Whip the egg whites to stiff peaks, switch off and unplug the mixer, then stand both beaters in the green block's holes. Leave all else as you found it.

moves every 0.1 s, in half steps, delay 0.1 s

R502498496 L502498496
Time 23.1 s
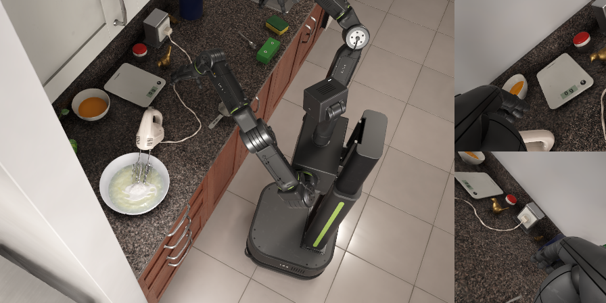C560 R558812595500600500405500531081t513490603i518589604m503589605r489590602l476588586e635806557 L476825510500600500595500469081t513510603i518411604m503410605r489410602l476412586e537811445

L502500496
hold
R502500499e504496502 Le498492497
Re507492502
Re511488504 Le497480490
Re511486504 Le496476488
Re512482506 Le495474486
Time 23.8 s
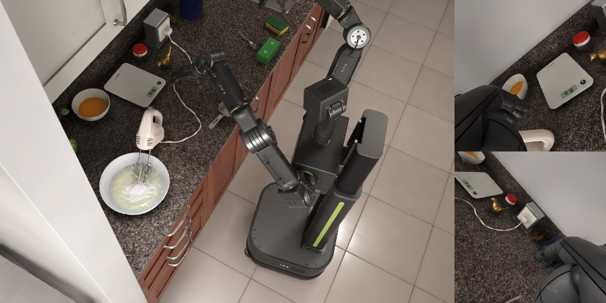C560 R558812595500600500405500531081t513490603i518589604m503589605r489590602l476588586e636805558 L476825510500600500595500469081t513510603i518411604m503410605r489410602l476412586e537809443

Re514480505 Le496470485
Re516478505 Le496466485
Re516474505 Le495462484
Re518472506 Le493460485
Re518470506 Le493458485
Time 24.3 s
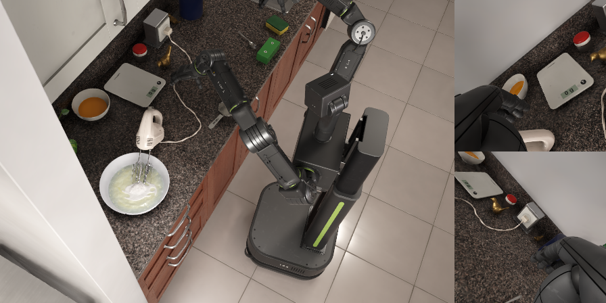C560 R558812595500600500405500531081t513490603i518589604m503589605r489590602l476588586e639801559 L476825510500600500595500469081t513510603i518411604m503410605r489410602l476412586e536802440

R502500496e518468506 L500500497e495456486
Re518466506 Le493454488
Re519464508 Le493452488
Re517462509 Le491450489
Re516460508 Le493450491
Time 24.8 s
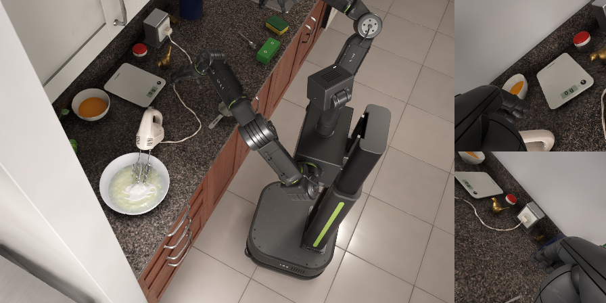C560 R558812595500600500405500531081t513490603i518589604m503589605r489590602l476588586e644794560 L476825510500600500595500469081t513510603i518411604m503410605r489410602l476412586e535792437

Re513460507 Le492452493
Re513462507 Le494454495
Re512462509 Le492454496
Re511460507 Le492454499
Re511460507 Le492454499
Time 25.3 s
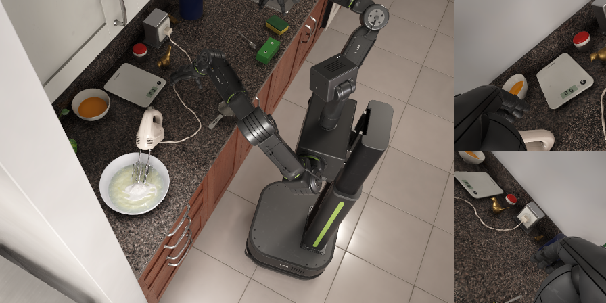C560 R558812595500600500405500531081t513490603i518589604m503589605r489590602l476588586e647785561 L476825510500600500595500469081t513510603i518411604m503410605r489410602l476412586e533781435

Re508460507 Le493454501
Re508460507 Le491456502
Re505458506 Le492456503
Re505458506 Le492456506
Re505456506 Le492456506
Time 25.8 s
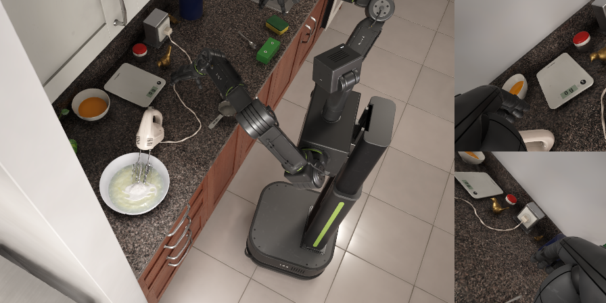C560 R558812595500600500405500531081t513490603i518589604m503589605r489590602l476588586e649777562 L476825510500600500595500469081t513510603i518411604m503410605r489410602l476412586e532771435

Re503454508 Le493456508
Re502454506 Le492456509
Re501454507 Le493458511
Re498454507 Le491458512
R500496497e498452507 Le493458513
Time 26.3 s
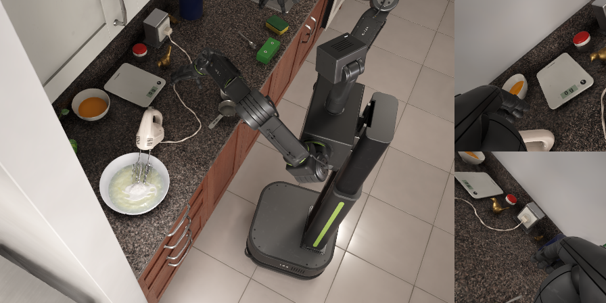C560 R558812595500600500405500531081t513490603i518589604m503589605r489590602l476588586e650767564 L476825510500600500595500469081t513510603i518411604m503410605r489410602l476412586e530762436

Re496454505 Le493460513
Re496458505 Le494466512
Re496466505 Le495474509
Re496472505 Le495478509
R502496496e496476505 L503496498e496482508
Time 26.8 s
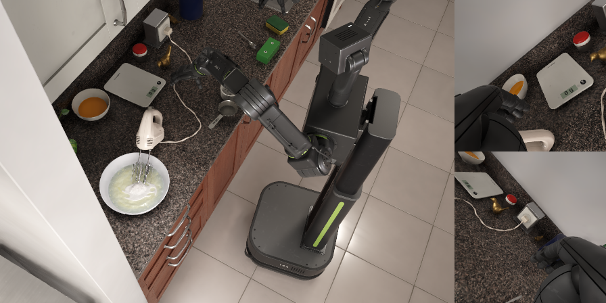C560 R558812595500600500405500531081t513490603i518589604m503589605r489590602l476588586e650758565 L476825510500600500595500469081t513510603i518411604m503410605r489410602l476412586e529754438

Re495478504 Le496484508
hold
Re497486502 Le498490504
hold
hold
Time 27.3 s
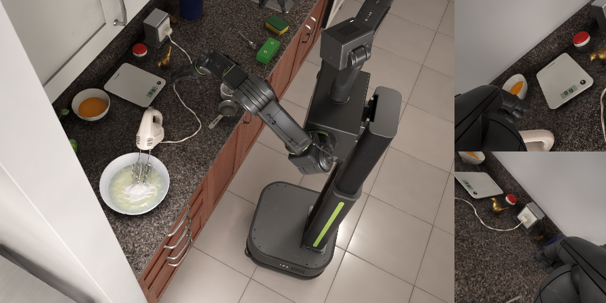C560 R558812595500600500405500531081t513490603i518589604m503589605r489590602l476588586e650753565 L476825510500600500595500469081t513510603i518411604m503410605r489410602l476412586e528750440

hold
hold
L499492486503502500500
L496484472505506504500e492494463
L493470452509510505500e483494427
L488458433515514509500e477500389
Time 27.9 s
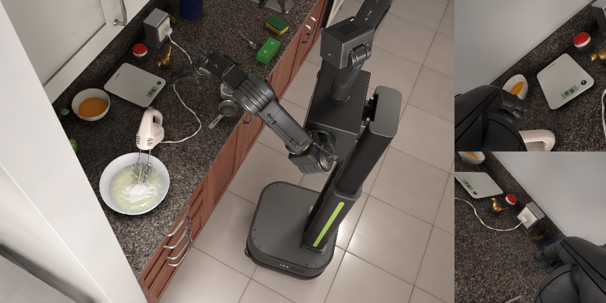C560 R558812596500600500405500531081t513490603i518589604m503589605r489590602l476588586e649753565 L476824509500600501595501468081t513510603i518411604m503410605r489410602l476412586e528749437

L485448413519520511500e471516353
L483440400520522512500e470538325
L481436391523524513500e475562314
L478434388524524514500e485580319
L477432386524526514500e506578335
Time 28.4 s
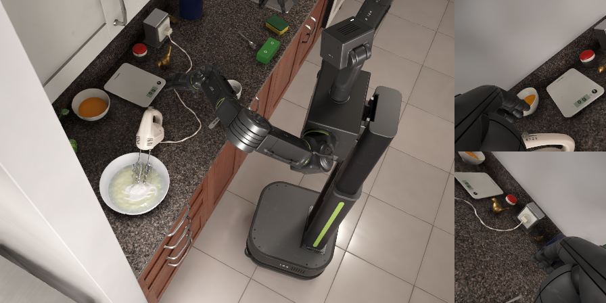C560 R558812595500600500405500531081t513490603i518589604m503589605r489590602l476588586e650753565 L472813492492599515589513456081t513510603i518411604m503410605r489410602l476412586e523753406

L477432386522526516500
L478432388521526514500
L478434390523524513500
L480440399521522511500
L481446411519520511500
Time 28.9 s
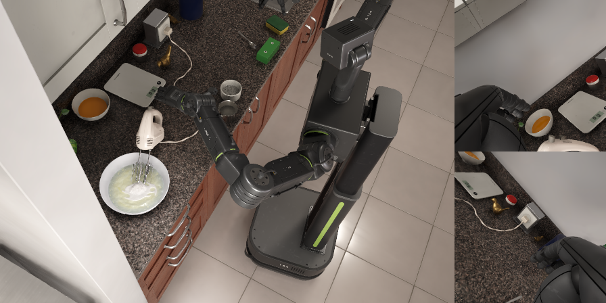C560 R558812595500600500405500531081t513490603i518589604m503589605r489590602l476588586e649753566 L467799469487593533577531444081t513510603i518411604m503410605r489410602l476412586e527769375

L486458433515516509500
L492470453511512507500
L496482475
hold
hold
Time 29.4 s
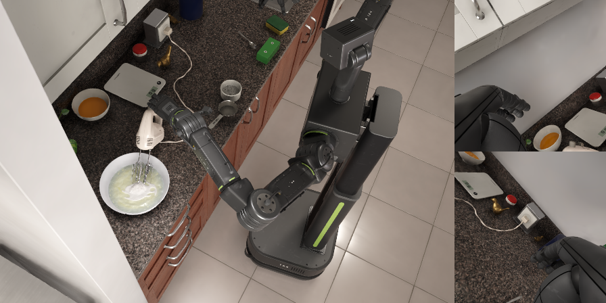C560 R558812595500600500405500531081t513490603i518589604m503589605r489590602l476588586e649753566 L464790455485588544568542440081t513510603i518411604m503410605r489410602l476412586e532779365

hold
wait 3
L506498498
hold
hold
hold
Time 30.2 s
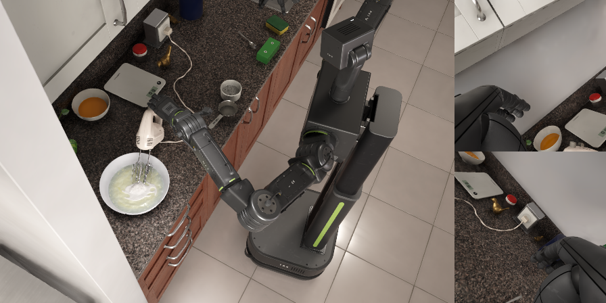C560 R558812595500600500405500531081t513490603i518589604m503589605r489590602l476588586e649752566 L464790455485588544568542440081t513510603i518411604m503410605r489410602l476412586e532779365

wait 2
R501502504495502506500
R497508515487508513500e511536524
R491518527476512521500e519564544 Le501494502
R481530535464516528500e517590561
R467544536453516534500e509616574
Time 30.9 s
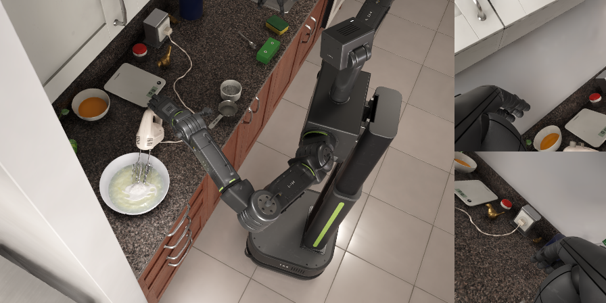C560 R556814598492599491407495536081t513490603i518589604m503589605r489590602l476588586e651758569 L464790455485588544568542440081t513510603i518411604m503410605r489410602l476412586e532779365

R445558530444514536500e491636583
R417570514439510535500e462650588
R387576492438504531500e434652584
R361576464440498524500e401642577
R343566435445490517500e372620564
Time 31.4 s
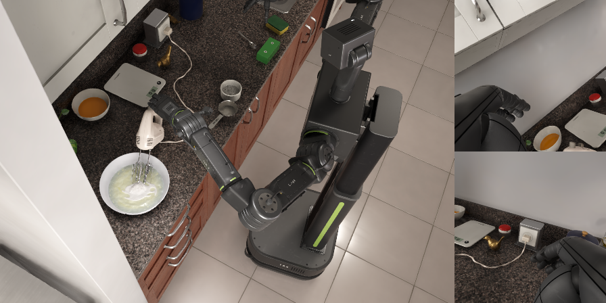C560 R539827601467581452412491546081t513490603i518589604m503590605r489590602l476588586e648787586 L464790455485588544568542440081t513510603i518411604m503410605r489410602l476412586e532778365

R336550413453484511500e356598549
R340532396464482505500e349570531 Le500500500
R354516391475482504500e351544517
R376504396486482501500e370518505
R404496413493484501500e392502498
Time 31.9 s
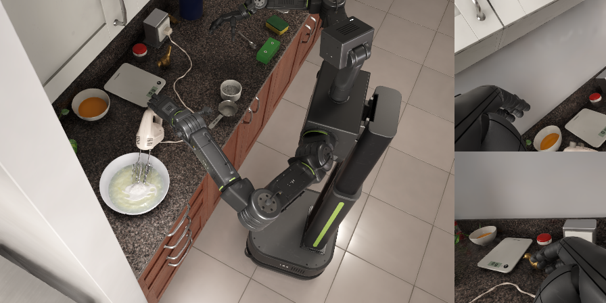C560 R506835581471560426407499536081t513490603i518589604m503590605r489590602l476588586e618807596 L464790455485588544568542440081t513510603i518411604m503410605r489410602l476412586e532778365

R434494435497488500500e422496495
R464494460
hold
R498498494
hold
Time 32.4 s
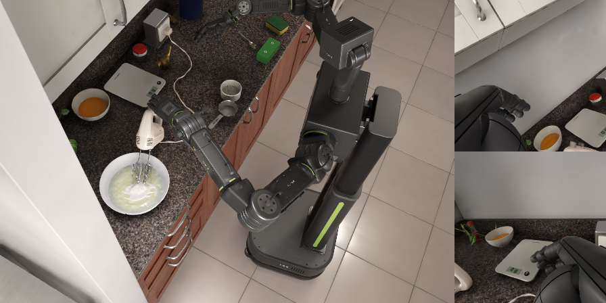C560 R494835570476559423404500530081t513490603i518589604m503590605r489590602l476588586e602807596 L464790455485588544568542440081t513510603i518411604m503410605r489410602l476412586e532778364

hold
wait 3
R504496499
hold
hold
R503498498
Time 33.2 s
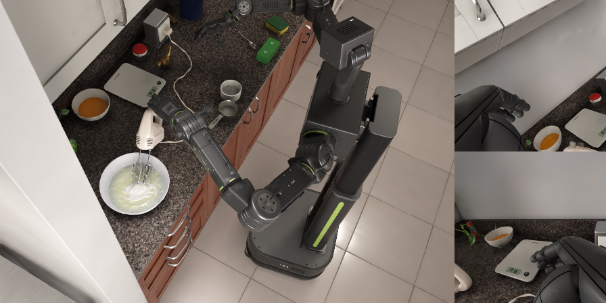C560 R494834570476559423405500530081t513490603i518589604m503590605r489590602l476588586e602807596 L464790455485588544568542440081t513510603i518411604m503410605r489410602l476412586e532778364

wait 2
Lt502499500i500499500
Lt523485502i501495498m500495499r500499500
Lt545460494i502481490m500484497r499491497l499498498
Lt547436477i504473482m500474491r498480490l496494496
Lt520426463i504478483m500470484r497476486l492488490
Lt490440465i502488488m500478485l492488489
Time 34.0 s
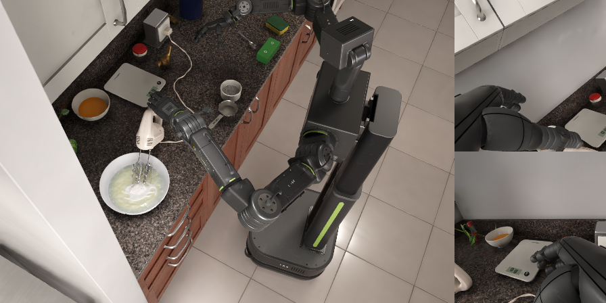C560 R494834570476559423405500530081t513490603i518589604m503590605r489590602l476588586e603807596 L464790455485588544568542440068t559474598i520393595m503394602r489400599l475411585e532778364

Lm500489491r498491493
Lt491489493i500499499m500496496
Lt497502503i496512510m500512509r499501500
Lt495514509i492538520m500552518r501533515l500511507
Lt486525510i493563518m501582495r504571504l506544510
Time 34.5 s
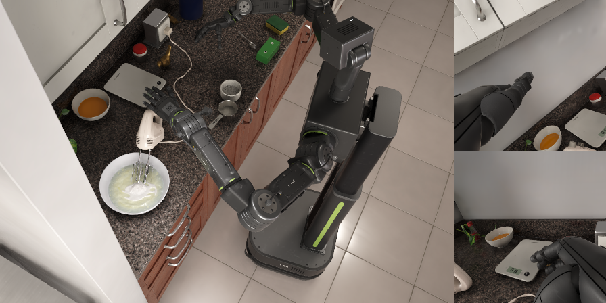C560 R494834570476559423405500530081t513490603i518589604m503590605r489590602l476588586e602807596 L464790455485588544568542440023t552417565i521387590m503375590r486382587l468401577e532778364

Lt477534503i497560507m502572465r506574474l512562488
Lt474533495m502537463r505547455l512550464
Lt482523494m501509480l510520466
Li501505498m500502494
Lm500500495r500500496l500501495
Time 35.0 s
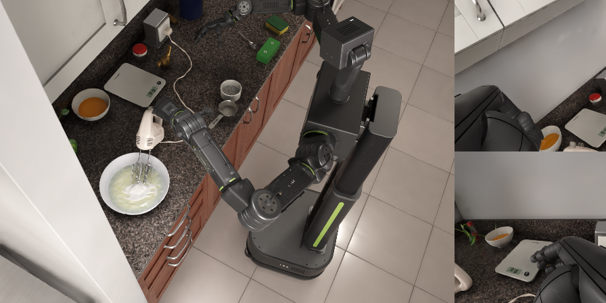C560 R494834570476559423405500530081t513490603i518589604m503590605r489590602l476588586e602807596 L464790455485588544568542440000t523459571i514457606m505463568r492466560l481468556e532778364

Lt498501498l500500497 B501502501
Ll500499498 B505510504
B512522509
B518534513
Li500500501 B522544517
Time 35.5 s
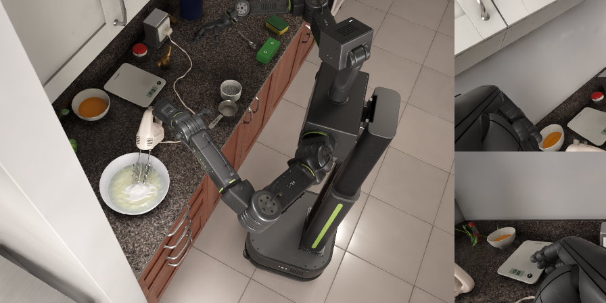C560 R491834566477558422404500529081t513490603i518589604m503590605r489590602l476588586e597807592 L462789451484589544568542440000t518462567i515459604m505463563r492466556l481467550e530778360

B525550520
B527552521
R508498501500500500500 B526551520
B524546518
B519538515
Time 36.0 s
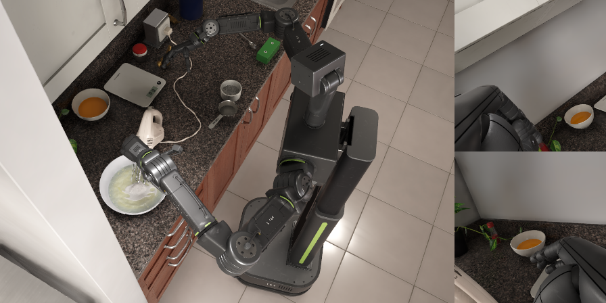C560 R462834534483559421402500522081t513490603i518589604m503590605r489590602l476588586e568807569 L441790416482588543573542446000t518462567i515459605m505463563r492466556l481467550e517778333

R505498504 B514527511
B507514506
hold
hold
hold
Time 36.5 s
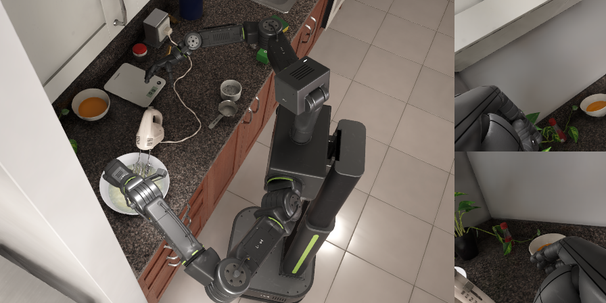C560 R450834518486559421402500518081t513490603i518589604m503590605r489590602l476588586e555807558 L433790400480588543575542448000t518462567i515459605m505463563r492466556l481467550e512778320

hold
hold
hold
hold
hold
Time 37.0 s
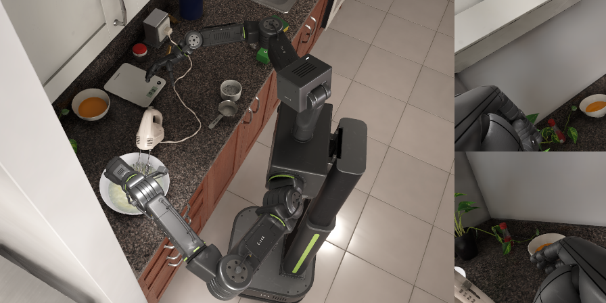C560 R450835519486559420402500518081t513490603i518589604m503590605r489590602l476588586e554807558 L433790401480588542575542448000t518462567i515459605m505463563r492466556l481467550e512778320

hold
hold
hold
hold
R501506492t500503501i500497501m500497500r500497500l500498501
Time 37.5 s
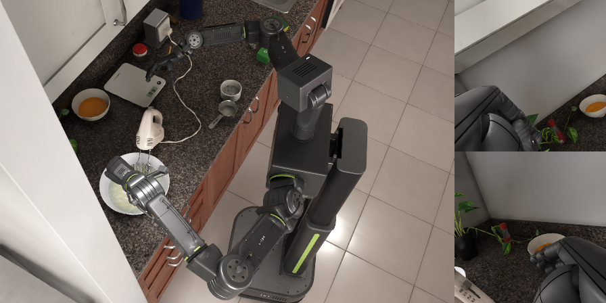C560 R450834519485559420402500518081t513490603i518589604m503590605r489590602l476588586e554807558 L434790402480588542575542448000t518462567i515459605m505463563r492466556l481467550e512778320

R499516486t500504501i500495501m500495500r500495500l500497502
R495532471t500505501m500495500r500495500
R490548457t500506500i500495500m500495500r500495500
R486564443t500505501i500498500m500499500r500496500l500496502
R482572435t500519501i500490501m500495500
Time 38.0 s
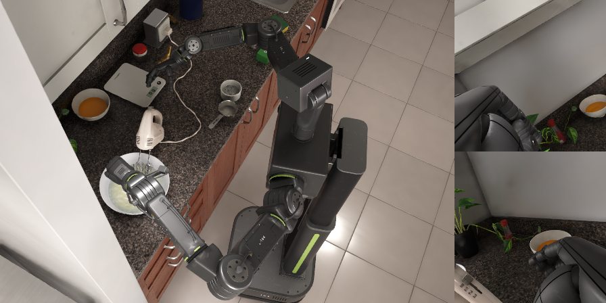C560 R449839515485559420402500518075t513496605i518583605m503584605r490584602l476585587e552808557 L434790402480588542575542448000t518462567i515459605m505463563r492466556l481467550e512778320

R484570437t500504500i500498500m500499500
R486564440t500514500i500493501m500495500
R491550446t500491499i500504499m499500500
R495542451m500501500
R494532459
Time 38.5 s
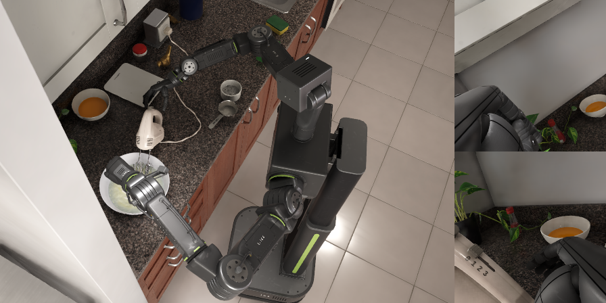C560 R445854502486559420402500518057t513508606i518576606m503579605r490581602l476582589e545814554 L434790402480588542575542448000t518462567i515459605m505463563r492466556l481467550e512778320

R496526465e473500488
R496518475
R499510483
R500506490
hold
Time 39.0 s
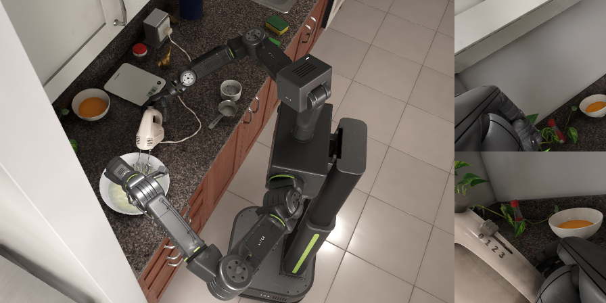C560 R444860495485559420402500518070t513498605i518581605m503581605r490581602l476582589e541814552 L434790401480588542575542448000t518462567i515459605m505463563r492466556l481467550e512778320

hold
hold
Rt500502500i500496500m500497500r500497500
Rt500504500i500494500m500495500r500495500l501498501
Rt500504500i500494500m500495500r500495500
Rt500504500i500494500m500495500r500495500l500497501
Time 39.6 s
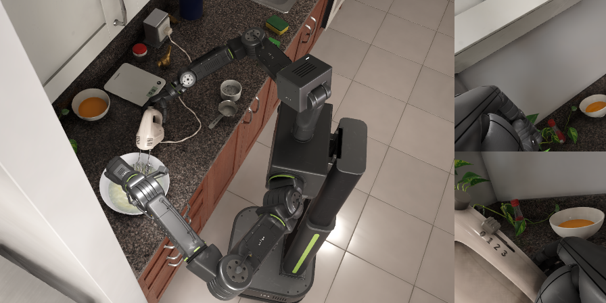C560 R444860495485559420402500518063t513501605i518576605m503578605r490578602l477581590e540814552 L434790401480588542575542448000t518462567i515459605m505463563r492466556l481467550e512778320

Rt500504500i500494500m500495500r500495500l500496502
R503498500t500504500i500494500m500495500r500495500
Rt500504500i500494500m500495500r500495500l500493501
Rt500504500i500495500m500495500r500495500l500493501
Rt500504500i500495500m500495500r500495500l500495500
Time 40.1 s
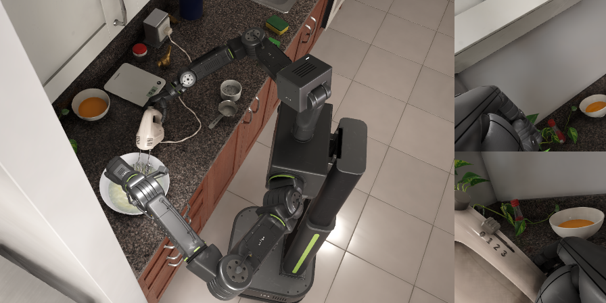C560 R444860495485559420402500518049t513507605i518567605m503570605r490570602l477572592e540814552 L434790401480588542575542448000t518462567i515459605m505463563r492466556l481467550e512778320

Rt500504500i500495500m500495500r500495500l500496500
Rt500504500i500496500m500495500r500495500l500496500
Rt500504500i500496500m500495500r500495500l500496500
Rt500504500i500496500m500495500r500495500l500496500
Rt500505500i500496500m500495500r500495500l500496500
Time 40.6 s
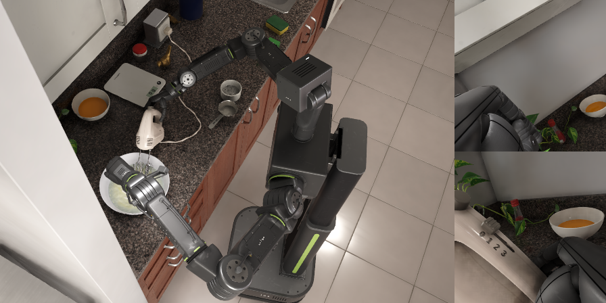C560 R444860495485559420402500518036t513513605i518560605m504562605r490562602l477565592e540814552 L434790401480588542575542448000t518462567i515459605m505463563r492466556l481467550e512778320

Rt500505500i500496500m500495500r500495500l500496500
Rt500505500i500496500m500495500r500495500l500496500
Rt500505500i500496500m500495500r500495500l500495500
Rt500505500i500496500m500495500r500495500l500495500
Rt500506500i500496500m500495500r500495500l500495500
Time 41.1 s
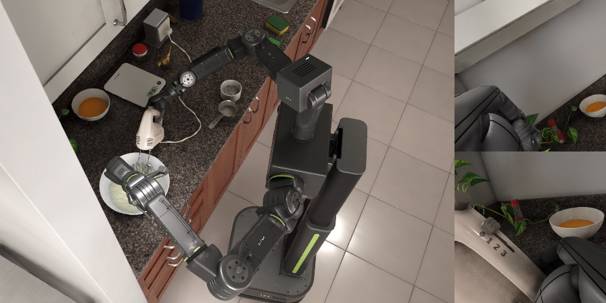C560 R444860495485559420402500518022t513520605i517554605m504554605r490554602l477559592e540814552 L434790401480588542575542448000t518462567i515459605m505463563r492466556l481467550e512778320

Rt500506500i500496500m500495500r500495500l500495500
Rt500505500i500496500m500495500r500495500l500494500
Rt500506500i500495500m500495500r500495500l500494500
Rt500501500i500495500m500495500r500495500l501500500
Ri500495500m500495500r500495500
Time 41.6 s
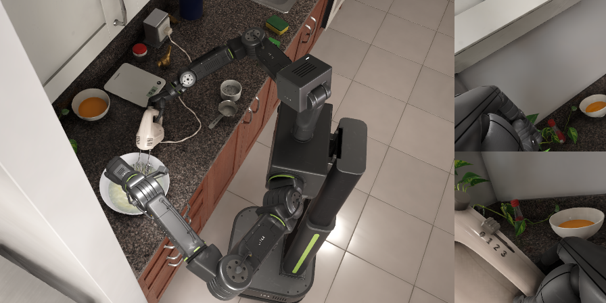C560 R444860495485559420402500518008t513526605i517547605m504547606r490546602l476553592e540814552 L434790401480588542575542448000t518462567i515459605m505463563r492466556l481467550e512778320

Rt500504499i500497500m500499500r500495500l501497499
Rt502521493i499492496m500497497l500497499
Rt504535483i499483491m500493495r501495498
Rt506542473i499479487m501490494r501493496l500497499
Rt505536477m501493496r501491496l501495499
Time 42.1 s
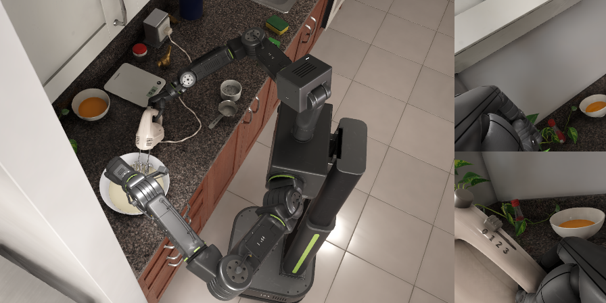C560 R444860494485559420402500518000t513534602i516543604m503539602r490543603l476554592e540814552 L434790401480588542575542448000t518462567i515459605m505463563r492466556l481467550e512778320

Rt505531481m501496498r501492496
Rl501495499
Rt504530481r502492496l501495499
R504492499i499480489m499498498r502493497
R504486495502500499500
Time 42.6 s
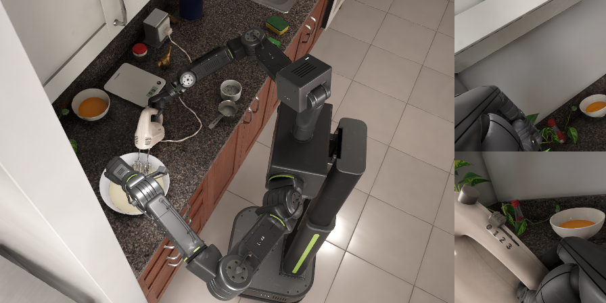C560 R444860494485559420402500518000t514536602i517543603m505537601r489540601l476552592e540814552 L434790401480588542575542448000t518462567i515459605m505463563r492466556l481467550e512778320

R501472489503500498500l502495499
R500454480506500498500
R499438470510500497500t503529482i499479488
R500424462512500496500
R500418457513500497500
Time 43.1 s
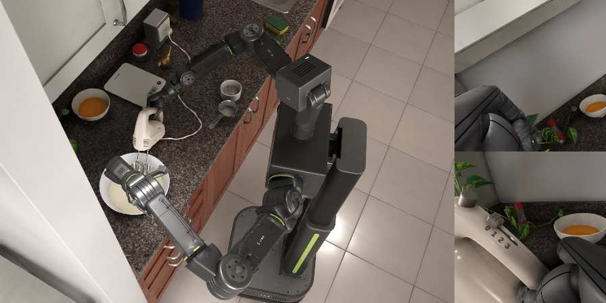C560 R443853491486562423402501518000t514536601i517543604m504537600r490539601l477550591e538807552 L434790402480588542575542448000t518462567i515459605m505463563r492466556l481467550e512778320

R499420453513500497500e470408475
R496422450513500497500e469418471 L504500502
R497424444513500497500 L502502506
R496428440513500497500 L498506514
R495434435513500497500t503528483i499478487r500498499l499498500 L494510522
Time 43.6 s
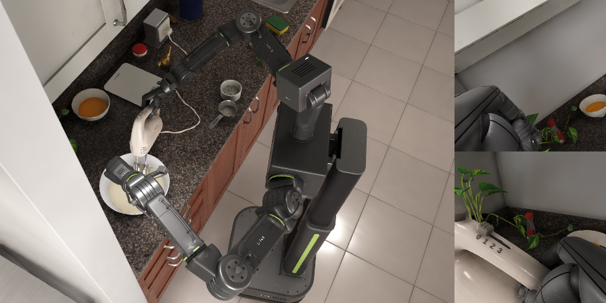C560 R442838480488569429402501518000t513537601i517543604m504537600r490536600l478548591e532788547 L433790402480588542575542448000t518462567i515459605m505463563r492466556l481467550e512778320

R496438432514500499500 L492514532
R494442431514500499500t504527484r500501500 L490518539
R495444428514500499500r500502501l501498500 L490518539
R494450424513500497500e460456442 L490516536
R494454421512500499500r500500501l501498500e460454435 L492512529
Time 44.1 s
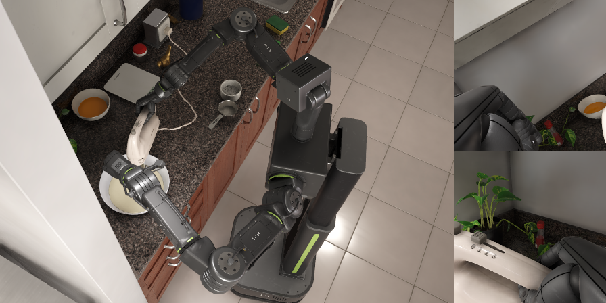C560 R440826466489577437402501518000t513537601i517543604m504537600r491535599l477546591e525778539 L430794409480588542575541448000t518462567i515459605m505463563r492466556l481467550e508776324

R493458419512500499500 L496510521
R494462424512500499500 L501504514
R494468431510500500500r499503502l498500500
R497474444507500499500
R499478460506500501500
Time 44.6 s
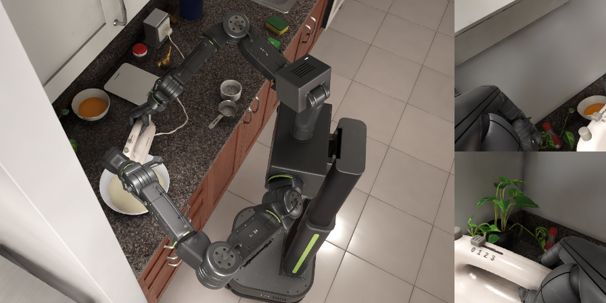C560 R437820450491583445402501518000t513537601i517543604m504537600r491533599l478544591e517770525 L429796413480588542575542448000t518462567i515459605m505463563r492466556l481467550e506775327

R500484477
R503488490 L504498502
Rt504526485r499504502l497500501
hold
hold
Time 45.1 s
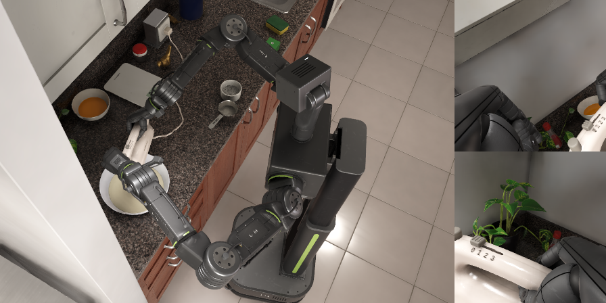C560 R437818445491584447402501518000t513537601i517543604m504537600r491534599l478544591e515768520 L429796413480588542575542448000t518462567i515459605m505463563r492466556l481467550e506775327

Rr500502501l496499500
hold
R505492504t504526486r500501500 L507498502
R506492505r500499500l496500501 L508496504
hold
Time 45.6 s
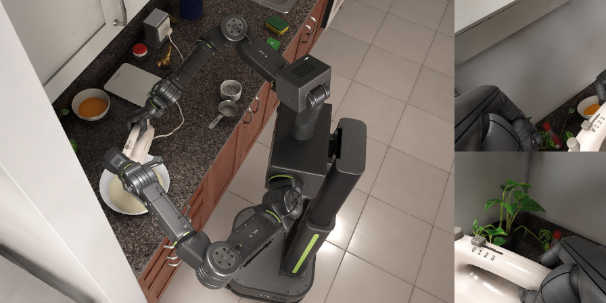C560 R437818445491584447402501518000t513537601i517543604m504537600r491534598l477542590e515768520 L429796413480588542575542448000t518462567i515459605m505463563r492466556l481467550e506775327

hold
Rt504527484i499477486m500498499r499504502l495500501 L506498501
Rr499505503
hold
Rt504527485r500502501l494500501
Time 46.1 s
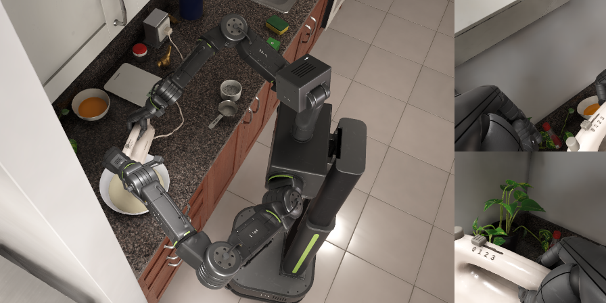C560 R437818445491584447402501518000t513537602i517543604m504536600r491534599l478542591e515768520 L429796413480588542575542448000t518462567i515459605m505463563r492466556l481467550e506775326

hold
Ri499478487r500501500l493500501
hold
hold
Rr500499500l492501501
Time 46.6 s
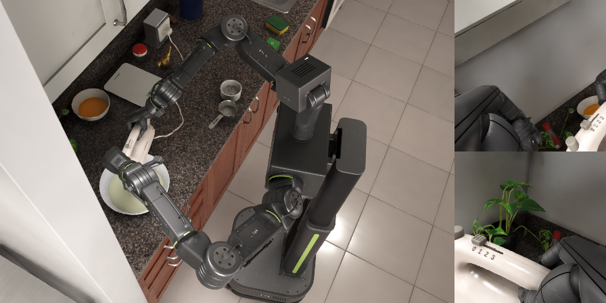C560 R437818445491584447402501518000t513536602i517543604m504536600r491534598l478541591e515768520 L429796413480588542575542448000t518462567i515459605m505463563r492466556l481467550e506775326

hold
hold
Rr499503502l491501501
hold
hold
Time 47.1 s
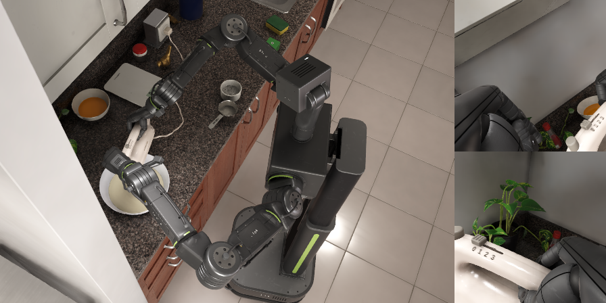C560 R437818445491584447402501518000t513536602i517543604m504536600r491534599l478542591e515768520 L429796413480588542575542448000t518462567i515459605m505463563r492466556l481467550e506775326

hold
hold
hold
Rr500501501l490501500
hold
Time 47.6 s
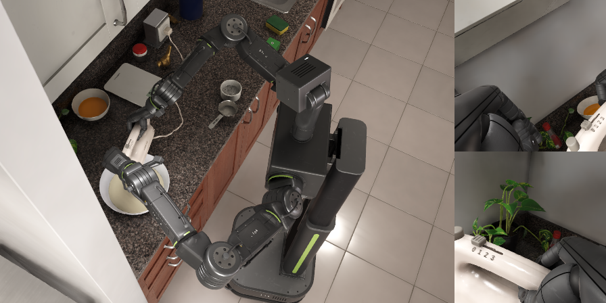C560 R437818445491584447402501518000t513536602i517543604m504536600r491534599l478542591e515768520 L429796413480588542575542448000t518462567i515459605m505463563r492466556l481467550e506775326

hold
hold
Rr500501500l489501501
hold
Rr500500499
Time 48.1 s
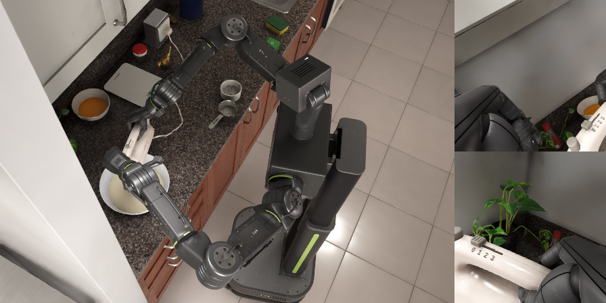C560 R437818445491584447402501518000t513537602i517543604m504536600r491534599l478543591e515768520 L429796413480588542575542448000t518462567i515459605m505463563r492466556l481467550e506775326

Rr500502501
hold
hold
hold
hold
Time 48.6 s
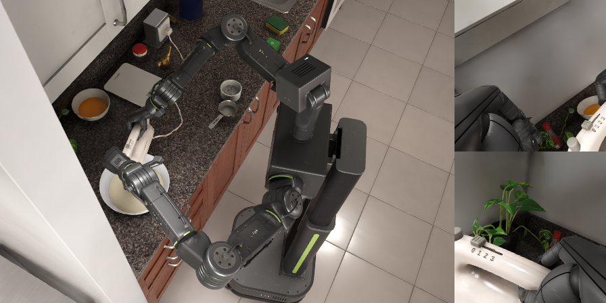C560 R437818445491584447402501518000t513537602i517543604m504536600r491535599l477543591e515768520 L429796413480588542575542448000t518462567i515459605m505463563r492466556l481467550e506775326

Rm500498499r499500500l488501500
hold
hold
Rr500499500l488501501
hold
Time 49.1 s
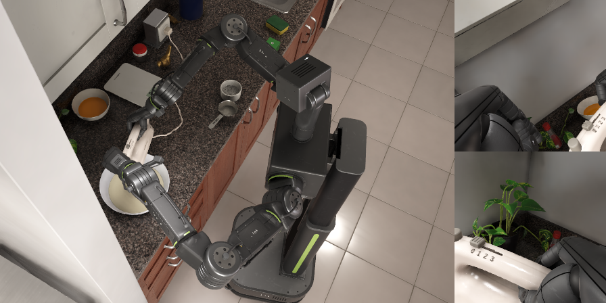C560 R437818445491584447402501518000t513537602i517543604m504536601r490534598l477544590e515768520 L429796413480588542575542448000t518462567i515459605m505463563r492466556l481467550e506775326

Rr500501501l488502501
Rr499505503
Ri498478487r499504502l487502501
Rr500501501
hold
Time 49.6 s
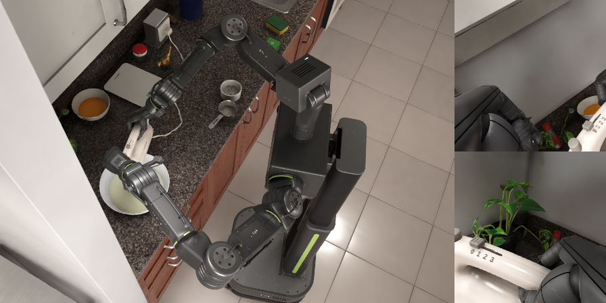C560 R437818445491584447402501518000t513537602i518543604m504536601r491535599l477544591e515768520 L429796413480588542575542448000t518462567i515459605m505463563r492466556l481467550e506775326

Ri498479488r501500500
hold
Rt505527485r500499499
Rr499502501
hold
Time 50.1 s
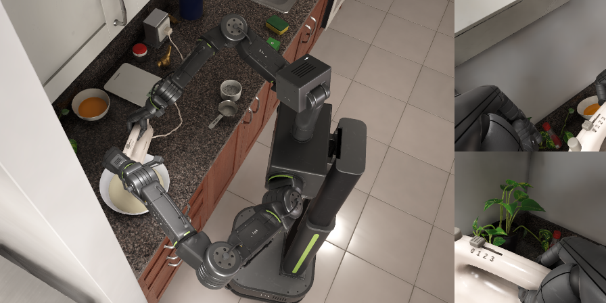C560 R437818445491584447402501518000t513537602i517543604m504536601r491534599l477544591e515768520 L429796413480588542575542448000t518462567i515459605m505463563r492466556l481467550e506775326

hold
Rr500499500l486501500
hold
hold
Rr500502501l486502501
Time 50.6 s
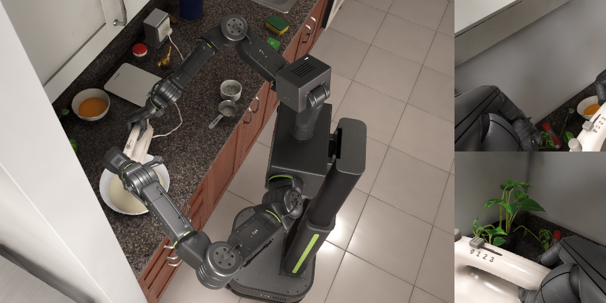C560 R437818445491584447402501518000t513537602i517543604m504536601r491534599l477545590e515768520 L429796413480588542575542448000t518462567i515459605m505463563r492466556l481467550e506775326

Rr499504502
Rr499503501
Rr500501500
hold
Rr500499499
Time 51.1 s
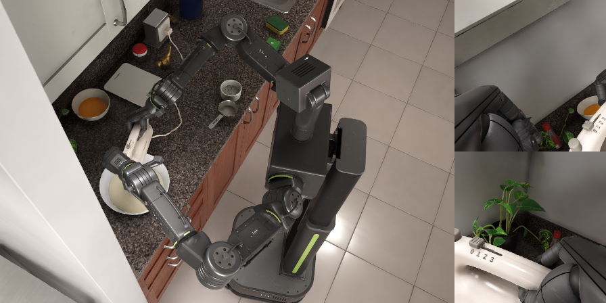C560 R437818445491584447402501518000t513537602i517543604m504536601r491535599l477545590e515768520 L429796413480588542575542448000t518462567i515459605m505463563r492466556l481467550e506775326

hold
Rr500501501l485502501
hold
hold
Ri498478487r500499500
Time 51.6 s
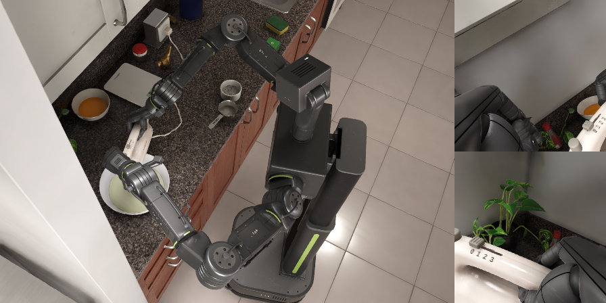C560 R437818445491584447402501518000t513537602i517543604m504536601r491535599l477545591e515768520 L429796413480588542575542448000t518462567i515459605m505463563r492466556l481467550e506775326

hold
hold
Rr499503501
hold
R507492502497500500500 L506500505
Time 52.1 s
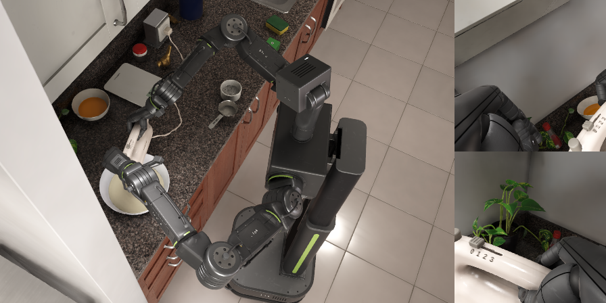C560 R437818445491584447402501518000t513537602i518543604m504536601r491535599l477545591e515768520 L429796413480588542575542448000t518462567i515459605m505463563r492466556l481467550e506775326

R507492502495498496500r500500501l484502500 L507502509
R508490504494496495500r500499500 L509506518
R506488505495494494500 L510510525
R506488505495494494500r500502501l484502501 L510516533
R506490505496496495500i498478488r499505502 L511518537499498498500e487482523
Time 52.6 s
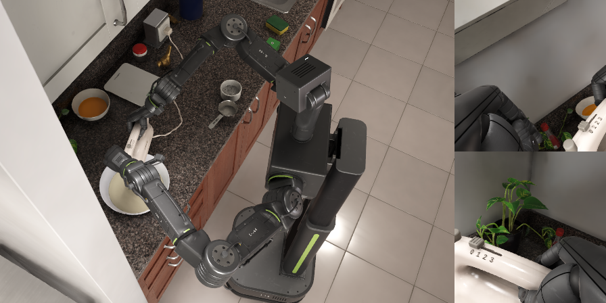C560 R437817445495583445401505516000t513537602i518543604m504536601r490534599l477546590e515769521 L430797416480588542575542448000t518462567i515459605m505463563r492466556l481467550e505774327

R505490504498498497500r500503501 L511518534e487482523
Rr500499500 L512514531e489482521
L510510523
L508506517
Ri498477487r499503502
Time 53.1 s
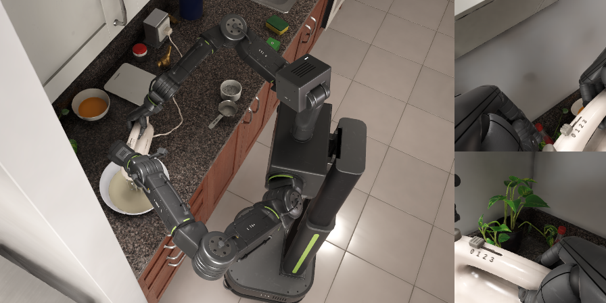C560 R438817446498583444401507514000t513537602i518544604m504536601r491534599l477546591e515770521 L431801422481589542575541449000t518462567i515459605m505463563r492466556l481467550e503771331

R504494502497500500500r499505502
hold
Rr500502501l483502500
Rr500499499
hold
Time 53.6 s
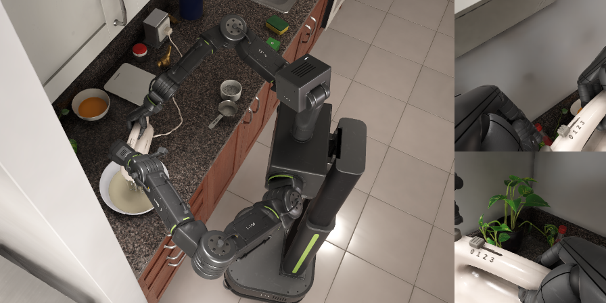C560 R438817446499583444401508514000t513537602i518544604m504536601r491535600l477546591e515770521 L431801423481589542575541449000t518462567i515459605m505463563r492466556l481467550e503771332

hold
Rr500501501
hold
hold
hold
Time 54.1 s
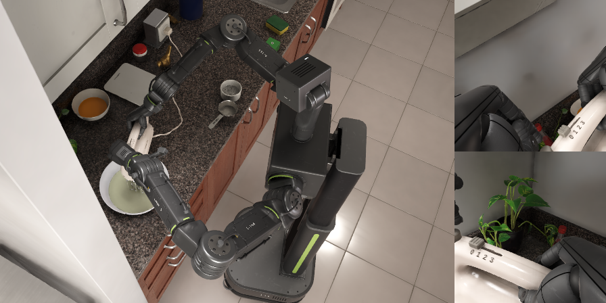C560 R438817446499583444401508514000t513537602i518544604m504536601r490535600l477547591e515770521 L431801423481589542575541449000t518462567i515459605m505463563r492466556l481467550e503771332

Ri498476486r500499500
hold
hold
Rr500502501l483502500 L509502508
L512504516500500503500
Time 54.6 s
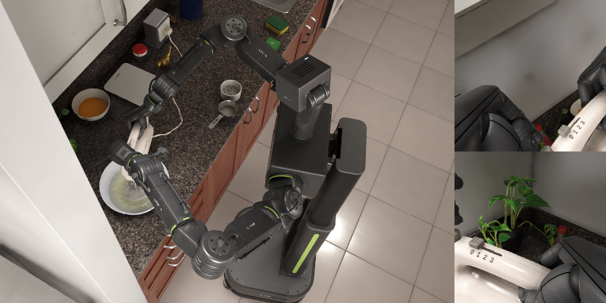C560 R438817446499583444401508514000t513537602i517544604m504536601r490535600l477546591e515770521 L431801423480589542576541449000t518462567i515459605m505463563r492466556l481467550e503771332

L516508523500502503500
Rr500499499 L515512526
L514516522
Ri498477487r500501500l484502500 L511516514
L509512511
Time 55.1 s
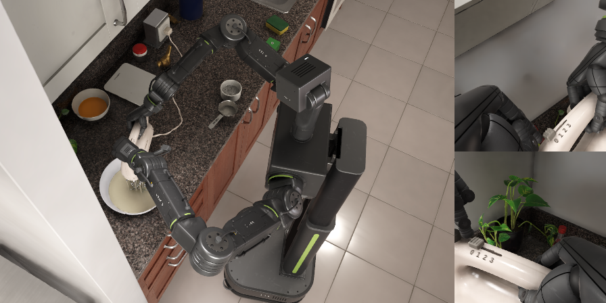C560 R438817446499583444401508514000t513537602i517544604m504536601r491534599l477547590e515770521 L433804427480589542575541448000t518462567i515459605m505463563r492466556l481467550e501770334

L507506512i500501500
R506492501 L508502517
L509498521i499500500
L510498523
Ri498476486l484503501 L509498521i499499500
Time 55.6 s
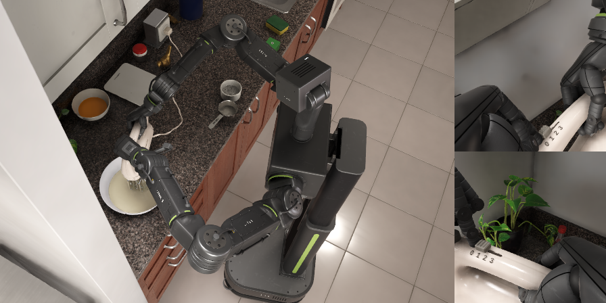C560 R438817446499583444401508514000t513537602i518544604m504536601r491536599l476547590e515770522 L434805430480589542575541448000t518462567i515461604m505463563r492466556l481467550e500770335

L508500517e492492516
L506498511i499498500
L505496504i499498501
L505492496
L503482488i499497501
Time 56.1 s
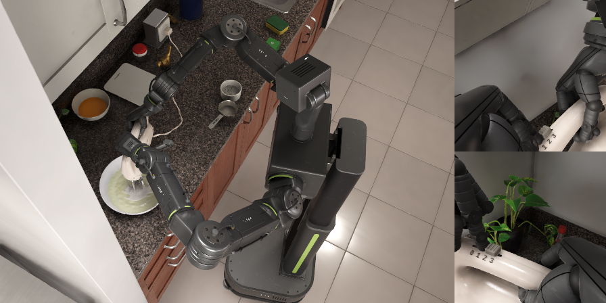C560 R438817446499583444401508514000t513537602i517544604m504536601r491536600l477547590e515770522 L434805432480589542575541448000t518463567i515461604m505463563r492466556l481467550e499769337

L501472479
L500468477i500499500
L502472480i500501500
L504482489
hold
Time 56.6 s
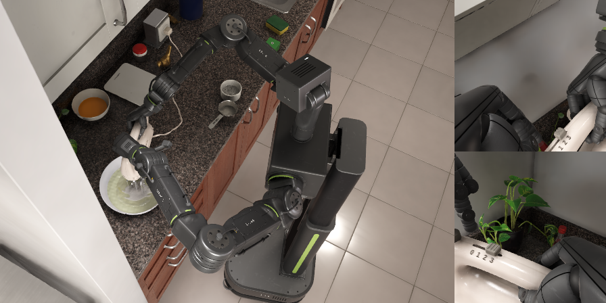C560 R438817446499583444401508514000t513537602i517544604m504536601r491536600l477547591e515770522 L434800428480589542575542448000t518462567i514459605m505463563r492466556l481467550e501768335

L504496499
hold
hold
hold
hold
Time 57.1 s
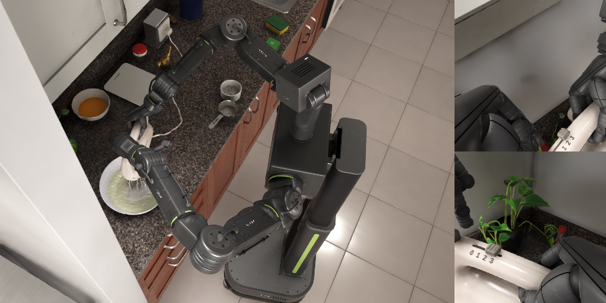C560 R438817446499583444401508514000t513537602i517544604m504536601r491536600l476547591e515770522 L434800428480589542575541448000t518462567i514459605m505463563r492466556l481467550e502768334

R500492503 L504496495
R495494504 L500494487
R494494502 L498488474
R494494499i498475485m500498499l484502500e494498489 L495484461
R496492498e493498488 L492478448
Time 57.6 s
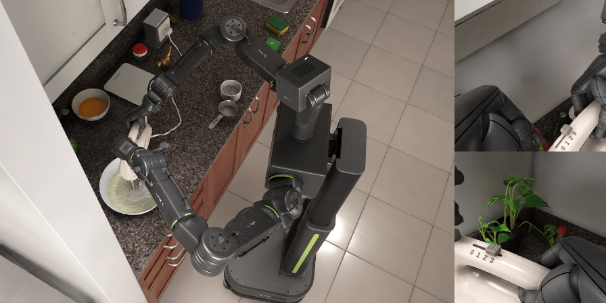C560 R436817446499583444401508514000t513537602i517544604m504536600r491536600l476547591e514771521 L433799425480589542575541448000t518462567i514459605m505463563r492466556l481467550e503769333

R498492494 L489474440
R503492490 L489476440
R503492488 L491478446e512514480
R505492486 L495484461
R506492485 L498488474500498500500
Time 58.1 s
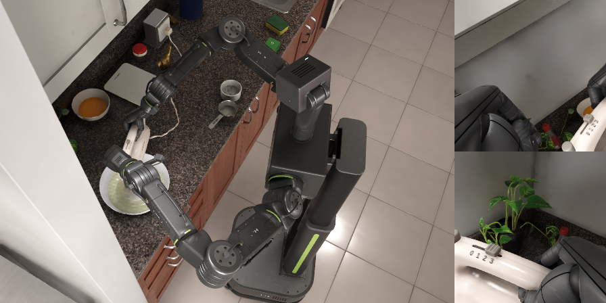C560 R435817444499583444401508514000t513537602i517544604m504536601r491536600l476548590e513770519 L430794413480589542575542448000t518462567i514459605m505463563r492466556l481467550e506774327

R511494484 L502492486
R514494482
R515494481
R516494482
R517494489l486501501
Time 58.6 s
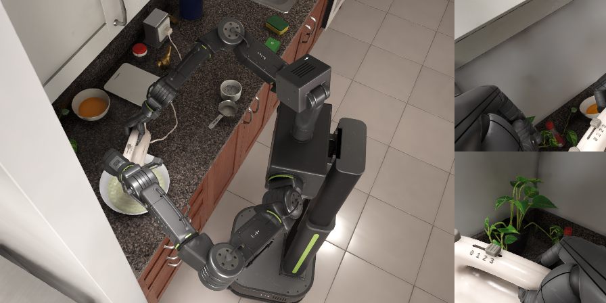C560 R437817439499583444401508514000t513537602i517543604m504536601r491536600l476548590e512769516 L429793410480589542575541449000t518462567i514459605m505463563r492466556l481467550e507774326

R519492495
R521492504 L505498504
R521492511498500501500
R520492520
R521492527t504527485l486501500
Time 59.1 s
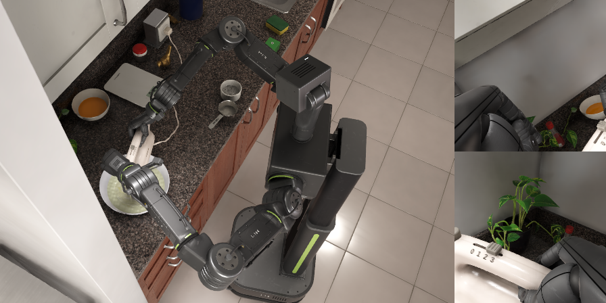C560 R440817439499583444401508514000t513536602i517543604m504535600r491536600l476547591e513768517 L429793410480589542575541449000t518462567i514459605m505463563r492466556l481467550e507774326

R519492534
R517492538
R514494540
R512494541i498475485l488500500e515504526
R509494541
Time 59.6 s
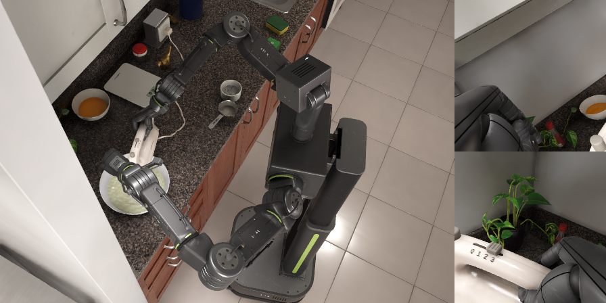C560 R443817446498583444401508514000t513537602i517543604m504535600r491536600l475547591e517768523 L429793410480589542575541449000t518462567i514459605m505463563r492466556l481467550e507774326

R505494539
R501494534
R498494530l491500500
R496494524
R492494516
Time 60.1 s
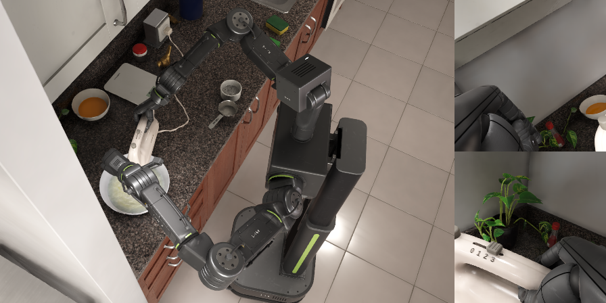C560 R442817453499583444401508514000t513537602i517543604m504535600r491536600l474547590e520769528 L429793410480589542575541449000t518462567i514459605m505463563r492466556l481467550e507774326

R491494507
R488494501t503527485l493499501
R489494493
R489494486
R490494477i498475484l493498500
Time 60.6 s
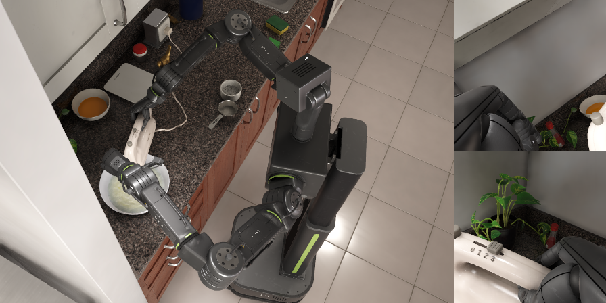C560 R439817454499583444401508514000t513537602i517543604m504535600r491536600l474546591e519771528 L429793410480589542575541449000t518462567i514459605m505463563r492466556l481467550e507774326

R489494473
R491494466
R495494464e480494465
R498494461l495498500
R502494463
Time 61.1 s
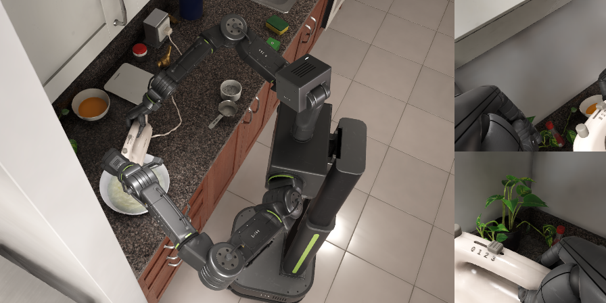C560 R436817447499583444401508514000t513537602i517543603m504535600r491536600l474546591e515771522 L429793410480589542575541449000t518462567i514459605m505463563r492466556l481467550e507774326

R504494466
R508494468
R510494474
R512494480t503527484l496498500
R516494488
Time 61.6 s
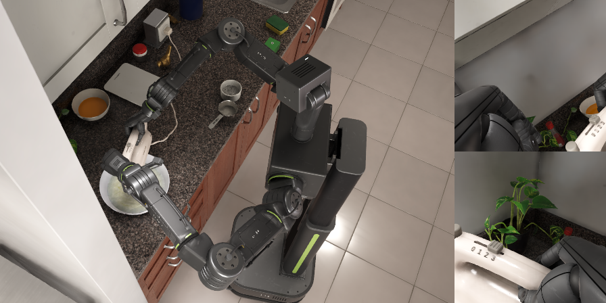C560 R437817439499583444401508514000t513537602i517543603m504535600r491536599l474545591e513769517 L429793410480589542575541449000t518462567i514459605m505463563r492466556l481467550e507774326

R519494495
R521494504l497498500
R521494511
R520494520
R520494522l498498500
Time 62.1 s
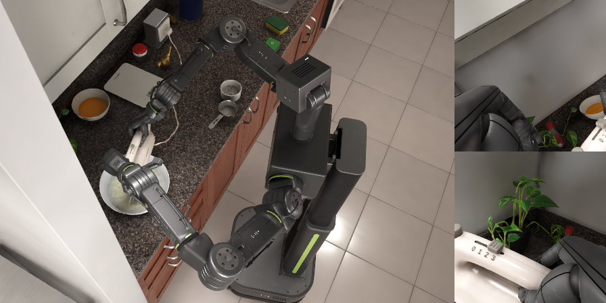C560 R440817439498583444401508514000t513537602i517543603m504535600r491535599l474544590e514768517 L429793410480589542575541449000t518462567i514459605m505463563r492466556l481467550e507774326

R516494518
hold
hold
Ri498475484m500498499r500500501l499499500
R504496502500500500500
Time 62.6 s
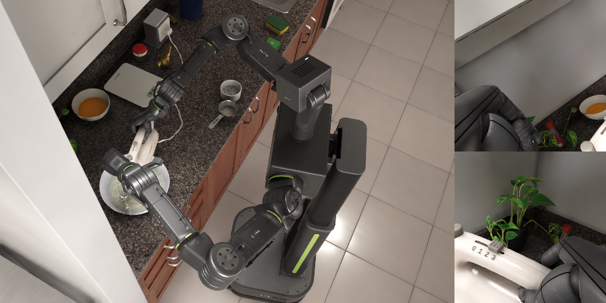C560 R442817441499583444401508514000t513537602i517543603m504535600r491535599l475543590e515768520 L429793410480589542575541449000t518462567i514459605m505463563r492466556l481467550e507774326

hold
R505494504r500500499
hold
Rr500501501l500499500
hold
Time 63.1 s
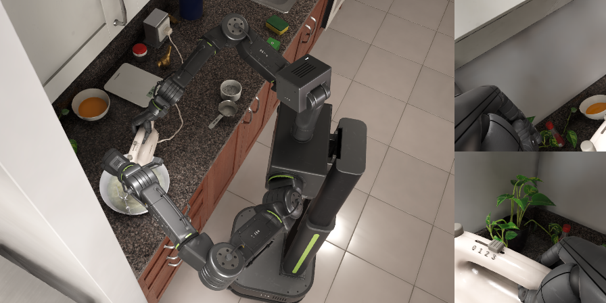C560 R442817442499583444401508514000t513537602i517542603m504535601r491534598l475542590e515768520 L429793410480589542575541449000t518462567i514459605m505463563r492466556l481467550e507774326

hold
hold
hold
Rr499500500l500499500
hold
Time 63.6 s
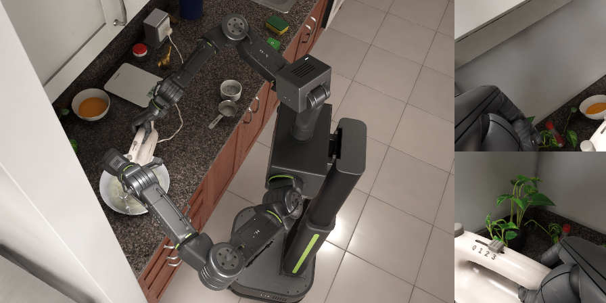C560 R442817442499583444401508514000t513537602i517542603m504535601r491534599l476542590e515768520 L429793410480589542575541449000t518462567i514459605m505463563r492466556l481467550e507774326

hold
Rr500504502
hold
Rr500503501
Rr500499499
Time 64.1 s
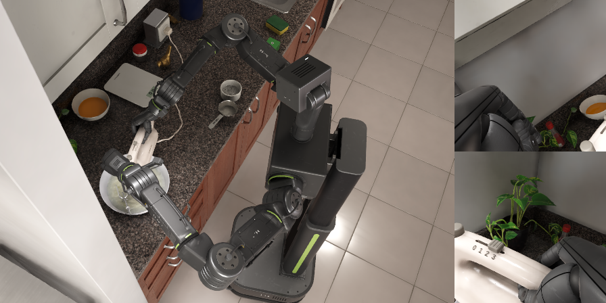C560 R442817442499583444401508514000t513537602i517542603m504535601r491534599l476541590e515768520 L429793410480589542575541449000t518462567i514459605m505463563r492466556l481467550e507774326

hold
hold
Rr500502501l500500501
hold
hold
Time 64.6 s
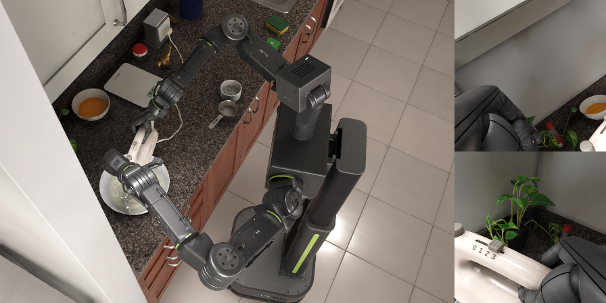C560 R442817442499583444401508514000t513537602i517542603m504535601r491534598l476540590e515768520 L429793410480589542575541449000t518462567i514459605m505463563r492466556l481467550e507774326

hold
hold
hold
hold
hold
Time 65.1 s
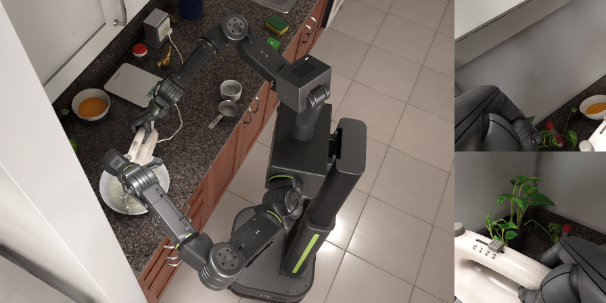C560 R442817442499583444401508514000t513537602i517542603m504535601r491534598l477540590e515768520 L429793410480589542575541449000t518462567i514459605m505463563r492466556l481467550e507774326

Rt503528484r499500500l499500500
hold
Rr500499500
hold
hold
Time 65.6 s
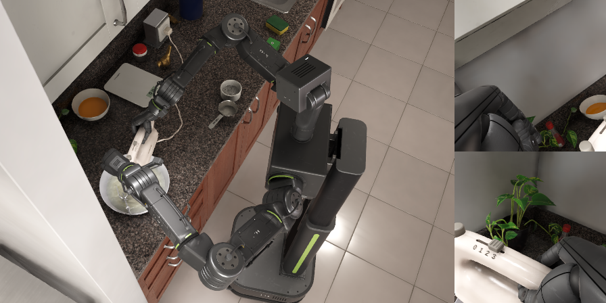C560 R442817442499583444401508514000t513537602i517542603m504535601r491533598l477540590e515768520 L429793410480589542575541449000t518462567i514459605m505463563r492466556l481467550e507774326

Rr499503502l499500501
hold
hold
hold
hold
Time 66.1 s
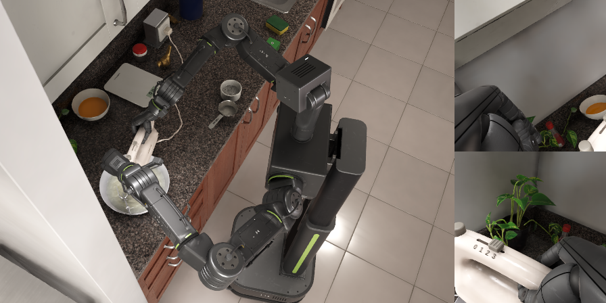C560 R442817442499583444401508514000t513537602i517542603m504535601r491533599l477540590e515768520 L429793410480589542575541449000t518462567i514459605m505463563r492466556l481467550e507774326

Rr500502501l497500501
hold
Ri498476485r500500501
Rr500499500
R504494502
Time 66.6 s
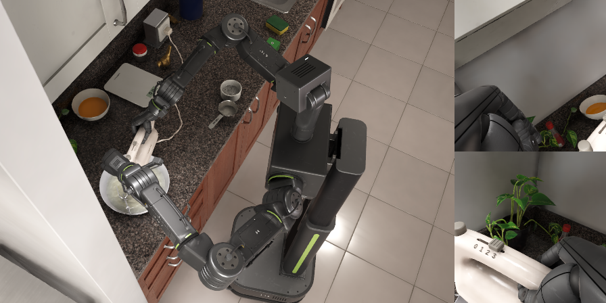C560 R442817442499583444401508514000t513537602i517542603m504535601r491533599l478539591e515768520 L429793410480589542575541449000t518462567i514459605m505463563r492466556l481467550e507774326

Rr500502501l496501501
Rr499505503
Rr499504502l495501501
Rt504528484r500501501
hold
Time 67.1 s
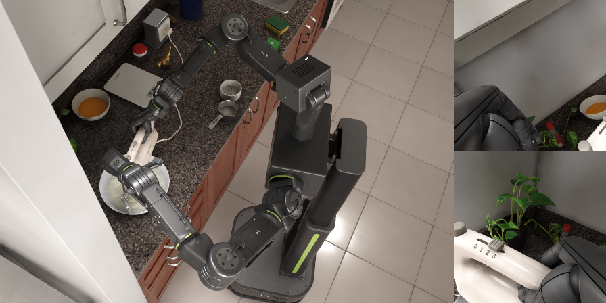C560 R442817442499583444401508514000t513537602i517542603m504535601r491533599l478539591e515768520 L429793410480589542575541449000t518462567i514459605m505463563r492466556l481467550e507774326

hold
hold
Rr500500499l494501501
hold
Rr499502501
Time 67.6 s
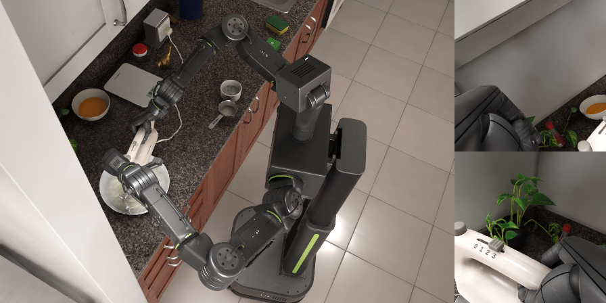C560 R442817442499583444401508514000t513537602i517542603m504535601r491533598l478539591e515768520 L429793410480589542575541449000t518462567i514459605m505463563r492466556l481467550e507774326

hold
hold
Rl493501501
hold
hold
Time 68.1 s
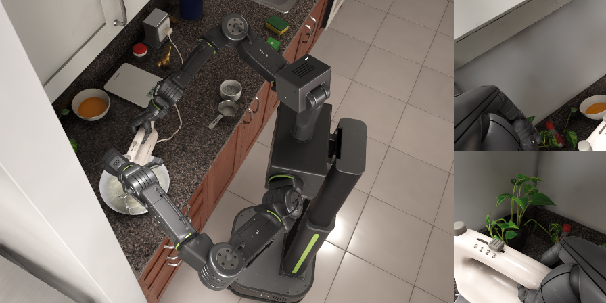C560 R442817442499583444401508514000t513537602i517542603m504535601r491533599l478540591e515768520 L429793410480589542575541449000t518462567i514459605m505463563r492466556l481467550e507774326

hold
Rl492501501
hold
hold
Rr500501500l491501501
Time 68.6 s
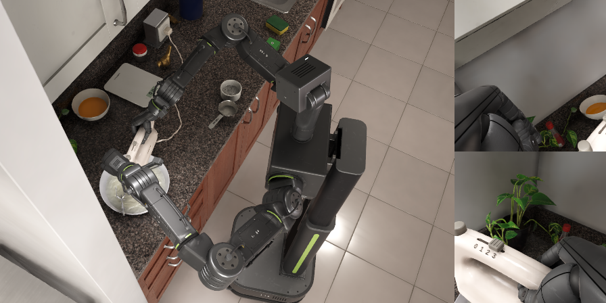C560 R442817442499583444401508514000t513537602i517542603m504535601r491533599l478540591e515768520 L429793410480589542575541449000t518462567i514459605m505463563r492466556l481467550e507774326

hold
Rr500499499l490501501
hold
Rr500501501
Rr499504503
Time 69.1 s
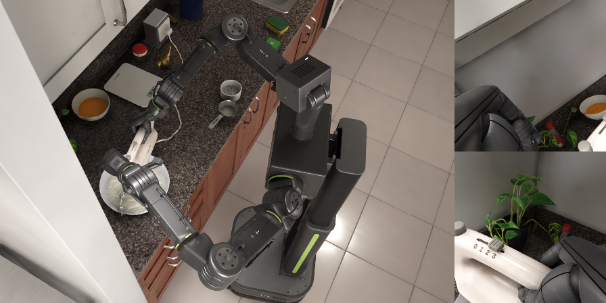C560 R442817442499583444401508514000t513537602i517542603m504535601r491533598l478540591e515768520 L429793410480589542575541449000t518462567i514459605m505463563r492466556l481467550e507774326

hold
Rr500501501l489501500
hold
hold
Rt505528484l489501501
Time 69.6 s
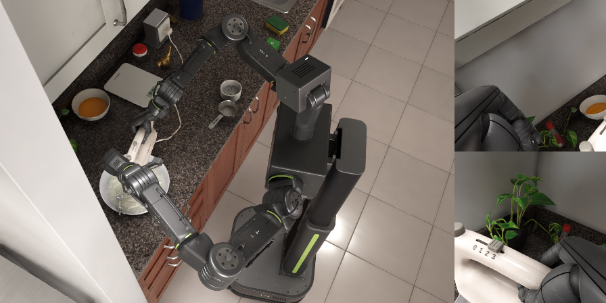C560 R442817442499583444401508514000t513537602i517542603m504535601r491534599l477542590e515768520 L429793410480589542575541449000t518462567i514459605m505463563r492466556l481467550e507774326

Rr500500499l489502501
hold
Rr500501500
hold
hold
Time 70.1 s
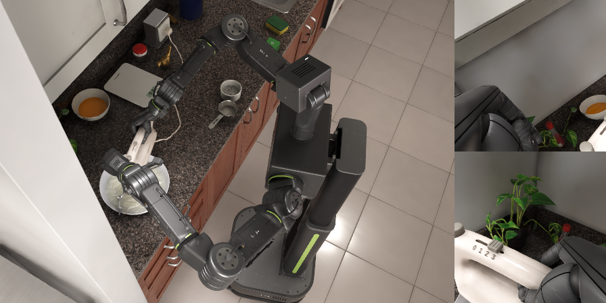C560 R442817442499583444401508514000t513537602i517542603m504535601r491534599l477542590e515768520 L429793410480589542575541449000t518462567i514459605m505463563r492466556l481467550e507774326

hold
hold
hold
hold
hold
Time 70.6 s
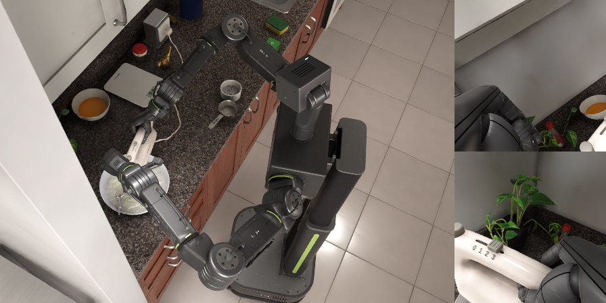C560 R442817442499583444401508514000t513537602i517542603m504535601r491534599l477542590e515768520 L429793410480589542575541449000t518462567i514459605m505463563r492466556l481467550e507774326

hold
hold
hold
hold
hold
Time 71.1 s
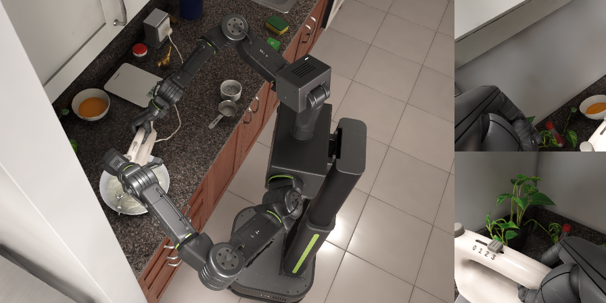C560 R442817442499583444401508514000t513537602i517542603m504535601r491534599l477542590e515768520 L429793410480589542575541449000t518462567i514459605m505463563r492466556l481467550e507774326

hold
Rr500501501l488502501
hold
hold
hold
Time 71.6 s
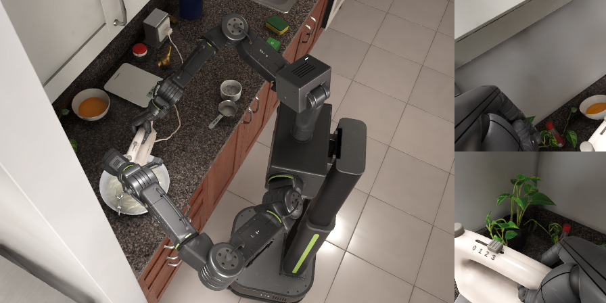C560 R442817442499583444401508514000t513537602i517542603m504535601r491534599l477543590e515768520 L429793410480589542575541449000t518462567i514459605m505463563r492466556l481467550e507774326

Rr500500499l487502501
hold
Rr500501500
L505498504
L508500507
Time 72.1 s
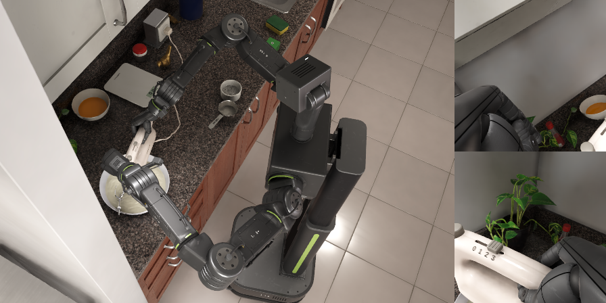C560 R442817442499583444401508514000t513537602i518542604m504535601r491535599l477543590e515768520 L429793410480589542575541449000t518462567i514459605m505463563r492466556l481467550e507774326

L511500514
L517502525
Rr499501501 L522506538
L528508549
L531510557
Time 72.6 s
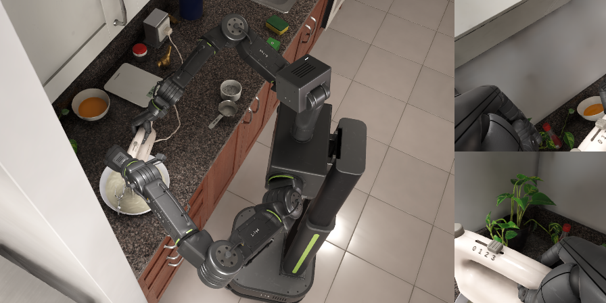C560 R442817441499583444401508514000t513537602i517542604m504535601r491535599l477543591e515768520 L431795414480589542575541449000t518462567i514459605m505463563r492466556l481467550e507773327

Rr500499500 L533510558e489470529
L533510558
L530510555500502500500
L527508548
L523506536
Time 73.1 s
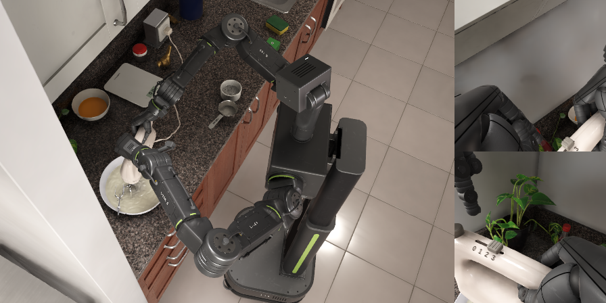C560 R442817442499583444401508514000t513537602i517542604m504535601r491534599l477543591e515768520 L437797426480589542575541448000t518462567i514459605m505463563r492466556l481467550e505768332

L516504523
L511500514
L508500507
hold
hold
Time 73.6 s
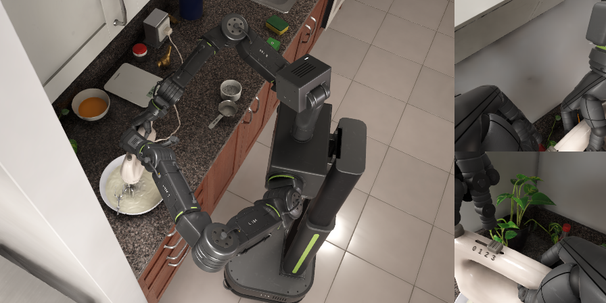C560 R442817442499583444401508514000t513537602i517542604m504535601r491534599l477543591e515768520 L439798430480589542575541448000t518462567i514459605m505463563r492466556l481467550e503766335

hold
hold
hold
hold
Rl486502500
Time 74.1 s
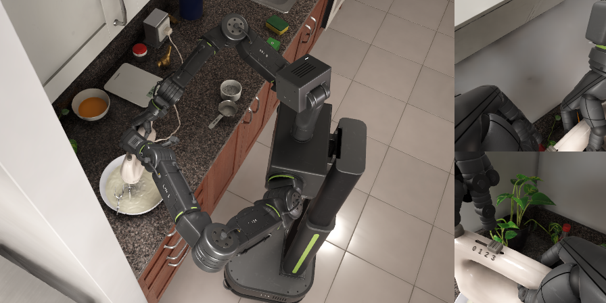C560 R442817442499583444401508514000t513537602i517542604m504535601r491534599l477543591e515768520 L439798430480589542575541448000t518462567i514459605m505463563r492466556l481467550e503766335

hold
hold
hold
L507502509
L509506518
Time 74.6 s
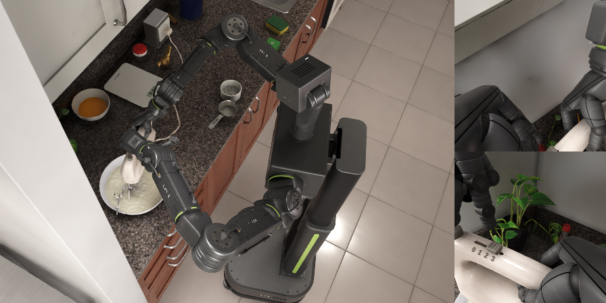C560 R442817442499583444401508514000t513537602i517542604m504535601r491534599l476544590e515768520 L439798430480589542575541448000t518462567i514459605m505463563r492466556l481467550e503766335

L511514530
L510520535500500503500
L508526529e481498525
L505526519
L503522508500500500500
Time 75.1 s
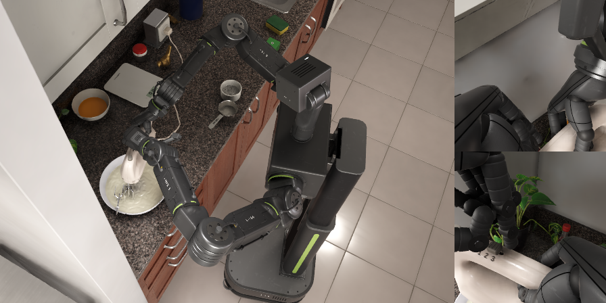C560 R442817442499583444401508514000t513537602i517542604m504535601r491534599l476544590e515768520 L440802436479589542574542448000t518462567i514459605m505463563r492466556l481467550e501766338

L503518500
L501510494
L500502487
L499498483
L500498480
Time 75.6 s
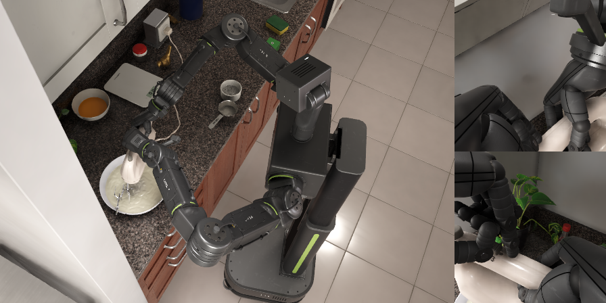C560 R442817442499583444401508514000t513537602i517543604m504535601r491534599l476544590e515768520 L439805435480589542575542448000t518462567i514459605m505463563r492466556l481467550e500767338

L500498480
L498498478i500501500
L500498480e502516486
L498498481i500502499e499520486
L500498487
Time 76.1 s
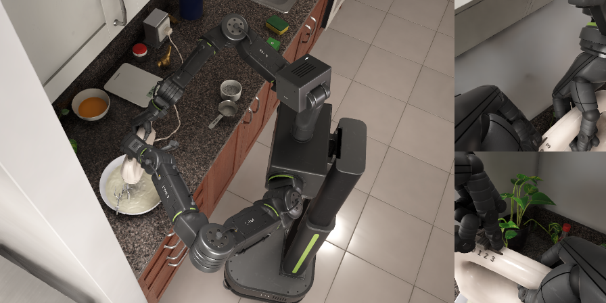C560 R442817442499583444401508514000t513537602i517543604m504535601r491534599l476545590e515768520 L438805431480589542574542448000t518462567i514459605m505463563r492466556l481467550e501768335

L501498492
Rt505527484l487502501 L506496498
L508492504i500501500
L510482503
L510472500i500499500
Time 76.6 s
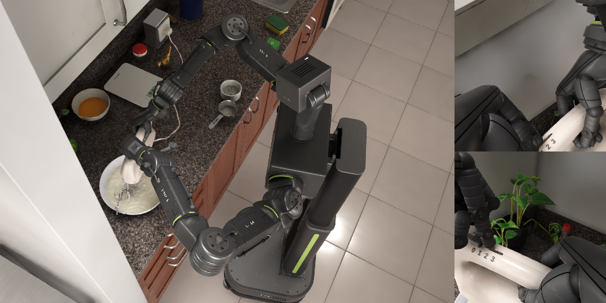C560 R442817442499583444401508514000t513537602i517543604m504535601r491534599l476545590e515768520 L438804430480589542575542448000t518463567i515462604m505463563r492466556l481467550e502770334

L509468495i500498501
L508470494
L506480495
hold
hold
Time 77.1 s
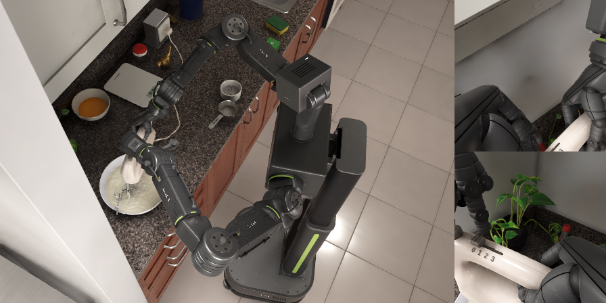C560 R442817442499583444401508514000t513537602i517542604m504535601r491534599l476545590e515768520 L439799429480589542575542448000t518463567i515460605m505463563r492466556l481467550e503769333

hold
R502494499 L500498497
R499494496 L495496494
R497494490497500500500i497475484 L487494487
R495496486496500498500 L484494482
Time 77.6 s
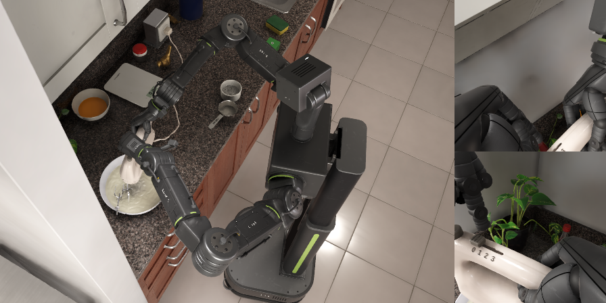C560 R441817441499583444401508514000t513537602i518542604m504535601r491534599l476545590e515768519 L438799428480589542575542448000t518463567i515460605m505463563r492466556l481467550e503769333

R492496486495500496500 L481494479
R487496487494500492500e484510482 L478494479
R486494488493500491500 L478492479
R485494491491500489500 L481490479
R486494495491500489500 L481490479
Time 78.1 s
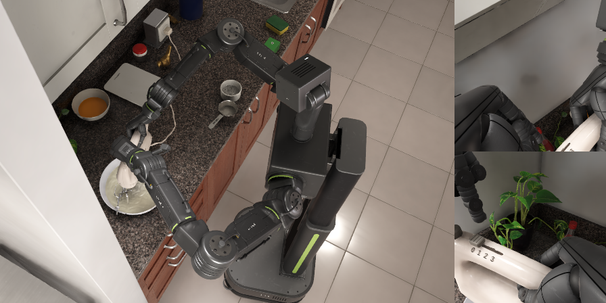C560 R438818438504581441402514513000t513537602i518542603m504535601r491534599l477545590e512769516 L432798423480589542575541448000t518463567i515460605m505463563r492466556l481467550e503770332

R485494497491500489500 L482492481
R488494497490500490500 L484494482
R492494499491500492500 L489494489500500500500
R497494500 L495494494
R501492502
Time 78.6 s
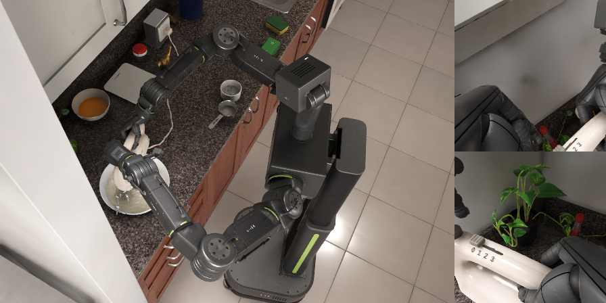C560 R435818436511577437403523512000t513537602i518542603m504535601r491534599l476545590e509774514 L428797419480589542575542448000t518463567i515460605m505463563r492466556l481467550e503773331

hold
hold
hold
hold
hold
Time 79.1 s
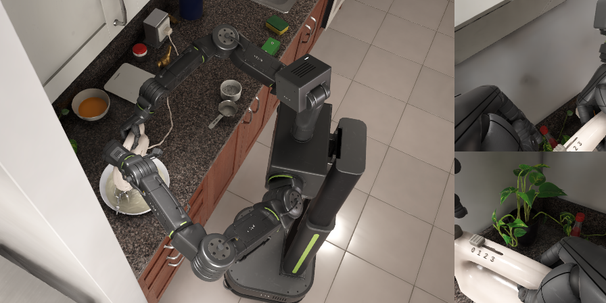C560 R435817436511577437404524512000t513537602i518542603m504535601r491534599l476545590e509775514 L428796419480589542575541448000t518463567i515460605m505463563r492466556l481467550e502773331

R504496502 L504500502
hold
R504500502 L506504501
R502502503i497475484l488501501 L506506501
R502506503 L506510501e498498504
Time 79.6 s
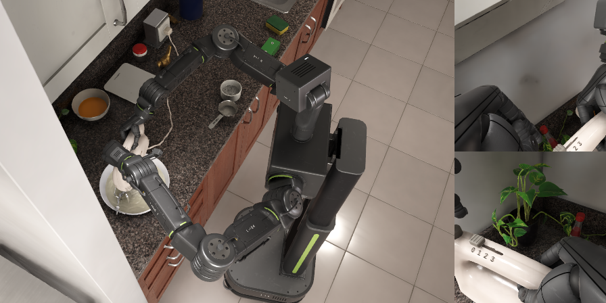C560 R435818436511576437404524512000t513537602i518542603m504535601r491534599l477545590e508775514 L428797419480589542575541448000t518463567i515460605m505463563r492466556l481467550e502773331

R502506503 L503510500
R503508500 L503510500
R503508500 L503510500
R504510499 L504512499
R502512499 L504512499
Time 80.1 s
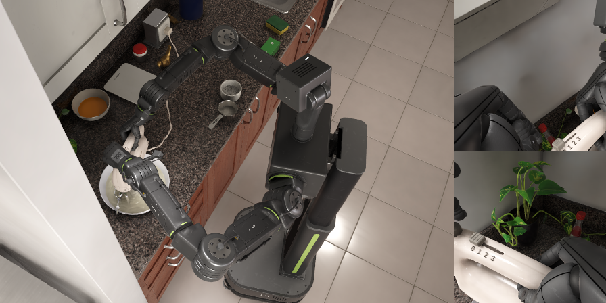C560 R435820437511576436403523511000t513537602i518542603m504535601r491534599l476546590e508776514 L428800419480589542575541448000t518463567i515460605m505463563r492466556l481467550e502773331

R503492500 L503496500
hold
Rl488500500
Rl489500500
hold
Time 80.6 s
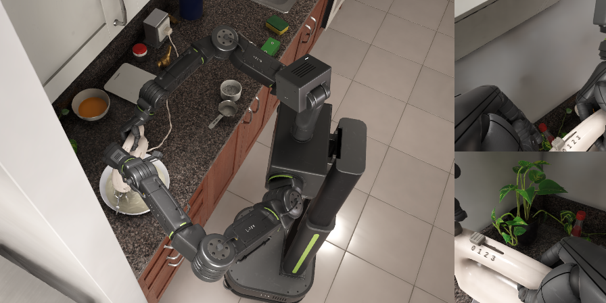C560 R434820436511576436404524511000t513537602i518542603m504535601r491534599l476545590e508776514 L428800419480589542575541448000t518463567i515460605m505463563r492466556l481467550e502773331

Ri497475483
Rl490500501
R508496504
R511496504
R515496506
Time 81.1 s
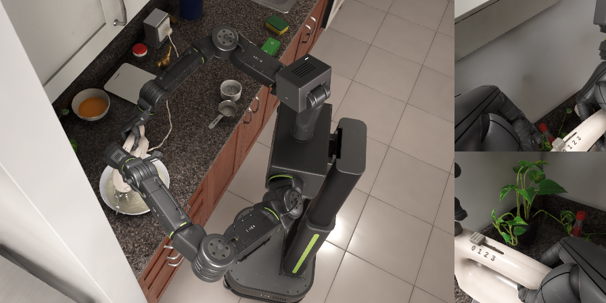C560 R435820437511576436404524512000t513537602i518542603m504535601r491534599l476545590e508776514 L428800419480589542575541448000t518463567i515460605m505463563r492466556l481467550e502773331

R516496505
R516496505
R514496505
R507498502l490499500
R500498500
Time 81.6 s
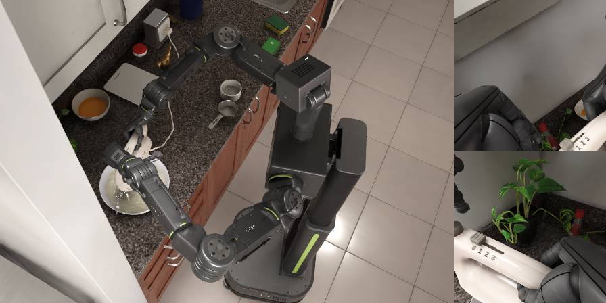C560 R437820437511576436403523512000t513537602i518542603m504535601r491534599l476545590e509775516 L428800419480589542575541448000t518463567i515460605m505463563r492466556l481467550e502773331

R494498499l491499500
R493498498
R496498498
R502500499
R507500502
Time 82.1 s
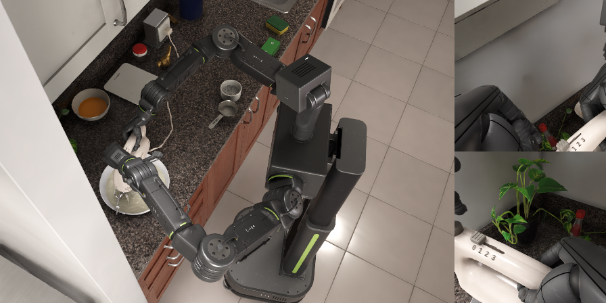C560 R436821437511576436404524512000t513537602i518542603m504535601r491534599l476545590e508776515 L428800419480589542575541448000t518463567i515460605m505463563r492466556l481467550e502773331

R511502504
R512502503l492499501
R510502503
R503502500t505528484
R498506497l492499500
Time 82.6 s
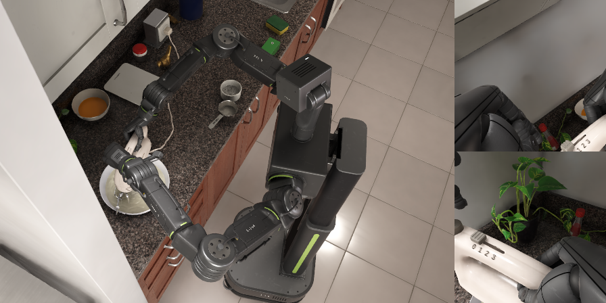C560 R437822437511576436403523512000t513537602i518541603m504535601r491534599l476545591e509776516 L428800419480589542575541448000t518463567i515460605m505463563r492466556l481467550e502773331

R496506495
R503496500498500501500
hold
hold
hold
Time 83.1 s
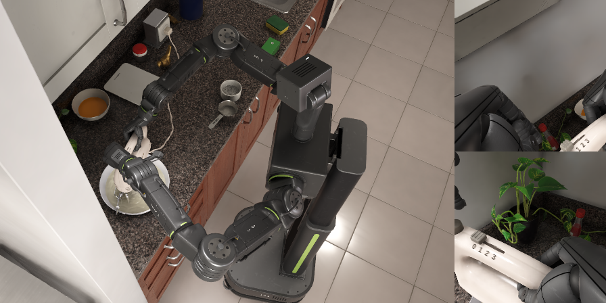C560 R436822437510576436403523511000t513537602i518542603m504535601r491534599l476544590e509777516 L428800419480589542575541448000t518463567i515460605m505463563r492466556l481467550e502773331

hold
hold
Rl493499501 L508502504494504502500
L511508507488506504500
L516514511484510505500
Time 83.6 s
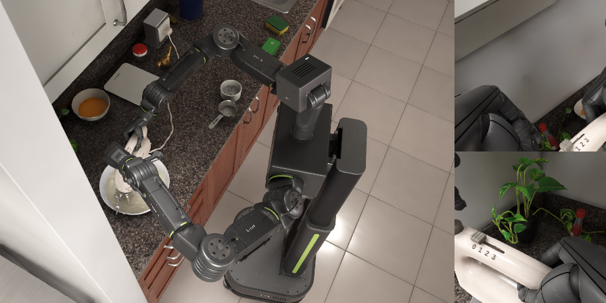C560 R437822437510576436403523511000t513537602i518542603m504535601r491534599l476544591e509777517 L428800419480589540574541446000t518462567i515460605m505463563r492466556l481467550e502773331

Rl493499500 L518518514482512506500
L515518509486510505500
L509516505
L506514501496502501500
Rl494499500 L504510499
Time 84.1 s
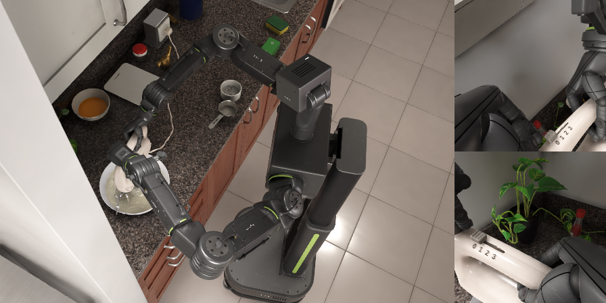C560 R437822437510576436403523511000t513537602i518542603m504535601r491534599l476544590e509777516 L430804421479592533569538438000t518462567i515460605m505463563r492466556l481467550e501773332

hold
hold
hold
hold
L502500499
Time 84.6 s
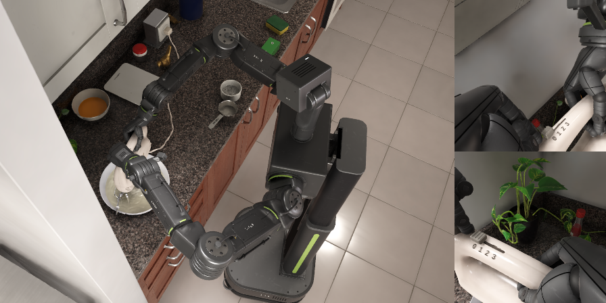C560 R437822437510576436403523511000t513537602i518542603m504535601r491534599l476544590e509777517 L430805420479592532569537438000t518462567i515460605m505463563r492466556l481467550e501773332

Rl495499500 L503504498
L503506498
Ri497475483 L503508498
L502508499
L503510500
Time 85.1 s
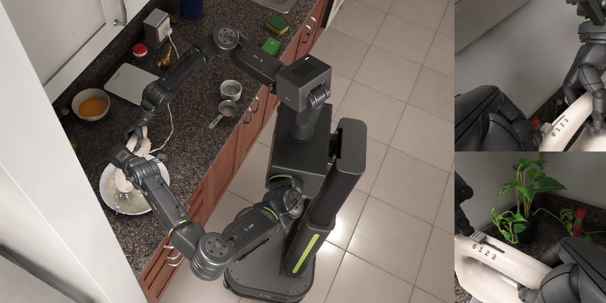C560 R437822437510576435403523511000t513537602i518542603m504535601r491534599l476544590e509777517 L430806420479592532569537438000t518462567i515460605m505463563r492466556l481467550e501774332

Rl496499500 L503510500
L503512500
R503498500 L502514499
R502500499t505528483 L500516500i499501500
R502500499l497499501 L500516500
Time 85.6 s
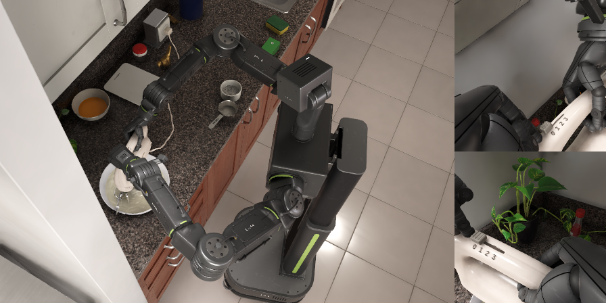C560 R437822437510576436403523511000t513537602i518542603m504535601r491534599l475543590e509777517 L430807420479592533568538438000t518462567i515459605m505463563r492466556l481467550e501774331

R502502499 L499518498
Rl497499500
R499504498l497498500 L498520497
R499506498 L498522497
R499506498 L496522495
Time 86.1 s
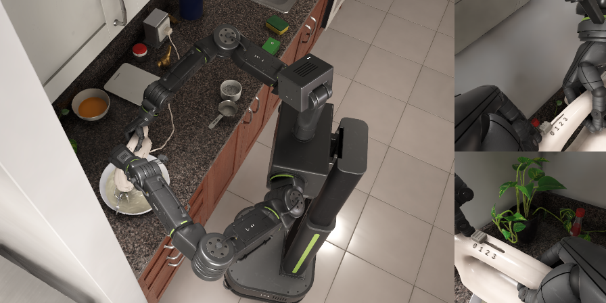C560 R437822437510576435403523511000t513537602i518541603m504535601r491534599l476542590e509777516 L431807420478592533568539438000t518463567i514459605m505463563r492466556l481467550e501775331

R498506497 L496524495
R498508497 L495526494i500503499
R496508495m500497498 L495526494
R496508495 L495528494
Ri497475483l497499500
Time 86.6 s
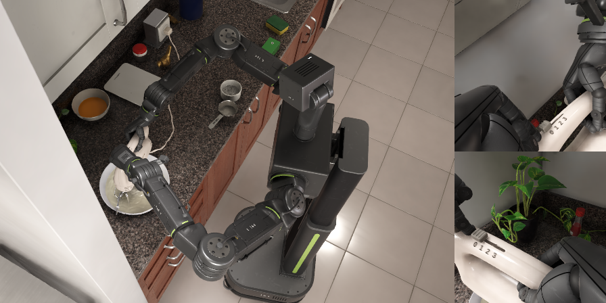C560 R437823438510576435403522511000t512538602i518541603m504535600r491534599l476541590e508778516 L431808420478592533568539438000t518462567i514457605m505463563r492466556l481467550e501775331

R495500496498500501500i497475483 L495502496500500500500i501505498
hold
Ri497475483 Li501506498
L499504496
Ri497475482r500501501
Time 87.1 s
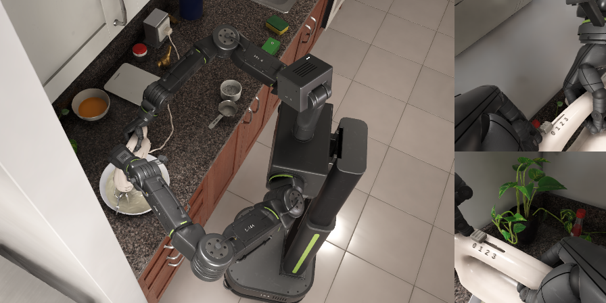C560 R436823438510576435403522511000t512538602i518540603m504535600r491534599l476541590e508778517 L430807420477591534568539438000t518463567i515460605m505463563r492466556l481467550e501775331

Rr500500501 Li500503499
hold
R500500497t506528483 L500502497i500502499
R502498499 L500496497
R502494499 L502488499i500502499
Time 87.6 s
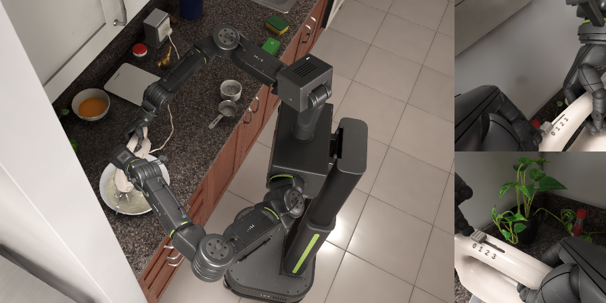C560 R437823437510576435403522511000t512538602i518540603m504535600r491534600l476541590e509778517 L431807420478592533568539438000t518463567i514460604m505463563r492466556l481467550e501775331

R502490499t507528483r500499499 L503478500i500502499
R503486498m501498499 L504470502i500502499
R504484499 L506468505i500498501
R503482500 L506470505
R504482502i497474482r500501501 L506476505i499497501
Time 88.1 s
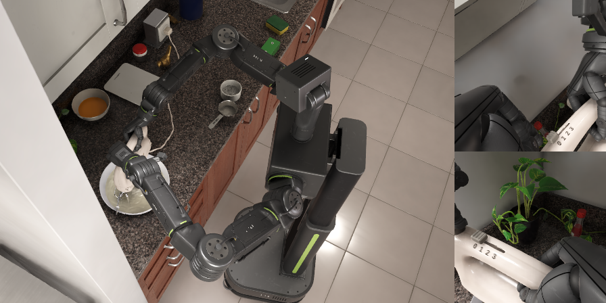C560 R436822437510575435403523511000t512538602i518541603m504535600r491533599l476541590e509777517 L430803420478592533568539438000t518463567i515462604m505463563r492466556l481467550e502774331

L505484504
Li500499500
R504492502
hold
hold
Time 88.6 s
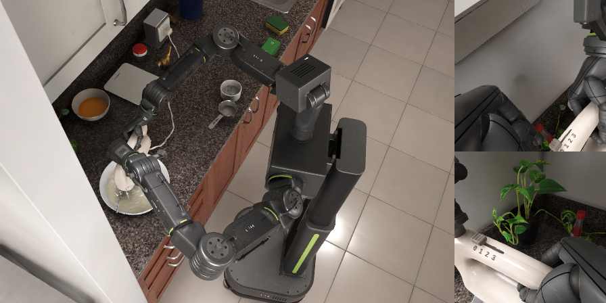C560 R436821437510576435403523511000t512538602i518541603m504535600r491534600l477540590e509777517 L430800421478592533568539438000t518463567i515461604m505463563r492466556l481467550e502773332

L505498496503500498500
L504498492508500494500
L501500482514500489500
R504492502 L499502473522500483500
L496504462527498476500
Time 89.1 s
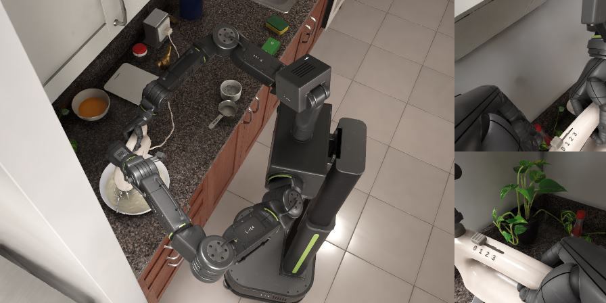C560 R436821437510576435403523511000t512538602i518541603m504535600r491534600l477540590e509777517 L430800419482591538570539440000t518463567i515461604m505463563r492466556l481467550e502775330

L497504457532498473500
L494506454535498473500
L496508455536498472500
L495514458536498472500e505546481
L495520461537498469500e503544485
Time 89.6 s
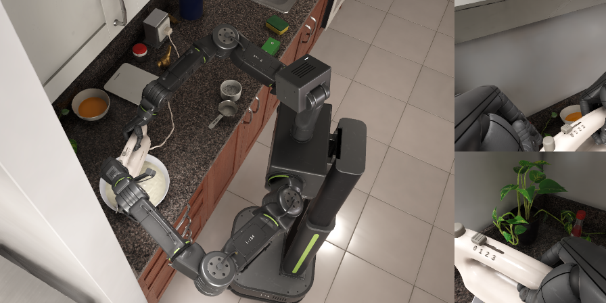C560 R436821437510576435403523511000t512538602i518541603m504535600r491534600l477540590e509777517 L429802410499581559578538450000t518463567i515461604m505463563r492466556l481467550e504785324

L496528465535500470500e501544489
Rt508528483l495501501 L493534468536500472500e501550492
L492538471536498472500e498558494
L493538472536498472500e495564496
Re497502500 L493540472535498470500e497568500
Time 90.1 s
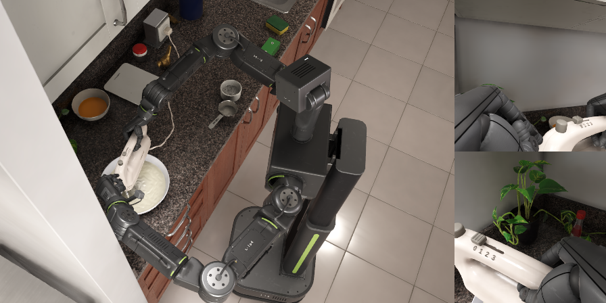C560 R436821437510576435403523511000t512538602i518541604m504535600r491534600l477540590e509777517 L427808403514560579586531461000t518463567i515461604m505463563r492466556l481467550e505795321

L493542472537498469500e495568504
L504498502500500500500
hold
R504494502
hold
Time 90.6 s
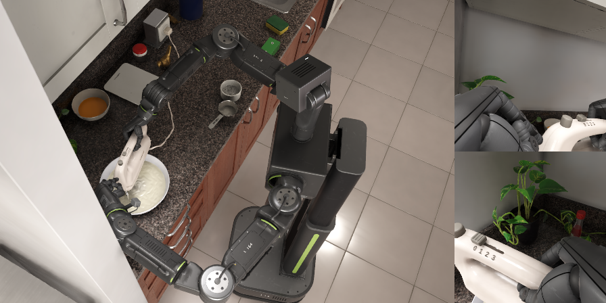C560 R436821437510576435403523511000t512538602i518541604m504535600r491534600l477540590e509777517 L427810402518553583588529463000t518463567i515461604m505463563r492466556l481467550e505801321

hold
L505496504
L507488509
L509480518
Rr500499500l494501501 L515466532e487498510
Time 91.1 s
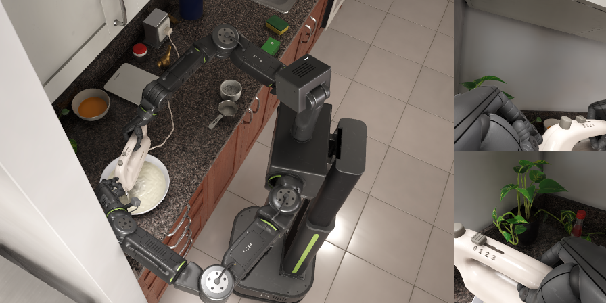C560 R436821437510576435403523511000t512538602i518541604m504535600r491534600l477540590e509777517 L427810402518553583588529463000t518463567i515461604m505463563r492466556l481467550e505800321

L518456542
L517450548
L516448546
L515456539
L513466533
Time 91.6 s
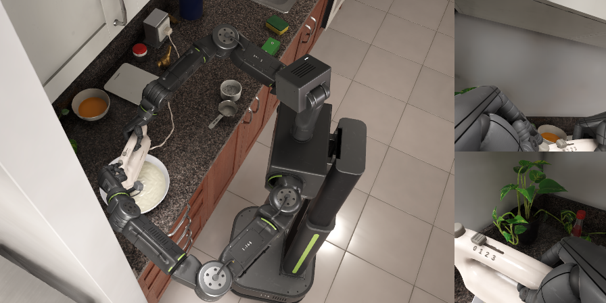C560 R436821437510576435403523511000t512538602i518541604m504535600r491533600l477540590e509777517 L429801411518553583588528463000t518463567i515461604m505463563r492466556l481467550e503798323

L510478520
hold
L506494505
Rt508529483l493501501
hold
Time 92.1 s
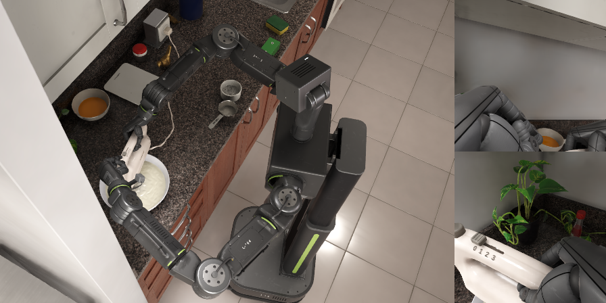C560 R436821437510576435403523511000t512538602i518541604m504535600r491533600l477540590e509777517 L430797414518553583588529463000t518463567i515461604m505463563r492466556l481467550e501796324

hold
hold
Li500499500
Lt499499506i498488503m500499504r500500501
Lt497510526i497464503m499492518r499499513l500501505
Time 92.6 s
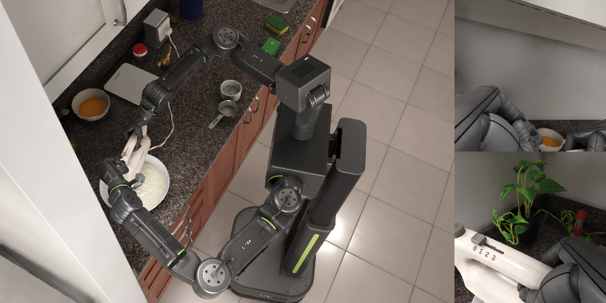C560 R436821437510576435403523511000t512538602i518541604m504535600r491533600l477540590e509777517 L430797414518553583588529463000t518463567i515461604m505463563r492466556l481467550e501796324

Rt509529482i497473481l492502501 Lt496532535i498443494m498462533r498479536l499495523
Lt497557522i503441484m498434525r496447538l496466537
Lt496556500i504461483m499436507r499426515l492432517
Lt497537489i503481487l494435494
Lt497517489i503492493
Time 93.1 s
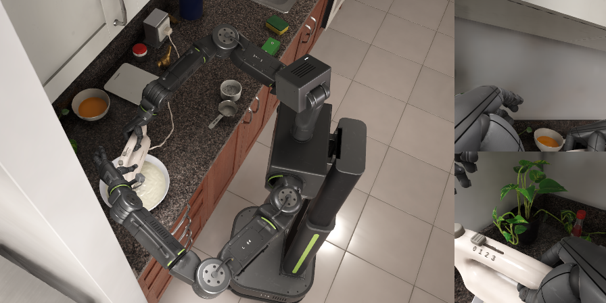C560 R436821437510576435403523511000t512538602i518541604m504535600r491533600l477541589e509777517 L430797414518553583588529463081t513520599i515395596m503396595r489405596l476418586e501796324

Lt501506494i502495495r500492495l500488489
Lt502503496i501498497l500496496
L504498502t502499501i500508505m501503503r500502502l501500501
L504502502502500499500t500496504m501506504r500504504l501503504
L502510503506500495500i500506504m500506504r500504504l501504504
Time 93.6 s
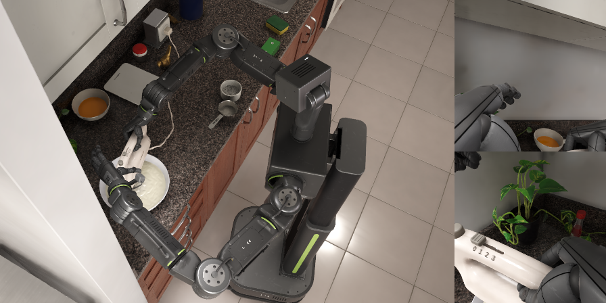C560 R436821437510576435403523511000t512538602i518541604m504535600r491533600l477541589e509777517 L430797414518553583588529463081t513530591i517394593m503391593r490391589l474396571e501796324

L501520502513500490500t500497502i500504503m500506504r500505504l501504504
L500532503517498486500t500498501m500505503r500505504l501504504
L501542504524498482500t500498501r500504503l501502502
L501548507527498479500t500497502m500501501l501502502e493560508
Rl491502502 L501554507529498475500m500499500e496572508
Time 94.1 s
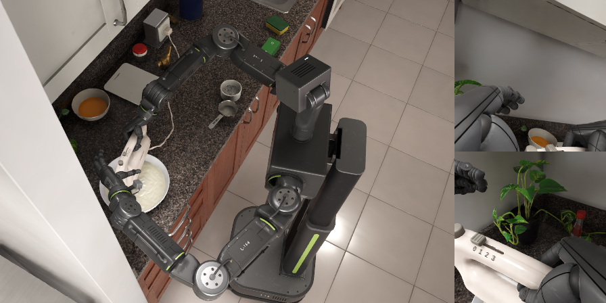C560 R436821437510576435403523511000t512538602i518541604m504535600r491533600l477541589e509777517 L429803414522541589591524466081t513525595i517399597m503399598r490398595l476401577e501801324

L499554506529498475500t500494503i500504502m500502501e496574511
L502556506530498474500t500499500i501500500m500500501e499572511
L502556506532500475500t500495503i500503502m500502501e499576516
L502554506532500475500t500501500i500498499m500499500e504578518
L505554506530498477500e506580521
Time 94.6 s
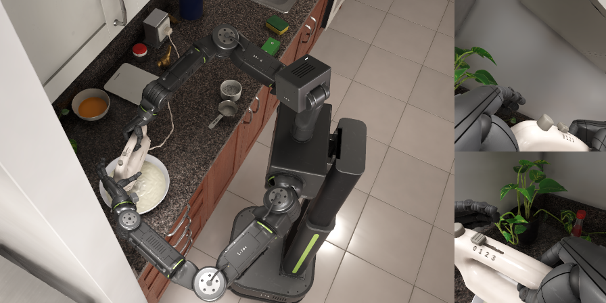C560 R436821437510576435403523511000t512538602i518541604m504535600r491533600l477541590e509777517 L429815416526516595595514471081t513520598i518402599m503400599r490398595l476402578e501816325

L505550506527498476500e510578523
L506544505524498479500e508570524
L505534504519500485500e507556522
L504524502513500490500e504540518
hold
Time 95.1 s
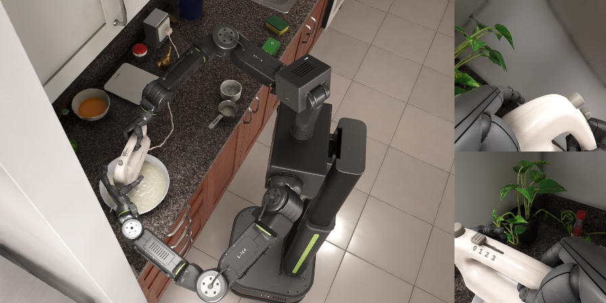C560 R436821437510576435403523511000t512538602i518541604m504535600r491533600l477541590e509777517 L429824416526494596596504474081t513521597i518400597m503399599r490398595l476402578e504831329

Rl489502501 L504504502503500498500
hold
hold
hold
hold
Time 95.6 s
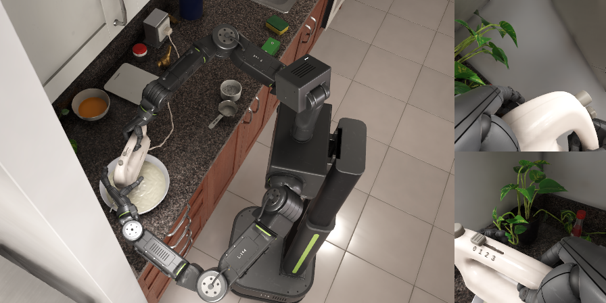C560 R436821437510576435403523511000t512538602i518541604m504535600r491533600l477541590e509777517 L429825416526492596596503474081t513521597i518400597m503399599r490398595l476402578e504833330

L504502505
L503510508
L504520512e500528520
L505528516e502538526
L504534518e502542529
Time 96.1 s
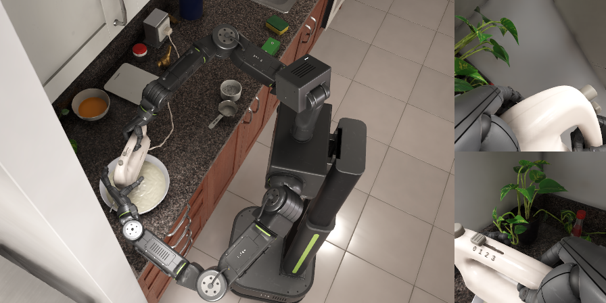C560 R436821437510576435403523511000t512538602i518541604m504535600r491533600l477541590e509777517 L429828418526492596596503474081t513521597i518400597m503399599r490398595l476402578e504835331

L505536519e502540529
L505530516500498500500e502534526
L504522512e503526520
L505512506e501516514
hold
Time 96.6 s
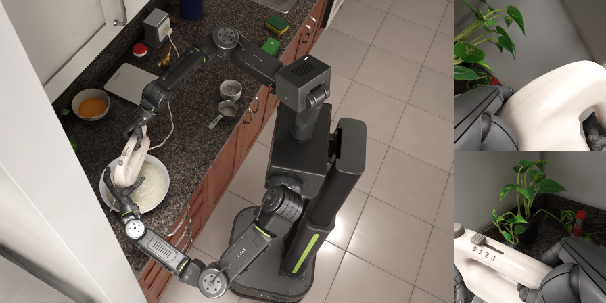C560 R436821437510576435403523511000t512538602i518541604m504535600r491533600l477541590e509777517 L429834421526492596597503474081t513521597i518400597m503399599r490398595l476402578e505843336

hold
Rt510529481l488503501
hold
hold
Lt500495502i500505503m500506503r500506504l500504504
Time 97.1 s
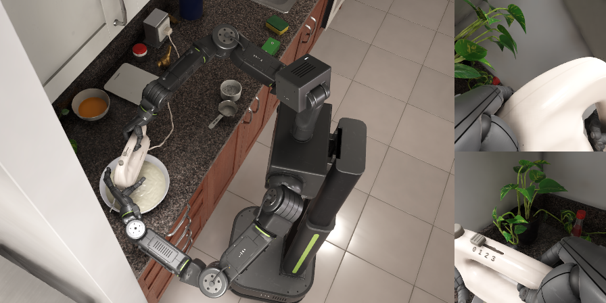C560 R436821437510576435403523511000t512538602i518542604m504535600r491533600l477542590e509777517 L429835421526492596597503475081t513521597i518400597m503399599r490398595l476402578e506844336

Lt500495502
Lt500496502i500504503m500505503r500506503l500504504
Li500504503m500504503r500506503l500504503
Lt500504499i500505503m500504503r500505503l500507505
Lt500505498i500507504m500505503r500504502l500507504
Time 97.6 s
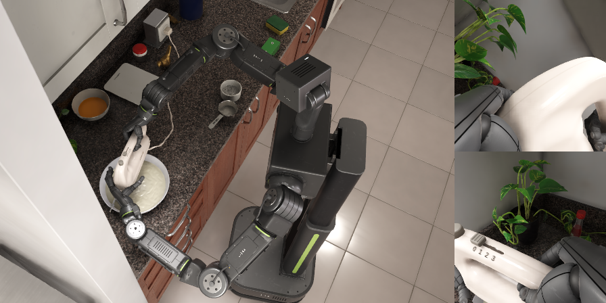C560 R436821437510576435403523511000t512538602i518542604m504535600r491533600l477542590e509777517 L429835421526492596597503475081t513517599i517405602m504406603r490407600l476408583e506844336

Li500506503m500506502r500505501l500505503
Li500505502m500506501r500505501
Li500499500m500505500r500506500l500499500
Lm500504500r500505500
Lm500505500r500505500l500501500
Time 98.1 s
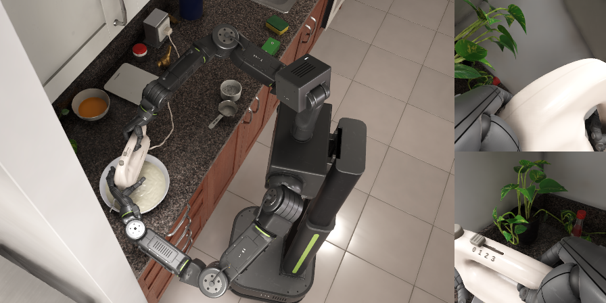C560 R437821437511576436403523511000t512538602i518541604m504535600r491533600l477542589e509777517 L429835421526492596597503475081t513522597i517410604m504414605r490415602l476413587e506844336

Lm500505500r500505500l500502501
Lt500502498m500505500r500505500
Rt510529482r500500499l487504502 Lt500503497m500505500r500505500l500499500
Lt500503497m500505500r500505500
Lt500502498m500505500r500505500
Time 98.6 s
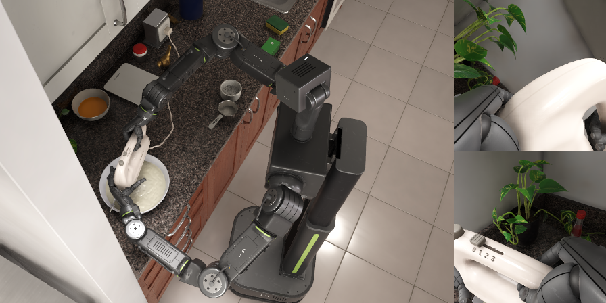C560 R437821437510576436403523511000t512538602i518542604m504535600r491533599l477542590e509777517 L429835421526492596597503475081t513525594i517409603m504421605r490423602l476414587e506844336

Lt500489506i500510503m500503500r500498500l500505502
Lt500472512i500519505m500507500r500496500l500506503
L505498504t502460512i500525504m500512499r500497500
Lt502465508i499524503m500514498r500504500
Lt502470503i499524502m500518497r500507500l501503501
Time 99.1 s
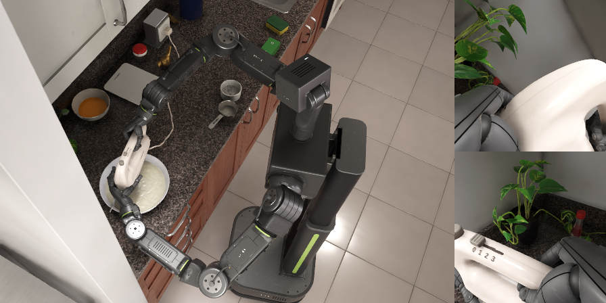C560 R437821437511576436403523511000t512538602i518541604m504535600r491533599l477542590e509777517 L429835421525492596597503475072t513507604i518419607m504424606r490421602l476419590e506844336

Lt502474501m500519496r500507500
Lm500517497r500501500
Lt501474501r500497500
hold
hold
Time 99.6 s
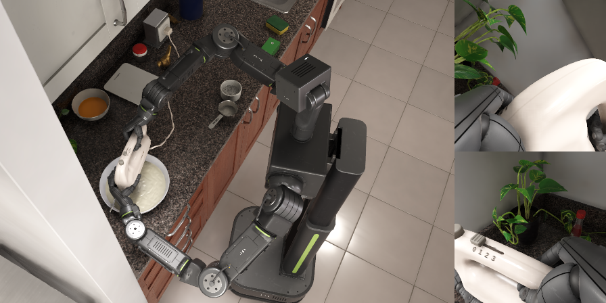C560 R437821437511576435403523511000t512538602i518541604m504535600r491533599l477542589e509777517 L429835421525491596597503475067t514505604i517424607m503427605r490425602l477422590e506844337

R507494499 L510496503t500474501i500516500r500505500
R509494498 L511496501e502504503
R512494499 L514496502t499475502r500502500e505508504
R512496499 L514498502r500496500e504510505
L512500503e502510506
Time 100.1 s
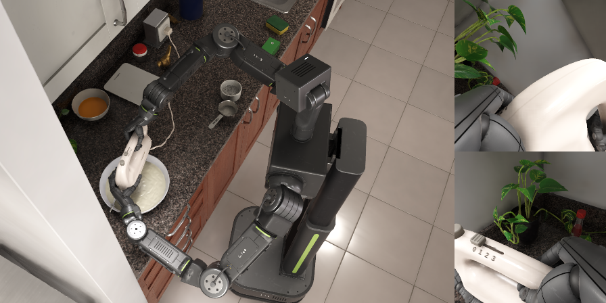C560 R438820437511576435403523511000t512538602i518541604m504535600r491533599l477542589e509776517 L429835420525491596597503475067t513505604i517425607m503427605r490426602l477422590e507845336

R506498501 L510502503e502512509
R504500502 L508504504i500514501m500515498r500506500e501512512
R503500500 L505504504e500512513
R503502500r500501501l486505502 L505506504t499476502i500515501r500503500e499510511
R502504499 L505508504t499476501i500517500m500516497r500496500e497508510
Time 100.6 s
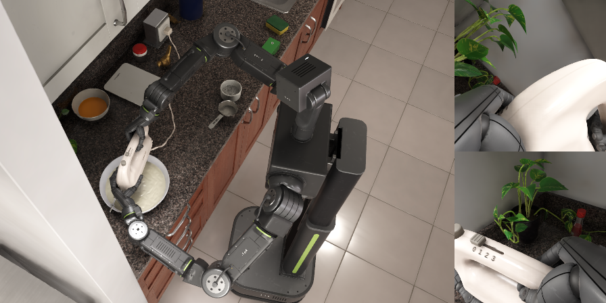C560 R438821437510576435403523511000t512538602i518541604m504535600r491533599l477542589e509776517 L430836420525491596597503475067t514505604i517424607m503426606r490427602l477422590e508847337

L504510502e499506508
R499506498 L502512503i499515500m500515498r500498500
R499506498 L502514503r500506500
R499508498 L502514503
R498508497 L502516503t498473501i499520499m500525495r500506500l500502501
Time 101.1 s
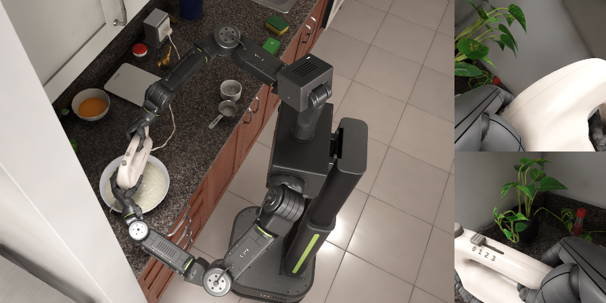C560 R438822437510576435403522511000t512538602i518541604m504535600r491534600l477542590e509777517 L430837420525492596597504475067t515505604i518425607m504426606r490426602l477422590e508848338

R498506497 L501514502t497461499i499527494m500529494r500506500l500507501
R500504497 L504510502l500513501
R503504498 L507508502
L507508502
R502502499t510530481l485505502 L505508504
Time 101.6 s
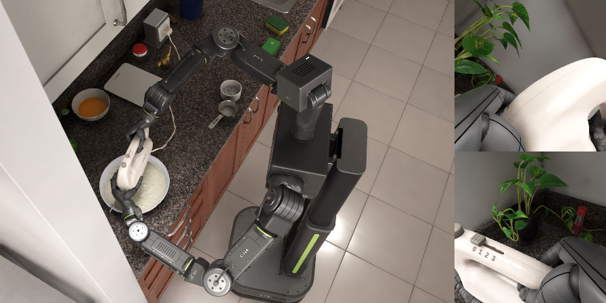C560 R438824437510576435403523511000t512538602i518541604m504535600r491534600l477542589e509778517 L430839420525492597597503475066t515505604i518426606m505428607r489428602l477434592e508849339

Lr501506500l500503500
hold
hold
hold
R500492500 L505498504
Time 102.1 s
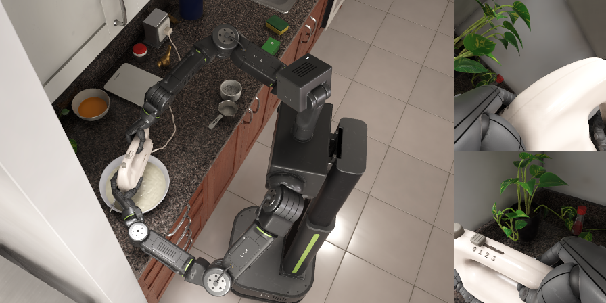C560 R438824437510576435403523511000t512538602i518541604m504535600r491534600l477542590e509778517 L430839420525492597597503475066t515505604i518427606m505428607r490428603l477435592e508849339

R500488500 L505492504
R503484500 L505486504t496460499l502502500
R503478500 L508480504
R506476501 L511478504
R507478502 L511478504
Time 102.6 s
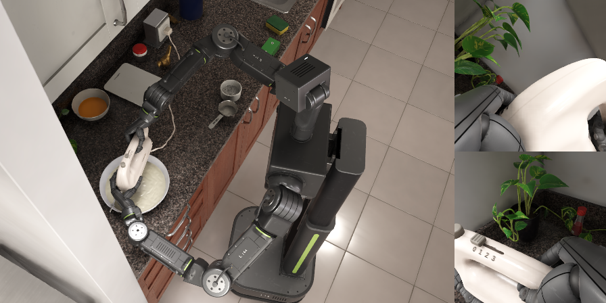C560 R438823436511576435403523511000t512538602i518541604m504535600r491534600l477542590e509777517 L429838420525492597597503475066t514505604i517427606m504428607r490428603l477435592e508849338

R504484502
hold
hold
Rt511530481l484506502
hold
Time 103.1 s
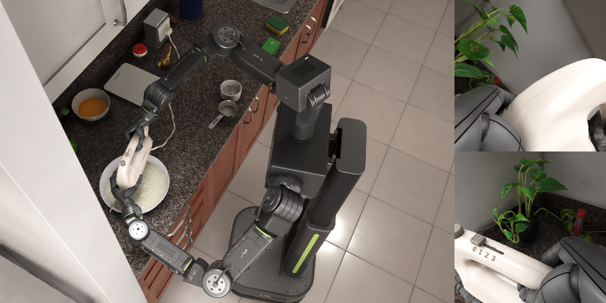C560 R438821437510576435403523511000t512538602i518541604m504535600r491534600l477542590e509776517 L430836420525492597597503476066t514505604i517427606m504428607r490428603l477435592e508848338

hold
L504496502500500500500t498459499i500524496r501505500
L504498502
hold
hold
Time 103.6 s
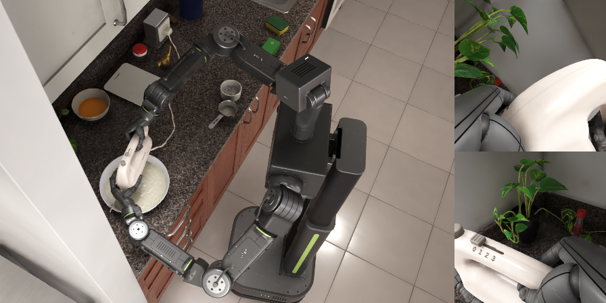C560 R438821436510576435403523511000t512538602i518542604m504535600r491534600l477542590e509777517 L430836420524491597597502476066t514505604i518427606m504428607r490428603l477434592e508848338

hold
hold
L504498502500500500500
hold
hold
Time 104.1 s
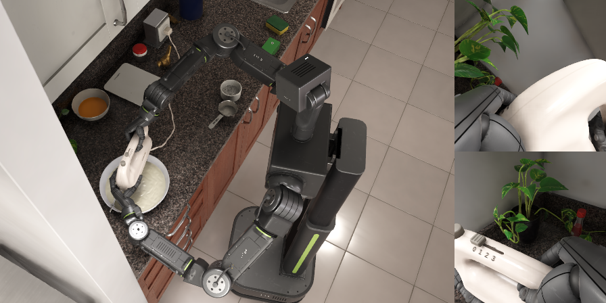C560 R438821436511576435403523511000t512538602i518542604m504535600r491534600l477542590e509777517 L429836420524491597597502476066t514505604i518427606m504428607r490428603l477434592e508848338

hold
hold
hold
hold
hold
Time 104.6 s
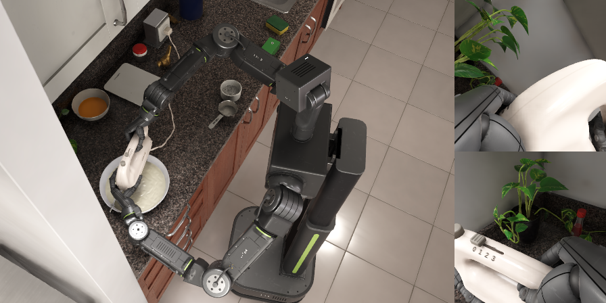C560 R438821436511576435403523511000t512538602i518542604m504535600r491534600l477542590e509777517 L429836420524491597597503476066t513506604i518427606m504428607r490428603l477434592e508848338

Lt499471501i499517498m499518496r500503500l501502500
Lt500492502i500505500m500506500r500501500l500501500
Lt500501500i500499500m500499500r500499500l500499500
Lt500501500i500499500r500499500l500498500
R504494502 Lt500501500i500499500m500499500r500498500
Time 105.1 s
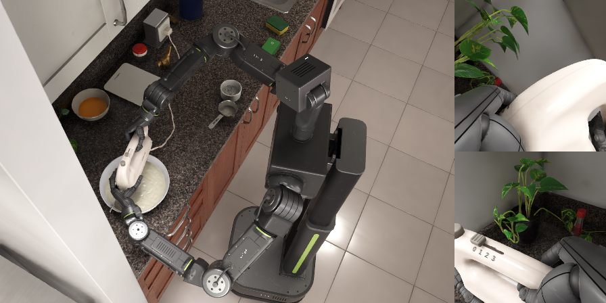C560 R438821436511576435403523511000t512538602i518542604m504535600r491534600l477543590e509777517 L429836420524491597597503476070t514508604i518424606m504425607r490426603l477433592e508848338

Lt500501500i500499500m500499500r500498500l501498500
Lt500504499i500493500m500493499r500492500l500494500
Lt500509496i500490500m500482497r500487499l500485497
Lt499513493i500482495m499477493r500483496l501480492
Lt499514492i500479490m499482492r500485495l500480488
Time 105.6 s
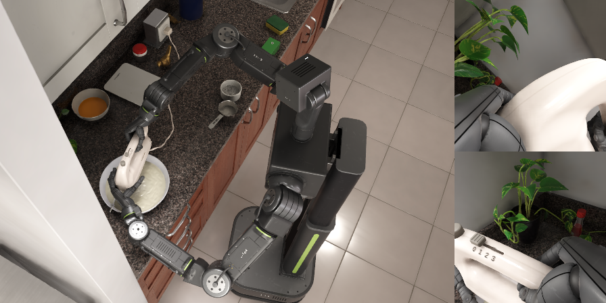C560 R438821436510576436403523511000t512538602i518542604m504535600r491534600l477543590e509777517 L429836420524491597597502476081t513515601i518414605m504412606r489415603l476420590e508848338

Lt497508494i500484490r500489495l500487491
Lt500502498i500495496m500497497r500492496
Lt501497501i500501500r500495497
Lt501497502l499497497
Ll499497497
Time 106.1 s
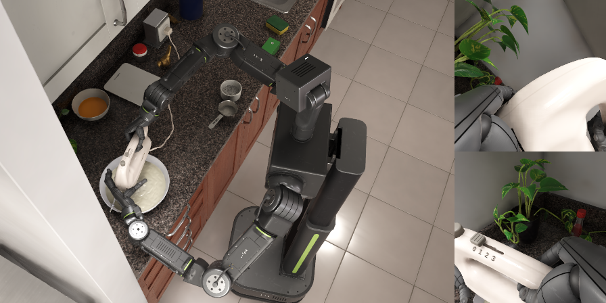C560 R438821436510576436403522511000t512538602i518542604m504535600r491534600l477544590e509777517 L429836420524491597597502476081t513523596i518399597m504399598r489399596l477405580e508848338

hold
Rl482505501
hold
hold
R505494509
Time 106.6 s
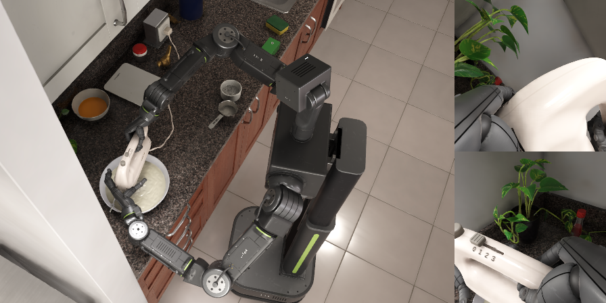C560 R438821436510576436403523511000t512538602i518542604m504535600r491534600l477544590e509777517 L429836420524491597597502476081t512522597i518399597m504399598r489399595l477404580e508848338

R506494518496500501500
R509496531
R513496543493500501500
R518498559490498503500
R525500572487498503500
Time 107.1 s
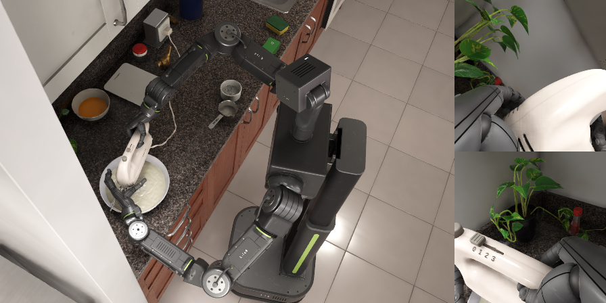C560 R439822441511574434403523510000t512538602i518542604m504535600r491534600l477544590e511778521 L429836420524491597597502476081t512522597i518399597m504399598r489399595l477404580e508848338

R534504580482498504500
R541508585478498502500e551544579
R545514587474496502500e560552580
R544520590472496504500
R540524588471496502500
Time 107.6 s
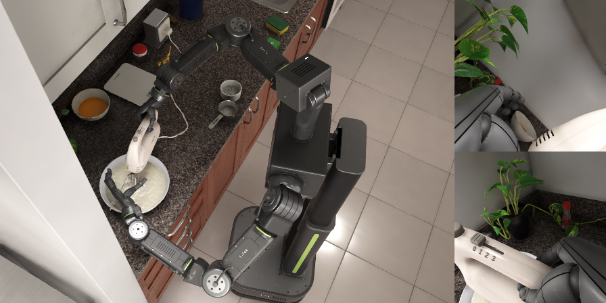C560 R446824458511565424403523506000t512538602i518542604m504535600r491534600l477544590e521785537 L430836420524491597597502476081t512522597i518399597m504399598r489399595l477404580e508848338

R536528586471496502500
R527530578472494504500
R523528568475496504500
R515522552480496503500
R511514534486498501500 L503498498
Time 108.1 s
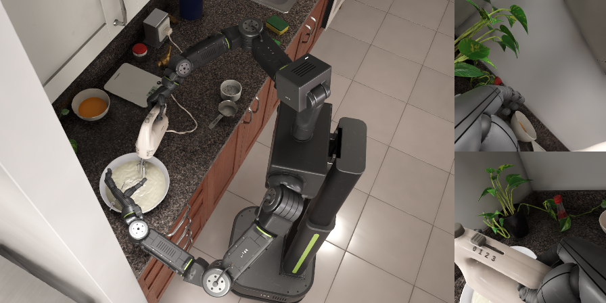C560 R452831475512550414402522499000t512538602i518542604m504535600r491534600l477544590e534800550 L430836420524491597597502476081t512522597i518399597m504399598r489399595l477404580e508848338

R508504517
R505498506
hold
R504494499497500502500
hold
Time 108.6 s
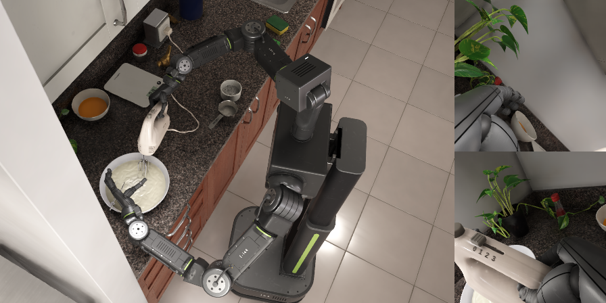C560 R452832478513546412403522497000t512538602i518542604m504535600r491534600l477544590e537805552 L430836420524491597597502476081t512522597i518399597m504399598r489399595l477404580e508848338

hold
Lt500499500i500501500
Lt500497502i501504503m500502502r500507503l500499499
Lt502494504i501507505m501506504r500537503l501516508
Lt501491505i502510506m501509505r501562482l503547505
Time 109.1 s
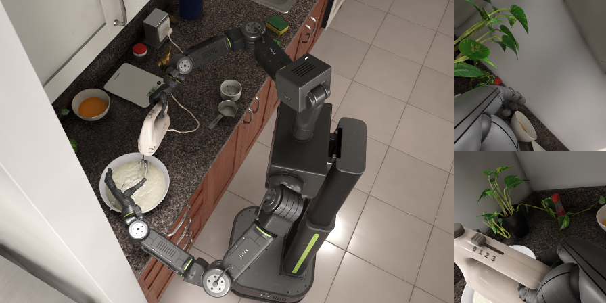C560 R453832478513546412402522497000t512538602i518542604m504535600r491534600l477544590e537805552 L430836420524491597597502476081t512520598i518401599m504400599r489404597l477405581e508848338

Lt502492505m501509505r502555460l505560481
Lm501506503r501528463l504542462
Lt499497502i500502501l502515470
Ll500501486
R503494500 Lr500500498l501500498
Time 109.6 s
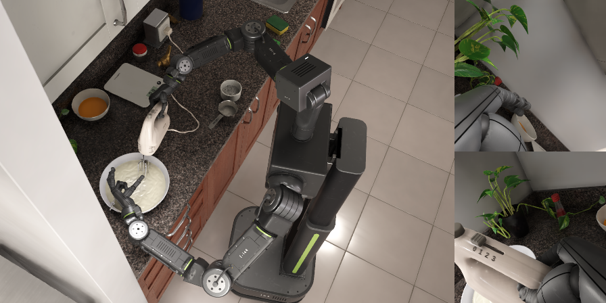C560 R453832478513546412402522497000t512538602i518542604m504535600r491534600l477544590e537805552 L430836420524491597597502476081t514511603i520410604m505410605r491467560l482468554e508848338

L504496499498500501500t499494501i500509501m500506500r500500496l501500497
L507494502492502503500t500489501i500512501m500512500
L507492502484502502500t500487501i500512500m500513500
L503492500475500504500i500511500m500512500l500500499
L499490496468498505500i500512500m500512500
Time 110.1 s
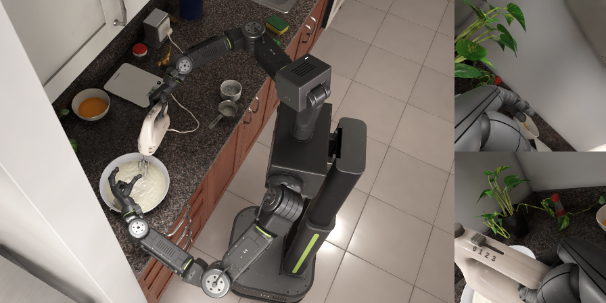C560 R452832478513546412402522497000t512538602i518542604m504535600r491534600l477544590e537805552 L430835421525497597597502475064t513500604i520424605m505423605r491467556l482467550e507846337

L497488492459496506500t500498498i500512500m500512500
L495486494455496507500t500497498i500512500m500512500
L495486494452496507500t500492500i500505500m500511500
L495488494452496507500t500488500i500505500m500505500
L493492491452494507500t500488500i500504500m500504500
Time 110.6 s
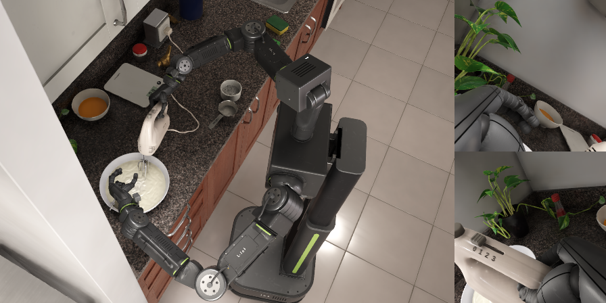C560 R453832478513546412402522497000t512538602i518542604m504535600r491534600l477544590e537805552 L428835420522528594597499477038t513491605i520440605m505441605r491467556l482467550e503832330

L493496491452494507500i500501500m500501500
L491500489452494507500t500491498i499507498m500507498r500499499l500500499
L489502489452494507500t500499500i500501500m500501500l501500500
L489506489452494507500t500497500i500501500m500501500l500500501e477458513
L489510489452494507500t501484496i500507498m500506498r500500498l500500499
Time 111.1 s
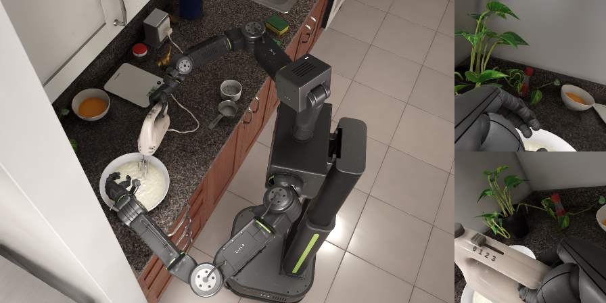C560 R453832478513546412402522497000t512538602i518542604m504535600r491534600l477544590e537805552 L425836417517559579598496482021t513479604i519445605m505445604r491466555l482467550e499819329

L489512489451494508500t500500501i500499500m500499500r500500501l500500501
L489514489451496508500t499503501m500497501r500500501
L489514489452496507500l500500501
L490514490452494507500
L489516493452494507500t500501500
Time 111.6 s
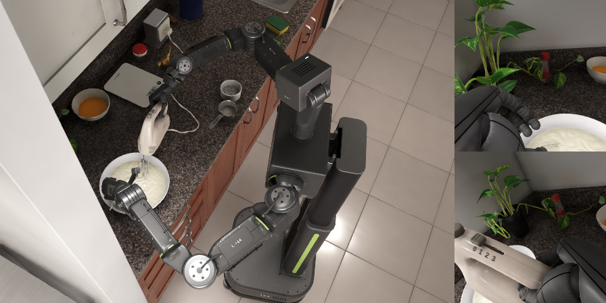C560 R452832478513546412402522497000t512538602i518542604m504535600r491534600l477544590e537805552 L422840414511584553599496487021t512477604i519444605m505444605r491466556l482467551e494812333

L491518495452494507500
L489520499452496507500
L490522500452496507500
L490526500452496507500e468480550
L490526503452494507500e467476556
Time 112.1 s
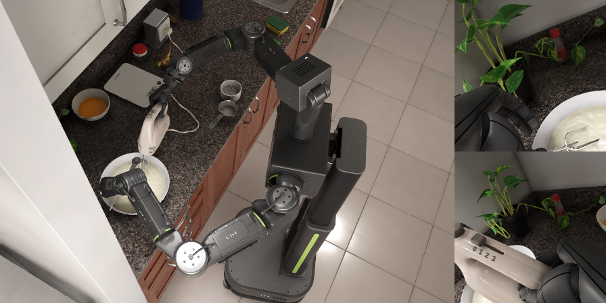C560 R452832478513546412402522497000t512538602i518542604m504535600r491534600l477544590e537805552 L419845412505598521600497492021t512478604i519444605m505444605r491466556l482467550e488809340

L490526503452494507500e469464557
L490524503453494508500e470460559
L491522502458496508500e477460558
L494516499467496506500e479470552
L496512498475498504500e485476542
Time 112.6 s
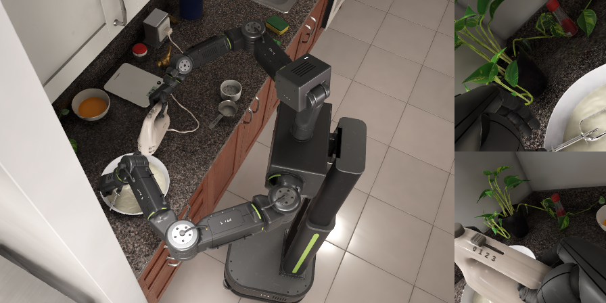C560 R452832478513546412402522497000t512538602i518542604m504535600r491534600l477544590e537805552 L416851412500599488600500497021t512478604i519444605m505444605r491466556l482467550e482802351

L499506498484498502500e492484526
hold
hold
hold
hold
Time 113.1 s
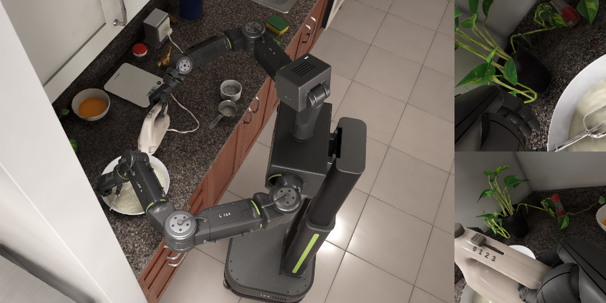C560 R453832478513546412402522497000t512538602i518542604m504535600r491534600l477544590e538805552 L415853412499598478600501498021t512478604i519444605m505444605r491466556l482467550e480799356

hold
L503500498
hold
hold
L503498498
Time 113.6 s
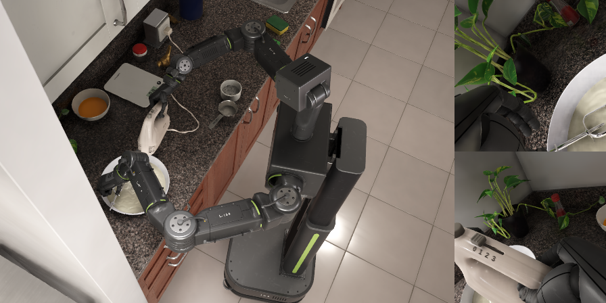C560 R453832478513546412402522497000t512538602i518542604m504535600r491534600l477544590e538805552 L415853412499598478600501498021t512478604i519444605m505444605r491466556l482467550e480799356

hold
hold
L503506500500502500500
L504516502500506500500e498500507
L504530505500510500500e497494510
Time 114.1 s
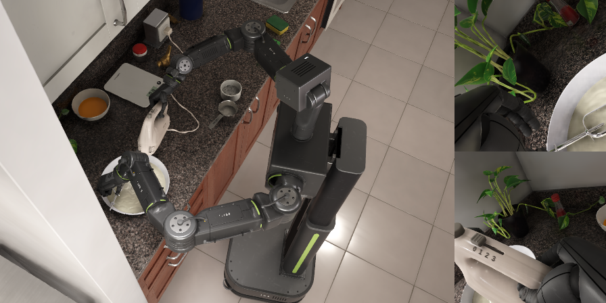C560 R453832478513546412402522497000t512538602i518542604m504535600r491534600l477544590e538805552 L415854412499598478600501497021t512478604i519444605m505444605r491466556l482467550e480799356

L503538508502512499500
L503542510502512499500
L503544510502512499500
L503538508501512502500
L504530505
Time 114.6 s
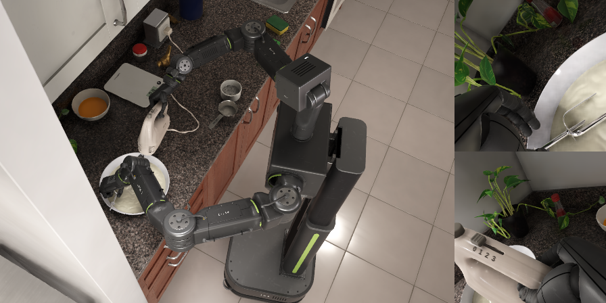C560 R453832478513546412402522497000t512538602i518542604m504535600r491534600l477544590e538805552 L415863414498598479599500489021t512478604i519444605m505444605r491466556l482467550e480800358

L504516502501506502500
L504508499
hold
hold
hold
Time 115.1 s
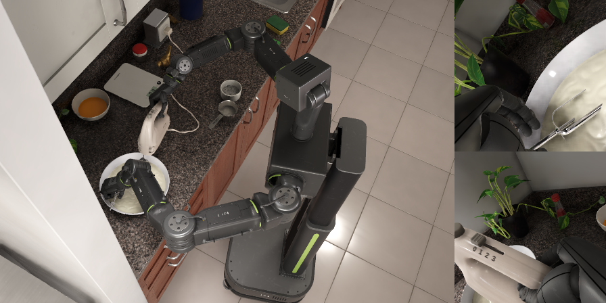C560 R453832478513546412402522497000t512538602i518542604m504535600r491534600l477544590e538805552 L415866415497598479599500485021t512478604i519444605m505444605r491466556l482467550e480802358

L503500498496498501500
L503504498491496502500
L502510496484494502500
L500514497480492503500
L500512497481492502500
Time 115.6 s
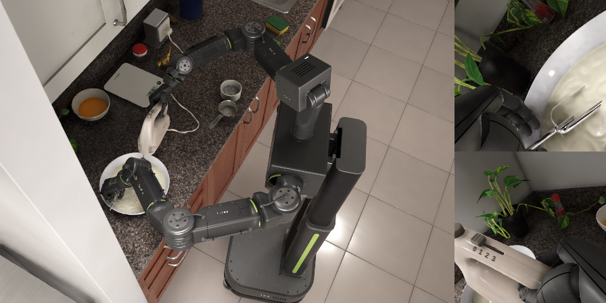C560 R453832478513546412402522497000t512538602i518542604m504535600r491534600l477544590e538805552 L415867414496596474599500488021t512478604i519444605m505444605r491466556l482467550e479803360

L502510499483494501500
L503506498
hold
hold
hold
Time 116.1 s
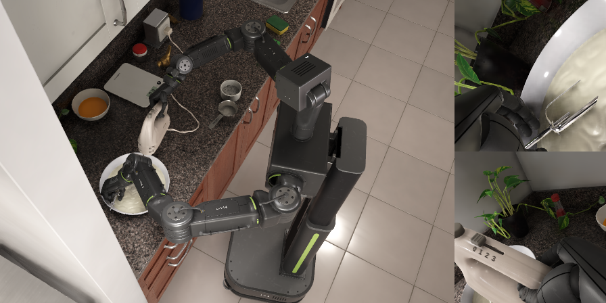C560 R453832478513546412402522497000t512538602i518542604m504535600r491534600l477544590e538805552 L414869414497593465600500491021t512478604i519444605m505444605r491466556l482467550e478804365

hold
Lm500498500
Lt500495500i500504500m500504500
hold
Li500504500
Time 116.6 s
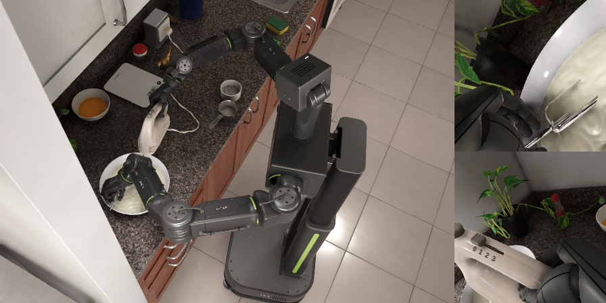C560 R453832478513546412402522497000t512538602i518542604m504535600r491534600l477544590e537805552 L414869414497593464600500491017t513475604i520446605m505446605r491466556l482467550e478804365

Lt500496500i500504500m500504500
Lt500496500i500504500m500504500
Lt500496500i500504500m500504500
Lt500496500i500504500m500505500
Lt500496500i500504500m500505500
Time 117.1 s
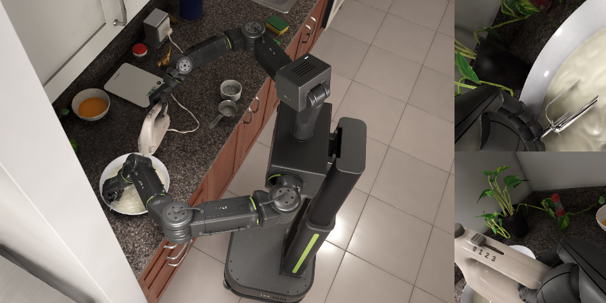C560 R453832478513546412402522497000t512538602i518542604m504535600r491534600l477544590e538805552 L414869414497593465600500491005t513469604i520452605m505452605r491466556l482467550e478804365

Lt500499500i500505500m500505500
Lm500501500
Lt501492497i500502499m500503498r500500499l501500499
Lt501485495i499503498m499504497r500500497l501500498
Lt502482493i498505497m499506496
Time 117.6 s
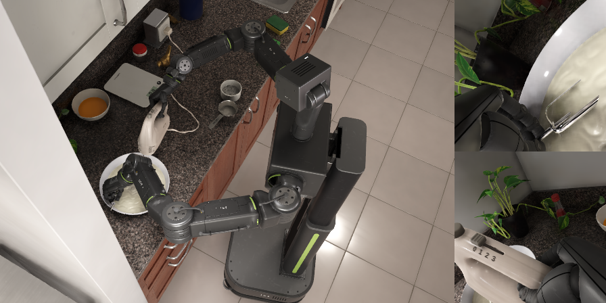C560 R453832478513546412402522497000t512538602i518542604m504535600r491534600l477544590e538805552 L414869414497593465600500491001t513469605i520455606m506455605r491466555l482467550e478804365

Lt502485494i498506497m499507496l501500498
Lt501490496r500500498l501500498
Lr500500498
Lr500500498l500500498
Lm500504498r500500498l500500498
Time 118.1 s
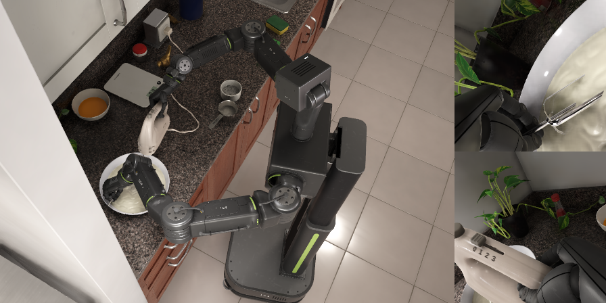C560 R453832478513546412402522497000t512538602i518542604m504535600r491534600l477544590e538805552 L414869414497593465600500491000t513461602i519456604m505457604r492466552l483467547e478804365

Lr500500498
Lr500500498l500500498
hold
Lt501496498i500502499m500501499r500499500l500500501
Lt500505501i500497500m500495501r500500502l500500503
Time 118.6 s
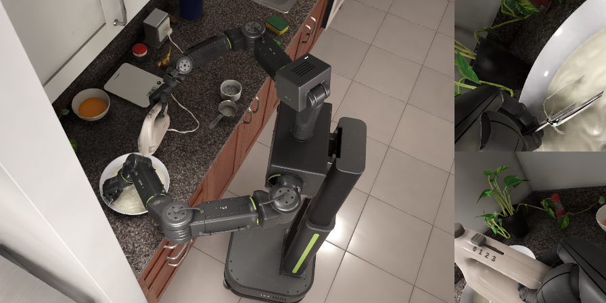C560 R453832478513546412402522497000t512538602i518542604m504535600r491534600l477544590e538805552 L414869414497593465600500491000t513461602i519456605m505457604r492466549l482467544e478804365

Lt500511502i501493501m501492502r500500505l500499504
Lt500511502m501492502l500500504
Lr500500503
Lm500498500r500500502
hold
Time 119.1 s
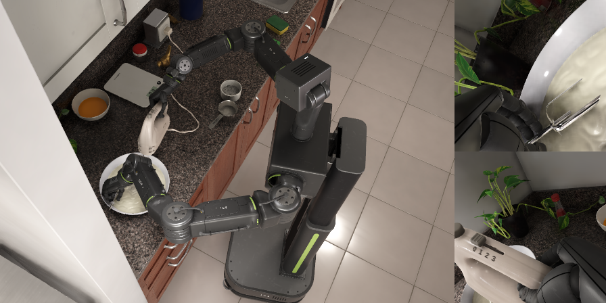C560 R453832478513546412402522497000t512538602i518542604m504535600r491534600l477544590e538805552 L414869414497593465600500491012t513473604i520449606m506448606r492466554l482467549e478804365

hold
hold
hold
L503496498506502501500
L503492498508504501500
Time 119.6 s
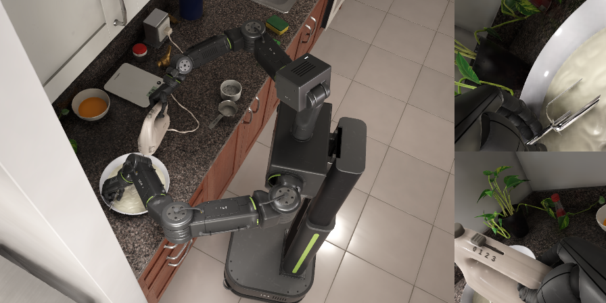C560 R453832478513546412402522497000t512538602i518542604m504535600r491534600l477544590e538805552 L414869414497594465600500491012t513473605i520448606m505448605r492466555l482467550e478804365

L503492498510506500500
L503492498510506500500
hold
hold
hold
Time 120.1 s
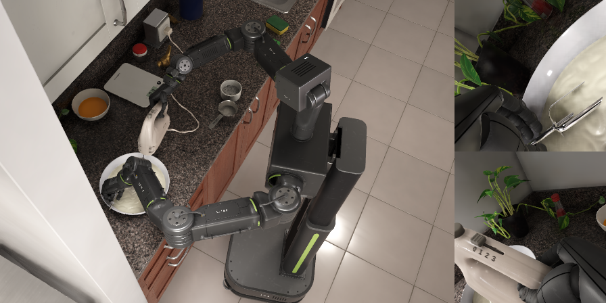C560 R453832478513546412402522497000t512538602i518542604m504535600r491534600l477544590e538805552 L414868414496596471599500487012t513473605i520448606m505448605r492466555l482467550e479803362

hold
Lt500496500i500504500m500504500
Lt500494500i500506500m500505500
Li500506500m500506500
Lt500495500i499507500m500506500
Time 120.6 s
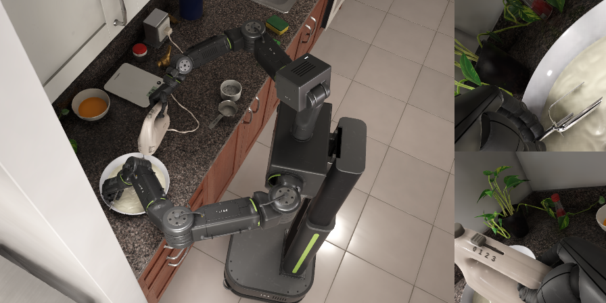C560 R453832478513546412402522497000t512538602i518542604m504535600r491534600l477544590e538805552 L414868414496596471599500487004t513469605i520453606m505452606r492466555l482467550e479804362

Lt499500500i499502500m500506500
Lt500493497i499504498m500502498
Lt501487495i499505498m499503497r500500498l500499498
Lt502482493i499506497m499505496l501500498
Lt502485494i498507497r500500497l501500498
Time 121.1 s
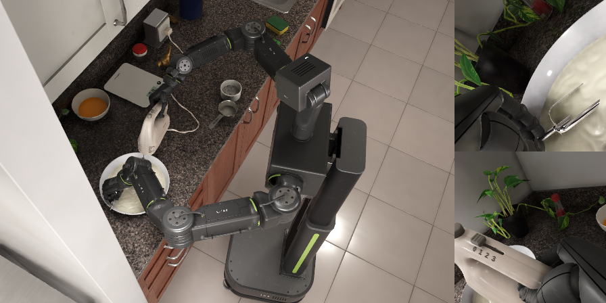C560 R453832478513546412402522497000t512538602i518542604m504535600r491534600l477544590e538805552 L414868414496596471599500487000t513468604i520455606m505454605r492466554l482467548e479804362

Lm500507497l501500498
L503498498r500500498
Lt501486495i498508497m499507496r500500498l500500498
hold
Lt501490497i499506498m499505497r500500498l500500498
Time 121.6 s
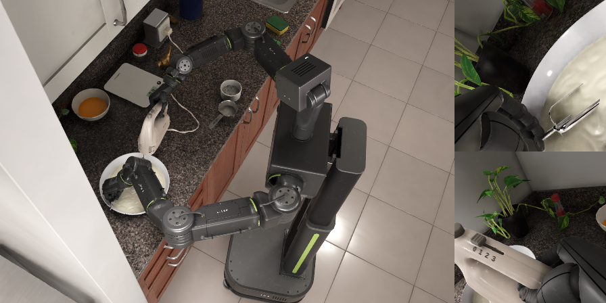C560 R453832478513546412402522497000t512538602i518542604m504535600r491534600l477544590e537805552 L414868414496596471599500487000t513467604i520455605m505455605r492466551l482467546e479803362

L503498498t501493498i499504499m500503499r500499498l500499499
L503494498503500500500
L503486498504500499500r499499501l500499501
L503476498507502499500e501486492
L505464496512502499500t500494498m500504498l500500501
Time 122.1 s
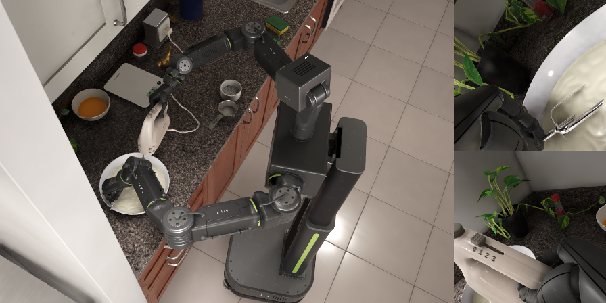C560 R453832478513546412402522497000t512538602i518542604m504535600r491534600l477544590e537805552 L414867414496596472599500487000t513464604i519457605m505456605r492465550l482466545e479803361

L505452494516504498500t500494498i500504498
L508446491520508497500t501493498i499505498
L514442489526514495500t501492497m499503498r500500499
L519440485528518493500t501491496i499505498m499504498r500499499l500500499
L524446482528524493500t501490496i499506498r500499498
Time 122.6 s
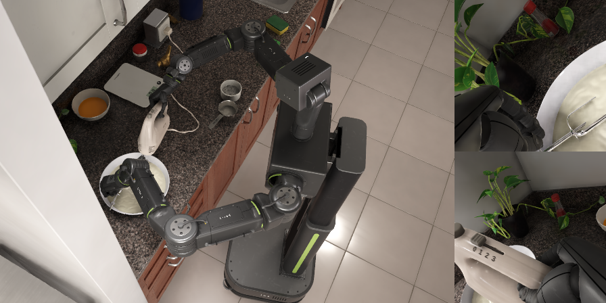C560 R453832478513546412402522497000t512538602i518542604m504535600r491534600l477544590e538805552 L416857414497599486598500481000t513463603i520457605m505457604r491465550l482466545e481799354

L528456481525530493500t501490496i498507497m500505498l500499498
L534470479521536494500t501489496r500499498
L537482476515540496500
L540490476509542495500
L543496477508544497500e526502462
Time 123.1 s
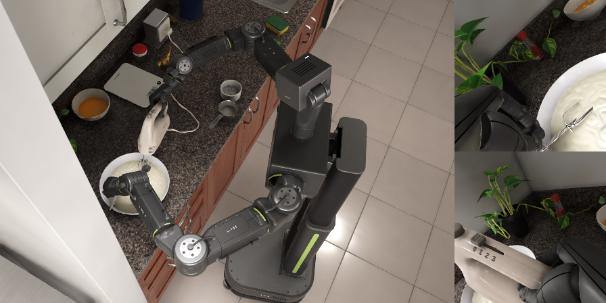C560 R453832478513546412402522497000t512538602i518542604m504535600r491534600l477544590e537805552 L422850410500600501591500458000t513462603i520457605m505458604r491464547l481465543e488798340

Re496502498 L546500477505546496500i498507497m499505497
L550502479503546498500
L558500483503546498500
L565504485502546499500t502489495
L571504490502546499500m500505498l500500499
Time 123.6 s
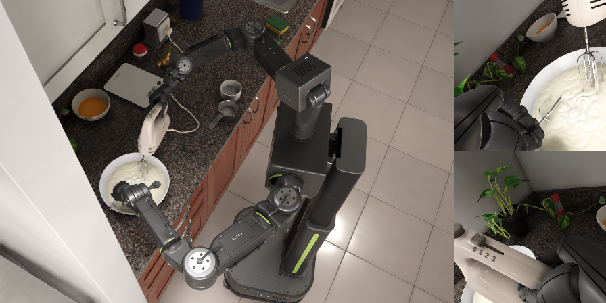C560 R452832478513546412402522497000t512538602i518542604m504535600r491534600l477544590e537804552 L432850406503600504572501431000t512462603i519457605m505458604r491464547l481465543e494799331

L573504493502546499500
L570504496500542497500
L562504495499536498500
L548502496499528498500
L533502497500518500500
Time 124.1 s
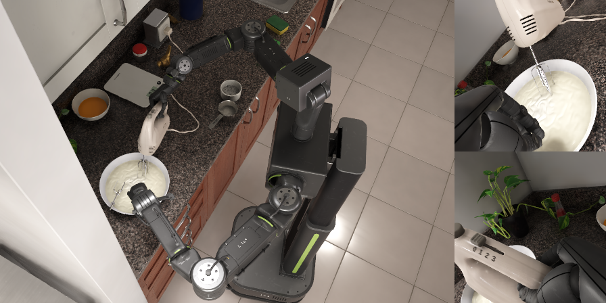C560 R453832478513546412402522497000t512538602i518542604m504535600r491534600l477544590e537804552 L445851405504600503548501412000t513462603i519457605m505458604r491464547l481465542e500801325

L519500498502510499500
hold
L504498499
hold
hold
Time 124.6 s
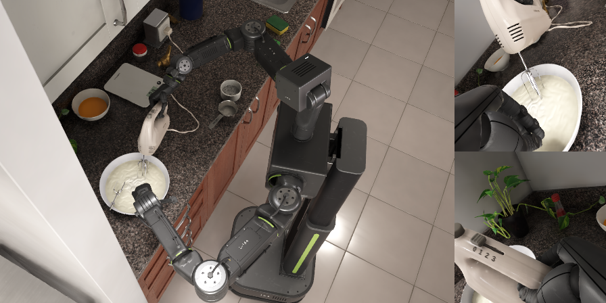C560 R452832478513546412402522497000t512538602i518542604m504535600r491534600l477544590e537804552 L448851404505600503542501409000t513462603i519457605m505458604r491464547l481465542e502802323

hold
hold
L498498501498496501500t501491496i499506498m500504498l500500501
L493498501495492504500t501499499i500500499m500498499r500500501l500500502
L481498502492484506500t500508501i501493501m500492501r500501504l501502505
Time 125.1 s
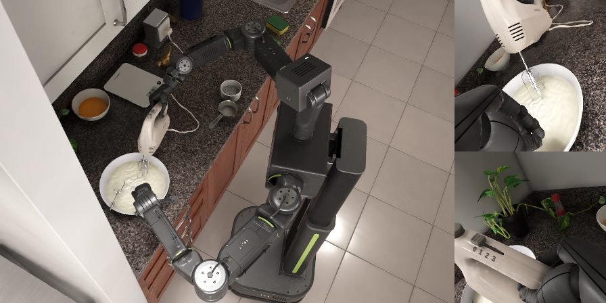C560 R453832478513546412402522497000t512538602i518542604m504535600r491534600l477544590e537804552 L448851404505600503543500410000t513462603i520457605m505458604r491464547l481465543e501801324

L472498504491476507500t500512501i501490500m500489501r500502504
L462498507487468510500r500501503
L453498508486464511500i500496500
L450496511484460512500r500500502l500500501
L450496511484458512500l500500501
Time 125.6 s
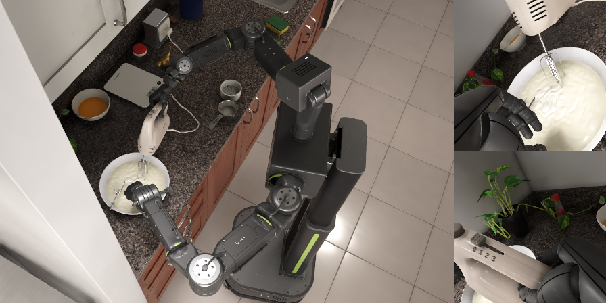C560 R453832478513546412402522497000t512538602i518542604m504535600r491534600l477544590e537804552 L440851405499600494561496421014t513474604i520447605m505447605r491465552l482467547e498800327

L450496511483458514500l500500501e463484547
L450498511483458514500r500500502l500500501e461484554
L453502514483458514500l501500501e460484559
L454506516483458514500e459490565
L458512520483458514500r500501501l501500501
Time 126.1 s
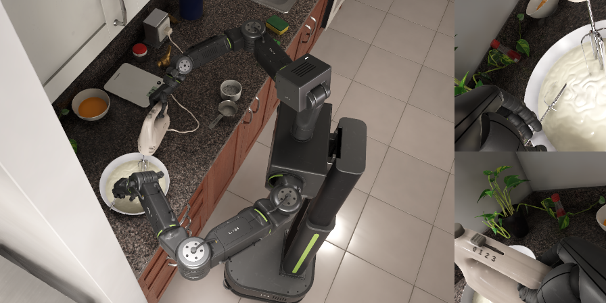C560 R453832478513546412402522497000t512538602i518542604m504535600r491534600l477544590e537804552 L428852408495598481582493444015t513474604i520447606m505447605r491465555l482467549e490797337

L460516524483458514500l500500501
L463518524483458514500
L464520525483460514500
L467524523485464514500e470504585
L473526521487468513500e476494582
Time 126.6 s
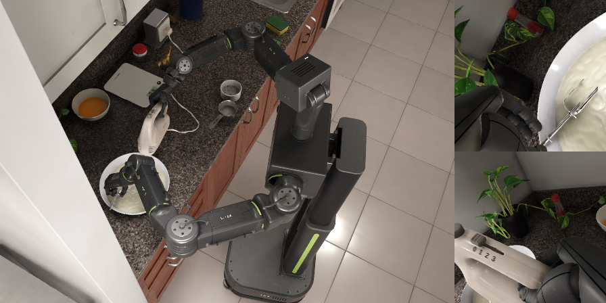C560 R452832478513546412402522497000t512538602i518542604m504535600r491534600l477544590e537805552 L419856412495594467596496472015t513474604i520447606m505447605r491466555l482467550e482797353

L479530516489476509500e483492572
L488532514492484506500e487496561
L496534508e490506543
L501532504e494510528
L503526500
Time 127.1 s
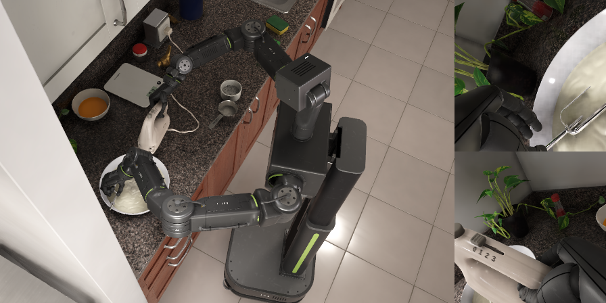C560 R453832478513546412402522497000t512538602i518542604m504535600r491534600l477544590e537804552 L415863415495592461599499486015t513474604i520447606m505447605r491466555l482467550e478796367

L503518500
hold
hold
hold
hold
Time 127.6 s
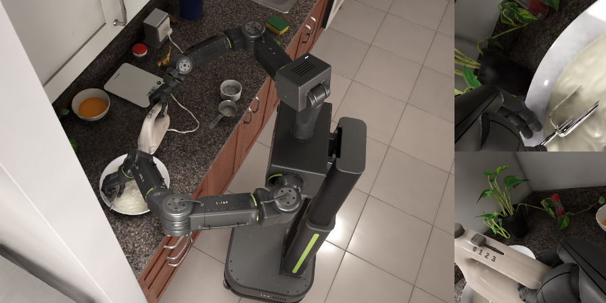C560 R453832478513546412402522497000t512538602i518542604m504535600r491534600l477544590e537804552 L415866416495592461599500487015t513474604i520447606m505447605r491466555l482467550e477798368

L505498496
L504502495
L502504493501498502500
L504508492
L503512490
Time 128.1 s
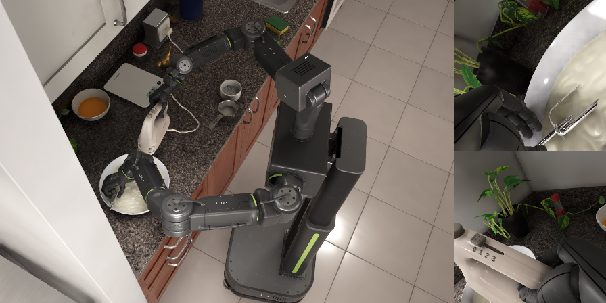C560 R453832478513546412402522497000t512538602i518542604m504535600r491534600l477544590e537804552 L415867415495592461599500487015t513474604i520447606m505447605r491466555l482467550e477798368

L503512490
L504508492
L504504495
hold
hold
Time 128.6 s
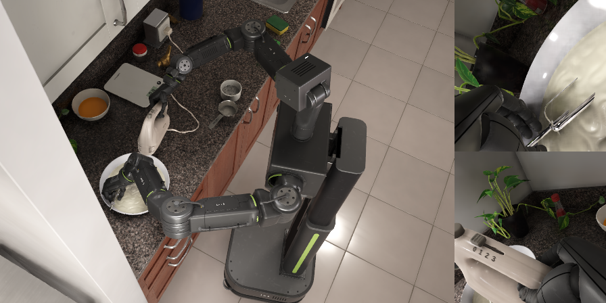C560 R453832478513546412402522497000t512538602i518542604m504535600r491534600l477544590e537804552 L415869414495592461599500487015t513474604i520447606m505447605r491466555l482467550e478799367

hold
Lt500498500i500504500m500503500
Lt500496500i500506500m500505500
Li500506500m500505500
Lt500496501i500507500m500505500
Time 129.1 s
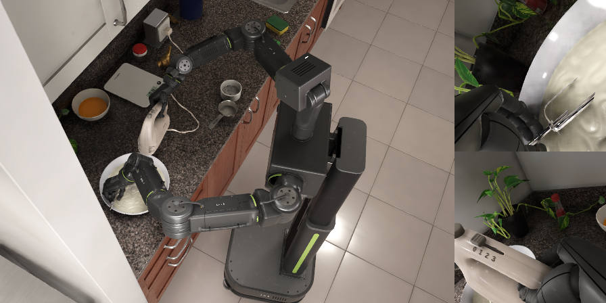C560 R453832478513546412402522497000t512538602i518542604m504535600r491534600l477544590e537804552 L415869414495592461599500487009t513472604i520452606m505450605r491466555l482467550e477799367

Lt500497501i500506500m500505500
Lt500496500m500505500
Lt500495498i499505498m500501499
Lt501487495i497508497m500504497r500500498l500500499
Lt502480492i496511496m500507496l501500498
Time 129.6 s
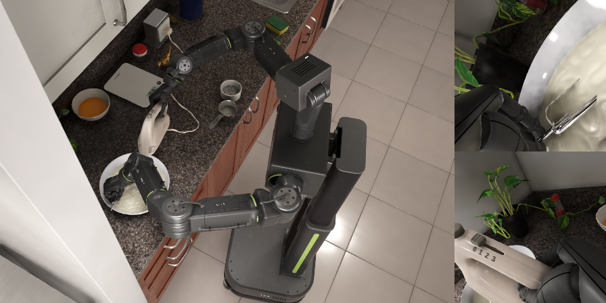C560 R453832478513546412402522497000t512538602i518542604m504535600r491534600l477544590e537804552 L415869414495592461599500487002t513470605i521456606m505455605r491466555l482467550e478799367

Lt503478491i496511496m499509495r500500497
Li497512495m499510495l501500498
Lr500500498l500500498
Lr500500498l500500498
hold
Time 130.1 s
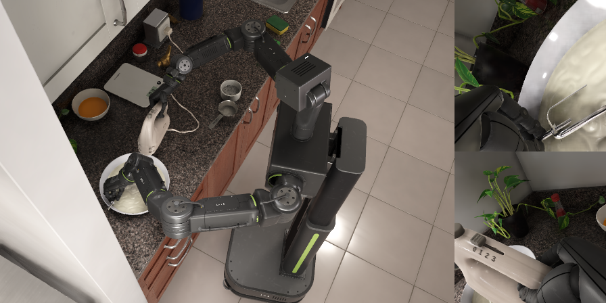C560 R453832478513546412402522497000t512538602i518542604m504535600r491534600l477544590e537804552 L415869414495592461599500487000t512469604i521459605m506455605r492466552l482467547e477799367

Li496508496r500500498l500500498
hold
Lt505478490r500500498l500499498
L503496498t502485493i497507497m499506497r500499498
hold
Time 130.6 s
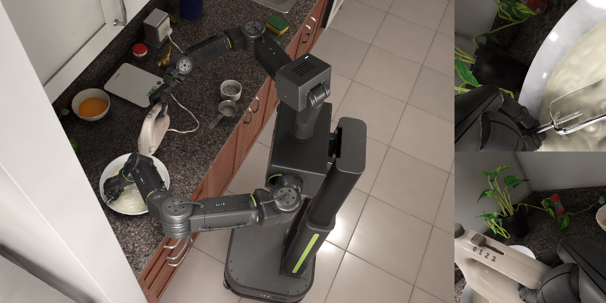C560 R453832478513546412402522497000t512538602i518542604m504535600r491534600l477544590e537804552 L415869414495592461599500487000t513462602i520460605m505458603r492467549l482466544e477799367

L503492498l500499499
L503490498i496509496r500499499
L503488498l500499499
L504488499r500499499
L504488499r500499499
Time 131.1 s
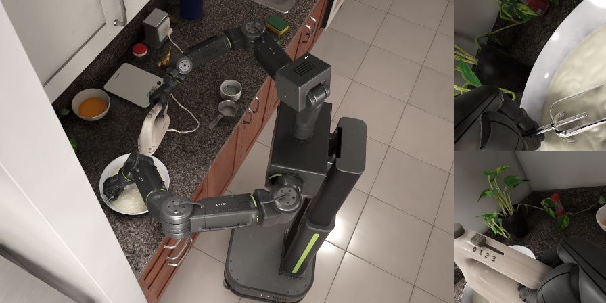C560 R453832478513546412402522497000t512538602i518542604m504535600r491534600l477544590e537804552 L415868414495592461599500487000t511462602i518460605m505458604r492465547l482465543e478799367

L503488498
L503488498
L503486498503500500500
L503484498
L505480496503500500500
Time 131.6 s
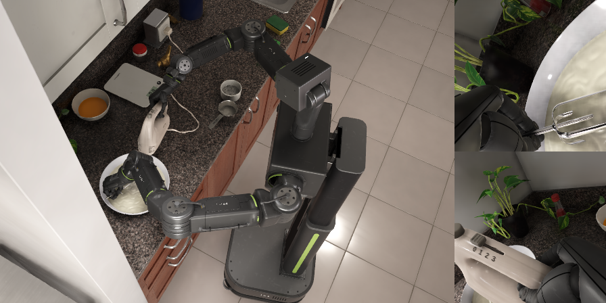C560 R453832478513546412402522497000t512538602i518542604m504535600r491534600l477544590e537804552 L415865414495592462599500487000t511462602i518459605m505458604r492464547l482465543e478798367

L505480496504500499500
L503480498
L503478498504500499500
L503478498504500499500
L503476498507500499500
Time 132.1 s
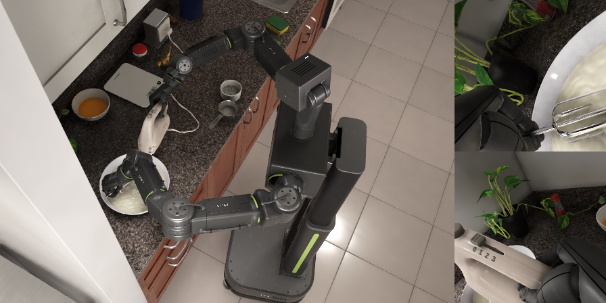C560 R453832478513546412402522497000t512538602i518542604m504535600r491534600l477544590e537804552 L415861414495593464599500487000t511462602i518459605m505458604r492464547l482465543e478796365

L504472495509500498500
L504470495512502499500
L503468498514502499500
L503470498514502499500
L503476498
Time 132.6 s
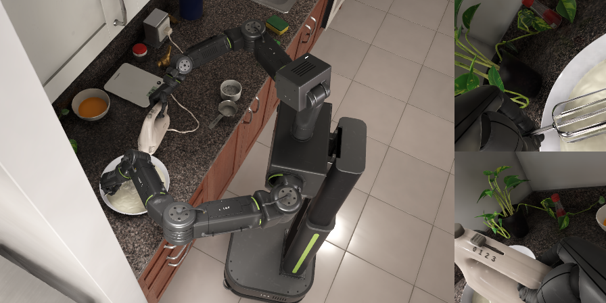C560 R453832478513546412402522497000t512538602i518542604m504535600r491534600l477544590e537804552 L415856414496596471599500486000t511462602i518459605m505458604r492464547l482465543e479794361

L502484496
L503492498e501494502
L503496498502500499500e499494506
L504498499
hold
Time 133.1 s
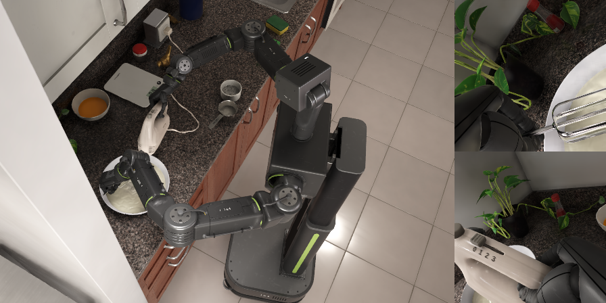C560 R452832478513546412402522497000t512538602i518542604m504535600r491534600l477544590e537804552 L415854414496597474599500486000t511462602i518459605m505458604r492464547l482465543e480793359

Rl482505501
hold
L503498498503502500500
L505498496
L505496494507502499500
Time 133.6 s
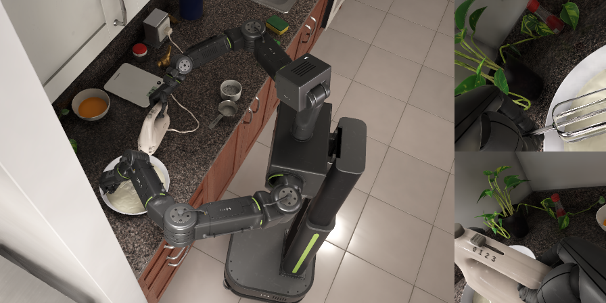C560 R453832478513546412402522497000t512538602i518542604m504535600r491534600l477545590e537804552 L415854414497597475599500485000t511462602i518459605m505458604r492464547l482465543e480792359

L505494494509502498500
L507494492513504497500
L507494492516506498500
L508494491520506497500
L509494488520508497500
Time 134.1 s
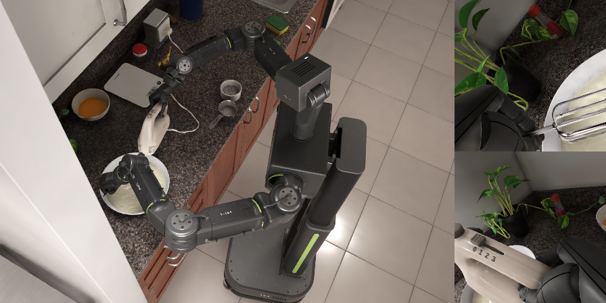C560 R453832478513546412402522497000t512538602i518542604m504535600r491534600l477545590e537804552 L415853413497599483598500483000t511462602i518459605m505458604r492464547l482465543e481793355

L509494488522508496500
L509494488522508496500
L510494490522508496500
L510494490522508496500
L513496490521510494500
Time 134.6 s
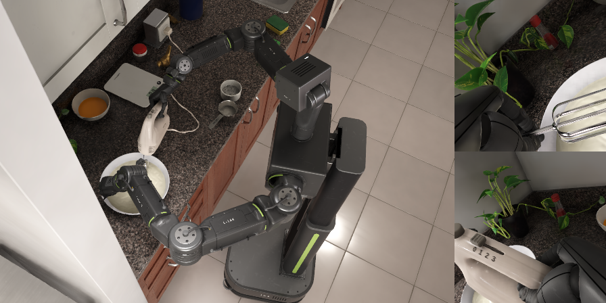C560 R452832478513546412402522497000t512538602i518542604m504535600r491534600l477545590e537804552 L417852412500600499597500477000t511462602i518459605m505458604r492464547l482465543e484795347

L517496489519512495500
L523498490519514495500
L528500491518516496500
L533500490516518495500
L538502490515518496500
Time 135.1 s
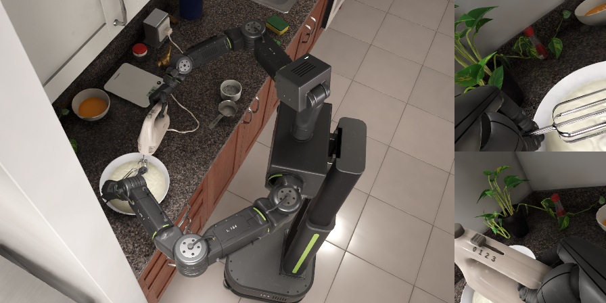C560 R452832478513546412402522497000t512538602i518542604m504535600r491534600l477545590e537804552 L420853410504599513595500467000t511462602i518459605m505458604r492464547l482465543e488798339

L543504494514520495500
L548506496511520494500e517504476
L551504501509518495500
L555504503508516497500
L558504506506516498500
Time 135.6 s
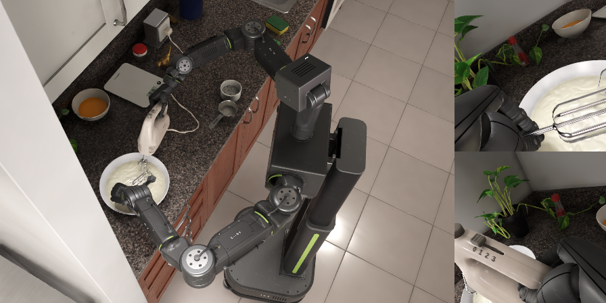C560 R452832478513546412402522497000t512538602i518542604m504535600r491534600l477545590e537804552 L430854410510597520589501454000t511462602i518459605m505458604r492464547l482465543e493799333

L560506509503516498500
L561506510502514499500
L562506515500512500500
L562508520500512500500
L558508526500510500500
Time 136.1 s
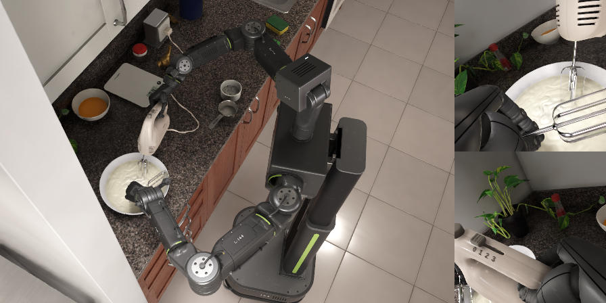C560 R452832478513546412402522497000t512538602i518542604m504535600r491534600l477545590e537804552 L442855412512597521584501446000t511462602i518459605m505458604r492464547l482465543e497801328

L555508531500510497500
L551506533500508497500
L548506539500508500500
L546506543500506500500e482498522
L546508546500506500500
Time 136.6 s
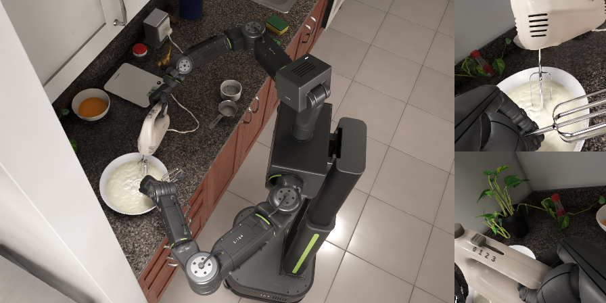C560 R452832478513546412402522497000t512538602i518542604m504535600r491534600l477545590e537804552 L453857420514597520580501440000t511462602i518459605m505458604r492464547l482465543e496802328

L544508547
L542508544500504500500
L536506540502504499500
L533504533502504499500
L525502526
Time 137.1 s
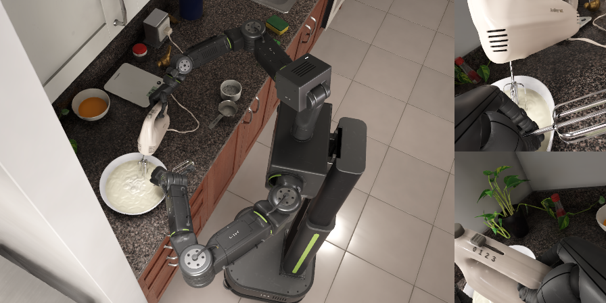C560 R452832478513546412402522497000t512538602i518542604m504535600r491534600l477545590e537804552 L461859429515597519578500437000t511462602i518459605m505458604r492464547l482465543e492802334

L519500518501502502500
L515500513
L511500507500502500500
hold
hold
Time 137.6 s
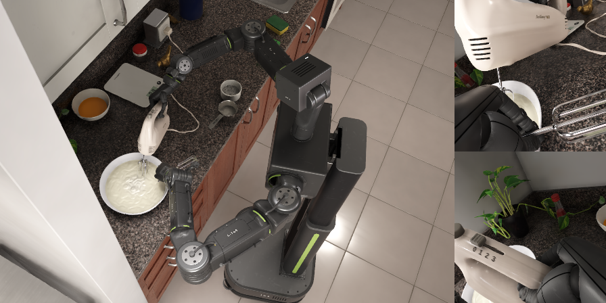C560 R453832478513546412402522497000t512538602i518542604m504535600r491534600l477545590e537804552 L464860433515597519577500436000t511462602i518459605m505458604r492464547l482465543e490803336

hold
R499490493500500500500
R496484485504500499500
R487474470509500498500
R478464456516498498500
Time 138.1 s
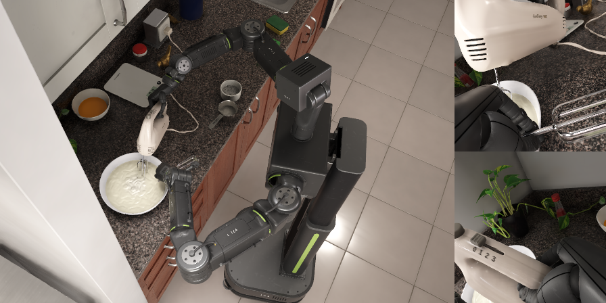C560 R452832477514548413403523497000t512538602i518542604m504535600r491534600l477545590e536804551 L464860433516597519577500436000t511462602i518459605m505458604r492464547l482465543e490803336

R470456442522498496500
R466452433526500495500 L504498499
R465452426528500493500e430424433 L506500505
R467452425529500495500e430426423 L510502513500502500500
R469456421529500495500 L514502522500504500500
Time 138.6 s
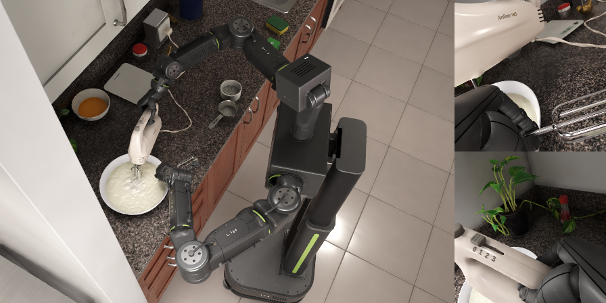C560 R444824464518562423404528501000t512538602i518542604m504535600r491534600l477545590e524792542 L464860433516597519577500436000t511462602i518459605m505458604r492464547l482465543e490803337

R472460418529500495500 L518504529502506499500
R475466423526500495500 L521506537503506500500
R480470432522500496500 L524508540503506500500
R485478448516502498500 L526508543502508499500e478502540
R491482466510502500500 L526508546502508499500e479506542
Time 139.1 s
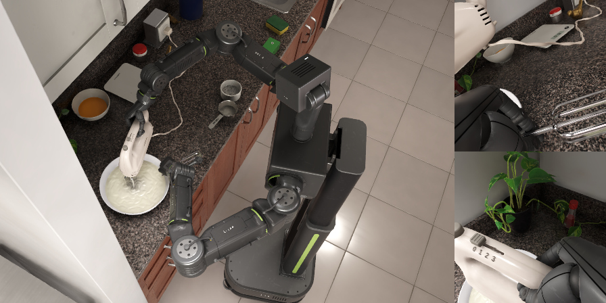C560 R438818448522575438406533506000t512538602i518542604m504535600r491534600l477545590e512780524 L468862440517597519574500433000t511462602i518459605m505458604r492464547l482465543e487805342

R499488483506500501500 L524510547502508499500e479506542
R501490494501500502500 L521512547502506499500
R504494499 L517518545502506499500
L512520541502508499500
L508524539502508499500
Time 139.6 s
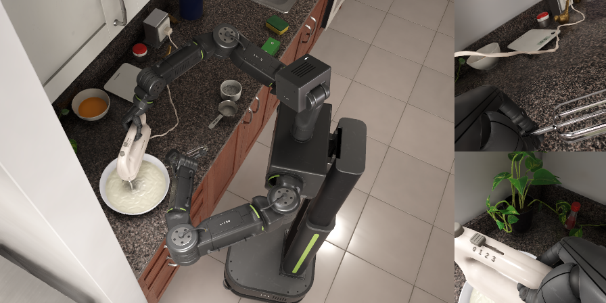C560 R437817445522578441406533508000t512538602i518542604m504535600r491534600l477545590e509778517 L471865450519596519570500429000t511462602i518459605m505458604r492464547l482465543e483807350

L505528539502508499500
L502530539503508500500
Rr500499499 L501530537503508500500
L503530536503506500500
L502528532502506499500
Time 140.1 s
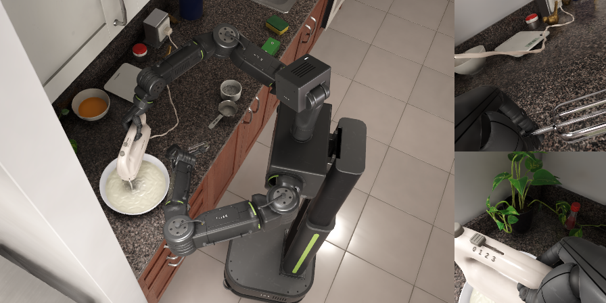C560 R437817445522578441406533508000t512538602i518542604m504535600r491533599l477545590e509778518 L472872459521596519566500425000t511462602i518459605m505458604r492464547l482465543e480811358

L501526527
L500524520
L500522513501502502500
L501520507
L500518503
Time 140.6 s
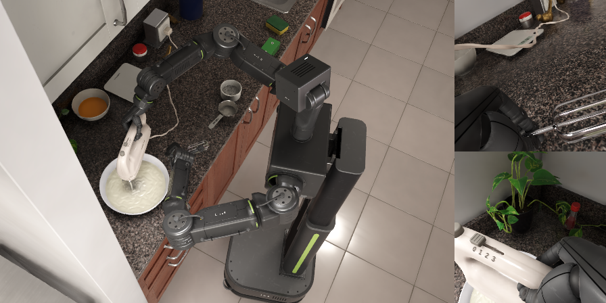C560 R437817445522578441406533508000t512538602i518542604m504535600r491533599l477545590e509778518 L471877464522596519564500423000t511462602i518459605m505458604r492464547l482465543e479815364

L498516501
L498514501
L500512500
Rt510529481r501499499l482505501 L503508500
L503504500
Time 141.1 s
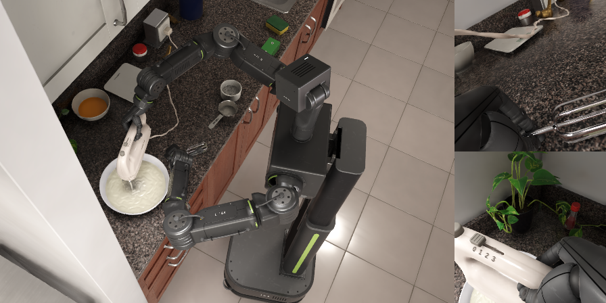C560 R437817445522578441406533508000t512538602i518542604m504535600r491533599l477545590e509778518 L470881464522596519564500423000t511462602i518459605m505458604r492464547l482465543e479818365

Le498492507
Rr499503501
hold
hold
hold
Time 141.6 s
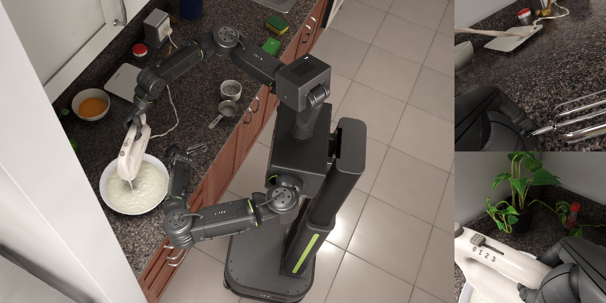C560 R437817445522578441406533508000t512538602i518542604m504535600r491534599l477546590e509777518 L470882464522596519564501423000t511462602i518459605m505458604r492464547l482465543e479817366

L504498499t502492497i500506498m500503498
Lt500501500i500501500m500501500
Li500499500m500499500
Lt500501500i499498500m500498500
Lt500501500i499495501m500497500
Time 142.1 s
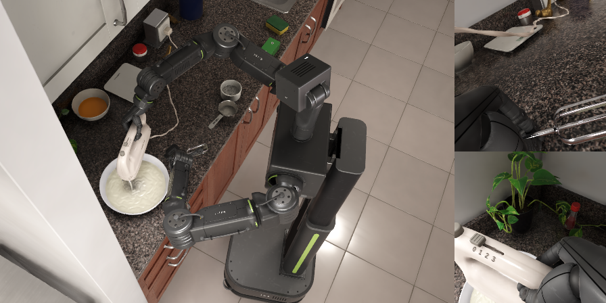C560 R437817445522578441406533508000t512538602i518542604m504535600r491535599l477546590e509777518 L470882464522596519564501423000t511465603i518459605m505457604r492464547l482465543e479817366

Lt500502500i500493502m500497500
Lt501509501i500487501m500491501r500500502l500501503
Lt502515501i501483500m500486501r500501503
Lt502513501i501488499r500502506l501502505
Li502492499r500500504l500500503
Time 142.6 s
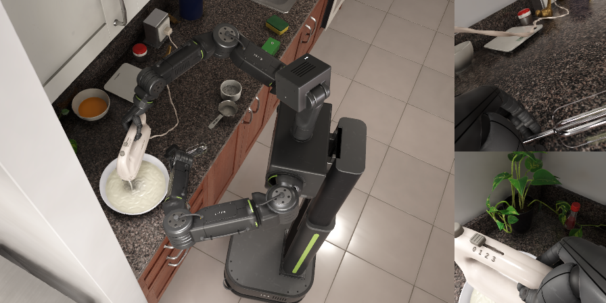C560 R437817445522578441406533508000t512538602i518542604m504535600r491535599l477546590e509777518 L470882464522596519564501423019t511476604i518445606m505444605r492465549l481466545e479817366

Lr500500502l500500502
Li501498500r500500502l500500501
Lm500499500l500500501
hold
Lr500501502l501501502
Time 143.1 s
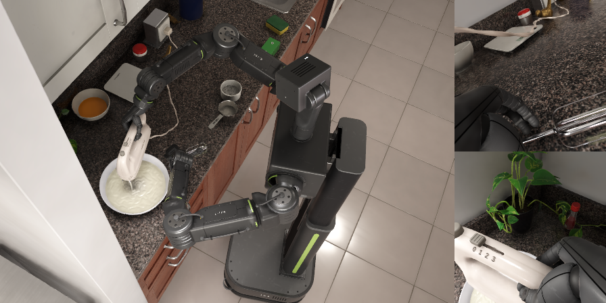C560 R437817445522578441406533508000t512538602i518542604m504535600r491535599l477546590e509777518 L470881464522596519564501423029t512481604i520440605m505440605r492466554l482466549e479817366

hold
hold
hold
hold
L504496499
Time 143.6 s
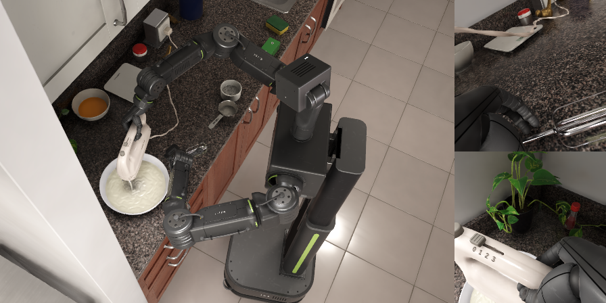C560 R437817445522578441406533508000t512538602i518542604m504535600r491535599l477546590e509777518 L470881464522596519564501423029t512481604i520440605m505440605r492467555l482467550e479817366

L504492499
L506486498
L509478498
L510470497
L509462493
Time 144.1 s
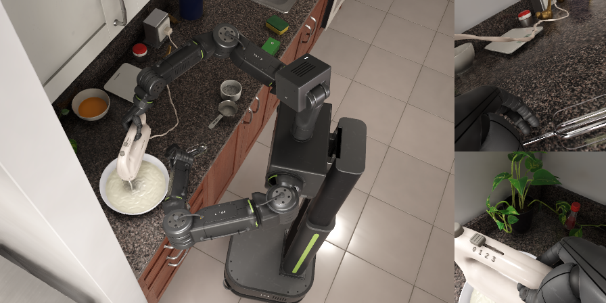C560 R437817445522577441406533508000t512538602i518542604m504535600r491535599l477546590e509777518 L471879464522596519564500423029t512481604i520440605m505440605r492467556l482467550e479816365

L512456486
L513452475
L515448463
L513442452
L516438442
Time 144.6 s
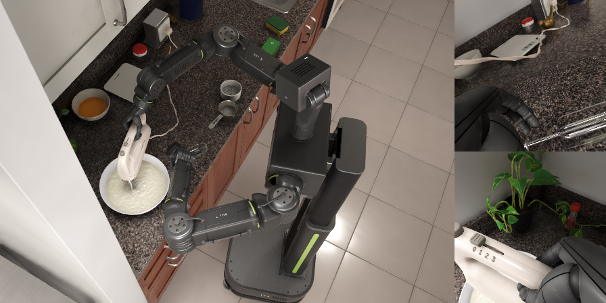C560 R437817445522577441406533508000t512538602i518542604m504535600r491535599l477546590e509777518 L472869459522596519564501423029t512481604i520440605m505440605r492467556l482467550e480811360

L514434436500500500500
L508432433e526452432
Re499500498 L499426427502498503500e535450427
L489420425504496505500
L481414421505492506500
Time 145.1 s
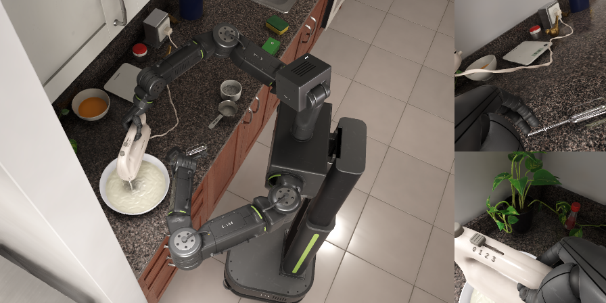C560 R437817445522577441406533508000t512538602i518542604m504535600r491535599l477546590e509777518 L473855445520596520564503424029t512481604i520440605m505440605r492467556l482467550e485802346

L475410418505492509500
L471412421506492511500
L472418428506492511500
L477432442506494508500
L485450458504496505500
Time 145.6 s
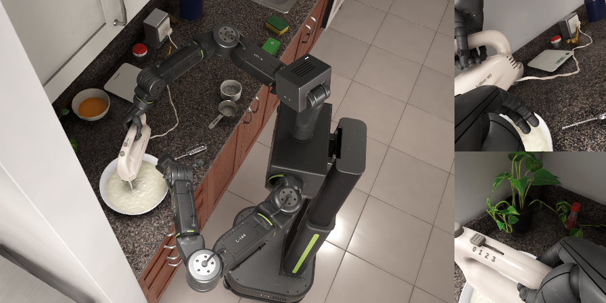C560 R437817445522578441406533508000t512538602i518542604m504535600r491535599l477546590e509777518 L467837429512596526569511428029t512481604i520440605m505440605r492467556l482467550e497795329

L493470475
L499484488
hold
hold
hold
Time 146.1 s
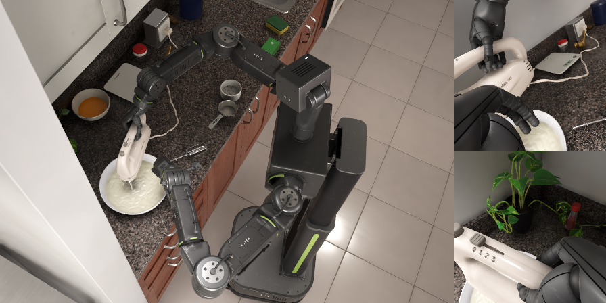C560 R437817445522578441406533508000t512538602i518542604m504535600r491535599l477546590e509777518 L465832424511596527569512429029t512481604i520440605m505440605r492467556l482467550e501794324

hold
hold
L505498504
hold
hold
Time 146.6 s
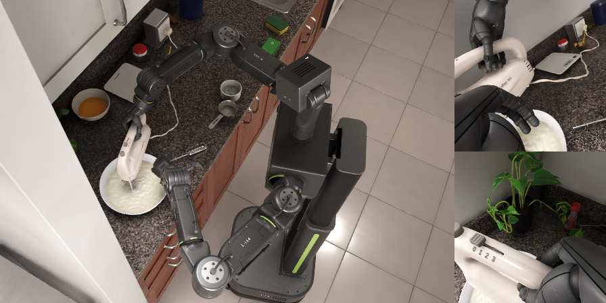C560 R437817445522578441406533508000t512538602i518542604m504535600r491535599l477546590e509777518 L465832424511596527569512429029t512481604i520440605m505440605r492467556l482467550e501794324

L504498502
hold
hold
Lt504499500i501496500
Lt525487498i502481499m501489503r500501504l500500501
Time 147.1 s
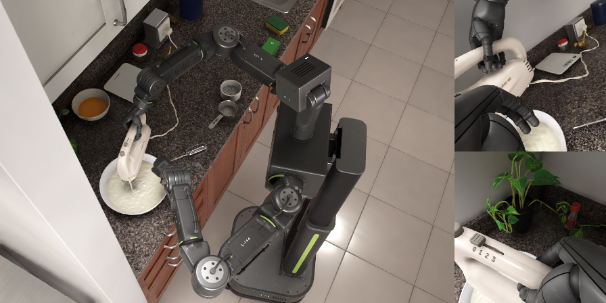C560 R437817445522578441406533508000t512538602i518542604m504535600r491535599l477546590e509777518 L465832424511596527569512429029t512481604i520440605m505440605r492467556l482467550e501794324

Lt540470488i502463493m500470502r498493528l499500512
Lt538455473i502450480m499444489r494458545l494482533
Lt516449464i501461479m498448480r492421526l484446530
Lt496459468i500479484m498466480r495421497l485435510
Lt488476482i500492492m499487489r500453481l488453490
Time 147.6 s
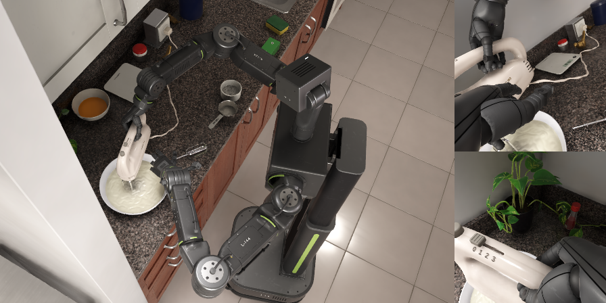C560 R437817445522578441406533508000t512538602i518542604m504535600r491535599l477546590e509777518 L465832424511596527569512429034t560429574i523384587m504380594r485409601l472433588e501794324

Lt493492495i499500500m500497497l497485492
Lt497505505i494519516m500518512r501502501l499497497
Lt494518511i491546525m500557516r502540517l502516509
Lt485529510i494567519m501582489r505576501l509546506
Lt475536501i498558506m502566465r505574468l515561482
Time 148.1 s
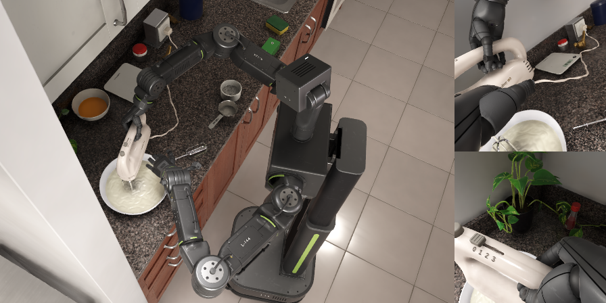C560 R437817445522578441406533508000t512538602i518542604m504535600r491535599l477546590e509777518 L465832424511596527569512429000t545426573i515412604m503414605r487406599l467413584e501794324

Lt477531494m502531464r503542459l512544467
Lt484521494m501507482l508515470
Li500505499m500502494l503502487
Lt496502498i500503499m500500495r500500495l501501495
L502494499500498503500t498501499r500500496l500500497
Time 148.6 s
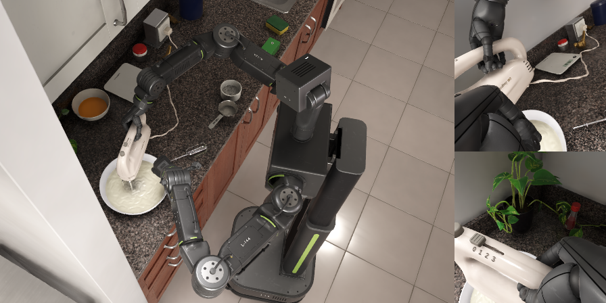C560 R437817445522578441406533508000t512538602i518542604m504535600r491535599l477546590e509777518 L465832424511596527569512429000t519462568i514459605m505464565r491466560l481467553e501794324

R507494502500500500500 L497486492501498504500l500500498
R510494503 L489470483504496505500
R514494502 L479450470506494508500
R517494499500500500500 L468432459507490512500
R522494498 L462418451509488515500e535486473
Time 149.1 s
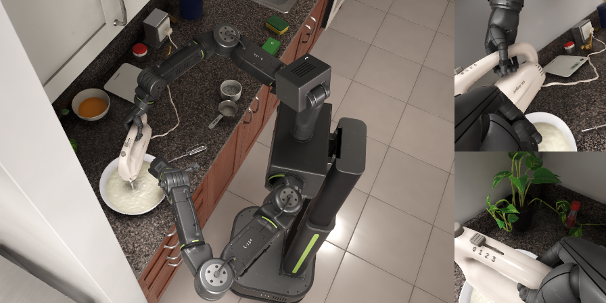C560 R438817445523578441406534508000t512538602i518542604m504535600r491535599l477546590e509777518 L462826421506595529571516431000t518463568i514459605m505463562r491466556l481468550e503793323

R522496498500500500500 L458410449511488517500
R520496500500500500500 L454410457511488517500
R517494502500500500500 L449414474511488517500
R512494503l483504501 L442422494511486517500
R510494503500500500500 L441434513509488515500
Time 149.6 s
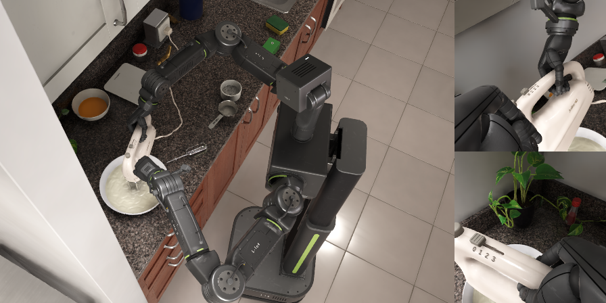C560 R442818444523578442406534509000t512538602i518542604m504535600r491535599l477546590e510776519 L450808412492593537574530440000t518463568i514459605m505463562r491466556l481468550e509791318

L442446530508488514500
L448460538508490514500
L457478539506492511500
L469494535505494509500
L479508529
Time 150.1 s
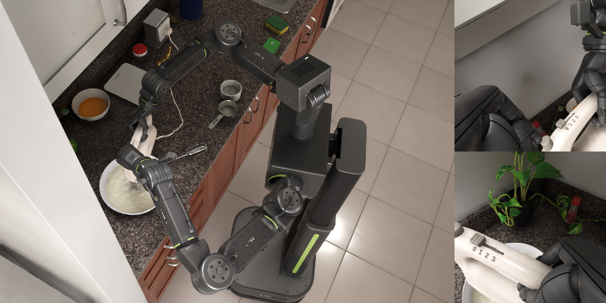C560 R442818444524578443407535509000t512538602i518542604m504535600r491535599l477546590e511775519 L438799418481589541575540447000t517463568i514459605m505463562r491466556l481468550e502788324

L488514524e484496518
L495514516
L500508510
hold
L504500502500500500500
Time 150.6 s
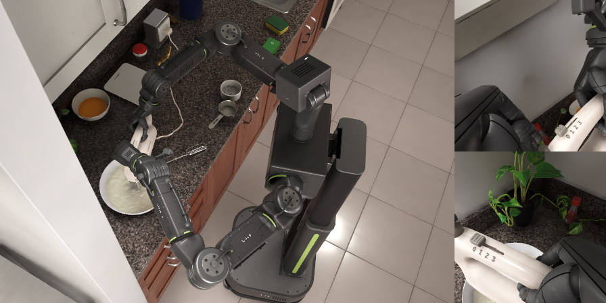C560 R442818444524578443407535509000t512538602i518542604m504535600r491535599l477546590e511776519 L435802422479589541575542448000t517463568i514459605m505463562r491466556l481468550e499787328

hold
hold
hold
hold
hold
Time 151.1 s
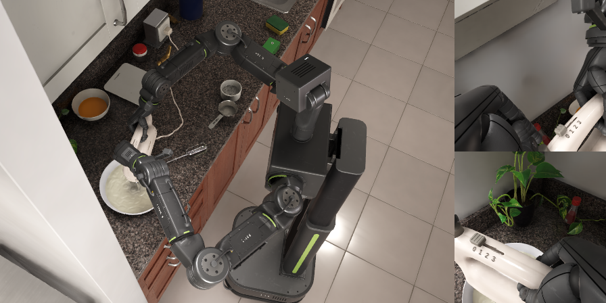C560 R442818444524578443407535509000t512538602i518542604m504535600r491535599l477546590e511776519 L435802422480589541575541448000t517463568i514459605m505463562r491466556l481468550e499787328

L505500509
L504506515
L505512519502500499500
L506518521
L506518518
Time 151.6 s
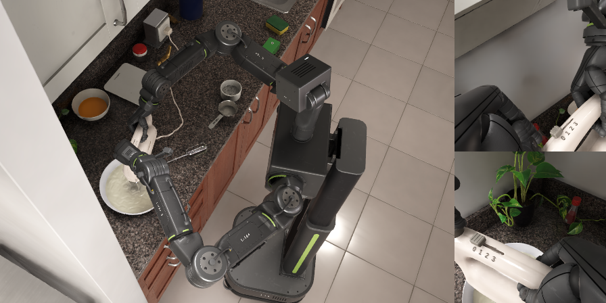C560 R442818444524578443407535509000t512538602i518542604m504535600r491535599l477546590e511776519 L435803424480589542575541448000t517463568i514459605m505463562r491466556l481468550e498787329

L505514514
L507508512
L509504515
L510500520i500501500
L510500523i500502500
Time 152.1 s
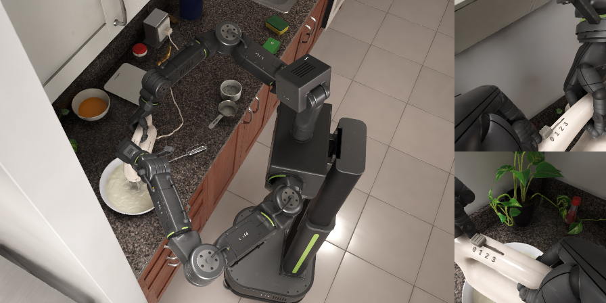C560 R442818444524578443407535509000t512538602i518542604m504535600r491535599l477546590e511776519 L435806427480588542575541449000t517463568i514460605m505463562r491466556l481468550e497788330

L509498521i500501500
L507498515
L506496508
L504494499
L504482489
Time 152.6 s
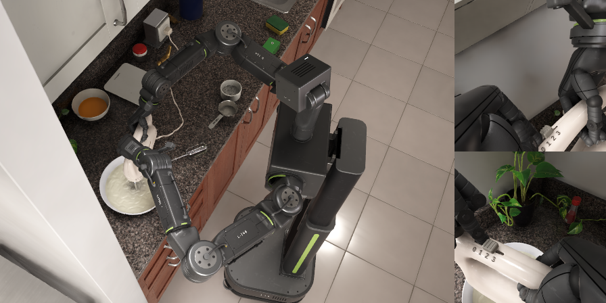C560 R442818444524578443407535509000t512538602i518542604m504535600r491535599l477546590e511776519 L436806430480589542575541448000t517463568i515460604m505463562r491466556l481468550e495787332

L501472482
L501466479
L501470482i500499500
L501480489
hold
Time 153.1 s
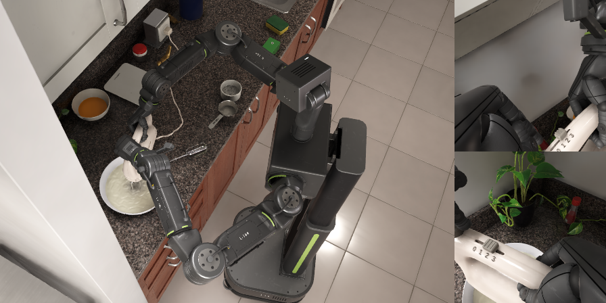C560 R442818444524578443407535509000t512538602i518542604m504535600r491535599l477546590e511776519 L435801426480588542575541449000t517463568i515461604m505463562r491466556l481468550e497786331

hold
Li500499501
hold
hold
Li499499500
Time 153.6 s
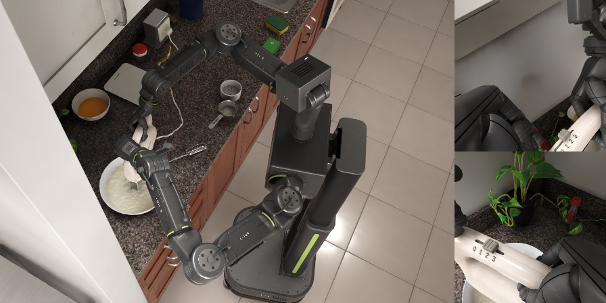C560 R442818444524578443407535509000t512538602i518542604m504535600r491535599l477546590e511776519 L435800426480589542575541448000t517463568i515461604m505463562r491466556l481468550e497786330

hold
Li500499500
R500494503 L504496499i500501500
R492494506 L504494492
R485492507 L502490483i500501500
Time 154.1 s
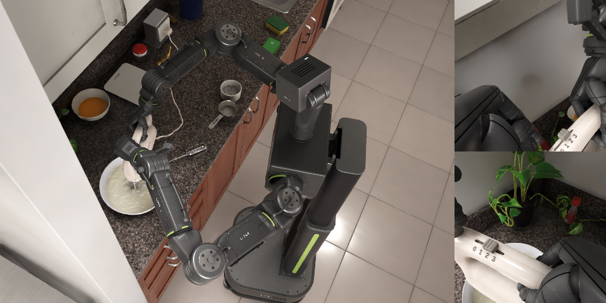C560 R442818444524578443407535509000t512538602i518542604m504535600r491535599l477546590e511776519 L435800426480589542575541448000t517463568i514460604m505463562r491466556l481468550e497786330

R482492506 L501486472i500499500
R482494506 L498480458e518498481
R485494504 L498474448498502501500
R488494504 L497472444
R490492500 L498474448i500499500
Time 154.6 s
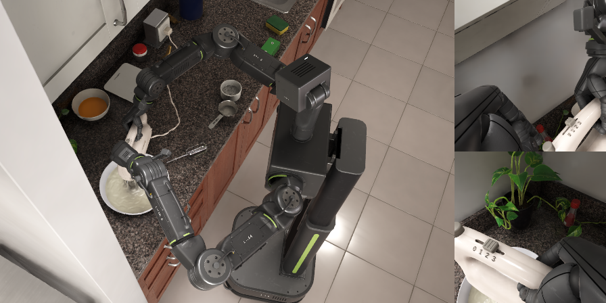C560 R437818445524578443407535509000t512538602i518542604m504535600r491535599l477546590e509777517 L434797418480589542575541448000t517463568i515462604m505463562r491466556l481468550e500786327

R495492496 L497478457
R498492491 L499484470i500499500
R502492486 L501490482i499498501
R504494482
R508492478 Li500499501
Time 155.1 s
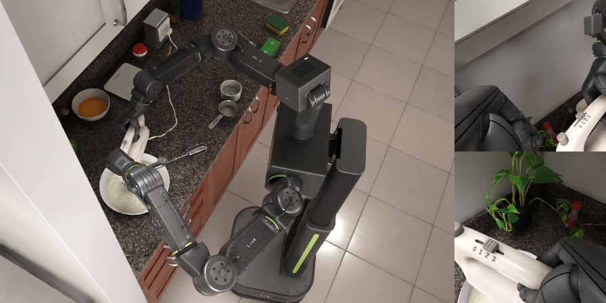C560 R436818443524578443407535509000t512538602i518542604m504535600r491535599l477546590e507778515 L433793410480589542574541448000t517463568i515462604m505463562r491466556l481468550e504787324

R512494476 Li500499501
R516492475
R520492477e499490488
R524492482e498488491
R526492488e500490497
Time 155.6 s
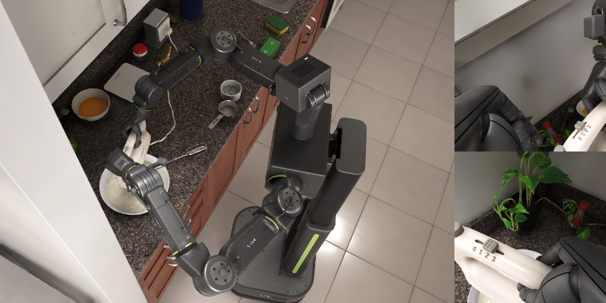C560 R438818437524578443407535509000t512538602i518542604m504535600r491535599l477546590e507777512 L432793410480589542575541448000t517463568i515461604m505463562r491466556l481468550e504787323

R528494493e504492505
R529494498
R529492505l484503500
R530492509
R529492515
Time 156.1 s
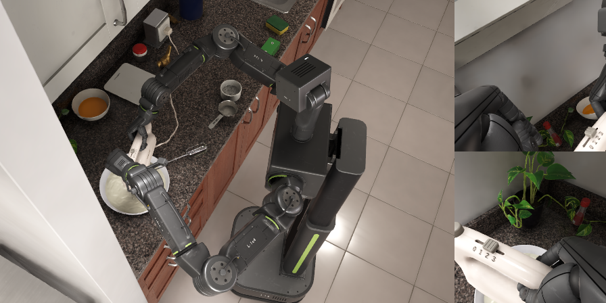C560 R443818436524578443407535509000t512538602i518542604m504535600r491535599l477546590e508774514 L432793410480589542575541448000t517463568i515461604m505463562r491466556l481468550e504787323

R529494521
R525494526
R522494528
R517492532
R514492535
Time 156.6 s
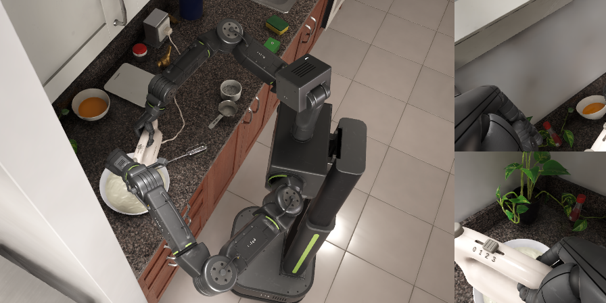C560 R448818440524578442407535509000t512538602i518542604m504535600r491535599l477546590e512773519 L432793410480589542574541448000t517463568i515461604m505463562r491466556l481468550e504787323

R510492535
R505494536
R500494536
R497494535
R493494531e503504508
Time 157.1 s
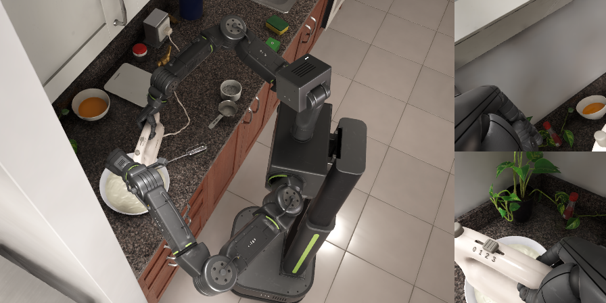C560 R448818447524578443407535509000t512538602i518542604m504535600r491535599l477546590e514774524 L433793410480589542575541448000t517463568i515461604m505463562r491466556l481468550e504787323

R489494529
R486492524
R482492519
R481492512
R479494506
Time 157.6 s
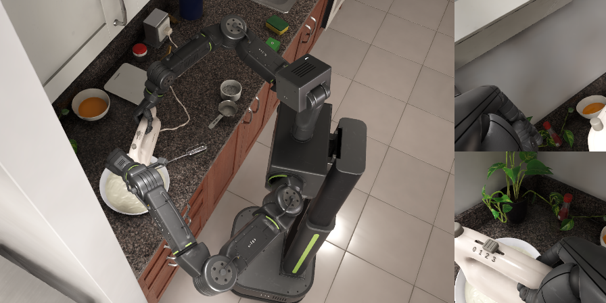C560 R445818453524578443407535509000t512538602i518542604m504535600r491535599l477546590e515775526 L433793410480589542575541448000t517463568i515461604m505463562r491466556l481468550e504787323

R478494502
R479494496
R479492489
R481492485
R484494479
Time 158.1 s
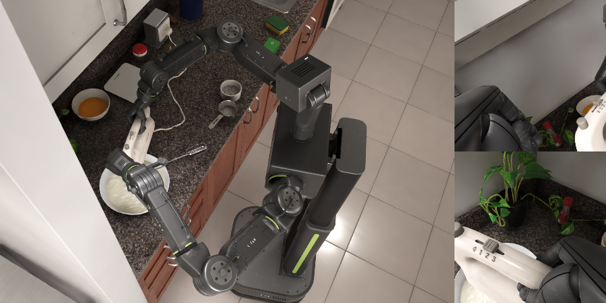C560 R439818452524578443407535509000t512538602i518542604m504535600r491535599l477546590e512777523 L432793410480589542575541448000t517463568i515461604m505463562r491466556l481468550e504787323

R486494475
R491494472
R492492471
R498492468
R501492469
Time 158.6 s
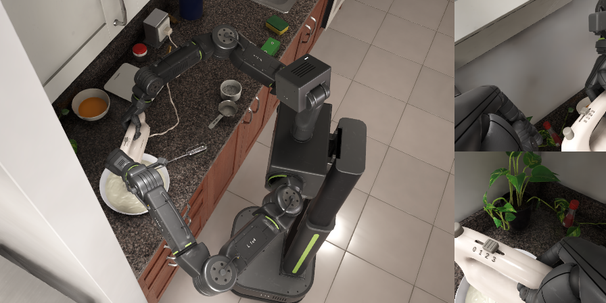C560 R436818445524578443407535509000t512538602i518542604m504535600r491535599l477546590e508778517 L432793410480589542575541448000t517463568i515461604m505463562r491466556l481468550e504787323

R508494468e489494476
R511494471e492494481
R515494473e495492484
R518492478e497494490
R522492483e501492494
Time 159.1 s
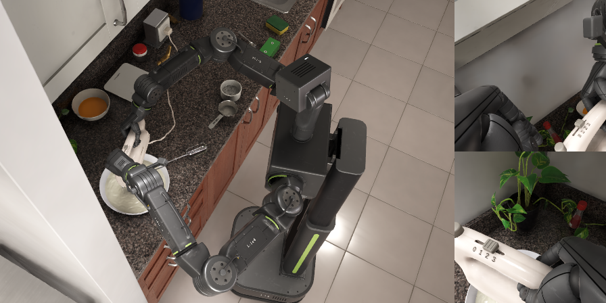C560 R437818438524578443407535509000t512538602i518542604m504535600r491535599l477546590e507776512 L432793410480589542575541448000t517463568i515461604m505463562r491466556l481468550e504787323

R526492488
R524494492
R518492496
hold
hold
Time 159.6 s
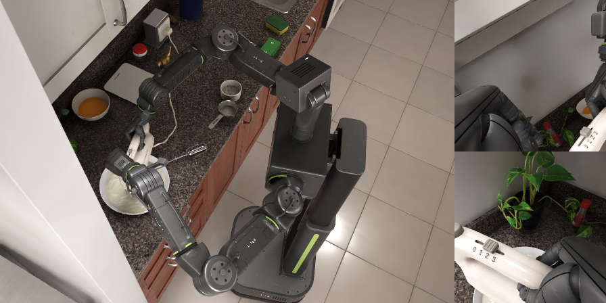C560 R441818436524578443407535509000t512538602i518542604m504535600r491535599l477546590e508775512 L433793410480589542574541448000t517463568i515461604m505463562r491466556l481468550e504787323

hold
hold
hold
hold
hold
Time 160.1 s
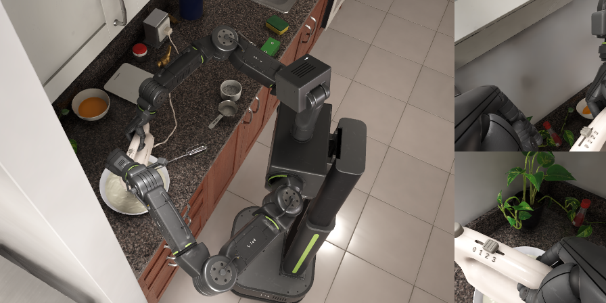C560 R441818436524578443407535509000t512539602i518542604m504535600r491535599l477546590e508774512 L432793410480589542575541448000t517463568i515461604m505463562r491466556l481468550e504787323

R514494505
R522494506
R529494508
R530492512
R529494518
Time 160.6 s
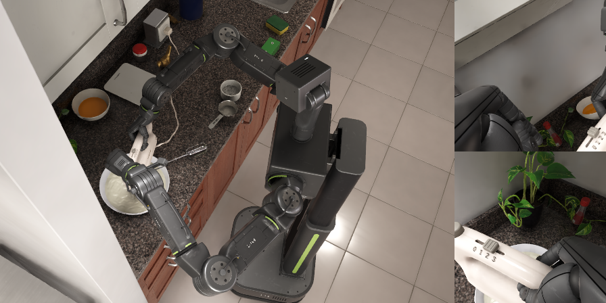C560 R444818436524578443407535509000t512538602i518542604m504535600r491535599l477546590e509774514 L432793410480589542575541448000t517463568i515461604m505463562r491466556l481468550e504787323

R528494523
R527494528
R523492533
R520492535
R515492536
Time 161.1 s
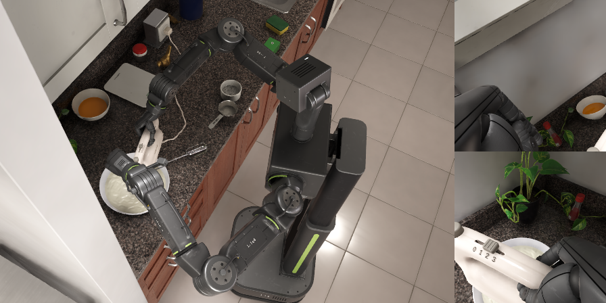C560 R449818441524578442407535509000t512539602i518542604m504535600r491535599l477546590e512773520 L432793410480589542574541448000t517463568i515461604m505463562r491466556l481468550e504787323

R511494537e513502523
R507494538
R500494536
R496494534
R491494530
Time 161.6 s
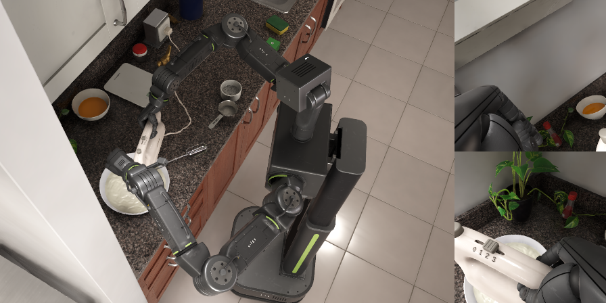C560 R450818449524578443407535509000t512539602i518542604m504535600r491535599l477546590e516773525 L433793410480589542574541448000t517463568i515461604m505463562r491466556l481468550e504787323

R487494525
R485494519
R481492515
R479492509
R478494504
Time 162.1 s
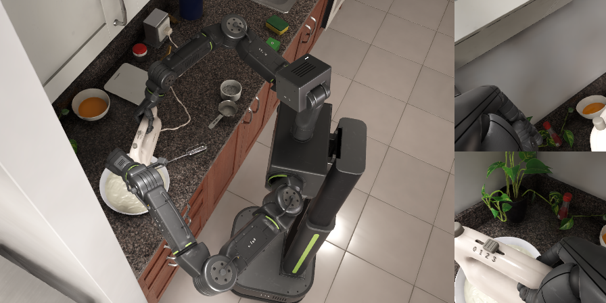C560 R446818453524578443407535509000t512539602i518542604m504535600r491535599l477546590e516776527 L432793410480589542575541448000t517463568i515461604m505463562r491466556l481468550e504787323

R478494497
R478492492
R479492486
R482494481
R484494477
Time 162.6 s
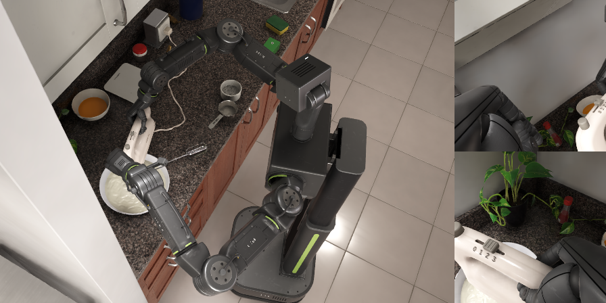C560 R440818451524578443407535508000t512539602i518542604m504535600r491535599l477546590e512777523 L432793410480589542575541448000t517463568i515461604m505463562r491466556l481468550e504787323

R488492474
R492492471e484496469
R497492470e487492470
R501494469
R507494469
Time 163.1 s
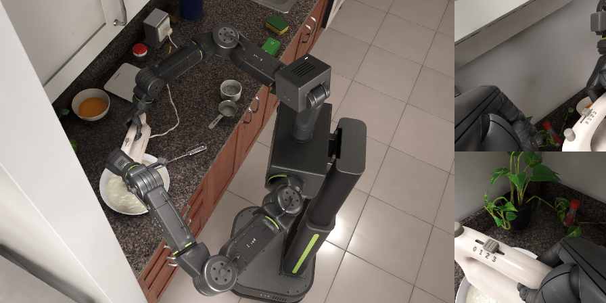C560 R437818445524578443407535509000t512539602i518542604m504535600r491535599l477546590e509777517 L432793410480589542575541448000t517463568i515461604m505463562r491466556l481468550e504787323

R509494470
R513494472
R517492476
R522494480
R525492486
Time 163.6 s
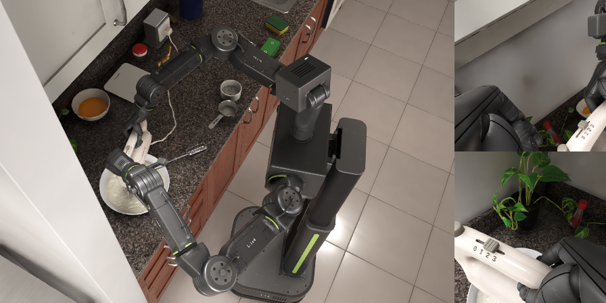C560 R439818438524578443407535509000t512539602i518542604m504535600r491535599l476547590e508775513 L432793410480589542575541448000t517463568i515461604m505463562r491466556l481468550e504787323

R527492489
R528492496t510528482l486503501
R528494501
R529494508
R530492512
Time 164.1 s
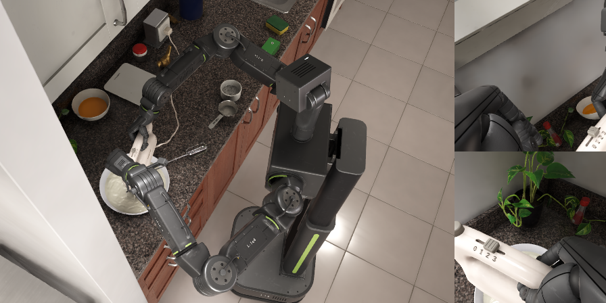C560 R444818436524578443407535509000t512539602i518542604m504535600r491535599l476546590e509774514 L432793410480589542574541448000t517463568i515461604m505463562r491466556l481468550e504787323

R528492519
R526492523
R524492527
R521492530
R516494533l487502501e514500525
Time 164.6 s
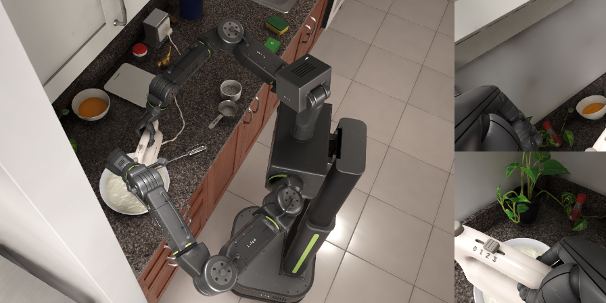C560 R449818440524578443407535509000t513539602i518542604m504535600r491535599l476546590e512773519 L433793410480589542574541448000t517463568i515461604m505463562r491466556l481468550e504787323

R513494536e513502523
R508494537e512504521
R504494538e510508520
R500494536
R496494534l488501501
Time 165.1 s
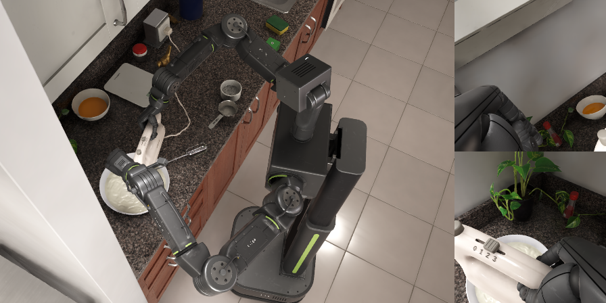C560 R450818447524578443407535509000t513539602i518542604m504535600r491535599l475546591e515773525 L433793410480589542575541448000t517463568i515461604m505463562r491466556l481468550e504787323

R491492530
R487494525
R482494519
R481494515t509528483i497472481l489501501
hold
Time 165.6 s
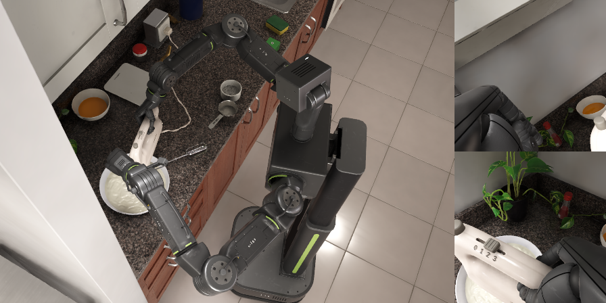C560 R446818453524578443407535509000t513539602i518542604m504534600r491535599l475545591e516775527 L433793410480589542575541448000t517463568i515461604m505463562r491466556l481468550e504787323

hold
Rl490500500
R504492502
hold
hold
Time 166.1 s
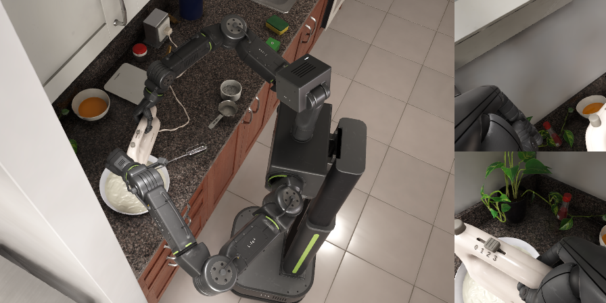C560 R445818453524578443407535509000t513539602i518542604m504534600r491535599l474545591e515776526 L433793410480589542574541448000t517463568i515461604m505463562r491466556l481468550e504787323

Rl492500501
hold
hold
hold
R497494502l493500500
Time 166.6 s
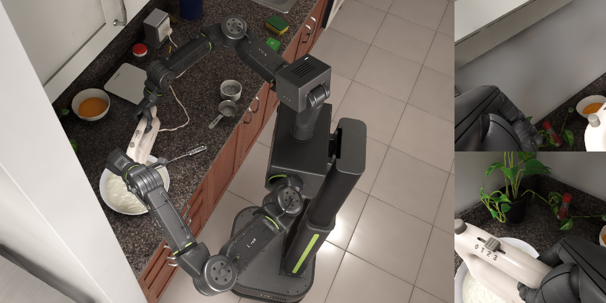C560 R445818453524578443407535509000t513539602i518542604m504534600r491535599l474544591e515776526 L432793410480589542575541448000t517463568i515461604m505463562r491466556l481468550e504787323

R488494501
R484494495
R484492492t508528483l494500501
R487492487
R491492482
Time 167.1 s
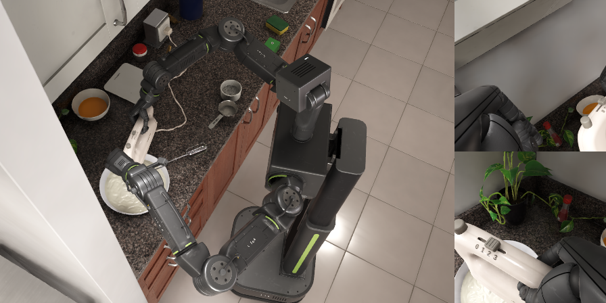C560 R442818452524578443407535509000t513539602i518542604m504534600r491535599l475544591e513776524 L432793410480589542575541448000t517463568i515461604m505463562r491466556l481468550e504787323

R494492476l495500500
R496492472
R499494470e485496474
R504494469e488492474
R507494467
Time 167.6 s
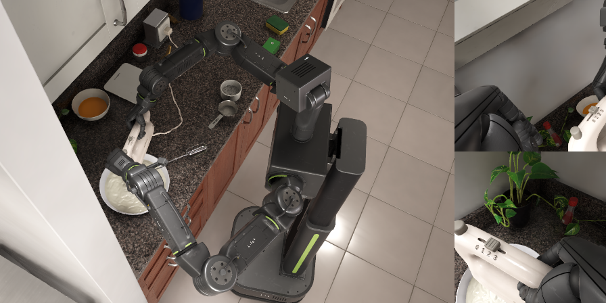C560 R440818446524578443407535508000t513539602i518542604m504534600r491535599l475543590e511776520 L432793410480589542575541448000t517463568i515461604m505463562r491466556l481468550e504787323

R508494468t508527483l496500501
R512492470
R515492473
R517492476
R520494480
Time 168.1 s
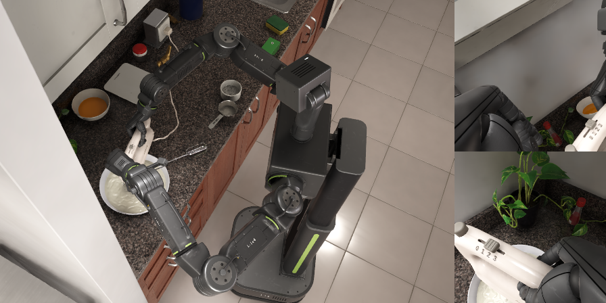C560 R441818439524578443407535509000t513539602i518542604m504534600r491535599l476542590e509774515 L432793410480589542575541448000t517463568i515461604m505463562r491466556l481468550e504787323

R522494483
R526494488
R529492495i497471480l496500501
R530492502
R529492508
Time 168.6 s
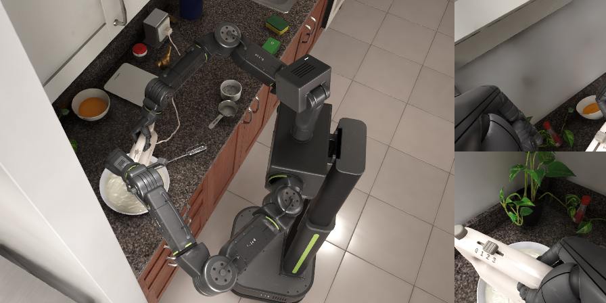C560 R446818436524578442407535509000t513539602i518542604m504534600r491535599l476541591e510773515 L432793410480589542575541448000t517463568i515461604m505463562r491466556l481468550e504787323

R530494512
R529494518l495500500
R527494522e514492522
R524492527e516494523
R520494532e516498523
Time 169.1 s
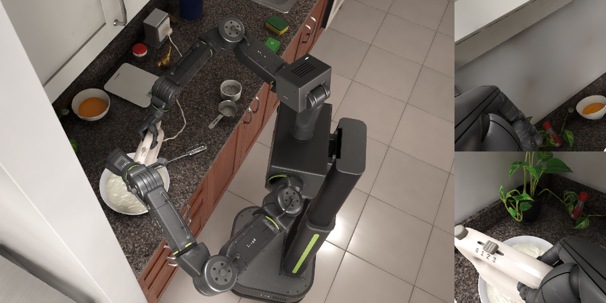C560 R451818439524578442407535509000t513539602i518542604m504534600r491535599l476541590e513771519 L432793410480589542574541448000t517463568i515461604m505463562r491466556l481468550e504787323

R515494536e515504526
R512494539e514506525
R507492538
R504494538
R499494534
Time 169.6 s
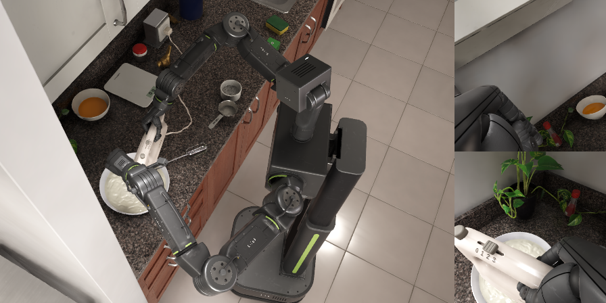C560 R453818446524578442407535509000t513539602i518542604m504534600r491535599l476541590e517771525 L432793410480589542575541448000t517463568i515461604m505463562r491466556l481468550e504787323

R495494532
R489492529
R487492525
R483494521
R481494515
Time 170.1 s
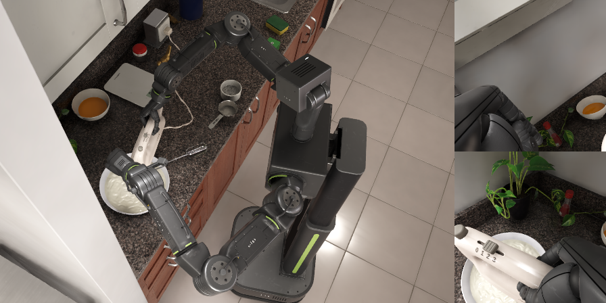C560 R451818452524578442407535508000t513539602i518542604m504534600r491535599l476541590e518773528 L432793410480589542575541448000t517463568i515461604m505463562r491466556l481468550e504787323

R479494509
R480494503
R478494497
R478494492
R479494486t507526484l496500501
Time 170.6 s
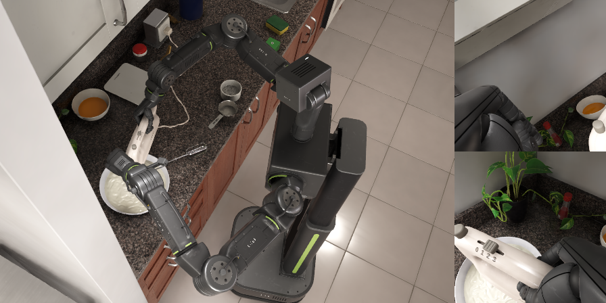C560 R445818453524578442407535508000t513539602i518542604m504534600r491535599l476541590e516775527 L432793410480589542575541448000t517463568i515461604m505463562r491466556l481468550e504787323

R482494481
R484494477e479500470
R488494474e481496469
R492494471e480496468
R497492470r500501501l496499500e485494471
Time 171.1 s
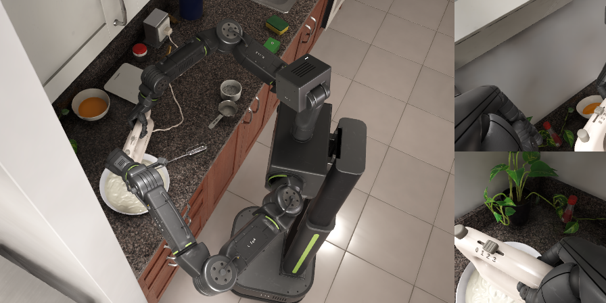C560 R441818448524578442407535508000t513540602i518542604m504534600r491535599l476540591e512776521 L432793410480589542575541448000t517463568i515461604m505463562r491466556l481468550e504787323

R501492469
R505492471
R509492470
R513492472500500503500
R516492475
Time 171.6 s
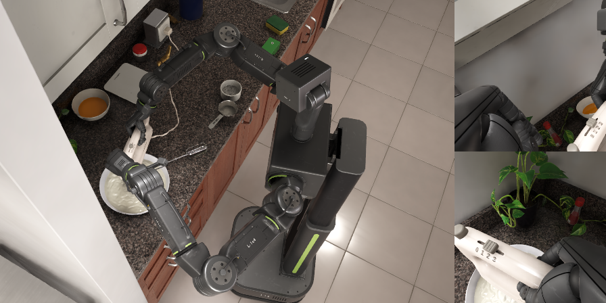C560 R441818441524578442407535509000t513540601i518542604m504534600r491535600l476540591e509774516 L432793410480589542575541448000t517463568i515461604m505463562r491466556l481468550e504787323

R520492480
R523492484
R529494488r500499500l496500500
R529494495
R530494502
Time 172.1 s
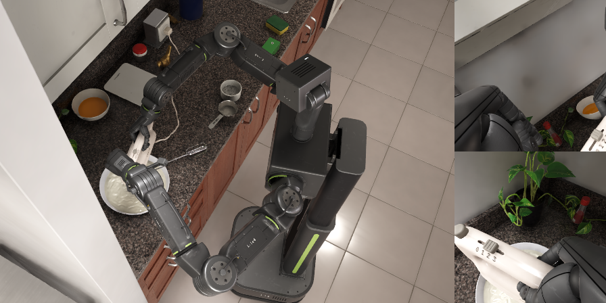C560 R445818436524578443407535509000t513540601i518542604m504534599r491534600l477540590e509773515 L432793410480589542575541448000t517463568i515461604m505463562r491466556l481468550e504787323

R529492508
R530492512
R528492519
R526494523
R522494528
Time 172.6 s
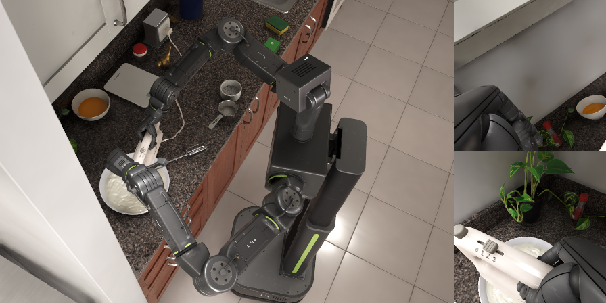C560 R450818438524578443407535509000t513540601i518541604m504534599r491534600l477540590e512771518 L432793410480589542574541448000t517463568i515461604m505463562r491466556l481468550e504787323

R520494532e516498523
R517494535e516498523
R513494536
R508492537
R503492536
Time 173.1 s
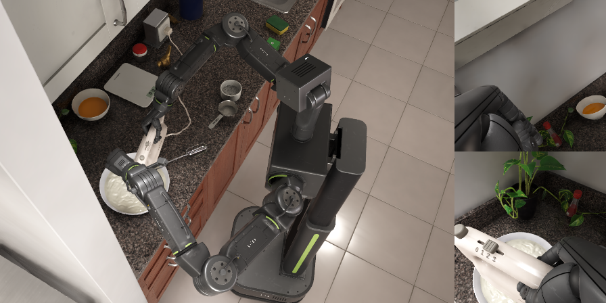C560 R453818444524578443407535509000t513540601i518541604m504534599r491534600l477540590e516771524 L433793410480589542574541448000t517463568i515461604m505463562r491466556l481468550e504787323

R499492534
R495494532
R491494530
R485494527
R483494521
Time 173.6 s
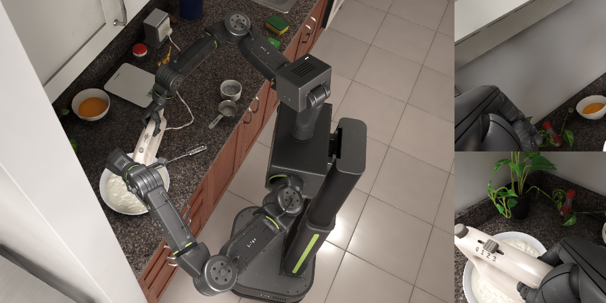C560 R452818451524578442407535508000t513540601i518541604m504534599r491534600l477540590e518773528 L432793410480589542575541448000t517463568i515461604m505463562r491466556l481468550e504787323

R484494515
R489494509
hold
hold
hold
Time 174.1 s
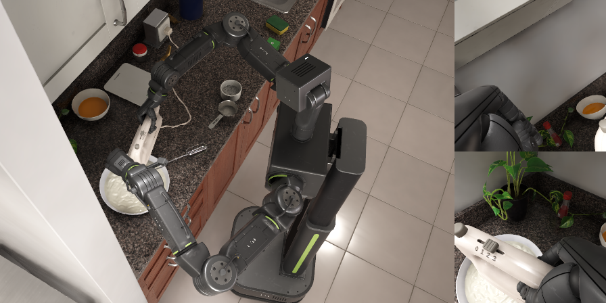C560 R448818453524578443407535508000t513540601i518541604m504534599r491534599l477540590e517774528 L432793410480589542575541448000t517463568i515461604m505463562r491466556l481468550e504787323

hold
hold
hold
hold
hold
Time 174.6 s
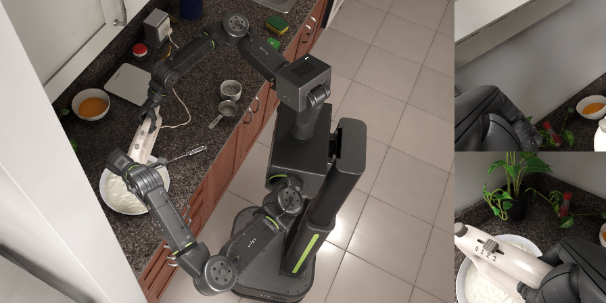C560 R448818453524578443407535508000t512540601i518540604m504533599r491534599l476540590e517774528 L432793410480589542575541448000t517463568i515461604m505463562r491466556l481468550e504787323

hold
hold
hold
hold
hold
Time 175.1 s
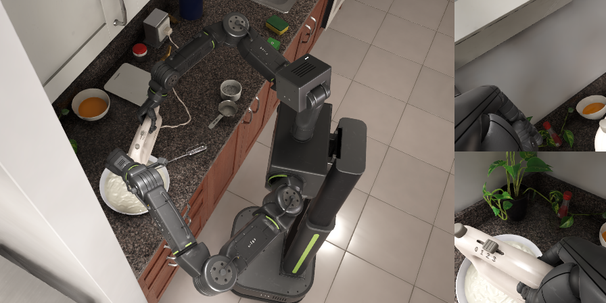C560 R448818453524578443407535508000t512540601i518540603m504533599r491534599l476540590e517774528 L433793410480589542575541448000t517463568i515461604m505463562r491466556l481468550e504787323

hold
hold
hold
hold
hold
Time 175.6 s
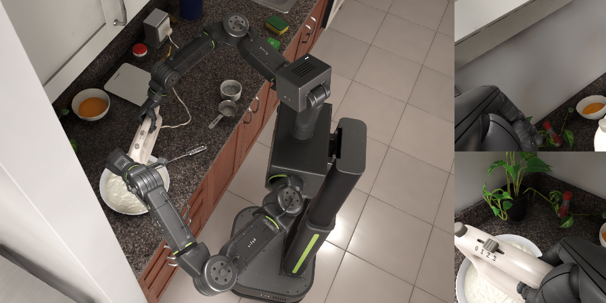C560 R448818453524578443407535508000t512540601i518539603m504533599r491534599l477540590e517774528 L432793410480589542575541448000t517463568i515461604m505463562r491466556l481468550e504787323

hold
R498494501t509525484i498475482
R494494499
R491494495
R491494489
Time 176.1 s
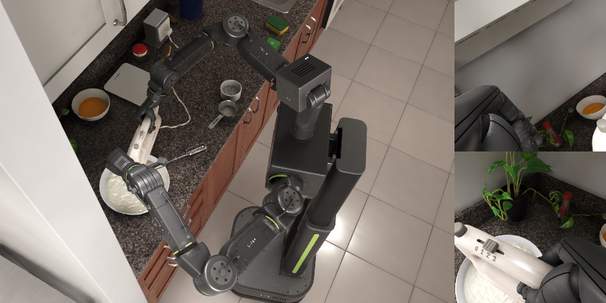C560 R448818453524578443407535508000t512541601i517539603m504533599r491534599l477540590e517775527 L433793410480589542575541448000t517463568i515461604m505463562r491466556l481468550e504787323

R495494484
R500494480
R504494476e490492480
R506494472e491490479
R511494469
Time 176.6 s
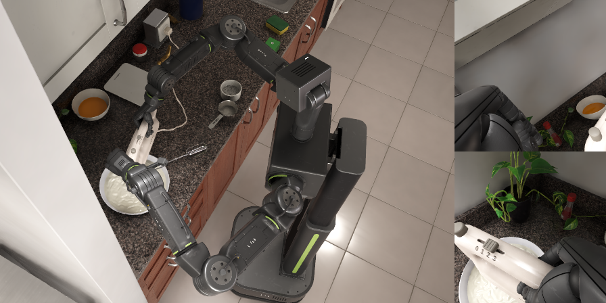C560 R446818448524578443407535508000t512541601i517539603m504533599r491534599l477540590e514774524 L432793410480589542575541448000t517463568i515461604m505463562r491466556l481468550e504787323

R513494467
R517494466
R518496468
R519494470
R522494473
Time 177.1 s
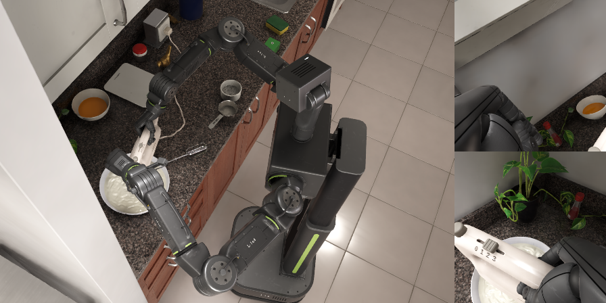C560 R448819441524578443407535509000t512541601i517539603m504533599r491534599l477540590e513772520 L432793410480589542575541448000t517463568i515461604m505463562r491466556l481468550e504787323

R522494476
R522494480
R522494486
R521494491
R523494497
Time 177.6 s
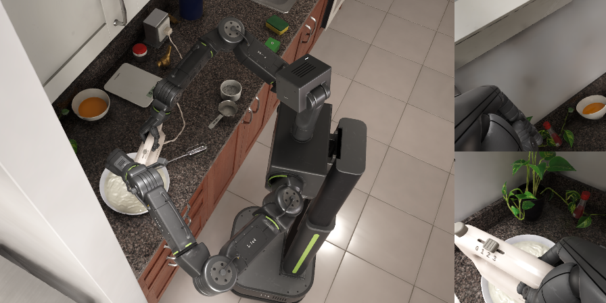C560 R452819436524578443407535509000t512541601i517539603m504533599r491534599l477540590e513770518 L432793410480589542575541448000t517463568i515461604m505463562r491466556l481468550e504787323

R522492503
R523492507i498475482l494500500
R523492513e511492511
R524494517e512494516
R522494521e514496517
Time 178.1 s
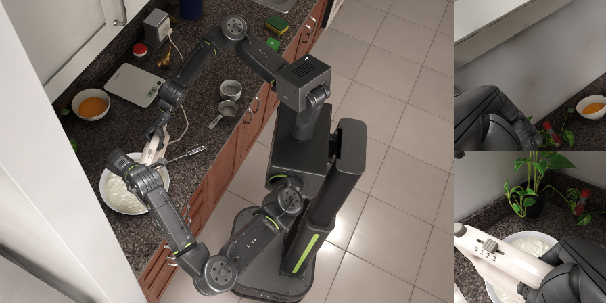C560 R456819436524578443407535509000t512541601i517539603m504533599r491534599l477540590e514769520 L432793410480589542575541448000t517463568i515461604m505463562r491466556l481468550e504787323

R521494527e514500522
R518494529e513504523
R515494532e514504525
R510494533
R507492535
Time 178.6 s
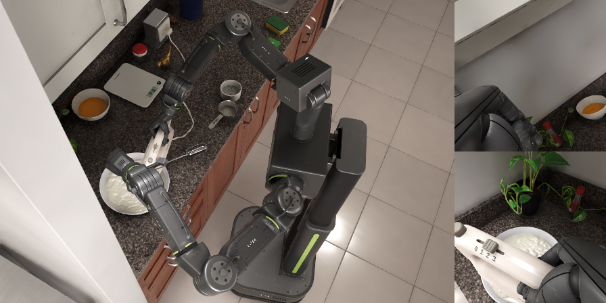C560 R460819442524578443407535509000t512541601i517539603m504533599r491534599l477540590e518768525 L433793410480589542574541448000t517463568i515461604m505463562r491466556l481468550e504787323

R504492535
R502494532
R498494527
R494494525
R490494523
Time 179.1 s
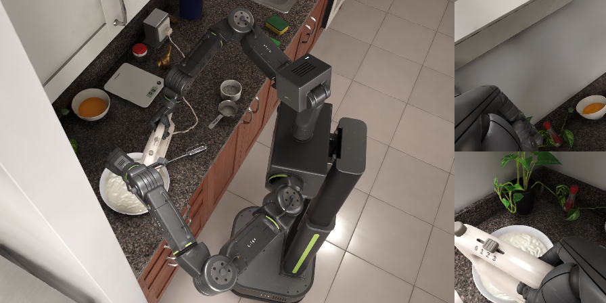C560 R459819448524578443407535509000t512541601i517539603m504533599r491534599l477540590e520770529 L433793410480589542574541448000t517463568i515461604m505463562r491466556l481468550e504787323

R488494517
R487492513
R492494509l493500501
hold
hold
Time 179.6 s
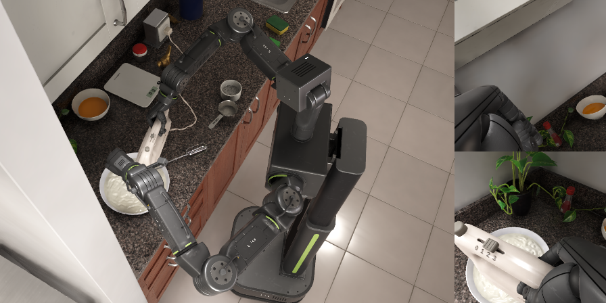C560 R457819451524578443407535508000t512541601i517539603m504533599r491534599l477541590e520772530 L432793410480589542575541448000t517463568i515461604m505463562r491466556l481468550e504787323

hold
hold
hold
hold
hold
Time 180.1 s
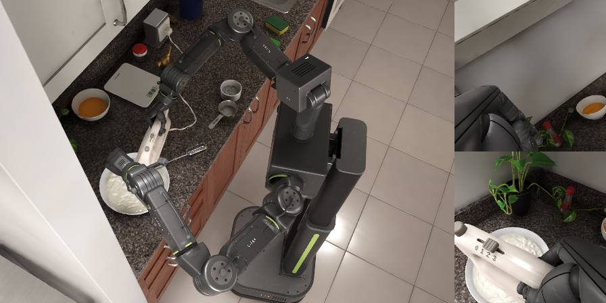C560 R456819451524578443407535509000t512541601i517539603m504533599r491534599l477541591e520772530 L433793410480589542575541448000t517463568i515461604m505463562r491466556l481468550e504787323

hold
hold
hold
hold
hold
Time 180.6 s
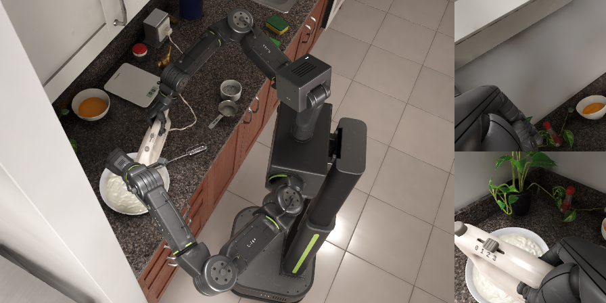C560 R456819451524578443407535508000t512541601i517539603m504533599r491534599l477541591e520772530 L433793410480589542575541448000t517463568i515461604m505463562r491466556l481468550e504787323

hold
hold
hold
hold
hold
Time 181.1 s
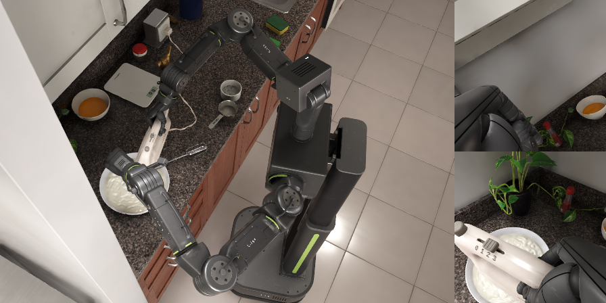C560 R456819451524578443407535508000t512541601i517539603m504533599r491534599l477541591e520772530 L433793410480589542575541448000t517463568i515461604m505463562r491466556l481468550e504787323

hold
hold
hold
hold
hold
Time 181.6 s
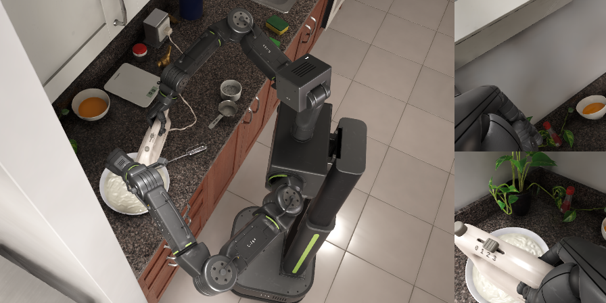C560 R456819451524578443407535509000t512541601i517539603m504533599r491534599l477541591e520772530 L433793410480589542575541448000t517463568i515461604m505463562r491466556l481468550e504787323

hold
hold
hold
hold
hold
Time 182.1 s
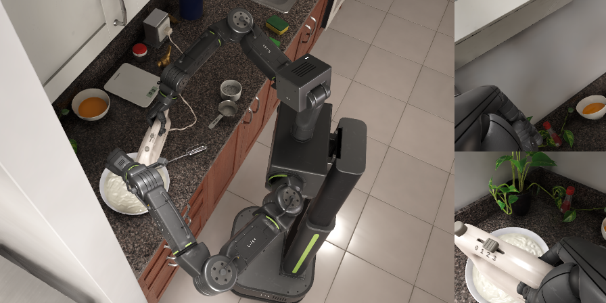C560 R456819451524578443407535508000t512541601i517539603m504533599r491534599l477541591e520772530 L433793410480589542575541448000t517463568i515461604m505463562r491466556l481468550e504787323

hold
hold
hold
hold
hold
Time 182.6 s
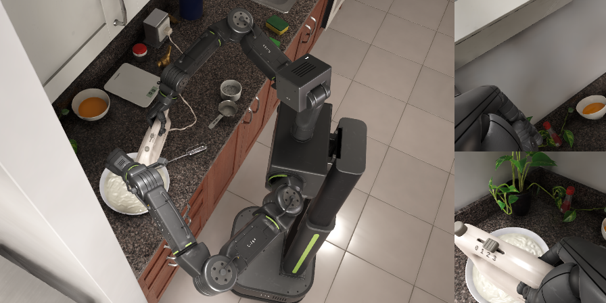C560 R456819451524578443407535508000t512541601i517539603m504533599r491534599l477541591e520772530 L433793410480589542575541448000t517463568i515461604m505463562r491466556l481468550e504787323

hold
hold
hold
hold
hold
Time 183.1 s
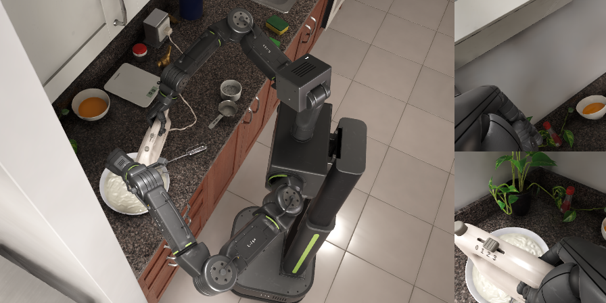C560 R456819451524578443407535509000t512541601i517539603m504533599r491534599l477541591e520772530 L432793410480589542575541448000t517463568i515461604m505463562r491466556l481468550e504787323

R496494501
R489494499
R482494494498500501500
R477494487497500500500
R475496481
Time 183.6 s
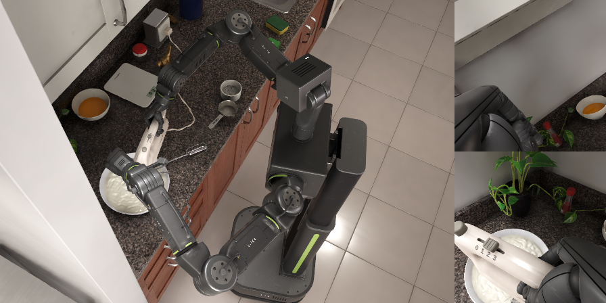C560 R454819450525578443407535508000t512541601i517539603m504533599r491534599l477541591e519772529 L433793410480589542575541448000t517463568i515461604m505463562r491466556l481468550e504787323

R477496477497500500500
R479494473496502498500e474504467
R481496469496502498500e475504464
R483496465496502498500e473504462
R485496464496500498500e475506464
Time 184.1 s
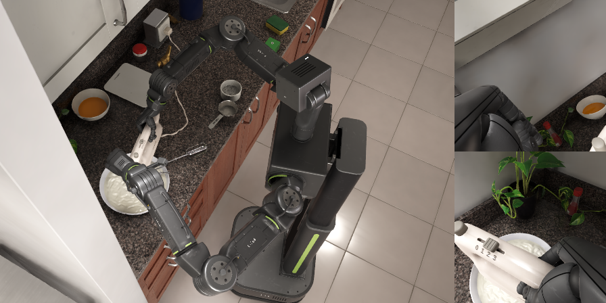C560 R448819444527576441408538508000t512541601i517539603m504533599r491534599l477541591e514774523 L433793410480589542575541448000t517463568i515461604m505463562r491466556l481468550e504787323

R489494463496500498500
R493496465496500498500t510525484l494499500
R498496468
R503496472497502500500
R509494475
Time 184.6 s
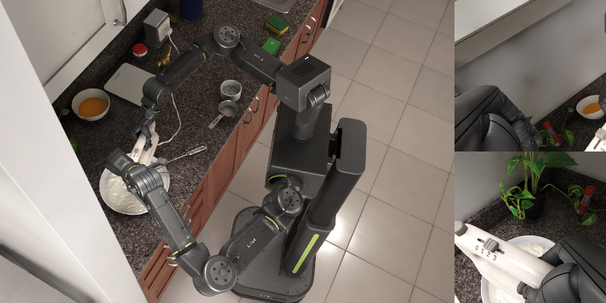C560 R446820436529574440409541507000t512541601i517539603m504533599r491534599l477541591e509775516 L432793410480589542575541448000t517463568i515461604m505463562r491466556l481468550e504787323

R512492480
R516492485497500502500
R520494490
R522494496
R524494502498500501500
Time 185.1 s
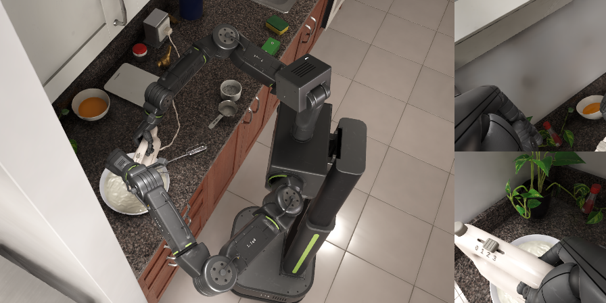C560 R448820432529573439409542507000t512541601i517539603m504533599r491534599l477541590e509774514 L432793410480589542575541448000t517463568i515461604m505463562r491466556l481468550e504787323

R523494507
R524494512
R522494518
R523494523
R519494528e513496520
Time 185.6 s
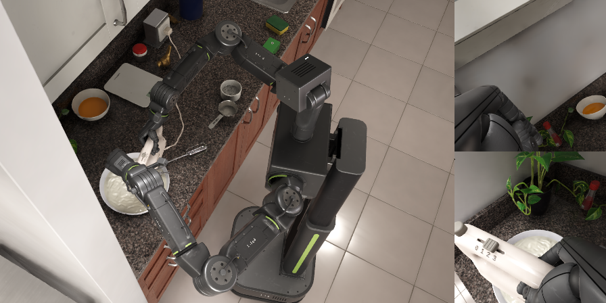C560 R452820433529573439409542507000t512541601i517539603m504533599r491534599l477541590e510773517 L432793410480589542574541448000t517463568i515461604m505463562r491466556l481468550e504787323

R518494529e513496520
R513494530e512500519
R512494531e510504520
R507494532
R504492535
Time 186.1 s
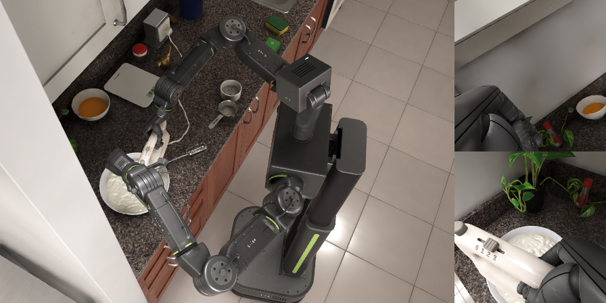C560 R455820439529573439409542507000t512541601i517539603m504533599r491534599l477541590e514772522 L433793410480589542575541448000t517463568i515461604m505463562r491466556l481468550e504787323

R500492533
R498492530
R495494526
R491494525
R489494519
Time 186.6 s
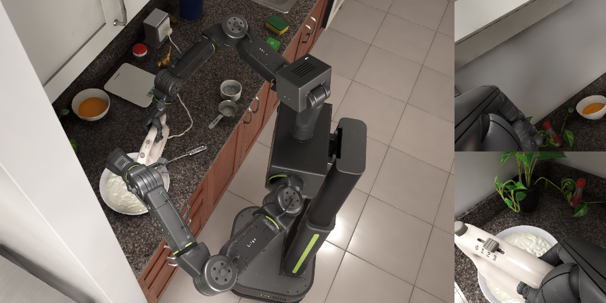C560 R454820445529573438409542507000t512541601i517539603m504533599r491534599l477541590e516774526 L433793410480589542574541448000t517463568i515461604m505463562r491466556l481468550e504787323

R487494513
R492494509
hold
hold
hold
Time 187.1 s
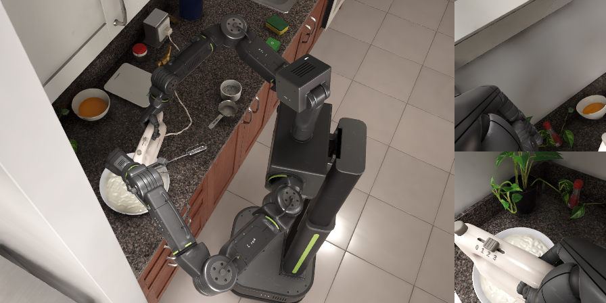C560 R452820447530573439410542507000t512541601i517539603m504533599r491534599l477541590e515775526 L432793410480589542575541448000t517463568i515461604m505463562r491466556l481468550e504787323

hold
hold
hold
hold
hold
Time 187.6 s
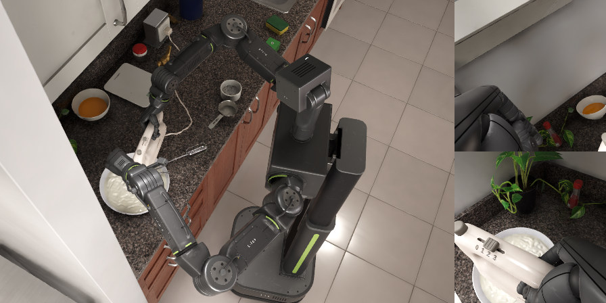C560 R452820447529573439410542507000t512541601i517539603m504533599r491534599l477541590e515775526 L432793410480589542575541448000t517463568i515461604m505463562r491466556l481468550e504787323

hold
hold
hold
hold
L508498507
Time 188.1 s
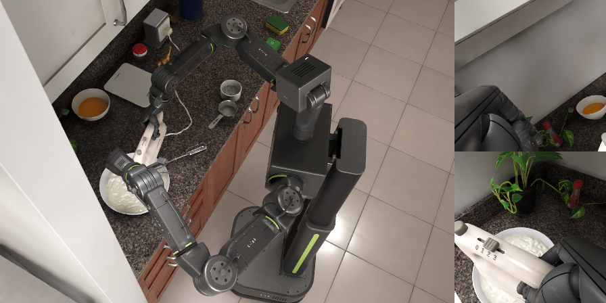C560 R452820447529573439409542507000t512541601i517539603m504533599r491534599l477541590e515775526 L433793410480589542575541448000t517463568i515461604m505463562r491466556l481468550e504787323

L512500516
L519504531
L526508546
L532512561
L536516569e480484523
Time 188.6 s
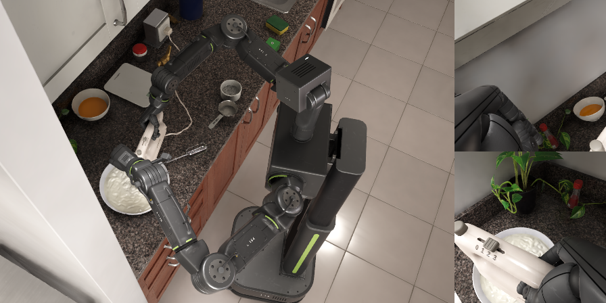C560 R452820447529573439410542507000t512541601i517539603m504533599r491534599l477541590e515775526 L435794415480589542575541448000t517463568i515461604m505463562r491466556l481468550e503787325

L541516575
L542516574
L540514568
L534512560501498502500
L526508546
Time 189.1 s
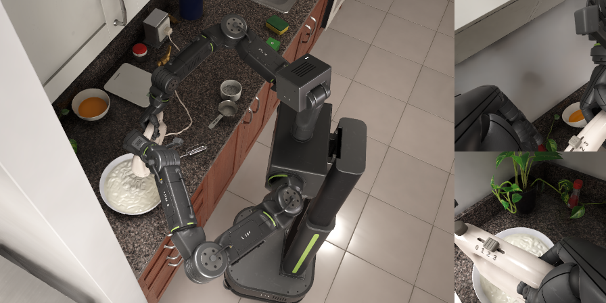C560 R452820447529573439410542507000t512541601i517539603m504533599r491534599l477541590e515775526 L442798430480589542575541448000t517463568i515461604m505463562r491466556l481468550e498784330

L520506532
L514502517
hold
hold
hold
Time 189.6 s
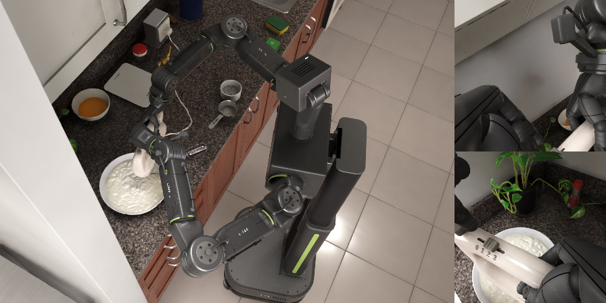C560 R452820447529573438409542507000t512541601i517539603m504533599r491534599l477541590e515775526 L445799436479588542575542449000t517463568i515461604m505463562r491466556l481468550e495783334

hold
hold
hold
hold
L506502508
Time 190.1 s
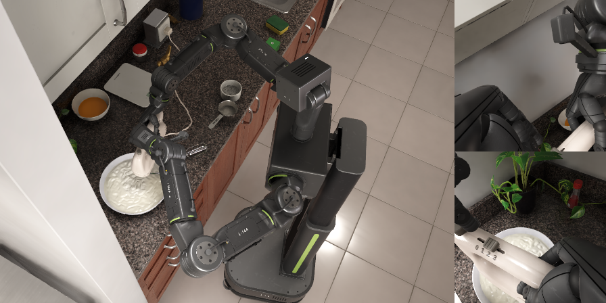C560 R452820447529573438409542507000t512541601i517539603m504533599r491534599l477541590e515775526 L445799436479588542575542449000t517463568i515461604m505463562r491466556l481468550e495783334

L508508517
L511518527499502498500
L512524531
L508528527
L506528518
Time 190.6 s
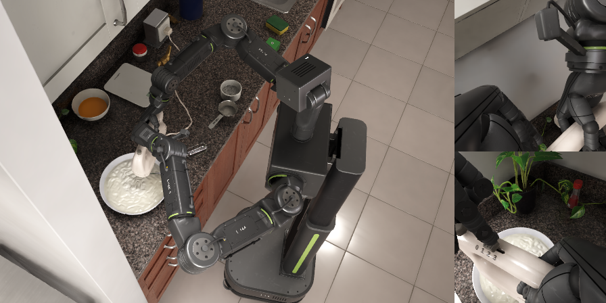C560 R452820448529573439409542507000t512541601i517539603m504533599r491534599l477541590e515775526 L446803440480589542575541448000t517463568i515461604m505463562r491466556l481468550e493783336

L505524509
L503516500
L502510493e502502496
L500504487
L498500481
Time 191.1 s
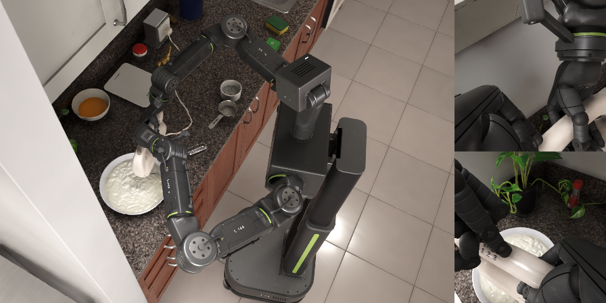C560 R452820447529573439410542507000t512541601i517539603m504533599r491534599l477541590e515775526 L446807441480589542575541448000t517463568i515461604m505463562r491466556l481468550e492785338

L498500478
L498500478i499498501
L498500481
L499500486
L500498490
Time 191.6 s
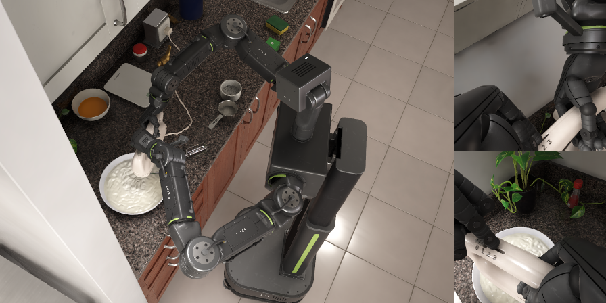C560 R452820447530573439410542507000t512541601i517539603m504533599r491534599l477540590e515775526 L445807437480589542575541448000t517463568i514460605m505463562r491466556l481468550e494786335

L503496498
L505490504
L507480502
L506470498
L507468492i500501500
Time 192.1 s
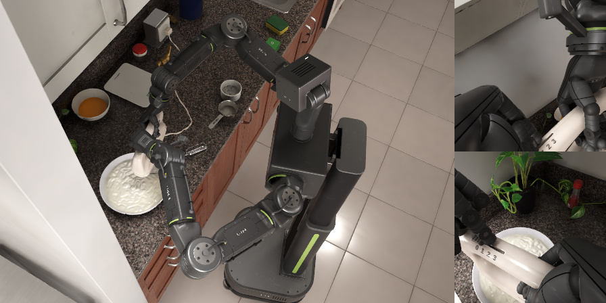C560 R452820448529573439410542507000t512541601i517539603m504533599r491534599l477541590e515775526 L445806436481589542575541448000t517463568i514459605m505463562r491466556l481468550e494786334

L504470489
R503494500 L504480492
hold
L504496499
hold
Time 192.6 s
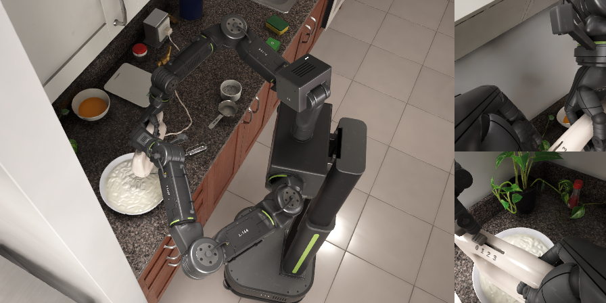C560 R451820447529573439409542507000t512541601i517539603m504533599r491534599l477541590e515775526 L445801435480589542575541448000t517463568i515460604m505463562r491466556l481468550e495784333

hold
L510494497502496499500
L517490492500492497500
R502494503 L525484483501486494500
R501494504 L533482477500480490500
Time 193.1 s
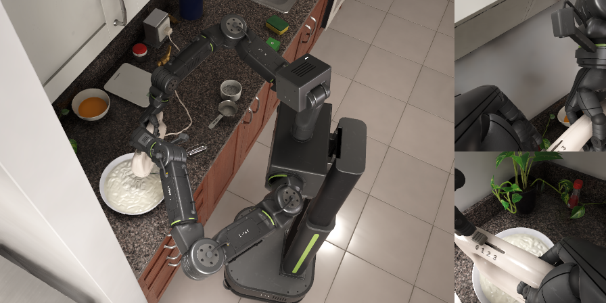C560 R451820447529573438410542507000t512541601i517539603m504533599r491534599l477541590e515775526 L446801434480589541577540450000t517463568i515460604m505463562r491466556l481468550e496784333

R491494512499500506500 L536486472502472486500e515480491
R483492521499500508500 L537492469502466483500
R469492535497500512500 L531506471501464482500
R457490546495498514500 L522520473501464482500
R446490555495498516500 L516534475501462482500
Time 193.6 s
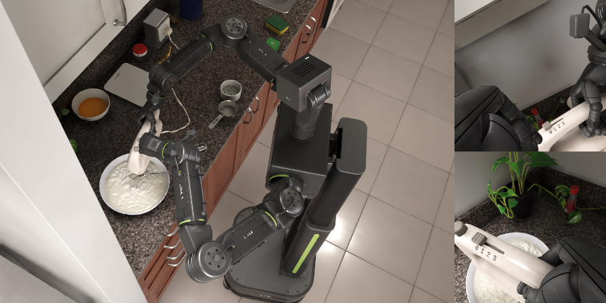C560 R447820451527574438408538506000t512541601i517539603m504533599r491534599l477541590e515776527 L452800427481590539590532469000t517463568i515460604m505463562r491466556l481468550e499781330

R441490558496498518500e494524505 L512540476501462482500
R440490557496500518500e494522502 L508540478501466482500
R442488555496500518500 L508534481501470484500
R442488555496500521500 L508526484501478489500
R443488557496498521500 L507518489499484493500
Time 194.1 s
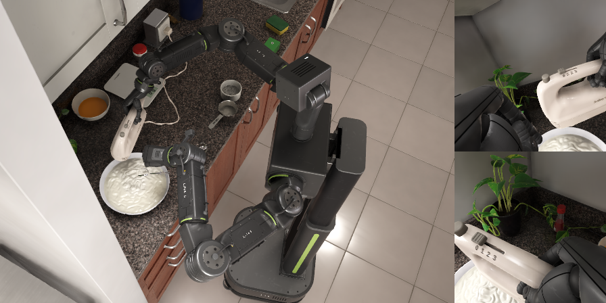C560 R434819463519575436404528504000t512541601i517539603m504533599r491534599l477540590e514782528 L454808422484592535598520494000t517463568i515460604m505463562r491466556l481468550e499781330

R448490553496498518500 L505510494
R456492547497500515500 L506504498499496498500
R467492536497500512500 L504500499
R478490524497500510500
hold
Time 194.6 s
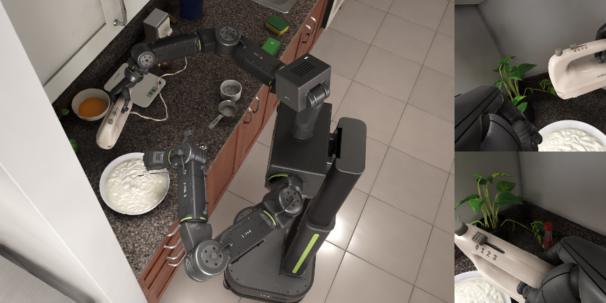C560 R422818473513575435402518502000t512541601i517539603m504533599r491534599l477540590e512788527 L454810421484593534599517499000t517463568i515460604m505463562r491466556l481468550e498781331

R499492506
hold
hold
hold
Lt500500506i499492502m500500503
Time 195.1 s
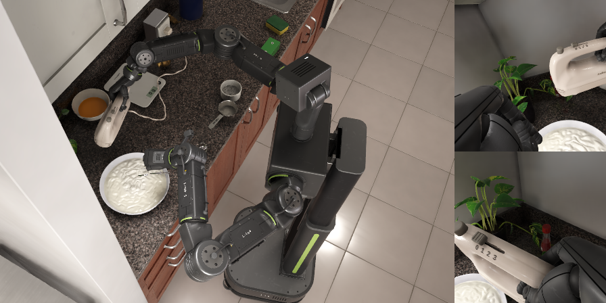C560 R421818474512575435402517502000t512541601i517539603m504533599r491534599l477540590e511789527 L454810421484593534599517499000t517463568i515460604m505463562r491466556l481468550e498781331

Lt499507524i500476504m499497519
Lt496527536i501465503m499477537
Lt496542528i504460498m500456537l501500500
Lt497536512i505473496m501453521
Lt499523500i504484496m501471505
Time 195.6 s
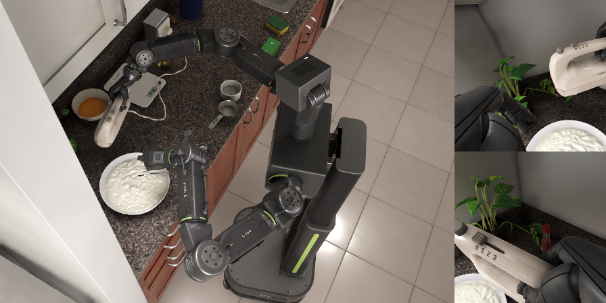C560 R421818474512575435402517502000t512541601i517539603m504533599r491534599l477540590e511789527 L454810421484593534599517499054t514494605i516422607m504433604r491466556l482468550e498781331

Lt499511498m501486500
hold
hold
Lt500501500
hold
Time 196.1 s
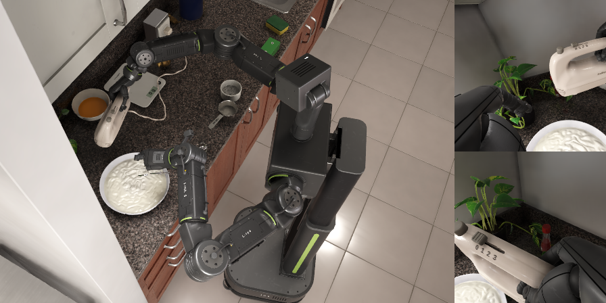C560 R421818474512575435402517502000t512541601i517539603m504533599r491534599l477540590e511788527 L454810421484593534599517499081t512510603i519415606m505411605r491466556l482468550e498781331

hold
L504502502500496497500t500491501i501502500m500504500e498490507
L505506504501492494500t500489501i501508500m500510500e496484511
R503492500498500504500 L503516508501482492500t500489501i501508500m500511500e490476520
L503524510501474489500t500492500i500506499m500511500e486468534
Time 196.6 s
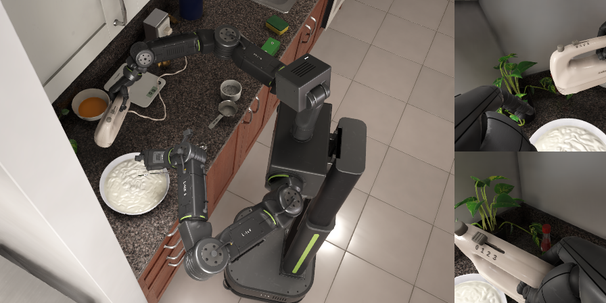C560 R421818474512575435402517502000t512541601i517539603m504533599r491534599l477540590e511789527 L454811421485593534599515502070t512502604i520421607m505418605r491466556l482468550e498780332

L504534515502466483500t500494500i500507499m500512500e481458548
R506494501500500503500 L502540516502462480500t500495500i500509500m500512500e481450558
L502542519501458479500t500494500i500510500m500512500e482446565
L502544519501458479500t500491500i500511500m500512500e484446574
L502544519501456479500t500490500i500512500m500508500e486446577
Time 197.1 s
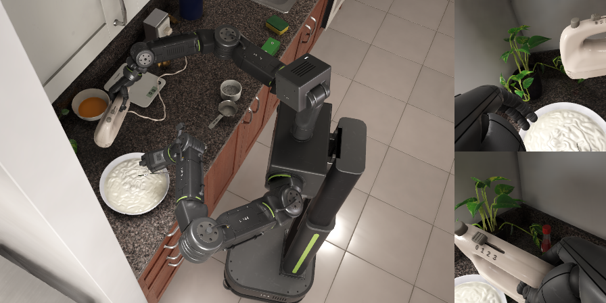C560 R421818474511575435401517502000t512541601i517539603m504533599r491534599l477540590e511789527 L454819425489594532596501528044t512491605i520434606m505436606r491466556l482468550e495771341

R504492502 L501544517501456479500t500490500i500507500m500506500e490448579
L501544517501456479500t500493500m500501500e493454582
L501544517501456479500t501495499i499505499m500505499r500500499l500499499e494460583
L499544518502456480500t500498500i500502500m500502500e491472583
L498546520502456480500t500497499i500502499m500502499e482492575
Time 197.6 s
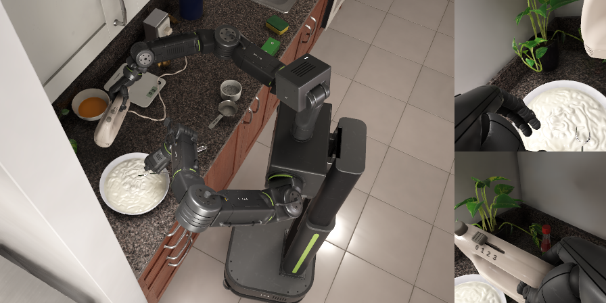C560 R421818474511575435401517502000t512541601i517539603m504533599r491534599l477540590e511789527 L453830429495595531581486557022t513479604i520445605m505445605r491466555l482467550e493760358

L496548521501458479500t501489497i500504498m500504498r500500499l501500499e477508571
L493550521501458479500t500498500i500499500m500499500r500500501l500500501e478512573
L492550522501458479500r500500501e477520568
L492550522502456480500l500500501e474530561
L492550522504456479500e471544553
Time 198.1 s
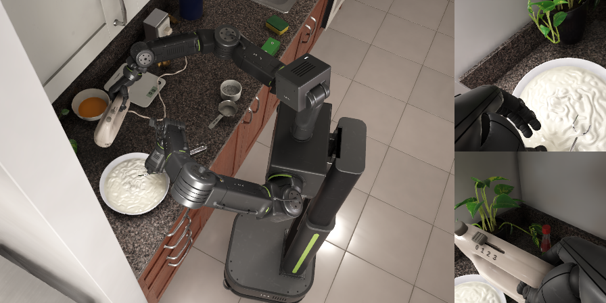C560 R421818474511575435401517502000t512541601i517539603m504533599r491534599l477540590e511789527 L451841434500595531555474579018t513476604i520445605m505445605r491466556l482467550e489760373

L492550522504458479500
L493546521502462480500
Rl493500500 L495540516502466483500
L497530512501474489500
L501520507501482492500
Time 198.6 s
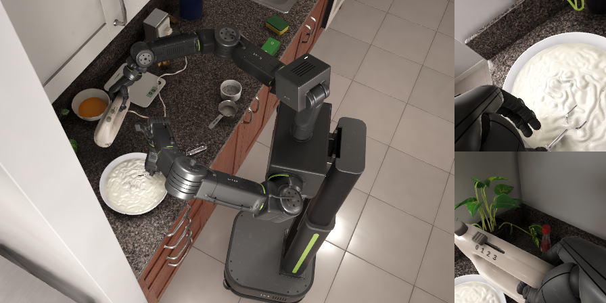C560 R421818474511575435401517502000t512541601i517539603m504533599r491533599l477540590e511789527 L449851439504594533525467591019t513477604i520445605m505445605r491466556l482467550e484769383

L501510502
hold
Rl492501501
hold
hold
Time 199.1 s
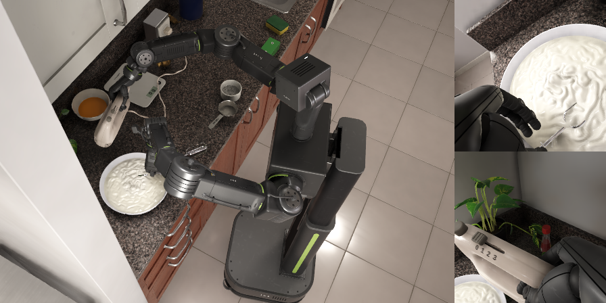C560 R421818474511575435401517502000t512541601i517539603m504533599r491534599l477540590e512789527 L449853439505594534519466592019t513477604i520445605m505445605r491466556l482467550e483772385

hold
hold
L502496496
hold
hold
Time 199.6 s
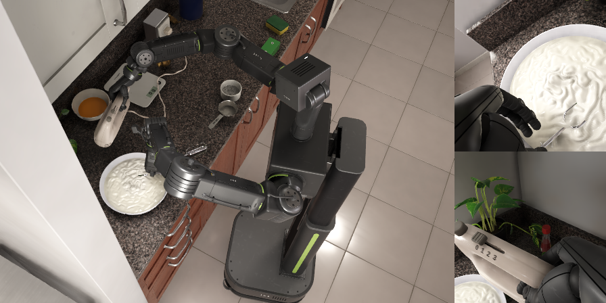C560 R421818474511575435401517502000t512541601i517539603m504533599r491534599l477540590e512789527 L449853439505594534519466592019t513477604i520445605m505445605r491466556l482467550e483772385

hold
L505508496500498503500
L506518495
L506532495498498504500
L509542495496498505500
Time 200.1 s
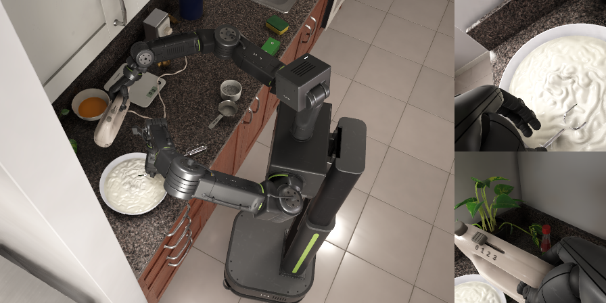C560 R421818474511575435401517502000t512541601i517539603m504533599r491534599l477540590e512789527 L449855439504594534518466592019t513477604i520445605m505445605r491466556l482467550e482773385

L509548495496498505500
L508548497496496505500e493524521
L506540498e495520519
L506530501
L504522502
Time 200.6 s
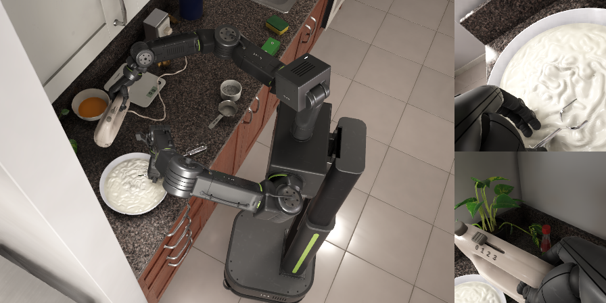C560 R421818474511575435401517502000t512541601i517539603m504533599r491534599l477540590e511789527 L449865439500595531518469593019t513477604i520445605m505445605r491466556l482467550e481777388

L502520503
L502516503
L504512502
hold
hold
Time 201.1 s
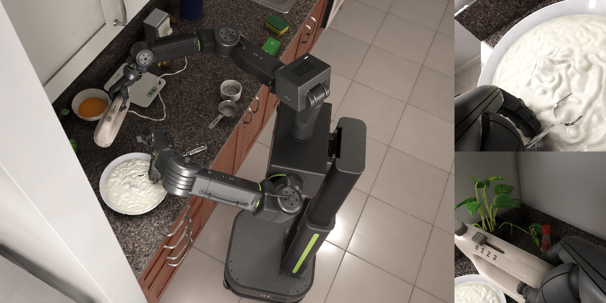C560 R421818474511575435401517502000t512541601i517539603m504533599r491534599l477540590e512789527 L449869440500595531517469593019t513477604i520445605m505445605r491466556l482467550e480780390

hold
L504500499
hold
L503502500
hold
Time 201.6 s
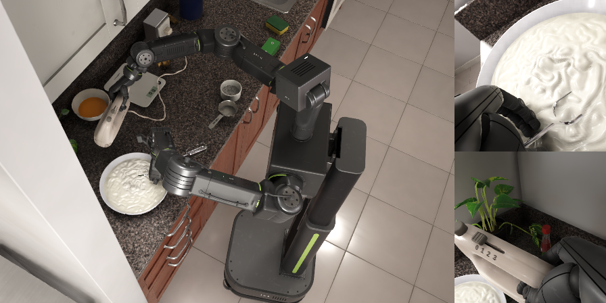C560 R421818474511575435401517502000t512541601i517539603m504533599r491534599l477540590e512789527 L450870440500595531517469593019t513477604i520445605m505445605r491466556l482467550e480780390

hold
hold
Lt500497500i500503500m500502500
Lt500495500i500505500m500505500
Lt500495500i500505500
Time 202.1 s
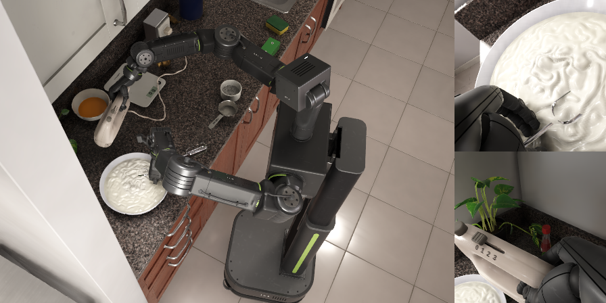C560 R421818474511575435401517502000t512541601i517539603m504533599r491534599l477540590e512789527 L449870440500595531517469593017t513475604i520446605m505446605r491466556l482467550e480780391

Lt500496500i500505500m500505500
Lt500496500i500505500m500505500
Lt500496500i500506500m500505500
Lt500496500i500506500m500505500
Lt499500500i500501499m500505500
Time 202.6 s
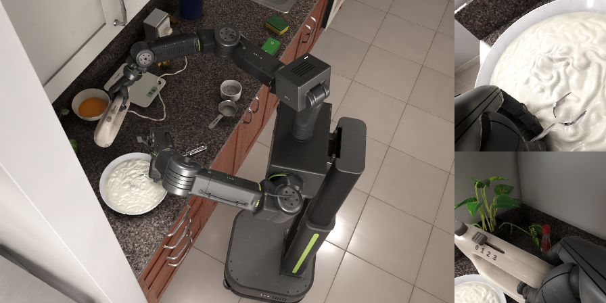C560 R421818474511575435401517502000t512541601i517539603m504533599r491534599l477540590e512789527 L449870440500595531517469593003t513469605i520453606m505454605r491466556l482467550e480780391

Lt500494498i499504498m500502499r500500499
Lt501487495i498507497m499503497r500500497l501500498
Lt502482492i498510496m499505496
Lt502486494l501500498
Lt502488495i498507497r500500498l501500498
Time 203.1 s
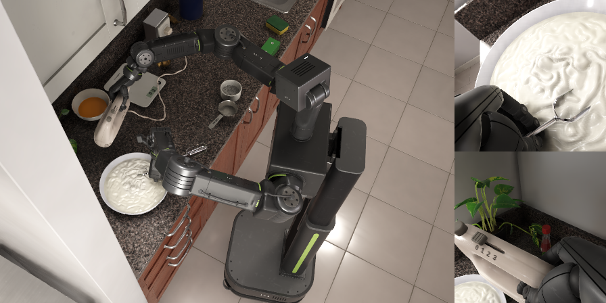C560 R421818474511575435401517502000t512541601i517539603m504533599r491534599l477540590e512789527 L449870440500595531517469593000t513463602i520457605m505458603r491466553l482467548e480780391

Lr500500498
Lr500500498l500500498
Lr500500498l500500498
Lr500500498
Lt501492497i499506498m500503499r500500498l500500498
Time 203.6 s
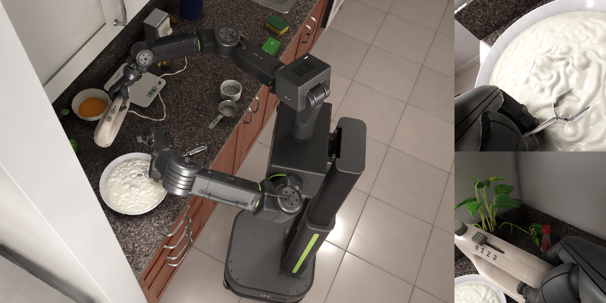C560 R421818474511575435401517502000t512541601i517539603m504533599r491534599l477540590e512789527 L449870440500595531517469593000t513462602i520457605m504458603r492466550l482467546e480780391

Lt501494498i499505498m500502499r500499498
Lt500498500i499503499m501500500l500499498
Lr500499499l500499499
Lm500501500r500499499
Li499504499l500499500
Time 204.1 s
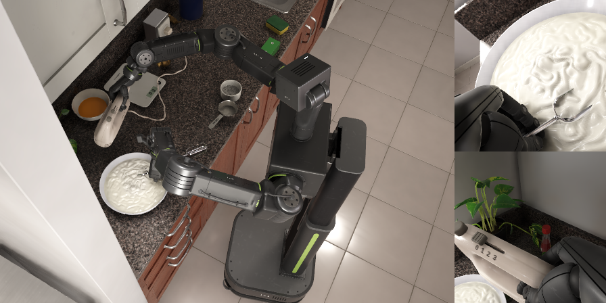C560 R421818474511575435401517502000t512541601i517539603m504533599r491534599l477540590e512789527 L449870440500595531517469593000t513464603i520457605m505457604r492465548l482466543e480780391

Lt501495498m500502499r500499499
Lm500503499
Lt501494498i499505498
hold
Lt501493498
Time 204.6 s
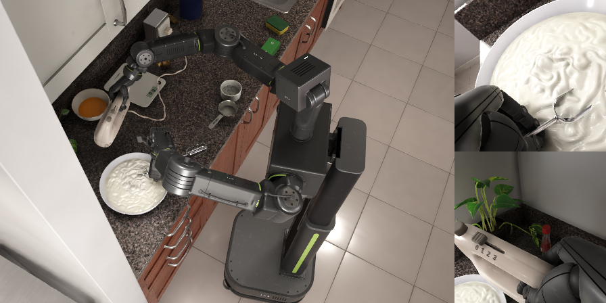C560 R421818474511575435401517502000t512541601i517539603m504533599r491534599l477540590e512789527 L449870440500595531517469593000t513464603i520458605m505458604r492464547l482465543e480780391

hold
hold
Lt501493497i498505498m500503498
Rl491501501 Lt501492497i498506498
hold
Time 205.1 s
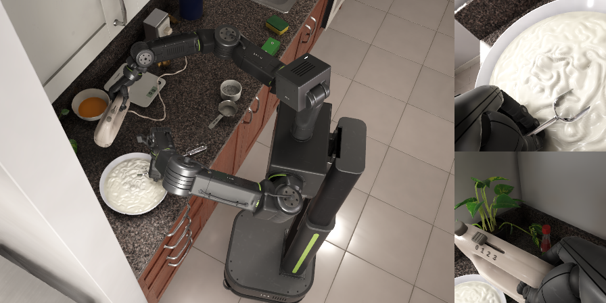C560 R421818474511575435401517502000t512541601i517539603m504533599r491534599l477540590e512789527 L449870440500595531517469593000t513463603i520457605m505458604r492464547l482465543e480780391

Lm499504499
Lt501491497
Lt501491496i499507497m499504498
Lt501490496i498507497m500504498
Li498507497
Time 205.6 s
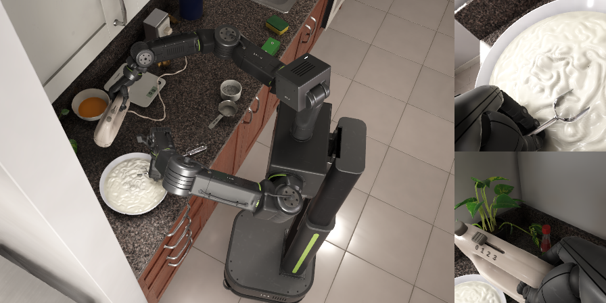C560 R421818474511575435401517502000t512541601i517539603m504533599r491534599l477541590e512789527 L449870440500595531517469593000t513463603i520458605m505459604r492464547l482465543e480780391

Lt501490496
hold
Lt501489495i498508497
Lm499505497
hold
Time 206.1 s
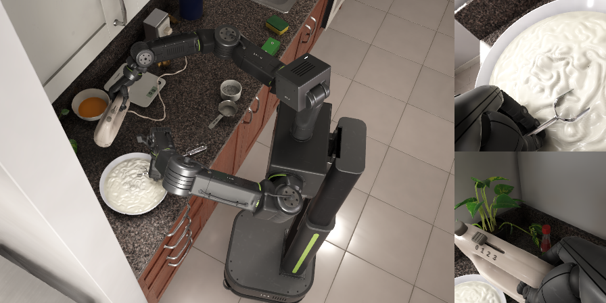C560 R421818474511575435401517502000t512541601i517539603m504533599r491534599l477541590e512789527 L449870440500595531517469593000t513462603i521458605m505459604r492464547l482465543e480780391

Lt501489495
hold
Lt501488495i497508496
Li496509496
Lt502487495
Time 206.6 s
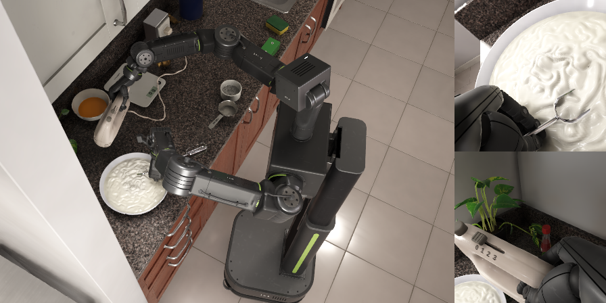C560 R421818474511575435401517502000t512541601i517539603m504533599r491534599l477541590e512789527 L449870440500595531517469593000t513462603i521458605m504460604r492464547l482465543e480780391

hold
Lm500505497
Lt502487494i498510496
hold
hold
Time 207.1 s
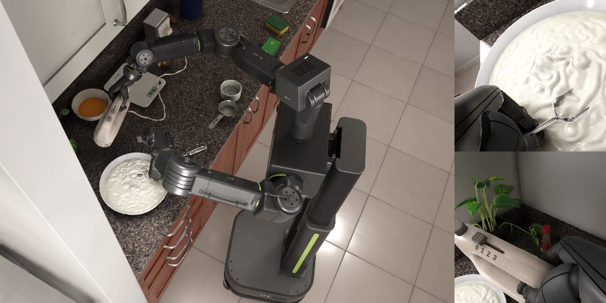C560 R421818474511575435401517502000t512541601i517539603m504533599r491534599l477541590e512789527 L449870440500595531517469593000t513462603i519457606m505460604r492464547l482465543e480780391

Li498511495
hold
Lt501487494
Li496509496r499501502
Lr499501503
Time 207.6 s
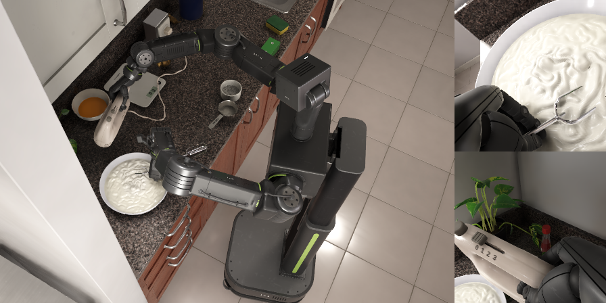C560 R421818474511575435401517502000t512541601i517539603m504533599r491534599l477541590e512789527 L449870440500595531517469593000t513462603i521459605m505460603r492464547l482465543e480780391

Lr500501503l500500499
Li498510496r500500503
Lr500501503
hold
Lr500501503
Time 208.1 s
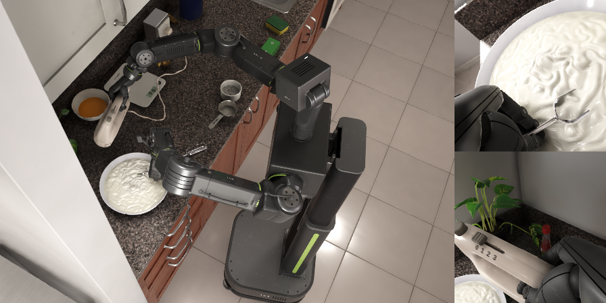C560 R421818474511575435401517502000t512541601i517539603m504533599r491534599l477541590e512789527 L449870440500595531517469593000t513462603i519457606m505460603r491466552l481465542e480780391

Lr500500504
Lr500500504
Lr500500503
Lr500501502
Lr500502500
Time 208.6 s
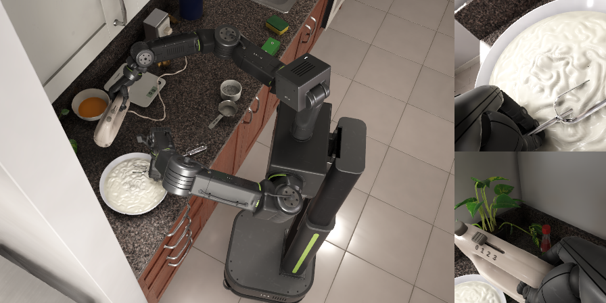C560 R421818474511575435401517502000t512541601i517539603m504533599r491534599l477541590e512789527 L449870440500595531517469593000t513462603i520458605m505460603r491467556l481465542e480780391

Lr500503499
Lr500503499
Lr500503499
Lr501502500
Lr501501502
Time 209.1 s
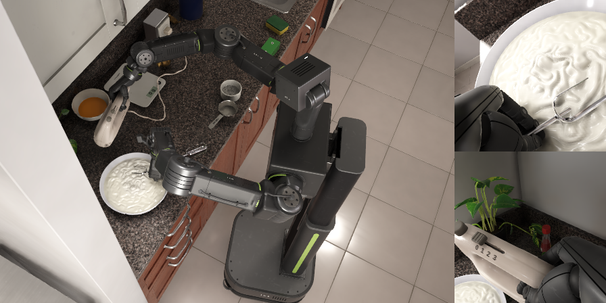C560 R421818474511575435401517502000t512541601i517539603m504533599r491534599l477541590e512789527 L449870440500595531517469593000t513462603i520458605m505460603r492471555l481465542e480780391

Lr501500504
Lr500499505
Lr499499505
Lr499499504
Lr499500503
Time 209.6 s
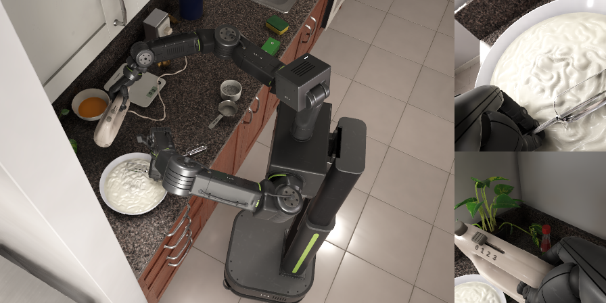C560 R421818474511575435401517502000t512541601i517539603m504533599r491534599l477541590e512789527 L449870440500595531517469593000t513461603i520458605m505460603r492471561l482465542e480780391

Lr499502501
Lr500503499
Lr500503499
L503496498r502503499
L503492498
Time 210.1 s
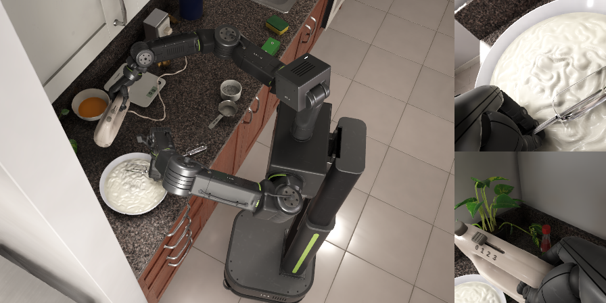C560 R421818474511575435401517502000t512541601i517539603m504533599r491534599l477541590e512789527 L449870440500595531517469593000t513462603i520458605m505460603r491474562l482465542e480780391

L503488498r502501501
L503486498r501500504
L503484498r500498505
L503482498r499498505
L503480498r498498505
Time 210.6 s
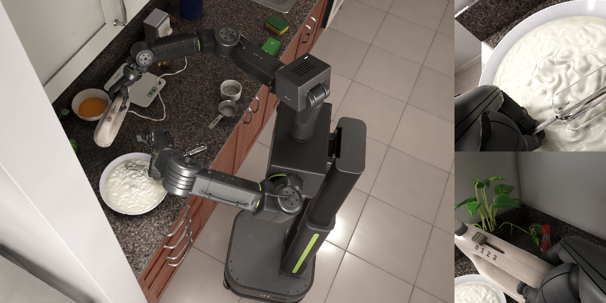C560 R421818474511575435401517502000t512541601i517539603m504533599r491534599l477541590e512789527 L449868440500595532518469593000t513461603i520458605m505460603r493474565l482465542e480779390

L503480498
L504480499501502502500r499500500
L504478499498504501500r499501496
L503476498498506501500r500502495
L503474498498508501500r501501495
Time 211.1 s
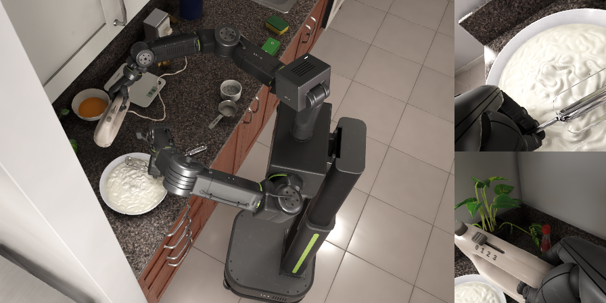C560 R421818474511575435401517502000t512541601i517539603m504533599r491534599l477541590e512789527 L449864440500595531519469593000t513461603i520458605m505460603r491474566l482465542e481777389

L504470499497510502500r502501496
L506468498494514502500r502501498
L507466499491520502500r502500502
L509464498491524502500r500499504
L512466499491526502500r499498505e511476507
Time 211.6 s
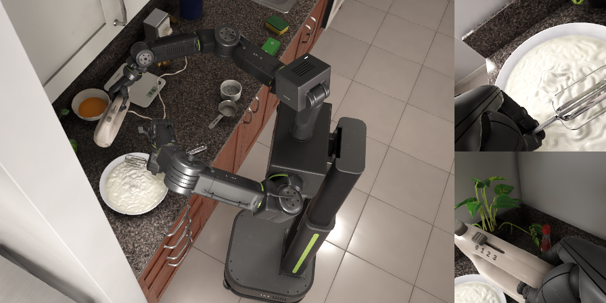C560 R421818474511575435401517502000t512541601i517539603m504533599r491534599l477541590e512789527 L450857440502596527529473592000t513462603i520458605m505460603r494475563l482465542e482773389

L512470499492526503500r498498505
L509476498492520503500r498498504
L509484498494514502500r499499502
L506492498r499501499
Lr500502496
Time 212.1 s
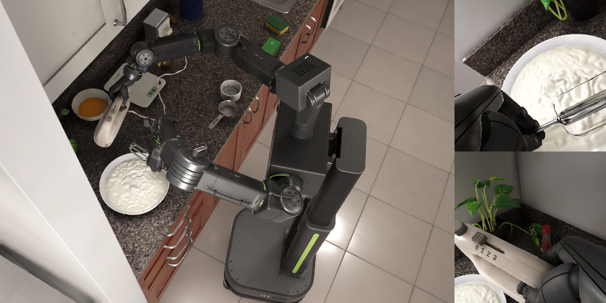C560 R421818475511575435401517502000t512541601i517539603m504533599r491534599l477541590e512789527 L451853440505598521543479588000t513461603i520458605m505460603r492473568l482465542e485768389

Lr501502495
Lr502501495
Lr502501496
Lr502500499
Lr500499503
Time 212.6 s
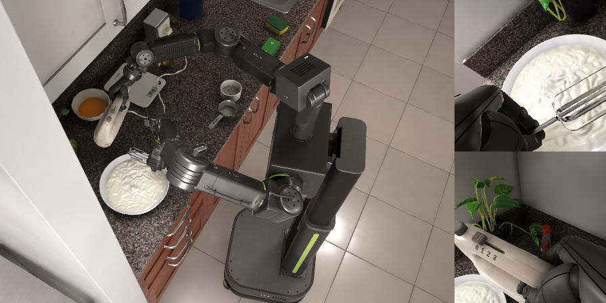C560 R421818474511575435401517502000t512541601i517539603m504533599r491534599l477541590e512789527 L451853440505598521544479587000t513462603i520458605m505460603r493475561l482465542e485768389

Lr499499505
Lr498499505
Lr498498505
hold
Lr499499501
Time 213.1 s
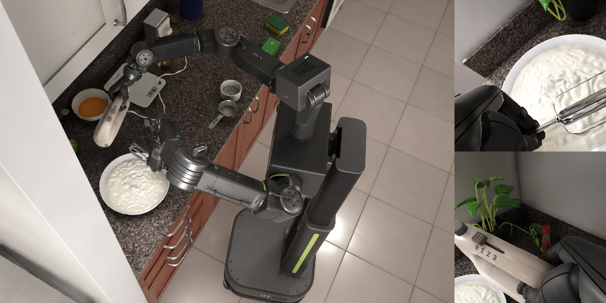C560 R421818474511575435401517502000t512541601i517539603m504533599r491534599l477541590e512789527 L451853440505598521544479587000t513461603i520458605m505460603r492473568l482465542e485768390

Lr500501497
Lr501502495
L504498499501504502500r502501495
L504498499500506503500r502501495
L505498504500512503500r502501498
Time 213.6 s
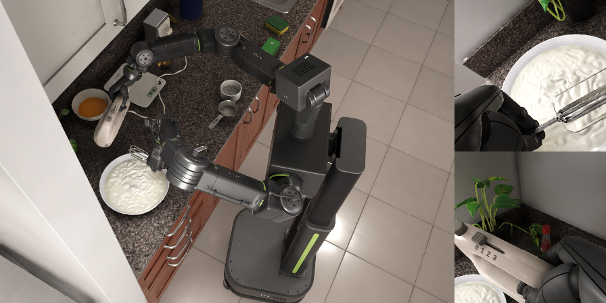C560 R421818475511575435401517502000t512541601i517539603m504533599r491534599l477541590e512789527 L451853440505598521545479587000t513461603i520458605m505460603r493474563l482465542e485768389

L506498505499518506500r501501501
L507496509499524508500r499500504
L510496513496530511500r498499505
L511496514497534512500r498498505
L511498514497536512500r498498504
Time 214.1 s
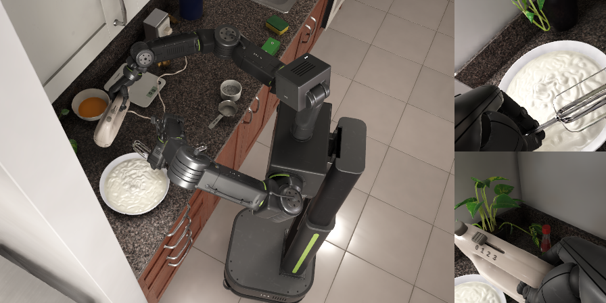C560 R421818474511575435401517502000t512541601i517539603m504533599r491534599l477541590e512789527 L452852442503598519559483579000t513461603i520458605m505460603r492475566l482465542e485767390

L511498514497536512500r499498502
L511500514497538512500r500499499
L511498514497538512500r501500496
L514498515497538512500r502502495e496506495
L512498516497538512500r502502496e495510494
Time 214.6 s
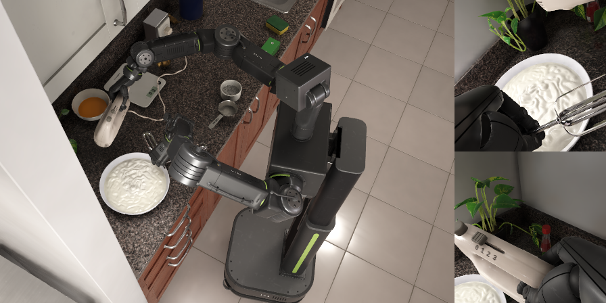C560 R421818475511575435401517502000t512541601i517539603m504533599r491534599l477541590e511789527 L453853445499599516580491560000t513461603i520458605m505460603r492473565l482465542e487765391

L512500516497538512500r502502498e495510494
L511500517500538510500r501502500e491514489
L512500519501538507500r500501502e485522481
L512502521501538504500r498499505e481532472
L512504521502538503500e478540469
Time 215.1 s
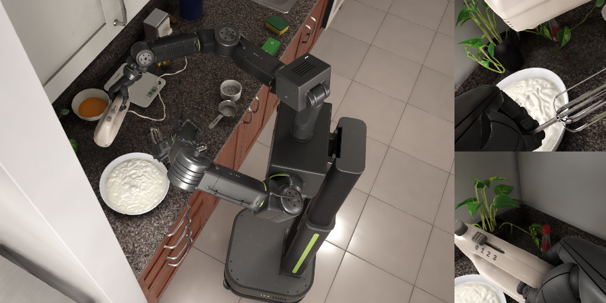C560 R421818475511575435401517502000t512541601i517539603m504533599r491534599l477541590e511789527 L455853450496599515594499535000t513461603i520458605m505460603r494476564l482465542e485767389

L510504523504540502500r498498503e479544466
L510504523504540502500r499497501e480544468
L510506523503540500500e485536474
L508506524503538500500r501499498
L508504524503540500500r502501496
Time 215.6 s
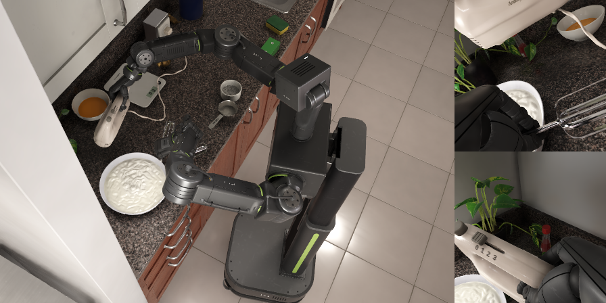C560 R421818474511575435401517502000t512541601i517539603m504533599r491534599l477541590e511789527 L457854455500599517600499506000t513461603i519458605m505460603r491472567l482465542e481775382

L510504525504540502500r502502496
L510504525506540501500r502502498
L510504525504540499500r501503499
L510506525504540499500r499502500e496510495
L511506524503540500500r498501502e497508500
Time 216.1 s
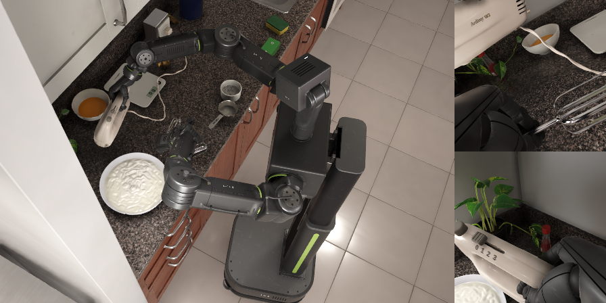C560 R421818474511575435401517502000t512541601i517539603m504533599r491534599l477541590e511789527 L458856461505598518597499476000t513461603i520458605m505460603r494476563l482465542e480778380

L510510525503538500500r498499505e497510502
L508512524503538500500r498498504e495514504
L507518525504540499500r499497503e495518506
L507522525504540499500r500497501
L507526525503540498500r501498499
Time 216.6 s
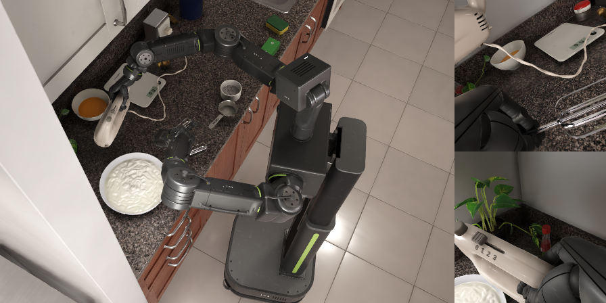C560 R421818474511575435401517502000t512541601i517539603m504533599r491534599l477541590e511789527 L460859467511598517586500448000t513461603i519458605m505460603r491474568l482465542e480780380

L505526526503540498500r501500497e494524518
L505528526503538498500r502501496e491536515
L505528526503538498500r502502497e490544513
L504530525504538499500r502503498e490552513
L506530524504538499500r500503499e491554512
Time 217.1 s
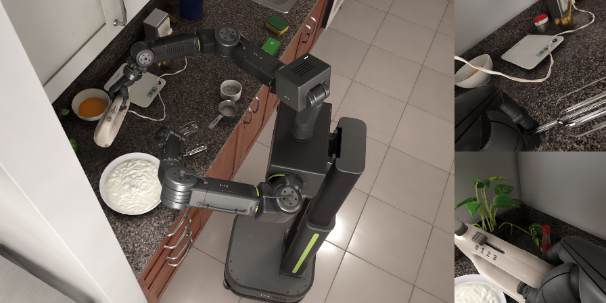C560 R421818475511575435401517502000t512541601i517539603m504533599r491534599l477541590e512789527 L460866473518597514567499426000t513461603i519458605m505460603r494474563l482465542e478786383

L506532521503534500500r499502501e492562509
L506532518503528500500r498499504e493564508
L505534514503520500500r498498504
L505534506502514499500r498498503
L504532502r499497501
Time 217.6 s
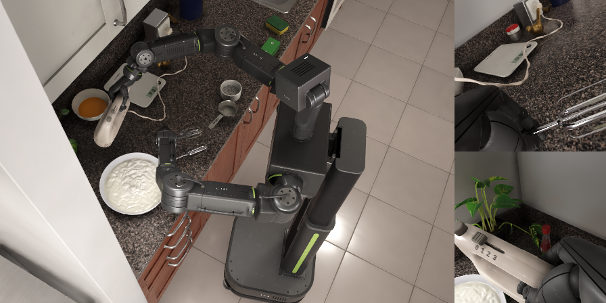C560 R421818475511575435401517502000t512541601i517539603m504533599r491534599l477541590e512789527 L461873478522597512549500413000t513461603i519458605m505460603r492475566l482465542e477797386

L504530499r500497500
L504526499r501498499
L504522499r501500498
L504518499r502502497
L504512499r502503499
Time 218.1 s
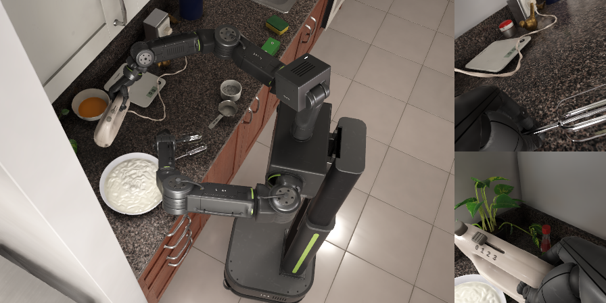C560 R421818475511575435401517502000t512541601i517539603m504533599r491534599l477541590e512789527 L461880478522597511547499412000t513461603i519458605m505460603r492473565l482465542e477803387

L506506498r502503499
L506504498r500503500
Lr499501501
Lr498499502
Lr498497502
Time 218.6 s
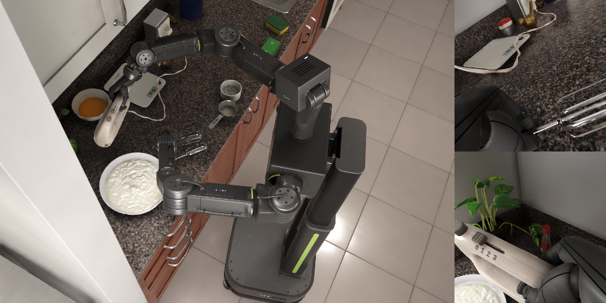C560 R421818474511575435401517502000t512541601i517539603m504533599r491534599l477541590e512789527 L461881479522597511547500412000t513461603i519458605m505460603r493476564l482465542e477805387

Lr498497501
Lr499497501
Lr500498500
Lr501499500
Lr502502499
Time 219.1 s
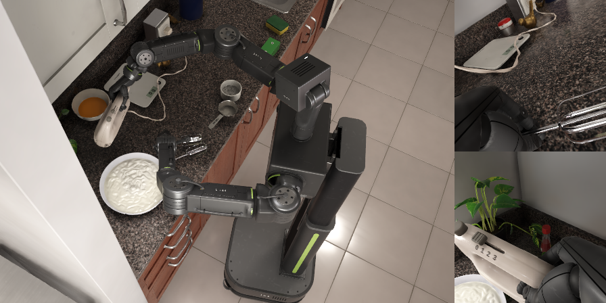C560 R421818475511575435401517502000t512541601i517539603m504533599r491534599l477541590e512789527 L461881479522597511547500412000t513461603i519458605m505460603r491472566l482465542e477805387

Lr502503499
Lr502503499
Lr501503499
Lr500502500
Lr498500501
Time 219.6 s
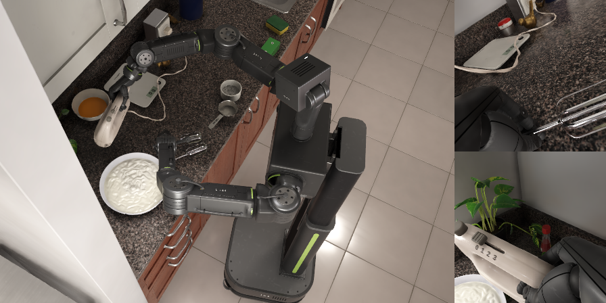C560 R421818475511575435401517502000t512541601i517539603m504533599r491534599l477541590e512789527 L461881478522597511547500412000t513461603i519458605m505460603r494476564l482465542e477805387

Lr498497501
Lr498497501
Lr499497501
Lr500497501
Lr501498501
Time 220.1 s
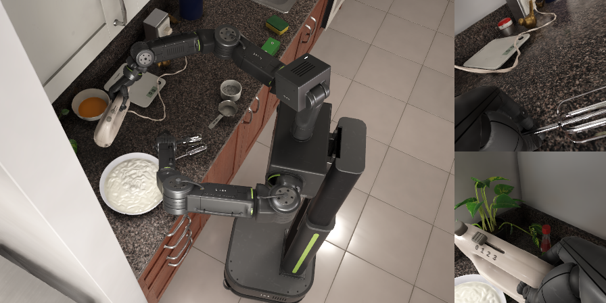C560 R421818475511575435401517502000t512541601i517539603m504533599r491534599l477541590e512789527 L461881478522597511547500412000t513461603i519458605m505460603r491473565l482465542e477805387

Lr501500501
L505498496501498502500r502502500e501510494
L505498496501494502500r502503499e499516496
Re495498494 L506498498500490500500r501503499e502512496
L506498498500484500500r500503499e500508497
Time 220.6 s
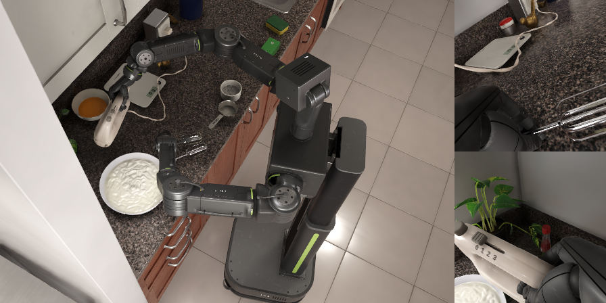C560 R421818475511575435401517502000t512541601i517539603m504533599r491534599l477541590e512788527 L461882478522597512549500413000t513461603i519458605m505460603r494475565l482465542e477805387

L506496498500482500500r499502499
L505498496501482502500r498500499
Lr498497501
hold
L504498499500498500500r499497501
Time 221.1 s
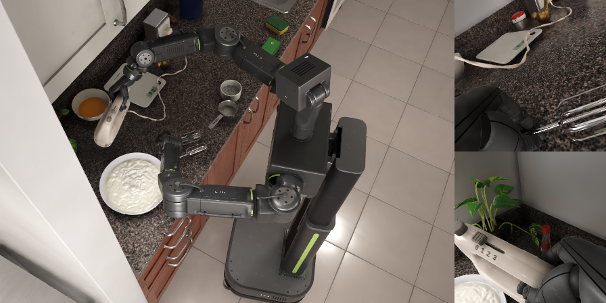C560 R421818475511575435401517502000t512541601i517539603m504533599r491534599l477541590e512788527 L461881478520597515558500419000t513461603i519458605m505460603r492475565l482465542e477806386

L506498498r500497501
Lr501498501
Lr501500501
Lr502502500
Lr502503499
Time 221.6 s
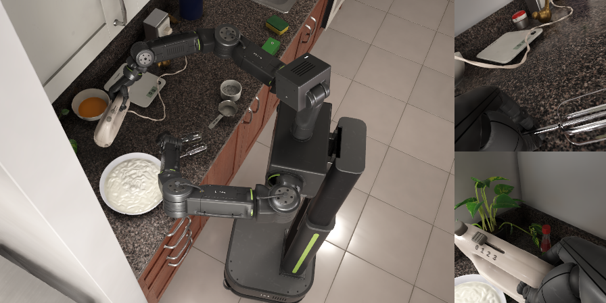C560 R421818474511575435401517502000t512541601i517539603m504533599r491534599l477541590e512788527 L461881478520597515559500419000t513461603i519458605m505460604r492473566l482465542e477806386

Lt501491496i498507497m500504498r501501500
Lt500497499i500502499m500501499r499499500
Lt500501500i500499500m500499500
Lt500501500i500499500m500498500
Lt500502500i500499500m500498500
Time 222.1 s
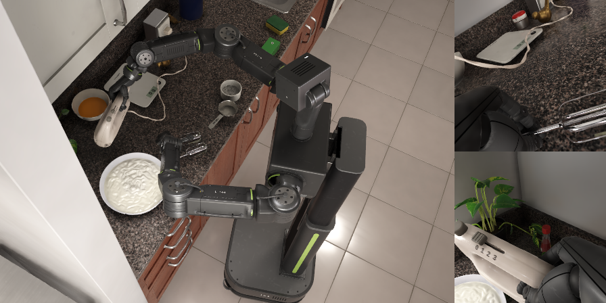C560 R421818475511575435401517502000t512541601i517539603m504533599r491534599l477541590e512788527 L461881478520597515559500419000t513463603i520456606m505458604r493473565l482465542e477806386

Lt499503500i500498500m500498500
Lt499508501i499493500m500493501r500498496l500501502
Lt499514501i500488500m500487501r500496494l501502504
Lt500514501i500488500m500487501r499495493l501502505
Lm500491501r499497497l501501504
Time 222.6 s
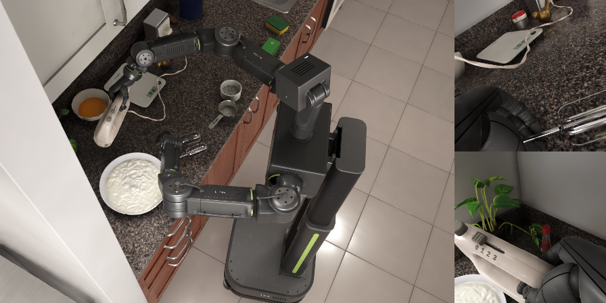C560 R421818475511575435401517502000t512541601i517539603m504533599r491534599l477541590e512788527 L461881478520597515559500419013t512473604i520447606m505448605r492470560l482467545e477806386

Lr500499498l500500504
Lr500499499
hold
Lr500498498
hold
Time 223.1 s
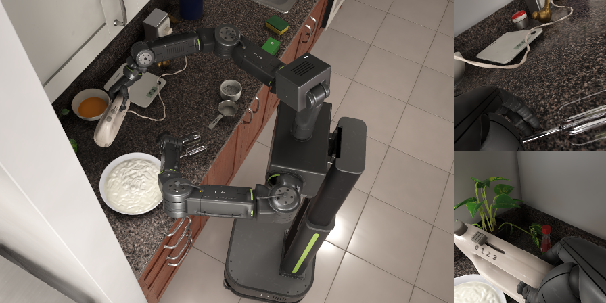C560 R421818474511575435401517502000t512541601i517539603m504533599r491534599l477541590e512788527 L461881478520597515559500419026t513480604i520442606m505442605r492467557l482467550e477806386

hold
hold
hold
hold
hold
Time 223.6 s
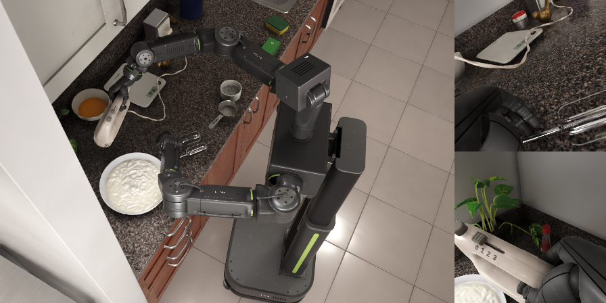C560 R421818474511575435401517502000t512541601i517539603m504533599r491534599l477541590e512788527 L461881478520597515559500419026t513480604i520442606m505442605r492466556l482467550e477806386

L503496498
L503492498
L503486498
L505476496
L505470496498500501500
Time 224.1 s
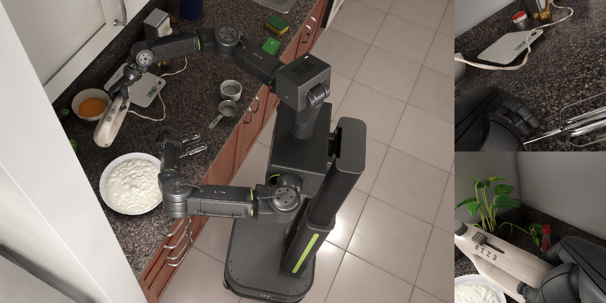C560 R421818475511575435401517502000t512541601i517539603m504533599r491534599l477541590e512788527 L461880478520597515559500419026t513480604i520442606m505442605r492466556l482467550e477806386

L506466498495500506500
L507468499491502512500
L508470501486506521500
L510472503484508528500
L510474503481508535500
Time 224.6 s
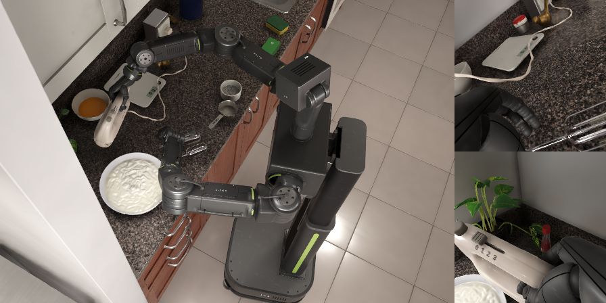C560 R421818474511575435401517502000t512541601i517539603m504533599r491534599l477541590e512788527 L461874478512599509557500418026t513480604i520442606m505442605r492466556l482467550e477801386

L510476503480508539500
L510478503478508540500
L510480503478510540500
L510484503478510540500e506492531
L511490501478510540500e507498535
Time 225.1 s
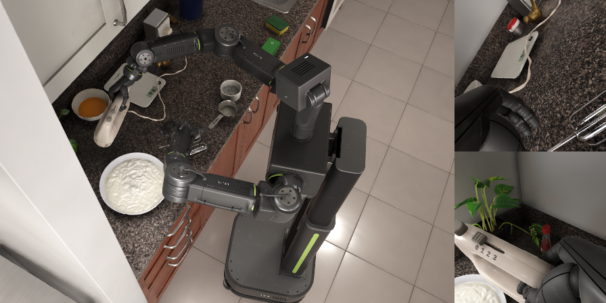C560 R421818475511575435401517502000t512541601i517539603m504533599r491534599l477541590e512788527 L461870479484598493551502414026t513480604i520442606m505442605r492466556l482467550e478794392

L508498501477510538500e506512533
L508502501477510538500e506520533
L508504501480510539500e505528529
L510506500480508539500e506530531
L509506498481508535500e507524532
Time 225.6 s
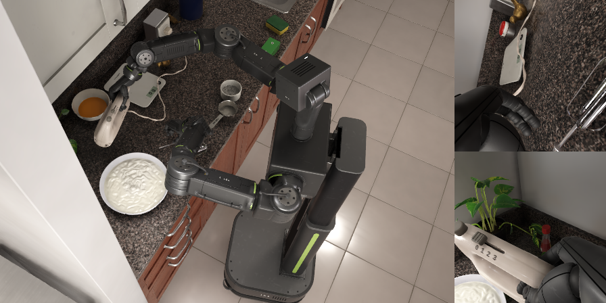C560 R421818475511575435401517502000t512541601i517539603m504533599r491534599l477541590e512788527 L461869479456588480544502410026t513480604i520442606m505442605r492466556l482467550e479796399

L507504499483506531500e506524524
L506504498487506523500e504530518
L505502496491504517500
hold
L503498498
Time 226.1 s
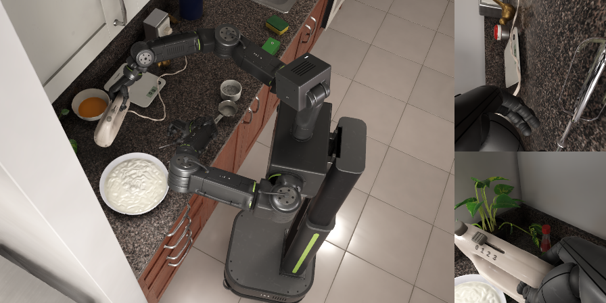C560 R421818475511575435401517502000t512541601i517539603m504533599r491534599l477541590e512788527 L462870479440575474540500408026t513480604i520442606m505442605r492466556l482467550e480802404

hold
hold
hold
hold
hold
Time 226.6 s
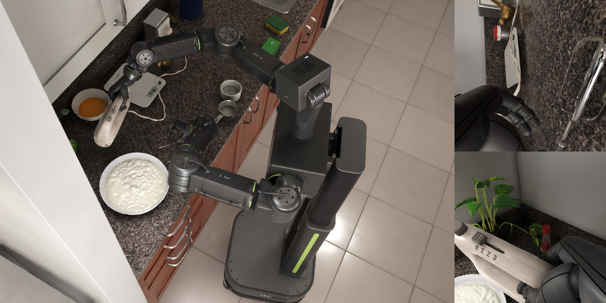C560 R421818475511575435401517502000t512541601i517539603m504533599r491534599l477541590e512788527 L462870479439574473540500408026t513480604i520442606m505442605r492466556l482467550e480802404

L502498496
hold
hold
hold
L503506498t500497500i500504500m500504500e499516496
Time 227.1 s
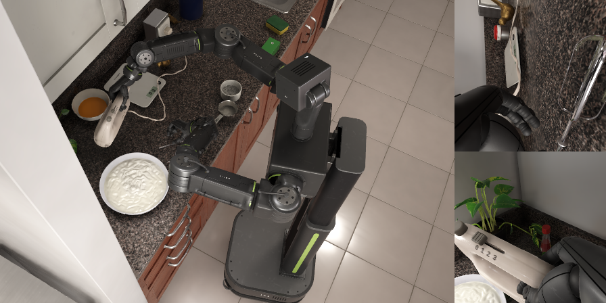C560 R421818475511575435401517502000t512541601i517539603m504533599r491534599l477541590e512788527 L462870479439574473540500408026t513480604i520442606m505442605r492466556l482467550e480802404

L504514499i500503499m500502499e499530496
L507526499t501491498i499506498m500504498r500500498l500500499e499546493
L508532501501502502500t500499500i500501500m501500500r499500500l500501500e502550496
L508532501t500495499i500503500m500503500r500500499l500500499e503544498
L507526499t500491498i500505499m500505499r500500498l500500498e503534498
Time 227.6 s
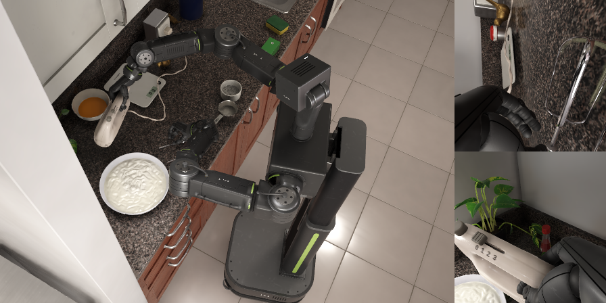C560 R421818475511575435401517502000t512541601i517539603m504533599r491534599l477541590e512788527 L462875480439574474539500408016t513475604i520446605m505445605r491466555l482467550e480808403

L506516498t499500500i500501500m500500501r500500501l500500501e502524496
Lt500504501i500497501m500498501
hold
hold
hold
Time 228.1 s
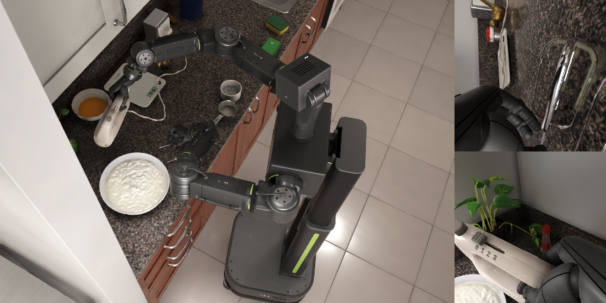C560 R421818475511575435401517502000t512541601i517539603m504533599r491534599l477541590e512788527 L463878480438574474539500408016t513475604i520446605m505446605r492466556l482467550e481813403

L503500498
L503504498
L503508498498502501500
L500510497
L500510497
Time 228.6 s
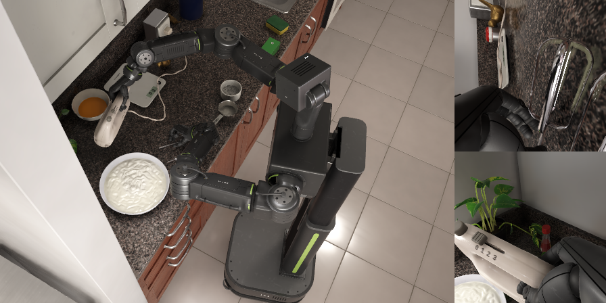C560 R421818475511575435401517502000t512541601i517539603m504533599r491534599l477541590e512788527 L463879480438574474539500408017t513475604i520446606m505446605r492466556l482467550e481813403

L502508496
hold
hold
hold
L503498498t500498501i500503500m500503500
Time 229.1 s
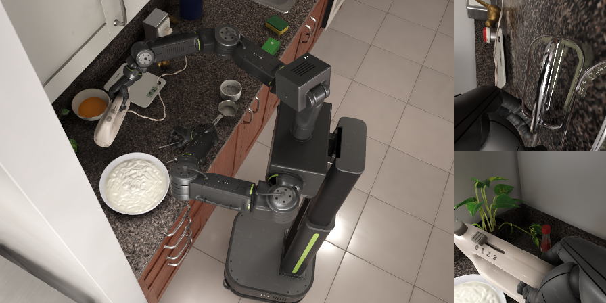C560 R421818475511575435401517502000t512541601i517539603m504533599r491534599l477541590e512788527 L462881480438574474538500408017t513475604i520446606m505446605r492466556l482467550e481814403

Lt500496501i500506500m500505500
Lt500495500m500505500
Lt500494500i500506500m500505500
L503498498t500494500i500506500m500505500
Lt500495500i500506500m500505500
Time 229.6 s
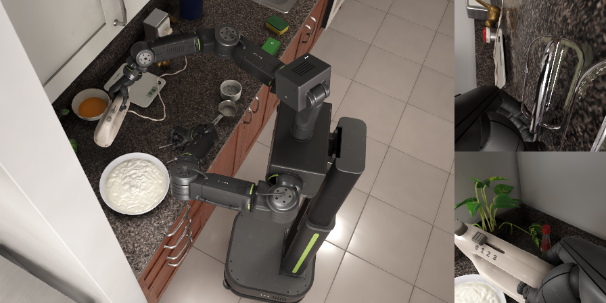C560 R421818475511575435401517502000t512541601i517539603m504533599r491534599l477541590e512788527 L462881480438574474538500408004t513469605i520453606m505452605r492466556l482467550e481814403

Lt500496500m500506500
Lt500494497i499503498m500503498r500500499l500500499
Lt501487495i499505497m500504497r500500498l501500498
Lt501482493i498506497m499506496r500500497
Lt501484494i499505498l501500498
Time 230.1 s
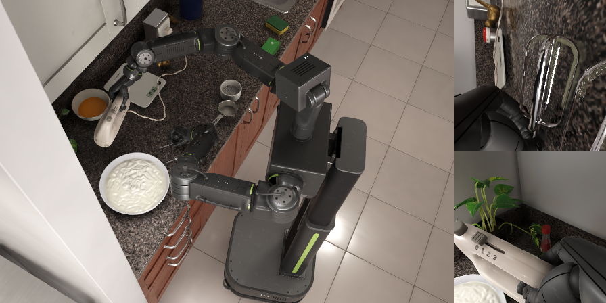C560 R421818475511575435401517502000t512541601i517539603m504533599r491534599l477541590e512788527 L462881480438574474538500408000t513467604i520457605m505454605r492466554l482467549e481814403

Lt500490496i499503499m500505497r500500498l501500498
Lr500500498l501500498
L503496498r500500498l500500498
L503494498r500500498l500500498
L503490498
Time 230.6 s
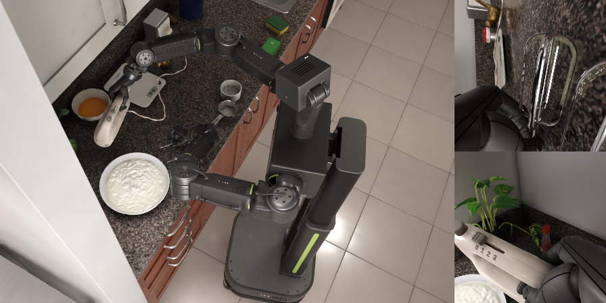C560 R421818475511575435401517502000t512541601i517539603m504533599r491534599l477541590e512788527 L462881480438574474538500408000t513466604i519457605m506454605r492467551l483467546e481814403

L502484496m499505498r500500498l500500498
L502478496
L502474496
L501468494r500499499l500499499
L498462491
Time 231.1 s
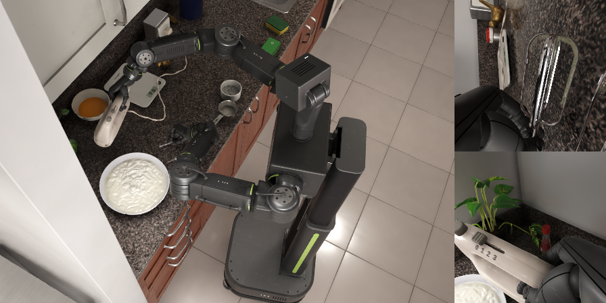C560 R421818475511575435401517502000t512541601i517539603m504533599r491534599l477540590e512788527 L462877479438574474538500408000t513466604i519457605m505454605r492467549l482467544e480813403

L499456488
L497454487e492464483
L497452487r500499499l500499500
L497454487
L499460488
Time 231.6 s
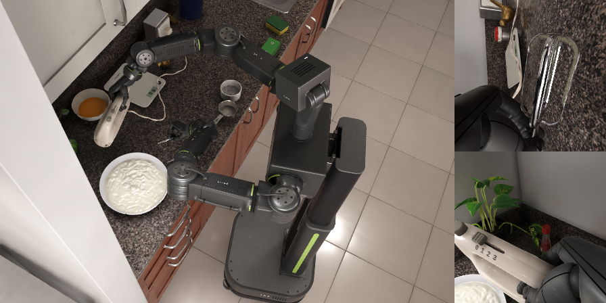C560 R421818475511575435401517502000t512541601i517539603m504533599r491534599l477540590e512788527 L461868478438574474538500408000t513466604i519457605m505454605r492465548l482466543e479807400

L500468490
L499480493t499490497r499499499l500499499
L501488494
hold
hold
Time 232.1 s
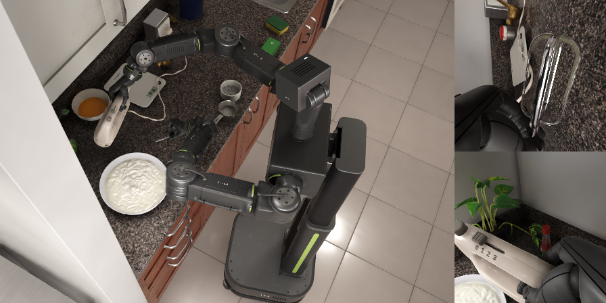C560 R421818475511575435401517502000t512541601i517539603m504533599r491534599l477540590e512788527 L460863476438574474538500408000t513466605i519457605m505454605r491464547l481464542e478803398

hold
R510494503498500504500
R516494508494500505500
R528498516488500507500
R538500526482500509500
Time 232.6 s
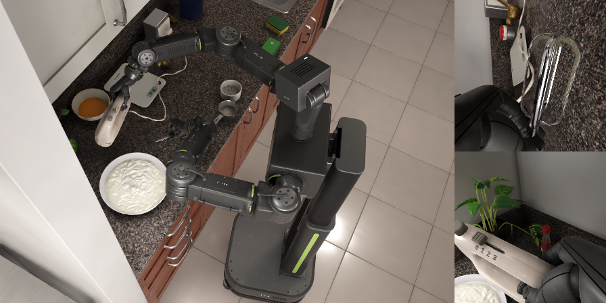C560 R422818475511574433401516502000t512541601i517539603m504533599r491534599l477540590e512788528 L460863476438574474538500408000t513466605i519457605m505454605r491464547l481464542e478803398

R547504534476500508500
R552504541473500511500
R556506545470500513500
R557508544469500512500
R558508546469500512500 L502494496500504500500
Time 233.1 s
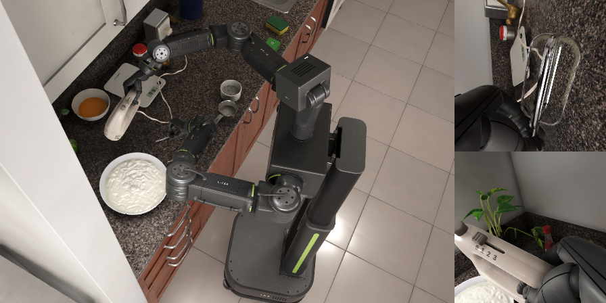C560 R432820483506561421400509500000t512541601i517539603m504533599r491534599l477540590e523796541 L460863476438574474538500408000t513466605i519457605m505454605r491464547l481464542e478803398

R559508543469500512500e560550545 L499490496498508501500
R559508543469500512500e568548541 L495484494495516504500
R560508542467500513500 L493480491492522506500t499490496i500502499
R559508543467500513500 L489474489489530511500
R559508543469500512500 L487468487487536513500
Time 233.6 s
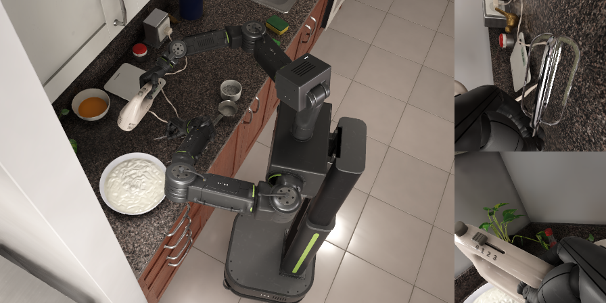C560 R444823492502542409400502499000t512541601i517539603m504533599r491534599l477540590e538806552 L459861476434571478529497404000t513466604i520457605m505454605r491464547l481464542e478801395

R556508543470500513500e561560516 L485466487488538514500
R558508541470498513500e560560512 L483466485487538515500
R558508541467498513500e559558507 L482466486488538517500
R558508541467500513500e556554504 L480468488488538517500
R552508538470500513500e551548501 L479468489489538519500
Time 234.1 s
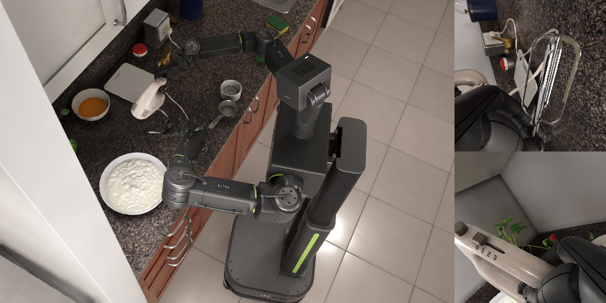C560 R455825502499521402400494500000t512541601i517539603m504533599r491534599l477540590e552817556 L455854474422561492502489401000t513466604i520456605m505454605r491464547l481464542e477793388

R546506533473500511500e540546496 L479468489489538521500
R536504523479498509500e528542493 L476472488489538521500
R525502516485498507500e517536492 L474472490490536523500
Re507526492 L474476490491534525500
R508496501 L474478490492534526500
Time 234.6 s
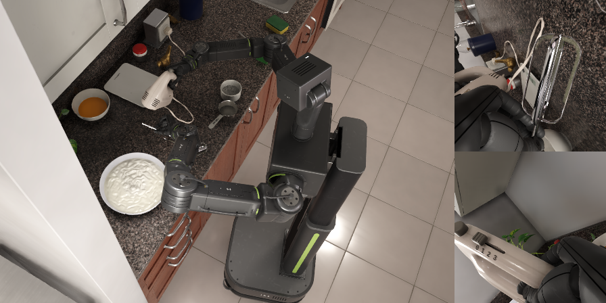C560 R463826508498506400401489502000t512541601i517539603m504533599r491534599l477540590e561825556 L449847473413548511476479405000t513466604i520456605m505454605r491464547l481464542e478786381

L474480490491534527500
L474480490491534527500
L475482491491534527500
L475484491491534527500
L475484491492534529500
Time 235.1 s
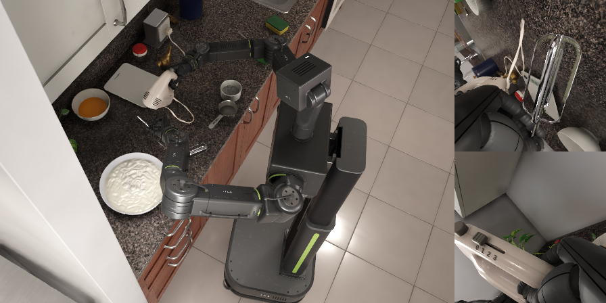C560 R463826509498505400401489501000t512541601i517539603m504533599r491534599l477540590e562827556 L443843473410532531459466415000t513465604i520456605m505454605r491464547l481464542e479784375

L477486490493532531500
L479488489493532531500
L481490489496532531500
L481490489496532531500t501496498i499504499m500502499
R505494496497500502500 L481490489495530532500t502495498m500502499
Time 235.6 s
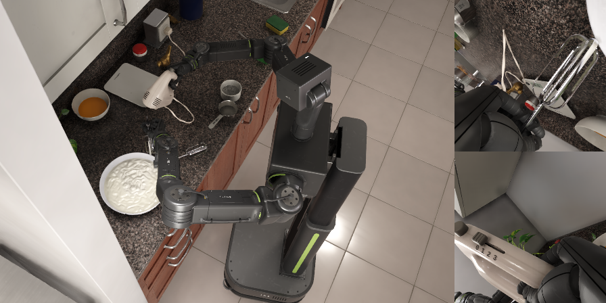C560 R463826509498505400401489501000t512541601i517539603m504533599r491534599l477540590e562827556 L438840472416514552449452429000t512463603i520457605m505456604r491464547l481464542e479786369

L483492488495530532500t502493497i498505498m500503498
L484494489496530534500t501491497i498505498m500504498
L487496487496530534500t502490496i498506497
L486498485499528534500t502489495m499504498
L489500483499528534500t502489496
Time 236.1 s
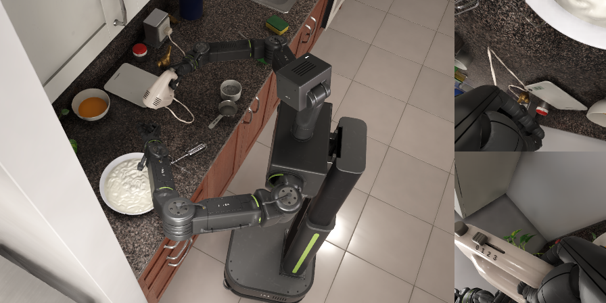C560 R463826509498505400401489501000t512541601i517539603m504533599r491534599l477540590e562827556 L434839471428497569448437443000t512462603i519458605m505456604r491464547l481464542e479794364

L491504485499528534500t502490496
L492504483499528534500
L492506483500528536500
L494506482500528536500
L492506481500528536500
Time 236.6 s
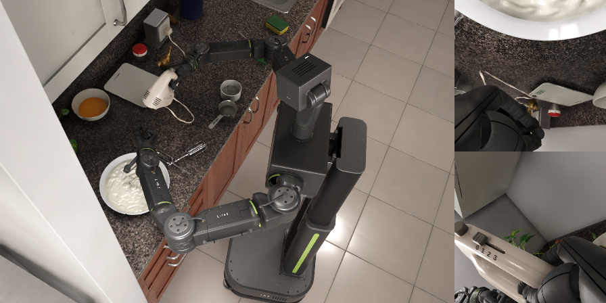C560 R463826509498505400401489501000t512541601i517539603m504533599r491534599l477540590e562827556 L432839468447482583455423455000t512462603i519457605m504456604r491464547l481464542e480807359

L492506481501528537500
L492506481503526536500
L495506481503524533500
L496506482502520529500
L497504487502516522500
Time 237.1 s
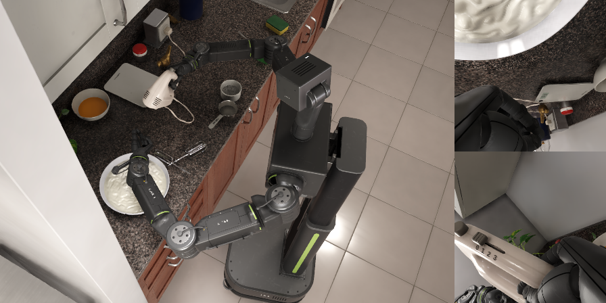C560 R463826509498505400401489501000t512541601i517539603m504533599r491534599l477540590e562827556 L431841465471471591468413462000t512462603i519457605m504456604r491464547l481464542e482819357

L498502491501512514500
hold
L502498496
hold
hold
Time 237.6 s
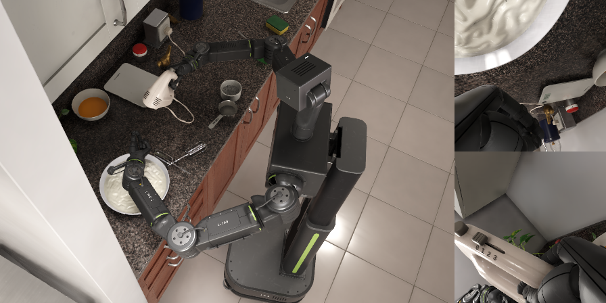C560 R463826509498505400401489501000t512541601i517539603m504533599r491534599l477540590e562827556 L430841464480469593472411464000t512462603i519457605m504456604r491464547l481464542e482822358

hold
R502494496
R501494494
R502494493
R502494493
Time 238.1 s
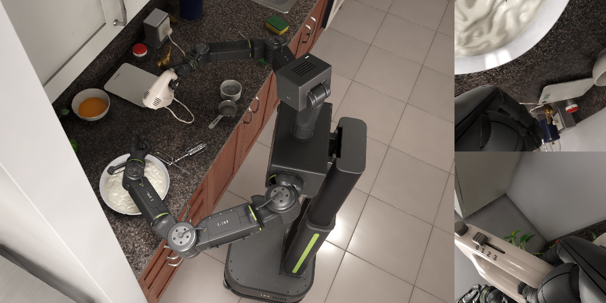C560 R463826508498505400401489501000t512541601i517539603m504533599r491534599l477540590e562827556 L430841464479469593472411464000t512462603i519457605m504456604r491464547l481464542e482822358

hold
hold
hold
L506498498500498497500t502492496i499505498m500503498l500501501
L512498499504498492500t501505500i501493501m501492501r500501503l501501503
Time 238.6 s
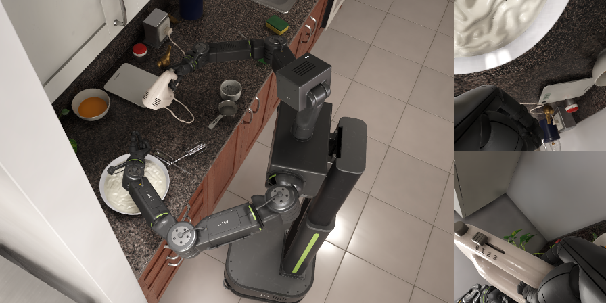C560 R463826508498505400401489501000t512541601i517539603m504533599r491534599l477540590e562827556 L430841464479469593472411464000t512462603i519457605m504456604r491464547l481464542e482822358

L518496501505494484500t501524502i502480502m501482502l501502505
L522496503508492474500t500532502i501473501m501472502r500502507
L528494506510488467500t500526501i500478499r500501504
L532496508510488461500i499488499l500500501
L536494510511486459500r500500502l500500501
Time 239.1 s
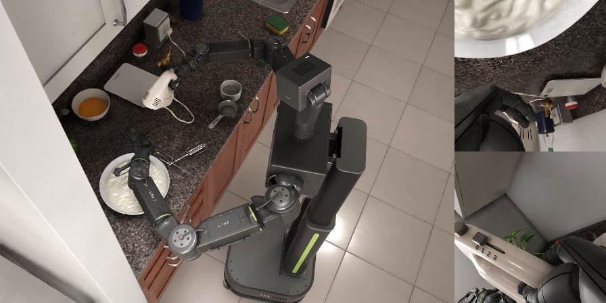C560 R463826508498505400401489501000t512541601i517539603m504533599r491534599l477540590e562827556 L434841465469469590460419458049t513491605i521430606m506429606r491466553l482467547e483822357

L539494510511486456500m500499499l500500501
L539492510511486456500l500500501
L537494509511486456500r500500501l500500501
L536494510510486457500
L537496509508486455500
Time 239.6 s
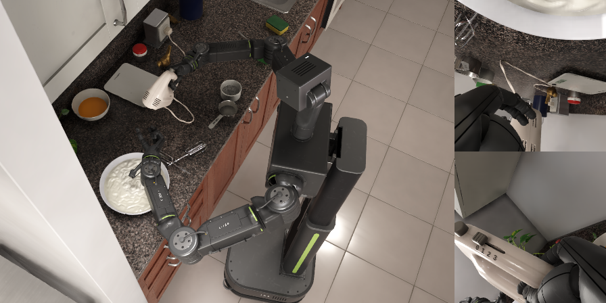C560 R463826508498505400401489501000t512541601i517539603m504533599r491534599l477540590e562827556 L440840468450475583442439447055t513494604i520428606m506427605r491466555l482467549e484822354

L539496510506486455500l501500501
L539498508503486455500
L537498509501486456500
L537498509501486456500
L537496509503486455500
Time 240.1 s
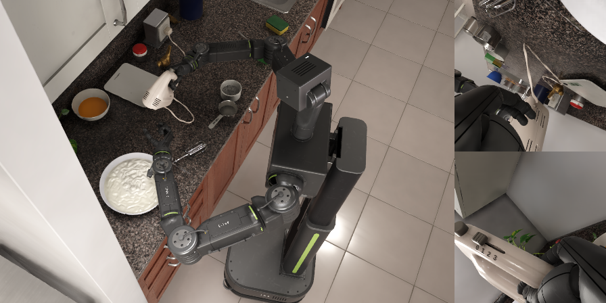C560 R463826508498505400401489501000t512541601i517539603m504533599r491534599l477540590e562827556 L447841471435492576431462438055t513494604i520428606m506427605r491466555l482467550e483819354

L537496509503484455500
L537500509501484456500
L537500509500482457500
L538504506497480457500
L536504505495478458500
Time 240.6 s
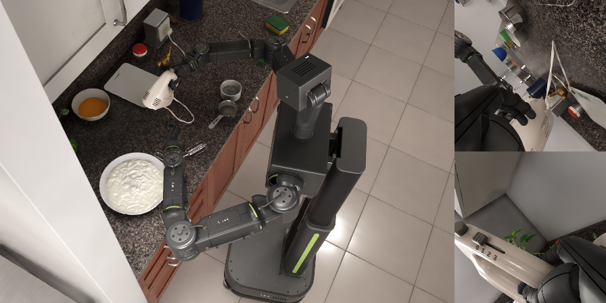C560 R463826508498505400401489501000t512541601i517539603m504533599r491534599l477540590e562827556 L455842473427515567431486429055t513494604i520428606m506427605r491466555l482467550e482814355

L536508505494478459500
L538506506494478459500
L538508506494478459500
L536508505494476459500
L536510505493474462500
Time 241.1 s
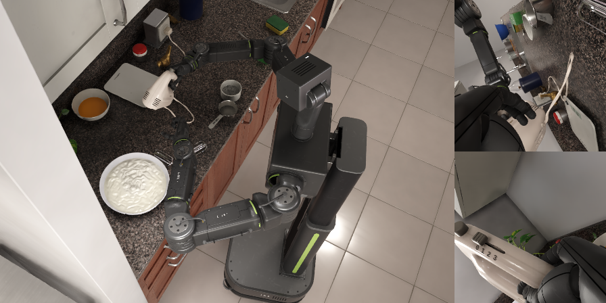C560 R463826508498505400401489501000t512541601i517539603m504533599r491534599l477540590e562827556 L462844474426541553443503418055t513494604i520428606m506427605r491466555l482467550e480809359

L535514503493472462500
L537518502493468468500
L538522500491466469500
L538524500491464472500
L537524499491462472500
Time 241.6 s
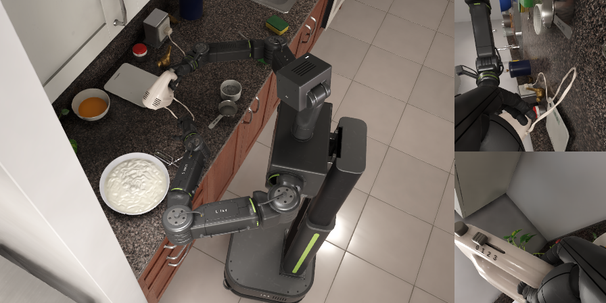C560 R463826508498505400401489501000t512541601i517539603m504533599r491534599l477540590e562827556 L469849475429562534465510407055t513494604i520428606m506427605r491466555l482467550e478809365

L537526499492462473500
L536526497492462476500
L533528497492460481500
L529528495493458485500e501524557
L528530493494456489500e502516562
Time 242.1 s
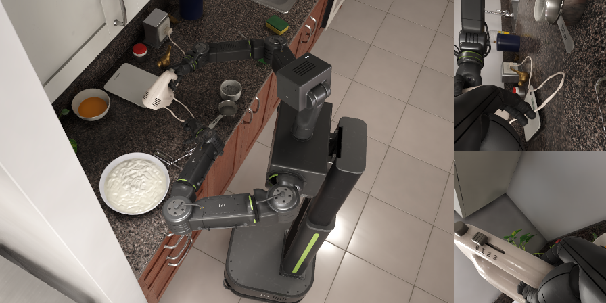C560 R463826508498505400401489501000t512541601i517539603m504533599r491534599l477540590e562827556 L476856474436576510495508400055t513494604i520428606m506427605r491466555l482467550e478815375

L527530492492454493500e501498570
L529532492492454496500e499446590
L528532493493454498500e502378613
L521528491494456499500e517348623
L514524489496460501500e533364617
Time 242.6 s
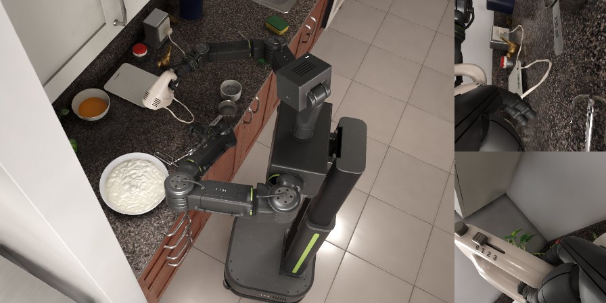C560 R463826508498505400401489501000t512541601i517539603m504533599r491534599l477540590e562827556 L482863473441579485528503404055t513494604i520428606m506427605r491466555l482467550e477809392

L511518489496470501500e534410585
L508510491497478500500e527448558
Le515476529
L504500495499494498500
hold
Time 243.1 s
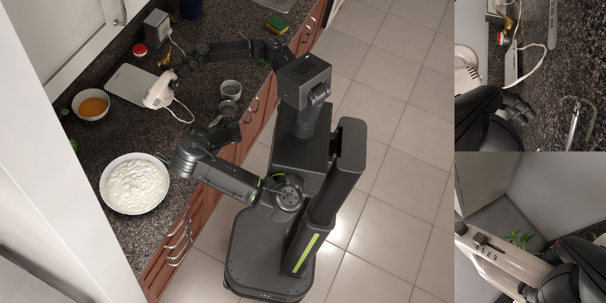C560 R463826508498505400401489501000t512541601i517539603m504533599r491534599l477540590e562827556 L483867471445579473545501411055t513494604i520428606m506427605r491466555l482467550e483790409

hold
hold
L503506498502498499500
L500516497500496497500
L499528498502492496500
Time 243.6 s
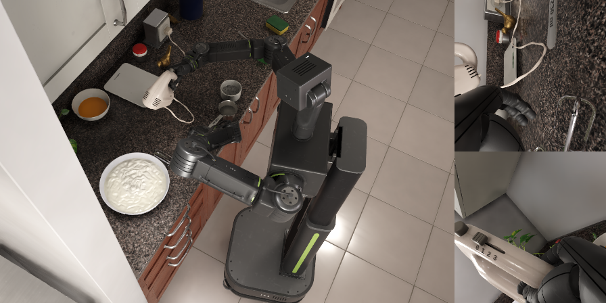C560 R463826508498505400401489501000t512541601i517539603m504533599r491534599l477540590e562827556 L483868471446579472547501411055t513494604i520428606m506427605r491466555l482467550e483790410

L497534500504488495500
L498536501
L500534500502494496500
L502532499
L503532498500498500500
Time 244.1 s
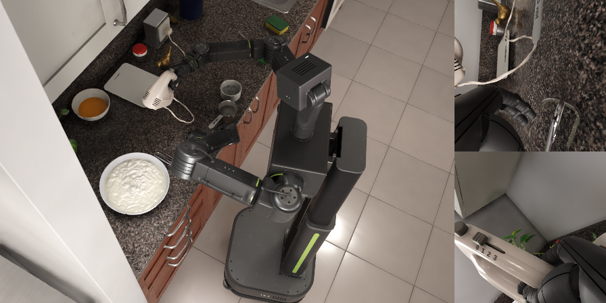C560 R463826508498505400401489501000t512541601i517539603m504533599r491534599l477540590e562827556 L483875471450581470552500415055t513494604i520428606m506427605r491466555l482467550e483796411

L503526498
L503520498
hold
hold
hold
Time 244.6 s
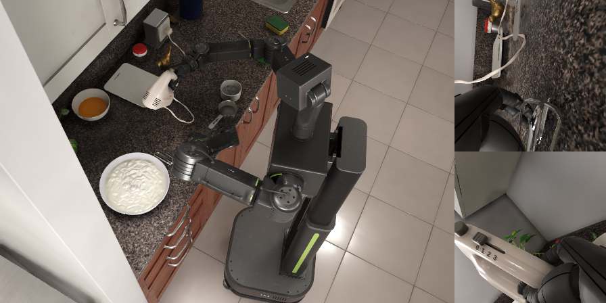C560 R463826508498505400401489501000t512541601i517539603m504533599r491534599l477540590e562827556 L483880471450581469553500415055t513494604i520428606m506427605r491466555l482467550e483800412

hold
Lt500495500i500504500m500505500
hold
Lt500495500i500504500m500505500
Lt500495500i500504500m500505500
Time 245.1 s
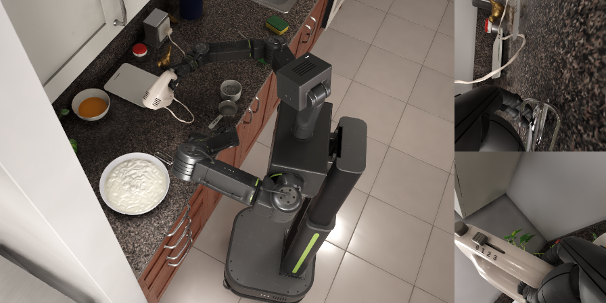C560 R463826508498505400401489501000t512541601i517539603m504533599r491534599l477540590e562827556 L483880471450581469552500415047t513490604i520431606m506431605r491466555l482467550e483800412

Li500505500m500505500
Lt500496500i500505500m500505500
Lt500496500i500506500m500505500
Lt500496500i500506500m500505500
Lt500496500i500506500m500505500
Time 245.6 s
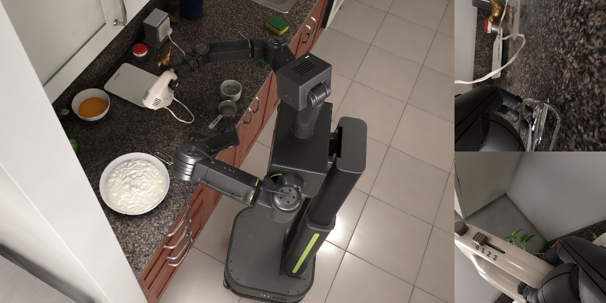C560 R463826508498505400401489501000t512541601i517539603m504533599r491534599l477540590e562827556 L483880471450581469552500415033t513484604i520439606m506439605r491466555l482467550e483800412

Lt500496500i500506500m500505500
Lt500496500i500506500m500505500
Lt500496500i500507499m500505500
Lt500496500i500507499m500505500
Lt499495500i500506500m500505500
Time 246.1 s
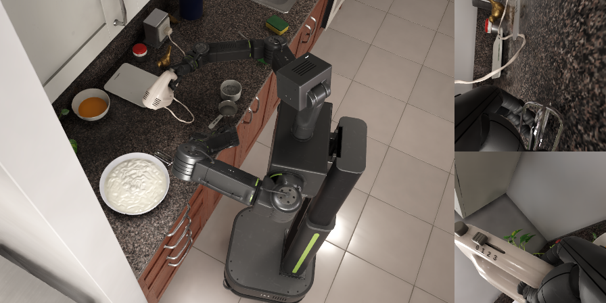C560 R463826508498505400401489501000t512541601i517539603m504533599r491534599l477540590e562827556 L483880471450581469552500415019t513479605i520448605m506447605r491466555l482467550e483800412

Lt499500500i500505500m500505500
Li500506500m500505500
Li500501499m500505500
Lm500505500
Lt501497500i499502500m500501500
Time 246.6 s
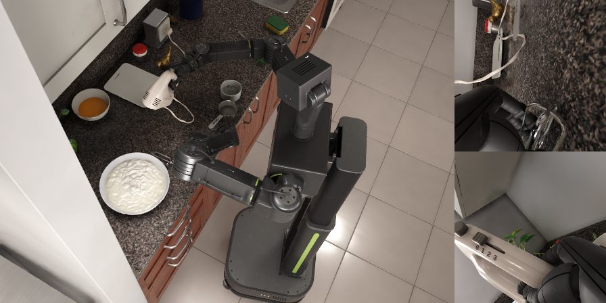C560 R463826508498505400401489501000t512541601i517539603m504533599r491534599l477540590e562827556 L483880471450581469552500415013t512479605i521453606m506454605r491466555l482467550e483800412

Lt501488498i498507499m499503498r500500499l500500499
Lt502480494i498512496m499507495r500500497l500500498
Lt503476491i497515494m499510494
Lt501488496i499506497m500506497l501500498
Lt501489496i499503499m499506498r500500498l501500498
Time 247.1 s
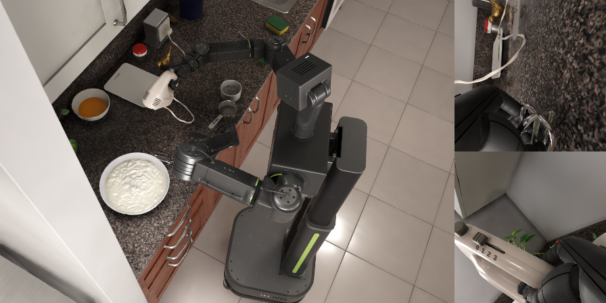C560 R463826508498505400401489501000t512541601i517539603m504533599r491534599l477540590e562827556 L483880471450581469552500415000t513470603i519461603m505458603r491466553l482467548e483800412

Lt500486495i499504499m499506497r500500498
Lt501480491i498507497m499509495r500500498l500500498
Lt501479491r500500498l500500498
Lt501477490i498508497m500510495r500500498
Lt500477490r500499498l500500498
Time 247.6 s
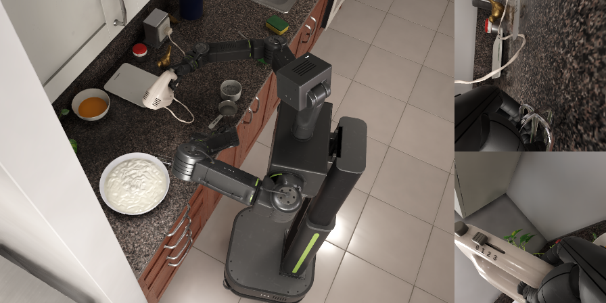C560 R463826508498505400401489501000t512541601i517539603m504533599r491534599l477540590e562827556 L483880471450581469552500415000t514471603i519462603m504459603r492467550l482467545e483800412

L506498498i498506498r500499498l500499498
L510498500t499475489i498503498m500508495
L516498505e509496518
L522496508t499475489i498504498m500506496r500499499l500499500e514486527
L524496512e516484531
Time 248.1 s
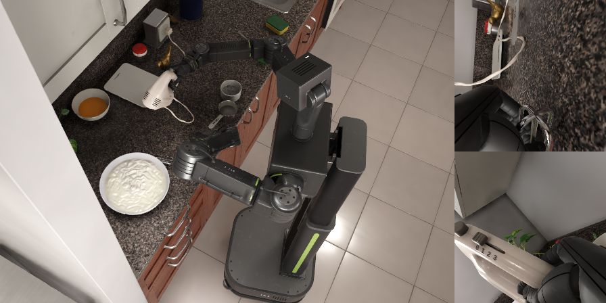C560 R463826508498505400401489501000t512541601i517539603m504533599r491534599l477540590e562827556 L484880472450581469552500415000t513471603i519462603m506461603r492466548l482466543e484800413

L524494512t499477490i498507497m498506497r500499499e515484526
L524492512e517484528
L522484508e514480522
L516474505t499478490m501508495r500499500e509472511
L511466501e505472504
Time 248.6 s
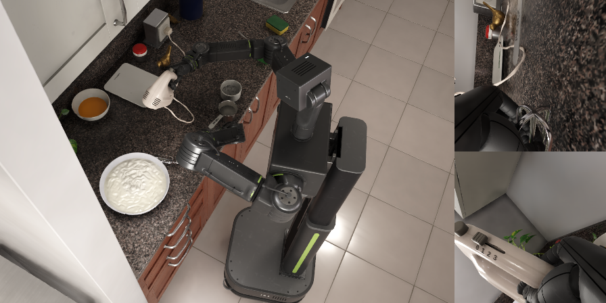C560 R463826508498505400401489501000t512541601i517539603m504533599r491534599l477540590e562827556 L489878475450581469552500415000t512470603i517461604m503460603r492465547l482465543e487796419

L500456497e499468493
L494452492e495468484
L489450489e493468478
L487450487
L487456487t498477490i500508497m501507496
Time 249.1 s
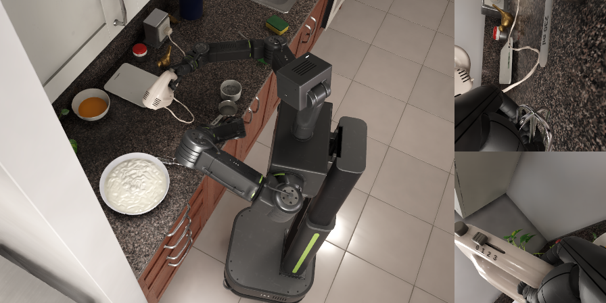C560 R463826508498505400401489501000t512541601i517539603m504533599r491534599l477540590e562827556 L488869475450581469552500415000t512471603i517461604m503461603r492464547l482465543e487789417

L491466489
L497478492t497477489i499506497
Lt497475489i499501500m500507496
hold
L502498496i499503499m500506497
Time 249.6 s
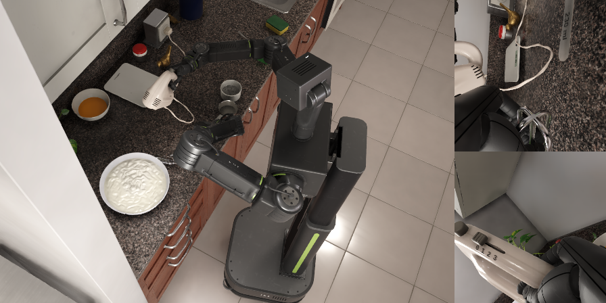C560 R463826508498505400401489501000t512541601i517539603m504533599r491534599l477540590e562827556 L486864473450581469552500415000t512472603i519462604m506461603r492464547l482465543e486785414

Li499505497m499503498
Lt501479491i497512495
Lt502478491i496514494m498507497
Li495511495m498509496
R504492499 L500494497500504500500t504479491e493504488
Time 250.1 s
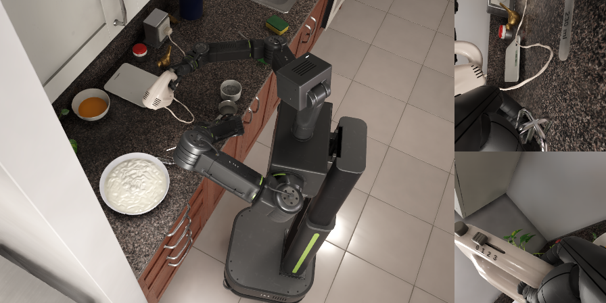C560 R463826508498505400401489501000t512541601i517539603m504533599r491534599l477540590e562827556 L486864473450581469552500415000t507469602i521458606m506461603r492464547l482465543e486785413

R506490501 L495490496500510500500i497516493e488508479
R506486505e502508499 L489484496499518498500t505477491i499519491m500506497e481508462
R509482508e503508498 L482476494499526498500i498517492e477506447
R511480511e506508498 L478470492497534500500i496513494e478494436
R514476515e507504499 L473464491497540500500t505475489i495512494
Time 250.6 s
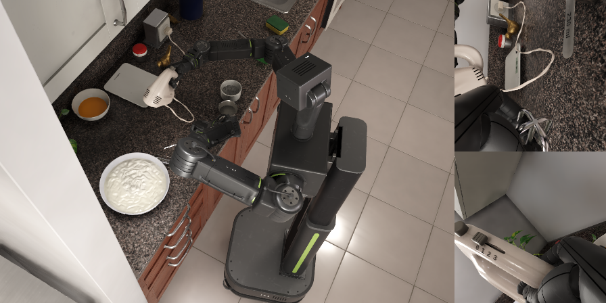C560 R464825510498505400401489501000t512541601i517539603m504533599r491534599l477540590e562827556 L483861473448581474542499409000t508470603i521460605m506462603r492464547l482465543e483786408

R515474516498500504500e506502501 L471462492497544500500t506472486i494513494m498508495e485480425
R514474517e506502501 L470460491497544500500t506469484i492515493m498510494e488478426
R514474517e504504499 L470462491498544501500t507469483i492518490m498512492
R512474516e504502499 L469464489499544506500i492521489
R512478516e502504499 L469468489500542510500
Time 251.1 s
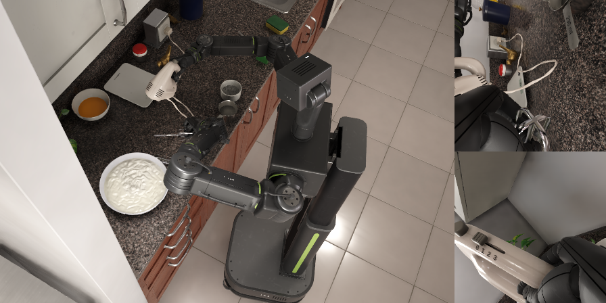C560 R466820514498505400401489502000t512541601i517539603m504533599r491534599l477540590e565826556 L476853472442581490511496401000t509468602i521459605m505462604r492464547l482465543e480781392

R513478513e502504499 L469470489503542513500t506470484i493518490m499511493
R510482510e500508497 L467472487504540518500
R508486504e498510497 L466474486505540519500
Re495510496 L466476486505540519500i493519489
L465476487505540519500
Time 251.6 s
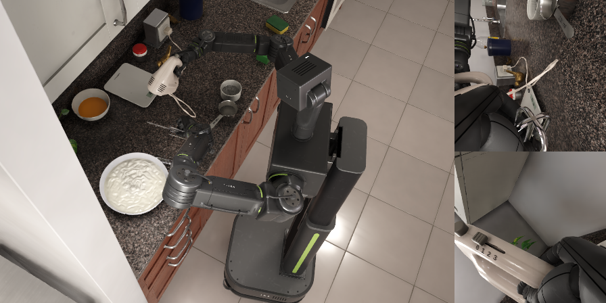C560 R468818517498505400401489502000t512541601i517539603m504533599r491534599l477540590e566826556 L468847471433573511481497402000t511467602i520459605m505462603r492464547l482465543e480777380

R503494498 L466478486504540522500
L466480486507538525500
L468486485507534528500
L469488483508532529500
L471492485509530531500
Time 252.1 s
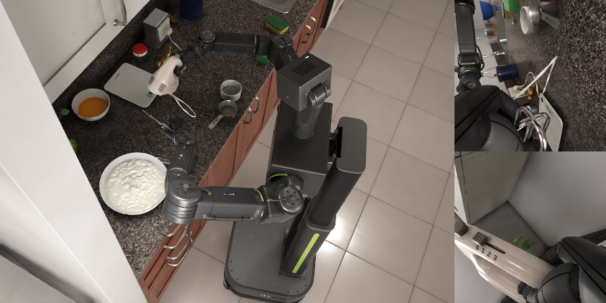C560 R468818517498504400401489502000t512541601i517539603m504533599r491534599l477540590e566827556 L460843470428560534454495411000t511467602i520460605m505462603r492464547l482465543e481778369

L469492483509530531500t505474487i493519490m499508495
L469492483507530532500t505473486i493519489m499509495
L469492483509530534500t506471484i492521488m499510494
L469492486509530534500t505474486i493519489m499508495
L471494485509528534500t504479490i494516491m499505497l500500499
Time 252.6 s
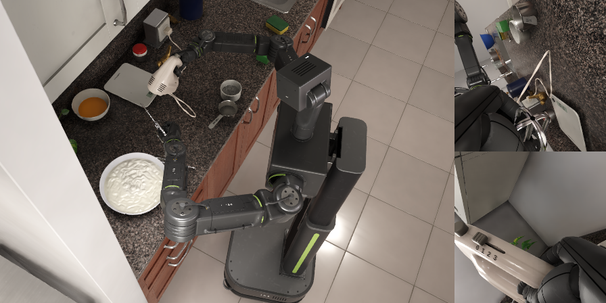C560 R468818517498504400401489502000t512541601i517539603m504533599r491534599l477540590e566826556 L453841468426540554437487423000t511467602i520460605m505463603r492464547l482465543e481787360

L471496485508526537500t504476488i493518490m499507496
L472498487510524538500t505473486i492520489m499509495
L470498488510522538500t504476488i493519490m499507496
L470498488510522538500t503481492i494516492m499505498
L470498488511520540500i493517491m500504498
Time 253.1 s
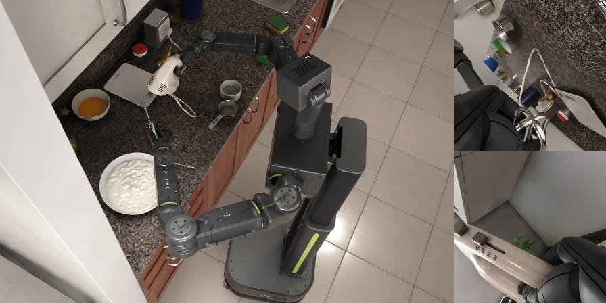C560 R468818517498504400401489501000t512541601i517539603m504533599r491534599l477540590e566826556 L446840466430516570429473435000t511467602i521459605m504462603r492464547l481465542e481800353

L471500489511520540500
L471500489509520541500
L471500489509520541500
L471500492509520541500
L474500495511518540500
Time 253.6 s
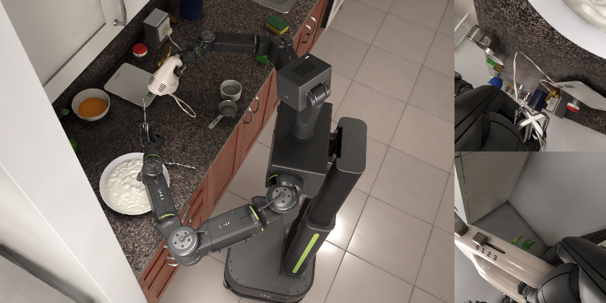C560 R468818517498504400401489501000t512541601i517539603m504533599r491534599l477540590e566826556 L440839465441492580430456444000t512468603i521460605m505462603r492464547l481465542e483815351

L476500501511516540500
L477500503511516540500
L476500506509516541500
L476500506510514543500t503478490i493518490
L476500506510514543500t504475488i492519489m499506497
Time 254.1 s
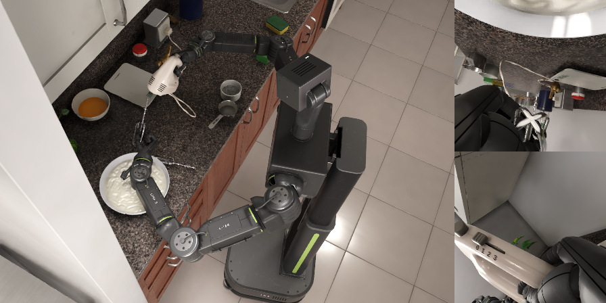C560 R468818517498504400401489501000t512541601i517539603m504533599r491534599l477540590e566826556 L434839466458471586439439449000t512468603i521460605m505463603r492464547l481465542e484826356

L476500506511514540500t503478490i493518490m499504498
L479498506511514537500t505475488i493519489m500506497
L484498505509512531500t504479491i493518490m500504498
L487498503507508525500
L493498501504506518500t504480492
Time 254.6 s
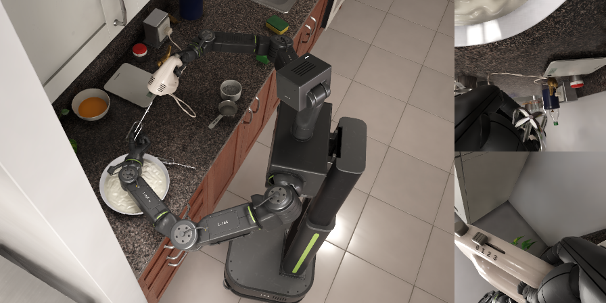C560 R468818517498504400401489501000t512541601i517539603m504533599r491534599l477540590e566826556 L430839468477455586452428450000t511467602i520460605m503463603r492464547l481465542e484832365

hold
L500498497501500504500
hold
hold
hold
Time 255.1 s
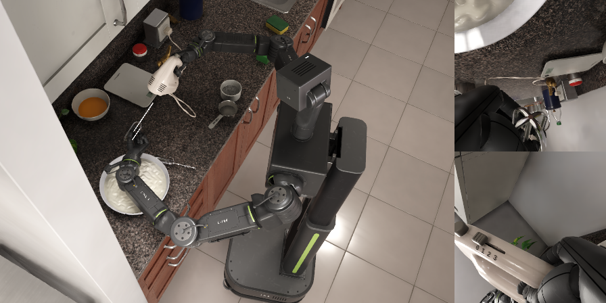C560 R468818517498504400401489501000t512541601i517539603m504533599r491534599l477540590e566826556 L429839468482453586456426450000t511467603i520460605m503463603r492464547l481465542e484833368

L504494499498500501500
L506492501497500502500
L508490504494498505500
L509490505492498506500
L511488507491496507500
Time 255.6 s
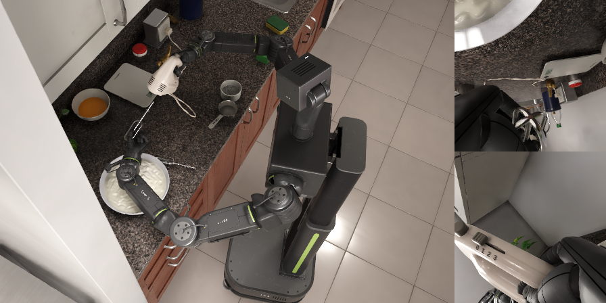C560 R468818517498504400401489501000t512541601i517539603m504533599r491534599l477540590e566826556 L429838469482455587457424452000t511467603i520460605m503463603r492464547l481465542e483832368

L509488508489496509500i493519489
L508488507491498507500
L506490505492498506500
L506492501
hold
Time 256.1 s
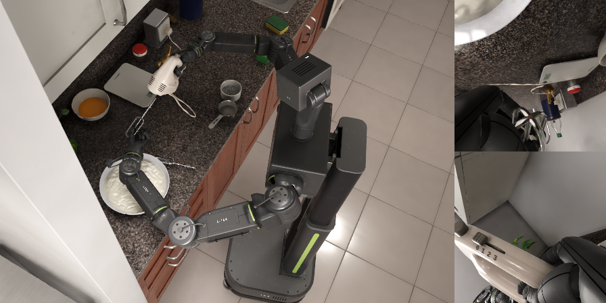C560 R468818517498504400401489501000t512541601i517539603m504533599r491534599l477540590e566826556 L430837471482460590462418456000t511467603i520460605m503463603r492464547l481465542e482828367

hold
hold
Li493520488m502505497
L506496498
hold
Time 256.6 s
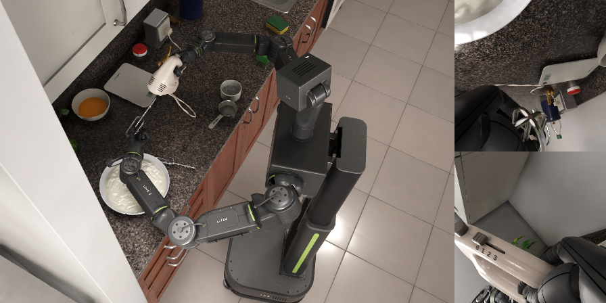C560 R468818517498504400401489501000t512541601i517539603m504533599r491534599l477540590e566826556 L430836471482460590463418456000t511468603i520460605m503463603r492464547l481465542e482827366

L507496499m501504498
L508494501
L510492503
L511492504t504480492i493521488m501503499
L511492504
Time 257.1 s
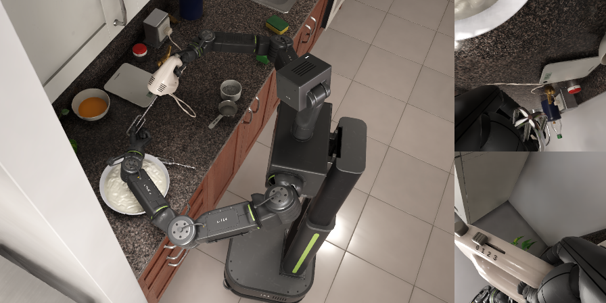C560 R468818517498504400401489501000t512541601i517539603m504533599r491534599l477540590e566826556 L431836472482460590463418456000t511468603i520460605m504462604r492464547l481465542e482827366

L511490504m500502499
L511490504t502480491m500499500
L511492504
L511492504t503480491i493520488m499507495
L509490505t503479491i493521488m499508495
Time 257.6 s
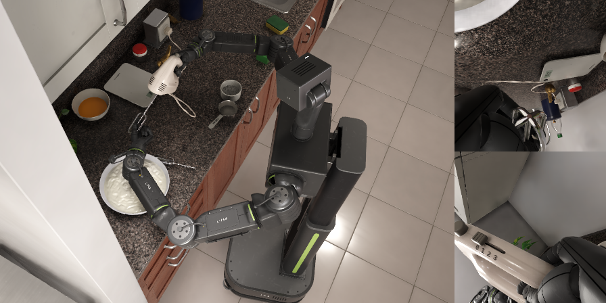C560 R468817517498504400401489501000t512541601i517539603m504533599r491533599l477540590e566826556 L433834474482460590463418456000t512468603i520459605m505462603r492464547l481465542e482827366

L511490507t504475488i492522487m499510493
R505494496 L502498496t505471484i491523485m498511492
R504496495m500500501l489502501 Li491524485
Li491524484m499509494
hold
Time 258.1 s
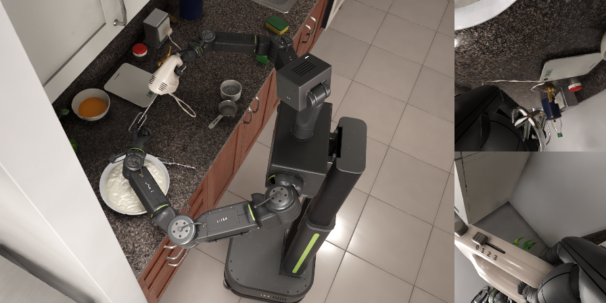C560 R468817517498504400401488501000t512541601i517539603m504533599r491533599l477540590e566827556 L433834474482460590463418456000t513467603i520460605m505465602r492464547l481465542e482827366

hold
hold
L504498495
L502500493
L501502492
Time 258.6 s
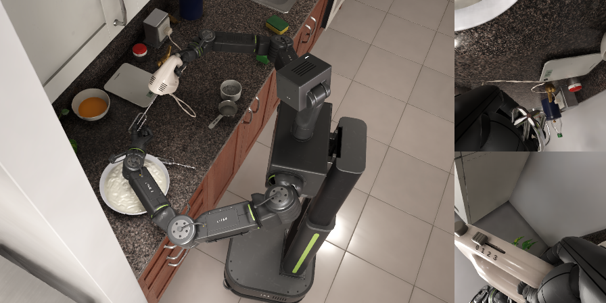C560 R468817517498504400401489501000t512541601i517539603m504533599r491533599l477540590e566826556 L433834474482460590463418456000t512467603i520460605m504465602r492464547l481465542e482827366

L500504490t503479490i492521487m499506495
L501502489t502482493i493520489m499505497
L503502490m499505496
hold
L504498495t501488496i495515493m500501499r500500499
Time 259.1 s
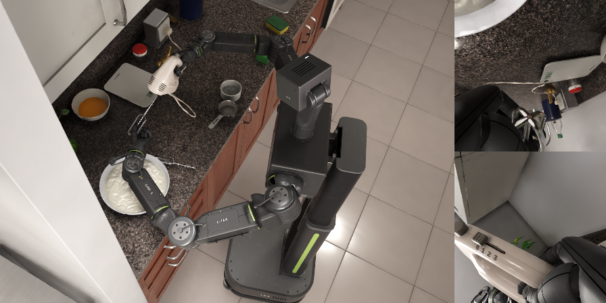C560 R468817517498504400401489501000t512541601i517539603m504532599r491533599l477540590e566826556 L432835473482460590463418456000t512469603i520460605m505465602r492464547l481465542e482827366

R503494498 Lt500489496i495514493
hold
Lt500487496
Lt501483494i494516492m499504498
L505498496t501479491i493518490m499505496
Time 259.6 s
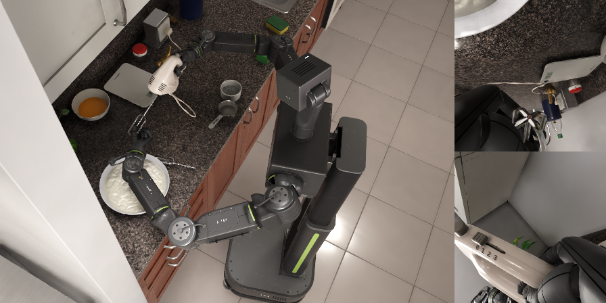C560 R468817517498504400401489501000t512541601i517539603m504532599r491533599l477540590e566826556 L432835472482460590463418456000t512469603i520460605m505464602r492464546l481465542e482827366

L506498498t501480492
L506500498t500488496i495515493m500502499
L507502499t501490497i495514493m500501499
Li495514493
L507498499t500487496m500502499
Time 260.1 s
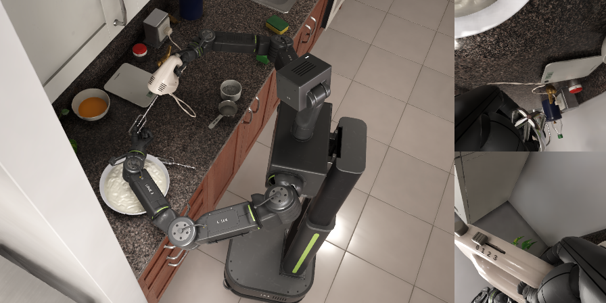C560 R468817517498504400401489501000t512541601i517539603m504532599r491533599l477540590e566826556 L433836473482460590463418456000t512469603i520460605m505464602r492464546l481465542e482827366

L507496499t500488496m500502499
L508494501
L510492503t501485494i494515492m499504497
L510492503t501481492i494516491m499505496r499500500
L510492503t502479491i493517490m499506496
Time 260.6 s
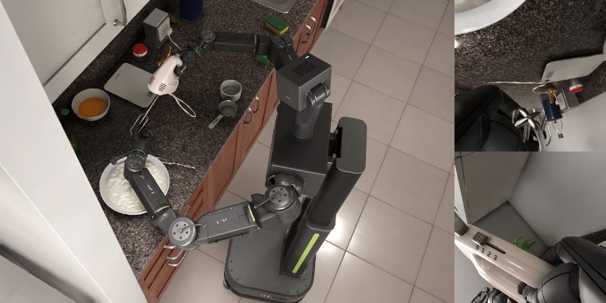C560 R468817517498504400401489501000t512541601i517539603m504532599r491533599l477540590e566826556 L434835474482460590463418456000t512469603i520460605m505464602r492464546l481465542e482827366

L510492503t501480492
L511492504t500488496i495514493m500502499
L511492504t500490497i495513494
L511492504
L510492503t500485495i494515492m499503498
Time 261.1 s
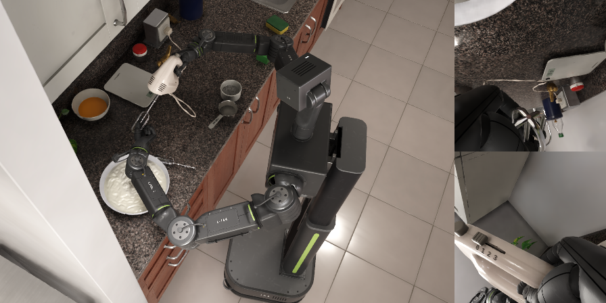C560 R468817517498504400401489501000t512541601i517539603m504532599r491533599l477540590e566826556 L435834475482460590463418456000t512469604i520460605m505464602r491464546l481465542e482827366

L508492501t501481492i494517491m499505497
L508492501t501479491i493517490
Lt501478490i493518490m499506496
Lt502475488i493520488m499508494
L502498496t503473486i492521487m499509493
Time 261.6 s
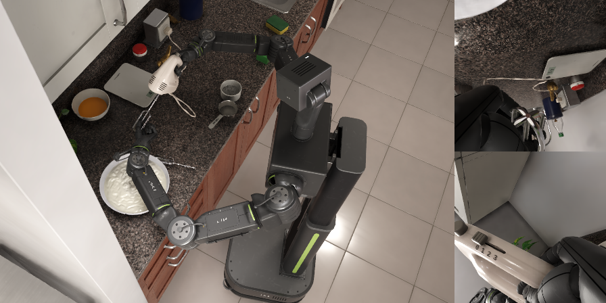C560 R468817517498504400401489501000t512541601i517539603m504532599r491533599l477540590e566826556 L436833476482460590463418456000t512468603i520460605m504465602r491464546l481465542e482826366

hold
Lm499508494
Lt502474487
R505494496
hold
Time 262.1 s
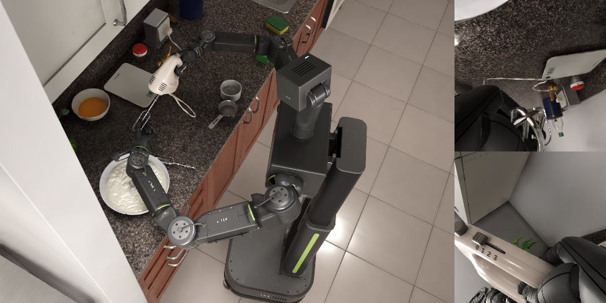C560 R468817517498504400401489501000t512541601i517539603m504532599r491533599l477540590e566827556 L436834476482460590463418456000t512468603i520460605m504466601r491464546l481465542e482826366

L503496498t503472485i492522486
L502496499500502503500
L499494498498504504500
L496492498498506507500
L497490500498506507500
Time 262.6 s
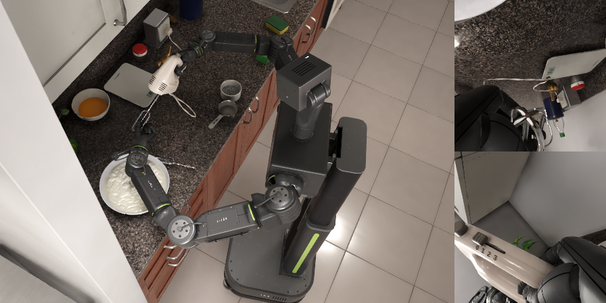C560 R468817517498504400401489501000t512541601i517539603m504532599r491533599l477540590e567826556 L436833476483461590463418457000t512467603i520460605m504466601r491464546l481465542e481826366

L501490502498504507500
L507490502
L511490504
L512490506
L512488506
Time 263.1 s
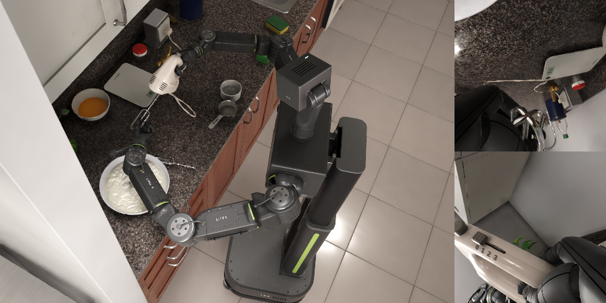C560 R468817518498504400401489501000t512541601i517539603m504532599r491533599l477540590e567826556 L435832477487461591465416459000t512467603i520460605m504466601r491464546l481465542e481825368

L512488509
L513488510t502473486m499508494
Rl488503501 L513488510
L516488511
Rr500499500 L516486511
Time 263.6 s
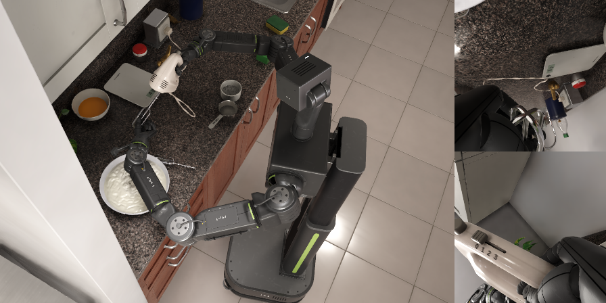C560 R468817518498503400401488501000t512541601i517538603m504532599r491533599l478540590e567827556 L436831478487461591465416459000t512468603i520460605m504466601r491464546l481465542e481824368

Rt511525484 L517486512
L517486515
R504494495500500503500l487504502 L502500496
Rt507529479i498484491m500500501r500501501l499502502 Lt505469482i494517491
Rl500502502
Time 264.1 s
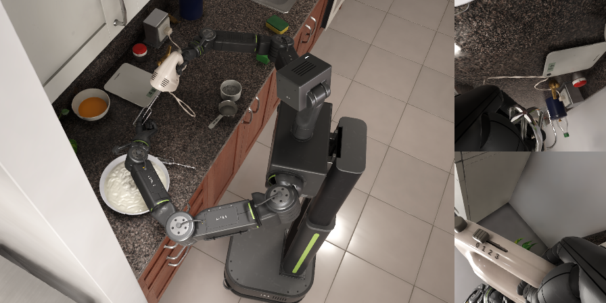C560 R468817519498504400401488502000t512542601i517538603m504533599r491532599l477540589e567826557 L437830478487461591465416459000t513467603i520460605m504466601r491464546l481465542e480823368

Ri498482490
Ri498480488r500501500l500502501 Lt504473484i492522488
hold
Rm500499501
hold
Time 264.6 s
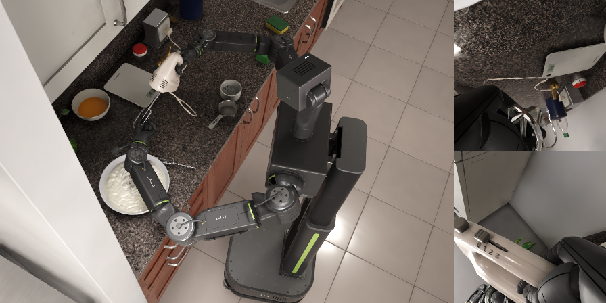C560 R468817518498504400401488502000t512542600i517540604m504533599r491532599l478539590e567826556 L437831478487461591465416459000t513465602i521458606m504468599r491464546l481465542e481824368

L505496496497498500500
Rr499503501 L506494495496498501500
L506494495496496501500
L507494492494496502500
L507494492494496502500i492522487m499505497
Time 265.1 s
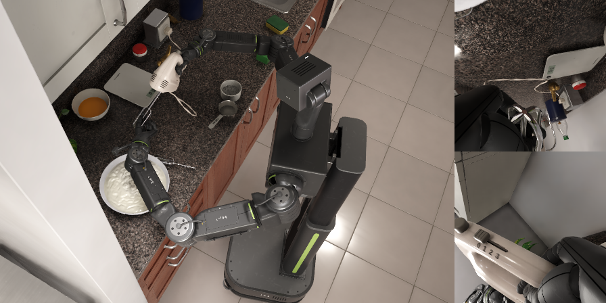C560 R468817518498504400401488502000t512542600i517540603m504532599r491531598l478539590e567826556 L437830478485463592465415460000t513465602i521458605m504468599r491464546l481465542e480823367

L505494494496496501500
Ri498479487r499504503l498503502 L506494495
L505494496498498501500
hold
Rl498502501
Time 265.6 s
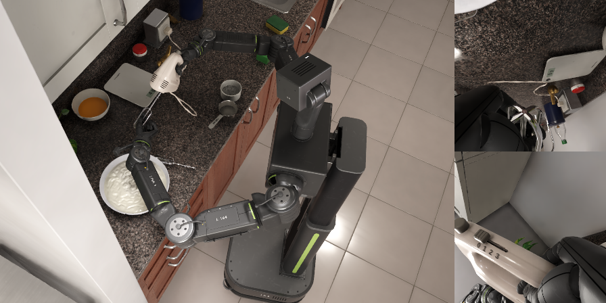C560 R468817518498504400401488501000t512542600i518539603m504532599r491531599l479538590e567826556 L437830477484465592467414462000t514465602i520459605m504469599r491464546l481465542e480820365

Lt503474485m500503497
hold
hold
L506498498
L508498497499498498500
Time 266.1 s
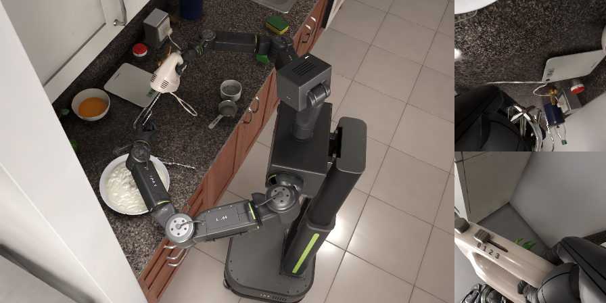C560 R468817518498504400401488501000t512542600i518539603m504532599r491531599l479538590e567826556 L437830477484466592467414462000t513464602i520459605m504469599r491464546l481465542e480820365

L508498497500496497500t503475486i492523487
Rr499505503l496502501 L510498497500496497500
L512496499500496497500
L510494500i492522488m500503499
L510494503
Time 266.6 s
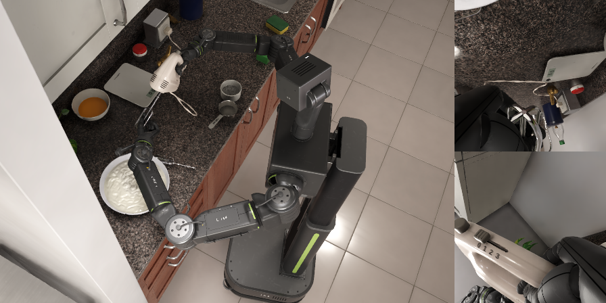C560 R468817518498504400401488501000t512542600i518539603m504532599r491532599l479538590e567826556 L438830477481466592466414461000t513464602i520458606m504469599r491464546l481465542e480820364

L508492504i492523487
L509492505
R504496495 L509492505
L509490505i491523486m500502498
L509490505
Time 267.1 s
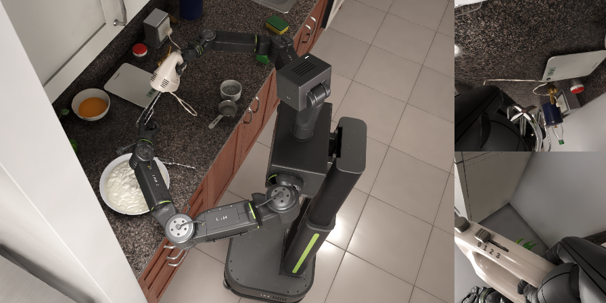C560 R468817519498503400401488501000t512542600i518539603m504532599r491531599l479538590e567826556 L439829478480466592466414461000t513465602i520458605m504469599r491464546l481465542e480819364

L511490507
Rt508528480i498478486l495502502 L511490507
Rr498506503l495503502 L512490509
L510490510
Rl494503502 L511490511
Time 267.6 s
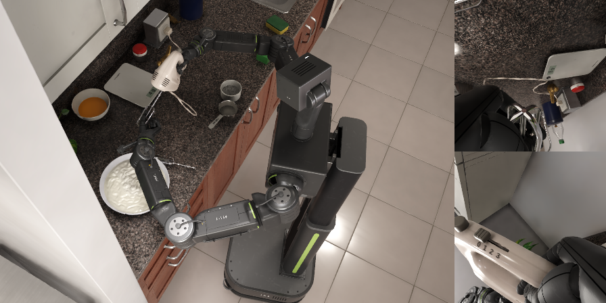C560 R469817519498503400401487502000t512542600i517539603m504532599r492530598l479538590e567826556 L440828478480466592466414461000t513464602i521459605m504469599r491464546l481465542e480818364

Rr498507504 L511490511i491523486m500502499
R505494496500500503500r498508504 L503498498
hold
R502496493 Lt504473484i493518490m499505496
hold
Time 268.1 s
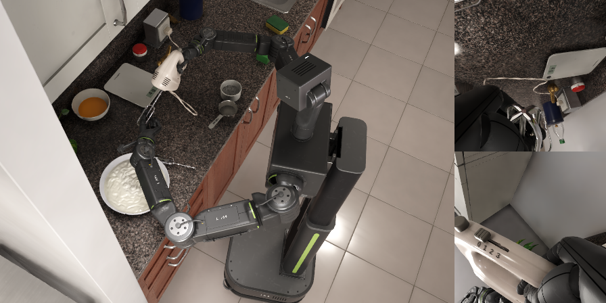C560 R469816520498503400401487501000t512542600i517539603m504531599r492531598l479538590e567826556 L440828479481466592466414461000t513464602i520459605m504469599r491464546l481465542e480818364

hold
hold
Rr498508505l493503502 L503498498
Li492520489m500503497
hold
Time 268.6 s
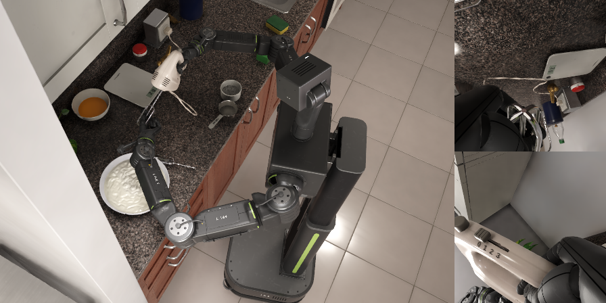C560 R469817519498503400401487501000t512542600i517539603m504531599r491531599l479538590e567827556 L440828479481466592466414461000t514464602i521458605m504470598r491464546l481465542e480818364

hold
Lt503476487i493518491m500503499
Lt501489495i497508496m500501499
Lt500501500i500501500m500500499
Rt509528480r498507503l492503502 Lt500501500i500499500m500499500
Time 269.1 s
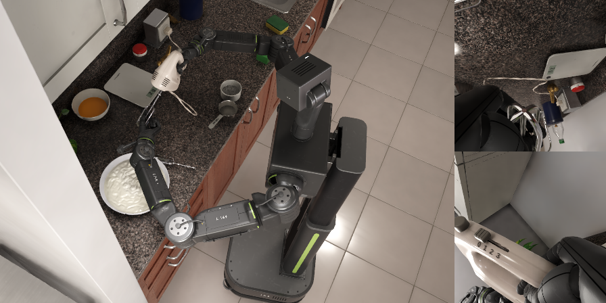C560 R469817519498503400401487501000t512542600i517539603m504531599r491531599l479538590e567827556 L440828479481466592466414461000t514464602i521458606m504469599r491464546l481465542e480819364

Lt500502500i499499500m500498500
Lt499502500i500497500m500498500
Lt499504500i500496500m500496500
Lt499513501i500489498m501484504r500501503l501502502
Ri497477485r498508504l491502501 Lt499524502i499481497m501477506l501502504
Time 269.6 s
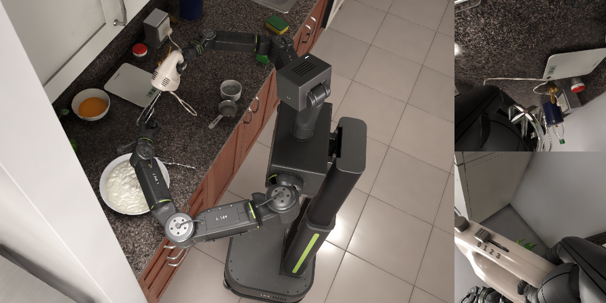C560 R469816519498503400401487501000t512542600i517539603m504531599r491531599l479538590e567827556 L440828479481466592466414461000t514466602i521454607m504466598r491464547l481465542e480819364

Lt498532501i499477496m501476506r500502506
Lt499535498i499480499m500475503r500501503l500501505
Lt499532495i499487501m500480501
Rt509527481i497478486r499505503l492500501 L501498494t501525494i500494501m500487500r500500502
Lm500494500
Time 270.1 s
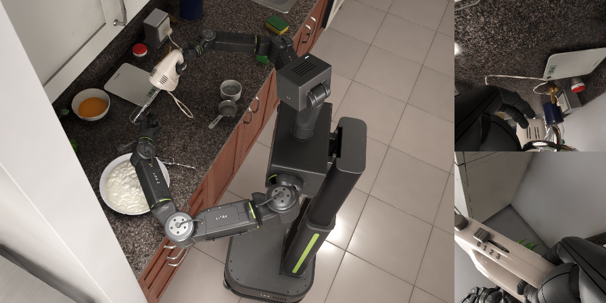C560 R468816519498502400401487501000t512542600i518538603m504532599r491533600l477541591e567827556 L440828479481466592466414461064t512504603i520426605m505429605r491466552l482468549e480818365

Lt502511496l501500501
Lt502507497r500500502
Rr499503501l494499500 Lt502505498
Lt502503498
Lt502501499
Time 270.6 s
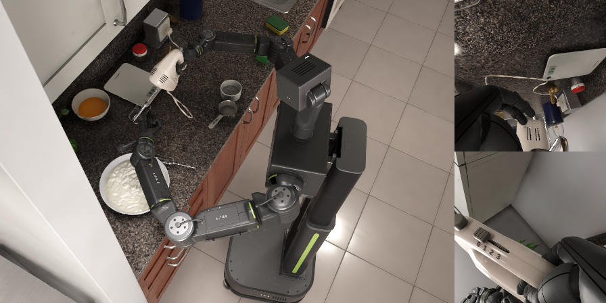C560 R469816519498502400401486501000t512542600i518539603m504532599r491534600l477541591e567827556 L440828479481466592466414461071t514509602i520425605m505426605r491466555l482468550e480818365

Lt502501499
Lt502503498
Lt500504498
Rt509527482r499504502l495499500
hold
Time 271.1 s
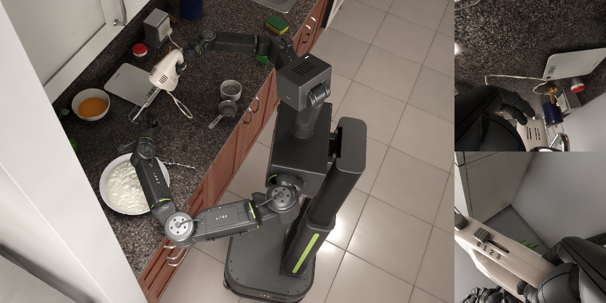C560 R468816519498502400401486502000t512542600i518539603m504531599r491533600l477541591e567827556 L440828479480466592466414461068t517506602i520425605m505426605r491466555l482468550e480818365

Lt498504498
Rl496498500 Lt497504498
hold
Lt497504498
Lt497504498
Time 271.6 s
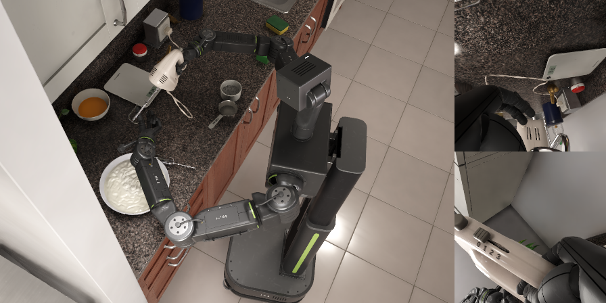C560 R468816519498502400401486502000t512542601i518539603m504531599r491533600l477541591e567827556 L440828479480466592466414461068t516506602i520425605m505426605r491466555l482468550e480818365

Lt497504498
Rt508526483i497477485l497498500
Lt497504498
hold
Rl498497499
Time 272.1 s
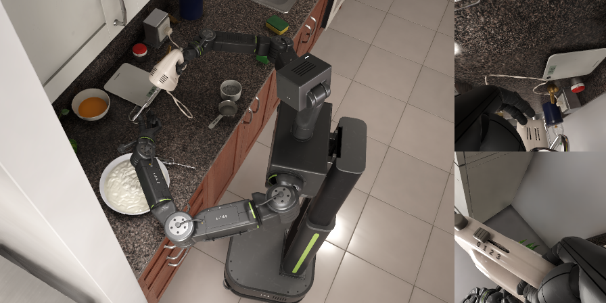C560 R468816519498502400401486502000t512542601i518538603m504531599r491533600l477540591e567827556 L440828479480466592466414461067t515505602i520425605m505426605r491466555l482468550e480818365

Lt497505498
hold
hold
hold
Rl500497499
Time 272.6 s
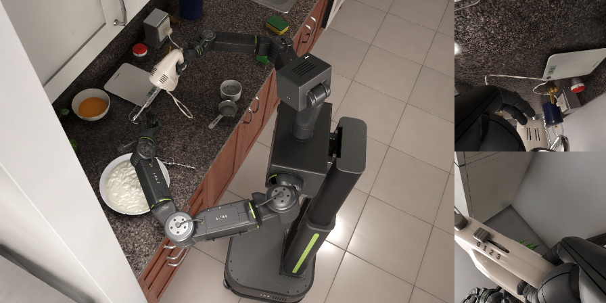C560 R468816519498502400401486502000t512542601i518538603m504531599r491533600l476540591e567827556 L440828479480466592466414461067t514505602i520425605m505426605r491466555l482468550e480818365

hold
hold
Lt497505498
hold
hold
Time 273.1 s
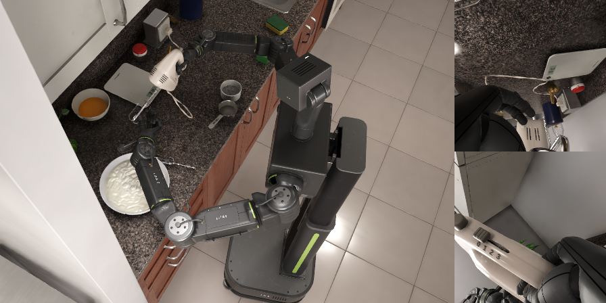C560 R468816519498502400401486502000t512542601i518538603m504531599r491533600l477540590e567827556 L440828479480466592466414461067t514505602i520425605m505426605r491466555l482468550e480818365

hold
Rt508526484l501497499 Lt497504498
hold
hold
hold
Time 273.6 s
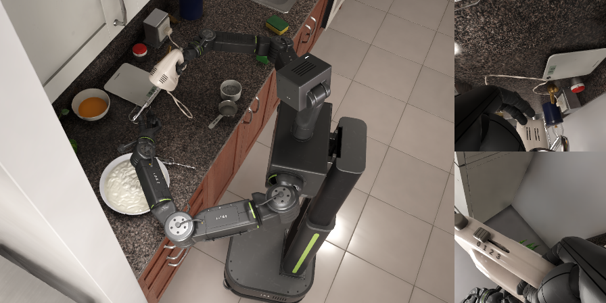C560 R468816519498502400401486502000t512542601i518538603m504531599r491533600l477539590e567827556 L440828479480466592466414461067t514505602i520425605m505426605r491466555l482468550e480818365

hold
Lt496505498
hold
L500498490
hold
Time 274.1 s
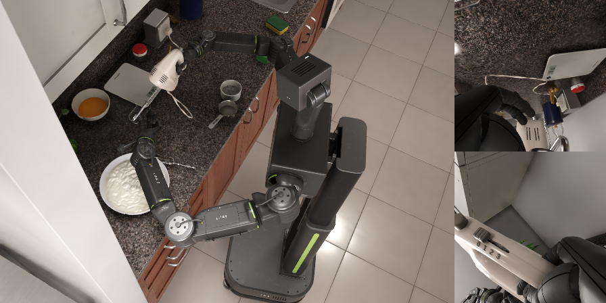C560 R468816519498502400401486502000t512542601i518538603m504531599r491533600l477539590e567827556 L440828479480466592466414461067t514505602i520425605m505426605r491466555l482468550e480818365

hold
hold
hold
Rt508526484r499505503l502498499
L503498490
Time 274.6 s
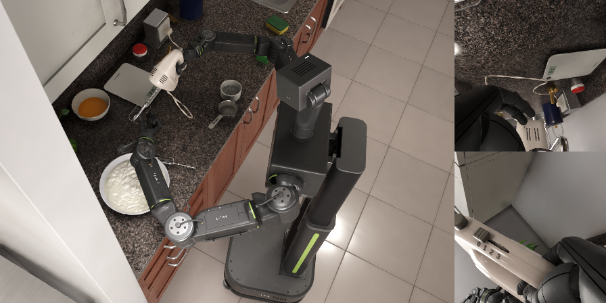C560 R468816519498502400401486501000t512542601i518538603m504532599r491533600l477539590e567827556 L440829479480466592466414461067t513505602i520425605m505426605r491466555l482468550e480818365

L511496484
L522496476t498505498
L531496468
L537496463t498505498
L540494461
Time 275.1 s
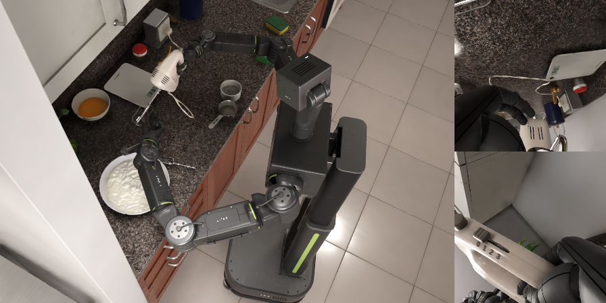C560 R469816518499502400401486501000t512542601i518538603m504532599r491532600l478538590e567828556 L443829476480467592466414461066t514504602i520425605m505426605r491466555l482468550e480818362

Ri497476484m500499500 L541494458t497506498
L537494463
L530496467
Rr498508504 L522498473
hold
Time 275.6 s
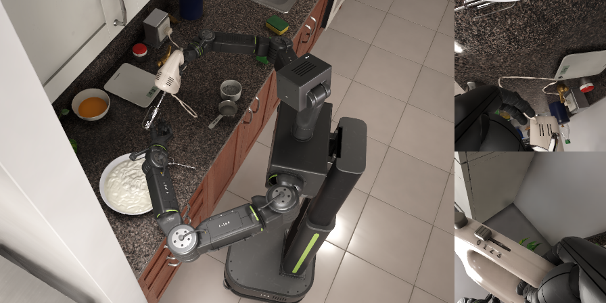C560 R469816518501501400401486499000t511541601i518538603m504531599r492530599l479538589e566828556 L451828471480467592466414462063t514500603i520425605m505426605r491466555l482468550e482815354

hold
Rt509527482m500501500r497510505l500499500
R502496506503508500500
hold
Lt496507497
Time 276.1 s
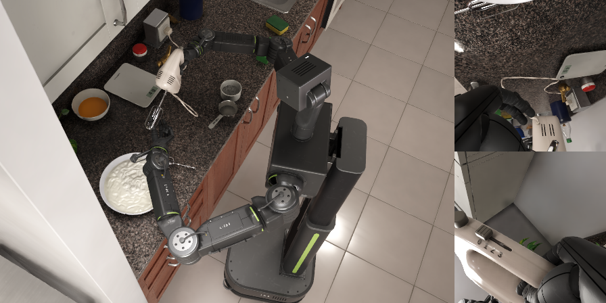C560 R469816518501501400401486499000t511541601i518538603m505530599r492530599l478538589e566828556 L452828470481467592466414462065t514503602i520425605m505426605r491466555l482468550e483816352

Rm500502501l499499500 Lt496506498
Lt495506498
L501498494
Ri497476483m499503502 L500500497
L500500500
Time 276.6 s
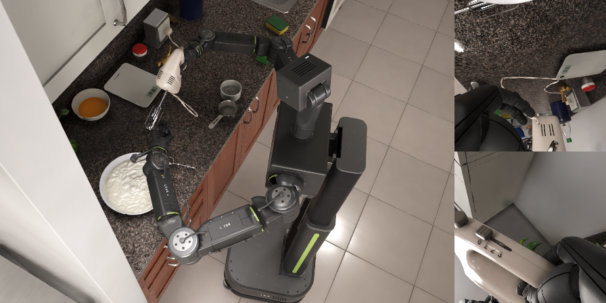C560 R469816518501501400401486499000t511541601i517538603m505531599r492530599l478538589e566828556 L452828470481466592466414462065t513503602i520425605m505426605r491466555l482468550e483816352

L500500503
L498500504
L499502506
L501500504
L501500502
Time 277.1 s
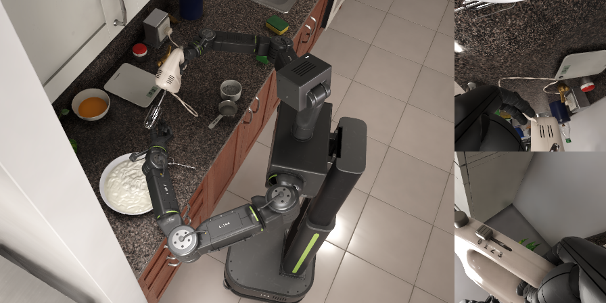C560 R469816519500501400401487500000t511541601i517537603m505531599r492530599l478538589e566827556 L451829472481466592466414461069t513506601i520425605m505426605r491466555l482468550e483817354

Lt495502499
hold
hold
hold
Rt510528482m499504503r497511505l498499500 L504496499
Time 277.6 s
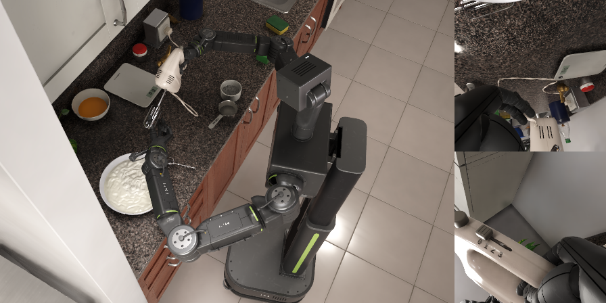C560 R469816519499502400401487500000t511541601i517537603m505531599r492530599l478538589e567827556 L450830472480466592466415461069t512507601i520425605m505426605r491466555l482468550e483818354

L503498500
L501502502
L501506502
R502494496 L501506502
L504506499t497500499
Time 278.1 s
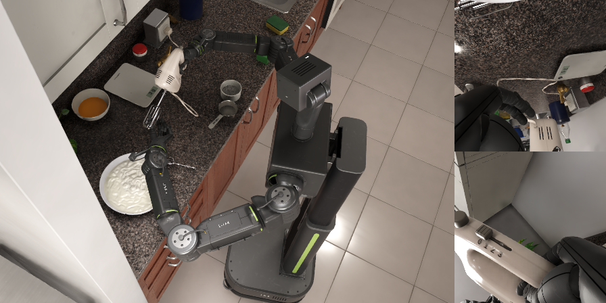C560 R469817519499502400401487501000t511541601i517538603m505531599r492530599l479538589e567827556 L450831473480466592466415461070t511508601i520425605m505426605r491466555l482468550e482818355

R502494496 L507506499t497499500
L512506499
L514506499
L516504498t498498500
Rt510528481r497512506l497500500 L518504496
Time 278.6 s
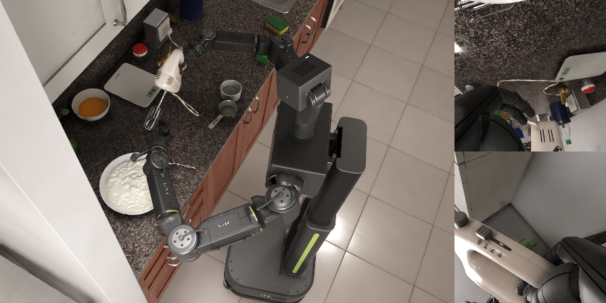C560 R469817519499503400401487500000t511541601i517538603m505531599r492530599l479538589e567827556 L451832473480466592466415461071t511509601i520425605m505426605r491466555l482468550e483819355

L518504496t497497500
L518504496t497497501
L518504494t497496501
L518504494t496496501
L519504495t496496500
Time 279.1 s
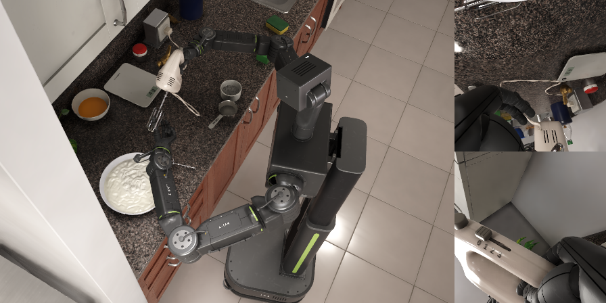C560 R469817519500503400401488499000t511541601i517538603m505531599r492530599l479538589e566827556 L454833473480466592466415461070t513508601i520425605m505426605r491466555l482468550e483820354

Rt511529480r496513506l496500501 L519504495t495496500
L516502495t495495500
L514500495
L510500497t494494500
Ri497476483r496515507l495501501
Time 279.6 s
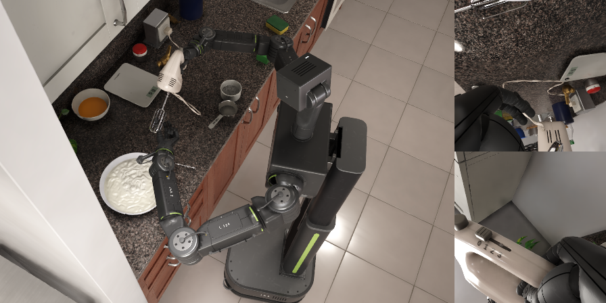C560 R469817519501503400401488499000t511540601i517538603m505531599r492530598l479537588e566827556 L456834472480466592466415461069t514507602i520425605m505426605r491466555l482468550e484820353

hold
Lt493494500
hold
Rt511530479m499505504l495501502 Lt493493500
Lt493493500
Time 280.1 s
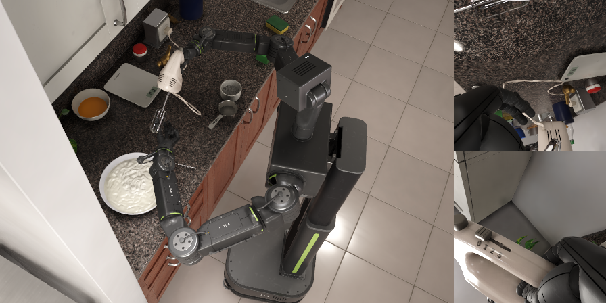C560 R469817519501503400401488498000t511540601i517538603m505531599r492530598l479538588e566827556 L456834472480466592466415461067t513505602i520425605m505426605r491466555l482468550e484820353

Rl494502502 Lt493493500
Rt512530479l494502502 Lt492493500
hold
Lt492493500
L504498499499498506500
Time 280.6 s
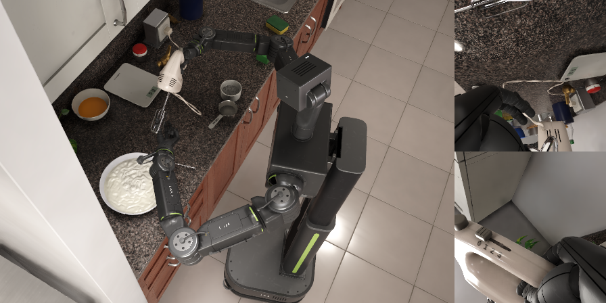C560 R469817519501504400401488498000t511540601i517538603m505531599r492530598l479537588e566826556 L456834472480465592466415460065t513503603i520425605m505426605r491466555l482468550e484820353

L503498498500496510500t493493500
L502500499501492514500t493492499
L500500500504490518500t493492499
Rt512531478i497475483r496516507l493502502 L498500501505490519500
L498502501504490522500t493492500
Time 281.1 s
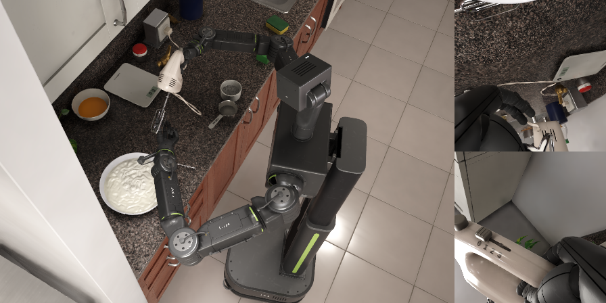C560 R469817519501504400401488499000t512540601i517538603m505531599r492530598l479537588e566826556 L455834472479462590474413457063t512500604i520425605m505426605r491466555l482468550e484820353

L498500501504490522500
L498500501504490522500t494492500
L497500500506490521500
Rr496517508l492503502 L497500500506490521500
L497500500506488521500
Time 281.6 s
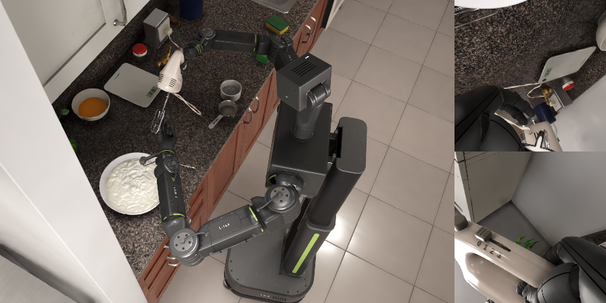C560 R469817519501504400401488499000t512540601i518538603m505531599r492530598l479537588e566826556 L453834473479455587490413452061t512499604i520425605m505426605r491466555l482468550e484822353

L497498500504488522500
L497498500506488524500t495493500
L497498500506490524500
L497498500506490521500
Rr496516507l491503502 L497500500506490521500t495495500
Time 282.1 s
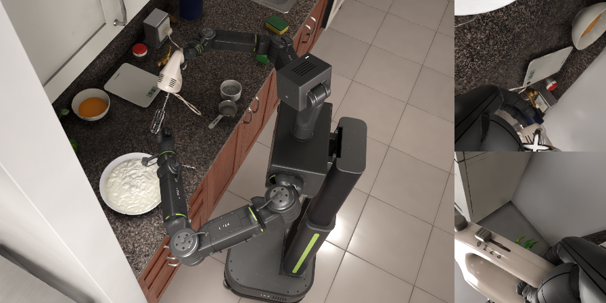C560 R469817519501504400401488499000t512541601i518538603m505531599r492530599l479538588e566826556 L451834473480447583507415448059t512497604i520425605m505426605r491466555l482468550e484824354

L496498498506488521500
L496498498506488521500t495496500
L496498498506488521500t495497500
Rt512531477l490504503 L496498498506488521500
L496498498506490518500t496498500
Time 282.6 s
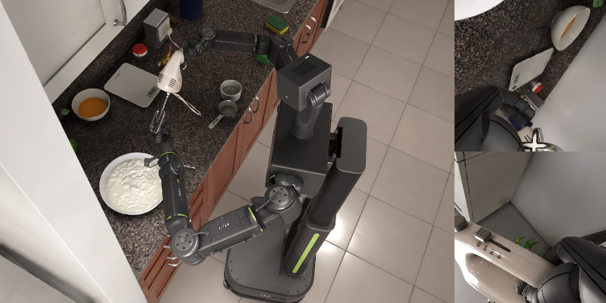C560 R469817519500504400401488499000t512541601i518538603m504531599r492531599l479538588e566826556 L450833473482441579523420445059t512496605i520425605m505426605r491466555l482468550e485828355

L499498498504492515500t496499500
hold
Lt497500500
hold
hold
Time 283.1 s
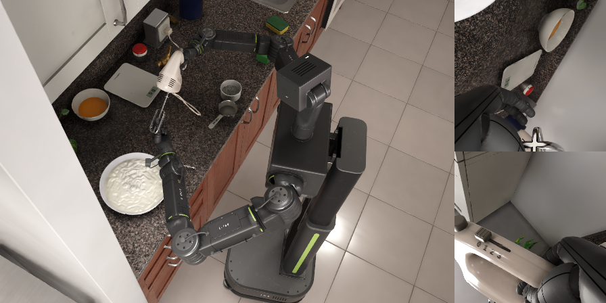C560 R469817519500504400401488500000t512541601i518539603m504531599r491531599l479538588e567826556 L449833473484438577532423444060t512497605i520425605m505426605r491466555l482468550e486830356

Rl489504503 Lt497500499
L506500498
L508502497t497501499
L512502496
L515504496t497501500
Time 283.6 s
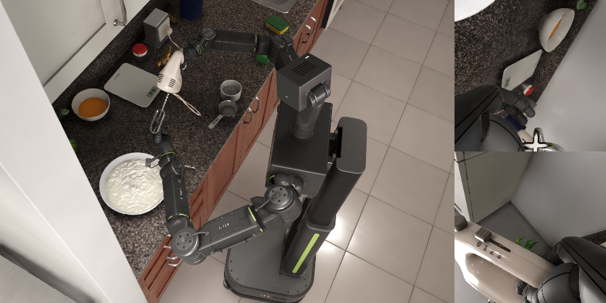C560 R469817519500504400401488500000t512541601i518539603m504531599r491531599l479538588e567826556 L449833473484438577532423444061t512499604i520425605m505426605r491466555l482468550e486830356

Rl488505503 L516504495
L518504496
L518504496
L518504496
L518504496
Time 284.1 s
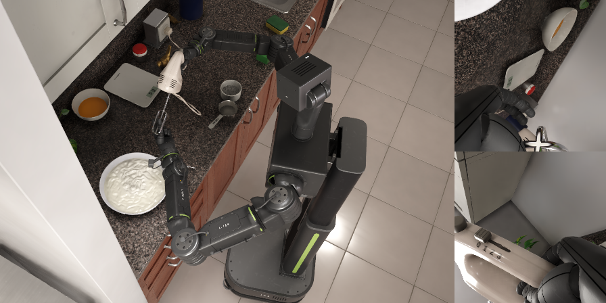C560 R469817519501504400401488499000t512541601i518539603m504531599r491531599l479538588e566826556 L451834473484438577532423444062t514499605i520425605m505426605r491466555l482468550e486829356

L518504496t494500499
Rt513531477l487505503 L519504495
L519504495t493500499
L518504496t492500499
Rm500500499l486506503 L518504496
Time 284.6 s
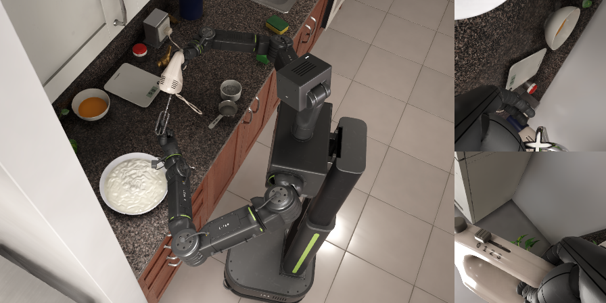C560 R469817519502504400401488498000t512540601i518539603m505531599r492530599l479538588e566826556 L454835473484438577531423444062t515500605i520425605m505426605r491466555l482468550e486829355

L519504498
L519504498t492499499
L518504496t491499499
Rt513532476l485506503
L510502497
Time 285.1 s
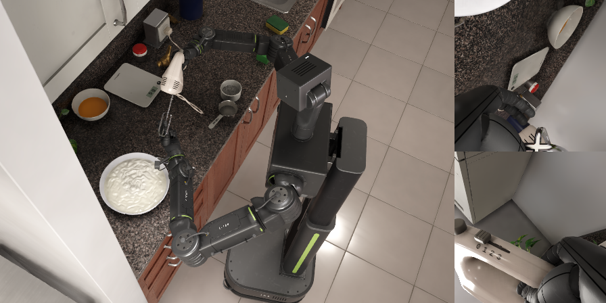C560 R470817519502504400401488497000t512540602i517539603m505531599r492530599l479539588e566826556 L456836473484438577531423444063t515501604i520425605m505426605r491466555l482468550e486830355

Lt491498499
Lt490498499
Rm500500501l484507503 Lt490497499
hold
hold
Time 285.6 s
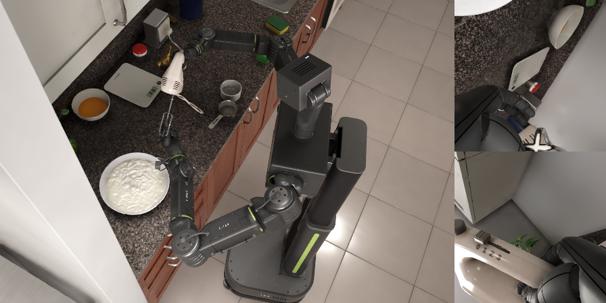C560 R469817519502504400401488497000t512540601i517539603m505530599r492530599l479539588e566826556 L457836472484438577531423444063t514501604i520425605m505426605r491466555l482468550e486830355

L503498498
L500498497t490496500
Rr495517508l483507503 L495496496
L489494496
Rt514533474l482508503 L485494497
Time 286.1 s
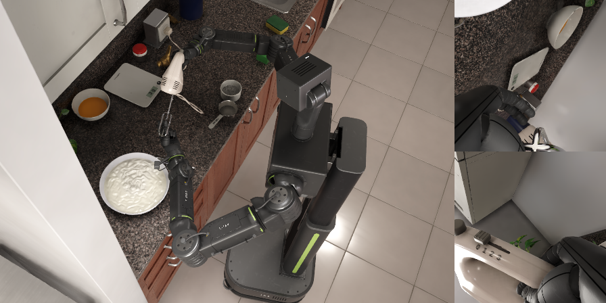C560 R469817519501504400401488498000t512540601i517538603m505530599r492530599l479539588e566826556 L456836472484438577531423444062t512500605i520425605m505426605r491466555l482468550e486830355

L485494497
L484494495t494497499
Rt513532476r496516507 L484494495
L482494496t497497499
L481492495t498497500
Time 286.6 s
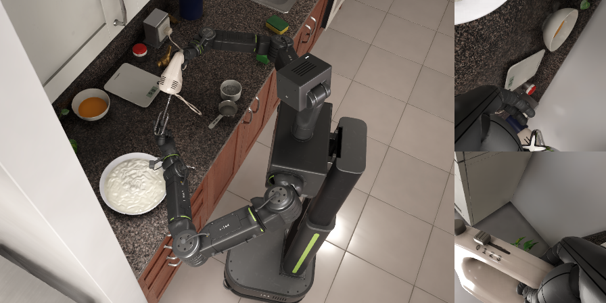C560 R469817519499504400401488500000t512541601i518539603m505531599r491531599l479540588e566826556 L451835472484438577532423444062t508499604i520425605m505426605r491466555l482468550e486831355

L484492495t500497500
L488494494t501497500
Rr496514506l481507502 L494496495t502498500
Lt503498500
Lt504499500
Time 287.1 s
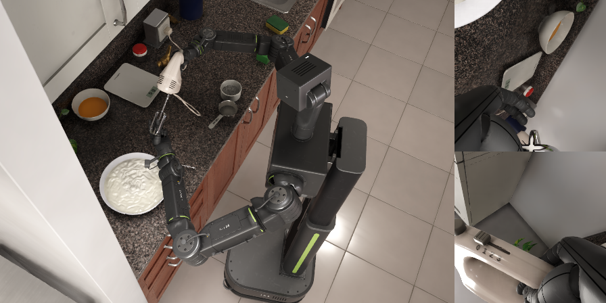C560 R469817519498504400401487501000t512541601i518539603m505531599r491532600l479541588e567826556 L448834472484438577532423445060t508498604i520425605m505426605r491466555l482468550e487832356

Rt514531477r497513506l481508502 Lt505499501
Lt505500501
hold
Lt503500500
Lt502500500
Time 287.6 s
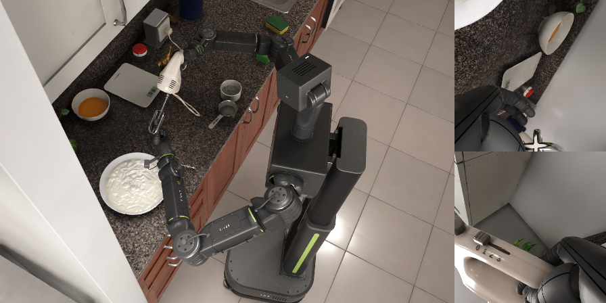C560 R469817519498504400401487502000t512541601i518539603m505531599r491532600l479542588e567826556 L448834472484438577532423445060t513498605i520425605m505426605r491466555l482468550e487832356

L505496496t501501500
R503490498i497475483r497512505l480508503
R503488498e492510496 L504494499
R503484498e492510496 L502490503
R503480498e491514495 L502488503t499500499
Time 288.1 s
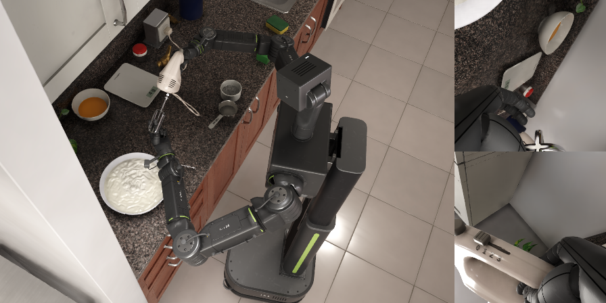C560 R469816519498504400401487502000t512541601i518539603m505531599r491532600l479542588e567826556 L448834472484438577532423445062t514499605i520425605m505426605r491466555l482468550e486831356

R503476498e491512495 L502484506
R504472495e491512495 L501482504
R504470495494500502500e491512495 L502478503501500502500t498499500
R504468495e489510496 L501474502502498503500
R504468495e489508496 L503472500503496508500
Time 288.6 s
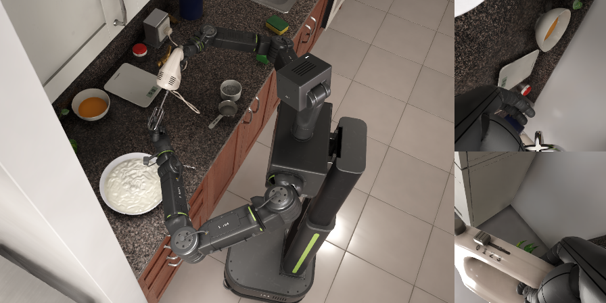C560 R469812519498504400401488502000t512541601i518539603m505531599r491532600l479542588e566827556 L447830474484438576532423444063t514501604i520425605m505426605r491466555l482468550e485829357

R504466495e489508496 L502472499504494512500t497498500
R504468495e486510495 L500470497505490516500
R502470496r497511505l480509503e488512494 L500472497506488518500t497497500
R502472496e487516493 L499474498509488521500
R502476496e487514493 L499476498510488523500t496497500
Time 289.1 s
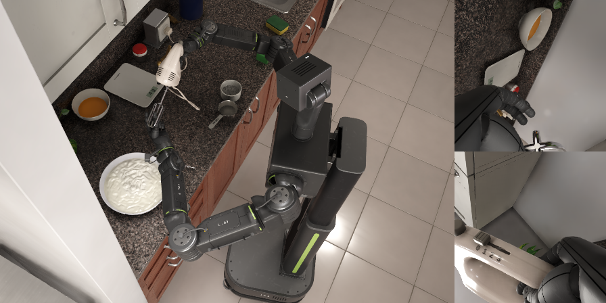C560 R469806519498504400401488501000t512541601i518539603m505531599r491532600l479542588e565827556 L447825474486434573543429444063t514500604i520425605m505426605r491466555l482468550e483825358

R505482496e489516493 L498482497510486523500t496497500
R505486496e489516493 L498484497511486524500t496497501
Re492516493 L498490497510484525500
L498492497510484525500
L499492496511486524500
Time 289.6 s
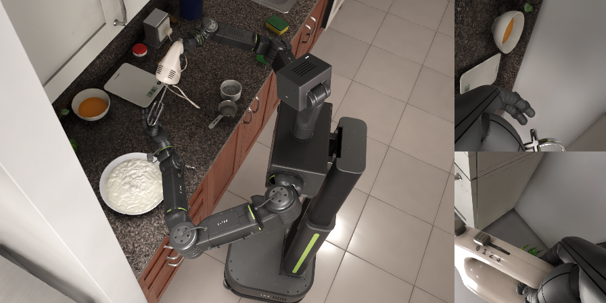C560 R469804520498504400401488502000t512541601i518539603m505531599r491532600l479542588e564829555 L445821474491427567559442444061t513499605i520425605m505426605r491466555l482468550e484828361

L499494496510486523500
L499494496510486523500
L500494497509488521500
L502496496508490517500t498500499
L502496496505492514500
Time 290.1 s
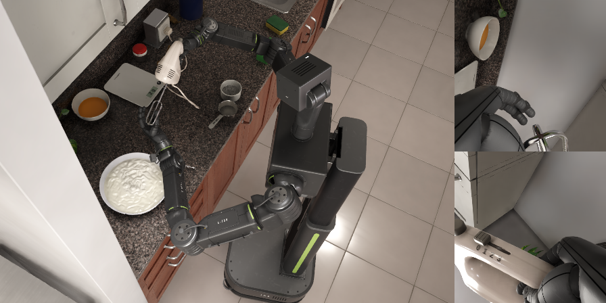C560 R469804520498503400401488502000t512541601i518539603m505531599r491533600l479543588e564829555 L445820473497421562573456447060t511498605i520425605m505426605r491466555l482468550e484833364

Rr497509505 L502494496505494509500t501500499
L502496496503496508500t502501500
Lt502500500
hold
hold
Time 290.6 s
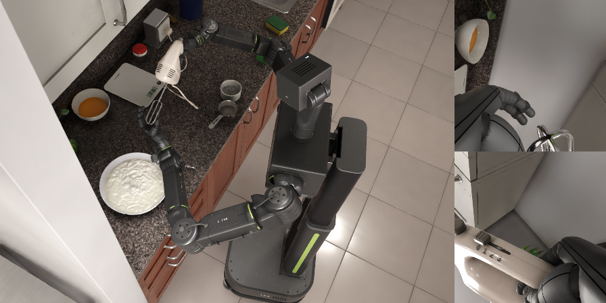C560 R469804519498502400401487502000t512542601i518539603m505531599r491533601l479543588e564830555 L445820473500420560577462449061t512498604i520425605m505426605r491466555l482468550e485834366

hold
Rr498508503
L506498495
L511498494
L512500493
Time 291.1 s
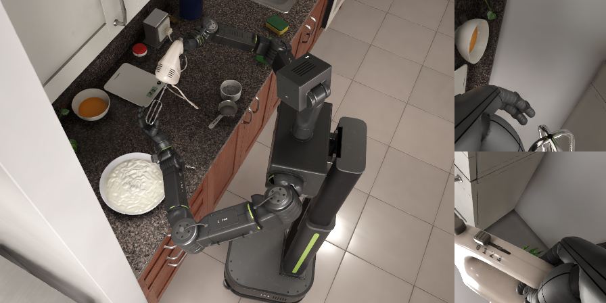C560 R469804519498502400401487502000t512542601i518539603m505531599r491532600l479543588e564830555 L445820473500420560577462449060t512498604i520425605m505426605r491466555l482468550e485834366

L515500493t501498500
L515502493
Rt514530478l479510503 L516500495
L516500495
L516500495
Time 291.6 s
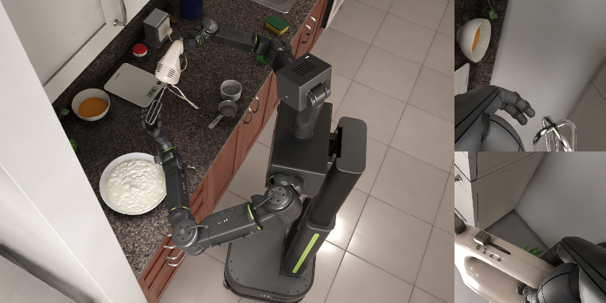C560 R469804519498502400401487502000t512542601i518539603m505531599r491532600l479543589e564830555 L447820472500420560577462449059t513496604i520425605m505426605r491466555l482468550e485835365

L516500495
L516500495
L515500493
L515502493
L515502493
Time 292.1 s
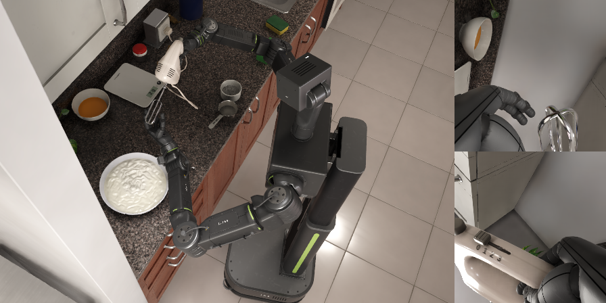C560 R469804519498502400401487502000t512542601i518539603m505531599r491533600l479543589e564830555 L450821472500420560577462449059t513496604i520425605m505426605r491466555l482468550e486836364

L514502495
L512500496
L509500495
hold
hold
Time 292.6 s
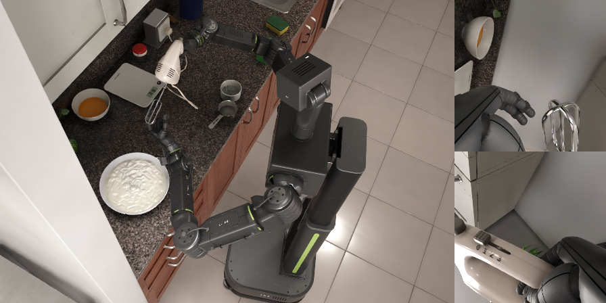C560 R469804519498502400401487502000t512542601i518539603m505531599r491533600l479543589e564830555 L452822472500420560577462449059t513496604i520425605m505426605r491466555l482468550e487837363

hold
L505500494
L504504489
L506512482
L506518475
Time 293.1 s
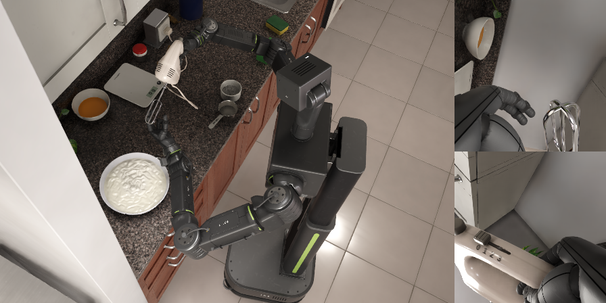C560 R469804519498502400401487502000t512542601i518539603m505531599r491533600l479543589e564830555 L452822471500420560577462449059t513496604i520425605m505426605r491466555l482468550e487837363

R502494499500500503500e489508496 L510522467
R500494503e485512494 L509522460
R494492512501500502500e475514491 L506518455
R487490525503500500500e467508490 L502514453
R479488542506500498500e455498492 L501508459
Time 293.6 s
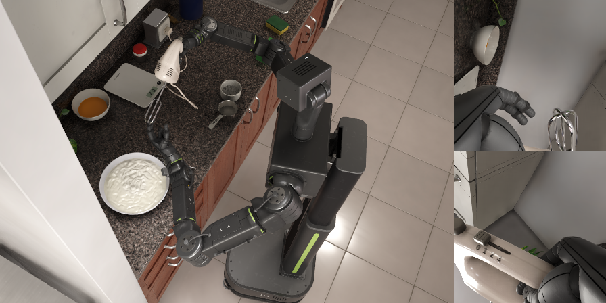C560 R468804521498504400401487501000t512542601i518539603m505531599r491533600l479543589e563831555 L453827464500420560577462449059t513496604i520425605m505426605r491466555l482468550e489838357

R472490555509500495500r498507503 L501504466
R467496559514500495500 L503502478
R466504557518500494500 L502500486
R468514547524498492500e445462495
R473522537527498489500
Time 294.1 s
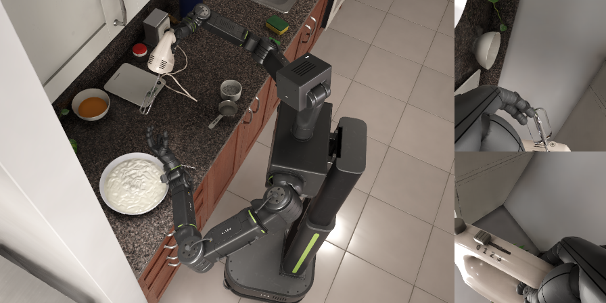C560 R461805534499514401400492500000t512542601i518539603m505531599r491533599l479543589e553827553 L453828458500420560577462449059t513496604i520425605m505426605r491466555l482468550e491837352

R477530526530498489500 L502498496497498502500
R480538513531500488500e469464499 L499498496492498506500
R483542501531500488500e478466502 L494496495484498512500
R487544493531500488500e487468503 L491496495478496517500
R492544483531498488500e491474502 L488496494472494522500
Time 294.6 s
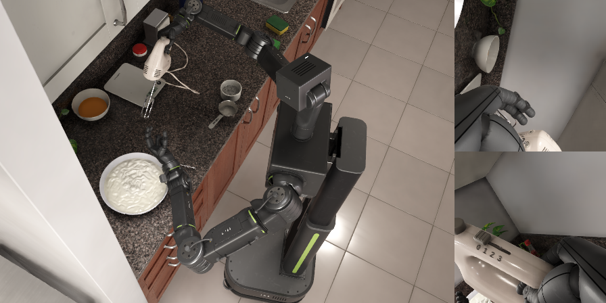C560 R455814538503537407400503498000t512541601i518539603m505531599r491533599l479543589e545819553 L452828458503424564579463452059t513496604i520425605m505426605r491466555l482468550e490836351

R497542477531498488500 L488496494467494526500
R499536470530498489500 L485494494465494527500
R499528466528500491500 L485494494464494525500e490464487
R498516461527500492500 L484494495464494525500e490464490
R496504460525498490500e486476498 L485496497464494525500e489464493
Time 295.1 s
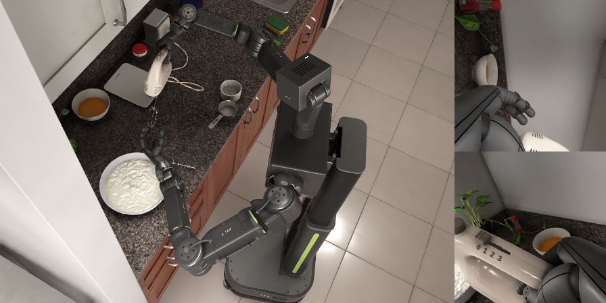C560 R454825533509557418401513499000t512541601i518539603m505531599r491533600l479543589e545816554 L448829459512443581588468465059t513496604i520425605m505426605r491466555l482468550e489830348

R492492458522498493500e478470497 L484496499465494527500
R490482457521498491500e472464494 L485496504465494527500
R487476457519500492500e468462492 L482496509464496528500
R485474458519500492500r499505503l479508502e469462489 L480496513462494527500
R485474458519500495500e466460489 L481494515464494525500
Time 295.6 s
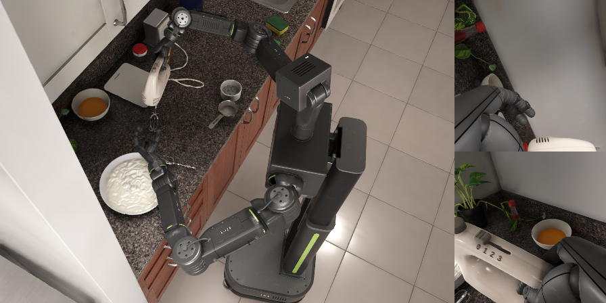C560 R451824525515569429402521501000t512541601i518539603m505531599r491533600l480544589e542810553 L444829460517470594595478476059t513496604i520425605m505426605r491466555l482468550e487822347

R485474458519498495500e466462486 L482494516464494525500
R485474458516498495500e462458481 L481494518465494527500e485460514
R486476460516498495500e464458480 L479496516465494527500e479432529
R486478460516500495500e464454480 L481496515468494525500
R486480460516500495500e464458477 L484494512470494521500
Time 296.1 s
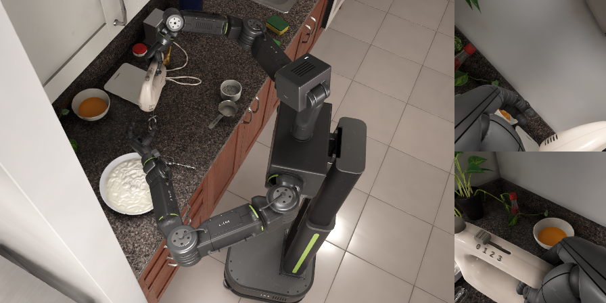C560 R448821517520577440404527503000t512542601i518539603m505531599r491534600l480544590e535801551 L439830465516498599598492484059t513496604i520425605m505426605r491466555l482468550e483812351

R489482463515500496500e464462477 L489496509477496516500
R491484469513500497500e471472479 L494496505483496511500
R493484475509500498500e472474481 L498496501491498507500
R496488482e479478486 L502498499
R500490490503498500500
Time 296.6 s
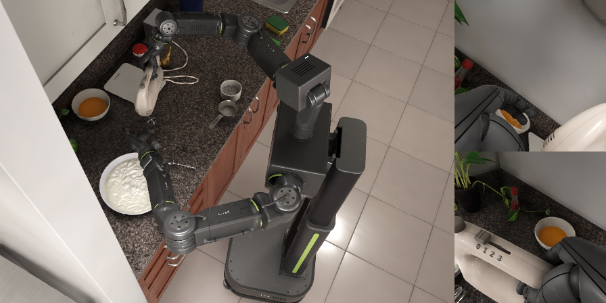C560 R445819511523582448405530506000t512542601i518539603m505531599r491534600l480544590e530794547 L436830466513513598599500487059t513496604i520425605m505426605r491466555l482468550e480799356

Rt514529479r499503502l478507501
R503492498
R503494498501500502500
hold
R503492498
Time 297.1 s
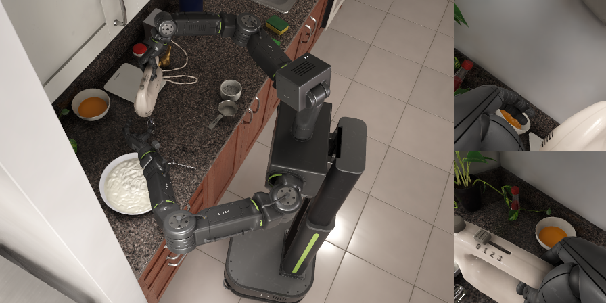C560 R445819510524583449405530505000t512541601i518539603m505531599r491534601l479545589e530792546 L436830467513514598599500487059t513496604i520425605m505426605r491466555l482468550e480799356

hold
Rr499502500
L506496498
R504492499500500500500
hold
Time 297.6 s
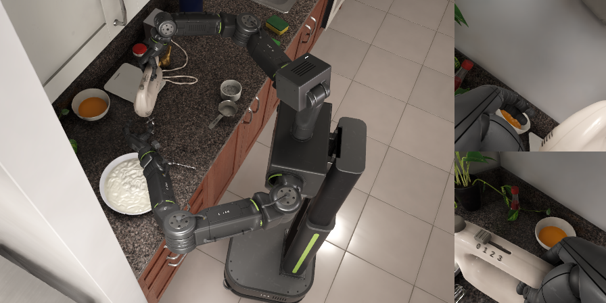C560 R445819510524583449405530506000t512541601i518539603m505531599r491533600l479545589e530792546 L436830467513514598599500487059t513496604i520425605m505426605r491466555l482468550e480799356

hold
hold
hold
hold
Lt500505500i499494499m500497500r500500502
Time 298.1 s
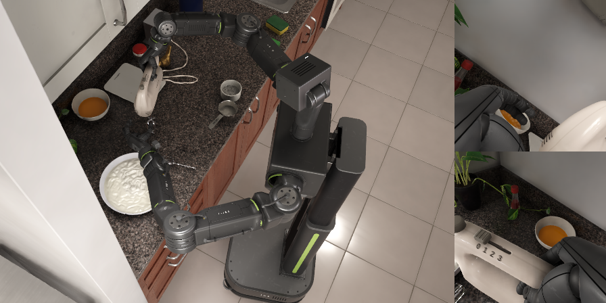C560 R445819510524583450405531506000t512541601i518539603m505531599r491533600l479545589e529792546 L437830467513514598599500487059t513496604i520425605m505426605r491466555l482468550e480799356

R503492498 Lt500517498i499481495m500486498r500498516l500501506
Lt499527491i498472489m499478494r497475538l499492527
Lt499528486i498474487m499472488r496441536l495462537
Lt500518487i499483489m499480490r498429514l491431516
Li499492494m499486491r501453497l490437492
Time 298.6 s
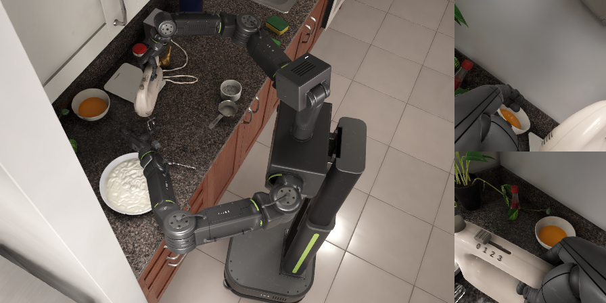C560 R445819510524583450405531506000t512541601i518539603m505531599r491533600l479545589e529792546 L437830467513514598599500487081t512526594i518395593m504399597r488427598l479446587e480799356

Lt500503497l497468484
Lt500501499r501491495l501491491
L504498499t500497503i500503503m500503503r500500502l503502502
L504500505t500496504i500505504m500505504r500503503l502503503
R502494496500500500500 L504502515500502500500t500496504m500505504r500505504
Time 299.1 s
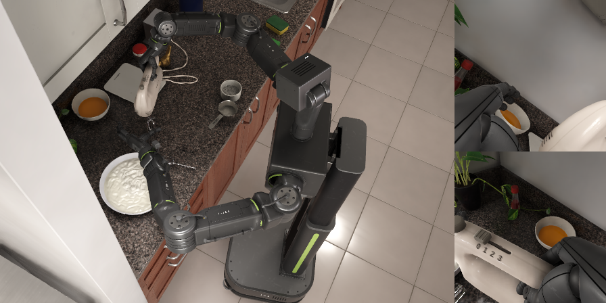C560 R445819510524583450405531506000t512541601i518539603m505531599r491533600l479545589e529792546 L437830467513514598599500487081t513530591i517391591m503391592r489393591l475400575e480799356

R502494496502500499500e491488492 L502504532t500496503i500505504m500505504r500504503
R499496496t513529480r500502501e490484490 L500508546502504499500m500504504
R499496496502500496500e487482487 L501510557t500497501i500504503m500504503
R498496494502500496500e486484485 L502512562503504500500t500497502i500503502
R499496493504500495500e486488485 L505510559t500498501
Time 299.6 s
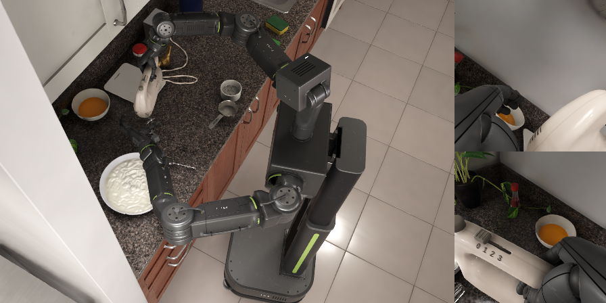C560 R444819510526583451406533506000t512541601i518539603m505531599r491534600l479545589e529789545 L436832476515513598599499485081t513524595i517398596m503398598r489398595l476402578e478801363

R501496494r499503502e485486487 L507508555t500489506i500506503m500504501
R502494496503500498500 L509504551t500499500i500500501m500500501
R502494496 L512502549t500493503i500504502m500502501
Rr500501501 L512502544t500504498i500498499m500498499
L510502535m500499499
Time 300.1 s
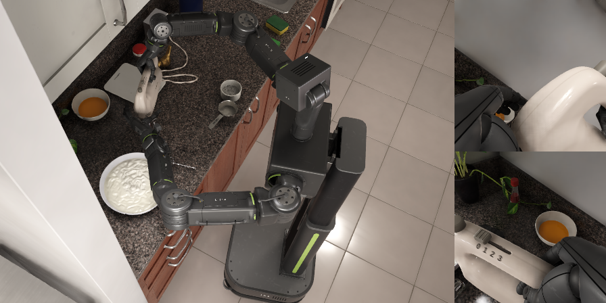C560 R444820509529583452407536507000t512541601i518539603m505531599r491534600l479545589e527787543 L437834488516512598599500484081t513517599i517402599m504401599r489399595l476402578e477803375

L510502525
L508500517
R505492496
hold
hold
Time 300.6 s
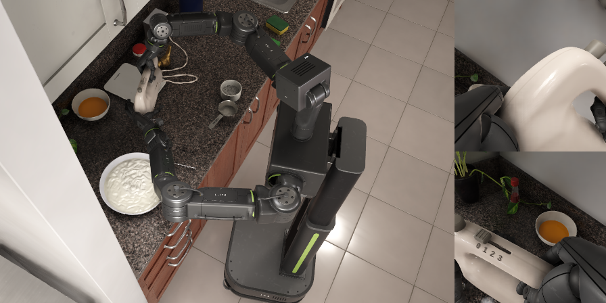C560 R444820509529583452407536507000t512541601i518538603m505531599r491534601l479545590e527787543 L438835493516512598599500484081t512521597i517400598m503399598r489399595l476402578e476803381

hold
hold
hold
hold
L502496496
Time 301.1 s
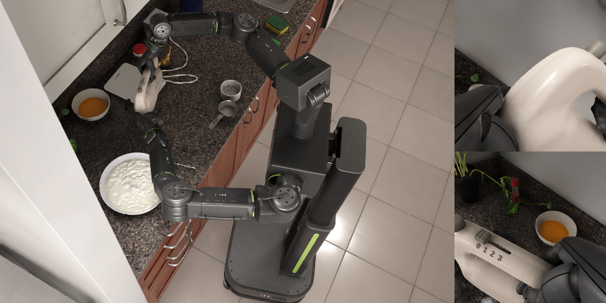C560 R444820509529583452407536507000t512541601i518538603m505531599r491534601l479545590e527787543 L438835493516512598599500484081t512521597i517400598m503399598r489399595l476402578e476803381

hold
Ri497476484r500500499
hold
hold
Lt500498502i500503502m500503502r500504502l500503503
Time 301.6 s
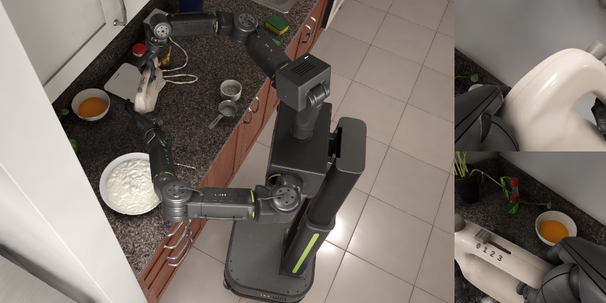C560 R444820509529583452407536507000t512541601i518539603m505531599r491534599l479545589e527787543 L438835493516512598599500484081t512521597i517400598m503399598r489399595l476402578e476803381

Lt500496503i500505503m500504503r500505503l500505504
Li500505503m500504503r500505503
Lt500497502i500505503m500505503r500504503l500504503
Lt500498501i500504503m500505503r500504503l500505503
Lt500498501i500505503m500505503r500505503l500505503
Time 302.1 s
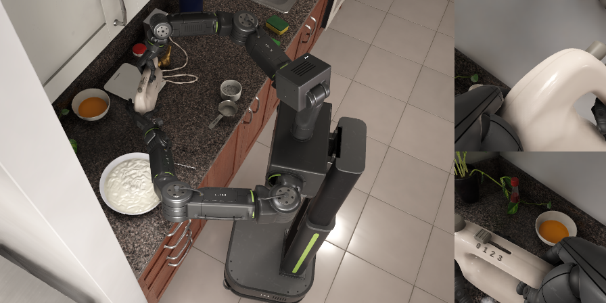C560 R444820509529583452407536507000t512541601i518539603m505531599r491534599l479545589e527787543 L438835493516512598599500484081t512517600i517406602m504405602r490405599l476408583e476803381

Lt500495502i500506503m500505502r500506502l500504503
Lt500494503i500502501m500505501r500506501
Lm500505501r500505501
Lt500495502m500505501r500506500l501503502
Lt500495502m500506500r500505500l501503502
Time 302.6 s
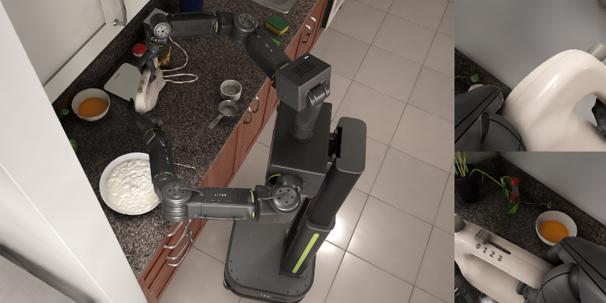C560 R444820509529583453407536507000t512541601i518539603m505531599r491533599l479545589e527787543 L438835493516512598599500484081t512511603i517409604m504413605r490413602l476413586e476803381

Lr500505500l500503502
Lt500502499m500504499r500505500l500504502
Lm500505500r500505500l500504502
Lm500506500r500505500
Lm500506500r500505500l500503501
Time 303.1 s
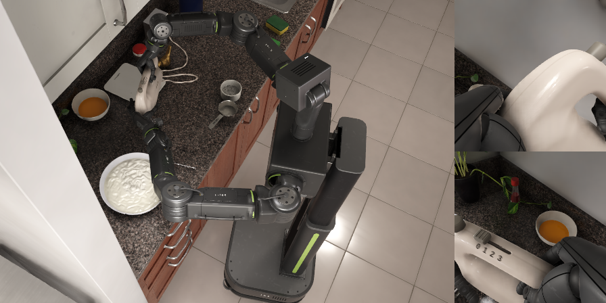C560 R444820509529583453407536507000t512541601i518539603m505531599r491533599l479545589e527787543 L438835493516512598599500484081t512510603i517409603m504421605r490422602l477419589e476803381

Lt500485503i500506502m500502500r500499500l500501500
Lt501466503i500516504m500507500
Lt503451496i500524504m500511499l500499500
Lt503453493i500523503m500515499r500502500
Lt504453490i499521502m500518497r500507500l500502501
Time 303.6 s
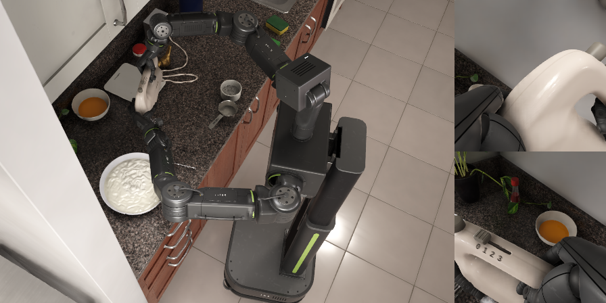C560 R444820509529583453407536507000t512541601i518539603m505531599r491534599l479545589e527787543 L438835493516512598599500484067t512499605i518419606m503422605r490422602l476420590e476803381

hold
Lr500506500
Lm501518498r500504500
hold
R503494498 L505498496
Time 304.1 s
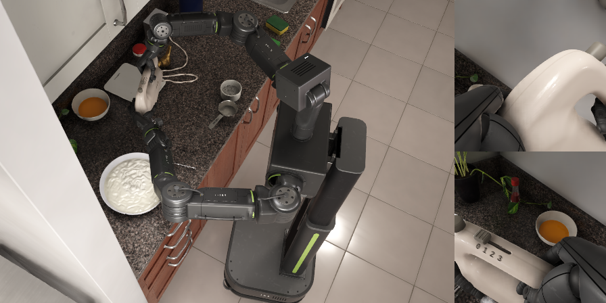C560 R444820509529583453407536507000t512541601i518539603m505531599r491533599l479545589e527787543 L438835493516512598599500484066t512500605i518420606m503423605r489424602l476422591e476803381

R503496498 L505500496
R503498498 L505504496
R503500498 L503506498
R503502498 L503508498
R503502498 L503508498
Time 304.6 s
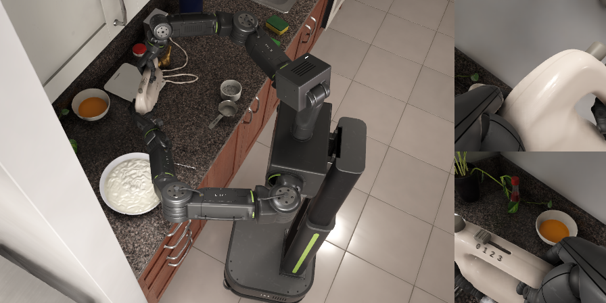C560 R444821509529583453407536507000t512541601i518539603m505531599r491533599l479545589e527787543 L438836493516512598599500484066t512500605i518420606m503423605r489424602l476422591e476804381

R503502498 L505508496
R503502498 L505508496t504452490i499517502m500517498
R502506496 L503510498
R500508497 L500514497i498518502r500502500
R500510497 L500516497
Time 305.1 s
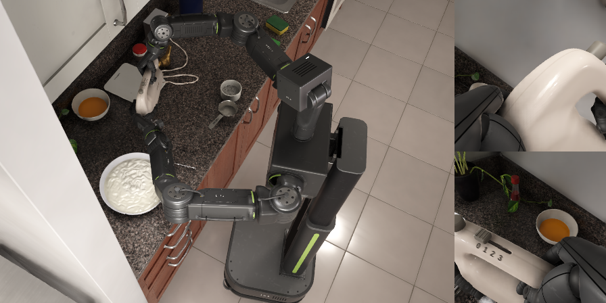C560 R444822509529583453407536507000t512542601i518539603m505531599r491533599l479545589e527788543 L438837493516512598599501484066t514500605i518419606m503423605r489424602l476422591e476806381

R500512497 L500518500t502452490r501500500
R500514497 L500520500
R500516497 L500522500i498522501m500513498r500501500
R499496498 L499500498
hold
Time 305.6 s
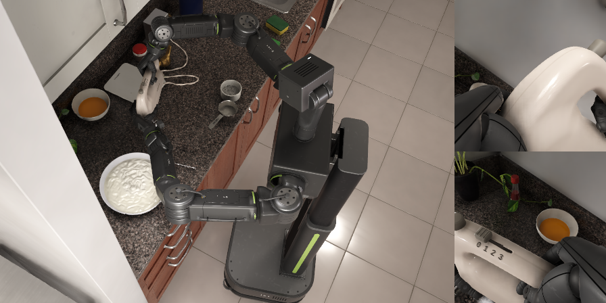C560 R444823509529583452407536507000t512542601i518538603m504531599r491533599l479545589e527789543 L439838493516513598599502483066t517501605i520421607m504424605r490424602l476422591e476807381

R496494498 L497498500500498497500
R500496497
hold
hold
R504496495
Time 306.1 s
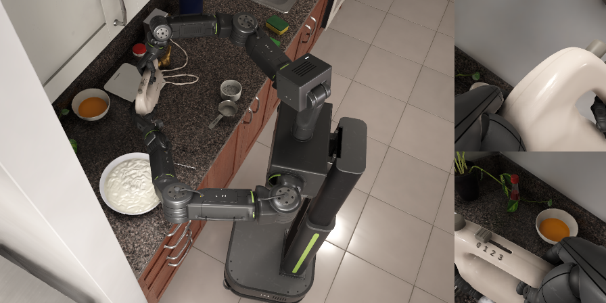C560 R444823509529583452407536507000t512542601i518539603m505531599r491533599l479545589e526788543 L438837493516513598599501483065t515500605i518421607m504423605r489424602l476422591e476806381

R502494496501502504500 L502500499503498500500t503452490m500514498
R502492496 L500500500506498501500
R504492495504500505500 L500498500
R502494496 L499500498504498502500
R501496494501500504500
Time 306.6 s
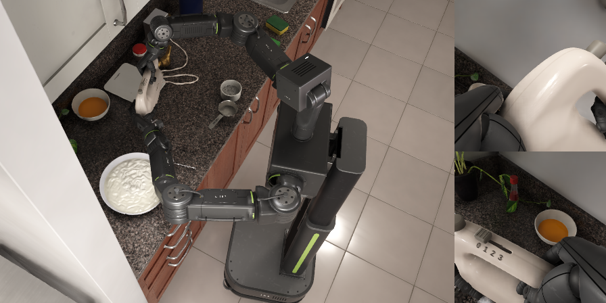C560 R444822509528584454407535508000t512542601i518539603m505531599r491533599l479545589e527788543 L438837493516512598599502483065t514500605i518421607m503423605r489424602l476422591e476807381

R499498496 L499504498
R499500493 L499504496
R502502493 L501506494
R504502492 L504506495
R506504495 L506508498
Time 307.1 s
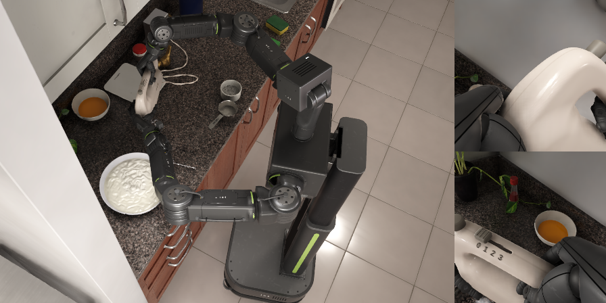C560 R443822509527585454406534508000t512542601i518539603m505531599r491533599l479545589e527788543 L438837493516511598599503484065t515500605i518421607m503423605r489424602l476422591e477808381

R507506499 L507510502
R504506502 L504510505
R500508503 L501512507t504452490r499502500
R496508501 L496512505
R493508498t513528480r499502501l480506502 L494512502
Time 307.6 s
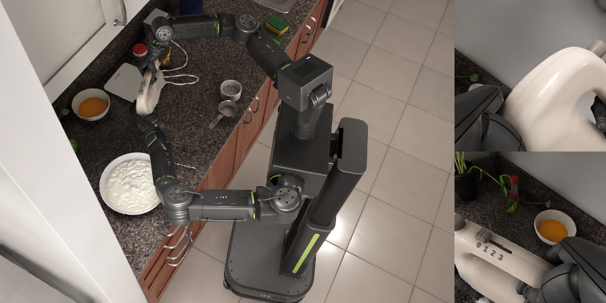C560 R444823509527584454406534508000t512542601i518539603m505531599r491533599l479545589e527789544 L438838493516512598599503483065t516500605i519421607m504424605r489424602l476422591e477809381

R497502492 L495508496r500500501
R501500489 L501506492
R507500489 L505504491r500502500
R508502491 L508506494r501506500
R509504495 L508506497
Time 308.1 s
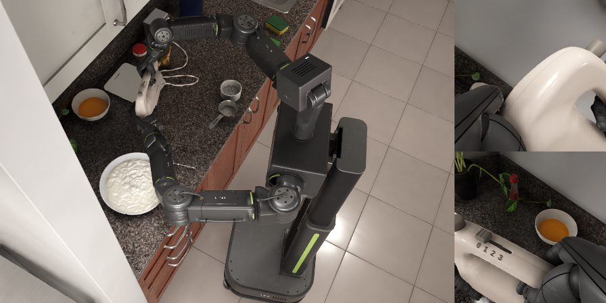C560 R443825508527585454406535508000t512542601i518539603m505531599r491533599l479545589e527789543 L438840493516511598599503483065t516500605i518421607m503424605r489425602l476422591e477810381

R507504499 L507508502r501501500
R504506502 L504508505i499520501r500499500
R500506503 L499510506
R497506500 L497510502r500504500
R496504495 L496508498
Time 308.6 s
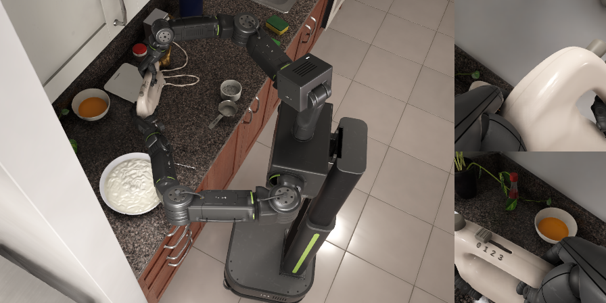C560 R444826509527585454406534508000t512542601i518539603m505531599r491533599l479545589e527790544 L438841493516511598599503483065t516500605i519421607m504424605r489424602l476422591e477811381

R499502493 L499506496
R501504492 L501508494r500499500
R502506493 L502508496
Lr500501500
Lr501505500
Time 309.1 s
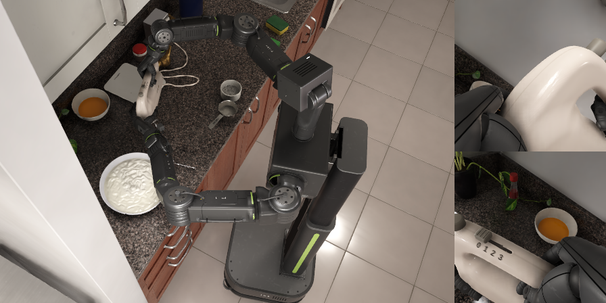C560 R444826509527585454406534508000t512542601i518539603m505531599r491533599l479544589e527790544 L438841493516511598599503483065t517500605i520421607m504424605r489424602l476422591e477812381

hold
Lt502452490r500501500
hold
hold
R501502494 L500504497
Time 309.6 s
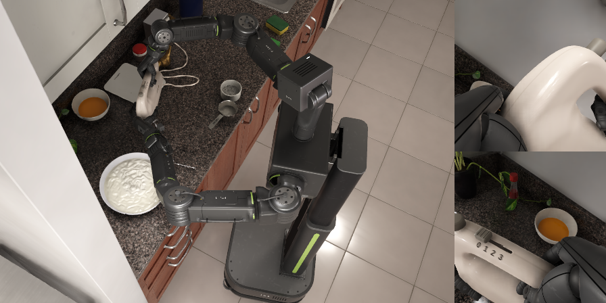C560 R444826509527585454406534508000t512542601i518539603m505531599r491533599l479544589e527790544 L438841493516511598599503484065t517500605i520421607m504424605r489425602l476422591e477812381

R502498496 L500500497
R502494496 L500496497
R502488496 L502492499
R504486495 L502488499
R504484495 L503488498
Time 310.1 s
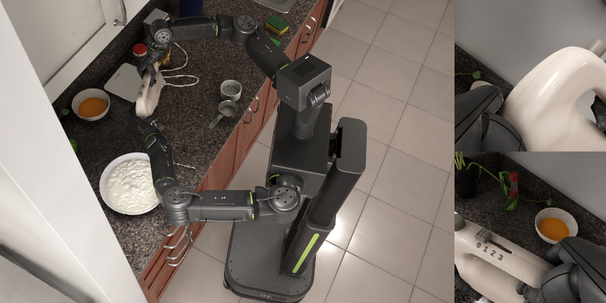C560 R443826509528584454407535508000t512542601i518539603m505531599r491533599l478545589e527790544 L438841493516512598599503484065t516500605i519421607m503424605r489425602l476422591e477811381

L503488498r500503500
hold
hold
hold
hold
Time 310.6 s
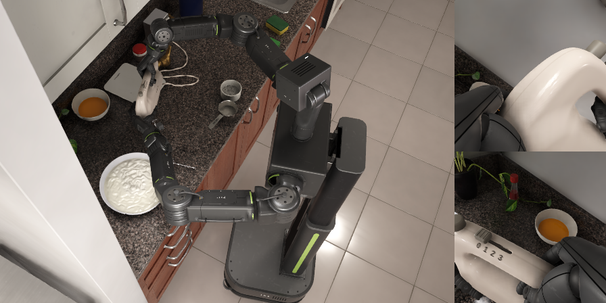C560 R443825509527585454406534508000t512542601i518539603m505531599r491533599l478545589e527789544 L438840493516511598599503484065t515500605i519421607m503423605r489424602l476422591e477810381

Lt504463496i499515502m500511499r500502500
Lt501487501i500505501m500504500r500501500
Lt500501500i500500501m500499500r500499500l500499500
Li500499500r500498500
L504498499502500499500t501500500i500499500m500498500r500497500l500498499
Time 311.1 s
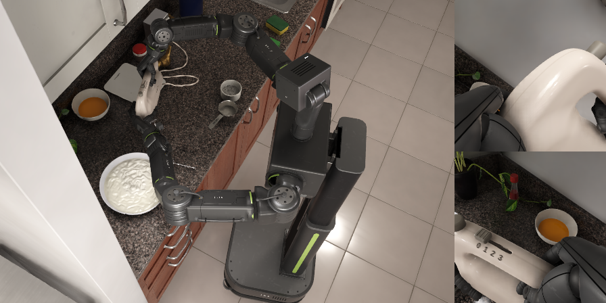C560 R443825509528585454406534507000t512542601i518539603m505531599r491533599l478545589e527789544 L437840493516511598599502484070t514503604i519418606m503423605r489424602l476421590e477810381

Lt501500501i500499500m500497500r500497500l500497499
Lt500503500i500496499m500492500r500493500l500493497
L506496498t499510497i499488494m500486498r501485498l500488493
Lt499515493i498482489m500482495r501481494l500487492
Lt500521487i498479484m500483492r501482492l500486489
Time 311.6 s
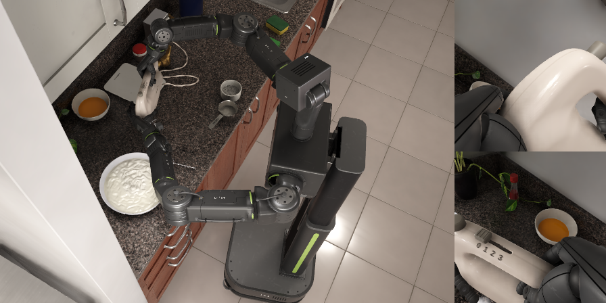C560 R443825509527585454406535508000t512542601i518539603m505531599r491533599l478545589e527789544 L437840493516510598599502484081t514511603i519408603m503411604r489411601l477413586e477810381

Lt500512492i499483485m500488493r500488493
Lt498504497i500496496
Lt499501499i501504504l499497497
Li501506506l499497497
L504496495
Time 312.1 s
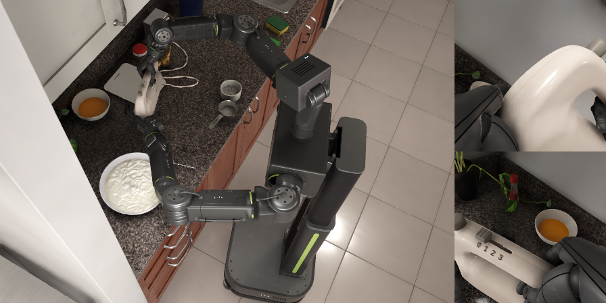C560 R443825509527585454406534508000t512542601i518539603m505531599r491534599l479545590e527789544 L438840493516510598599502484081t512525595i518394593m503396596r489396593l477404579e477810381

L503496490l499497497
L502494486l499497497
L501490472
L498484456l499497497
L495478435500500503500
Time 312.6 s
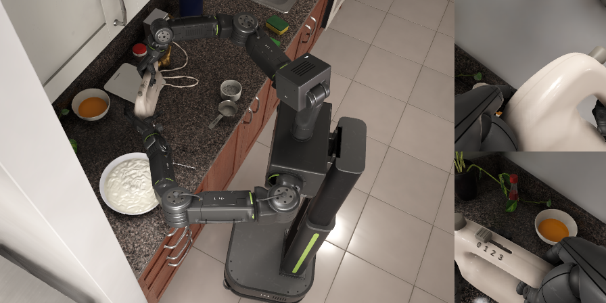C560 R443825509527585454406534508000t512542601i518539603m505531599r491534599l479545590e527789544 L437839491516510598599502484081t513525594i518396595m503396596r489396593l476402578e477810379

L494474421
R508488494 L494470411496500505500
R511482491 L495464405493502508500
R521472488 L497460401487502513500
R529462482 L500454399479504516500
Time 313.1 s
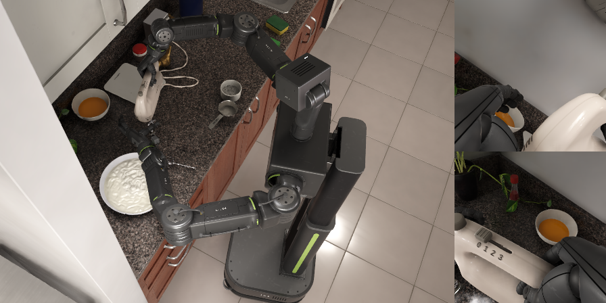C560 R444824508527585454406534508000t512542601i518539603m505531599r491534599l479545590e528789544 L435834473515514598599505484081t513525595i518396595m503396596r489396593l476401577e478806364

R539452475e515476506 L503450396473504521500
R541446468 L504448395470504523500
R540440461 L506448394468504525500
R536438455e508460494 L506448394468504525500
R529436449e503456488 L503446396468504525500
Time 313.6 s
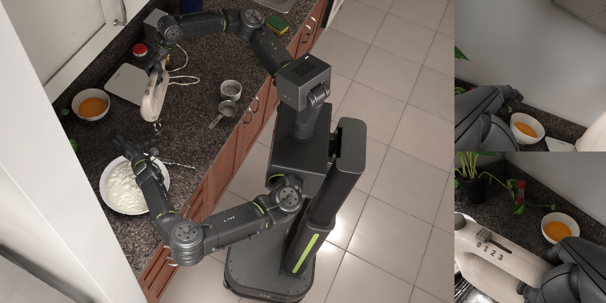C560 R452815502527585454406534508000t512542601i518539603m505531599r491534599l479545590e532785546 L434824451513535593597516480081t513525595i518396595m503396596r489396593l476401577e485792346

R523440442t513528481i497475483r500501502l480504501e498450481 L500446399467504526500
R514446436498500501500e490452475 L497446406467506526500
R500456432e479458466 L492446415464506525500
R486466427e465468459 L486444427464504525500
R475474423e455476452 L479444438465504527500
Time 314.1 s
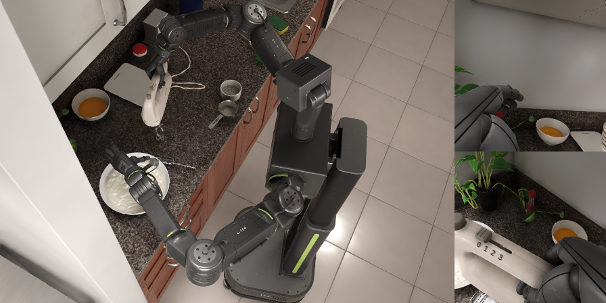C560 R454804489527585454406534508000t512542601i518538603m505531599r491534601l479545590e532775542 L433814430507559581592528472081t513525595i518396595m503396596r489396593l476400576e497785331

R469480421498502501500e448482447 L474442447464504528500
R465486419e447486442 L472442451464504528500
R463490420e448488439 L473442452464504528500
R463492420r500500499e448492437 L474446457465504527500
R461496421e448496434 L483456468467502526500
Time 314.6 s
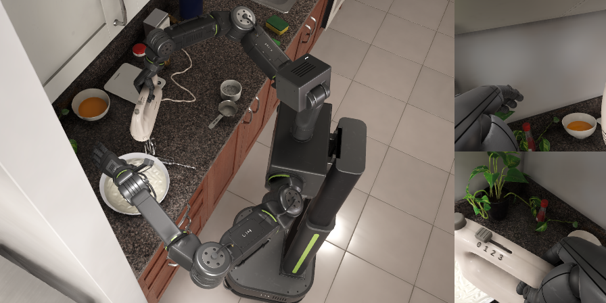C560 R446802472527584454407535509000t512542601i518538603m505531599r491534601l479545590e522770531 L426803418495578562584537460081t513525595i518396595m503396596r489396593l476400576e501781328

R461498421e450500430 L491468482468502525500
R461500424e451504427 L502482499473502521500
R462502428497502502500e456506428 L507494509478502517500
R468510439 L512500516484502512500
R475518448 L511502514489502509500
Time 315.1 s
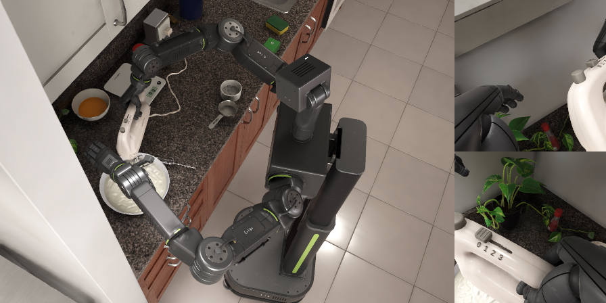C560 R437803455527584453407535509000t512542601i518538603m505531599r491534600l478545590e512770516 L423798415483587545577541451081t513525595i518396595m503396596r489396593l476400576e501776330

R483528462 L510502510
R489536476
R492544483
R496544488 L505498504
R499542488
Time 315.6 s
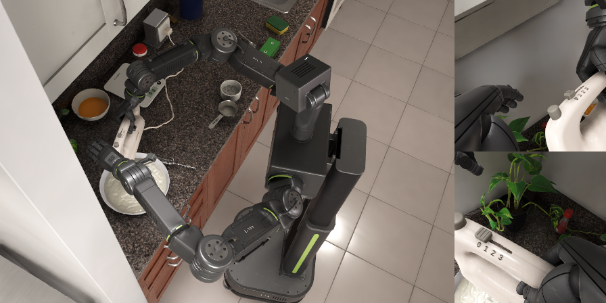C560 R433812447527584453407535509000t512542601i518538603m505531599r491534600l478545590e507774509 L424799416481588542575541449081t513525595i518396595m503396596r489396593l476400576e501775331

R498534491
R501526494
R502514499
R503506500
R504498502
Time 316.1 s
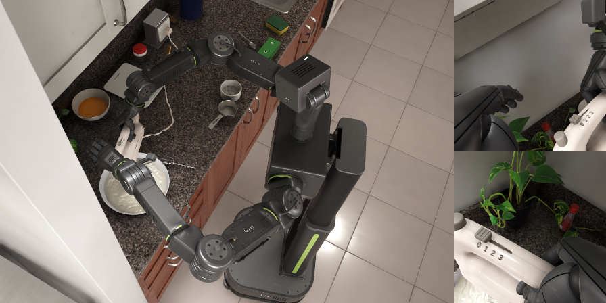C560 R432819445527584453407535509000t512542601i518538603m505531599r491534600l478545590e505778508 L424799416481588542575541449081t513525595i518396595m503396596r489396593l476400576e501775331

hold
hold
hold
hold
hold
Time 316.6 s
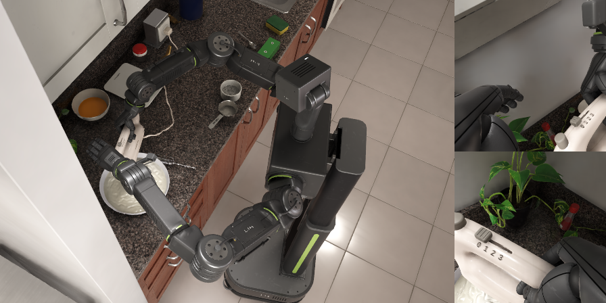C560 R432820445527584453407535509000t512542601i518538603m505531599r491534600l478545590e505778508 L424799416481588542575541449081t513525595i518396595m503396596r489396593l476400576e501775331

R505494506 L506498505
R503494508 L506498508
hold
hold
hold
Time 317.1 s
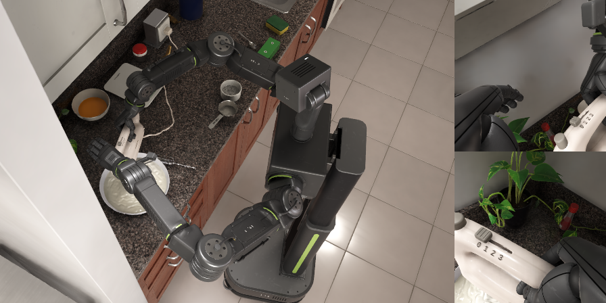C560 R432820445527584453407535509000t512542601i518538603m505531599r491534600l478545590e505778509 L424799417481588542575541449081t513525595i518396595m503396596r489396593l476400576e501774331

hold
hold
Lt505497502i500499499
R505492504 Lt530478506i501494496m500495499r500498499
Lt550452499i503490493m500487497r499495497l498498498
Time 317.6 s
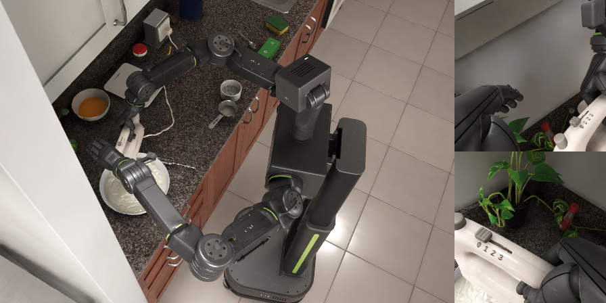C560 R432820445527584453407535509000t512542601i518538603m505531599r491534600l478545590e505778509 L424799417481588543575541449081t517523596i518395594m503395596r489395593l476400576e501774331

Lt548428482i504489492m501481493r497487493l495500500
Rt512527482r500499500 Lt519420467i503491492m501484492r496487491l493498497
Lt488433467i502494494r497492494l493498497
Li501496496r499496496
Lt486486495i499502502m500499500
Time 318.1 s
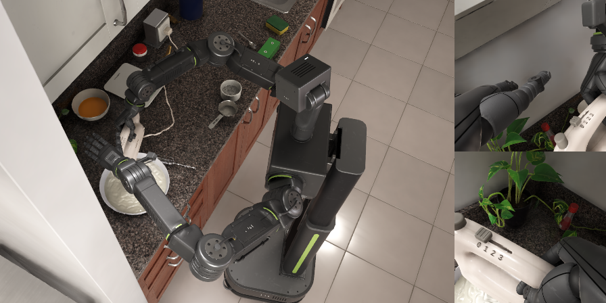C560 R432820446527584453407535509000t512541601i518538603m505531599r491533600l478545590e505778509 L424799417481588542575541449033t563423564i522381583m504374588r485381584l469400576e501774331

Lt492503506i494522518m499518513r500507507l499499499
Lt491517512i492549525m499563515r502543518l501519511
Lt482529510i494568517m501584485r505577500l509553507
Lt473536501i498557504m502564461r506572467l513564482
Lt476529494i500532497m502527463r504540456l510543464
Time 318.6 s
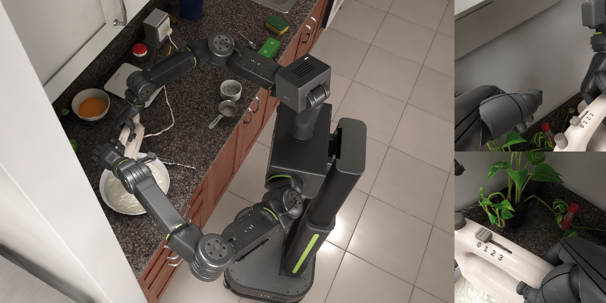C560 R432820446527584453407535509000t512541601i518538603m505531599r491533600l478545590e505778509 L424799417481588542575541449000t539437574i514439608m504451590r489444595l474439587e501774331

Lt485519495m501505483
Lt494508497r500501490l503501487
Lt497504499i500503499m500500498l501500496
R504494502 Lt497503499
R504498502 Lt498502499
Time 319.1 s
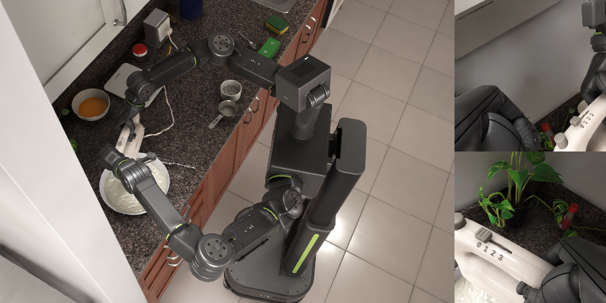C560 R432820446527584453407535509000t512541601i518538603m505531599r491533600l478545590e505778509 L424799417481588542575541449000t519462568i514460604m505463563r491466556l481467551e501774331

R507502502499500498500 L507498502i500501500
R507504502500500497500 L506500505i500501500
R507506502500500497500 L506504508i500499500
R507508502500500497500 L507508512500500503500
R507508502500498497500 L508512517i500499500
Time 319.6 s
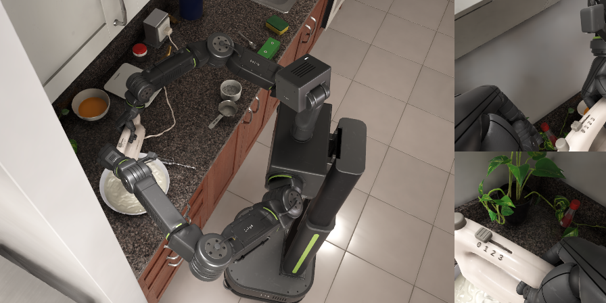C560 R432822445528584453407536509000t512541601i518538603m505531599r491533600l478545590e505779509 L424800418481588542575541449000t518463568i515461604m505463562r491466556l481467551e501774331

R505504504 L510516523
R505500504 L511516524498500501500i500499500
R505496504 L510516523i500499500
L509514518i500499500
L507510515i500499500
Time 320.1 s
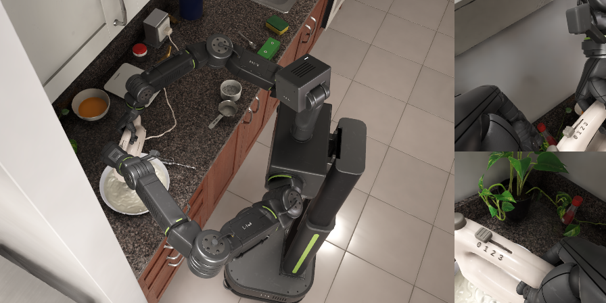C560 R433824445530583454408538508000t512541601i518538603m505531599r491533600l478545590e504780508 L425804422480589542575541448000t518463568i515462604m505463562r491466556l481467551e500773333

hold
Li500499500
hold
hold
L506502508i500499500
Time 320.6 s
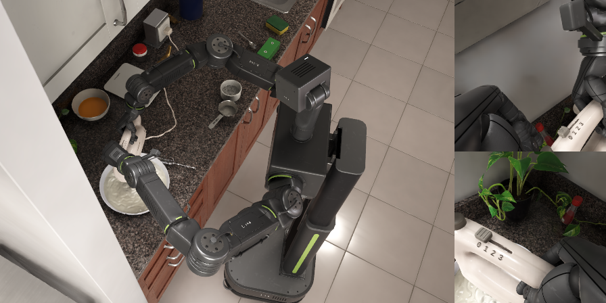C560 R433824445530584454408538508000t512541601i518538603m505531599r491533600l478545590e504780508 L425805423480589542575541448000t518463568i515463603m505463562r491466556l481467551e499773334

L508506514
L510510523
L512514526
L512516521
L508518514
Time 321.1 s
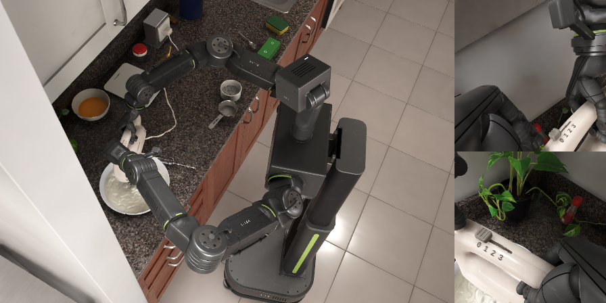C560 R433824446530584454408538508000t512541601i518538603m505531599r491533600l478545590e504780508 L426807427480589542575541448000t518464568i515463603m505463562r491466556l481467551e498772336

L506514508
Rr500501500l481503501 L505510504
L504506502
hold
hold
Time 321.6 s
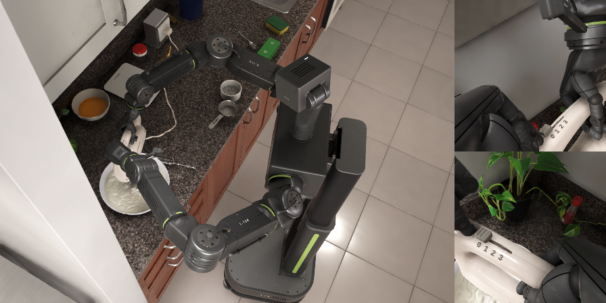C560 R433824445530584454408538508000t512541601i518538603m505531599r491534600l478545590e504780508 L426810428480589542575541448000t518464568i515463603m505463562r491466556l481467551e497773337

hold
hold
Li499498501
hold
Li499497501
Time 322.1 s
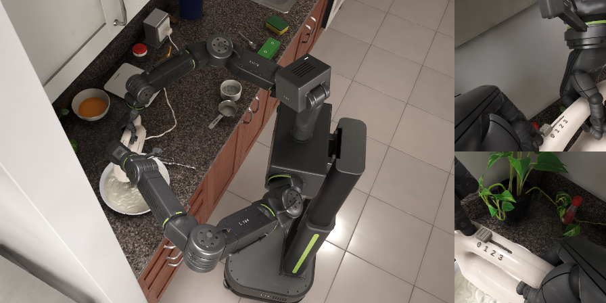C560 R433824446530584454408538508000t512542601i518538603m505531599r491534600l478545590e504780508 L426810428480589542575541448000t518463568i515462604m505463562r491466556l481467551e497773337

L507498502i499496501
L506498505i499496501
L507498509i499496501
L508498514i499495501
L509498518
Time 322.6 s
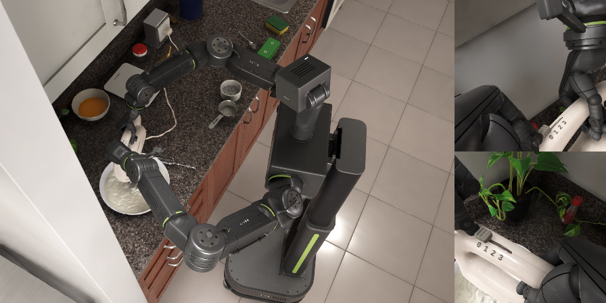C560 R433824446530584454408538508000t512541601i518538603m505531599r491534600l478545590e504780508 L426810428480589542575541448000t518463568i515461604m505463562r491466556l481467551e497773337

L510498523
L510498523i499495502
L508500517
L507500512498502501500i499496501
L505496504i499497501
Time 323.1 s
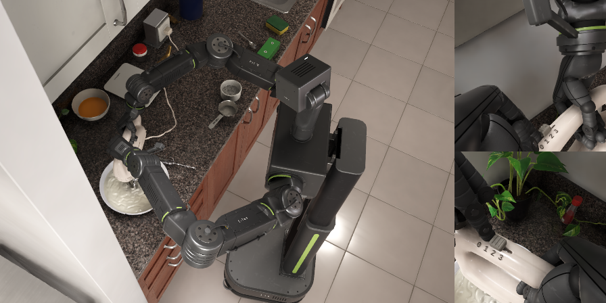C560 R433824446530583454408538508000t512542601i518538603m505531599r491534600l478545590e504780508 L427810432480589542575541448000t518463567i514457605m505463562r491466556l481467551e496772339

R504492502498500501500 L504492499i499499500e499492506
L503482490501500502500e506490498
L502472486i500501499
L502468483i500503499
L503470485
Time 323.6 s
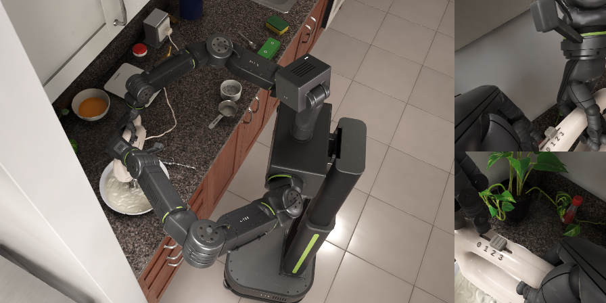C560 R433824446530583454408538508000t512542601i518538603m505531599r491534600l478545590e504780509 L427807431480588542574542448000t518463567i514457605m505463562r491466556l481467551e497771339

Li500502500
Li501503499
Li500501500
hold
hold
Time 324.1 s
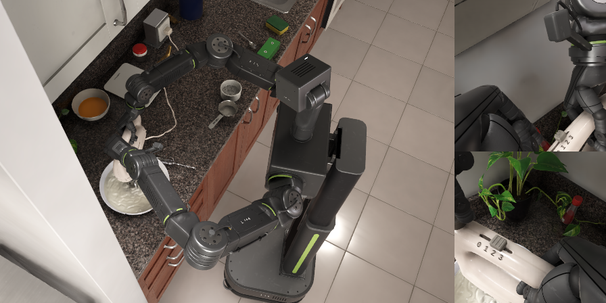C560 R433824446530583454408538508000t512542601i518538603m505531599r491534600l478545590e504780509 L427804429480588542574542448000t518463567i515460605m505463562r491466556l481467551e498770338

hold
hold
hold
hold
hold
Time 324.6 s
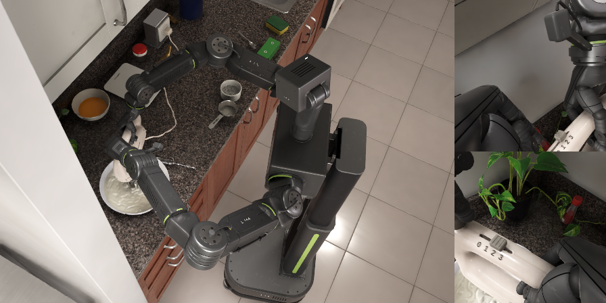C560 R433824446530583454408538508000t512541601i518538603m505531599r491534600l478545590e504780509 L427804429480588542574542448000t518463567i514460605m505463562r491466556l481467551e498770338

Ri497476484r500499500l482503501
hold
hold
hold
hold
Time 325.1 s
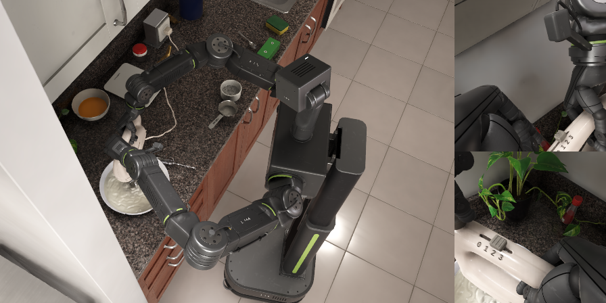C560 R433824446530583454408538508000t512542601i518538603m505531599r491533600l478545590e504780509 L427804429480588542574542448000t518463567i514460605m505463562r491466556l481467551e498770338

hold
hold
hold
hold
hold
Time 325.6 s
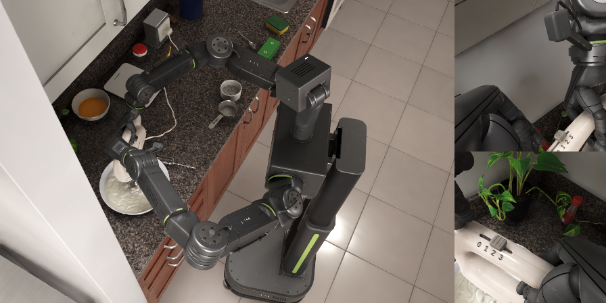C560 R433824446530583454408538508000t512542601i518538603m505531599r491533600l478545590e504780509 L427804429480588542574542448000t518463567i514460605m505463562r491466556l481467551e498770338

hold
hold
hold
hold
hold
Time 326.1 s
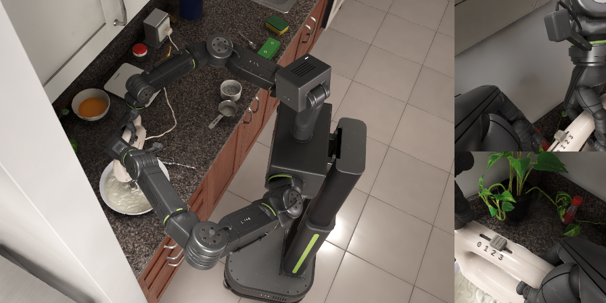C560 R433824446530583454408538508000t512542601i518538603m505531599r491533600l478545590e504780509 L427804429480588542574542448000t518463567i514460605m505463562r491466556l481467551e498770338

hold
hold
hold
hold
hold
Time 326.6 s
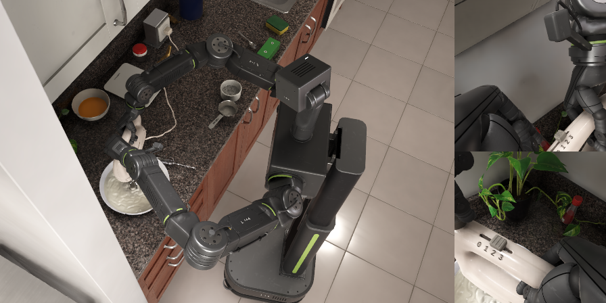C560 R433824446530583454408538508000t512542601i518538603m505531599r491533600l478545590e504780509 L427804429480588542574542448000t518463567i514460605m505463562r491466556l481467551e498770338

Rr500501500
hold
hold
R495494504 L505496496
R488494504 L503492490
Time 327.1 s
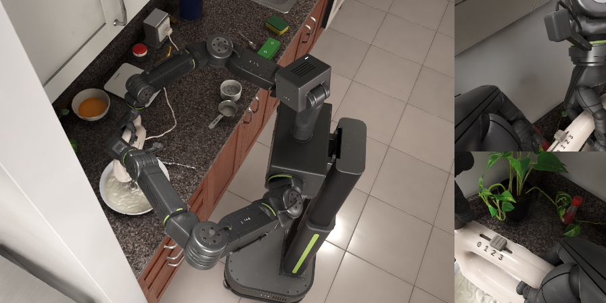C560 R433824446530583454408538508000t512542601i518538603m505531599r491534600l478545590e504780509 L427804429480588542574542448000t518463567i514460605m505463562r491466556l481467551e498770338

R482494506 L500488480
R481492505 L498486471
R481492502500500500500 L498482461
R484492499 L496480455
R489494496 L495478451499500498500
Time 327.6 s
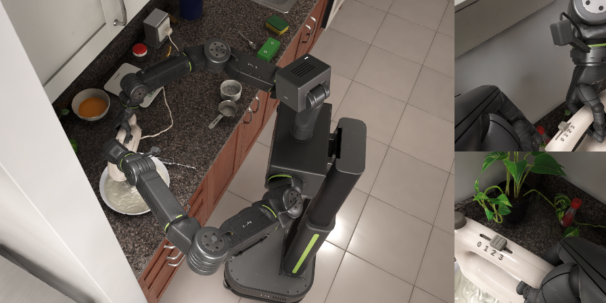C560 R428824446531583454408539508000t512542601i518538603m505531599r491534600l478545590e502782505 L425802423480588542574542448000t518463567i514460605m505463562r491466556l481467551e499772335

R494494495 L496478450
R498494491 L497478454
R501492489498500501500 L498480461
R508492484t511527483r500499500l484502501 L499484473
R512492480 L501488482
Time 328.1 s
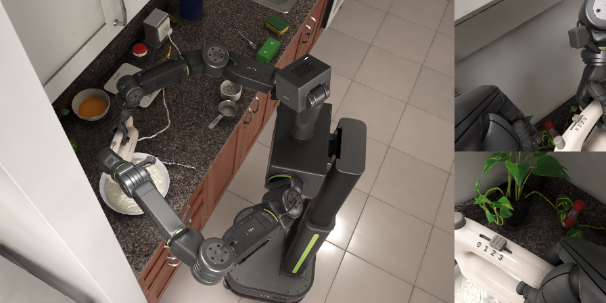C560 R426824444531583454408539508000t512542601i518538603m505531599r491534600l478546590e501783501 L424798413480589542575541448000t518463567i514460605m505463562r491466556l481467551e502776329

R516492478
R517492476
R520492480
R525492483
R528492491
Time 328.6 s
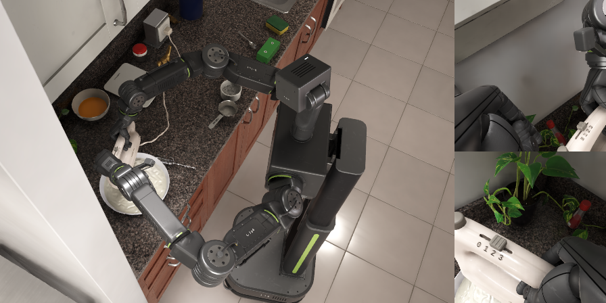C560 R429824439531583454408539508000t512541601i518538603m505531599r491533600l478545590e501782499 L423797411480589542575541448000t518463567i514460605m505463562r491466556l481467551e503777328

R532492495
R531492501e508486517
R531492507
R530492512r500501500
R529494518
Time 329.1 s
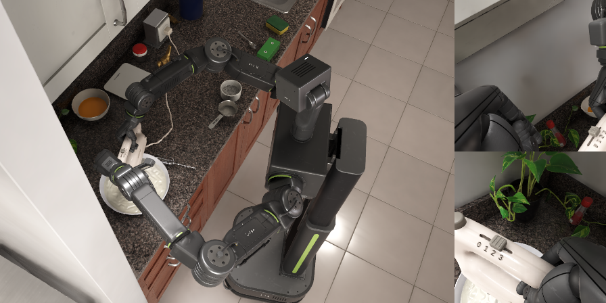C560 R434824438531583454408539508000t512541601i518538603m505531599r491533600l477545590e503779503 L423797411480589542575541448000t518463567i514460605m505463562r491466556l481467551e503777328

R527492525
R524492527r500499500
R519492531
R514494535
R510494535
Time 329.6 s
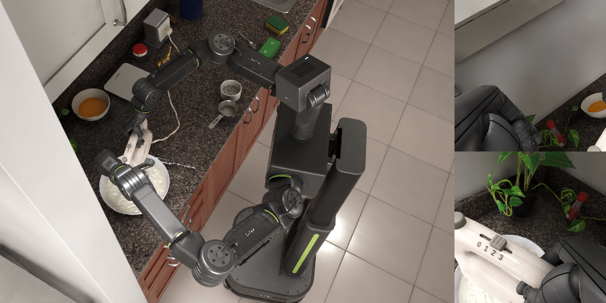C560 R439824443531583454408539508000t512541601i518538603m505531599r491533600l477545590e505778510 L423797411480589542575541448000t518463567i514460605m505463562r491466556l481467551e503777328

R504494535r500501500l485502501
R500494533
R496494534
R491492530
R487492528r500499499
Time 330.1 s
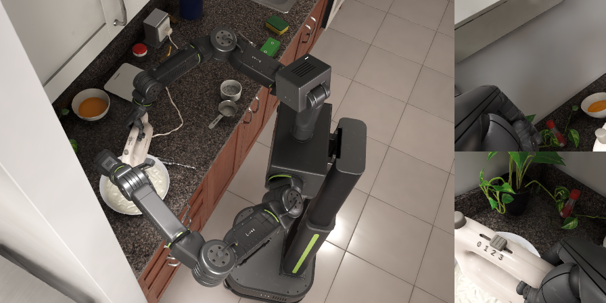C560 R438824450531583454408539508000t512541601i518538603m505531599r491534600l477545590e507779515 L423797411480589542575541448000t518463567i514460605m505463562r491466556l481467551e503777328

R483492521
R481494515
R479494509
R478494504
R478492497
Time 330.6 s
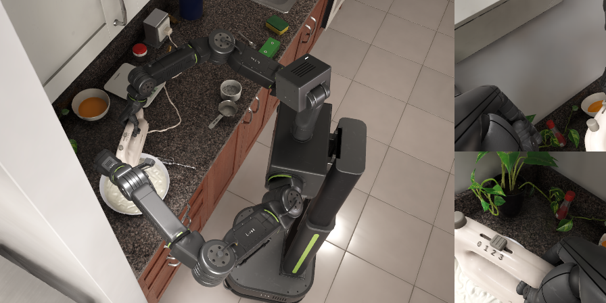C560 R434824453532583454408539508000t512541601i518538603m505531599r491533599l477545590e506781514 L423797411480589541575541448000t518463567i514460605m505463562r491466556l481467551e503777328

R478492492
R479494486
R481494482l486501501
R484494477e484502457
R489492473
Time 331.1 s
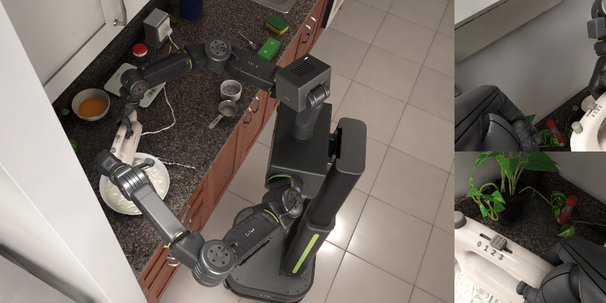C560 R428824450532583454408539508000t512541601i518538603m505531599r491533599l477545590e503783508 L423797411480589541575541448000t518463567i514460605m505463562r491466556l481467551e503777328

R493492472
R499492470
R504492469
R508492471
R512492473
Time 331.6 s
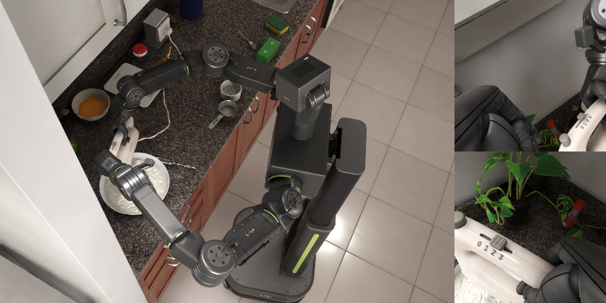C560 R426824443532583454408539508000t512541601i518538603m505531599r491533599l477545590e501783501 L423797411480589541575541448000t518463567i514460605m505463562r491466556l481467551e503777328

R517492476
R522492480l487501501
R525492483
R527494489
R529494495
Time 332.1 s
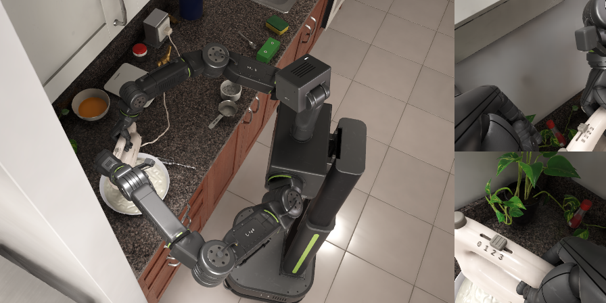C560 R430824438531583454408539508000t512541601i518538603m505531599r491533599l477545590e501782500 L423797411480589542575541448000t518463567i514460605m505463562r491466556l481467551e503777328

R531492501
R532492505
R533492513l489501501e508488524
R529492518e512486526
R527492525
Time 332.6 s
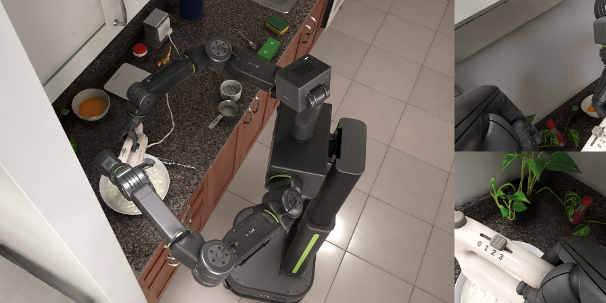C560 R435824438531583454408539508000t512541601i518538603m505531599r491533599l477545590e503779505 L423797411480589542575541448000t518463567i514460605m505463562r491466556l481467551e503777328

R524492527
R519492531
R515494532
R511494524
hold
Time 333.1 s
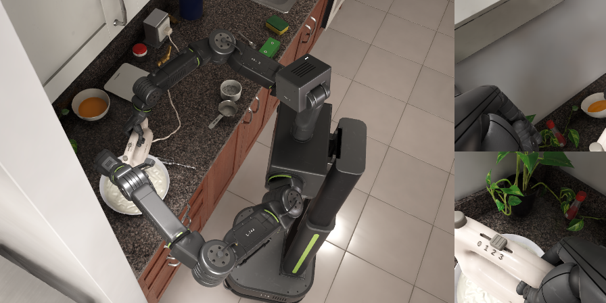C560 R439824444531583454408539508000t512541601i518538603m505531599r491533599l477545590e506778511 L423797411480589542575541448000t518463567i514460605m505463562r491466556l481467551e503777328

Rt511526483l490500501
hold
hold
hold
hold
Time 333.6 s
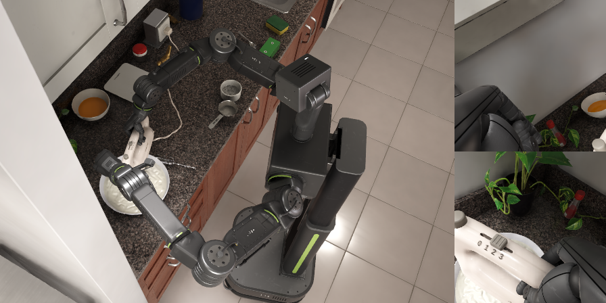C560 R439824445531583454408539508000t512541601i518538603m505531599r491533599l477544590e506778512 L423797411480589542575541448000t518463567i514460605m505463562r491466556l481467551e503777328

hold
Rl492500501
hold
R503492510
R503492523
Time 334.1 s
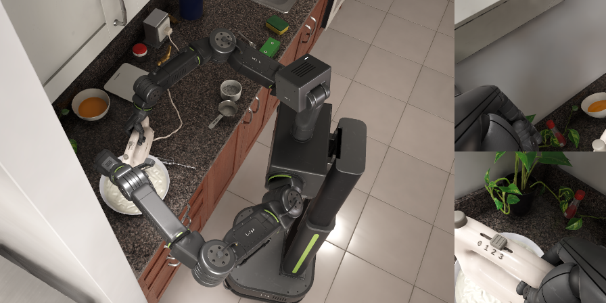C560 R439824445531583454408539508000t512541601i518538603m505531599r491533599l476544590e506778512 L423797411480589541575541448000t518463567i514460605m505463562r491466556l481467551e503777328

R497492532
R494494535500500500500
R489494531500498500500
R487494528t510526483l493500501
R483492524
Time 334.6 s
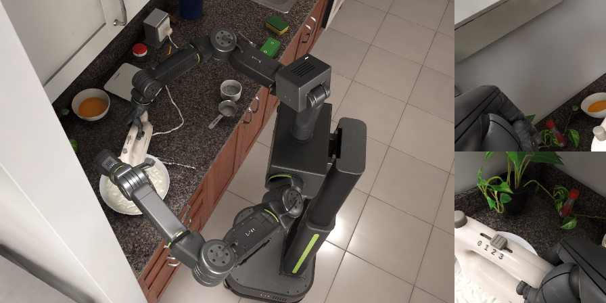C560 R438824451532583455409540508000t512541601i518538603m505531599r491533599l476543590e507779515 L423797411480589541575541448000t518463567i514460605m505463562r491466556l481467551e503777328

R479492519
R477494513i497476483l494500501
R476494506500498500500
R476494498
R477494493l495499501
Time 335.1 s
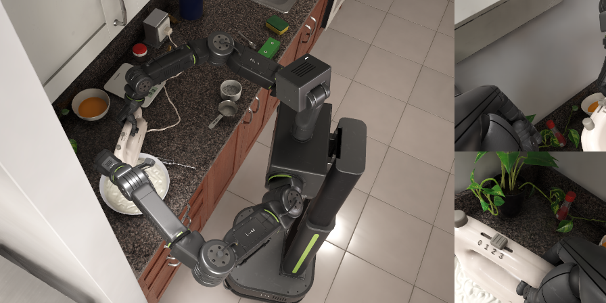C560 R432824453533583455409540507000t512541601i518538603m505531599r491533599l476543590e505781512 L423797411480589541575541448000t518463567i514460605m505463562r491466556l481467551e503777328

R480494488500500503500
R484494482r500501501
R486494478
R489492473l496499500
R492492471
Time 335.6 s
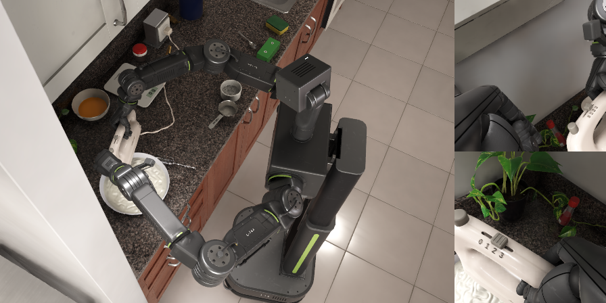C560 R427824450533583455409540507000t512542601i518538603m505531599r491533599l476542590e502783505 L423797411480589541575541448000t518463567i514460605m505463562r491466556l481467551e503777328

R497492470
R502494470
R508494471e496494475
R513494472t510526484l498499500
R516494475
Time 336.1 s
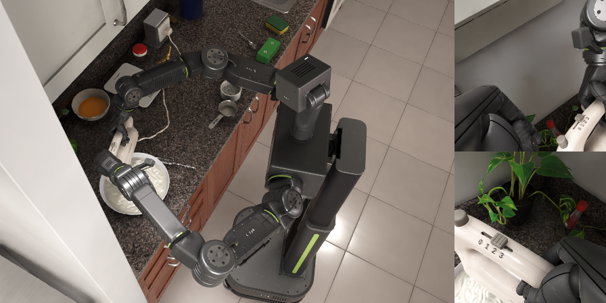C560 R426824443533583455409540507000t512542601i518538603m505531599r491533599l476541590e500783499 L423797411480589541575541448000t518463567i514460605m505463562r491466556l481467551e503777328

R521492478
R525494483
R529494488l499498500
R531494494
R530494499
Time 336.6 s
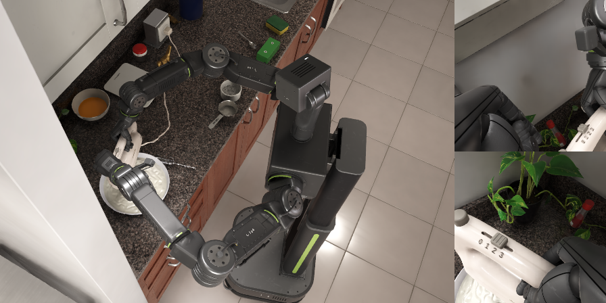C560 R430824438533583455408540507000t512542601i518538603m505531599r491532599l476541590e501781499 L423797411480589542575541448000t518463567i514460605m505463562r491466556l481467551e503777328

R532494505
R530494512r499502501l500498500
R528494516
R526494523
R524494527i497476483r499503502l501498500
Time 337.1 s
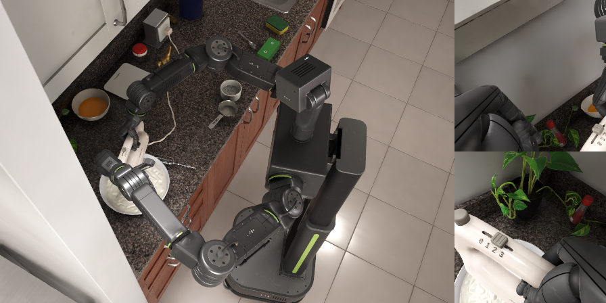C560 R436824439532583455408539507000t512542601i518538603m504531599r491532599l476540590e503779505 L423797411480589542575541448000t518463567i514460605m505463562r491466556l481467551e503777328

R521494530
R517494532
R511494534l502497499
R505494536e505500516
R500494536e504500512
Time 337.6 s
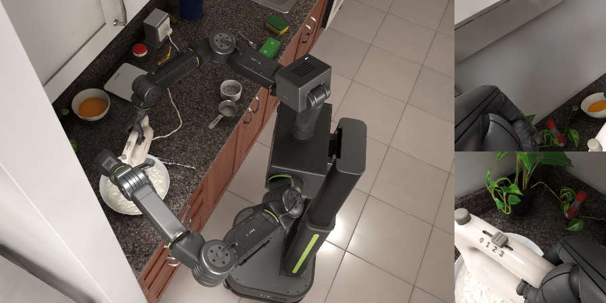C560 R439824445533583455408540507000t512542601i518538603m505531599r491532599l477539590e506779512 L423797411480589542575541448000t518463567i514460605m505463562r491466556l481467551e503777328

R496494534e501502507
R491494530e500504503
R488496527
R484496522
R482496516
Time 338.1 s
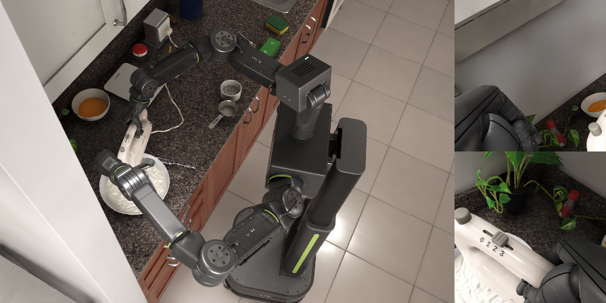C560 R437824452533583455409540507000t512542601i518538603m505531599r491531599l477538590e507779514 L423797411480589541575541448000t518463567i514460605m505463562r491466556l481467551e503777328

R479496509r499504502l502498499
R478494504
R478494497
R477496493
R479494486
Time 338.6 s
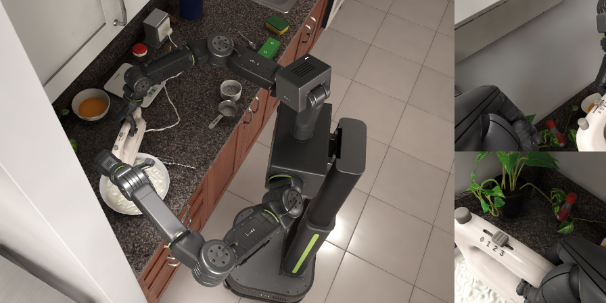C560 R431824453533583455409540506000t512542601i517537603m505531599r491531599l478538590e505781511 L423797411480589541575541448000t518463567i514460605m505463562r491466556l481467551e503777328

R481494482
R486494478
R489494476
R493496472
R497494470
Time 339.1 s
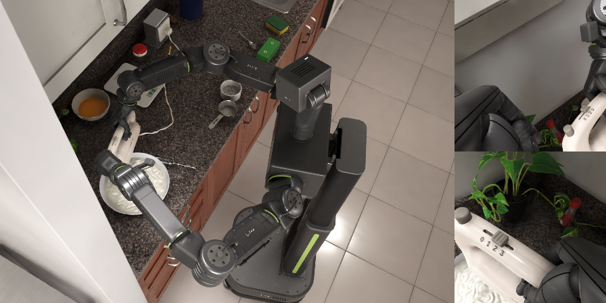C560 R427824448533583455409540506000t512542601i517537603m505531599r491531599l478538590e502783503 L423797411480589541575541448000t518463567i514460605m505463562r491466556l481467551e503777328

R501494469
R507494469r499505503
R512496473
R516494475
R521494478
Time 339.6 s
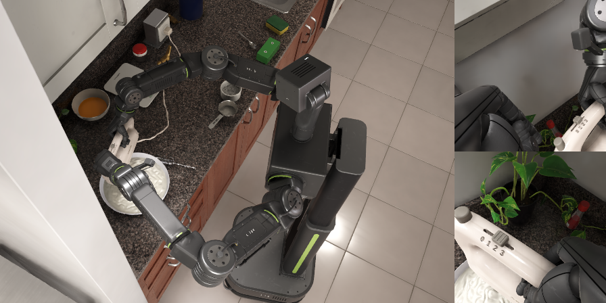C560 R427824441533583455409540507000t512542601i517537603m504531599r491532599l478538590e500783498 L423797411480589542575541448000t518463567i514460605m505463562r491466556l481467551e503777328

R525494483
R529494488e503488508
R531496494e504488512
R530494499e507486515
R532494505
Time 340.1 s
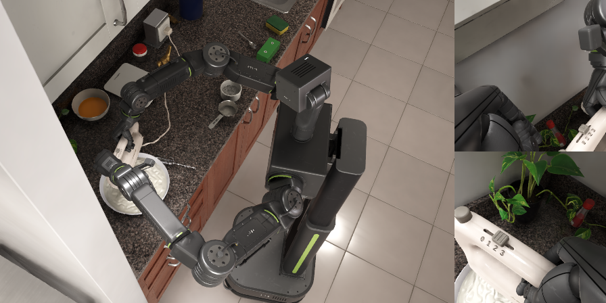C560 R431824438533583455408540507000t512542601i517537603m504531599r491532599l478538590e501781500 L423797411480589542575541448000t518463567i514460605m505463562r491466556l481467551e503777328

R530494512
R529494518
R526494523
R524492527
R519492531
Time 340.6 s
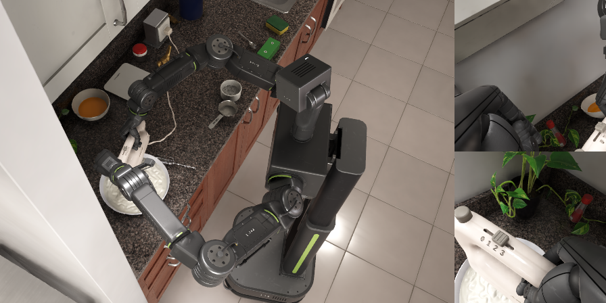C560 R437824440533583455408539507000t512542601i517537603m504531599r491532599l478538590e504779507 L423797411480589542575541448000t518463567i514460605m505463562r491466556l481467551e503777328

R516494533
R511494534
R507494535
R501494534
R496494534
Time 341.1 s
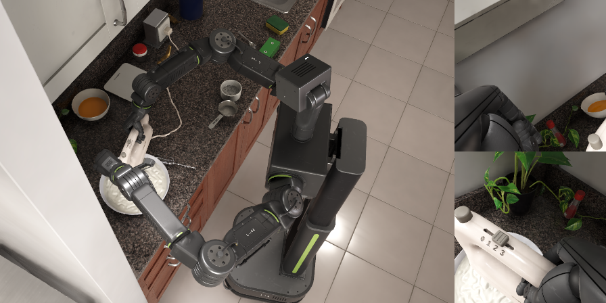C560 R439824447533583455408540507000t512542601i517537603m504531599r491532599l478538590e506779513 L423797411480589542575541448000t518463567i514460605m505463562r491466556l481467551e503777328

R497492525
R500492513501500502500
hold
hold
R504494502
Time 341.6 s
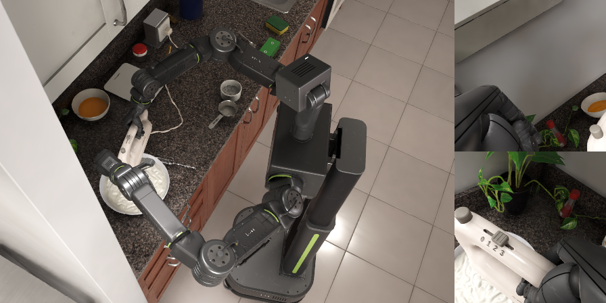C560 R438824451533583455408540507000t511542601i517537603m504531599r491532599l479538590e507779515 L423797411480589541575541448000t518463567i514460605m505463562r491466556l481467551e503777328

hold
hold
Rt511526483i497477484l499499500
hold
hold
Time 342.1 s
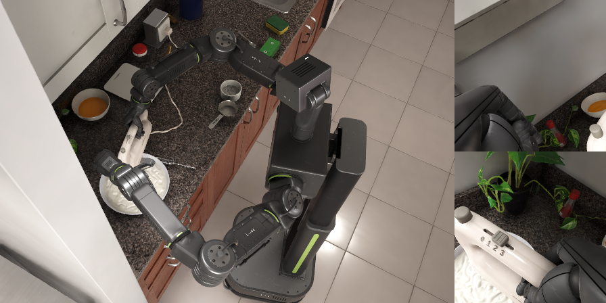C560 R438824451533583455408540507000t512543601i518537603m504531600r491532599l478538590e507779515 L423797411480589541575541448000t518463567i514460605m505463562r491466556l481467551e503777328

hold
hold
hold
hold
hold
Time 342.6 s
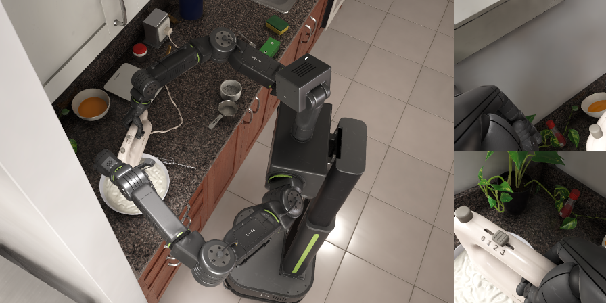C560 R438824451533583455408540507000t512543601i518538603m504531600r491532599l478538590e507779515 L423797411480589541575541448000t518463567i514460605m505463562r491466556l481467551e503777328

hold
hold
hold
hold
hold
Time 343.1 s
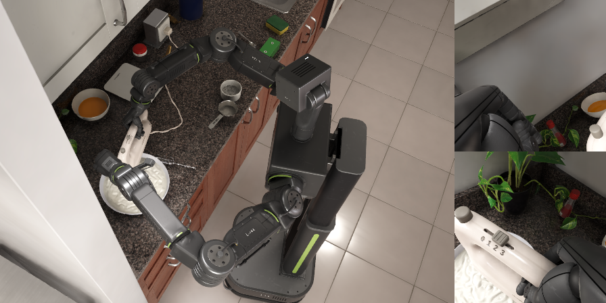C560 R438824451533583455409540507000t512543601i518538603m504531600r491532599l478538590e507779515 L423797411480589541575541448000t518463567i514460605m505463562r491466556l481467551e503777328

hold
hold
hold
R497494510
R489496516498498501500
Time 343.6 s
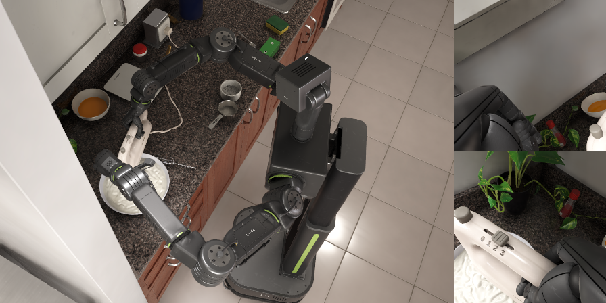C560 R438824451533583455408540507000t512543601i518538603m504531600r491532599l478538590e507779515 L423797411480589541575541448000t518463567i514460605m505463562r491466556l481467551e503777328

R482496519496496501500
R479498516496496501500e489514486
R476498508494494502500e487516480 Le498494504
R477500500493494501500e481518472
R478500494493494501500i497476484r498505503l501498499e481520469
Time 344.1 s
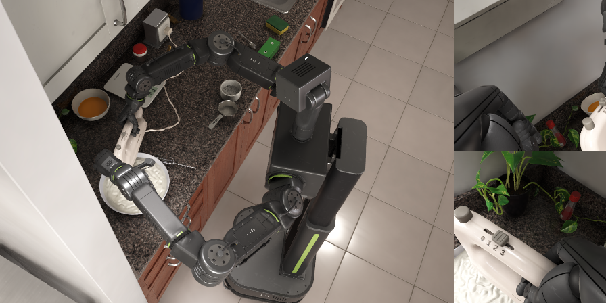C560 R433824453535582454409540502000t512543601i518538603m504531600r491532599l478538590e505782513 L423797411480589541575541448000t518463567i514460605m505463562r491466556l481467551e503777328

R479500489493494501500e480522465
R479500486494494502500e481520462
R482498481494494502500e482518461
R486498475e482512458
R491496472497498502500
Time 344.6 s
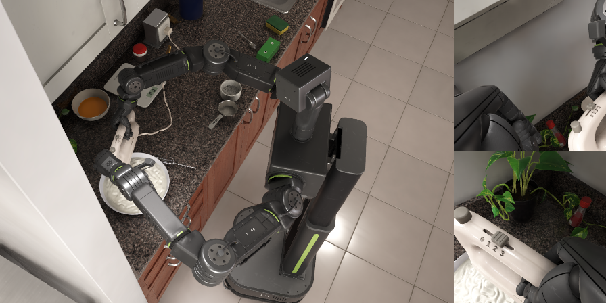C560 R428825450538579452409541496000t512543601i518538603m504531599r491532599l479538590e502786506 L423797411480589541575541448000t518463567i514460605m505463562r491466556l481467551e503776328

R495496471
R499496470
R504494469i497475483m500501501r498506503l499499500
R507494469
R513494472
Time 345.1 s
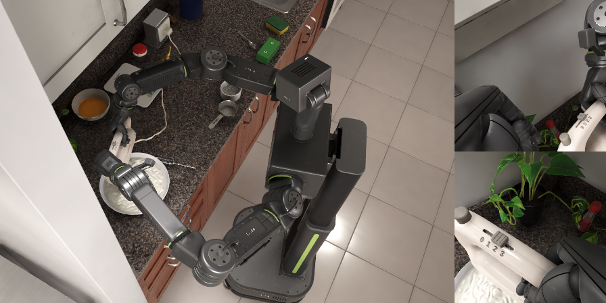C560 R426825443538579451409541495000t511543601i518538603m505531600r491532599l478538590e500787500 L423797411480589541575541448000t518463567i514460605m505463562r491466556l481467551e503776328

R518494474
R522494480
R526494485
R528494491
R529494495
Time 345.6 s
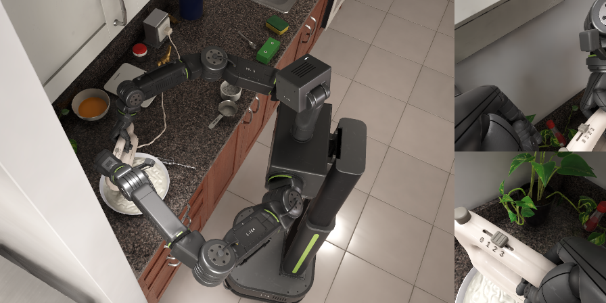C560 R430825438538579451409541495000t511543601i517538603m505531600r491532599l478538590e500786500 L423797411480589542575541448000t518463567i514460605m505463562r491466556l481467551e503776328

R530494502
R531494507
R530494512e508490524
R529494518e510488525
R528494523
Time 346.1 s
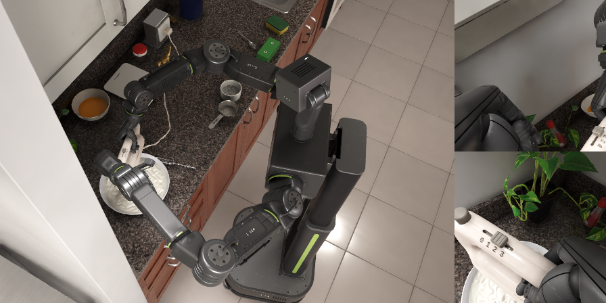C560 R435825438537579451409540495000t511543601i517538603m505531600r491532599l478538590e502784506 L423797411480589542575541448000t518463567i514460605m505463562r491466556l481467551e503776328

R524494527
R519494531500498500500
R514494535
R510494535
R505494536
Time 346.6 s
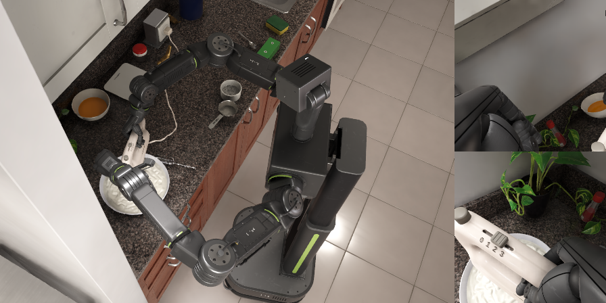C560 R439825444538579451409541495000t511543601i517538603m505531600r491532599l478538590e505783512 L423797411480589542575541448000t518463567i514460605m505463562r491466556l481467551e503776328

R500494536
R496494534
R491494530
R487494525i497475482m500502502
R483494521
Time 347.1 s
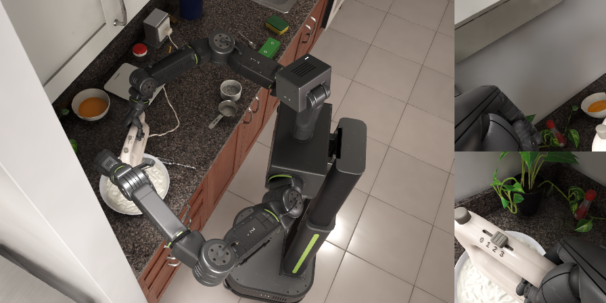C560 R438825450538578451409541495000t511543601i517538603m505531600r491532599l478538590e506784516 L423797411480589541575541448000t518463567i514460605m505463562r491466556l481467551e503776328

R481494515m500499499r498507503
R479494509
R477494503
R475494497
R477494493
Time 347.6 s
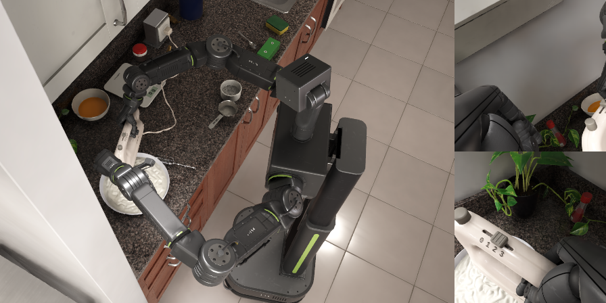C560 R432825453539578451409541495000t511542601i517537603m504531599r491532599l478538590e504786513 L423797411480589541575541448000t518463567i514460605m505463562r491466556l481467551e503776328

R479494486
R482494481
R487494477
R490494475
R493494472e489498460
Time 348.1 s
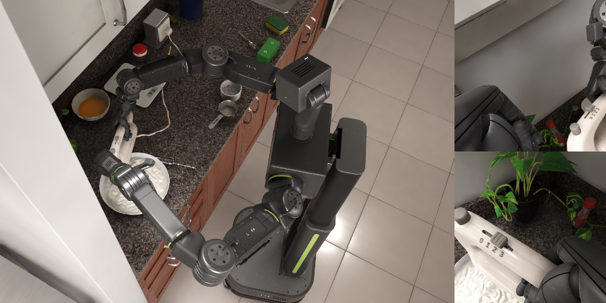C560 R427825449539578451409542495000t511543601i517537603m504531599r491532599l478538590e501787505 L423797411480589541575541448000t518463567i514460605m505463562r491466556l481467551e503776328

R497494470
R501494469
R507494469
R513494472
R519494475
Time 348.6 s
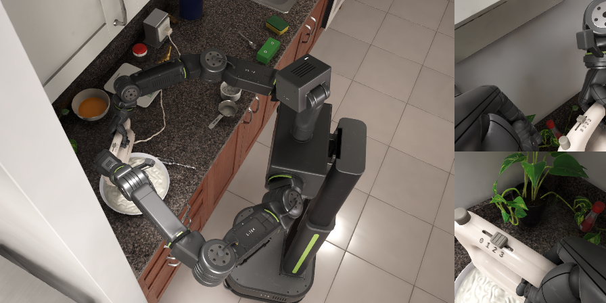C560 R426825442539578451409541495000t511543601i517537603m504531599r491532599l478538590e500787499 L423797411480589542575541448000t518463567i514460605m505463562r491466556l481467551e503776328

R522494480
R526492485
R528492491
R529494495
R530494499
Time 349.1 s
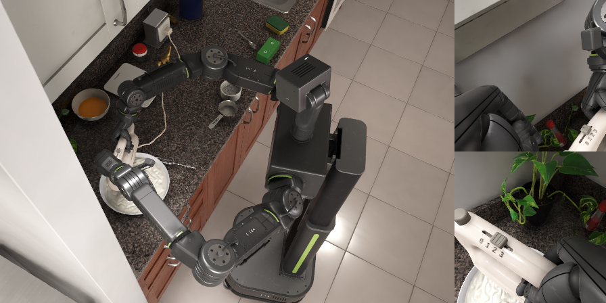C560 R431825437538579451409541495000t511543601i517537603m504531599r491532599l478538590e500785500 L423797411480589542575541448000t518463567i514460605m505463562r491466556l481467551e503776328

R532494505
R531494514
R529494518i497476483r498508504l500498499
R526494523e512490529
R524494527
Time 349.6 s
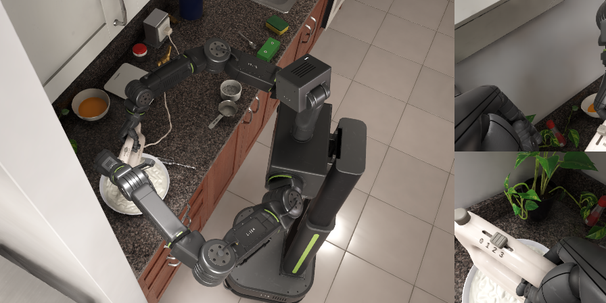C560 R436825439538579451409541495000t511543601i517537603m504531599r491532599l478538590e502784507 L423797411480589542575541448000t518463567i514460605m505463562r491466556l481467551e503776328

R519492531
R516494533
R508494537
R504494538
R498494537
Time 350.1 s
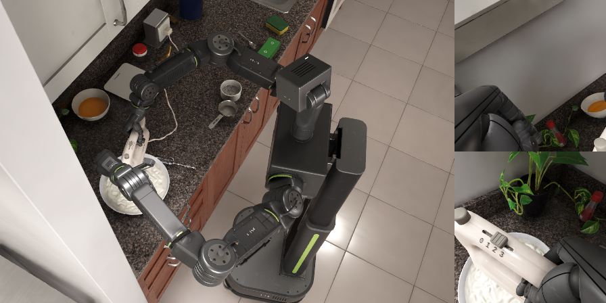C560 R439825445538579451409541495000t511543601i517537603m504531599r491532599l478538590e505783513 L423797411480589542575541448000t518463567i514460605m505463562r491466556l481467551e503776328

R495494532
R489494529
R487494525
R483496521
R482496516
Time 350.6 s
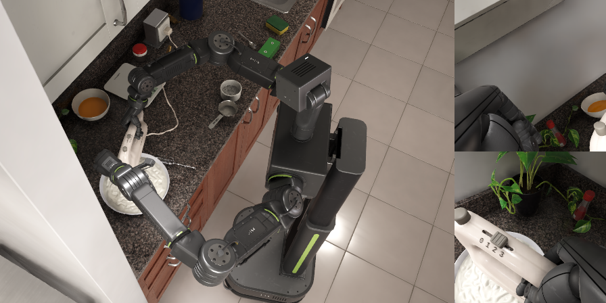C560 R436825451538578451409541495000t511543601i517537603m504531599r491532599l478538590e506784516 L423797411480589541575541448000t518463567i514460605m505463562r491466556l481467551e503776328

hold
R496494505l498499500
hold
hold
hold
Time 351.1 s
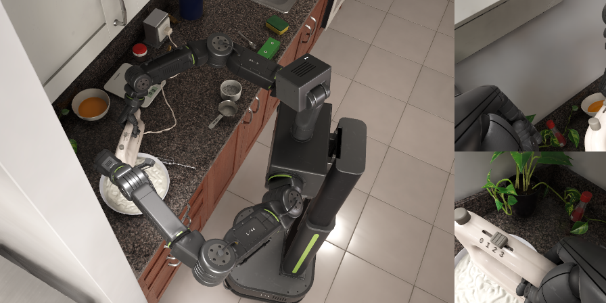C560 R434825453539578451409541495000t511543601i517537603m504531599r491532599l478539590e505785514 L423797411480589541575541448000t518463567i514460605m505463562r491466556l481467551e503776328

hold
hold
hold
hold
hold
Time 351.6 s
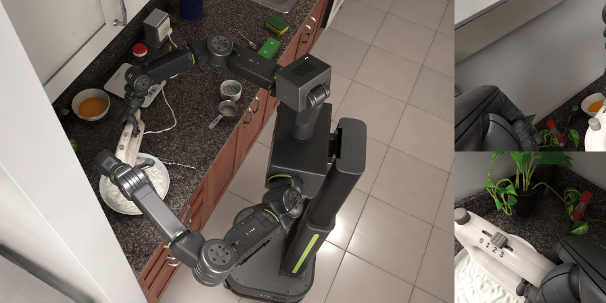C560 R434825453538578451409541495000t511543601i517537603m504531599r491532599l477539590e505785514 L423797411480589541575541448000t518463567i514460605m505463562r491466556l481467551e503776328

Rl500497499
hold
hold
hold
hold
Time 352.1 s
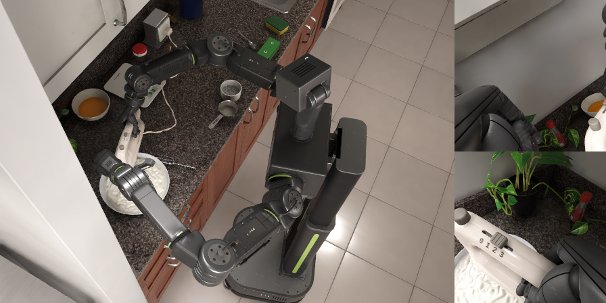C560 R434825453538578451409541495000t511543601i517537603m504531599r491532599l478538590e505785514 L423797411480589541575541448000t518463567i514460605m505463562r491466556l481467551e503776328

hold
hold
hold
hold
hold
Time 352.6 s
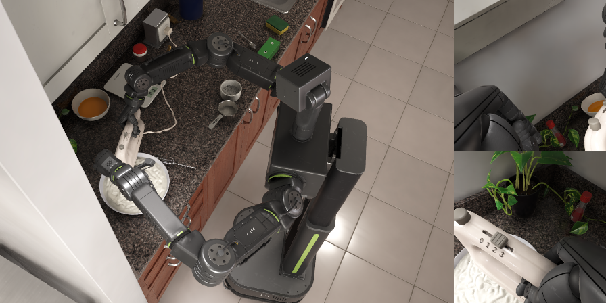C560 R434825453538578451409541495000t511543600i517537603m504531599r491532599l478538590e505785514 L423797411480589541575541448000t518463567i514460605m505463562r491466556l481467551e503776328

hold
hold
hold
hold
hold
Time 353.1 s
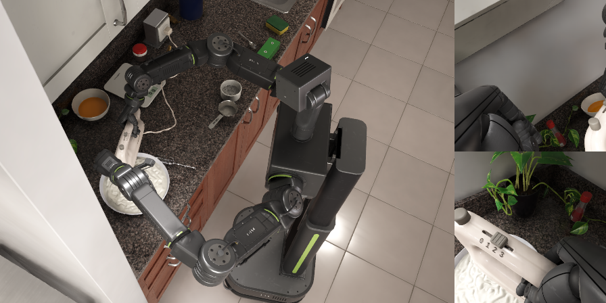C560 R434825453538578451409541495000t511543600i517537603m504531599r491532599l478538590e505785514 L423797411480589541575541448000t518463567i514460605m505463562r491466556l481467551e503776328

hold
hold
Rt512526482r498509505
hold
hold
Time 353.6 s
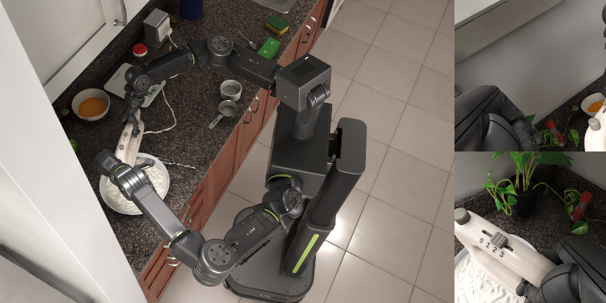C560 R434825453538578451409541495000t511543600i517537603m504531599r491532600l478538590e505785514 L423797411480589541575541448000t518463567i514460605m505463562r491466556l481467551e503776328

Rr498507504
hold
hold
hold
hold
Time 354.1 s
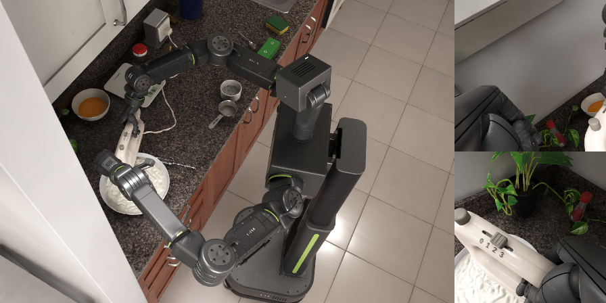C560 R434825453538578451409541495000t511543600i517537603m504531599r491533600l478538590e505785514 L423797411480589541575541448000t518463567i514460605m505463562r491466556l481467551e503776328

hold
hold
hold
hold
hold
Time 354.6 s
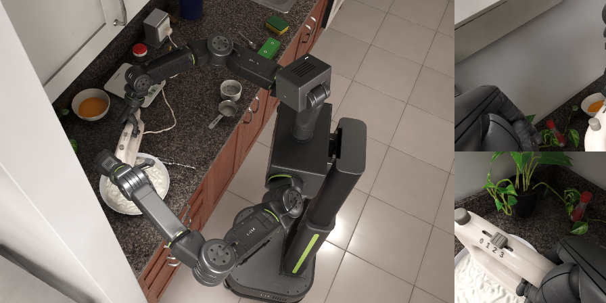C560 R434825453538578451409541495000t511543600i517537603m504531599r491532600l478538590e505785514 L423797411480589541575541448000t518463567i514460605m505463562r491466556l481467551e503776328

hold
hold
hold
hold
Rt512525483i497477484r498506502
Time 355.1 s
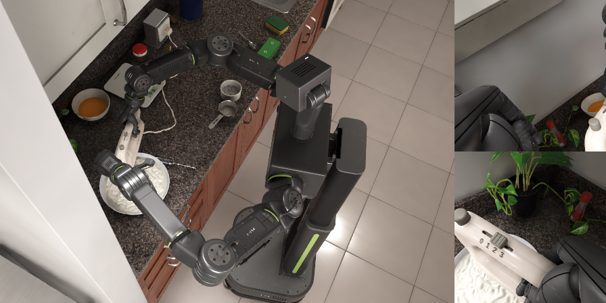C560 R434825453538578451409541495000t511543600i517537603m504531599r491532600l478538590e505785514 L423797411480589541575541448000t518463567i514460605m505463562r491466556l481467551e503776328

hold
hold
hold
R494494502r498508504
R484492499500502500500
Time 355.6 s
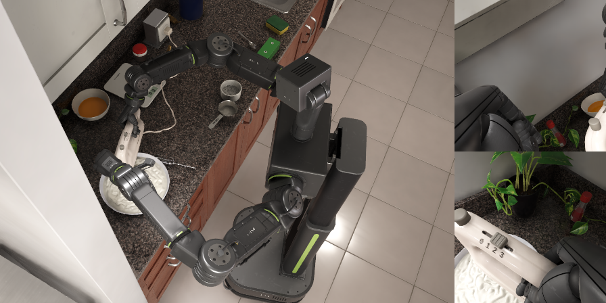C560 R434825453538578451409541495000t511543600i517537603m504531599r491532599l478538590e505785514 L423797411480589541575541448000t518463567i514460605m505463562r491466556l481467551e503776328

R481490495502502499500
R480490490500502497500
R482490484500502497500
R486490478501502494500
R490490475501502494500
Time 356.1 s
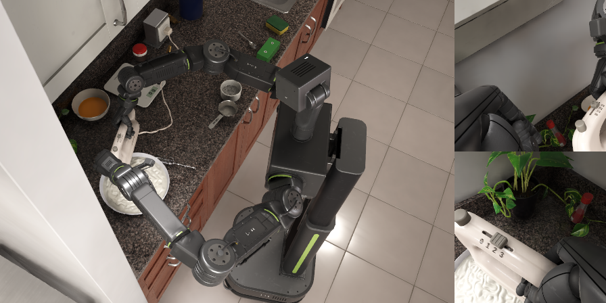C560 R429825451540577451410544496000t511543600i517537603m504531599r491532599l478538590e502786507 L423797411480589541575541448000t518463567i514460605m505463562r491466556l481467551e503776328

R493488472501502494500
R497488470499502496500
R499488470499502496500
R505490471
R508492471
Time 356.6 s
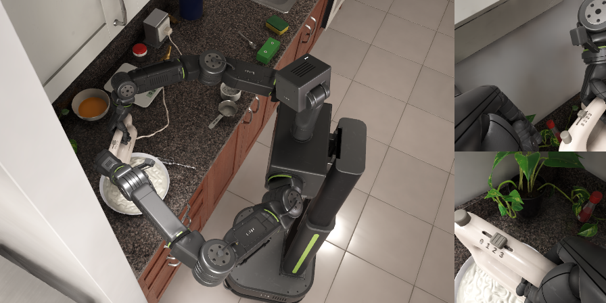C560 R427824444544575451413549497000t511543600i517537603m504531599r491532599l478538590e499787496 L423797411480589541575541448000t518463567i514460605m505463562r491466556l481467551e503776328

R515492473
R517492476r498507503l499499500e499494493
R521492481e501492502
R523494484e503490508
R525494490
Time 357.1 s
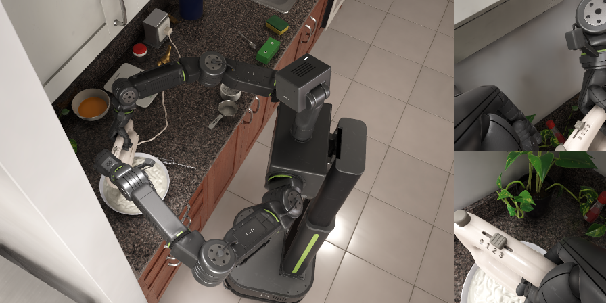C560 R429823438544575451413550497000t511543600i517537603m504531599r491532599l478538590e499786494 L423797411480589541575541448000t518463567i514460605m505463562r491466556l481467551e503776328

R529492495
R530492502
R529492508
R530494512
R528494516
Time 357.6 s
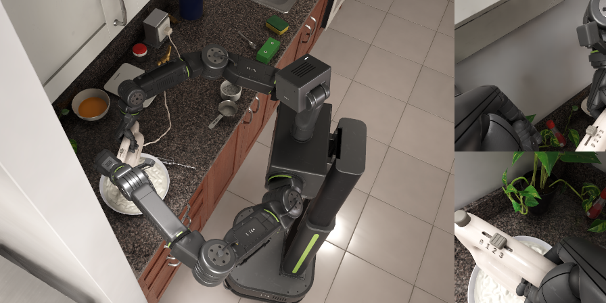C560 R435823437544575451413549498000t511543600i517537603m504531599r491532599l478538590e501784500 L423797411480589542575541448000t518463567i514460605m505463562r491466556l481467551e503776328

R524494522
R522492526
R518492529
R515492532498500501500
R509492534
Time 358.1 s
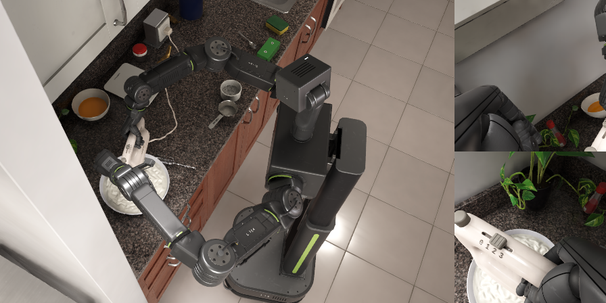C560 R439824442544575451413549498000t511543600i517537603m504531599r491532599l478538590e503783507 L423797411480589542575541448000t518463567i514460605m505463562r491466556l481467551e503776328

R506492533
R500494533
R496494531
R492494529r498508504l500498499
R488492524e495504494
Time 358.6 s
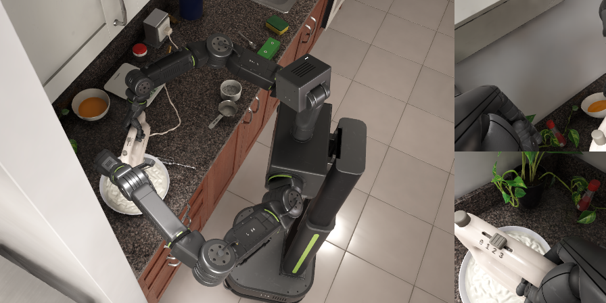C560 R438823448544575451413550498000t511543600i517537603m504531599r491532599l478538590e504783512 L423797411480589541575541448000t518463567i514460605m505463562r491466556l481467551e503776328

R485494519e495500486
R482494516
R480494510
R478492504
R478492497
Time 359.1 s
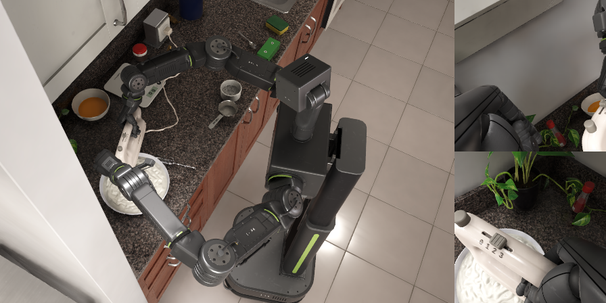C560 R434823452545575451413550497000t511543600i517537603m504531599r491532599l478538590e503784510 L423797411480589541575541448000t518463567i514460605m505463562r491466556l481467551e503776328

R479494493
R483494488
R485494484
R488492479
R490492475
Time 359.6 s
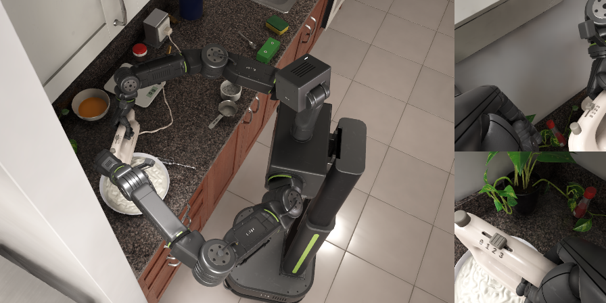C560 R429823449545575451413550497000t511543600i517537603m504531599r491532599l478538590e501786502 L423797411480589541575541448000t518463567i514460605m505463562r491466556l481467551e503776328

R495494471
R499494470
R505494471
R509494473
R513494477
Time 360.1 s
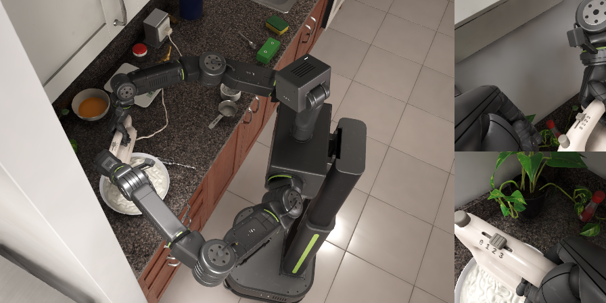C560 R427823442545575451413550497000t511543600i517537603m504531599r491532599l478538590e499786495 L423797411480589541575541448000t518463567i514460605m505463562r491466556l481467551e503776328

R517494479
R521492481
R523492484
R527492489
R529494495
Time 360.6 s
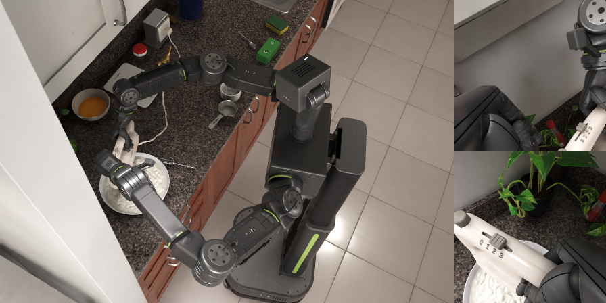C560 R430824437544575451413550498000t511543600i517537603m504531599r491532599l478538590e499786495 L423797411480589542575541448000t518463567i514460605m505463562r491466556l481467551e503776328

R530494502e507490525
R529492508l498499500e507488525
R530492512e507488525
R528494516
R524492522
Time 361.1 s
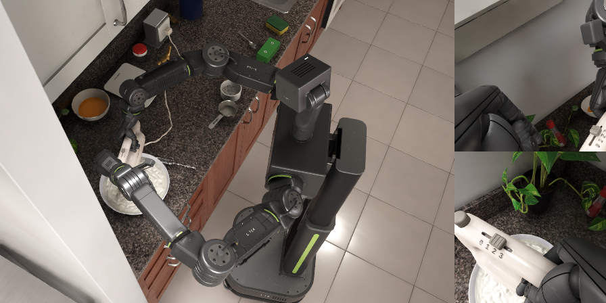C560 R436824438544575451413549498000t511543600i517537603m504531599r491532599l478538590e501783501 L423797411480589542575541448000t518463567i514460605m505463562r491466556l481467551e503776328

R521492527
R519492531
R515494532
R510494533
R506492533
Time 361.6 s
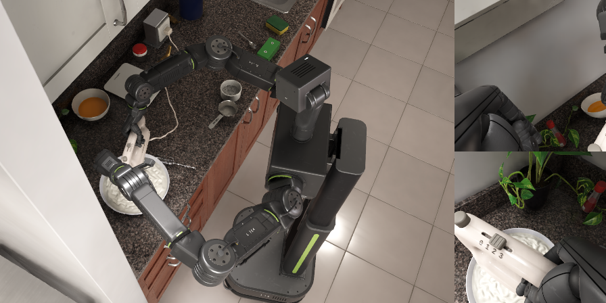C560 R439824443544575451413549498000t511543600i517537603m504531599r491532599l478539590e504782509 L423797411480589542575541448000t518463567i514460605m505463562r491466556l481467551e503776328

R500492533
R495492532
R489494529
R487494525
R485494519l500498499
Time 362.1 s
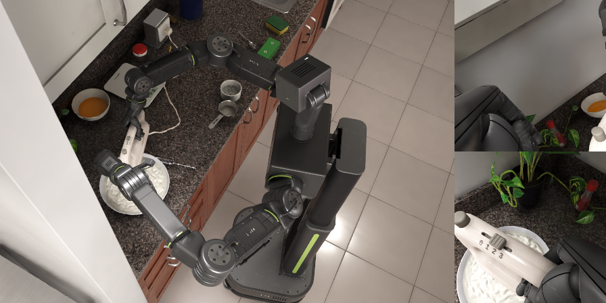C560 R438823449544575451413550497000t511543600i517537603m504531599r491532599l478539590e505783512 L423797411480589541575541448000t518463567i514460605m505463562r491466556l481467551e503776328

R484492515
hold
R496494505
hold
hold
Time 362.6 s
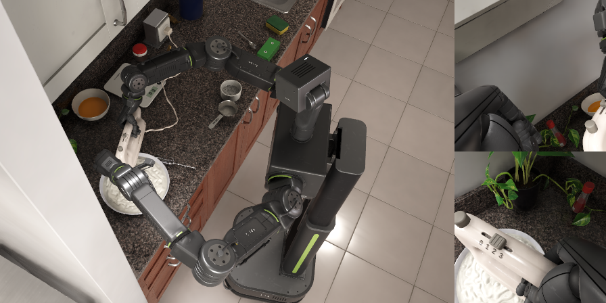C560 R435823451544575451413550497000t511543600i517537603m504531599r491532599l478538590e503784510 L423797411480589541575541448000t518463567i514460605m505463562r491466556l481467551e503776328

hold
hold
hold
hold
hold
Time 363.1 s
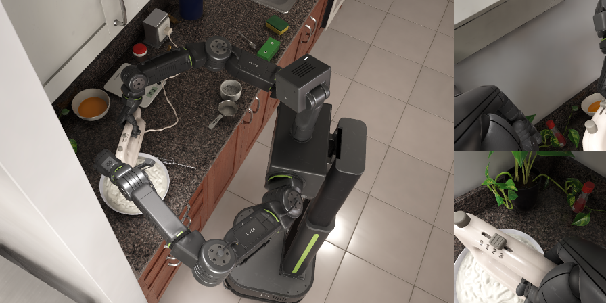C560 R435823451544575451413550497000t511543600i517537603m504531599r491532599l478538590e503784510 L423797411480589541575541448000t518463567i514460605m505463562r491466556l481467551e503776328

hold
hold
hold
hold
hold
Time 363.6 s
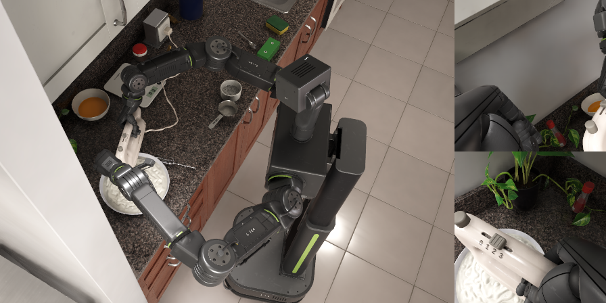C560 R435824451544575451413550497000t511543600i517537603m504531599r491532599l478538590e503784510 L423797411480589541575541448000t518463567i514460605m505463562r491466556l481467551e503776328

hold
hold
R497492502
R488492501
R480492498
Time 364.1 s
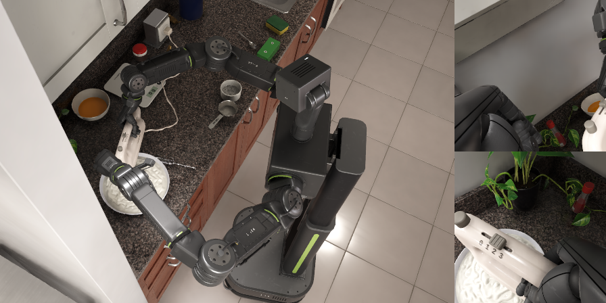C560 R434823452544575451413550497000t511543600i517537603m504531599r491532599l478538590e503785510 L423797411480589541575541448000t518463567i514460605m505463562r491466556l481467551e503776328

R479492493
R479492486498502501500l498499500
R484492482
R487492477
R492492476
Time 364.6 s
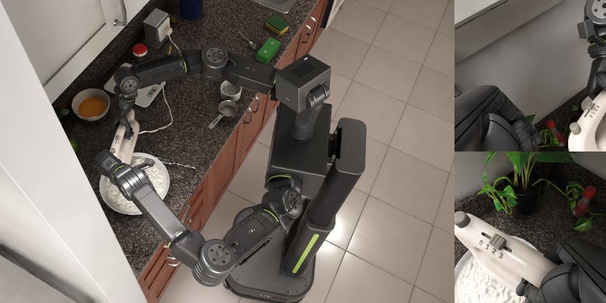C560 R429823449545575450414550498000t511543600i517537603m504531599r491532599l478539590e501786502 L423797411480589541575541448000t518463567i514460605m505463562r491466556l481467551e503776328

R495492474
R499492473497502502500
R503492472
R509492473e496494478
R513492475e496492485
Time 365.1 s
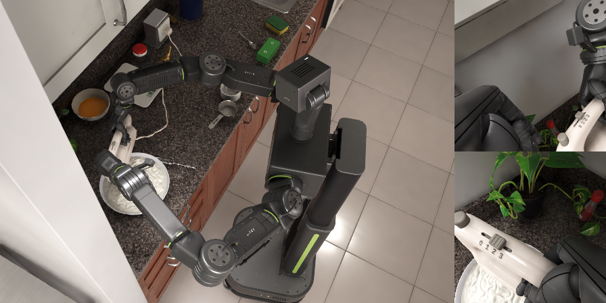C560 R427823442544574449414550498000t511543600i517537603m504531599r491532599l478539590e499787495 L423797411480589541575541448000t518463567i514460605m505463562r491466556l481467551e503776328

R518492478
R521492481
R525494486
R525492490
R528492496
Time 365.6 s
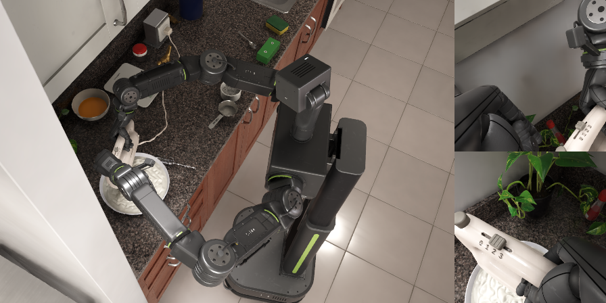C560 R430823437544574449413550498000t511543600i517537603m504531599r491532599l478539590e499785495 L423797411480589542575541448000t518463567i514460605m505463562r491466556l481467551e503776328

R528492501
R529494508t511525484l500498499
R530494512
R528494516
R524492522
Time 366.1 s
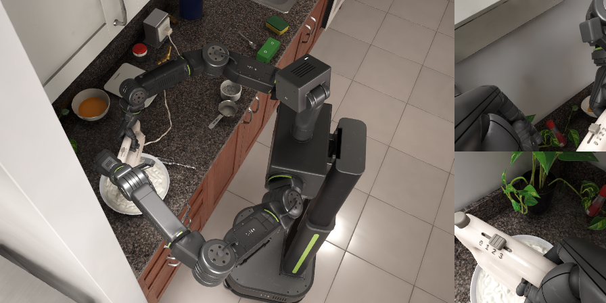C560 R436823438544574449413550498000t511543600i517537603m504531599r491532599l478538589e501783502 L423797411480589542575541448000t518463567i514460605m505463562r491466556l481467551e503776328

R522492526
R518492529
R515492532
R509494534e504500518
R504494535e503498513
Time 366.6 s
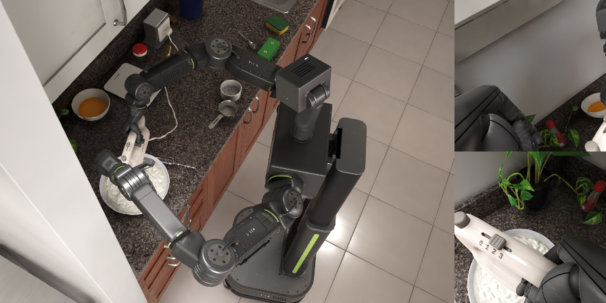C560 R439823443544574449413550498000t511543600i517537603m504531599r491532599l478538589e503783509 L423797411480589542575541448000t518463567i514460605m505463562r491466556l481467551e503776328

R500494533
R496492531
R494492528
R488494524
R485494519
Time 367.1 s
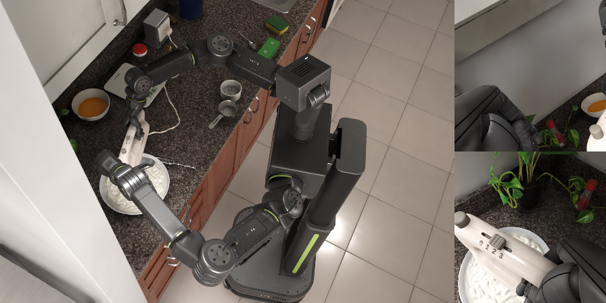C560 R438823449544574449414550498000t511543600i517537603m504531599r491532599l478538589e505783512 L423797411480589541575541448000t518463567i514460605m505463562r491466556l481467551e503776328

R481494515
R479494509
R478494504
R480494498
R482492494
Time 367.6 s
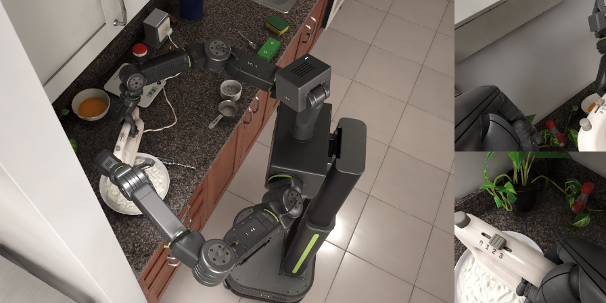C560 R433823451544574449414550498000t511543600i517537603m504531599r491532599l478538589e503784508 L423797411480589541575541448000t518463567i514460605m505463562r491466556l481467551e503776328

R483492488
R485492484
R488494479
R490494475r498507504l498499500
R493494472
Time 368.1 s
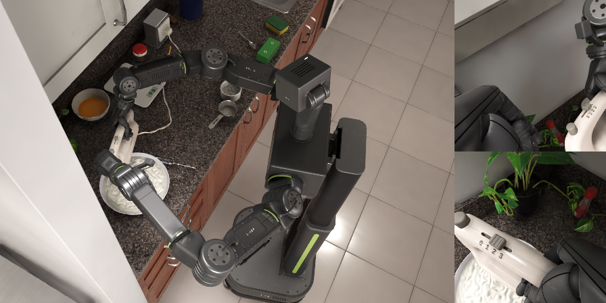C560 R428823448544574449414550498000t511543600i517537603m504531599r491532599l478538589e500786501 L423797411480589541575541448000t518463567i514460605m505463562r491466556l481467551e503776328

R498494471
R503494472
R509492473
R514492476
R518492478
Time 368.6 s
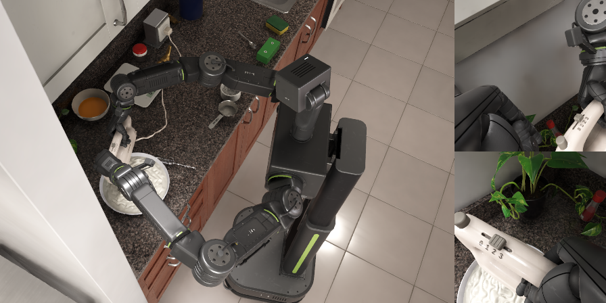C560 R427823441544574449414550498000t511543600i517537603m504531599r491533600l477539590e499787494 L423797411480589541575541448000t518463567i514460605m505463562r491466556l481467551e503776328

R521492481
R525492486e502488506
R525492490r498506502l500498500e505486514
R528494496
R530494502
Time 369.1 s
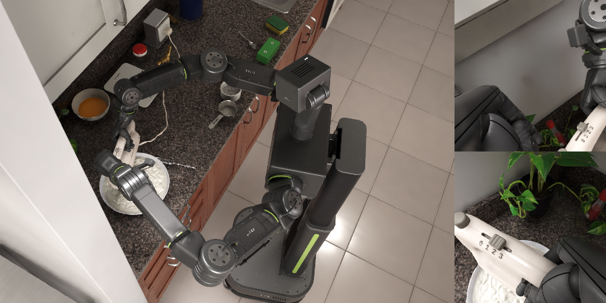C560 R431823437544574449413550498000t511543600i517537603m504531599r491532599l478539590e500785496 L423797411480589542575541448000t518463567i514460605m505463562r491466556l481467551e503776328

R531494507
R530494512r498508504l500498499
R526494518
R524494522
R522492526
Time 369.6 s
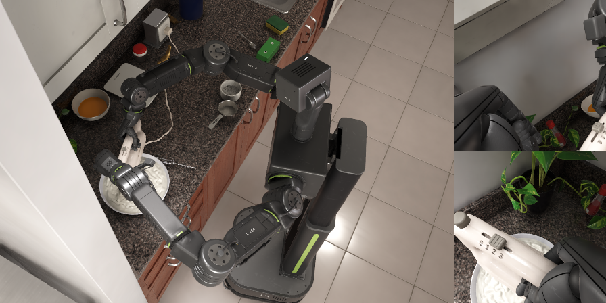C560 R437823438544574449413550498000t511543600i517537603m504531599r491532599l478538590e502783503 L423797411480589542575541448000t518463567i514460605m505463562r491466556l481467551e503776328

R519492528
R515494532r498506504
R509494534
R504494535
R500494533
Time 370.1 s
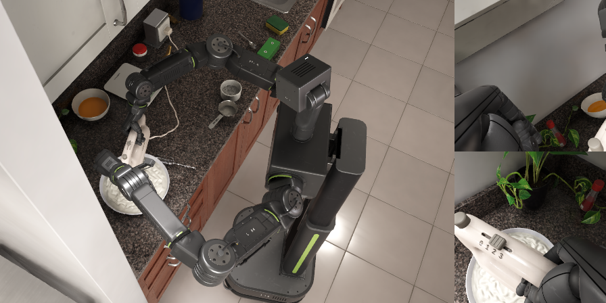C560 R439823444544574449413550498000t511543600i517537603m504531599r491533600l478538590e504782510 L423797411480589542575541448000t518463567i514460605m505463562r491466556l481467551e503776328

R496494531
R491494527
R487492525
R485492519
R482492516
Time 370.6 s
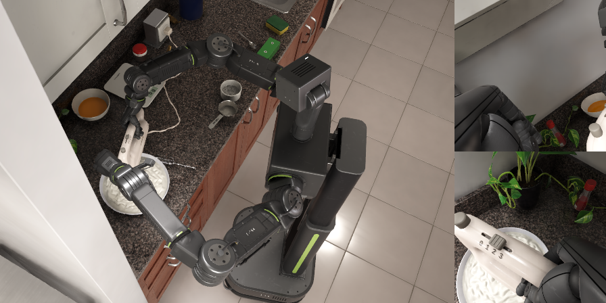C560 R437823450544574449413550498000t511543600i517537603m504531599r491533600l478538590e504783512 L423797411480589541575541448000t518463567i514460605m505463562r491466556l481467551e503776328

R482494509
R480494503
R480494498
R482492494r499505502l499499500
R488494494
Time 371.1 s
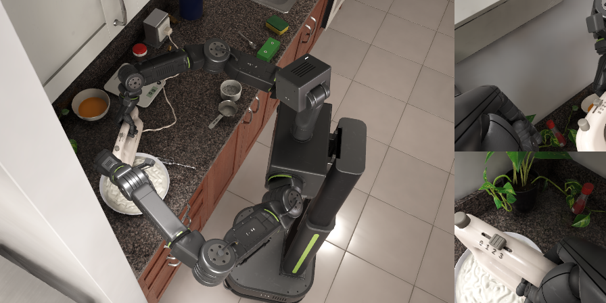C560 R432823451544574449414550498000t511543600i517537603m504531599r491533600l478538590e502785507 L423797411480589541575541448000t518463567i514460605m505463562r491466556l481467551e503776328

hold
hold
hold
R505492504
hold
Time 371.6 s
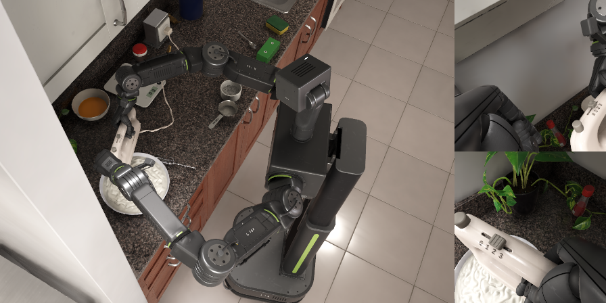C560 R430823450544574449414550498000t511543600i517537603m504531599r491532600l478538590e501786504 L423797411480589541575541448000t518463567i514460605m505463562r491466556l481467551e503776328

hold
Rr499504502
hold
hold
hold
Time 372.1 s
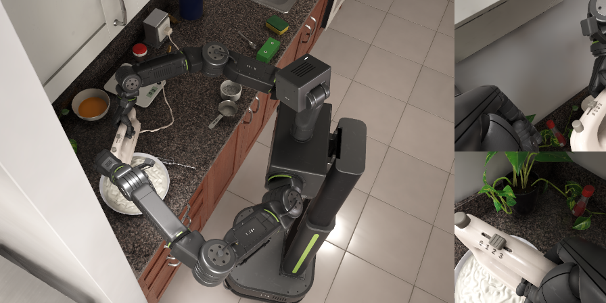C560 R430823450544574449414550498000t511543600i517537603m504531599r491532600l478538590e501786504 L423797411480589542575541448000t518463567i514460605m505463562r491466556l481467551e503776328

hold
hold
hold
hold
hold
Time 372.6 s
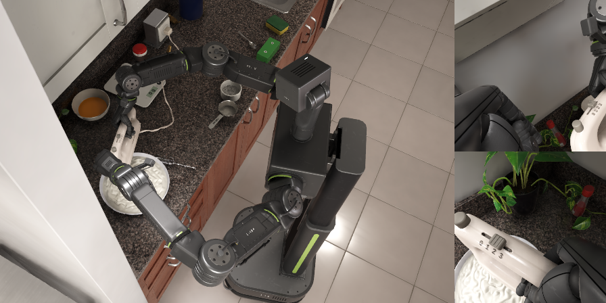C560 R430823450544574449414550498000t511543600i517537603m504531599r491532600l478538590e501786504 L423797411480589541575541448000t518463567i514460605m505463562r491466556l481467551e503776328

R499494496
R493494488
R490494480t511524484l501498499
R490494475
R495492471
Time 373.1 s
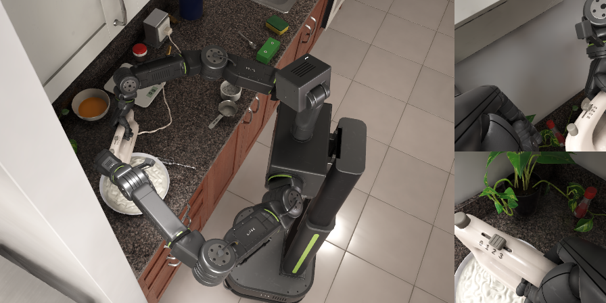C560 R428823448544574449414550498000t511543600i517537603m504531599r491532600l478538590e500786501 L423797411480589541575541448000t518463567i514460605m505463562r491466556l481467551e503776328

R499492470
R505492471
R508492474500500503500e499492476
R513492475e496492482
R518490478e498492494
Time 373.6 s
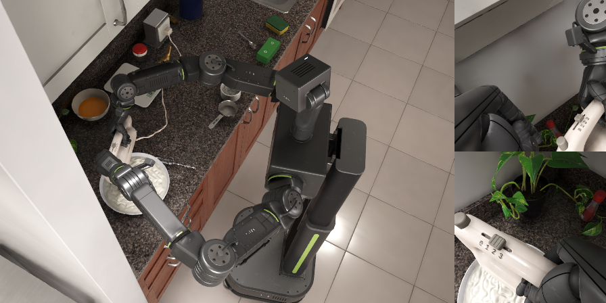C560 R428823441544574450414550498000t511544600i517537603m504531599r491532600l479537590e499786495 L423797411480589541575541448000t518463567i514460605m505463562r491466556l481467551e503776328

R522490483r499503501l499499500e501494504
R525492486e501496512
R527492492e504494518
R529494495r499505503e502492519
R530494502e506490524
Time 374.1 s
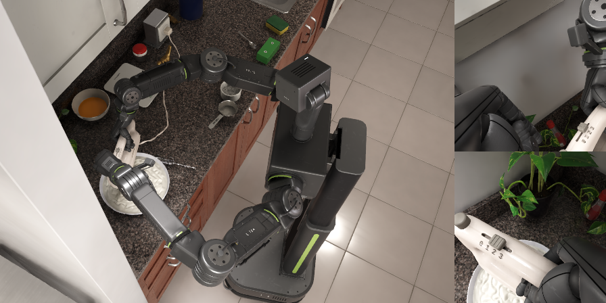C560 R432822437544574450413550498000t511544600i517537603m504531599r491532599l478538590e500784497 L423797411480589542575541448000t518463567i514460605m505463562r491466556l481467551e503776328

R531494507
R528492513r499503501
R526492518
R524492524
R522492526r499505503
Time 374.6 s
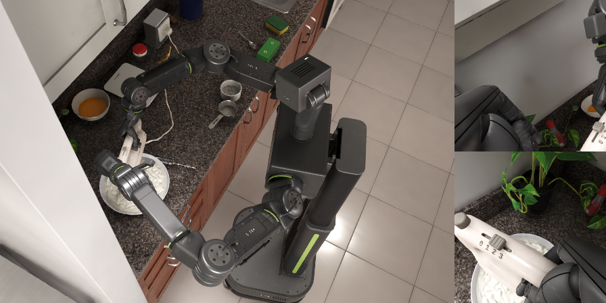C560 R437822438544574450413550498000t511544600i517537603m504531599r491532599l478538590e502782503 L423797411480589542575541448000t518463567i514460605m505463562r491466556l481467551e503776328

R518492529
R513494530
R510494533
R506494533r499503501
R500494533
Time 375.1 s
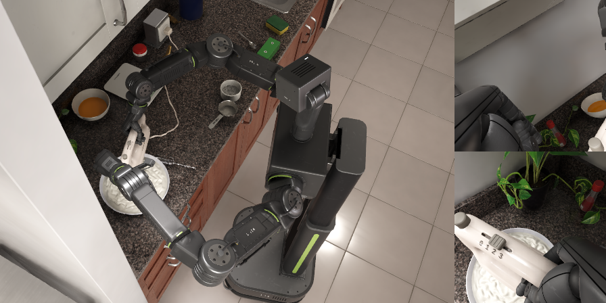C560 R439822444544574449413550498000t511544600i517537603m504531599r491532599l478538590e504782510 L423797411480589542575541448000t518463567i514460605m505463562r491466556l481467551e503776328

R496494531
R492494529r499505503
R488492524
R485492519
R483492514
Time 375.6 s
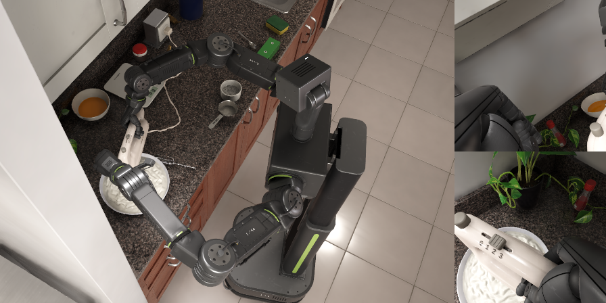C560 R437822450544574449413550498000t511544600i517537603m504531599r491532599l478538590e505783512 L423797411480589541575541448000t518463567i514460605m505463562r491466556l481467551e503776328

R479494509
R478494504
R479494499
R481494492
R482492486
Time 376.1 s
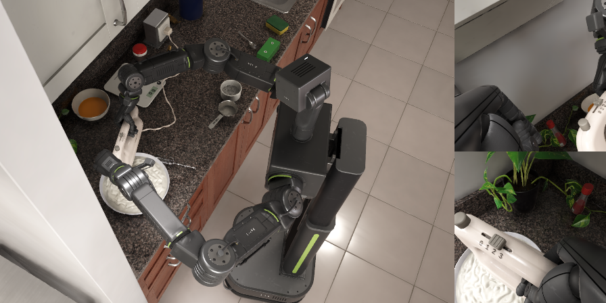C560 R432822451544574450414550498000t511544600i517537603m504531599r491532599l478538590e502785507 L423797411480589541575541448000t518463567i514460605m505463562r491466556l481467551e503776328

R484492482r499503501
R488492479
R492494476
R495494474r499505503
R499494473
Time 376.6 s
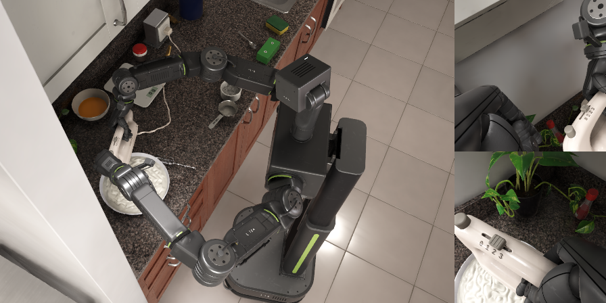C560 R428822446544574450414550498000t511544600i517537603m504531599r491531599l478538590e500786499 L423797411480589541575541448000t518463567i514460605m505463562r491466556l481467551e503776328

R505494471
R509494473e496496478
R513494475e498492484
R516492478
R521492481
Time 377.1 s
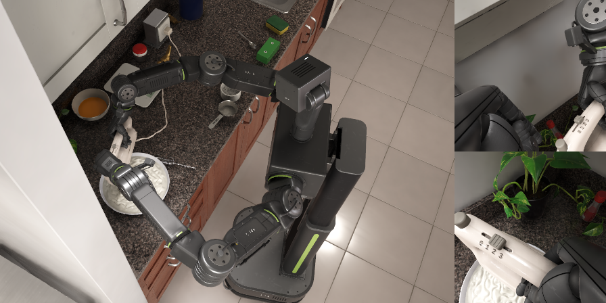C560 R428822440544574450414550498000t511544600i517537603m504531599r491532599l478538590e499786494 L423797411480589542575541448000t518463567i514460605m505463562r491466556l481467551e503776328

R523492484
R525492490
R529492495
R530492502r499503501
R531492507
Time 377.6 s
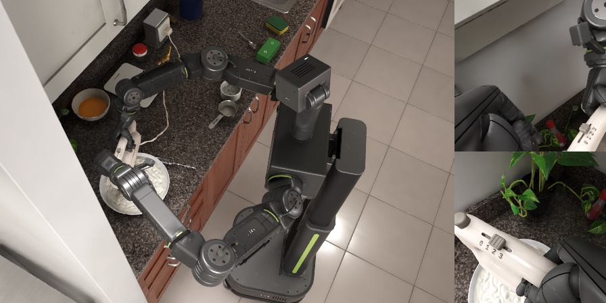C560 R433822437544574450413550498000t511544600i517537603m504531599r491532599l478538590e500784497 L423797411480589542575541448000t518463567i514460605m505463562r491466556l481467551e503776328

R528494513
R528494516r499505503
R526494523
R522494526
R518494529
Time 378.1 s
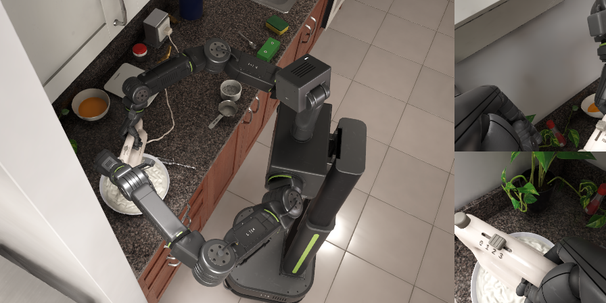C560 R438822439544574450413550498000t511544600i517537603m504531599r491532599l478538590e502782505 L423797411480589542575541448000t518463567i514460605m505463562r491466556l481467551e503776328

R515492532
R510492533
R504494535
R500494533
R496494531
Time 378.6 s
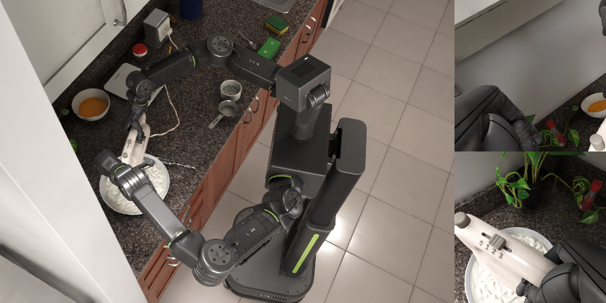C560 R439822446544574449413550498000t511544600i517537603m504531599r491532599l478538590e504782511 L423797411480589542575541448000t518463567i514460605m505463562r491466556l481467551e503776328

R492494529
R488494524
R485494519e492502486
R481494515
R479492509
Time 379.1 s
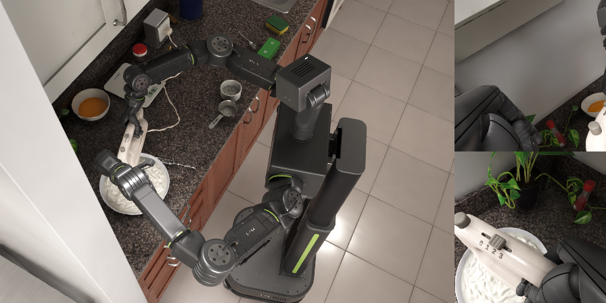C560 R436823451544574449414550498000t511544600i517537603m504531599r491532599l478538590e504783512 L423797411480589541575541448000t518463567i514460605m505463562r491466556l481467551e503776328

R480492503
R479492499
R479494493r499503502
R481494489
R484494482
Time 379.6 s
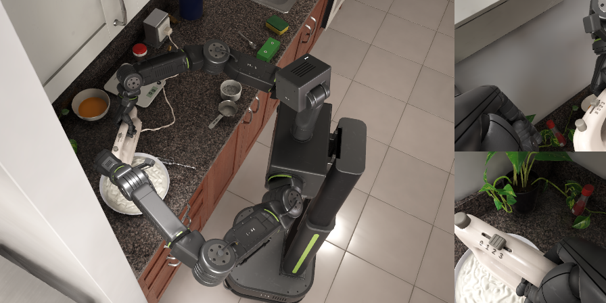C560 R431822451544574450414550498000t511544600i517537603m504531599r491532599l478538590e502784506 L423797411480589541575541448000t518463567i514460605m505463562r491466556l481467551e503776328

R488494479
R493494478
R498494484
hold
hold
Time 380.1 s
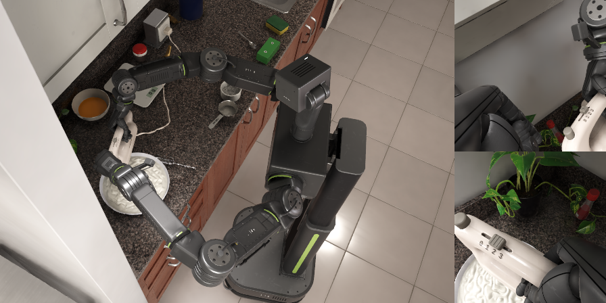C560 R428823446544574450414550498000t511544600i517537603m504531599r491532600l478538590e500786498 L423797411480589542575541448000t518463567i514460605m505463562r491466556l481467551e503776328

hold
hold
hold
hold
hold
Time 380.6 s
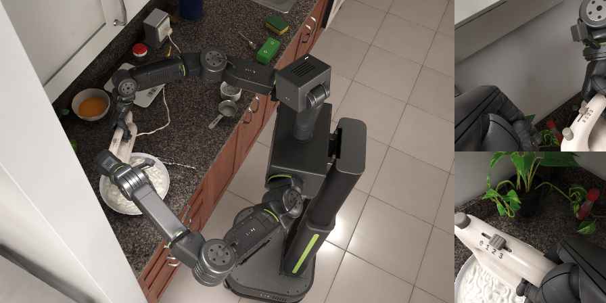C560 R428823446544574450413550498000t511544600i517537603m504531599r491532600l478538590e500786498 L423797411480589541575541448000t518463567i514460605m505463562r491466556l481467551e503776328

hold
hold
hold
hold
hold
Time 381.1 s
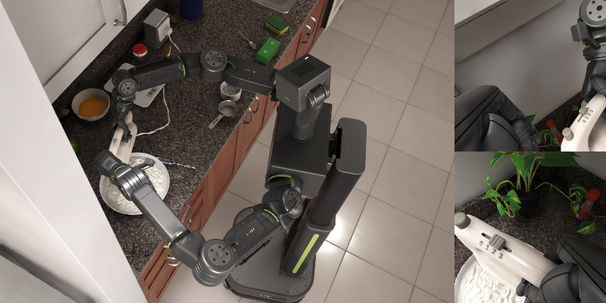C560 R428823446544574450413550498000t511544600i517537603m504531599r491532600l478538590e500786498 L423797411480589541575541448000t518463567i514460605m505463562r491466556l481467551e503776328

hold
hold
hold
hold
hold
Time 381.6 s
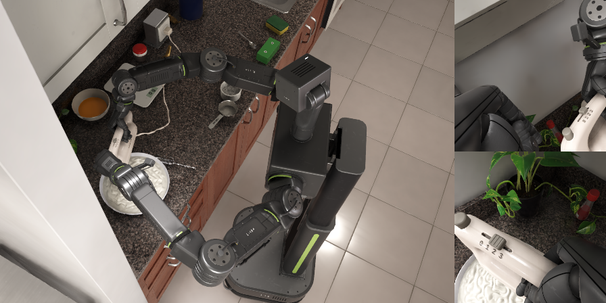C560 R428823446544574450413550498000t511544600i517537603m504531599r491532600l478538590e500786498 L423797411480589541575541448000t518463567i514460605m505463562r491466556l481467551e503776328

hold
hold
hold
hold
hold
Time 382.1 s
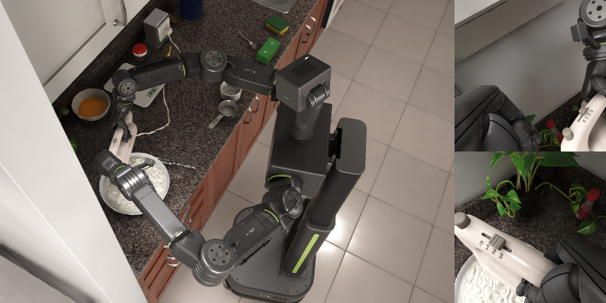C560 R428823446544574450413550498000t511544600i517537603m504531599r491532600l478538590e500786498 L423797411480589541575541448000t518463567i514460605m505463562r491466556l481467551e503776328

hold
hold
hold
R504492492
R502492480
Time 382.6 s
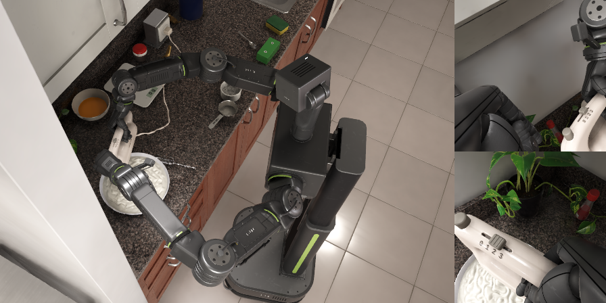C560 R428823446544574450413550498000t511544600i517537603m504531599r491532600l478538590e500786498 L423797411480589541575541448000t518463567i514460605m505463562r491466556l481467551e503776328

R505492474
R508492471
R513492475
R517492479498500504500
R521492484
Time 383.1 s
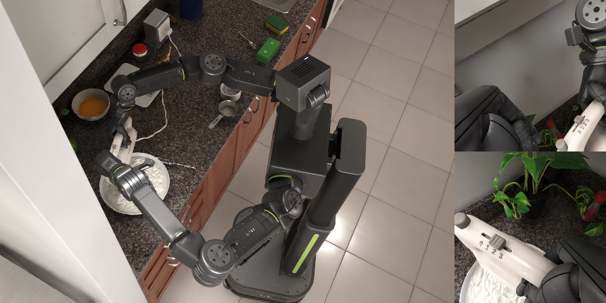C560 R428822440544574450413550498000t511544600i517537603m504531599r491532600l478538590e499786494 L423797411480589542575541448000t518463567i514460605m505463562r491466556l481467551e503776328

R523492487
R525492490500502503500e505486514
R528492496
R530492502i497478485r499503501l498499500
R529494508
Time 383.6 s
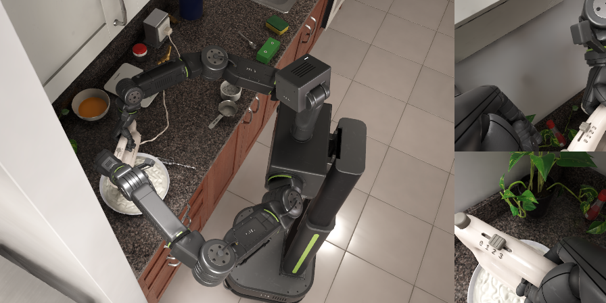C560 R433822437543575449413549499000t511544600i517537603m504531599r491532600l478538590e500783498 L423797411480589542575541448000t518463567i514460605m505463562r491466556l481467551e503776328

R528492513
R528494516
R524494522
R522494526
R518494529
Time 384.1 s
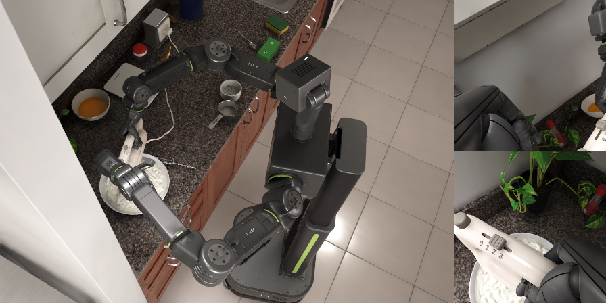C560 R438822440543575449413549499000t511544600i517537603m504531599r491532599l477538590e503782505 L423797411480589542575541448000t518463567i514460605m505463562r491466556l481467551e503776328

R515494532
R509494534
R506492533r499504502l500498499
R500492533
R496494531
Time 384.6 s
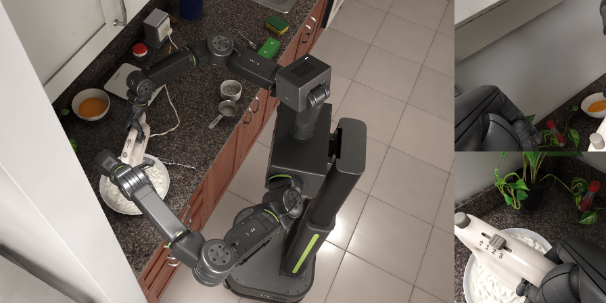C560 R439822446543575449413549499000t511544600i517537603m504531599r491532599l478538590e505782511 L423797411480589542575541448000t518463567i514460605m505463562r491466556l481467551e503776328

R492494529
R488494524
R485492519
R481492515
R480492510
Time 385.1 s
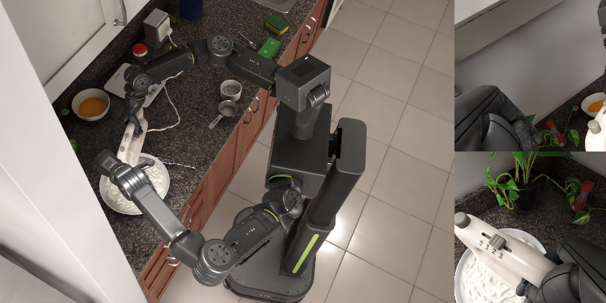C560 R436822451543574449413549499000t511544600i517537603m504531599r491532599l478538590e505783512 L423797411480589541575541448000t518463567i514460605m505463562r491466556l481467551e503776328

R480494503
R479494499
R479494493
R480494488
R484492482
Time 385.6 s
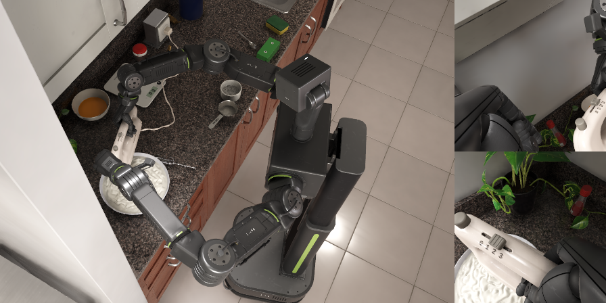C560 R431822451543574449413550498000t511544600i517537603m504531599r491532599l478538590e502785507 L423797411480589541575541448000t518463567i514460605m505463562r491466556l481467551e503776328

R487492477
R493492475
R496494472e493498462
R501494472
R503494472
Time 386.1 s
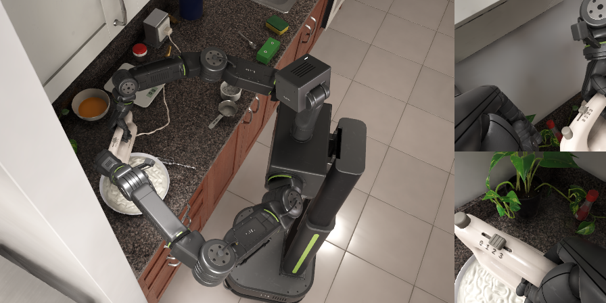C560 R428822445543574449413550498000t511544600i517537603m504531599r491532599l478538590e500786498 L423797411480589541575541448000t518463567i514460605m505463562r491466556l481467551e503776328

R508492474
R512492476
R517494476
R522494480
R525494486
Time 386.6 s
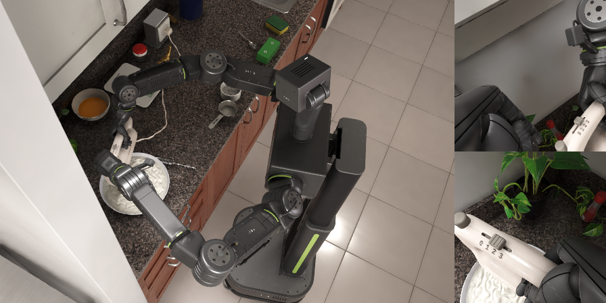C560 R429822439543575449413549499000t511544600i517537603m504531599r491532599l478538590e499785495 L423797411480589541575541448000t518463567i514460605m505463562r491466556l481467551e503776328

R527492492
R528492496
R527492502
R528494506
R528492513
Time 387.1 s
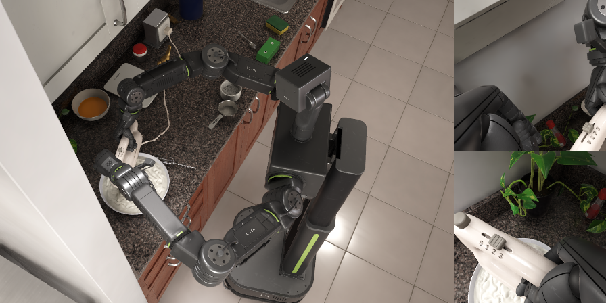C560 R434822437543575449413549499000t511544600i517537603m504531599r491532599l478538590e501783500 L423797411480589542575541448000t518463567i514460605m505463562r491466556l481467551e503776328

R528492516
R527492522
R522494526
R518494529e510496525
R513494533e507498522
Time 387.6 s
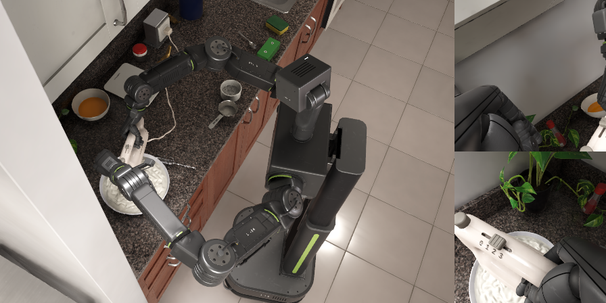C560 R438822441543575449413549499000t511544600i517537603m504531599r491532599l478538590e503782507 L423797411480589542575541448000t518463567i514460605m505463562r491466556l481467551e503776328

R509494534e508498519
R506492533e505502516
R502492532e501506512
R496492531e501506507
R491494527e497506500
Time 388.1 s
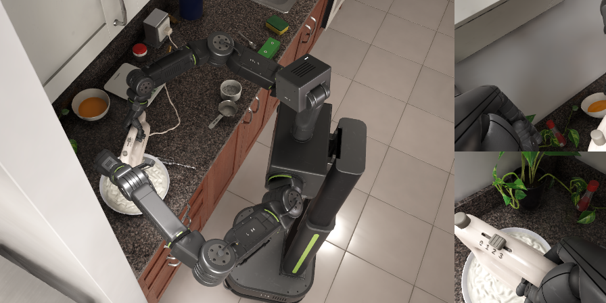C560 R439822447543575449413549499000t511544600i517537603m504531599r491532599l478538590e505781512 L423797411480589542575541448000t518463567i514460605m505463562r491466556l481467551e503776328

R487494525e495506494
R485494519
R484494515
R481494508
R480492503
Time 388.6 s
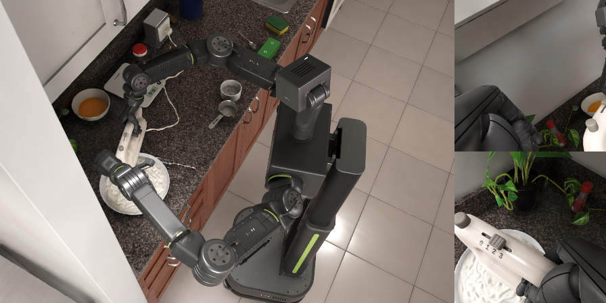C560 R435822451543574449413549499000t511544600i517537603m504531599r491532599l478538590e504783511 L423797411480589541575541448000t518463567i514460605m505463562r491466556l481467551e503776328

R479492499
R479492493
R480494488
R484494482
R487494477
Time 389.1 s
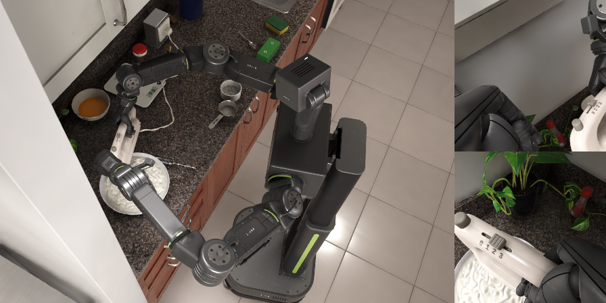C560 R430822450543574449413550498000t511544600i517537603m504531599r491532599l478538590e502784505 L423797411480589541575541448000t518463567i514460605m505463562r491466556l481467551e503776328

R492492476
R495492474
R499492473
R503494472
R509494473
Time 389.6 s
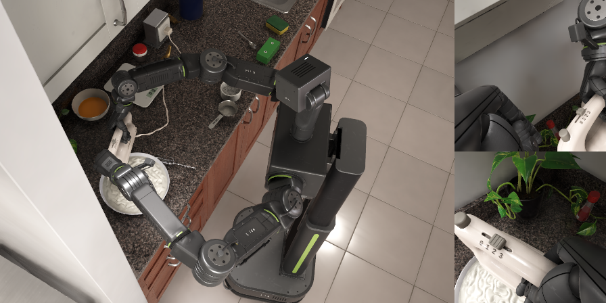C560 R427822444543575449413550499000t511544600i517537603m504531599r491532599l478538590e500786497 L423797411480589541575541448000t518463567i514460605m505463562r491466556l481467551e503776328

R513494475
R517494476
R522494480
R525494486e503490510
R525492490e505488514
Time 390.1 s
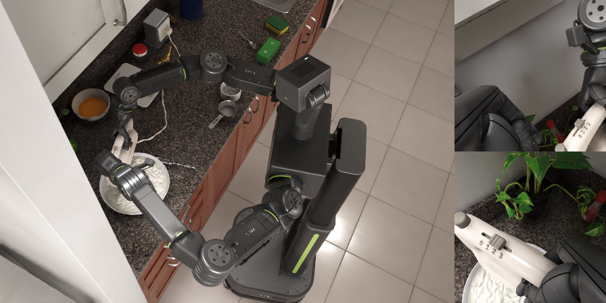C560 R430822438543575449413549499000t511544600i517537603m504531599r491532599l478538590e499785496 L423797411480589542575541448000t518463567i514460605m505463562r491466556l481467551e503776328

R528492496e504492518
R530492502e504492522
R528492506e508490524
R521492507
hold
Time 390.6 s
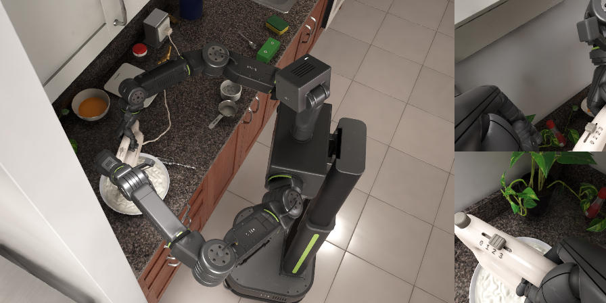C560 R435822437543575449413549499000t511544600i517537603m504531599r491532599l478538590e501782501 L423797411480589542575541448000t518463567i514460605m505463562r491466556l481467551e503776328

R508494504
hold
hold
hold
hold
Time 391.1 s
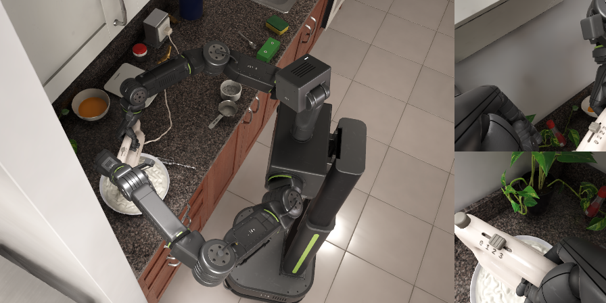C560 R435822437543575449413549499000t511544600i517537603m504531599r491532599l478538590e502782502 L423797411480589542575541448000t518463567i514460605m505463562r491466556l481467551e503776328

hold
hold
hold
Rr499505503l499499500
R506494505
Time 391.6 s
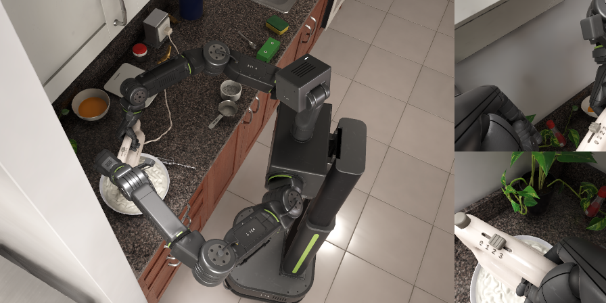C560 R435822437543575449413549499000t511544600i517537603m504531599r491532599l478538590e502782502 L423797411480589541575541448000t518463567i514460605m505463562r491466556l481467551e503776328

R514494512
R520494520
R522494526r499503501
R521494530
R516494531
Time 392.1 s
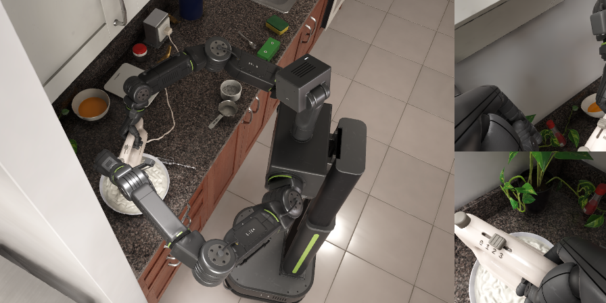C560 R438823440543575449413549499000t511544600i517537603m504531599r491532599l478538590e503781506 L423797411480589542575541448000t518463567i514460605m505463562r491466556l481467551e503776328

R512494531r499505503
R507492535498500501500
R503494536
R497492535
R495494532
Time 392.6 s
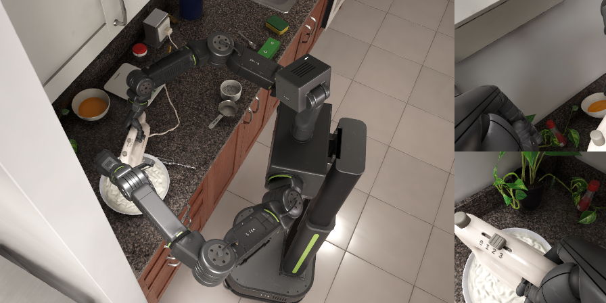C560 R439823447543574449413549498000t511544600i517537603m504531599r491532599l478538590e505782512 L423797411480589542575541448000t518463567i514460605m505463562r491466556l481467551e503776328

R491494527
R487494523r499503501
R482494516
R481492512
R479492506r499505503l500498499
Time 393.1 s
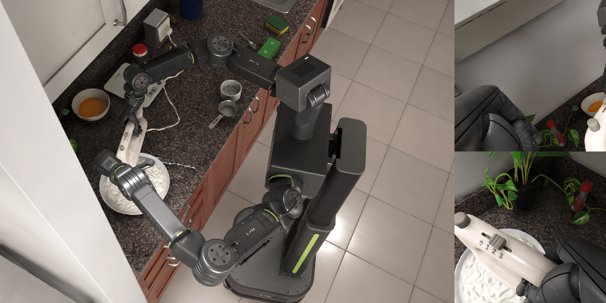C560 R436823452543574449413549498000t511544600i517537603m504531599r491531599l478538590e505783512 L423797411480589541575541448000t518463567i514460605m505463562r491466556l481467551e503776328

R480494500
R479494496
R480494490
R482494486500500503500
R485492481r499503501l499499500
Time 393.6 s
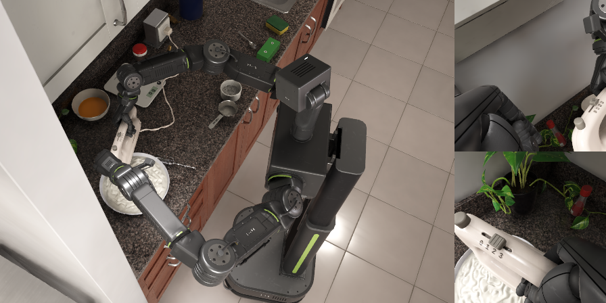C560 R430823451544574449413550498000t511544600i517537603m504531599r491532599l478538589e502785506 L423797411480589541575541448000t518463567i514460605m505463562r491466556l481467551e503776328

R490492477
R493492475
R496494472r499505503
R501494472
R506494472
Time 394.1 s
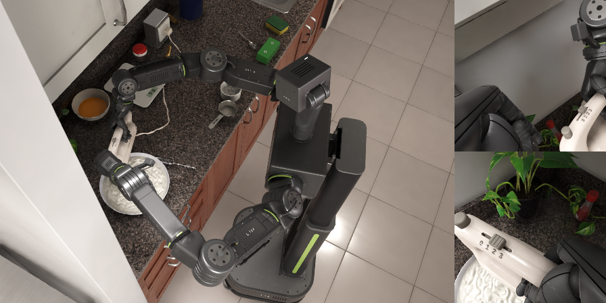C560 R427822445543574449413549498000t511544600i517537603m504531599r491532599l478538590e500786498 L423797411480589541575541448000t518463567i514460605m505463562r491466556l481467551e503776328

R510492474e496496482
R516492475e497492487
R520494477r499503501e499490496
R524494482
R525492486
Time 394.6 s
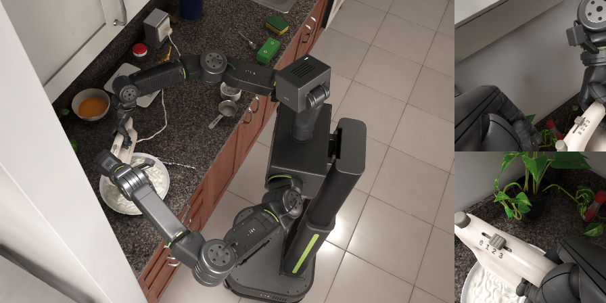C560 R429823439543574449413549498000t511544600i517537603m504531599r491532599l478538590e500785496 L423797411480589542575541448000t518463567i514460605m505463562r491466556l481467551e503776328

R525492493r499505503
R526492498
R530492502
R530492509
R529492515
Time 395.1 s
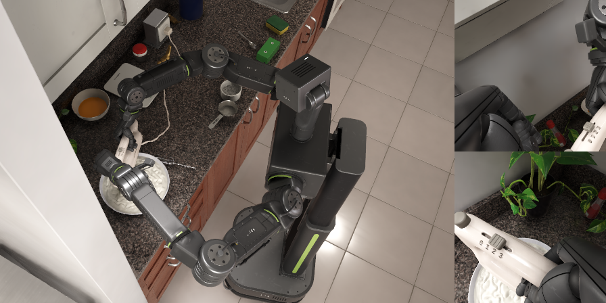C560 R434822437543574449413549498000t511544600i517537603m504531599r491532599l478538590e501783500 L423797411480589542575541448000t518463567i514460605m505463562r491466556l481467551e503776328

R526494520
R524494524
R519494528
R516492531
R515492532
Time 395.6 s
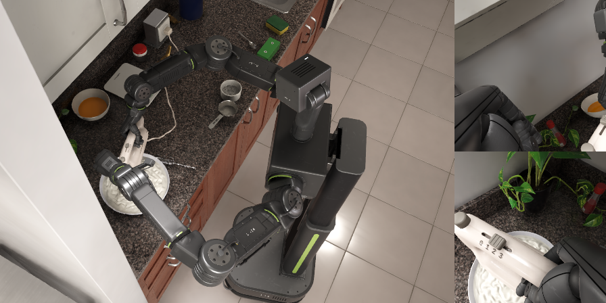C560 R438823442543575449413549498000t511544600i517537603m504531599r491532599l478538590e503782508 L423797411480589542575541448000t518463567i514460605m505463562r491466556l481467551e503776328

R509492534
R503494533
R497494532
R493494531r499503502l500499500
R491494527e499500498
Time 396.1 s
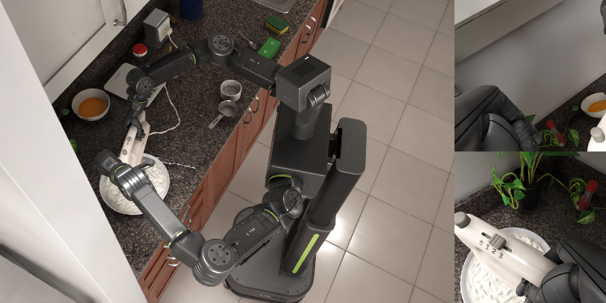C560 R439822448543574449413549498000t511544600i517537603m504531599r491532599l478538590e505782513 L423797411480589541575541448000t518463567i514460605m505463562r491466556l481467551e503776328

R487494523
R484494518
R481494512
R481494508
R480492500
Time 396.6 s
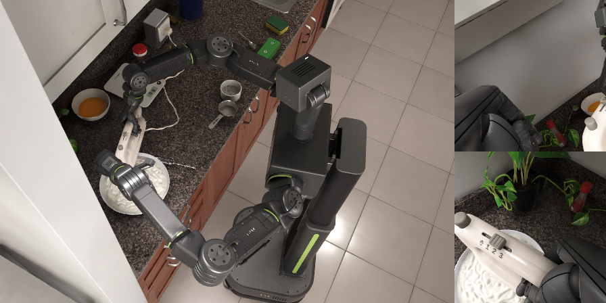C560 R435823452543574449413549498000t511544600i517537603m504531599r491532600l478538590e504783511 L423797411480589541575541448000t518463567i514460605m505463562r491466556l481467551e503776328

R479492496
R480492490
R483494485
R487494480
R490494477
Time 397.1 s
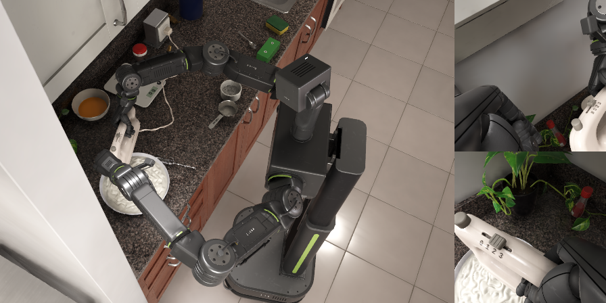C560 R430822450544574449413550498000t511544600i517537603m504531599r491532600l478538590e502785504 L423797411480589541575541448000t518463567i514460605m505463562r491466556l481467551e503776328

R493492475
R496492472
R501492472
R503494472
R509494473
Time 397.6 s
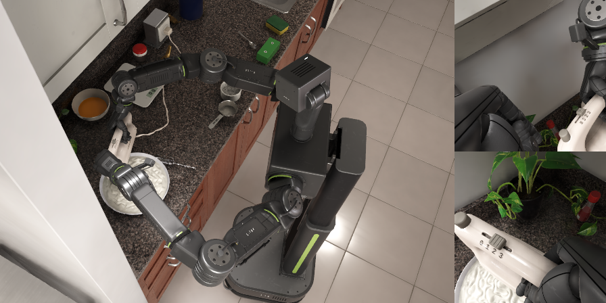C560 R427822444543574449413549498000t511544600i517537603m504531599r491532600l478538590e500786497 L423797411480589541575541448000t518463567i514460605m505463562r491466556l481467551e503776328

R516494475
R521494478
R522492483
R524492489
R525492493e505488514
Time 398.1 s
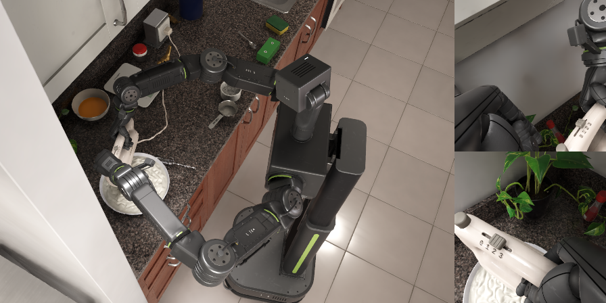C560 R430822438543574449413549498000t511544600i517537603m504531599r491532600l478538590e500785497 L423797411480589542575541448000t518463567i514460605m505463562r491466556l481467551e503776328

R527494499
R530494502
R529492508
R528492513
R526494520
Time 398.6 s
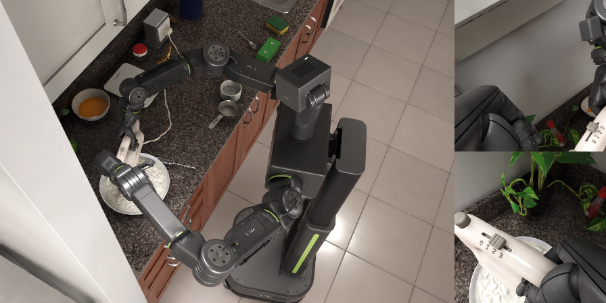C560 R435822438543574449413549498000t511544600i517537603m504531599r491532600l478538590e501782502 L423797411480589542575541448000t518463567i514460605m505463562r491466556l481467551e503776328

R524494524
R519494528
R516494531
R513494533
R509492534
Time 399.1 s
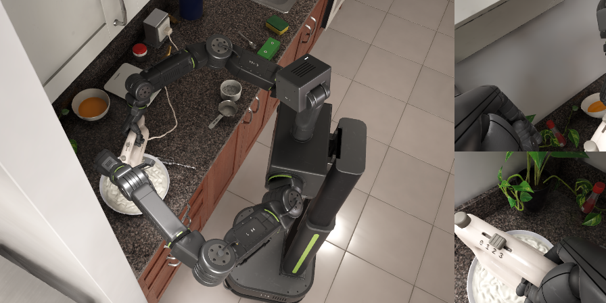C560 R439823443543574449413549498000t511544600i517537603m504531599r491532600l478538590e504781509 L423797411480589542575541448000t518463567i514460605m505463562r491466556l481467551e503776328

R503492533t510523485r499503501
R497492532
R493494531
R491494527
R492494522
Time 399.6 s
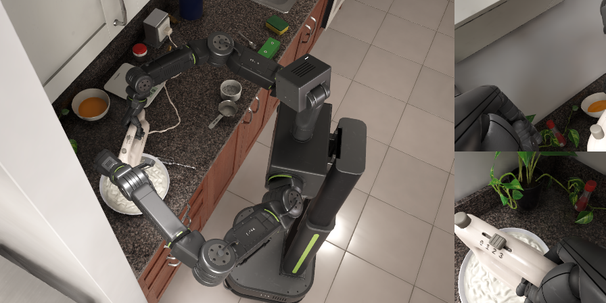C560 R438823449543574449413549498000t511544600i517537603m504531599r491531599l478538590e505782513 L423797411480589541575541448000t518463567i514460605m505463562r491466556l481467551e503776328

hold
hold
R502492503r499505502l500498499
hold
hold
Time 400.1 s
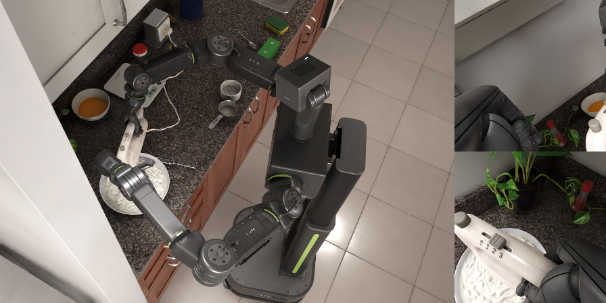C560 R437823451543574449413549498000t511544600i517537603m504531599r491532599l478537590e505783513 L423797411480589541575541448000t518463567i514460605m505463562r491466556l481467551e503776328

hold
hold
hold
hold
hold
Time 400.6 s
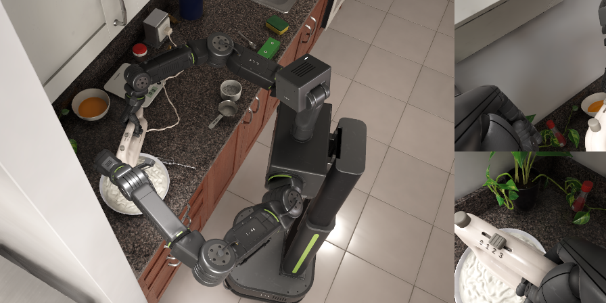C560 R437823451543574449413549498000t511544600i517537603m504531599r491532598l479537589e505783513 L423797411480589541575541448000t518463567i514460605m505463562r491466556l481467551e503776328

Rr499504502l499500500
hold
hold
hold
hold
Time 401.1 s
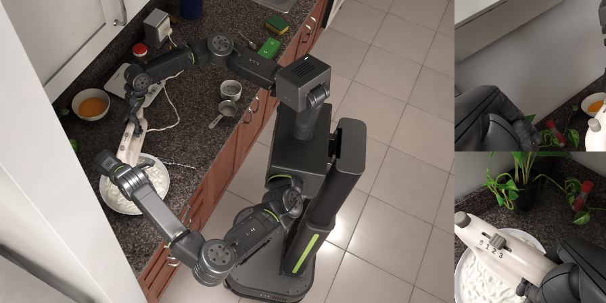C560 R437822451543574449413549498000t511544600i517537603m504531599r491531598l478538590e505783513 L423797411480589541575541448000t518463567i514460605m505463562r491466556l481467551e503776328

hold
hold
Rr499505503
hold
hold
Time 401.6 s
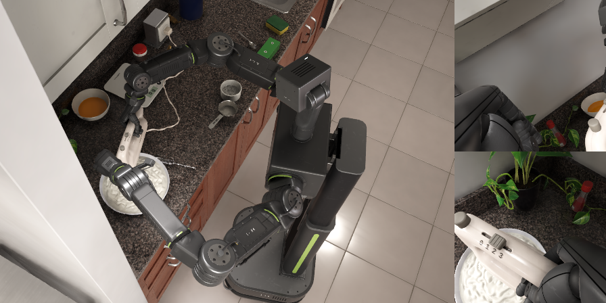C560 R437822451543574449413549498000t511544600i517537603m504531599r491532599l478538590e505783513 L423797411480589541575541448000t518463567i514460605m505463562r491466556l481467551e503776328

hold
hold
hold
hold
hold
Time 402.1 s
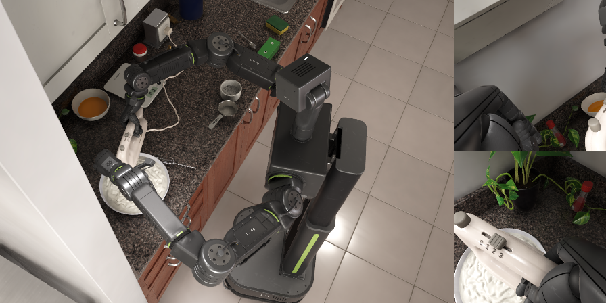C560 R437823451543574449413549498000t511544600i517537603m504531599r491532599l478538590e505783513 L423797411480589541575541448000t518463567i514460605m505463562r491466556l481467551e503776328

hold
hold
hold
hold
hold
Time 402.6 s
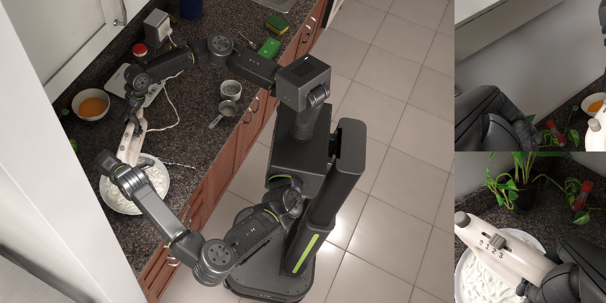C560 R437823451543574449413549498000t511544600i517537603m504531599r491532599l478538590e505783513 L423797411480589541575541448000t518463567i514460605m505463562r491466556l481467551e503776328

hold
hold
hold
hold
R502494503
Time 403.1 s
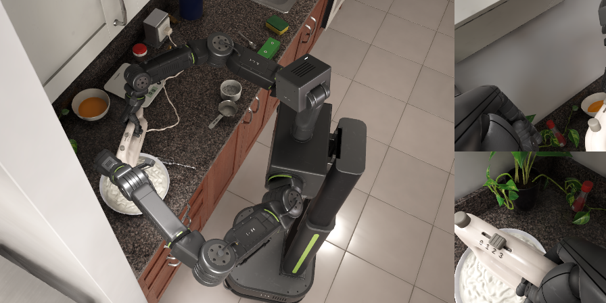C560 R437822451543574449413549498000t511544600i517537603m504531599r491532599l478538590e505783513 L423797411480589541575541448000t518463567i514460605m505463562r491466556l481467551e503776328

R495494506
R486494508
R481494508
R477494503
R478496497
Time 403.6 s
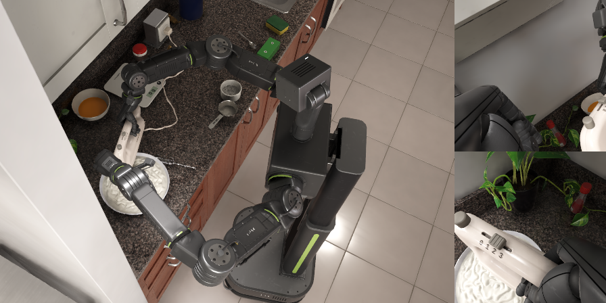C560 R434822452543574449413549498000t511544600i517537603m504531599r491532599l478538590e504784511 L423797411480589541575541448000t518463567i514460605m505463562r491466556l481467551e503776328

R478496492
R481496485
R482496481
R486496475500498503500
R491496472
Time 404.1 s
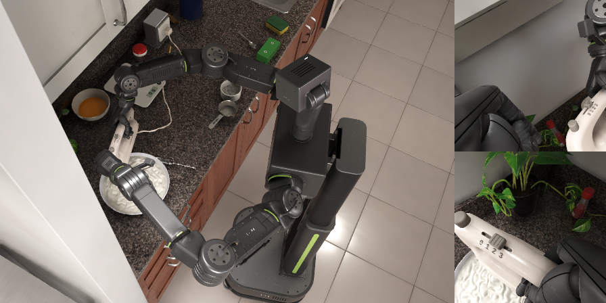C560 R428823449543574449413549498000t511544600i517537603m504531599r491532599l478538590e501786502 L423797411480589541575541448000t518463567i514460605m505463562r491466556l481467551e503776328

R495494468
R500494467e492502461
R505494468e493498468
R509494470e496494475
R513494472
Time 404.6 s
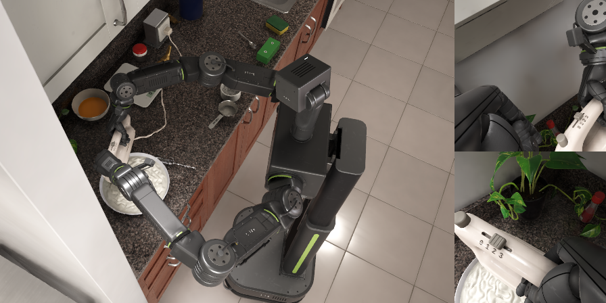C560 R427823442544574450413549497000t511544600i517537603m504531599r491532599l478538590e499787494 L423797411480589541575541448000t518463567i514460605m505463562r491466556l481467551e503776328

R519494475
R524492479
R526492482
R530492489
R530492497
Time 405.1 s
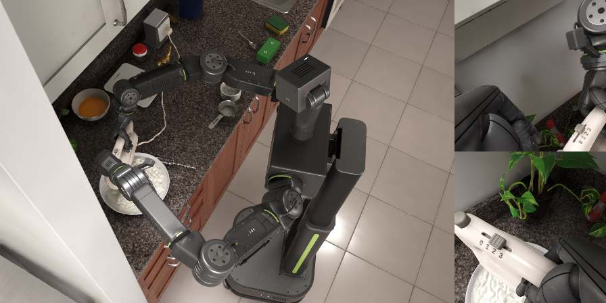C560 R430823436544574450413549497000t511544600i517537603m504531599r491532599l478538590e499785495 L423797411480589542575541448000t518463567i514460605m505463562r491466556l481467551e503776328

R532494503
R532494508
R531494514
R530492519
R527492525
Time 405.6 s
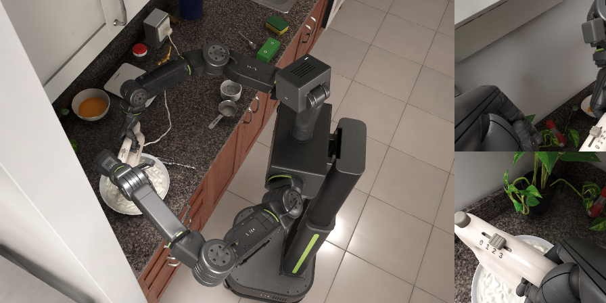C560 R436823437543575449413549497000t511544600i517536603m504531599r491532599l478538590e501783502 L423797411480589542575541448000t518463567i514460605m505463562r491466556l481467551e503776328

R524494527
R520494532
R515494536
R511492537e508498524
R505492536e505498516
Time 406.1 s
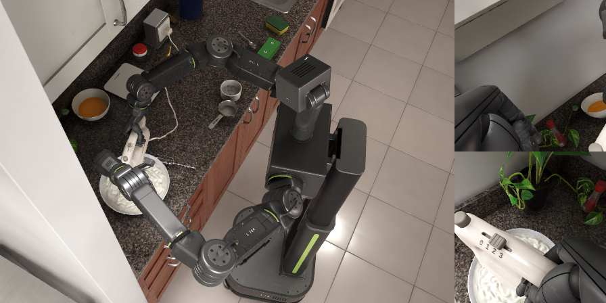C560 R440823443543574449413549497000t511544600i517536603m504531599r491532599l478538590e504782510 L423797411480589542575541448000t518463567i514460605m505463562r491466556l481467551e503776328

R500492536e504500512
R496492534e501506507
R491494530e500506503
R485494527
R482494522
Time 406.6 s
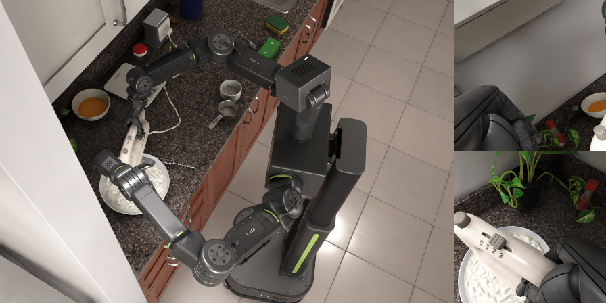C560 R439823450544574449413549497000t511544600i517536603m504531599r491532599l478538590e505782513 L423797411480589541575541448000t518463567i514460605m505463562r491466556l481467551e503776328

R479492516
R477492510
R477492503
R476494498
R478494492
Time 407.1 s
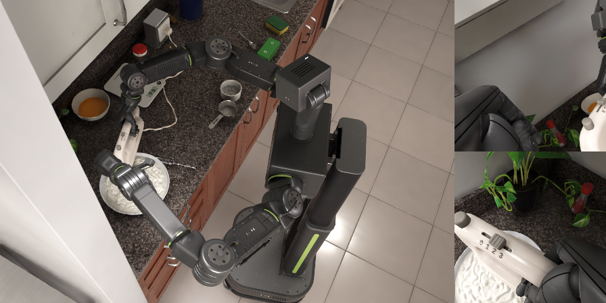C560 R433823452544574449413550497000t511544600i517536603m504531599r491532599l478538590e503784510 L423797411480589541575541448000t518463567i514460605m505463562r491466556l481467551e503776328

R479494486
R481494479
R484494477
R489494473
R492494471
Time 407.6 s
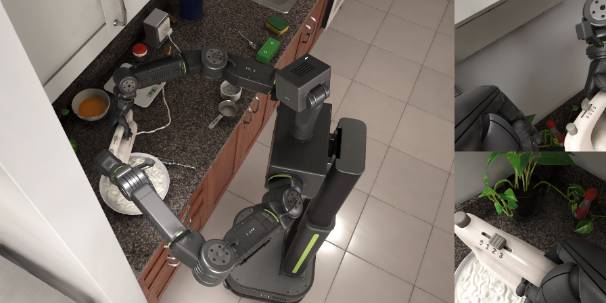C560 R428823448544574449413550497000t511544600i517536603m504531599r491532599l478538590e500786500 L423797411480589541575541448000t518463567i514460605m505463562r491466556l481467551e503776328

R498494468
R504494469
R509494470
R515492471
R520492474
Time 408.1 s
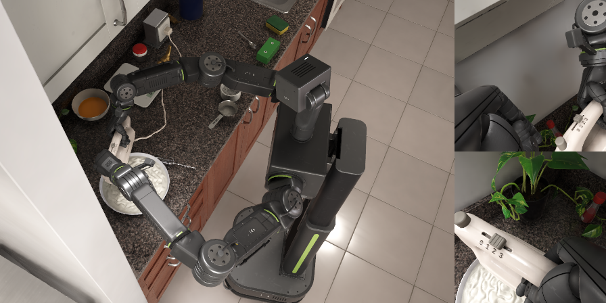C560 R427823441544574450413549497000t511544600i517536603m504531599r491532599l478538590e499786494 L423797411480589542575541448000t518463567i514460605m505463562r491466556l481467551e503776328

R524492479
R525494483
R527494489e504490515
R531494494e505486519
R532492503e508484527
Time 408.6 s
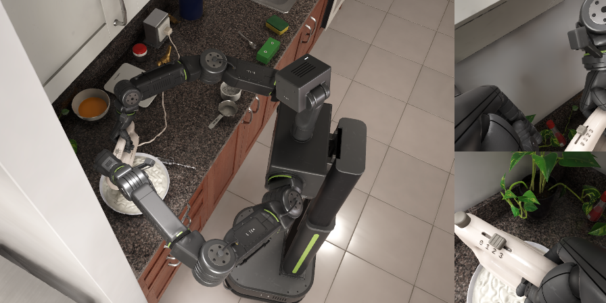C560 R431823436544574449413549497000t511544600i517536603m504531599r491532599l478538590e500785496 L423797411480589542575541448000t518463567i514460605m505463562r491466556l481467551e503776328

R535492509
R532492515
R530492519
R526494523
R524494527
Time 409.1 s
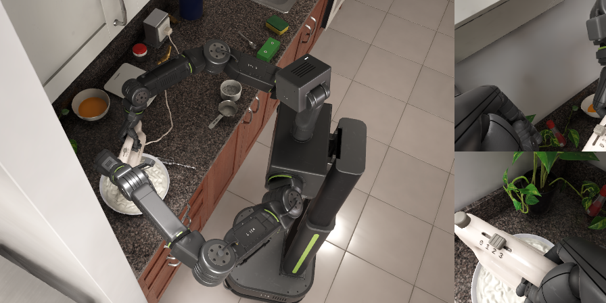C560 R437823438543575449413549497000t511544600i517536603m504531599r491532599l478538590e502782504 L423797411480589542575541448000t518463567i514460605m505463562r491466556l481467551e503776328

R519494531
R515492536
R508492537
R505492536
R500494536
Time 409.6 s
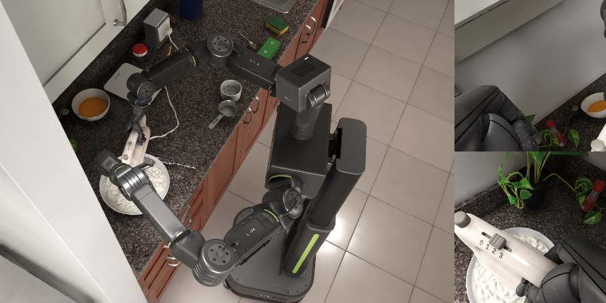C560 R440823444543574449413549497000t511544600i517536603m504531599r491532599l478538590e505781511 L423797411480589542575541448000t518463567i514460605m505463562r491466556l481467551e503776328

R496494534
R489494531
R485492527
R482494522
R481494518
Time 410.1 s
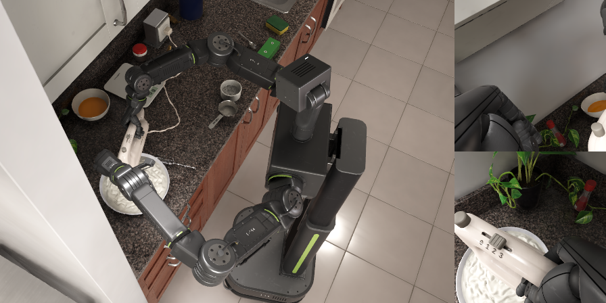C560 R437823451544574449413549497000t511544600i517536602m504531599r491532599l478538590e505783513 L423797411480589541575541448000t518463567i514460605m505463562r491466556l481467551e503776328

R477492510
R477492503
R476492496
R478494492
R479494486
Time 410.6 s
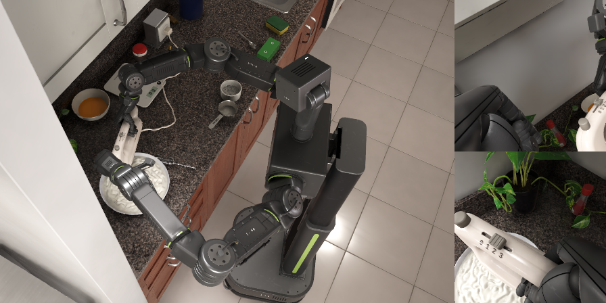C560 R432823452544574449413550497000t511544600i517536602m504531599r491532599l478538590e503785508 L423797411480589541575541448000t518463567i514460605m505463562r491466556l481467551e503776328

R481494482
R486494475
R491494472
R494494469
R498494471
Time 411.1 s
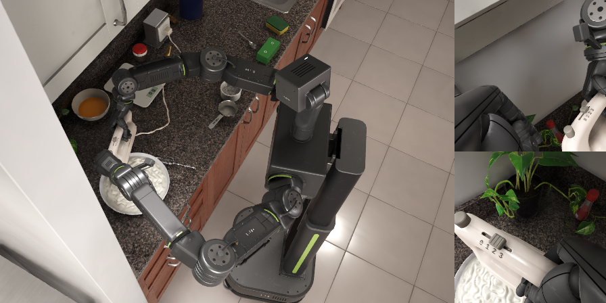C560 R427823446544574450413550497000t511544600i517536602m504531599r491532599l478538590e500786499 L423797411480589541575541448000t518463567i514460605m505463562r491466556l481467551e503776328

R502494480
hold
hold
hold
hold
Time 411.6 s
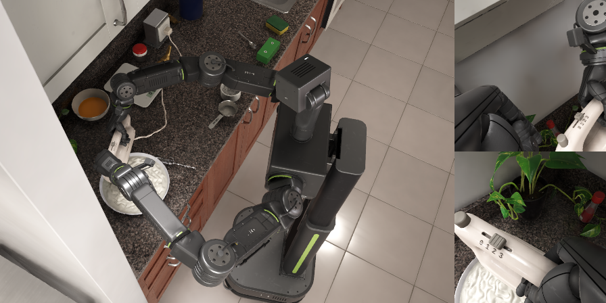C560 R427823443544574450413549497000t511544600i517536602m504531599r491532599l478538590e499787495 L423797411480589541575541448000t518463567i514460605m505463562r491466556l481467551e503776328

R504492502
hold
hold
hold
hold
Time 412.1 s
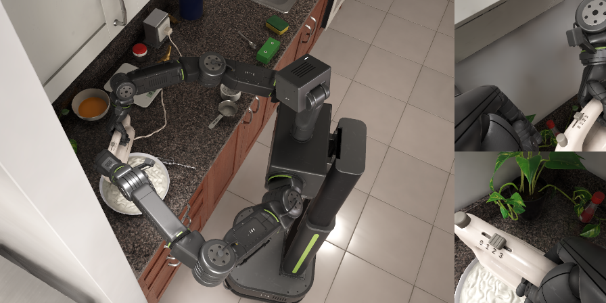C560 R426823443544574449413549497000t511544600i517536602m504531599r491532599l478538590e499787494 L423797411480589542575541448000t518463567i514460605m505463562r491466556l481467551e503776328

hold
hold
hold
hold
hold
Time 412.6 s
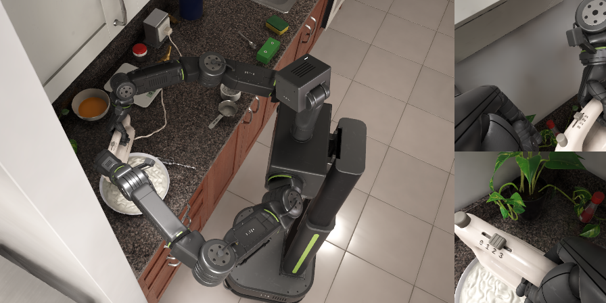C560 R427823443544574449413549497000t511544600i517536602m504531599r491532599l478538590e499787494 L423797411480589541575541448000t518463567i514460605m505463562r491466556l481467551e503776328

hold
hold
hold
hold
hold
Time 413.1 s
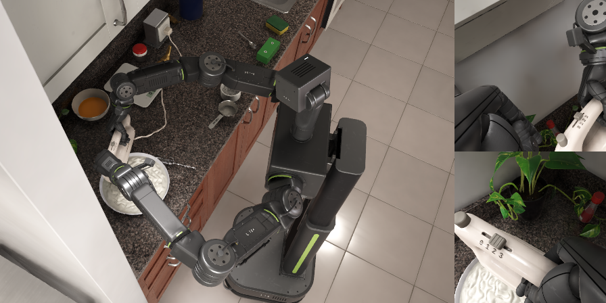C560 R427823443544574449413549497000t511544600i517536602m504531599r491532599l478538590e499787494 L423797411480589541575541448000t518463567i514460605m505463562r491466556l481467551e503776328

hold
hold
R507494492e497496487
R511494481e496496485
R515494473e497494487
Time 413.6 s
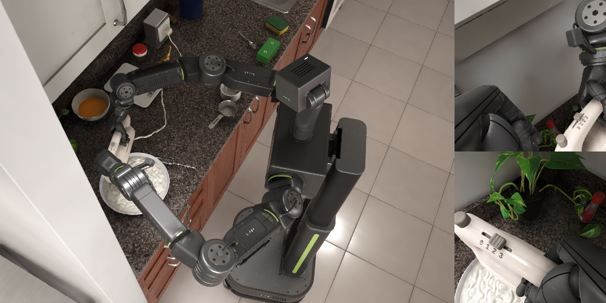C560 R427823442544574449413549497000t511544600i517536602m504531599r491532599l478538590e499787494 L423797411480589541575541448000t518463567i514460605m505463562r491466556l481467551e503776328

R520494474e499494496
R522492480500502503500e501494507
R526492485e501492514
R528492491e505490519
R530492497e506490524
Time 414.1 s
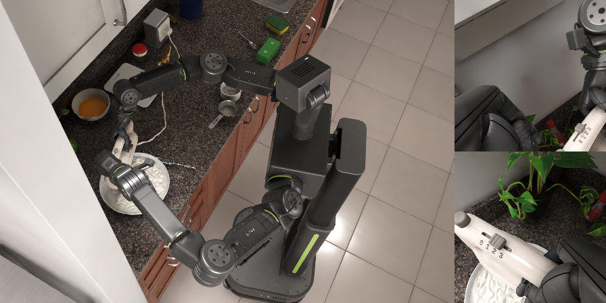C560 R430823437543575449413549498000t511544600i517536602m504531599r491532599l478538590e499785495 L423797411480589542575541448000t518463567i514460605m505463562r491466556l481467551e503776328

R532492503e507492528
R532492508e508490529
R533494513e509490531
R532494518
R528492523
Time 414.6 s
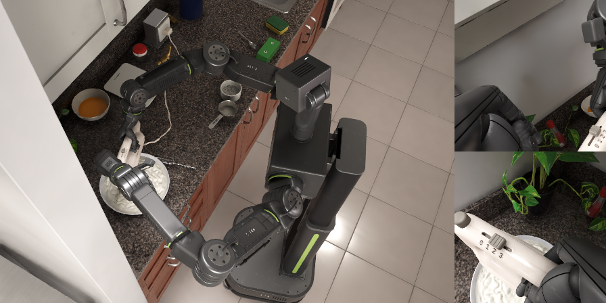C560 R436823437543575449413549498000t511544600i517536602m504531599r491532599l478538590e502782502 L423797411480589542575541448000t518463567i514460605m505463562r491466556l481467551e503776328

R524492527
R519492531
R514494535
R510494535
R505492536
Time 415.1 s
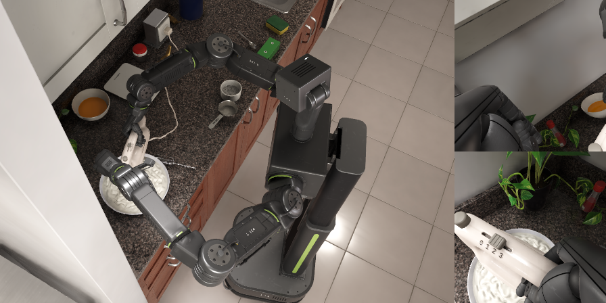C560 R440823443543575449413549498000t511544600i517536602m504531599r491532599l478538590e504781510 L423797411480589542575541448000t518463567i514460605m505463562r491466556l481467551e503776328

R500492536
R494492535
R490494533
R487494528
R482494522
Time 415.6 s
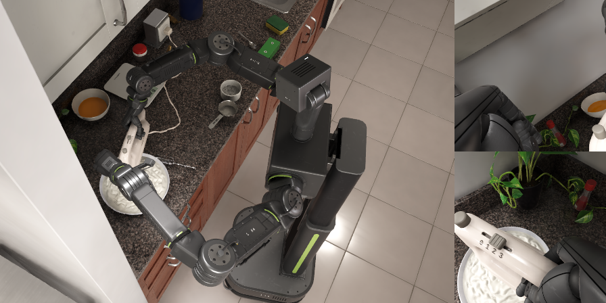C560 R438823450543575449413549498000t511544600i517536602m504531599r491532599l478538590e505782513 L423797411480589541575541448000t518463567i514460605m505463562r491466556l481467551e503776328

R479494516
R477494510
R478494504l501498499
R476492498
R477492493
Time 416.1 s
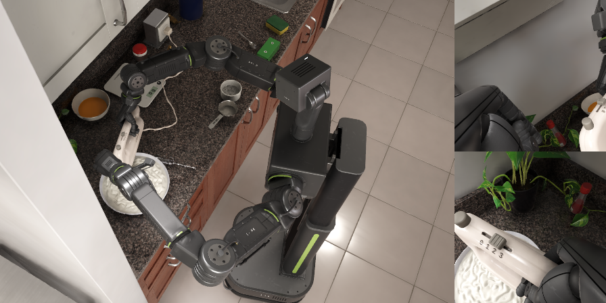C560 R433823452543574449413549498000t511544600i517536602m504531599r491532599l478537589e503784510 L423797411480589541575541448000t518463567i514460605m505463562r491466556l481467551e503776328

R479494486
R482494481
R486494475r499504502l499500500
R489494473
R494494469
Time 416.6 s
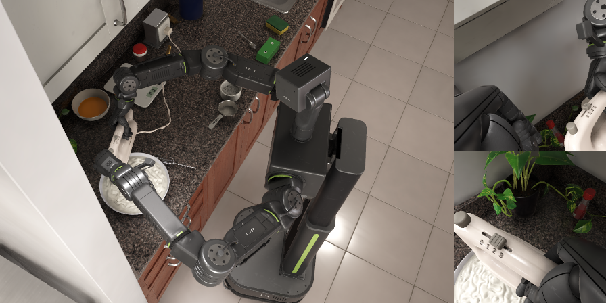C560 R428823448543574449413549498000t511544600i517536602m504531599r491532599l479537589e500786501 L423797411480589541575541448000t518463567i514460605m505463562r491466556l481467551e503776328

R498494468
R503494468e498498468
R509494470e498492478
R515492471
R519492475
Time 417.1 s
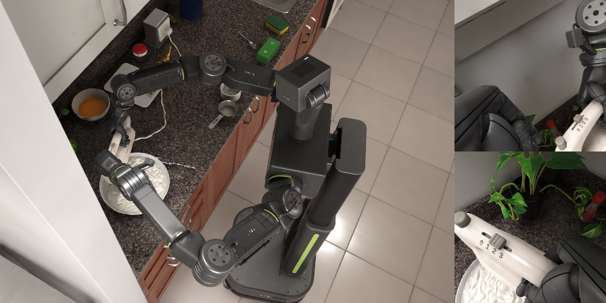C560 R427823441543575449413549498000t511544600i517536602m504531599r491532599l478538589e499786494 L423797411480589541575541448000t518463567i514460605m505463562r491466556l481467551e503776328

R522492480
R525492483
R529492488
R531494494
R531494501
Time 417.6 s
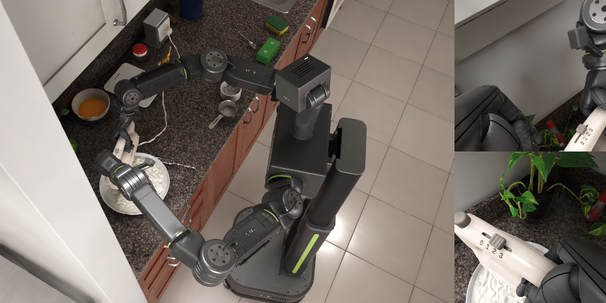C560 R431823436543575449413549498000t511544600i517536602m504531599r491532599l478538589e500784496 L423797411480589542575541448000t518463567i514460605m505463562r491466556l481467551e503776328

R532492508
R531492514
R530492519
R528494523
R527494528
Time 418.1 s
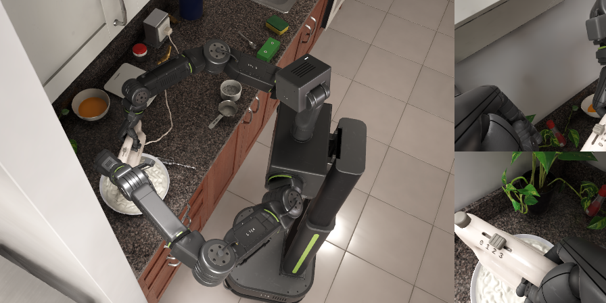C560 R437823438543575449413549498000t511544600i517536602m504531599r491532599l478538589e502782504 L423797411480589542575541448000t518463567i514460605m505463562r491466556l481467551e503776328

R520494532
R515492536
R508494537
R505494536
R500494536
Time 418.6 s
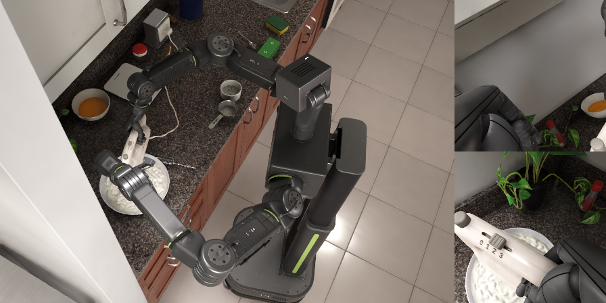C560 R440823445543575449413549498000t511544600i517536602m504531599r491532599l478538589e505781511 L423797411480589542575541448000t518463567i514460605m505463562r491466556l481467551e503776328

R496494534e503502508
R491494530e500502500
R488494527i497479486l498499500
R483494521
R479494516
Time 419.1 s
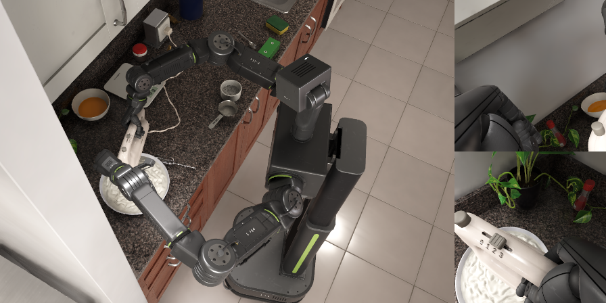C560 R438823451543574449413549498000t511544600i517536602m504531599r491532599l478538590e506782513 L423797411480589541575541448000t518463567i514460605m505463562r491466556l481467551e503776328

R477494510
R475494504
R475492497
R477492493500502503500
R479494486
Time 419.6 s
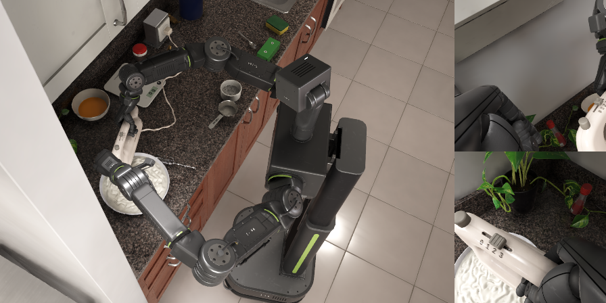C560 R432823452544574449413549498000t511544600i517536603m504531599r491532599l477538590e503784508 L423797411480589541575541448000t518463567i514460605m505463562r491466556l481467551e503776328

R482494481
R486494475
R489492473
R494492469l500498500
R498492468
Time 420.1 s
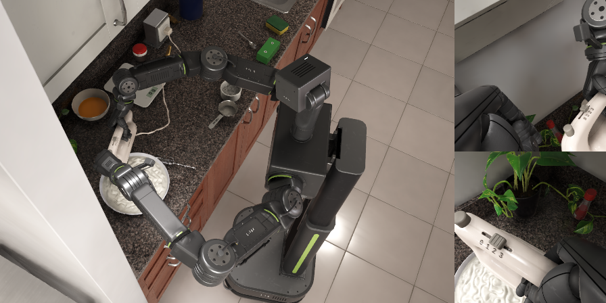C560 R427823447543574449413549498000t511544600i517536603m504531599r491532599l477538590e500786499 L423797411480589541575541448000t518463567i514460605m505463562r491466556l481467551e503776328

R504492469
R508494471
R513494472
R519494475
R522492480e500490503
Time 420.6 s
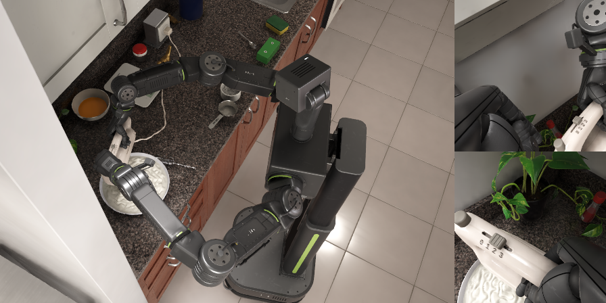C560 R428823440543575449413549499000t511544600i517536603m504531599r491532599l478538590e499786494 L423797411480589541575541448000t518463567i514460605m505463562r491466556l481467551e503776328

R526492485e504488512
R530492489e504486515
R532494493e504492522
R531494501e507490525
R531492507
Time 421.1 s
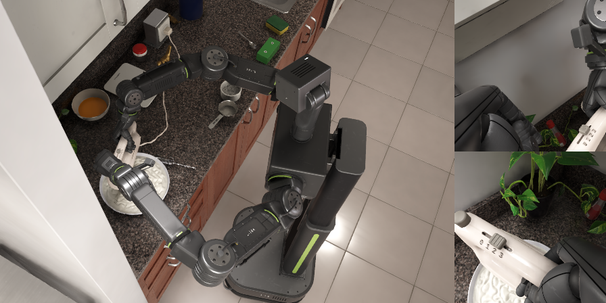C560 R433823436543575449413549499000t511544600i517536603m504531599r491532599l478538590e500783498 L423797411480589542575541448000t518463567i514460605m505463562r491466556l481467551e503776328

R531494514
R531494517
R522494516
hold
hold
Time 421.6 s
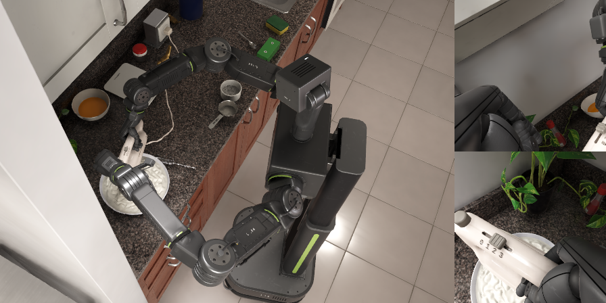C560 R438823438543575449413549499000t511544600i517536603m504531599r491532599l478538590e503781505 L423797411480589541575541448000t518463567i514460605m505463562r491466556l481467551e503776328

hold
hold
hold
hold
Rt510522486r498505503l501498499
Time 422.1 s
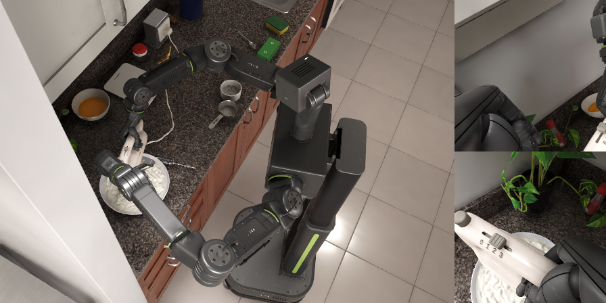C560 R438823438543575449413549499000t511544600i517536603m504531599r491532599l478538590e503781505 L423797411480589542575541448000t518463567i514460605m505463562r491466556l481467551e503776328

hold
hold
hold
Rr498506503l499499500
hold
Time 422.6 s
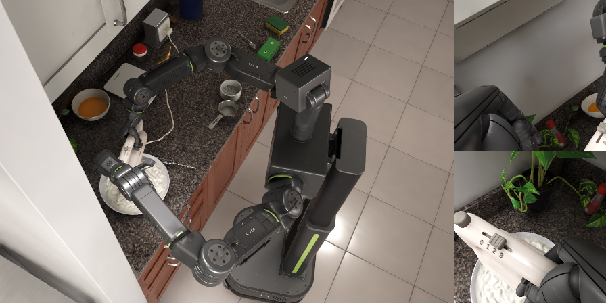C560 R438823438543575449413549499000t511544600i517536603m504531599r491532599l479537590e503781505 L423797411480589541575541448000t518463567i514460605m505463562r491466556l481467551e503776328

hold
hold
hold
hold
hold
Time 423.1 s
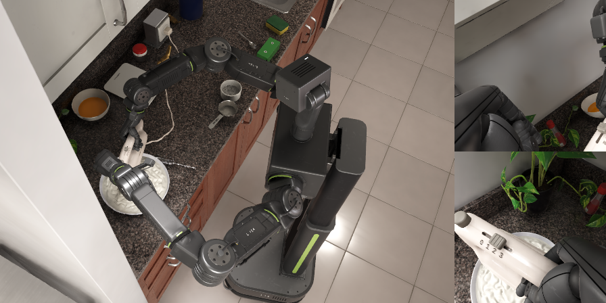C560 R438823438543575449413549499000t511544600i517536603m504531599r491532599l478537590e503781505 L423797411480589541575541448000t518463567i514460605m505463562r491466556l481467551e503776328

hold
hold
hold
hold
hold
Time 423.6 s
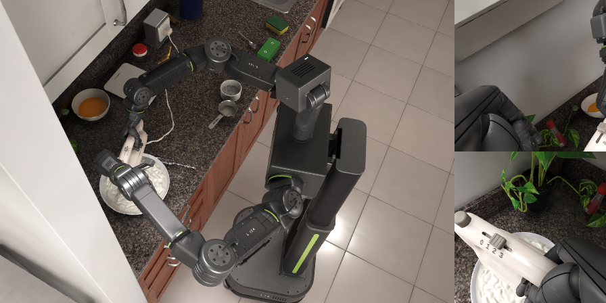C560 R438823438543575449413549499000t511544600i517536603m504531599r491532599l478537590e503781505 L423797411480589541575541448000t518463567i514460605m505463562r491466556l481467551e503776328

hold
hold
hold
hold
hold
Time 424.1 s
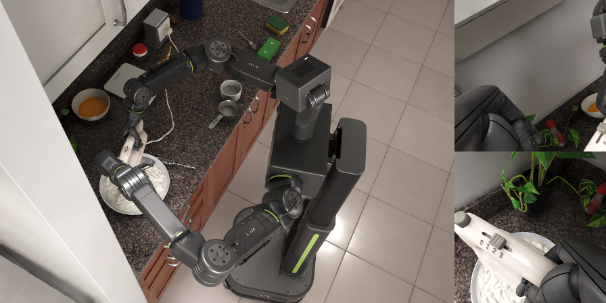C560 R438823438543575449413549499000t511544600i517536603m504531599r491532599l478537590e503781505 L423797411480589541575541448000t518463567i514460605m505463562r491466556l481467551e503776328

hold
hold
hold
hold
hold
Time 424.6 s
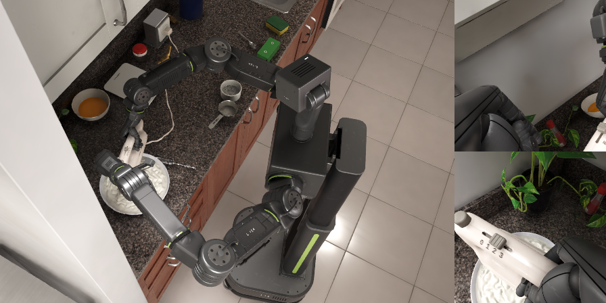C560 R438823438543575449413549499000t511544600i517536602m504531599r491532599l478537590e503781505 L423797411480589541575541448000t518463567i514460605m505463562r491466556l481467551e503776328

hold
hold
hold
hold
hold
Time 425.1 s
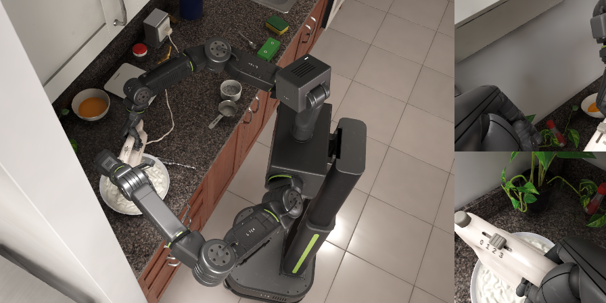C560 R438823438543575449413549499000t511544600i517536603m504531599r491532599l478537590e503781505 L423797411480589541575541448000t518463567i514460605m505463562r491466556l481467551e503776328

hold
hold
hold
Rr499505502l498499500
hold
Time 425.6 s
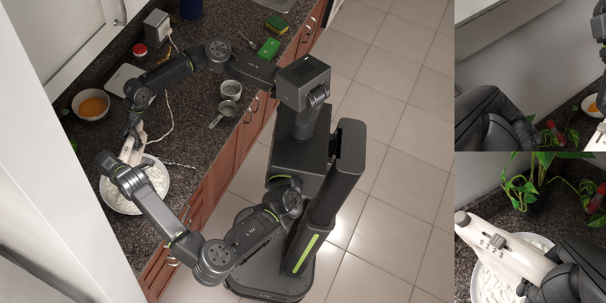C560 R438823438543575449413549499000t511544600i517536602m504531599r491532599l478537590e503781505 L423797411480589541575541448000t518463567i514460605m505463562r491466556l481467551e503776328

hold
hold
hold
hold
Rr499504502l500498499
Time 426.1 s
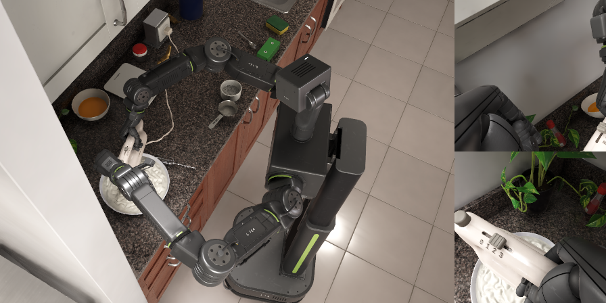C560 R438823438543575449413549499000t511544600i517536602m504531599r491532599l477538591e503781505 L423797411480589541575541448000t518463567i514460605m505463562r491466556l481467551e503776328

R506492505
R511492514
R517492525
R516492533
R514494537
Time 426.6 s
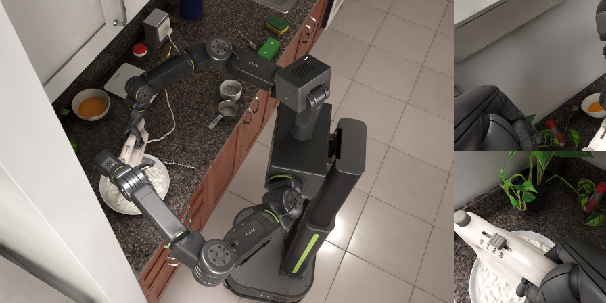C560 R439823441543575449413549499000t511544600i517536602m504531599r491532599l478538590e504781507 L423797411480589542575541448000t518463567i514460605m505463562r491466556l481467551e503776328

R510494538
R505494536
R500492536500498503500
R494492535
R489494531
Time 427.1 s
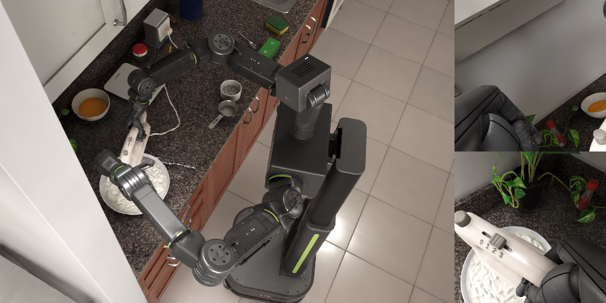C560 R440823448543575449413549498000t511544600i517536602m504531599r491532599l478538590e506781513 L423797411480589542575541448000t518463567i514460605m505463562r491466556l481467551e503776328

R485494527
R482494519
R478494514e486504475
R476494508
R475492504
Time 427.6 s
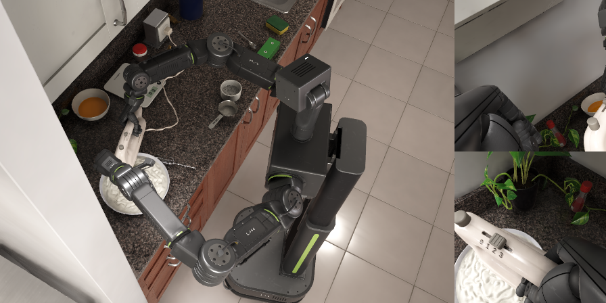C560 R435823453543575449413549498000t511544600i517536602m504531599r491532599l478538590e505783512 L423797411480589541575541448000t518463567i514460605m505463562r491466556l481467551e503776328

R476492496
R477492490
R479492483
R483494478
R488494474
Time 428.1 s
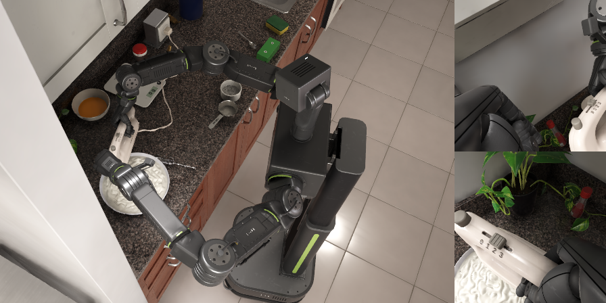C560 R429823451543575449413549498000t511544600i517536602m504531599r491532599l478538590e502784505 L423797411480589541575541448000t518463567i514460605m505463562r491466556l481467551e503776328

R492494473
R497492470
R501492469
R505494468
R509494470
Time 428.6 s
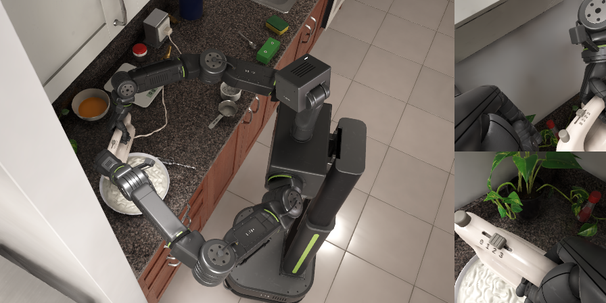C560 R427823444543575449413549498000t511544600i517536602m504531599r491532599l478538590e499786496 L423797411480589541575541448000t518463567i514460605m505463562r491466556l481467551e503776328

R515494473
R520492477
R524492482
R526492485
R530492489e505486516
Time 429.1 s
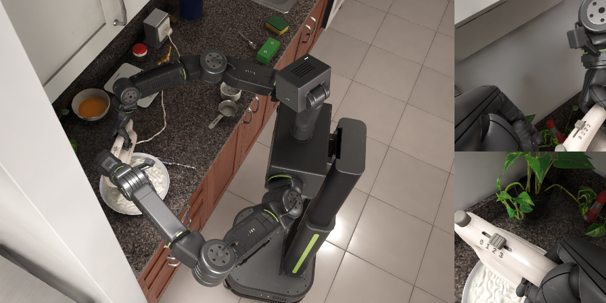C560 R430823438543575449413549498000t511544600i517536602m504531599r491532599l478538590e499785496 L423797411480589542575541448000t518463567i514460605m505463562r491466556l481467551e503776328

R532494495e507486522
R532494503e508488527
R533492510e507490528
R531492517e509492531
R530494522e510492533
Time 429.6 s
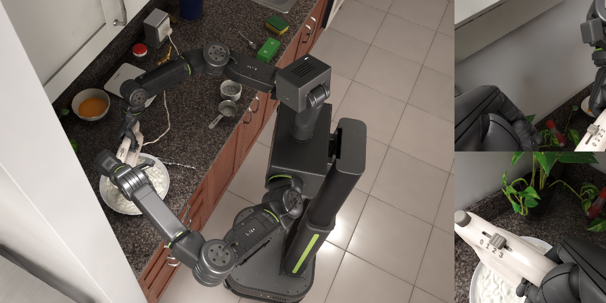C560 R436823437543575449413549498000t511544600i517536602m504531599r491532599l478538590e501782502 L423797411480589542575541448000t518463567i514460605m505463562r491466556l481467551e503776328

R528494526
R523492530
R519492534
R513492536
R508494537
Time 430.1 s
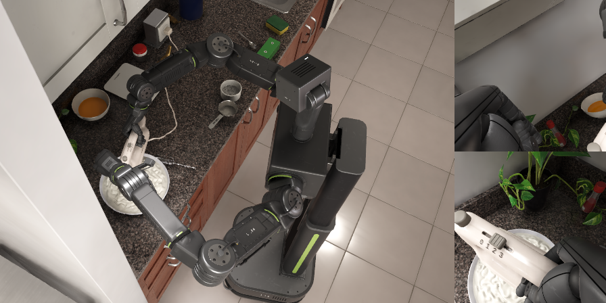C560 R440823443543575449413549498000t511544600i517536602m504531599r491532599l478538590e504780509 L423797411480589542575541448000t518463567i514460605m505463562r491466556l481467551e503776328

R503494536
R499494534500500503500
R493492533r499505503
R488492530
R484494525
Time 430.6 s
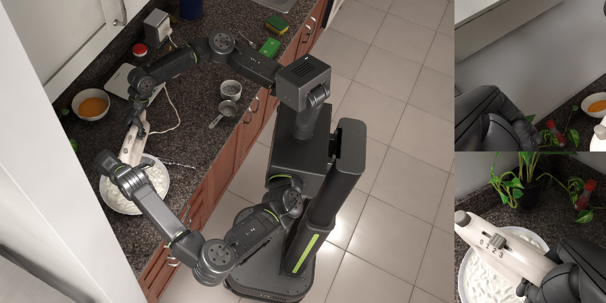C560 R439823450543575449413549498000t511544600i517536602m504531599r491532599l478538590e506781514 L423797411480589541575541448000t518463567i514460605m505463562r491466556l481467551e503776328

R482494519
R480494513
R476494508
R477494503r499503502
R476492496
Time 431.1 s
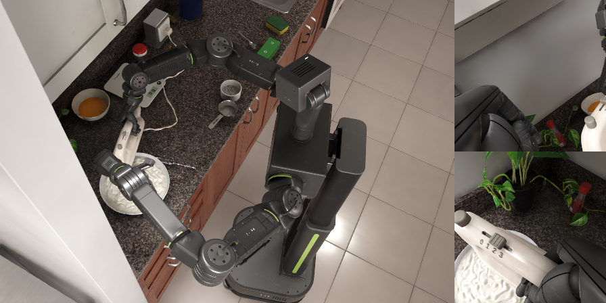C560 R434823453543575449413549498000t511545600i517536602m504531599r491532599l478538590e504783512 L423797411480589541575541448000t518463567i514460605m505463562r491466556l481467551e503776328

R477492490
R479494483
R483494478
R488492474
R491492472
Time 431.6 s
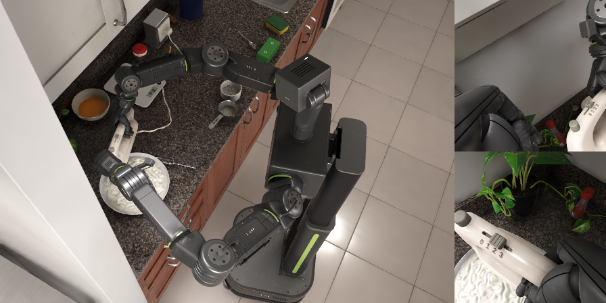C560 R428823450543575449413549498000t511544600i517536602m504531599r491532600l478538590e501785503 L423797411480589541575541448000t518463567i514460605m505463562r491466556l481467551e503776328

R495492471
R499494470
R504494469
R509494470e494496476
R516494472e497490487
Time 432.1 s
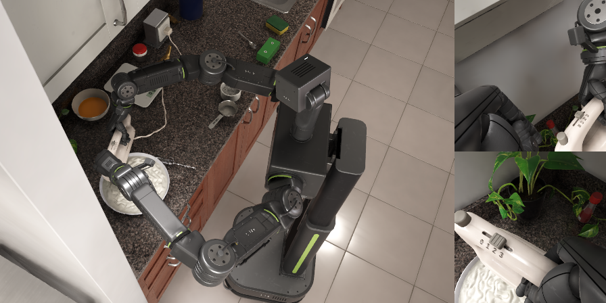C560 R427823442543575449413549498000t511544600i517536602m504531599r491532600l478538590e499786496 L423797411480589541575541448000t518463567i514460605m505463562r491466556l481467551e503776328

R522494476
R525492480
R527492486
R530492489
R528494496
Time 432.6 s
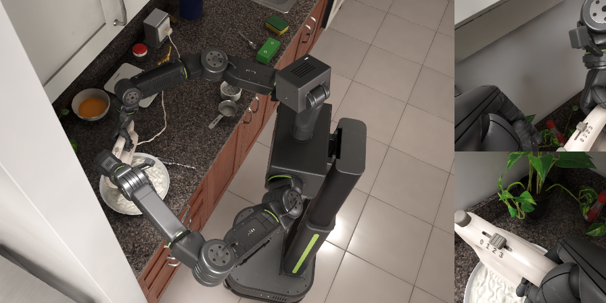C560 R431823437543575449413548498000t511544600i517536602m504531599r491532600l478538590e500784497 L423797411480589542575541448000t518463567i514460605m505463562r491466556l481467551e503776328

R520494500i497480487r499503501l498499500
hold
hold
hold
hold
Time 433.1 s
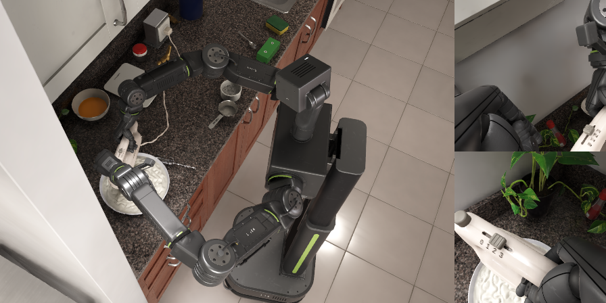C560 R433823437543575449413548498000t511545600i517536603m504531599r491532599l477538590e501782500 L423797411480589541575541448000t518463567i514460605m505463562r491466556l481467551e503776328

R504492502
hold
hold
hold
Rt509522487r499504502l500498499
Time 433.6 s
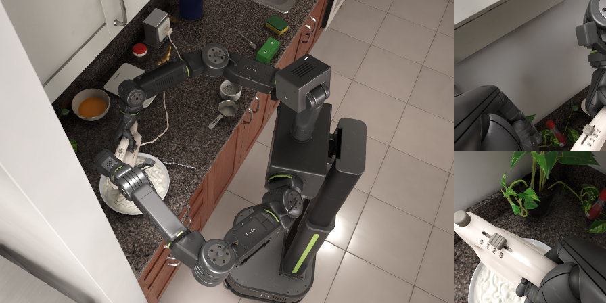C560 R433823436543575449413549498000t511545600i517536603m504531599r491532599l477538590e501782499 L423797411480589541575541448000t518463567i514460605m505463562r491466556l481467551e503776328

R508494504
R516494508
R524492512
R529492515
R530492519
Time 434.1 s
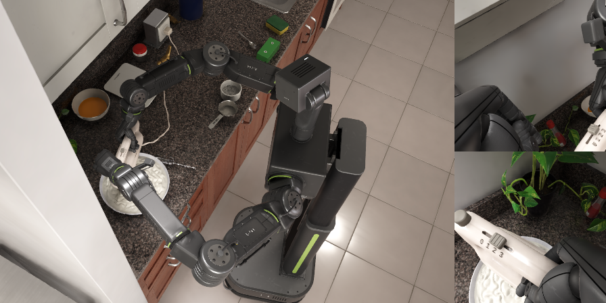C560 R435823437542575449412548498000t511545600i517536603m504531599r491532599l478538590e502782502 L423797411480589542575541448000t518463567i514460605m505463562r491466556l481467551e503776328

R528492523
R524492527
R519492534
R514494535
R508494537
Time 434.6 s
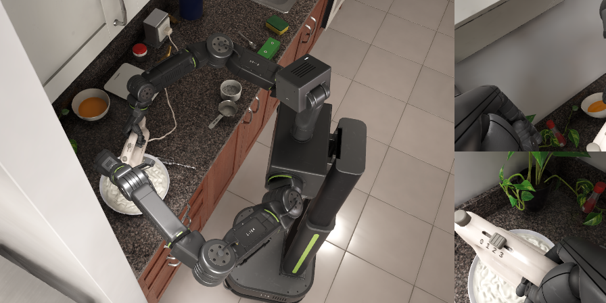C560 R440823442542575449412548498000t511545600i517536603m504531599r491532599l478538590e504780509 L423797411480589542575541448000t518463567i514460605m505463562r491466556l481467551e503776328

R505494536e505498516
R499492534
R495492532
R489492529
R486494524
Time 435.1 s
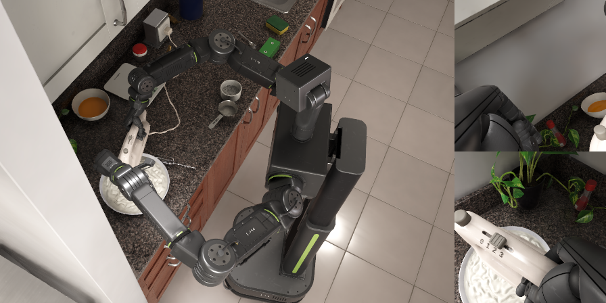C560 R440823449543575449413549498000t511545600i517536603m504531599r491532599l478538590e506780514 L423797411480589541575541448000t518463567i514460605m505463562r491466556l481467551e503776328

R482494519
R478492514
R475492510
R474492502
R476494496
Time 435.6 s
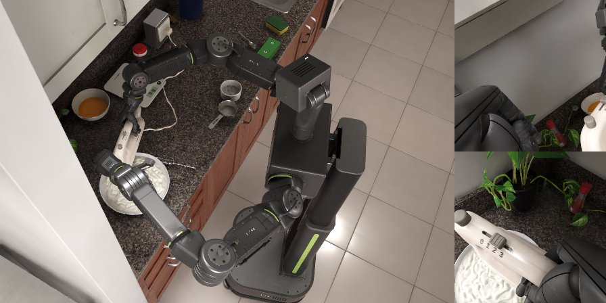C560 R434823453543575449413549498000t511545600i517536603m504531599r491532599l478538590e505782511 L423797411480589541575541448000t518463567i514460605m505463562r491466556l481467551e503776328

R477492490
R479494483
R483494478
R486494475
R492494473
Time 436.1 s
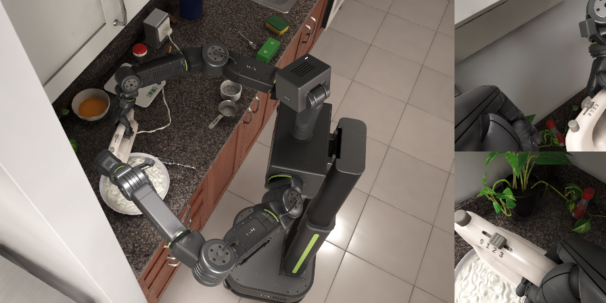C560 R429823449543575449413549498000t511545600i517536603m504531599r491532599l478538590e501785503 L423797411480589541575541448000t518463567i514460605m505463562r491466556l481467551e503776328

R495492471
R501492469
R505492468
R511494469t509522486r499503501l498499500
R516494472
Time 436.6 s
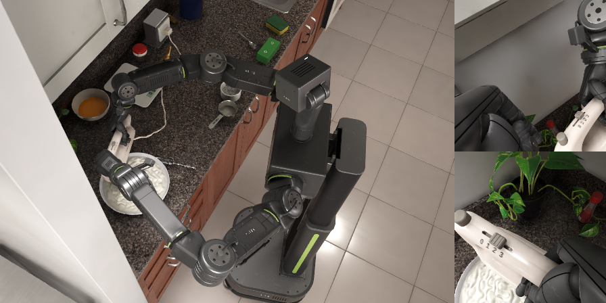C560 R427823442543575449413549498000t511545600i517536603m504531599r491532599l478538590e499785496 L423797411480589541575541448000t518463567i514460605m505463562r491466556l481467551e503776328

R522492476
R524492482e501488502
R526492485e502486506
R528492491
R530492497
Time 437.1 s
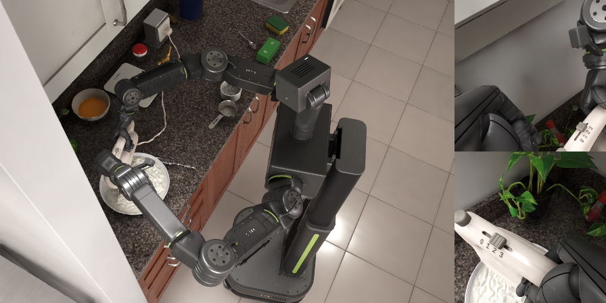C560 R431823437543575450413549498000t511545600i517536603m504531599r491532598l477538590e500784497 L423797411480589541575541448000t518463567i514460605m505463562r491466556l481467551e503776328

R532492505r499504503l500498499
R533494510
R531494517
R529494521
R527492525498500501500
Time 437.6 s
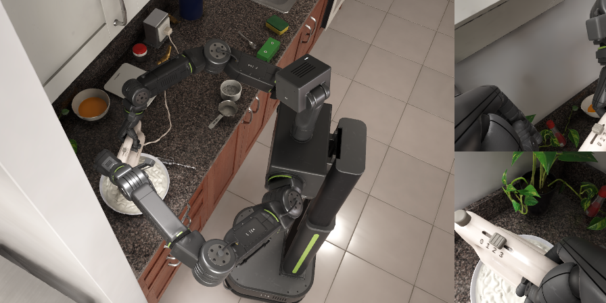C560 R437823438542575449412548498000t511545600i517536603m504531599r491533600l478538590e502781503 L423797411480589542575541448000t518463567i514460605m505463562r491466556l481467551e503776328

R523492530r499502501l499499500
R519492534
R514494537
R508494537r499504501
R503494536
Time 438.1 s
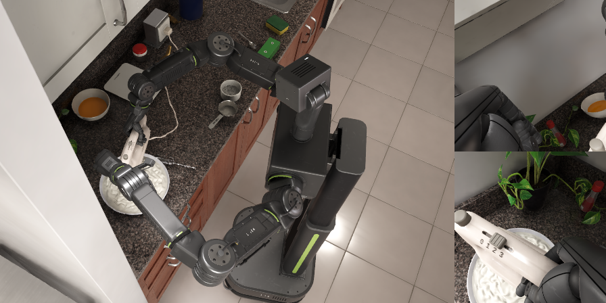C560 R441823444543575449413549498000t511545600i517536603m504531599r491532599l478538590e505780511 L423797411480589542575541448000t518463567i514460605m505463562r491466556l481467551e503776328

R496494534
R491494530e497500500
R486492524
R481492515 L505498504
R479494506 L506500508
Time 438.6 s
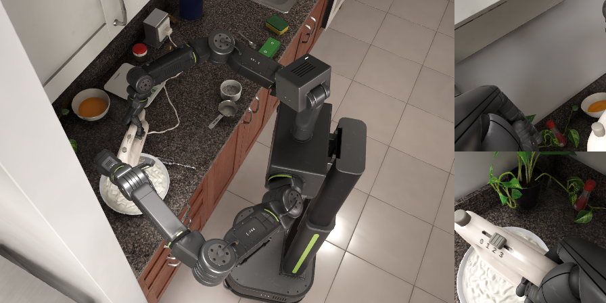C560 R438823450543575449413549498000t511545600i517536603m504531599r491532598l478538590e506781513 L423797411480589541575541448000t518463567i514460605m505463562r491466556l481467551e503776328

R479494499 L508502517
R483494491 L511504530
R487492487 L512506541
R492492483 L515510552501498502500
R496492482 L515512559
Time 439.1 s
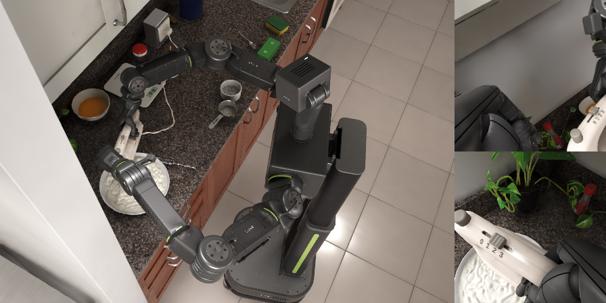C560 R434823448543575449413549498000t511545600i517536603m504531599r491532598l478538590e503782508 L424798416480589541575541448000t518463567i514460605m505463562r491466556l481467551e502775330

R501494484 L516512563
R505494486 L517510561
R508494491 L515510555e482476539
R509492493 L516508546
R510492497 L513504536
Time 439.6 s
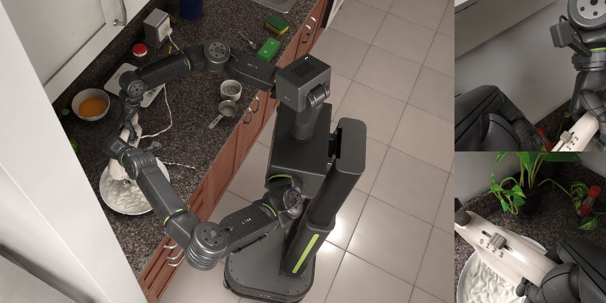C560 R433823445543575449413549498000t511545600i517536603m504531599r491532598l478538590e502783505 L426801428480589542575541449000t518463567i514460605m505463562r491466556l481467551e498770337

L510502523
hold
L506500505
hold
hold
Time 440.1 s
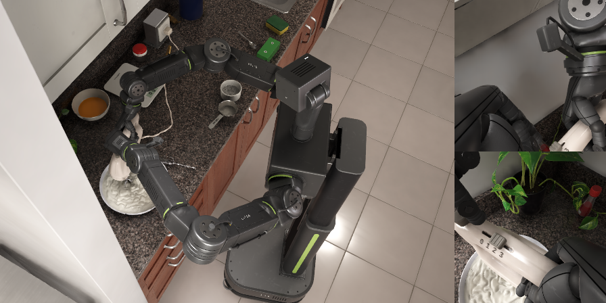C560 R434823444543575449413549498000t511545600i517536603m504531599r491532598l478538590e502782506 L427802432480588542575542449000t518463567i514460605m505463562r491466556l481467551e497768340

hold
hold
hold
hold
Ri497479486r499505503l501498499
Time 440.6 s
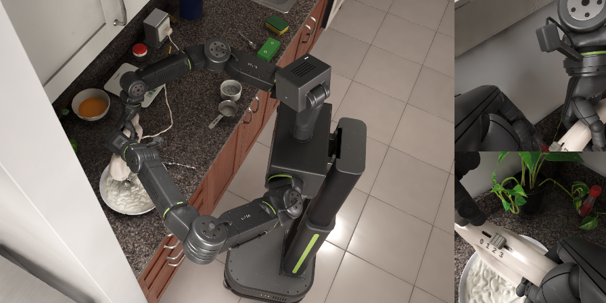C560 R434823444543575449413549498000t511545600i517536603m504531599r491532598l478538590e502782506 L427802432480588542575542449000t518463567i514460605m505463562r491466556l481467551e497768340

hold
hold
Rr499503502l500499500
hold
hold
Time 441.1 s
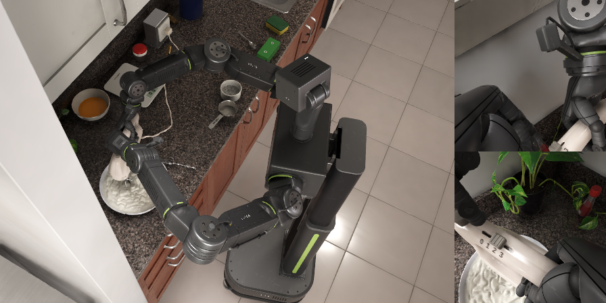C560 R434823444543575449413549498000t511545600i517536603m504531599r491533599l478538590e502782506 L427802432480588542575542449000t518463567i514460605m505463562r491466556l481467551e497768340

hold
hold
hold
hold
hold
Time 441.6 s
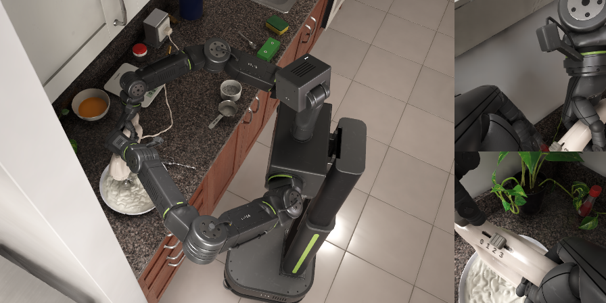C560 R434823444543575449413549498000t511545600i517536603m504531599r491532599l478538590e502782506 L427802432480588542575542449000t518463567i514460605m505463562r491466556l481467551e497768340

hold
hold
hold
hold
hold
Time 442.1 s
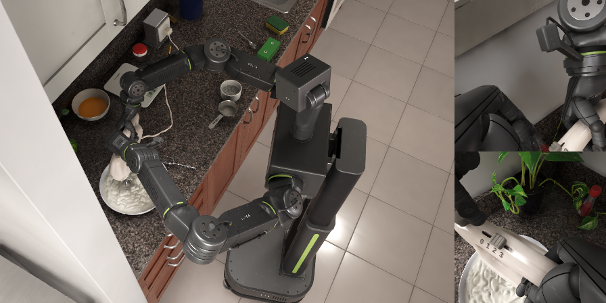C560 R434823444543575449413549498000t511545600i517536603m504531599r491532599l478538590e502782506 L427802432480588542575542449000t518463567i514460605m505463562r491466556l481467551e497768340

hold
hold
Rl499499500
hold
hold
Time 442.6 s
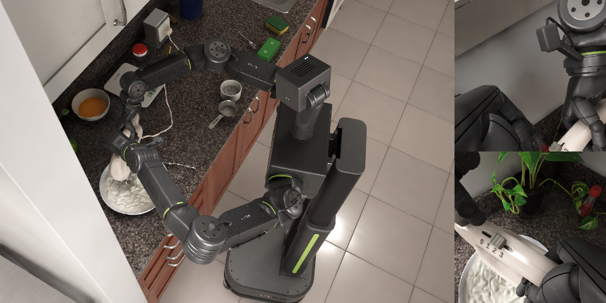C560 R434823444543575449413549498000t511545600i517536603m504531599r491532599l478538590e502782506 L427802432480588542575542449000t518463567i514460605m505463562r491466556l481467551e497768340

hold
hold
hold
hold
hold
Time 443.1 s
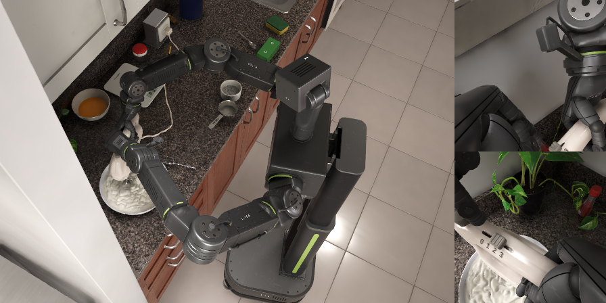C560 R434823444543575449413549498000t511545600i517536603m504531599r491532599l478538590e502782506 L427802432480588542575542449000t518463567i514460605m505463562r491466556l481467551e497768340

hold
hold
hold
hold
hold
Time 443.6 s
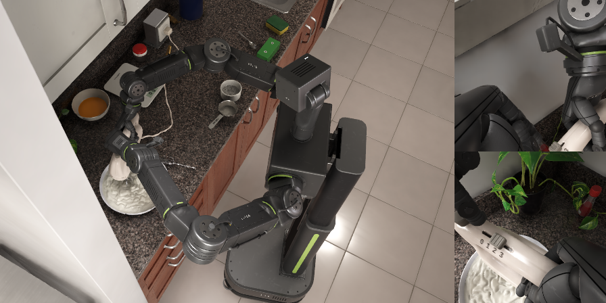C560 R434823444543575449413549498000t511545600i517536603m504531599r491532599l478538590e502782506 L427802432480588542575542449000t518463567i514460605m505463562r491466556l481467551e497768340

hold
hold
hold
hold
hold
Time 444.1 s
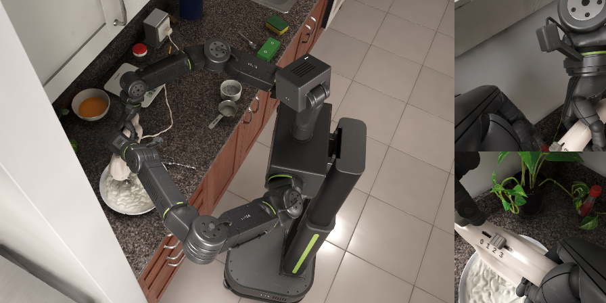C560 R434823444543575449413549498000t511545600i517536603m504531599r491532599l478538590e502782506 L427802432480588542575542449000t518463567i514460605m505463562r491466556l481467551e497768340

hold
hold
hold
hold
hold
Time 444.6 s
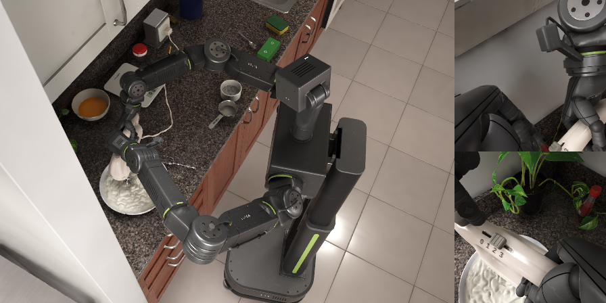C560 R434823444543575449413549498000t511545600i517536603m504531599r491532599l478538590e502782506 L427802432480588542575542449000t518463567i514460605m505463562r491466556l481467551e497768340

hold
hold
hold
hold
hold
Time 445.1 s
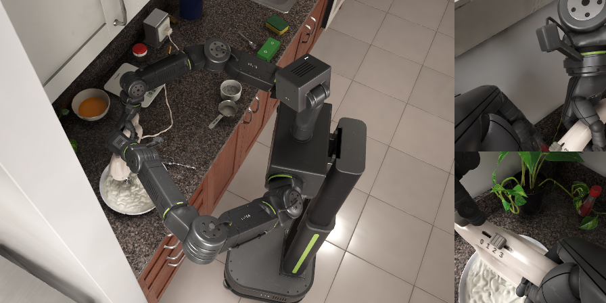C560 R434823444543575449413549498000t511545600i517536603m504531599r491532599l478538590e502782506 L427802432480588542575542449000t518463567i514460605m505463562r491466556l481467551e497768340

hold
Rt509521487r499502501
hold
hold
hold
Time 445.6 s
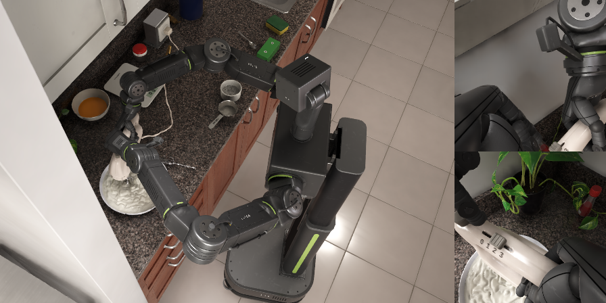C560 R434823444543575449413549498000t511545600i517536603m504531599r491532599l478538590e502782506 L427802432480588542575542449000t518463567i514460605m505463562r491466556l481467551e497768340

Rr499504502
hold
hold
Rr499502501 L506500511
L508504519
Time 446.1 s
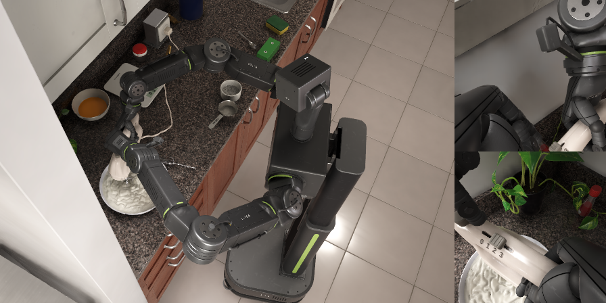C560 R434823444543575449413549498000t511545600i517536603m504531599r491533599l478538590e502782506 L427802432480588542575542449000t518463567i514460605m505463562r491466556l481467551e497768340

L509510531500502500500
L510514538
Rr499504502 L509520534
L510524525
L508522514500500500500
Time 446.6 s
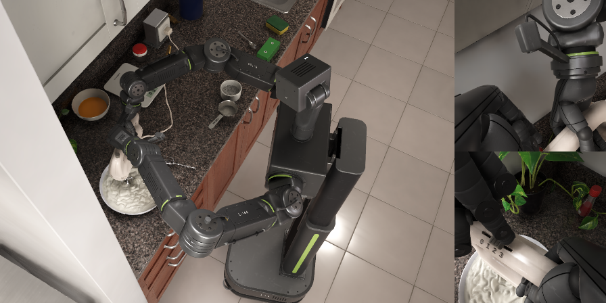C560 R434823445543575449413549498000t511545600i517536603m504531599r491532599l478538590e502782506 L428805438480589542575541448000t518463567i514460605m505463562r491466556l481467551e495767344

Rr500502501 L508516504
L505510494
L503504488e502500499
Rr500501500l500498499 L502502483
L501500482
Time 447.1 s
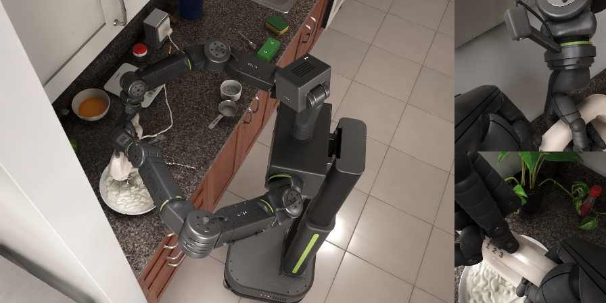C560 R434823444543575449413549498000t511545600i517536603m504531599r491532599l478538590e502782506 L428808438480589542575541448000t518463567i514460605m505463562r491466556l481467551e494769344

L501498479
L501498479
L503498485
L503498490
L504496499
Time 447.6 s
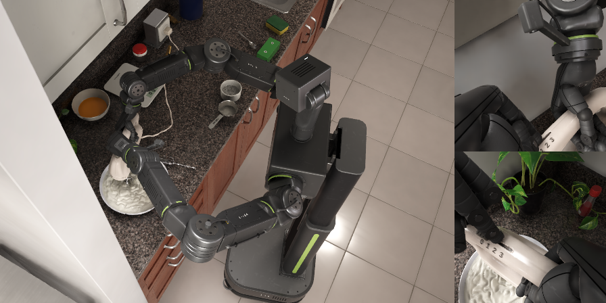C560 R434823444543575449413549498000t511545600i517536603m504531599r491532599l478537590e502782505 L427808434480589542575541448000t518463567i514459605m505463562r491466556l481467551e496769342

L505492504
L505482504
L506472501
L504470495
L504472492
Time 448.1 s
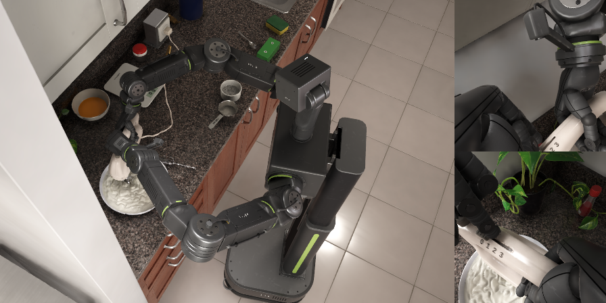C560 R434823445543575449413549498000t511545600i517536602m504531599r491532599l478537590e502782506 L427806434480589542575541448000t518463567i514460605m505463562r491466556l481467551e496768342

L504480492
hold
Rl498499500
hold
hold
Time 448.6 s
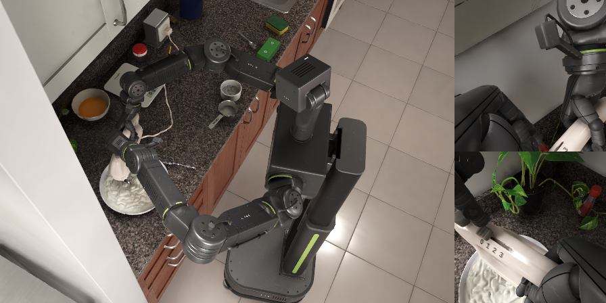C560 R434823444543575449413549498000t511545600i517536602m504531599r491532599l478538590e502782506 L427803432480589542575541448000t518463567i514460605m505463562r491466556l481467551e497768341

R505494509497500502500 L505494496
R506496518492502503500 L503488488
R507500532484502502500 L500478477
R507504545478502502500 L499472470
R508510559473502501500 L500470467
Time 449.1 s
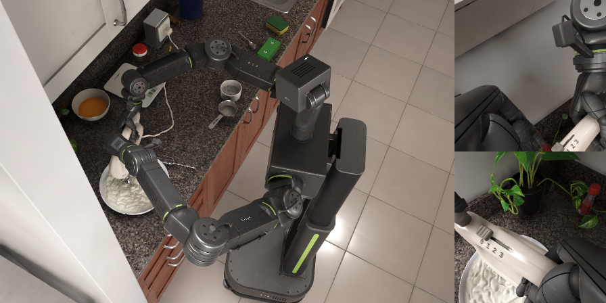C560 R434824447542572445413549496000t511545600i517536602m504531599r491532599l478538590e503784509 L426801429480589542575541448000t518463567i514460605m505463562r491466556l481467551e498768339

R510516568468504502500e519542566 L500472467
R511518573464504503500 L500480477
R514522573464504503500 L502488486
R515528572462502504500
R517532571462502504500 L504500502502500499500
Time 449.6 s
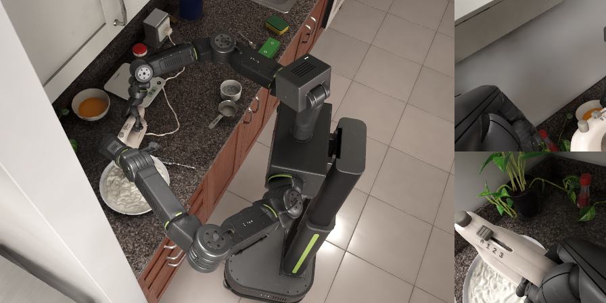C560 R436828461541557429413547487000t511545600i517536602m504531599r491532599l478538590e508793524 L425796424480589542575541448000t518463567i514460605m505463562r491466556l481467551e500770336

R519536566462502504500 L506508511502498496500
R521538562464502505500r499503501l500498499 L509516521504498489500
R524540557465504507500 L512528531506496482500e484492528
R529542553465504510500 L515538542508496478500
R532546548465504510500r499504503 L515546549510494474500
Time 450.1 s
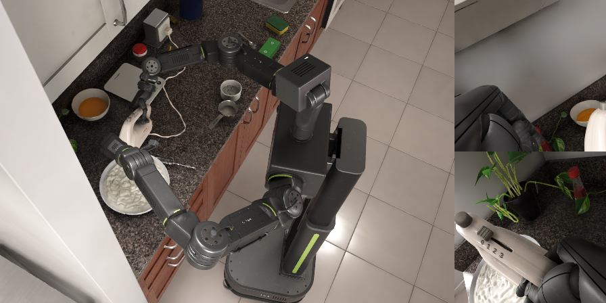C560 R439837474538537415411540478000t511545600i517536602m504531599r491531598l478537589e516807535 L426800428486589544578537450000t518463567i514460605m505463562r491466556l481467551e498770337

R533548545465504510500e543586520 L515550555512494473500
R535550541464506513500e541588514 L513552556512492470500
R534552537464506513500e544592504 L513554556512492470500
R535550531467506513500e540588496 L513552556512494470500
R531546527469506512500e534580489 L515552555513494472500
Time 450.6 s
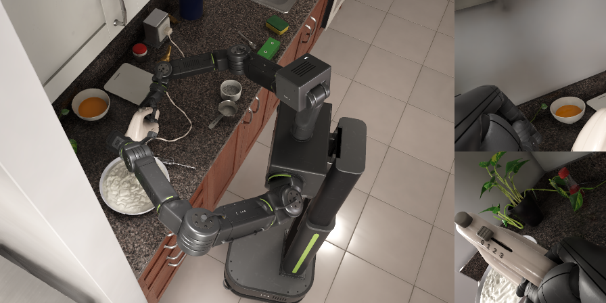C560 R445847483533517407408527473000t511545600i517536602m504531599r491532599l478537589e526825540 L429811440503586551587523457000t518463567i514460605m505463562r491466556l481467551e493770346

R528540519475504510500e525566483 L512552549513494472500
R521530514479504509500e516552482 L510552543512492470500
R516520508485502507500r499502501l498500500e509540483 L509548531512492470500
R512512503489500506500e503528485 L506542521512494473500
L505532509510494480500
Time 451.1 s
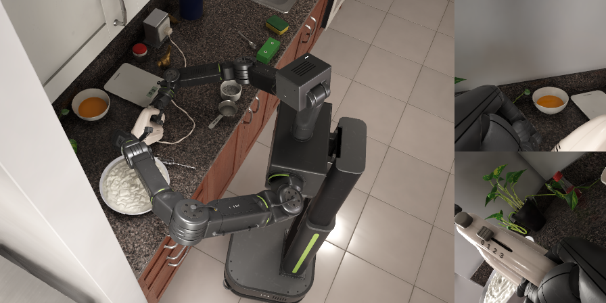C560 R449855487529505404406518472000t511545600i517536602m504531599r491532599l478538589e533838539 L431823450518578560593506463000t518463567i514460605m505463562r491466556l481467551e487774354

R508498497495500504500i497478484r500502501l500502502 L504522502506496485500
R505494496 L504510499504498492500
R503494498497500502500
Ri498479486r500499499l501499500
R503494498
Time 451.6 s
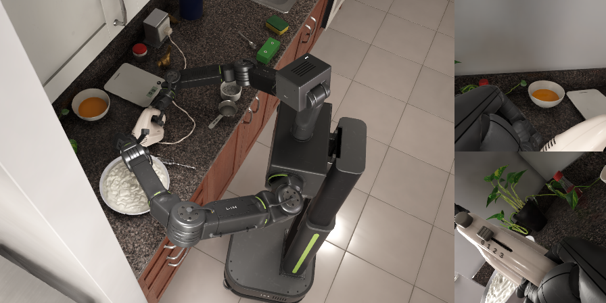C560 R450856487529503404406517472000t511545600i517535602m504531599r491532599l477540591e534840538 L431826451524574563594500465000t518463567i514460605m505463562r491466556l481467551e485779354

hold
Ri498479485r499504502
L506498498
hold
R504494495
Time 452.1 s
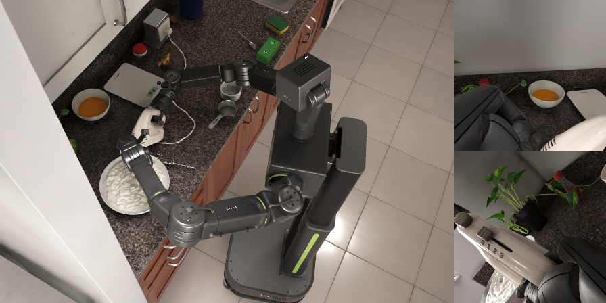C560 R450856487529503404406517472000t511545599i517535602m504531599r491531598l478539591e534840538 L431826451524574563594500465000t518463567i514460605m505463562r491466556l481467551e485779354

Rr500502501
hold
hold
Rt510522486r500501500
R503494498
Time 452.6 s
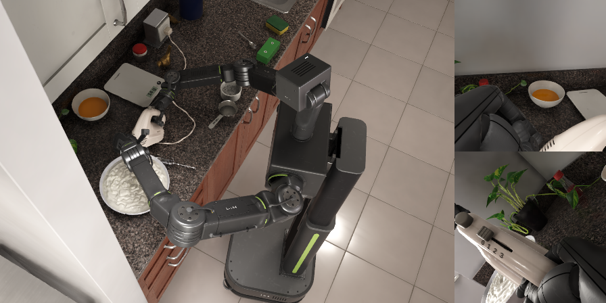C560 R450856487529503404406517472000t511545599i517535602m504531599r492532598l478539591e534840538 L431826451524574563594500465000t518463567i514460605m505463562r491466556l481467551e485779354

hold
R503496498
hold
R503500498e496512488
R503502498e495516484
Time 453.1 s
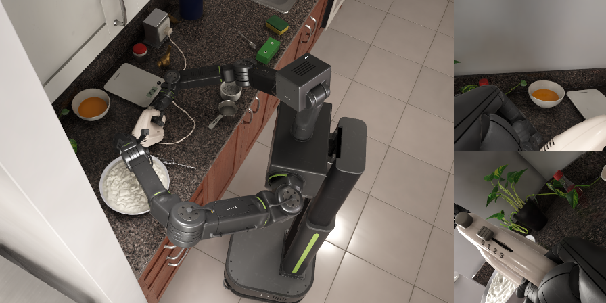C560 R450856487529503404406517472000t511545599i517535602m504531599r492531598l478539591e533840538 L431826451524574563594500465000t518463567i514460605m505463562r491466556l481467551e485779354

R503504498e495516484
R503504498
R503506498
R503508498
R503494498l499499500
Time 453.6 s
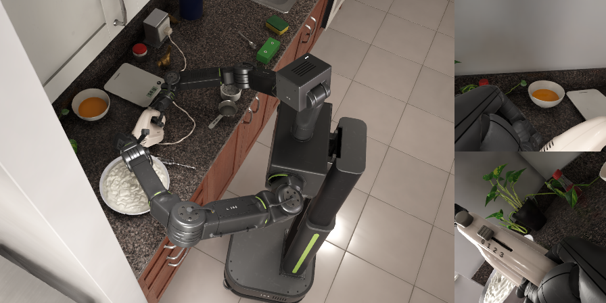C560 R450858487529503404406517472000t511545599i517535602m504531599r492531598l478539591e533842536 L431826451524574563594500465000t518463567i514460605m505463562r491466556l481467551e485779354

hold
hold
hold
hold
hold
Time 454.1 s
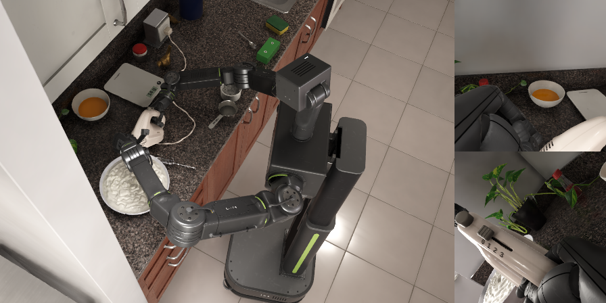C560 R449857487529503404406517472000t511545599i517535602m504531599r492531598l477539591e533842536 L431827451524574563594500465000t518463567i514460605m505463562r491466556l481467551e485779354

Lt500500501i500498501
Lt498502514i498483503m500498507r500500503
Lt497517531i499458500m499483526r499497517l500501509
Rr499503501l501499499 Lt496542532i502440489m498451533r498468539l498489530
Lt496561510i504450485m499432519r498436533l494455535
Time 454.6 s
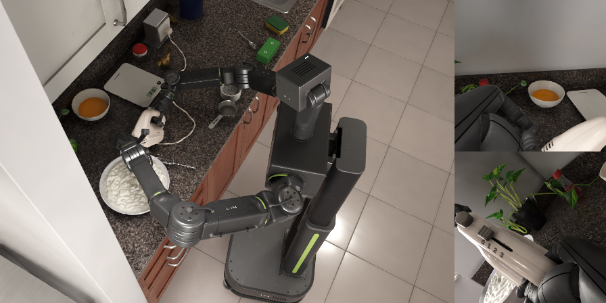C560 R449857487529503404406517472000t511545599i517535602m504531599r492531598l477539591e533842536 L431826451524574563594500465014t515471591i513433608m504455582r491466568l482469557e485779354

Lt497551493i503470485m500448503r499433513l493431511
Rr499505503 Li502487490l494444492
Lt500510492i502493494m500490495l499473485
Lt501504496i501497497m500494497r500491495l501492492
L504500499t501497502i501507505m500503503r500502503l502502502
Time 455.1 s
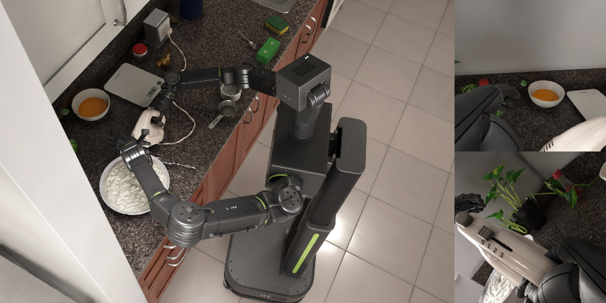C560 R450857487529503404406517472000t511545599i517535602m504531599r491531598l478538591e533842536 L431826451524574563594500465081t512530591i517390591m504392592r489395591l474399575e485779354

Rl499500500 L506508501i500506505m500504504r500503503l501502502
L506518505i500506504m500504504r500505504
L507534512503500500500t500497502i500504503m500504504r500504503l501501502
L508546517t500497502m500504503
L510558523504502502500t500497502
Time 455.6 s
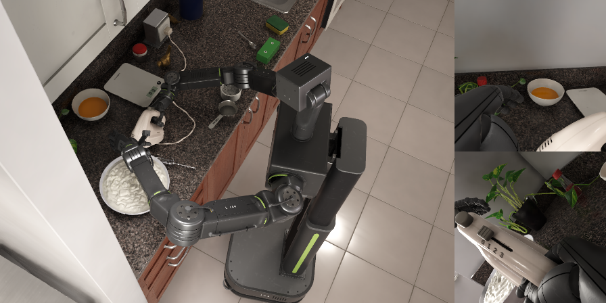C560 R450857487529503404406517472000t511545599i517535602m504531599r491531598l477538591e533842536 L431831453524574563594500465081t513526594i518398596m504396597r489398595l476401577e484780355

L511562524t500497503m500502501
L512558529503500500500t500497502i500503502m500502501
L515552529t500501499i500501500m500501500
L516544531t499500500
L517538532501500502500t500499501i500499499
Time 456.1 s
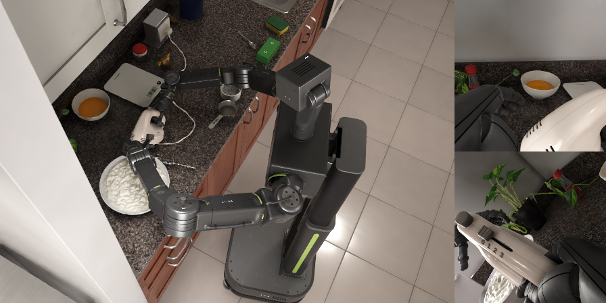C560 R449857487529503404406517472000t511545599i517535602m504531599r491531598l477538591e533842536 L433843459524572565593501464081t513523596i518401598m504400599r489399596l476402578e481783362

L517536532
L516534531t500499500
L515530526e498488562
L514524522
L511518514
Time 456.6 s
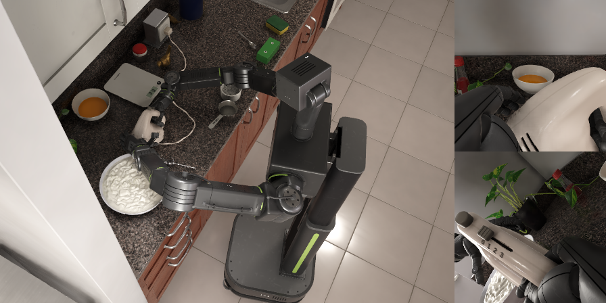C560 R450857487529503404406517472000t511545599i517535602m504531599r491531598l477538591e533842536 L435851466524572565593501464081t513521597i518400597m504400598r489399596l476402578e481777377

R505494496498500504500 L509512508
hold
hold
hold
hold
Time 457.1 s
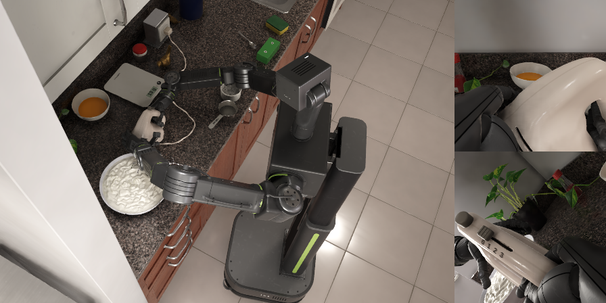C560 R450857487529503404406517472000t511545599i517535602m504531599r491531598l477538591e533842536 L436853468524572565593501464081t513521597i518400597m504400598r489399596l476402578e481777382

hold
hold
Rt511522486i498480486 L506498495
hold
L506498495
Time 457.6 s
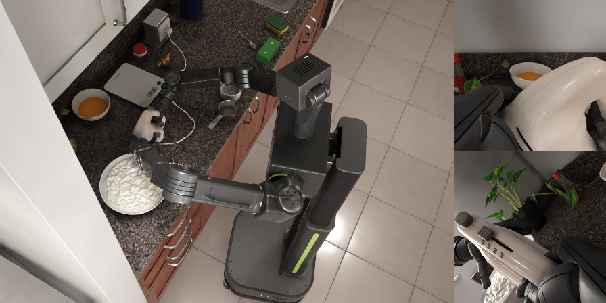C560 R450857487529503404406517472000t511545599i517535602m504531599r491531598l477538591e533842536 L436853468524572565593501464081t513521597i518400597m504400598r489399596l476402578e481776382

hold
hold
Lt500497502i500503502m500503502r500504503l500503503
Lt500496503i500504503m500504503r500505503l500504504
Li500504503m500504503r500505503l500504504
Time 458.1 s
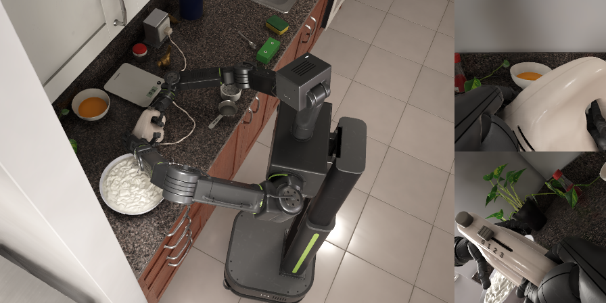C560 R450857487529503404406517472000t511545599i517535602m504531599r491531598l477538591e533842536 L436853467524572565593501464081t512520598i518402598m504401599r490401597l476403579e481776382

Lt500497502i500505503m500504503r500505503l500504503
Li500505503m500505503r500505503l500505504
Lt500498501i500505503m500505503r500505503l500506504
Lt500497502i500505503m500505503r500505502l500505504
Lt500495502i500506502m500505501r500505501l500504503
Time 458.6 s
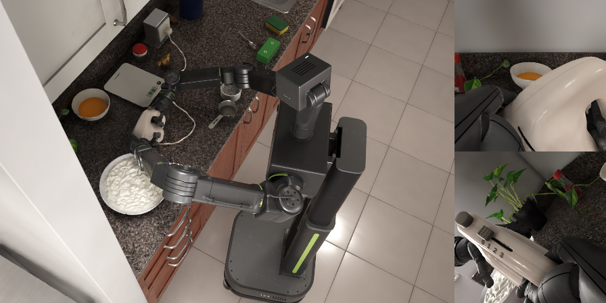C560 R450857487529503404406517472000t511545599i517535602m504531599r491531598l477538591e533842536 L436853467524572565593501464081t512516601i518408603m504408604r490409602l476411585e481776382

Lt500494502i500501500m500506500r500505500
Lt500494502m500505500r500504500l500504502
Lm500506500r500504500l500501500
Li500498499m500506500r500505500
Lt500498501m500505500l500498499
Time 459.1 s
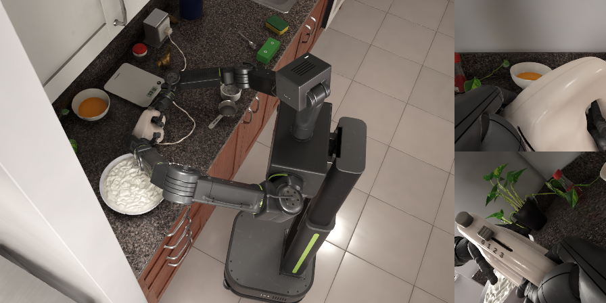C560 R450857487529503404406517472000t511545599i517535602m504531599r491531598l477538591e533842536 L436853467524572565593501464081t512509604i518410603m504417605r490416602l476416588e481776382

Lt500493501m500501501r500505500l500497499
Lr500505500
Lt500495500r500505500l501500500
Lt500497500m500499500r500499500l500502501
Lt500496500l500503502
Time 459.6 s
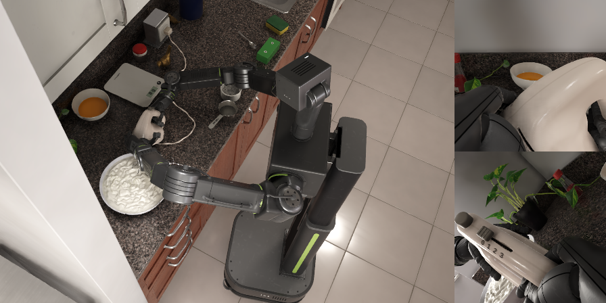C560 R450857487530503404406517471000t511545599i517535602m504531599r491531598l477538591e533842536 L436853467524572565593501464075t513501605i518408603m504418606r490422602l477414587e481776382

Lt500496500r500499500l500501500
Lt500496500
Lt500496500l500504502
Lt500498500i500501500r500497500l499500500
Lt501479499i500510503m500506500l500499499
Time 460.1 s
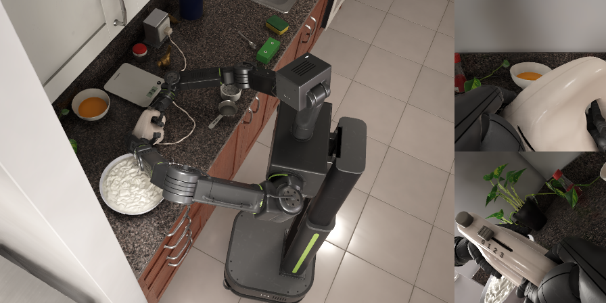C560 R450857487529503404406517472000t511545599i517535602m504531599r491531598l477538591e533842536 L436853467524572565593501464072t513497605i518408603m504417606r490419602l477419589e481776382

Lt503462493i499519504m500511500r500499500
Ri498481487r499505503l500500501 Lt504455487i499523503m500515499r500505501
Li499519503m500516499r500506501
Lt505453483i500523504m500520498r500506501l499501501
Rr499503502l501499499 Lm500520498
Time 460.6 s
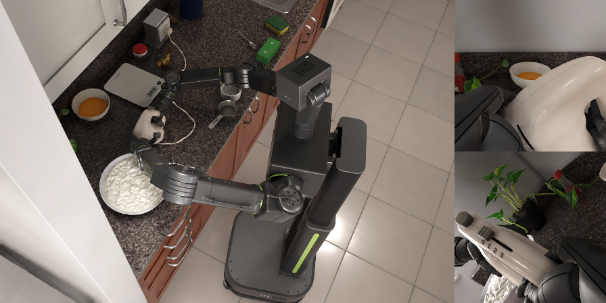C560 R450857487529503404406517472000t511545599i517535602m504531599r491532599l477539592e533842536 L436853467524572565593501464064t512493605i517415604m504417605r489419603l478420590e481777381

hold
Lm500517498r500503500
hold
hold
R502498496500500500500t507515492i498487493r499502501
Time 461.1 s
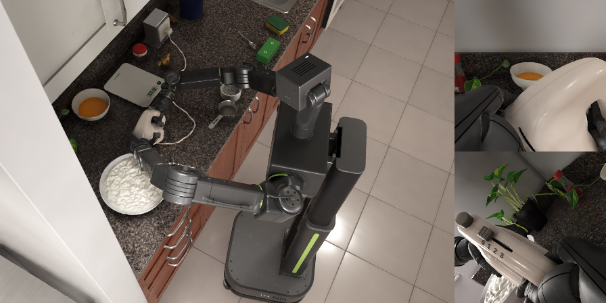C560 R450857487529503404406516471000t511545599i517535602m504531599r491532599l478538591e533842536 L436853467524572565593501464065t512495605i517415605m503420605r489421603l476421590e481777381

Rt502504498i500497498m500499500r500501500
Rt500499500i500501500m500501500l500501500
Rt500499500i500501500m500502500r499502501l499502500
Rt500498501i500501500m500503501r499503501l500501500
Rt500497501i500502500m499504501r499504501l500503500
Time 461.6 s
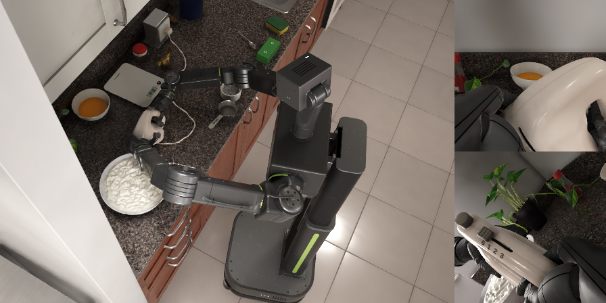C560 R450857487529503404406517471000t511544599i518537602m505531598r491532598l477539591e533842536 L436853467524572565593501464065t512495605i517415605m503420605r489421603l476421590e481777381

Rt500488503i500509501m499513504r499513502l500511501 Li500522503r501503500
Rt501478505i500517503m500516505r498524504l500519501
Rt502471506i500521503m499521507r499525504l501521500
R502498496500500500500t502470507i500523504m499519508r500527503l501519500 L503500498500500500500
Rt501478507i498521503m499517508r501524503l501514500
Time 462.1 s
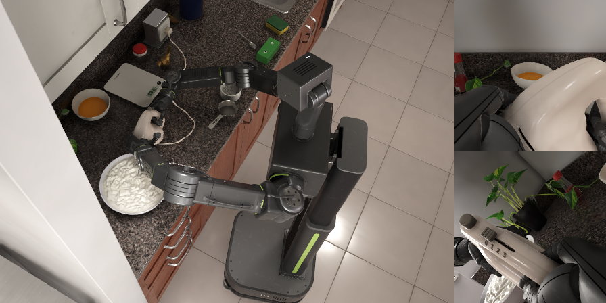C560 R450857488529503404406517472000t514534601i518552604m504542600r491543598l479552590e533841536 L436853467524572565594501465065t512495605i516415605m503419605r489421603l476421590e480777381

Rt499497501i499502501m500510503r500525503l501512499
Ri500494500m500509502r501525504l500511500
Ri501492500m500509503r501525504
Rt500501500m499509502r500523503l498509501
Ri500496500m499509502r499521503l497509501
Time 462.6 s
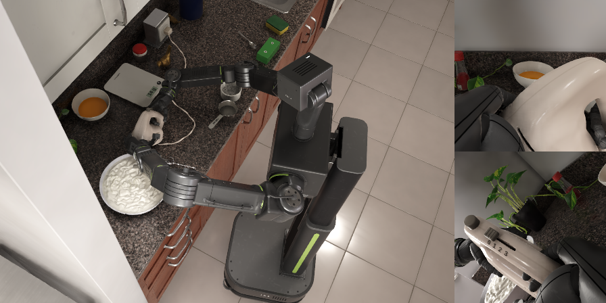C560 R450856489529504404406517472020t512523604i518558606m504552604r492553599l481560590e534841537 L436853466524572565594500466065t512494605i516414605m502419605r489421603l476421590e480778380

R497506487i500495499m499509502l496507501
R496506488501504502500r498521503l496506501 Li501521504r500504500
R493504491502508503500i500494499m499509502r497521503l495505501
R491504492505512504500m499509503r497521503
R493506491508518507500i500495500m499509503r496521503l495505502
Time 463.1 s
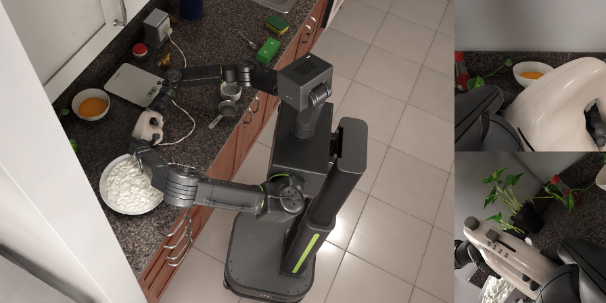C560 R449856489526505404405517475020t513523604i518556605m503555605r492555600l479561591e534841537 L436853466524572565594500466067t512494605i516410604m502419605r488421602l476421590e480778380

R493506491511522507500r496521503l496504502 L506498505
R493508491513526507500r495521503l495503501
R493508491513528507500i500495499r494522503l495503501
R493510491515528509500r494523503 Lt503451484i502525505m502517499
R493510491515528509500r494523503
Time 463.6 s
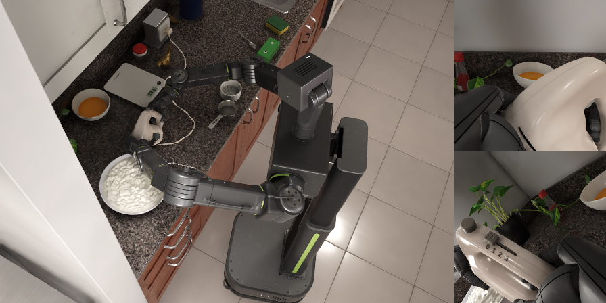C560 R447856489508516402401514494019t513523604i517554605m503555605r489554601l476560593e540840541 L436853466523572565594501466067t513495605i516411604m502419605r488421602l476421590e480777380

R493510491515528509500r495523503l497503500
R494510489513528507500l500500499
R494508489513528507500m500508502l502497499
R494508489513528507500i501499500l503495499
R496508488515528509500i501500500r496521503l503496499
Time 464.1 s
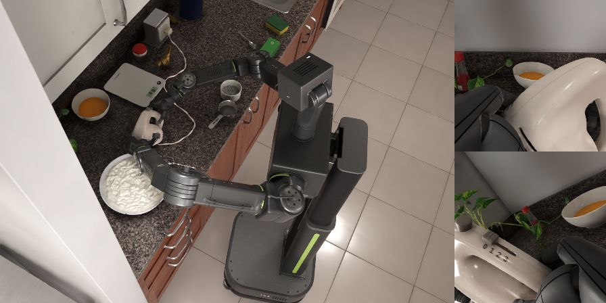C560 R445857490486527405402508516019t513523604i518552605m503557606r488557602l475561592e546837546 L436853466523572565594500466067t513495605i516412604m502420606r488422602l476421590e480777380

R497508487515528509500i500501500m500503501r497519503
R498506484512524509500i500502500m500498500 Lt502450483i502523504m502515499r501503500
R503502490508518507500i499503500m500496499r504491500
R508500497505512504500m500494499r505485499
Ri500501500m500497499r503492499 Lt506449484i499520504m500514499
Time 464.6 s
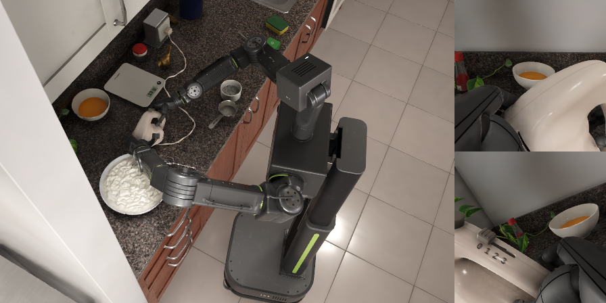C560 R443858489467534412406499534023t513522604i518555605m503561606r487570605l477558591e544824551 L435853466524572565594500465067t509497605i519413605m504421606r489422602l476421590e480777380

R506500501t501508498i500496499m500496498r501512497l500495500
Rr501509498 Lt508449483
Rr501499498
Rr500488499
Rr500484500
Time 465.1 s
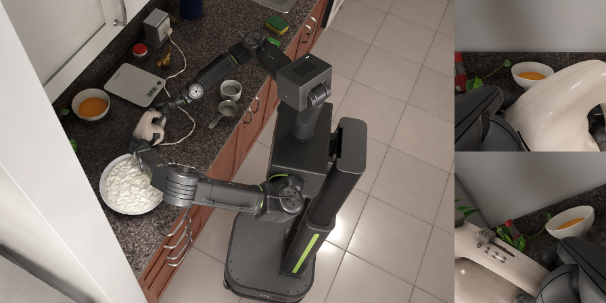C560 R444858489466535413407499536015t514528603i517551604m504559605r490569602l477553591e542818552 L436853467524572565594501465067t510496605i518413605m504420606r489422602l476421590e480777380

Rr500484500 Lt508450483
Rr500490500e493496498
Rt499498501i500503501m500501501r500495500l499503501
R505498496t499487502i500512502m500509501r500506500l499513502
R505496496t499477502i500522502m500517501r500513500l497521500
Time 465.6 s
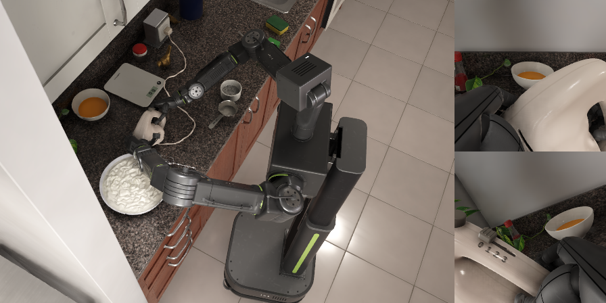C560 R444858490465535413407499536015t513528603i518553605m504558605r489558603l477555592e542817552 L436853467524572565594501465067t512496605i518413605m504421606r489422602l476421590e480777380

R504494499t500477501i500521500m500516500r500517499l499518499
R505490504l501510498
R506490505r500507499l502504499 Li499519503m499514498r500503500
R508492507l501503499
R506492505m500501500
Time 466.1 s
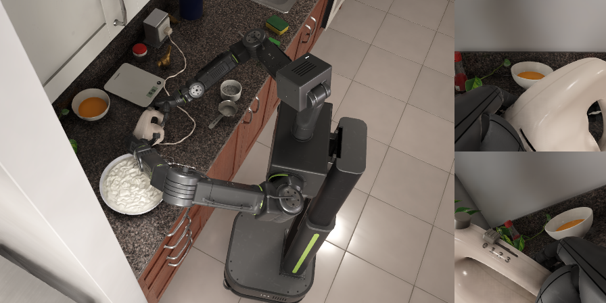C560 R444857491466535413407499536060t513503605i518576605m503576605r489576602l477576591e543816553 L436853467524572565594501465067t513496605i517412605m503421606r489423602l476421590e480777380

R507488509
R511484514 Li500519504r501501500
R514476525
R519464538
R522458551500502500500e557530511
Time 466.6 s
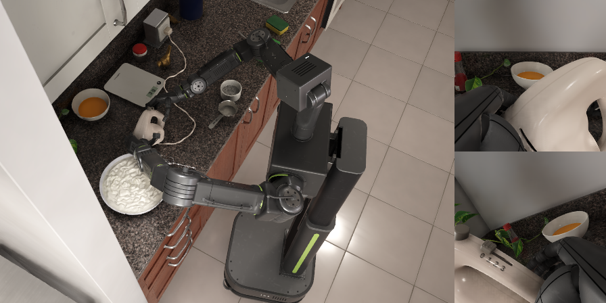C560 R446854495466535413407499536062t513502605i518576605m503576605r489577602l477578591e547817554 L436853467524572565594501465067t513496605i517413605m503421606r489423602l476421590e480777380

R527456560502508499500e552500515
R526464553500512497500e545496513
R523472546501518494500e545508508
R521482540501520494500e540524502 Lt503450483m501514499r500502500
R516486541502524496500e537520502
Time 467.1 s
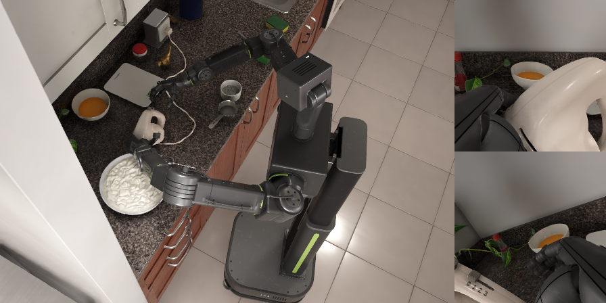C560 R451847506460537416410502543062t513502605i518576605m503576605r489577602l477578591e558819557 L436853467524572565594501465067t513496605i517413605m502421606r489423602l476421590e480777380

R520484548504528495500e540514502
R524480560504536492500
R528476569504542489500
R529472573504544489500
R529472576504546489500
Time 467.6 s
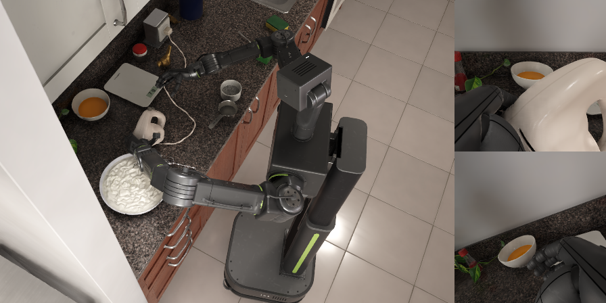C560 R455844520444542429423505564062t513502605i518576605m503576605r489577602l477578591e568821558 L436853467524572565594500465067t512496605i517413605m503421606r489422602l476421590e480777380

R529474576504546489500
R529476573504546489500
R528476575504544489500
R523482578504544489500
R520488584503546488500
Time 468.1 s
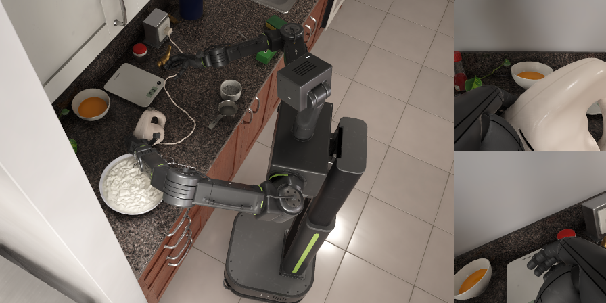C560 R460839537427549452449508586062t513502605i518576605m503576605r489577602l477578591e576814560 L436853467524572565594500465067t512496605i517413605m503421606r489422602l476421590e480778380

R516498589503546488500
R514504596505546486500
R512508600506546488500
R510510601506546488500 Lr501503500
R507512601505546486500
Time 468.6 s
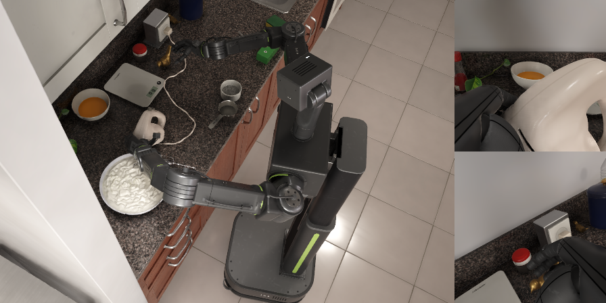C560 R462839559420556480481509598062t513502605i518576605m503576605r489577602l477578591e576813560 L436853467524572565594500465067t512496605i517413605m503421606r489422602l476421590e480778380

R507512601503546488500e465532494
R507512601503546488500e459528494
R506510599505546486500e453530491
R505512598505544486500e446532489
R504514596505542486500
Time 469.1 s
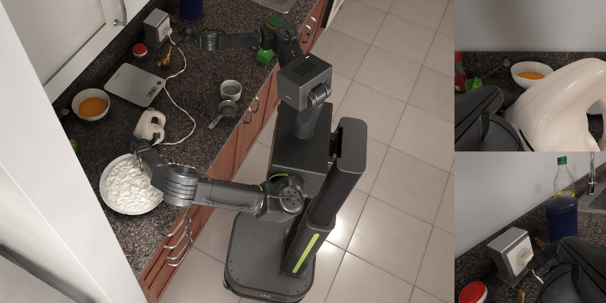C560 R463841582423564508516506599062t513502605i518576605m503576605r489577602l477578591e570818559 L436853467524572565594500465067t512496605i517413605m503421606r489422602l476421590e480778380

R500522591504538489500
R495530585504534492500
R492536577504528492500
R490538569502524493500
R492534555502518493500
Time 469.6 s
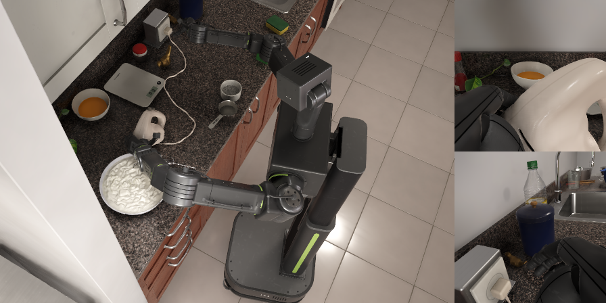C560 R463847603433568529541502591062t513502605i518576605m503576605r489577602l477578591e559825556 L436853467524572565594500465067t512496605i517413605m503421606r489422602l476421590e480777380

R492526539502512496500
R496516521
hold
hold
hold
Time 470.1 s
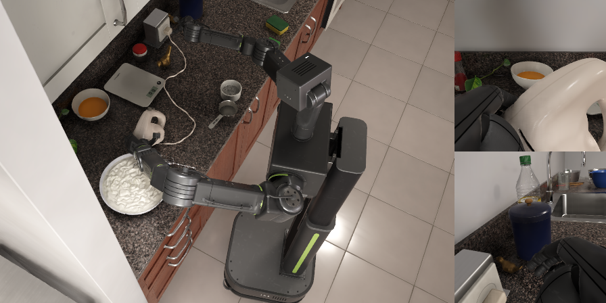C560 R462852610437570534547500588062t513502605i518576605m503576605r489577602l477578591e552827553 L436853467524572565594500465067t512496605i517413605m503421606r489422602l476421590e480777380

hold
hold
R500498497
R499498498
hold
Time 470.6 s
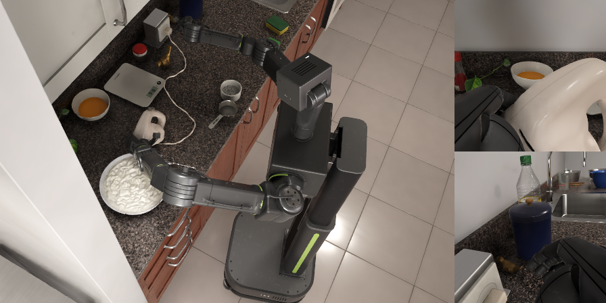C560 R462852610437570534547500588062t513502605i518576605m503576605r489577602l477578591e551827553 L436853467524572565594500465067t512496605i517413605m503421606r489422602l476421590e480777380

hold
hold
hold
hold
Rt500499500i500501500
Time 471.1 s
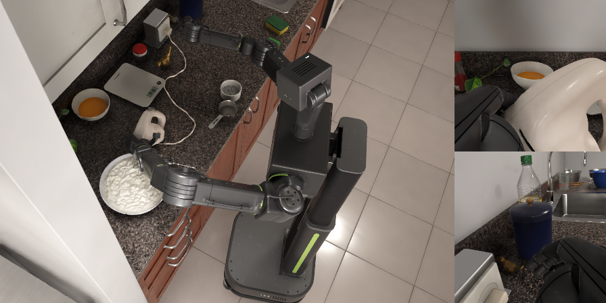C560 R461852610437570534547500588062t513502605i518576605m503576605r489577602l477578591e551827553 L436853467524572565594500465067t512496605i517413605m503421606r489422602l476421590e480777380

Rt500496500i501505500m500503500r500491499l501497501
Rt500491499i502509500m501507500r501472490l503479502
Rt500489499i502510499m502511500r502460470l506459488
Rt500491499i501507499m502510500r502469459l505460468
Rl501478461
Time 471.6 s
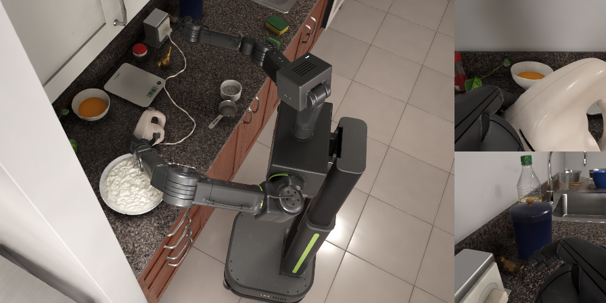C560 R461852610437570534547500588081t513492604i519587605m505586606r490540582l482544586e551827553 L436853467524572565594500465067t512496605i517413605m503421606r489422602l476421590e480777380

Rl500497474
Rl500501490
Rt500504501i500499500m500499499r500501496l501501496
R500500500t500511501i500494501m500494500 Lt504449483m501515498r500504501
R497506502t500516501i500489501m500488500
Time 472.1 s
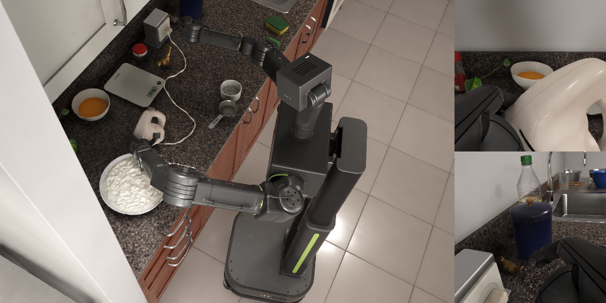C560 R461852610437570534547500588081t513492604i520588605m506588605r491534557l482532551e551827553 L436853467524572565594500465067t512496605i517413605m503421606r489422602l476421590e480777380

R489518509i500486500m500488500r500500499
R482530516t500505500m500489500
R474538522t500503500m500495500
R470542526t500501500m500497500
R470542523501500502500
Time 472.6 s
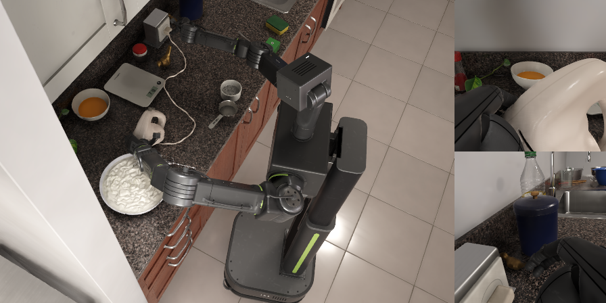C560 R457858614437570533547501588055t513506604i519573605m505573605r492534556l482533550e546829550 L436853467524572565594500465067t511496605i517413605m503421606r489423603l476421590e480777380

R472538519m500499500
R477530516
R480522510
R486514505 Lt506449483r500503500
R491510502
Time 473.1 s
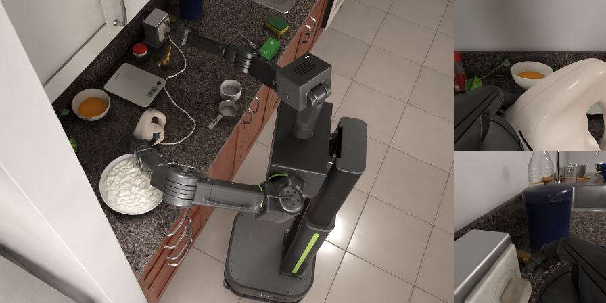C560 R451866619436569533547501588054t513506604i519573605m505572605r492534556l482533550e534829544 L436853467524572565594500465067t511496605i517413605m503421606r489422603l476421590e480777380

hold
R500500497
hold
hold
hold
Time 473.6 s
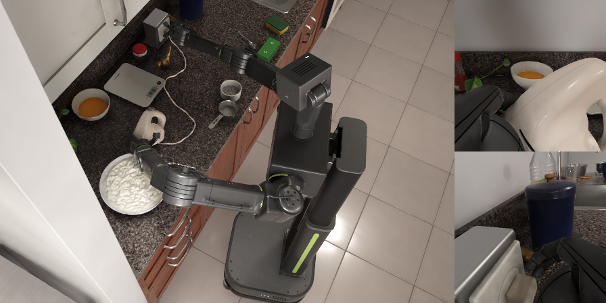C560 R450867619436569534547500588054t513506604i519573605m505572605r492534556l482533550e530828541 L436853467524572565594500465067t512496605i517413605m503421606r489423603l476421590e480777380

hold
hold
R506496495
hold
hold
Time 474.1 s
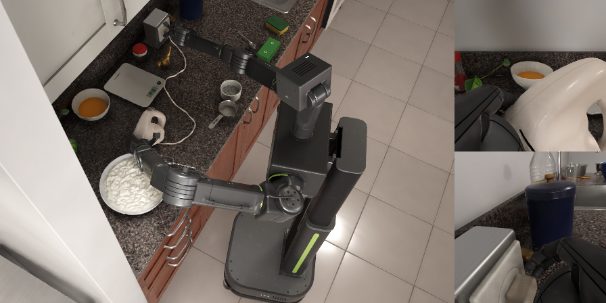C560 R450867619436569534547500588054t513506604i519573605m505572605r492534556l482533550e530828541 L436853467524572565594500465067t512496605i517413605m503421606r489423603l476421590e480777380

hold
Rt499501500i500498500m500499500
Rt499505500i500494500m500495500
Rt500505500
Rt500505500i500494500m500495500
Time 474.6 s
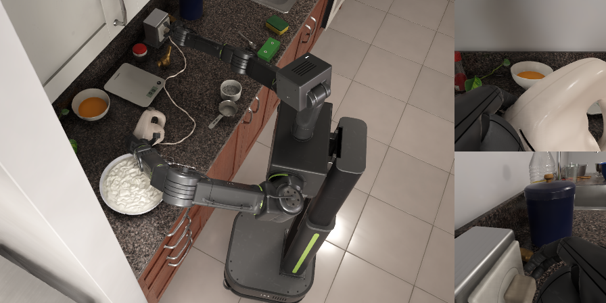C560 R450867619436569534547500588048t512509604i519569605m505570605r492534556l482533550e530828542 L436853467524572565594500465067t512496605i517413605m503421606r489423603l476421590e480777380

Rt500504500i500495500m500495500
Rt500504500i500496500m500495500
Rt500504500i500496500m500495500
Rt500504500i500496500m500495500
Rt500504500i500496500m500495500
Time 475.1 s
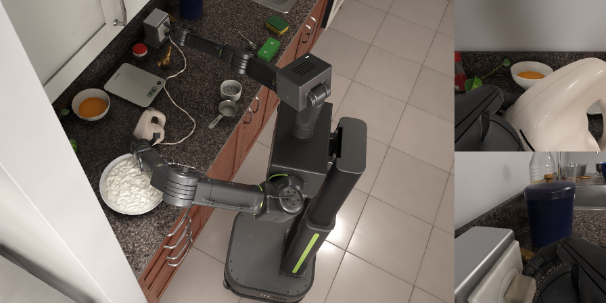C560 R450867619436569534547500588034t513515604i519562605m505562605r492534556l482533550e530828542 L436853467524572565594500465067t512496605i517413605m503421606r489423603l476421590e480777380

Rt500504500i500499500m500497500
Rm500498499
Rt502521495i499491498m499490496r500500498l500500498
Rt504535486i498482495m499482492
Rt505541480i498478493m499478490r500500497l501500498
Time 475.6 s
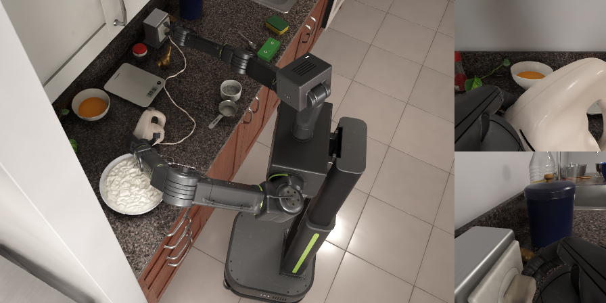C560 R450867619436569534547500588029t513518604i519560605m505560605r492534555l482533549e530828542 L436853467524572565594500465067t512496605i517413605m503421606r489423603l476421590e480777380

Rl501500498
Rt505541479i498477492m499477490r500500498
Rr500500498l500500498
Rr500500498l500500498
hold
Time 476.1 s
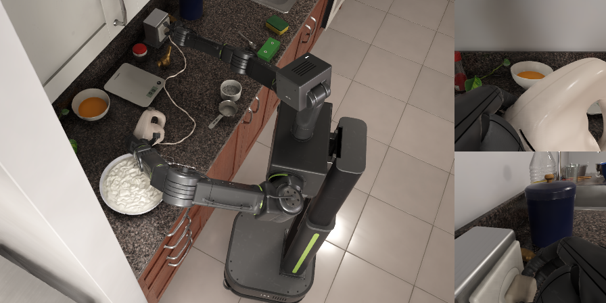C560 R450867619436569534547500588028t512519604i519559605m502559605r492534551l483533546e530828542 L436853467524572565594500465067t512496605i517413605m503421606r489423603l476421590e480777380

Rr500500498l500500498
hold
hold
R508498494r500501498l500501499 Li501519504m499515499r501504500
R514498492
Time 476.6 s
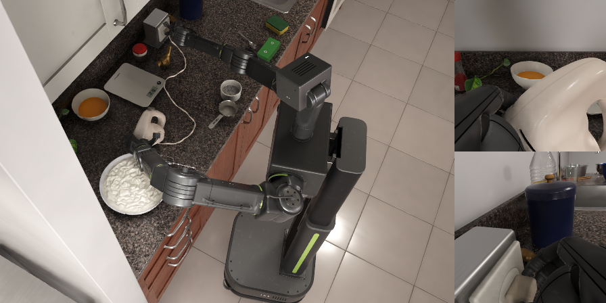C560 R450867619436569534547500588028t512519604i519559605m502559605r492533549l482533544e530828542 L436853467524572565593500465067t512496605i517413605m503421606r489423603l476421590e480777380

R520498490
R527498486
R534496481
R540496479
R546496477499502498500e546508523
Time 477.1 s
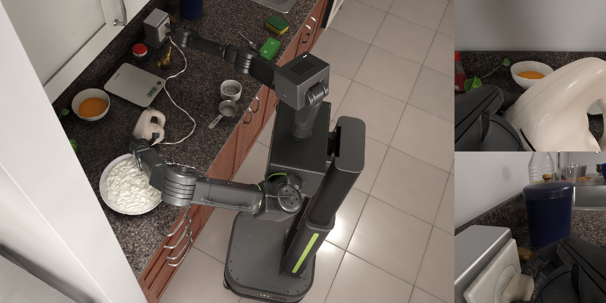C560 R452867618436569534547500588027t515519605i520559605m501559605r492534548l482534543e535830544 L436854467525572565593500464066t513496605i517413605m502421606r489423603l476421590e480777380

R545498480498502497500t504542478i498478492m503479490r500501499l500501499
R539508485495500494500
R535516490491500489500
R533520494491500485500
R532522495489500483500
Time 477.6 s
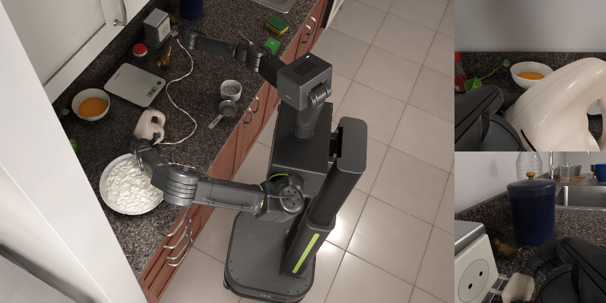C560 R461869615440573532547500588027t516519605i522559605m505558605r492535547l482535543e545832549 L436853467524572565594501465066t513496605i517413605m502421606r489423603l476421590e480777380

R529522498489500483500
R523524497491500485500
R513526497492500486500
R508524497493500488500 Lt504449483i500519503m501516498
R503520498495500491500
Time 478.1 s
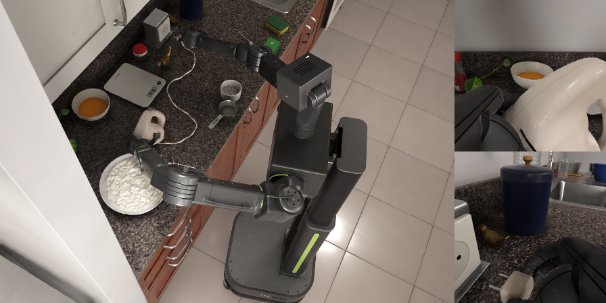C560 R465874615448581527548501588027t520519604i522560605m505558605r492535547l482535543e546832549 L436853467524572565594500465066t512496605i517413605m502421606r489423603l476421590e480777380

R505516496497500492500
hold
hold
hold
Rt496541479i495477492r499501500
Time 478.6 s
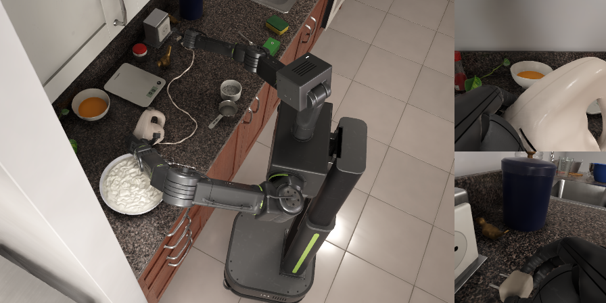C560 R466876615451584525548501588027t522519604i522560605m505557604r492535547l482535543e543832548 L436854467524572565593500464064t512495605i517416606m503420606r489422602l476421590e480778380

hold
hold
hold
R502502496t495541479m500481492
hold
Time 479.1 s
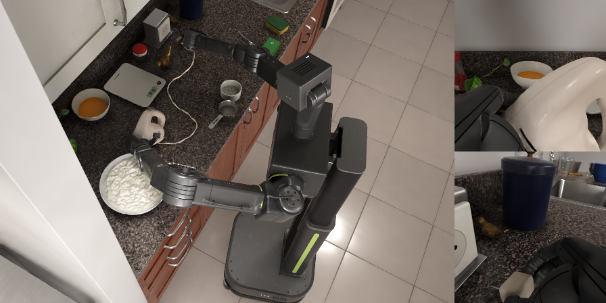C560 R466877615452584525548501588026t522520604i520560605m504557604r491536547l482535543e543832548 L436853467525572565593500464064t512495605i517416606m503420606r489422602l476421590e480778380

hold
hold
Rt494541479
hold
hold
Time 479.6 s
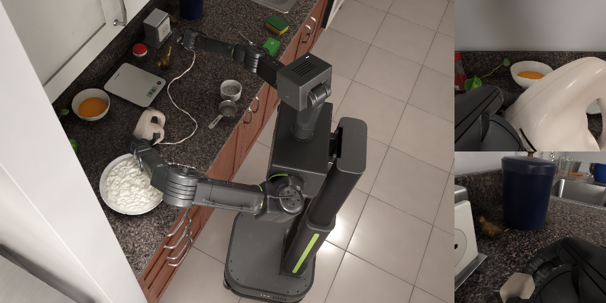C560 R466877614452584525548501588027t519519604i520560605m506557605r491536547l482535543e543832548 L436854467525572565593500464064t512495605i517416606m503420606r489422602l476421590e480778380

hold
hold
Lt503450483i500517503m501517498r501505501
hold
hold
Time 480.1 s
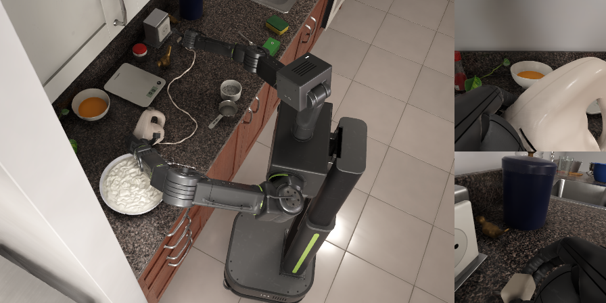C560 R465877614452584525548501588027t517519604i520560605m506558605r491536547l482535543e543832548 L436853467525572565593500465065t512495605i517415605m503420606r489422603l476421590e480778380

Li500518503r501504500
Rt500541479i498478493m498478490
hold
hold
Rm503480491
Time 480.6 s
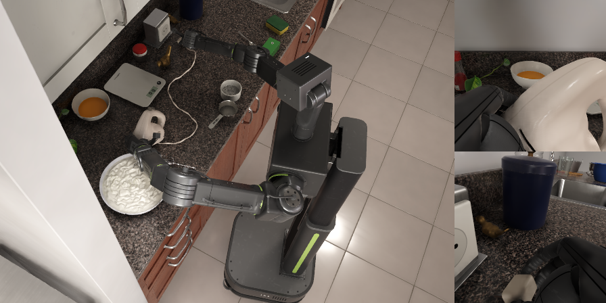C560 R466877614452584525548501588027t515519604i521560605m501558605r491536547l482535543e543832548 L436853467524572565594500465065t512495605i517416606m503420606r489422603l476421590e480777380

hold
hold
hold
hold
hold
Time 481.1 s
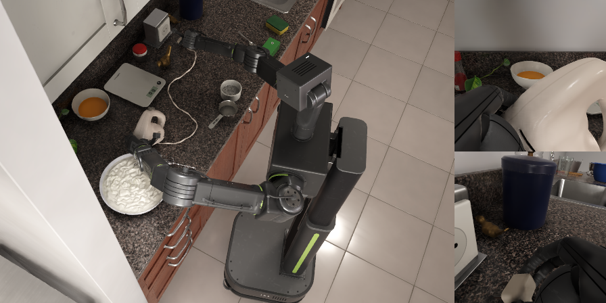C560 R466877614452584525548501588027t515519604i522559605m504558605r491536547l482535543e543832548 L436853467524572565594500465065t512495605i517416606m503420606r489422603l476421590e480777380

hold
Rt503542479i495479493
hold
hold
hold
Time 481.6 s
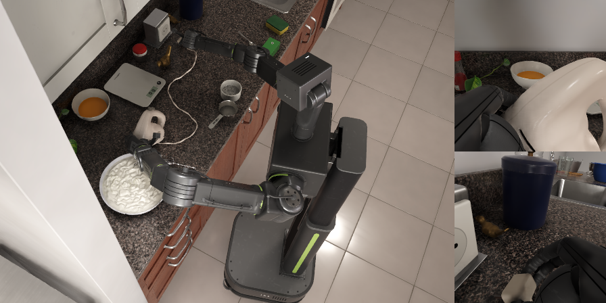C560 R466877614452584525548501588027t515519604i520560605m504558605r491536547l482535543e543832548 L436853467524572565594500465065t512495605i517416606m503420606r489422603l476421590e480777380

hold
hold
hold
hold
Rt502537484i498481494m500482493
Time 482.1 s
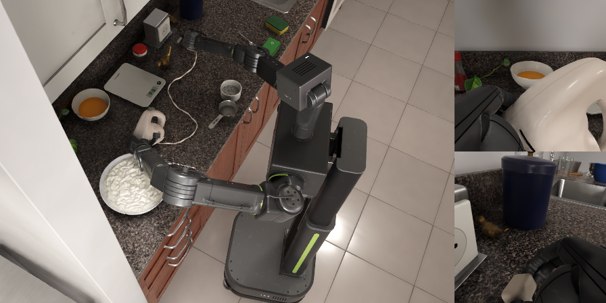C560 R466877614452584525548501588027t516519604i520560605m504558605r491536547l482535543e543832548 L436853467524572565594500465065t512495605i517416606m503420606r489422603l476421590e480777380

Rt500517496i499492498m500492498
Rt500499500i500501500m500500501
Rm500501500
Rt499499500i500502500m500502500
Rt499499499i500502500m500502499 Lt505450483i500517503r500505500
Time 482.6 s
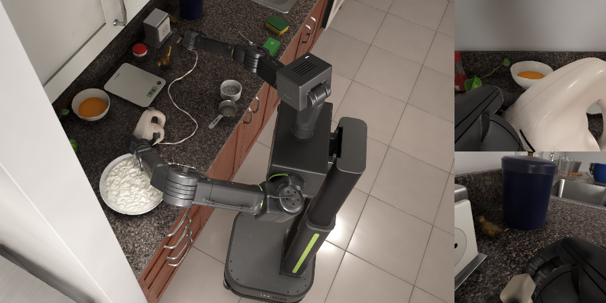C560 R466877614452584525548501588032t517516605i520562606m504560606r491536547l482535543e543832548 L436853467524572565594500465065t512495605i517416606m503420606r489422603l476421590e480777380

Rt499497500i500504500m500505500
Rt498491500i500508500m501509500r500498502l501498502
Rt497494500i500506500m501507500r500498505l500499504
Ri500502500r500498505l500499503
Rt498500500r500500503l500500505
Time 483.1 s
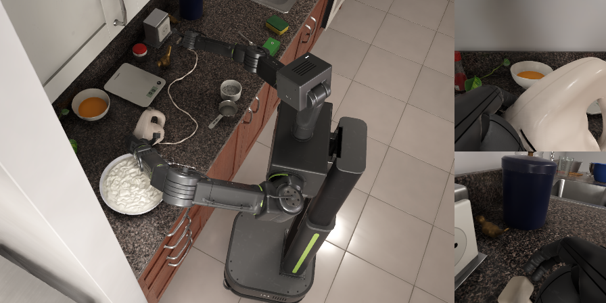C560 R466877614452584525548501588047t514509604i520569606m505568605r491534550l482533545e543832548 L436853467524572565593500465066t512495605i517414605m503420606r489422603l476421590e480777380

Rt499501500r500500502
Rl501500503
R503496498r500500502
R503492498
R505486496501500502500r500500502
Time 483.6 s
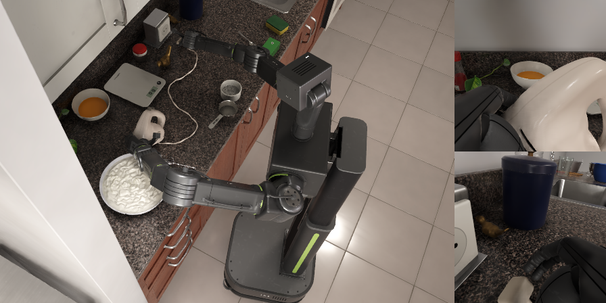C560 R466877614452584525548501588047t513510604i520569606m505569605r491534554l482533550e543832548 L436853467524572565594500465066t512495605i517414605m503420606r489422603l476421590e480777380

R506476495502500503500
R511466494505500506500
R511456491506500508500
R512452493506500508500
R511452491503498508500
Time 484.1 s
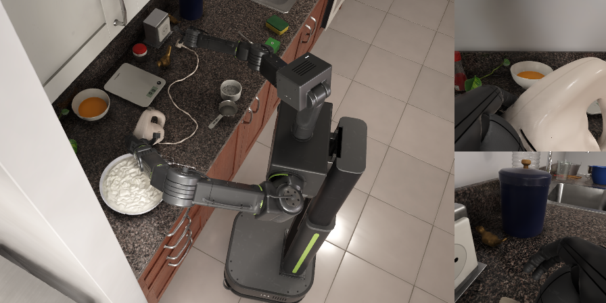C560 R467871614449581528548500588046t513510604i520569606m505569605r491534555l482533550e547831550 L436853467524572565593500465066t512495605i517414605m503420606r489423603l476421590e480777380

R509462493502498506500
R506472495
R505484496502500503500
hold
hold
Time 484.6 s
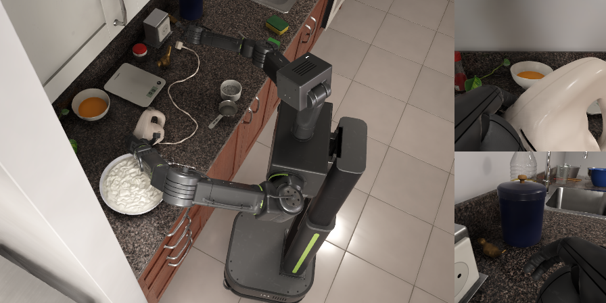C560 R468865613446579529547500588046t513510604i520569606m505569605r491534555l482533550e552829552 L436853467524572565594500465066t512495605i517414605m503420606r489423603l476421590e480777380

hold
hold
hold
hold
R502498499
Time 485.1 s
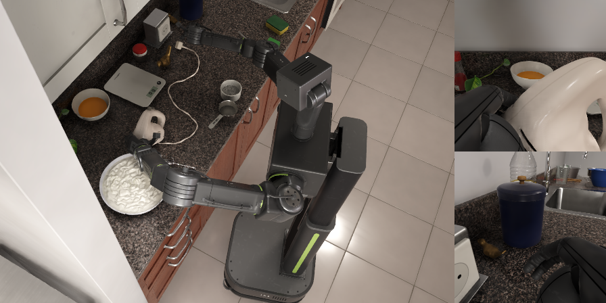C560 R468865613446579529547500588046t513510604i520569606m505569605r491534555l482533550e552829552 L436853467524572565594500465066t512495605i517414605m503420606r489423603l476421590e480777380

hold
hold
hold
hold
hold
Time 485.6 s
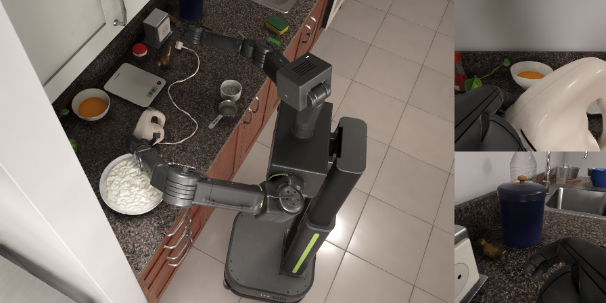C560 R468865614446579529547500588046t513510604i520569606m505569605r491534555l482533550e552830552 L436853467524572565594500465066t512495605i517414605m503420606r489423603l476421590e480777380

R508490494503496500500t500505500i500496500m500496500
R515480491504492499500i500495500m500495500
R526464485510484500500t500505500i500495500m500495500e550474522
R536448477514476499500t500504500i500494500m500495500
R540440466517468499500t500504500i500494500m500495500
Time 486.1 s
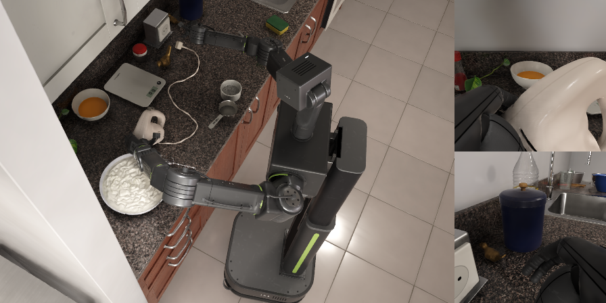C560 R470861612444578529542496591036t513515604i520563606m505564605r491534555l482533550e556828554 L436853467524572565593500464066t512495605i517414605m503420606r489423603l476421590e480777380

R537436453520464500500t500504500i500494500m500495500
R525444438522460498500t500504500i500493500m500495500
R512452425523458497500t500504500i500493500m500495500
R500462416523458497500t500504500i500493500m500495500
R491468411523458497500t500504500i499493499m500495500
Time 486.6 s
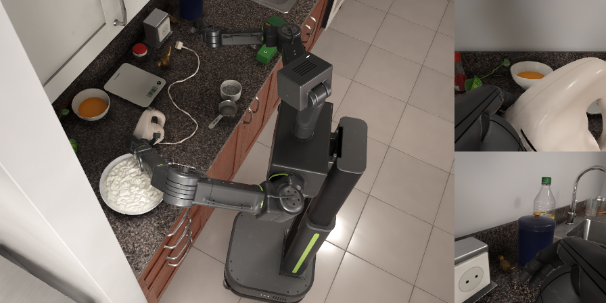C560 R475849601438574525516480597021t513521604i520553606m505556605r491534555l482533550e573815559 L436853467524572565594500465066t512495605i517414605m503420606r489423603l476421590e480778380

R489472407522458498500t500504500i499493499m500495500
R489472407523458500500t500504500i500494500m500495500
R489474407523458500500t500505500i500496500m500495500
R487472406524458499500t499505500i500496500m500495500
R485474405524458499500t499505500m500495500
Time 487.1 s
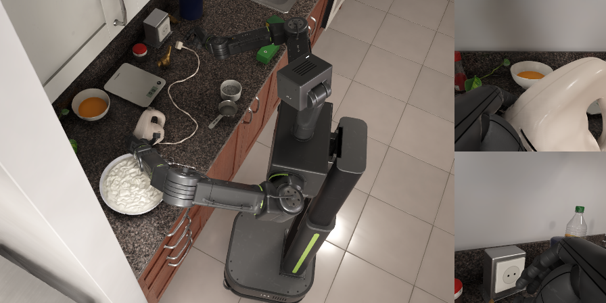C560 R472844581432571518487463592007t513527605i520544605m505548605r491534555l482533550e579808560 L436853467524572565594500465066t512495605i517414605m503420606r489423603l476421590e480778380

R485472405524458499500t500505500m500495500
R486472407523458500500t500505500
R487472406523460500500t500505500
R486472407524460499500t500504500
R486472407524460499500t501511496i498494498m500494497r500500499
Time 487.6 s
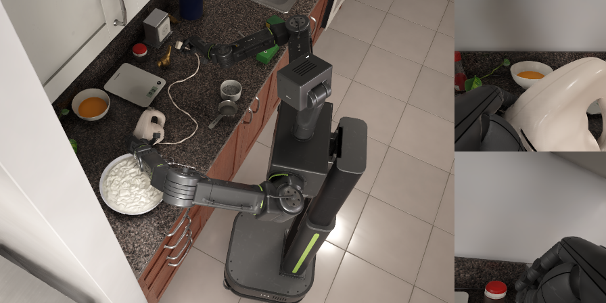C560 R469838561429569510461449576000t512533605i520542606m505542606r491534555l482533550e581805560 L436853467524572565594500465066t512495605i517414605m503420606r489423603l476421590e480778380

R484474408524458499500t503524488i496488494m499488493r500500498l500500498
R483476407522460498500t505532480i495483491m498484489r500500497
R480476406522460498500t506536474i493481489m498482487
R478476403522462498500t506534474r500500498l501500498
R477476402523462500500t506533475r500500498
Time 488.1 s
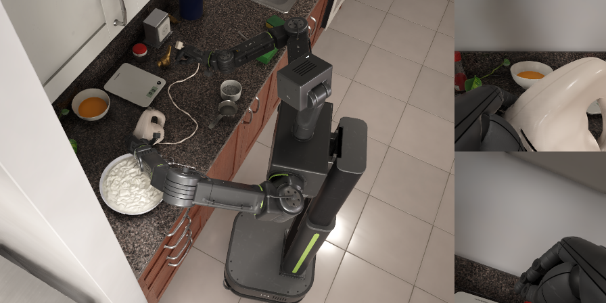C560 R465833541428570501440438551000t513541602i520538604m505539604r491534553l482533548e579808560 L436853467524572565594500465066t512495605i517414605m503420606r489423603l476421590e480778380

R477476402521462501500t506531476r500500498l501500498
R477476402520462500500m498483488r500500498l500500498
R475476400520462500500r500500498e449532494
R475476400522462498500r500501498l500500498e443530491
R474476401523462500500r500501498l500501498
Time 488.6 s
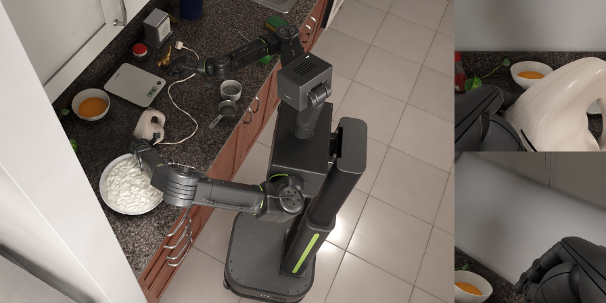C560 R459829520430571493430433523000t513543601i520539604m505539604r492533550l482533545e571816559 L436853467524572565594500465066t512495605i517414605m503420606r489423603l476421590e480778380

R475476403522462498500
R476476404522462498500r500501499
R478478410520464500500r500501499l500501499
R481480421517468499500r500501499
R489486440513476500500r500501499
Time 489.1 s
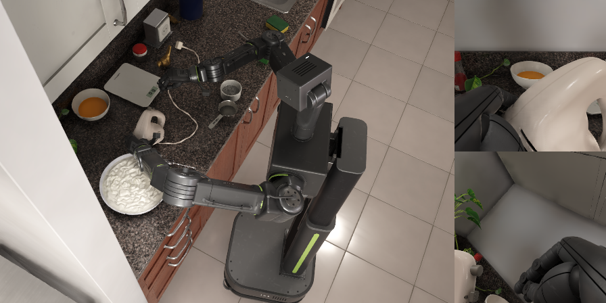C560 R453824500434573486427432492000t513543601i520539604m505538604r492535547l482535543e558821557 L436853467524572565594500465066t512495605i517414605m503420606r489423603l476421590e480778380

R494490459507484499500
R499494476504492499500
hold
hold
Lt503450483r501505500
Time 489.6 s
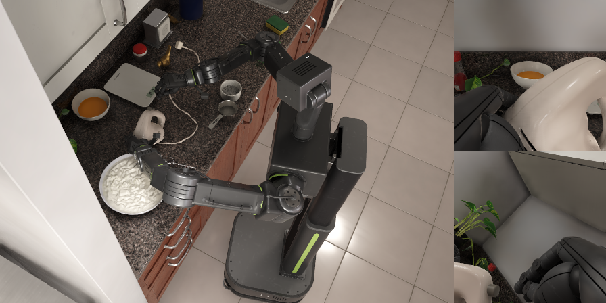C560 R452823493436575484428434482000t513543601i520539604m505538604r492536547l482535543e552821555 L436853467524572565593500465066t512495605i517414605m503420606r489423603l476421590e480778380

hold
hold
R496504498
R489514496
R480524490t506530477
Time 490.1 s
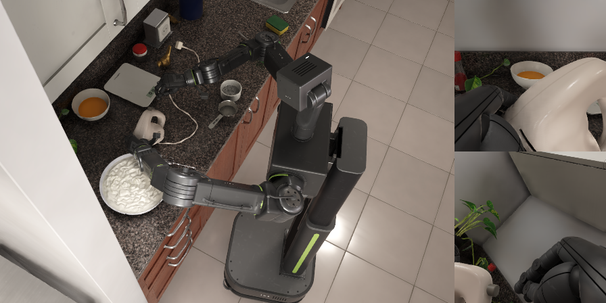C560 R451823493436575484428433482000t513543601i520539604m505538604r492536547l482535542e551821555 L436853467524572565594500465066t512495605i517414605m503420606r489423603l476421590e480778380

R473530488498498501500
R472532487
R476530486
R484524482
R490518480
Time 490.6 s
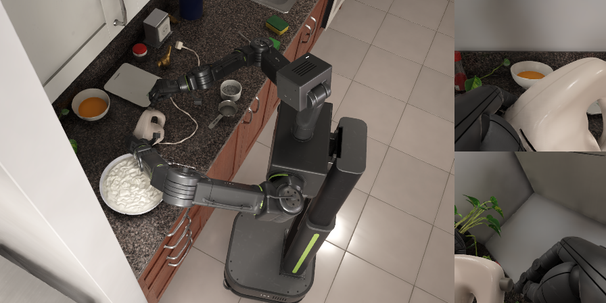C560 R445830491435574483428433482000t513543601i520539604m505538604r492536547l482535542e547826552 L436853467524572565594500465066t512495605i517414605m503420606r489423603l476421590e480778380

R493514478
R496514478
R496514478i494483490
R496518478i494484490e486512488
R494518479e486510488
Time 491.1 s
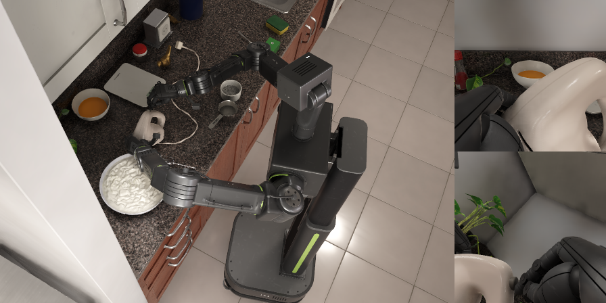C560 R444832488435574483428433482000t513543601i519537604m505538604r492536547l482535542e545829549 L436854466524572565594500465066t510495605i516414605m503420606r489422602l476421590e480778380

R492512481e487510490
Re488510491
hold
hold
hold
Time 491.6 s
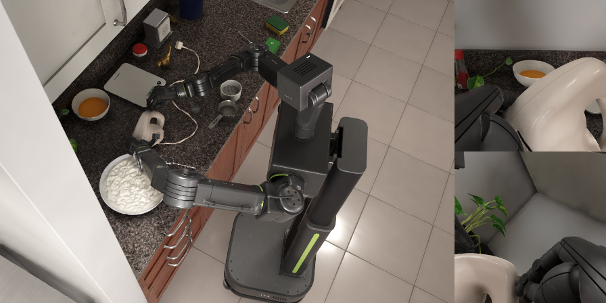C560 R444833487435574483428433482000t513543601i518536603m505538604r492536547l482535542e543830549 L436854466524572565594499466066t510495604i515413605m502420606r488422602l476421590e480778379

hold
R497510490 Lt507450484m501517499
R498508494
R500502500
R506494511
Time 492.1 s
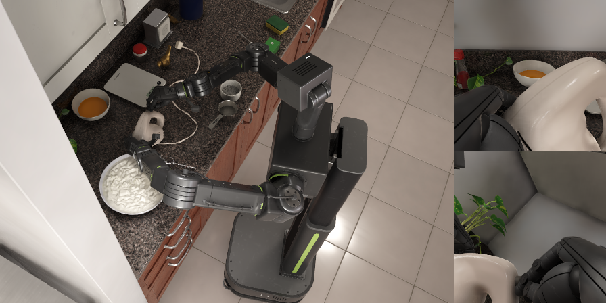C560 R444833487435574483428433482000t513543601i519536603m505538604r492536547l482535542e544830549 L436854466524572565594499466066t510495605i515413605m502420606r488422602l476421590e480778379

R511484524501500502500
R521478537502502503500
R531474547502504503500
R542482551502508506500
R551492552503512508500 L504498502500502503500
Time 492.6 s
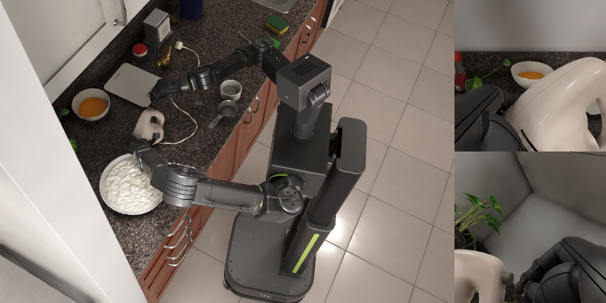C560 R447830494434574484429432482000t513544601i519538604m505537603r492536547l482535542e549826552 L436853467524572565594500465066t512495605i517414605m503420606r489423602l476421590e480777380

R555500551505514509500 L505496506498506501500
R558506551505514509500 L499494508497508502500
R559508553505514509500 L497488512492512503500
R559510553505514509500 L495482514488512507500
R559510550505514509500i494483490 L499478518483510508500e494528499
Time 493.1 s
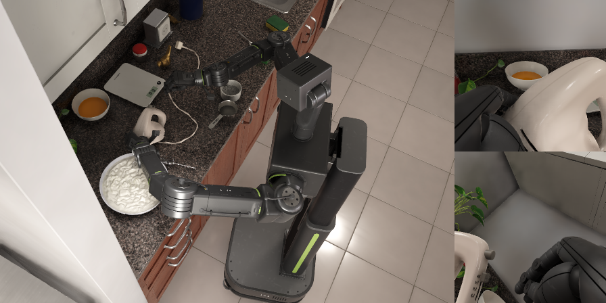C560 R459830506428569493432428487000t513544600i519538604m505537603r492536547l482535542e564823557 L436853469527574561591500459065t513495605i517414605m503420606r489423602l476421590e479784376

R558510546506516511500m498486489 L504474525480506510500e500486533
R551510533505518514500t506526479m499491493 L511472530479500512500e506464546
R542508518507520515500t506526480 L515468529477496513500e509454551
R529508495508524517500 L517468528477492513500e511458550
R519508475509526518500e477562487 L517470528476490511500e510468548
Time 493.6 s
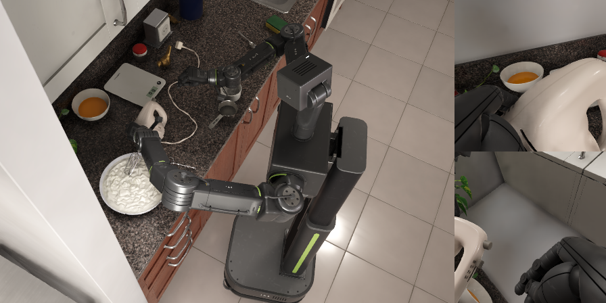C560 R469832514422562505437422493000t512546599i519537604m504532599r492536547l482535542e577815559 L437848475523585548591499458065t512495605i517414605m503420606r489423602l476421590e479783380

R509508460508530519500 L515474526477486510500e509480544
R504508454509530521500 L514474525480482510500e506488541
R503508449509530521500 L512476521480480510500e505494539
R503508452509528518500 L510476520482480509500e505498542
R502506458508524517500 L511478517482478506500e508494547
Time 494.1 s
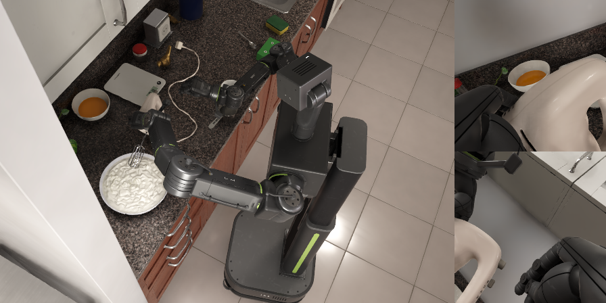C560 R470834507417549526449414500000t512546599i519537603m504532599r492536547l482535542e570833554 L439844480513593535595499468065t512495605i517414605m503420606r489423602l476421590e481778389

R501504466505520514500e471582444 L508478514482478506500
R502502476505514509500e486560455 L506478511481478505500
Re495540468 L503480508481478505500
R504500492 L502482506482478504500e513498546
L501482504482476504500e508512539
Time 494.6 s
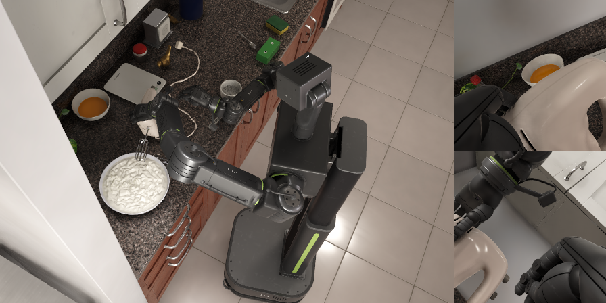C560 R470835502418542538455411502000t512546599i519537603m504532599r492536547l482535542e565850543 L440841483505597523599498484065t512495605i517414605m503420606r489423602l476421590e483775399

L501482502484476502500e504520538
L499484498484476502500e503526536
R500498487501502502500 L496486495484476502500e504526535
R499498476500504503500e489532470 L495486494483476501500e505528536
R495498458501506504500e483556442 L497486492484478499500e507526535
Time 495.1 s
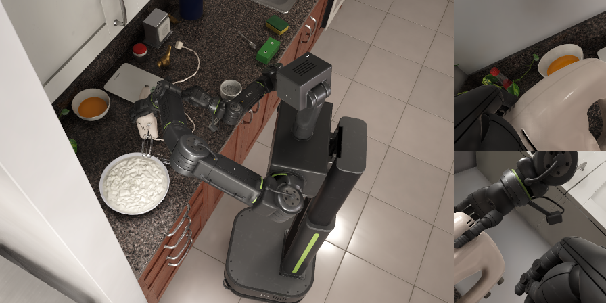C560 R470835501418542538456410502000t512546599i519537603m504532599r492536547l482535542e564851542 L439839484501599511600499503065t512495605i517414605m503420606r489423602l476421590e484779406

R493498442502508506500e479574418 L497488492487482500500e507522532
R491498426505512509500e474586388 L498490491491486502500e507518525
R486498414505514509500e474586366 L499492493494490502500e505514519
R483498410505514509500e480578354
R480496409505512509500e481560355
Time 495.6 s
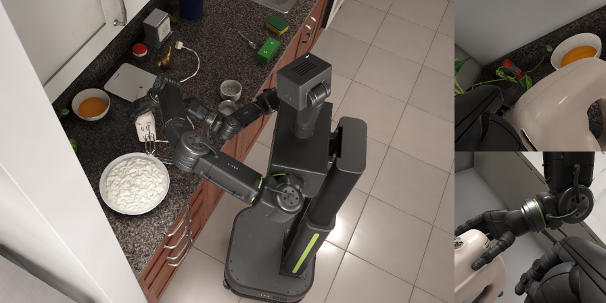C560 R467835488419537546461408504000t512546599i519537603m504532599r492536547l482535542e560867523 L438838483501600503599499514065t512495605i517414605m503420606r489423602l476421590e485783412

R475496416503508508500e474538378 L502492496498500501500
R468494423502506506500e460518407
R462490435
R464488447
R472490461
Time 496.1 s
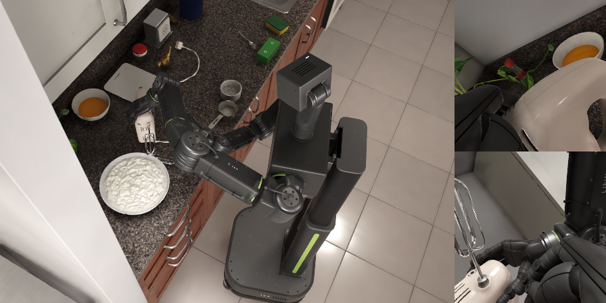C560 R460834472421533551465407505000t512546599i519537603m504532599r492536547l482535542e553875498 L437838482501600503599499515065t512495605i517414605m503420606r489423602l476421590e486784412

R482494471
R492494483
hold
hold
hold
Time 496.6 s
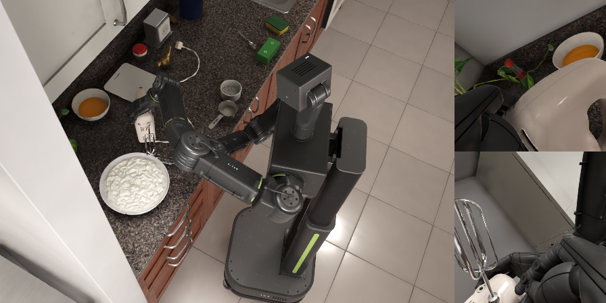C560 R457833467420533551465406505000t512546599i519537603m504532599r492536547l482535542e548874492 L437838482501600503599499515065t512495605i517414605m503420606r489423602l476421590e486784412

hold
hold
hold
L502494496
hold
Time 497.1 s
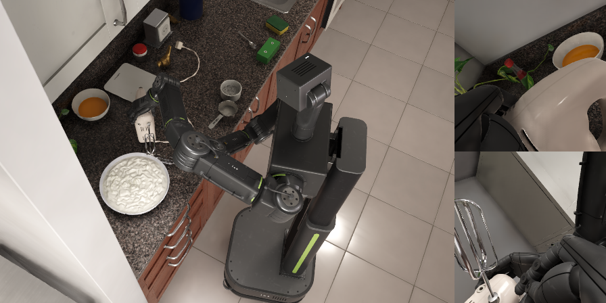C560 R457833467420533551465407505000t512546599i519537603m504532599r492536547l482535542e548874493 L437838482501600503599499515065t512495605i517414605m503420606r489423602l476421590e486784412

hold
R498502497t505522484i496487493m499494496r500500501l500500501
R489504496t502505496i499500498m501507501l500500502
R481506495t501482504i501514501m501521505r500499505l501498506
R474506492497502500500t500474505i502520502m502525506r500498507l500499504
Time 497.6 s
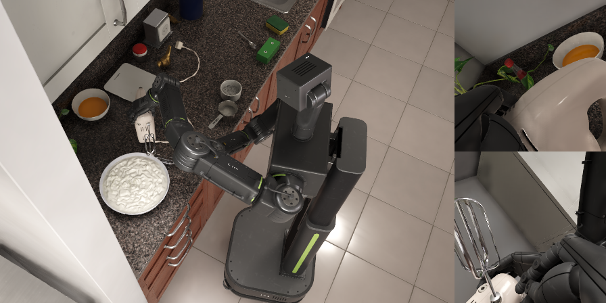C560 R455833467420533551465407505000t513546599i519539604m504534598r492536548l481535544e548874492 L437838482501600503599499515065t512495605i517414605m503420606r489423602l476421590e486784412

R471508492i502517502
R469508493497500500500i502514502m501521508r500499504l500500501
R475508494497500500500i499504500r500500502l501499503
R482504496
R492502496l500500501
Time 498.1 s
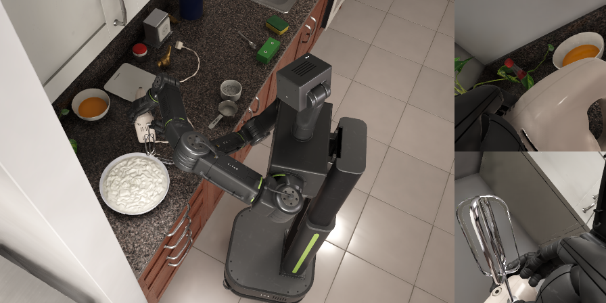C560 R449836466421534551465407507025t513521604i520558605m506558605r492534555l482533549e544873490 L437838482501600503599499515065t512495605i517414605m503420606r489423602l476421590e486784412

R498500497
hold
hold
R500500497
R498500497500502500500
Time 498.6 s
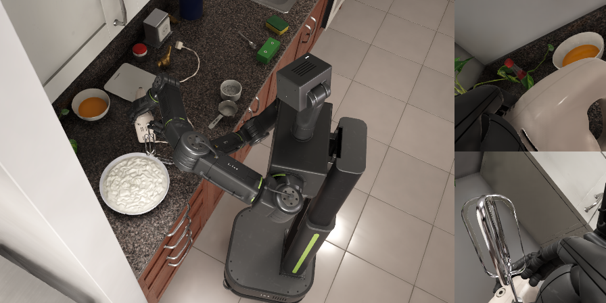C560 R448836466421534551465407507026t513520604i520558605m505558605r492534556l482533550e543872489 L437838482501600503599499515065t512495605i517414605m503420606r489423602l476421590e486784412

R492502496
R488504494500504500500
R488504494500504500500
R491504495500504500500
hold
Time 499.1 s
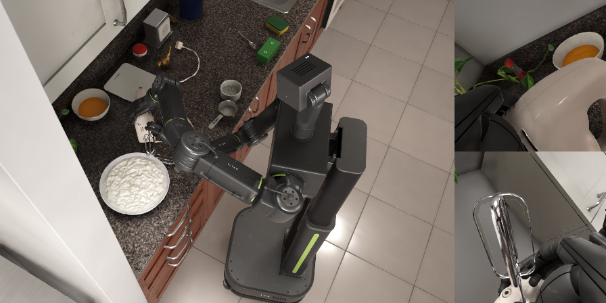C560 R445837466422534553465407508026t513520604i520558605m505558605r492534556l482533550e542872488 L437838482501600503599499515065t512495605i517414605m503420606r489423602l476421590e486784412

hold
hold
Rt500503500i500497500m500498500
Rt500505500i500495500m500495500
Rt500505500i500495500
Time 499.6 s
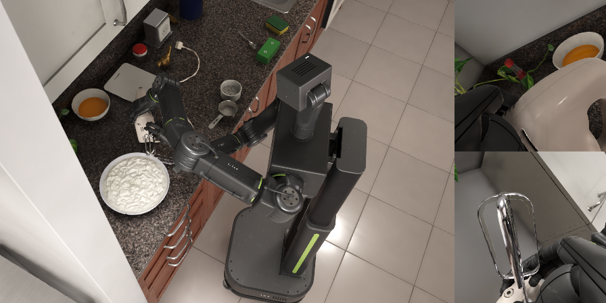C560 R445837466423534553465407508023t513521604i520557605m505557605r492534556l482533550e541872487 L437838482501600503599499515065t512495605i517414605m503420606r489423602l476421590e486784412

Rt500504500i500495500m500495500
Rt500504500i500495500m500495500
Rt500504500i500495500m500495500
Rt500504500i500495500m500495500
Rt500504500i500495500m500495500
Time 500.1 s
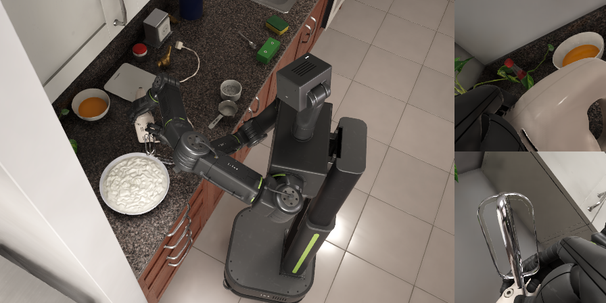C560 R445837465423534553465407508009t513528604i520549605m505549605r492534556l482533550e541872487 L437838482501600503599499515065t512495605i517414605m503420606r489423602l476421590e486784412

Rt500504500i500494500m500495500
Rt500504500i500495500m500495500
Rt500505500i500498500m500500499
Rt500504499i499496499m500498499 L502492499t504450483m501517498r500505501
Rt501509496i498493497m499496497r500500498l501500499
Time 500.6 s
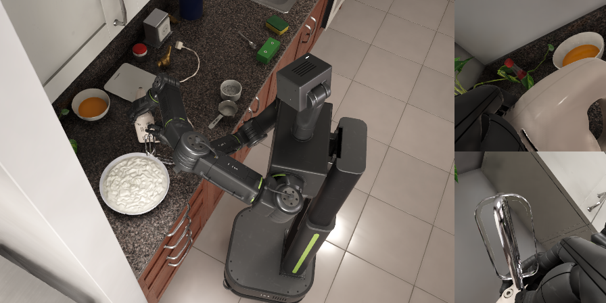C560 R445837465423534553465407508001t513532605i521545606m506545605r492534556l482533550e541872487 L437838482501600503599499515065t512495605i517414605m503420606r489423602l476421590e486784412

Rt501514494i497491496m499493497l501500498
Rt501510496i498493497m499495498r500500497 Lr500503500
Ri499494498l500500498
Rm500495498r500500498l500500498
Rt501505499i499497499m500498499r500500499l500500499
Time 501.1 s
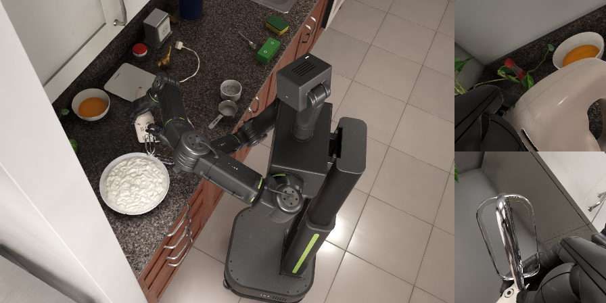C560 R445837466423534553465407508000t512533604i520544606m505545605r492534553l482533547e541872487 L437837482501600503599499515065t512495605i517414605m503420606r489423603l476421590e486784413

Rt499500500i499500500m500500499r500500501l500500501
Rt500499500i499501500m500501500
Rt500498500i499501500m500502500
Ri499502499m500503500
Rt500497500i500502499m500503500
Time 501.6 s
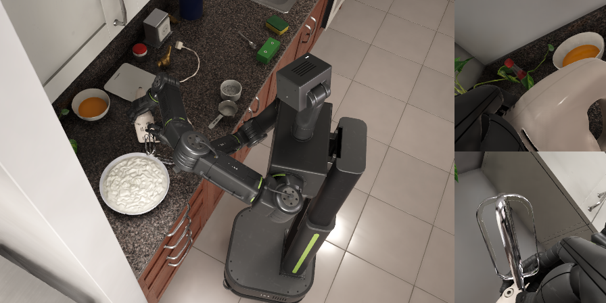C560 R445837466423534553465407508003t512531604i520546606m505546605r492534553l482533548e541872487 L437837482501600503599499515065t512495605i518414605m504420606r489422603l476421590e486784412

Rt500496500i500508499m500505500r500500501l500500501
hold
Ri500504500r500500502l500500501
Rl500500501
R503498498498498501500t501500500i500499500
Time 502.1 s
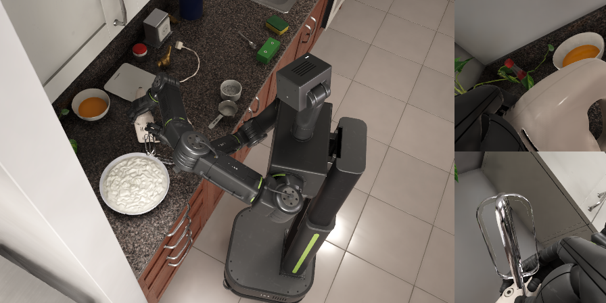C560 R445837466423534553465407508013t512527604i519553605m505552605r492533555l482533549e541872487 L437837482501600503599499515065t512495605i518414605m504420606r489422603l476421590e486784412

R505498496496492501500l500500501
R506496498494486502500
R506496498494480502500
R507496499492478503500
R506498498494480502500
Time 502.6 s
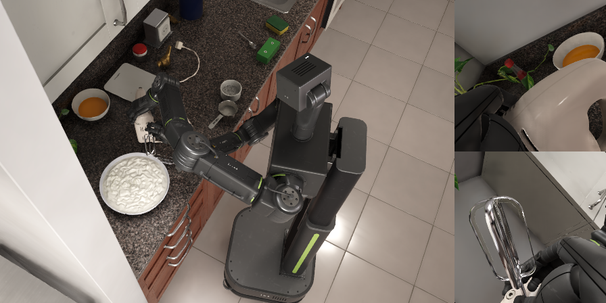C560 R445837465418535545465407509013t513527604i519552605m505552605r492533555l482533550e542872489 L437837482501600503599499515065t512495605i518414605m504420606r489422603l476421590e486784412

R506498498496486501500
hold
hold
hold
Rt500503500i501498500m500498500
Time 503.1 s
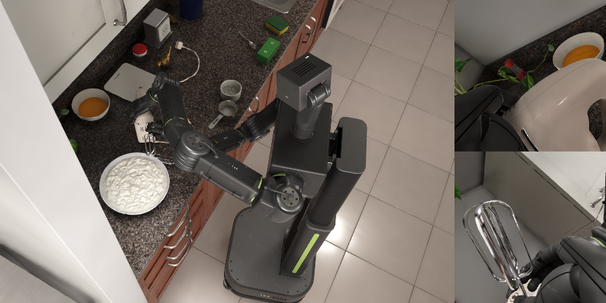C560 R445837465415536537464407508013t513527604i519552605m505552605r492533555l482533550e544872493 L437837482501600503599499515065t512495605i518414605m504420606r489422603l476421590e486784412

Rt500505500i501496500m500496500
Ri500496500m500496500
Rt500505500i500495500m500496500
Rt500504500i500495500m500496500
Rt500504500i500499500m500495500
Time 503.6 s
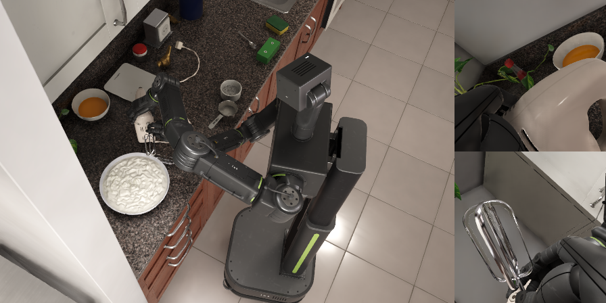C560 R445837465415536537464407508002t513532605i520548606m505547605r492533555l482533550e544872493 L437837482501600503599499515065t512495605i518414605m504420606r489422603l476421590e486784412

Rt500501500i499499500m500497500 L503494498r501504500
R502498499t500506497i499496498m500499498
Rt501512495i498493497m500496497r500500498l500500498
Rt501511496l501500498
Ri499494498r500500497
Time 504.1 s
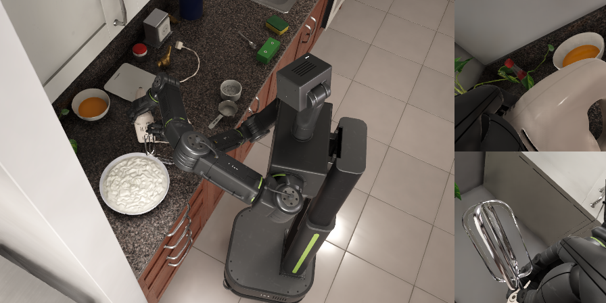C560 R445837465415536538464407508000t512534604i520547605m505546605r492534554l482533549e544872493 L437837482501600503599499515065t512495605i518414605m504420606r489422603l476421590e486784412

Rt501509497l501500498
Rr500500498
R504498495r500500498l500500498
R504498492
R503496488r500500498l500500498
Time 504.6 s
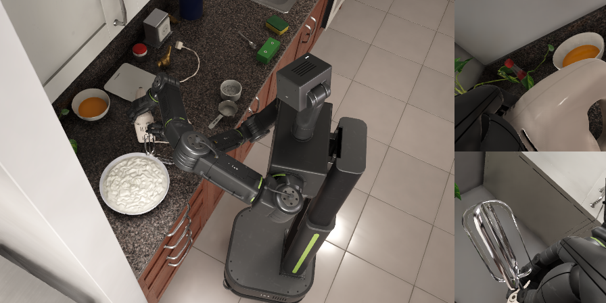C560 R445837465415536538464407508000t512534604i521547605m505546605r492533551l482533546e544872493 L437837482501600502599499515065t512495605i518414605m504420606r489422603l476421590e486784413

R503496485
R505496484t502511496r500500498l500500498
R506496482t503512495i498493497m499495497r499501498l500501499
R505496484t503513495i498492497m499494497l500501499
R504498489 Lt508451483i499518503
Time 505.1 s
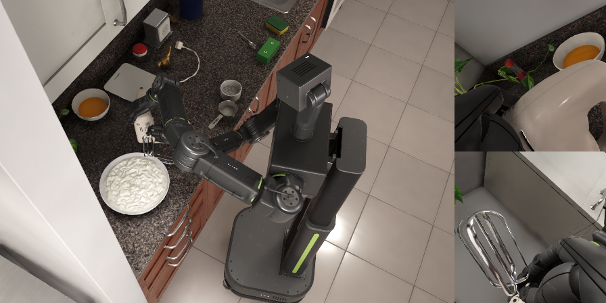C560 R445837462415536538464407508000t512538603i520545605m505544604r492534548l482534544e543872491 L437838482500600503599499515065t510495605i518414605m504420606r489422603l476421590e486784412

Rr500501499l500501499
Rt502509496m500496498
Rr500501499
R503498498r500501500
Rt502507497i499496498
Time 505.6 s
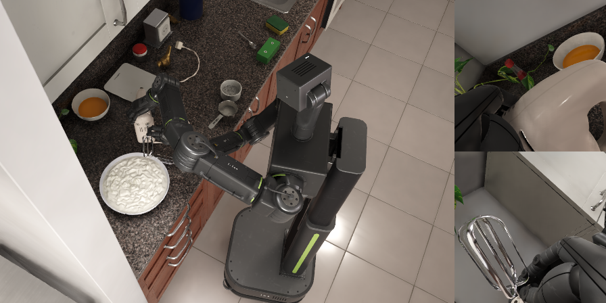C560 R445837462415536538464407508000t512539603i520544605m504544604r492535547l482535543e543872490 L437838482500600502599499514065t510495604i518415606m504420606r489422603l476421590e486784412

Rt501503499i500499499m500499499 Lt509450483m500518498
R503498500t500499500i500501500m500501500r500499500
R501498504t500499500i500501500m500501500
R501500507500502500500t500498500i500502500m500502500
R499502508503508500500t500497500i500503500m500502500
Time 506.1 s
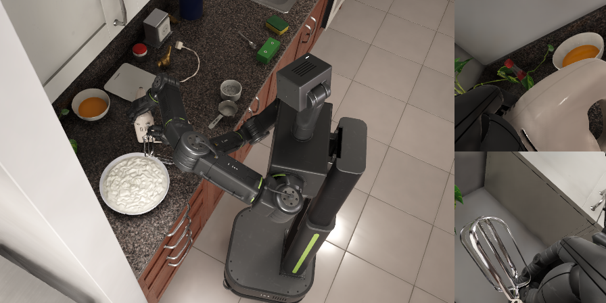C560 R445837462415536538464407508000t511537603i520545605m504546605r492535547l482535543e543872491 L437837482501600503599499514065t512495605i518415605m504420606r489422603l476421590e486784412

R497502510503512500500t500492501i500506500m500505500r500500501l500500501
R496500508506512501500t501487502i500507501m500506501r500500503l500499501
R496500505504510499500t502486502m501506501r500499503l500499503
R500498503503508500500t502490501r500499505l501498505
Rt501498500
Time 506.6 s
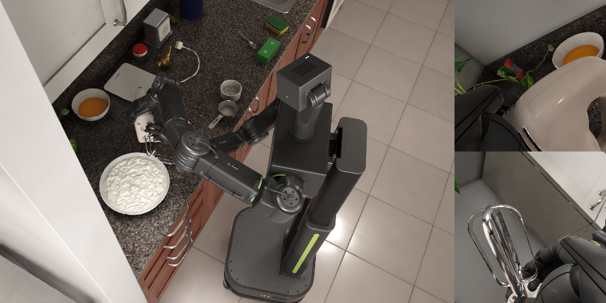C560 R444837464418535545465407509017t512524604i520553605m505553605r492534550l482534545e543872489 L437837482501600502599499514065t515495605i517415605m503420606r489423603l476421590e486784412

Ri500501500r500500503l500500503
R503498498t500502500r500500503l500500501
Rr500500502l500500502 Lt503451483i499518503r500504500
Rl500500501
R503498500t500505500i500495500m500494500l500500501
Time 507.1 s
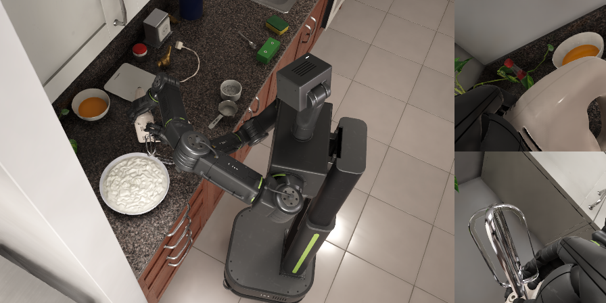C560 R444837464418535546465407509018t513524604i520554605m505554605r492533555l482533549e542872489 L437837482501600503599499515065t515495605i517415605m503420606r489423603l476421590e486784413

R502498503
R504500505i500494500m500494500
Rt500504500i500494500m500494500
Rt499504500i500494500m500494500 Lt502451483
Rt499504500i500494499m500495499
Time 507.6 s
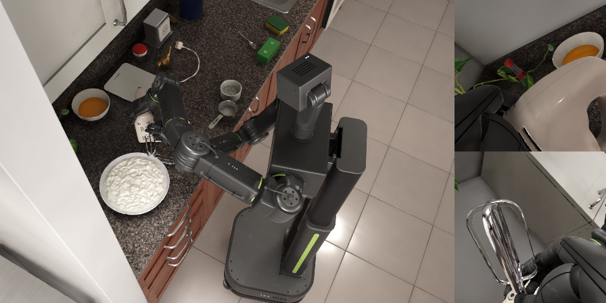C560 R445837465418535546465407509004t513530604i520547606m505546606r492533555l482533550e543872489 L437837482501600503599499515065t514495605i517415605m503420606r489423603l476421590e486784413

R502498499t500501500i499498500m500498499
Rt501506498i499497499m499496498r500501499l500500499
Rt501512495i498495497m499493496r500500498l500500498
Rt501515494i498494497m499492496r500500497l501500498
Rt501512495i499496498m499493496l501501498
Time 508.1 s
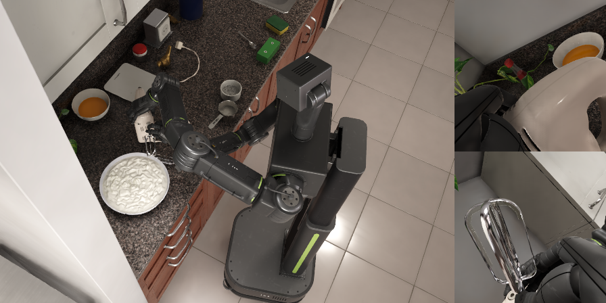C560 R444837465418535546465407509000t513531604i519543605m505544605r492534554l482533549e543872489 L437837482501600503599499515065t514495605i517415605m503420606r489423603l476421590e486784413

Rt501509497i500497499m500495497r500500498l501501498
Rr500500498l500500498
Rm500495498r500500498l500500498 Lt501451483i500518503r501505500
Rt500509497r500500498l500500498
hold
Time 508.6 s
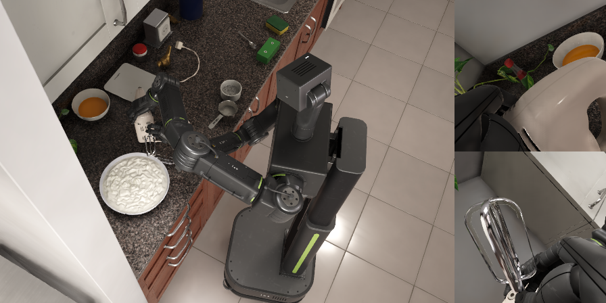C560 R444837465418535546465407509000t513531604i520543605m506544605r492534551l482534545e542872489 L437837482501600503599499515064t513495605i517415605m503420606r489423603l476421590e486784413

Rt500507498i499498499m500496498r500500499
Rt500502499i500499499m500499499
R503498498500498500500t500499500i500501500m500501500r500500501l500500501
R504498499498492501500t500499500i500501500m500501500e499496521
R506496501496486501500t500498500i500502500m500502500e498494537
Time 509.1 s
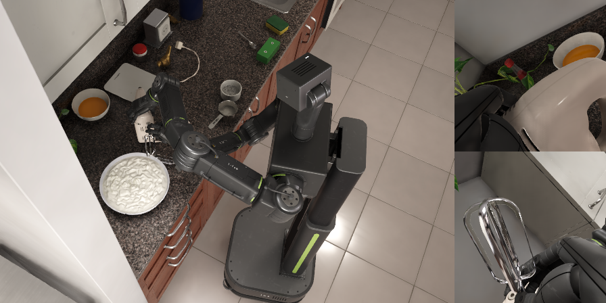C560 R444837465418535545465407509002t513530604i520544605m506546605r492533550l482534545e542872489 L437837482501600503599499515064t512495605i517415606m503420606r489423602l476421590e486784413

R506496501494482502500t500498500i500502500m500503500e497492545
R506496501494482502500t500497500i500504500m500504500
R504498499496488501500t500498500i500503500e497494528
Rt500499500i500504500m500503500r500500501l500500501
Ri500503500r500500503l500499502
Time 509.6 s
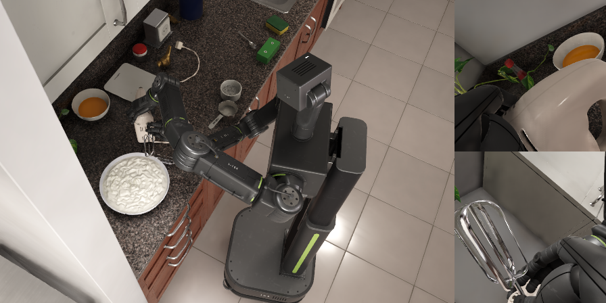C560 R445837465413536535465407508010t513527604i520548605m506550605r492533551l482534546e543871497 L437837482501600503599499515064t511494605i517415606m503420606r489422602l476421590e486784412

Rl500499503
Ri500502500r500501503l500499503
Rr500500502
Rt499504501i499496501m500494500r500500502
Ri499497501
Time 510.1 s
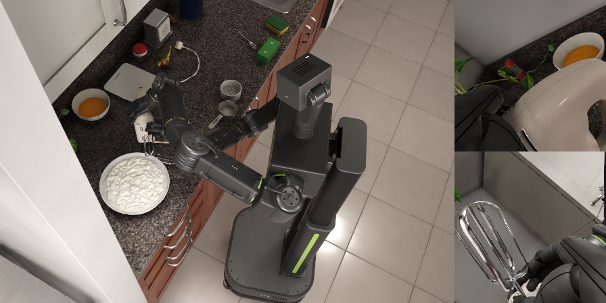C560 R445837465413536534465407509012t513527604i520552605m506551605r492534555l482532549e542871498 L437837482501600503599499515064t511494605i517415606m503420606r489422602l476421590e486784412

Rt500505500i500495500m500494500 Lt505451483
Rt500507499i500493499m500494499
Rt500507500m500496500
Rt501505498i499499499m499498499
Rt501510496i499497498m499497497r499500498l501501499
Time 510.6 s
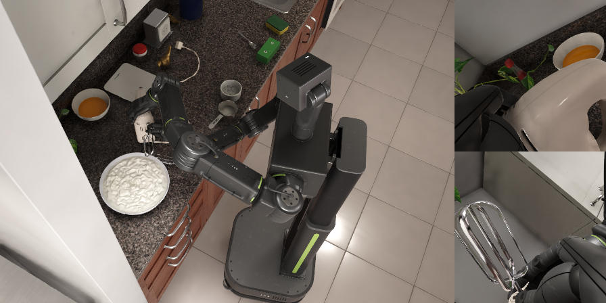C560 R445837465413536534465407508000t512532606i520545606m506544606r492534555l482532549e542871498 L437837482501600503599499515064t511494605i518415606m504420606r489422602l476421590e486784412

Rt502514493i498495497m499495496l501500498
Rt502514494r500500497l501500498
Ri499494498m499493497l500500498
Rt502510497i499495499m500494498
Rt501503499i500498499m500498499r500500501l500500501
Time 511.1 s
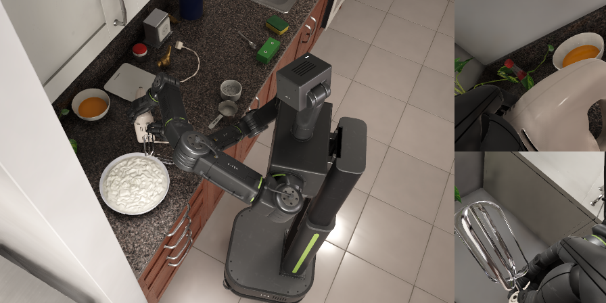C560 R445837465413536534465407509000t511534604i520545605m505544605r492534552l482533547e542871498 L437837482501600503599499515064t512494605i518415606m504420606r489422602l476421590e486784413

Rt500499500i500501500m500501500
Rt500499500i500502500m500502500
Rt500498500i500502500m500503500
Rt500498500i500503500m500503500
Rt501496500i500503500m500504500
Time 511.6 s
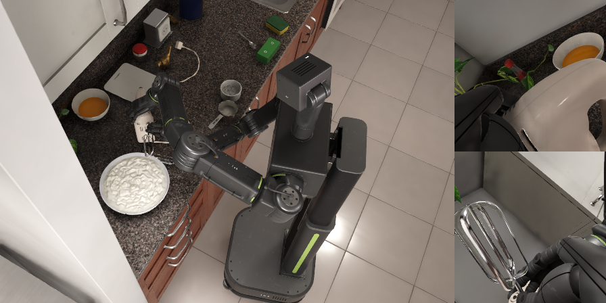C560 R445837465413536534465407509003t511531604i520548605m505546605r492533554l482533548e542871498 L437837482501600503599499515064t512494605i518415606m504420606r489422602l476421590e486784412

hold
Ri500502500m500504500r500500501l500500501
Lt506451483
Rr500500501l500500501
Ri500501500r500500501l500500501
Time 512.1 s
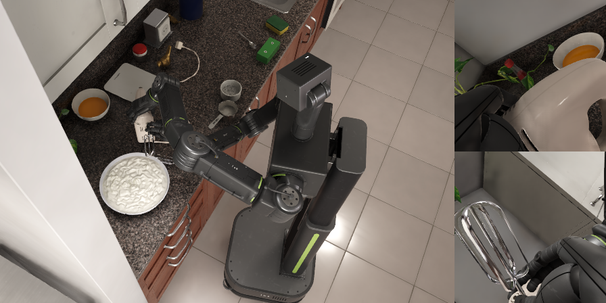C560 R445837465413536534465407509011t512528604i520551605m505551605r492533554l482533549e542871498 L437837482501600503599499515064t513494605i518415606m504420606r489422602l476421590e486784412

hold
R500500497t500499500
R499500498
hold
hold
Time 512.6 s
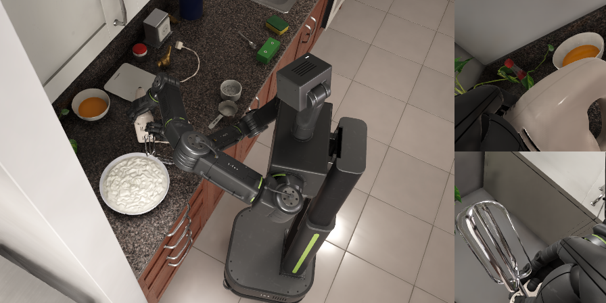C560 R444837465413536534465407509012t512527604i520552605m505552605r492533555l482533550e542871498 L437837482501600503599499515064t513494605i518415606m504420606r489422602l476421590e486784413

hold
Rt501502500i500498500m500497500
Rt501504500i500496500m500495500
Rt500504500i500495500m500495500
Rt500504500i500495500m500495500
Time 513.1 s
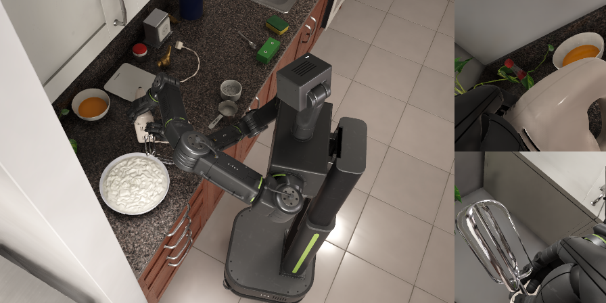C560 R444837465413536534465407509007t513529604i520549605m505548605r492533555l482533550e542871498 L437837482501600503599499515064t513494605i518415606m504420606r489422602l476421590e486784413

Rt500504500i500495500m500495500
Rt500499500i500495500m500499500
Rt500505498i499499499m500497498
Rt501511496i499497498m499495497r500500498l500500498
Rt502516494i498496497m499493496l501500498
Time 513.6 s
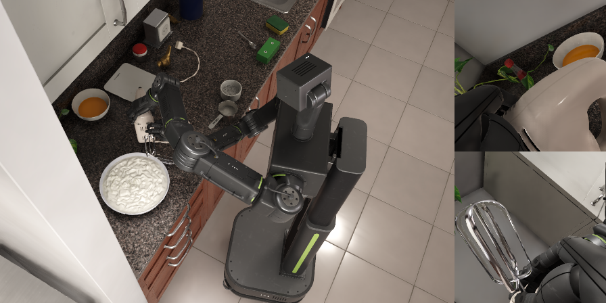C560 R444837465413536534465407508001t513531604i520544605m506546605r492533555l482533550e542871498 L437837482501600503599499515064t513494605i518415606m504420606r489422602l476421590e486784412

Rt502514495r500500497
Rm500492496l501501498 Lt503451483
Rr500500498
Rt501513495r500500498l500500498
hold
Rr500500498l500500498
Rt501507498i500498499m499496498r500500499l500500499
Rt501500500i500499500m500499500r500500501l500500501
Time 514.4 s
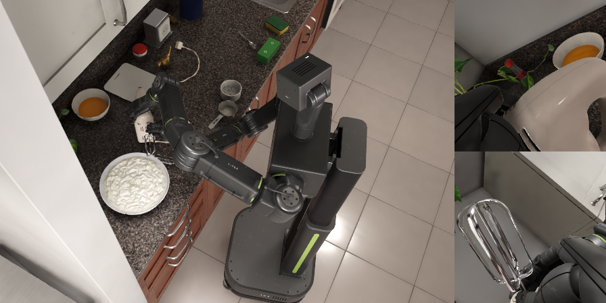C560 R444838465413536534465407508000t513532604i519544604m506545605r492533550l482533545e542871498 L437837482501600503599499515064t513495605i517415606m503420606r489423602l476421590e486784413

Rt500499500i500501500m500501500
Rt500499500i500502500m500502500
Rt500498500i500503500m500502500
Rt500498500i500503500m500503500
Rt500498500
Ri500503501m500504500r500500502l500500501
Ri500503501r500500503l500500503
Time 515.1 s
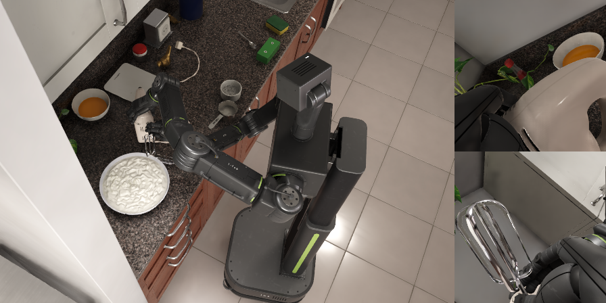C560 R444837465413536534465407509008t513528604i519548604m506549605r492533551l482533546e542871498 L437837482501600503599499515064t513494605i517415606m503420606r489423602l476421590e486784413

Rt500499500i501503500
Ri501502500m499500500l500499502
Rr500500501l500500501
R506496498l500500501
hold
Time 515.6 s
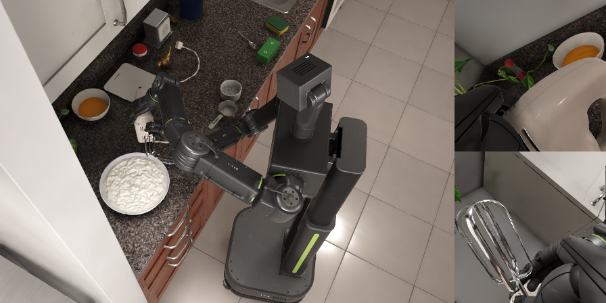C560 R444837465413536534465407509012t513527604i520551605m505552605r492533555l482533549e542871498 L437837482501600503599499515064t513494605i517415606m503420606r489423602l476421590e486784413

Rr500501501
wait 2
Rt500505500i500495500m500495500
Lt502451483
Rt500505500i500495500m500495500
Rt500499500i500495500m500495500
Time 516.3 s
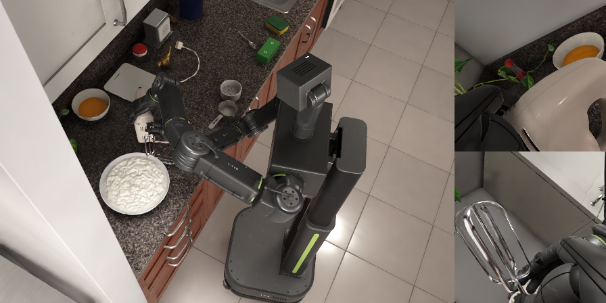C560 R445837465413536534465407508006t513530605i520548605m505548605r492534556l482533550e542871498 L437837482501600503599499515064t513494605i517415606m503420606r489422602l476421590e486784413

Rt500499500i500495500m500495500
Rt500505498i499498499m500499499
Rt501512496i498497497m500497497r499500498l500500498
R502500499t502517494i498495497m500495496l501500498
Rt502514495i499494497r500500497
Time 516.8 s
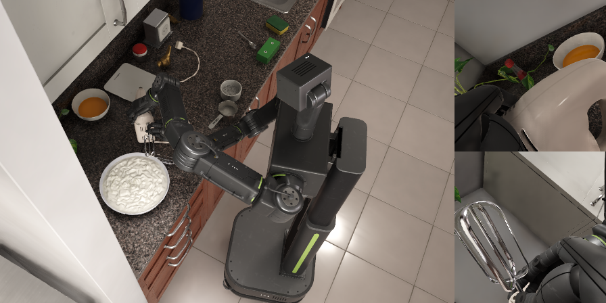C560 R444837465413536534465407509000t512531604i520545605m505544605r492534555l482533549e542871498 L437837482501600503599499515064t512494605i517415606m503420606r489422602l476421590e486784413

Rt501508497i499495498m499497498l501501498
Rt501507498m499496498r500500498
Rr500500498l500500498
Rr500500498l500500498
Lt505451483
Rt501506498i499497499m500498499r500500499
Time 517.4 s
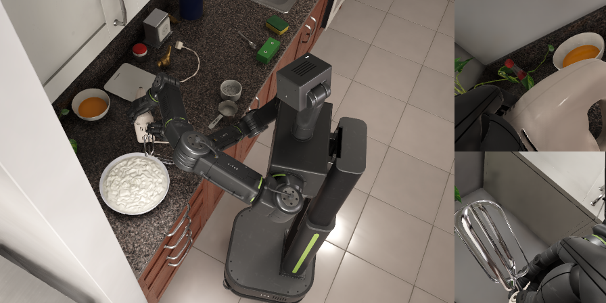C560 R444837465413536534465407508000t512532604i520545605m505544604r492534551l482534545e542871498 L437837482501600503599499515064t511494605i518415606m504420606r489422602l476421590e486784413

Rt500502500i500499500m500499500
Rt500499500i500501500m500501500r500500501l500500501
Rt500499500i500501500
Rt500498500i500502500m500502500
Rt500498500i500502500m500503500
Rt500498500i500502500m500503500
Ri500502500m500503500r500500501l500500501
Ri500502500m500503501r500500502
Rt501499500r500500503l500500501
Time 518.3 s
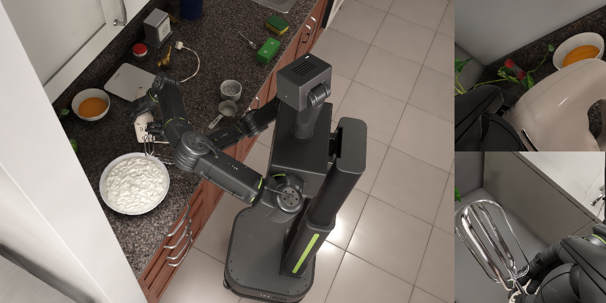C560 R444837465413536534465407509007t512529604i520549605m505548604r492534551l482534546e542871498 L437837482501600503599499515064t512494605i518415606m504420606r489422602l476421590e486784412

Rr500500502l500500501
Ri500501500m500501500r500500502l500500501
R500498497l500500501
Rl501499502
hold
Rl500500501
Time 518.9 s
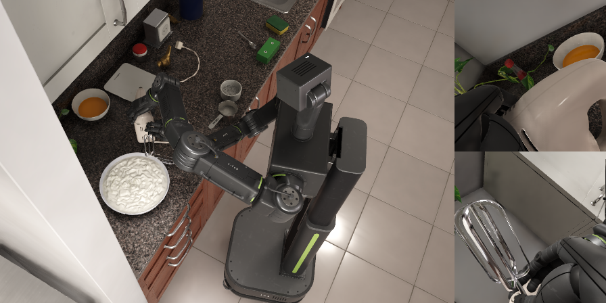C560 R444837465413536534465407509010t513528604i520551605m505551605r492534555l482533548e542871498 L437837482501600503599499515064t512494605i518415606m504420606r489422602l476421590e486784412

Rl500500501 Lt506451483
hold
hold
hold
Rt500505500i500496500m500495500
hold
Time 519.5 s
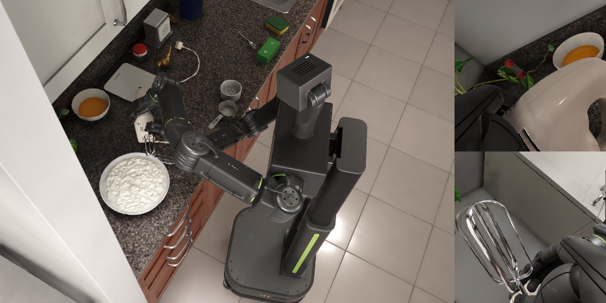C560 R444837465413536534465407509010t513528604i520551605m505551605r492534555l482533550e542871497 L437837482501600503599499515064t513494605i518415606m504420606r489422602l476421590e486784412

Rt500505500i500495500m500495500
Rt500499500i500495500m500495500
Ri500495500m500499500
Rt500505498i500499499m500498498
Rt501513496i499498498m500496497r500500499l500500499
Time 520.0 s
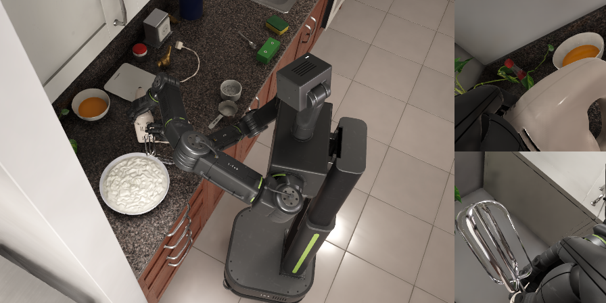C560 R444837465413536534465407508003t513529605i520544606m505546606r492534555l482533550e542871497 L437837482501600503599499515064t513494605i518415606m504420606r489422602l476421590e486784413

Rt501517494i499496497m500494497r500500497l500500498
Rt502516494i499495498m499493497l501500498
Rl501500498
Rr500500498l501500498
Rr500500498l500500498
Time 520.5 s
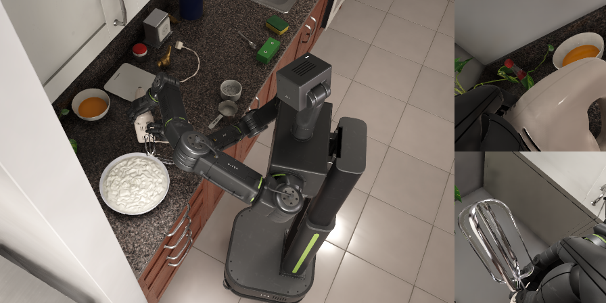C560 R444837465413536534465407508000t513533604i520543604m505546605r492534552l483533548e542871498 L437837482501600503599499515064t513494605i518415606m504420606r489423602l476421590e486784413

Rr500500498l500500498
Lt503451483
Rr500500498l500500498
R505498494
R504496489
R506496485r499501499l500501499
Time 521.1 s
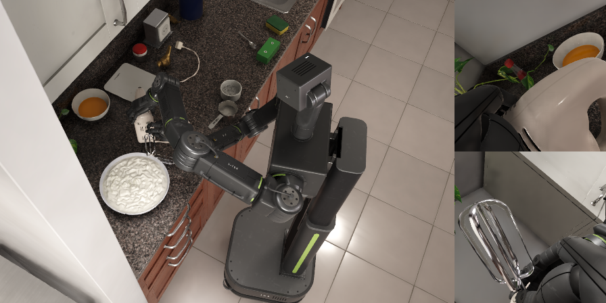C560 R444837465413536534465407508000t513533604i520543604m505545605r492534549l482533544e542871497 L437837482501600502599499515064t513494605i518415606m503420606r489423602l476421590e486784413

R505496484
R506496482
R506496482
Rr500501499l500501499
R506496488
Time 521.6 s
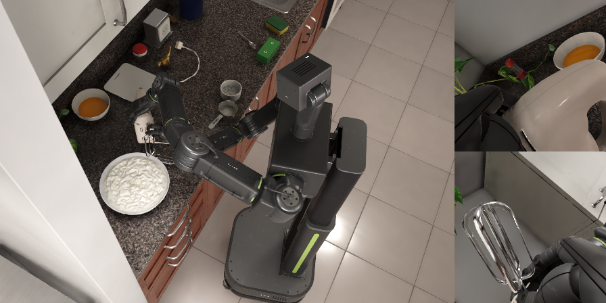C560 R444837463413536535465407508000t511533604i520544605m504546605r491534548l482534544e542871496 L437837482501600502599499515064t510494605i517416606m503420606r489422602l476421590e486784412

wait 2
Rt503514495r500501500
R506496495t502507498i499498499m500497498
R505496496t501500500i500501500m500501500r500499500
R504498502t500499500r500499500 Lt508451483
R503498508t500498500i500501500m500501500
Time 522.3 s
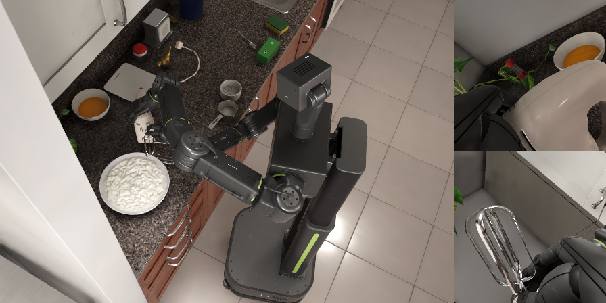C560 R444837463413536535465407508001t510532604i520545605m504547606r492536547l482535543e542871495 L437837482500600503599499515064t510494605i517416606m503420606r489422602l476421590e486784412

R506498511t500498500i500502500m500502500
R509498511t500497500i500503500m500503500
R520492510t501491500i500510500m500509500r500499502l500500502
R533488510t502490500i500511500m500510499r500499505l500499503
R547482512497500500500r500499504l501498505
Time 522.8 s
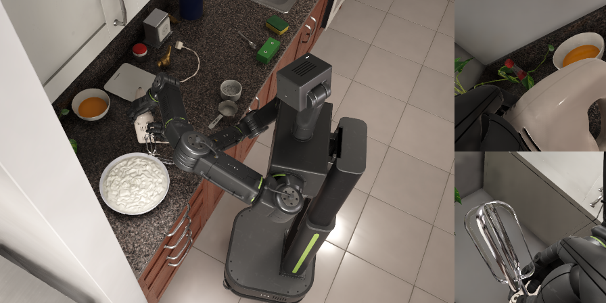C560 R446837465413536534465407508011t510527604i520549605m504552606r492535548l482535543e543871497 L437837482501600502599499515064t513495605i518415606m503420606r489423602l476421590e486784413

R555482518494498499500i500505500m501503500l500499503
R557484534489494499500r500500502l500500503
R555488551485490497500l500500501e546500556 Le497512500
R551494569475486494500r500500502l500500501e553492575 L503498498
R550498583468482492500r500500502l500500501e562484589
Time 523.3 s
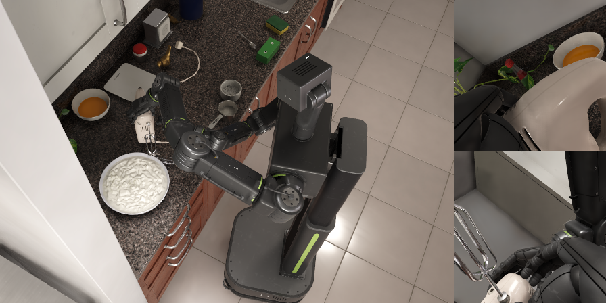C560 R456834470413539529463408513026t512520604i520559605m505559605r492534553l482533548e551873503 L437837482501600502599499515064t514494605i518415606m503420606r489423602l476421590e486784412

R547500593463480491500e572474599 L503500498t503451483
R547500596463478491500r500500502e578462607 L502502499
R541500592463478491500r500500501l501499501e578448607
R532500587463478491500e576438601
R520500578461478490500e564432589
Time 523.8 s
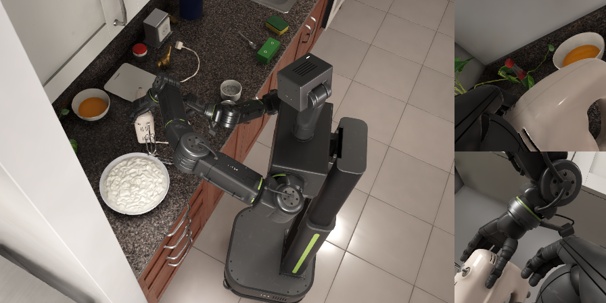C560 R466835489413549504454416529027t512520604i520559605m505559605r492534555l482533549e567866525 L437837482501600503599499515064t513494605i517415606m503420606r489423602l476421590e485785412

R510498568461478490500e553430578
R498498560461478490500e539434566
R492498555461478490500e529436556
R487498551461478490500e522436551
R485496549461478490500e517436548
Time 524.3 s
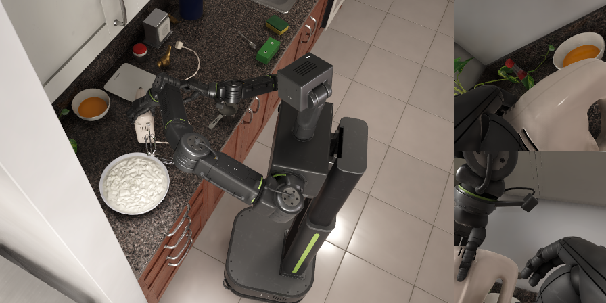C560 R468835503419553474441431543027t512520604i520559605m505559605r492534556l482532550e578852542 L437837482500600503599499515064t512495605i517415606m503420606r489422602l476421590e485785412

R485498549461478490500e513434543
R485500549461478490500e508434539 Le498512501
R485500549461478490500e502430539
R482500549461478490500e494426538
R478500543461478492500e480422536
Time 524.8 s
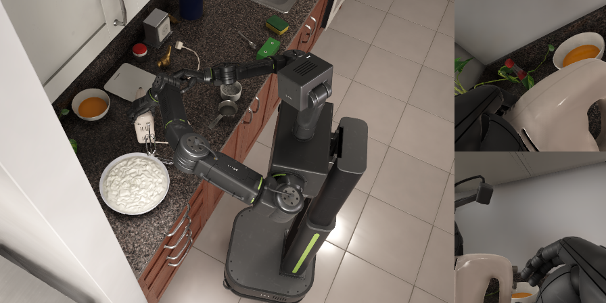C560 R465835513430547446428450549027t512520604i520559605m505559605r492534556l482532550e581838551 L437837482500600502599499515064t512495605i517415606m503420606r489422602l476421590e485786412

R470500536461478492500e467422533
R461502528463480491500
R453502524461480490500
R442504517463480488500
R436504512463478488500
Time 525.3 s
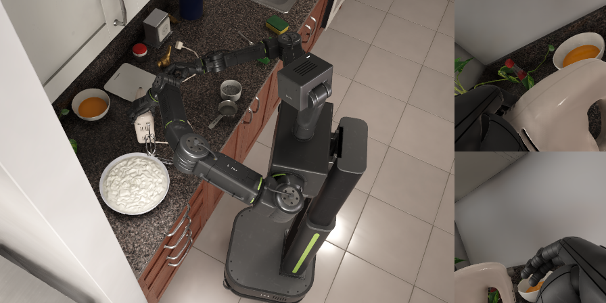C560 R457835520444531423418470548027t512520604i520559605m505559605r492534556l482532550e573822558 L437837482500600502599499515064t512495605i517415606m503420606r489422602l476421590e485786412

R431506506464478490500
R429506500464478490500
R426506497463478488500
R426506497463478488500
R432506497467480490500
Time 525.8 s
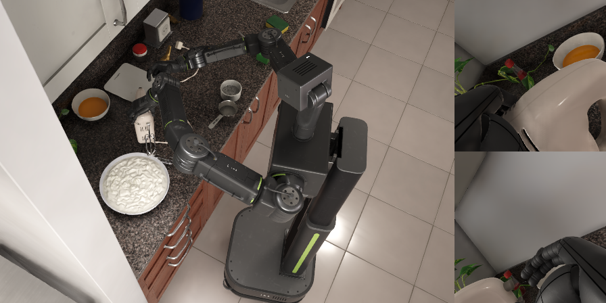C560 R443836522460511409409489539027t512520604i520559605m505559605r492534556l482532550e554819556 L437837482500600503599499515064t512495605i517415606m503420606r489422602l476421590e485786412

R440506498471482492500
R456502496477486493500
R472502497484490495500
R485500497490496497500
hold
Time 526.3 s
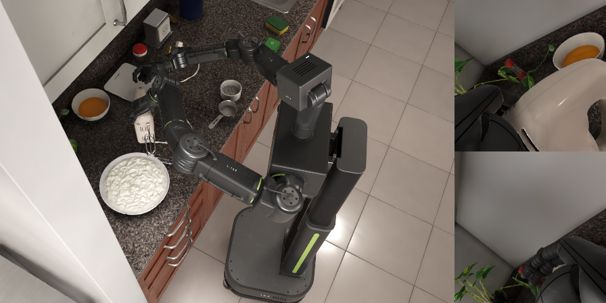C560 R431837522473493404404502527027t512520604i520559605m505559605r492534556l482532550e537821549 L437837482501600503599499515064t512495605i517415606m503420606r489422602l476421590e485786412

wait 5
R502500499
hold
hold
R500498497
hold
hold
hold
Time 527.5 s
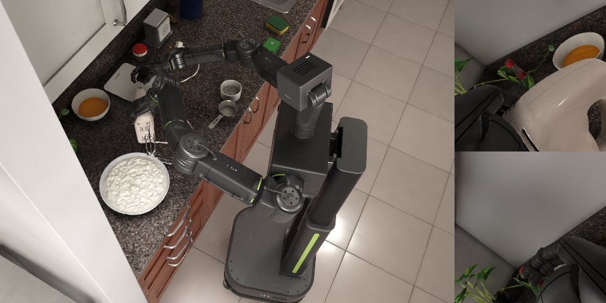C560 R430837522473491404404503527027t512520604i520559605m505559605r492534556l482532550e535822547 L437837482501600503599499515064t512495605i517415606m503420606r489422602l476421590e485786412

Rt510504501i501508501m500503501r500500501
Rt532519495i502529498m500518503r500499511l500501503
Rt542536483i502549487m499545498r497519539l498505522
Rt532548469i501545481m498557486r494562540l490531537
Rt504550463i500529482m498544482r494587511l482562521
Rt492534473i500512489r497563491l486563498
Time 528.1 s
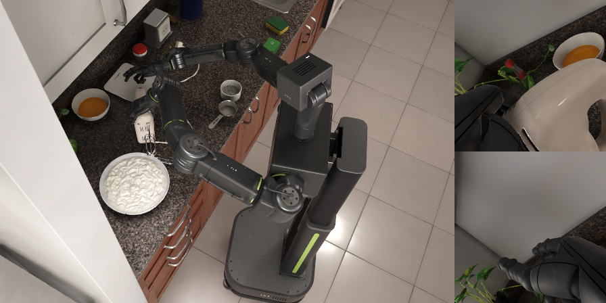C560 R430837522473491404404503527039t557552589i522606595m505603605r489553596l480539575e535822547 L437837482501600503599499515064t512495605i517415606m503420606r489422602l476421590e485786412

Rt492516486m500507493l495535488
Rt496503499i497494506m500497502r500503497l500510493
Rt497489508i493470519m499471514r501485509l501499501
Rt491477511i492443522m500430505r503446511l505474512
Rt481466506i495437512m501424475r505424484l512442500
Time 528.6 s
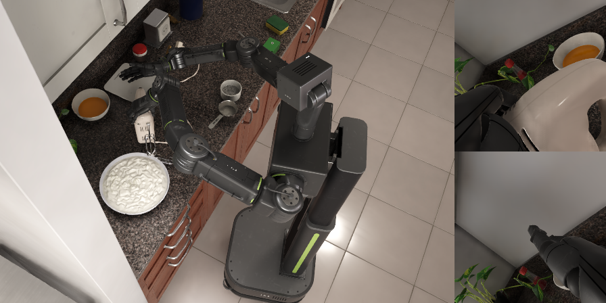C560 R430837522473491404404503527016t549583567i519608594m503615597r486612591l466598576e535822547 L437837482501600503599499515064t512495605i517415606m503420606r489422602l476421590e485786412

Rt474464497i500452500m502450460r505440458l513441475
Rt480474496i501477497m501482470r503473462l506464465
Rt489487495r501495483l504490476
Rt495495498i500497499m500498495r500499494l503500491
Rt497498498i500498499m500499496r500500496l501500496
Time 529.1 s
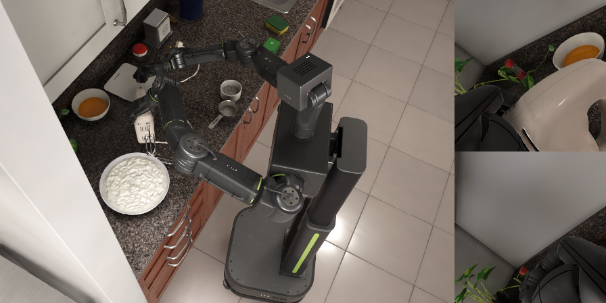C560 R430837522473491404404503527000t521540570i514543606m505537566r492533560l480532554e535822547 L437837482501600503599499515064t512495605i517415606m503420606r489422602l476421590e485786412

R505498494t499499499i500498499l501501498
R509500488t499499499
R512500483t499499499i500498500
R514502479 Lt506451483r500506501
R516500478i500499500
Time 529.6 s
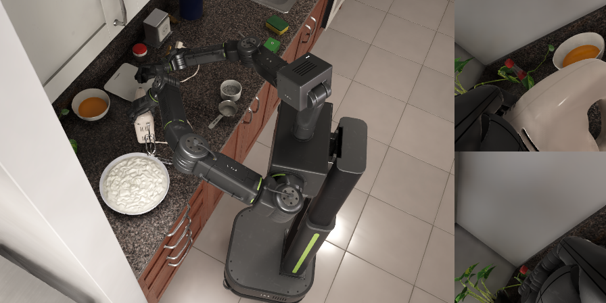C560 R431837520473491404404503527000t518538568i514540604m505536562r492533556l481533550e537822548 L437837482501600503599499515064t512495605i517415606m503420606r489422602l476421590e485786412

R514502482502500499500i500501500
R509500488 Lr501504500
hold
hold
Ri500501500
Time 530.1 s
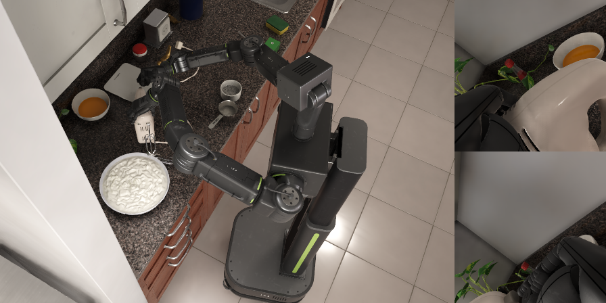C560 R433838517473492404404503527000t517537567i515538604m505536562r492533556l481533550e539822549 L437837482501600502599499515064t513495605i517415606m503420606r489422603l476421590e485786412

hold
Ri500501500
R502498496i499503501
R500498490
R497498487i500501501
R501498484i500501500
R502496483i500501500
R503496485
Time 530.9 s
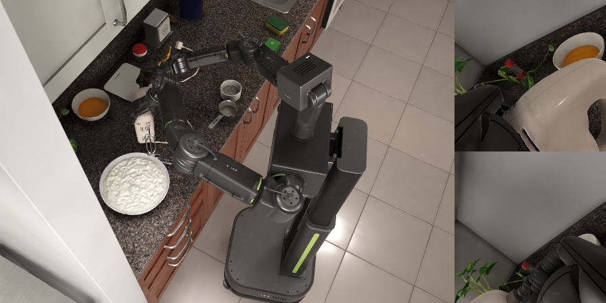C560 R433837516473492404404503527000t517537567i515539604m505536562r492533556l481533550e539822549 L437837482501600502599499515064t513495605i517415606m503420606r489422603l476421590e485786412

R503496485
R504498482i499503501
R504498482
R504498482
R505498481
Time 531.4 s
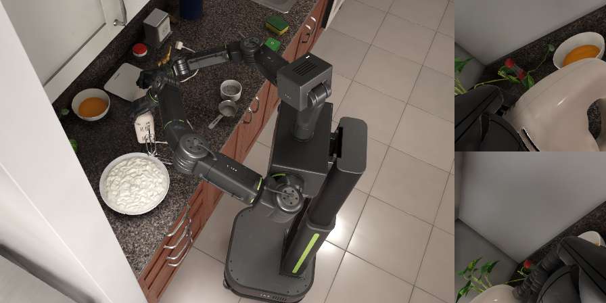C560 R433837513473492404404503527000t517537567i514541605m505536562r492533556l481533550e539823549 L437837482501600502599499515064t512495605i517415606m503420606r489422603l476421590e485786412

R505496481
R506496478i500501500 L504500502
R503496475
R503496475i500498500
R503498478i501495499
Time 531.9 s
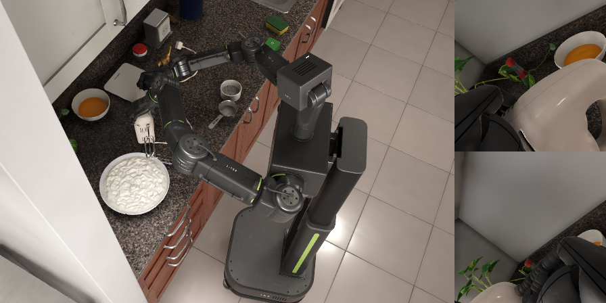C560 R434837511472492404404504528000t517537567i514544605m505536562r492533556l481533550e540823550 L437838481501600503599499516064t510495605i516415605m503420606r489422603l476421590e485786411

hold
R502498480
Ri501494498
Lt508452484i501525503m501516498r501506500
hold
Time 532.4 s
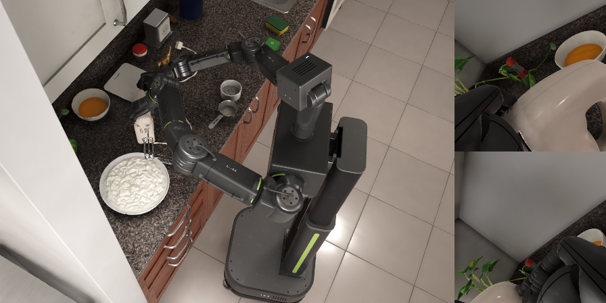C560 R434837511472492404404504528000t517537567i515541605m505536562r492533556l481533550e541823550 L437838481501600503599499516064t508494604i515415605m502420606r488421602l476421590e484786411

Ri500496498
hold
Ri500499499
hold
R502498480
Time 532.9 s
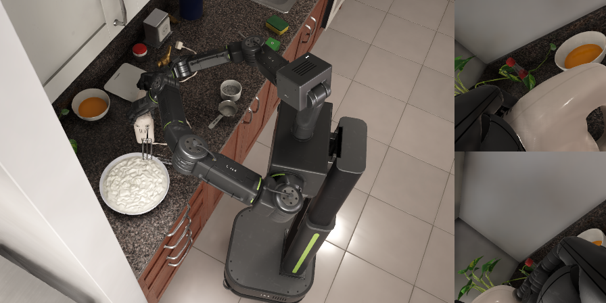C560 R434837511472492404404504528000t517537567i515537603m505536562r492533556l481533550e541823550 L437838481500600503599499516064t505495604i515417606m502420606r488421602l476421590e484786411

R503498478i499502501
Ri499503501
R503498475
R502498473i499502500
R503498475i499502501
hold
Ri500498500
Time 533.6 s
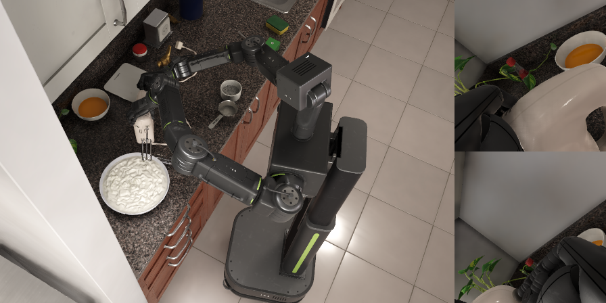C560 R434837510472492404404504528000t517537567i515537603m505536562r492533556l481533550e541823550 L437838481500600503599499516064t504495604i514417606m502420606r488421602l476421590e484786411

Ri500499500
R502498476i500498499
Ri500498499
Ri500498499 Lt512451484
R501498482
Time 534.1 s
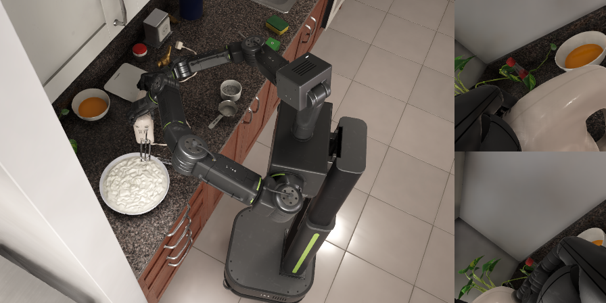C560 R434837510472492404404504528000t517537567i516534602m505536562r492533556l481533550e541823550 L437838481500600503599500516064t503495604i514417606m502419606r488420602l476421590e484786411

R500498487
R499498498
R499500508i499504502
R499500521
R505502532501500502500i499504502
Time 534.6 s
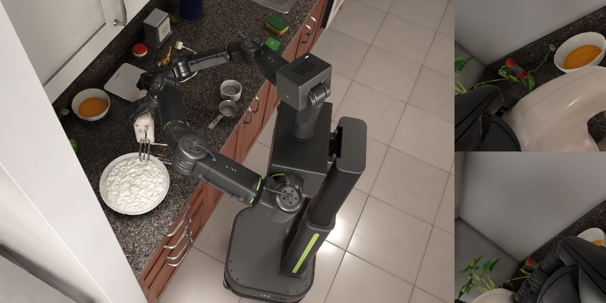C560 R433837511473492404404504527000t517537567i516531600m505536562r492533556l481533550e540823550 L437838482500600503599500515064t503495604i516418606m503420606r489421602l476421590e484786411

R515502539 Lt509451484r501506500
R526502540504502502500
R539500538510506503500i499504502
R549496530515508503500i499505502
R554494521523514507500i499504502 Lt507451485
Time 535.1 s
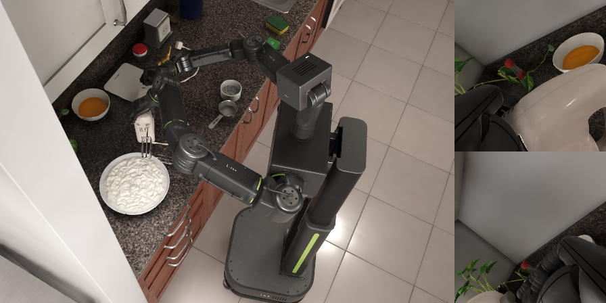C560 R437838519472493404404502528000t517537567i515536602m505536562r492533556l481533550e543822552 L437838482500600503599499515064t505495604i517418606m503420605r489421602l476421590e485786412

R556492510530516509500
R557490501536518510500i500501501 Lt506451485m501515499
R556488497539520510500
R556488494540522512500
R555488493538522513500
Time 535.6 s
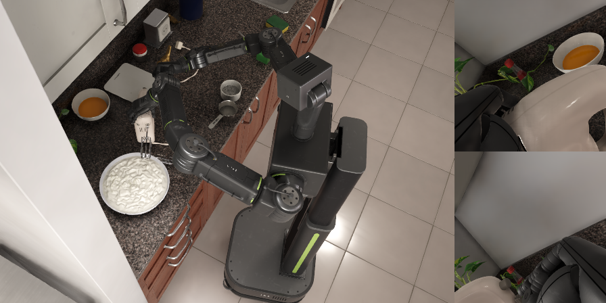C560 R448837522460512409409489539000t517537567i515539604m505536562r492533556l481533550e559818557 L437838482500600503599499515064t504495604i517418606m504420605r489421602l476421590e485786412

R555488493538522513500 Lt507452485r501507500
R553490489539520510500
R546492482539518510500
R541492478536516510500
R538494473534518511500e547600463
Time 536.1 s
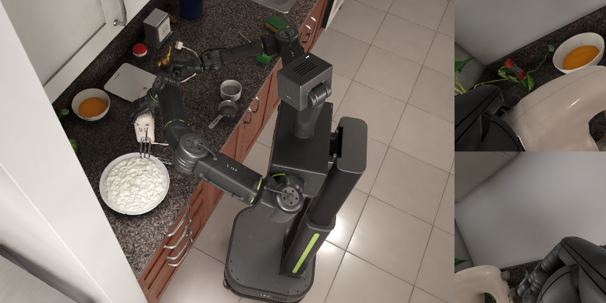C560 R458836521444533424418469547000t517537567i515539604m505536562r492533556l481533550e574821558 L437838482500600503599500515063t503495604i517418606m504420605r490421602l476421590e485786412

R533494471537520512500e538618448
R530496464537522512500e526624436 Lt506452485
R525496458540522512500
R522496453540522512500
R519496450540522512500
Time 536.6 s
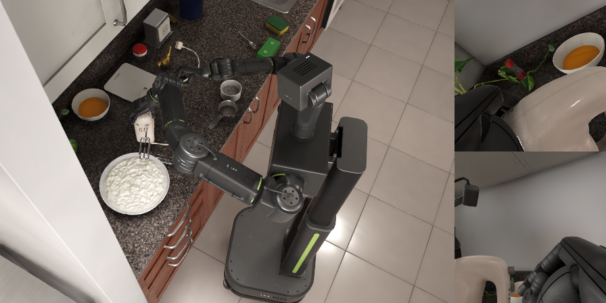C560 R464836515431546444428449547000t517537567i515539604m505536562r492533556l481533550e582844548 L437838482500600503599500515063t502495603i517418606m504420605r490421602l476421590e485786412

R519498450538522513500
R519498450538522513500
R521498448538522513500
R521498448540522512500
R515498445540522512500
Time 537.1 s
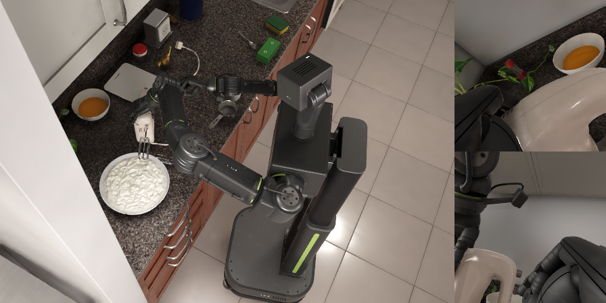C560 R468836505420552471441430540000t517537567i515539604m505536562r492533556l481533550e581861532 L437838482500600503599500515063t501495603i517418606m505420605r490420602l476421590e485786412

R509498443540522512500
R496496440540522512500 Lt509452485r501508501
R482496435540522512500
R467496429540522512500
R458496424540522512500e442532396
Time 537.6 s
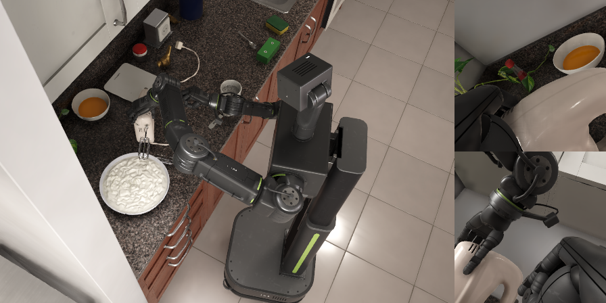C560 R468835494413549501453416526000t517537567i515539604m505536562r492533556l481533550e577873513 L437838482500600503599500515063t501495603i517418606m505420606r490420602l476421590e485786412

R453496420537522512500e438518414 Lt510452485r501507500
R455496419534520511500e434506445
R460494422530516509500e432496474 L503498498
R468496426523510507500e431492496
R478496433516506505500e437488506
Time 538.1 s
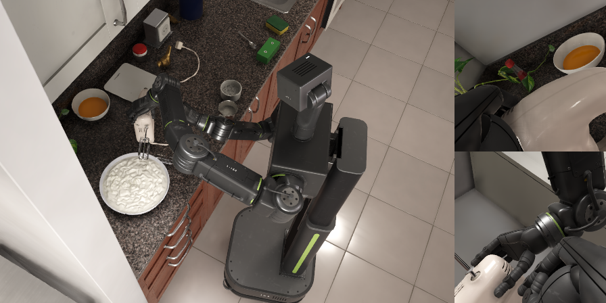C560 R458834479412538527463407508000t517537567i515539604m505536562r492533556l481533550e564877496 L437838482500600503599500515063t502495603i518418606m505420606r491420602l476421590e485786412

R487498441e446488509
R494498454e458488508
R497500467e468490507
R500500480e479492506
R501500489e488496504
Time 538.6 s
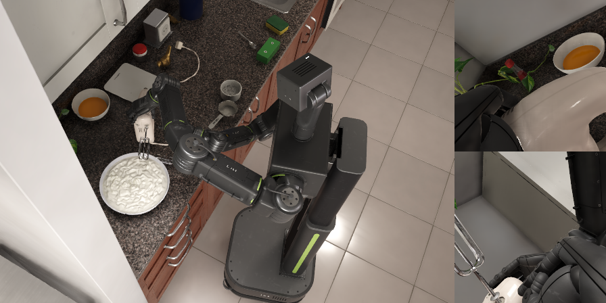C560 R454834467412534532465406503000t517537567i515539604m505536562r492533556l481533550e553875497 L437838482500600503599500515063t502495603i518418606m505420606r491420602l476421590e485786412

hold
hold
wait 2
Rt500500508i499510503m500500505
Rt498493525i499523504m499505521
Rt496472535i502535502m499526537
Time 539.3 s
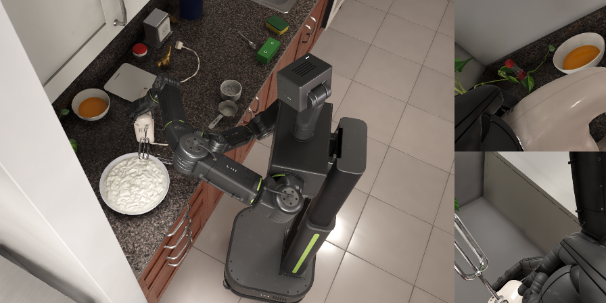C560 R454834466412534532465406503000t517537569i515541605m505536563r492533556l481533550e552875498 L437838482500600503599500515063t502495604i518418606m505420606r491420602l476421590e485786412

Rt496457527i505538498m501546535l501500500
Rt497462511i503525497m503543519
Rt499477500i504518496m500529505
Rm500513500
Rt500496499m499506500
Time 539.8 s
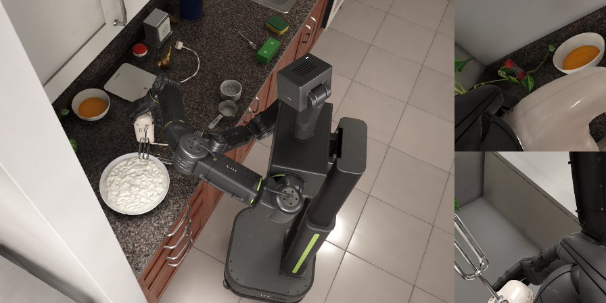C560 R454834466412534532465406503077t513493604i518581607m506584605r492533556l482533550e552875498 L437838482500600503599500515063t502495604i518418606m505420606r491420602l476421590e485786412

hold
hold
Rt500503501i500498500m500496500
Rt500509501i500492500m500490500 Lt510452485i498521502r500507501
Rt500511501i500491500m500488500
Rt500512500i500493499m500488500
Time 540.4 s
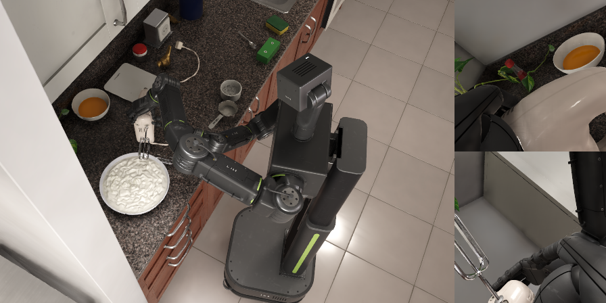C560 R454834466412534532465406503078t513493604i520582606m505585605r492533556l482533550e552875498 L437838482500600503599500515063t502495604i517418606m505420606r490420602l476421590e485786412

Rt500511500i500492499m500488500
Rt500512500i500490500m500488500
Rt500513500i500489500m500488500
Rt500511500i500488500m500488500
Rt500510500i500492500m500495500
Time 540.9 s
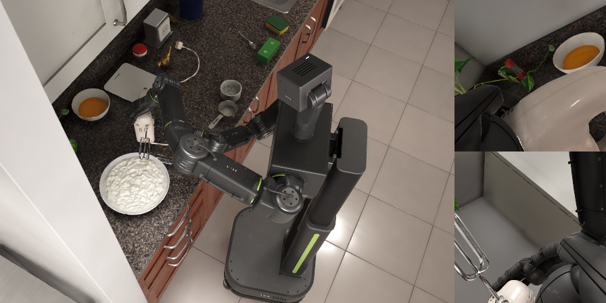C560 R454834466412534532465406503041t513512605i520567606m505565605r492533556l482533550e552875498 L437838482500600503599500515064t503495604i517418606m505420606r490420602l476421590e485786412

Rt500503500i500494500m500495500
Rt500503500
Rt500503499i500497499m500497499
R500498497500502500500t500501500i500499500m500499500
R496500495500506500500t500501500e486496495
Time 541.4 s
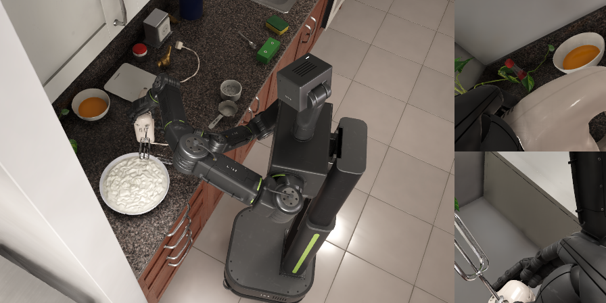C560 R454834466412534532465406503023t513521605i520557605m505556605r492533556l482533550e552875498 L437838482500600503599500515064t503495604i517418606m505420606r490420602l476421590e485786412

R491502492500510500500e475492491
R485504487501516502500e464490483
R476506483503522500500e460490468
R474508480503524500500
R472508481502520499500
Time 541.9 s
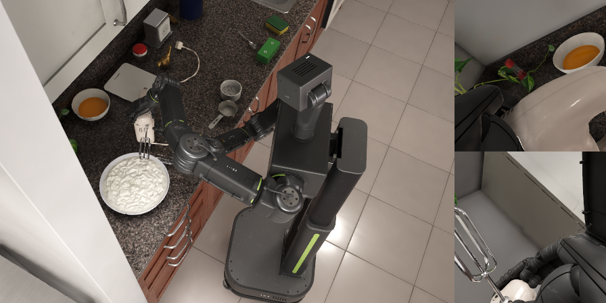C560 R452835465415533540466406505022t513522604i520557606m505556605r492533556l482533550e547873495 L437838482500600503599500515064t503495604i517418606m505420606r490420602l476421590e485786412

R473508485500514500500
R475508491
R479506496
R484504499
hold
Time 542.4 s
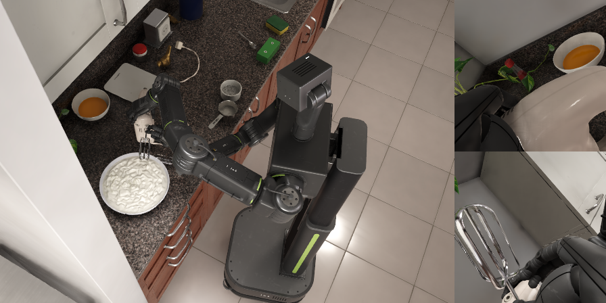C560 R446837462419533549466406508022t513522604i520557606m505556605r492533556l482533550e541872488 L437838482500600503599499515064t503495604i517418606m505420606r490421602l476421590e485786412

hold
R502500499
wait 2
R500500500t500501500i500498500m500499500
R497500500i500499500
R494500499t500506499i500496499m500497499r500501499l500500499
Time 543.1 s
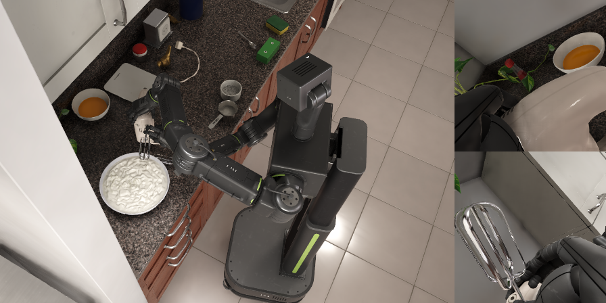C560 R444838462419533548466406508022t513522605i520556606m505556605r492533556l482533550e541871488 L437838482500600503599499515064t503495604i517418606m505420606r490421602l476421590e485786412

R494502499t500502500i500497500m500498500r500501500 Lt508452485m500516499r501506500
R494502499t500502500i500498500m500499500
R494502499t500506498i499496499m500497499r500500499l500500499
Rt499500500i500499500m500499500r500499500l500500501
Rt500504499i500497499m500498499r500500499l501500500
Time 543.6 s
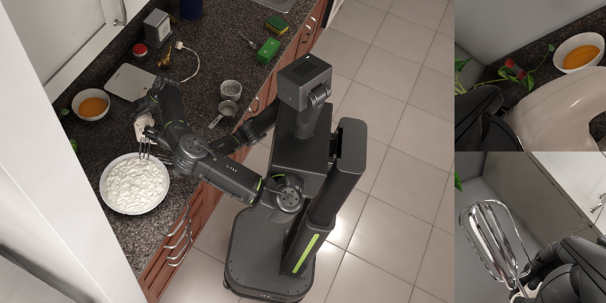C560 R442838462419533548466406508013t513527604i520552605m505553605r492534555l482533549e540871487 L437838482500600503599499515064t502495604i517418606m505420606r490420602l476421590e485786412

Rt500498501i501501500m500500501r500500501l500500501
Rt500501500i500499500m500499500
Rt501506498i499497499m500497499r500500498l500500499
Rt500501500i500501500m500499500r499500500l501500500
Rt500497501i500502501m500501501r500500501
Rr500500501l500500501
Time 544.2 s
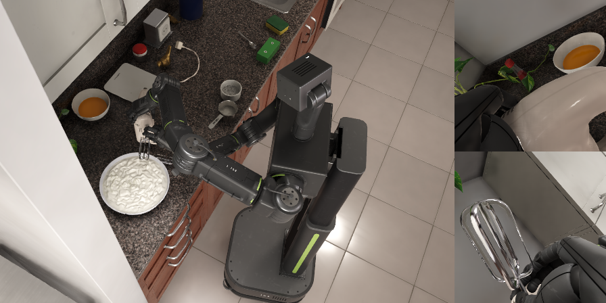C560 R442839462419533548466406508006t513531603i519549604m505550604r492534554l482533549e540871487 L437838482500600503599500515064t502495604i517418606m505420606r490420602l476421590e485786412

R503498500
hold
hold
Rt500505500i500494500m500495500
hold
Rt500505500i500493500m500494500
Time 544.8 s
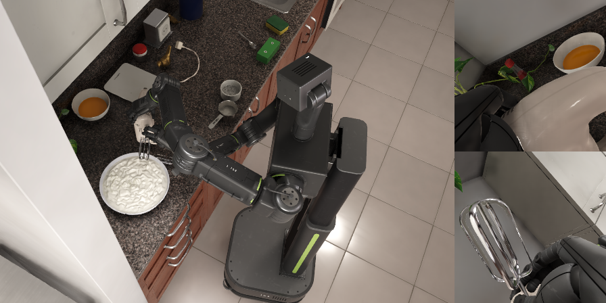C560 R442839462419533548466406508008t513529604i520549606m505549606r492534555l482533550e540871487 L437838482500600503599500515064t502495604i517418606m505420606r490420602l476421590e485786412

Rt500504500i500494499m500494499
Rm500498499
Rt500506498i499496498m500497498l500500499
Rt501513495i498494498m500494497r500500498l501500498
Rt502518492i498492496m499492495
Rm499492496r500500497l501500498
R504498499t502517493i498491496m499491496l501500498
Rr500500498
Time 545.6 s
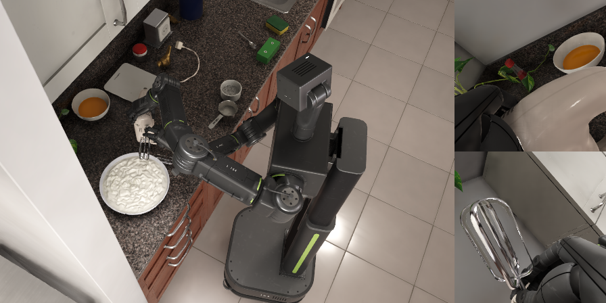C560 R442839462419533548466406508000t513533604i520543605m505545605r492534553l483533548e540871487 L437838482500600503599500515064t502495604i517418606m505420606r490420602l476421590e485786412

Rr500500498l500500498
hold
Rr500500498l500500498
hold
R504498495r500500498l500501498
R503498490
R502498486
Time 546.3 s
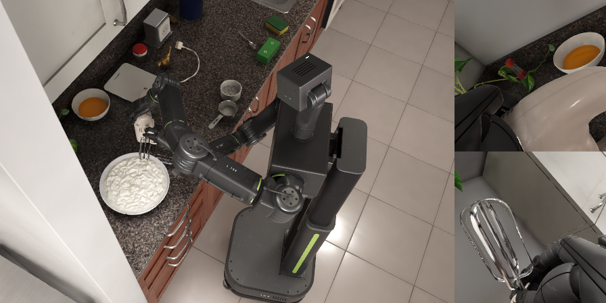C560 R442839462419533548466406508000t513533604i521543605m505545605r492533549l482533544e540871487 L437838482500600503599500515064t502495603i517418606m505420606r490421602l476421590e485786412

R503496485r500501499l500501499
R504496482
R504496482
R505496484
Rr499501499l500501500
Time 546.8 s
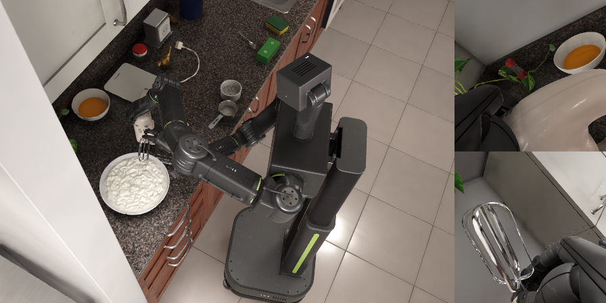C560 R442839460419533549466406508000t511533604i521543605m505545605r492534548l482535543e539871486 L437838482500600503599500515063t499495603i516418606m505420606r490420602l476421590e485786412

R505496491500500500500 Lt513452486r500508501
hold
hold
hold
R504498489 Lt513452486r500507501
R503496485
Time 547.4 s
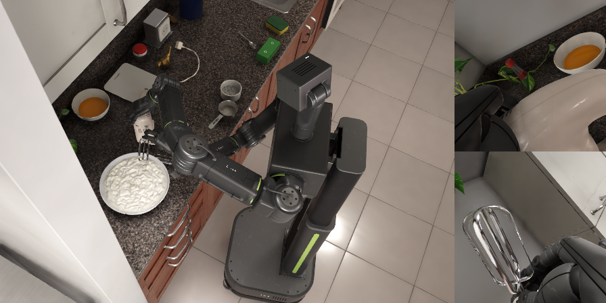C560 R442838460420534549466406509000t510533604i521544605m505544605r491535547l482535543e539871485 L437838482500600503599500515063t499495603i516418606m505420606r490420602l476421590e485786411

R505496481
R504496479
R504498482 Lt514452486i499521502r500506500
R502498483r500501500
Ri497491496
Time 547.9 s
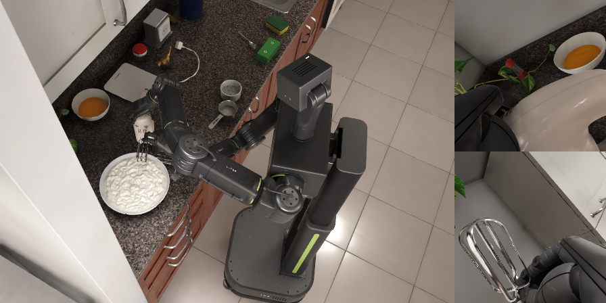C560 R442838457420534549466406509000t511537603i520543605m505543604r491535547l482535543e538870483 L437838481500600503599500515063t499495603i516418606m505420606r489420603l476421590e485786411

hold
Lt516452486
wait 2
R504498495t502507497i499495498m500497498
R503498500t499500500i500499500m500499500 Lt517452486m499517499
R503500508t500499500i500501500m500501500
R503502513t500498500i500502500m500501500
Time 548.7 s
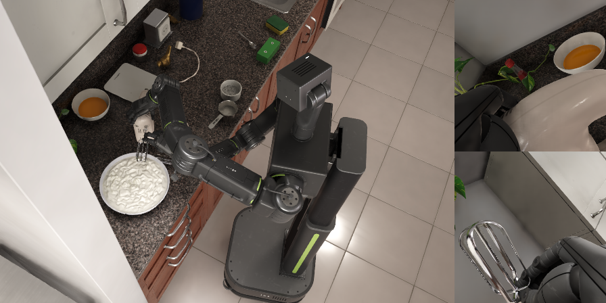C560 R442838457420533549466406509000t510536603i520543605m505544605r491536547l482536543e538870482 L437838481500600503599500514063t500495603i516418606m504420606r489420602l476421590e485786411

R502502516t500498500i500503500m500502499
R502502516498496501500t500496500i500504500m500502499
R507498515496490501500t501488501i501511500m500509500r500500501l500498502
R510496513494480502500t502481502i500514500m500512501r500498505l500499502
R513496510491472502500t503481501i500510500m500510501r500499504l501498504
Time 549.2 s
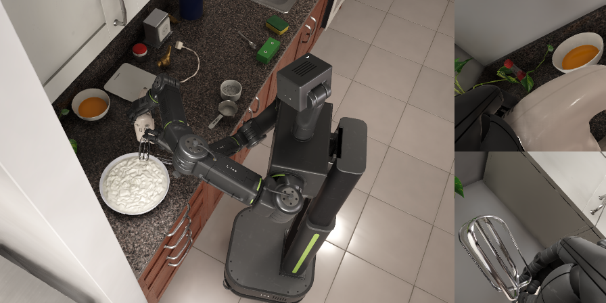C560 R443838460418534545466406509010t511528603i520551605m505550604r491536548l481534544e540871485 L437838482501600503599499514064t505496604i517419606m504420606r489421602l476421590e485786412

R517496509490468503500t502491500 Lt509451484m499514498r501505500
R516496508490472503500t500500501m500502500r500500502l500500502
R512494506492478503500t500504500l500500501
R510496503496486501500r500500502l500500501 Lt507451485m500514499
R506498501t500502500l500500501
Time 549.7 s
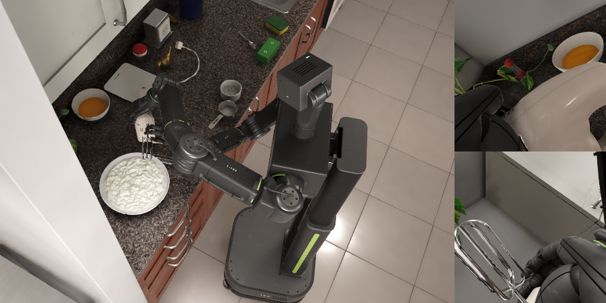C560 R445837461410535526466406508027t513518604i520559605m505558605r491534553l482533548e544872495 L437838482501600503599499515064t507496604i516419606m504421606r489422602l476421590e485786412

Rr500500502l500500501 Lt506451485i500520502
Rl500500501
hold
Rr500499501l501500501 Lt506451485
Rt500499500i500502501
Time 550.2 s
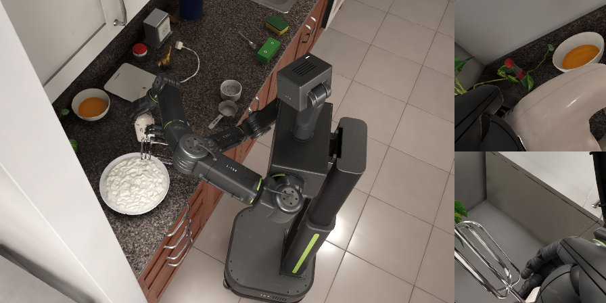C560 R445837461410535524466406508026t513520605i520559605m505558605r491534555l481533549e545872497 L437838482501600503599499515064t505496604i517419606m504421606r490422602l476421590e485786412

Rt499493501i499509502m500494497
Rt499482501i496519501m499482481
Rt500475499i495525498m500480468
Rt501477498i495520497m502488468 Lt506452485m500515499r501506500
Ri496511497m501497480
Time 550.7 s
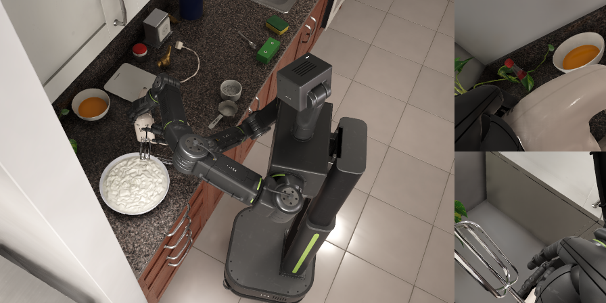C560 R445837461410535524466406508049t512499605i516582606m505538579r491534556l482533550e545872497 L437838482500600503599499515063t503495604i517419606m504420606r490421602l476421590e485786412

Rm500498491
Rm500499495
Rm500500496
hold
Rm500500499
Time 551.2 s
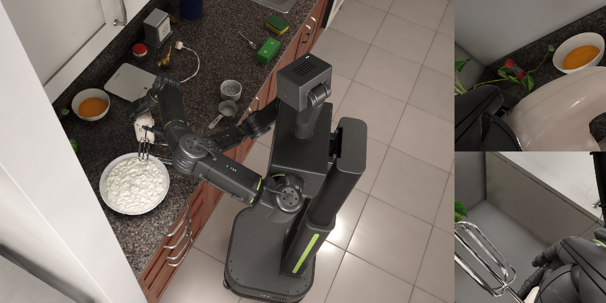C560 R445837461410535524466406508059t513489603i513585605m505537562r491534556l482533550e545872497 L437838482500600503599500515063t501495603i517419607m505420606r490421602l476421590e485786412

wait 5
Rt499507501i500498500
Rt499512501i500492500
Rt500515501i500490500
Rt500513500i500492499
Rt500512500i500491499
Rt500513500i500489500
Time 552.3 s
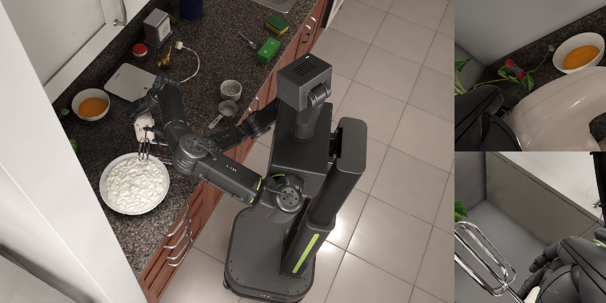C560 R445837461410535524466406508038t513505605i513574605m505537562r491534556l482533550e545872497 L437838482500600503599500515063t501495603i517419607m505420606r490421602l476421590e485786412

Rt500512500i500488500
Rt500509500i500488500 Lt509452485
Rt500508500i500489500
Rt500500499i500497500
Rt500507498i501492498m500500499r500500499l500500499
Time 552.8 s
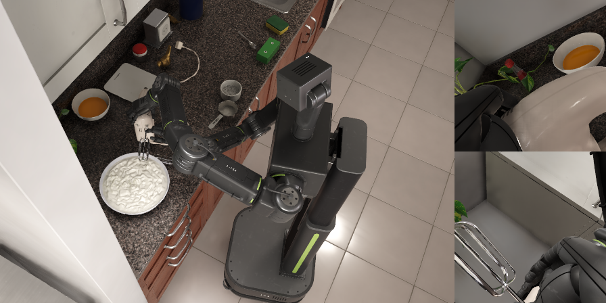C560 R445837461410535524466406508013t513521605i513557605m505537562r491534556l482533550e545872497 L437838482500600503599500515063t502495603i517419607m505420606r490421602l476421590e485786412

Rt500503500i500497500m500500501r501500500l500500501
Rt500502501m500500501r500501500
Rt500501501r500500501l500500501
Rt501505499i501494498m500500499r500500499l500500499
Rt500501500i500500499m500500499r500499500l500499500
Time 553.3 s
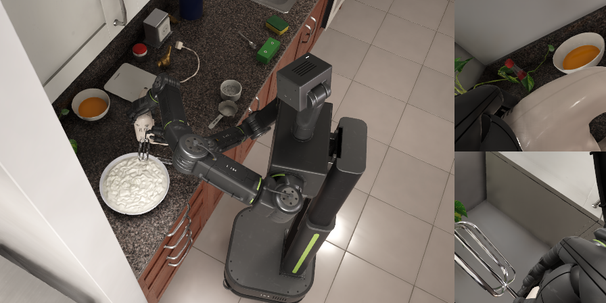C560 R445837461410535524466406508007t513525604i513552605m505536563r492534556l482533550e545872497 L437838482500600503599500515063t502495603i517419607m505420606r490421602l476421590e485786412

Ri500502500r499500500
Rr500500501
hold
R498500497l500501500
R494502495
R489504493
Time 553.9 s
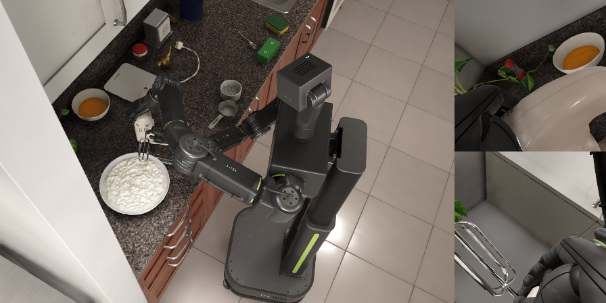C560 R445837461410535524466406508006t513526604i513553605m505537562r492534556l482532550e545872496 L437838482500600503599500515063t502495603i517419607m505420606r490421602l476421590e485786412

R489504493 Lt510452485r501507501
R489502493r500500499
R494502495
R496500495
hold
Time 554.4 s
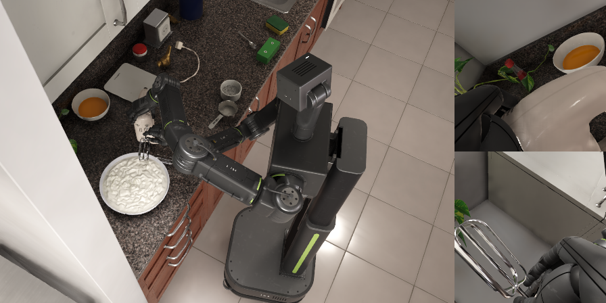C560 R442838460410535524466406508006t513526604i513553605m505537562r492534555l482533550e543872495 L437838482500600503599500515063t502495603i517419607m505420606r490421603l476421590e485786412

R502498499 Lr500506500
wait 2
R503498498t500505500i500497501
hold
R504498495t500505500i500495500
Rt500505500i501493500
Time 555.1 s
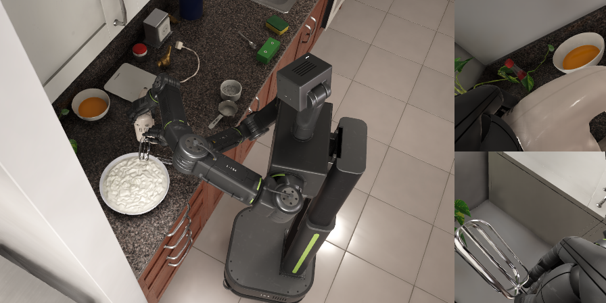C560 R442838460410535524466406508002t513529605i513550606m505536562r492534555l482533550e543872495 L437838482500600503599500515063t502495603i517419607m505420606r490421602l476421590e485786412

Rt500500499i501494500
Rt501502499i501495499
Rt501510497i501492496l501500499
Rt502520493i503484492m500500498r500500498l501500498
Rt504528487i505476486m500500497
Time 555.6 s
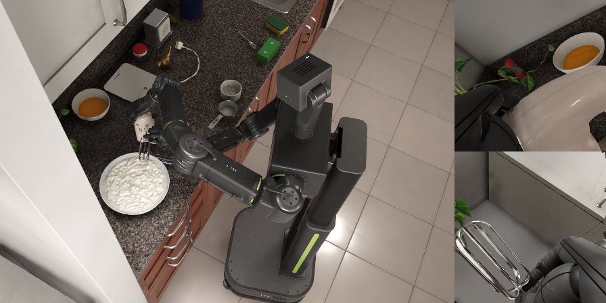C560 R442839459410535524466406508000t512531604i514544605m505536562r492534555l482533550e543872495 L437838482500600503599500515063t503495603i517419607m505420606r490421602l476421590e485786412

Rt504526487i505477487r500500497l500500498
Rm500500497l500500498
Rt503522489r500500498
Rt504520490i504481489m500500497r500500498l501500498
hold
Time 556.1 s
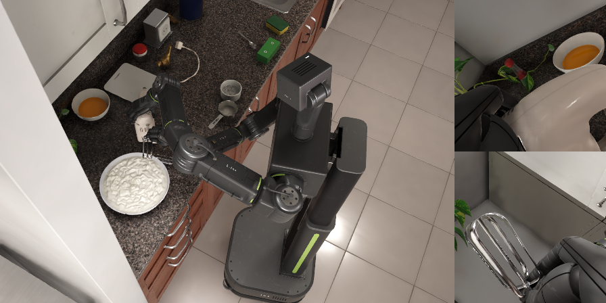C560 R442839460410535524466406508000t511536603i515540603m505537557r492533551l482533547e543872495 L437838482500600503599499515063t504496604i517419606m504421606r490422602l476421590e485786412

Rt506521489m500500497r500500498l500500498
R504496499501500502500r500500498l500500498 Lt506451485i499519502r502506500
Rt507522489i504481489m500500498
Rm500501498r500501499l500501499
Rt508522489l500501499
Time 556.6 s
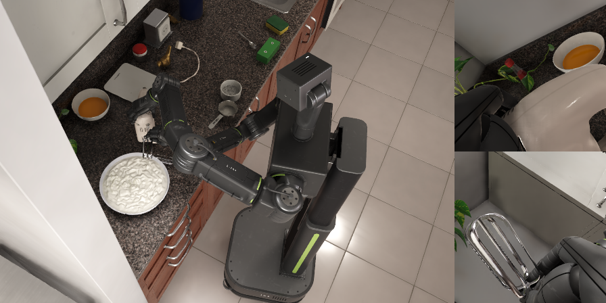C560 R442839460409535524466406508000t510536603i515541604m505537553r492533549l482534544e543872495 L437838482500600503599499515064t504496604i517418606m504421606r490422602l476421590e485786412

R502498496r499501499
R499498493t507522489i504482490l500501499
R499498488r500501499 Lt505452485
R497498487i504483490
R498498484r500501499
R499498483
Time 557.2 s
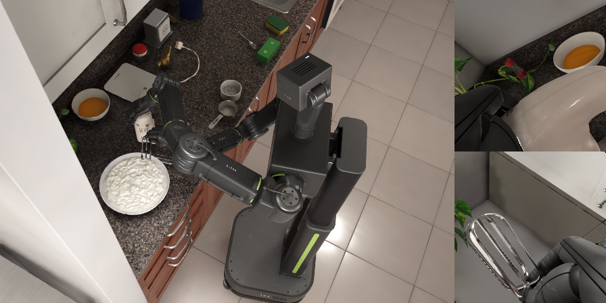C560 R441839459409535524466406508000t511536603i515540603m505538553r492535547l482535543e542871494 L437838482500600503599499515063t502495603i516418606m504420606r490421602l476421590e485786412

R502496483
R505494486t508522489r500501500
R504494489t509522489
R503498490
R504502489 Lt512452486i500519502r501508501
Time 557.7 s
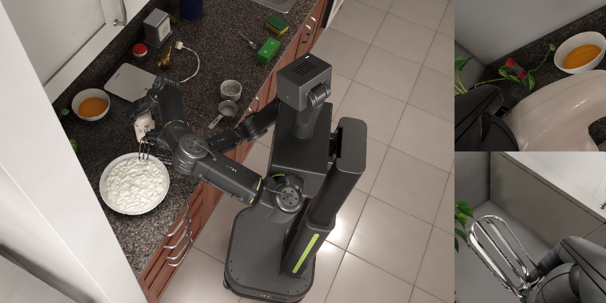C560 R440839457409535524466406508000t510536603i514541604m505538553r492536547l482535543e541871493 L437838482500600503599499516063t498495602i516418606m504420606r490420602l476421590e485786412

R508504491
R513502490t510522489
R514496492 Lt514452486m500516498r500507501
R509492493i504480489e495498504
R502490493
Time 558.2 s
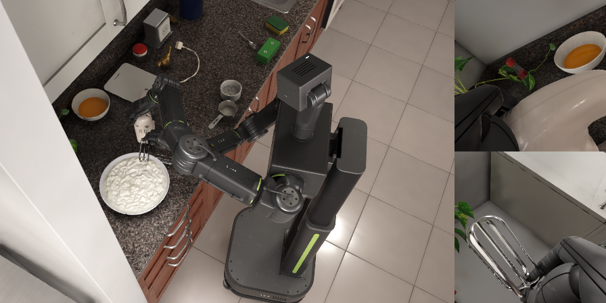C560 R441839457409535524466406508000t510537603i514542604m505538553r492536547l482535543e542871493 L437838481500600503599499516063t499495603i516419606m504420606r490420603l476421590e485786411

R499492493t511522488
R500498490i504482490
R504502489 Lt515452486
R510504490t509521489
R513500490
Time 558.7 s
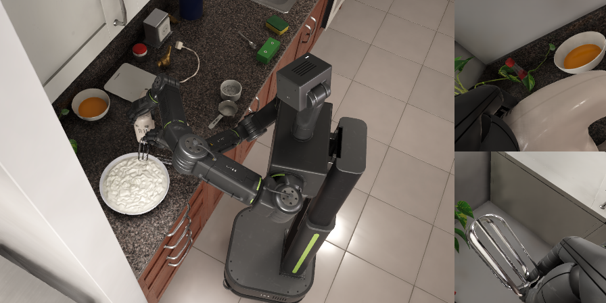C560 R440839457409535524466406508000t512537602i514541604m505538553r492536547l482535543e541871493 L437838482500600503599499515063t498495603i516419607m504420606r489420603l476421590e485786411

R512496493
R509494493
R504494492
hold
hold
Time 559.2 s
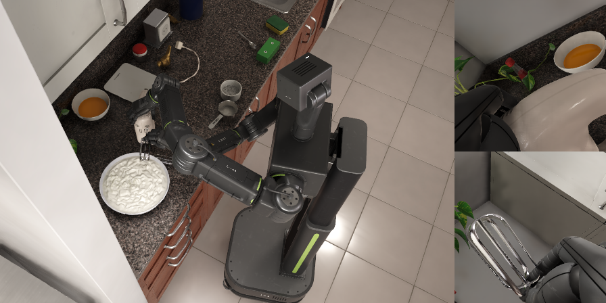C560 R441839457409535524466406508000t512537602i514542604m505538553r492536547l482535543e541871493 L437838482500600503599499515063t500495603i516419606m504420606r489421603l476421590e485786411

hold
R505498491t504520490i504479488 Lt515451486r501506500
R504498489500502500500
R502498486500504500500
R501498484500504500500
R499498483500504500500i504479488
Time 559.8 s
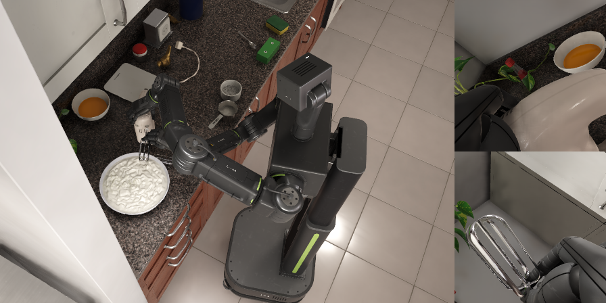C560 R440839457410535525466406508000t510537603i515542604m505538553r492536547l482535543e541871492 L437838482501600502599499515063t500495603i516419607m504420606r489420603l476421590e485786411

R499498486
R499498488500502500500
R499498496
hold
hold
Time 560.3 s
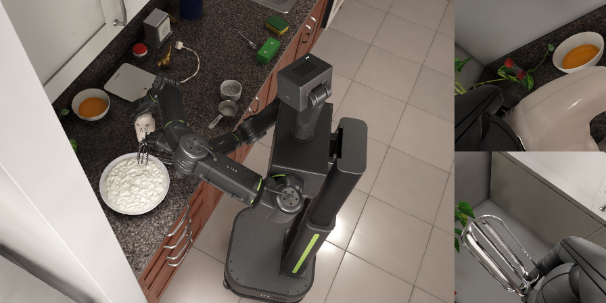C560 R440839454410535527466406509000t509537603i515541604m505538553r492536547l482535543e540871489 L437838482501600503599499515063t503496604i517419607m504421606r490421602l476421590e485786412

hold
R501498504
R502498509
R501498512
R503500513
R503500513t507521489
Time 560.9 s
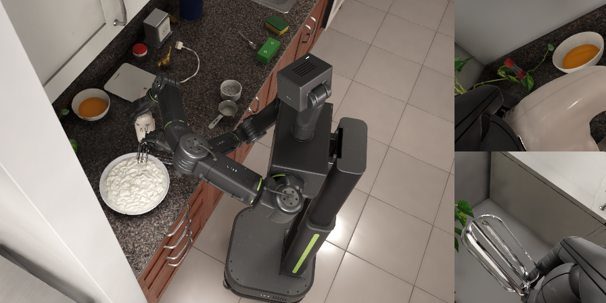C560 R439839456410535527466406509000t509537603i515540604m505538553r492536547l482535543e540871490 L437838482501600503599499515063t504496604i517419607m504421606r490421602l476421590e485786412

R503500513
Ri503483490 Lt509451485i498518502m500514499r500505500
Rt508516492i503488492
Rt507514493i502490494
hold
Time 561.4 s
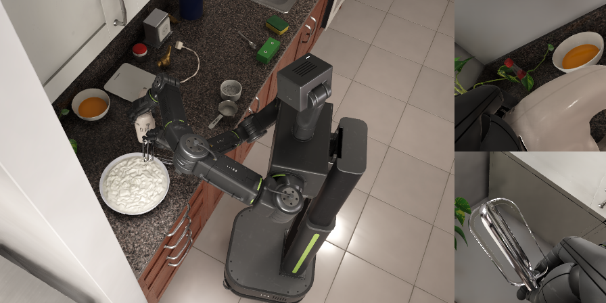C560 R440839458410535527466406509000t508543600i516533600m505538553r492536547l482535543e541871492 L437837482501600503599499515064t505496604i517417606m504421606r490422602l476421590e485786412

hold
R500498503 Lt508451485r501505500
R498496504
R498498507t507515493
R499498508
R500500510 Lt507451485r501506501
R501498512i502489493
hold
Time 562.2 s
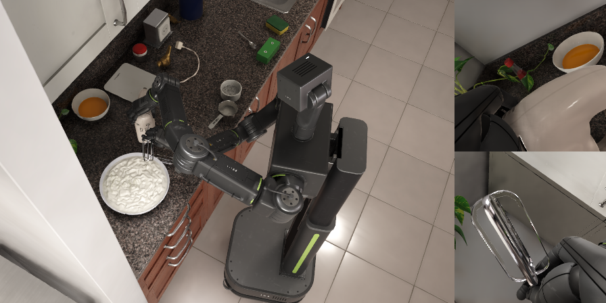C560 R439839459410535527466406509000t508544600i516533600m505538553r492536547l482535543e541871492 L437838482501600503599499515064t504496604i517417606m504421606r490422602l476421590e485786412

Lt507451485i499520502r501505500
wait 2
Rt504507497i501494497
Rt499500500i500499500
Rt500499500i500501500 Lt506451485i500517502
Rt501499500i500501500
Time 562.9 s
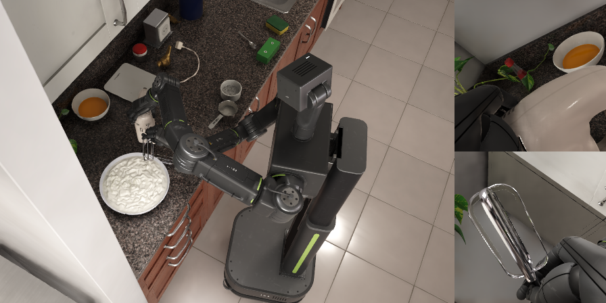C560 R439839460410535527466406509000t507543600i516533601m505538553r492536547l482535543e541871493 L437838482501600502599499515063t503496604i517420607m504421606r490422602l476421590e485786412

Rt502499500i500502500
Rt502498500i500503500
Rt503489502i498514502m500499504r500499503l500499503
Rt504487503i497519504m500500505
Rt505487503m500500505r500498506l500498505
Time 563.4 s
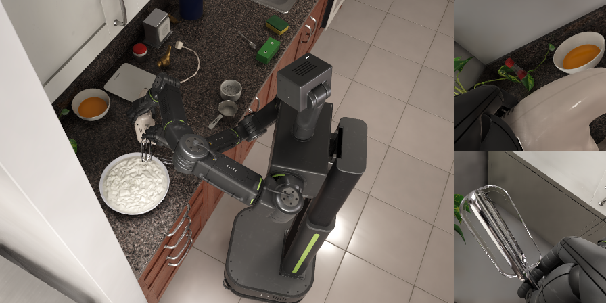C560 R439839460410535527466406509000t507539601i516537600m505537553r492536548l482535543e541871493 L437838482501600503599499515063t501495603i517418606m505420606r490421602l476421590e485786412

Rt504491502m500500504
Ri499503501m500500502r500500503l500500502
Rm500500502r500500502l501500501 Lt511452486i498518502m500516499r500507501
Ri500501501m500500502l501500501
Rl500500501
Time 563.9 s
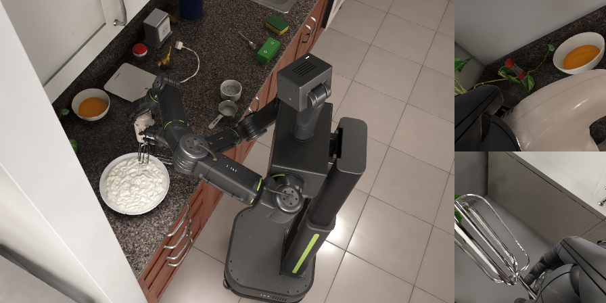C560 R439839460410535527466406509009t512524604i513555605m505537560r492534554l482533549e541871493 L437838482500600503599499515063t500495603i517418606m505420606r490420602l476421590e485786412

Rm500500502r500500501l500500501 Lt512452486
hold
hold
R504498499501502502500
R509498498503506500500
R513496497506510498500 Lt512451485m499516499r500506500
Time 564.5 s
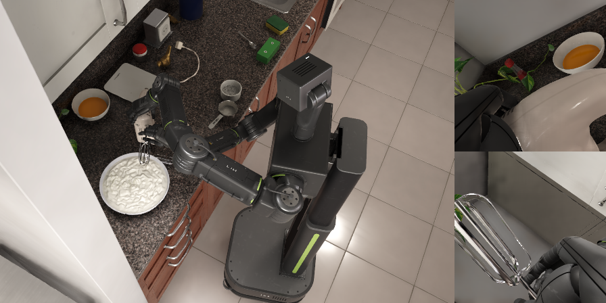C560 R439839460410535527466406509010t512524604i513555606m505537562r492534555l482533550e541871493 L437838482500600503599499515063t501495603i517418606m505420606r490420603l476421590e485786412

R518494496509512498500
R519494495509514498500
R522494496510514500500
R522492496510516500500
R520492497509514498500
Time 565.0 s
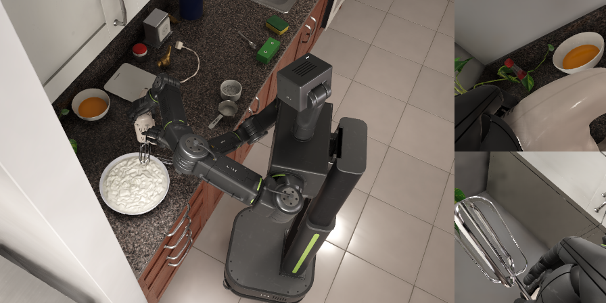C560 R442838460413534537466406507010t512524604i513555606m505537562r492534555l482533550e542872490 L437838482501600503599499515063t501495603i517418606m505420606r490421602l476421590e485786412

R516494498507512499500
R512496499504508499500
hold
Lt513451486
hold
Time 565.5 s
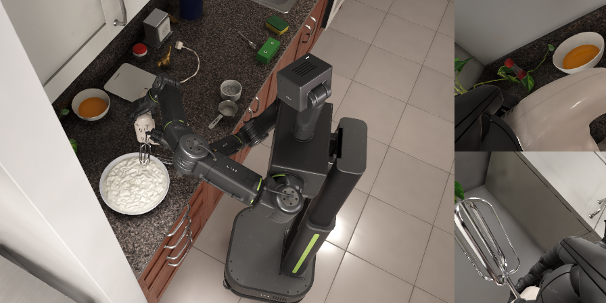C560 R445837460417533545466406505010t512524604i513555606m505537562r492534555l482533550e542872488 L437838482501600503599499515063t501495603i517418606m505420606r490421602l476421590e485786412

hold
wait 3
Lt510451485m499515499r500506501
Rt501499501i500502500m500500501
Rt500492502i500510502m499500510
Rt500480502i502522502m498509528
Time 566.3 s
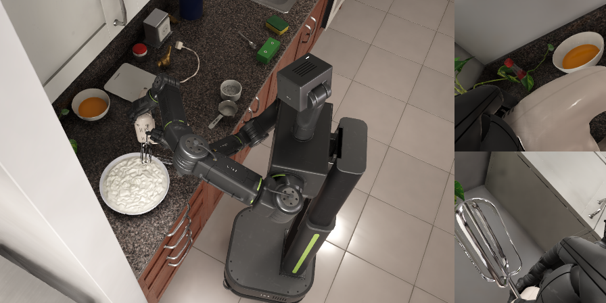C560 R445837460417533545466406505010t512523604i513555606m505537562r492534555l482533550e542872488 L437838482501600503599499515064t503496603i517418606m504420606r490421603l476421590e485786412

Rt500472499i505527499m498534539
Rt501474497i505522496m501551530
Ri505512497m502538514
Rm502523501
hold
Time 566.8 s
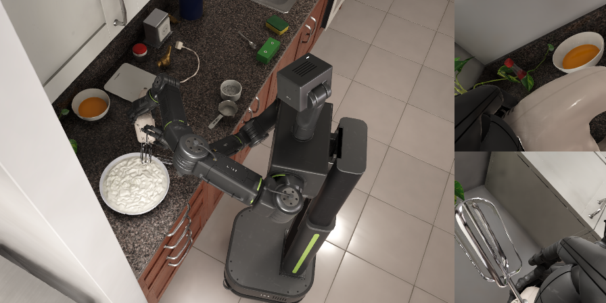C560 R445837460417533545466406505079t513492604i518585606m505582606r492534555l482533550e542872488 L437838482501600503599499515064t503495603i517418606m504420606r490421603l476421590e485786412

hold
Ri500502499m500501500 Lt510451485r501505500
Rt500510501i500495500m500494500
Rt500516501i500489500m500488500
Rt500515501i500491500m500488500
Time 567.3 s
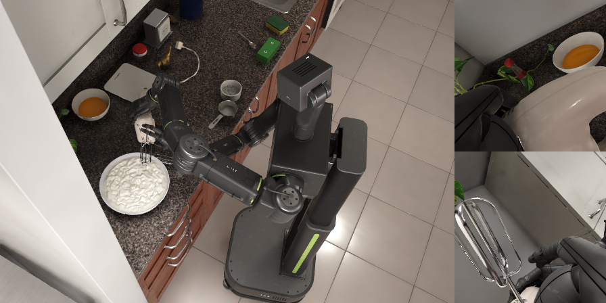C560 R445837460417533545466406505081t513492604i520585606m505588605r492534555l482533550e542872488 L437838482501600503599499515064t502495603i517418606m504420606r490421603l476421590e485786412

Rt499512500i500494498m500488500
Rt499513500i500493499m500488500
Rt500513500i500489500m500488500
Rt500512500i500488500m500488500
Rt500510500i500488500m500488500
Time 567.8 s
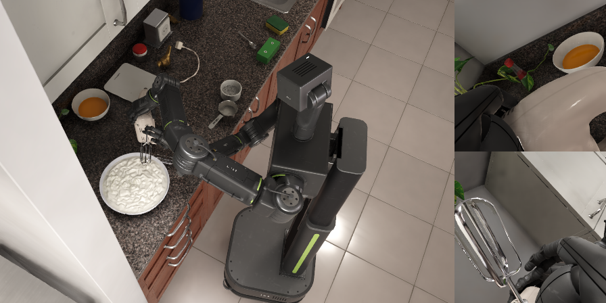C560 R445837460417533545466406505042t512515605i520569605m505568605r492534555l482533550e542872488 L437838482501600503599499515064t502495603i517418606m504420606r490421603l476421590e485786412

Rt500505500i500488500m500488500
Rt500504500i500495500m500495500
Rt500503500i500495500m500496500
Rt501506498i500497499m500497499
Rt500502500i500498500m500498500
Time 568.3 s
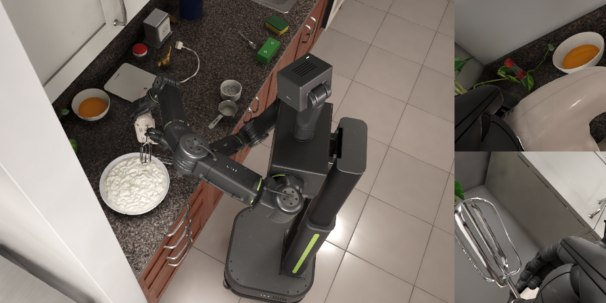C560 R445837460417533545466406505018t512524605i520555605m505554605r492534555l482533550e542872488 L437838482501600503599499515064t502495603i517418606m504420606r490421603l476421590e485786412

Ri500499500
hold
Rt500499500
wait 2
R502498499
R499500498
R496502498500498500500 Lt509451485i500518502m500515499r500505500
R492502496500496500500
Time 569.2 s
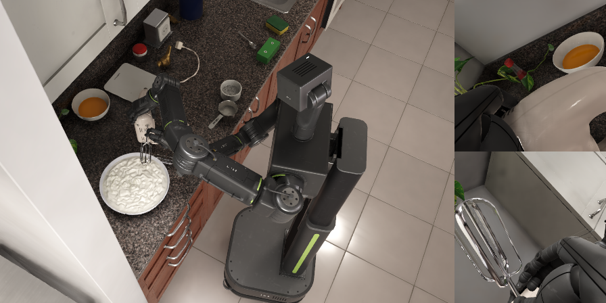C560 R445837460417533545466406505014t513526604i520553605m505552605r492534555l482533550e542872487 L437838482501600503599499515064t502495603i517418606m504420606r490421603l476421590e485786412

R492504496
R494502495500496500500
R498502497
hold
hold
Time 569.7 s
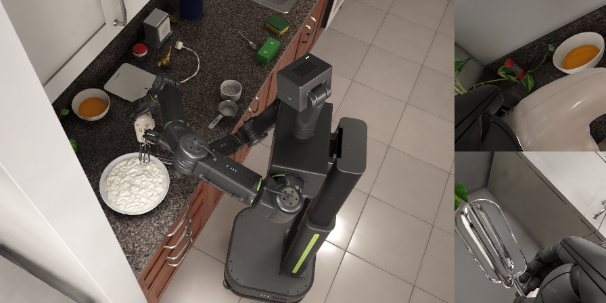C560 R443838459416533543466406504014t513526604i520553605m505552605r492534555l482533550e541872488 L437838482500600503599499515063t501495603i517419607m505420606r490421602l476421590e485786412

hold
R499498496
R497498492
R497498492
Lt512451485i499517502r500507501
hold
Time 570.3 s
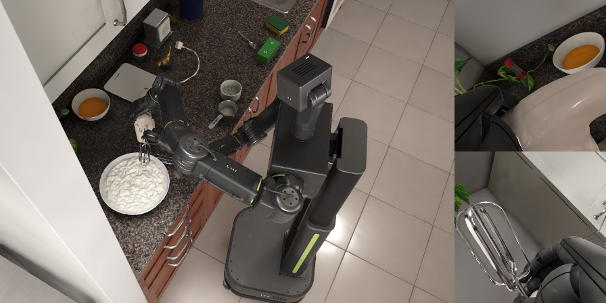C560 R442838458416533543466406504014t513526604i520553605m505552605r492534555l482533550e541871487 L437838482500600503599499515063t501495603i517419607m505420606r490421602l476421590e485786412

hold
Lr500505500
Rt500504500i500497500m500497500
Rt500505500i500495500m500495500
Rt500505500i500495500m500495500
Rt500505500i500495500m500495500
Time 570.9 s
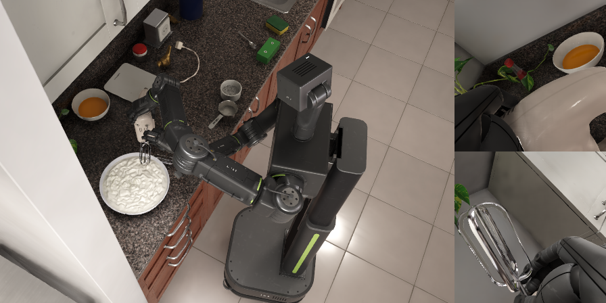C560 R442838458416533543466406504009t513529605i520550605m505550605r492534555l482533550e540871487 L437838482501600503599499515064t502495603i517418606m505420606r490421602l476421590e485786412

Rt500500499i500495500m500495500
Rt500499500i500495500m500495500
Rt500506498i500498499m500498498
Rt501515496i499497498m499497497r500500498l500500499
Rt502521493i498495497m499494496l500500498
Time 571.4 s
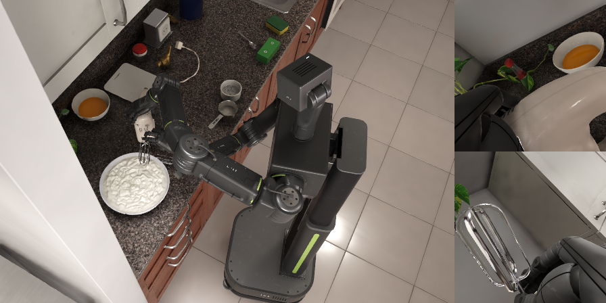C560 R442838458416533543466406504002t513529605i520544606m505544606r492534555l482533550e540871487 L437838482501600503599499515064t502495603i517418606m505420606r490421602l476421590e485786412

Rt502518493i498493497r500500497l501500498
Ri498492496m500491495l501500498
Rr500500498l501500498
Ri499493497r500500498l500500498
Rt501514494i499495498m499493497r500500498l500500498 Li498518502r501506500
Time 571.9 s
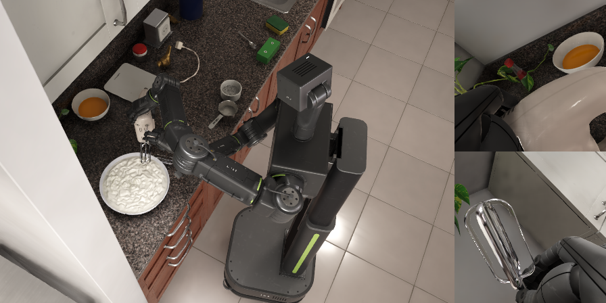C560 R442838458416533543466406504000t513533604i519543604m506545605r492534552l483533547e540871487 L437838482501600503599499515064t502495603i517418606m505420606r490421602l476421590e485786412

Rt500511496i500498499m498494498r500500498l500500498
Rr500500498
hold
Rt500505499i499498500m500497499
Rt501500500i499500500m501500500r500500501l500500501
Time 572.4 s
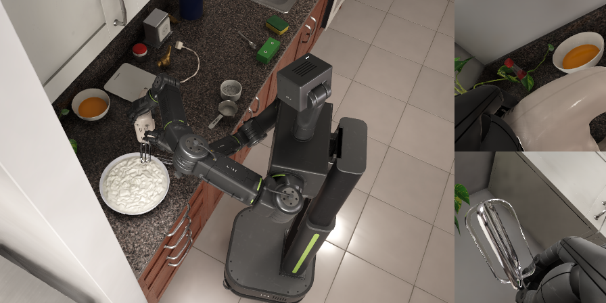C560 R442838458416533543466406504000t513533604i520544604m504546605r492534549l482533544e540871487 L437838482501600503599499515063t502495603i517419606m505420606r490421602l476421590e485786412

Rt500499500i500501500m501501500
Rt500499499m501502499
Rt500499500i500502500m500503500
Rt500498500i500503500m500504500
Rt500495499i500506500m500505500r500500502l500500501
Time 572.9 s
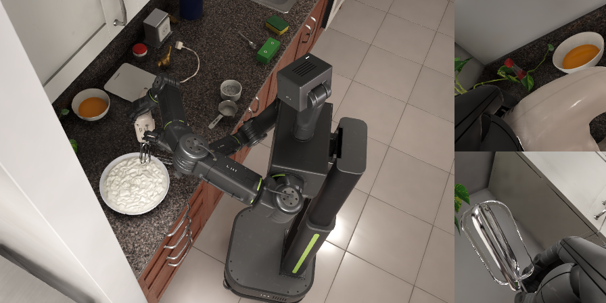C560 R442838458416533543466406504005t513530605i519546604m506548605r492534550l482533545e541871487 L437838482501600503599499515063t502495603i517419606m505420606r490421602l476421590e485786412

Rt500495499i501506500m500504500r500499502l500500503
Rt500497500i501505501r500500502
Rr500500502l500500503
hold
Rr500500502
Rl500500501
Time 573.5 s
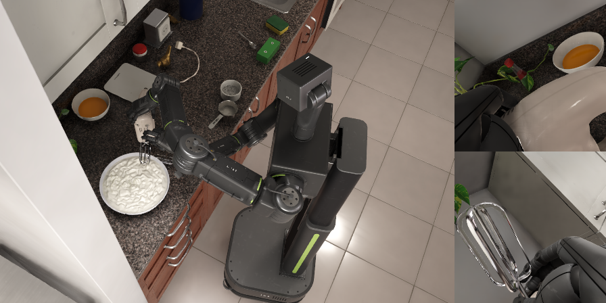C560 R442838458416533543466406504015t513525604i520553605m505553605r492533554l482533549e540871487 L437838482501600503599499515063t502495603i517419606m505420606r490421602l476421590e485786412

R502500499497498500500
R503498498496494501500r499500501
R504498499493486501500 Li499517502r500507501
R506498501493478501500
R507498502491472502500e508500547
R506498501491472502500
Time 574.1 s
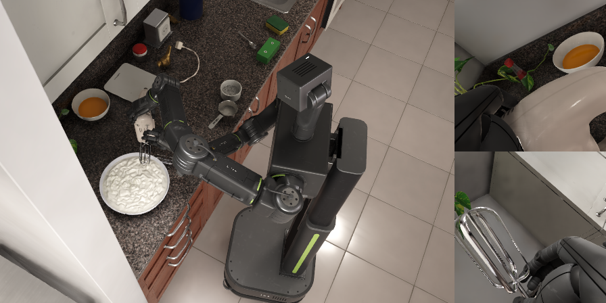C560 R442838457412534534465406505015t513525604i520553605m505553605r491533555l482533550e542872489 L437838482501600503599499515063t502495603i517418606m505420606r490421603l476421590e485786412

R504496502491476502500 Lr500505500
R503496500494484502500
hold
hold
hold
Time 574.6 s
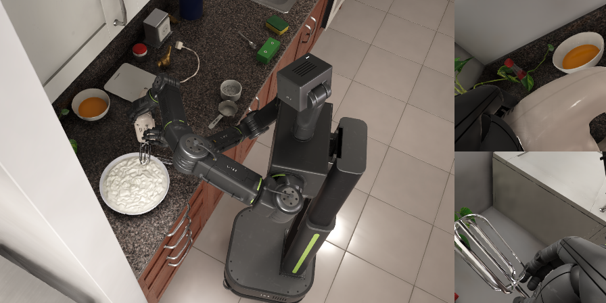C560 R443838457408534520466406504015t513525604i520553605m505553605r491533555l482533550e543871496 L437838482501600503599499515063t502495603i517418606m505420606r490421602l476421590e485786412

R503500500t499503500i500496500m500497500
R503502500t499505500i500495500m500496500
Ri500494500m500495500
Rt500505500i500494500m500495500
Rt500505500i500494500m500495500
Rt500505500i499495500m500495500
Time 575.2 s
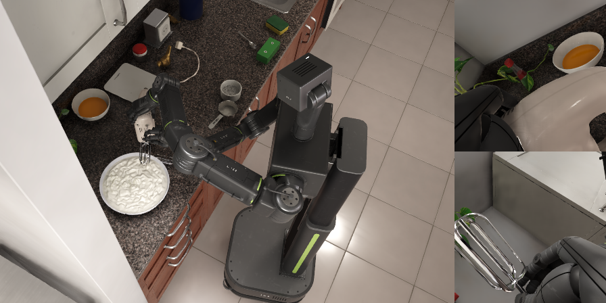C560 R443838457408534520466406504005t512530605i521547606m505548605r491533555l482533550e543872497 L437838482501600503599499515063t502495603i517418606m505420606r490421602l476421590e485786412

Rt500502499i499497499m500499500
Rt501508497i498495498m499498498l500500499
Rt502514495i498494497m499495497r500500498l501500498
R503500500t502518493i498494497m499494497 Lr501506500
Ri499494497m500496498r500500497l501500498
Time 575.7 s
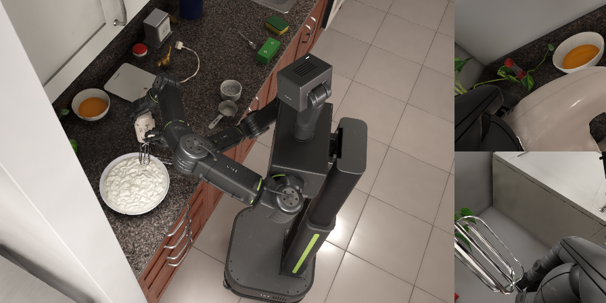C560 R443838457408534520466406504000t512531605i520543606m505544604r491533554l482533549e543872497 L437838482501600503599499515063t502495603i517418606m505420606r490421602l476421590e485786412

Rt502518494i498492497m500495498l501500498
Rt502517494r500500498
Rr500500498l500500498
hold
Rr500500498l500500498
R502498499i498491496m499494497r500501498
R502496499
R502496496
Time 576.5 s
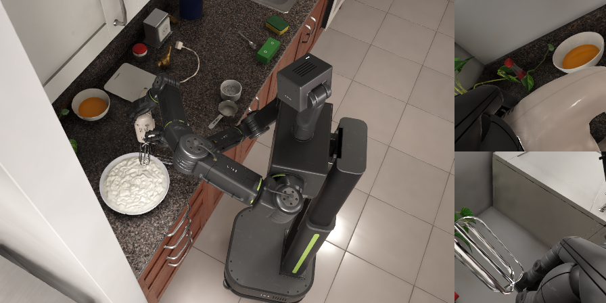C560 R443838457408534520466406504000t512531605i519543606m505544605r492533549l482533545e543872497 L437838482501600503599499515063t502495603i517418606m505420606r490421602l476421590e485786412

R503496490r500501499l500501499
R503496488
R503496485
R503498485
R502498483r500501499l500501499
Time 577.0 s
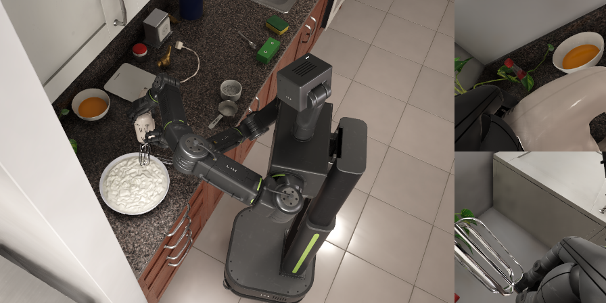C560 R443838456408534520466406504000t511531605i519542606m504542604r492534548l482534543e543872495 L437838482501600503599499515063t502495603i517418606m505420606r490421602l476421590e485786412

R502498483
R503498485
R503498488
hold
hold
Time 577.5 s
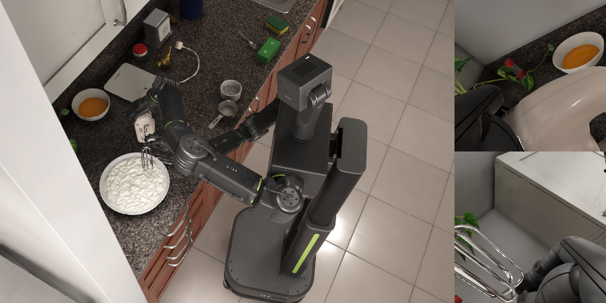C560 R443838453408534520466406504000t510531605i519541605m504544605r492535547l482535543e542872493 L437838482501600503599499515063t502495603i517418606m505420606r490421602l476421590e485786412

hold
R506496498
R512494496
R521488494
R528484493
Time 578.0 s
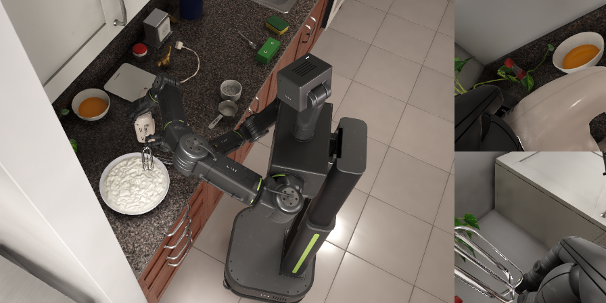C560 R444837452408534520466406504000t510531605i519541605m504544605r492535547l482535543e543872492 L437838482501600503599499515063t502495603i517418606m505420606r490421602l476421590e485786412

R536482500497502502500
R544484511492504503500
R549486530488508507500m500495498r500501500
R552488551484512512500t504513495
R553492568479516516500e541508534
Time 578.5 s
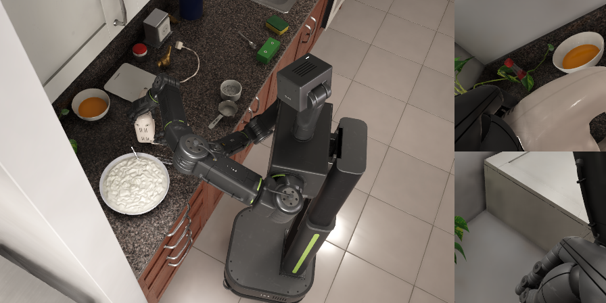C560 R452834455408533521468406510000t510536604i518538604m504542604r492536547l482535543e547874493 L437838482501600503599499515063t502495603i517418606m505420606r490421602l476421590e485786412

R554496579475518517500m500494497e542504544
R556498585474520518500t504513495e544502544
R556498588474520518500
R556498588475522520500
R553498588475522520500
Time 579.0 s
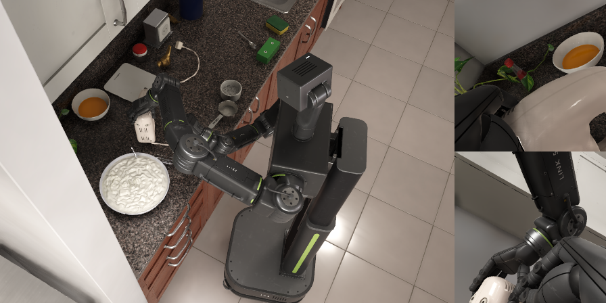C560 R464833472407526527482406530000t510536604i518538604m504542605r492536547l482535543e558875501 L437838482501600503599499515063t502495603i517418606m505420606r490421602l476421590e485786412

R552498589475522520500e555504513
R547500590472522519500e559508495
R541502592472522519500e556510481
R537502593470524521500e545508480
R534502595470524521500e539508469
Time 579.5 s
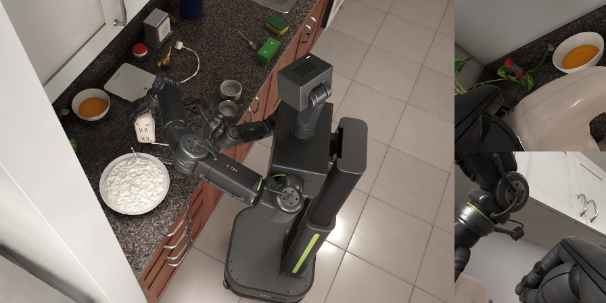C560 R474833492409520537501413550000t510536604i518538604m504542605r492536547l482535543e570876503 L437838482501600503599499515063t502495603i517418606m505420606r490421602l476421590e485786412

R531504595469526522500e531506468
R531506595469526522500 Lt510451485i500517502m499515498r500507501
R533504594469526522500
R531504595469524522500
R531504595469524522500
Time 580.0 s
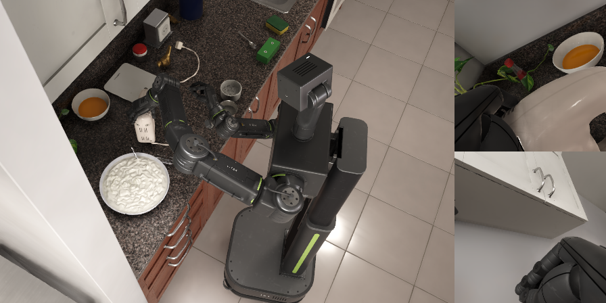C560 R480834513414516548523429566000t510536604i518538604m504542605r492536547l482535543e577877499 L437838482501600503599499515063t502495603i517419606m504420606r490421603l476421590e485786412

R531504595469524522500
R531504595469526522500
R535504594470526521500e489502499
R541504595470524521500e491500502
R551506595470524521500e501500504
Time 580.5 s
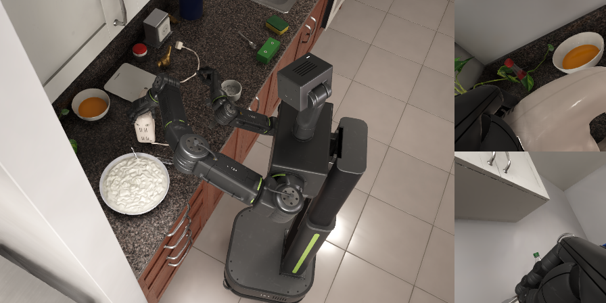C560 R487835534420515559545450574000t510536604i518538604m504542605r492536547l482535543e577877498 L437838482501600503599499515063t502495603i517419606m504420606r490421603l476421590e485786412

R561508595472522519500
R568508594472522519500
R573506593472522519500e503504478
R575506593472522519500t504513495e496506475
R575508593472522517500e495504486
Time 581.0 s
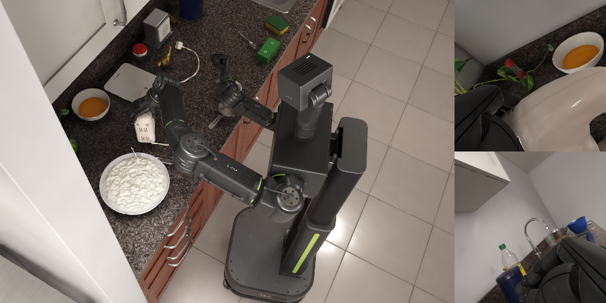C560 R500837555428517567562474574000t510536603i518538604m504542605r492536547l482535543e579877498 L437838482501600503599499515063t502495603i517419606m504420606r490421603l476421590e485786412

R577510592474522518500e495500506
R577510592474522518500e494498518
R578510591474520518500e494496522
R579508588475520517500e497494525 Lr500506500
R583510580478518514500e507494522
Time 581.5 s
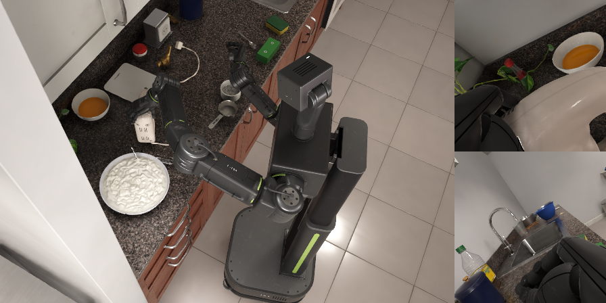C560 R517839576435522573574496567000t510536604i518538604m504542605r492536547l482535543e579877499 L437838482501600503599499515063t502495603i517419606m504420606r490421603l476421590e485786412

R587512569481516512500e518494519
R591514561485512509500e529494515
R591514558488510507500e537492512
R591514556491508507500e541490511
R590516554491508507500e540490509
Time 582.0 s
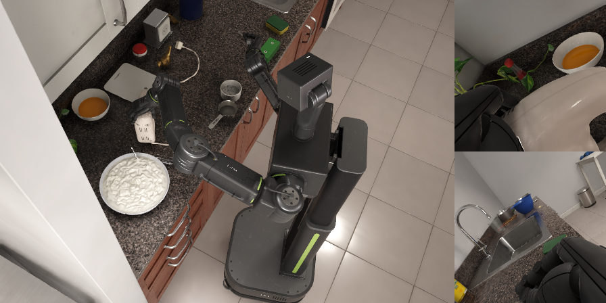C560 R535842591440526576580510559000t510536604i518538604m504542605r492536547l482535543e585876502 L437838482501600503599499515063t502495603i517419606m504420606r490421602l476421590e485786412

R591514551491508507500e539490510
R591514551489510506500e535488513
R588512548491508505500e535486513
R585514548492508506500e534486511
R579518543494506505500
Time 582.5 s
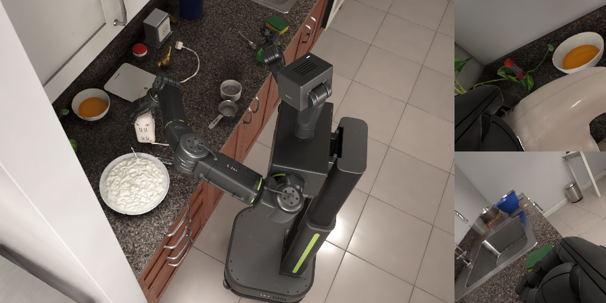C560 R554846602443529577582518554000t510536604i518538604m504542605r492536547l482535543e593873505 L437838482501600503599499515063t502495603i517419606m504420606r490421602l476421590e485786412

R567522537494506505500
R552522528
R539522520
R525518513
R516512508
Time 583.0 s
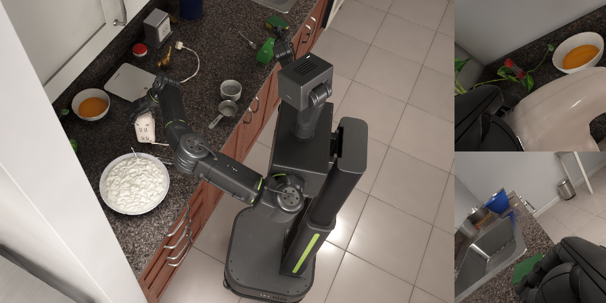C560 R566851610444530577583522551000t510536604i518538604m504542605r492536547l482535543e599871505 L437838482501600503599499515063t502495603i517419606m504420606r490421602l476421590e485786412

hold
R504502499
hold
hold
hold
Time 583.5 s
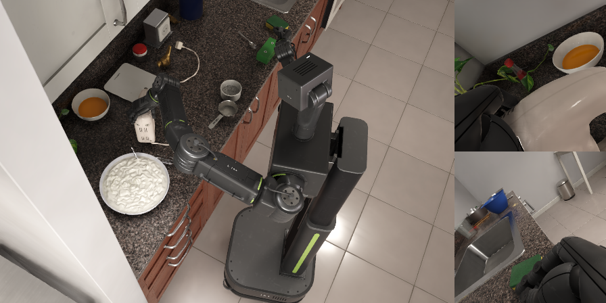C560 R567852611445530578583522551000t510536604i518538604m504542605r492536547l482535543e599871505 L437838482501600503599499515063t502495603i517419606m504420606r490421602l476421590e485786412

hold
hold
R499498496
hold
hold
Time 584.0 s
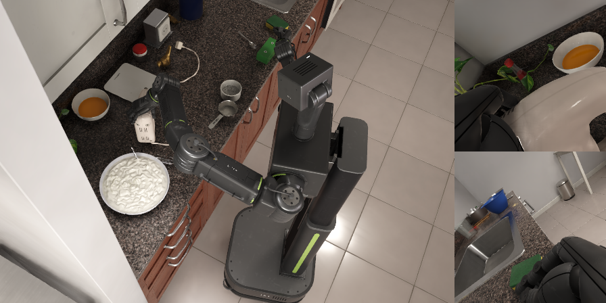C560 R567852611445530578583522551000t510536604i518538604m504542605r492536547l482535543e599871505 L437838482501600503599499515063t502495603i517419606m504420606r490421602l476421590e485786412

hold
hold
Re478510497
Re429524490
Re381534484
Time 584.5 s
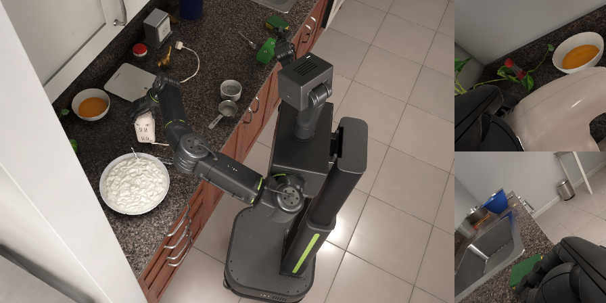C560 R567852611444530578583522551000t510536604i518538604m504542605r492536547l482535543e598872504 L437838482501600503599499515063t502495603i517419606m504420606r490421602l476421590e485786412

Re351530484 Lt511451485i498516502m500516499r501507501
Re339516489
Re335500497
Re336482504 Lr501506500
Re341466510
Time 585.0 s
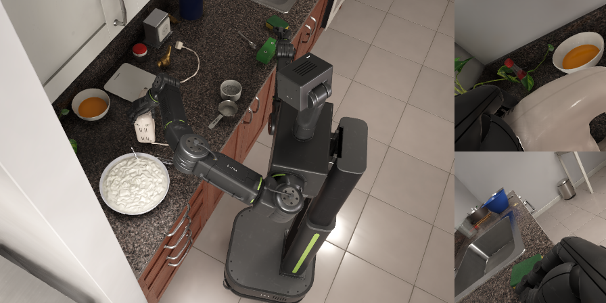C560 R567852610444530577583522551000t510536604i518538604m504542605r492536547l482535543e570877502 L437838482501600503599499515064t502495603i516418606m505420606r490421603l476421590e485786412

Re347450518
Re353436523
Re361422530
Re371408537
Re384396543
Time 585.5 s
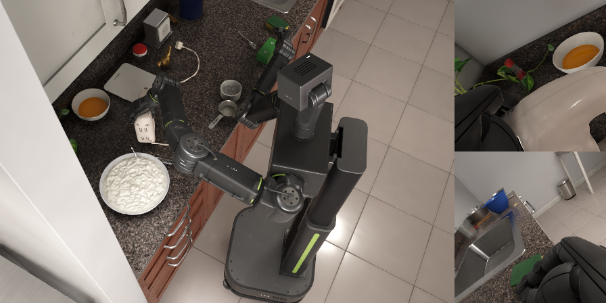C560 R567852610444530577583522551000t510536604i518538604m504542605r492536547l482535543e538866505 L437838482501600502599499515064t502495603i516418606m505420606r490421602l476421590e485786412

R502498499e397386547
Re413376550
R505494496497500500500e441394548
R509486495493498498500e470428539
R517476489488492497500e494458538
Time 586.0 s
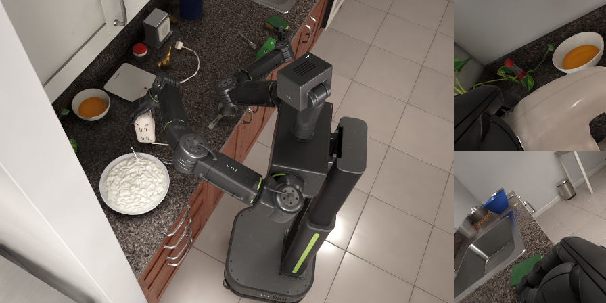C560 R567852610444530577583522551000t510536604i518538604m504542605r492536547l482535543e517843515 L437838482501600502599499515064t502495603i516418606m505420606r490421602l476421590e485786412

R525468483482488496500
R533468474475484497500
R537472466468480495500e508416575
R538484458465478494500e503326599
R535498450464476495500e512278600
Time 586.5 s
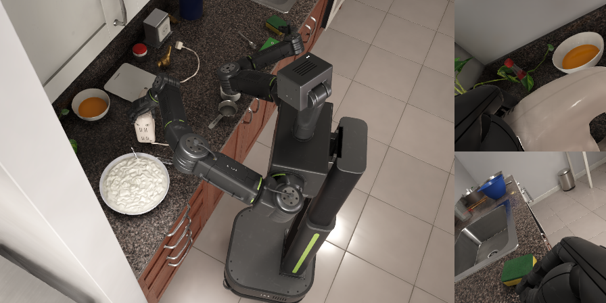C560 R573846606438544565578528555000t510536604i518538604m504542605r492536547l482535543e518834525 L437838482501600502599499515064t502495603i516418606m505420606r490421602l476421590e485786412

R531512445462474497500e538294585 Le501504504
R530516444461472495500e558342564
R531516445461472495500e561384549
R532516447462474494500e559414537
R532516450462474494500e551438529
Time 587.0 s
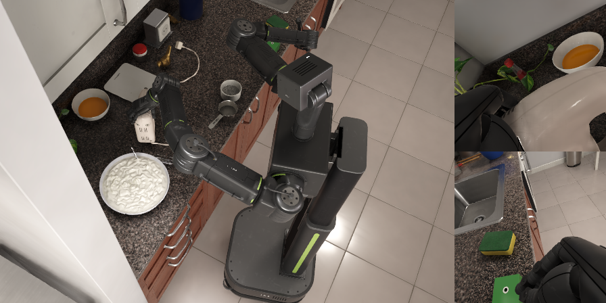C560 R579849594430560538569542559000t510536604i518538604m504542605r492536547l482535543e525796543 L437838482501600502599499515064t502495603i516418606m505420606r490421602l476421590e485786412

R531514448461474492500e548454523
R532514447461474492500e544466521
R532514447462474494500e543474520
R531516448462476494500e542478518
R532516450462476494500e538484516
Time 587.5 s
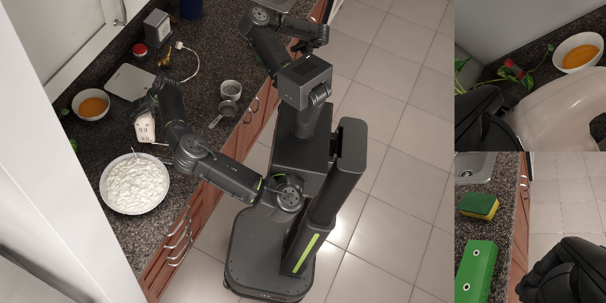C560 R585853582429570507560555558000t510536604i518538604m504542605r492536547l482535543e536785549 L437838482501600503599499515064t502495603i516418606m505420606r490421602l476421590e485786412

R529518449462476494500e535480513
R529518449464476495500e538484513
R526518452465476494500e533484510
R524514456468478495500e532486508
R520512464474482495500e525486506
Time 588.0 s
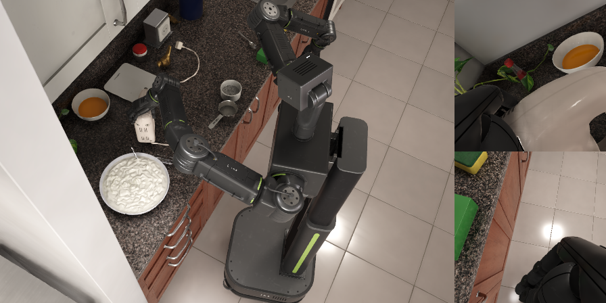C560 R591858571433570475553568551000t510536604i518538604m504542605r492536547l482535543e544781552 L437838482501600503599499515064t502495603i516418606m505420606r490421602l476421590e485786412

R516508475482488496500e521488504
R511504484489492499500e512492503
Re506496501
hold
hold
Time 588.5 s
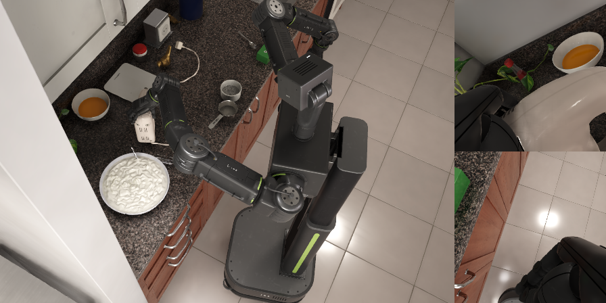C560 R594859566437568462550573547000t510536604i518538604m504542605r492536547l482535543e548779553 L437838482501600502599499515064t502495603i516418606m505420606r490421602l476421590e485786412

hold
L503500500503500500500
L504502502508502501500
L506504505516506501500
L509508508521508501500
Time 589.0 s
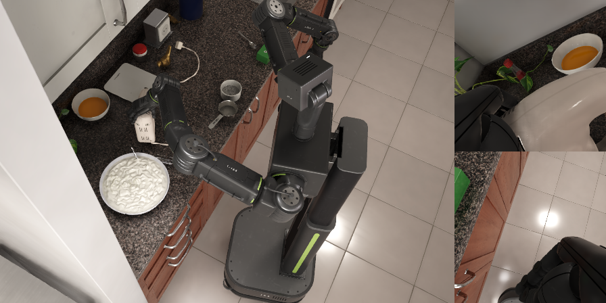C560 R594859566437568462550573547000t510536604i518538604m504542605r492536547l482535543e548779553 L437838483501600505599499514064t502495603i516418606m505420606r490421602l476421590e484787411

L511514514528512501500
L513520520533514500500
L512526526536516497500e479538460
L513530530538516496500t513452485i500517502m500517499r500508501e479554460
L512528531538516496500e483552465
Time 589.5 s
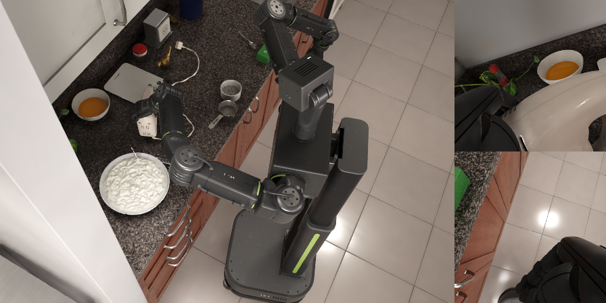C560 R594859566437568462550573547000t510536604i518538604m504542605r492536547l482535543e548779553 L439840487501597526600497505064t502495603i517417606m504420606r490420602l476421590e481789404

L511524527536516497500
L511524524535518496500
L509524521535518496500
L504524518536516495500
L499524516536514495500t508452485r500506500
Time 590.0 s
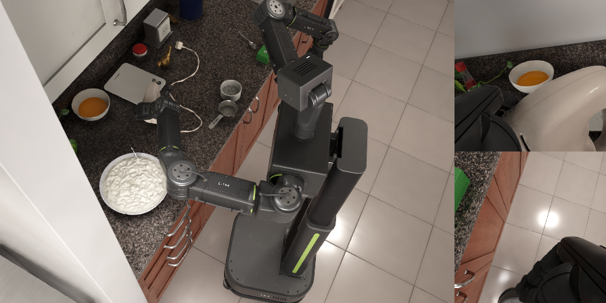C560 R594859566437568462550573547000t510536604i518538604m504542605r492536547l482535543e548779553 L441846494509587549599495491063t504494604i517418606m504419606r490420603l476421590e478799397

L496522511533514494500
L498520507529512495500
L500514503522508496500
L502512503516506498500t509452485i499517502m501517499r501507501
hold
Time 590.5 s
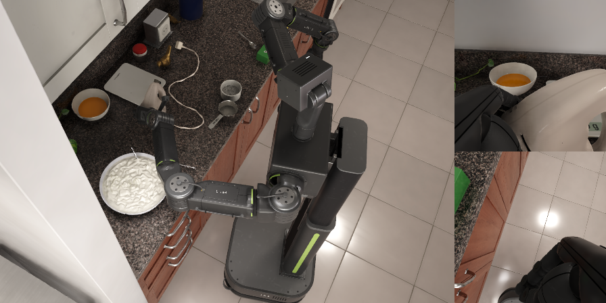C560 R594859566437568462550573547000t510536604i518538604m504542605r492536547l482535543e548779553 L441850497517574565598494481063t503494603i517418606m503419606r489420602l476421590e477808391

hold
hold
hold
Ll500495498
Ll499489494
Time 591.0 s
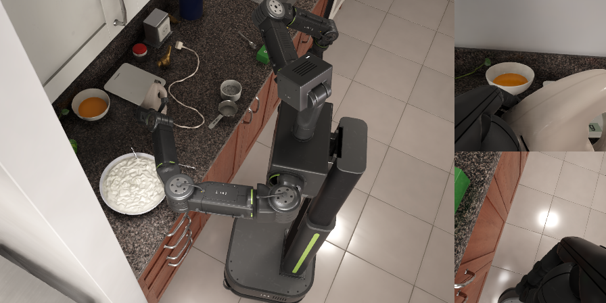C560 R594859566437568462550573547000t510536604i518538604m504542605r492536547l482535543e548779553 L441851497518572567598494479063t502494603i517418606m504419606r490420603l476421590e477810391

Ll498492496
Ll497495497
Ll497495497
Ll498495496
Ll498495496
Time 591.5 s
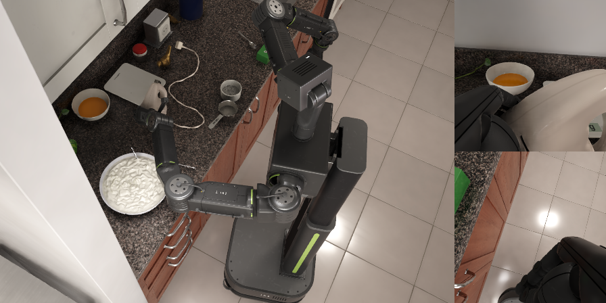C560 R594859566437568462550573547000t510536604i518538604m504542605r492536547l482535543e548779553 L440851497518572567598494480063t502494603i517418606m504419606r490420603l473411585e477810391

Ll498495496
Ll498495496
hold
hold
L501502494503500500500
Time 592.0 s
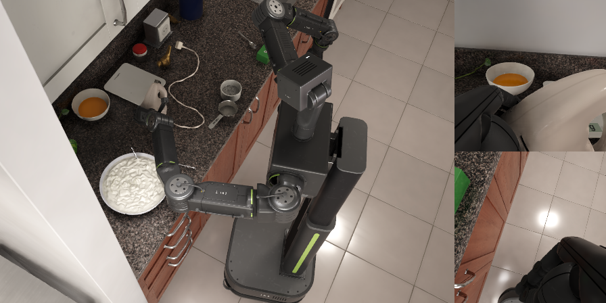C560 R594859566437568462550573547000t510536604i518538604m504542605r492536547l482535543e548779553 L440851497518572567598494480063t502494603i517418606m504419606r490420603l472407582e477810391

L498510491504502499500t505469495i499510502m500510500
L495522484507504499500
L494534479512504499500
L492544473514504499500i500513502r500506501
L491550472514506499500i500512502m500509500
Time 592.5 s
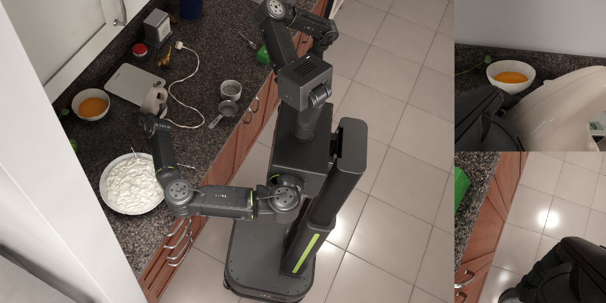C560 R594859566437568462550573547000t510536604i518538604m504542605r492536547l482535543e548779553 L439854495520568570597494477065t502495603i517416606m505420606r490421603l472406582e478813388

L493554475512504499500
L496554478507504499500
L498552484504502499500
L499546488
L500542490503500500500
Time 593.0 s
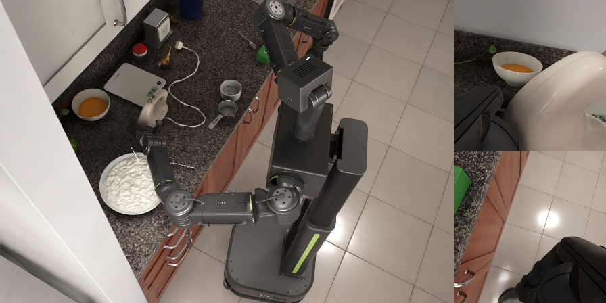C560 R594859566437568462550573547000t510536604i518538604m504542605r492536547l482535543e548779553 L437864489523563574596494474064t503494603i516417606m506419606r490421603l472406582e478819383

L500538487
L501534484
L501528484501500502500
L500522487
L501516492
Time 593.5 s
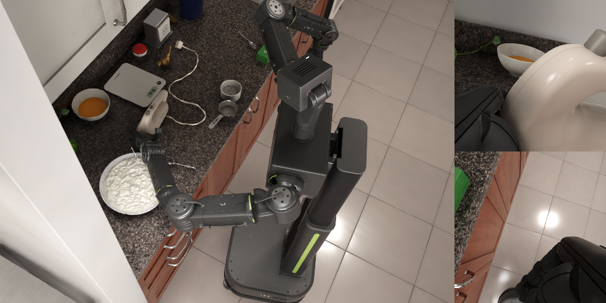C560 R594859566437568462550573547000t510536604i518538604m504542605r492536547l482535543e548779553 L436871486524561576596495474064t504494603i516417606m506419606r490422603l471406581e479824381

hold
L503502498498500501500
hold
hold
L503500500t501476497i501508502m499507500r500503500l500498498
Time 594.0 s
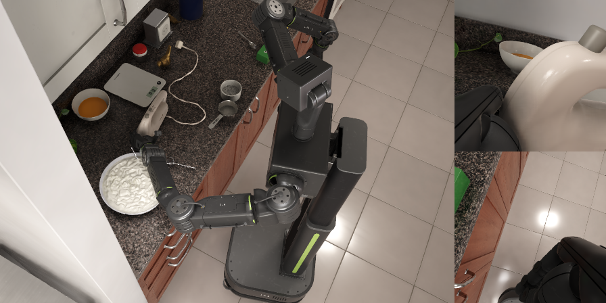C560 R594859566437568462550573547000t510536604i518538604m504542605r492536547l482535543e548779553 L436873485524560576596495474064t504494604i516417606m506419606r490422604l471406581e480825381

Lt500492500i500503501m500502500r500501500l500499499
Lt500501500i500501500m500499500r500499500
Lt500501500i500501500m500499500r500498500
Lt500501500i500499500m500498500r500497500l499497498
Lt500501500i500498500m500497500r500497500l500496497
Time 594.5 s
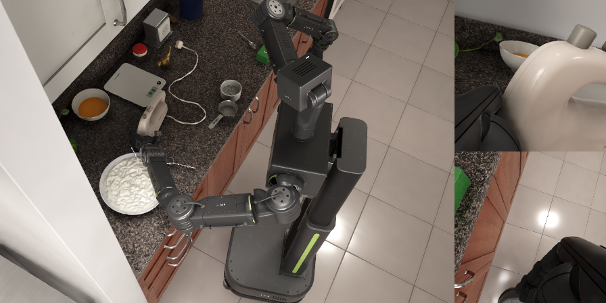C560 R594859566437568462550573547000t510536604i518538604m504542605r492536547l482535543e548779553 L436873485524561576596495474069t504498603i516415605m506418606r489421604l472406582e480825381

Lt501503499i500495498m500494500r500494500l501495496
Lt505511499i501488493m499489496r500487497l502495494
Lt508518497i502483489m499488494r500483493l501492491
Lt506518495i502477482m499483490r500484491l501493492
Lt504510496i501488490
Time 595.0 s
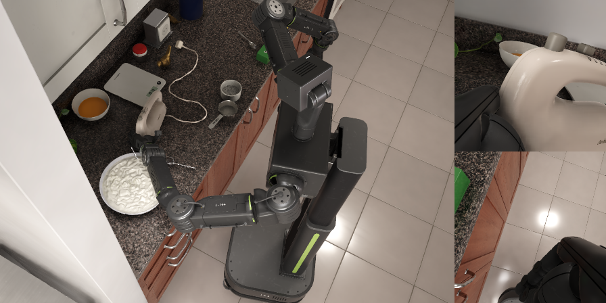C560 R594859566437568462550573547000t510536604i518538604m504542605r492536547l482535543e548779553 L436873485524561576596495474081t510514602i517399597m505405601r489404599l473397572e480825381

Lt501503498i500498498m499494496r500494496
Lt500499500i500505505m499500501r500499499
Lt500499500i500506505m499503502r500501501l501501501
Li500505504m500504503r500503502l501502503
Lt502499500i500505504m500505503r500504503l501503503
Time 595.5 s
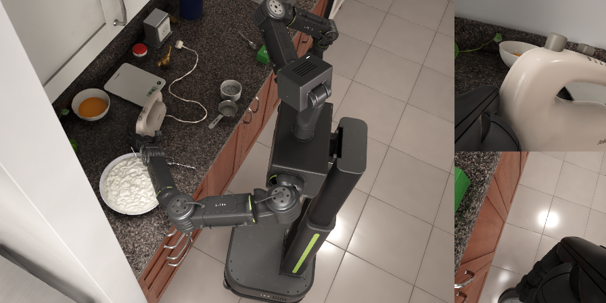C560 R594859566437568462550573547000t510536604i518538604m504542605r492536547l482535543e548779553 L436873485524561576596495474081t512519599i518396594m503397598r489398595l474395570e480825381

Lt501499500i500504504m500504503l501503504
L503498498i500505504l501503504
L502494496t499500499r500501501l501503504
L500486490t499501499i500503501l501504504
L498476484t501501500l501504503
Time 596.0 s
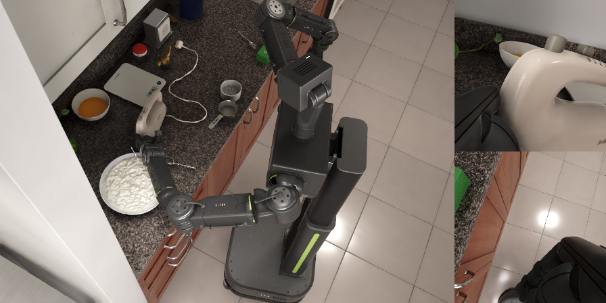C560 R594859566437568462550573547000t510536604i518538604m504542605r492536547l482535543e548779553 L436873485524561576596495474081t513518598i518402599m503402601r489401597l476400576e480825381

L495466474t501500501l500503503
L494456467
L492448458t499500500
L494442457t499500500
L497434457
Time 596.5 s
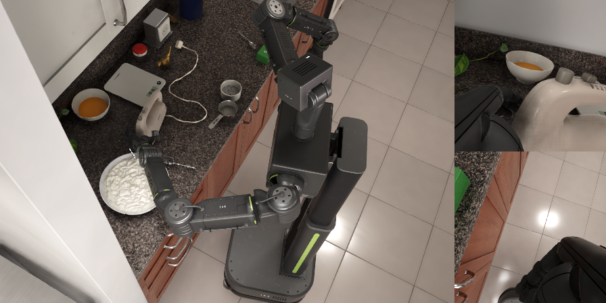C560 R594859566437568462550573547000t510536604i518538604m504542605r492536547l482535543e548779553 L434864479523561575597495474081t513519599i518403599m503402601r489402598l476404580e479820375

L501426456
L510412454
L517402454e504436446
L521400456e506432449
L520410461e508444458
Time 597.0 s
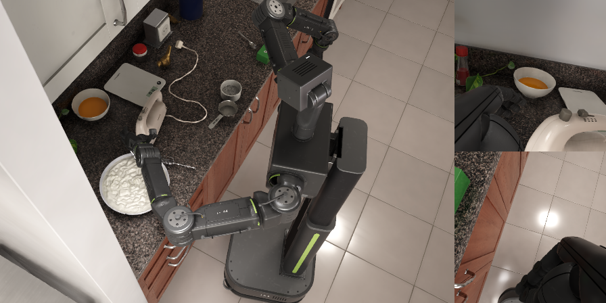C560 R594859566437568462550573547000t510536604i518538604m504542605r492536547l482535543e548779553 L435847470523561576597495475081t513519599i518403599m503402601r489402598l476404580e478809364

L518430471e508460468
L512450480e507470479
L509472488e503486490
Le502492496
hold
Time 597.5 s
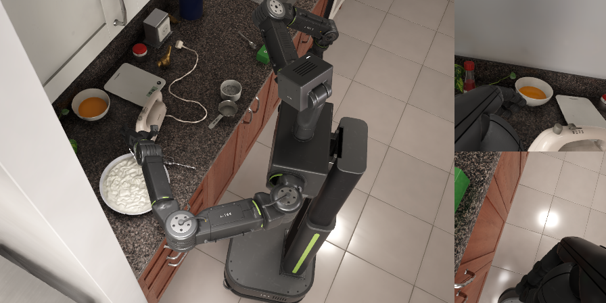C560 R594859566437568462550573547000t510536604i518538604m504542605r492536547l482535543e548779553 L437835465523561575597495474081t513519599i518403599m503402601r489402598l476404580e480800357

hold
hold
hold
hold
Lt500498501i501502502m500502501r500508502l500502501
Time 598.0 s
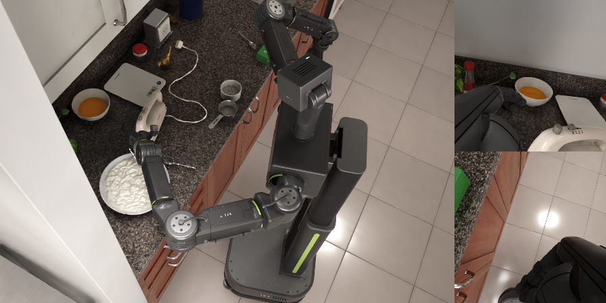C560 R594859566437568462550573547000t510536604i518538604m504542605r492536547l482535543e548779553 L437834465523561575596495474081t513519599i518403599m503402601r489402598l476404580e480799357

Lt500495503i501505504m501504502r500535501l501518509
Lt500493504i502507504m502506503r501556483l504547504
Lt500494503m502506503r502551460l506558480
Lr502528460l505541462
Li500501501r501507476l502515469
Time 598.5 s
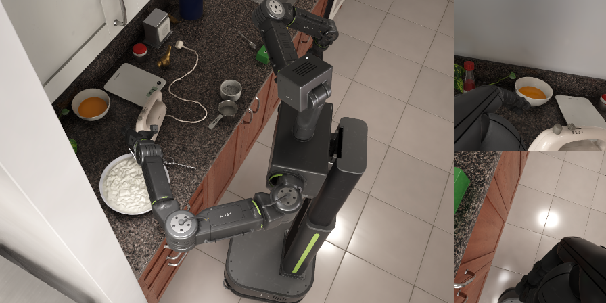C560 R594859566437568462550573547000t510536604i518538604m504542605r492536547l482535543e548779553 L437835465523561575596495474081t513512603i520410604m505409604r491464571l481462574e480799357

Ll500501485
hold
Lr500500498
L506496495499500498500t500490501i500508501m500506500r500500499
L514492489496496498500t500484501i500514501m500512500
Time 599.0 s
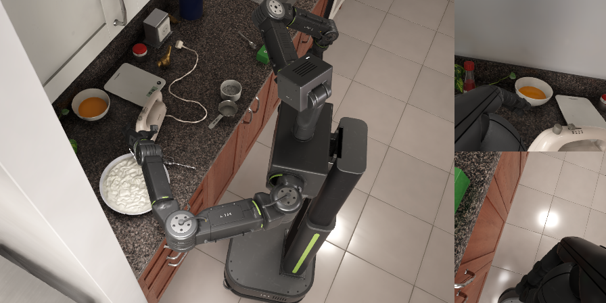C560 R594859566437568462550573547000t510536604i518538604m504542605r492536547l482535543e548779553 L437835465524561575596495474081t513510603i520411604m506410605r491466556l482468551e480799357

L524488479492492499500t500485501i500514501m500513501
L538486468484488499500t500487500i500512500m500513500
L551490458478482497500t500487500i500511500m500512500
L560498450470478498500t500487500i500511500m500512500
L565510447466474496500t500494500i500510500m500512500
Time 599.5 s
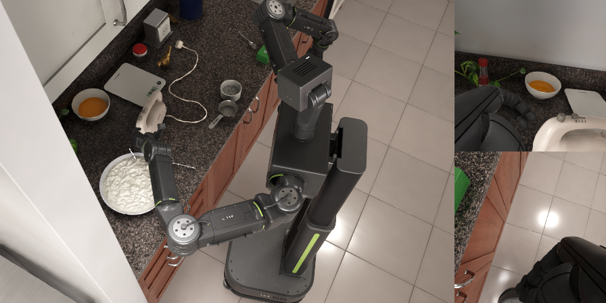C560 R594859566437568462550573547000t510536604i518538604m504542605r492536547l482535543e548779553 L444833459518568571598491483043t513487604i520433606m505430605r491466556l482468551e482796353

L566522448465474497500t500497500i500505500m500505500
L564534452464474495500t500498500i500504500m500505500
L564542455464474495500t500501500m500501500
L562550459464474495500t500494499i500505499m500504499r500500499l501499499
L560558463464474495500t500499500i500501500m500501500r500500499e488472540
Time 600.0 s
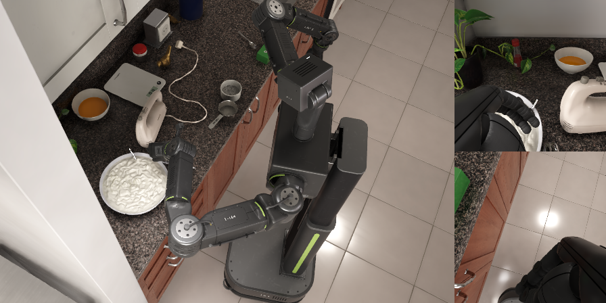C560 R594859566437568462550573547000t510536604i518538604m504542605r492536547l482535543e548779553 L457840449508584554599487506029t513482604i520441606m505440605r491466556l482468551e483792351

L558568467464472495500t500492499i500503499m500504499e485460562
L555578473462472494500t500501500i500498500m500500501r500500501e484452584
L550582476464474495500e485456595
L544578478466476496500e490456601
L536566482472480497500e495464595
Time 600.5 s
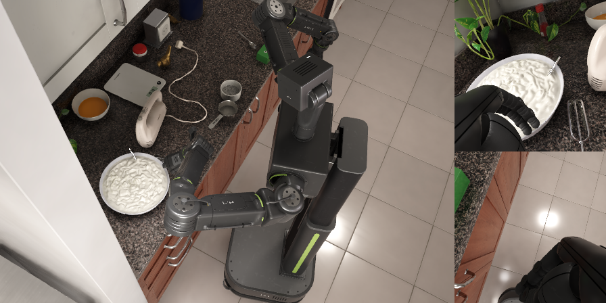C560 R594859566437568462550573547000t510536604i518538604m504542605r492536547l482535543e548779553 L468856442503595532595488528026t513480604i520442605m506442606r491466556l482467550e480785363

L526548485479484499500e499474577
L517530489486490498500e501488553
hold
hold
hold
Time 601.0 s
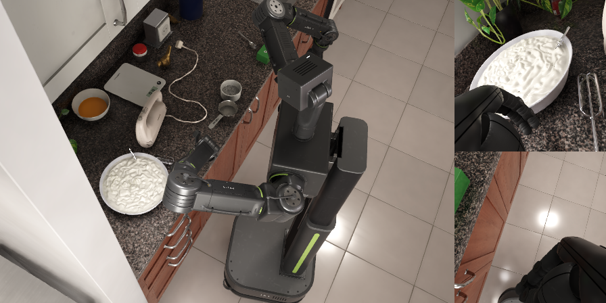C560 R594859566437568462550573547000t510536604i518538604m504542605r492536547l482535543e548779553 L473864440501598520592491538027t513480604i520441605m506441606r491466556l482467550e480780378

hold
hold
hold
L502500499
hold
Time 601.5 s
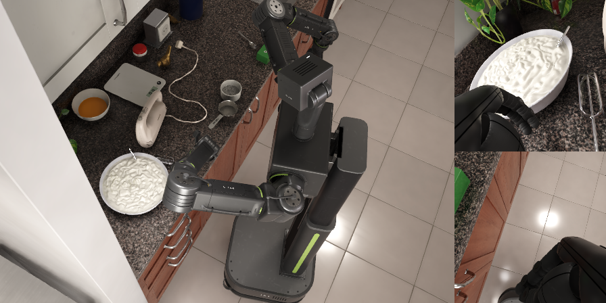C560 R594859566437568462550573547000t510536604i518538604m504542605r492536547l482535543e548779553 L473864440502598520592491538027t513480604i520441605m505441606r491466556l482467550e480780378

hold
hold
L500500500501496502500t500496500i500504500m500504499e501496512
L501500502503492500500e504490518
L502502506506484501500e504484525
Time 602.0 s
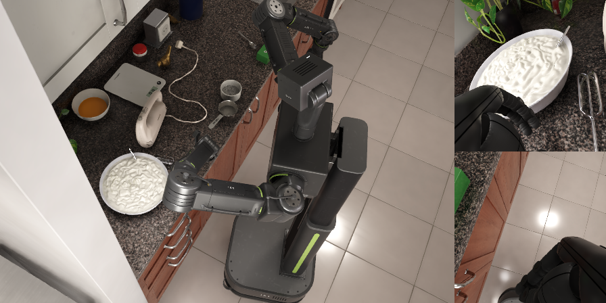C560 R594859566437568462550573547000t510536604i518538604m504542605r492536547l482535543e548779553 L473864440501598520592491539023t513479604i520443605m505443605r491466556l482467550e480779378

L502502509507476499500t500496499m500503499r500500499e507480535
L501504512510468500500t500500501m500501500e508480542
L501506514512464499500t500497500i500502500m500501500e505492539
L502506516513460500500t501490497i499506498m500505498r500500498l500500498e501504534
L502506516513460500500t499500500i501500500m500499500r500500501l500501500e503504536
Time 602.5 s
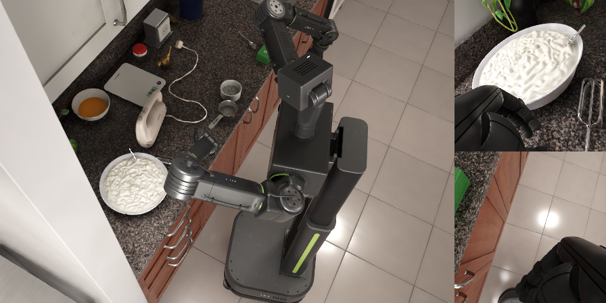C560 R594859566437568462550573547000t510536604i518538604m504542605r492536547l482535543e548779553 L472866443497596526582487556016t513475604i520446605m505447605r492466555l482467550e481776385

L501508517513458500500t499503501i501498501m500498501r500500501e505498539
L502510519514458499500l500500501e504502538
L503514520514458499500
L502518522513460500500
L503524523512460499500
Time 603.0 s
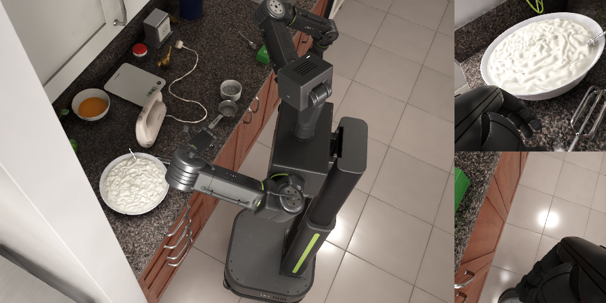C560 R594859566437568462550573547000t510536604i518538604m504542605r492536547l482535543e548779553 L472868448488593533560480577017t512475605i520446606m506446605r492466556l482467550e481777393

L500526526513460500500e500526536
L501528524513464500500e502524539
L502524522511468501500
L502518516509476498500
L500512510507482499500
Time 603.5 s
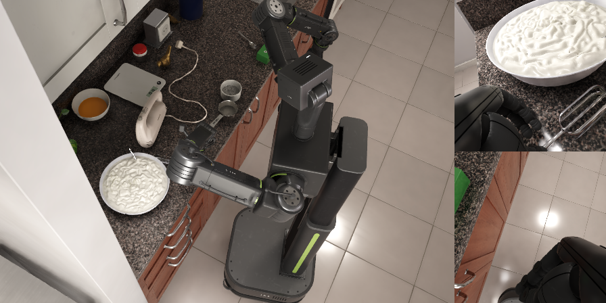C560 R594859566437568462550573547000t510536604i518538604m504542605r492536547l482535543e548779553 L472873454478591536537473589017t512475605i520446606m506446605r492466556l482467550e481783400

hold
hold
L502500499
hold
hold
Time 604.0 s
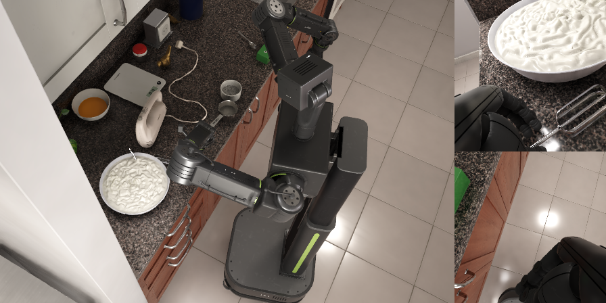C560 R594859566437568462550573547000t510536604i518538604m504542605r492536547l482535543e548779553 L472875455477590537532471590017t512475605i520446606m506446605r492466556l482467550e481785402

hold
L500504497498496501500t501497500i499502500m500501500
L499508496496494501500t501491498i499505499m500504499r500500499l500500499
L499514496496490501500t501497499i500502499m500501499l501500500
L498520497496490501500t500501500m500501500r500499500l500500501e497530510
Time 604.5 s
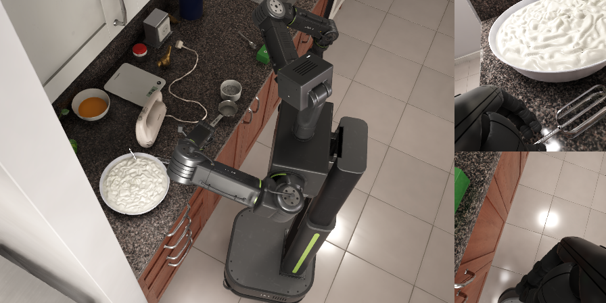C560 R594859566437568462550573547000t510536604i518538604m504542605r492536547l482535543e548779553 L471876455475590535530472591009t513470604i520449605m506448605r492466555l482467549e481786402

L499520496496492501500i500499501r500500501e495536504
L499516496i500499501e494534499
L501512494
L502508496
L500506497
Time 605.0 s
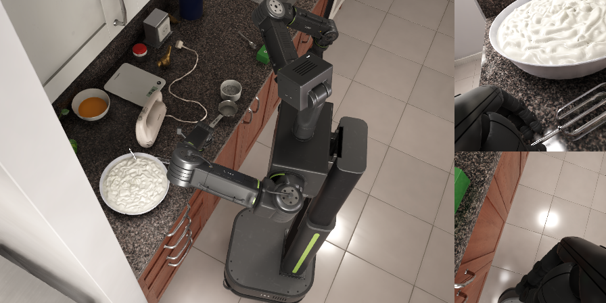C560 R594859566437568462550573547000t510536604i518538604m504542605r492536547l482535543e548779553 L471880454474591532526475593012t513473604i520448606m506448605r492466556l482467550e480792403

L502502499
hold
hold
hold
Lt500496500i500506499m500504500
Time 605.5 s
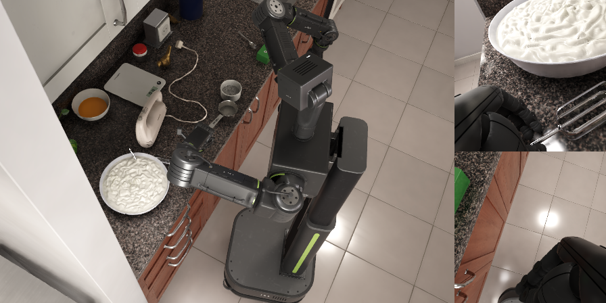C560 R594859566437568462550573547000t510536604i518538604m504542605r492536547l482535543e548779553 L471880454474591532526475593012t513473604i520448606m506448605r492466556l482467550e480792403

hold
Lt500496500i500505500m500505500
Lt500496500i500504500m500505500
Lt500496500i500504500m500505500
Lt500501500i500499500m500505500
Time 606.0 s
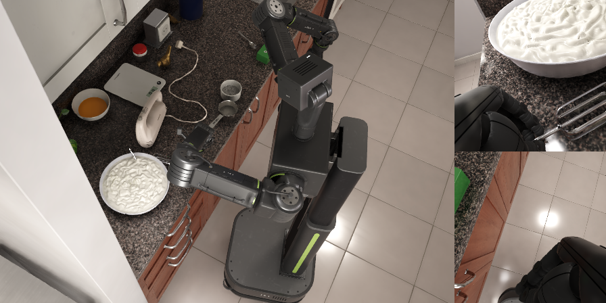C560 R594859566437568462550573547000t510536604i518538604m504542605r492536547l482535543e548779553 L471880454474591532526475593003t513469605i520454606m506454605r492466556l482467550e480792403

Lt500495498i499502499m499501499r500500499l501500499
Lt501490496i499504498m499502497r500500497l501500498
Lt501487496i499505498m499503497
Lt501490497r500500497l501500498
Ll500500498
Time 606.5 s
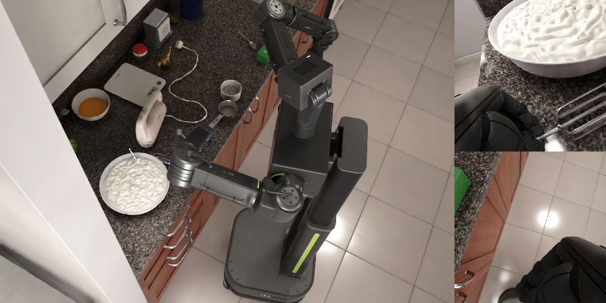C560 R594859566437568462550573547000t510536604i518538604m504542605r492536547l482535543e548779553 L471880454474591532526475593001t513468604i520455605m505454605r492466554l482467548e480792403

Lr500500498
Lr500500498l500500498
hold
L502496499r500500498l501499498
L502492499
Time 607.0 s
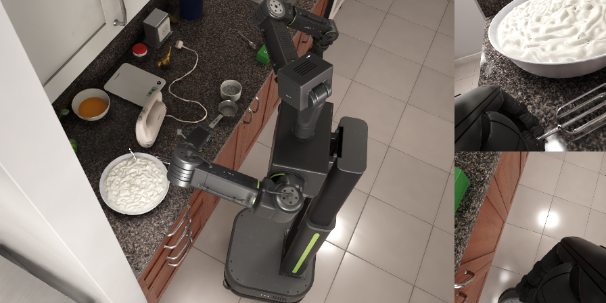C560 R594859566437568462550573547000t510536604i518538604m504542605r492536547l482535543e548779553 L471880454474591532526475593001t513468604i520455605m505454605r492467551l482467546e480792403

L502488499500502500500r500499498l500500498
L500486497500504500500
L500486497500508500500
L502488496500516500500e502480496
L503490498500524500500i499505498r500499499l500499499e503476498
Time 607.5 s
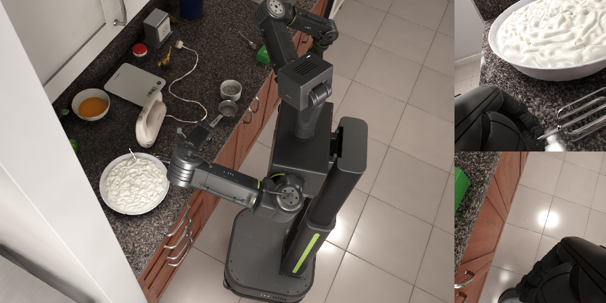C560 R594859566437568462550573547000t510536604i518538604m504542605r492536547l482535543e548779553 L471878454475591533529475592000t513468604i520455605m505454605r492466548l482467544e480791402

L503492498500532500500
L503494498500538500500
L503496498500540500500
L503498498500542500500t500491497r499499499l500499500
L503498498500544500500
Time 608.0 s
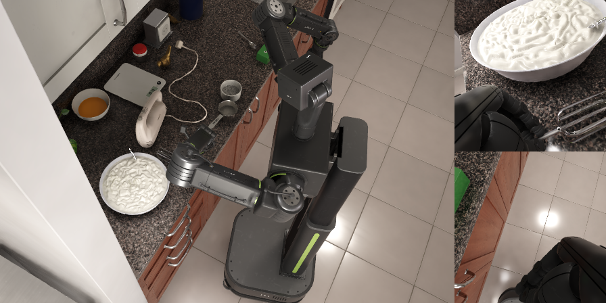C560 R594859566437568462550573547000t510536604i518538604m504542605r492536547l482535543e548779553 L471877454484591538551475582000t513468604i520455605m505454605r492465548l482466543e481786400

L503498498500544500500
L503498498500544500500e494498469
L502498499502542499500e490512462
L503498500502542499500e487522454
L503498500501544502500e488526456
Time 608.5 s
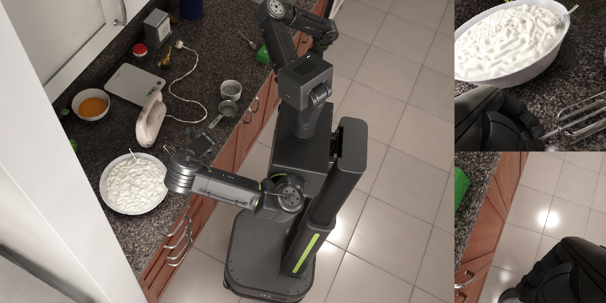C560 R594859566437568462550573547000t510536604i518538604m504542605r492536547l482535543e548779553 L472877455497591541575474561000t512468604i520455605m505454605r491464547l482465543e479785394

L503498500501544502500e490526455
L501498502500544503500e491530456
L499498506500542503500e492530458
L499498508501542504500
L497498510501542504500
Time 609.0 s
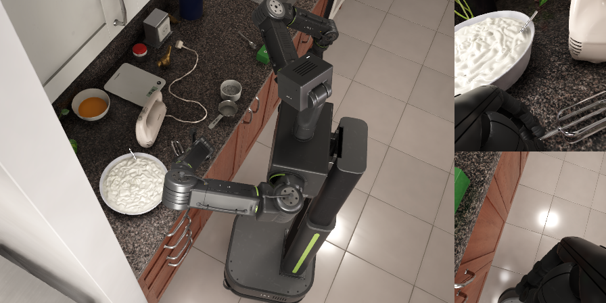C560 R594859566437568462550573547000t510536604i518538604m504542605r492536547l482535543e548779553 L472876456509591540591476534000t512467604i520455605m505454605r491464547l481465543e477791385

L497498510501544504500
L496498511501544504500
L497498510501544504500
L497498510501542507500
L497498510501542507500
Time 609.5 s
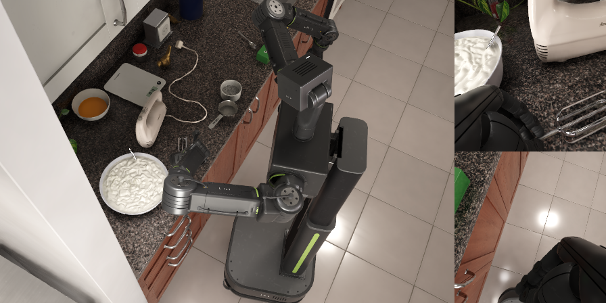C560 R594859566437568462550573547000t510536604i518538604m504542605r492536547l482535543e548779553 L472876459519592535598479503000t512467604i520455605m505454605r491464547l481465543e477791381

L497498512501542507500
L497498512501542504500
L497498512501542504500
L499500511501544504500e498508491
L499500511502544506500
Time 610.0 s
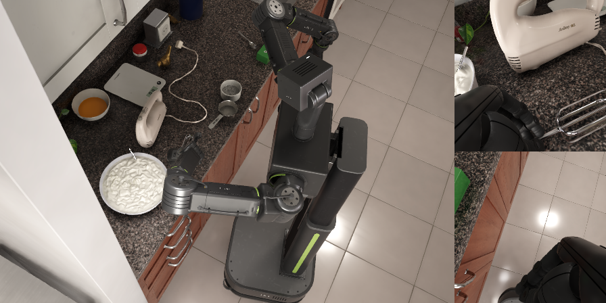C560 R594859566437568462550573547000t510536604i518538604m504542605r492536547l482535543e548779553 L471876461525593528594483472000t512467604i520455605m505454605r491464547l481465543e477789380

L496500511505542506500e497516487
L496498511506542505500e499512488
L497498512506542505500e500502500
L498500514506542505500e503480523
L498500514505542506500
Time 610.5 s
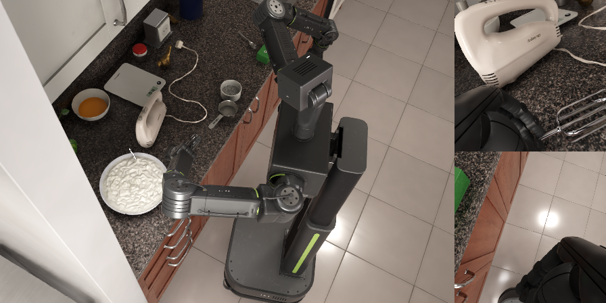C560 R594859566437568462550573547000t510536604i518538604m504542605r492536547l482535543e548779553 L470877464530593522581488443000t512467604i520455605m505454605r491464547l481465543e477791378

L497500515505542506500
L497500515505542506500
L497500515505542506500
L495498514506542508500t501491497i498505498e522458577
L497498512505540506500e515480555
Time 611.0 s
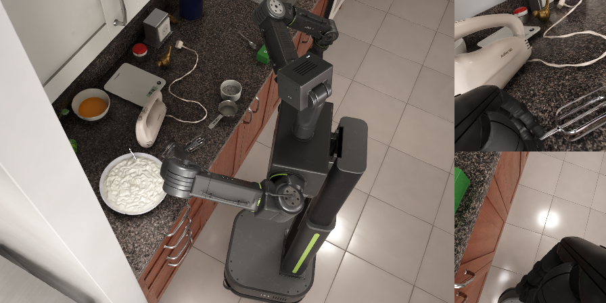C560 R594859566437568462550573547000t510536604i518538604m504542605r492536547l482535543e548779553 L469877468532594516559493420000t512467604i520455605m505454605r491464547l481465543e479783389

L499502511504536505500e506504533
L501506507501530502500e500514520
L500508503501524502500t501494498i500503499m500503499
L500508503501520502500
L501508502501514502500r500500501l501501501
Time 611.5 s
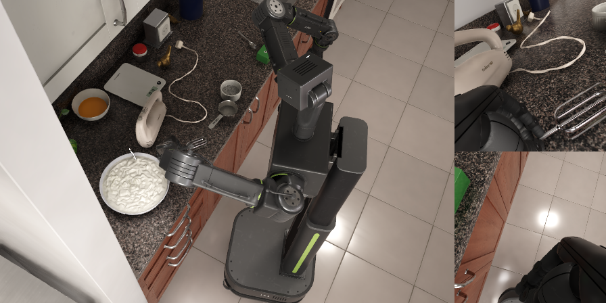C560 R594859566437568462550573547000t510536604i518538604m504542605r492536547l482535543e548779553 L468878470532594510539497408000t513468604i520455605m505454605r491464547l481465543e481782397

L501506502500510500500i499504499
L503504500500508500500
L502502499
hold
hold
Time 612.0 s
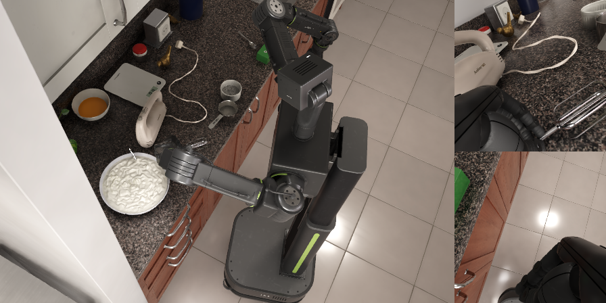C560 R594859566437568462550573547000t510536604i518538604m504542605r492536547l482535543e548779553 L468880471533594508532497405000t513468604i520455605m505454605r491464548l482466543e481784399

hold
Lt500497499i499502499m500502499
Lt499500500i500501500m500501500
Lt500501500i500499500m500499500
Lt500501500i500498500m500498500
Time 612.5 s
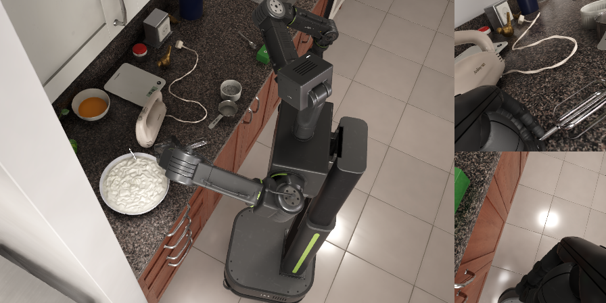C560 R594859566437568462550573547000t510536604i518538604m504542605r492536547l482535543e548779553 L468880471533594508532497405002t513469604i520455605m505454605r491464548l482466543e481784399

Lt500502500i500497500m500497500
Lt500503500i500497500m500497500
Lt500506500i500493500m500493500r500500501l500501502
Lr501503503l501502502
Lr500502503l500501504
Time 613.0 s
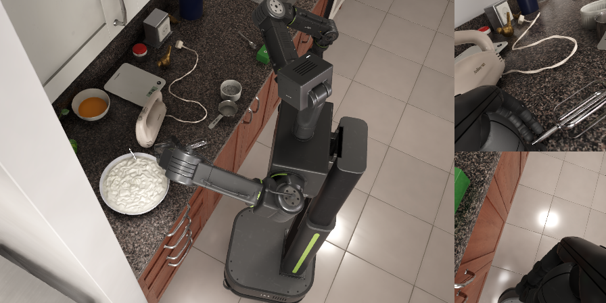C560 R594859566437568462550573547000t510536604i518538604m504542605r492536547l482535543e548779553 L468880471533594508532497405013t513474604i520449605m505448605r491464549l482466544e481784399

Lr500500502
Lr500500502l500500502
Ll500500501
L502500499r500500502l500500501
Lr500500502l500500501
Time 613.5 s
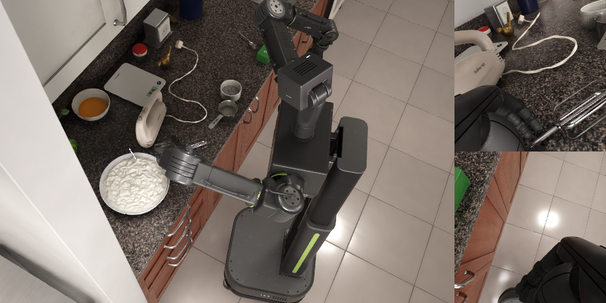C560 R594859566437568462550573547000t510536604i518538604m504542605r492536547l482535543e548779553 L468880471533594508532497405017t513476604i520446605m505446605r492466553l482467548e481784399

L502496499l500500501
L503488498r500500502l501500501
L503476498l501500501e504484495
L503466498
L502462496
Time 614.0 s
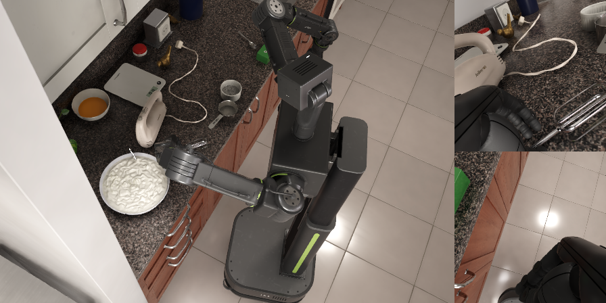C560 R594859566437568462550573547000t510536604i518538604m504542605r492536547l482535543e548779553 L469877471533594508532497405017t513476604i520446605m505446605r492466555l482467550e481783399

L503466498
L503478498
L502488499
hold
hold
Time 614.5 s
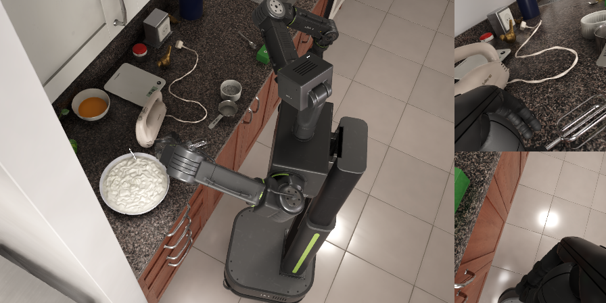C560 R594859566437568462550573547000t510536604i518538604m504542605r492536547l482535543e548779553 L469872471533594508532497405017t513476604i520446605m505446605r492466555l482467550e482778398

L500498497
hold
hold
hold
R502496496 L502496499
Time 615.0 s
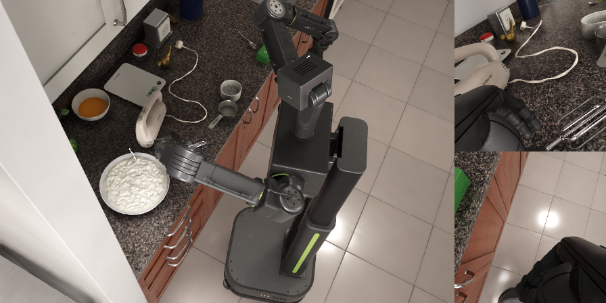C560 R594859566437568462550573547000t510536604i518538604m504542605r492536547l482535543e548779553 L469872471533594508532497405017t513476604i520446605m505446605r492466555l482467550e482778398

R500486497e499486498 L502486499e500488500
R500470497e499470498 L503470498e500474500
R502454499e497458500 L502454496e501456502
R503440498e496448498 L502440496e502444503
R503438498e496446498 L502438496e502442503
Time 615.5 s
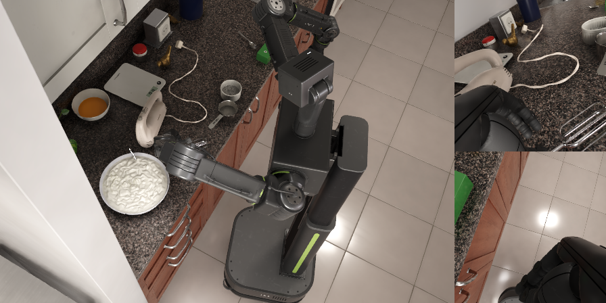C560 R594854566437568462550573547000t510536604i518538604m504542605r492536547l482535543e548775552 L469867471533594508532497405017t513476604i520446605m505446605r492466555l482467550e482774398

R502442496e496446498 L503442498e502446503
R500446497e497450500 L503446498e500450503
R500444497e497448500 L502446499e500448503
R502442499e499444498 L502442499e500446503
R503446498e500446500 L500446497e500448503
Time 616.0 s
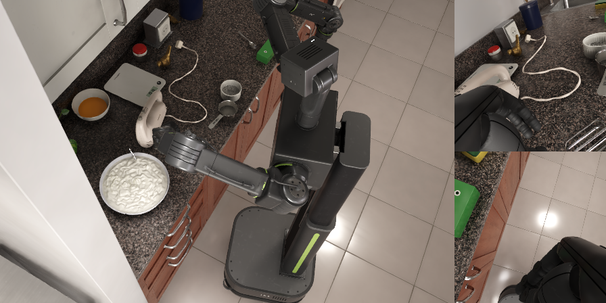C560 R594841566437568462550573547000t510536604i518538604m504542605r492536547l482535543e548763552 L469854471533594508532497405017t513476604i520446605m505446605r492466555l482467550e483761398

R503448498e500446500 L502446496e500450503
R502448496e500448500 L502448496e500450503
R500446497e497448500 L503448498e500450503
R500452497e500448500 L502454499e498454504
R502464499e502456503 L502466499e497466502
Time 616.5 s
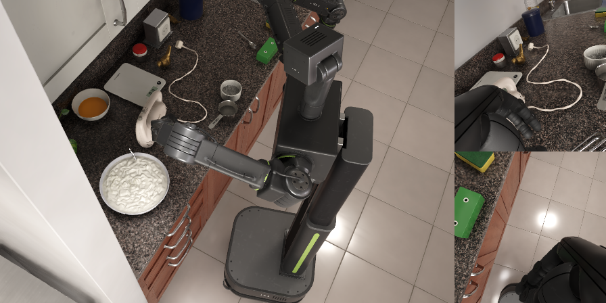C560 R594830566437568462550573547000t510536604i518538604m504542605r492536547l482535543e548752552 L469843471533594508532497405017t513476604i520446605m505446605r492466555l482467550e483750398

hold
R503492498
L502496496
hold
hold
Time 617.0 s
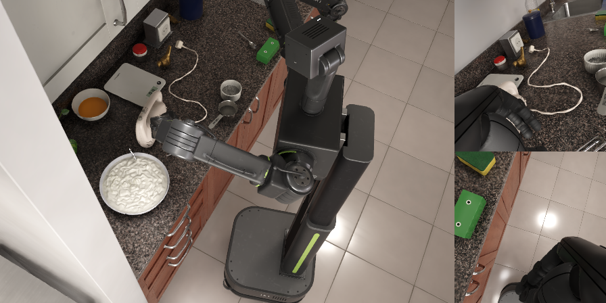C560 R594827566437568462550573547000t510536604i518538604m504542605r492536547l482535543e548746553 L469840471533594508532497405017t513476604i520446605m505446605r492466555l482467550e482746398

hold
L499496496502496499500
L497494492505492496500
L492490486509486493500
L487488480514480489500
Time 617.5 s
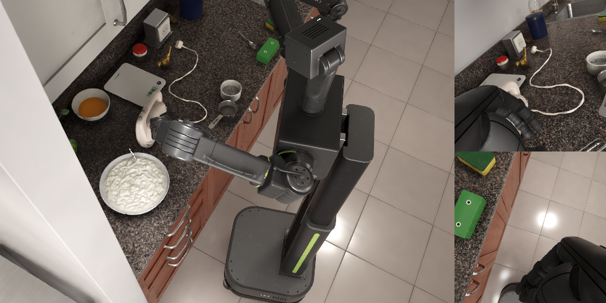C560 R594827566437568462550573547000t510536604i518538604m504542605r492536547l482535543e548746553 L468839471533594511535498406017t513476604i520446605m505446605r492466555l482467550e482746396

L482484474516472485500
L475482468519468482500
L473480462521464481500
L472480461521464481500
L470480455521464481500
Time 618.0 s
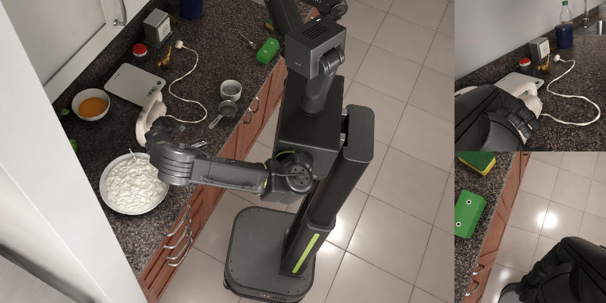C560 R594827566437568462550573547000t510536604i518538604m504542605r492536547l482535543e548746553 L463836466539587530554505416017t513476604i520446605m505446605r492466555l482467550e479750382

L468480452521462481500
L467482445519462482500
L465482441519462482500
L464482434518462484500
L465482429518460484500
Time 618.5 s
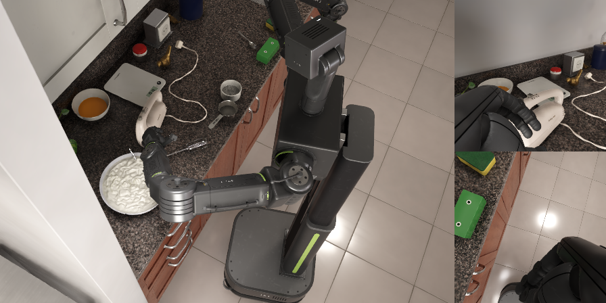C560 R594827566437568462550573547000t510536604i518538604m504542605r492536547l482535543e548746553 L456831456539575553576506436017t513476604i520446605m505446605r492466555l482467550e479758362

L467484422516460482500
L468486416516460482500
L467486409515460483500
L468488403513460485500
L470488397513458485500
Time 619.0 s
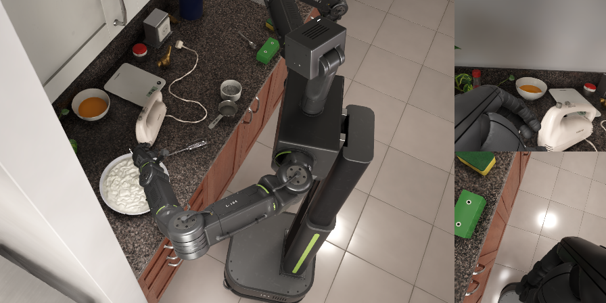C560 R594827566437568462550573547000t510536604i518538604m504542605r492536547l482535543e548746553 L448828439528564572593502462017t513476604i520446605m505446605r492466555l482467550e487766342

L474488391512458486500
L480490384512458486500
L485490380509458485500
L493490377509460485500
L497490378507460487500
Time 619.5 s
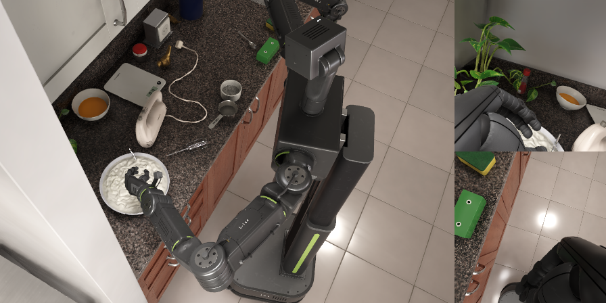C560 R594826566437568462550573547000t510536604i518538604m504542605r492536547l482535543e548746553 L442825415510555583599493493017t513476604i520446605m505446605r492466555l482467550e501771324

L500490386506464488500
L501490400505470491500
L502494425502478493500
L502498448502484496500
L503498472
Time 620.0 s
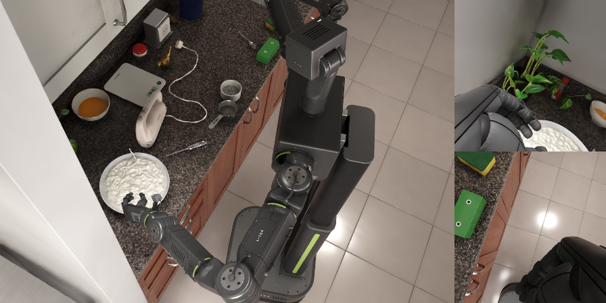C560 R594826566437568462550573547000t510536604i518538604m504542605r492536547l482535543e548746553 L441823394494552585598485515017t513476604i520446605m505446605r492466555l482467550e517771313

hold
L502498496
hold
hold
hold
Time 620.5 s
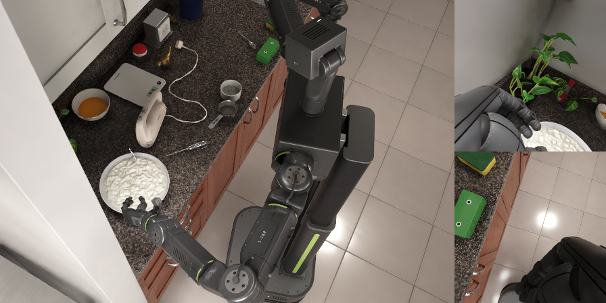C560 R594826566437568462550573547000t510536604i518538604m504542605r492536547l482535543e548746553 L441823391492552585597485518017t513476604i520446605m505446605r492466555l482467550e519771311

R504498505502502496500t504511496i500498499m500496498l500500501
R508496514504502492500t503502498i501504500m500502499r500499503l500500502e499490496
R515492529508506484500t502493501i501510502m501508501r500497505l501498506e495480491
R520488542512508476500t502490501i502514502m501510501r500499504l500499504e489482489
R526484556517510469500t502491501i501513501r500500502
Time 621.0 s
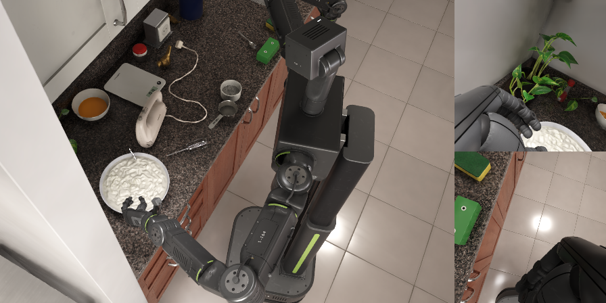C560 R595826569440573466556568547000t511533604i519542606m505547605r492534551l482534547e548745552 L441823391492552585597485518017t513476604i520446605m505446605r492466555l482467550e519771311

R528482565517512464500i501510500r500500502l500500501
R526480569520512461500i500504499l500500501
R521478570522512460500l500500501
R516474566522510460500r500500502l501499502
R508472562524508459500
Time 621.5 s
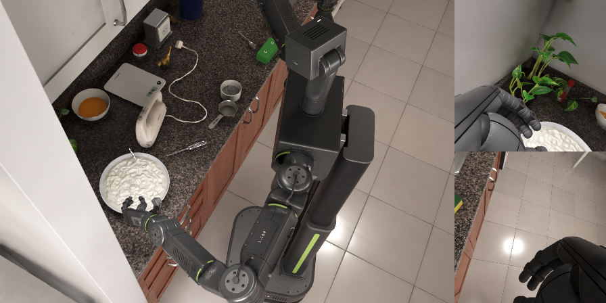C560 R601822584460590481575544550015t513526604i520553605m505553606r492534553l481534548e541746549 L441823391492552585597485518017t513476604i520446605m505446605r492466555l482467550e519771311

R500468558525506460500
R495466555526504459500e437540471
R491466553525504460500e439548471
R488468553525502460500
R482470549526500462500
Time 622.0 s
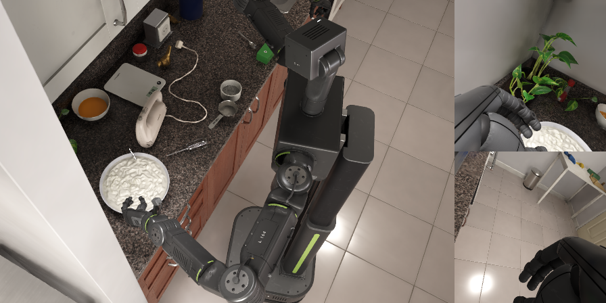C560 R601816597489599499585510551015t513526604i520553605m505553606r492534555l482533550e529753544 L441823391492552585597485518017t513476604i520446605m505446605r492466555l482467550e519771311

R476474544526498462500
R465478537527494463500
R458482530529490465500
R450484524529486465500
R448486521529484465500
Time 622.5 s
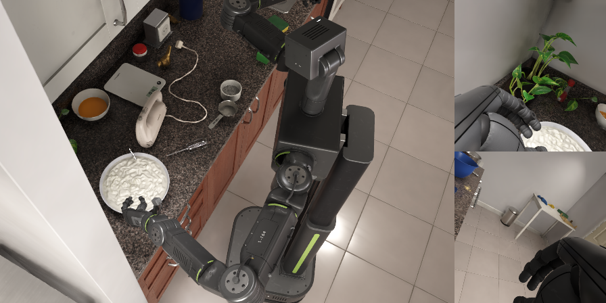C560 R595811607516597519581476553015t513526604i520553605m505553606r492534555l482533550e518764536 L441823391492552585597485518017t513476604i520446605m505446605r492466555l482467550e519771311

R446488519529484465500
R446490519527484466500
R443494514527482469500
R439496507528478471500
R435500498526474475500
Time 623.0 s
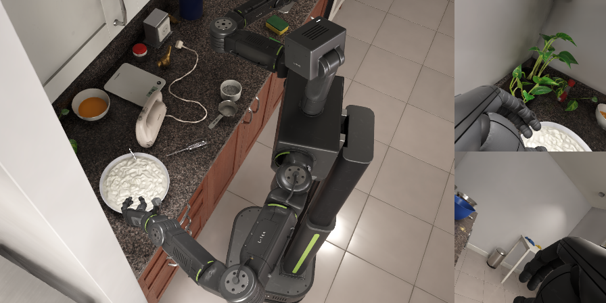C560 R583808612535584541565447554015t513526604i520553605m505553606r492534555l482533550e508777524 L441823391492552585597485518017t513476604i520446605m505446605r492466555l482467550e519771311

R431504490526470478500
R428508485525466480500
R425512482525464480500
R425514482525464480500
R425514482524464482500
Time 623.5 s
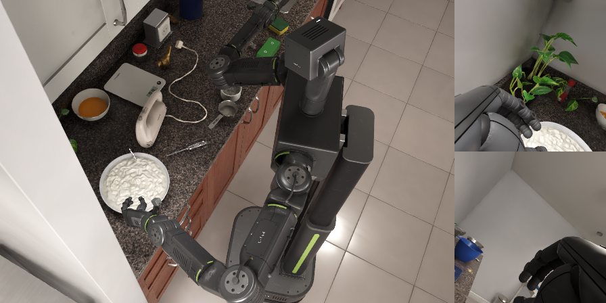C560 R567808610536568564541427554015t513526604i520553605m505553606r492534555l482533550e508804506 L441823391492552585597485518017t513476604i520446605m505446605r492466555l482467550e519771311

R426514479522462486500
R426516474521460488500
R429516467518458491500e600604430
R429518461515456493500e618600436
R430520458512454496500e632592445
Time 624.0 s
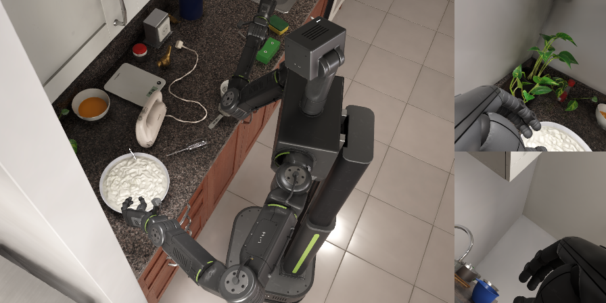C560 R550811605521553582518415550015t513526604i520553605m505553606r492534555l482533550e522827489 L441823391492552585597485518017t513476604i520446605m505446605r492466555l482467550e519771311

R431522457510454500500e638578456
R431524457510454500500e641564466
R430524456510452500500e640550477
R430524453508452501500e637536487
R432522449504452502500e632526496
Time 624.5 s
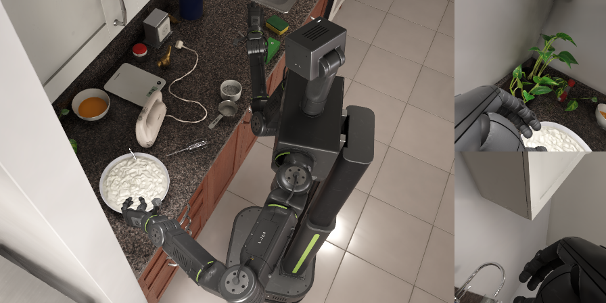C560 R534815595493547588500412547015t513526604i520553605m505553606r492534555l482533550e550843479 L441823391492551585597485518017t513476604i520446605m505446605r492466555l482467550e519771311

R434522445499452506500e628516504
R436520441496454508500e621508512
R436520438493454511500e617500520
R438518434491454512500e609494526
R438520434491452512500e600490534
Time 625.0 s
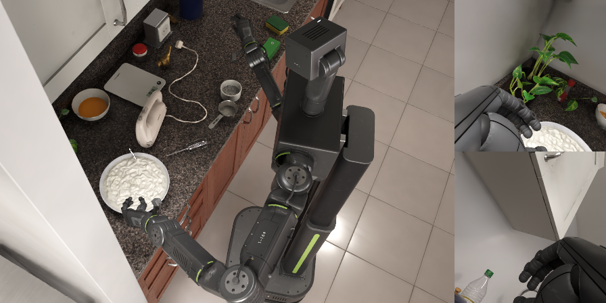C560 R519820582462547580489412546015t513526604i520553605m505553606r492534555l482533550e576846479 L441823391492551585597485518017t513476604i520446605m505446605r492466555l482467550e519771311

R438518434491452512500e585488535
R439518431492454509500e570486532
R444518432493456508500e555486528
R461512450496468505500e536490520
R480506475e519496515
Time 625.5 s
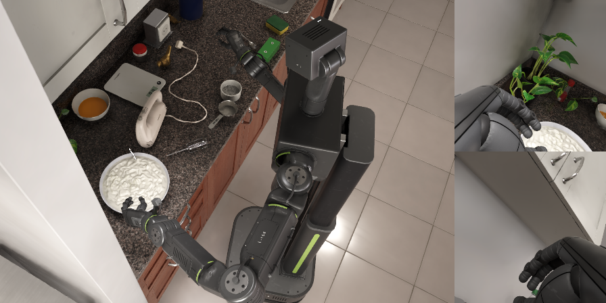C560 R505825567436547560480414546015t513526604i520553605m505553606r492534555l482533550e593844484 L441823391492552585597485518017t513476604i520446605m505446605r492466555l482467550e519771311

hold
hold
R501498502
hold
hold
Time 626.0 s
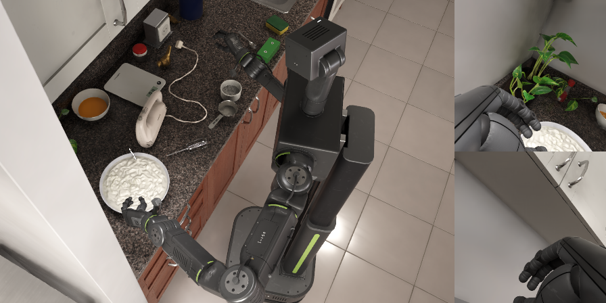C560 R503825565433547557478414545015t513526604i520553605m505553606r492534555l482533550e595843486 L441823391492552585597485518017t513476604i520446605m505446605r492466555l482467550e519771311

hold
R504498505
R502498506
hold
hold
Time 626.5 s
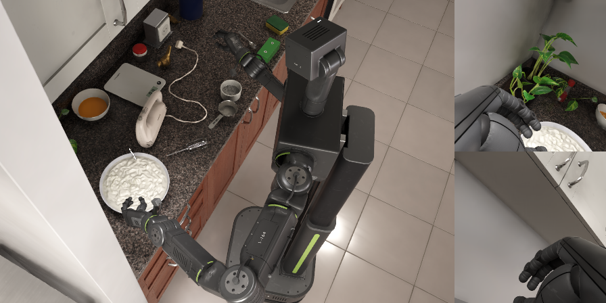C560 R503825565433547557478413545015t513526604i520553605m505553606r492534555l482533550e595843486 L441823391492551585597485518017t513476604i520446605m505446605r492466555l482467550e519771311

R503500500
hold
hold
R486508473503486498500
R467516445506472495500
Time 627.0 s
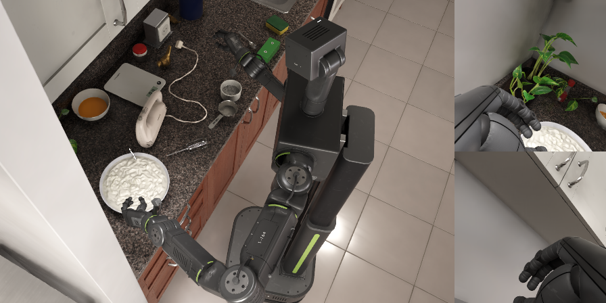C560 R503825565432547557478413545015t513526604i520553605m505553606r492534555l482533550e595843486 L441823391492552585597485518017t513476604i520446605m505446605r492466555l482467550e519771311

R456522420511462491500
R453524410513458490500
R453526407517458489500
R454524412519458488500
R460522420520458487500
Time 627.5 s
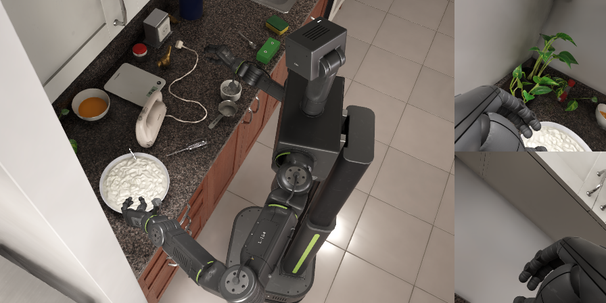C560 R493830547422547542462412528015t513526604i520553605m505553606r492534555l482533550e601841490 L441823391492551585597485518017t513476604i520446605m505446605r492466555l482467550e519771311

R467520432523458487500
R478516446525460486500
R488512459526462488500
R491510466527464486500
R492510471530464487500
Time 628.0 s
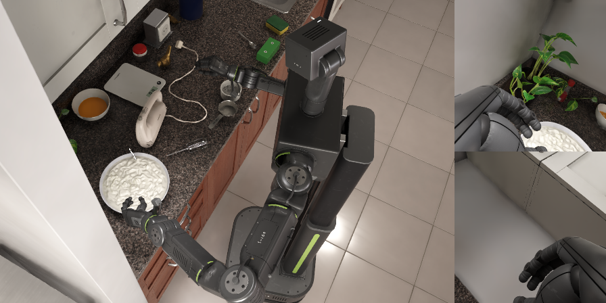C560 R486833534417549528449414500015t513526604i520553605m505553606r492534555l482533550e606836504 L441823391492552585597485518017t513476604i520446605m505446605r492466555l482467550e519771311

R492508471530466487500
R492506471530466487500
R493506472529466488500
R493508472530466487500
R495508474530466487500
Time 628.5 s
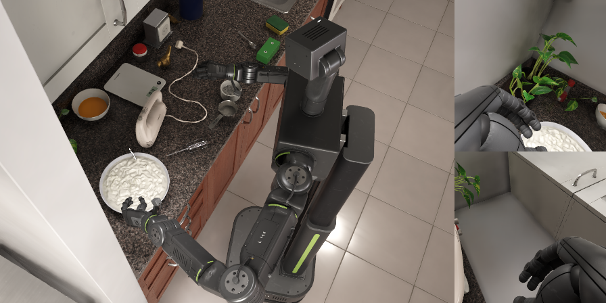C560 R484835527416552518445423468015t513526604i520553605m505553606r492534555l482533550e607827523 L441823391492552585597485518017t513476604i520446605m505446605r492466555l482467550e519771311

R493508472530466487500
R493506472530466487500
R493506472529466485500
R492506471529466485500
R492504471529466488500
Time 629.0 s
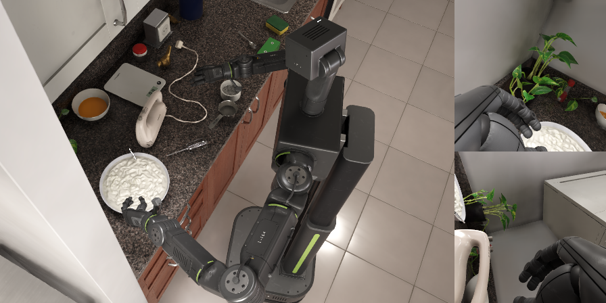C560 R482837520419557510450439439015t513526604i520553605m505553606r492534555l482533550e602814540 L441823391492552585597485518017t513476604i520446605m505446605r492466555l482467550e519771311

R492504471529466488500
R492506471529464488500
R491506469530464487500
R491508466530464487500
R489512460526464488500
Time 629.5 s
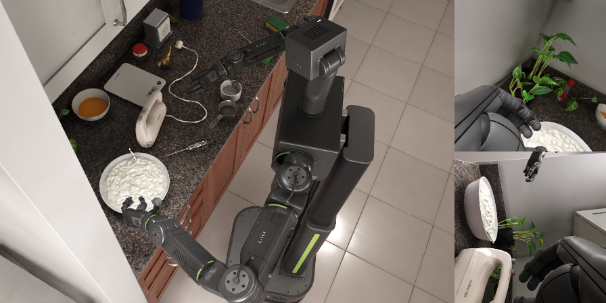C560 R480839513423563502464459416015t513526604i520553605m505553606r492534555l482533550e589798553 L441823391492552585597485518017t513476604i520446605m505446605r492466555l482467550e519771311

R488518451523464490500
R484526437517460492500e430508501
R480532422514458492500e427538488
R478540410511456491500e423554479
R478544410513456490500
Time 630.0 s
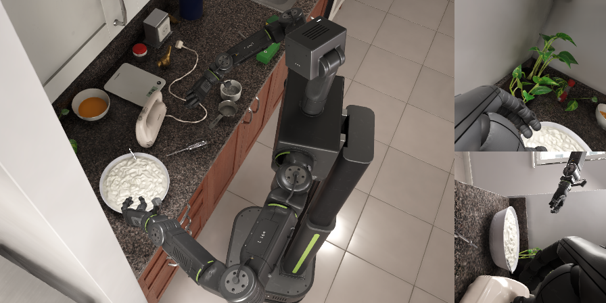C560 R476845500428569490488474404015t513526604i520553605m505553606r492534555l482533550e574793557 L441823391492552585597485518017t513476604i520446605m505446605r492466555l482467550e519771311

R480544416514456489500
R485542425517458486500
R490542432522462486500
R493542439523464484500
R494542444523466484500
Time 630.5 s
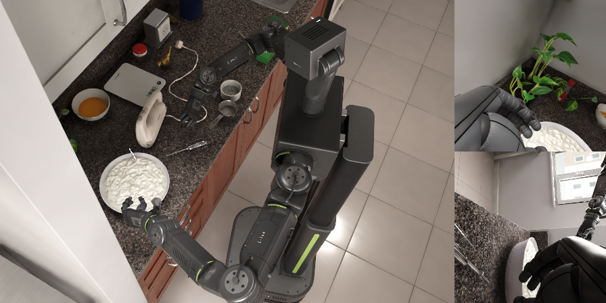C560 R472855483439577479517486402015t513526604i520553605m505553606r492534555l482533550e556803551 L441823391492552585597485518017t513476604i520446605m505446605r492466555l482467550e519771311

R494542447523466484500
R496542455523470487500
R497544464520476490500
R500546477512484493500
R502546486506492495500
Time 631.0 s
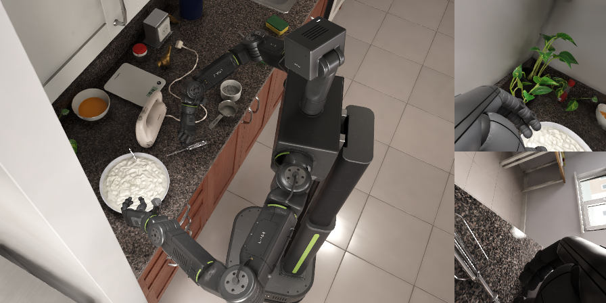C560 R471865473452585479538499407015t513526604i520553605m505553606r492534555l482533550e541807542 L441823391492552585597485518017t513476604i520446605m505446605r492466555l482467550e519771311

R502544493503496498500
R503540498
R503530500
R503520500
R501510502
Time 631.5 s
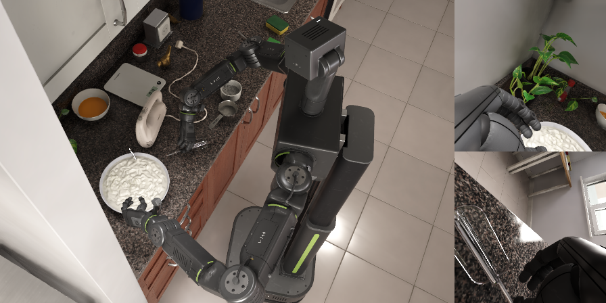C560 R471874471455587480540500408015t513526604i520553605m505553606r492534555l482533550e539811538 L441823391492552585597485518017t513476604i520446605m505446605r492466555l482467550e520771311

hold
hold
hold
R503504500
R500510500
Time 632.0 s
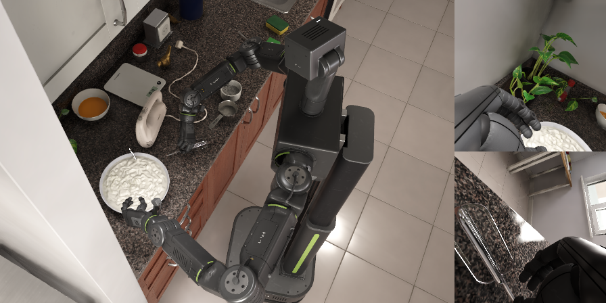C560 R471875471454587480540500408015t513526604i520553605m505553606r492534555l482533550e539812537 L441823391492552585597485518017t513476604i520446605m505446605r492466555l482467550e519771311

R500516500501498502500
R500520500
R502520499498498501500
R502518499
R503514500
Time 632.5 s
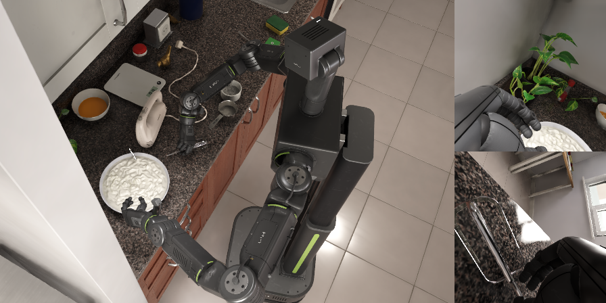C560 R471879471454586479541500409015t513526604i520553605m505553606r492534555l482533550e538813536 L441823391492552585597485518017t513476604i520446605m505446605r492466555l482467550e519771311

R501508502
R501504502
hold
hold
hold
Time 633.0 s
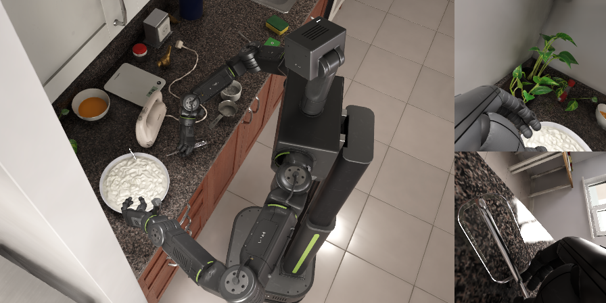C560 R471880471454586479541500409015t513526604i520553605m505553606r492534555l482533550e538815535 L441823391492552585597485518017t513476604i520446605m505446605r492466555l482467550e519771311

Rt500504500i500495500m500494500
R503500500
Rt500504500i500495500m500494500
Rt500504500i500495500m500494499
Rt500504500i500495500m500494500
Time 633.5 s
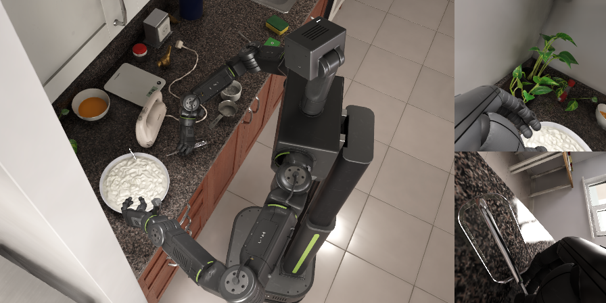C560 R471881471454586479541500409005t513530604i520548605m505547606r492534555l482533550e538815535 L441823391492552585597485518017t513476604i520446605m505446605r492466555l482467550e519771311

Rt500501500i500494500m500499500
Rt500505498i499498499m499498498
Rt501511496i498497498m499495497r500500498l500500498
Rt501515494i498494496m499493496
Ri499497497r500500497l501500498
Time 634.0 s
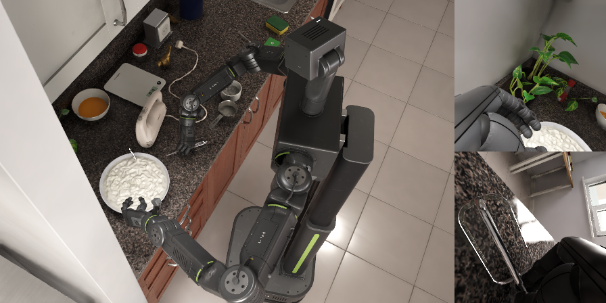C560 R471881471454586479541500409000t513531604i519542606m505544605r492534554l482533549e538815535 L441823391492552585597485518017t513476604i520446605m505446605r492466555l482467550e519771311

Rt501514495i499496497m500493497l501500498
Rt500510497i500497499m500494498r500500498
Rr500500498l500500498
Rr499500498l500500498
Rt499510497r499500498
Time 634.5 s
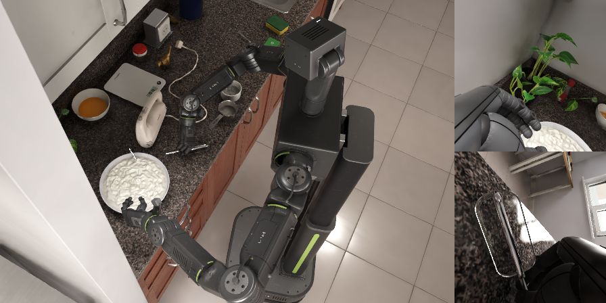C560 R471881471454586479541500409000t514532604i520543605m505544605r492534551l483533546e538815535 L441823391492552585597485518017t513476604i520446605m505446605r492466555l482467550e519771311

hold
Rr500501498l500501498
R501496502
R501492502
R501486502
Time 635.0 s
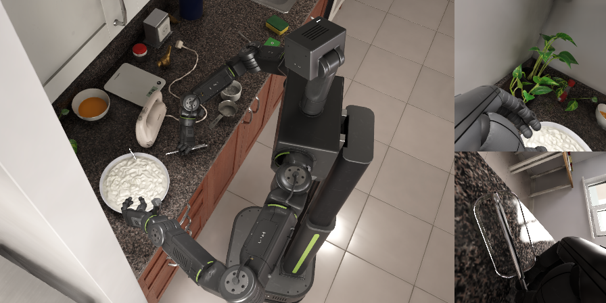C560 R471880471454586479541500409000t513532604i520543605m505544605r492534548l482534544e538815535 L441823391492552585597485518017t513476604i520446605m505446605r492466555l482467550e519771311

R503482500
R503480500i499497499r500501499l500501500
R503480500
R503482500
R502486503
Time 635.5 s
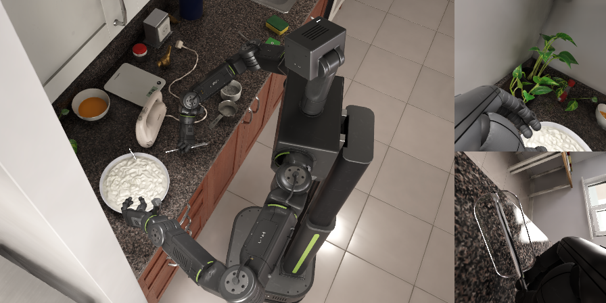C560 R471877471454586479541500409000t513532604i520543605m505544605r492535547l482535543e538813536 L441823391492552585597485518017t513476604i520446605m505446605r492466555l482467550e519771311

hold
hold
hold
hold
R502494503498502501500
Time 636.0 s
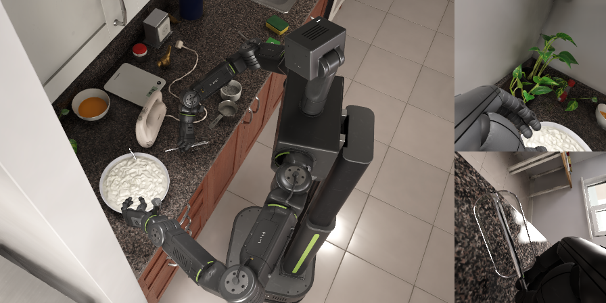C560 R471876471454586479541500409000t513532604i520543605m505544605r492535547l482535543e539812537 L441823391492552585597485518017t513476604i520446605m505446605r492466555l482467550e519771311

R504488505496506501500t498510496i499497499r500501500l500501499
R503478510492512499500
R505470516486518498500
R504460522483526498500
R505454526479530499500
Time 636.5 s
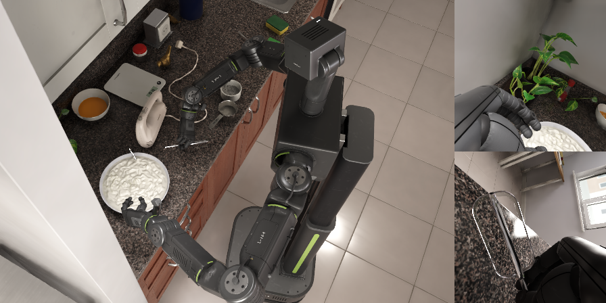C560 R471872473453585478534494406000t513532604i520543605m505544605r492536547l482536542e541812539 L441823391492551585597485518017t513476604i520446605m505446605r492466555l482467550e519771311

R507450528477532500500
R507450528476532498500
R507452528478532497500t499513495m499492496
R506454531478532497500t499514495i499496498
R507458532478532497500
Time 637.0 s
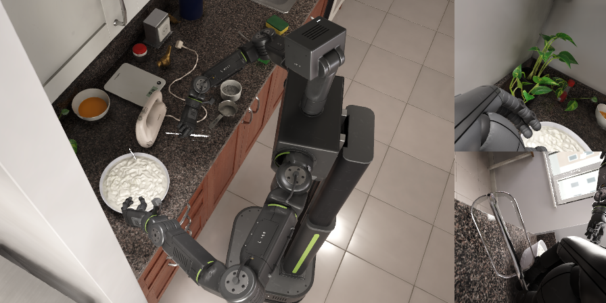C560 R471861479449582476510479403000t513533604i520543605m504544605r492536547l482536542e550808546 L441823391492551585597485518017t513476604i520446605m505446605r492466555l482467550e519771311

R506462533476534496500t499513495
R507464535478534494500t499514495m500491496
R507466535478532494500t499512496i499497499m501492496
R507468535478532494500t499510496i499498499m501493496
R507468538478532494500
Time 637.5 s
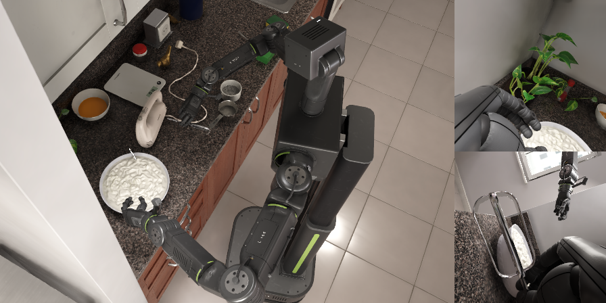C560 R472853486446580476486463408000t512533604i520543605m505543605r492536547l482536542e560804551 L441823391492551585597485518017t513476604i520446605m505446605r492466555l482467550e519771311

R510470543479534493500t501506498i499497499m499497499
R514470550481534492500t501507498i499496499m499496499
R516472556483534491500t501505498i500497499m499497499
R518472559483534491500t501504499i500498500m500498499l500499501
R520476561484534492500t501505498i500498499m500497498
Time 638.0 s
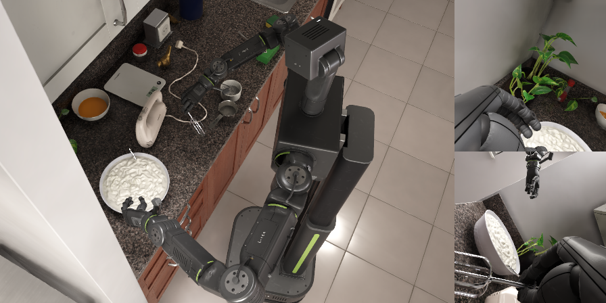C560 R474847497445580478461452422000t512535604i520542605m505541605r492536547l482536542e569799554 L441823391492551585597485518017t513476604i520446605m505446605r492466555l482467550e519771311

R520478558482534494500t501506498i499497499
R518484552481534495500t501508497
R516488546478532497500t501509497i499496498m500496498
R514492540476530501500t501510496i499495498m499495498
R513496533474530505500t501512495m499495497
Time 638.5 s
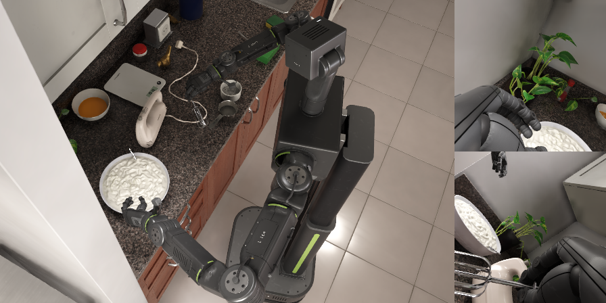C560 R478843508443580480442444442000t513536603i520542605m505541604r492536547l481535543e580795556 L441823391492552585597485518017t513476604i520446605m505446605r492466555l482467550e519771311

R513498530475530507500i498495498m499494497
R513498530473530508500
R512498529473530508500
R512498529473530508500l501501499
R511498527473530508500
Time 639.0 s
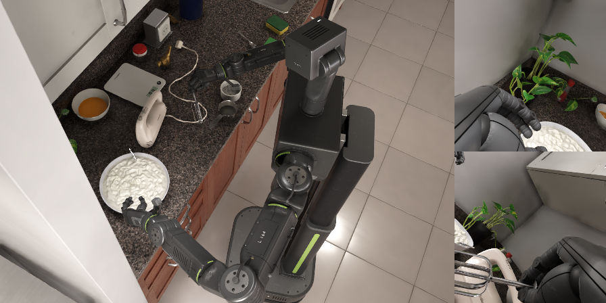C560 R480842515435573478434432468000t513536603i519542605m504540604r492536547l481535543e592806549 L441823391492552585597485518017t513476604i520446605m505446605r492466555l482467550e519771311

R511498527473530508500
R511498527473528508500
R514498527472528507500
R514498527472528507500
R514500527473530508500
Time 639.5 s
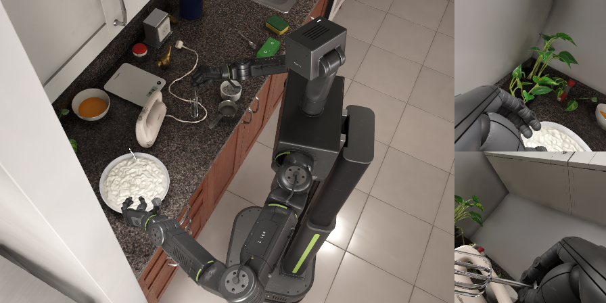C560 R482842521427565478434425497000t513536603i519542605m504540604r492536547l482536542e601818537 L441823391492552585597485518017t513476604i520446605m505446605r492466555l482467550e519771311

R511500527473530508500
R511500527475530507500
R512498526472530507500
R512498526472530507500
R511498527473530508500
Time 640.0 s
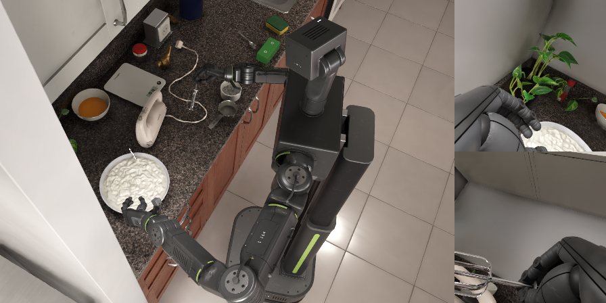C560 R484841527420557483441424526000t513536603i519542605m504540604r492536547l482536542e606827524 L441823391492552585597485518017t513476604i520446605m505446605r492466555l482467550e519771311

R510498525473528508500
R511498527473528508500
R515498529473528508500
R518500536475530507500
R525500542475532507500
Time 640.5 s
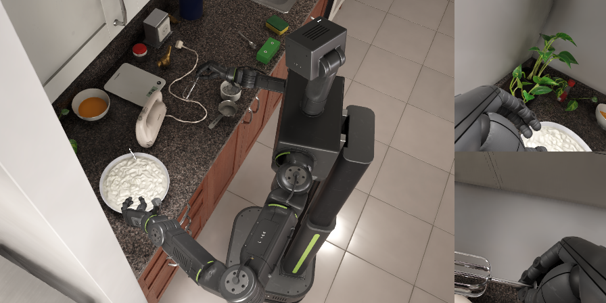C560 R486841534414549490453429553000t513536603i519542605m504540604r492536547l482536542e606834510 L441823391492552585597485518017t513476604i520446605m505446605r492466555l482467550e519771311

R529502551476532508500
R533502558475532510500
R535504561476532508500
R535504564476532508500
R535504564476532508500
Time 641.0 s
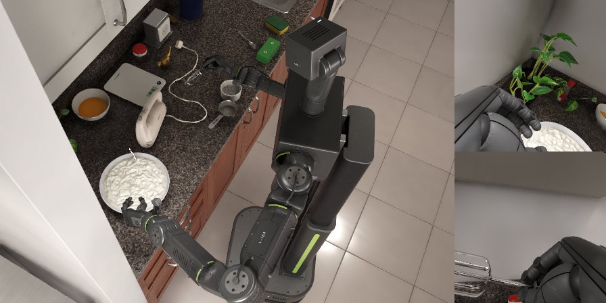C560 R492841545410544502472439574000t513536603i519542605m504540604r492536547l482536542e605838497 L441823391492552585597485518017t513476604i520446605m505446605r492466555l482467550e519771311

R535502564476532508500
R533502558479530509500
R529502551482526506500
R525502539486520505500
R517500528491514505500
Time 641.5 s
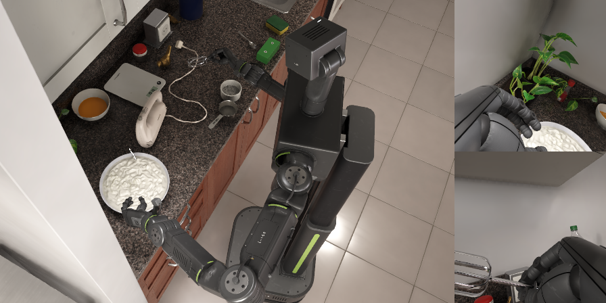C560 R498842558409540514492450586000t513536603i519542605m504540604r492536547l482536542e601841489 L441823391492552585597485518017t513476604i520446605m505446605r492466555l482467550e519771311

R509500515494508502500
hold
hold
hold
R502502503
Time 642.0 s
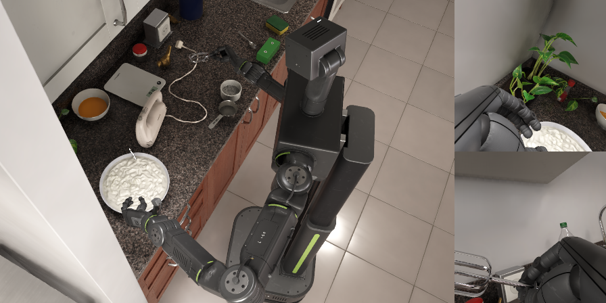C560 R500842561410539517497453588000t513536603i519542605m504540604r492536547l482536542e599842487 L441823391492552585597485518017t513476604i520446605m505446605r492466555l482467550e519771311

R501504504497498500500
R501510507496494498500
R501514512493490498500e528484552
R502520516491484495500e535476571
R499524518489482493500e537470583
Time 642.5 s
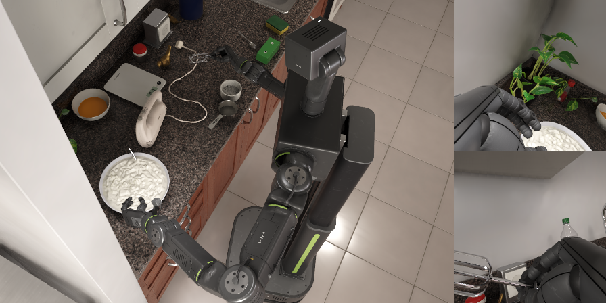C560 R499844562410541513493456589000t513536603i519542605m504540604r492536547l482536542e600841491 L441823391492551585597485518017t513476604i520446605m505446605r492466555l482467550e519771311

R499528521487480493500e533464588
R499530521487480493500
R499532521485478491500
R498530520487478493500
R498530520487478493500
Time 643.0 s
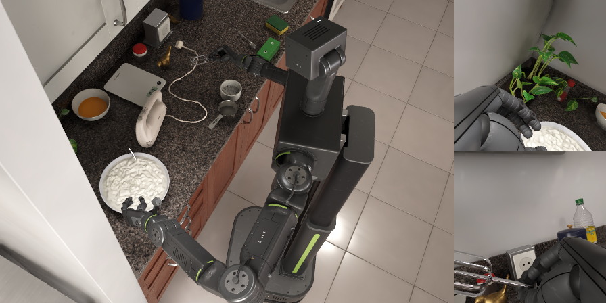C560 R498851566411546495477465591000t513536603i519542605m504540604r492536547l482536542e607834509 L441823391492552585597485518017t513476604i520446605m505446605r492466555l482467550e519771311

R499530521487478493500
R499530521487478490500
R498530520489480489500
R499530518492480486500
R498528517495480486500
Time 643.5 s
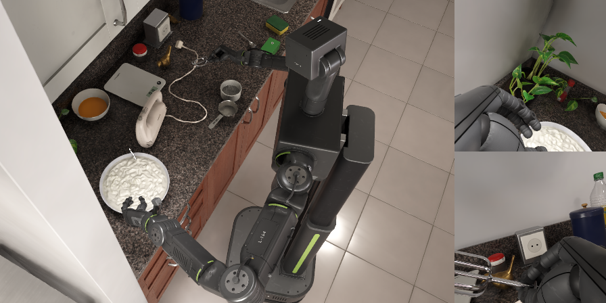C560 R497858569417550477461476589000t513537603i519542605m504540604r492536547l482536542e608822528 L441823391492552585597485518017t513476604i520446605m505446605r492466555l482467550e519771311

R498526517496478485500
R498526517498478484500
R498526517499478483500
R497526515499478483500
R497524515499478483500
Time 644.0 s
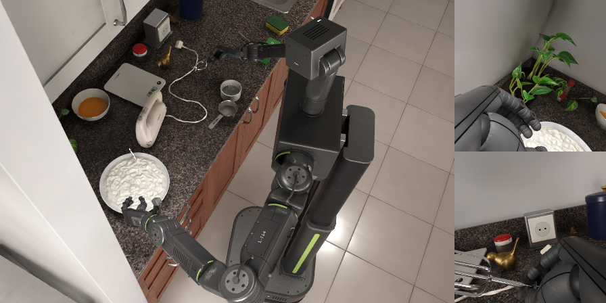C560 R497865572428558463444483581000t513537603i519542605m504540604r492536547l482536542e602810543 L441823391492552585597485518017t513476604i520446605m505446605r492466555l482467550e519771311

R497524515498478484500
R497524515498480484500
R498524517501480484500
R498524517501480484500
R499522516502480483500
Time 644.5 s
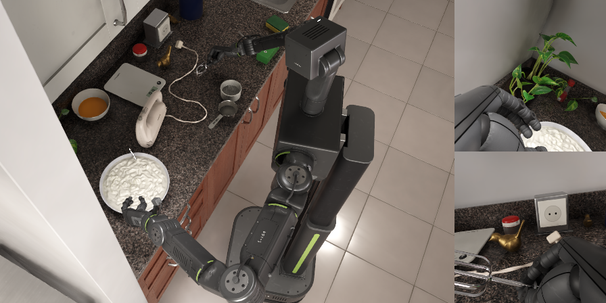C560 R496871575442565452431491571000t513537603i519542605m504540604r492536547l482536542e590801552 L441823391492552585597485518017t513476604i520446605m505446605r492466555l482467550e519771311

R499520511503482485500
R499518508508486484500
R498518504511488484500
R498514501513490485500
R499512498515492486500
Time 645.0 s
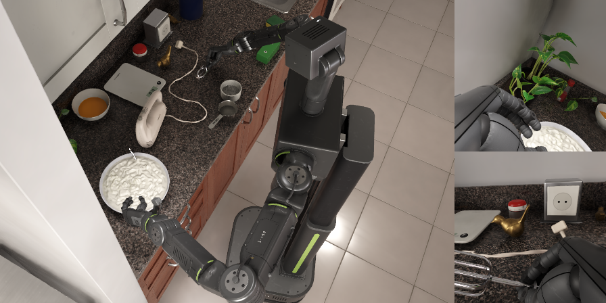C560 R495876578456573448422497563000t513537603i519542605m504540604r492536547l482536542e581799554 L441823391492552585597485518017t513476604i520446605m505446605r492466555l482467550e519771311

R502510499517494486500
R502508499516496488500
R502506499513498490500
R500504497508498494500
R500502497506498495500
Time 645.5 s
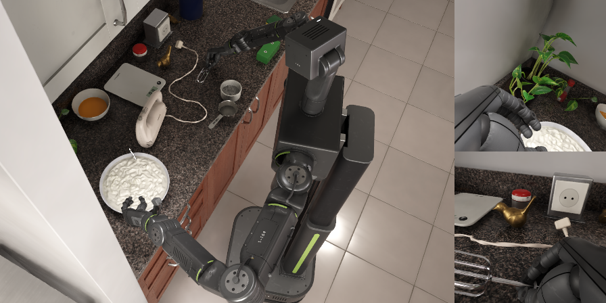C560 R496878578464582455420498559000t513537603i519542605m504540604r492536547l482536542e579797555 L441823391492552585597485518017t513476604i520446605m505446605r492466555l482467550e519771311

hold
R503500498
hold
hold
hold
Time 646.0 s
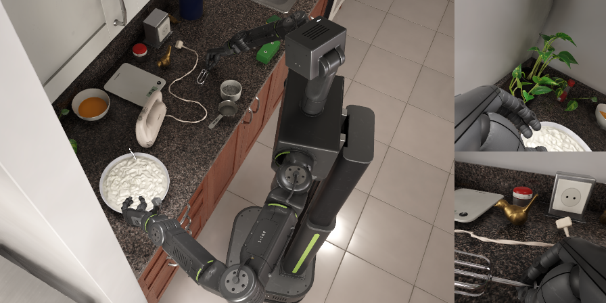C560 R496879578466583457419498559000t513537603i519542605m504540604r492536547l482536542e579796556 L441823391492552585597485518017t513476604i520446605m505446605r492466555l482467550e519771311

hold
hold
hold
R502498496
hold
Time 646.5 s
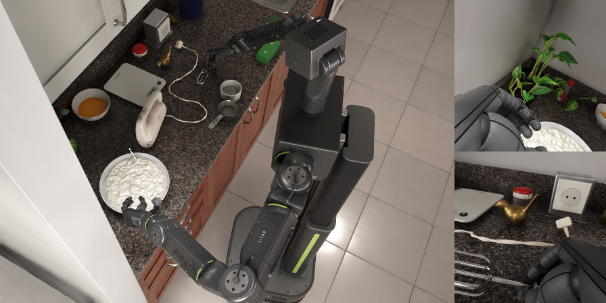C560 R496879578466583456419498559000t513537603i519542605m504540604r492536547l482536542e579796556 L441823391492552585597485518017t513476604i520446605m505446605r492466555l482467550e519771311

hold
hold
hold
R502500499503500500500
R502500499507500499500
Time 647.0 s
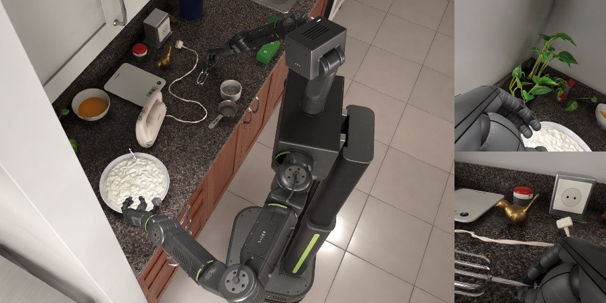C560 R496879577466583457419498559000t513537603i519542605m504540604r492536547l482536542e579796556 L441823391492552585597485518017t513476604i520446605m505446605r492466555l482467550e519771311

R503502498510500497500
R503502498515500496500
R502504496516500495500
R502504496516500495500
R502504496515500496500
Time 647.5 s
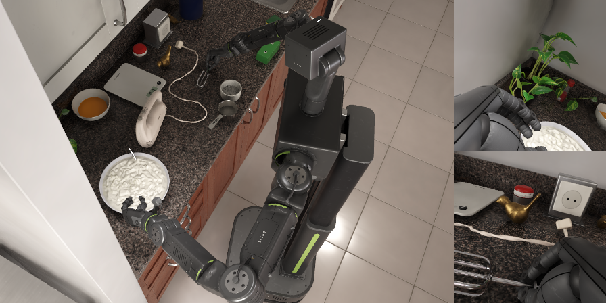C560 R496880577468588464419494558000t513537603i519542605m504540604r492536547l482536542e579795556 L441823391492552585597485518017t513476604i520446605m505446605r492466555l482467550e519771311

R503504498512500496500
hold
hold
hold
hold
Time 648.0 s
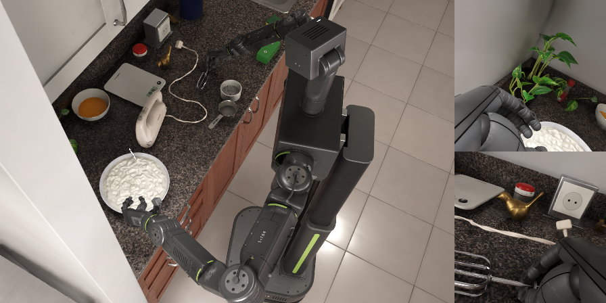C560 R496881577470591470419492558000t513537603i519542605m504540604r492536547l482536542e579794556 L441823391492552585597485518017t513476604i520446605m505446605r492466555l482467550e519771311

Rt501506498i500497499m500498499
Rt499500500i500499500m500499500
Rt500499500i500501500m500501500
Rt500499500i500502500m500502500
Rt500499500i500503500m500502500
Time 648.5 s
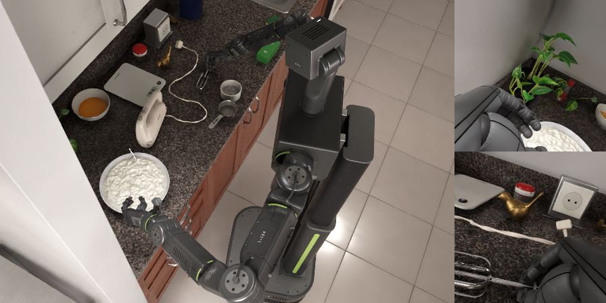C560 R496881577470591470419492558000t512535604i519543605m504541605r492536547l482536542e579794556 L441823391492552585597485518017t513476604i520446605m505446605r492466555l482467550e519771311

Rt500493500i500508500m500509500r500498502l500499503
Rt500486501i500513500m500515500r500499502l500499502
Rt500481501i500517500m501519500r500498505l501498505
Rt500480500i500518500m501519500r500500504l500499502
Rt500486500i500513500m501514500r500499503l501498503
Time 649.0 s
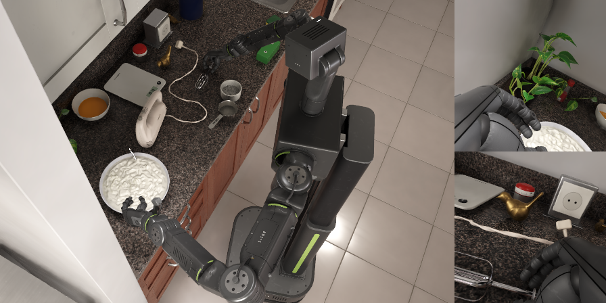C560 R496881577470591470419492558028t513519605i520559605m505559605r492534551l482534546e579794556 L441823391492552585597485518017t513476604i520446605m505446605r492466555l482467550e519771311

Rt500493500r500500502l500499502
Rl500499502
Ri500501500r500500502
Rl500500501
hold
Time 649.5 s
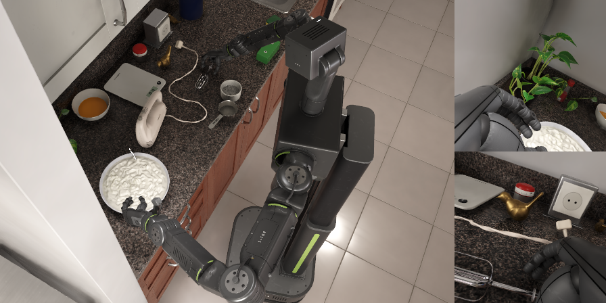C560 R496881577470591470419493558048t512509604i520569605m505570605r492534554l482532549e579794556 L441823391492552585597485518017t513476604i520446605m505446605r492466555l482467550e519771311

hold
hold
hold
hold
hold
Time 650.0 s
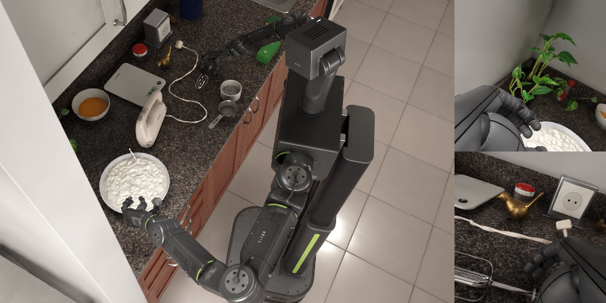C560 R496881577470591470419493558048t512509604i520569605m505570605r492534555l482532549e579794556 L441823391492552585597485518017t513476604i520446605m505446605r492466555l482467550e519771311

R502496499
R502492499
R503484498
R503476498
R502468496503498500500
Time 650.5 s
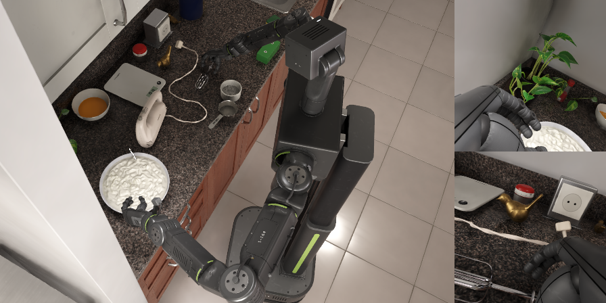C560 R496879577470591470419492558048t512509604i520569605m505570605r492534555l482532549e579793557 L441823391492552585597485518017t513476604i520446605m505446605r492466555l482467550e519771311

R498464491506496498500
R495464486511494494500
R495468484514494492500
R495474481515494491500
R497478480517494489500
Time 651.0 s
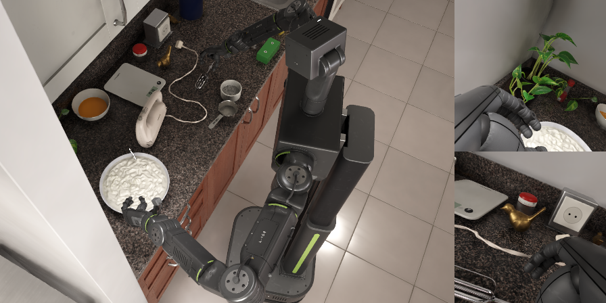C560 R494873575474593476417491555048t512509604i520569605m505570605r492534555l482532549e578785559 L441823391492552585597485518017t513476604i520446605m505446605r492466555l482467550e519771311

R496480475525492486500
R495480468529490482500
R493484462533488477500
R492486458534486476500
R488490456536484475500
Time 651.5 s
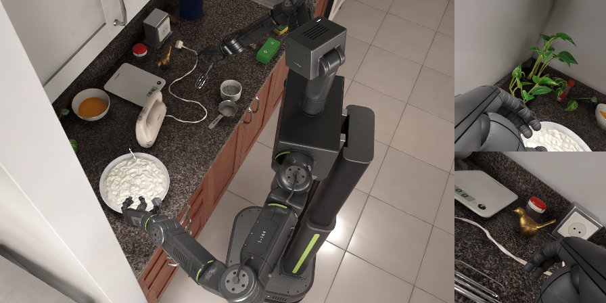C560 R493869570487599493412491548048t512509604i520569605m505570605r492534555l482532549e575777560 L441823391492552585597485518017t513476604i520446605m505446605r492466555l482467550e519771311

R488494456536484475500
R486498455537484476500e456502499
R488502459536486477500e449504497
R488502461532486480500
R491502466529488482500
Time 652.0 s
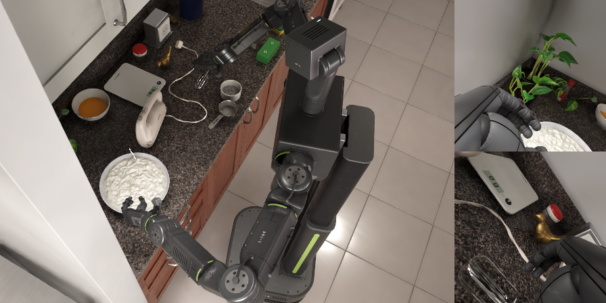C560 R491868562504598520407496536048t512509604i520569605m505570605r492534555l482532549e568777560 L441823391492552585597485518017t513476604i520446605m505446605r492466555l482467550e519771311

R493502475523492487500
R496502482515494491500
hold
R501500494
hold
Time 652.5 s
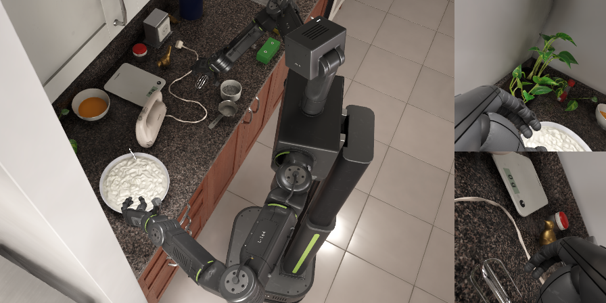C560 R489869558510594533405500530048t512509604i520569605m505570605r492534555l482532549e562779559 L441823391492552585597485518017t513476604i520446605m505446605r492466555l482467550e519771311

hold
Rt500501500i500499500
R501504502502504506500t500505500i500495500m500495500
R501510504503506513500
R502518509504510522500t500501500i501500500m500498500
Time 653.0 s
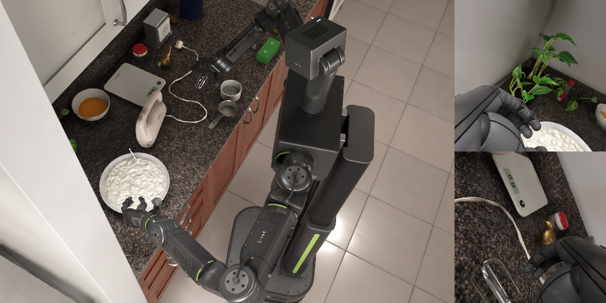C560 R489869558509594533405498531043t513511605i520566605m505567605r492534555l482532549e561779559 L441823391492552585597485518017t513476604i520446605m505446605r492466555l482467550e519771311

R501522512504512528500t500505500i500498500m500499500
R503522510504512528500t500501500i500499500m500499500
R503516508503510523500t500504500i500497500m500498500
R502510503t500499500i500499500
Rt500499500i500501500
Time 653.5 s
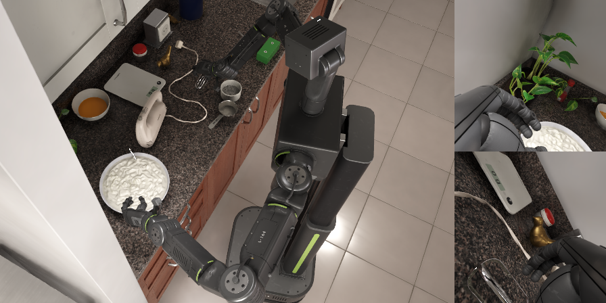C560 R489873560495593536410481538036t513515605i520564605m505565605r492534555l482532549e561783558 L441823391492552585597485518017t513476604i520446605m505446605r492466555l482467550e519771311

Ri500501500
hold
hold
R503500500
R502502499
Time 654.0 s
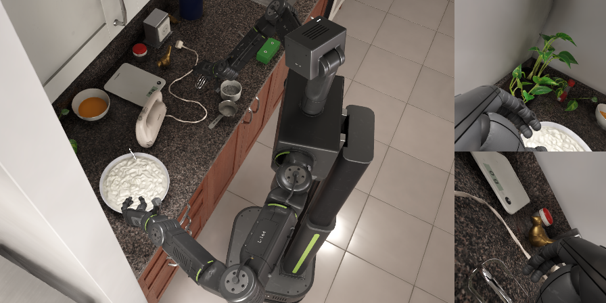C560 R489874560494593536410480539038t513514605i520565605m505564605r492534555l482532549e561784558 L441823391492552585597485518017t513476604i520446605m505446605r492466555l482467550e519771311

R502506499
R503510498
R504512499
R504512499
R503512500501500502500
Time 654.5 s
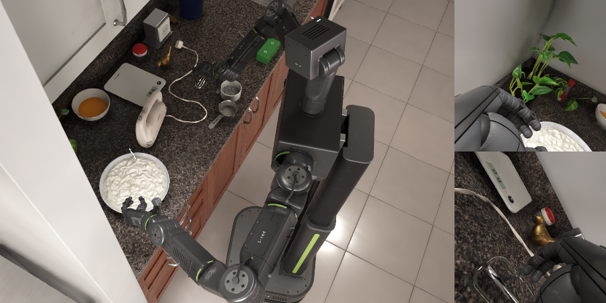C560 R489876560494593536410480539038t513514605i520565605m505564605r492534555l482532549e560785558 L441823391492552585597485518017t513476604i520446605m505446605r492466555l482467550e519771311

R502512499
R502512499
R502514499
R502512499
R502510499
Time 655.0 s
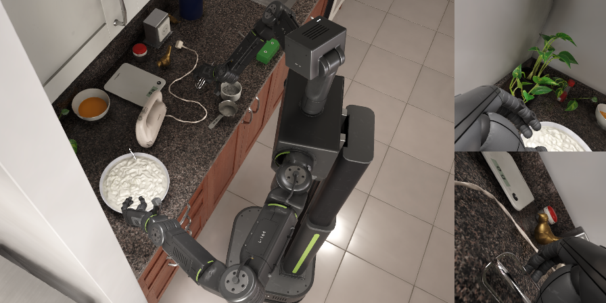C560 R489879560494593536410479538038t512514605i520565605m505564605r492534555l482532549e559786557 L441823391492552585597485518017t513476604i520446605m505446605r492466555l482467550e519771311

hold
hold
hold
Rt500503500i500497500m500498500
Rt500505500i500495500m500496500
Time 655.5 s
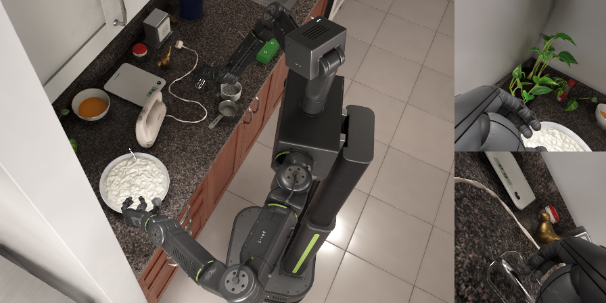C560 R489880560494593536410479538038t512514605i520565605m505564605r492534555l482532549e558787557 L441823391492552585597485518017t513476604i520446605m505446605r492466555l482467550e519771311

Rt500505500i500495500m500496500
Rt500505500i500495500m500496500
Rt500505500i500495500m500496500
Rt500504500i500495500m500496500
Rt500505500i500495500m500496500
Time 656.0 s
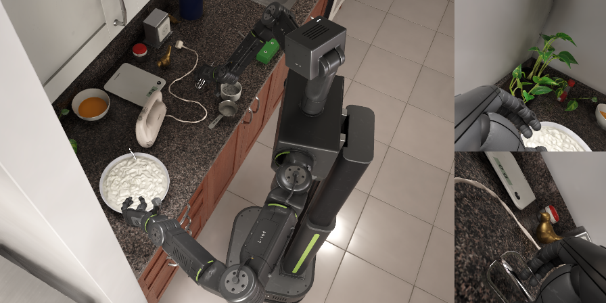C560 R489880560494593536410479538023t513521605i520556605m505558605r492534555l482532549e558787557 L441823391492552585597485518017t513476604i520446605m505446605r492466555l482467550e519771311

Rt500505500i500495500m500496500
Rt500505500i500495500m500496500
Rt500503500i500495500m500496500
Rt500501500i500499500m500499500
Rt501506498i499497499m500499499
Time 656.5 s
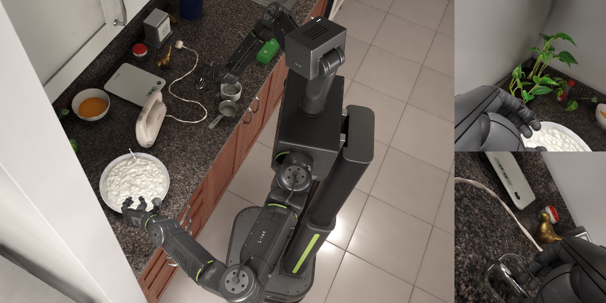C560 R489880560494593536410479538015t512525605i520552606m505553605r492534555l482532549e558787557 L441823391492552585597485518017t513476604i520446605m505446605r492466555l482467550e519771311

Rt501512497i499495498m500497499r500500498l500501499
Rt501514496i499493498m500495498l501500498
Rt501511497i499493498r500500497l501500498
Ri498492497l501500498
Rr500500498l500500498
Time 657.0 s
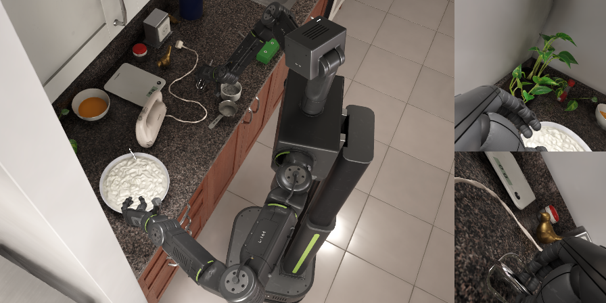C560 R489880560494593536410479538009t512529604i520551606m506551604r492534552l483533547e558787557 L441823391492552585597485518017t513476604i520446605m505446605r492466555l482467550e519771311

Rr500500498l500500498
Re513512500
Rt502509497r500500498l500501498e524524499
Re536532497
Rr500501498e538532496
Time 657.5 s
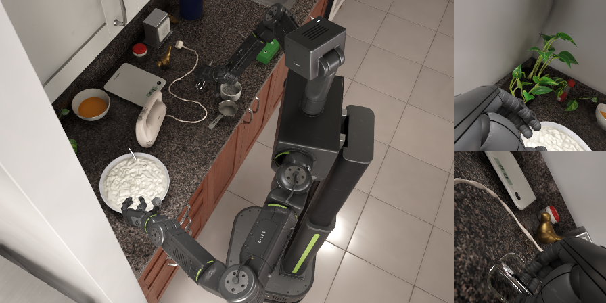C560 R489880559494593536410479538008t512530604i519550605m506550604r492534550l482533545e560789557 L441823391492552585597485518017t513476604i520446605m505446605r492466555l482467550e519771311

Re536532495
Re534536491
Re533536490
Rr499501499l500501499e533538487
Re535540486
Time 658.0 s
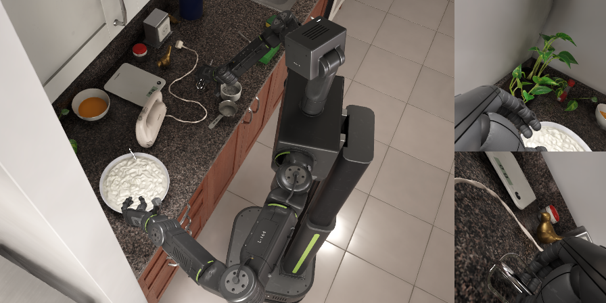C560 R489880559494593536410479538008t512530603i519550605m506550604r492535548l482534544e568796556 L441823391492552585597485518017t513476604i520446605m505446605r492466555l482467550e519771311

Re535544483
Re534546479
Re536550475
Re538556468
Re538562461
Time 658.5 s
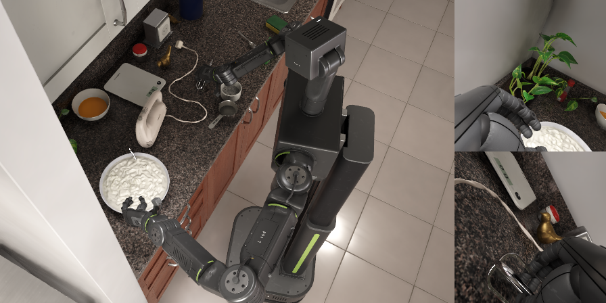C560 R489880559494593536410479538008t512530603i519550605m506550604r491536547l482535543e576805552 L441823391492552585597485518017t513476604i520446605m505446605r492466555l482467550e519771311

R503496500e530548467
R504492502
R503484500
R500476500
R501468502500502503500
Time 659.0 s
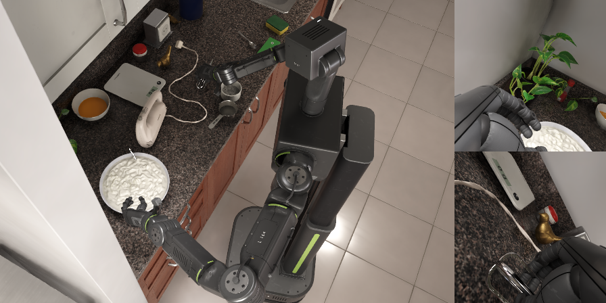C560 R489878560494593536410479538008t512530603i519550605m506550604r491536547l482535543e582812547 L441823391492552585597485518017t513476604i520446605m505446605r492466555l482467550e519771311

R504462502498500507500
R505462504495500514500
R508462507493500521500
R510468510489500529500
R513470513487500533500
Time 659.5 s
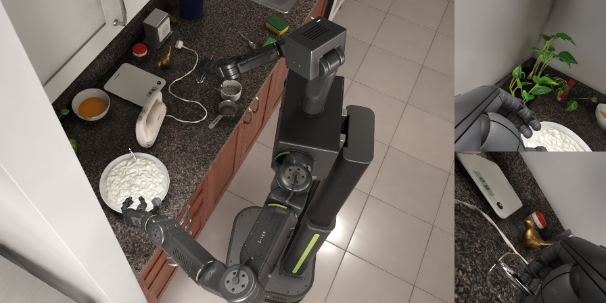C560 R489871560486593533412472540008t512530603i519550605m506550604r491536547l482535543e584808549 L441823391492552585597485518017t513476604i520446605m505446605r492466555l482467550e519771311

R514474515485500537500
R514474515485498537500
R514474515487498538500
R514474515487500538500
R517474515487504538500
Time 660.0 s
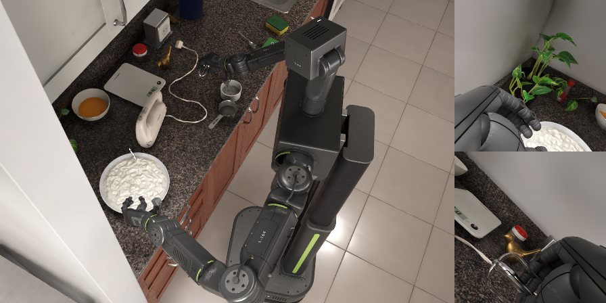C560 R491865563461589523422454543007t512530603i519550605m505550604r491536547l482535543e594806548 L441823391492552585597485518017t513476604i520446605m505446605r492466555l482467550e519771311

R518476516485506537500
R522476518487510535500
R523476520486512534500
R526476520486516534500t503508498i500493498m499498499r500501499
R527476522486518534500
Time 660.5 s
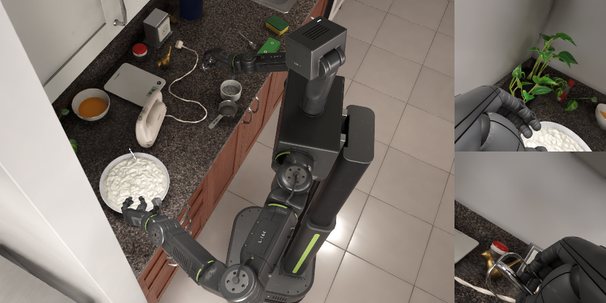C560 R494859567440578517438441552007t512530603i519550605m505550604r491536547l482535543e605817536 L441823391492552585597485518017t513476604i520446605m505446605r492466555l482467550e519771311

R527476522486518534500
R529476521486518534500
R529476521486518534500
R529478521486518534500t501508498m500499500
R527478522486518534500
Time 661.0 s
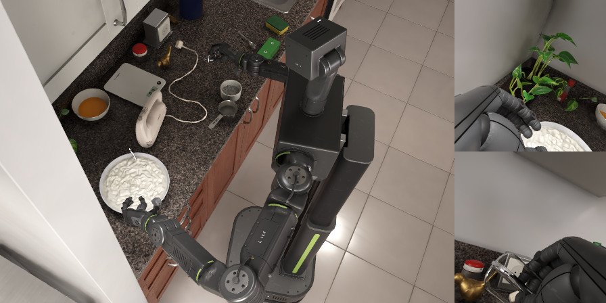C560 R499853572424563518462435566007t513530603i521550605m505549603r491536547l482535543e607830518 L441823391492552585597485518017t513476604i520446605m505446605r492466555l482467550e519771311

R526478520486518534500
R526478520486518534500
R529480521485520532500
R533480523483522531500
R537482525485524529500
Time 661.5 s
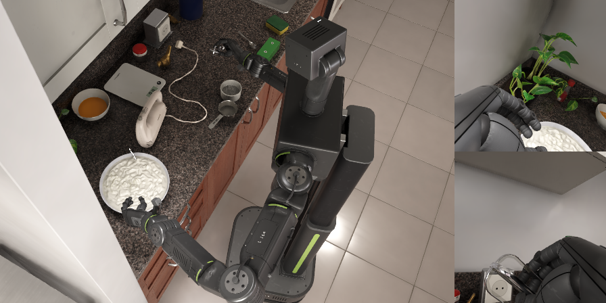C560 R504848576414545523487437577006t513530604i521550605m505549604r491536547l482535543e601839501 L441823391492552585597485518017t513476604i520446605m505446605r492466555l482467550e519771311

R541484526485526527500
R545486528483526524500
R546486530482528522500
R547486532482530522500
R550486532482530522500
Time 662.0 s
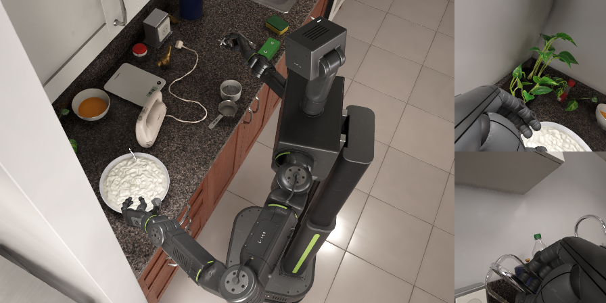C560 R513845583412533534513448584006t513530604i521550605m505549604r491536547l482535543e595843491 L441823391492552585597485518017t513476604i520446605m505446605r492466555l482467550e519771311

R550486532482530522500
R550486532482530522500e481506482
R547486532483530521500
R549484533483530521500
R550486532483530521500
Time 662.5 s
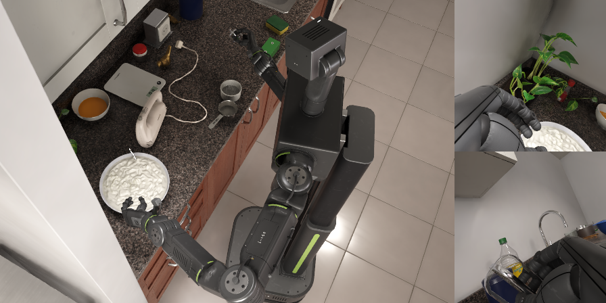C560 R523841590417525549539463584006t513531604i521549604m505549604r491536547l482535543e591844486 L441823391492552585597485518017t513476604i520446605m505446605r492466555l482467550e519771311

R554486534480530520500
R559486533479530519500
R567486537478530517500
R576488539479530516500
R583490542478530514500
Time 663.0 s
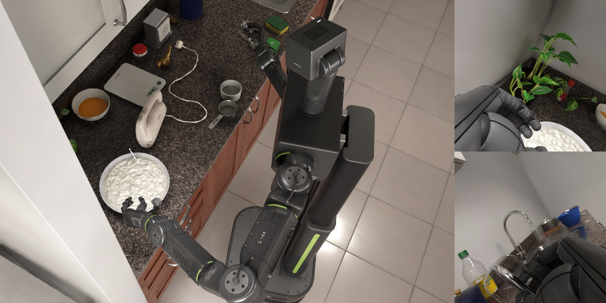C560 R536838598426522563561483577006t512531604i521549604m505549604r491536547l482535543e589845487 L441823391492552585597485518017t513476604i520446605m505446605r492466555l482467550e519771311

R586492542478528514500e521494530
R585494540477528513500e523492533
R584496539479526512500
R575498535482522509500
R569502530486516508500
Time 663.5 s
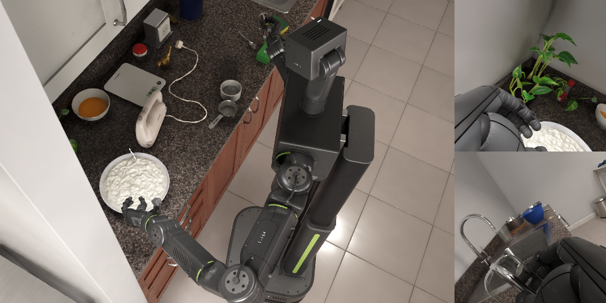C560 R554837607437526573576501565006t512531604i521549604m505549604r491536547l482535543e593843492 L441823391492552585597485518017t513476604i520446605m505446605r492466555l482467550e519771311

R558506523488512507500t502507498i498493498m501500500
R549508518491508505500
R537508512494506502500
R526506508496504501500
R516502505
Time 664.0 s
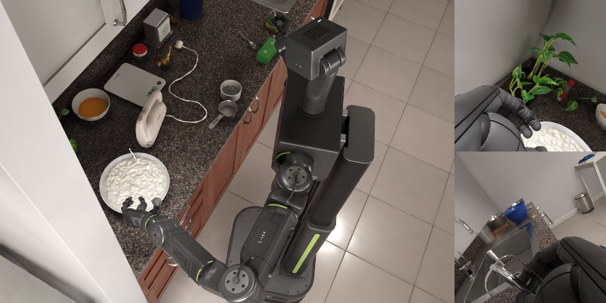C560 R565839611442529576581509558006t512531604i520549605m506549604r491536547l482535543e597842496 L441823391492552585597485518017t513476604i520446605m505446605r492466555l482467550e519771311

hold
hold
hold
R502500499
Rm499497500
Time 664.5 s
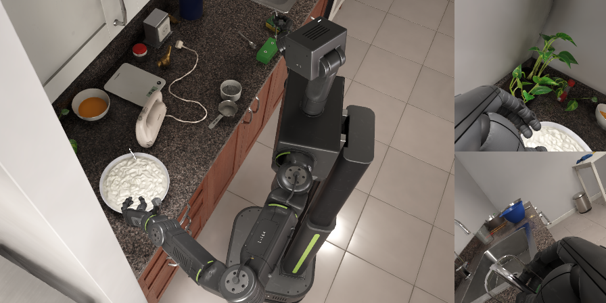C560 R566839612442530576581509558006t512531604i520549605m506549604r491536547l482535543e597842496 L441823391492552585597485518017t513476604i520446605m505446605r492466555l482467550e519771311

Rm499495498
hold
Ri499495498m499495497
Rm499495497
Ri499496499
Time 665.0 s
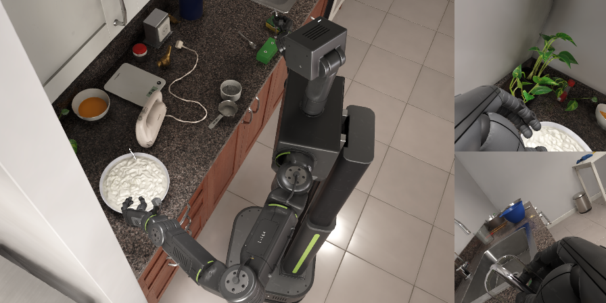C560 R566839612442530576581509558004t513531604i520549604m504545602r491536547l482535543e597842496 L441823391492552585597485518017t513476604i520446605m505446605r492466555l482467550e519771311

Rm500495497
hold
hold
hold
hold
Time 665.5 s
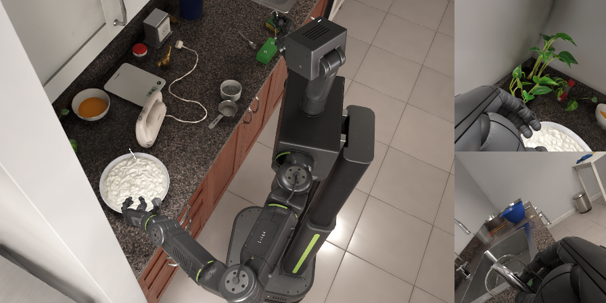C560 R566839612442530576581509558003t513531604i519549605m504543601r491536547l482535543e597842496 L441823391492552585597485518017t513476604i520446605m505446605r492466555l482467550e519771311

hold
R503500500
hold
hold
R504502502501500502500
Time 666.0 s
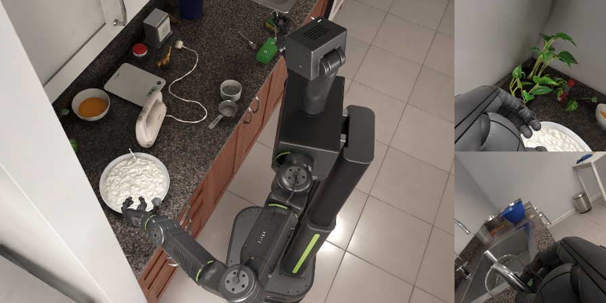C560 R566839612442530576581509558003t513531604i519549604m504543600r491536547l482535543e597842496 L441823391492552585597485518017t513476604i520446605m505446605r492466555l482467550e519771311

R504502502505500504500
R504504502509500505500
R505506504511500507500e491504492
R505508504513500507500
R505508504515500509500
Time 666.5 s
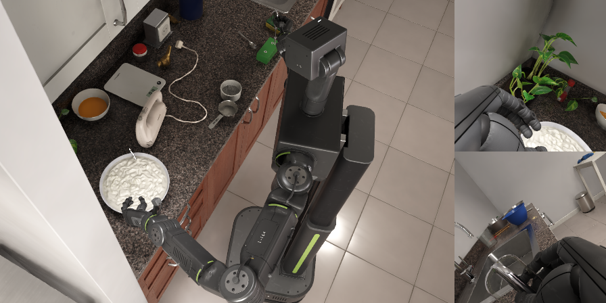C560 R567840612441524577581509558003t513531604i519549604m504543600r491536547l482535543e596842495 L441823391492552585597485518017t513476604i520446605m505446605r492466555l482467550e519771311

R506508505515500509500
R504508505515500509500
R505508504515500509500
R505508504513500507500
R505506504511500507500
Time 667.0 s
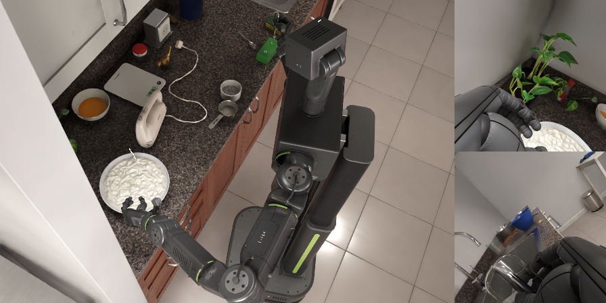C560 R567841613440512579580508560003t513531604i519549604m504543600r491536547l482535543e591844493 L441823391492552585597485518017t513476604i520446605m505446605r492466555l482467550e519771311

R504506502508500504500
R503502500505500504500
hold
R503500500
hold
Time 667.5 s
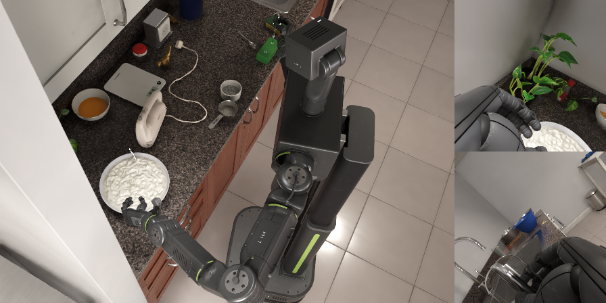C560 R567842614439506579580507560003t513531604i519549604m504543600r491536547l482535543e587845492 L441823391492552585597485518017t513476604i520446605m505446605r492466555l482467550e519771311

hold
hold
R503502500
R503504500
R503508500
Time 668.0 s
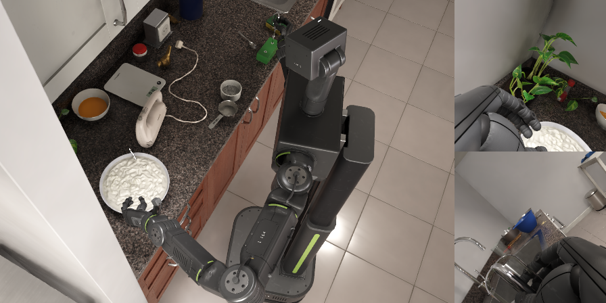C560 R567842614440506579580507560003t513531604i519549604m504543600r491536547l482535543e586845492 L441823391492552585597485518017t513476604i520446605m505446605r492466555l482467550e519771311

R503508500
R501510502
R501510502
R503512500
R503512500
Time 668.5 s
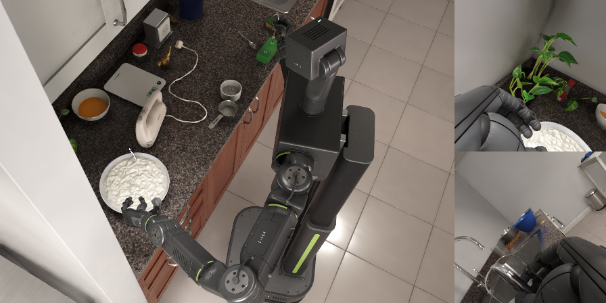C560 R567844614440506579580507560003t513531604i519549604m504543600r491536547l482535543e585845492 L441823391492552585597485518017t513476604i520446605m505446605r492466555l482467550e519771311

R503510500
R502508499
R502508499
hold
hold
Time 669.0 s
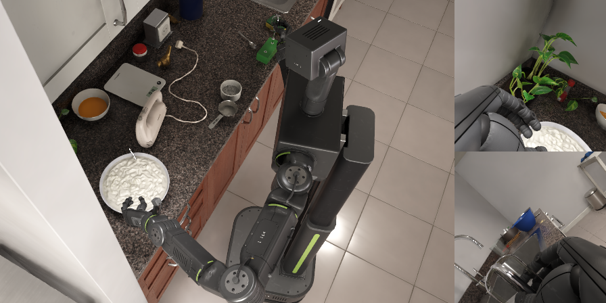C560 R567846614440506579580507560003t513531604i519549604m504543600r491536547l482535543e584845492 L441823391492552585597485518017t513476604i520446605m505446605r492466555l482467550e519771311

hold
R503500500
hold
hold
R503500500
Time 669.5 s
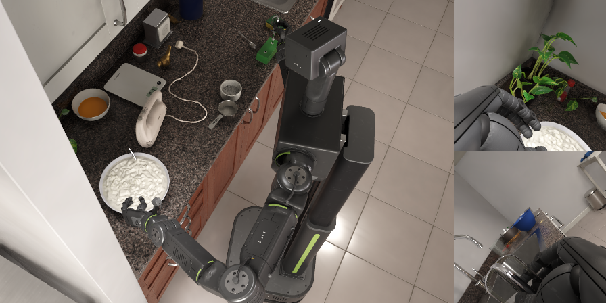C560 R567847614440506579580507560003t513531604i519549604m504543600r491536547l482535543e584845492 L441823391492552585597485518017t513476604i520446605m505446605r492466555l482467550e519771311

R503502500
R503504500
R503508500
R503510500
R503510500
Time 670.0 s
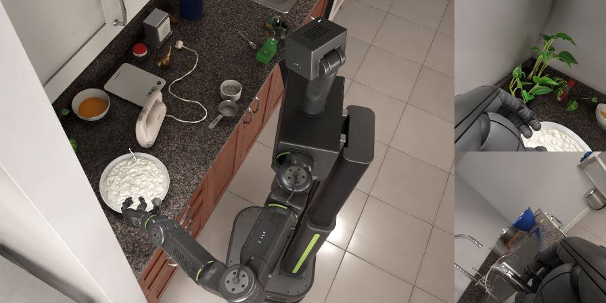C560 R567848614440506579580507560003t513531604i519549604m504543600r491536547l482535543e583845492 L441823391492552585597485518017t513476604i520446605m505446605r492466555l482467550e519771311

R503510500
R503510500
R502510499
R502510499
R503512500
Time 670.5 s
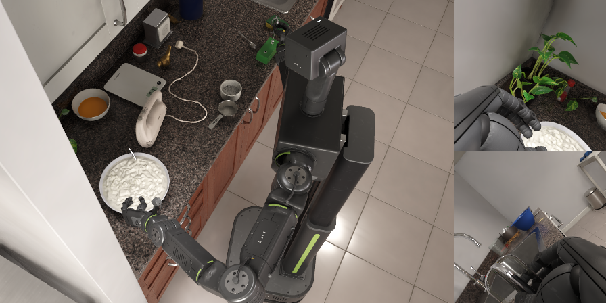C560 R567850614440506579580507560003t513531604i519549604m504543600r491536547l482535543e582846492 L441823391492552585597485518017t513476604i520446605m505446605r492466555l482467550e519771311

R503512500
R503510500
R503506500
R503504500
hold
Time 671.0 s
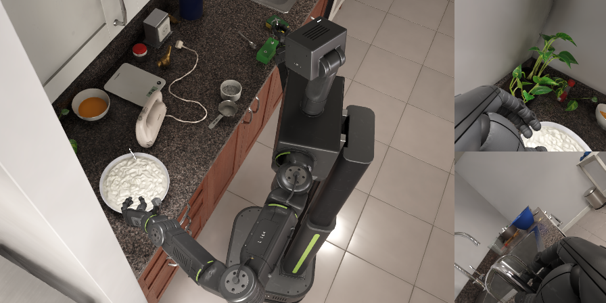C560 R567852614440506579580507560003t513531604i519549604m504543600r491536547l482535543e580846492 L441823391492552585597485518017t513476604i520446605m505446605r492466555l482467550e519771311

hold
hold
hold
R503502500
hold
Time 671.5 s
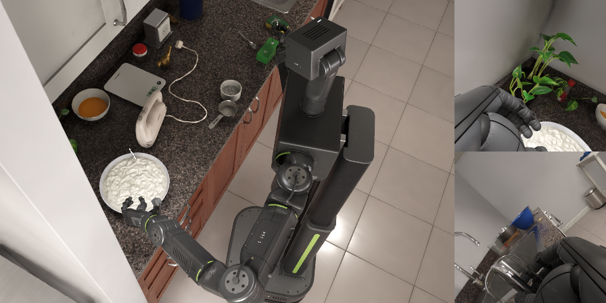C560 R567852614440506579580507560003t513531604i519549604m504543600r491536547l482535543e580846492 L441823391492552585597485518017t513476604i520446605m505446605r492466555l482467550e519771311

R503502500
hold
hold
R502500499
hold
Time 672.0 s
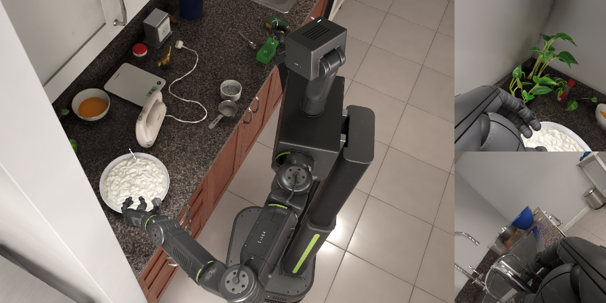C560 R567853614440506579580507560003t513531604i519549604m504543600r491536547l482535543e580846492 L441823391492552585597485518017t513476604i520446605m505446605r492466555l482467550e519771311

hold
R503500500
Rt501504499i500498499m500498499
Rt500499500i500499500m500499500
Ri500501500m500501500
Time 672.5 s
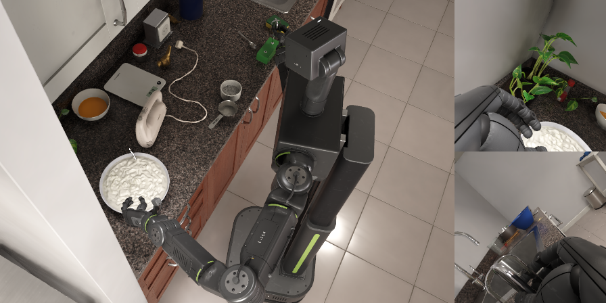C560 R567853614440506579580507560003t514530604i520549604m504543600r491536547l482535543e580846492 L441823391492552585597485518017t513476604i520446605m505446605r492466555l482467550e519771311

Rt500499500i500502500m500502500
Rt500499500i500503500m500503500
Rt500497500i500503500m500503500
Rt500491501i500509501m500511503r500499503l500500502
Rt500485501i500514501m500518504l500499503
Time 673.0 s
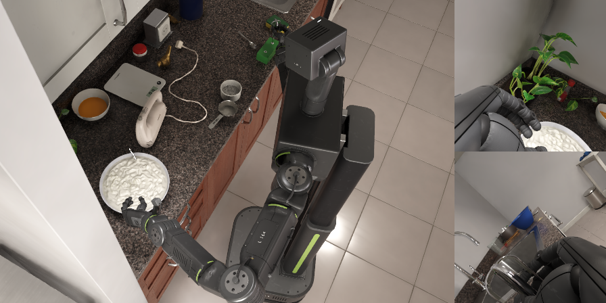C560 R567853614440506579580507560010t513527604i520552605m504547601r491536547l482535543e580846492 L441823391492552585597485518017t513476604i520446605m505446605r492466555l482467550e519771311

Rt499481501i500518501m501522504r500498506l500499505
Rt499486500m501517502r500500503
Rt499487499i500508499r500501503
Rt499488499m501504500r500500502l500500501
Rt499488499i500501500l500500501 L502500499
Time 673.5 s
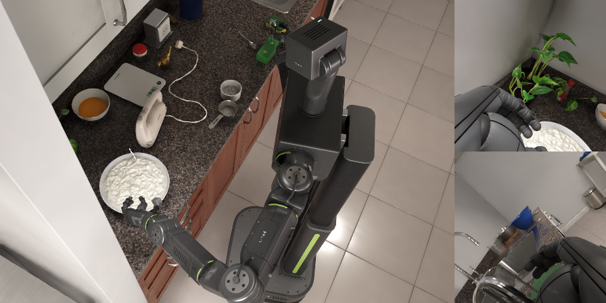C560 R568853614440506579580507560048t514512605i520572605m505572605r492535553l482534548e580846492 L441823391492552585597485518017t513476604i520446605m505446605r492466555l482467550e519771311

Rt498489499
Rt497489499r500499501
Rl501500501
Rt496491499
Rr500500501
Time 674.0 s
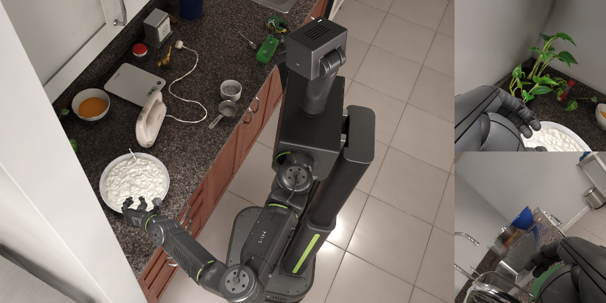C560 R568853614440506579580507560055t515505604i520573606m505573605r492534555l482534549e580846492 L441823391492552585597485518017t513476604i520446605m505446605r492466555l482467550e519771311

Rt496493499l500499501
Rt496494499
hold
Rt495494499
Rt496494499
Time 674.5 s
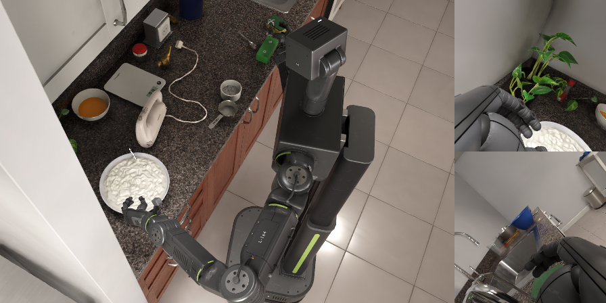C560 R568853614440506579580507560056t513505604i520573606m505573605r492534556l482533551e580846492 L441823391492552585597485518017t513476604i520446605m505446605r492466555l482467550e519771311

Rt496494499
Rt496494499
Rt497495499
hold
hold
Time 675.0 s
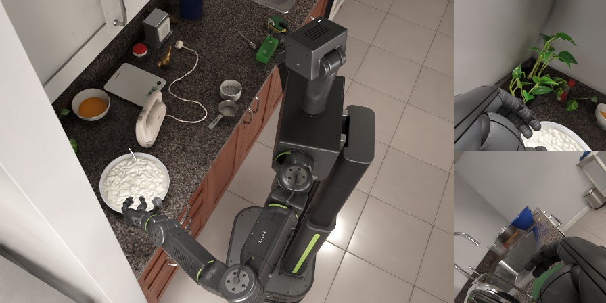C560 R568853614440506580580507560054t512506604i520573606m505573605r492534556l482533551e580846492 L441823391492552585597485518017t513476604i520446605m505446605r492466555l482467550e519771311

Rt497495499
Rt498495499
R503500498t498495499
R504502499t499495500
R506500501t499496500
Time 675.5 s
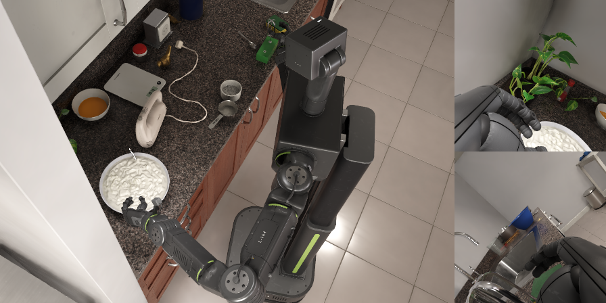C560 R568853614440506580580507560053t511507603i520573606m505573605r492534556l482533551e580846492 L441823391492552585597485518017t513476604i520446605m505446605r492466555l482467550e519771311

R508500501
R508500501t500497499
R510500503
R510500503t501499500
R511500504t501501501
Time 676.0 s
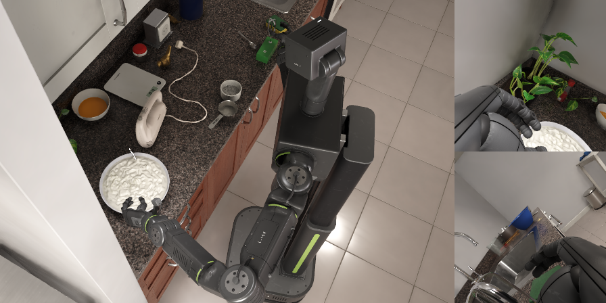C560 R569853615440506579580507560056t511504603i520573606m505573605r492534556l482533551e581846492 L441824391492552585597485518017t513476604i520446605m505446605r492466555l482467550e519771311

R511500504
R509500505t501502501
R508500504
R510500503
R510500503
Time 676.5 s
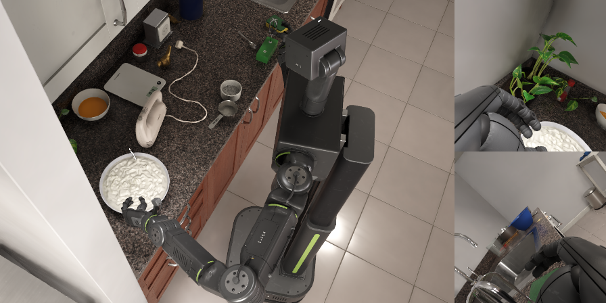C560 R571853616440506579580507560054t512506604i520573606m505573605r492534556l482533551e582845493 L441823391492552585597485518017t513476604i520446605m505446605r492466555l482467550e519771311

R511500504
R511500504
R510500503
hold
hold
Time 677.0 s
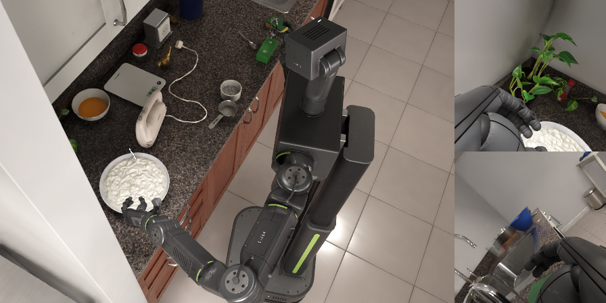C560 R572853616440506579580507560054t512506604i520573606m505573605r492534556l482533551e584845494 L441823391492552585597485518017t513476604i520446605m505446605r492466555l482467550e519771311

hold
hold
R503500498
R505500496
R507500492
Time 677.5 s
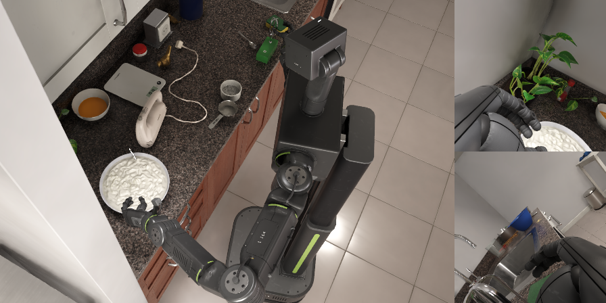C560 R573853616440506579580507560054t512506604i520573606m505573605r492534556l482533551e584845494 L441824391492552585597485518017t513476604i520446605m505446605r492466555l482467550e519771311

R507500489
R509500488
R510500487
R510498487
R509498485
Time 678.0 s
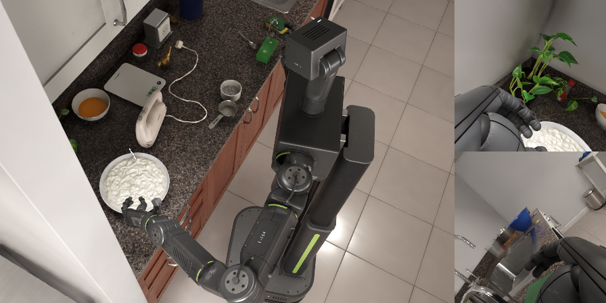C560 R574853614440507579580507560054t512506604i520573606m505573605r492534556l482533551e585845492 L441824391492552585597485518017t513476604i520446605m505446605r492466555l482467550e519771311

R507500487
R507500487
R507500487
R509500488
R509500488
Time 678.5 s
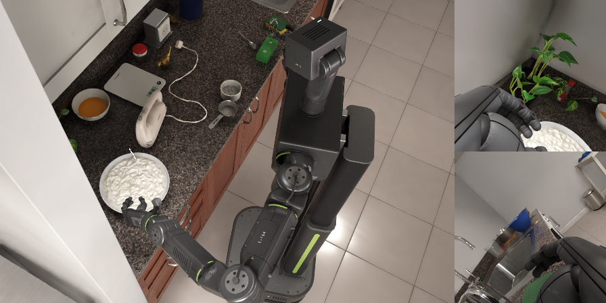C560 R575853611440506579580507560054t512506604i520573606m505573605r492534556l482533551e586845489 L441823391492552585597485518017t513476604i520446605m505446605r492466555l482467550e519771311

R510500487
R509500485
R509500488
R507500489
R507500492
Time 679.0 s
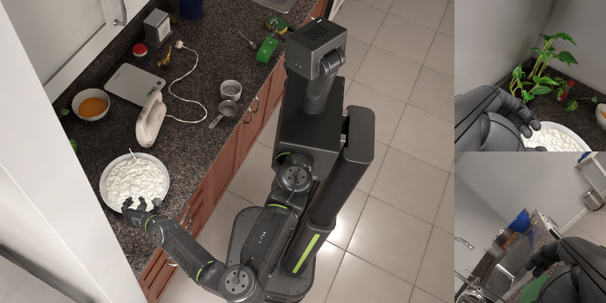C560 R577853608440506579580507560054t512506604i520573606m505573605r492534556l482533551e588845486 L441823391492552585597485518017t513476604i520446605m505446605r492466555l482467550e519771311

hold
hold
hold
hold
Re514496502
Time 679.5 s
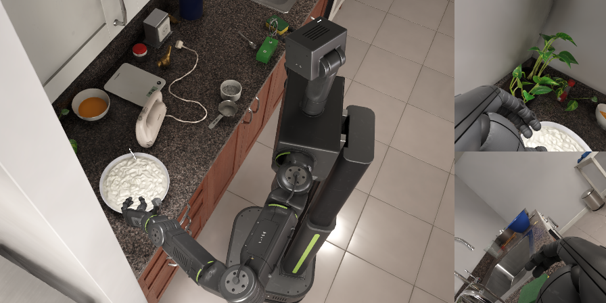C560 R577853607440506579580507560054t512506604i520573606m505573605r492534556l482533551e588845485 L441823391492552585597485518017t513476604i520446605m505446605r492466555l482467550e519771311

hold
Re531492504
Re536492505
R502500499t500503500i500498500m500497500e542490505
R499496493t500502500i500499500m500499500l500500499
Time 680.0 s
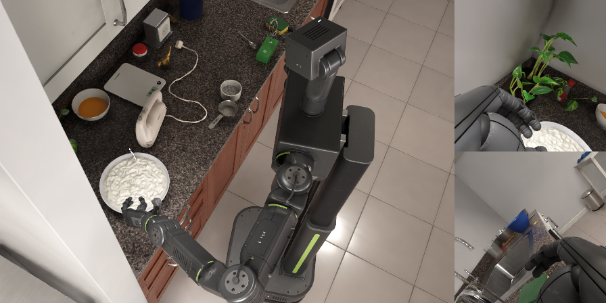C560 R577853607440507579580507560054t512506604i520573606m505572605r492534556l482533551e592844485 L441824391492552585597485518017t513476604i520446605m505446605r492466555l482467550e519771311

R499494486t500507500i500497500m500497500r500500499
R495490471t500502500i500497500r500500499e528490478
R491486459t500504500i500498500m500497500e535486467
R487480444500498500500t500499500i500499500m500499500r500500501e546482459
R480476435502496499500e550478456
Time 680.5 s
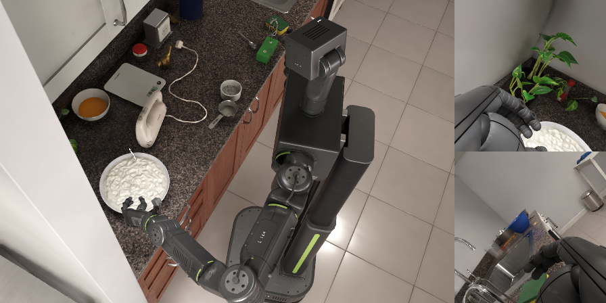C560 R576851602440507580580507560045t513511605i520569606m505569605r492534555l482533550e599842482 L441823391492552585597485518017t513476604i520446605m505446605r492466555l482467550e519771311

R464472431503492498500e552474459
R447468432504486495500e551472468
R427466435505480494500e549472482
R410464436505474491500e549472498
R398464437505470491500e548472516
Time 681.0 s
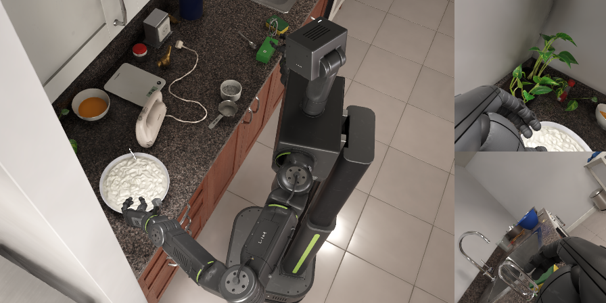C560 R565845587434507575575503566046t513510605i520569606m505569605r492534556l482533550e610837475 L441823391492551585597485518017t513476604i520446605m505446605r492466555l482467550e519771311

R390464436506468488500e541478526
R387468436506466488500e526486530
R384472436506466485500e513494530
R384476436506464485500e510494543
R384478436506464482500e507496555
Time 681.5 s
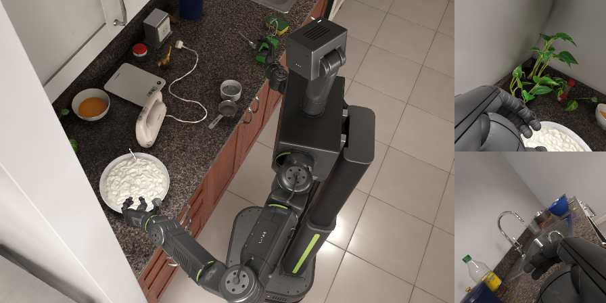C560 R540838573420511559558494581046t513510605i520569606m505569605r492534556l482533550e617833479 L441823391492552585597485518017t513476604i520446605m505446605r492466555l482467550e519771311

R384480436505462481500e501498563
R384480436505462481500e492502567
R386480434505462481500e483504572
R390482434507462479500e472510565
R399486432508462478500e470510559
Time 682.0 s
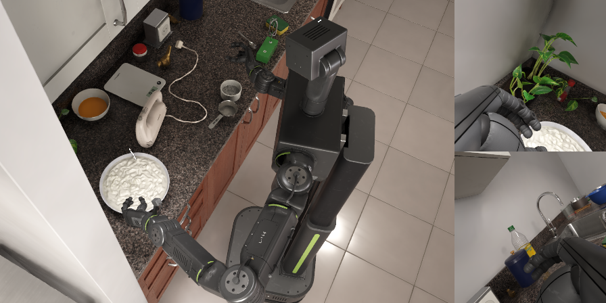C560 R515834558409521537534484593046t513510605i520569606m505569605r492534556l482533550e616833491 L441823391492552585597485518017t513476604i520446605m505446605r492466555l482467550e519771311

R409486429511462479500e471506558
R422488426516464478500e478498560
R434490422518464478500e481494560
R440490420523464477500e481492560
R443492420523462477500e477490561
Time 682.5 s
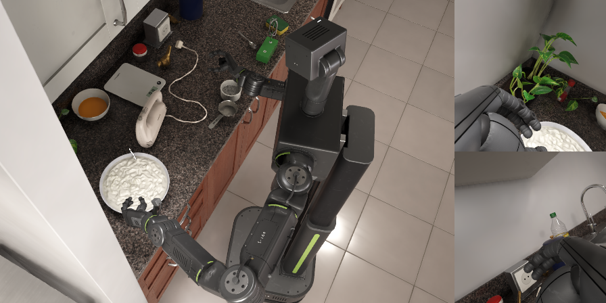C560 R497832541407534516506471596046t513510605i520569606m505569605r492534556l482533550e610834503 L441824391492552585597485518017t513476604i520446605m505446605r492466555l482467550e519771311

R443492420523462477500e469490565
R444492422523464477500e460490566
R446490421523464477500
R447490422523464477500
R449492421523464477500
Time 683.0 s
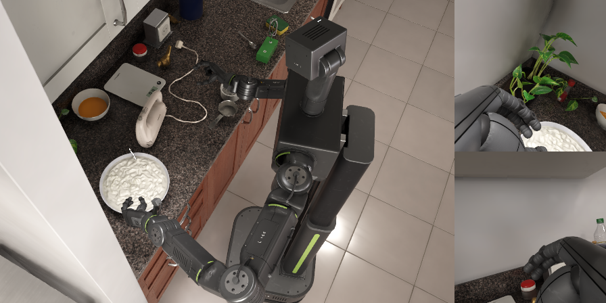C560 R484831523412548499476457587046t513510605i520569606m505569605r492534556l482533550e603833515 L441824391492552585597485518017t513476604i520446605m505446605r492466555l482467550e519771311

R451494424526464478500e435492556
R457498425528466481500e434492549
R460500430531466484500
R466502433533468487500
R467504435534468489500
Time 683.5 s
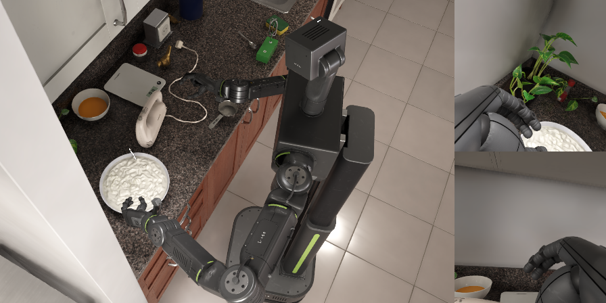C560 R475831506421561490450447569046t513510605i520569606m505569605r492534556l482533550e590832525 L441824391492552585597485518017t513476604i520446605m505446605r492466555l482467550e519771311

R468506436535468490500
R468506436535468490500
R470508435537468489500e436490519
R470506435537470489500e432490517
R468506436534470489500
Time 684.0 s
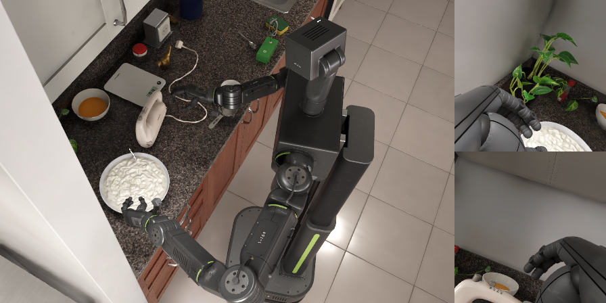C560 R468833492429570490433438540046t513510605i520569606m505569605r492534556l482533550e578832528 L441823391492552585597485518017t513476604i520446605m505446605r492466555l482467550e519771311

R466506437534468489500
R466506437534468489500
R466506437535468490500
R468506436535470490500
R467508435537470489500
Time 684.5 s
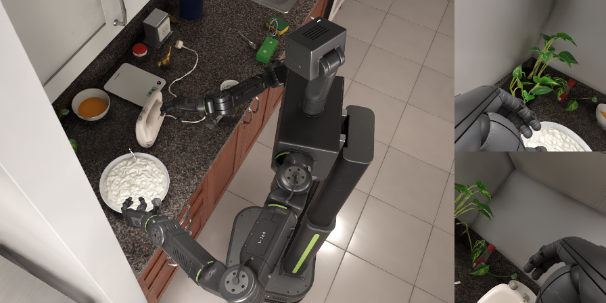C560 R461835478437577494423437508046t513510605i520569606m505569605r492534556l482533550e563830529 L441824391492552585597485518017t513476604i520446605m505446605r492466555l482467550e519771311

R467512435537472489500
R468516433537474489500
R468522433539476488500e418486473
R468524433541478488500e417484466
R468528433541480488500
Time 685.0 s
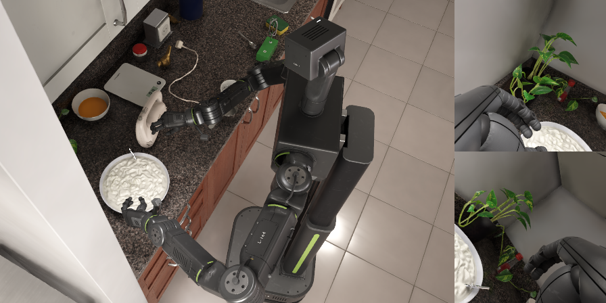C560 R454839463444583506419446477046t513510605i520569606m505569605r492534556l482533550e547829525 L441824391492552585597485518017t513476604i520446605m505446605r492466555l482467550e519771311

R466530433541480488500
R467532432540480489500
R468532433539480488500
R470532435539482488500
R471534437539482488500e435476436
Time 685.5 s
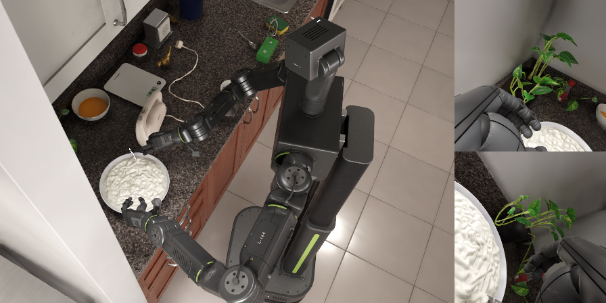C560 R446847449449583524420465451046t513510605i520569606m505569605r492534556l482533550e531826514 L441824391492552585597485518017t513476604i520446605m505446605r492466555l482467550e519771311

R474538444535484490500e441472444
R480542455529486492500e455476452
R487544470521490494500e472488461
R494542482512494496500
R498534491
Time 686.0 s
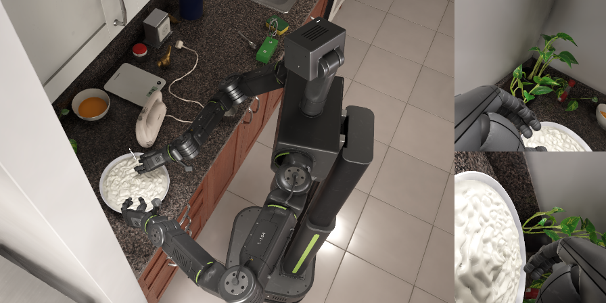C560 R441856439452579538424483437046t513510605i520569606m505569605r492534556l482533550e520822502 L441824391492551585597485518017t513476604i520446605m505446605r492466555l482467550e519771311

R503524498
R503514500
hold
hold
hold
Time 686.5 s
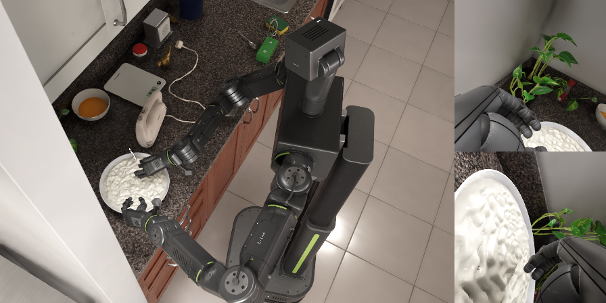C560 R441860438452579538424485436046t513510605i520569606m505569605r492534556l482533550e520823500 L441823391492551585597485518017t513476604i520446605m505446605r492466555l482467550e520771311

hold
hold
R502498503
R504498505
hold
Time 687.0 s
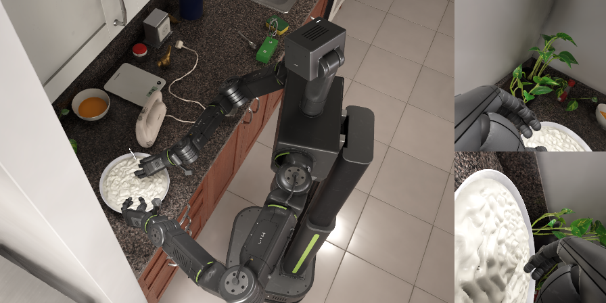C560 R440860438452579538424484436046t513510605i520569606m505569605r492534556l482533550e520823500 L441823391492551585597485518017t513476604i520446605m505446605r492466555l482467550e520771311

hold
hold
R501502502
R501508502
R501514502
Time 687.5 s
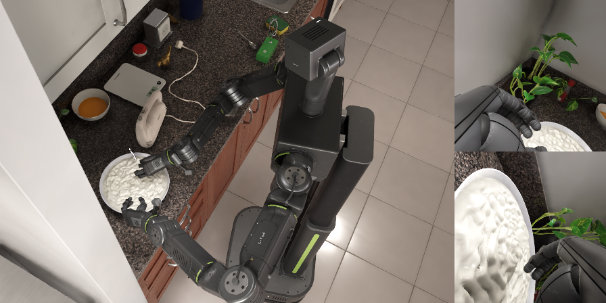C560 R440860438452579538424484436046t513510605i520569606m505569605r492534556l482533550e521823500 L441823391492551585597485518017t513476604i520446605m505446605r492466555l482467550e520771311

R501520502
R498522501
R498522501
R498518501
R500514500
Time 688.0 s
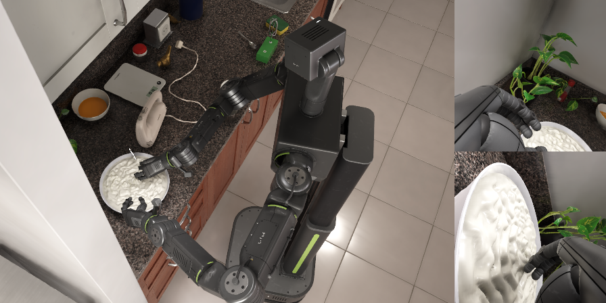C560 R440865439452579538424485437046t513510605i520569606m505569605r492534556l482533550e521824499 L441823391492551585597485518017t513476604i520446605m505446605r492466555l482467550e520771311

hold
hold
R504500502
hold
hold
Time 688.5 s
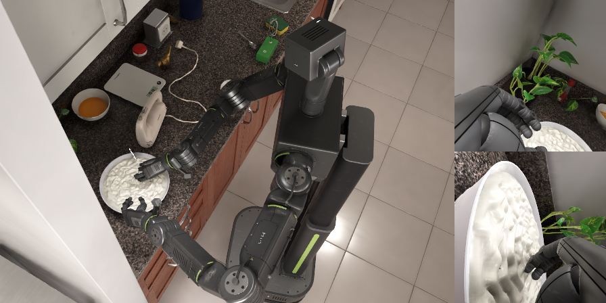C560 R440866438452579538424484436046t513510605i520569606m505569605r492534556l482533550e522824498 L441823391492551585597485518017t513476604i520446605m505446605r492466555l482467550e520771311

hold
R501500502
R501502502
R501506502500500503500
R504508502
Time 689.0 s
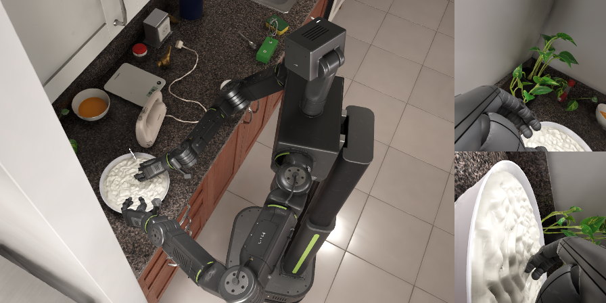C560 R440867438452579538424484437046t513510605i520569606m505569605r492534556l482533550e522824498 L441823391492551585597485518017t513476604i520446605m505446605r492466555l482467550e520771311

R504512502
R502512503
R502512503
R502512503
R504512502
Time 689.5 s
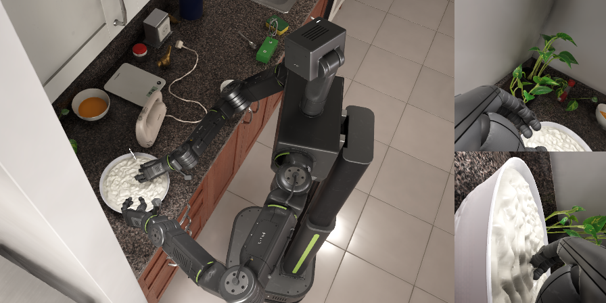C560 R440870439451578538424484437046t513510605i520569606m505569605r492534556l482533550e522825497 L441823391492551585597485518017t513476604i520446605m505446605r492466555l482467550e520771311

R504514502
R503514500
R503514500
R503512500
R502512503
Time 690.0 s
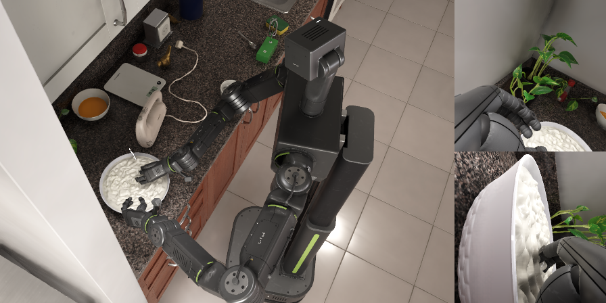C560 R440873438451578538425484436046t513510605i520569606m505569605r492534556l482533550e523826496 L441823391492551585597485518017t513476604i520446605m505446605r492466555l482467550e520771311

R502512503
R504510502
R503506500
hold
hold
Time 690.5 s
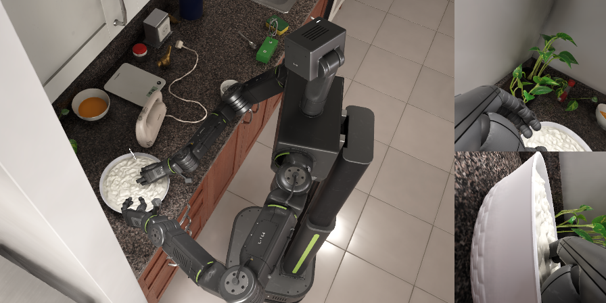C560 R440875439451578538425483436046t513510605i520569606m505569605r492534556l482533550e524827495 L441823391492551585597485518017t513476604i520446605m505446605r492466555l482467550e519771311

hold
hold
hold
hold
hold
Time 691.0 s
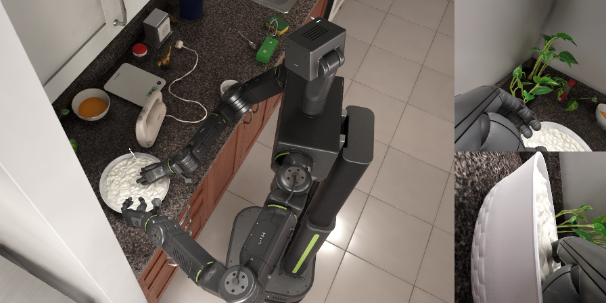C560 R440875438451578538425484436046t513510605i520569606m505569605r492534556l482533550e524827495 L441823391492551585597485518017t513476604i520446605m505446605r492466555l482467550e519771311

hold
hold
hold
hold
hold
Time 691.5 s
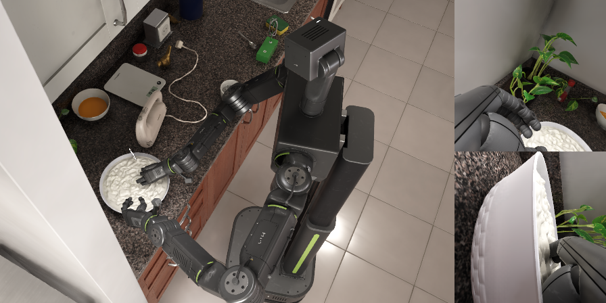C560 R440875439451578538425484436046t513510605i520569606m505569605r492534556l482533550e524827495 L441823391492551585597485518017t513476604i520446605m505446605r492466555l482467550e519771311

hold
hold
hold
hold
hold
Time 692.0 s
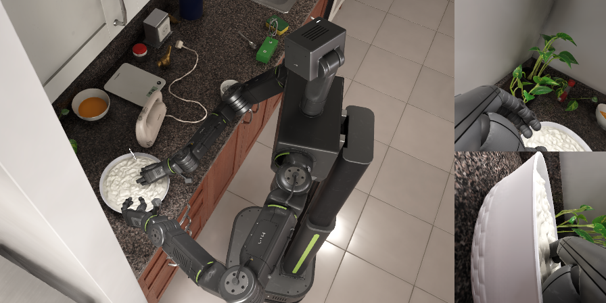C560 R440875439451578538425484436046t513510605i520569606m505569605r492534556l482533550e524827495 L441823391492551585597485518017t513476604i520446605m505446605r492466555l482467550e519771311

Rt500504500i500496500m500495500
Rt500505500i500495500
Ri500495500m500495500
Rt500504500i500494500m500495500
Rt500504500i500494500m500495500
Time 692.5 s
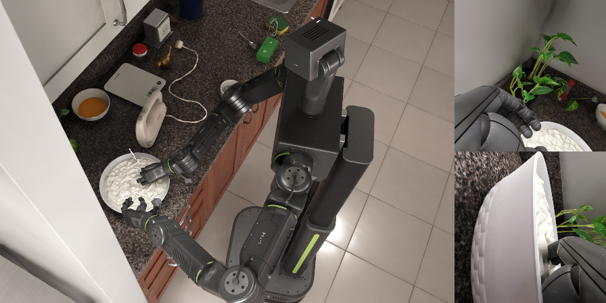C560 R440875439451578538425484436036t513515605i520564606m505563605r492534556l482533550e524827495 L441823391492551585597485518017t513476604i520446605m505446605r492466555l482467550e519771311

Rt500504500i500494500m500495500
Rt500504500i500494500m500495500
Rt500504500i500494500m500495500
Rt500505500i500494500m500495500
Rt500505500i500494500m500495500
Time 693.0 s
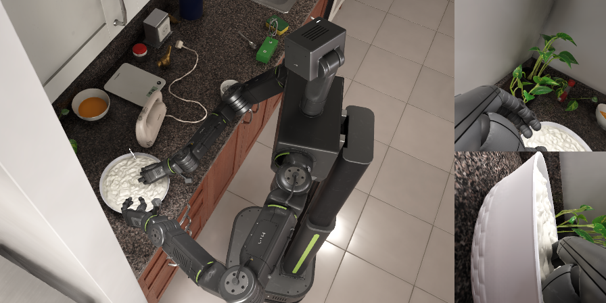C560 R440875439451578538425484436022t513520605i520554606m505555605r492534556l482533550e524827495 L441823391492551585597485518017t513476604i520446605m505446605r492466555l482467550e519771311

Rt500505500i500494500m500495500
Rt500505500i500494500m500495500
Rt500500499i500499500m500495500
Ri500499499m500495500
Rt500501500m500494500
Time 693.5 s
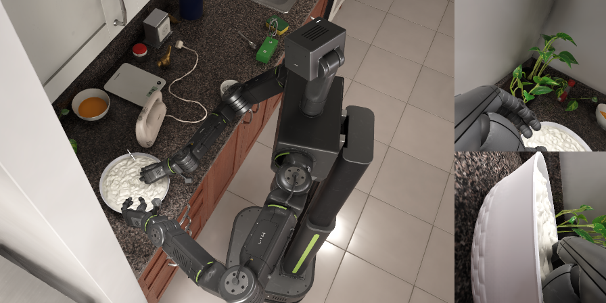C560 R440875439451578538425484437013t512523605i520550606m505547606r492534556l482533550e524827495 L441824391492551585597485518017t513476604i520446605m505446605r492466555l482467550e519771311

Rt500503500i500496499m500499499
Rt501508499i499494499m500499499r500500499
Rt501513496i499493498m500497497r500500497l501500498
Rt501513496i498493497m499496497
Rl501501498
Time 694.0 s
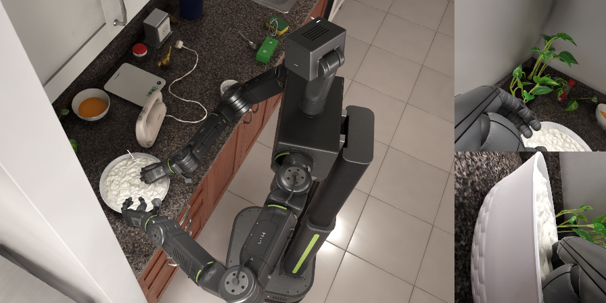C560 R440875439451578538425484437008t513526604i520548606m506545604r492534554l482533549e524827495 L441823391492551585597485518017t513476604i520446605m505446605r492466555l482467550e520771311

Rt501509498i498492498r500500498l501500498
R504498502m500497499r500500498l500500498
hold
Rr500500498l500500498
hold
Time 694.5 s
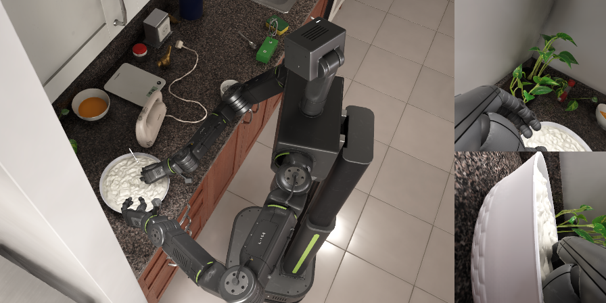C560 R440875439451578538425483437007t513527604i520549606m505544604r492534551l482533546e524827495 L441823391492551585597485518017t513476604i520446605m505446605r492466555l482467550e520771311

Rt500509498m500498500r500500498l500501498
hold
Rr500501498
hold
hold
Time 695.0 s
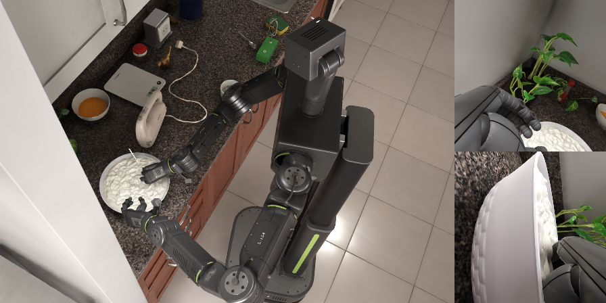C560 R440875439451578538424483437007t512526604i520549606m505544605r492534548l482534544e524827495 L441824391492551585597485518017t513476604i520446605m505446605r492466555l482467550e520771311

hold
hold
Rr500501499l500501499
hold
hold
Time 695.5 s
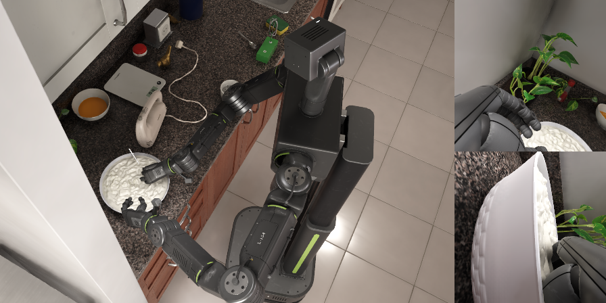C560 R440875439451578538424483437007t512526604i520549606m505544605r492535548l482535543e524827495 L441824391492551585597485518017t513476604i520446605m505446605r492466555l482467550e520771311

hold
hold
R504496502499500498500
R504492502
R502488503496500498500
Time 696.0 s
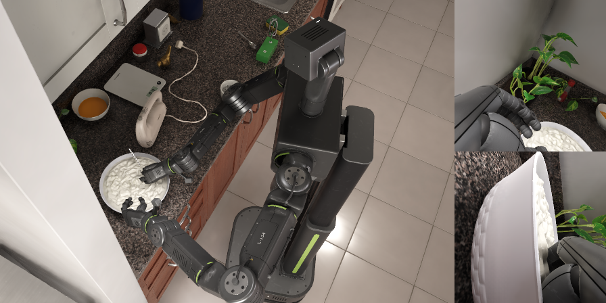C560 R440875439451579538424484437007t512526604i520549606m505544605r492535547l482535543e524827495 L441824391492551585597485518017t513476604i520446605m505446605r492466555l482467550e520771311

R501484502495500496500
R501480502492500496500t500507498i499493497m500496498r499501500e489488511
R501478502491500495500t500503499i500496498m500498499e489486511
R500478503491500495500i500496499
R501480502492500493500t501504499i500498500
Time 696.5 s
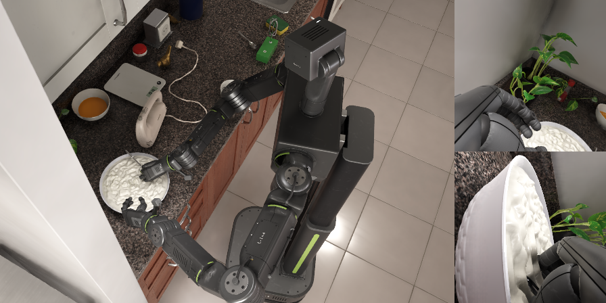C560 R440872439454582534424483438000t512530603i520542604m505541603r491536547l482535543e523826497 L441823391492551585597485518017t513476604i520446605m505446605r492466555l482467550e520771311

R502480503492500493500
R502480503492500493500
R501478502491500495500
R501476502489500493500
R502474503489500493500
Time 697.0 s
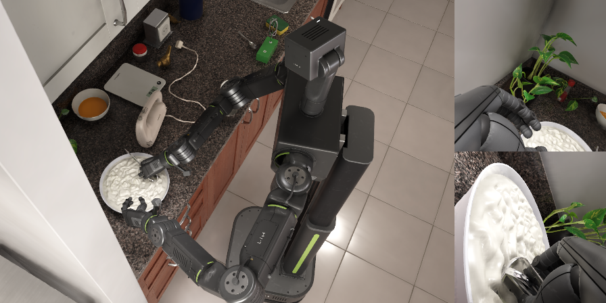C560 R440868438458586529423483439000t512529603i520543605m505541603r491536547l482535543e522824500 L441824391492551585597485518017t513476604i520446605m505446605r492466555l482467550e519771311

R501472504488500491500
R501472504488500491500
R502470503488500491500
R502470503487500493500
R502474503488500491500
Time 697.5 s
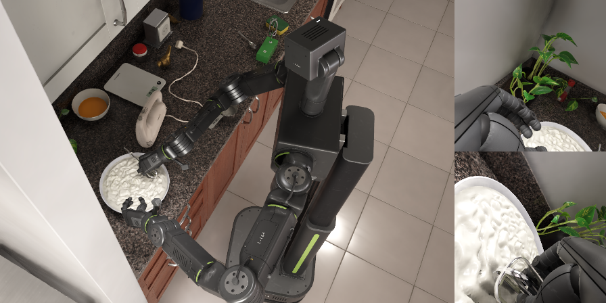C560 R440863439463591521422482440000t512529603i520543605m505541603r491536547l482535543e521822503 L441824391492551585597485518017t513476604i520446605m505446605r492466555l482467550e519771311

R502480503489500493500
R501484502
R501490502496500498500
hold
hold
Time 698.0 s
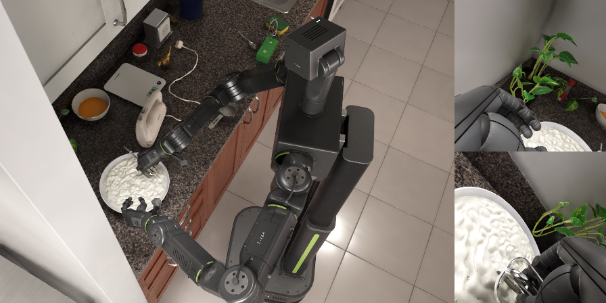C560 R440859439467593516421482441000t512529603i520543605m505541603r491536547l482535543e520820505 L441824391492551585597485518017t513476604i520446605m505446605r492466555l482467550e520771311

hold
Rt501505499i499501500m499495497
hold
Rm500496498
Ri500499499m500498499
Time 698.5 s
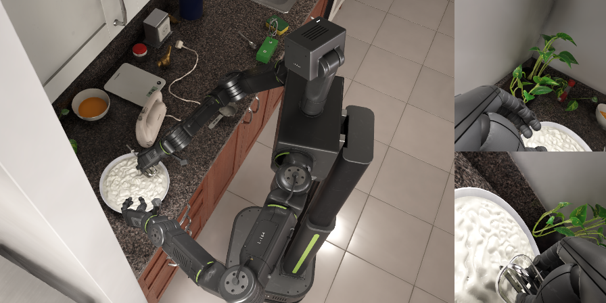C560 R440859439467593516421482441000t513530603i519545605m504539602r491536547l482535543e520820505 L441823391492551585597485518017t513476604i520446605m505446605r492466555l482467550e520771311

Rt500504499
Ri499499499
hold
hold
hold
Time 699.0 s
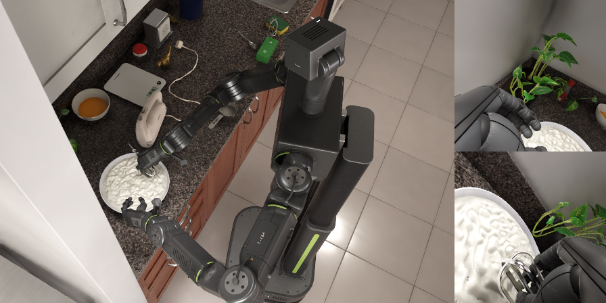C560 R440859439467593516421482441000t513531603i519545605m504539602r491536547l482535543e520820505 L441824391492551585597485518017t513476604i520446605m505446605r492466555l482467550e520771311

R504492502
R504486502
R501476502
R502470503
R505460506498500501500
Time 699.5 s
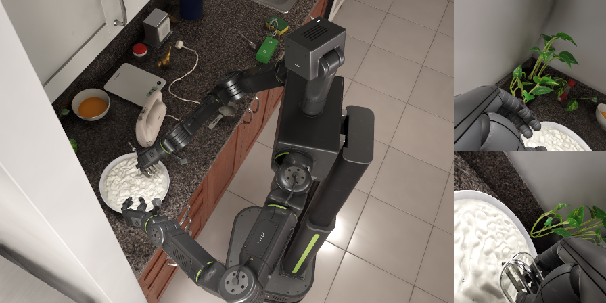C560 R440857439467593516421482441000t513531603i519545605m504539602r491536547l482535543e519820505 L441823391492551585597485518017t513476604i520446605m505446605r492466555l482467550e520771311

R510454510497502502500
R519450515491506505500
R531452524483508508500e521502540
R543454535477512513500
R551454546473514514500
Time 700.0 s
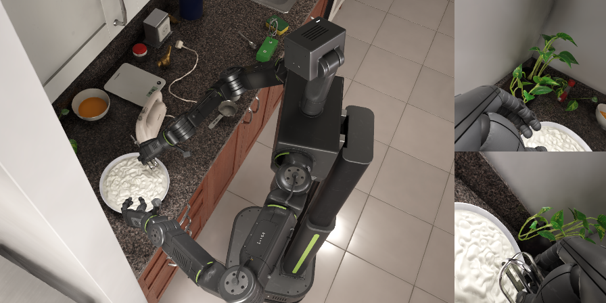C560 R443847441464593511420475445000t513531603i519545605m504539602r491536547l482535543e521819510 L441824391492551585597485518017t513476604i520446605m505446605r492466555l482467550e520771311

R555456551469516516500
R555458554469516516500
R551462556469520516500
R547464557471522515500
R541468562471526512500
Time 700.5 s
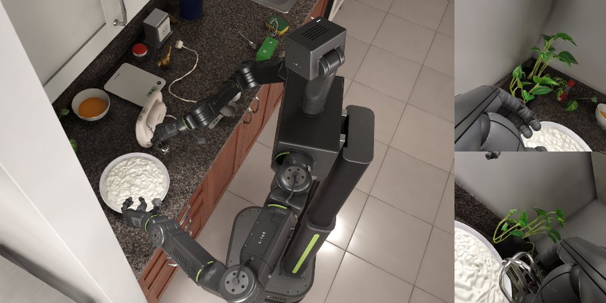C560 R454838452454589496418456463000t513531603i519545605m504539602r491536547l482535543e535823522 L441823391492551585597485518017t513476604i520446605m505446605r492466555l482467550e520771311

R535470564473528511500
R530474568475530510500
R528474569476532508500e557510521
R527474570476532508500e554508521
R527474570476532508500e554508517
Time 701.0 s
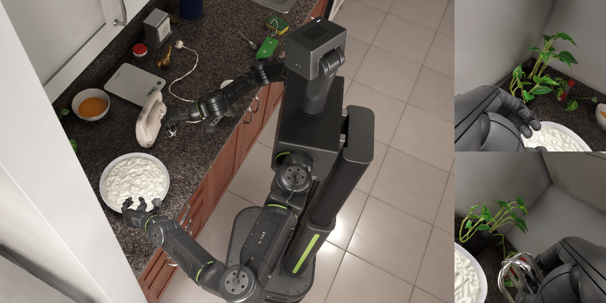C560 R460831465446584489417445491000t513531603i519545605m504539602r491536547l482535543e549827528 L441824391492551585597485518017t513476604i520446605m505446605r492466555l482467550e519771311

R527476568476532508500e554508511
R527478568476534508500e553508507
R525480564476534508500e551508503
R524484563476534508500e548510500
R520488561476534508500i499500500
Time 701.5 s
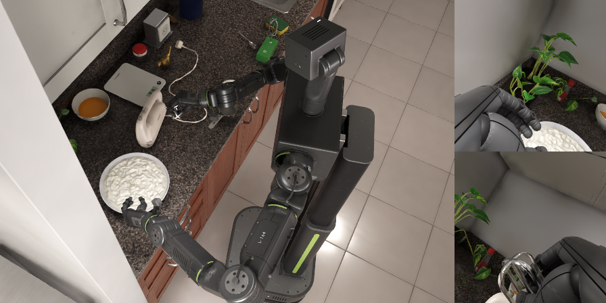C560 R465826479439578488422441520000t513531603i519545605m504539602r491536547l482535543e561828531 L441823391492552585597485518017t513476604i520446605m505446605r492466555l482467550e519771311

R517492561476534508500
R515494559476534508500
R517496558477534510500m500498499
R517498558477534510500
R515498559477534510500e529514482
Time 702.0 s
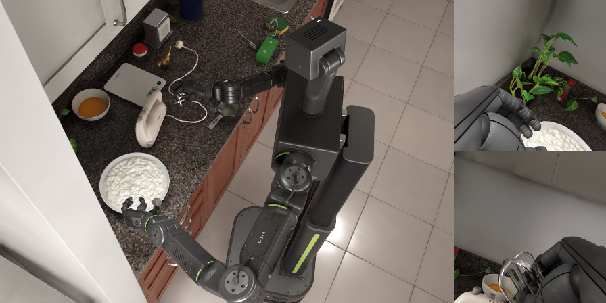C560 R468824492431572490434443549000t513532603i518546605m504538602r491536547l482535543e570831530 L441824391492551585597485518017t513476604i520446605m505446605r492466555l482467550e519771311

R514498557476534508500
R514496557476532508500
R514496557476532508500
R514496557476534508500
R514496557477534510500
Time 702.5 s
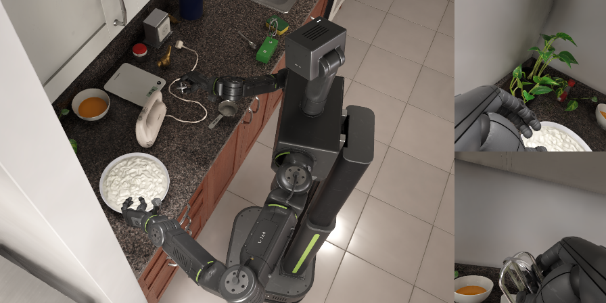C560 R471823504425566495452450572000t513532603i518546605m504538602r491536547l482535543e576834526 L441824391492552585597485518017t513476604i520446605m505446605r492466555l482467550e519771311

R516496556479534509500
R517496558479534509500e511528446
R521498560479534509500e513534429
R525500562480536510500e514536418
R531502562483536511500e512532415
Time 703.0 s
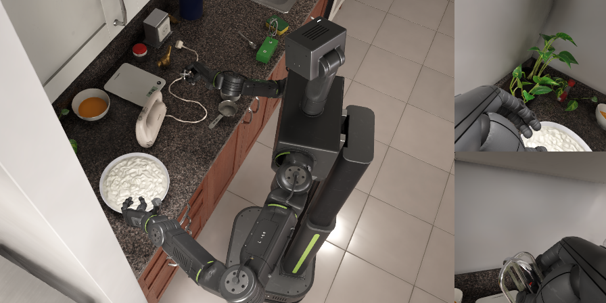C560 R474822517420560504474461588000t513532603i518546605m504538602r491536547l482535543e579838517 L441824391492552585597485518017t513476604i520446605m505446605r492466555l482467550e519771311

R534504563484538512500e509528417
R535506564484538512500e504522431
R535506564484538512500e499514450
R534506567484538512500
R534506567486538511500
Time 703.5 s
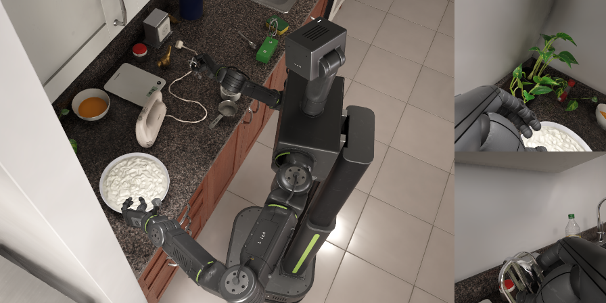C560 R480822531418554518502471596000t513532603i518546605m504538602r491536547l482535543e582844502 L441824391492551585597485518017t513476604i520446605m505446605r492466555l482467550e519771311

R534506567486538511500
R535504564486538511500
R536504563484538512500e480504480
R541504562486538511500e482504484
R546506563487538513500e485504487
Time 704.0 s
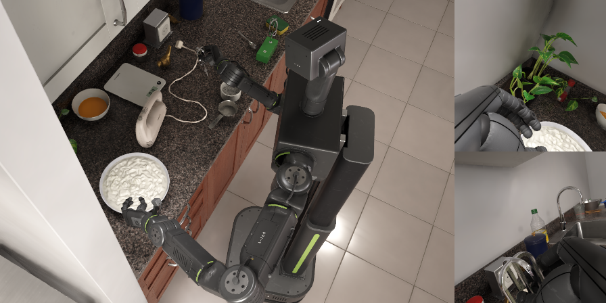C560 R487823545421550534530484594000t513532603i518546605m504538602r491536547l482535543e579845496 L441824391492552585597485518017t513476604i520446605m505446605r492466555l482467550e519771311

R552508561489538511500
R557512560491538512500
R561512559493540511500
R564512559495540509500e484502469
R565510558495540509500e473504462
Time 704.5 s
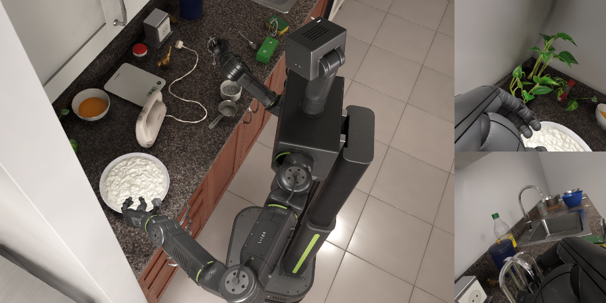C560 R499825559428547552556494583000t513532603i518546605m504538602r491536547l482535543e577846493 L441823391492551585597485518017t513476604i520446605m505446605r492466555l482467550e519771311

R565510558493540511500e469502466
R565510558495540509500e464502470
R568512558495540509500
R573512557497542510500
R574514556499542508500
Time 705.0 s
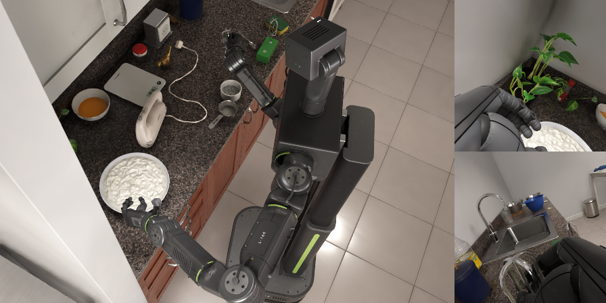C560 R513827572443544569577502563000t513532603i518546605m504538602r491536547l482535543e572846487 L441824391492552585597485518017t513476604i520446605m505446605r492466555l482467550e519771311

R579512555502542509500
R579510553501540507500
R575510548502538506500
R565508541502534506500
R550506532501526504500
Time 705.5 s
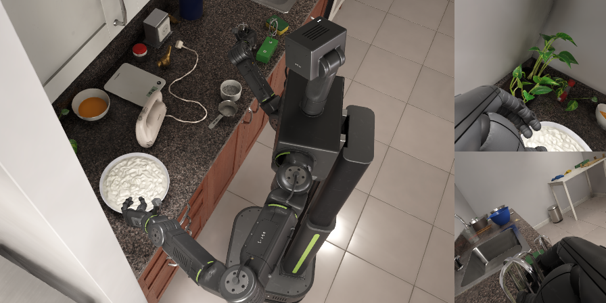C560 R530829583462541583592507538000t513532603i518546605m504538602r491536547l482535543e569846488 L441823391492552585597485518017t513476604i520446605m505446605r492466555l482467550e519771311

R536504523501518502500
R521502514
hold
R504500502
hold
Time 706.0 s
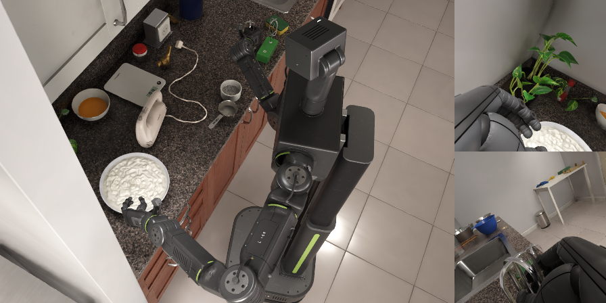C560 R536830587471540587595508529000t513532603i518546605m504538602r491536547l482535543e567846489 L441823391492552585597485518017t513476604i520446605m505446605r492466555l482467550e519771311

hold
hold
hold
R503502500
hold
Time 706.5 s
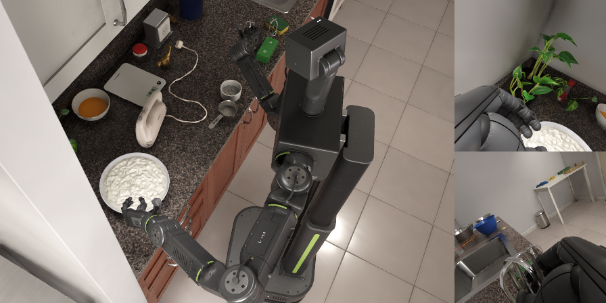C560 R536830587471540587595507529000t513532603i518546605m504538602r491536547l482535543e567846489 L441824391492552585597485518017t513476604i520446605m505446605r492466555l482467550e519771311

hold
hold
R507502502500502500500e487500493
R513504507500504500500e483500491
R524508514500508497500
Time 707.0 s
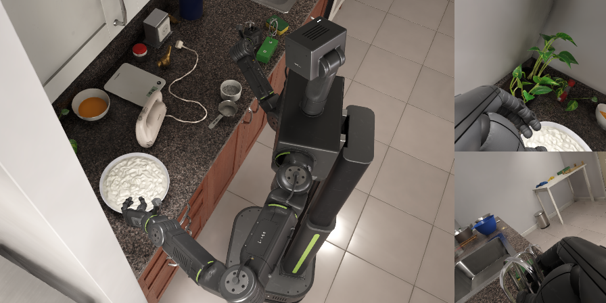C560 R536830587471540587596507528000t513532603i518546605m504538602r491536547l482535543e567846489 L441823391492552585597485518017t513476604i520446605m505446605r492466555l482467550e519771311

R532510521502512496500
R542514528501516494500e488498507
R549516533502518493500e478496504
R553518535501520492500e479496509
R553518535501520492500e480496510
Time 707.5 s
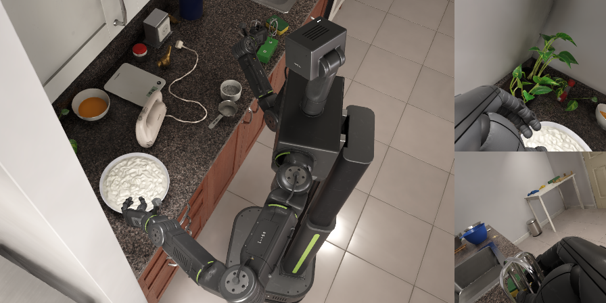C560 R544833593482540590598504519000t513532603i518546605m504538602r491536547l482535543e564846489 L441823391492552585597485518017t513476604i520446605m505446605r492466555l482467550e519771311

R550518532501518492500e487496515
R545520528501516494500
R534520521501512494500
R524518514500508497500
R513514507
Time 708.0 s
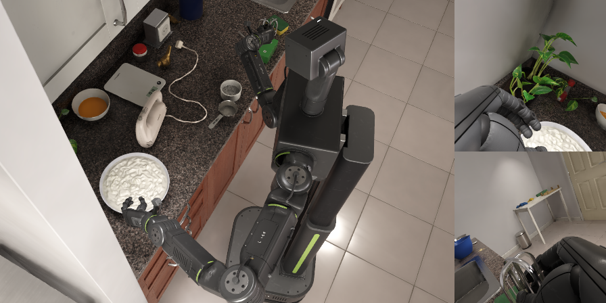C560 R553837599494540592600498507000t513532603i518546605m504538602r491536547l482535543e562845492 L441823391492552585597485518017t513476604i520446605m505446605r492466555l482467550e519771311

R508510504
R504506502
hold
hold
hold
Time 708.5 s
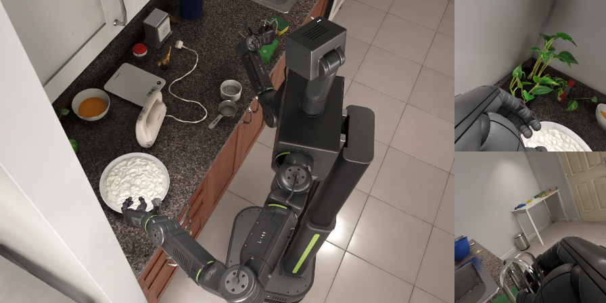C560 R555839599495540592600498506000t513532603i518546605m504538602r491536547l482535543e562845493 L441824391492552585597485518017t513476604i520446605m505446605r492466555l482467550e519771311

R504500502
R505502504
R509504505499500498500
R513504507
R519504508
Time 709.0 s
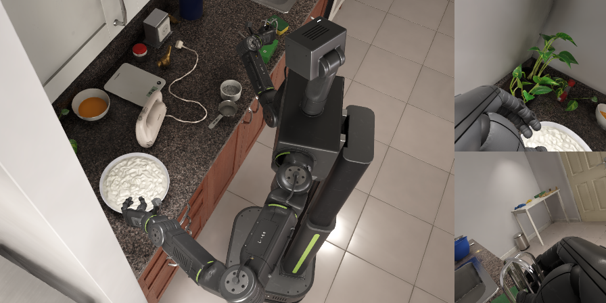C560 R555839600496540592600497506000t513532603i518546605m504538602r491536547l482535543e562845493 L441824391492552585597485518017t513476604i520446605m505446605r492466555l482467550e519771311

R520504510497500500500
R520506510
R517506509
R515508506499500498500
R511508504
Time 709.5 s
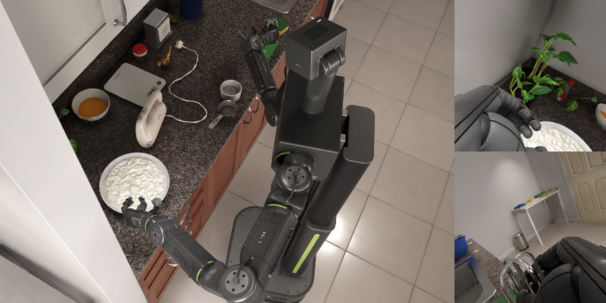C560 R559841602496541591600497506000t513532603i518546605m504538602r491536547l482535543e564845494 L441823391492552585597485518017t513476604i520446605m505446605r492466555l482467550e519771311

R507508502
R504506502
R503504500
hold
hold
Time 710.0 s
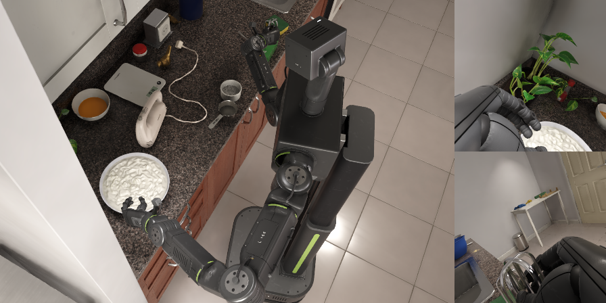C560 R560842602496541591600496506000t513532603i518546605m504538602r491536547l482535543e565845494 L441823391492552585597485518017t513476604i520446605m505446605r492466555l482467550e519771311

hold
hold
R503502500
R503506500
R503508500
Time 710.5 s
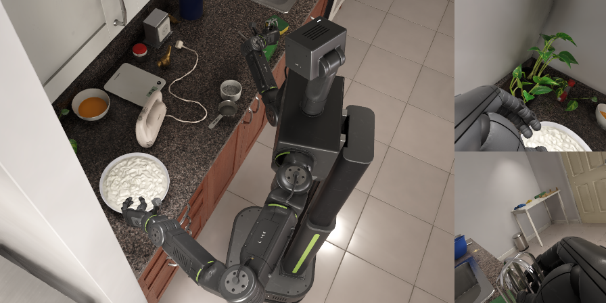C560 R560842602496541591600496506000t513532603i518546605m504538602r491536547l482535543e565845494 L441823391492552585597485518017t513476604i520446605m505446605r492466555l482467550e519771311

R503508500
R502510499
R502510499
R503510500
R501510502
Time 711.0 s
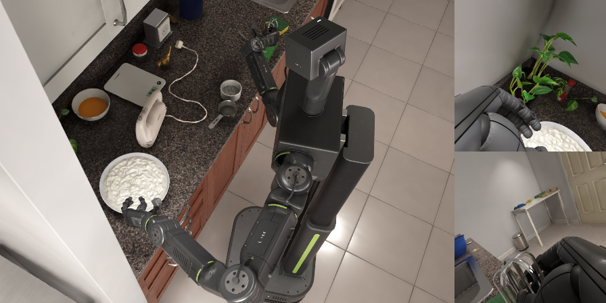C560 R560844602496541591600496506000t513532603i518546605m504538602r491536547l482535543e565845494 L441823391492552585597485518017t513476604i520446605m505446605r492466555l482467550e519771311

R501510502
R503510500
R503508500
hold
hold
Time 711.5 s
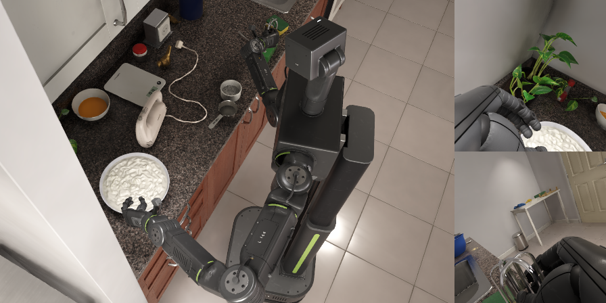C560 R560847602496541591600496506000t513532603i518546605m504538602r491536547l482535543e565845493 L441823391492552585597485518017t513476604i520446605m505446605r492466555l482467550e519771311

hold
hold
R502502499
R502504499
R502508499
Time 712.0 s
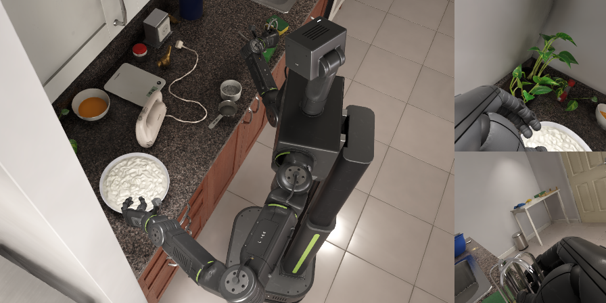C560 R560847602496541591600496506000t513532603i518546605m504538602r491536547l482535543e565845493 L441823391492552585597485518017t513476604i520446605m505446605r492466555l482467550e519771311

R503508500
R503510500
R503510500
R503510500
R503510500
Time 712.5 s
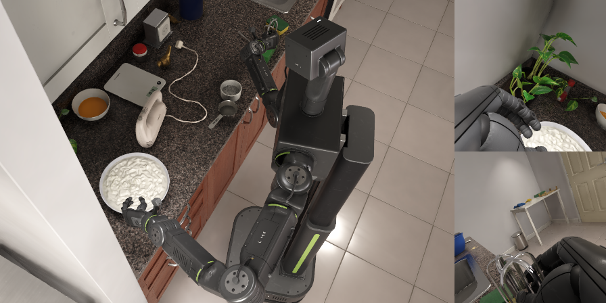C560 R560849602496541591600496506000t513532603i518546605m504538602r491536547l482535543e565845493 L441823391492552585597485518017t513476604i520446605m505446605r492466555l482467550e519771311

R503510500
R503510500
R503510500
R503510500
R503510500
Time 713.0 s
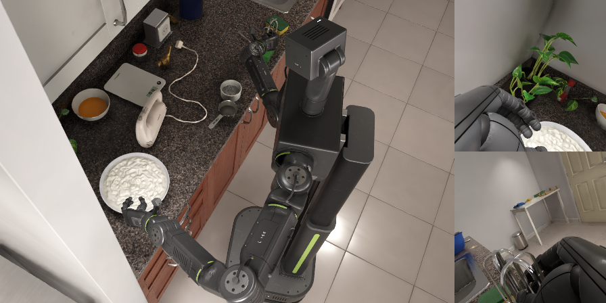C560 R560851602496541591600496506000t513532603i518546605m504538602r491536547l482535543e566845493 L441823391492552585597485518017t513476604i520446605m505446605r492466555l482467550e519771311

R503508500
hold
hold
hold
Rt499500500i500502500m500505503
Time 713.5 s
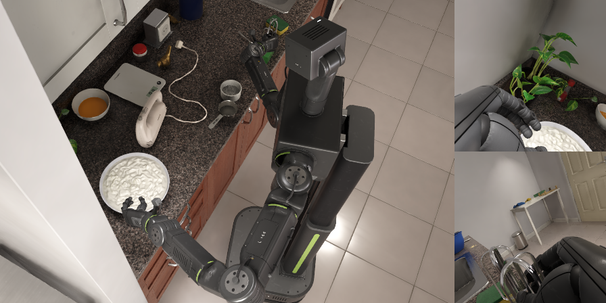C560 R560852602496541591600496506000t513532603i518546605m504538602r491536547l482535543e566845493 L441823391492552585597485518017t513476604i520446605m505446605r492466555l482467550e519771311

Rt500501500i499503500m500503501
Rt501500500m500503501
Rt500501500i499503500m500503500
Rt500500499m500503501
Rt499500500i500502500m500504501
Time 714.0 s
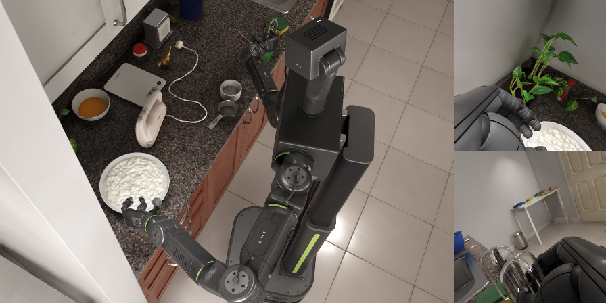C560 R560852602496541591600496506002t513532603i517550605m504542603r491536547l482535543e566845493 L441823391492552585597485518017t513476604i520446605m505446605r492466555l482467550e519771311

Ri500502500
Ri500503500m500503500
Ri500504501m500503500
Ri500505501
Rt501500500i500505501m500503500
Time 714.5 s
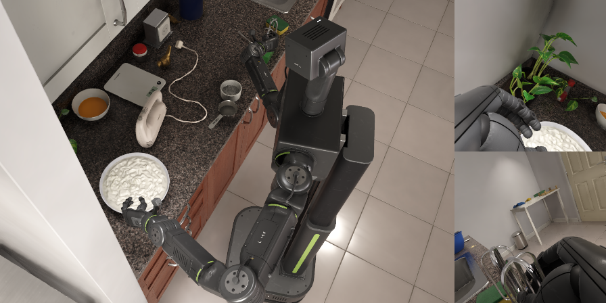C560 R560852602496541591600496506007t512532603i517555606m504547604r491536547l482535543e566845493 L441823391492552585597485518017t513476604i520446605m505446605r492466555l482467550e519771311

Rm500503500
Ri500504500m500503501
Ri500504500m500504501
Ri501503500
Ri501505500m500503500
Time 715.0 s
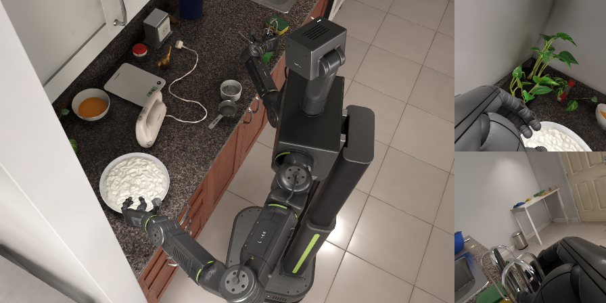C560 R560852602496541591600496506012t513532603i517561606m504552604r491536547l482535543e566845493 L441823391492552585597485518017t513476604i520446605m505446605r492466555l482467550e519771311

Ri500505500m500504501
Ri500505500m500504501
Ri500505500m500504501
Ri500505500m500504500
Ri500505500m500504500
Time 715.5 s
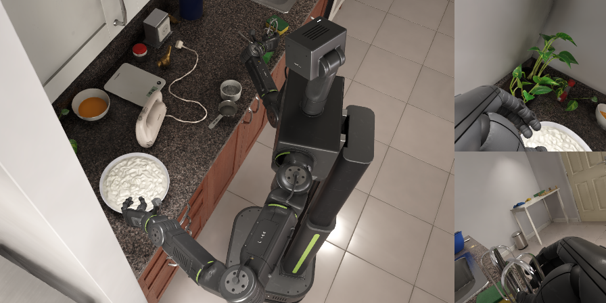C560 R560852602496541591600496506019t513532603i517569606m504557605r491536547l482535543e566845493 L441823391492552585597485518017t513476604i520446605m505446605r492466555l482467550e519771311

Ri500504500m500504501
Ri500504500m500504501
Ri500503499m500504500
Ri500503499m500503500
Rm500504500
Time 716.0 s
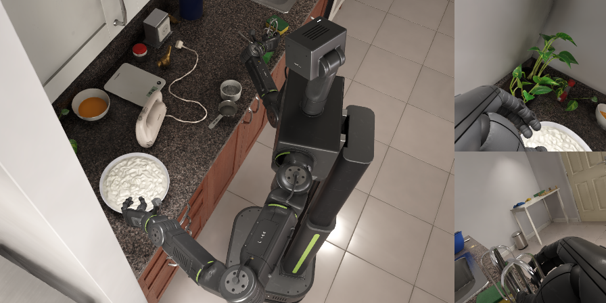C560 R560852602496541591600496506025t513532603i517575606m504564606r491536547l482535543e566845493 L441823391492552585597485518017t513476604i520446605m505446605r492466555l482467550e519771311

Rm500504500
Rm500504500
Ri500501500m500503499
Ri500498501m500506501
Rm500506501
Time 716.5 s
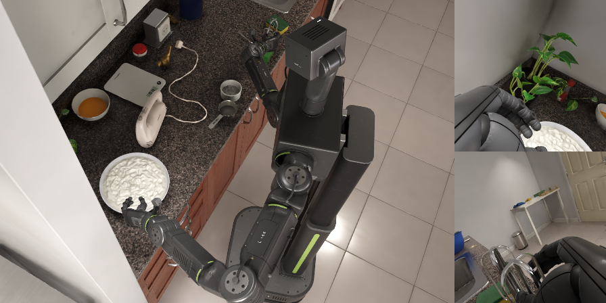C560 R560852602496541591600496506029t513532603i517577605m504569606r491536547l482535543e566845493 L441823391492552585597485518017t513476604i520446605m505446605r492466555l482467550e519771311

Ri500499501m500506501
Ri500501500m500506500
Ri500502500m500506500
Ri500502500m500506500
Rm500506500
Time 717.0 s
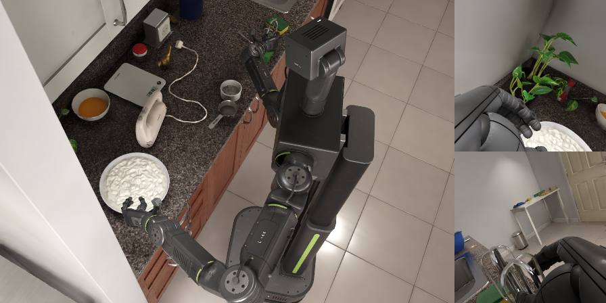C560 R560852602496541591600496506034t513532603i517577606m503580607r491536547l482535543e566845493 L441823391492552585597485518017t513476604i520446605m505446605r492466555l482467550e519771311

Ri500502500m500506499
Rm500505499
Ri500502500m500504499
Rm500504499
Ri500502500
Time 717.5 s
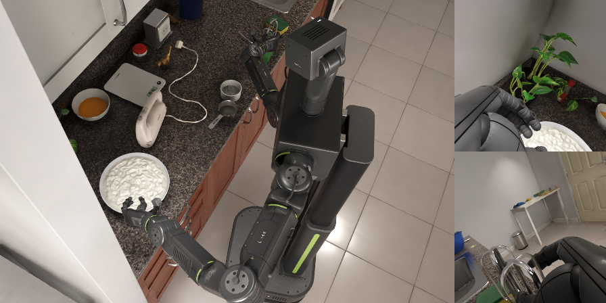C560 R560852602496541591600496506039t513532603i517580606m503588606r491536547l482535543e566845493 L441823391492552585597485518017t513476604i520446605m505446605r492466555l482467550e519771311

Ri500502500
Ri500502500
R500500500i500503500
R500500497i500503499
R499500496i500505498
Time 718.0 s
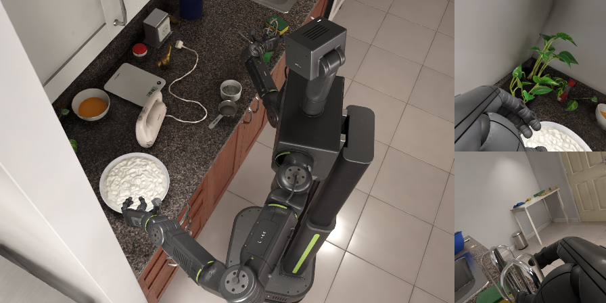C560 R560852602496541591600496506043t513532603i518584606m503590605r491536547l482535543e566845493 L441823391492552585597485518017t513476604i520446605m505446605r492466555l482467550e519771311

R498500494i500503499
R497498492i500503499
R495498491
R497500490i500503499
R497500490i500503499
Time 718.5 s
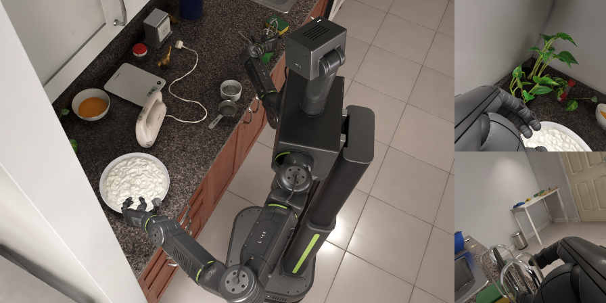C560 R559852601496541591600496506043t513532603i517584606m503590605r491536547l482535543e565845491 L441823391492552585597485518017t513476604i520446605m505446605r492466555l482467550e519771311

R495500491
R495500491i500503499
R495500491
R497500490
R495500491i500503499e506502498
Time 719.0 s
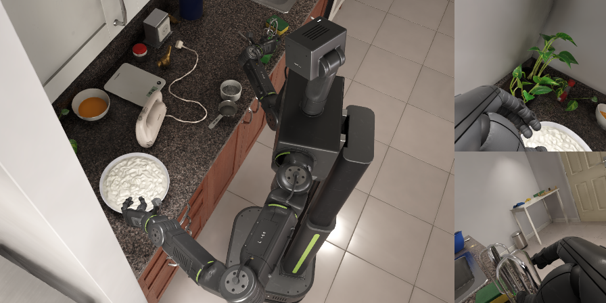C560 R557852599496541591600496506043t513532603i517585605m503590605r491536547l482535543e565846490 L441823391492552585597485518017t513476604i520446605m505446605r492466555l482467550e519771311

R495500491e511502501
R495500491i500503499e512502503
R495500491
R494500492
R493500491e506500501
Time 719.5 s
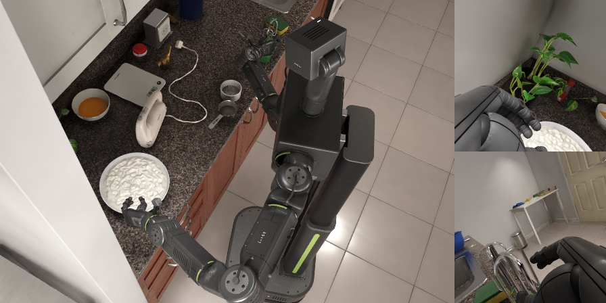C560 R556852596496541591600496506045t513532603i517588605m503590605r491536547l482535543e567846489 L441823391492552585597485518017t513476604i520446605m505446605r492466555l482467550e519771311

R493500491e508500501
R497500492e507500502
R499500496
hold
hold
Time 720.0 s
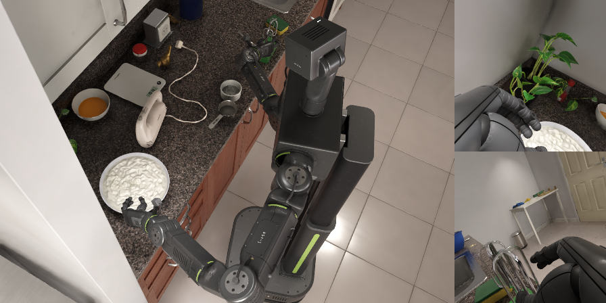C560 R554852595496541591600496506045t513532603i517588605m503590605r491536547l482535543e568846489 L441823391492552585597485518017t513476604i520446605m505446605r492466555l482467550e519771311

hold
R500500497
R499498493
R498496484e505500491
R499494476e514502489
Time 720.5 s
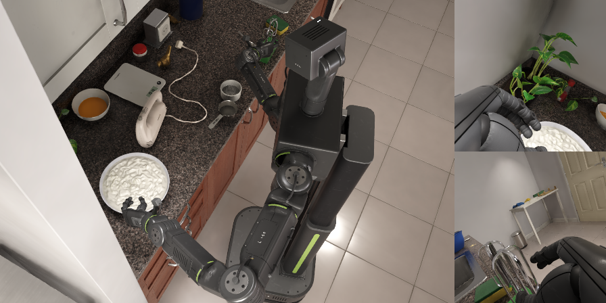C560 R554852594496541591600496506045t513532603i517588605m503590605r491536547l482535543e568846488 L441823391492552585597485518017t513476604i520446605m505446605r492466555l482467550e519771311

R498492468e525502490
R497492464e532502493
R496486462e536500495
R497480464504500499500e528500491
R499468466510500500500e518500484
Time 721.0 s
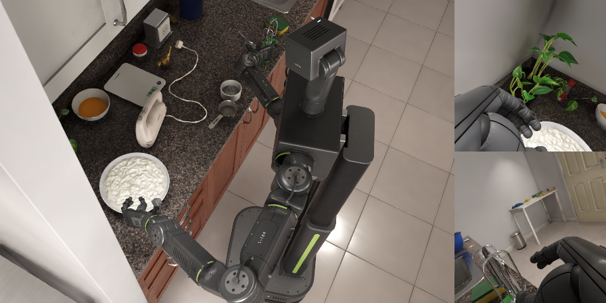C560 R553850586496541591600496506045t513532603i517588605m503590605r491536547l482535543e573846486 L441823391492552585597485518017t513476604i520446605m505446605r492466555l482467550e519771311

R501456469516500501500
R502442470521500501500
R505434474524500502500
R506434478524500502500
R506440482524500502500
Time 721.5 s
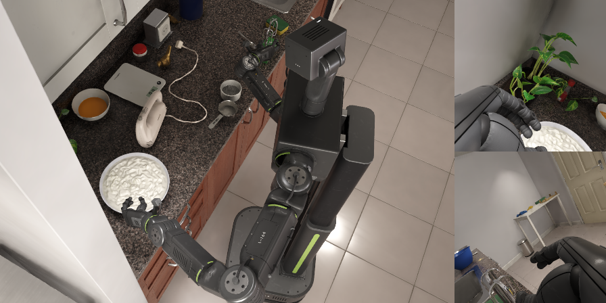C560 R553839580496529596600496506045t513532603i517588605m503590605r491536547l482535543e577846481 L441824391492551585597485518017t513476604i520446605m505446605r492466555l482467550e519771311

R505454486518502501500
R505468491513502500500
R504482495
hold
hold
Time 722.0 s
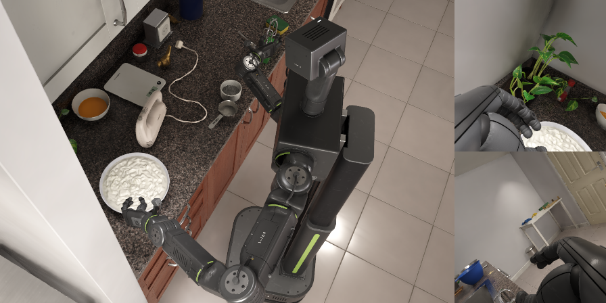C560 R553830577496519598600496505045t513532603i517588605m503590605r491536547l482535543e578846480 L441824391492552585597485518017t513476604i520446605m505446605r492466555l482467550e519771311

hold
R503500500t499481502i502492501m502485500r500498506l501498505 Lt500503500i500497500m500497500
R503496498t499467501i503494501m502491500 Lt500508500i500491500m500492500
R505492494t500470501i502497500l500499504 Lt500513500i500486500m500487500
R505488491i501503498 Lt500516500i500484500m500484500
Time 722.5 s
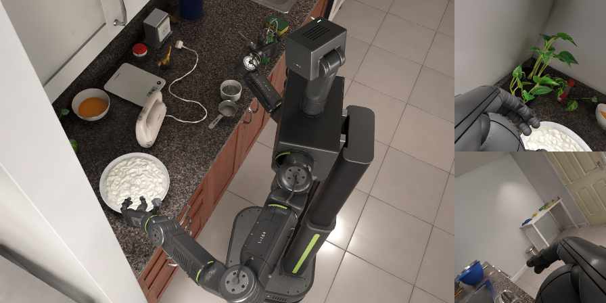C560 R553830577496519598600496504058t512509605i519580607m505580605r491534552l482533547e578846480 L441824391492552585597485518028t513481605i520440605m505440605r492466555l482467550e519771311

R506486485i500504498r500500502l500500501 Lt500515500i500486500m500486500
R506484485i500504498l500500501
R506484485l500500501
R507484487i501503498r500500501l500500501
R504488489i501503498l501500501
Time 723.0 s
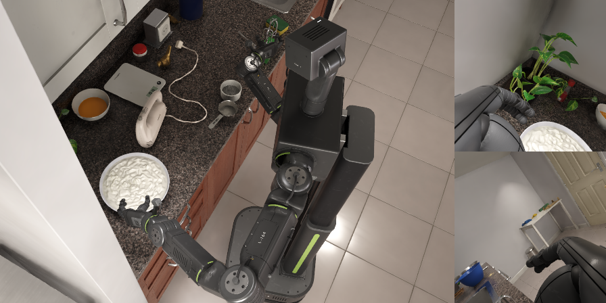C560 R554826573496519598600496505070t513498605i519580607m505581605r491534555l482533549e578846477 L441824391492551585597485518061t513498605i520424605m505424605r492466555l482467550e519771311

R505492494i501503498l501500501
R503496498i500504498
Ri500504498
Ri500504498
Ri500503498
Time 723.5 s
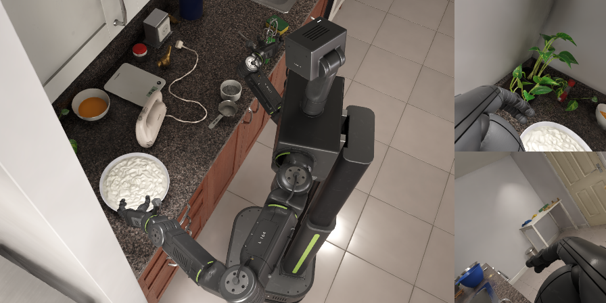C560 R554825572496519598600496504070t513498605i520580607m505581605r491534555l482533550e578846476 L441824391492551585597485518062t512498605i520424605m505424605r492466555l482467550e519771311

Ri500503498
Ri500503498
Ri501504498
Ri501504498
Ri501504498 L502498503
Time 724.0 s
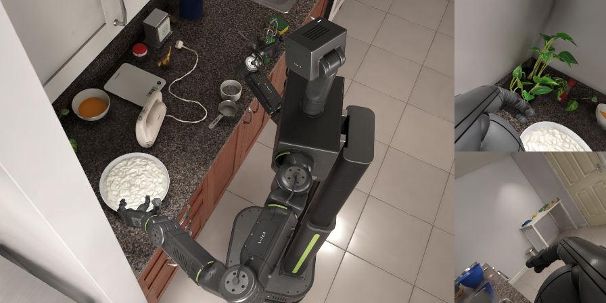C560 R554825572496519598600496504070t513498605i520579607m505581605r491534555l482533550e578846476 L441824391492551585597485518062t512498605i520424605m505424605r492466555l482467550e519771311

Ri500504498
Ri500503498
Ri500503498
Ri500503498
Ri500504498
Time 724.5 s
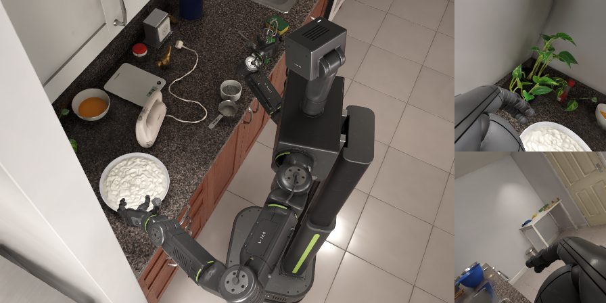C560 R554825572496519598600496504070t513498605i520579607m505581605r491534555l482533550e578846476 L441823391492552585597485518062t512498605i520424605m505424605r492466555l482467550e519771311

Ri500504498
Ri501504498
Ri501504498
Ri501504498
Ri500503498
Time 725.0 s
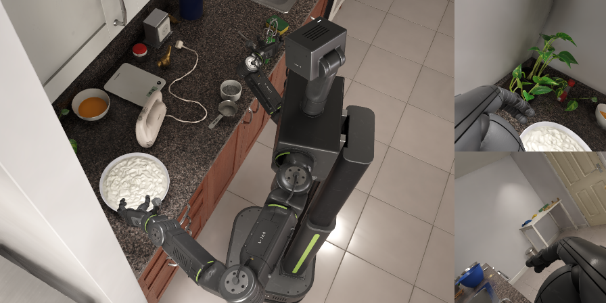C560 R554825572496519598600496504070t513498605i520580607m505581605r491534555l482533550e578846476 L441823391492552585597485518062t512498605i520424605m505424605r492466555l482467550e519771311

Ri500503498
Ri500503498
Ri500504498
Ri500504498
Ri500504498
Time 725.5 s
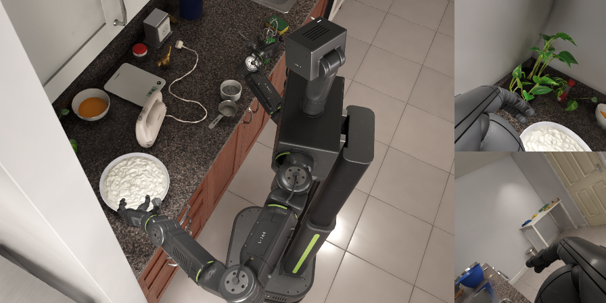C560 R554825572496519598600496504070t513498605i520579607m505581605r491534555l482533550e578846476 L441823391492552585597485518062t512498605i520424605m505424605r492466555l482467550e519771311

Ri501503498
Ri501503498
Ri501503498
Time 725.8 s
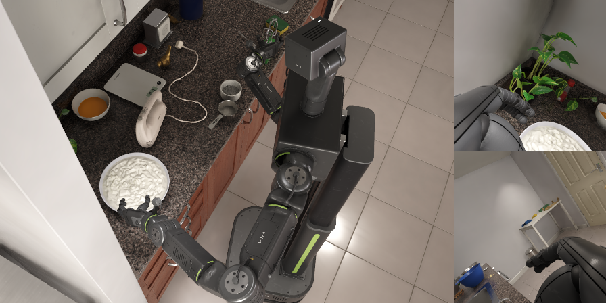C560 R554825572496519598600496504070t513498605i520579607m505581605r491534555l482533550e578846476 L441823391492551585597485518062t512498605i520424605m505424605r492466555l482467550e519771311

Ri500504498
Ri500504498
Ri500504498
Ri500504498
Ri500503498
Ri500503498
Ri501503498
Ri501504498
Ri500504498
Ri500504498
Ri500504498
Ri501503498
Ri500503498
Ri500503498
Ri500504498
Ri501504498
Ri501504498
Ri500504498
done
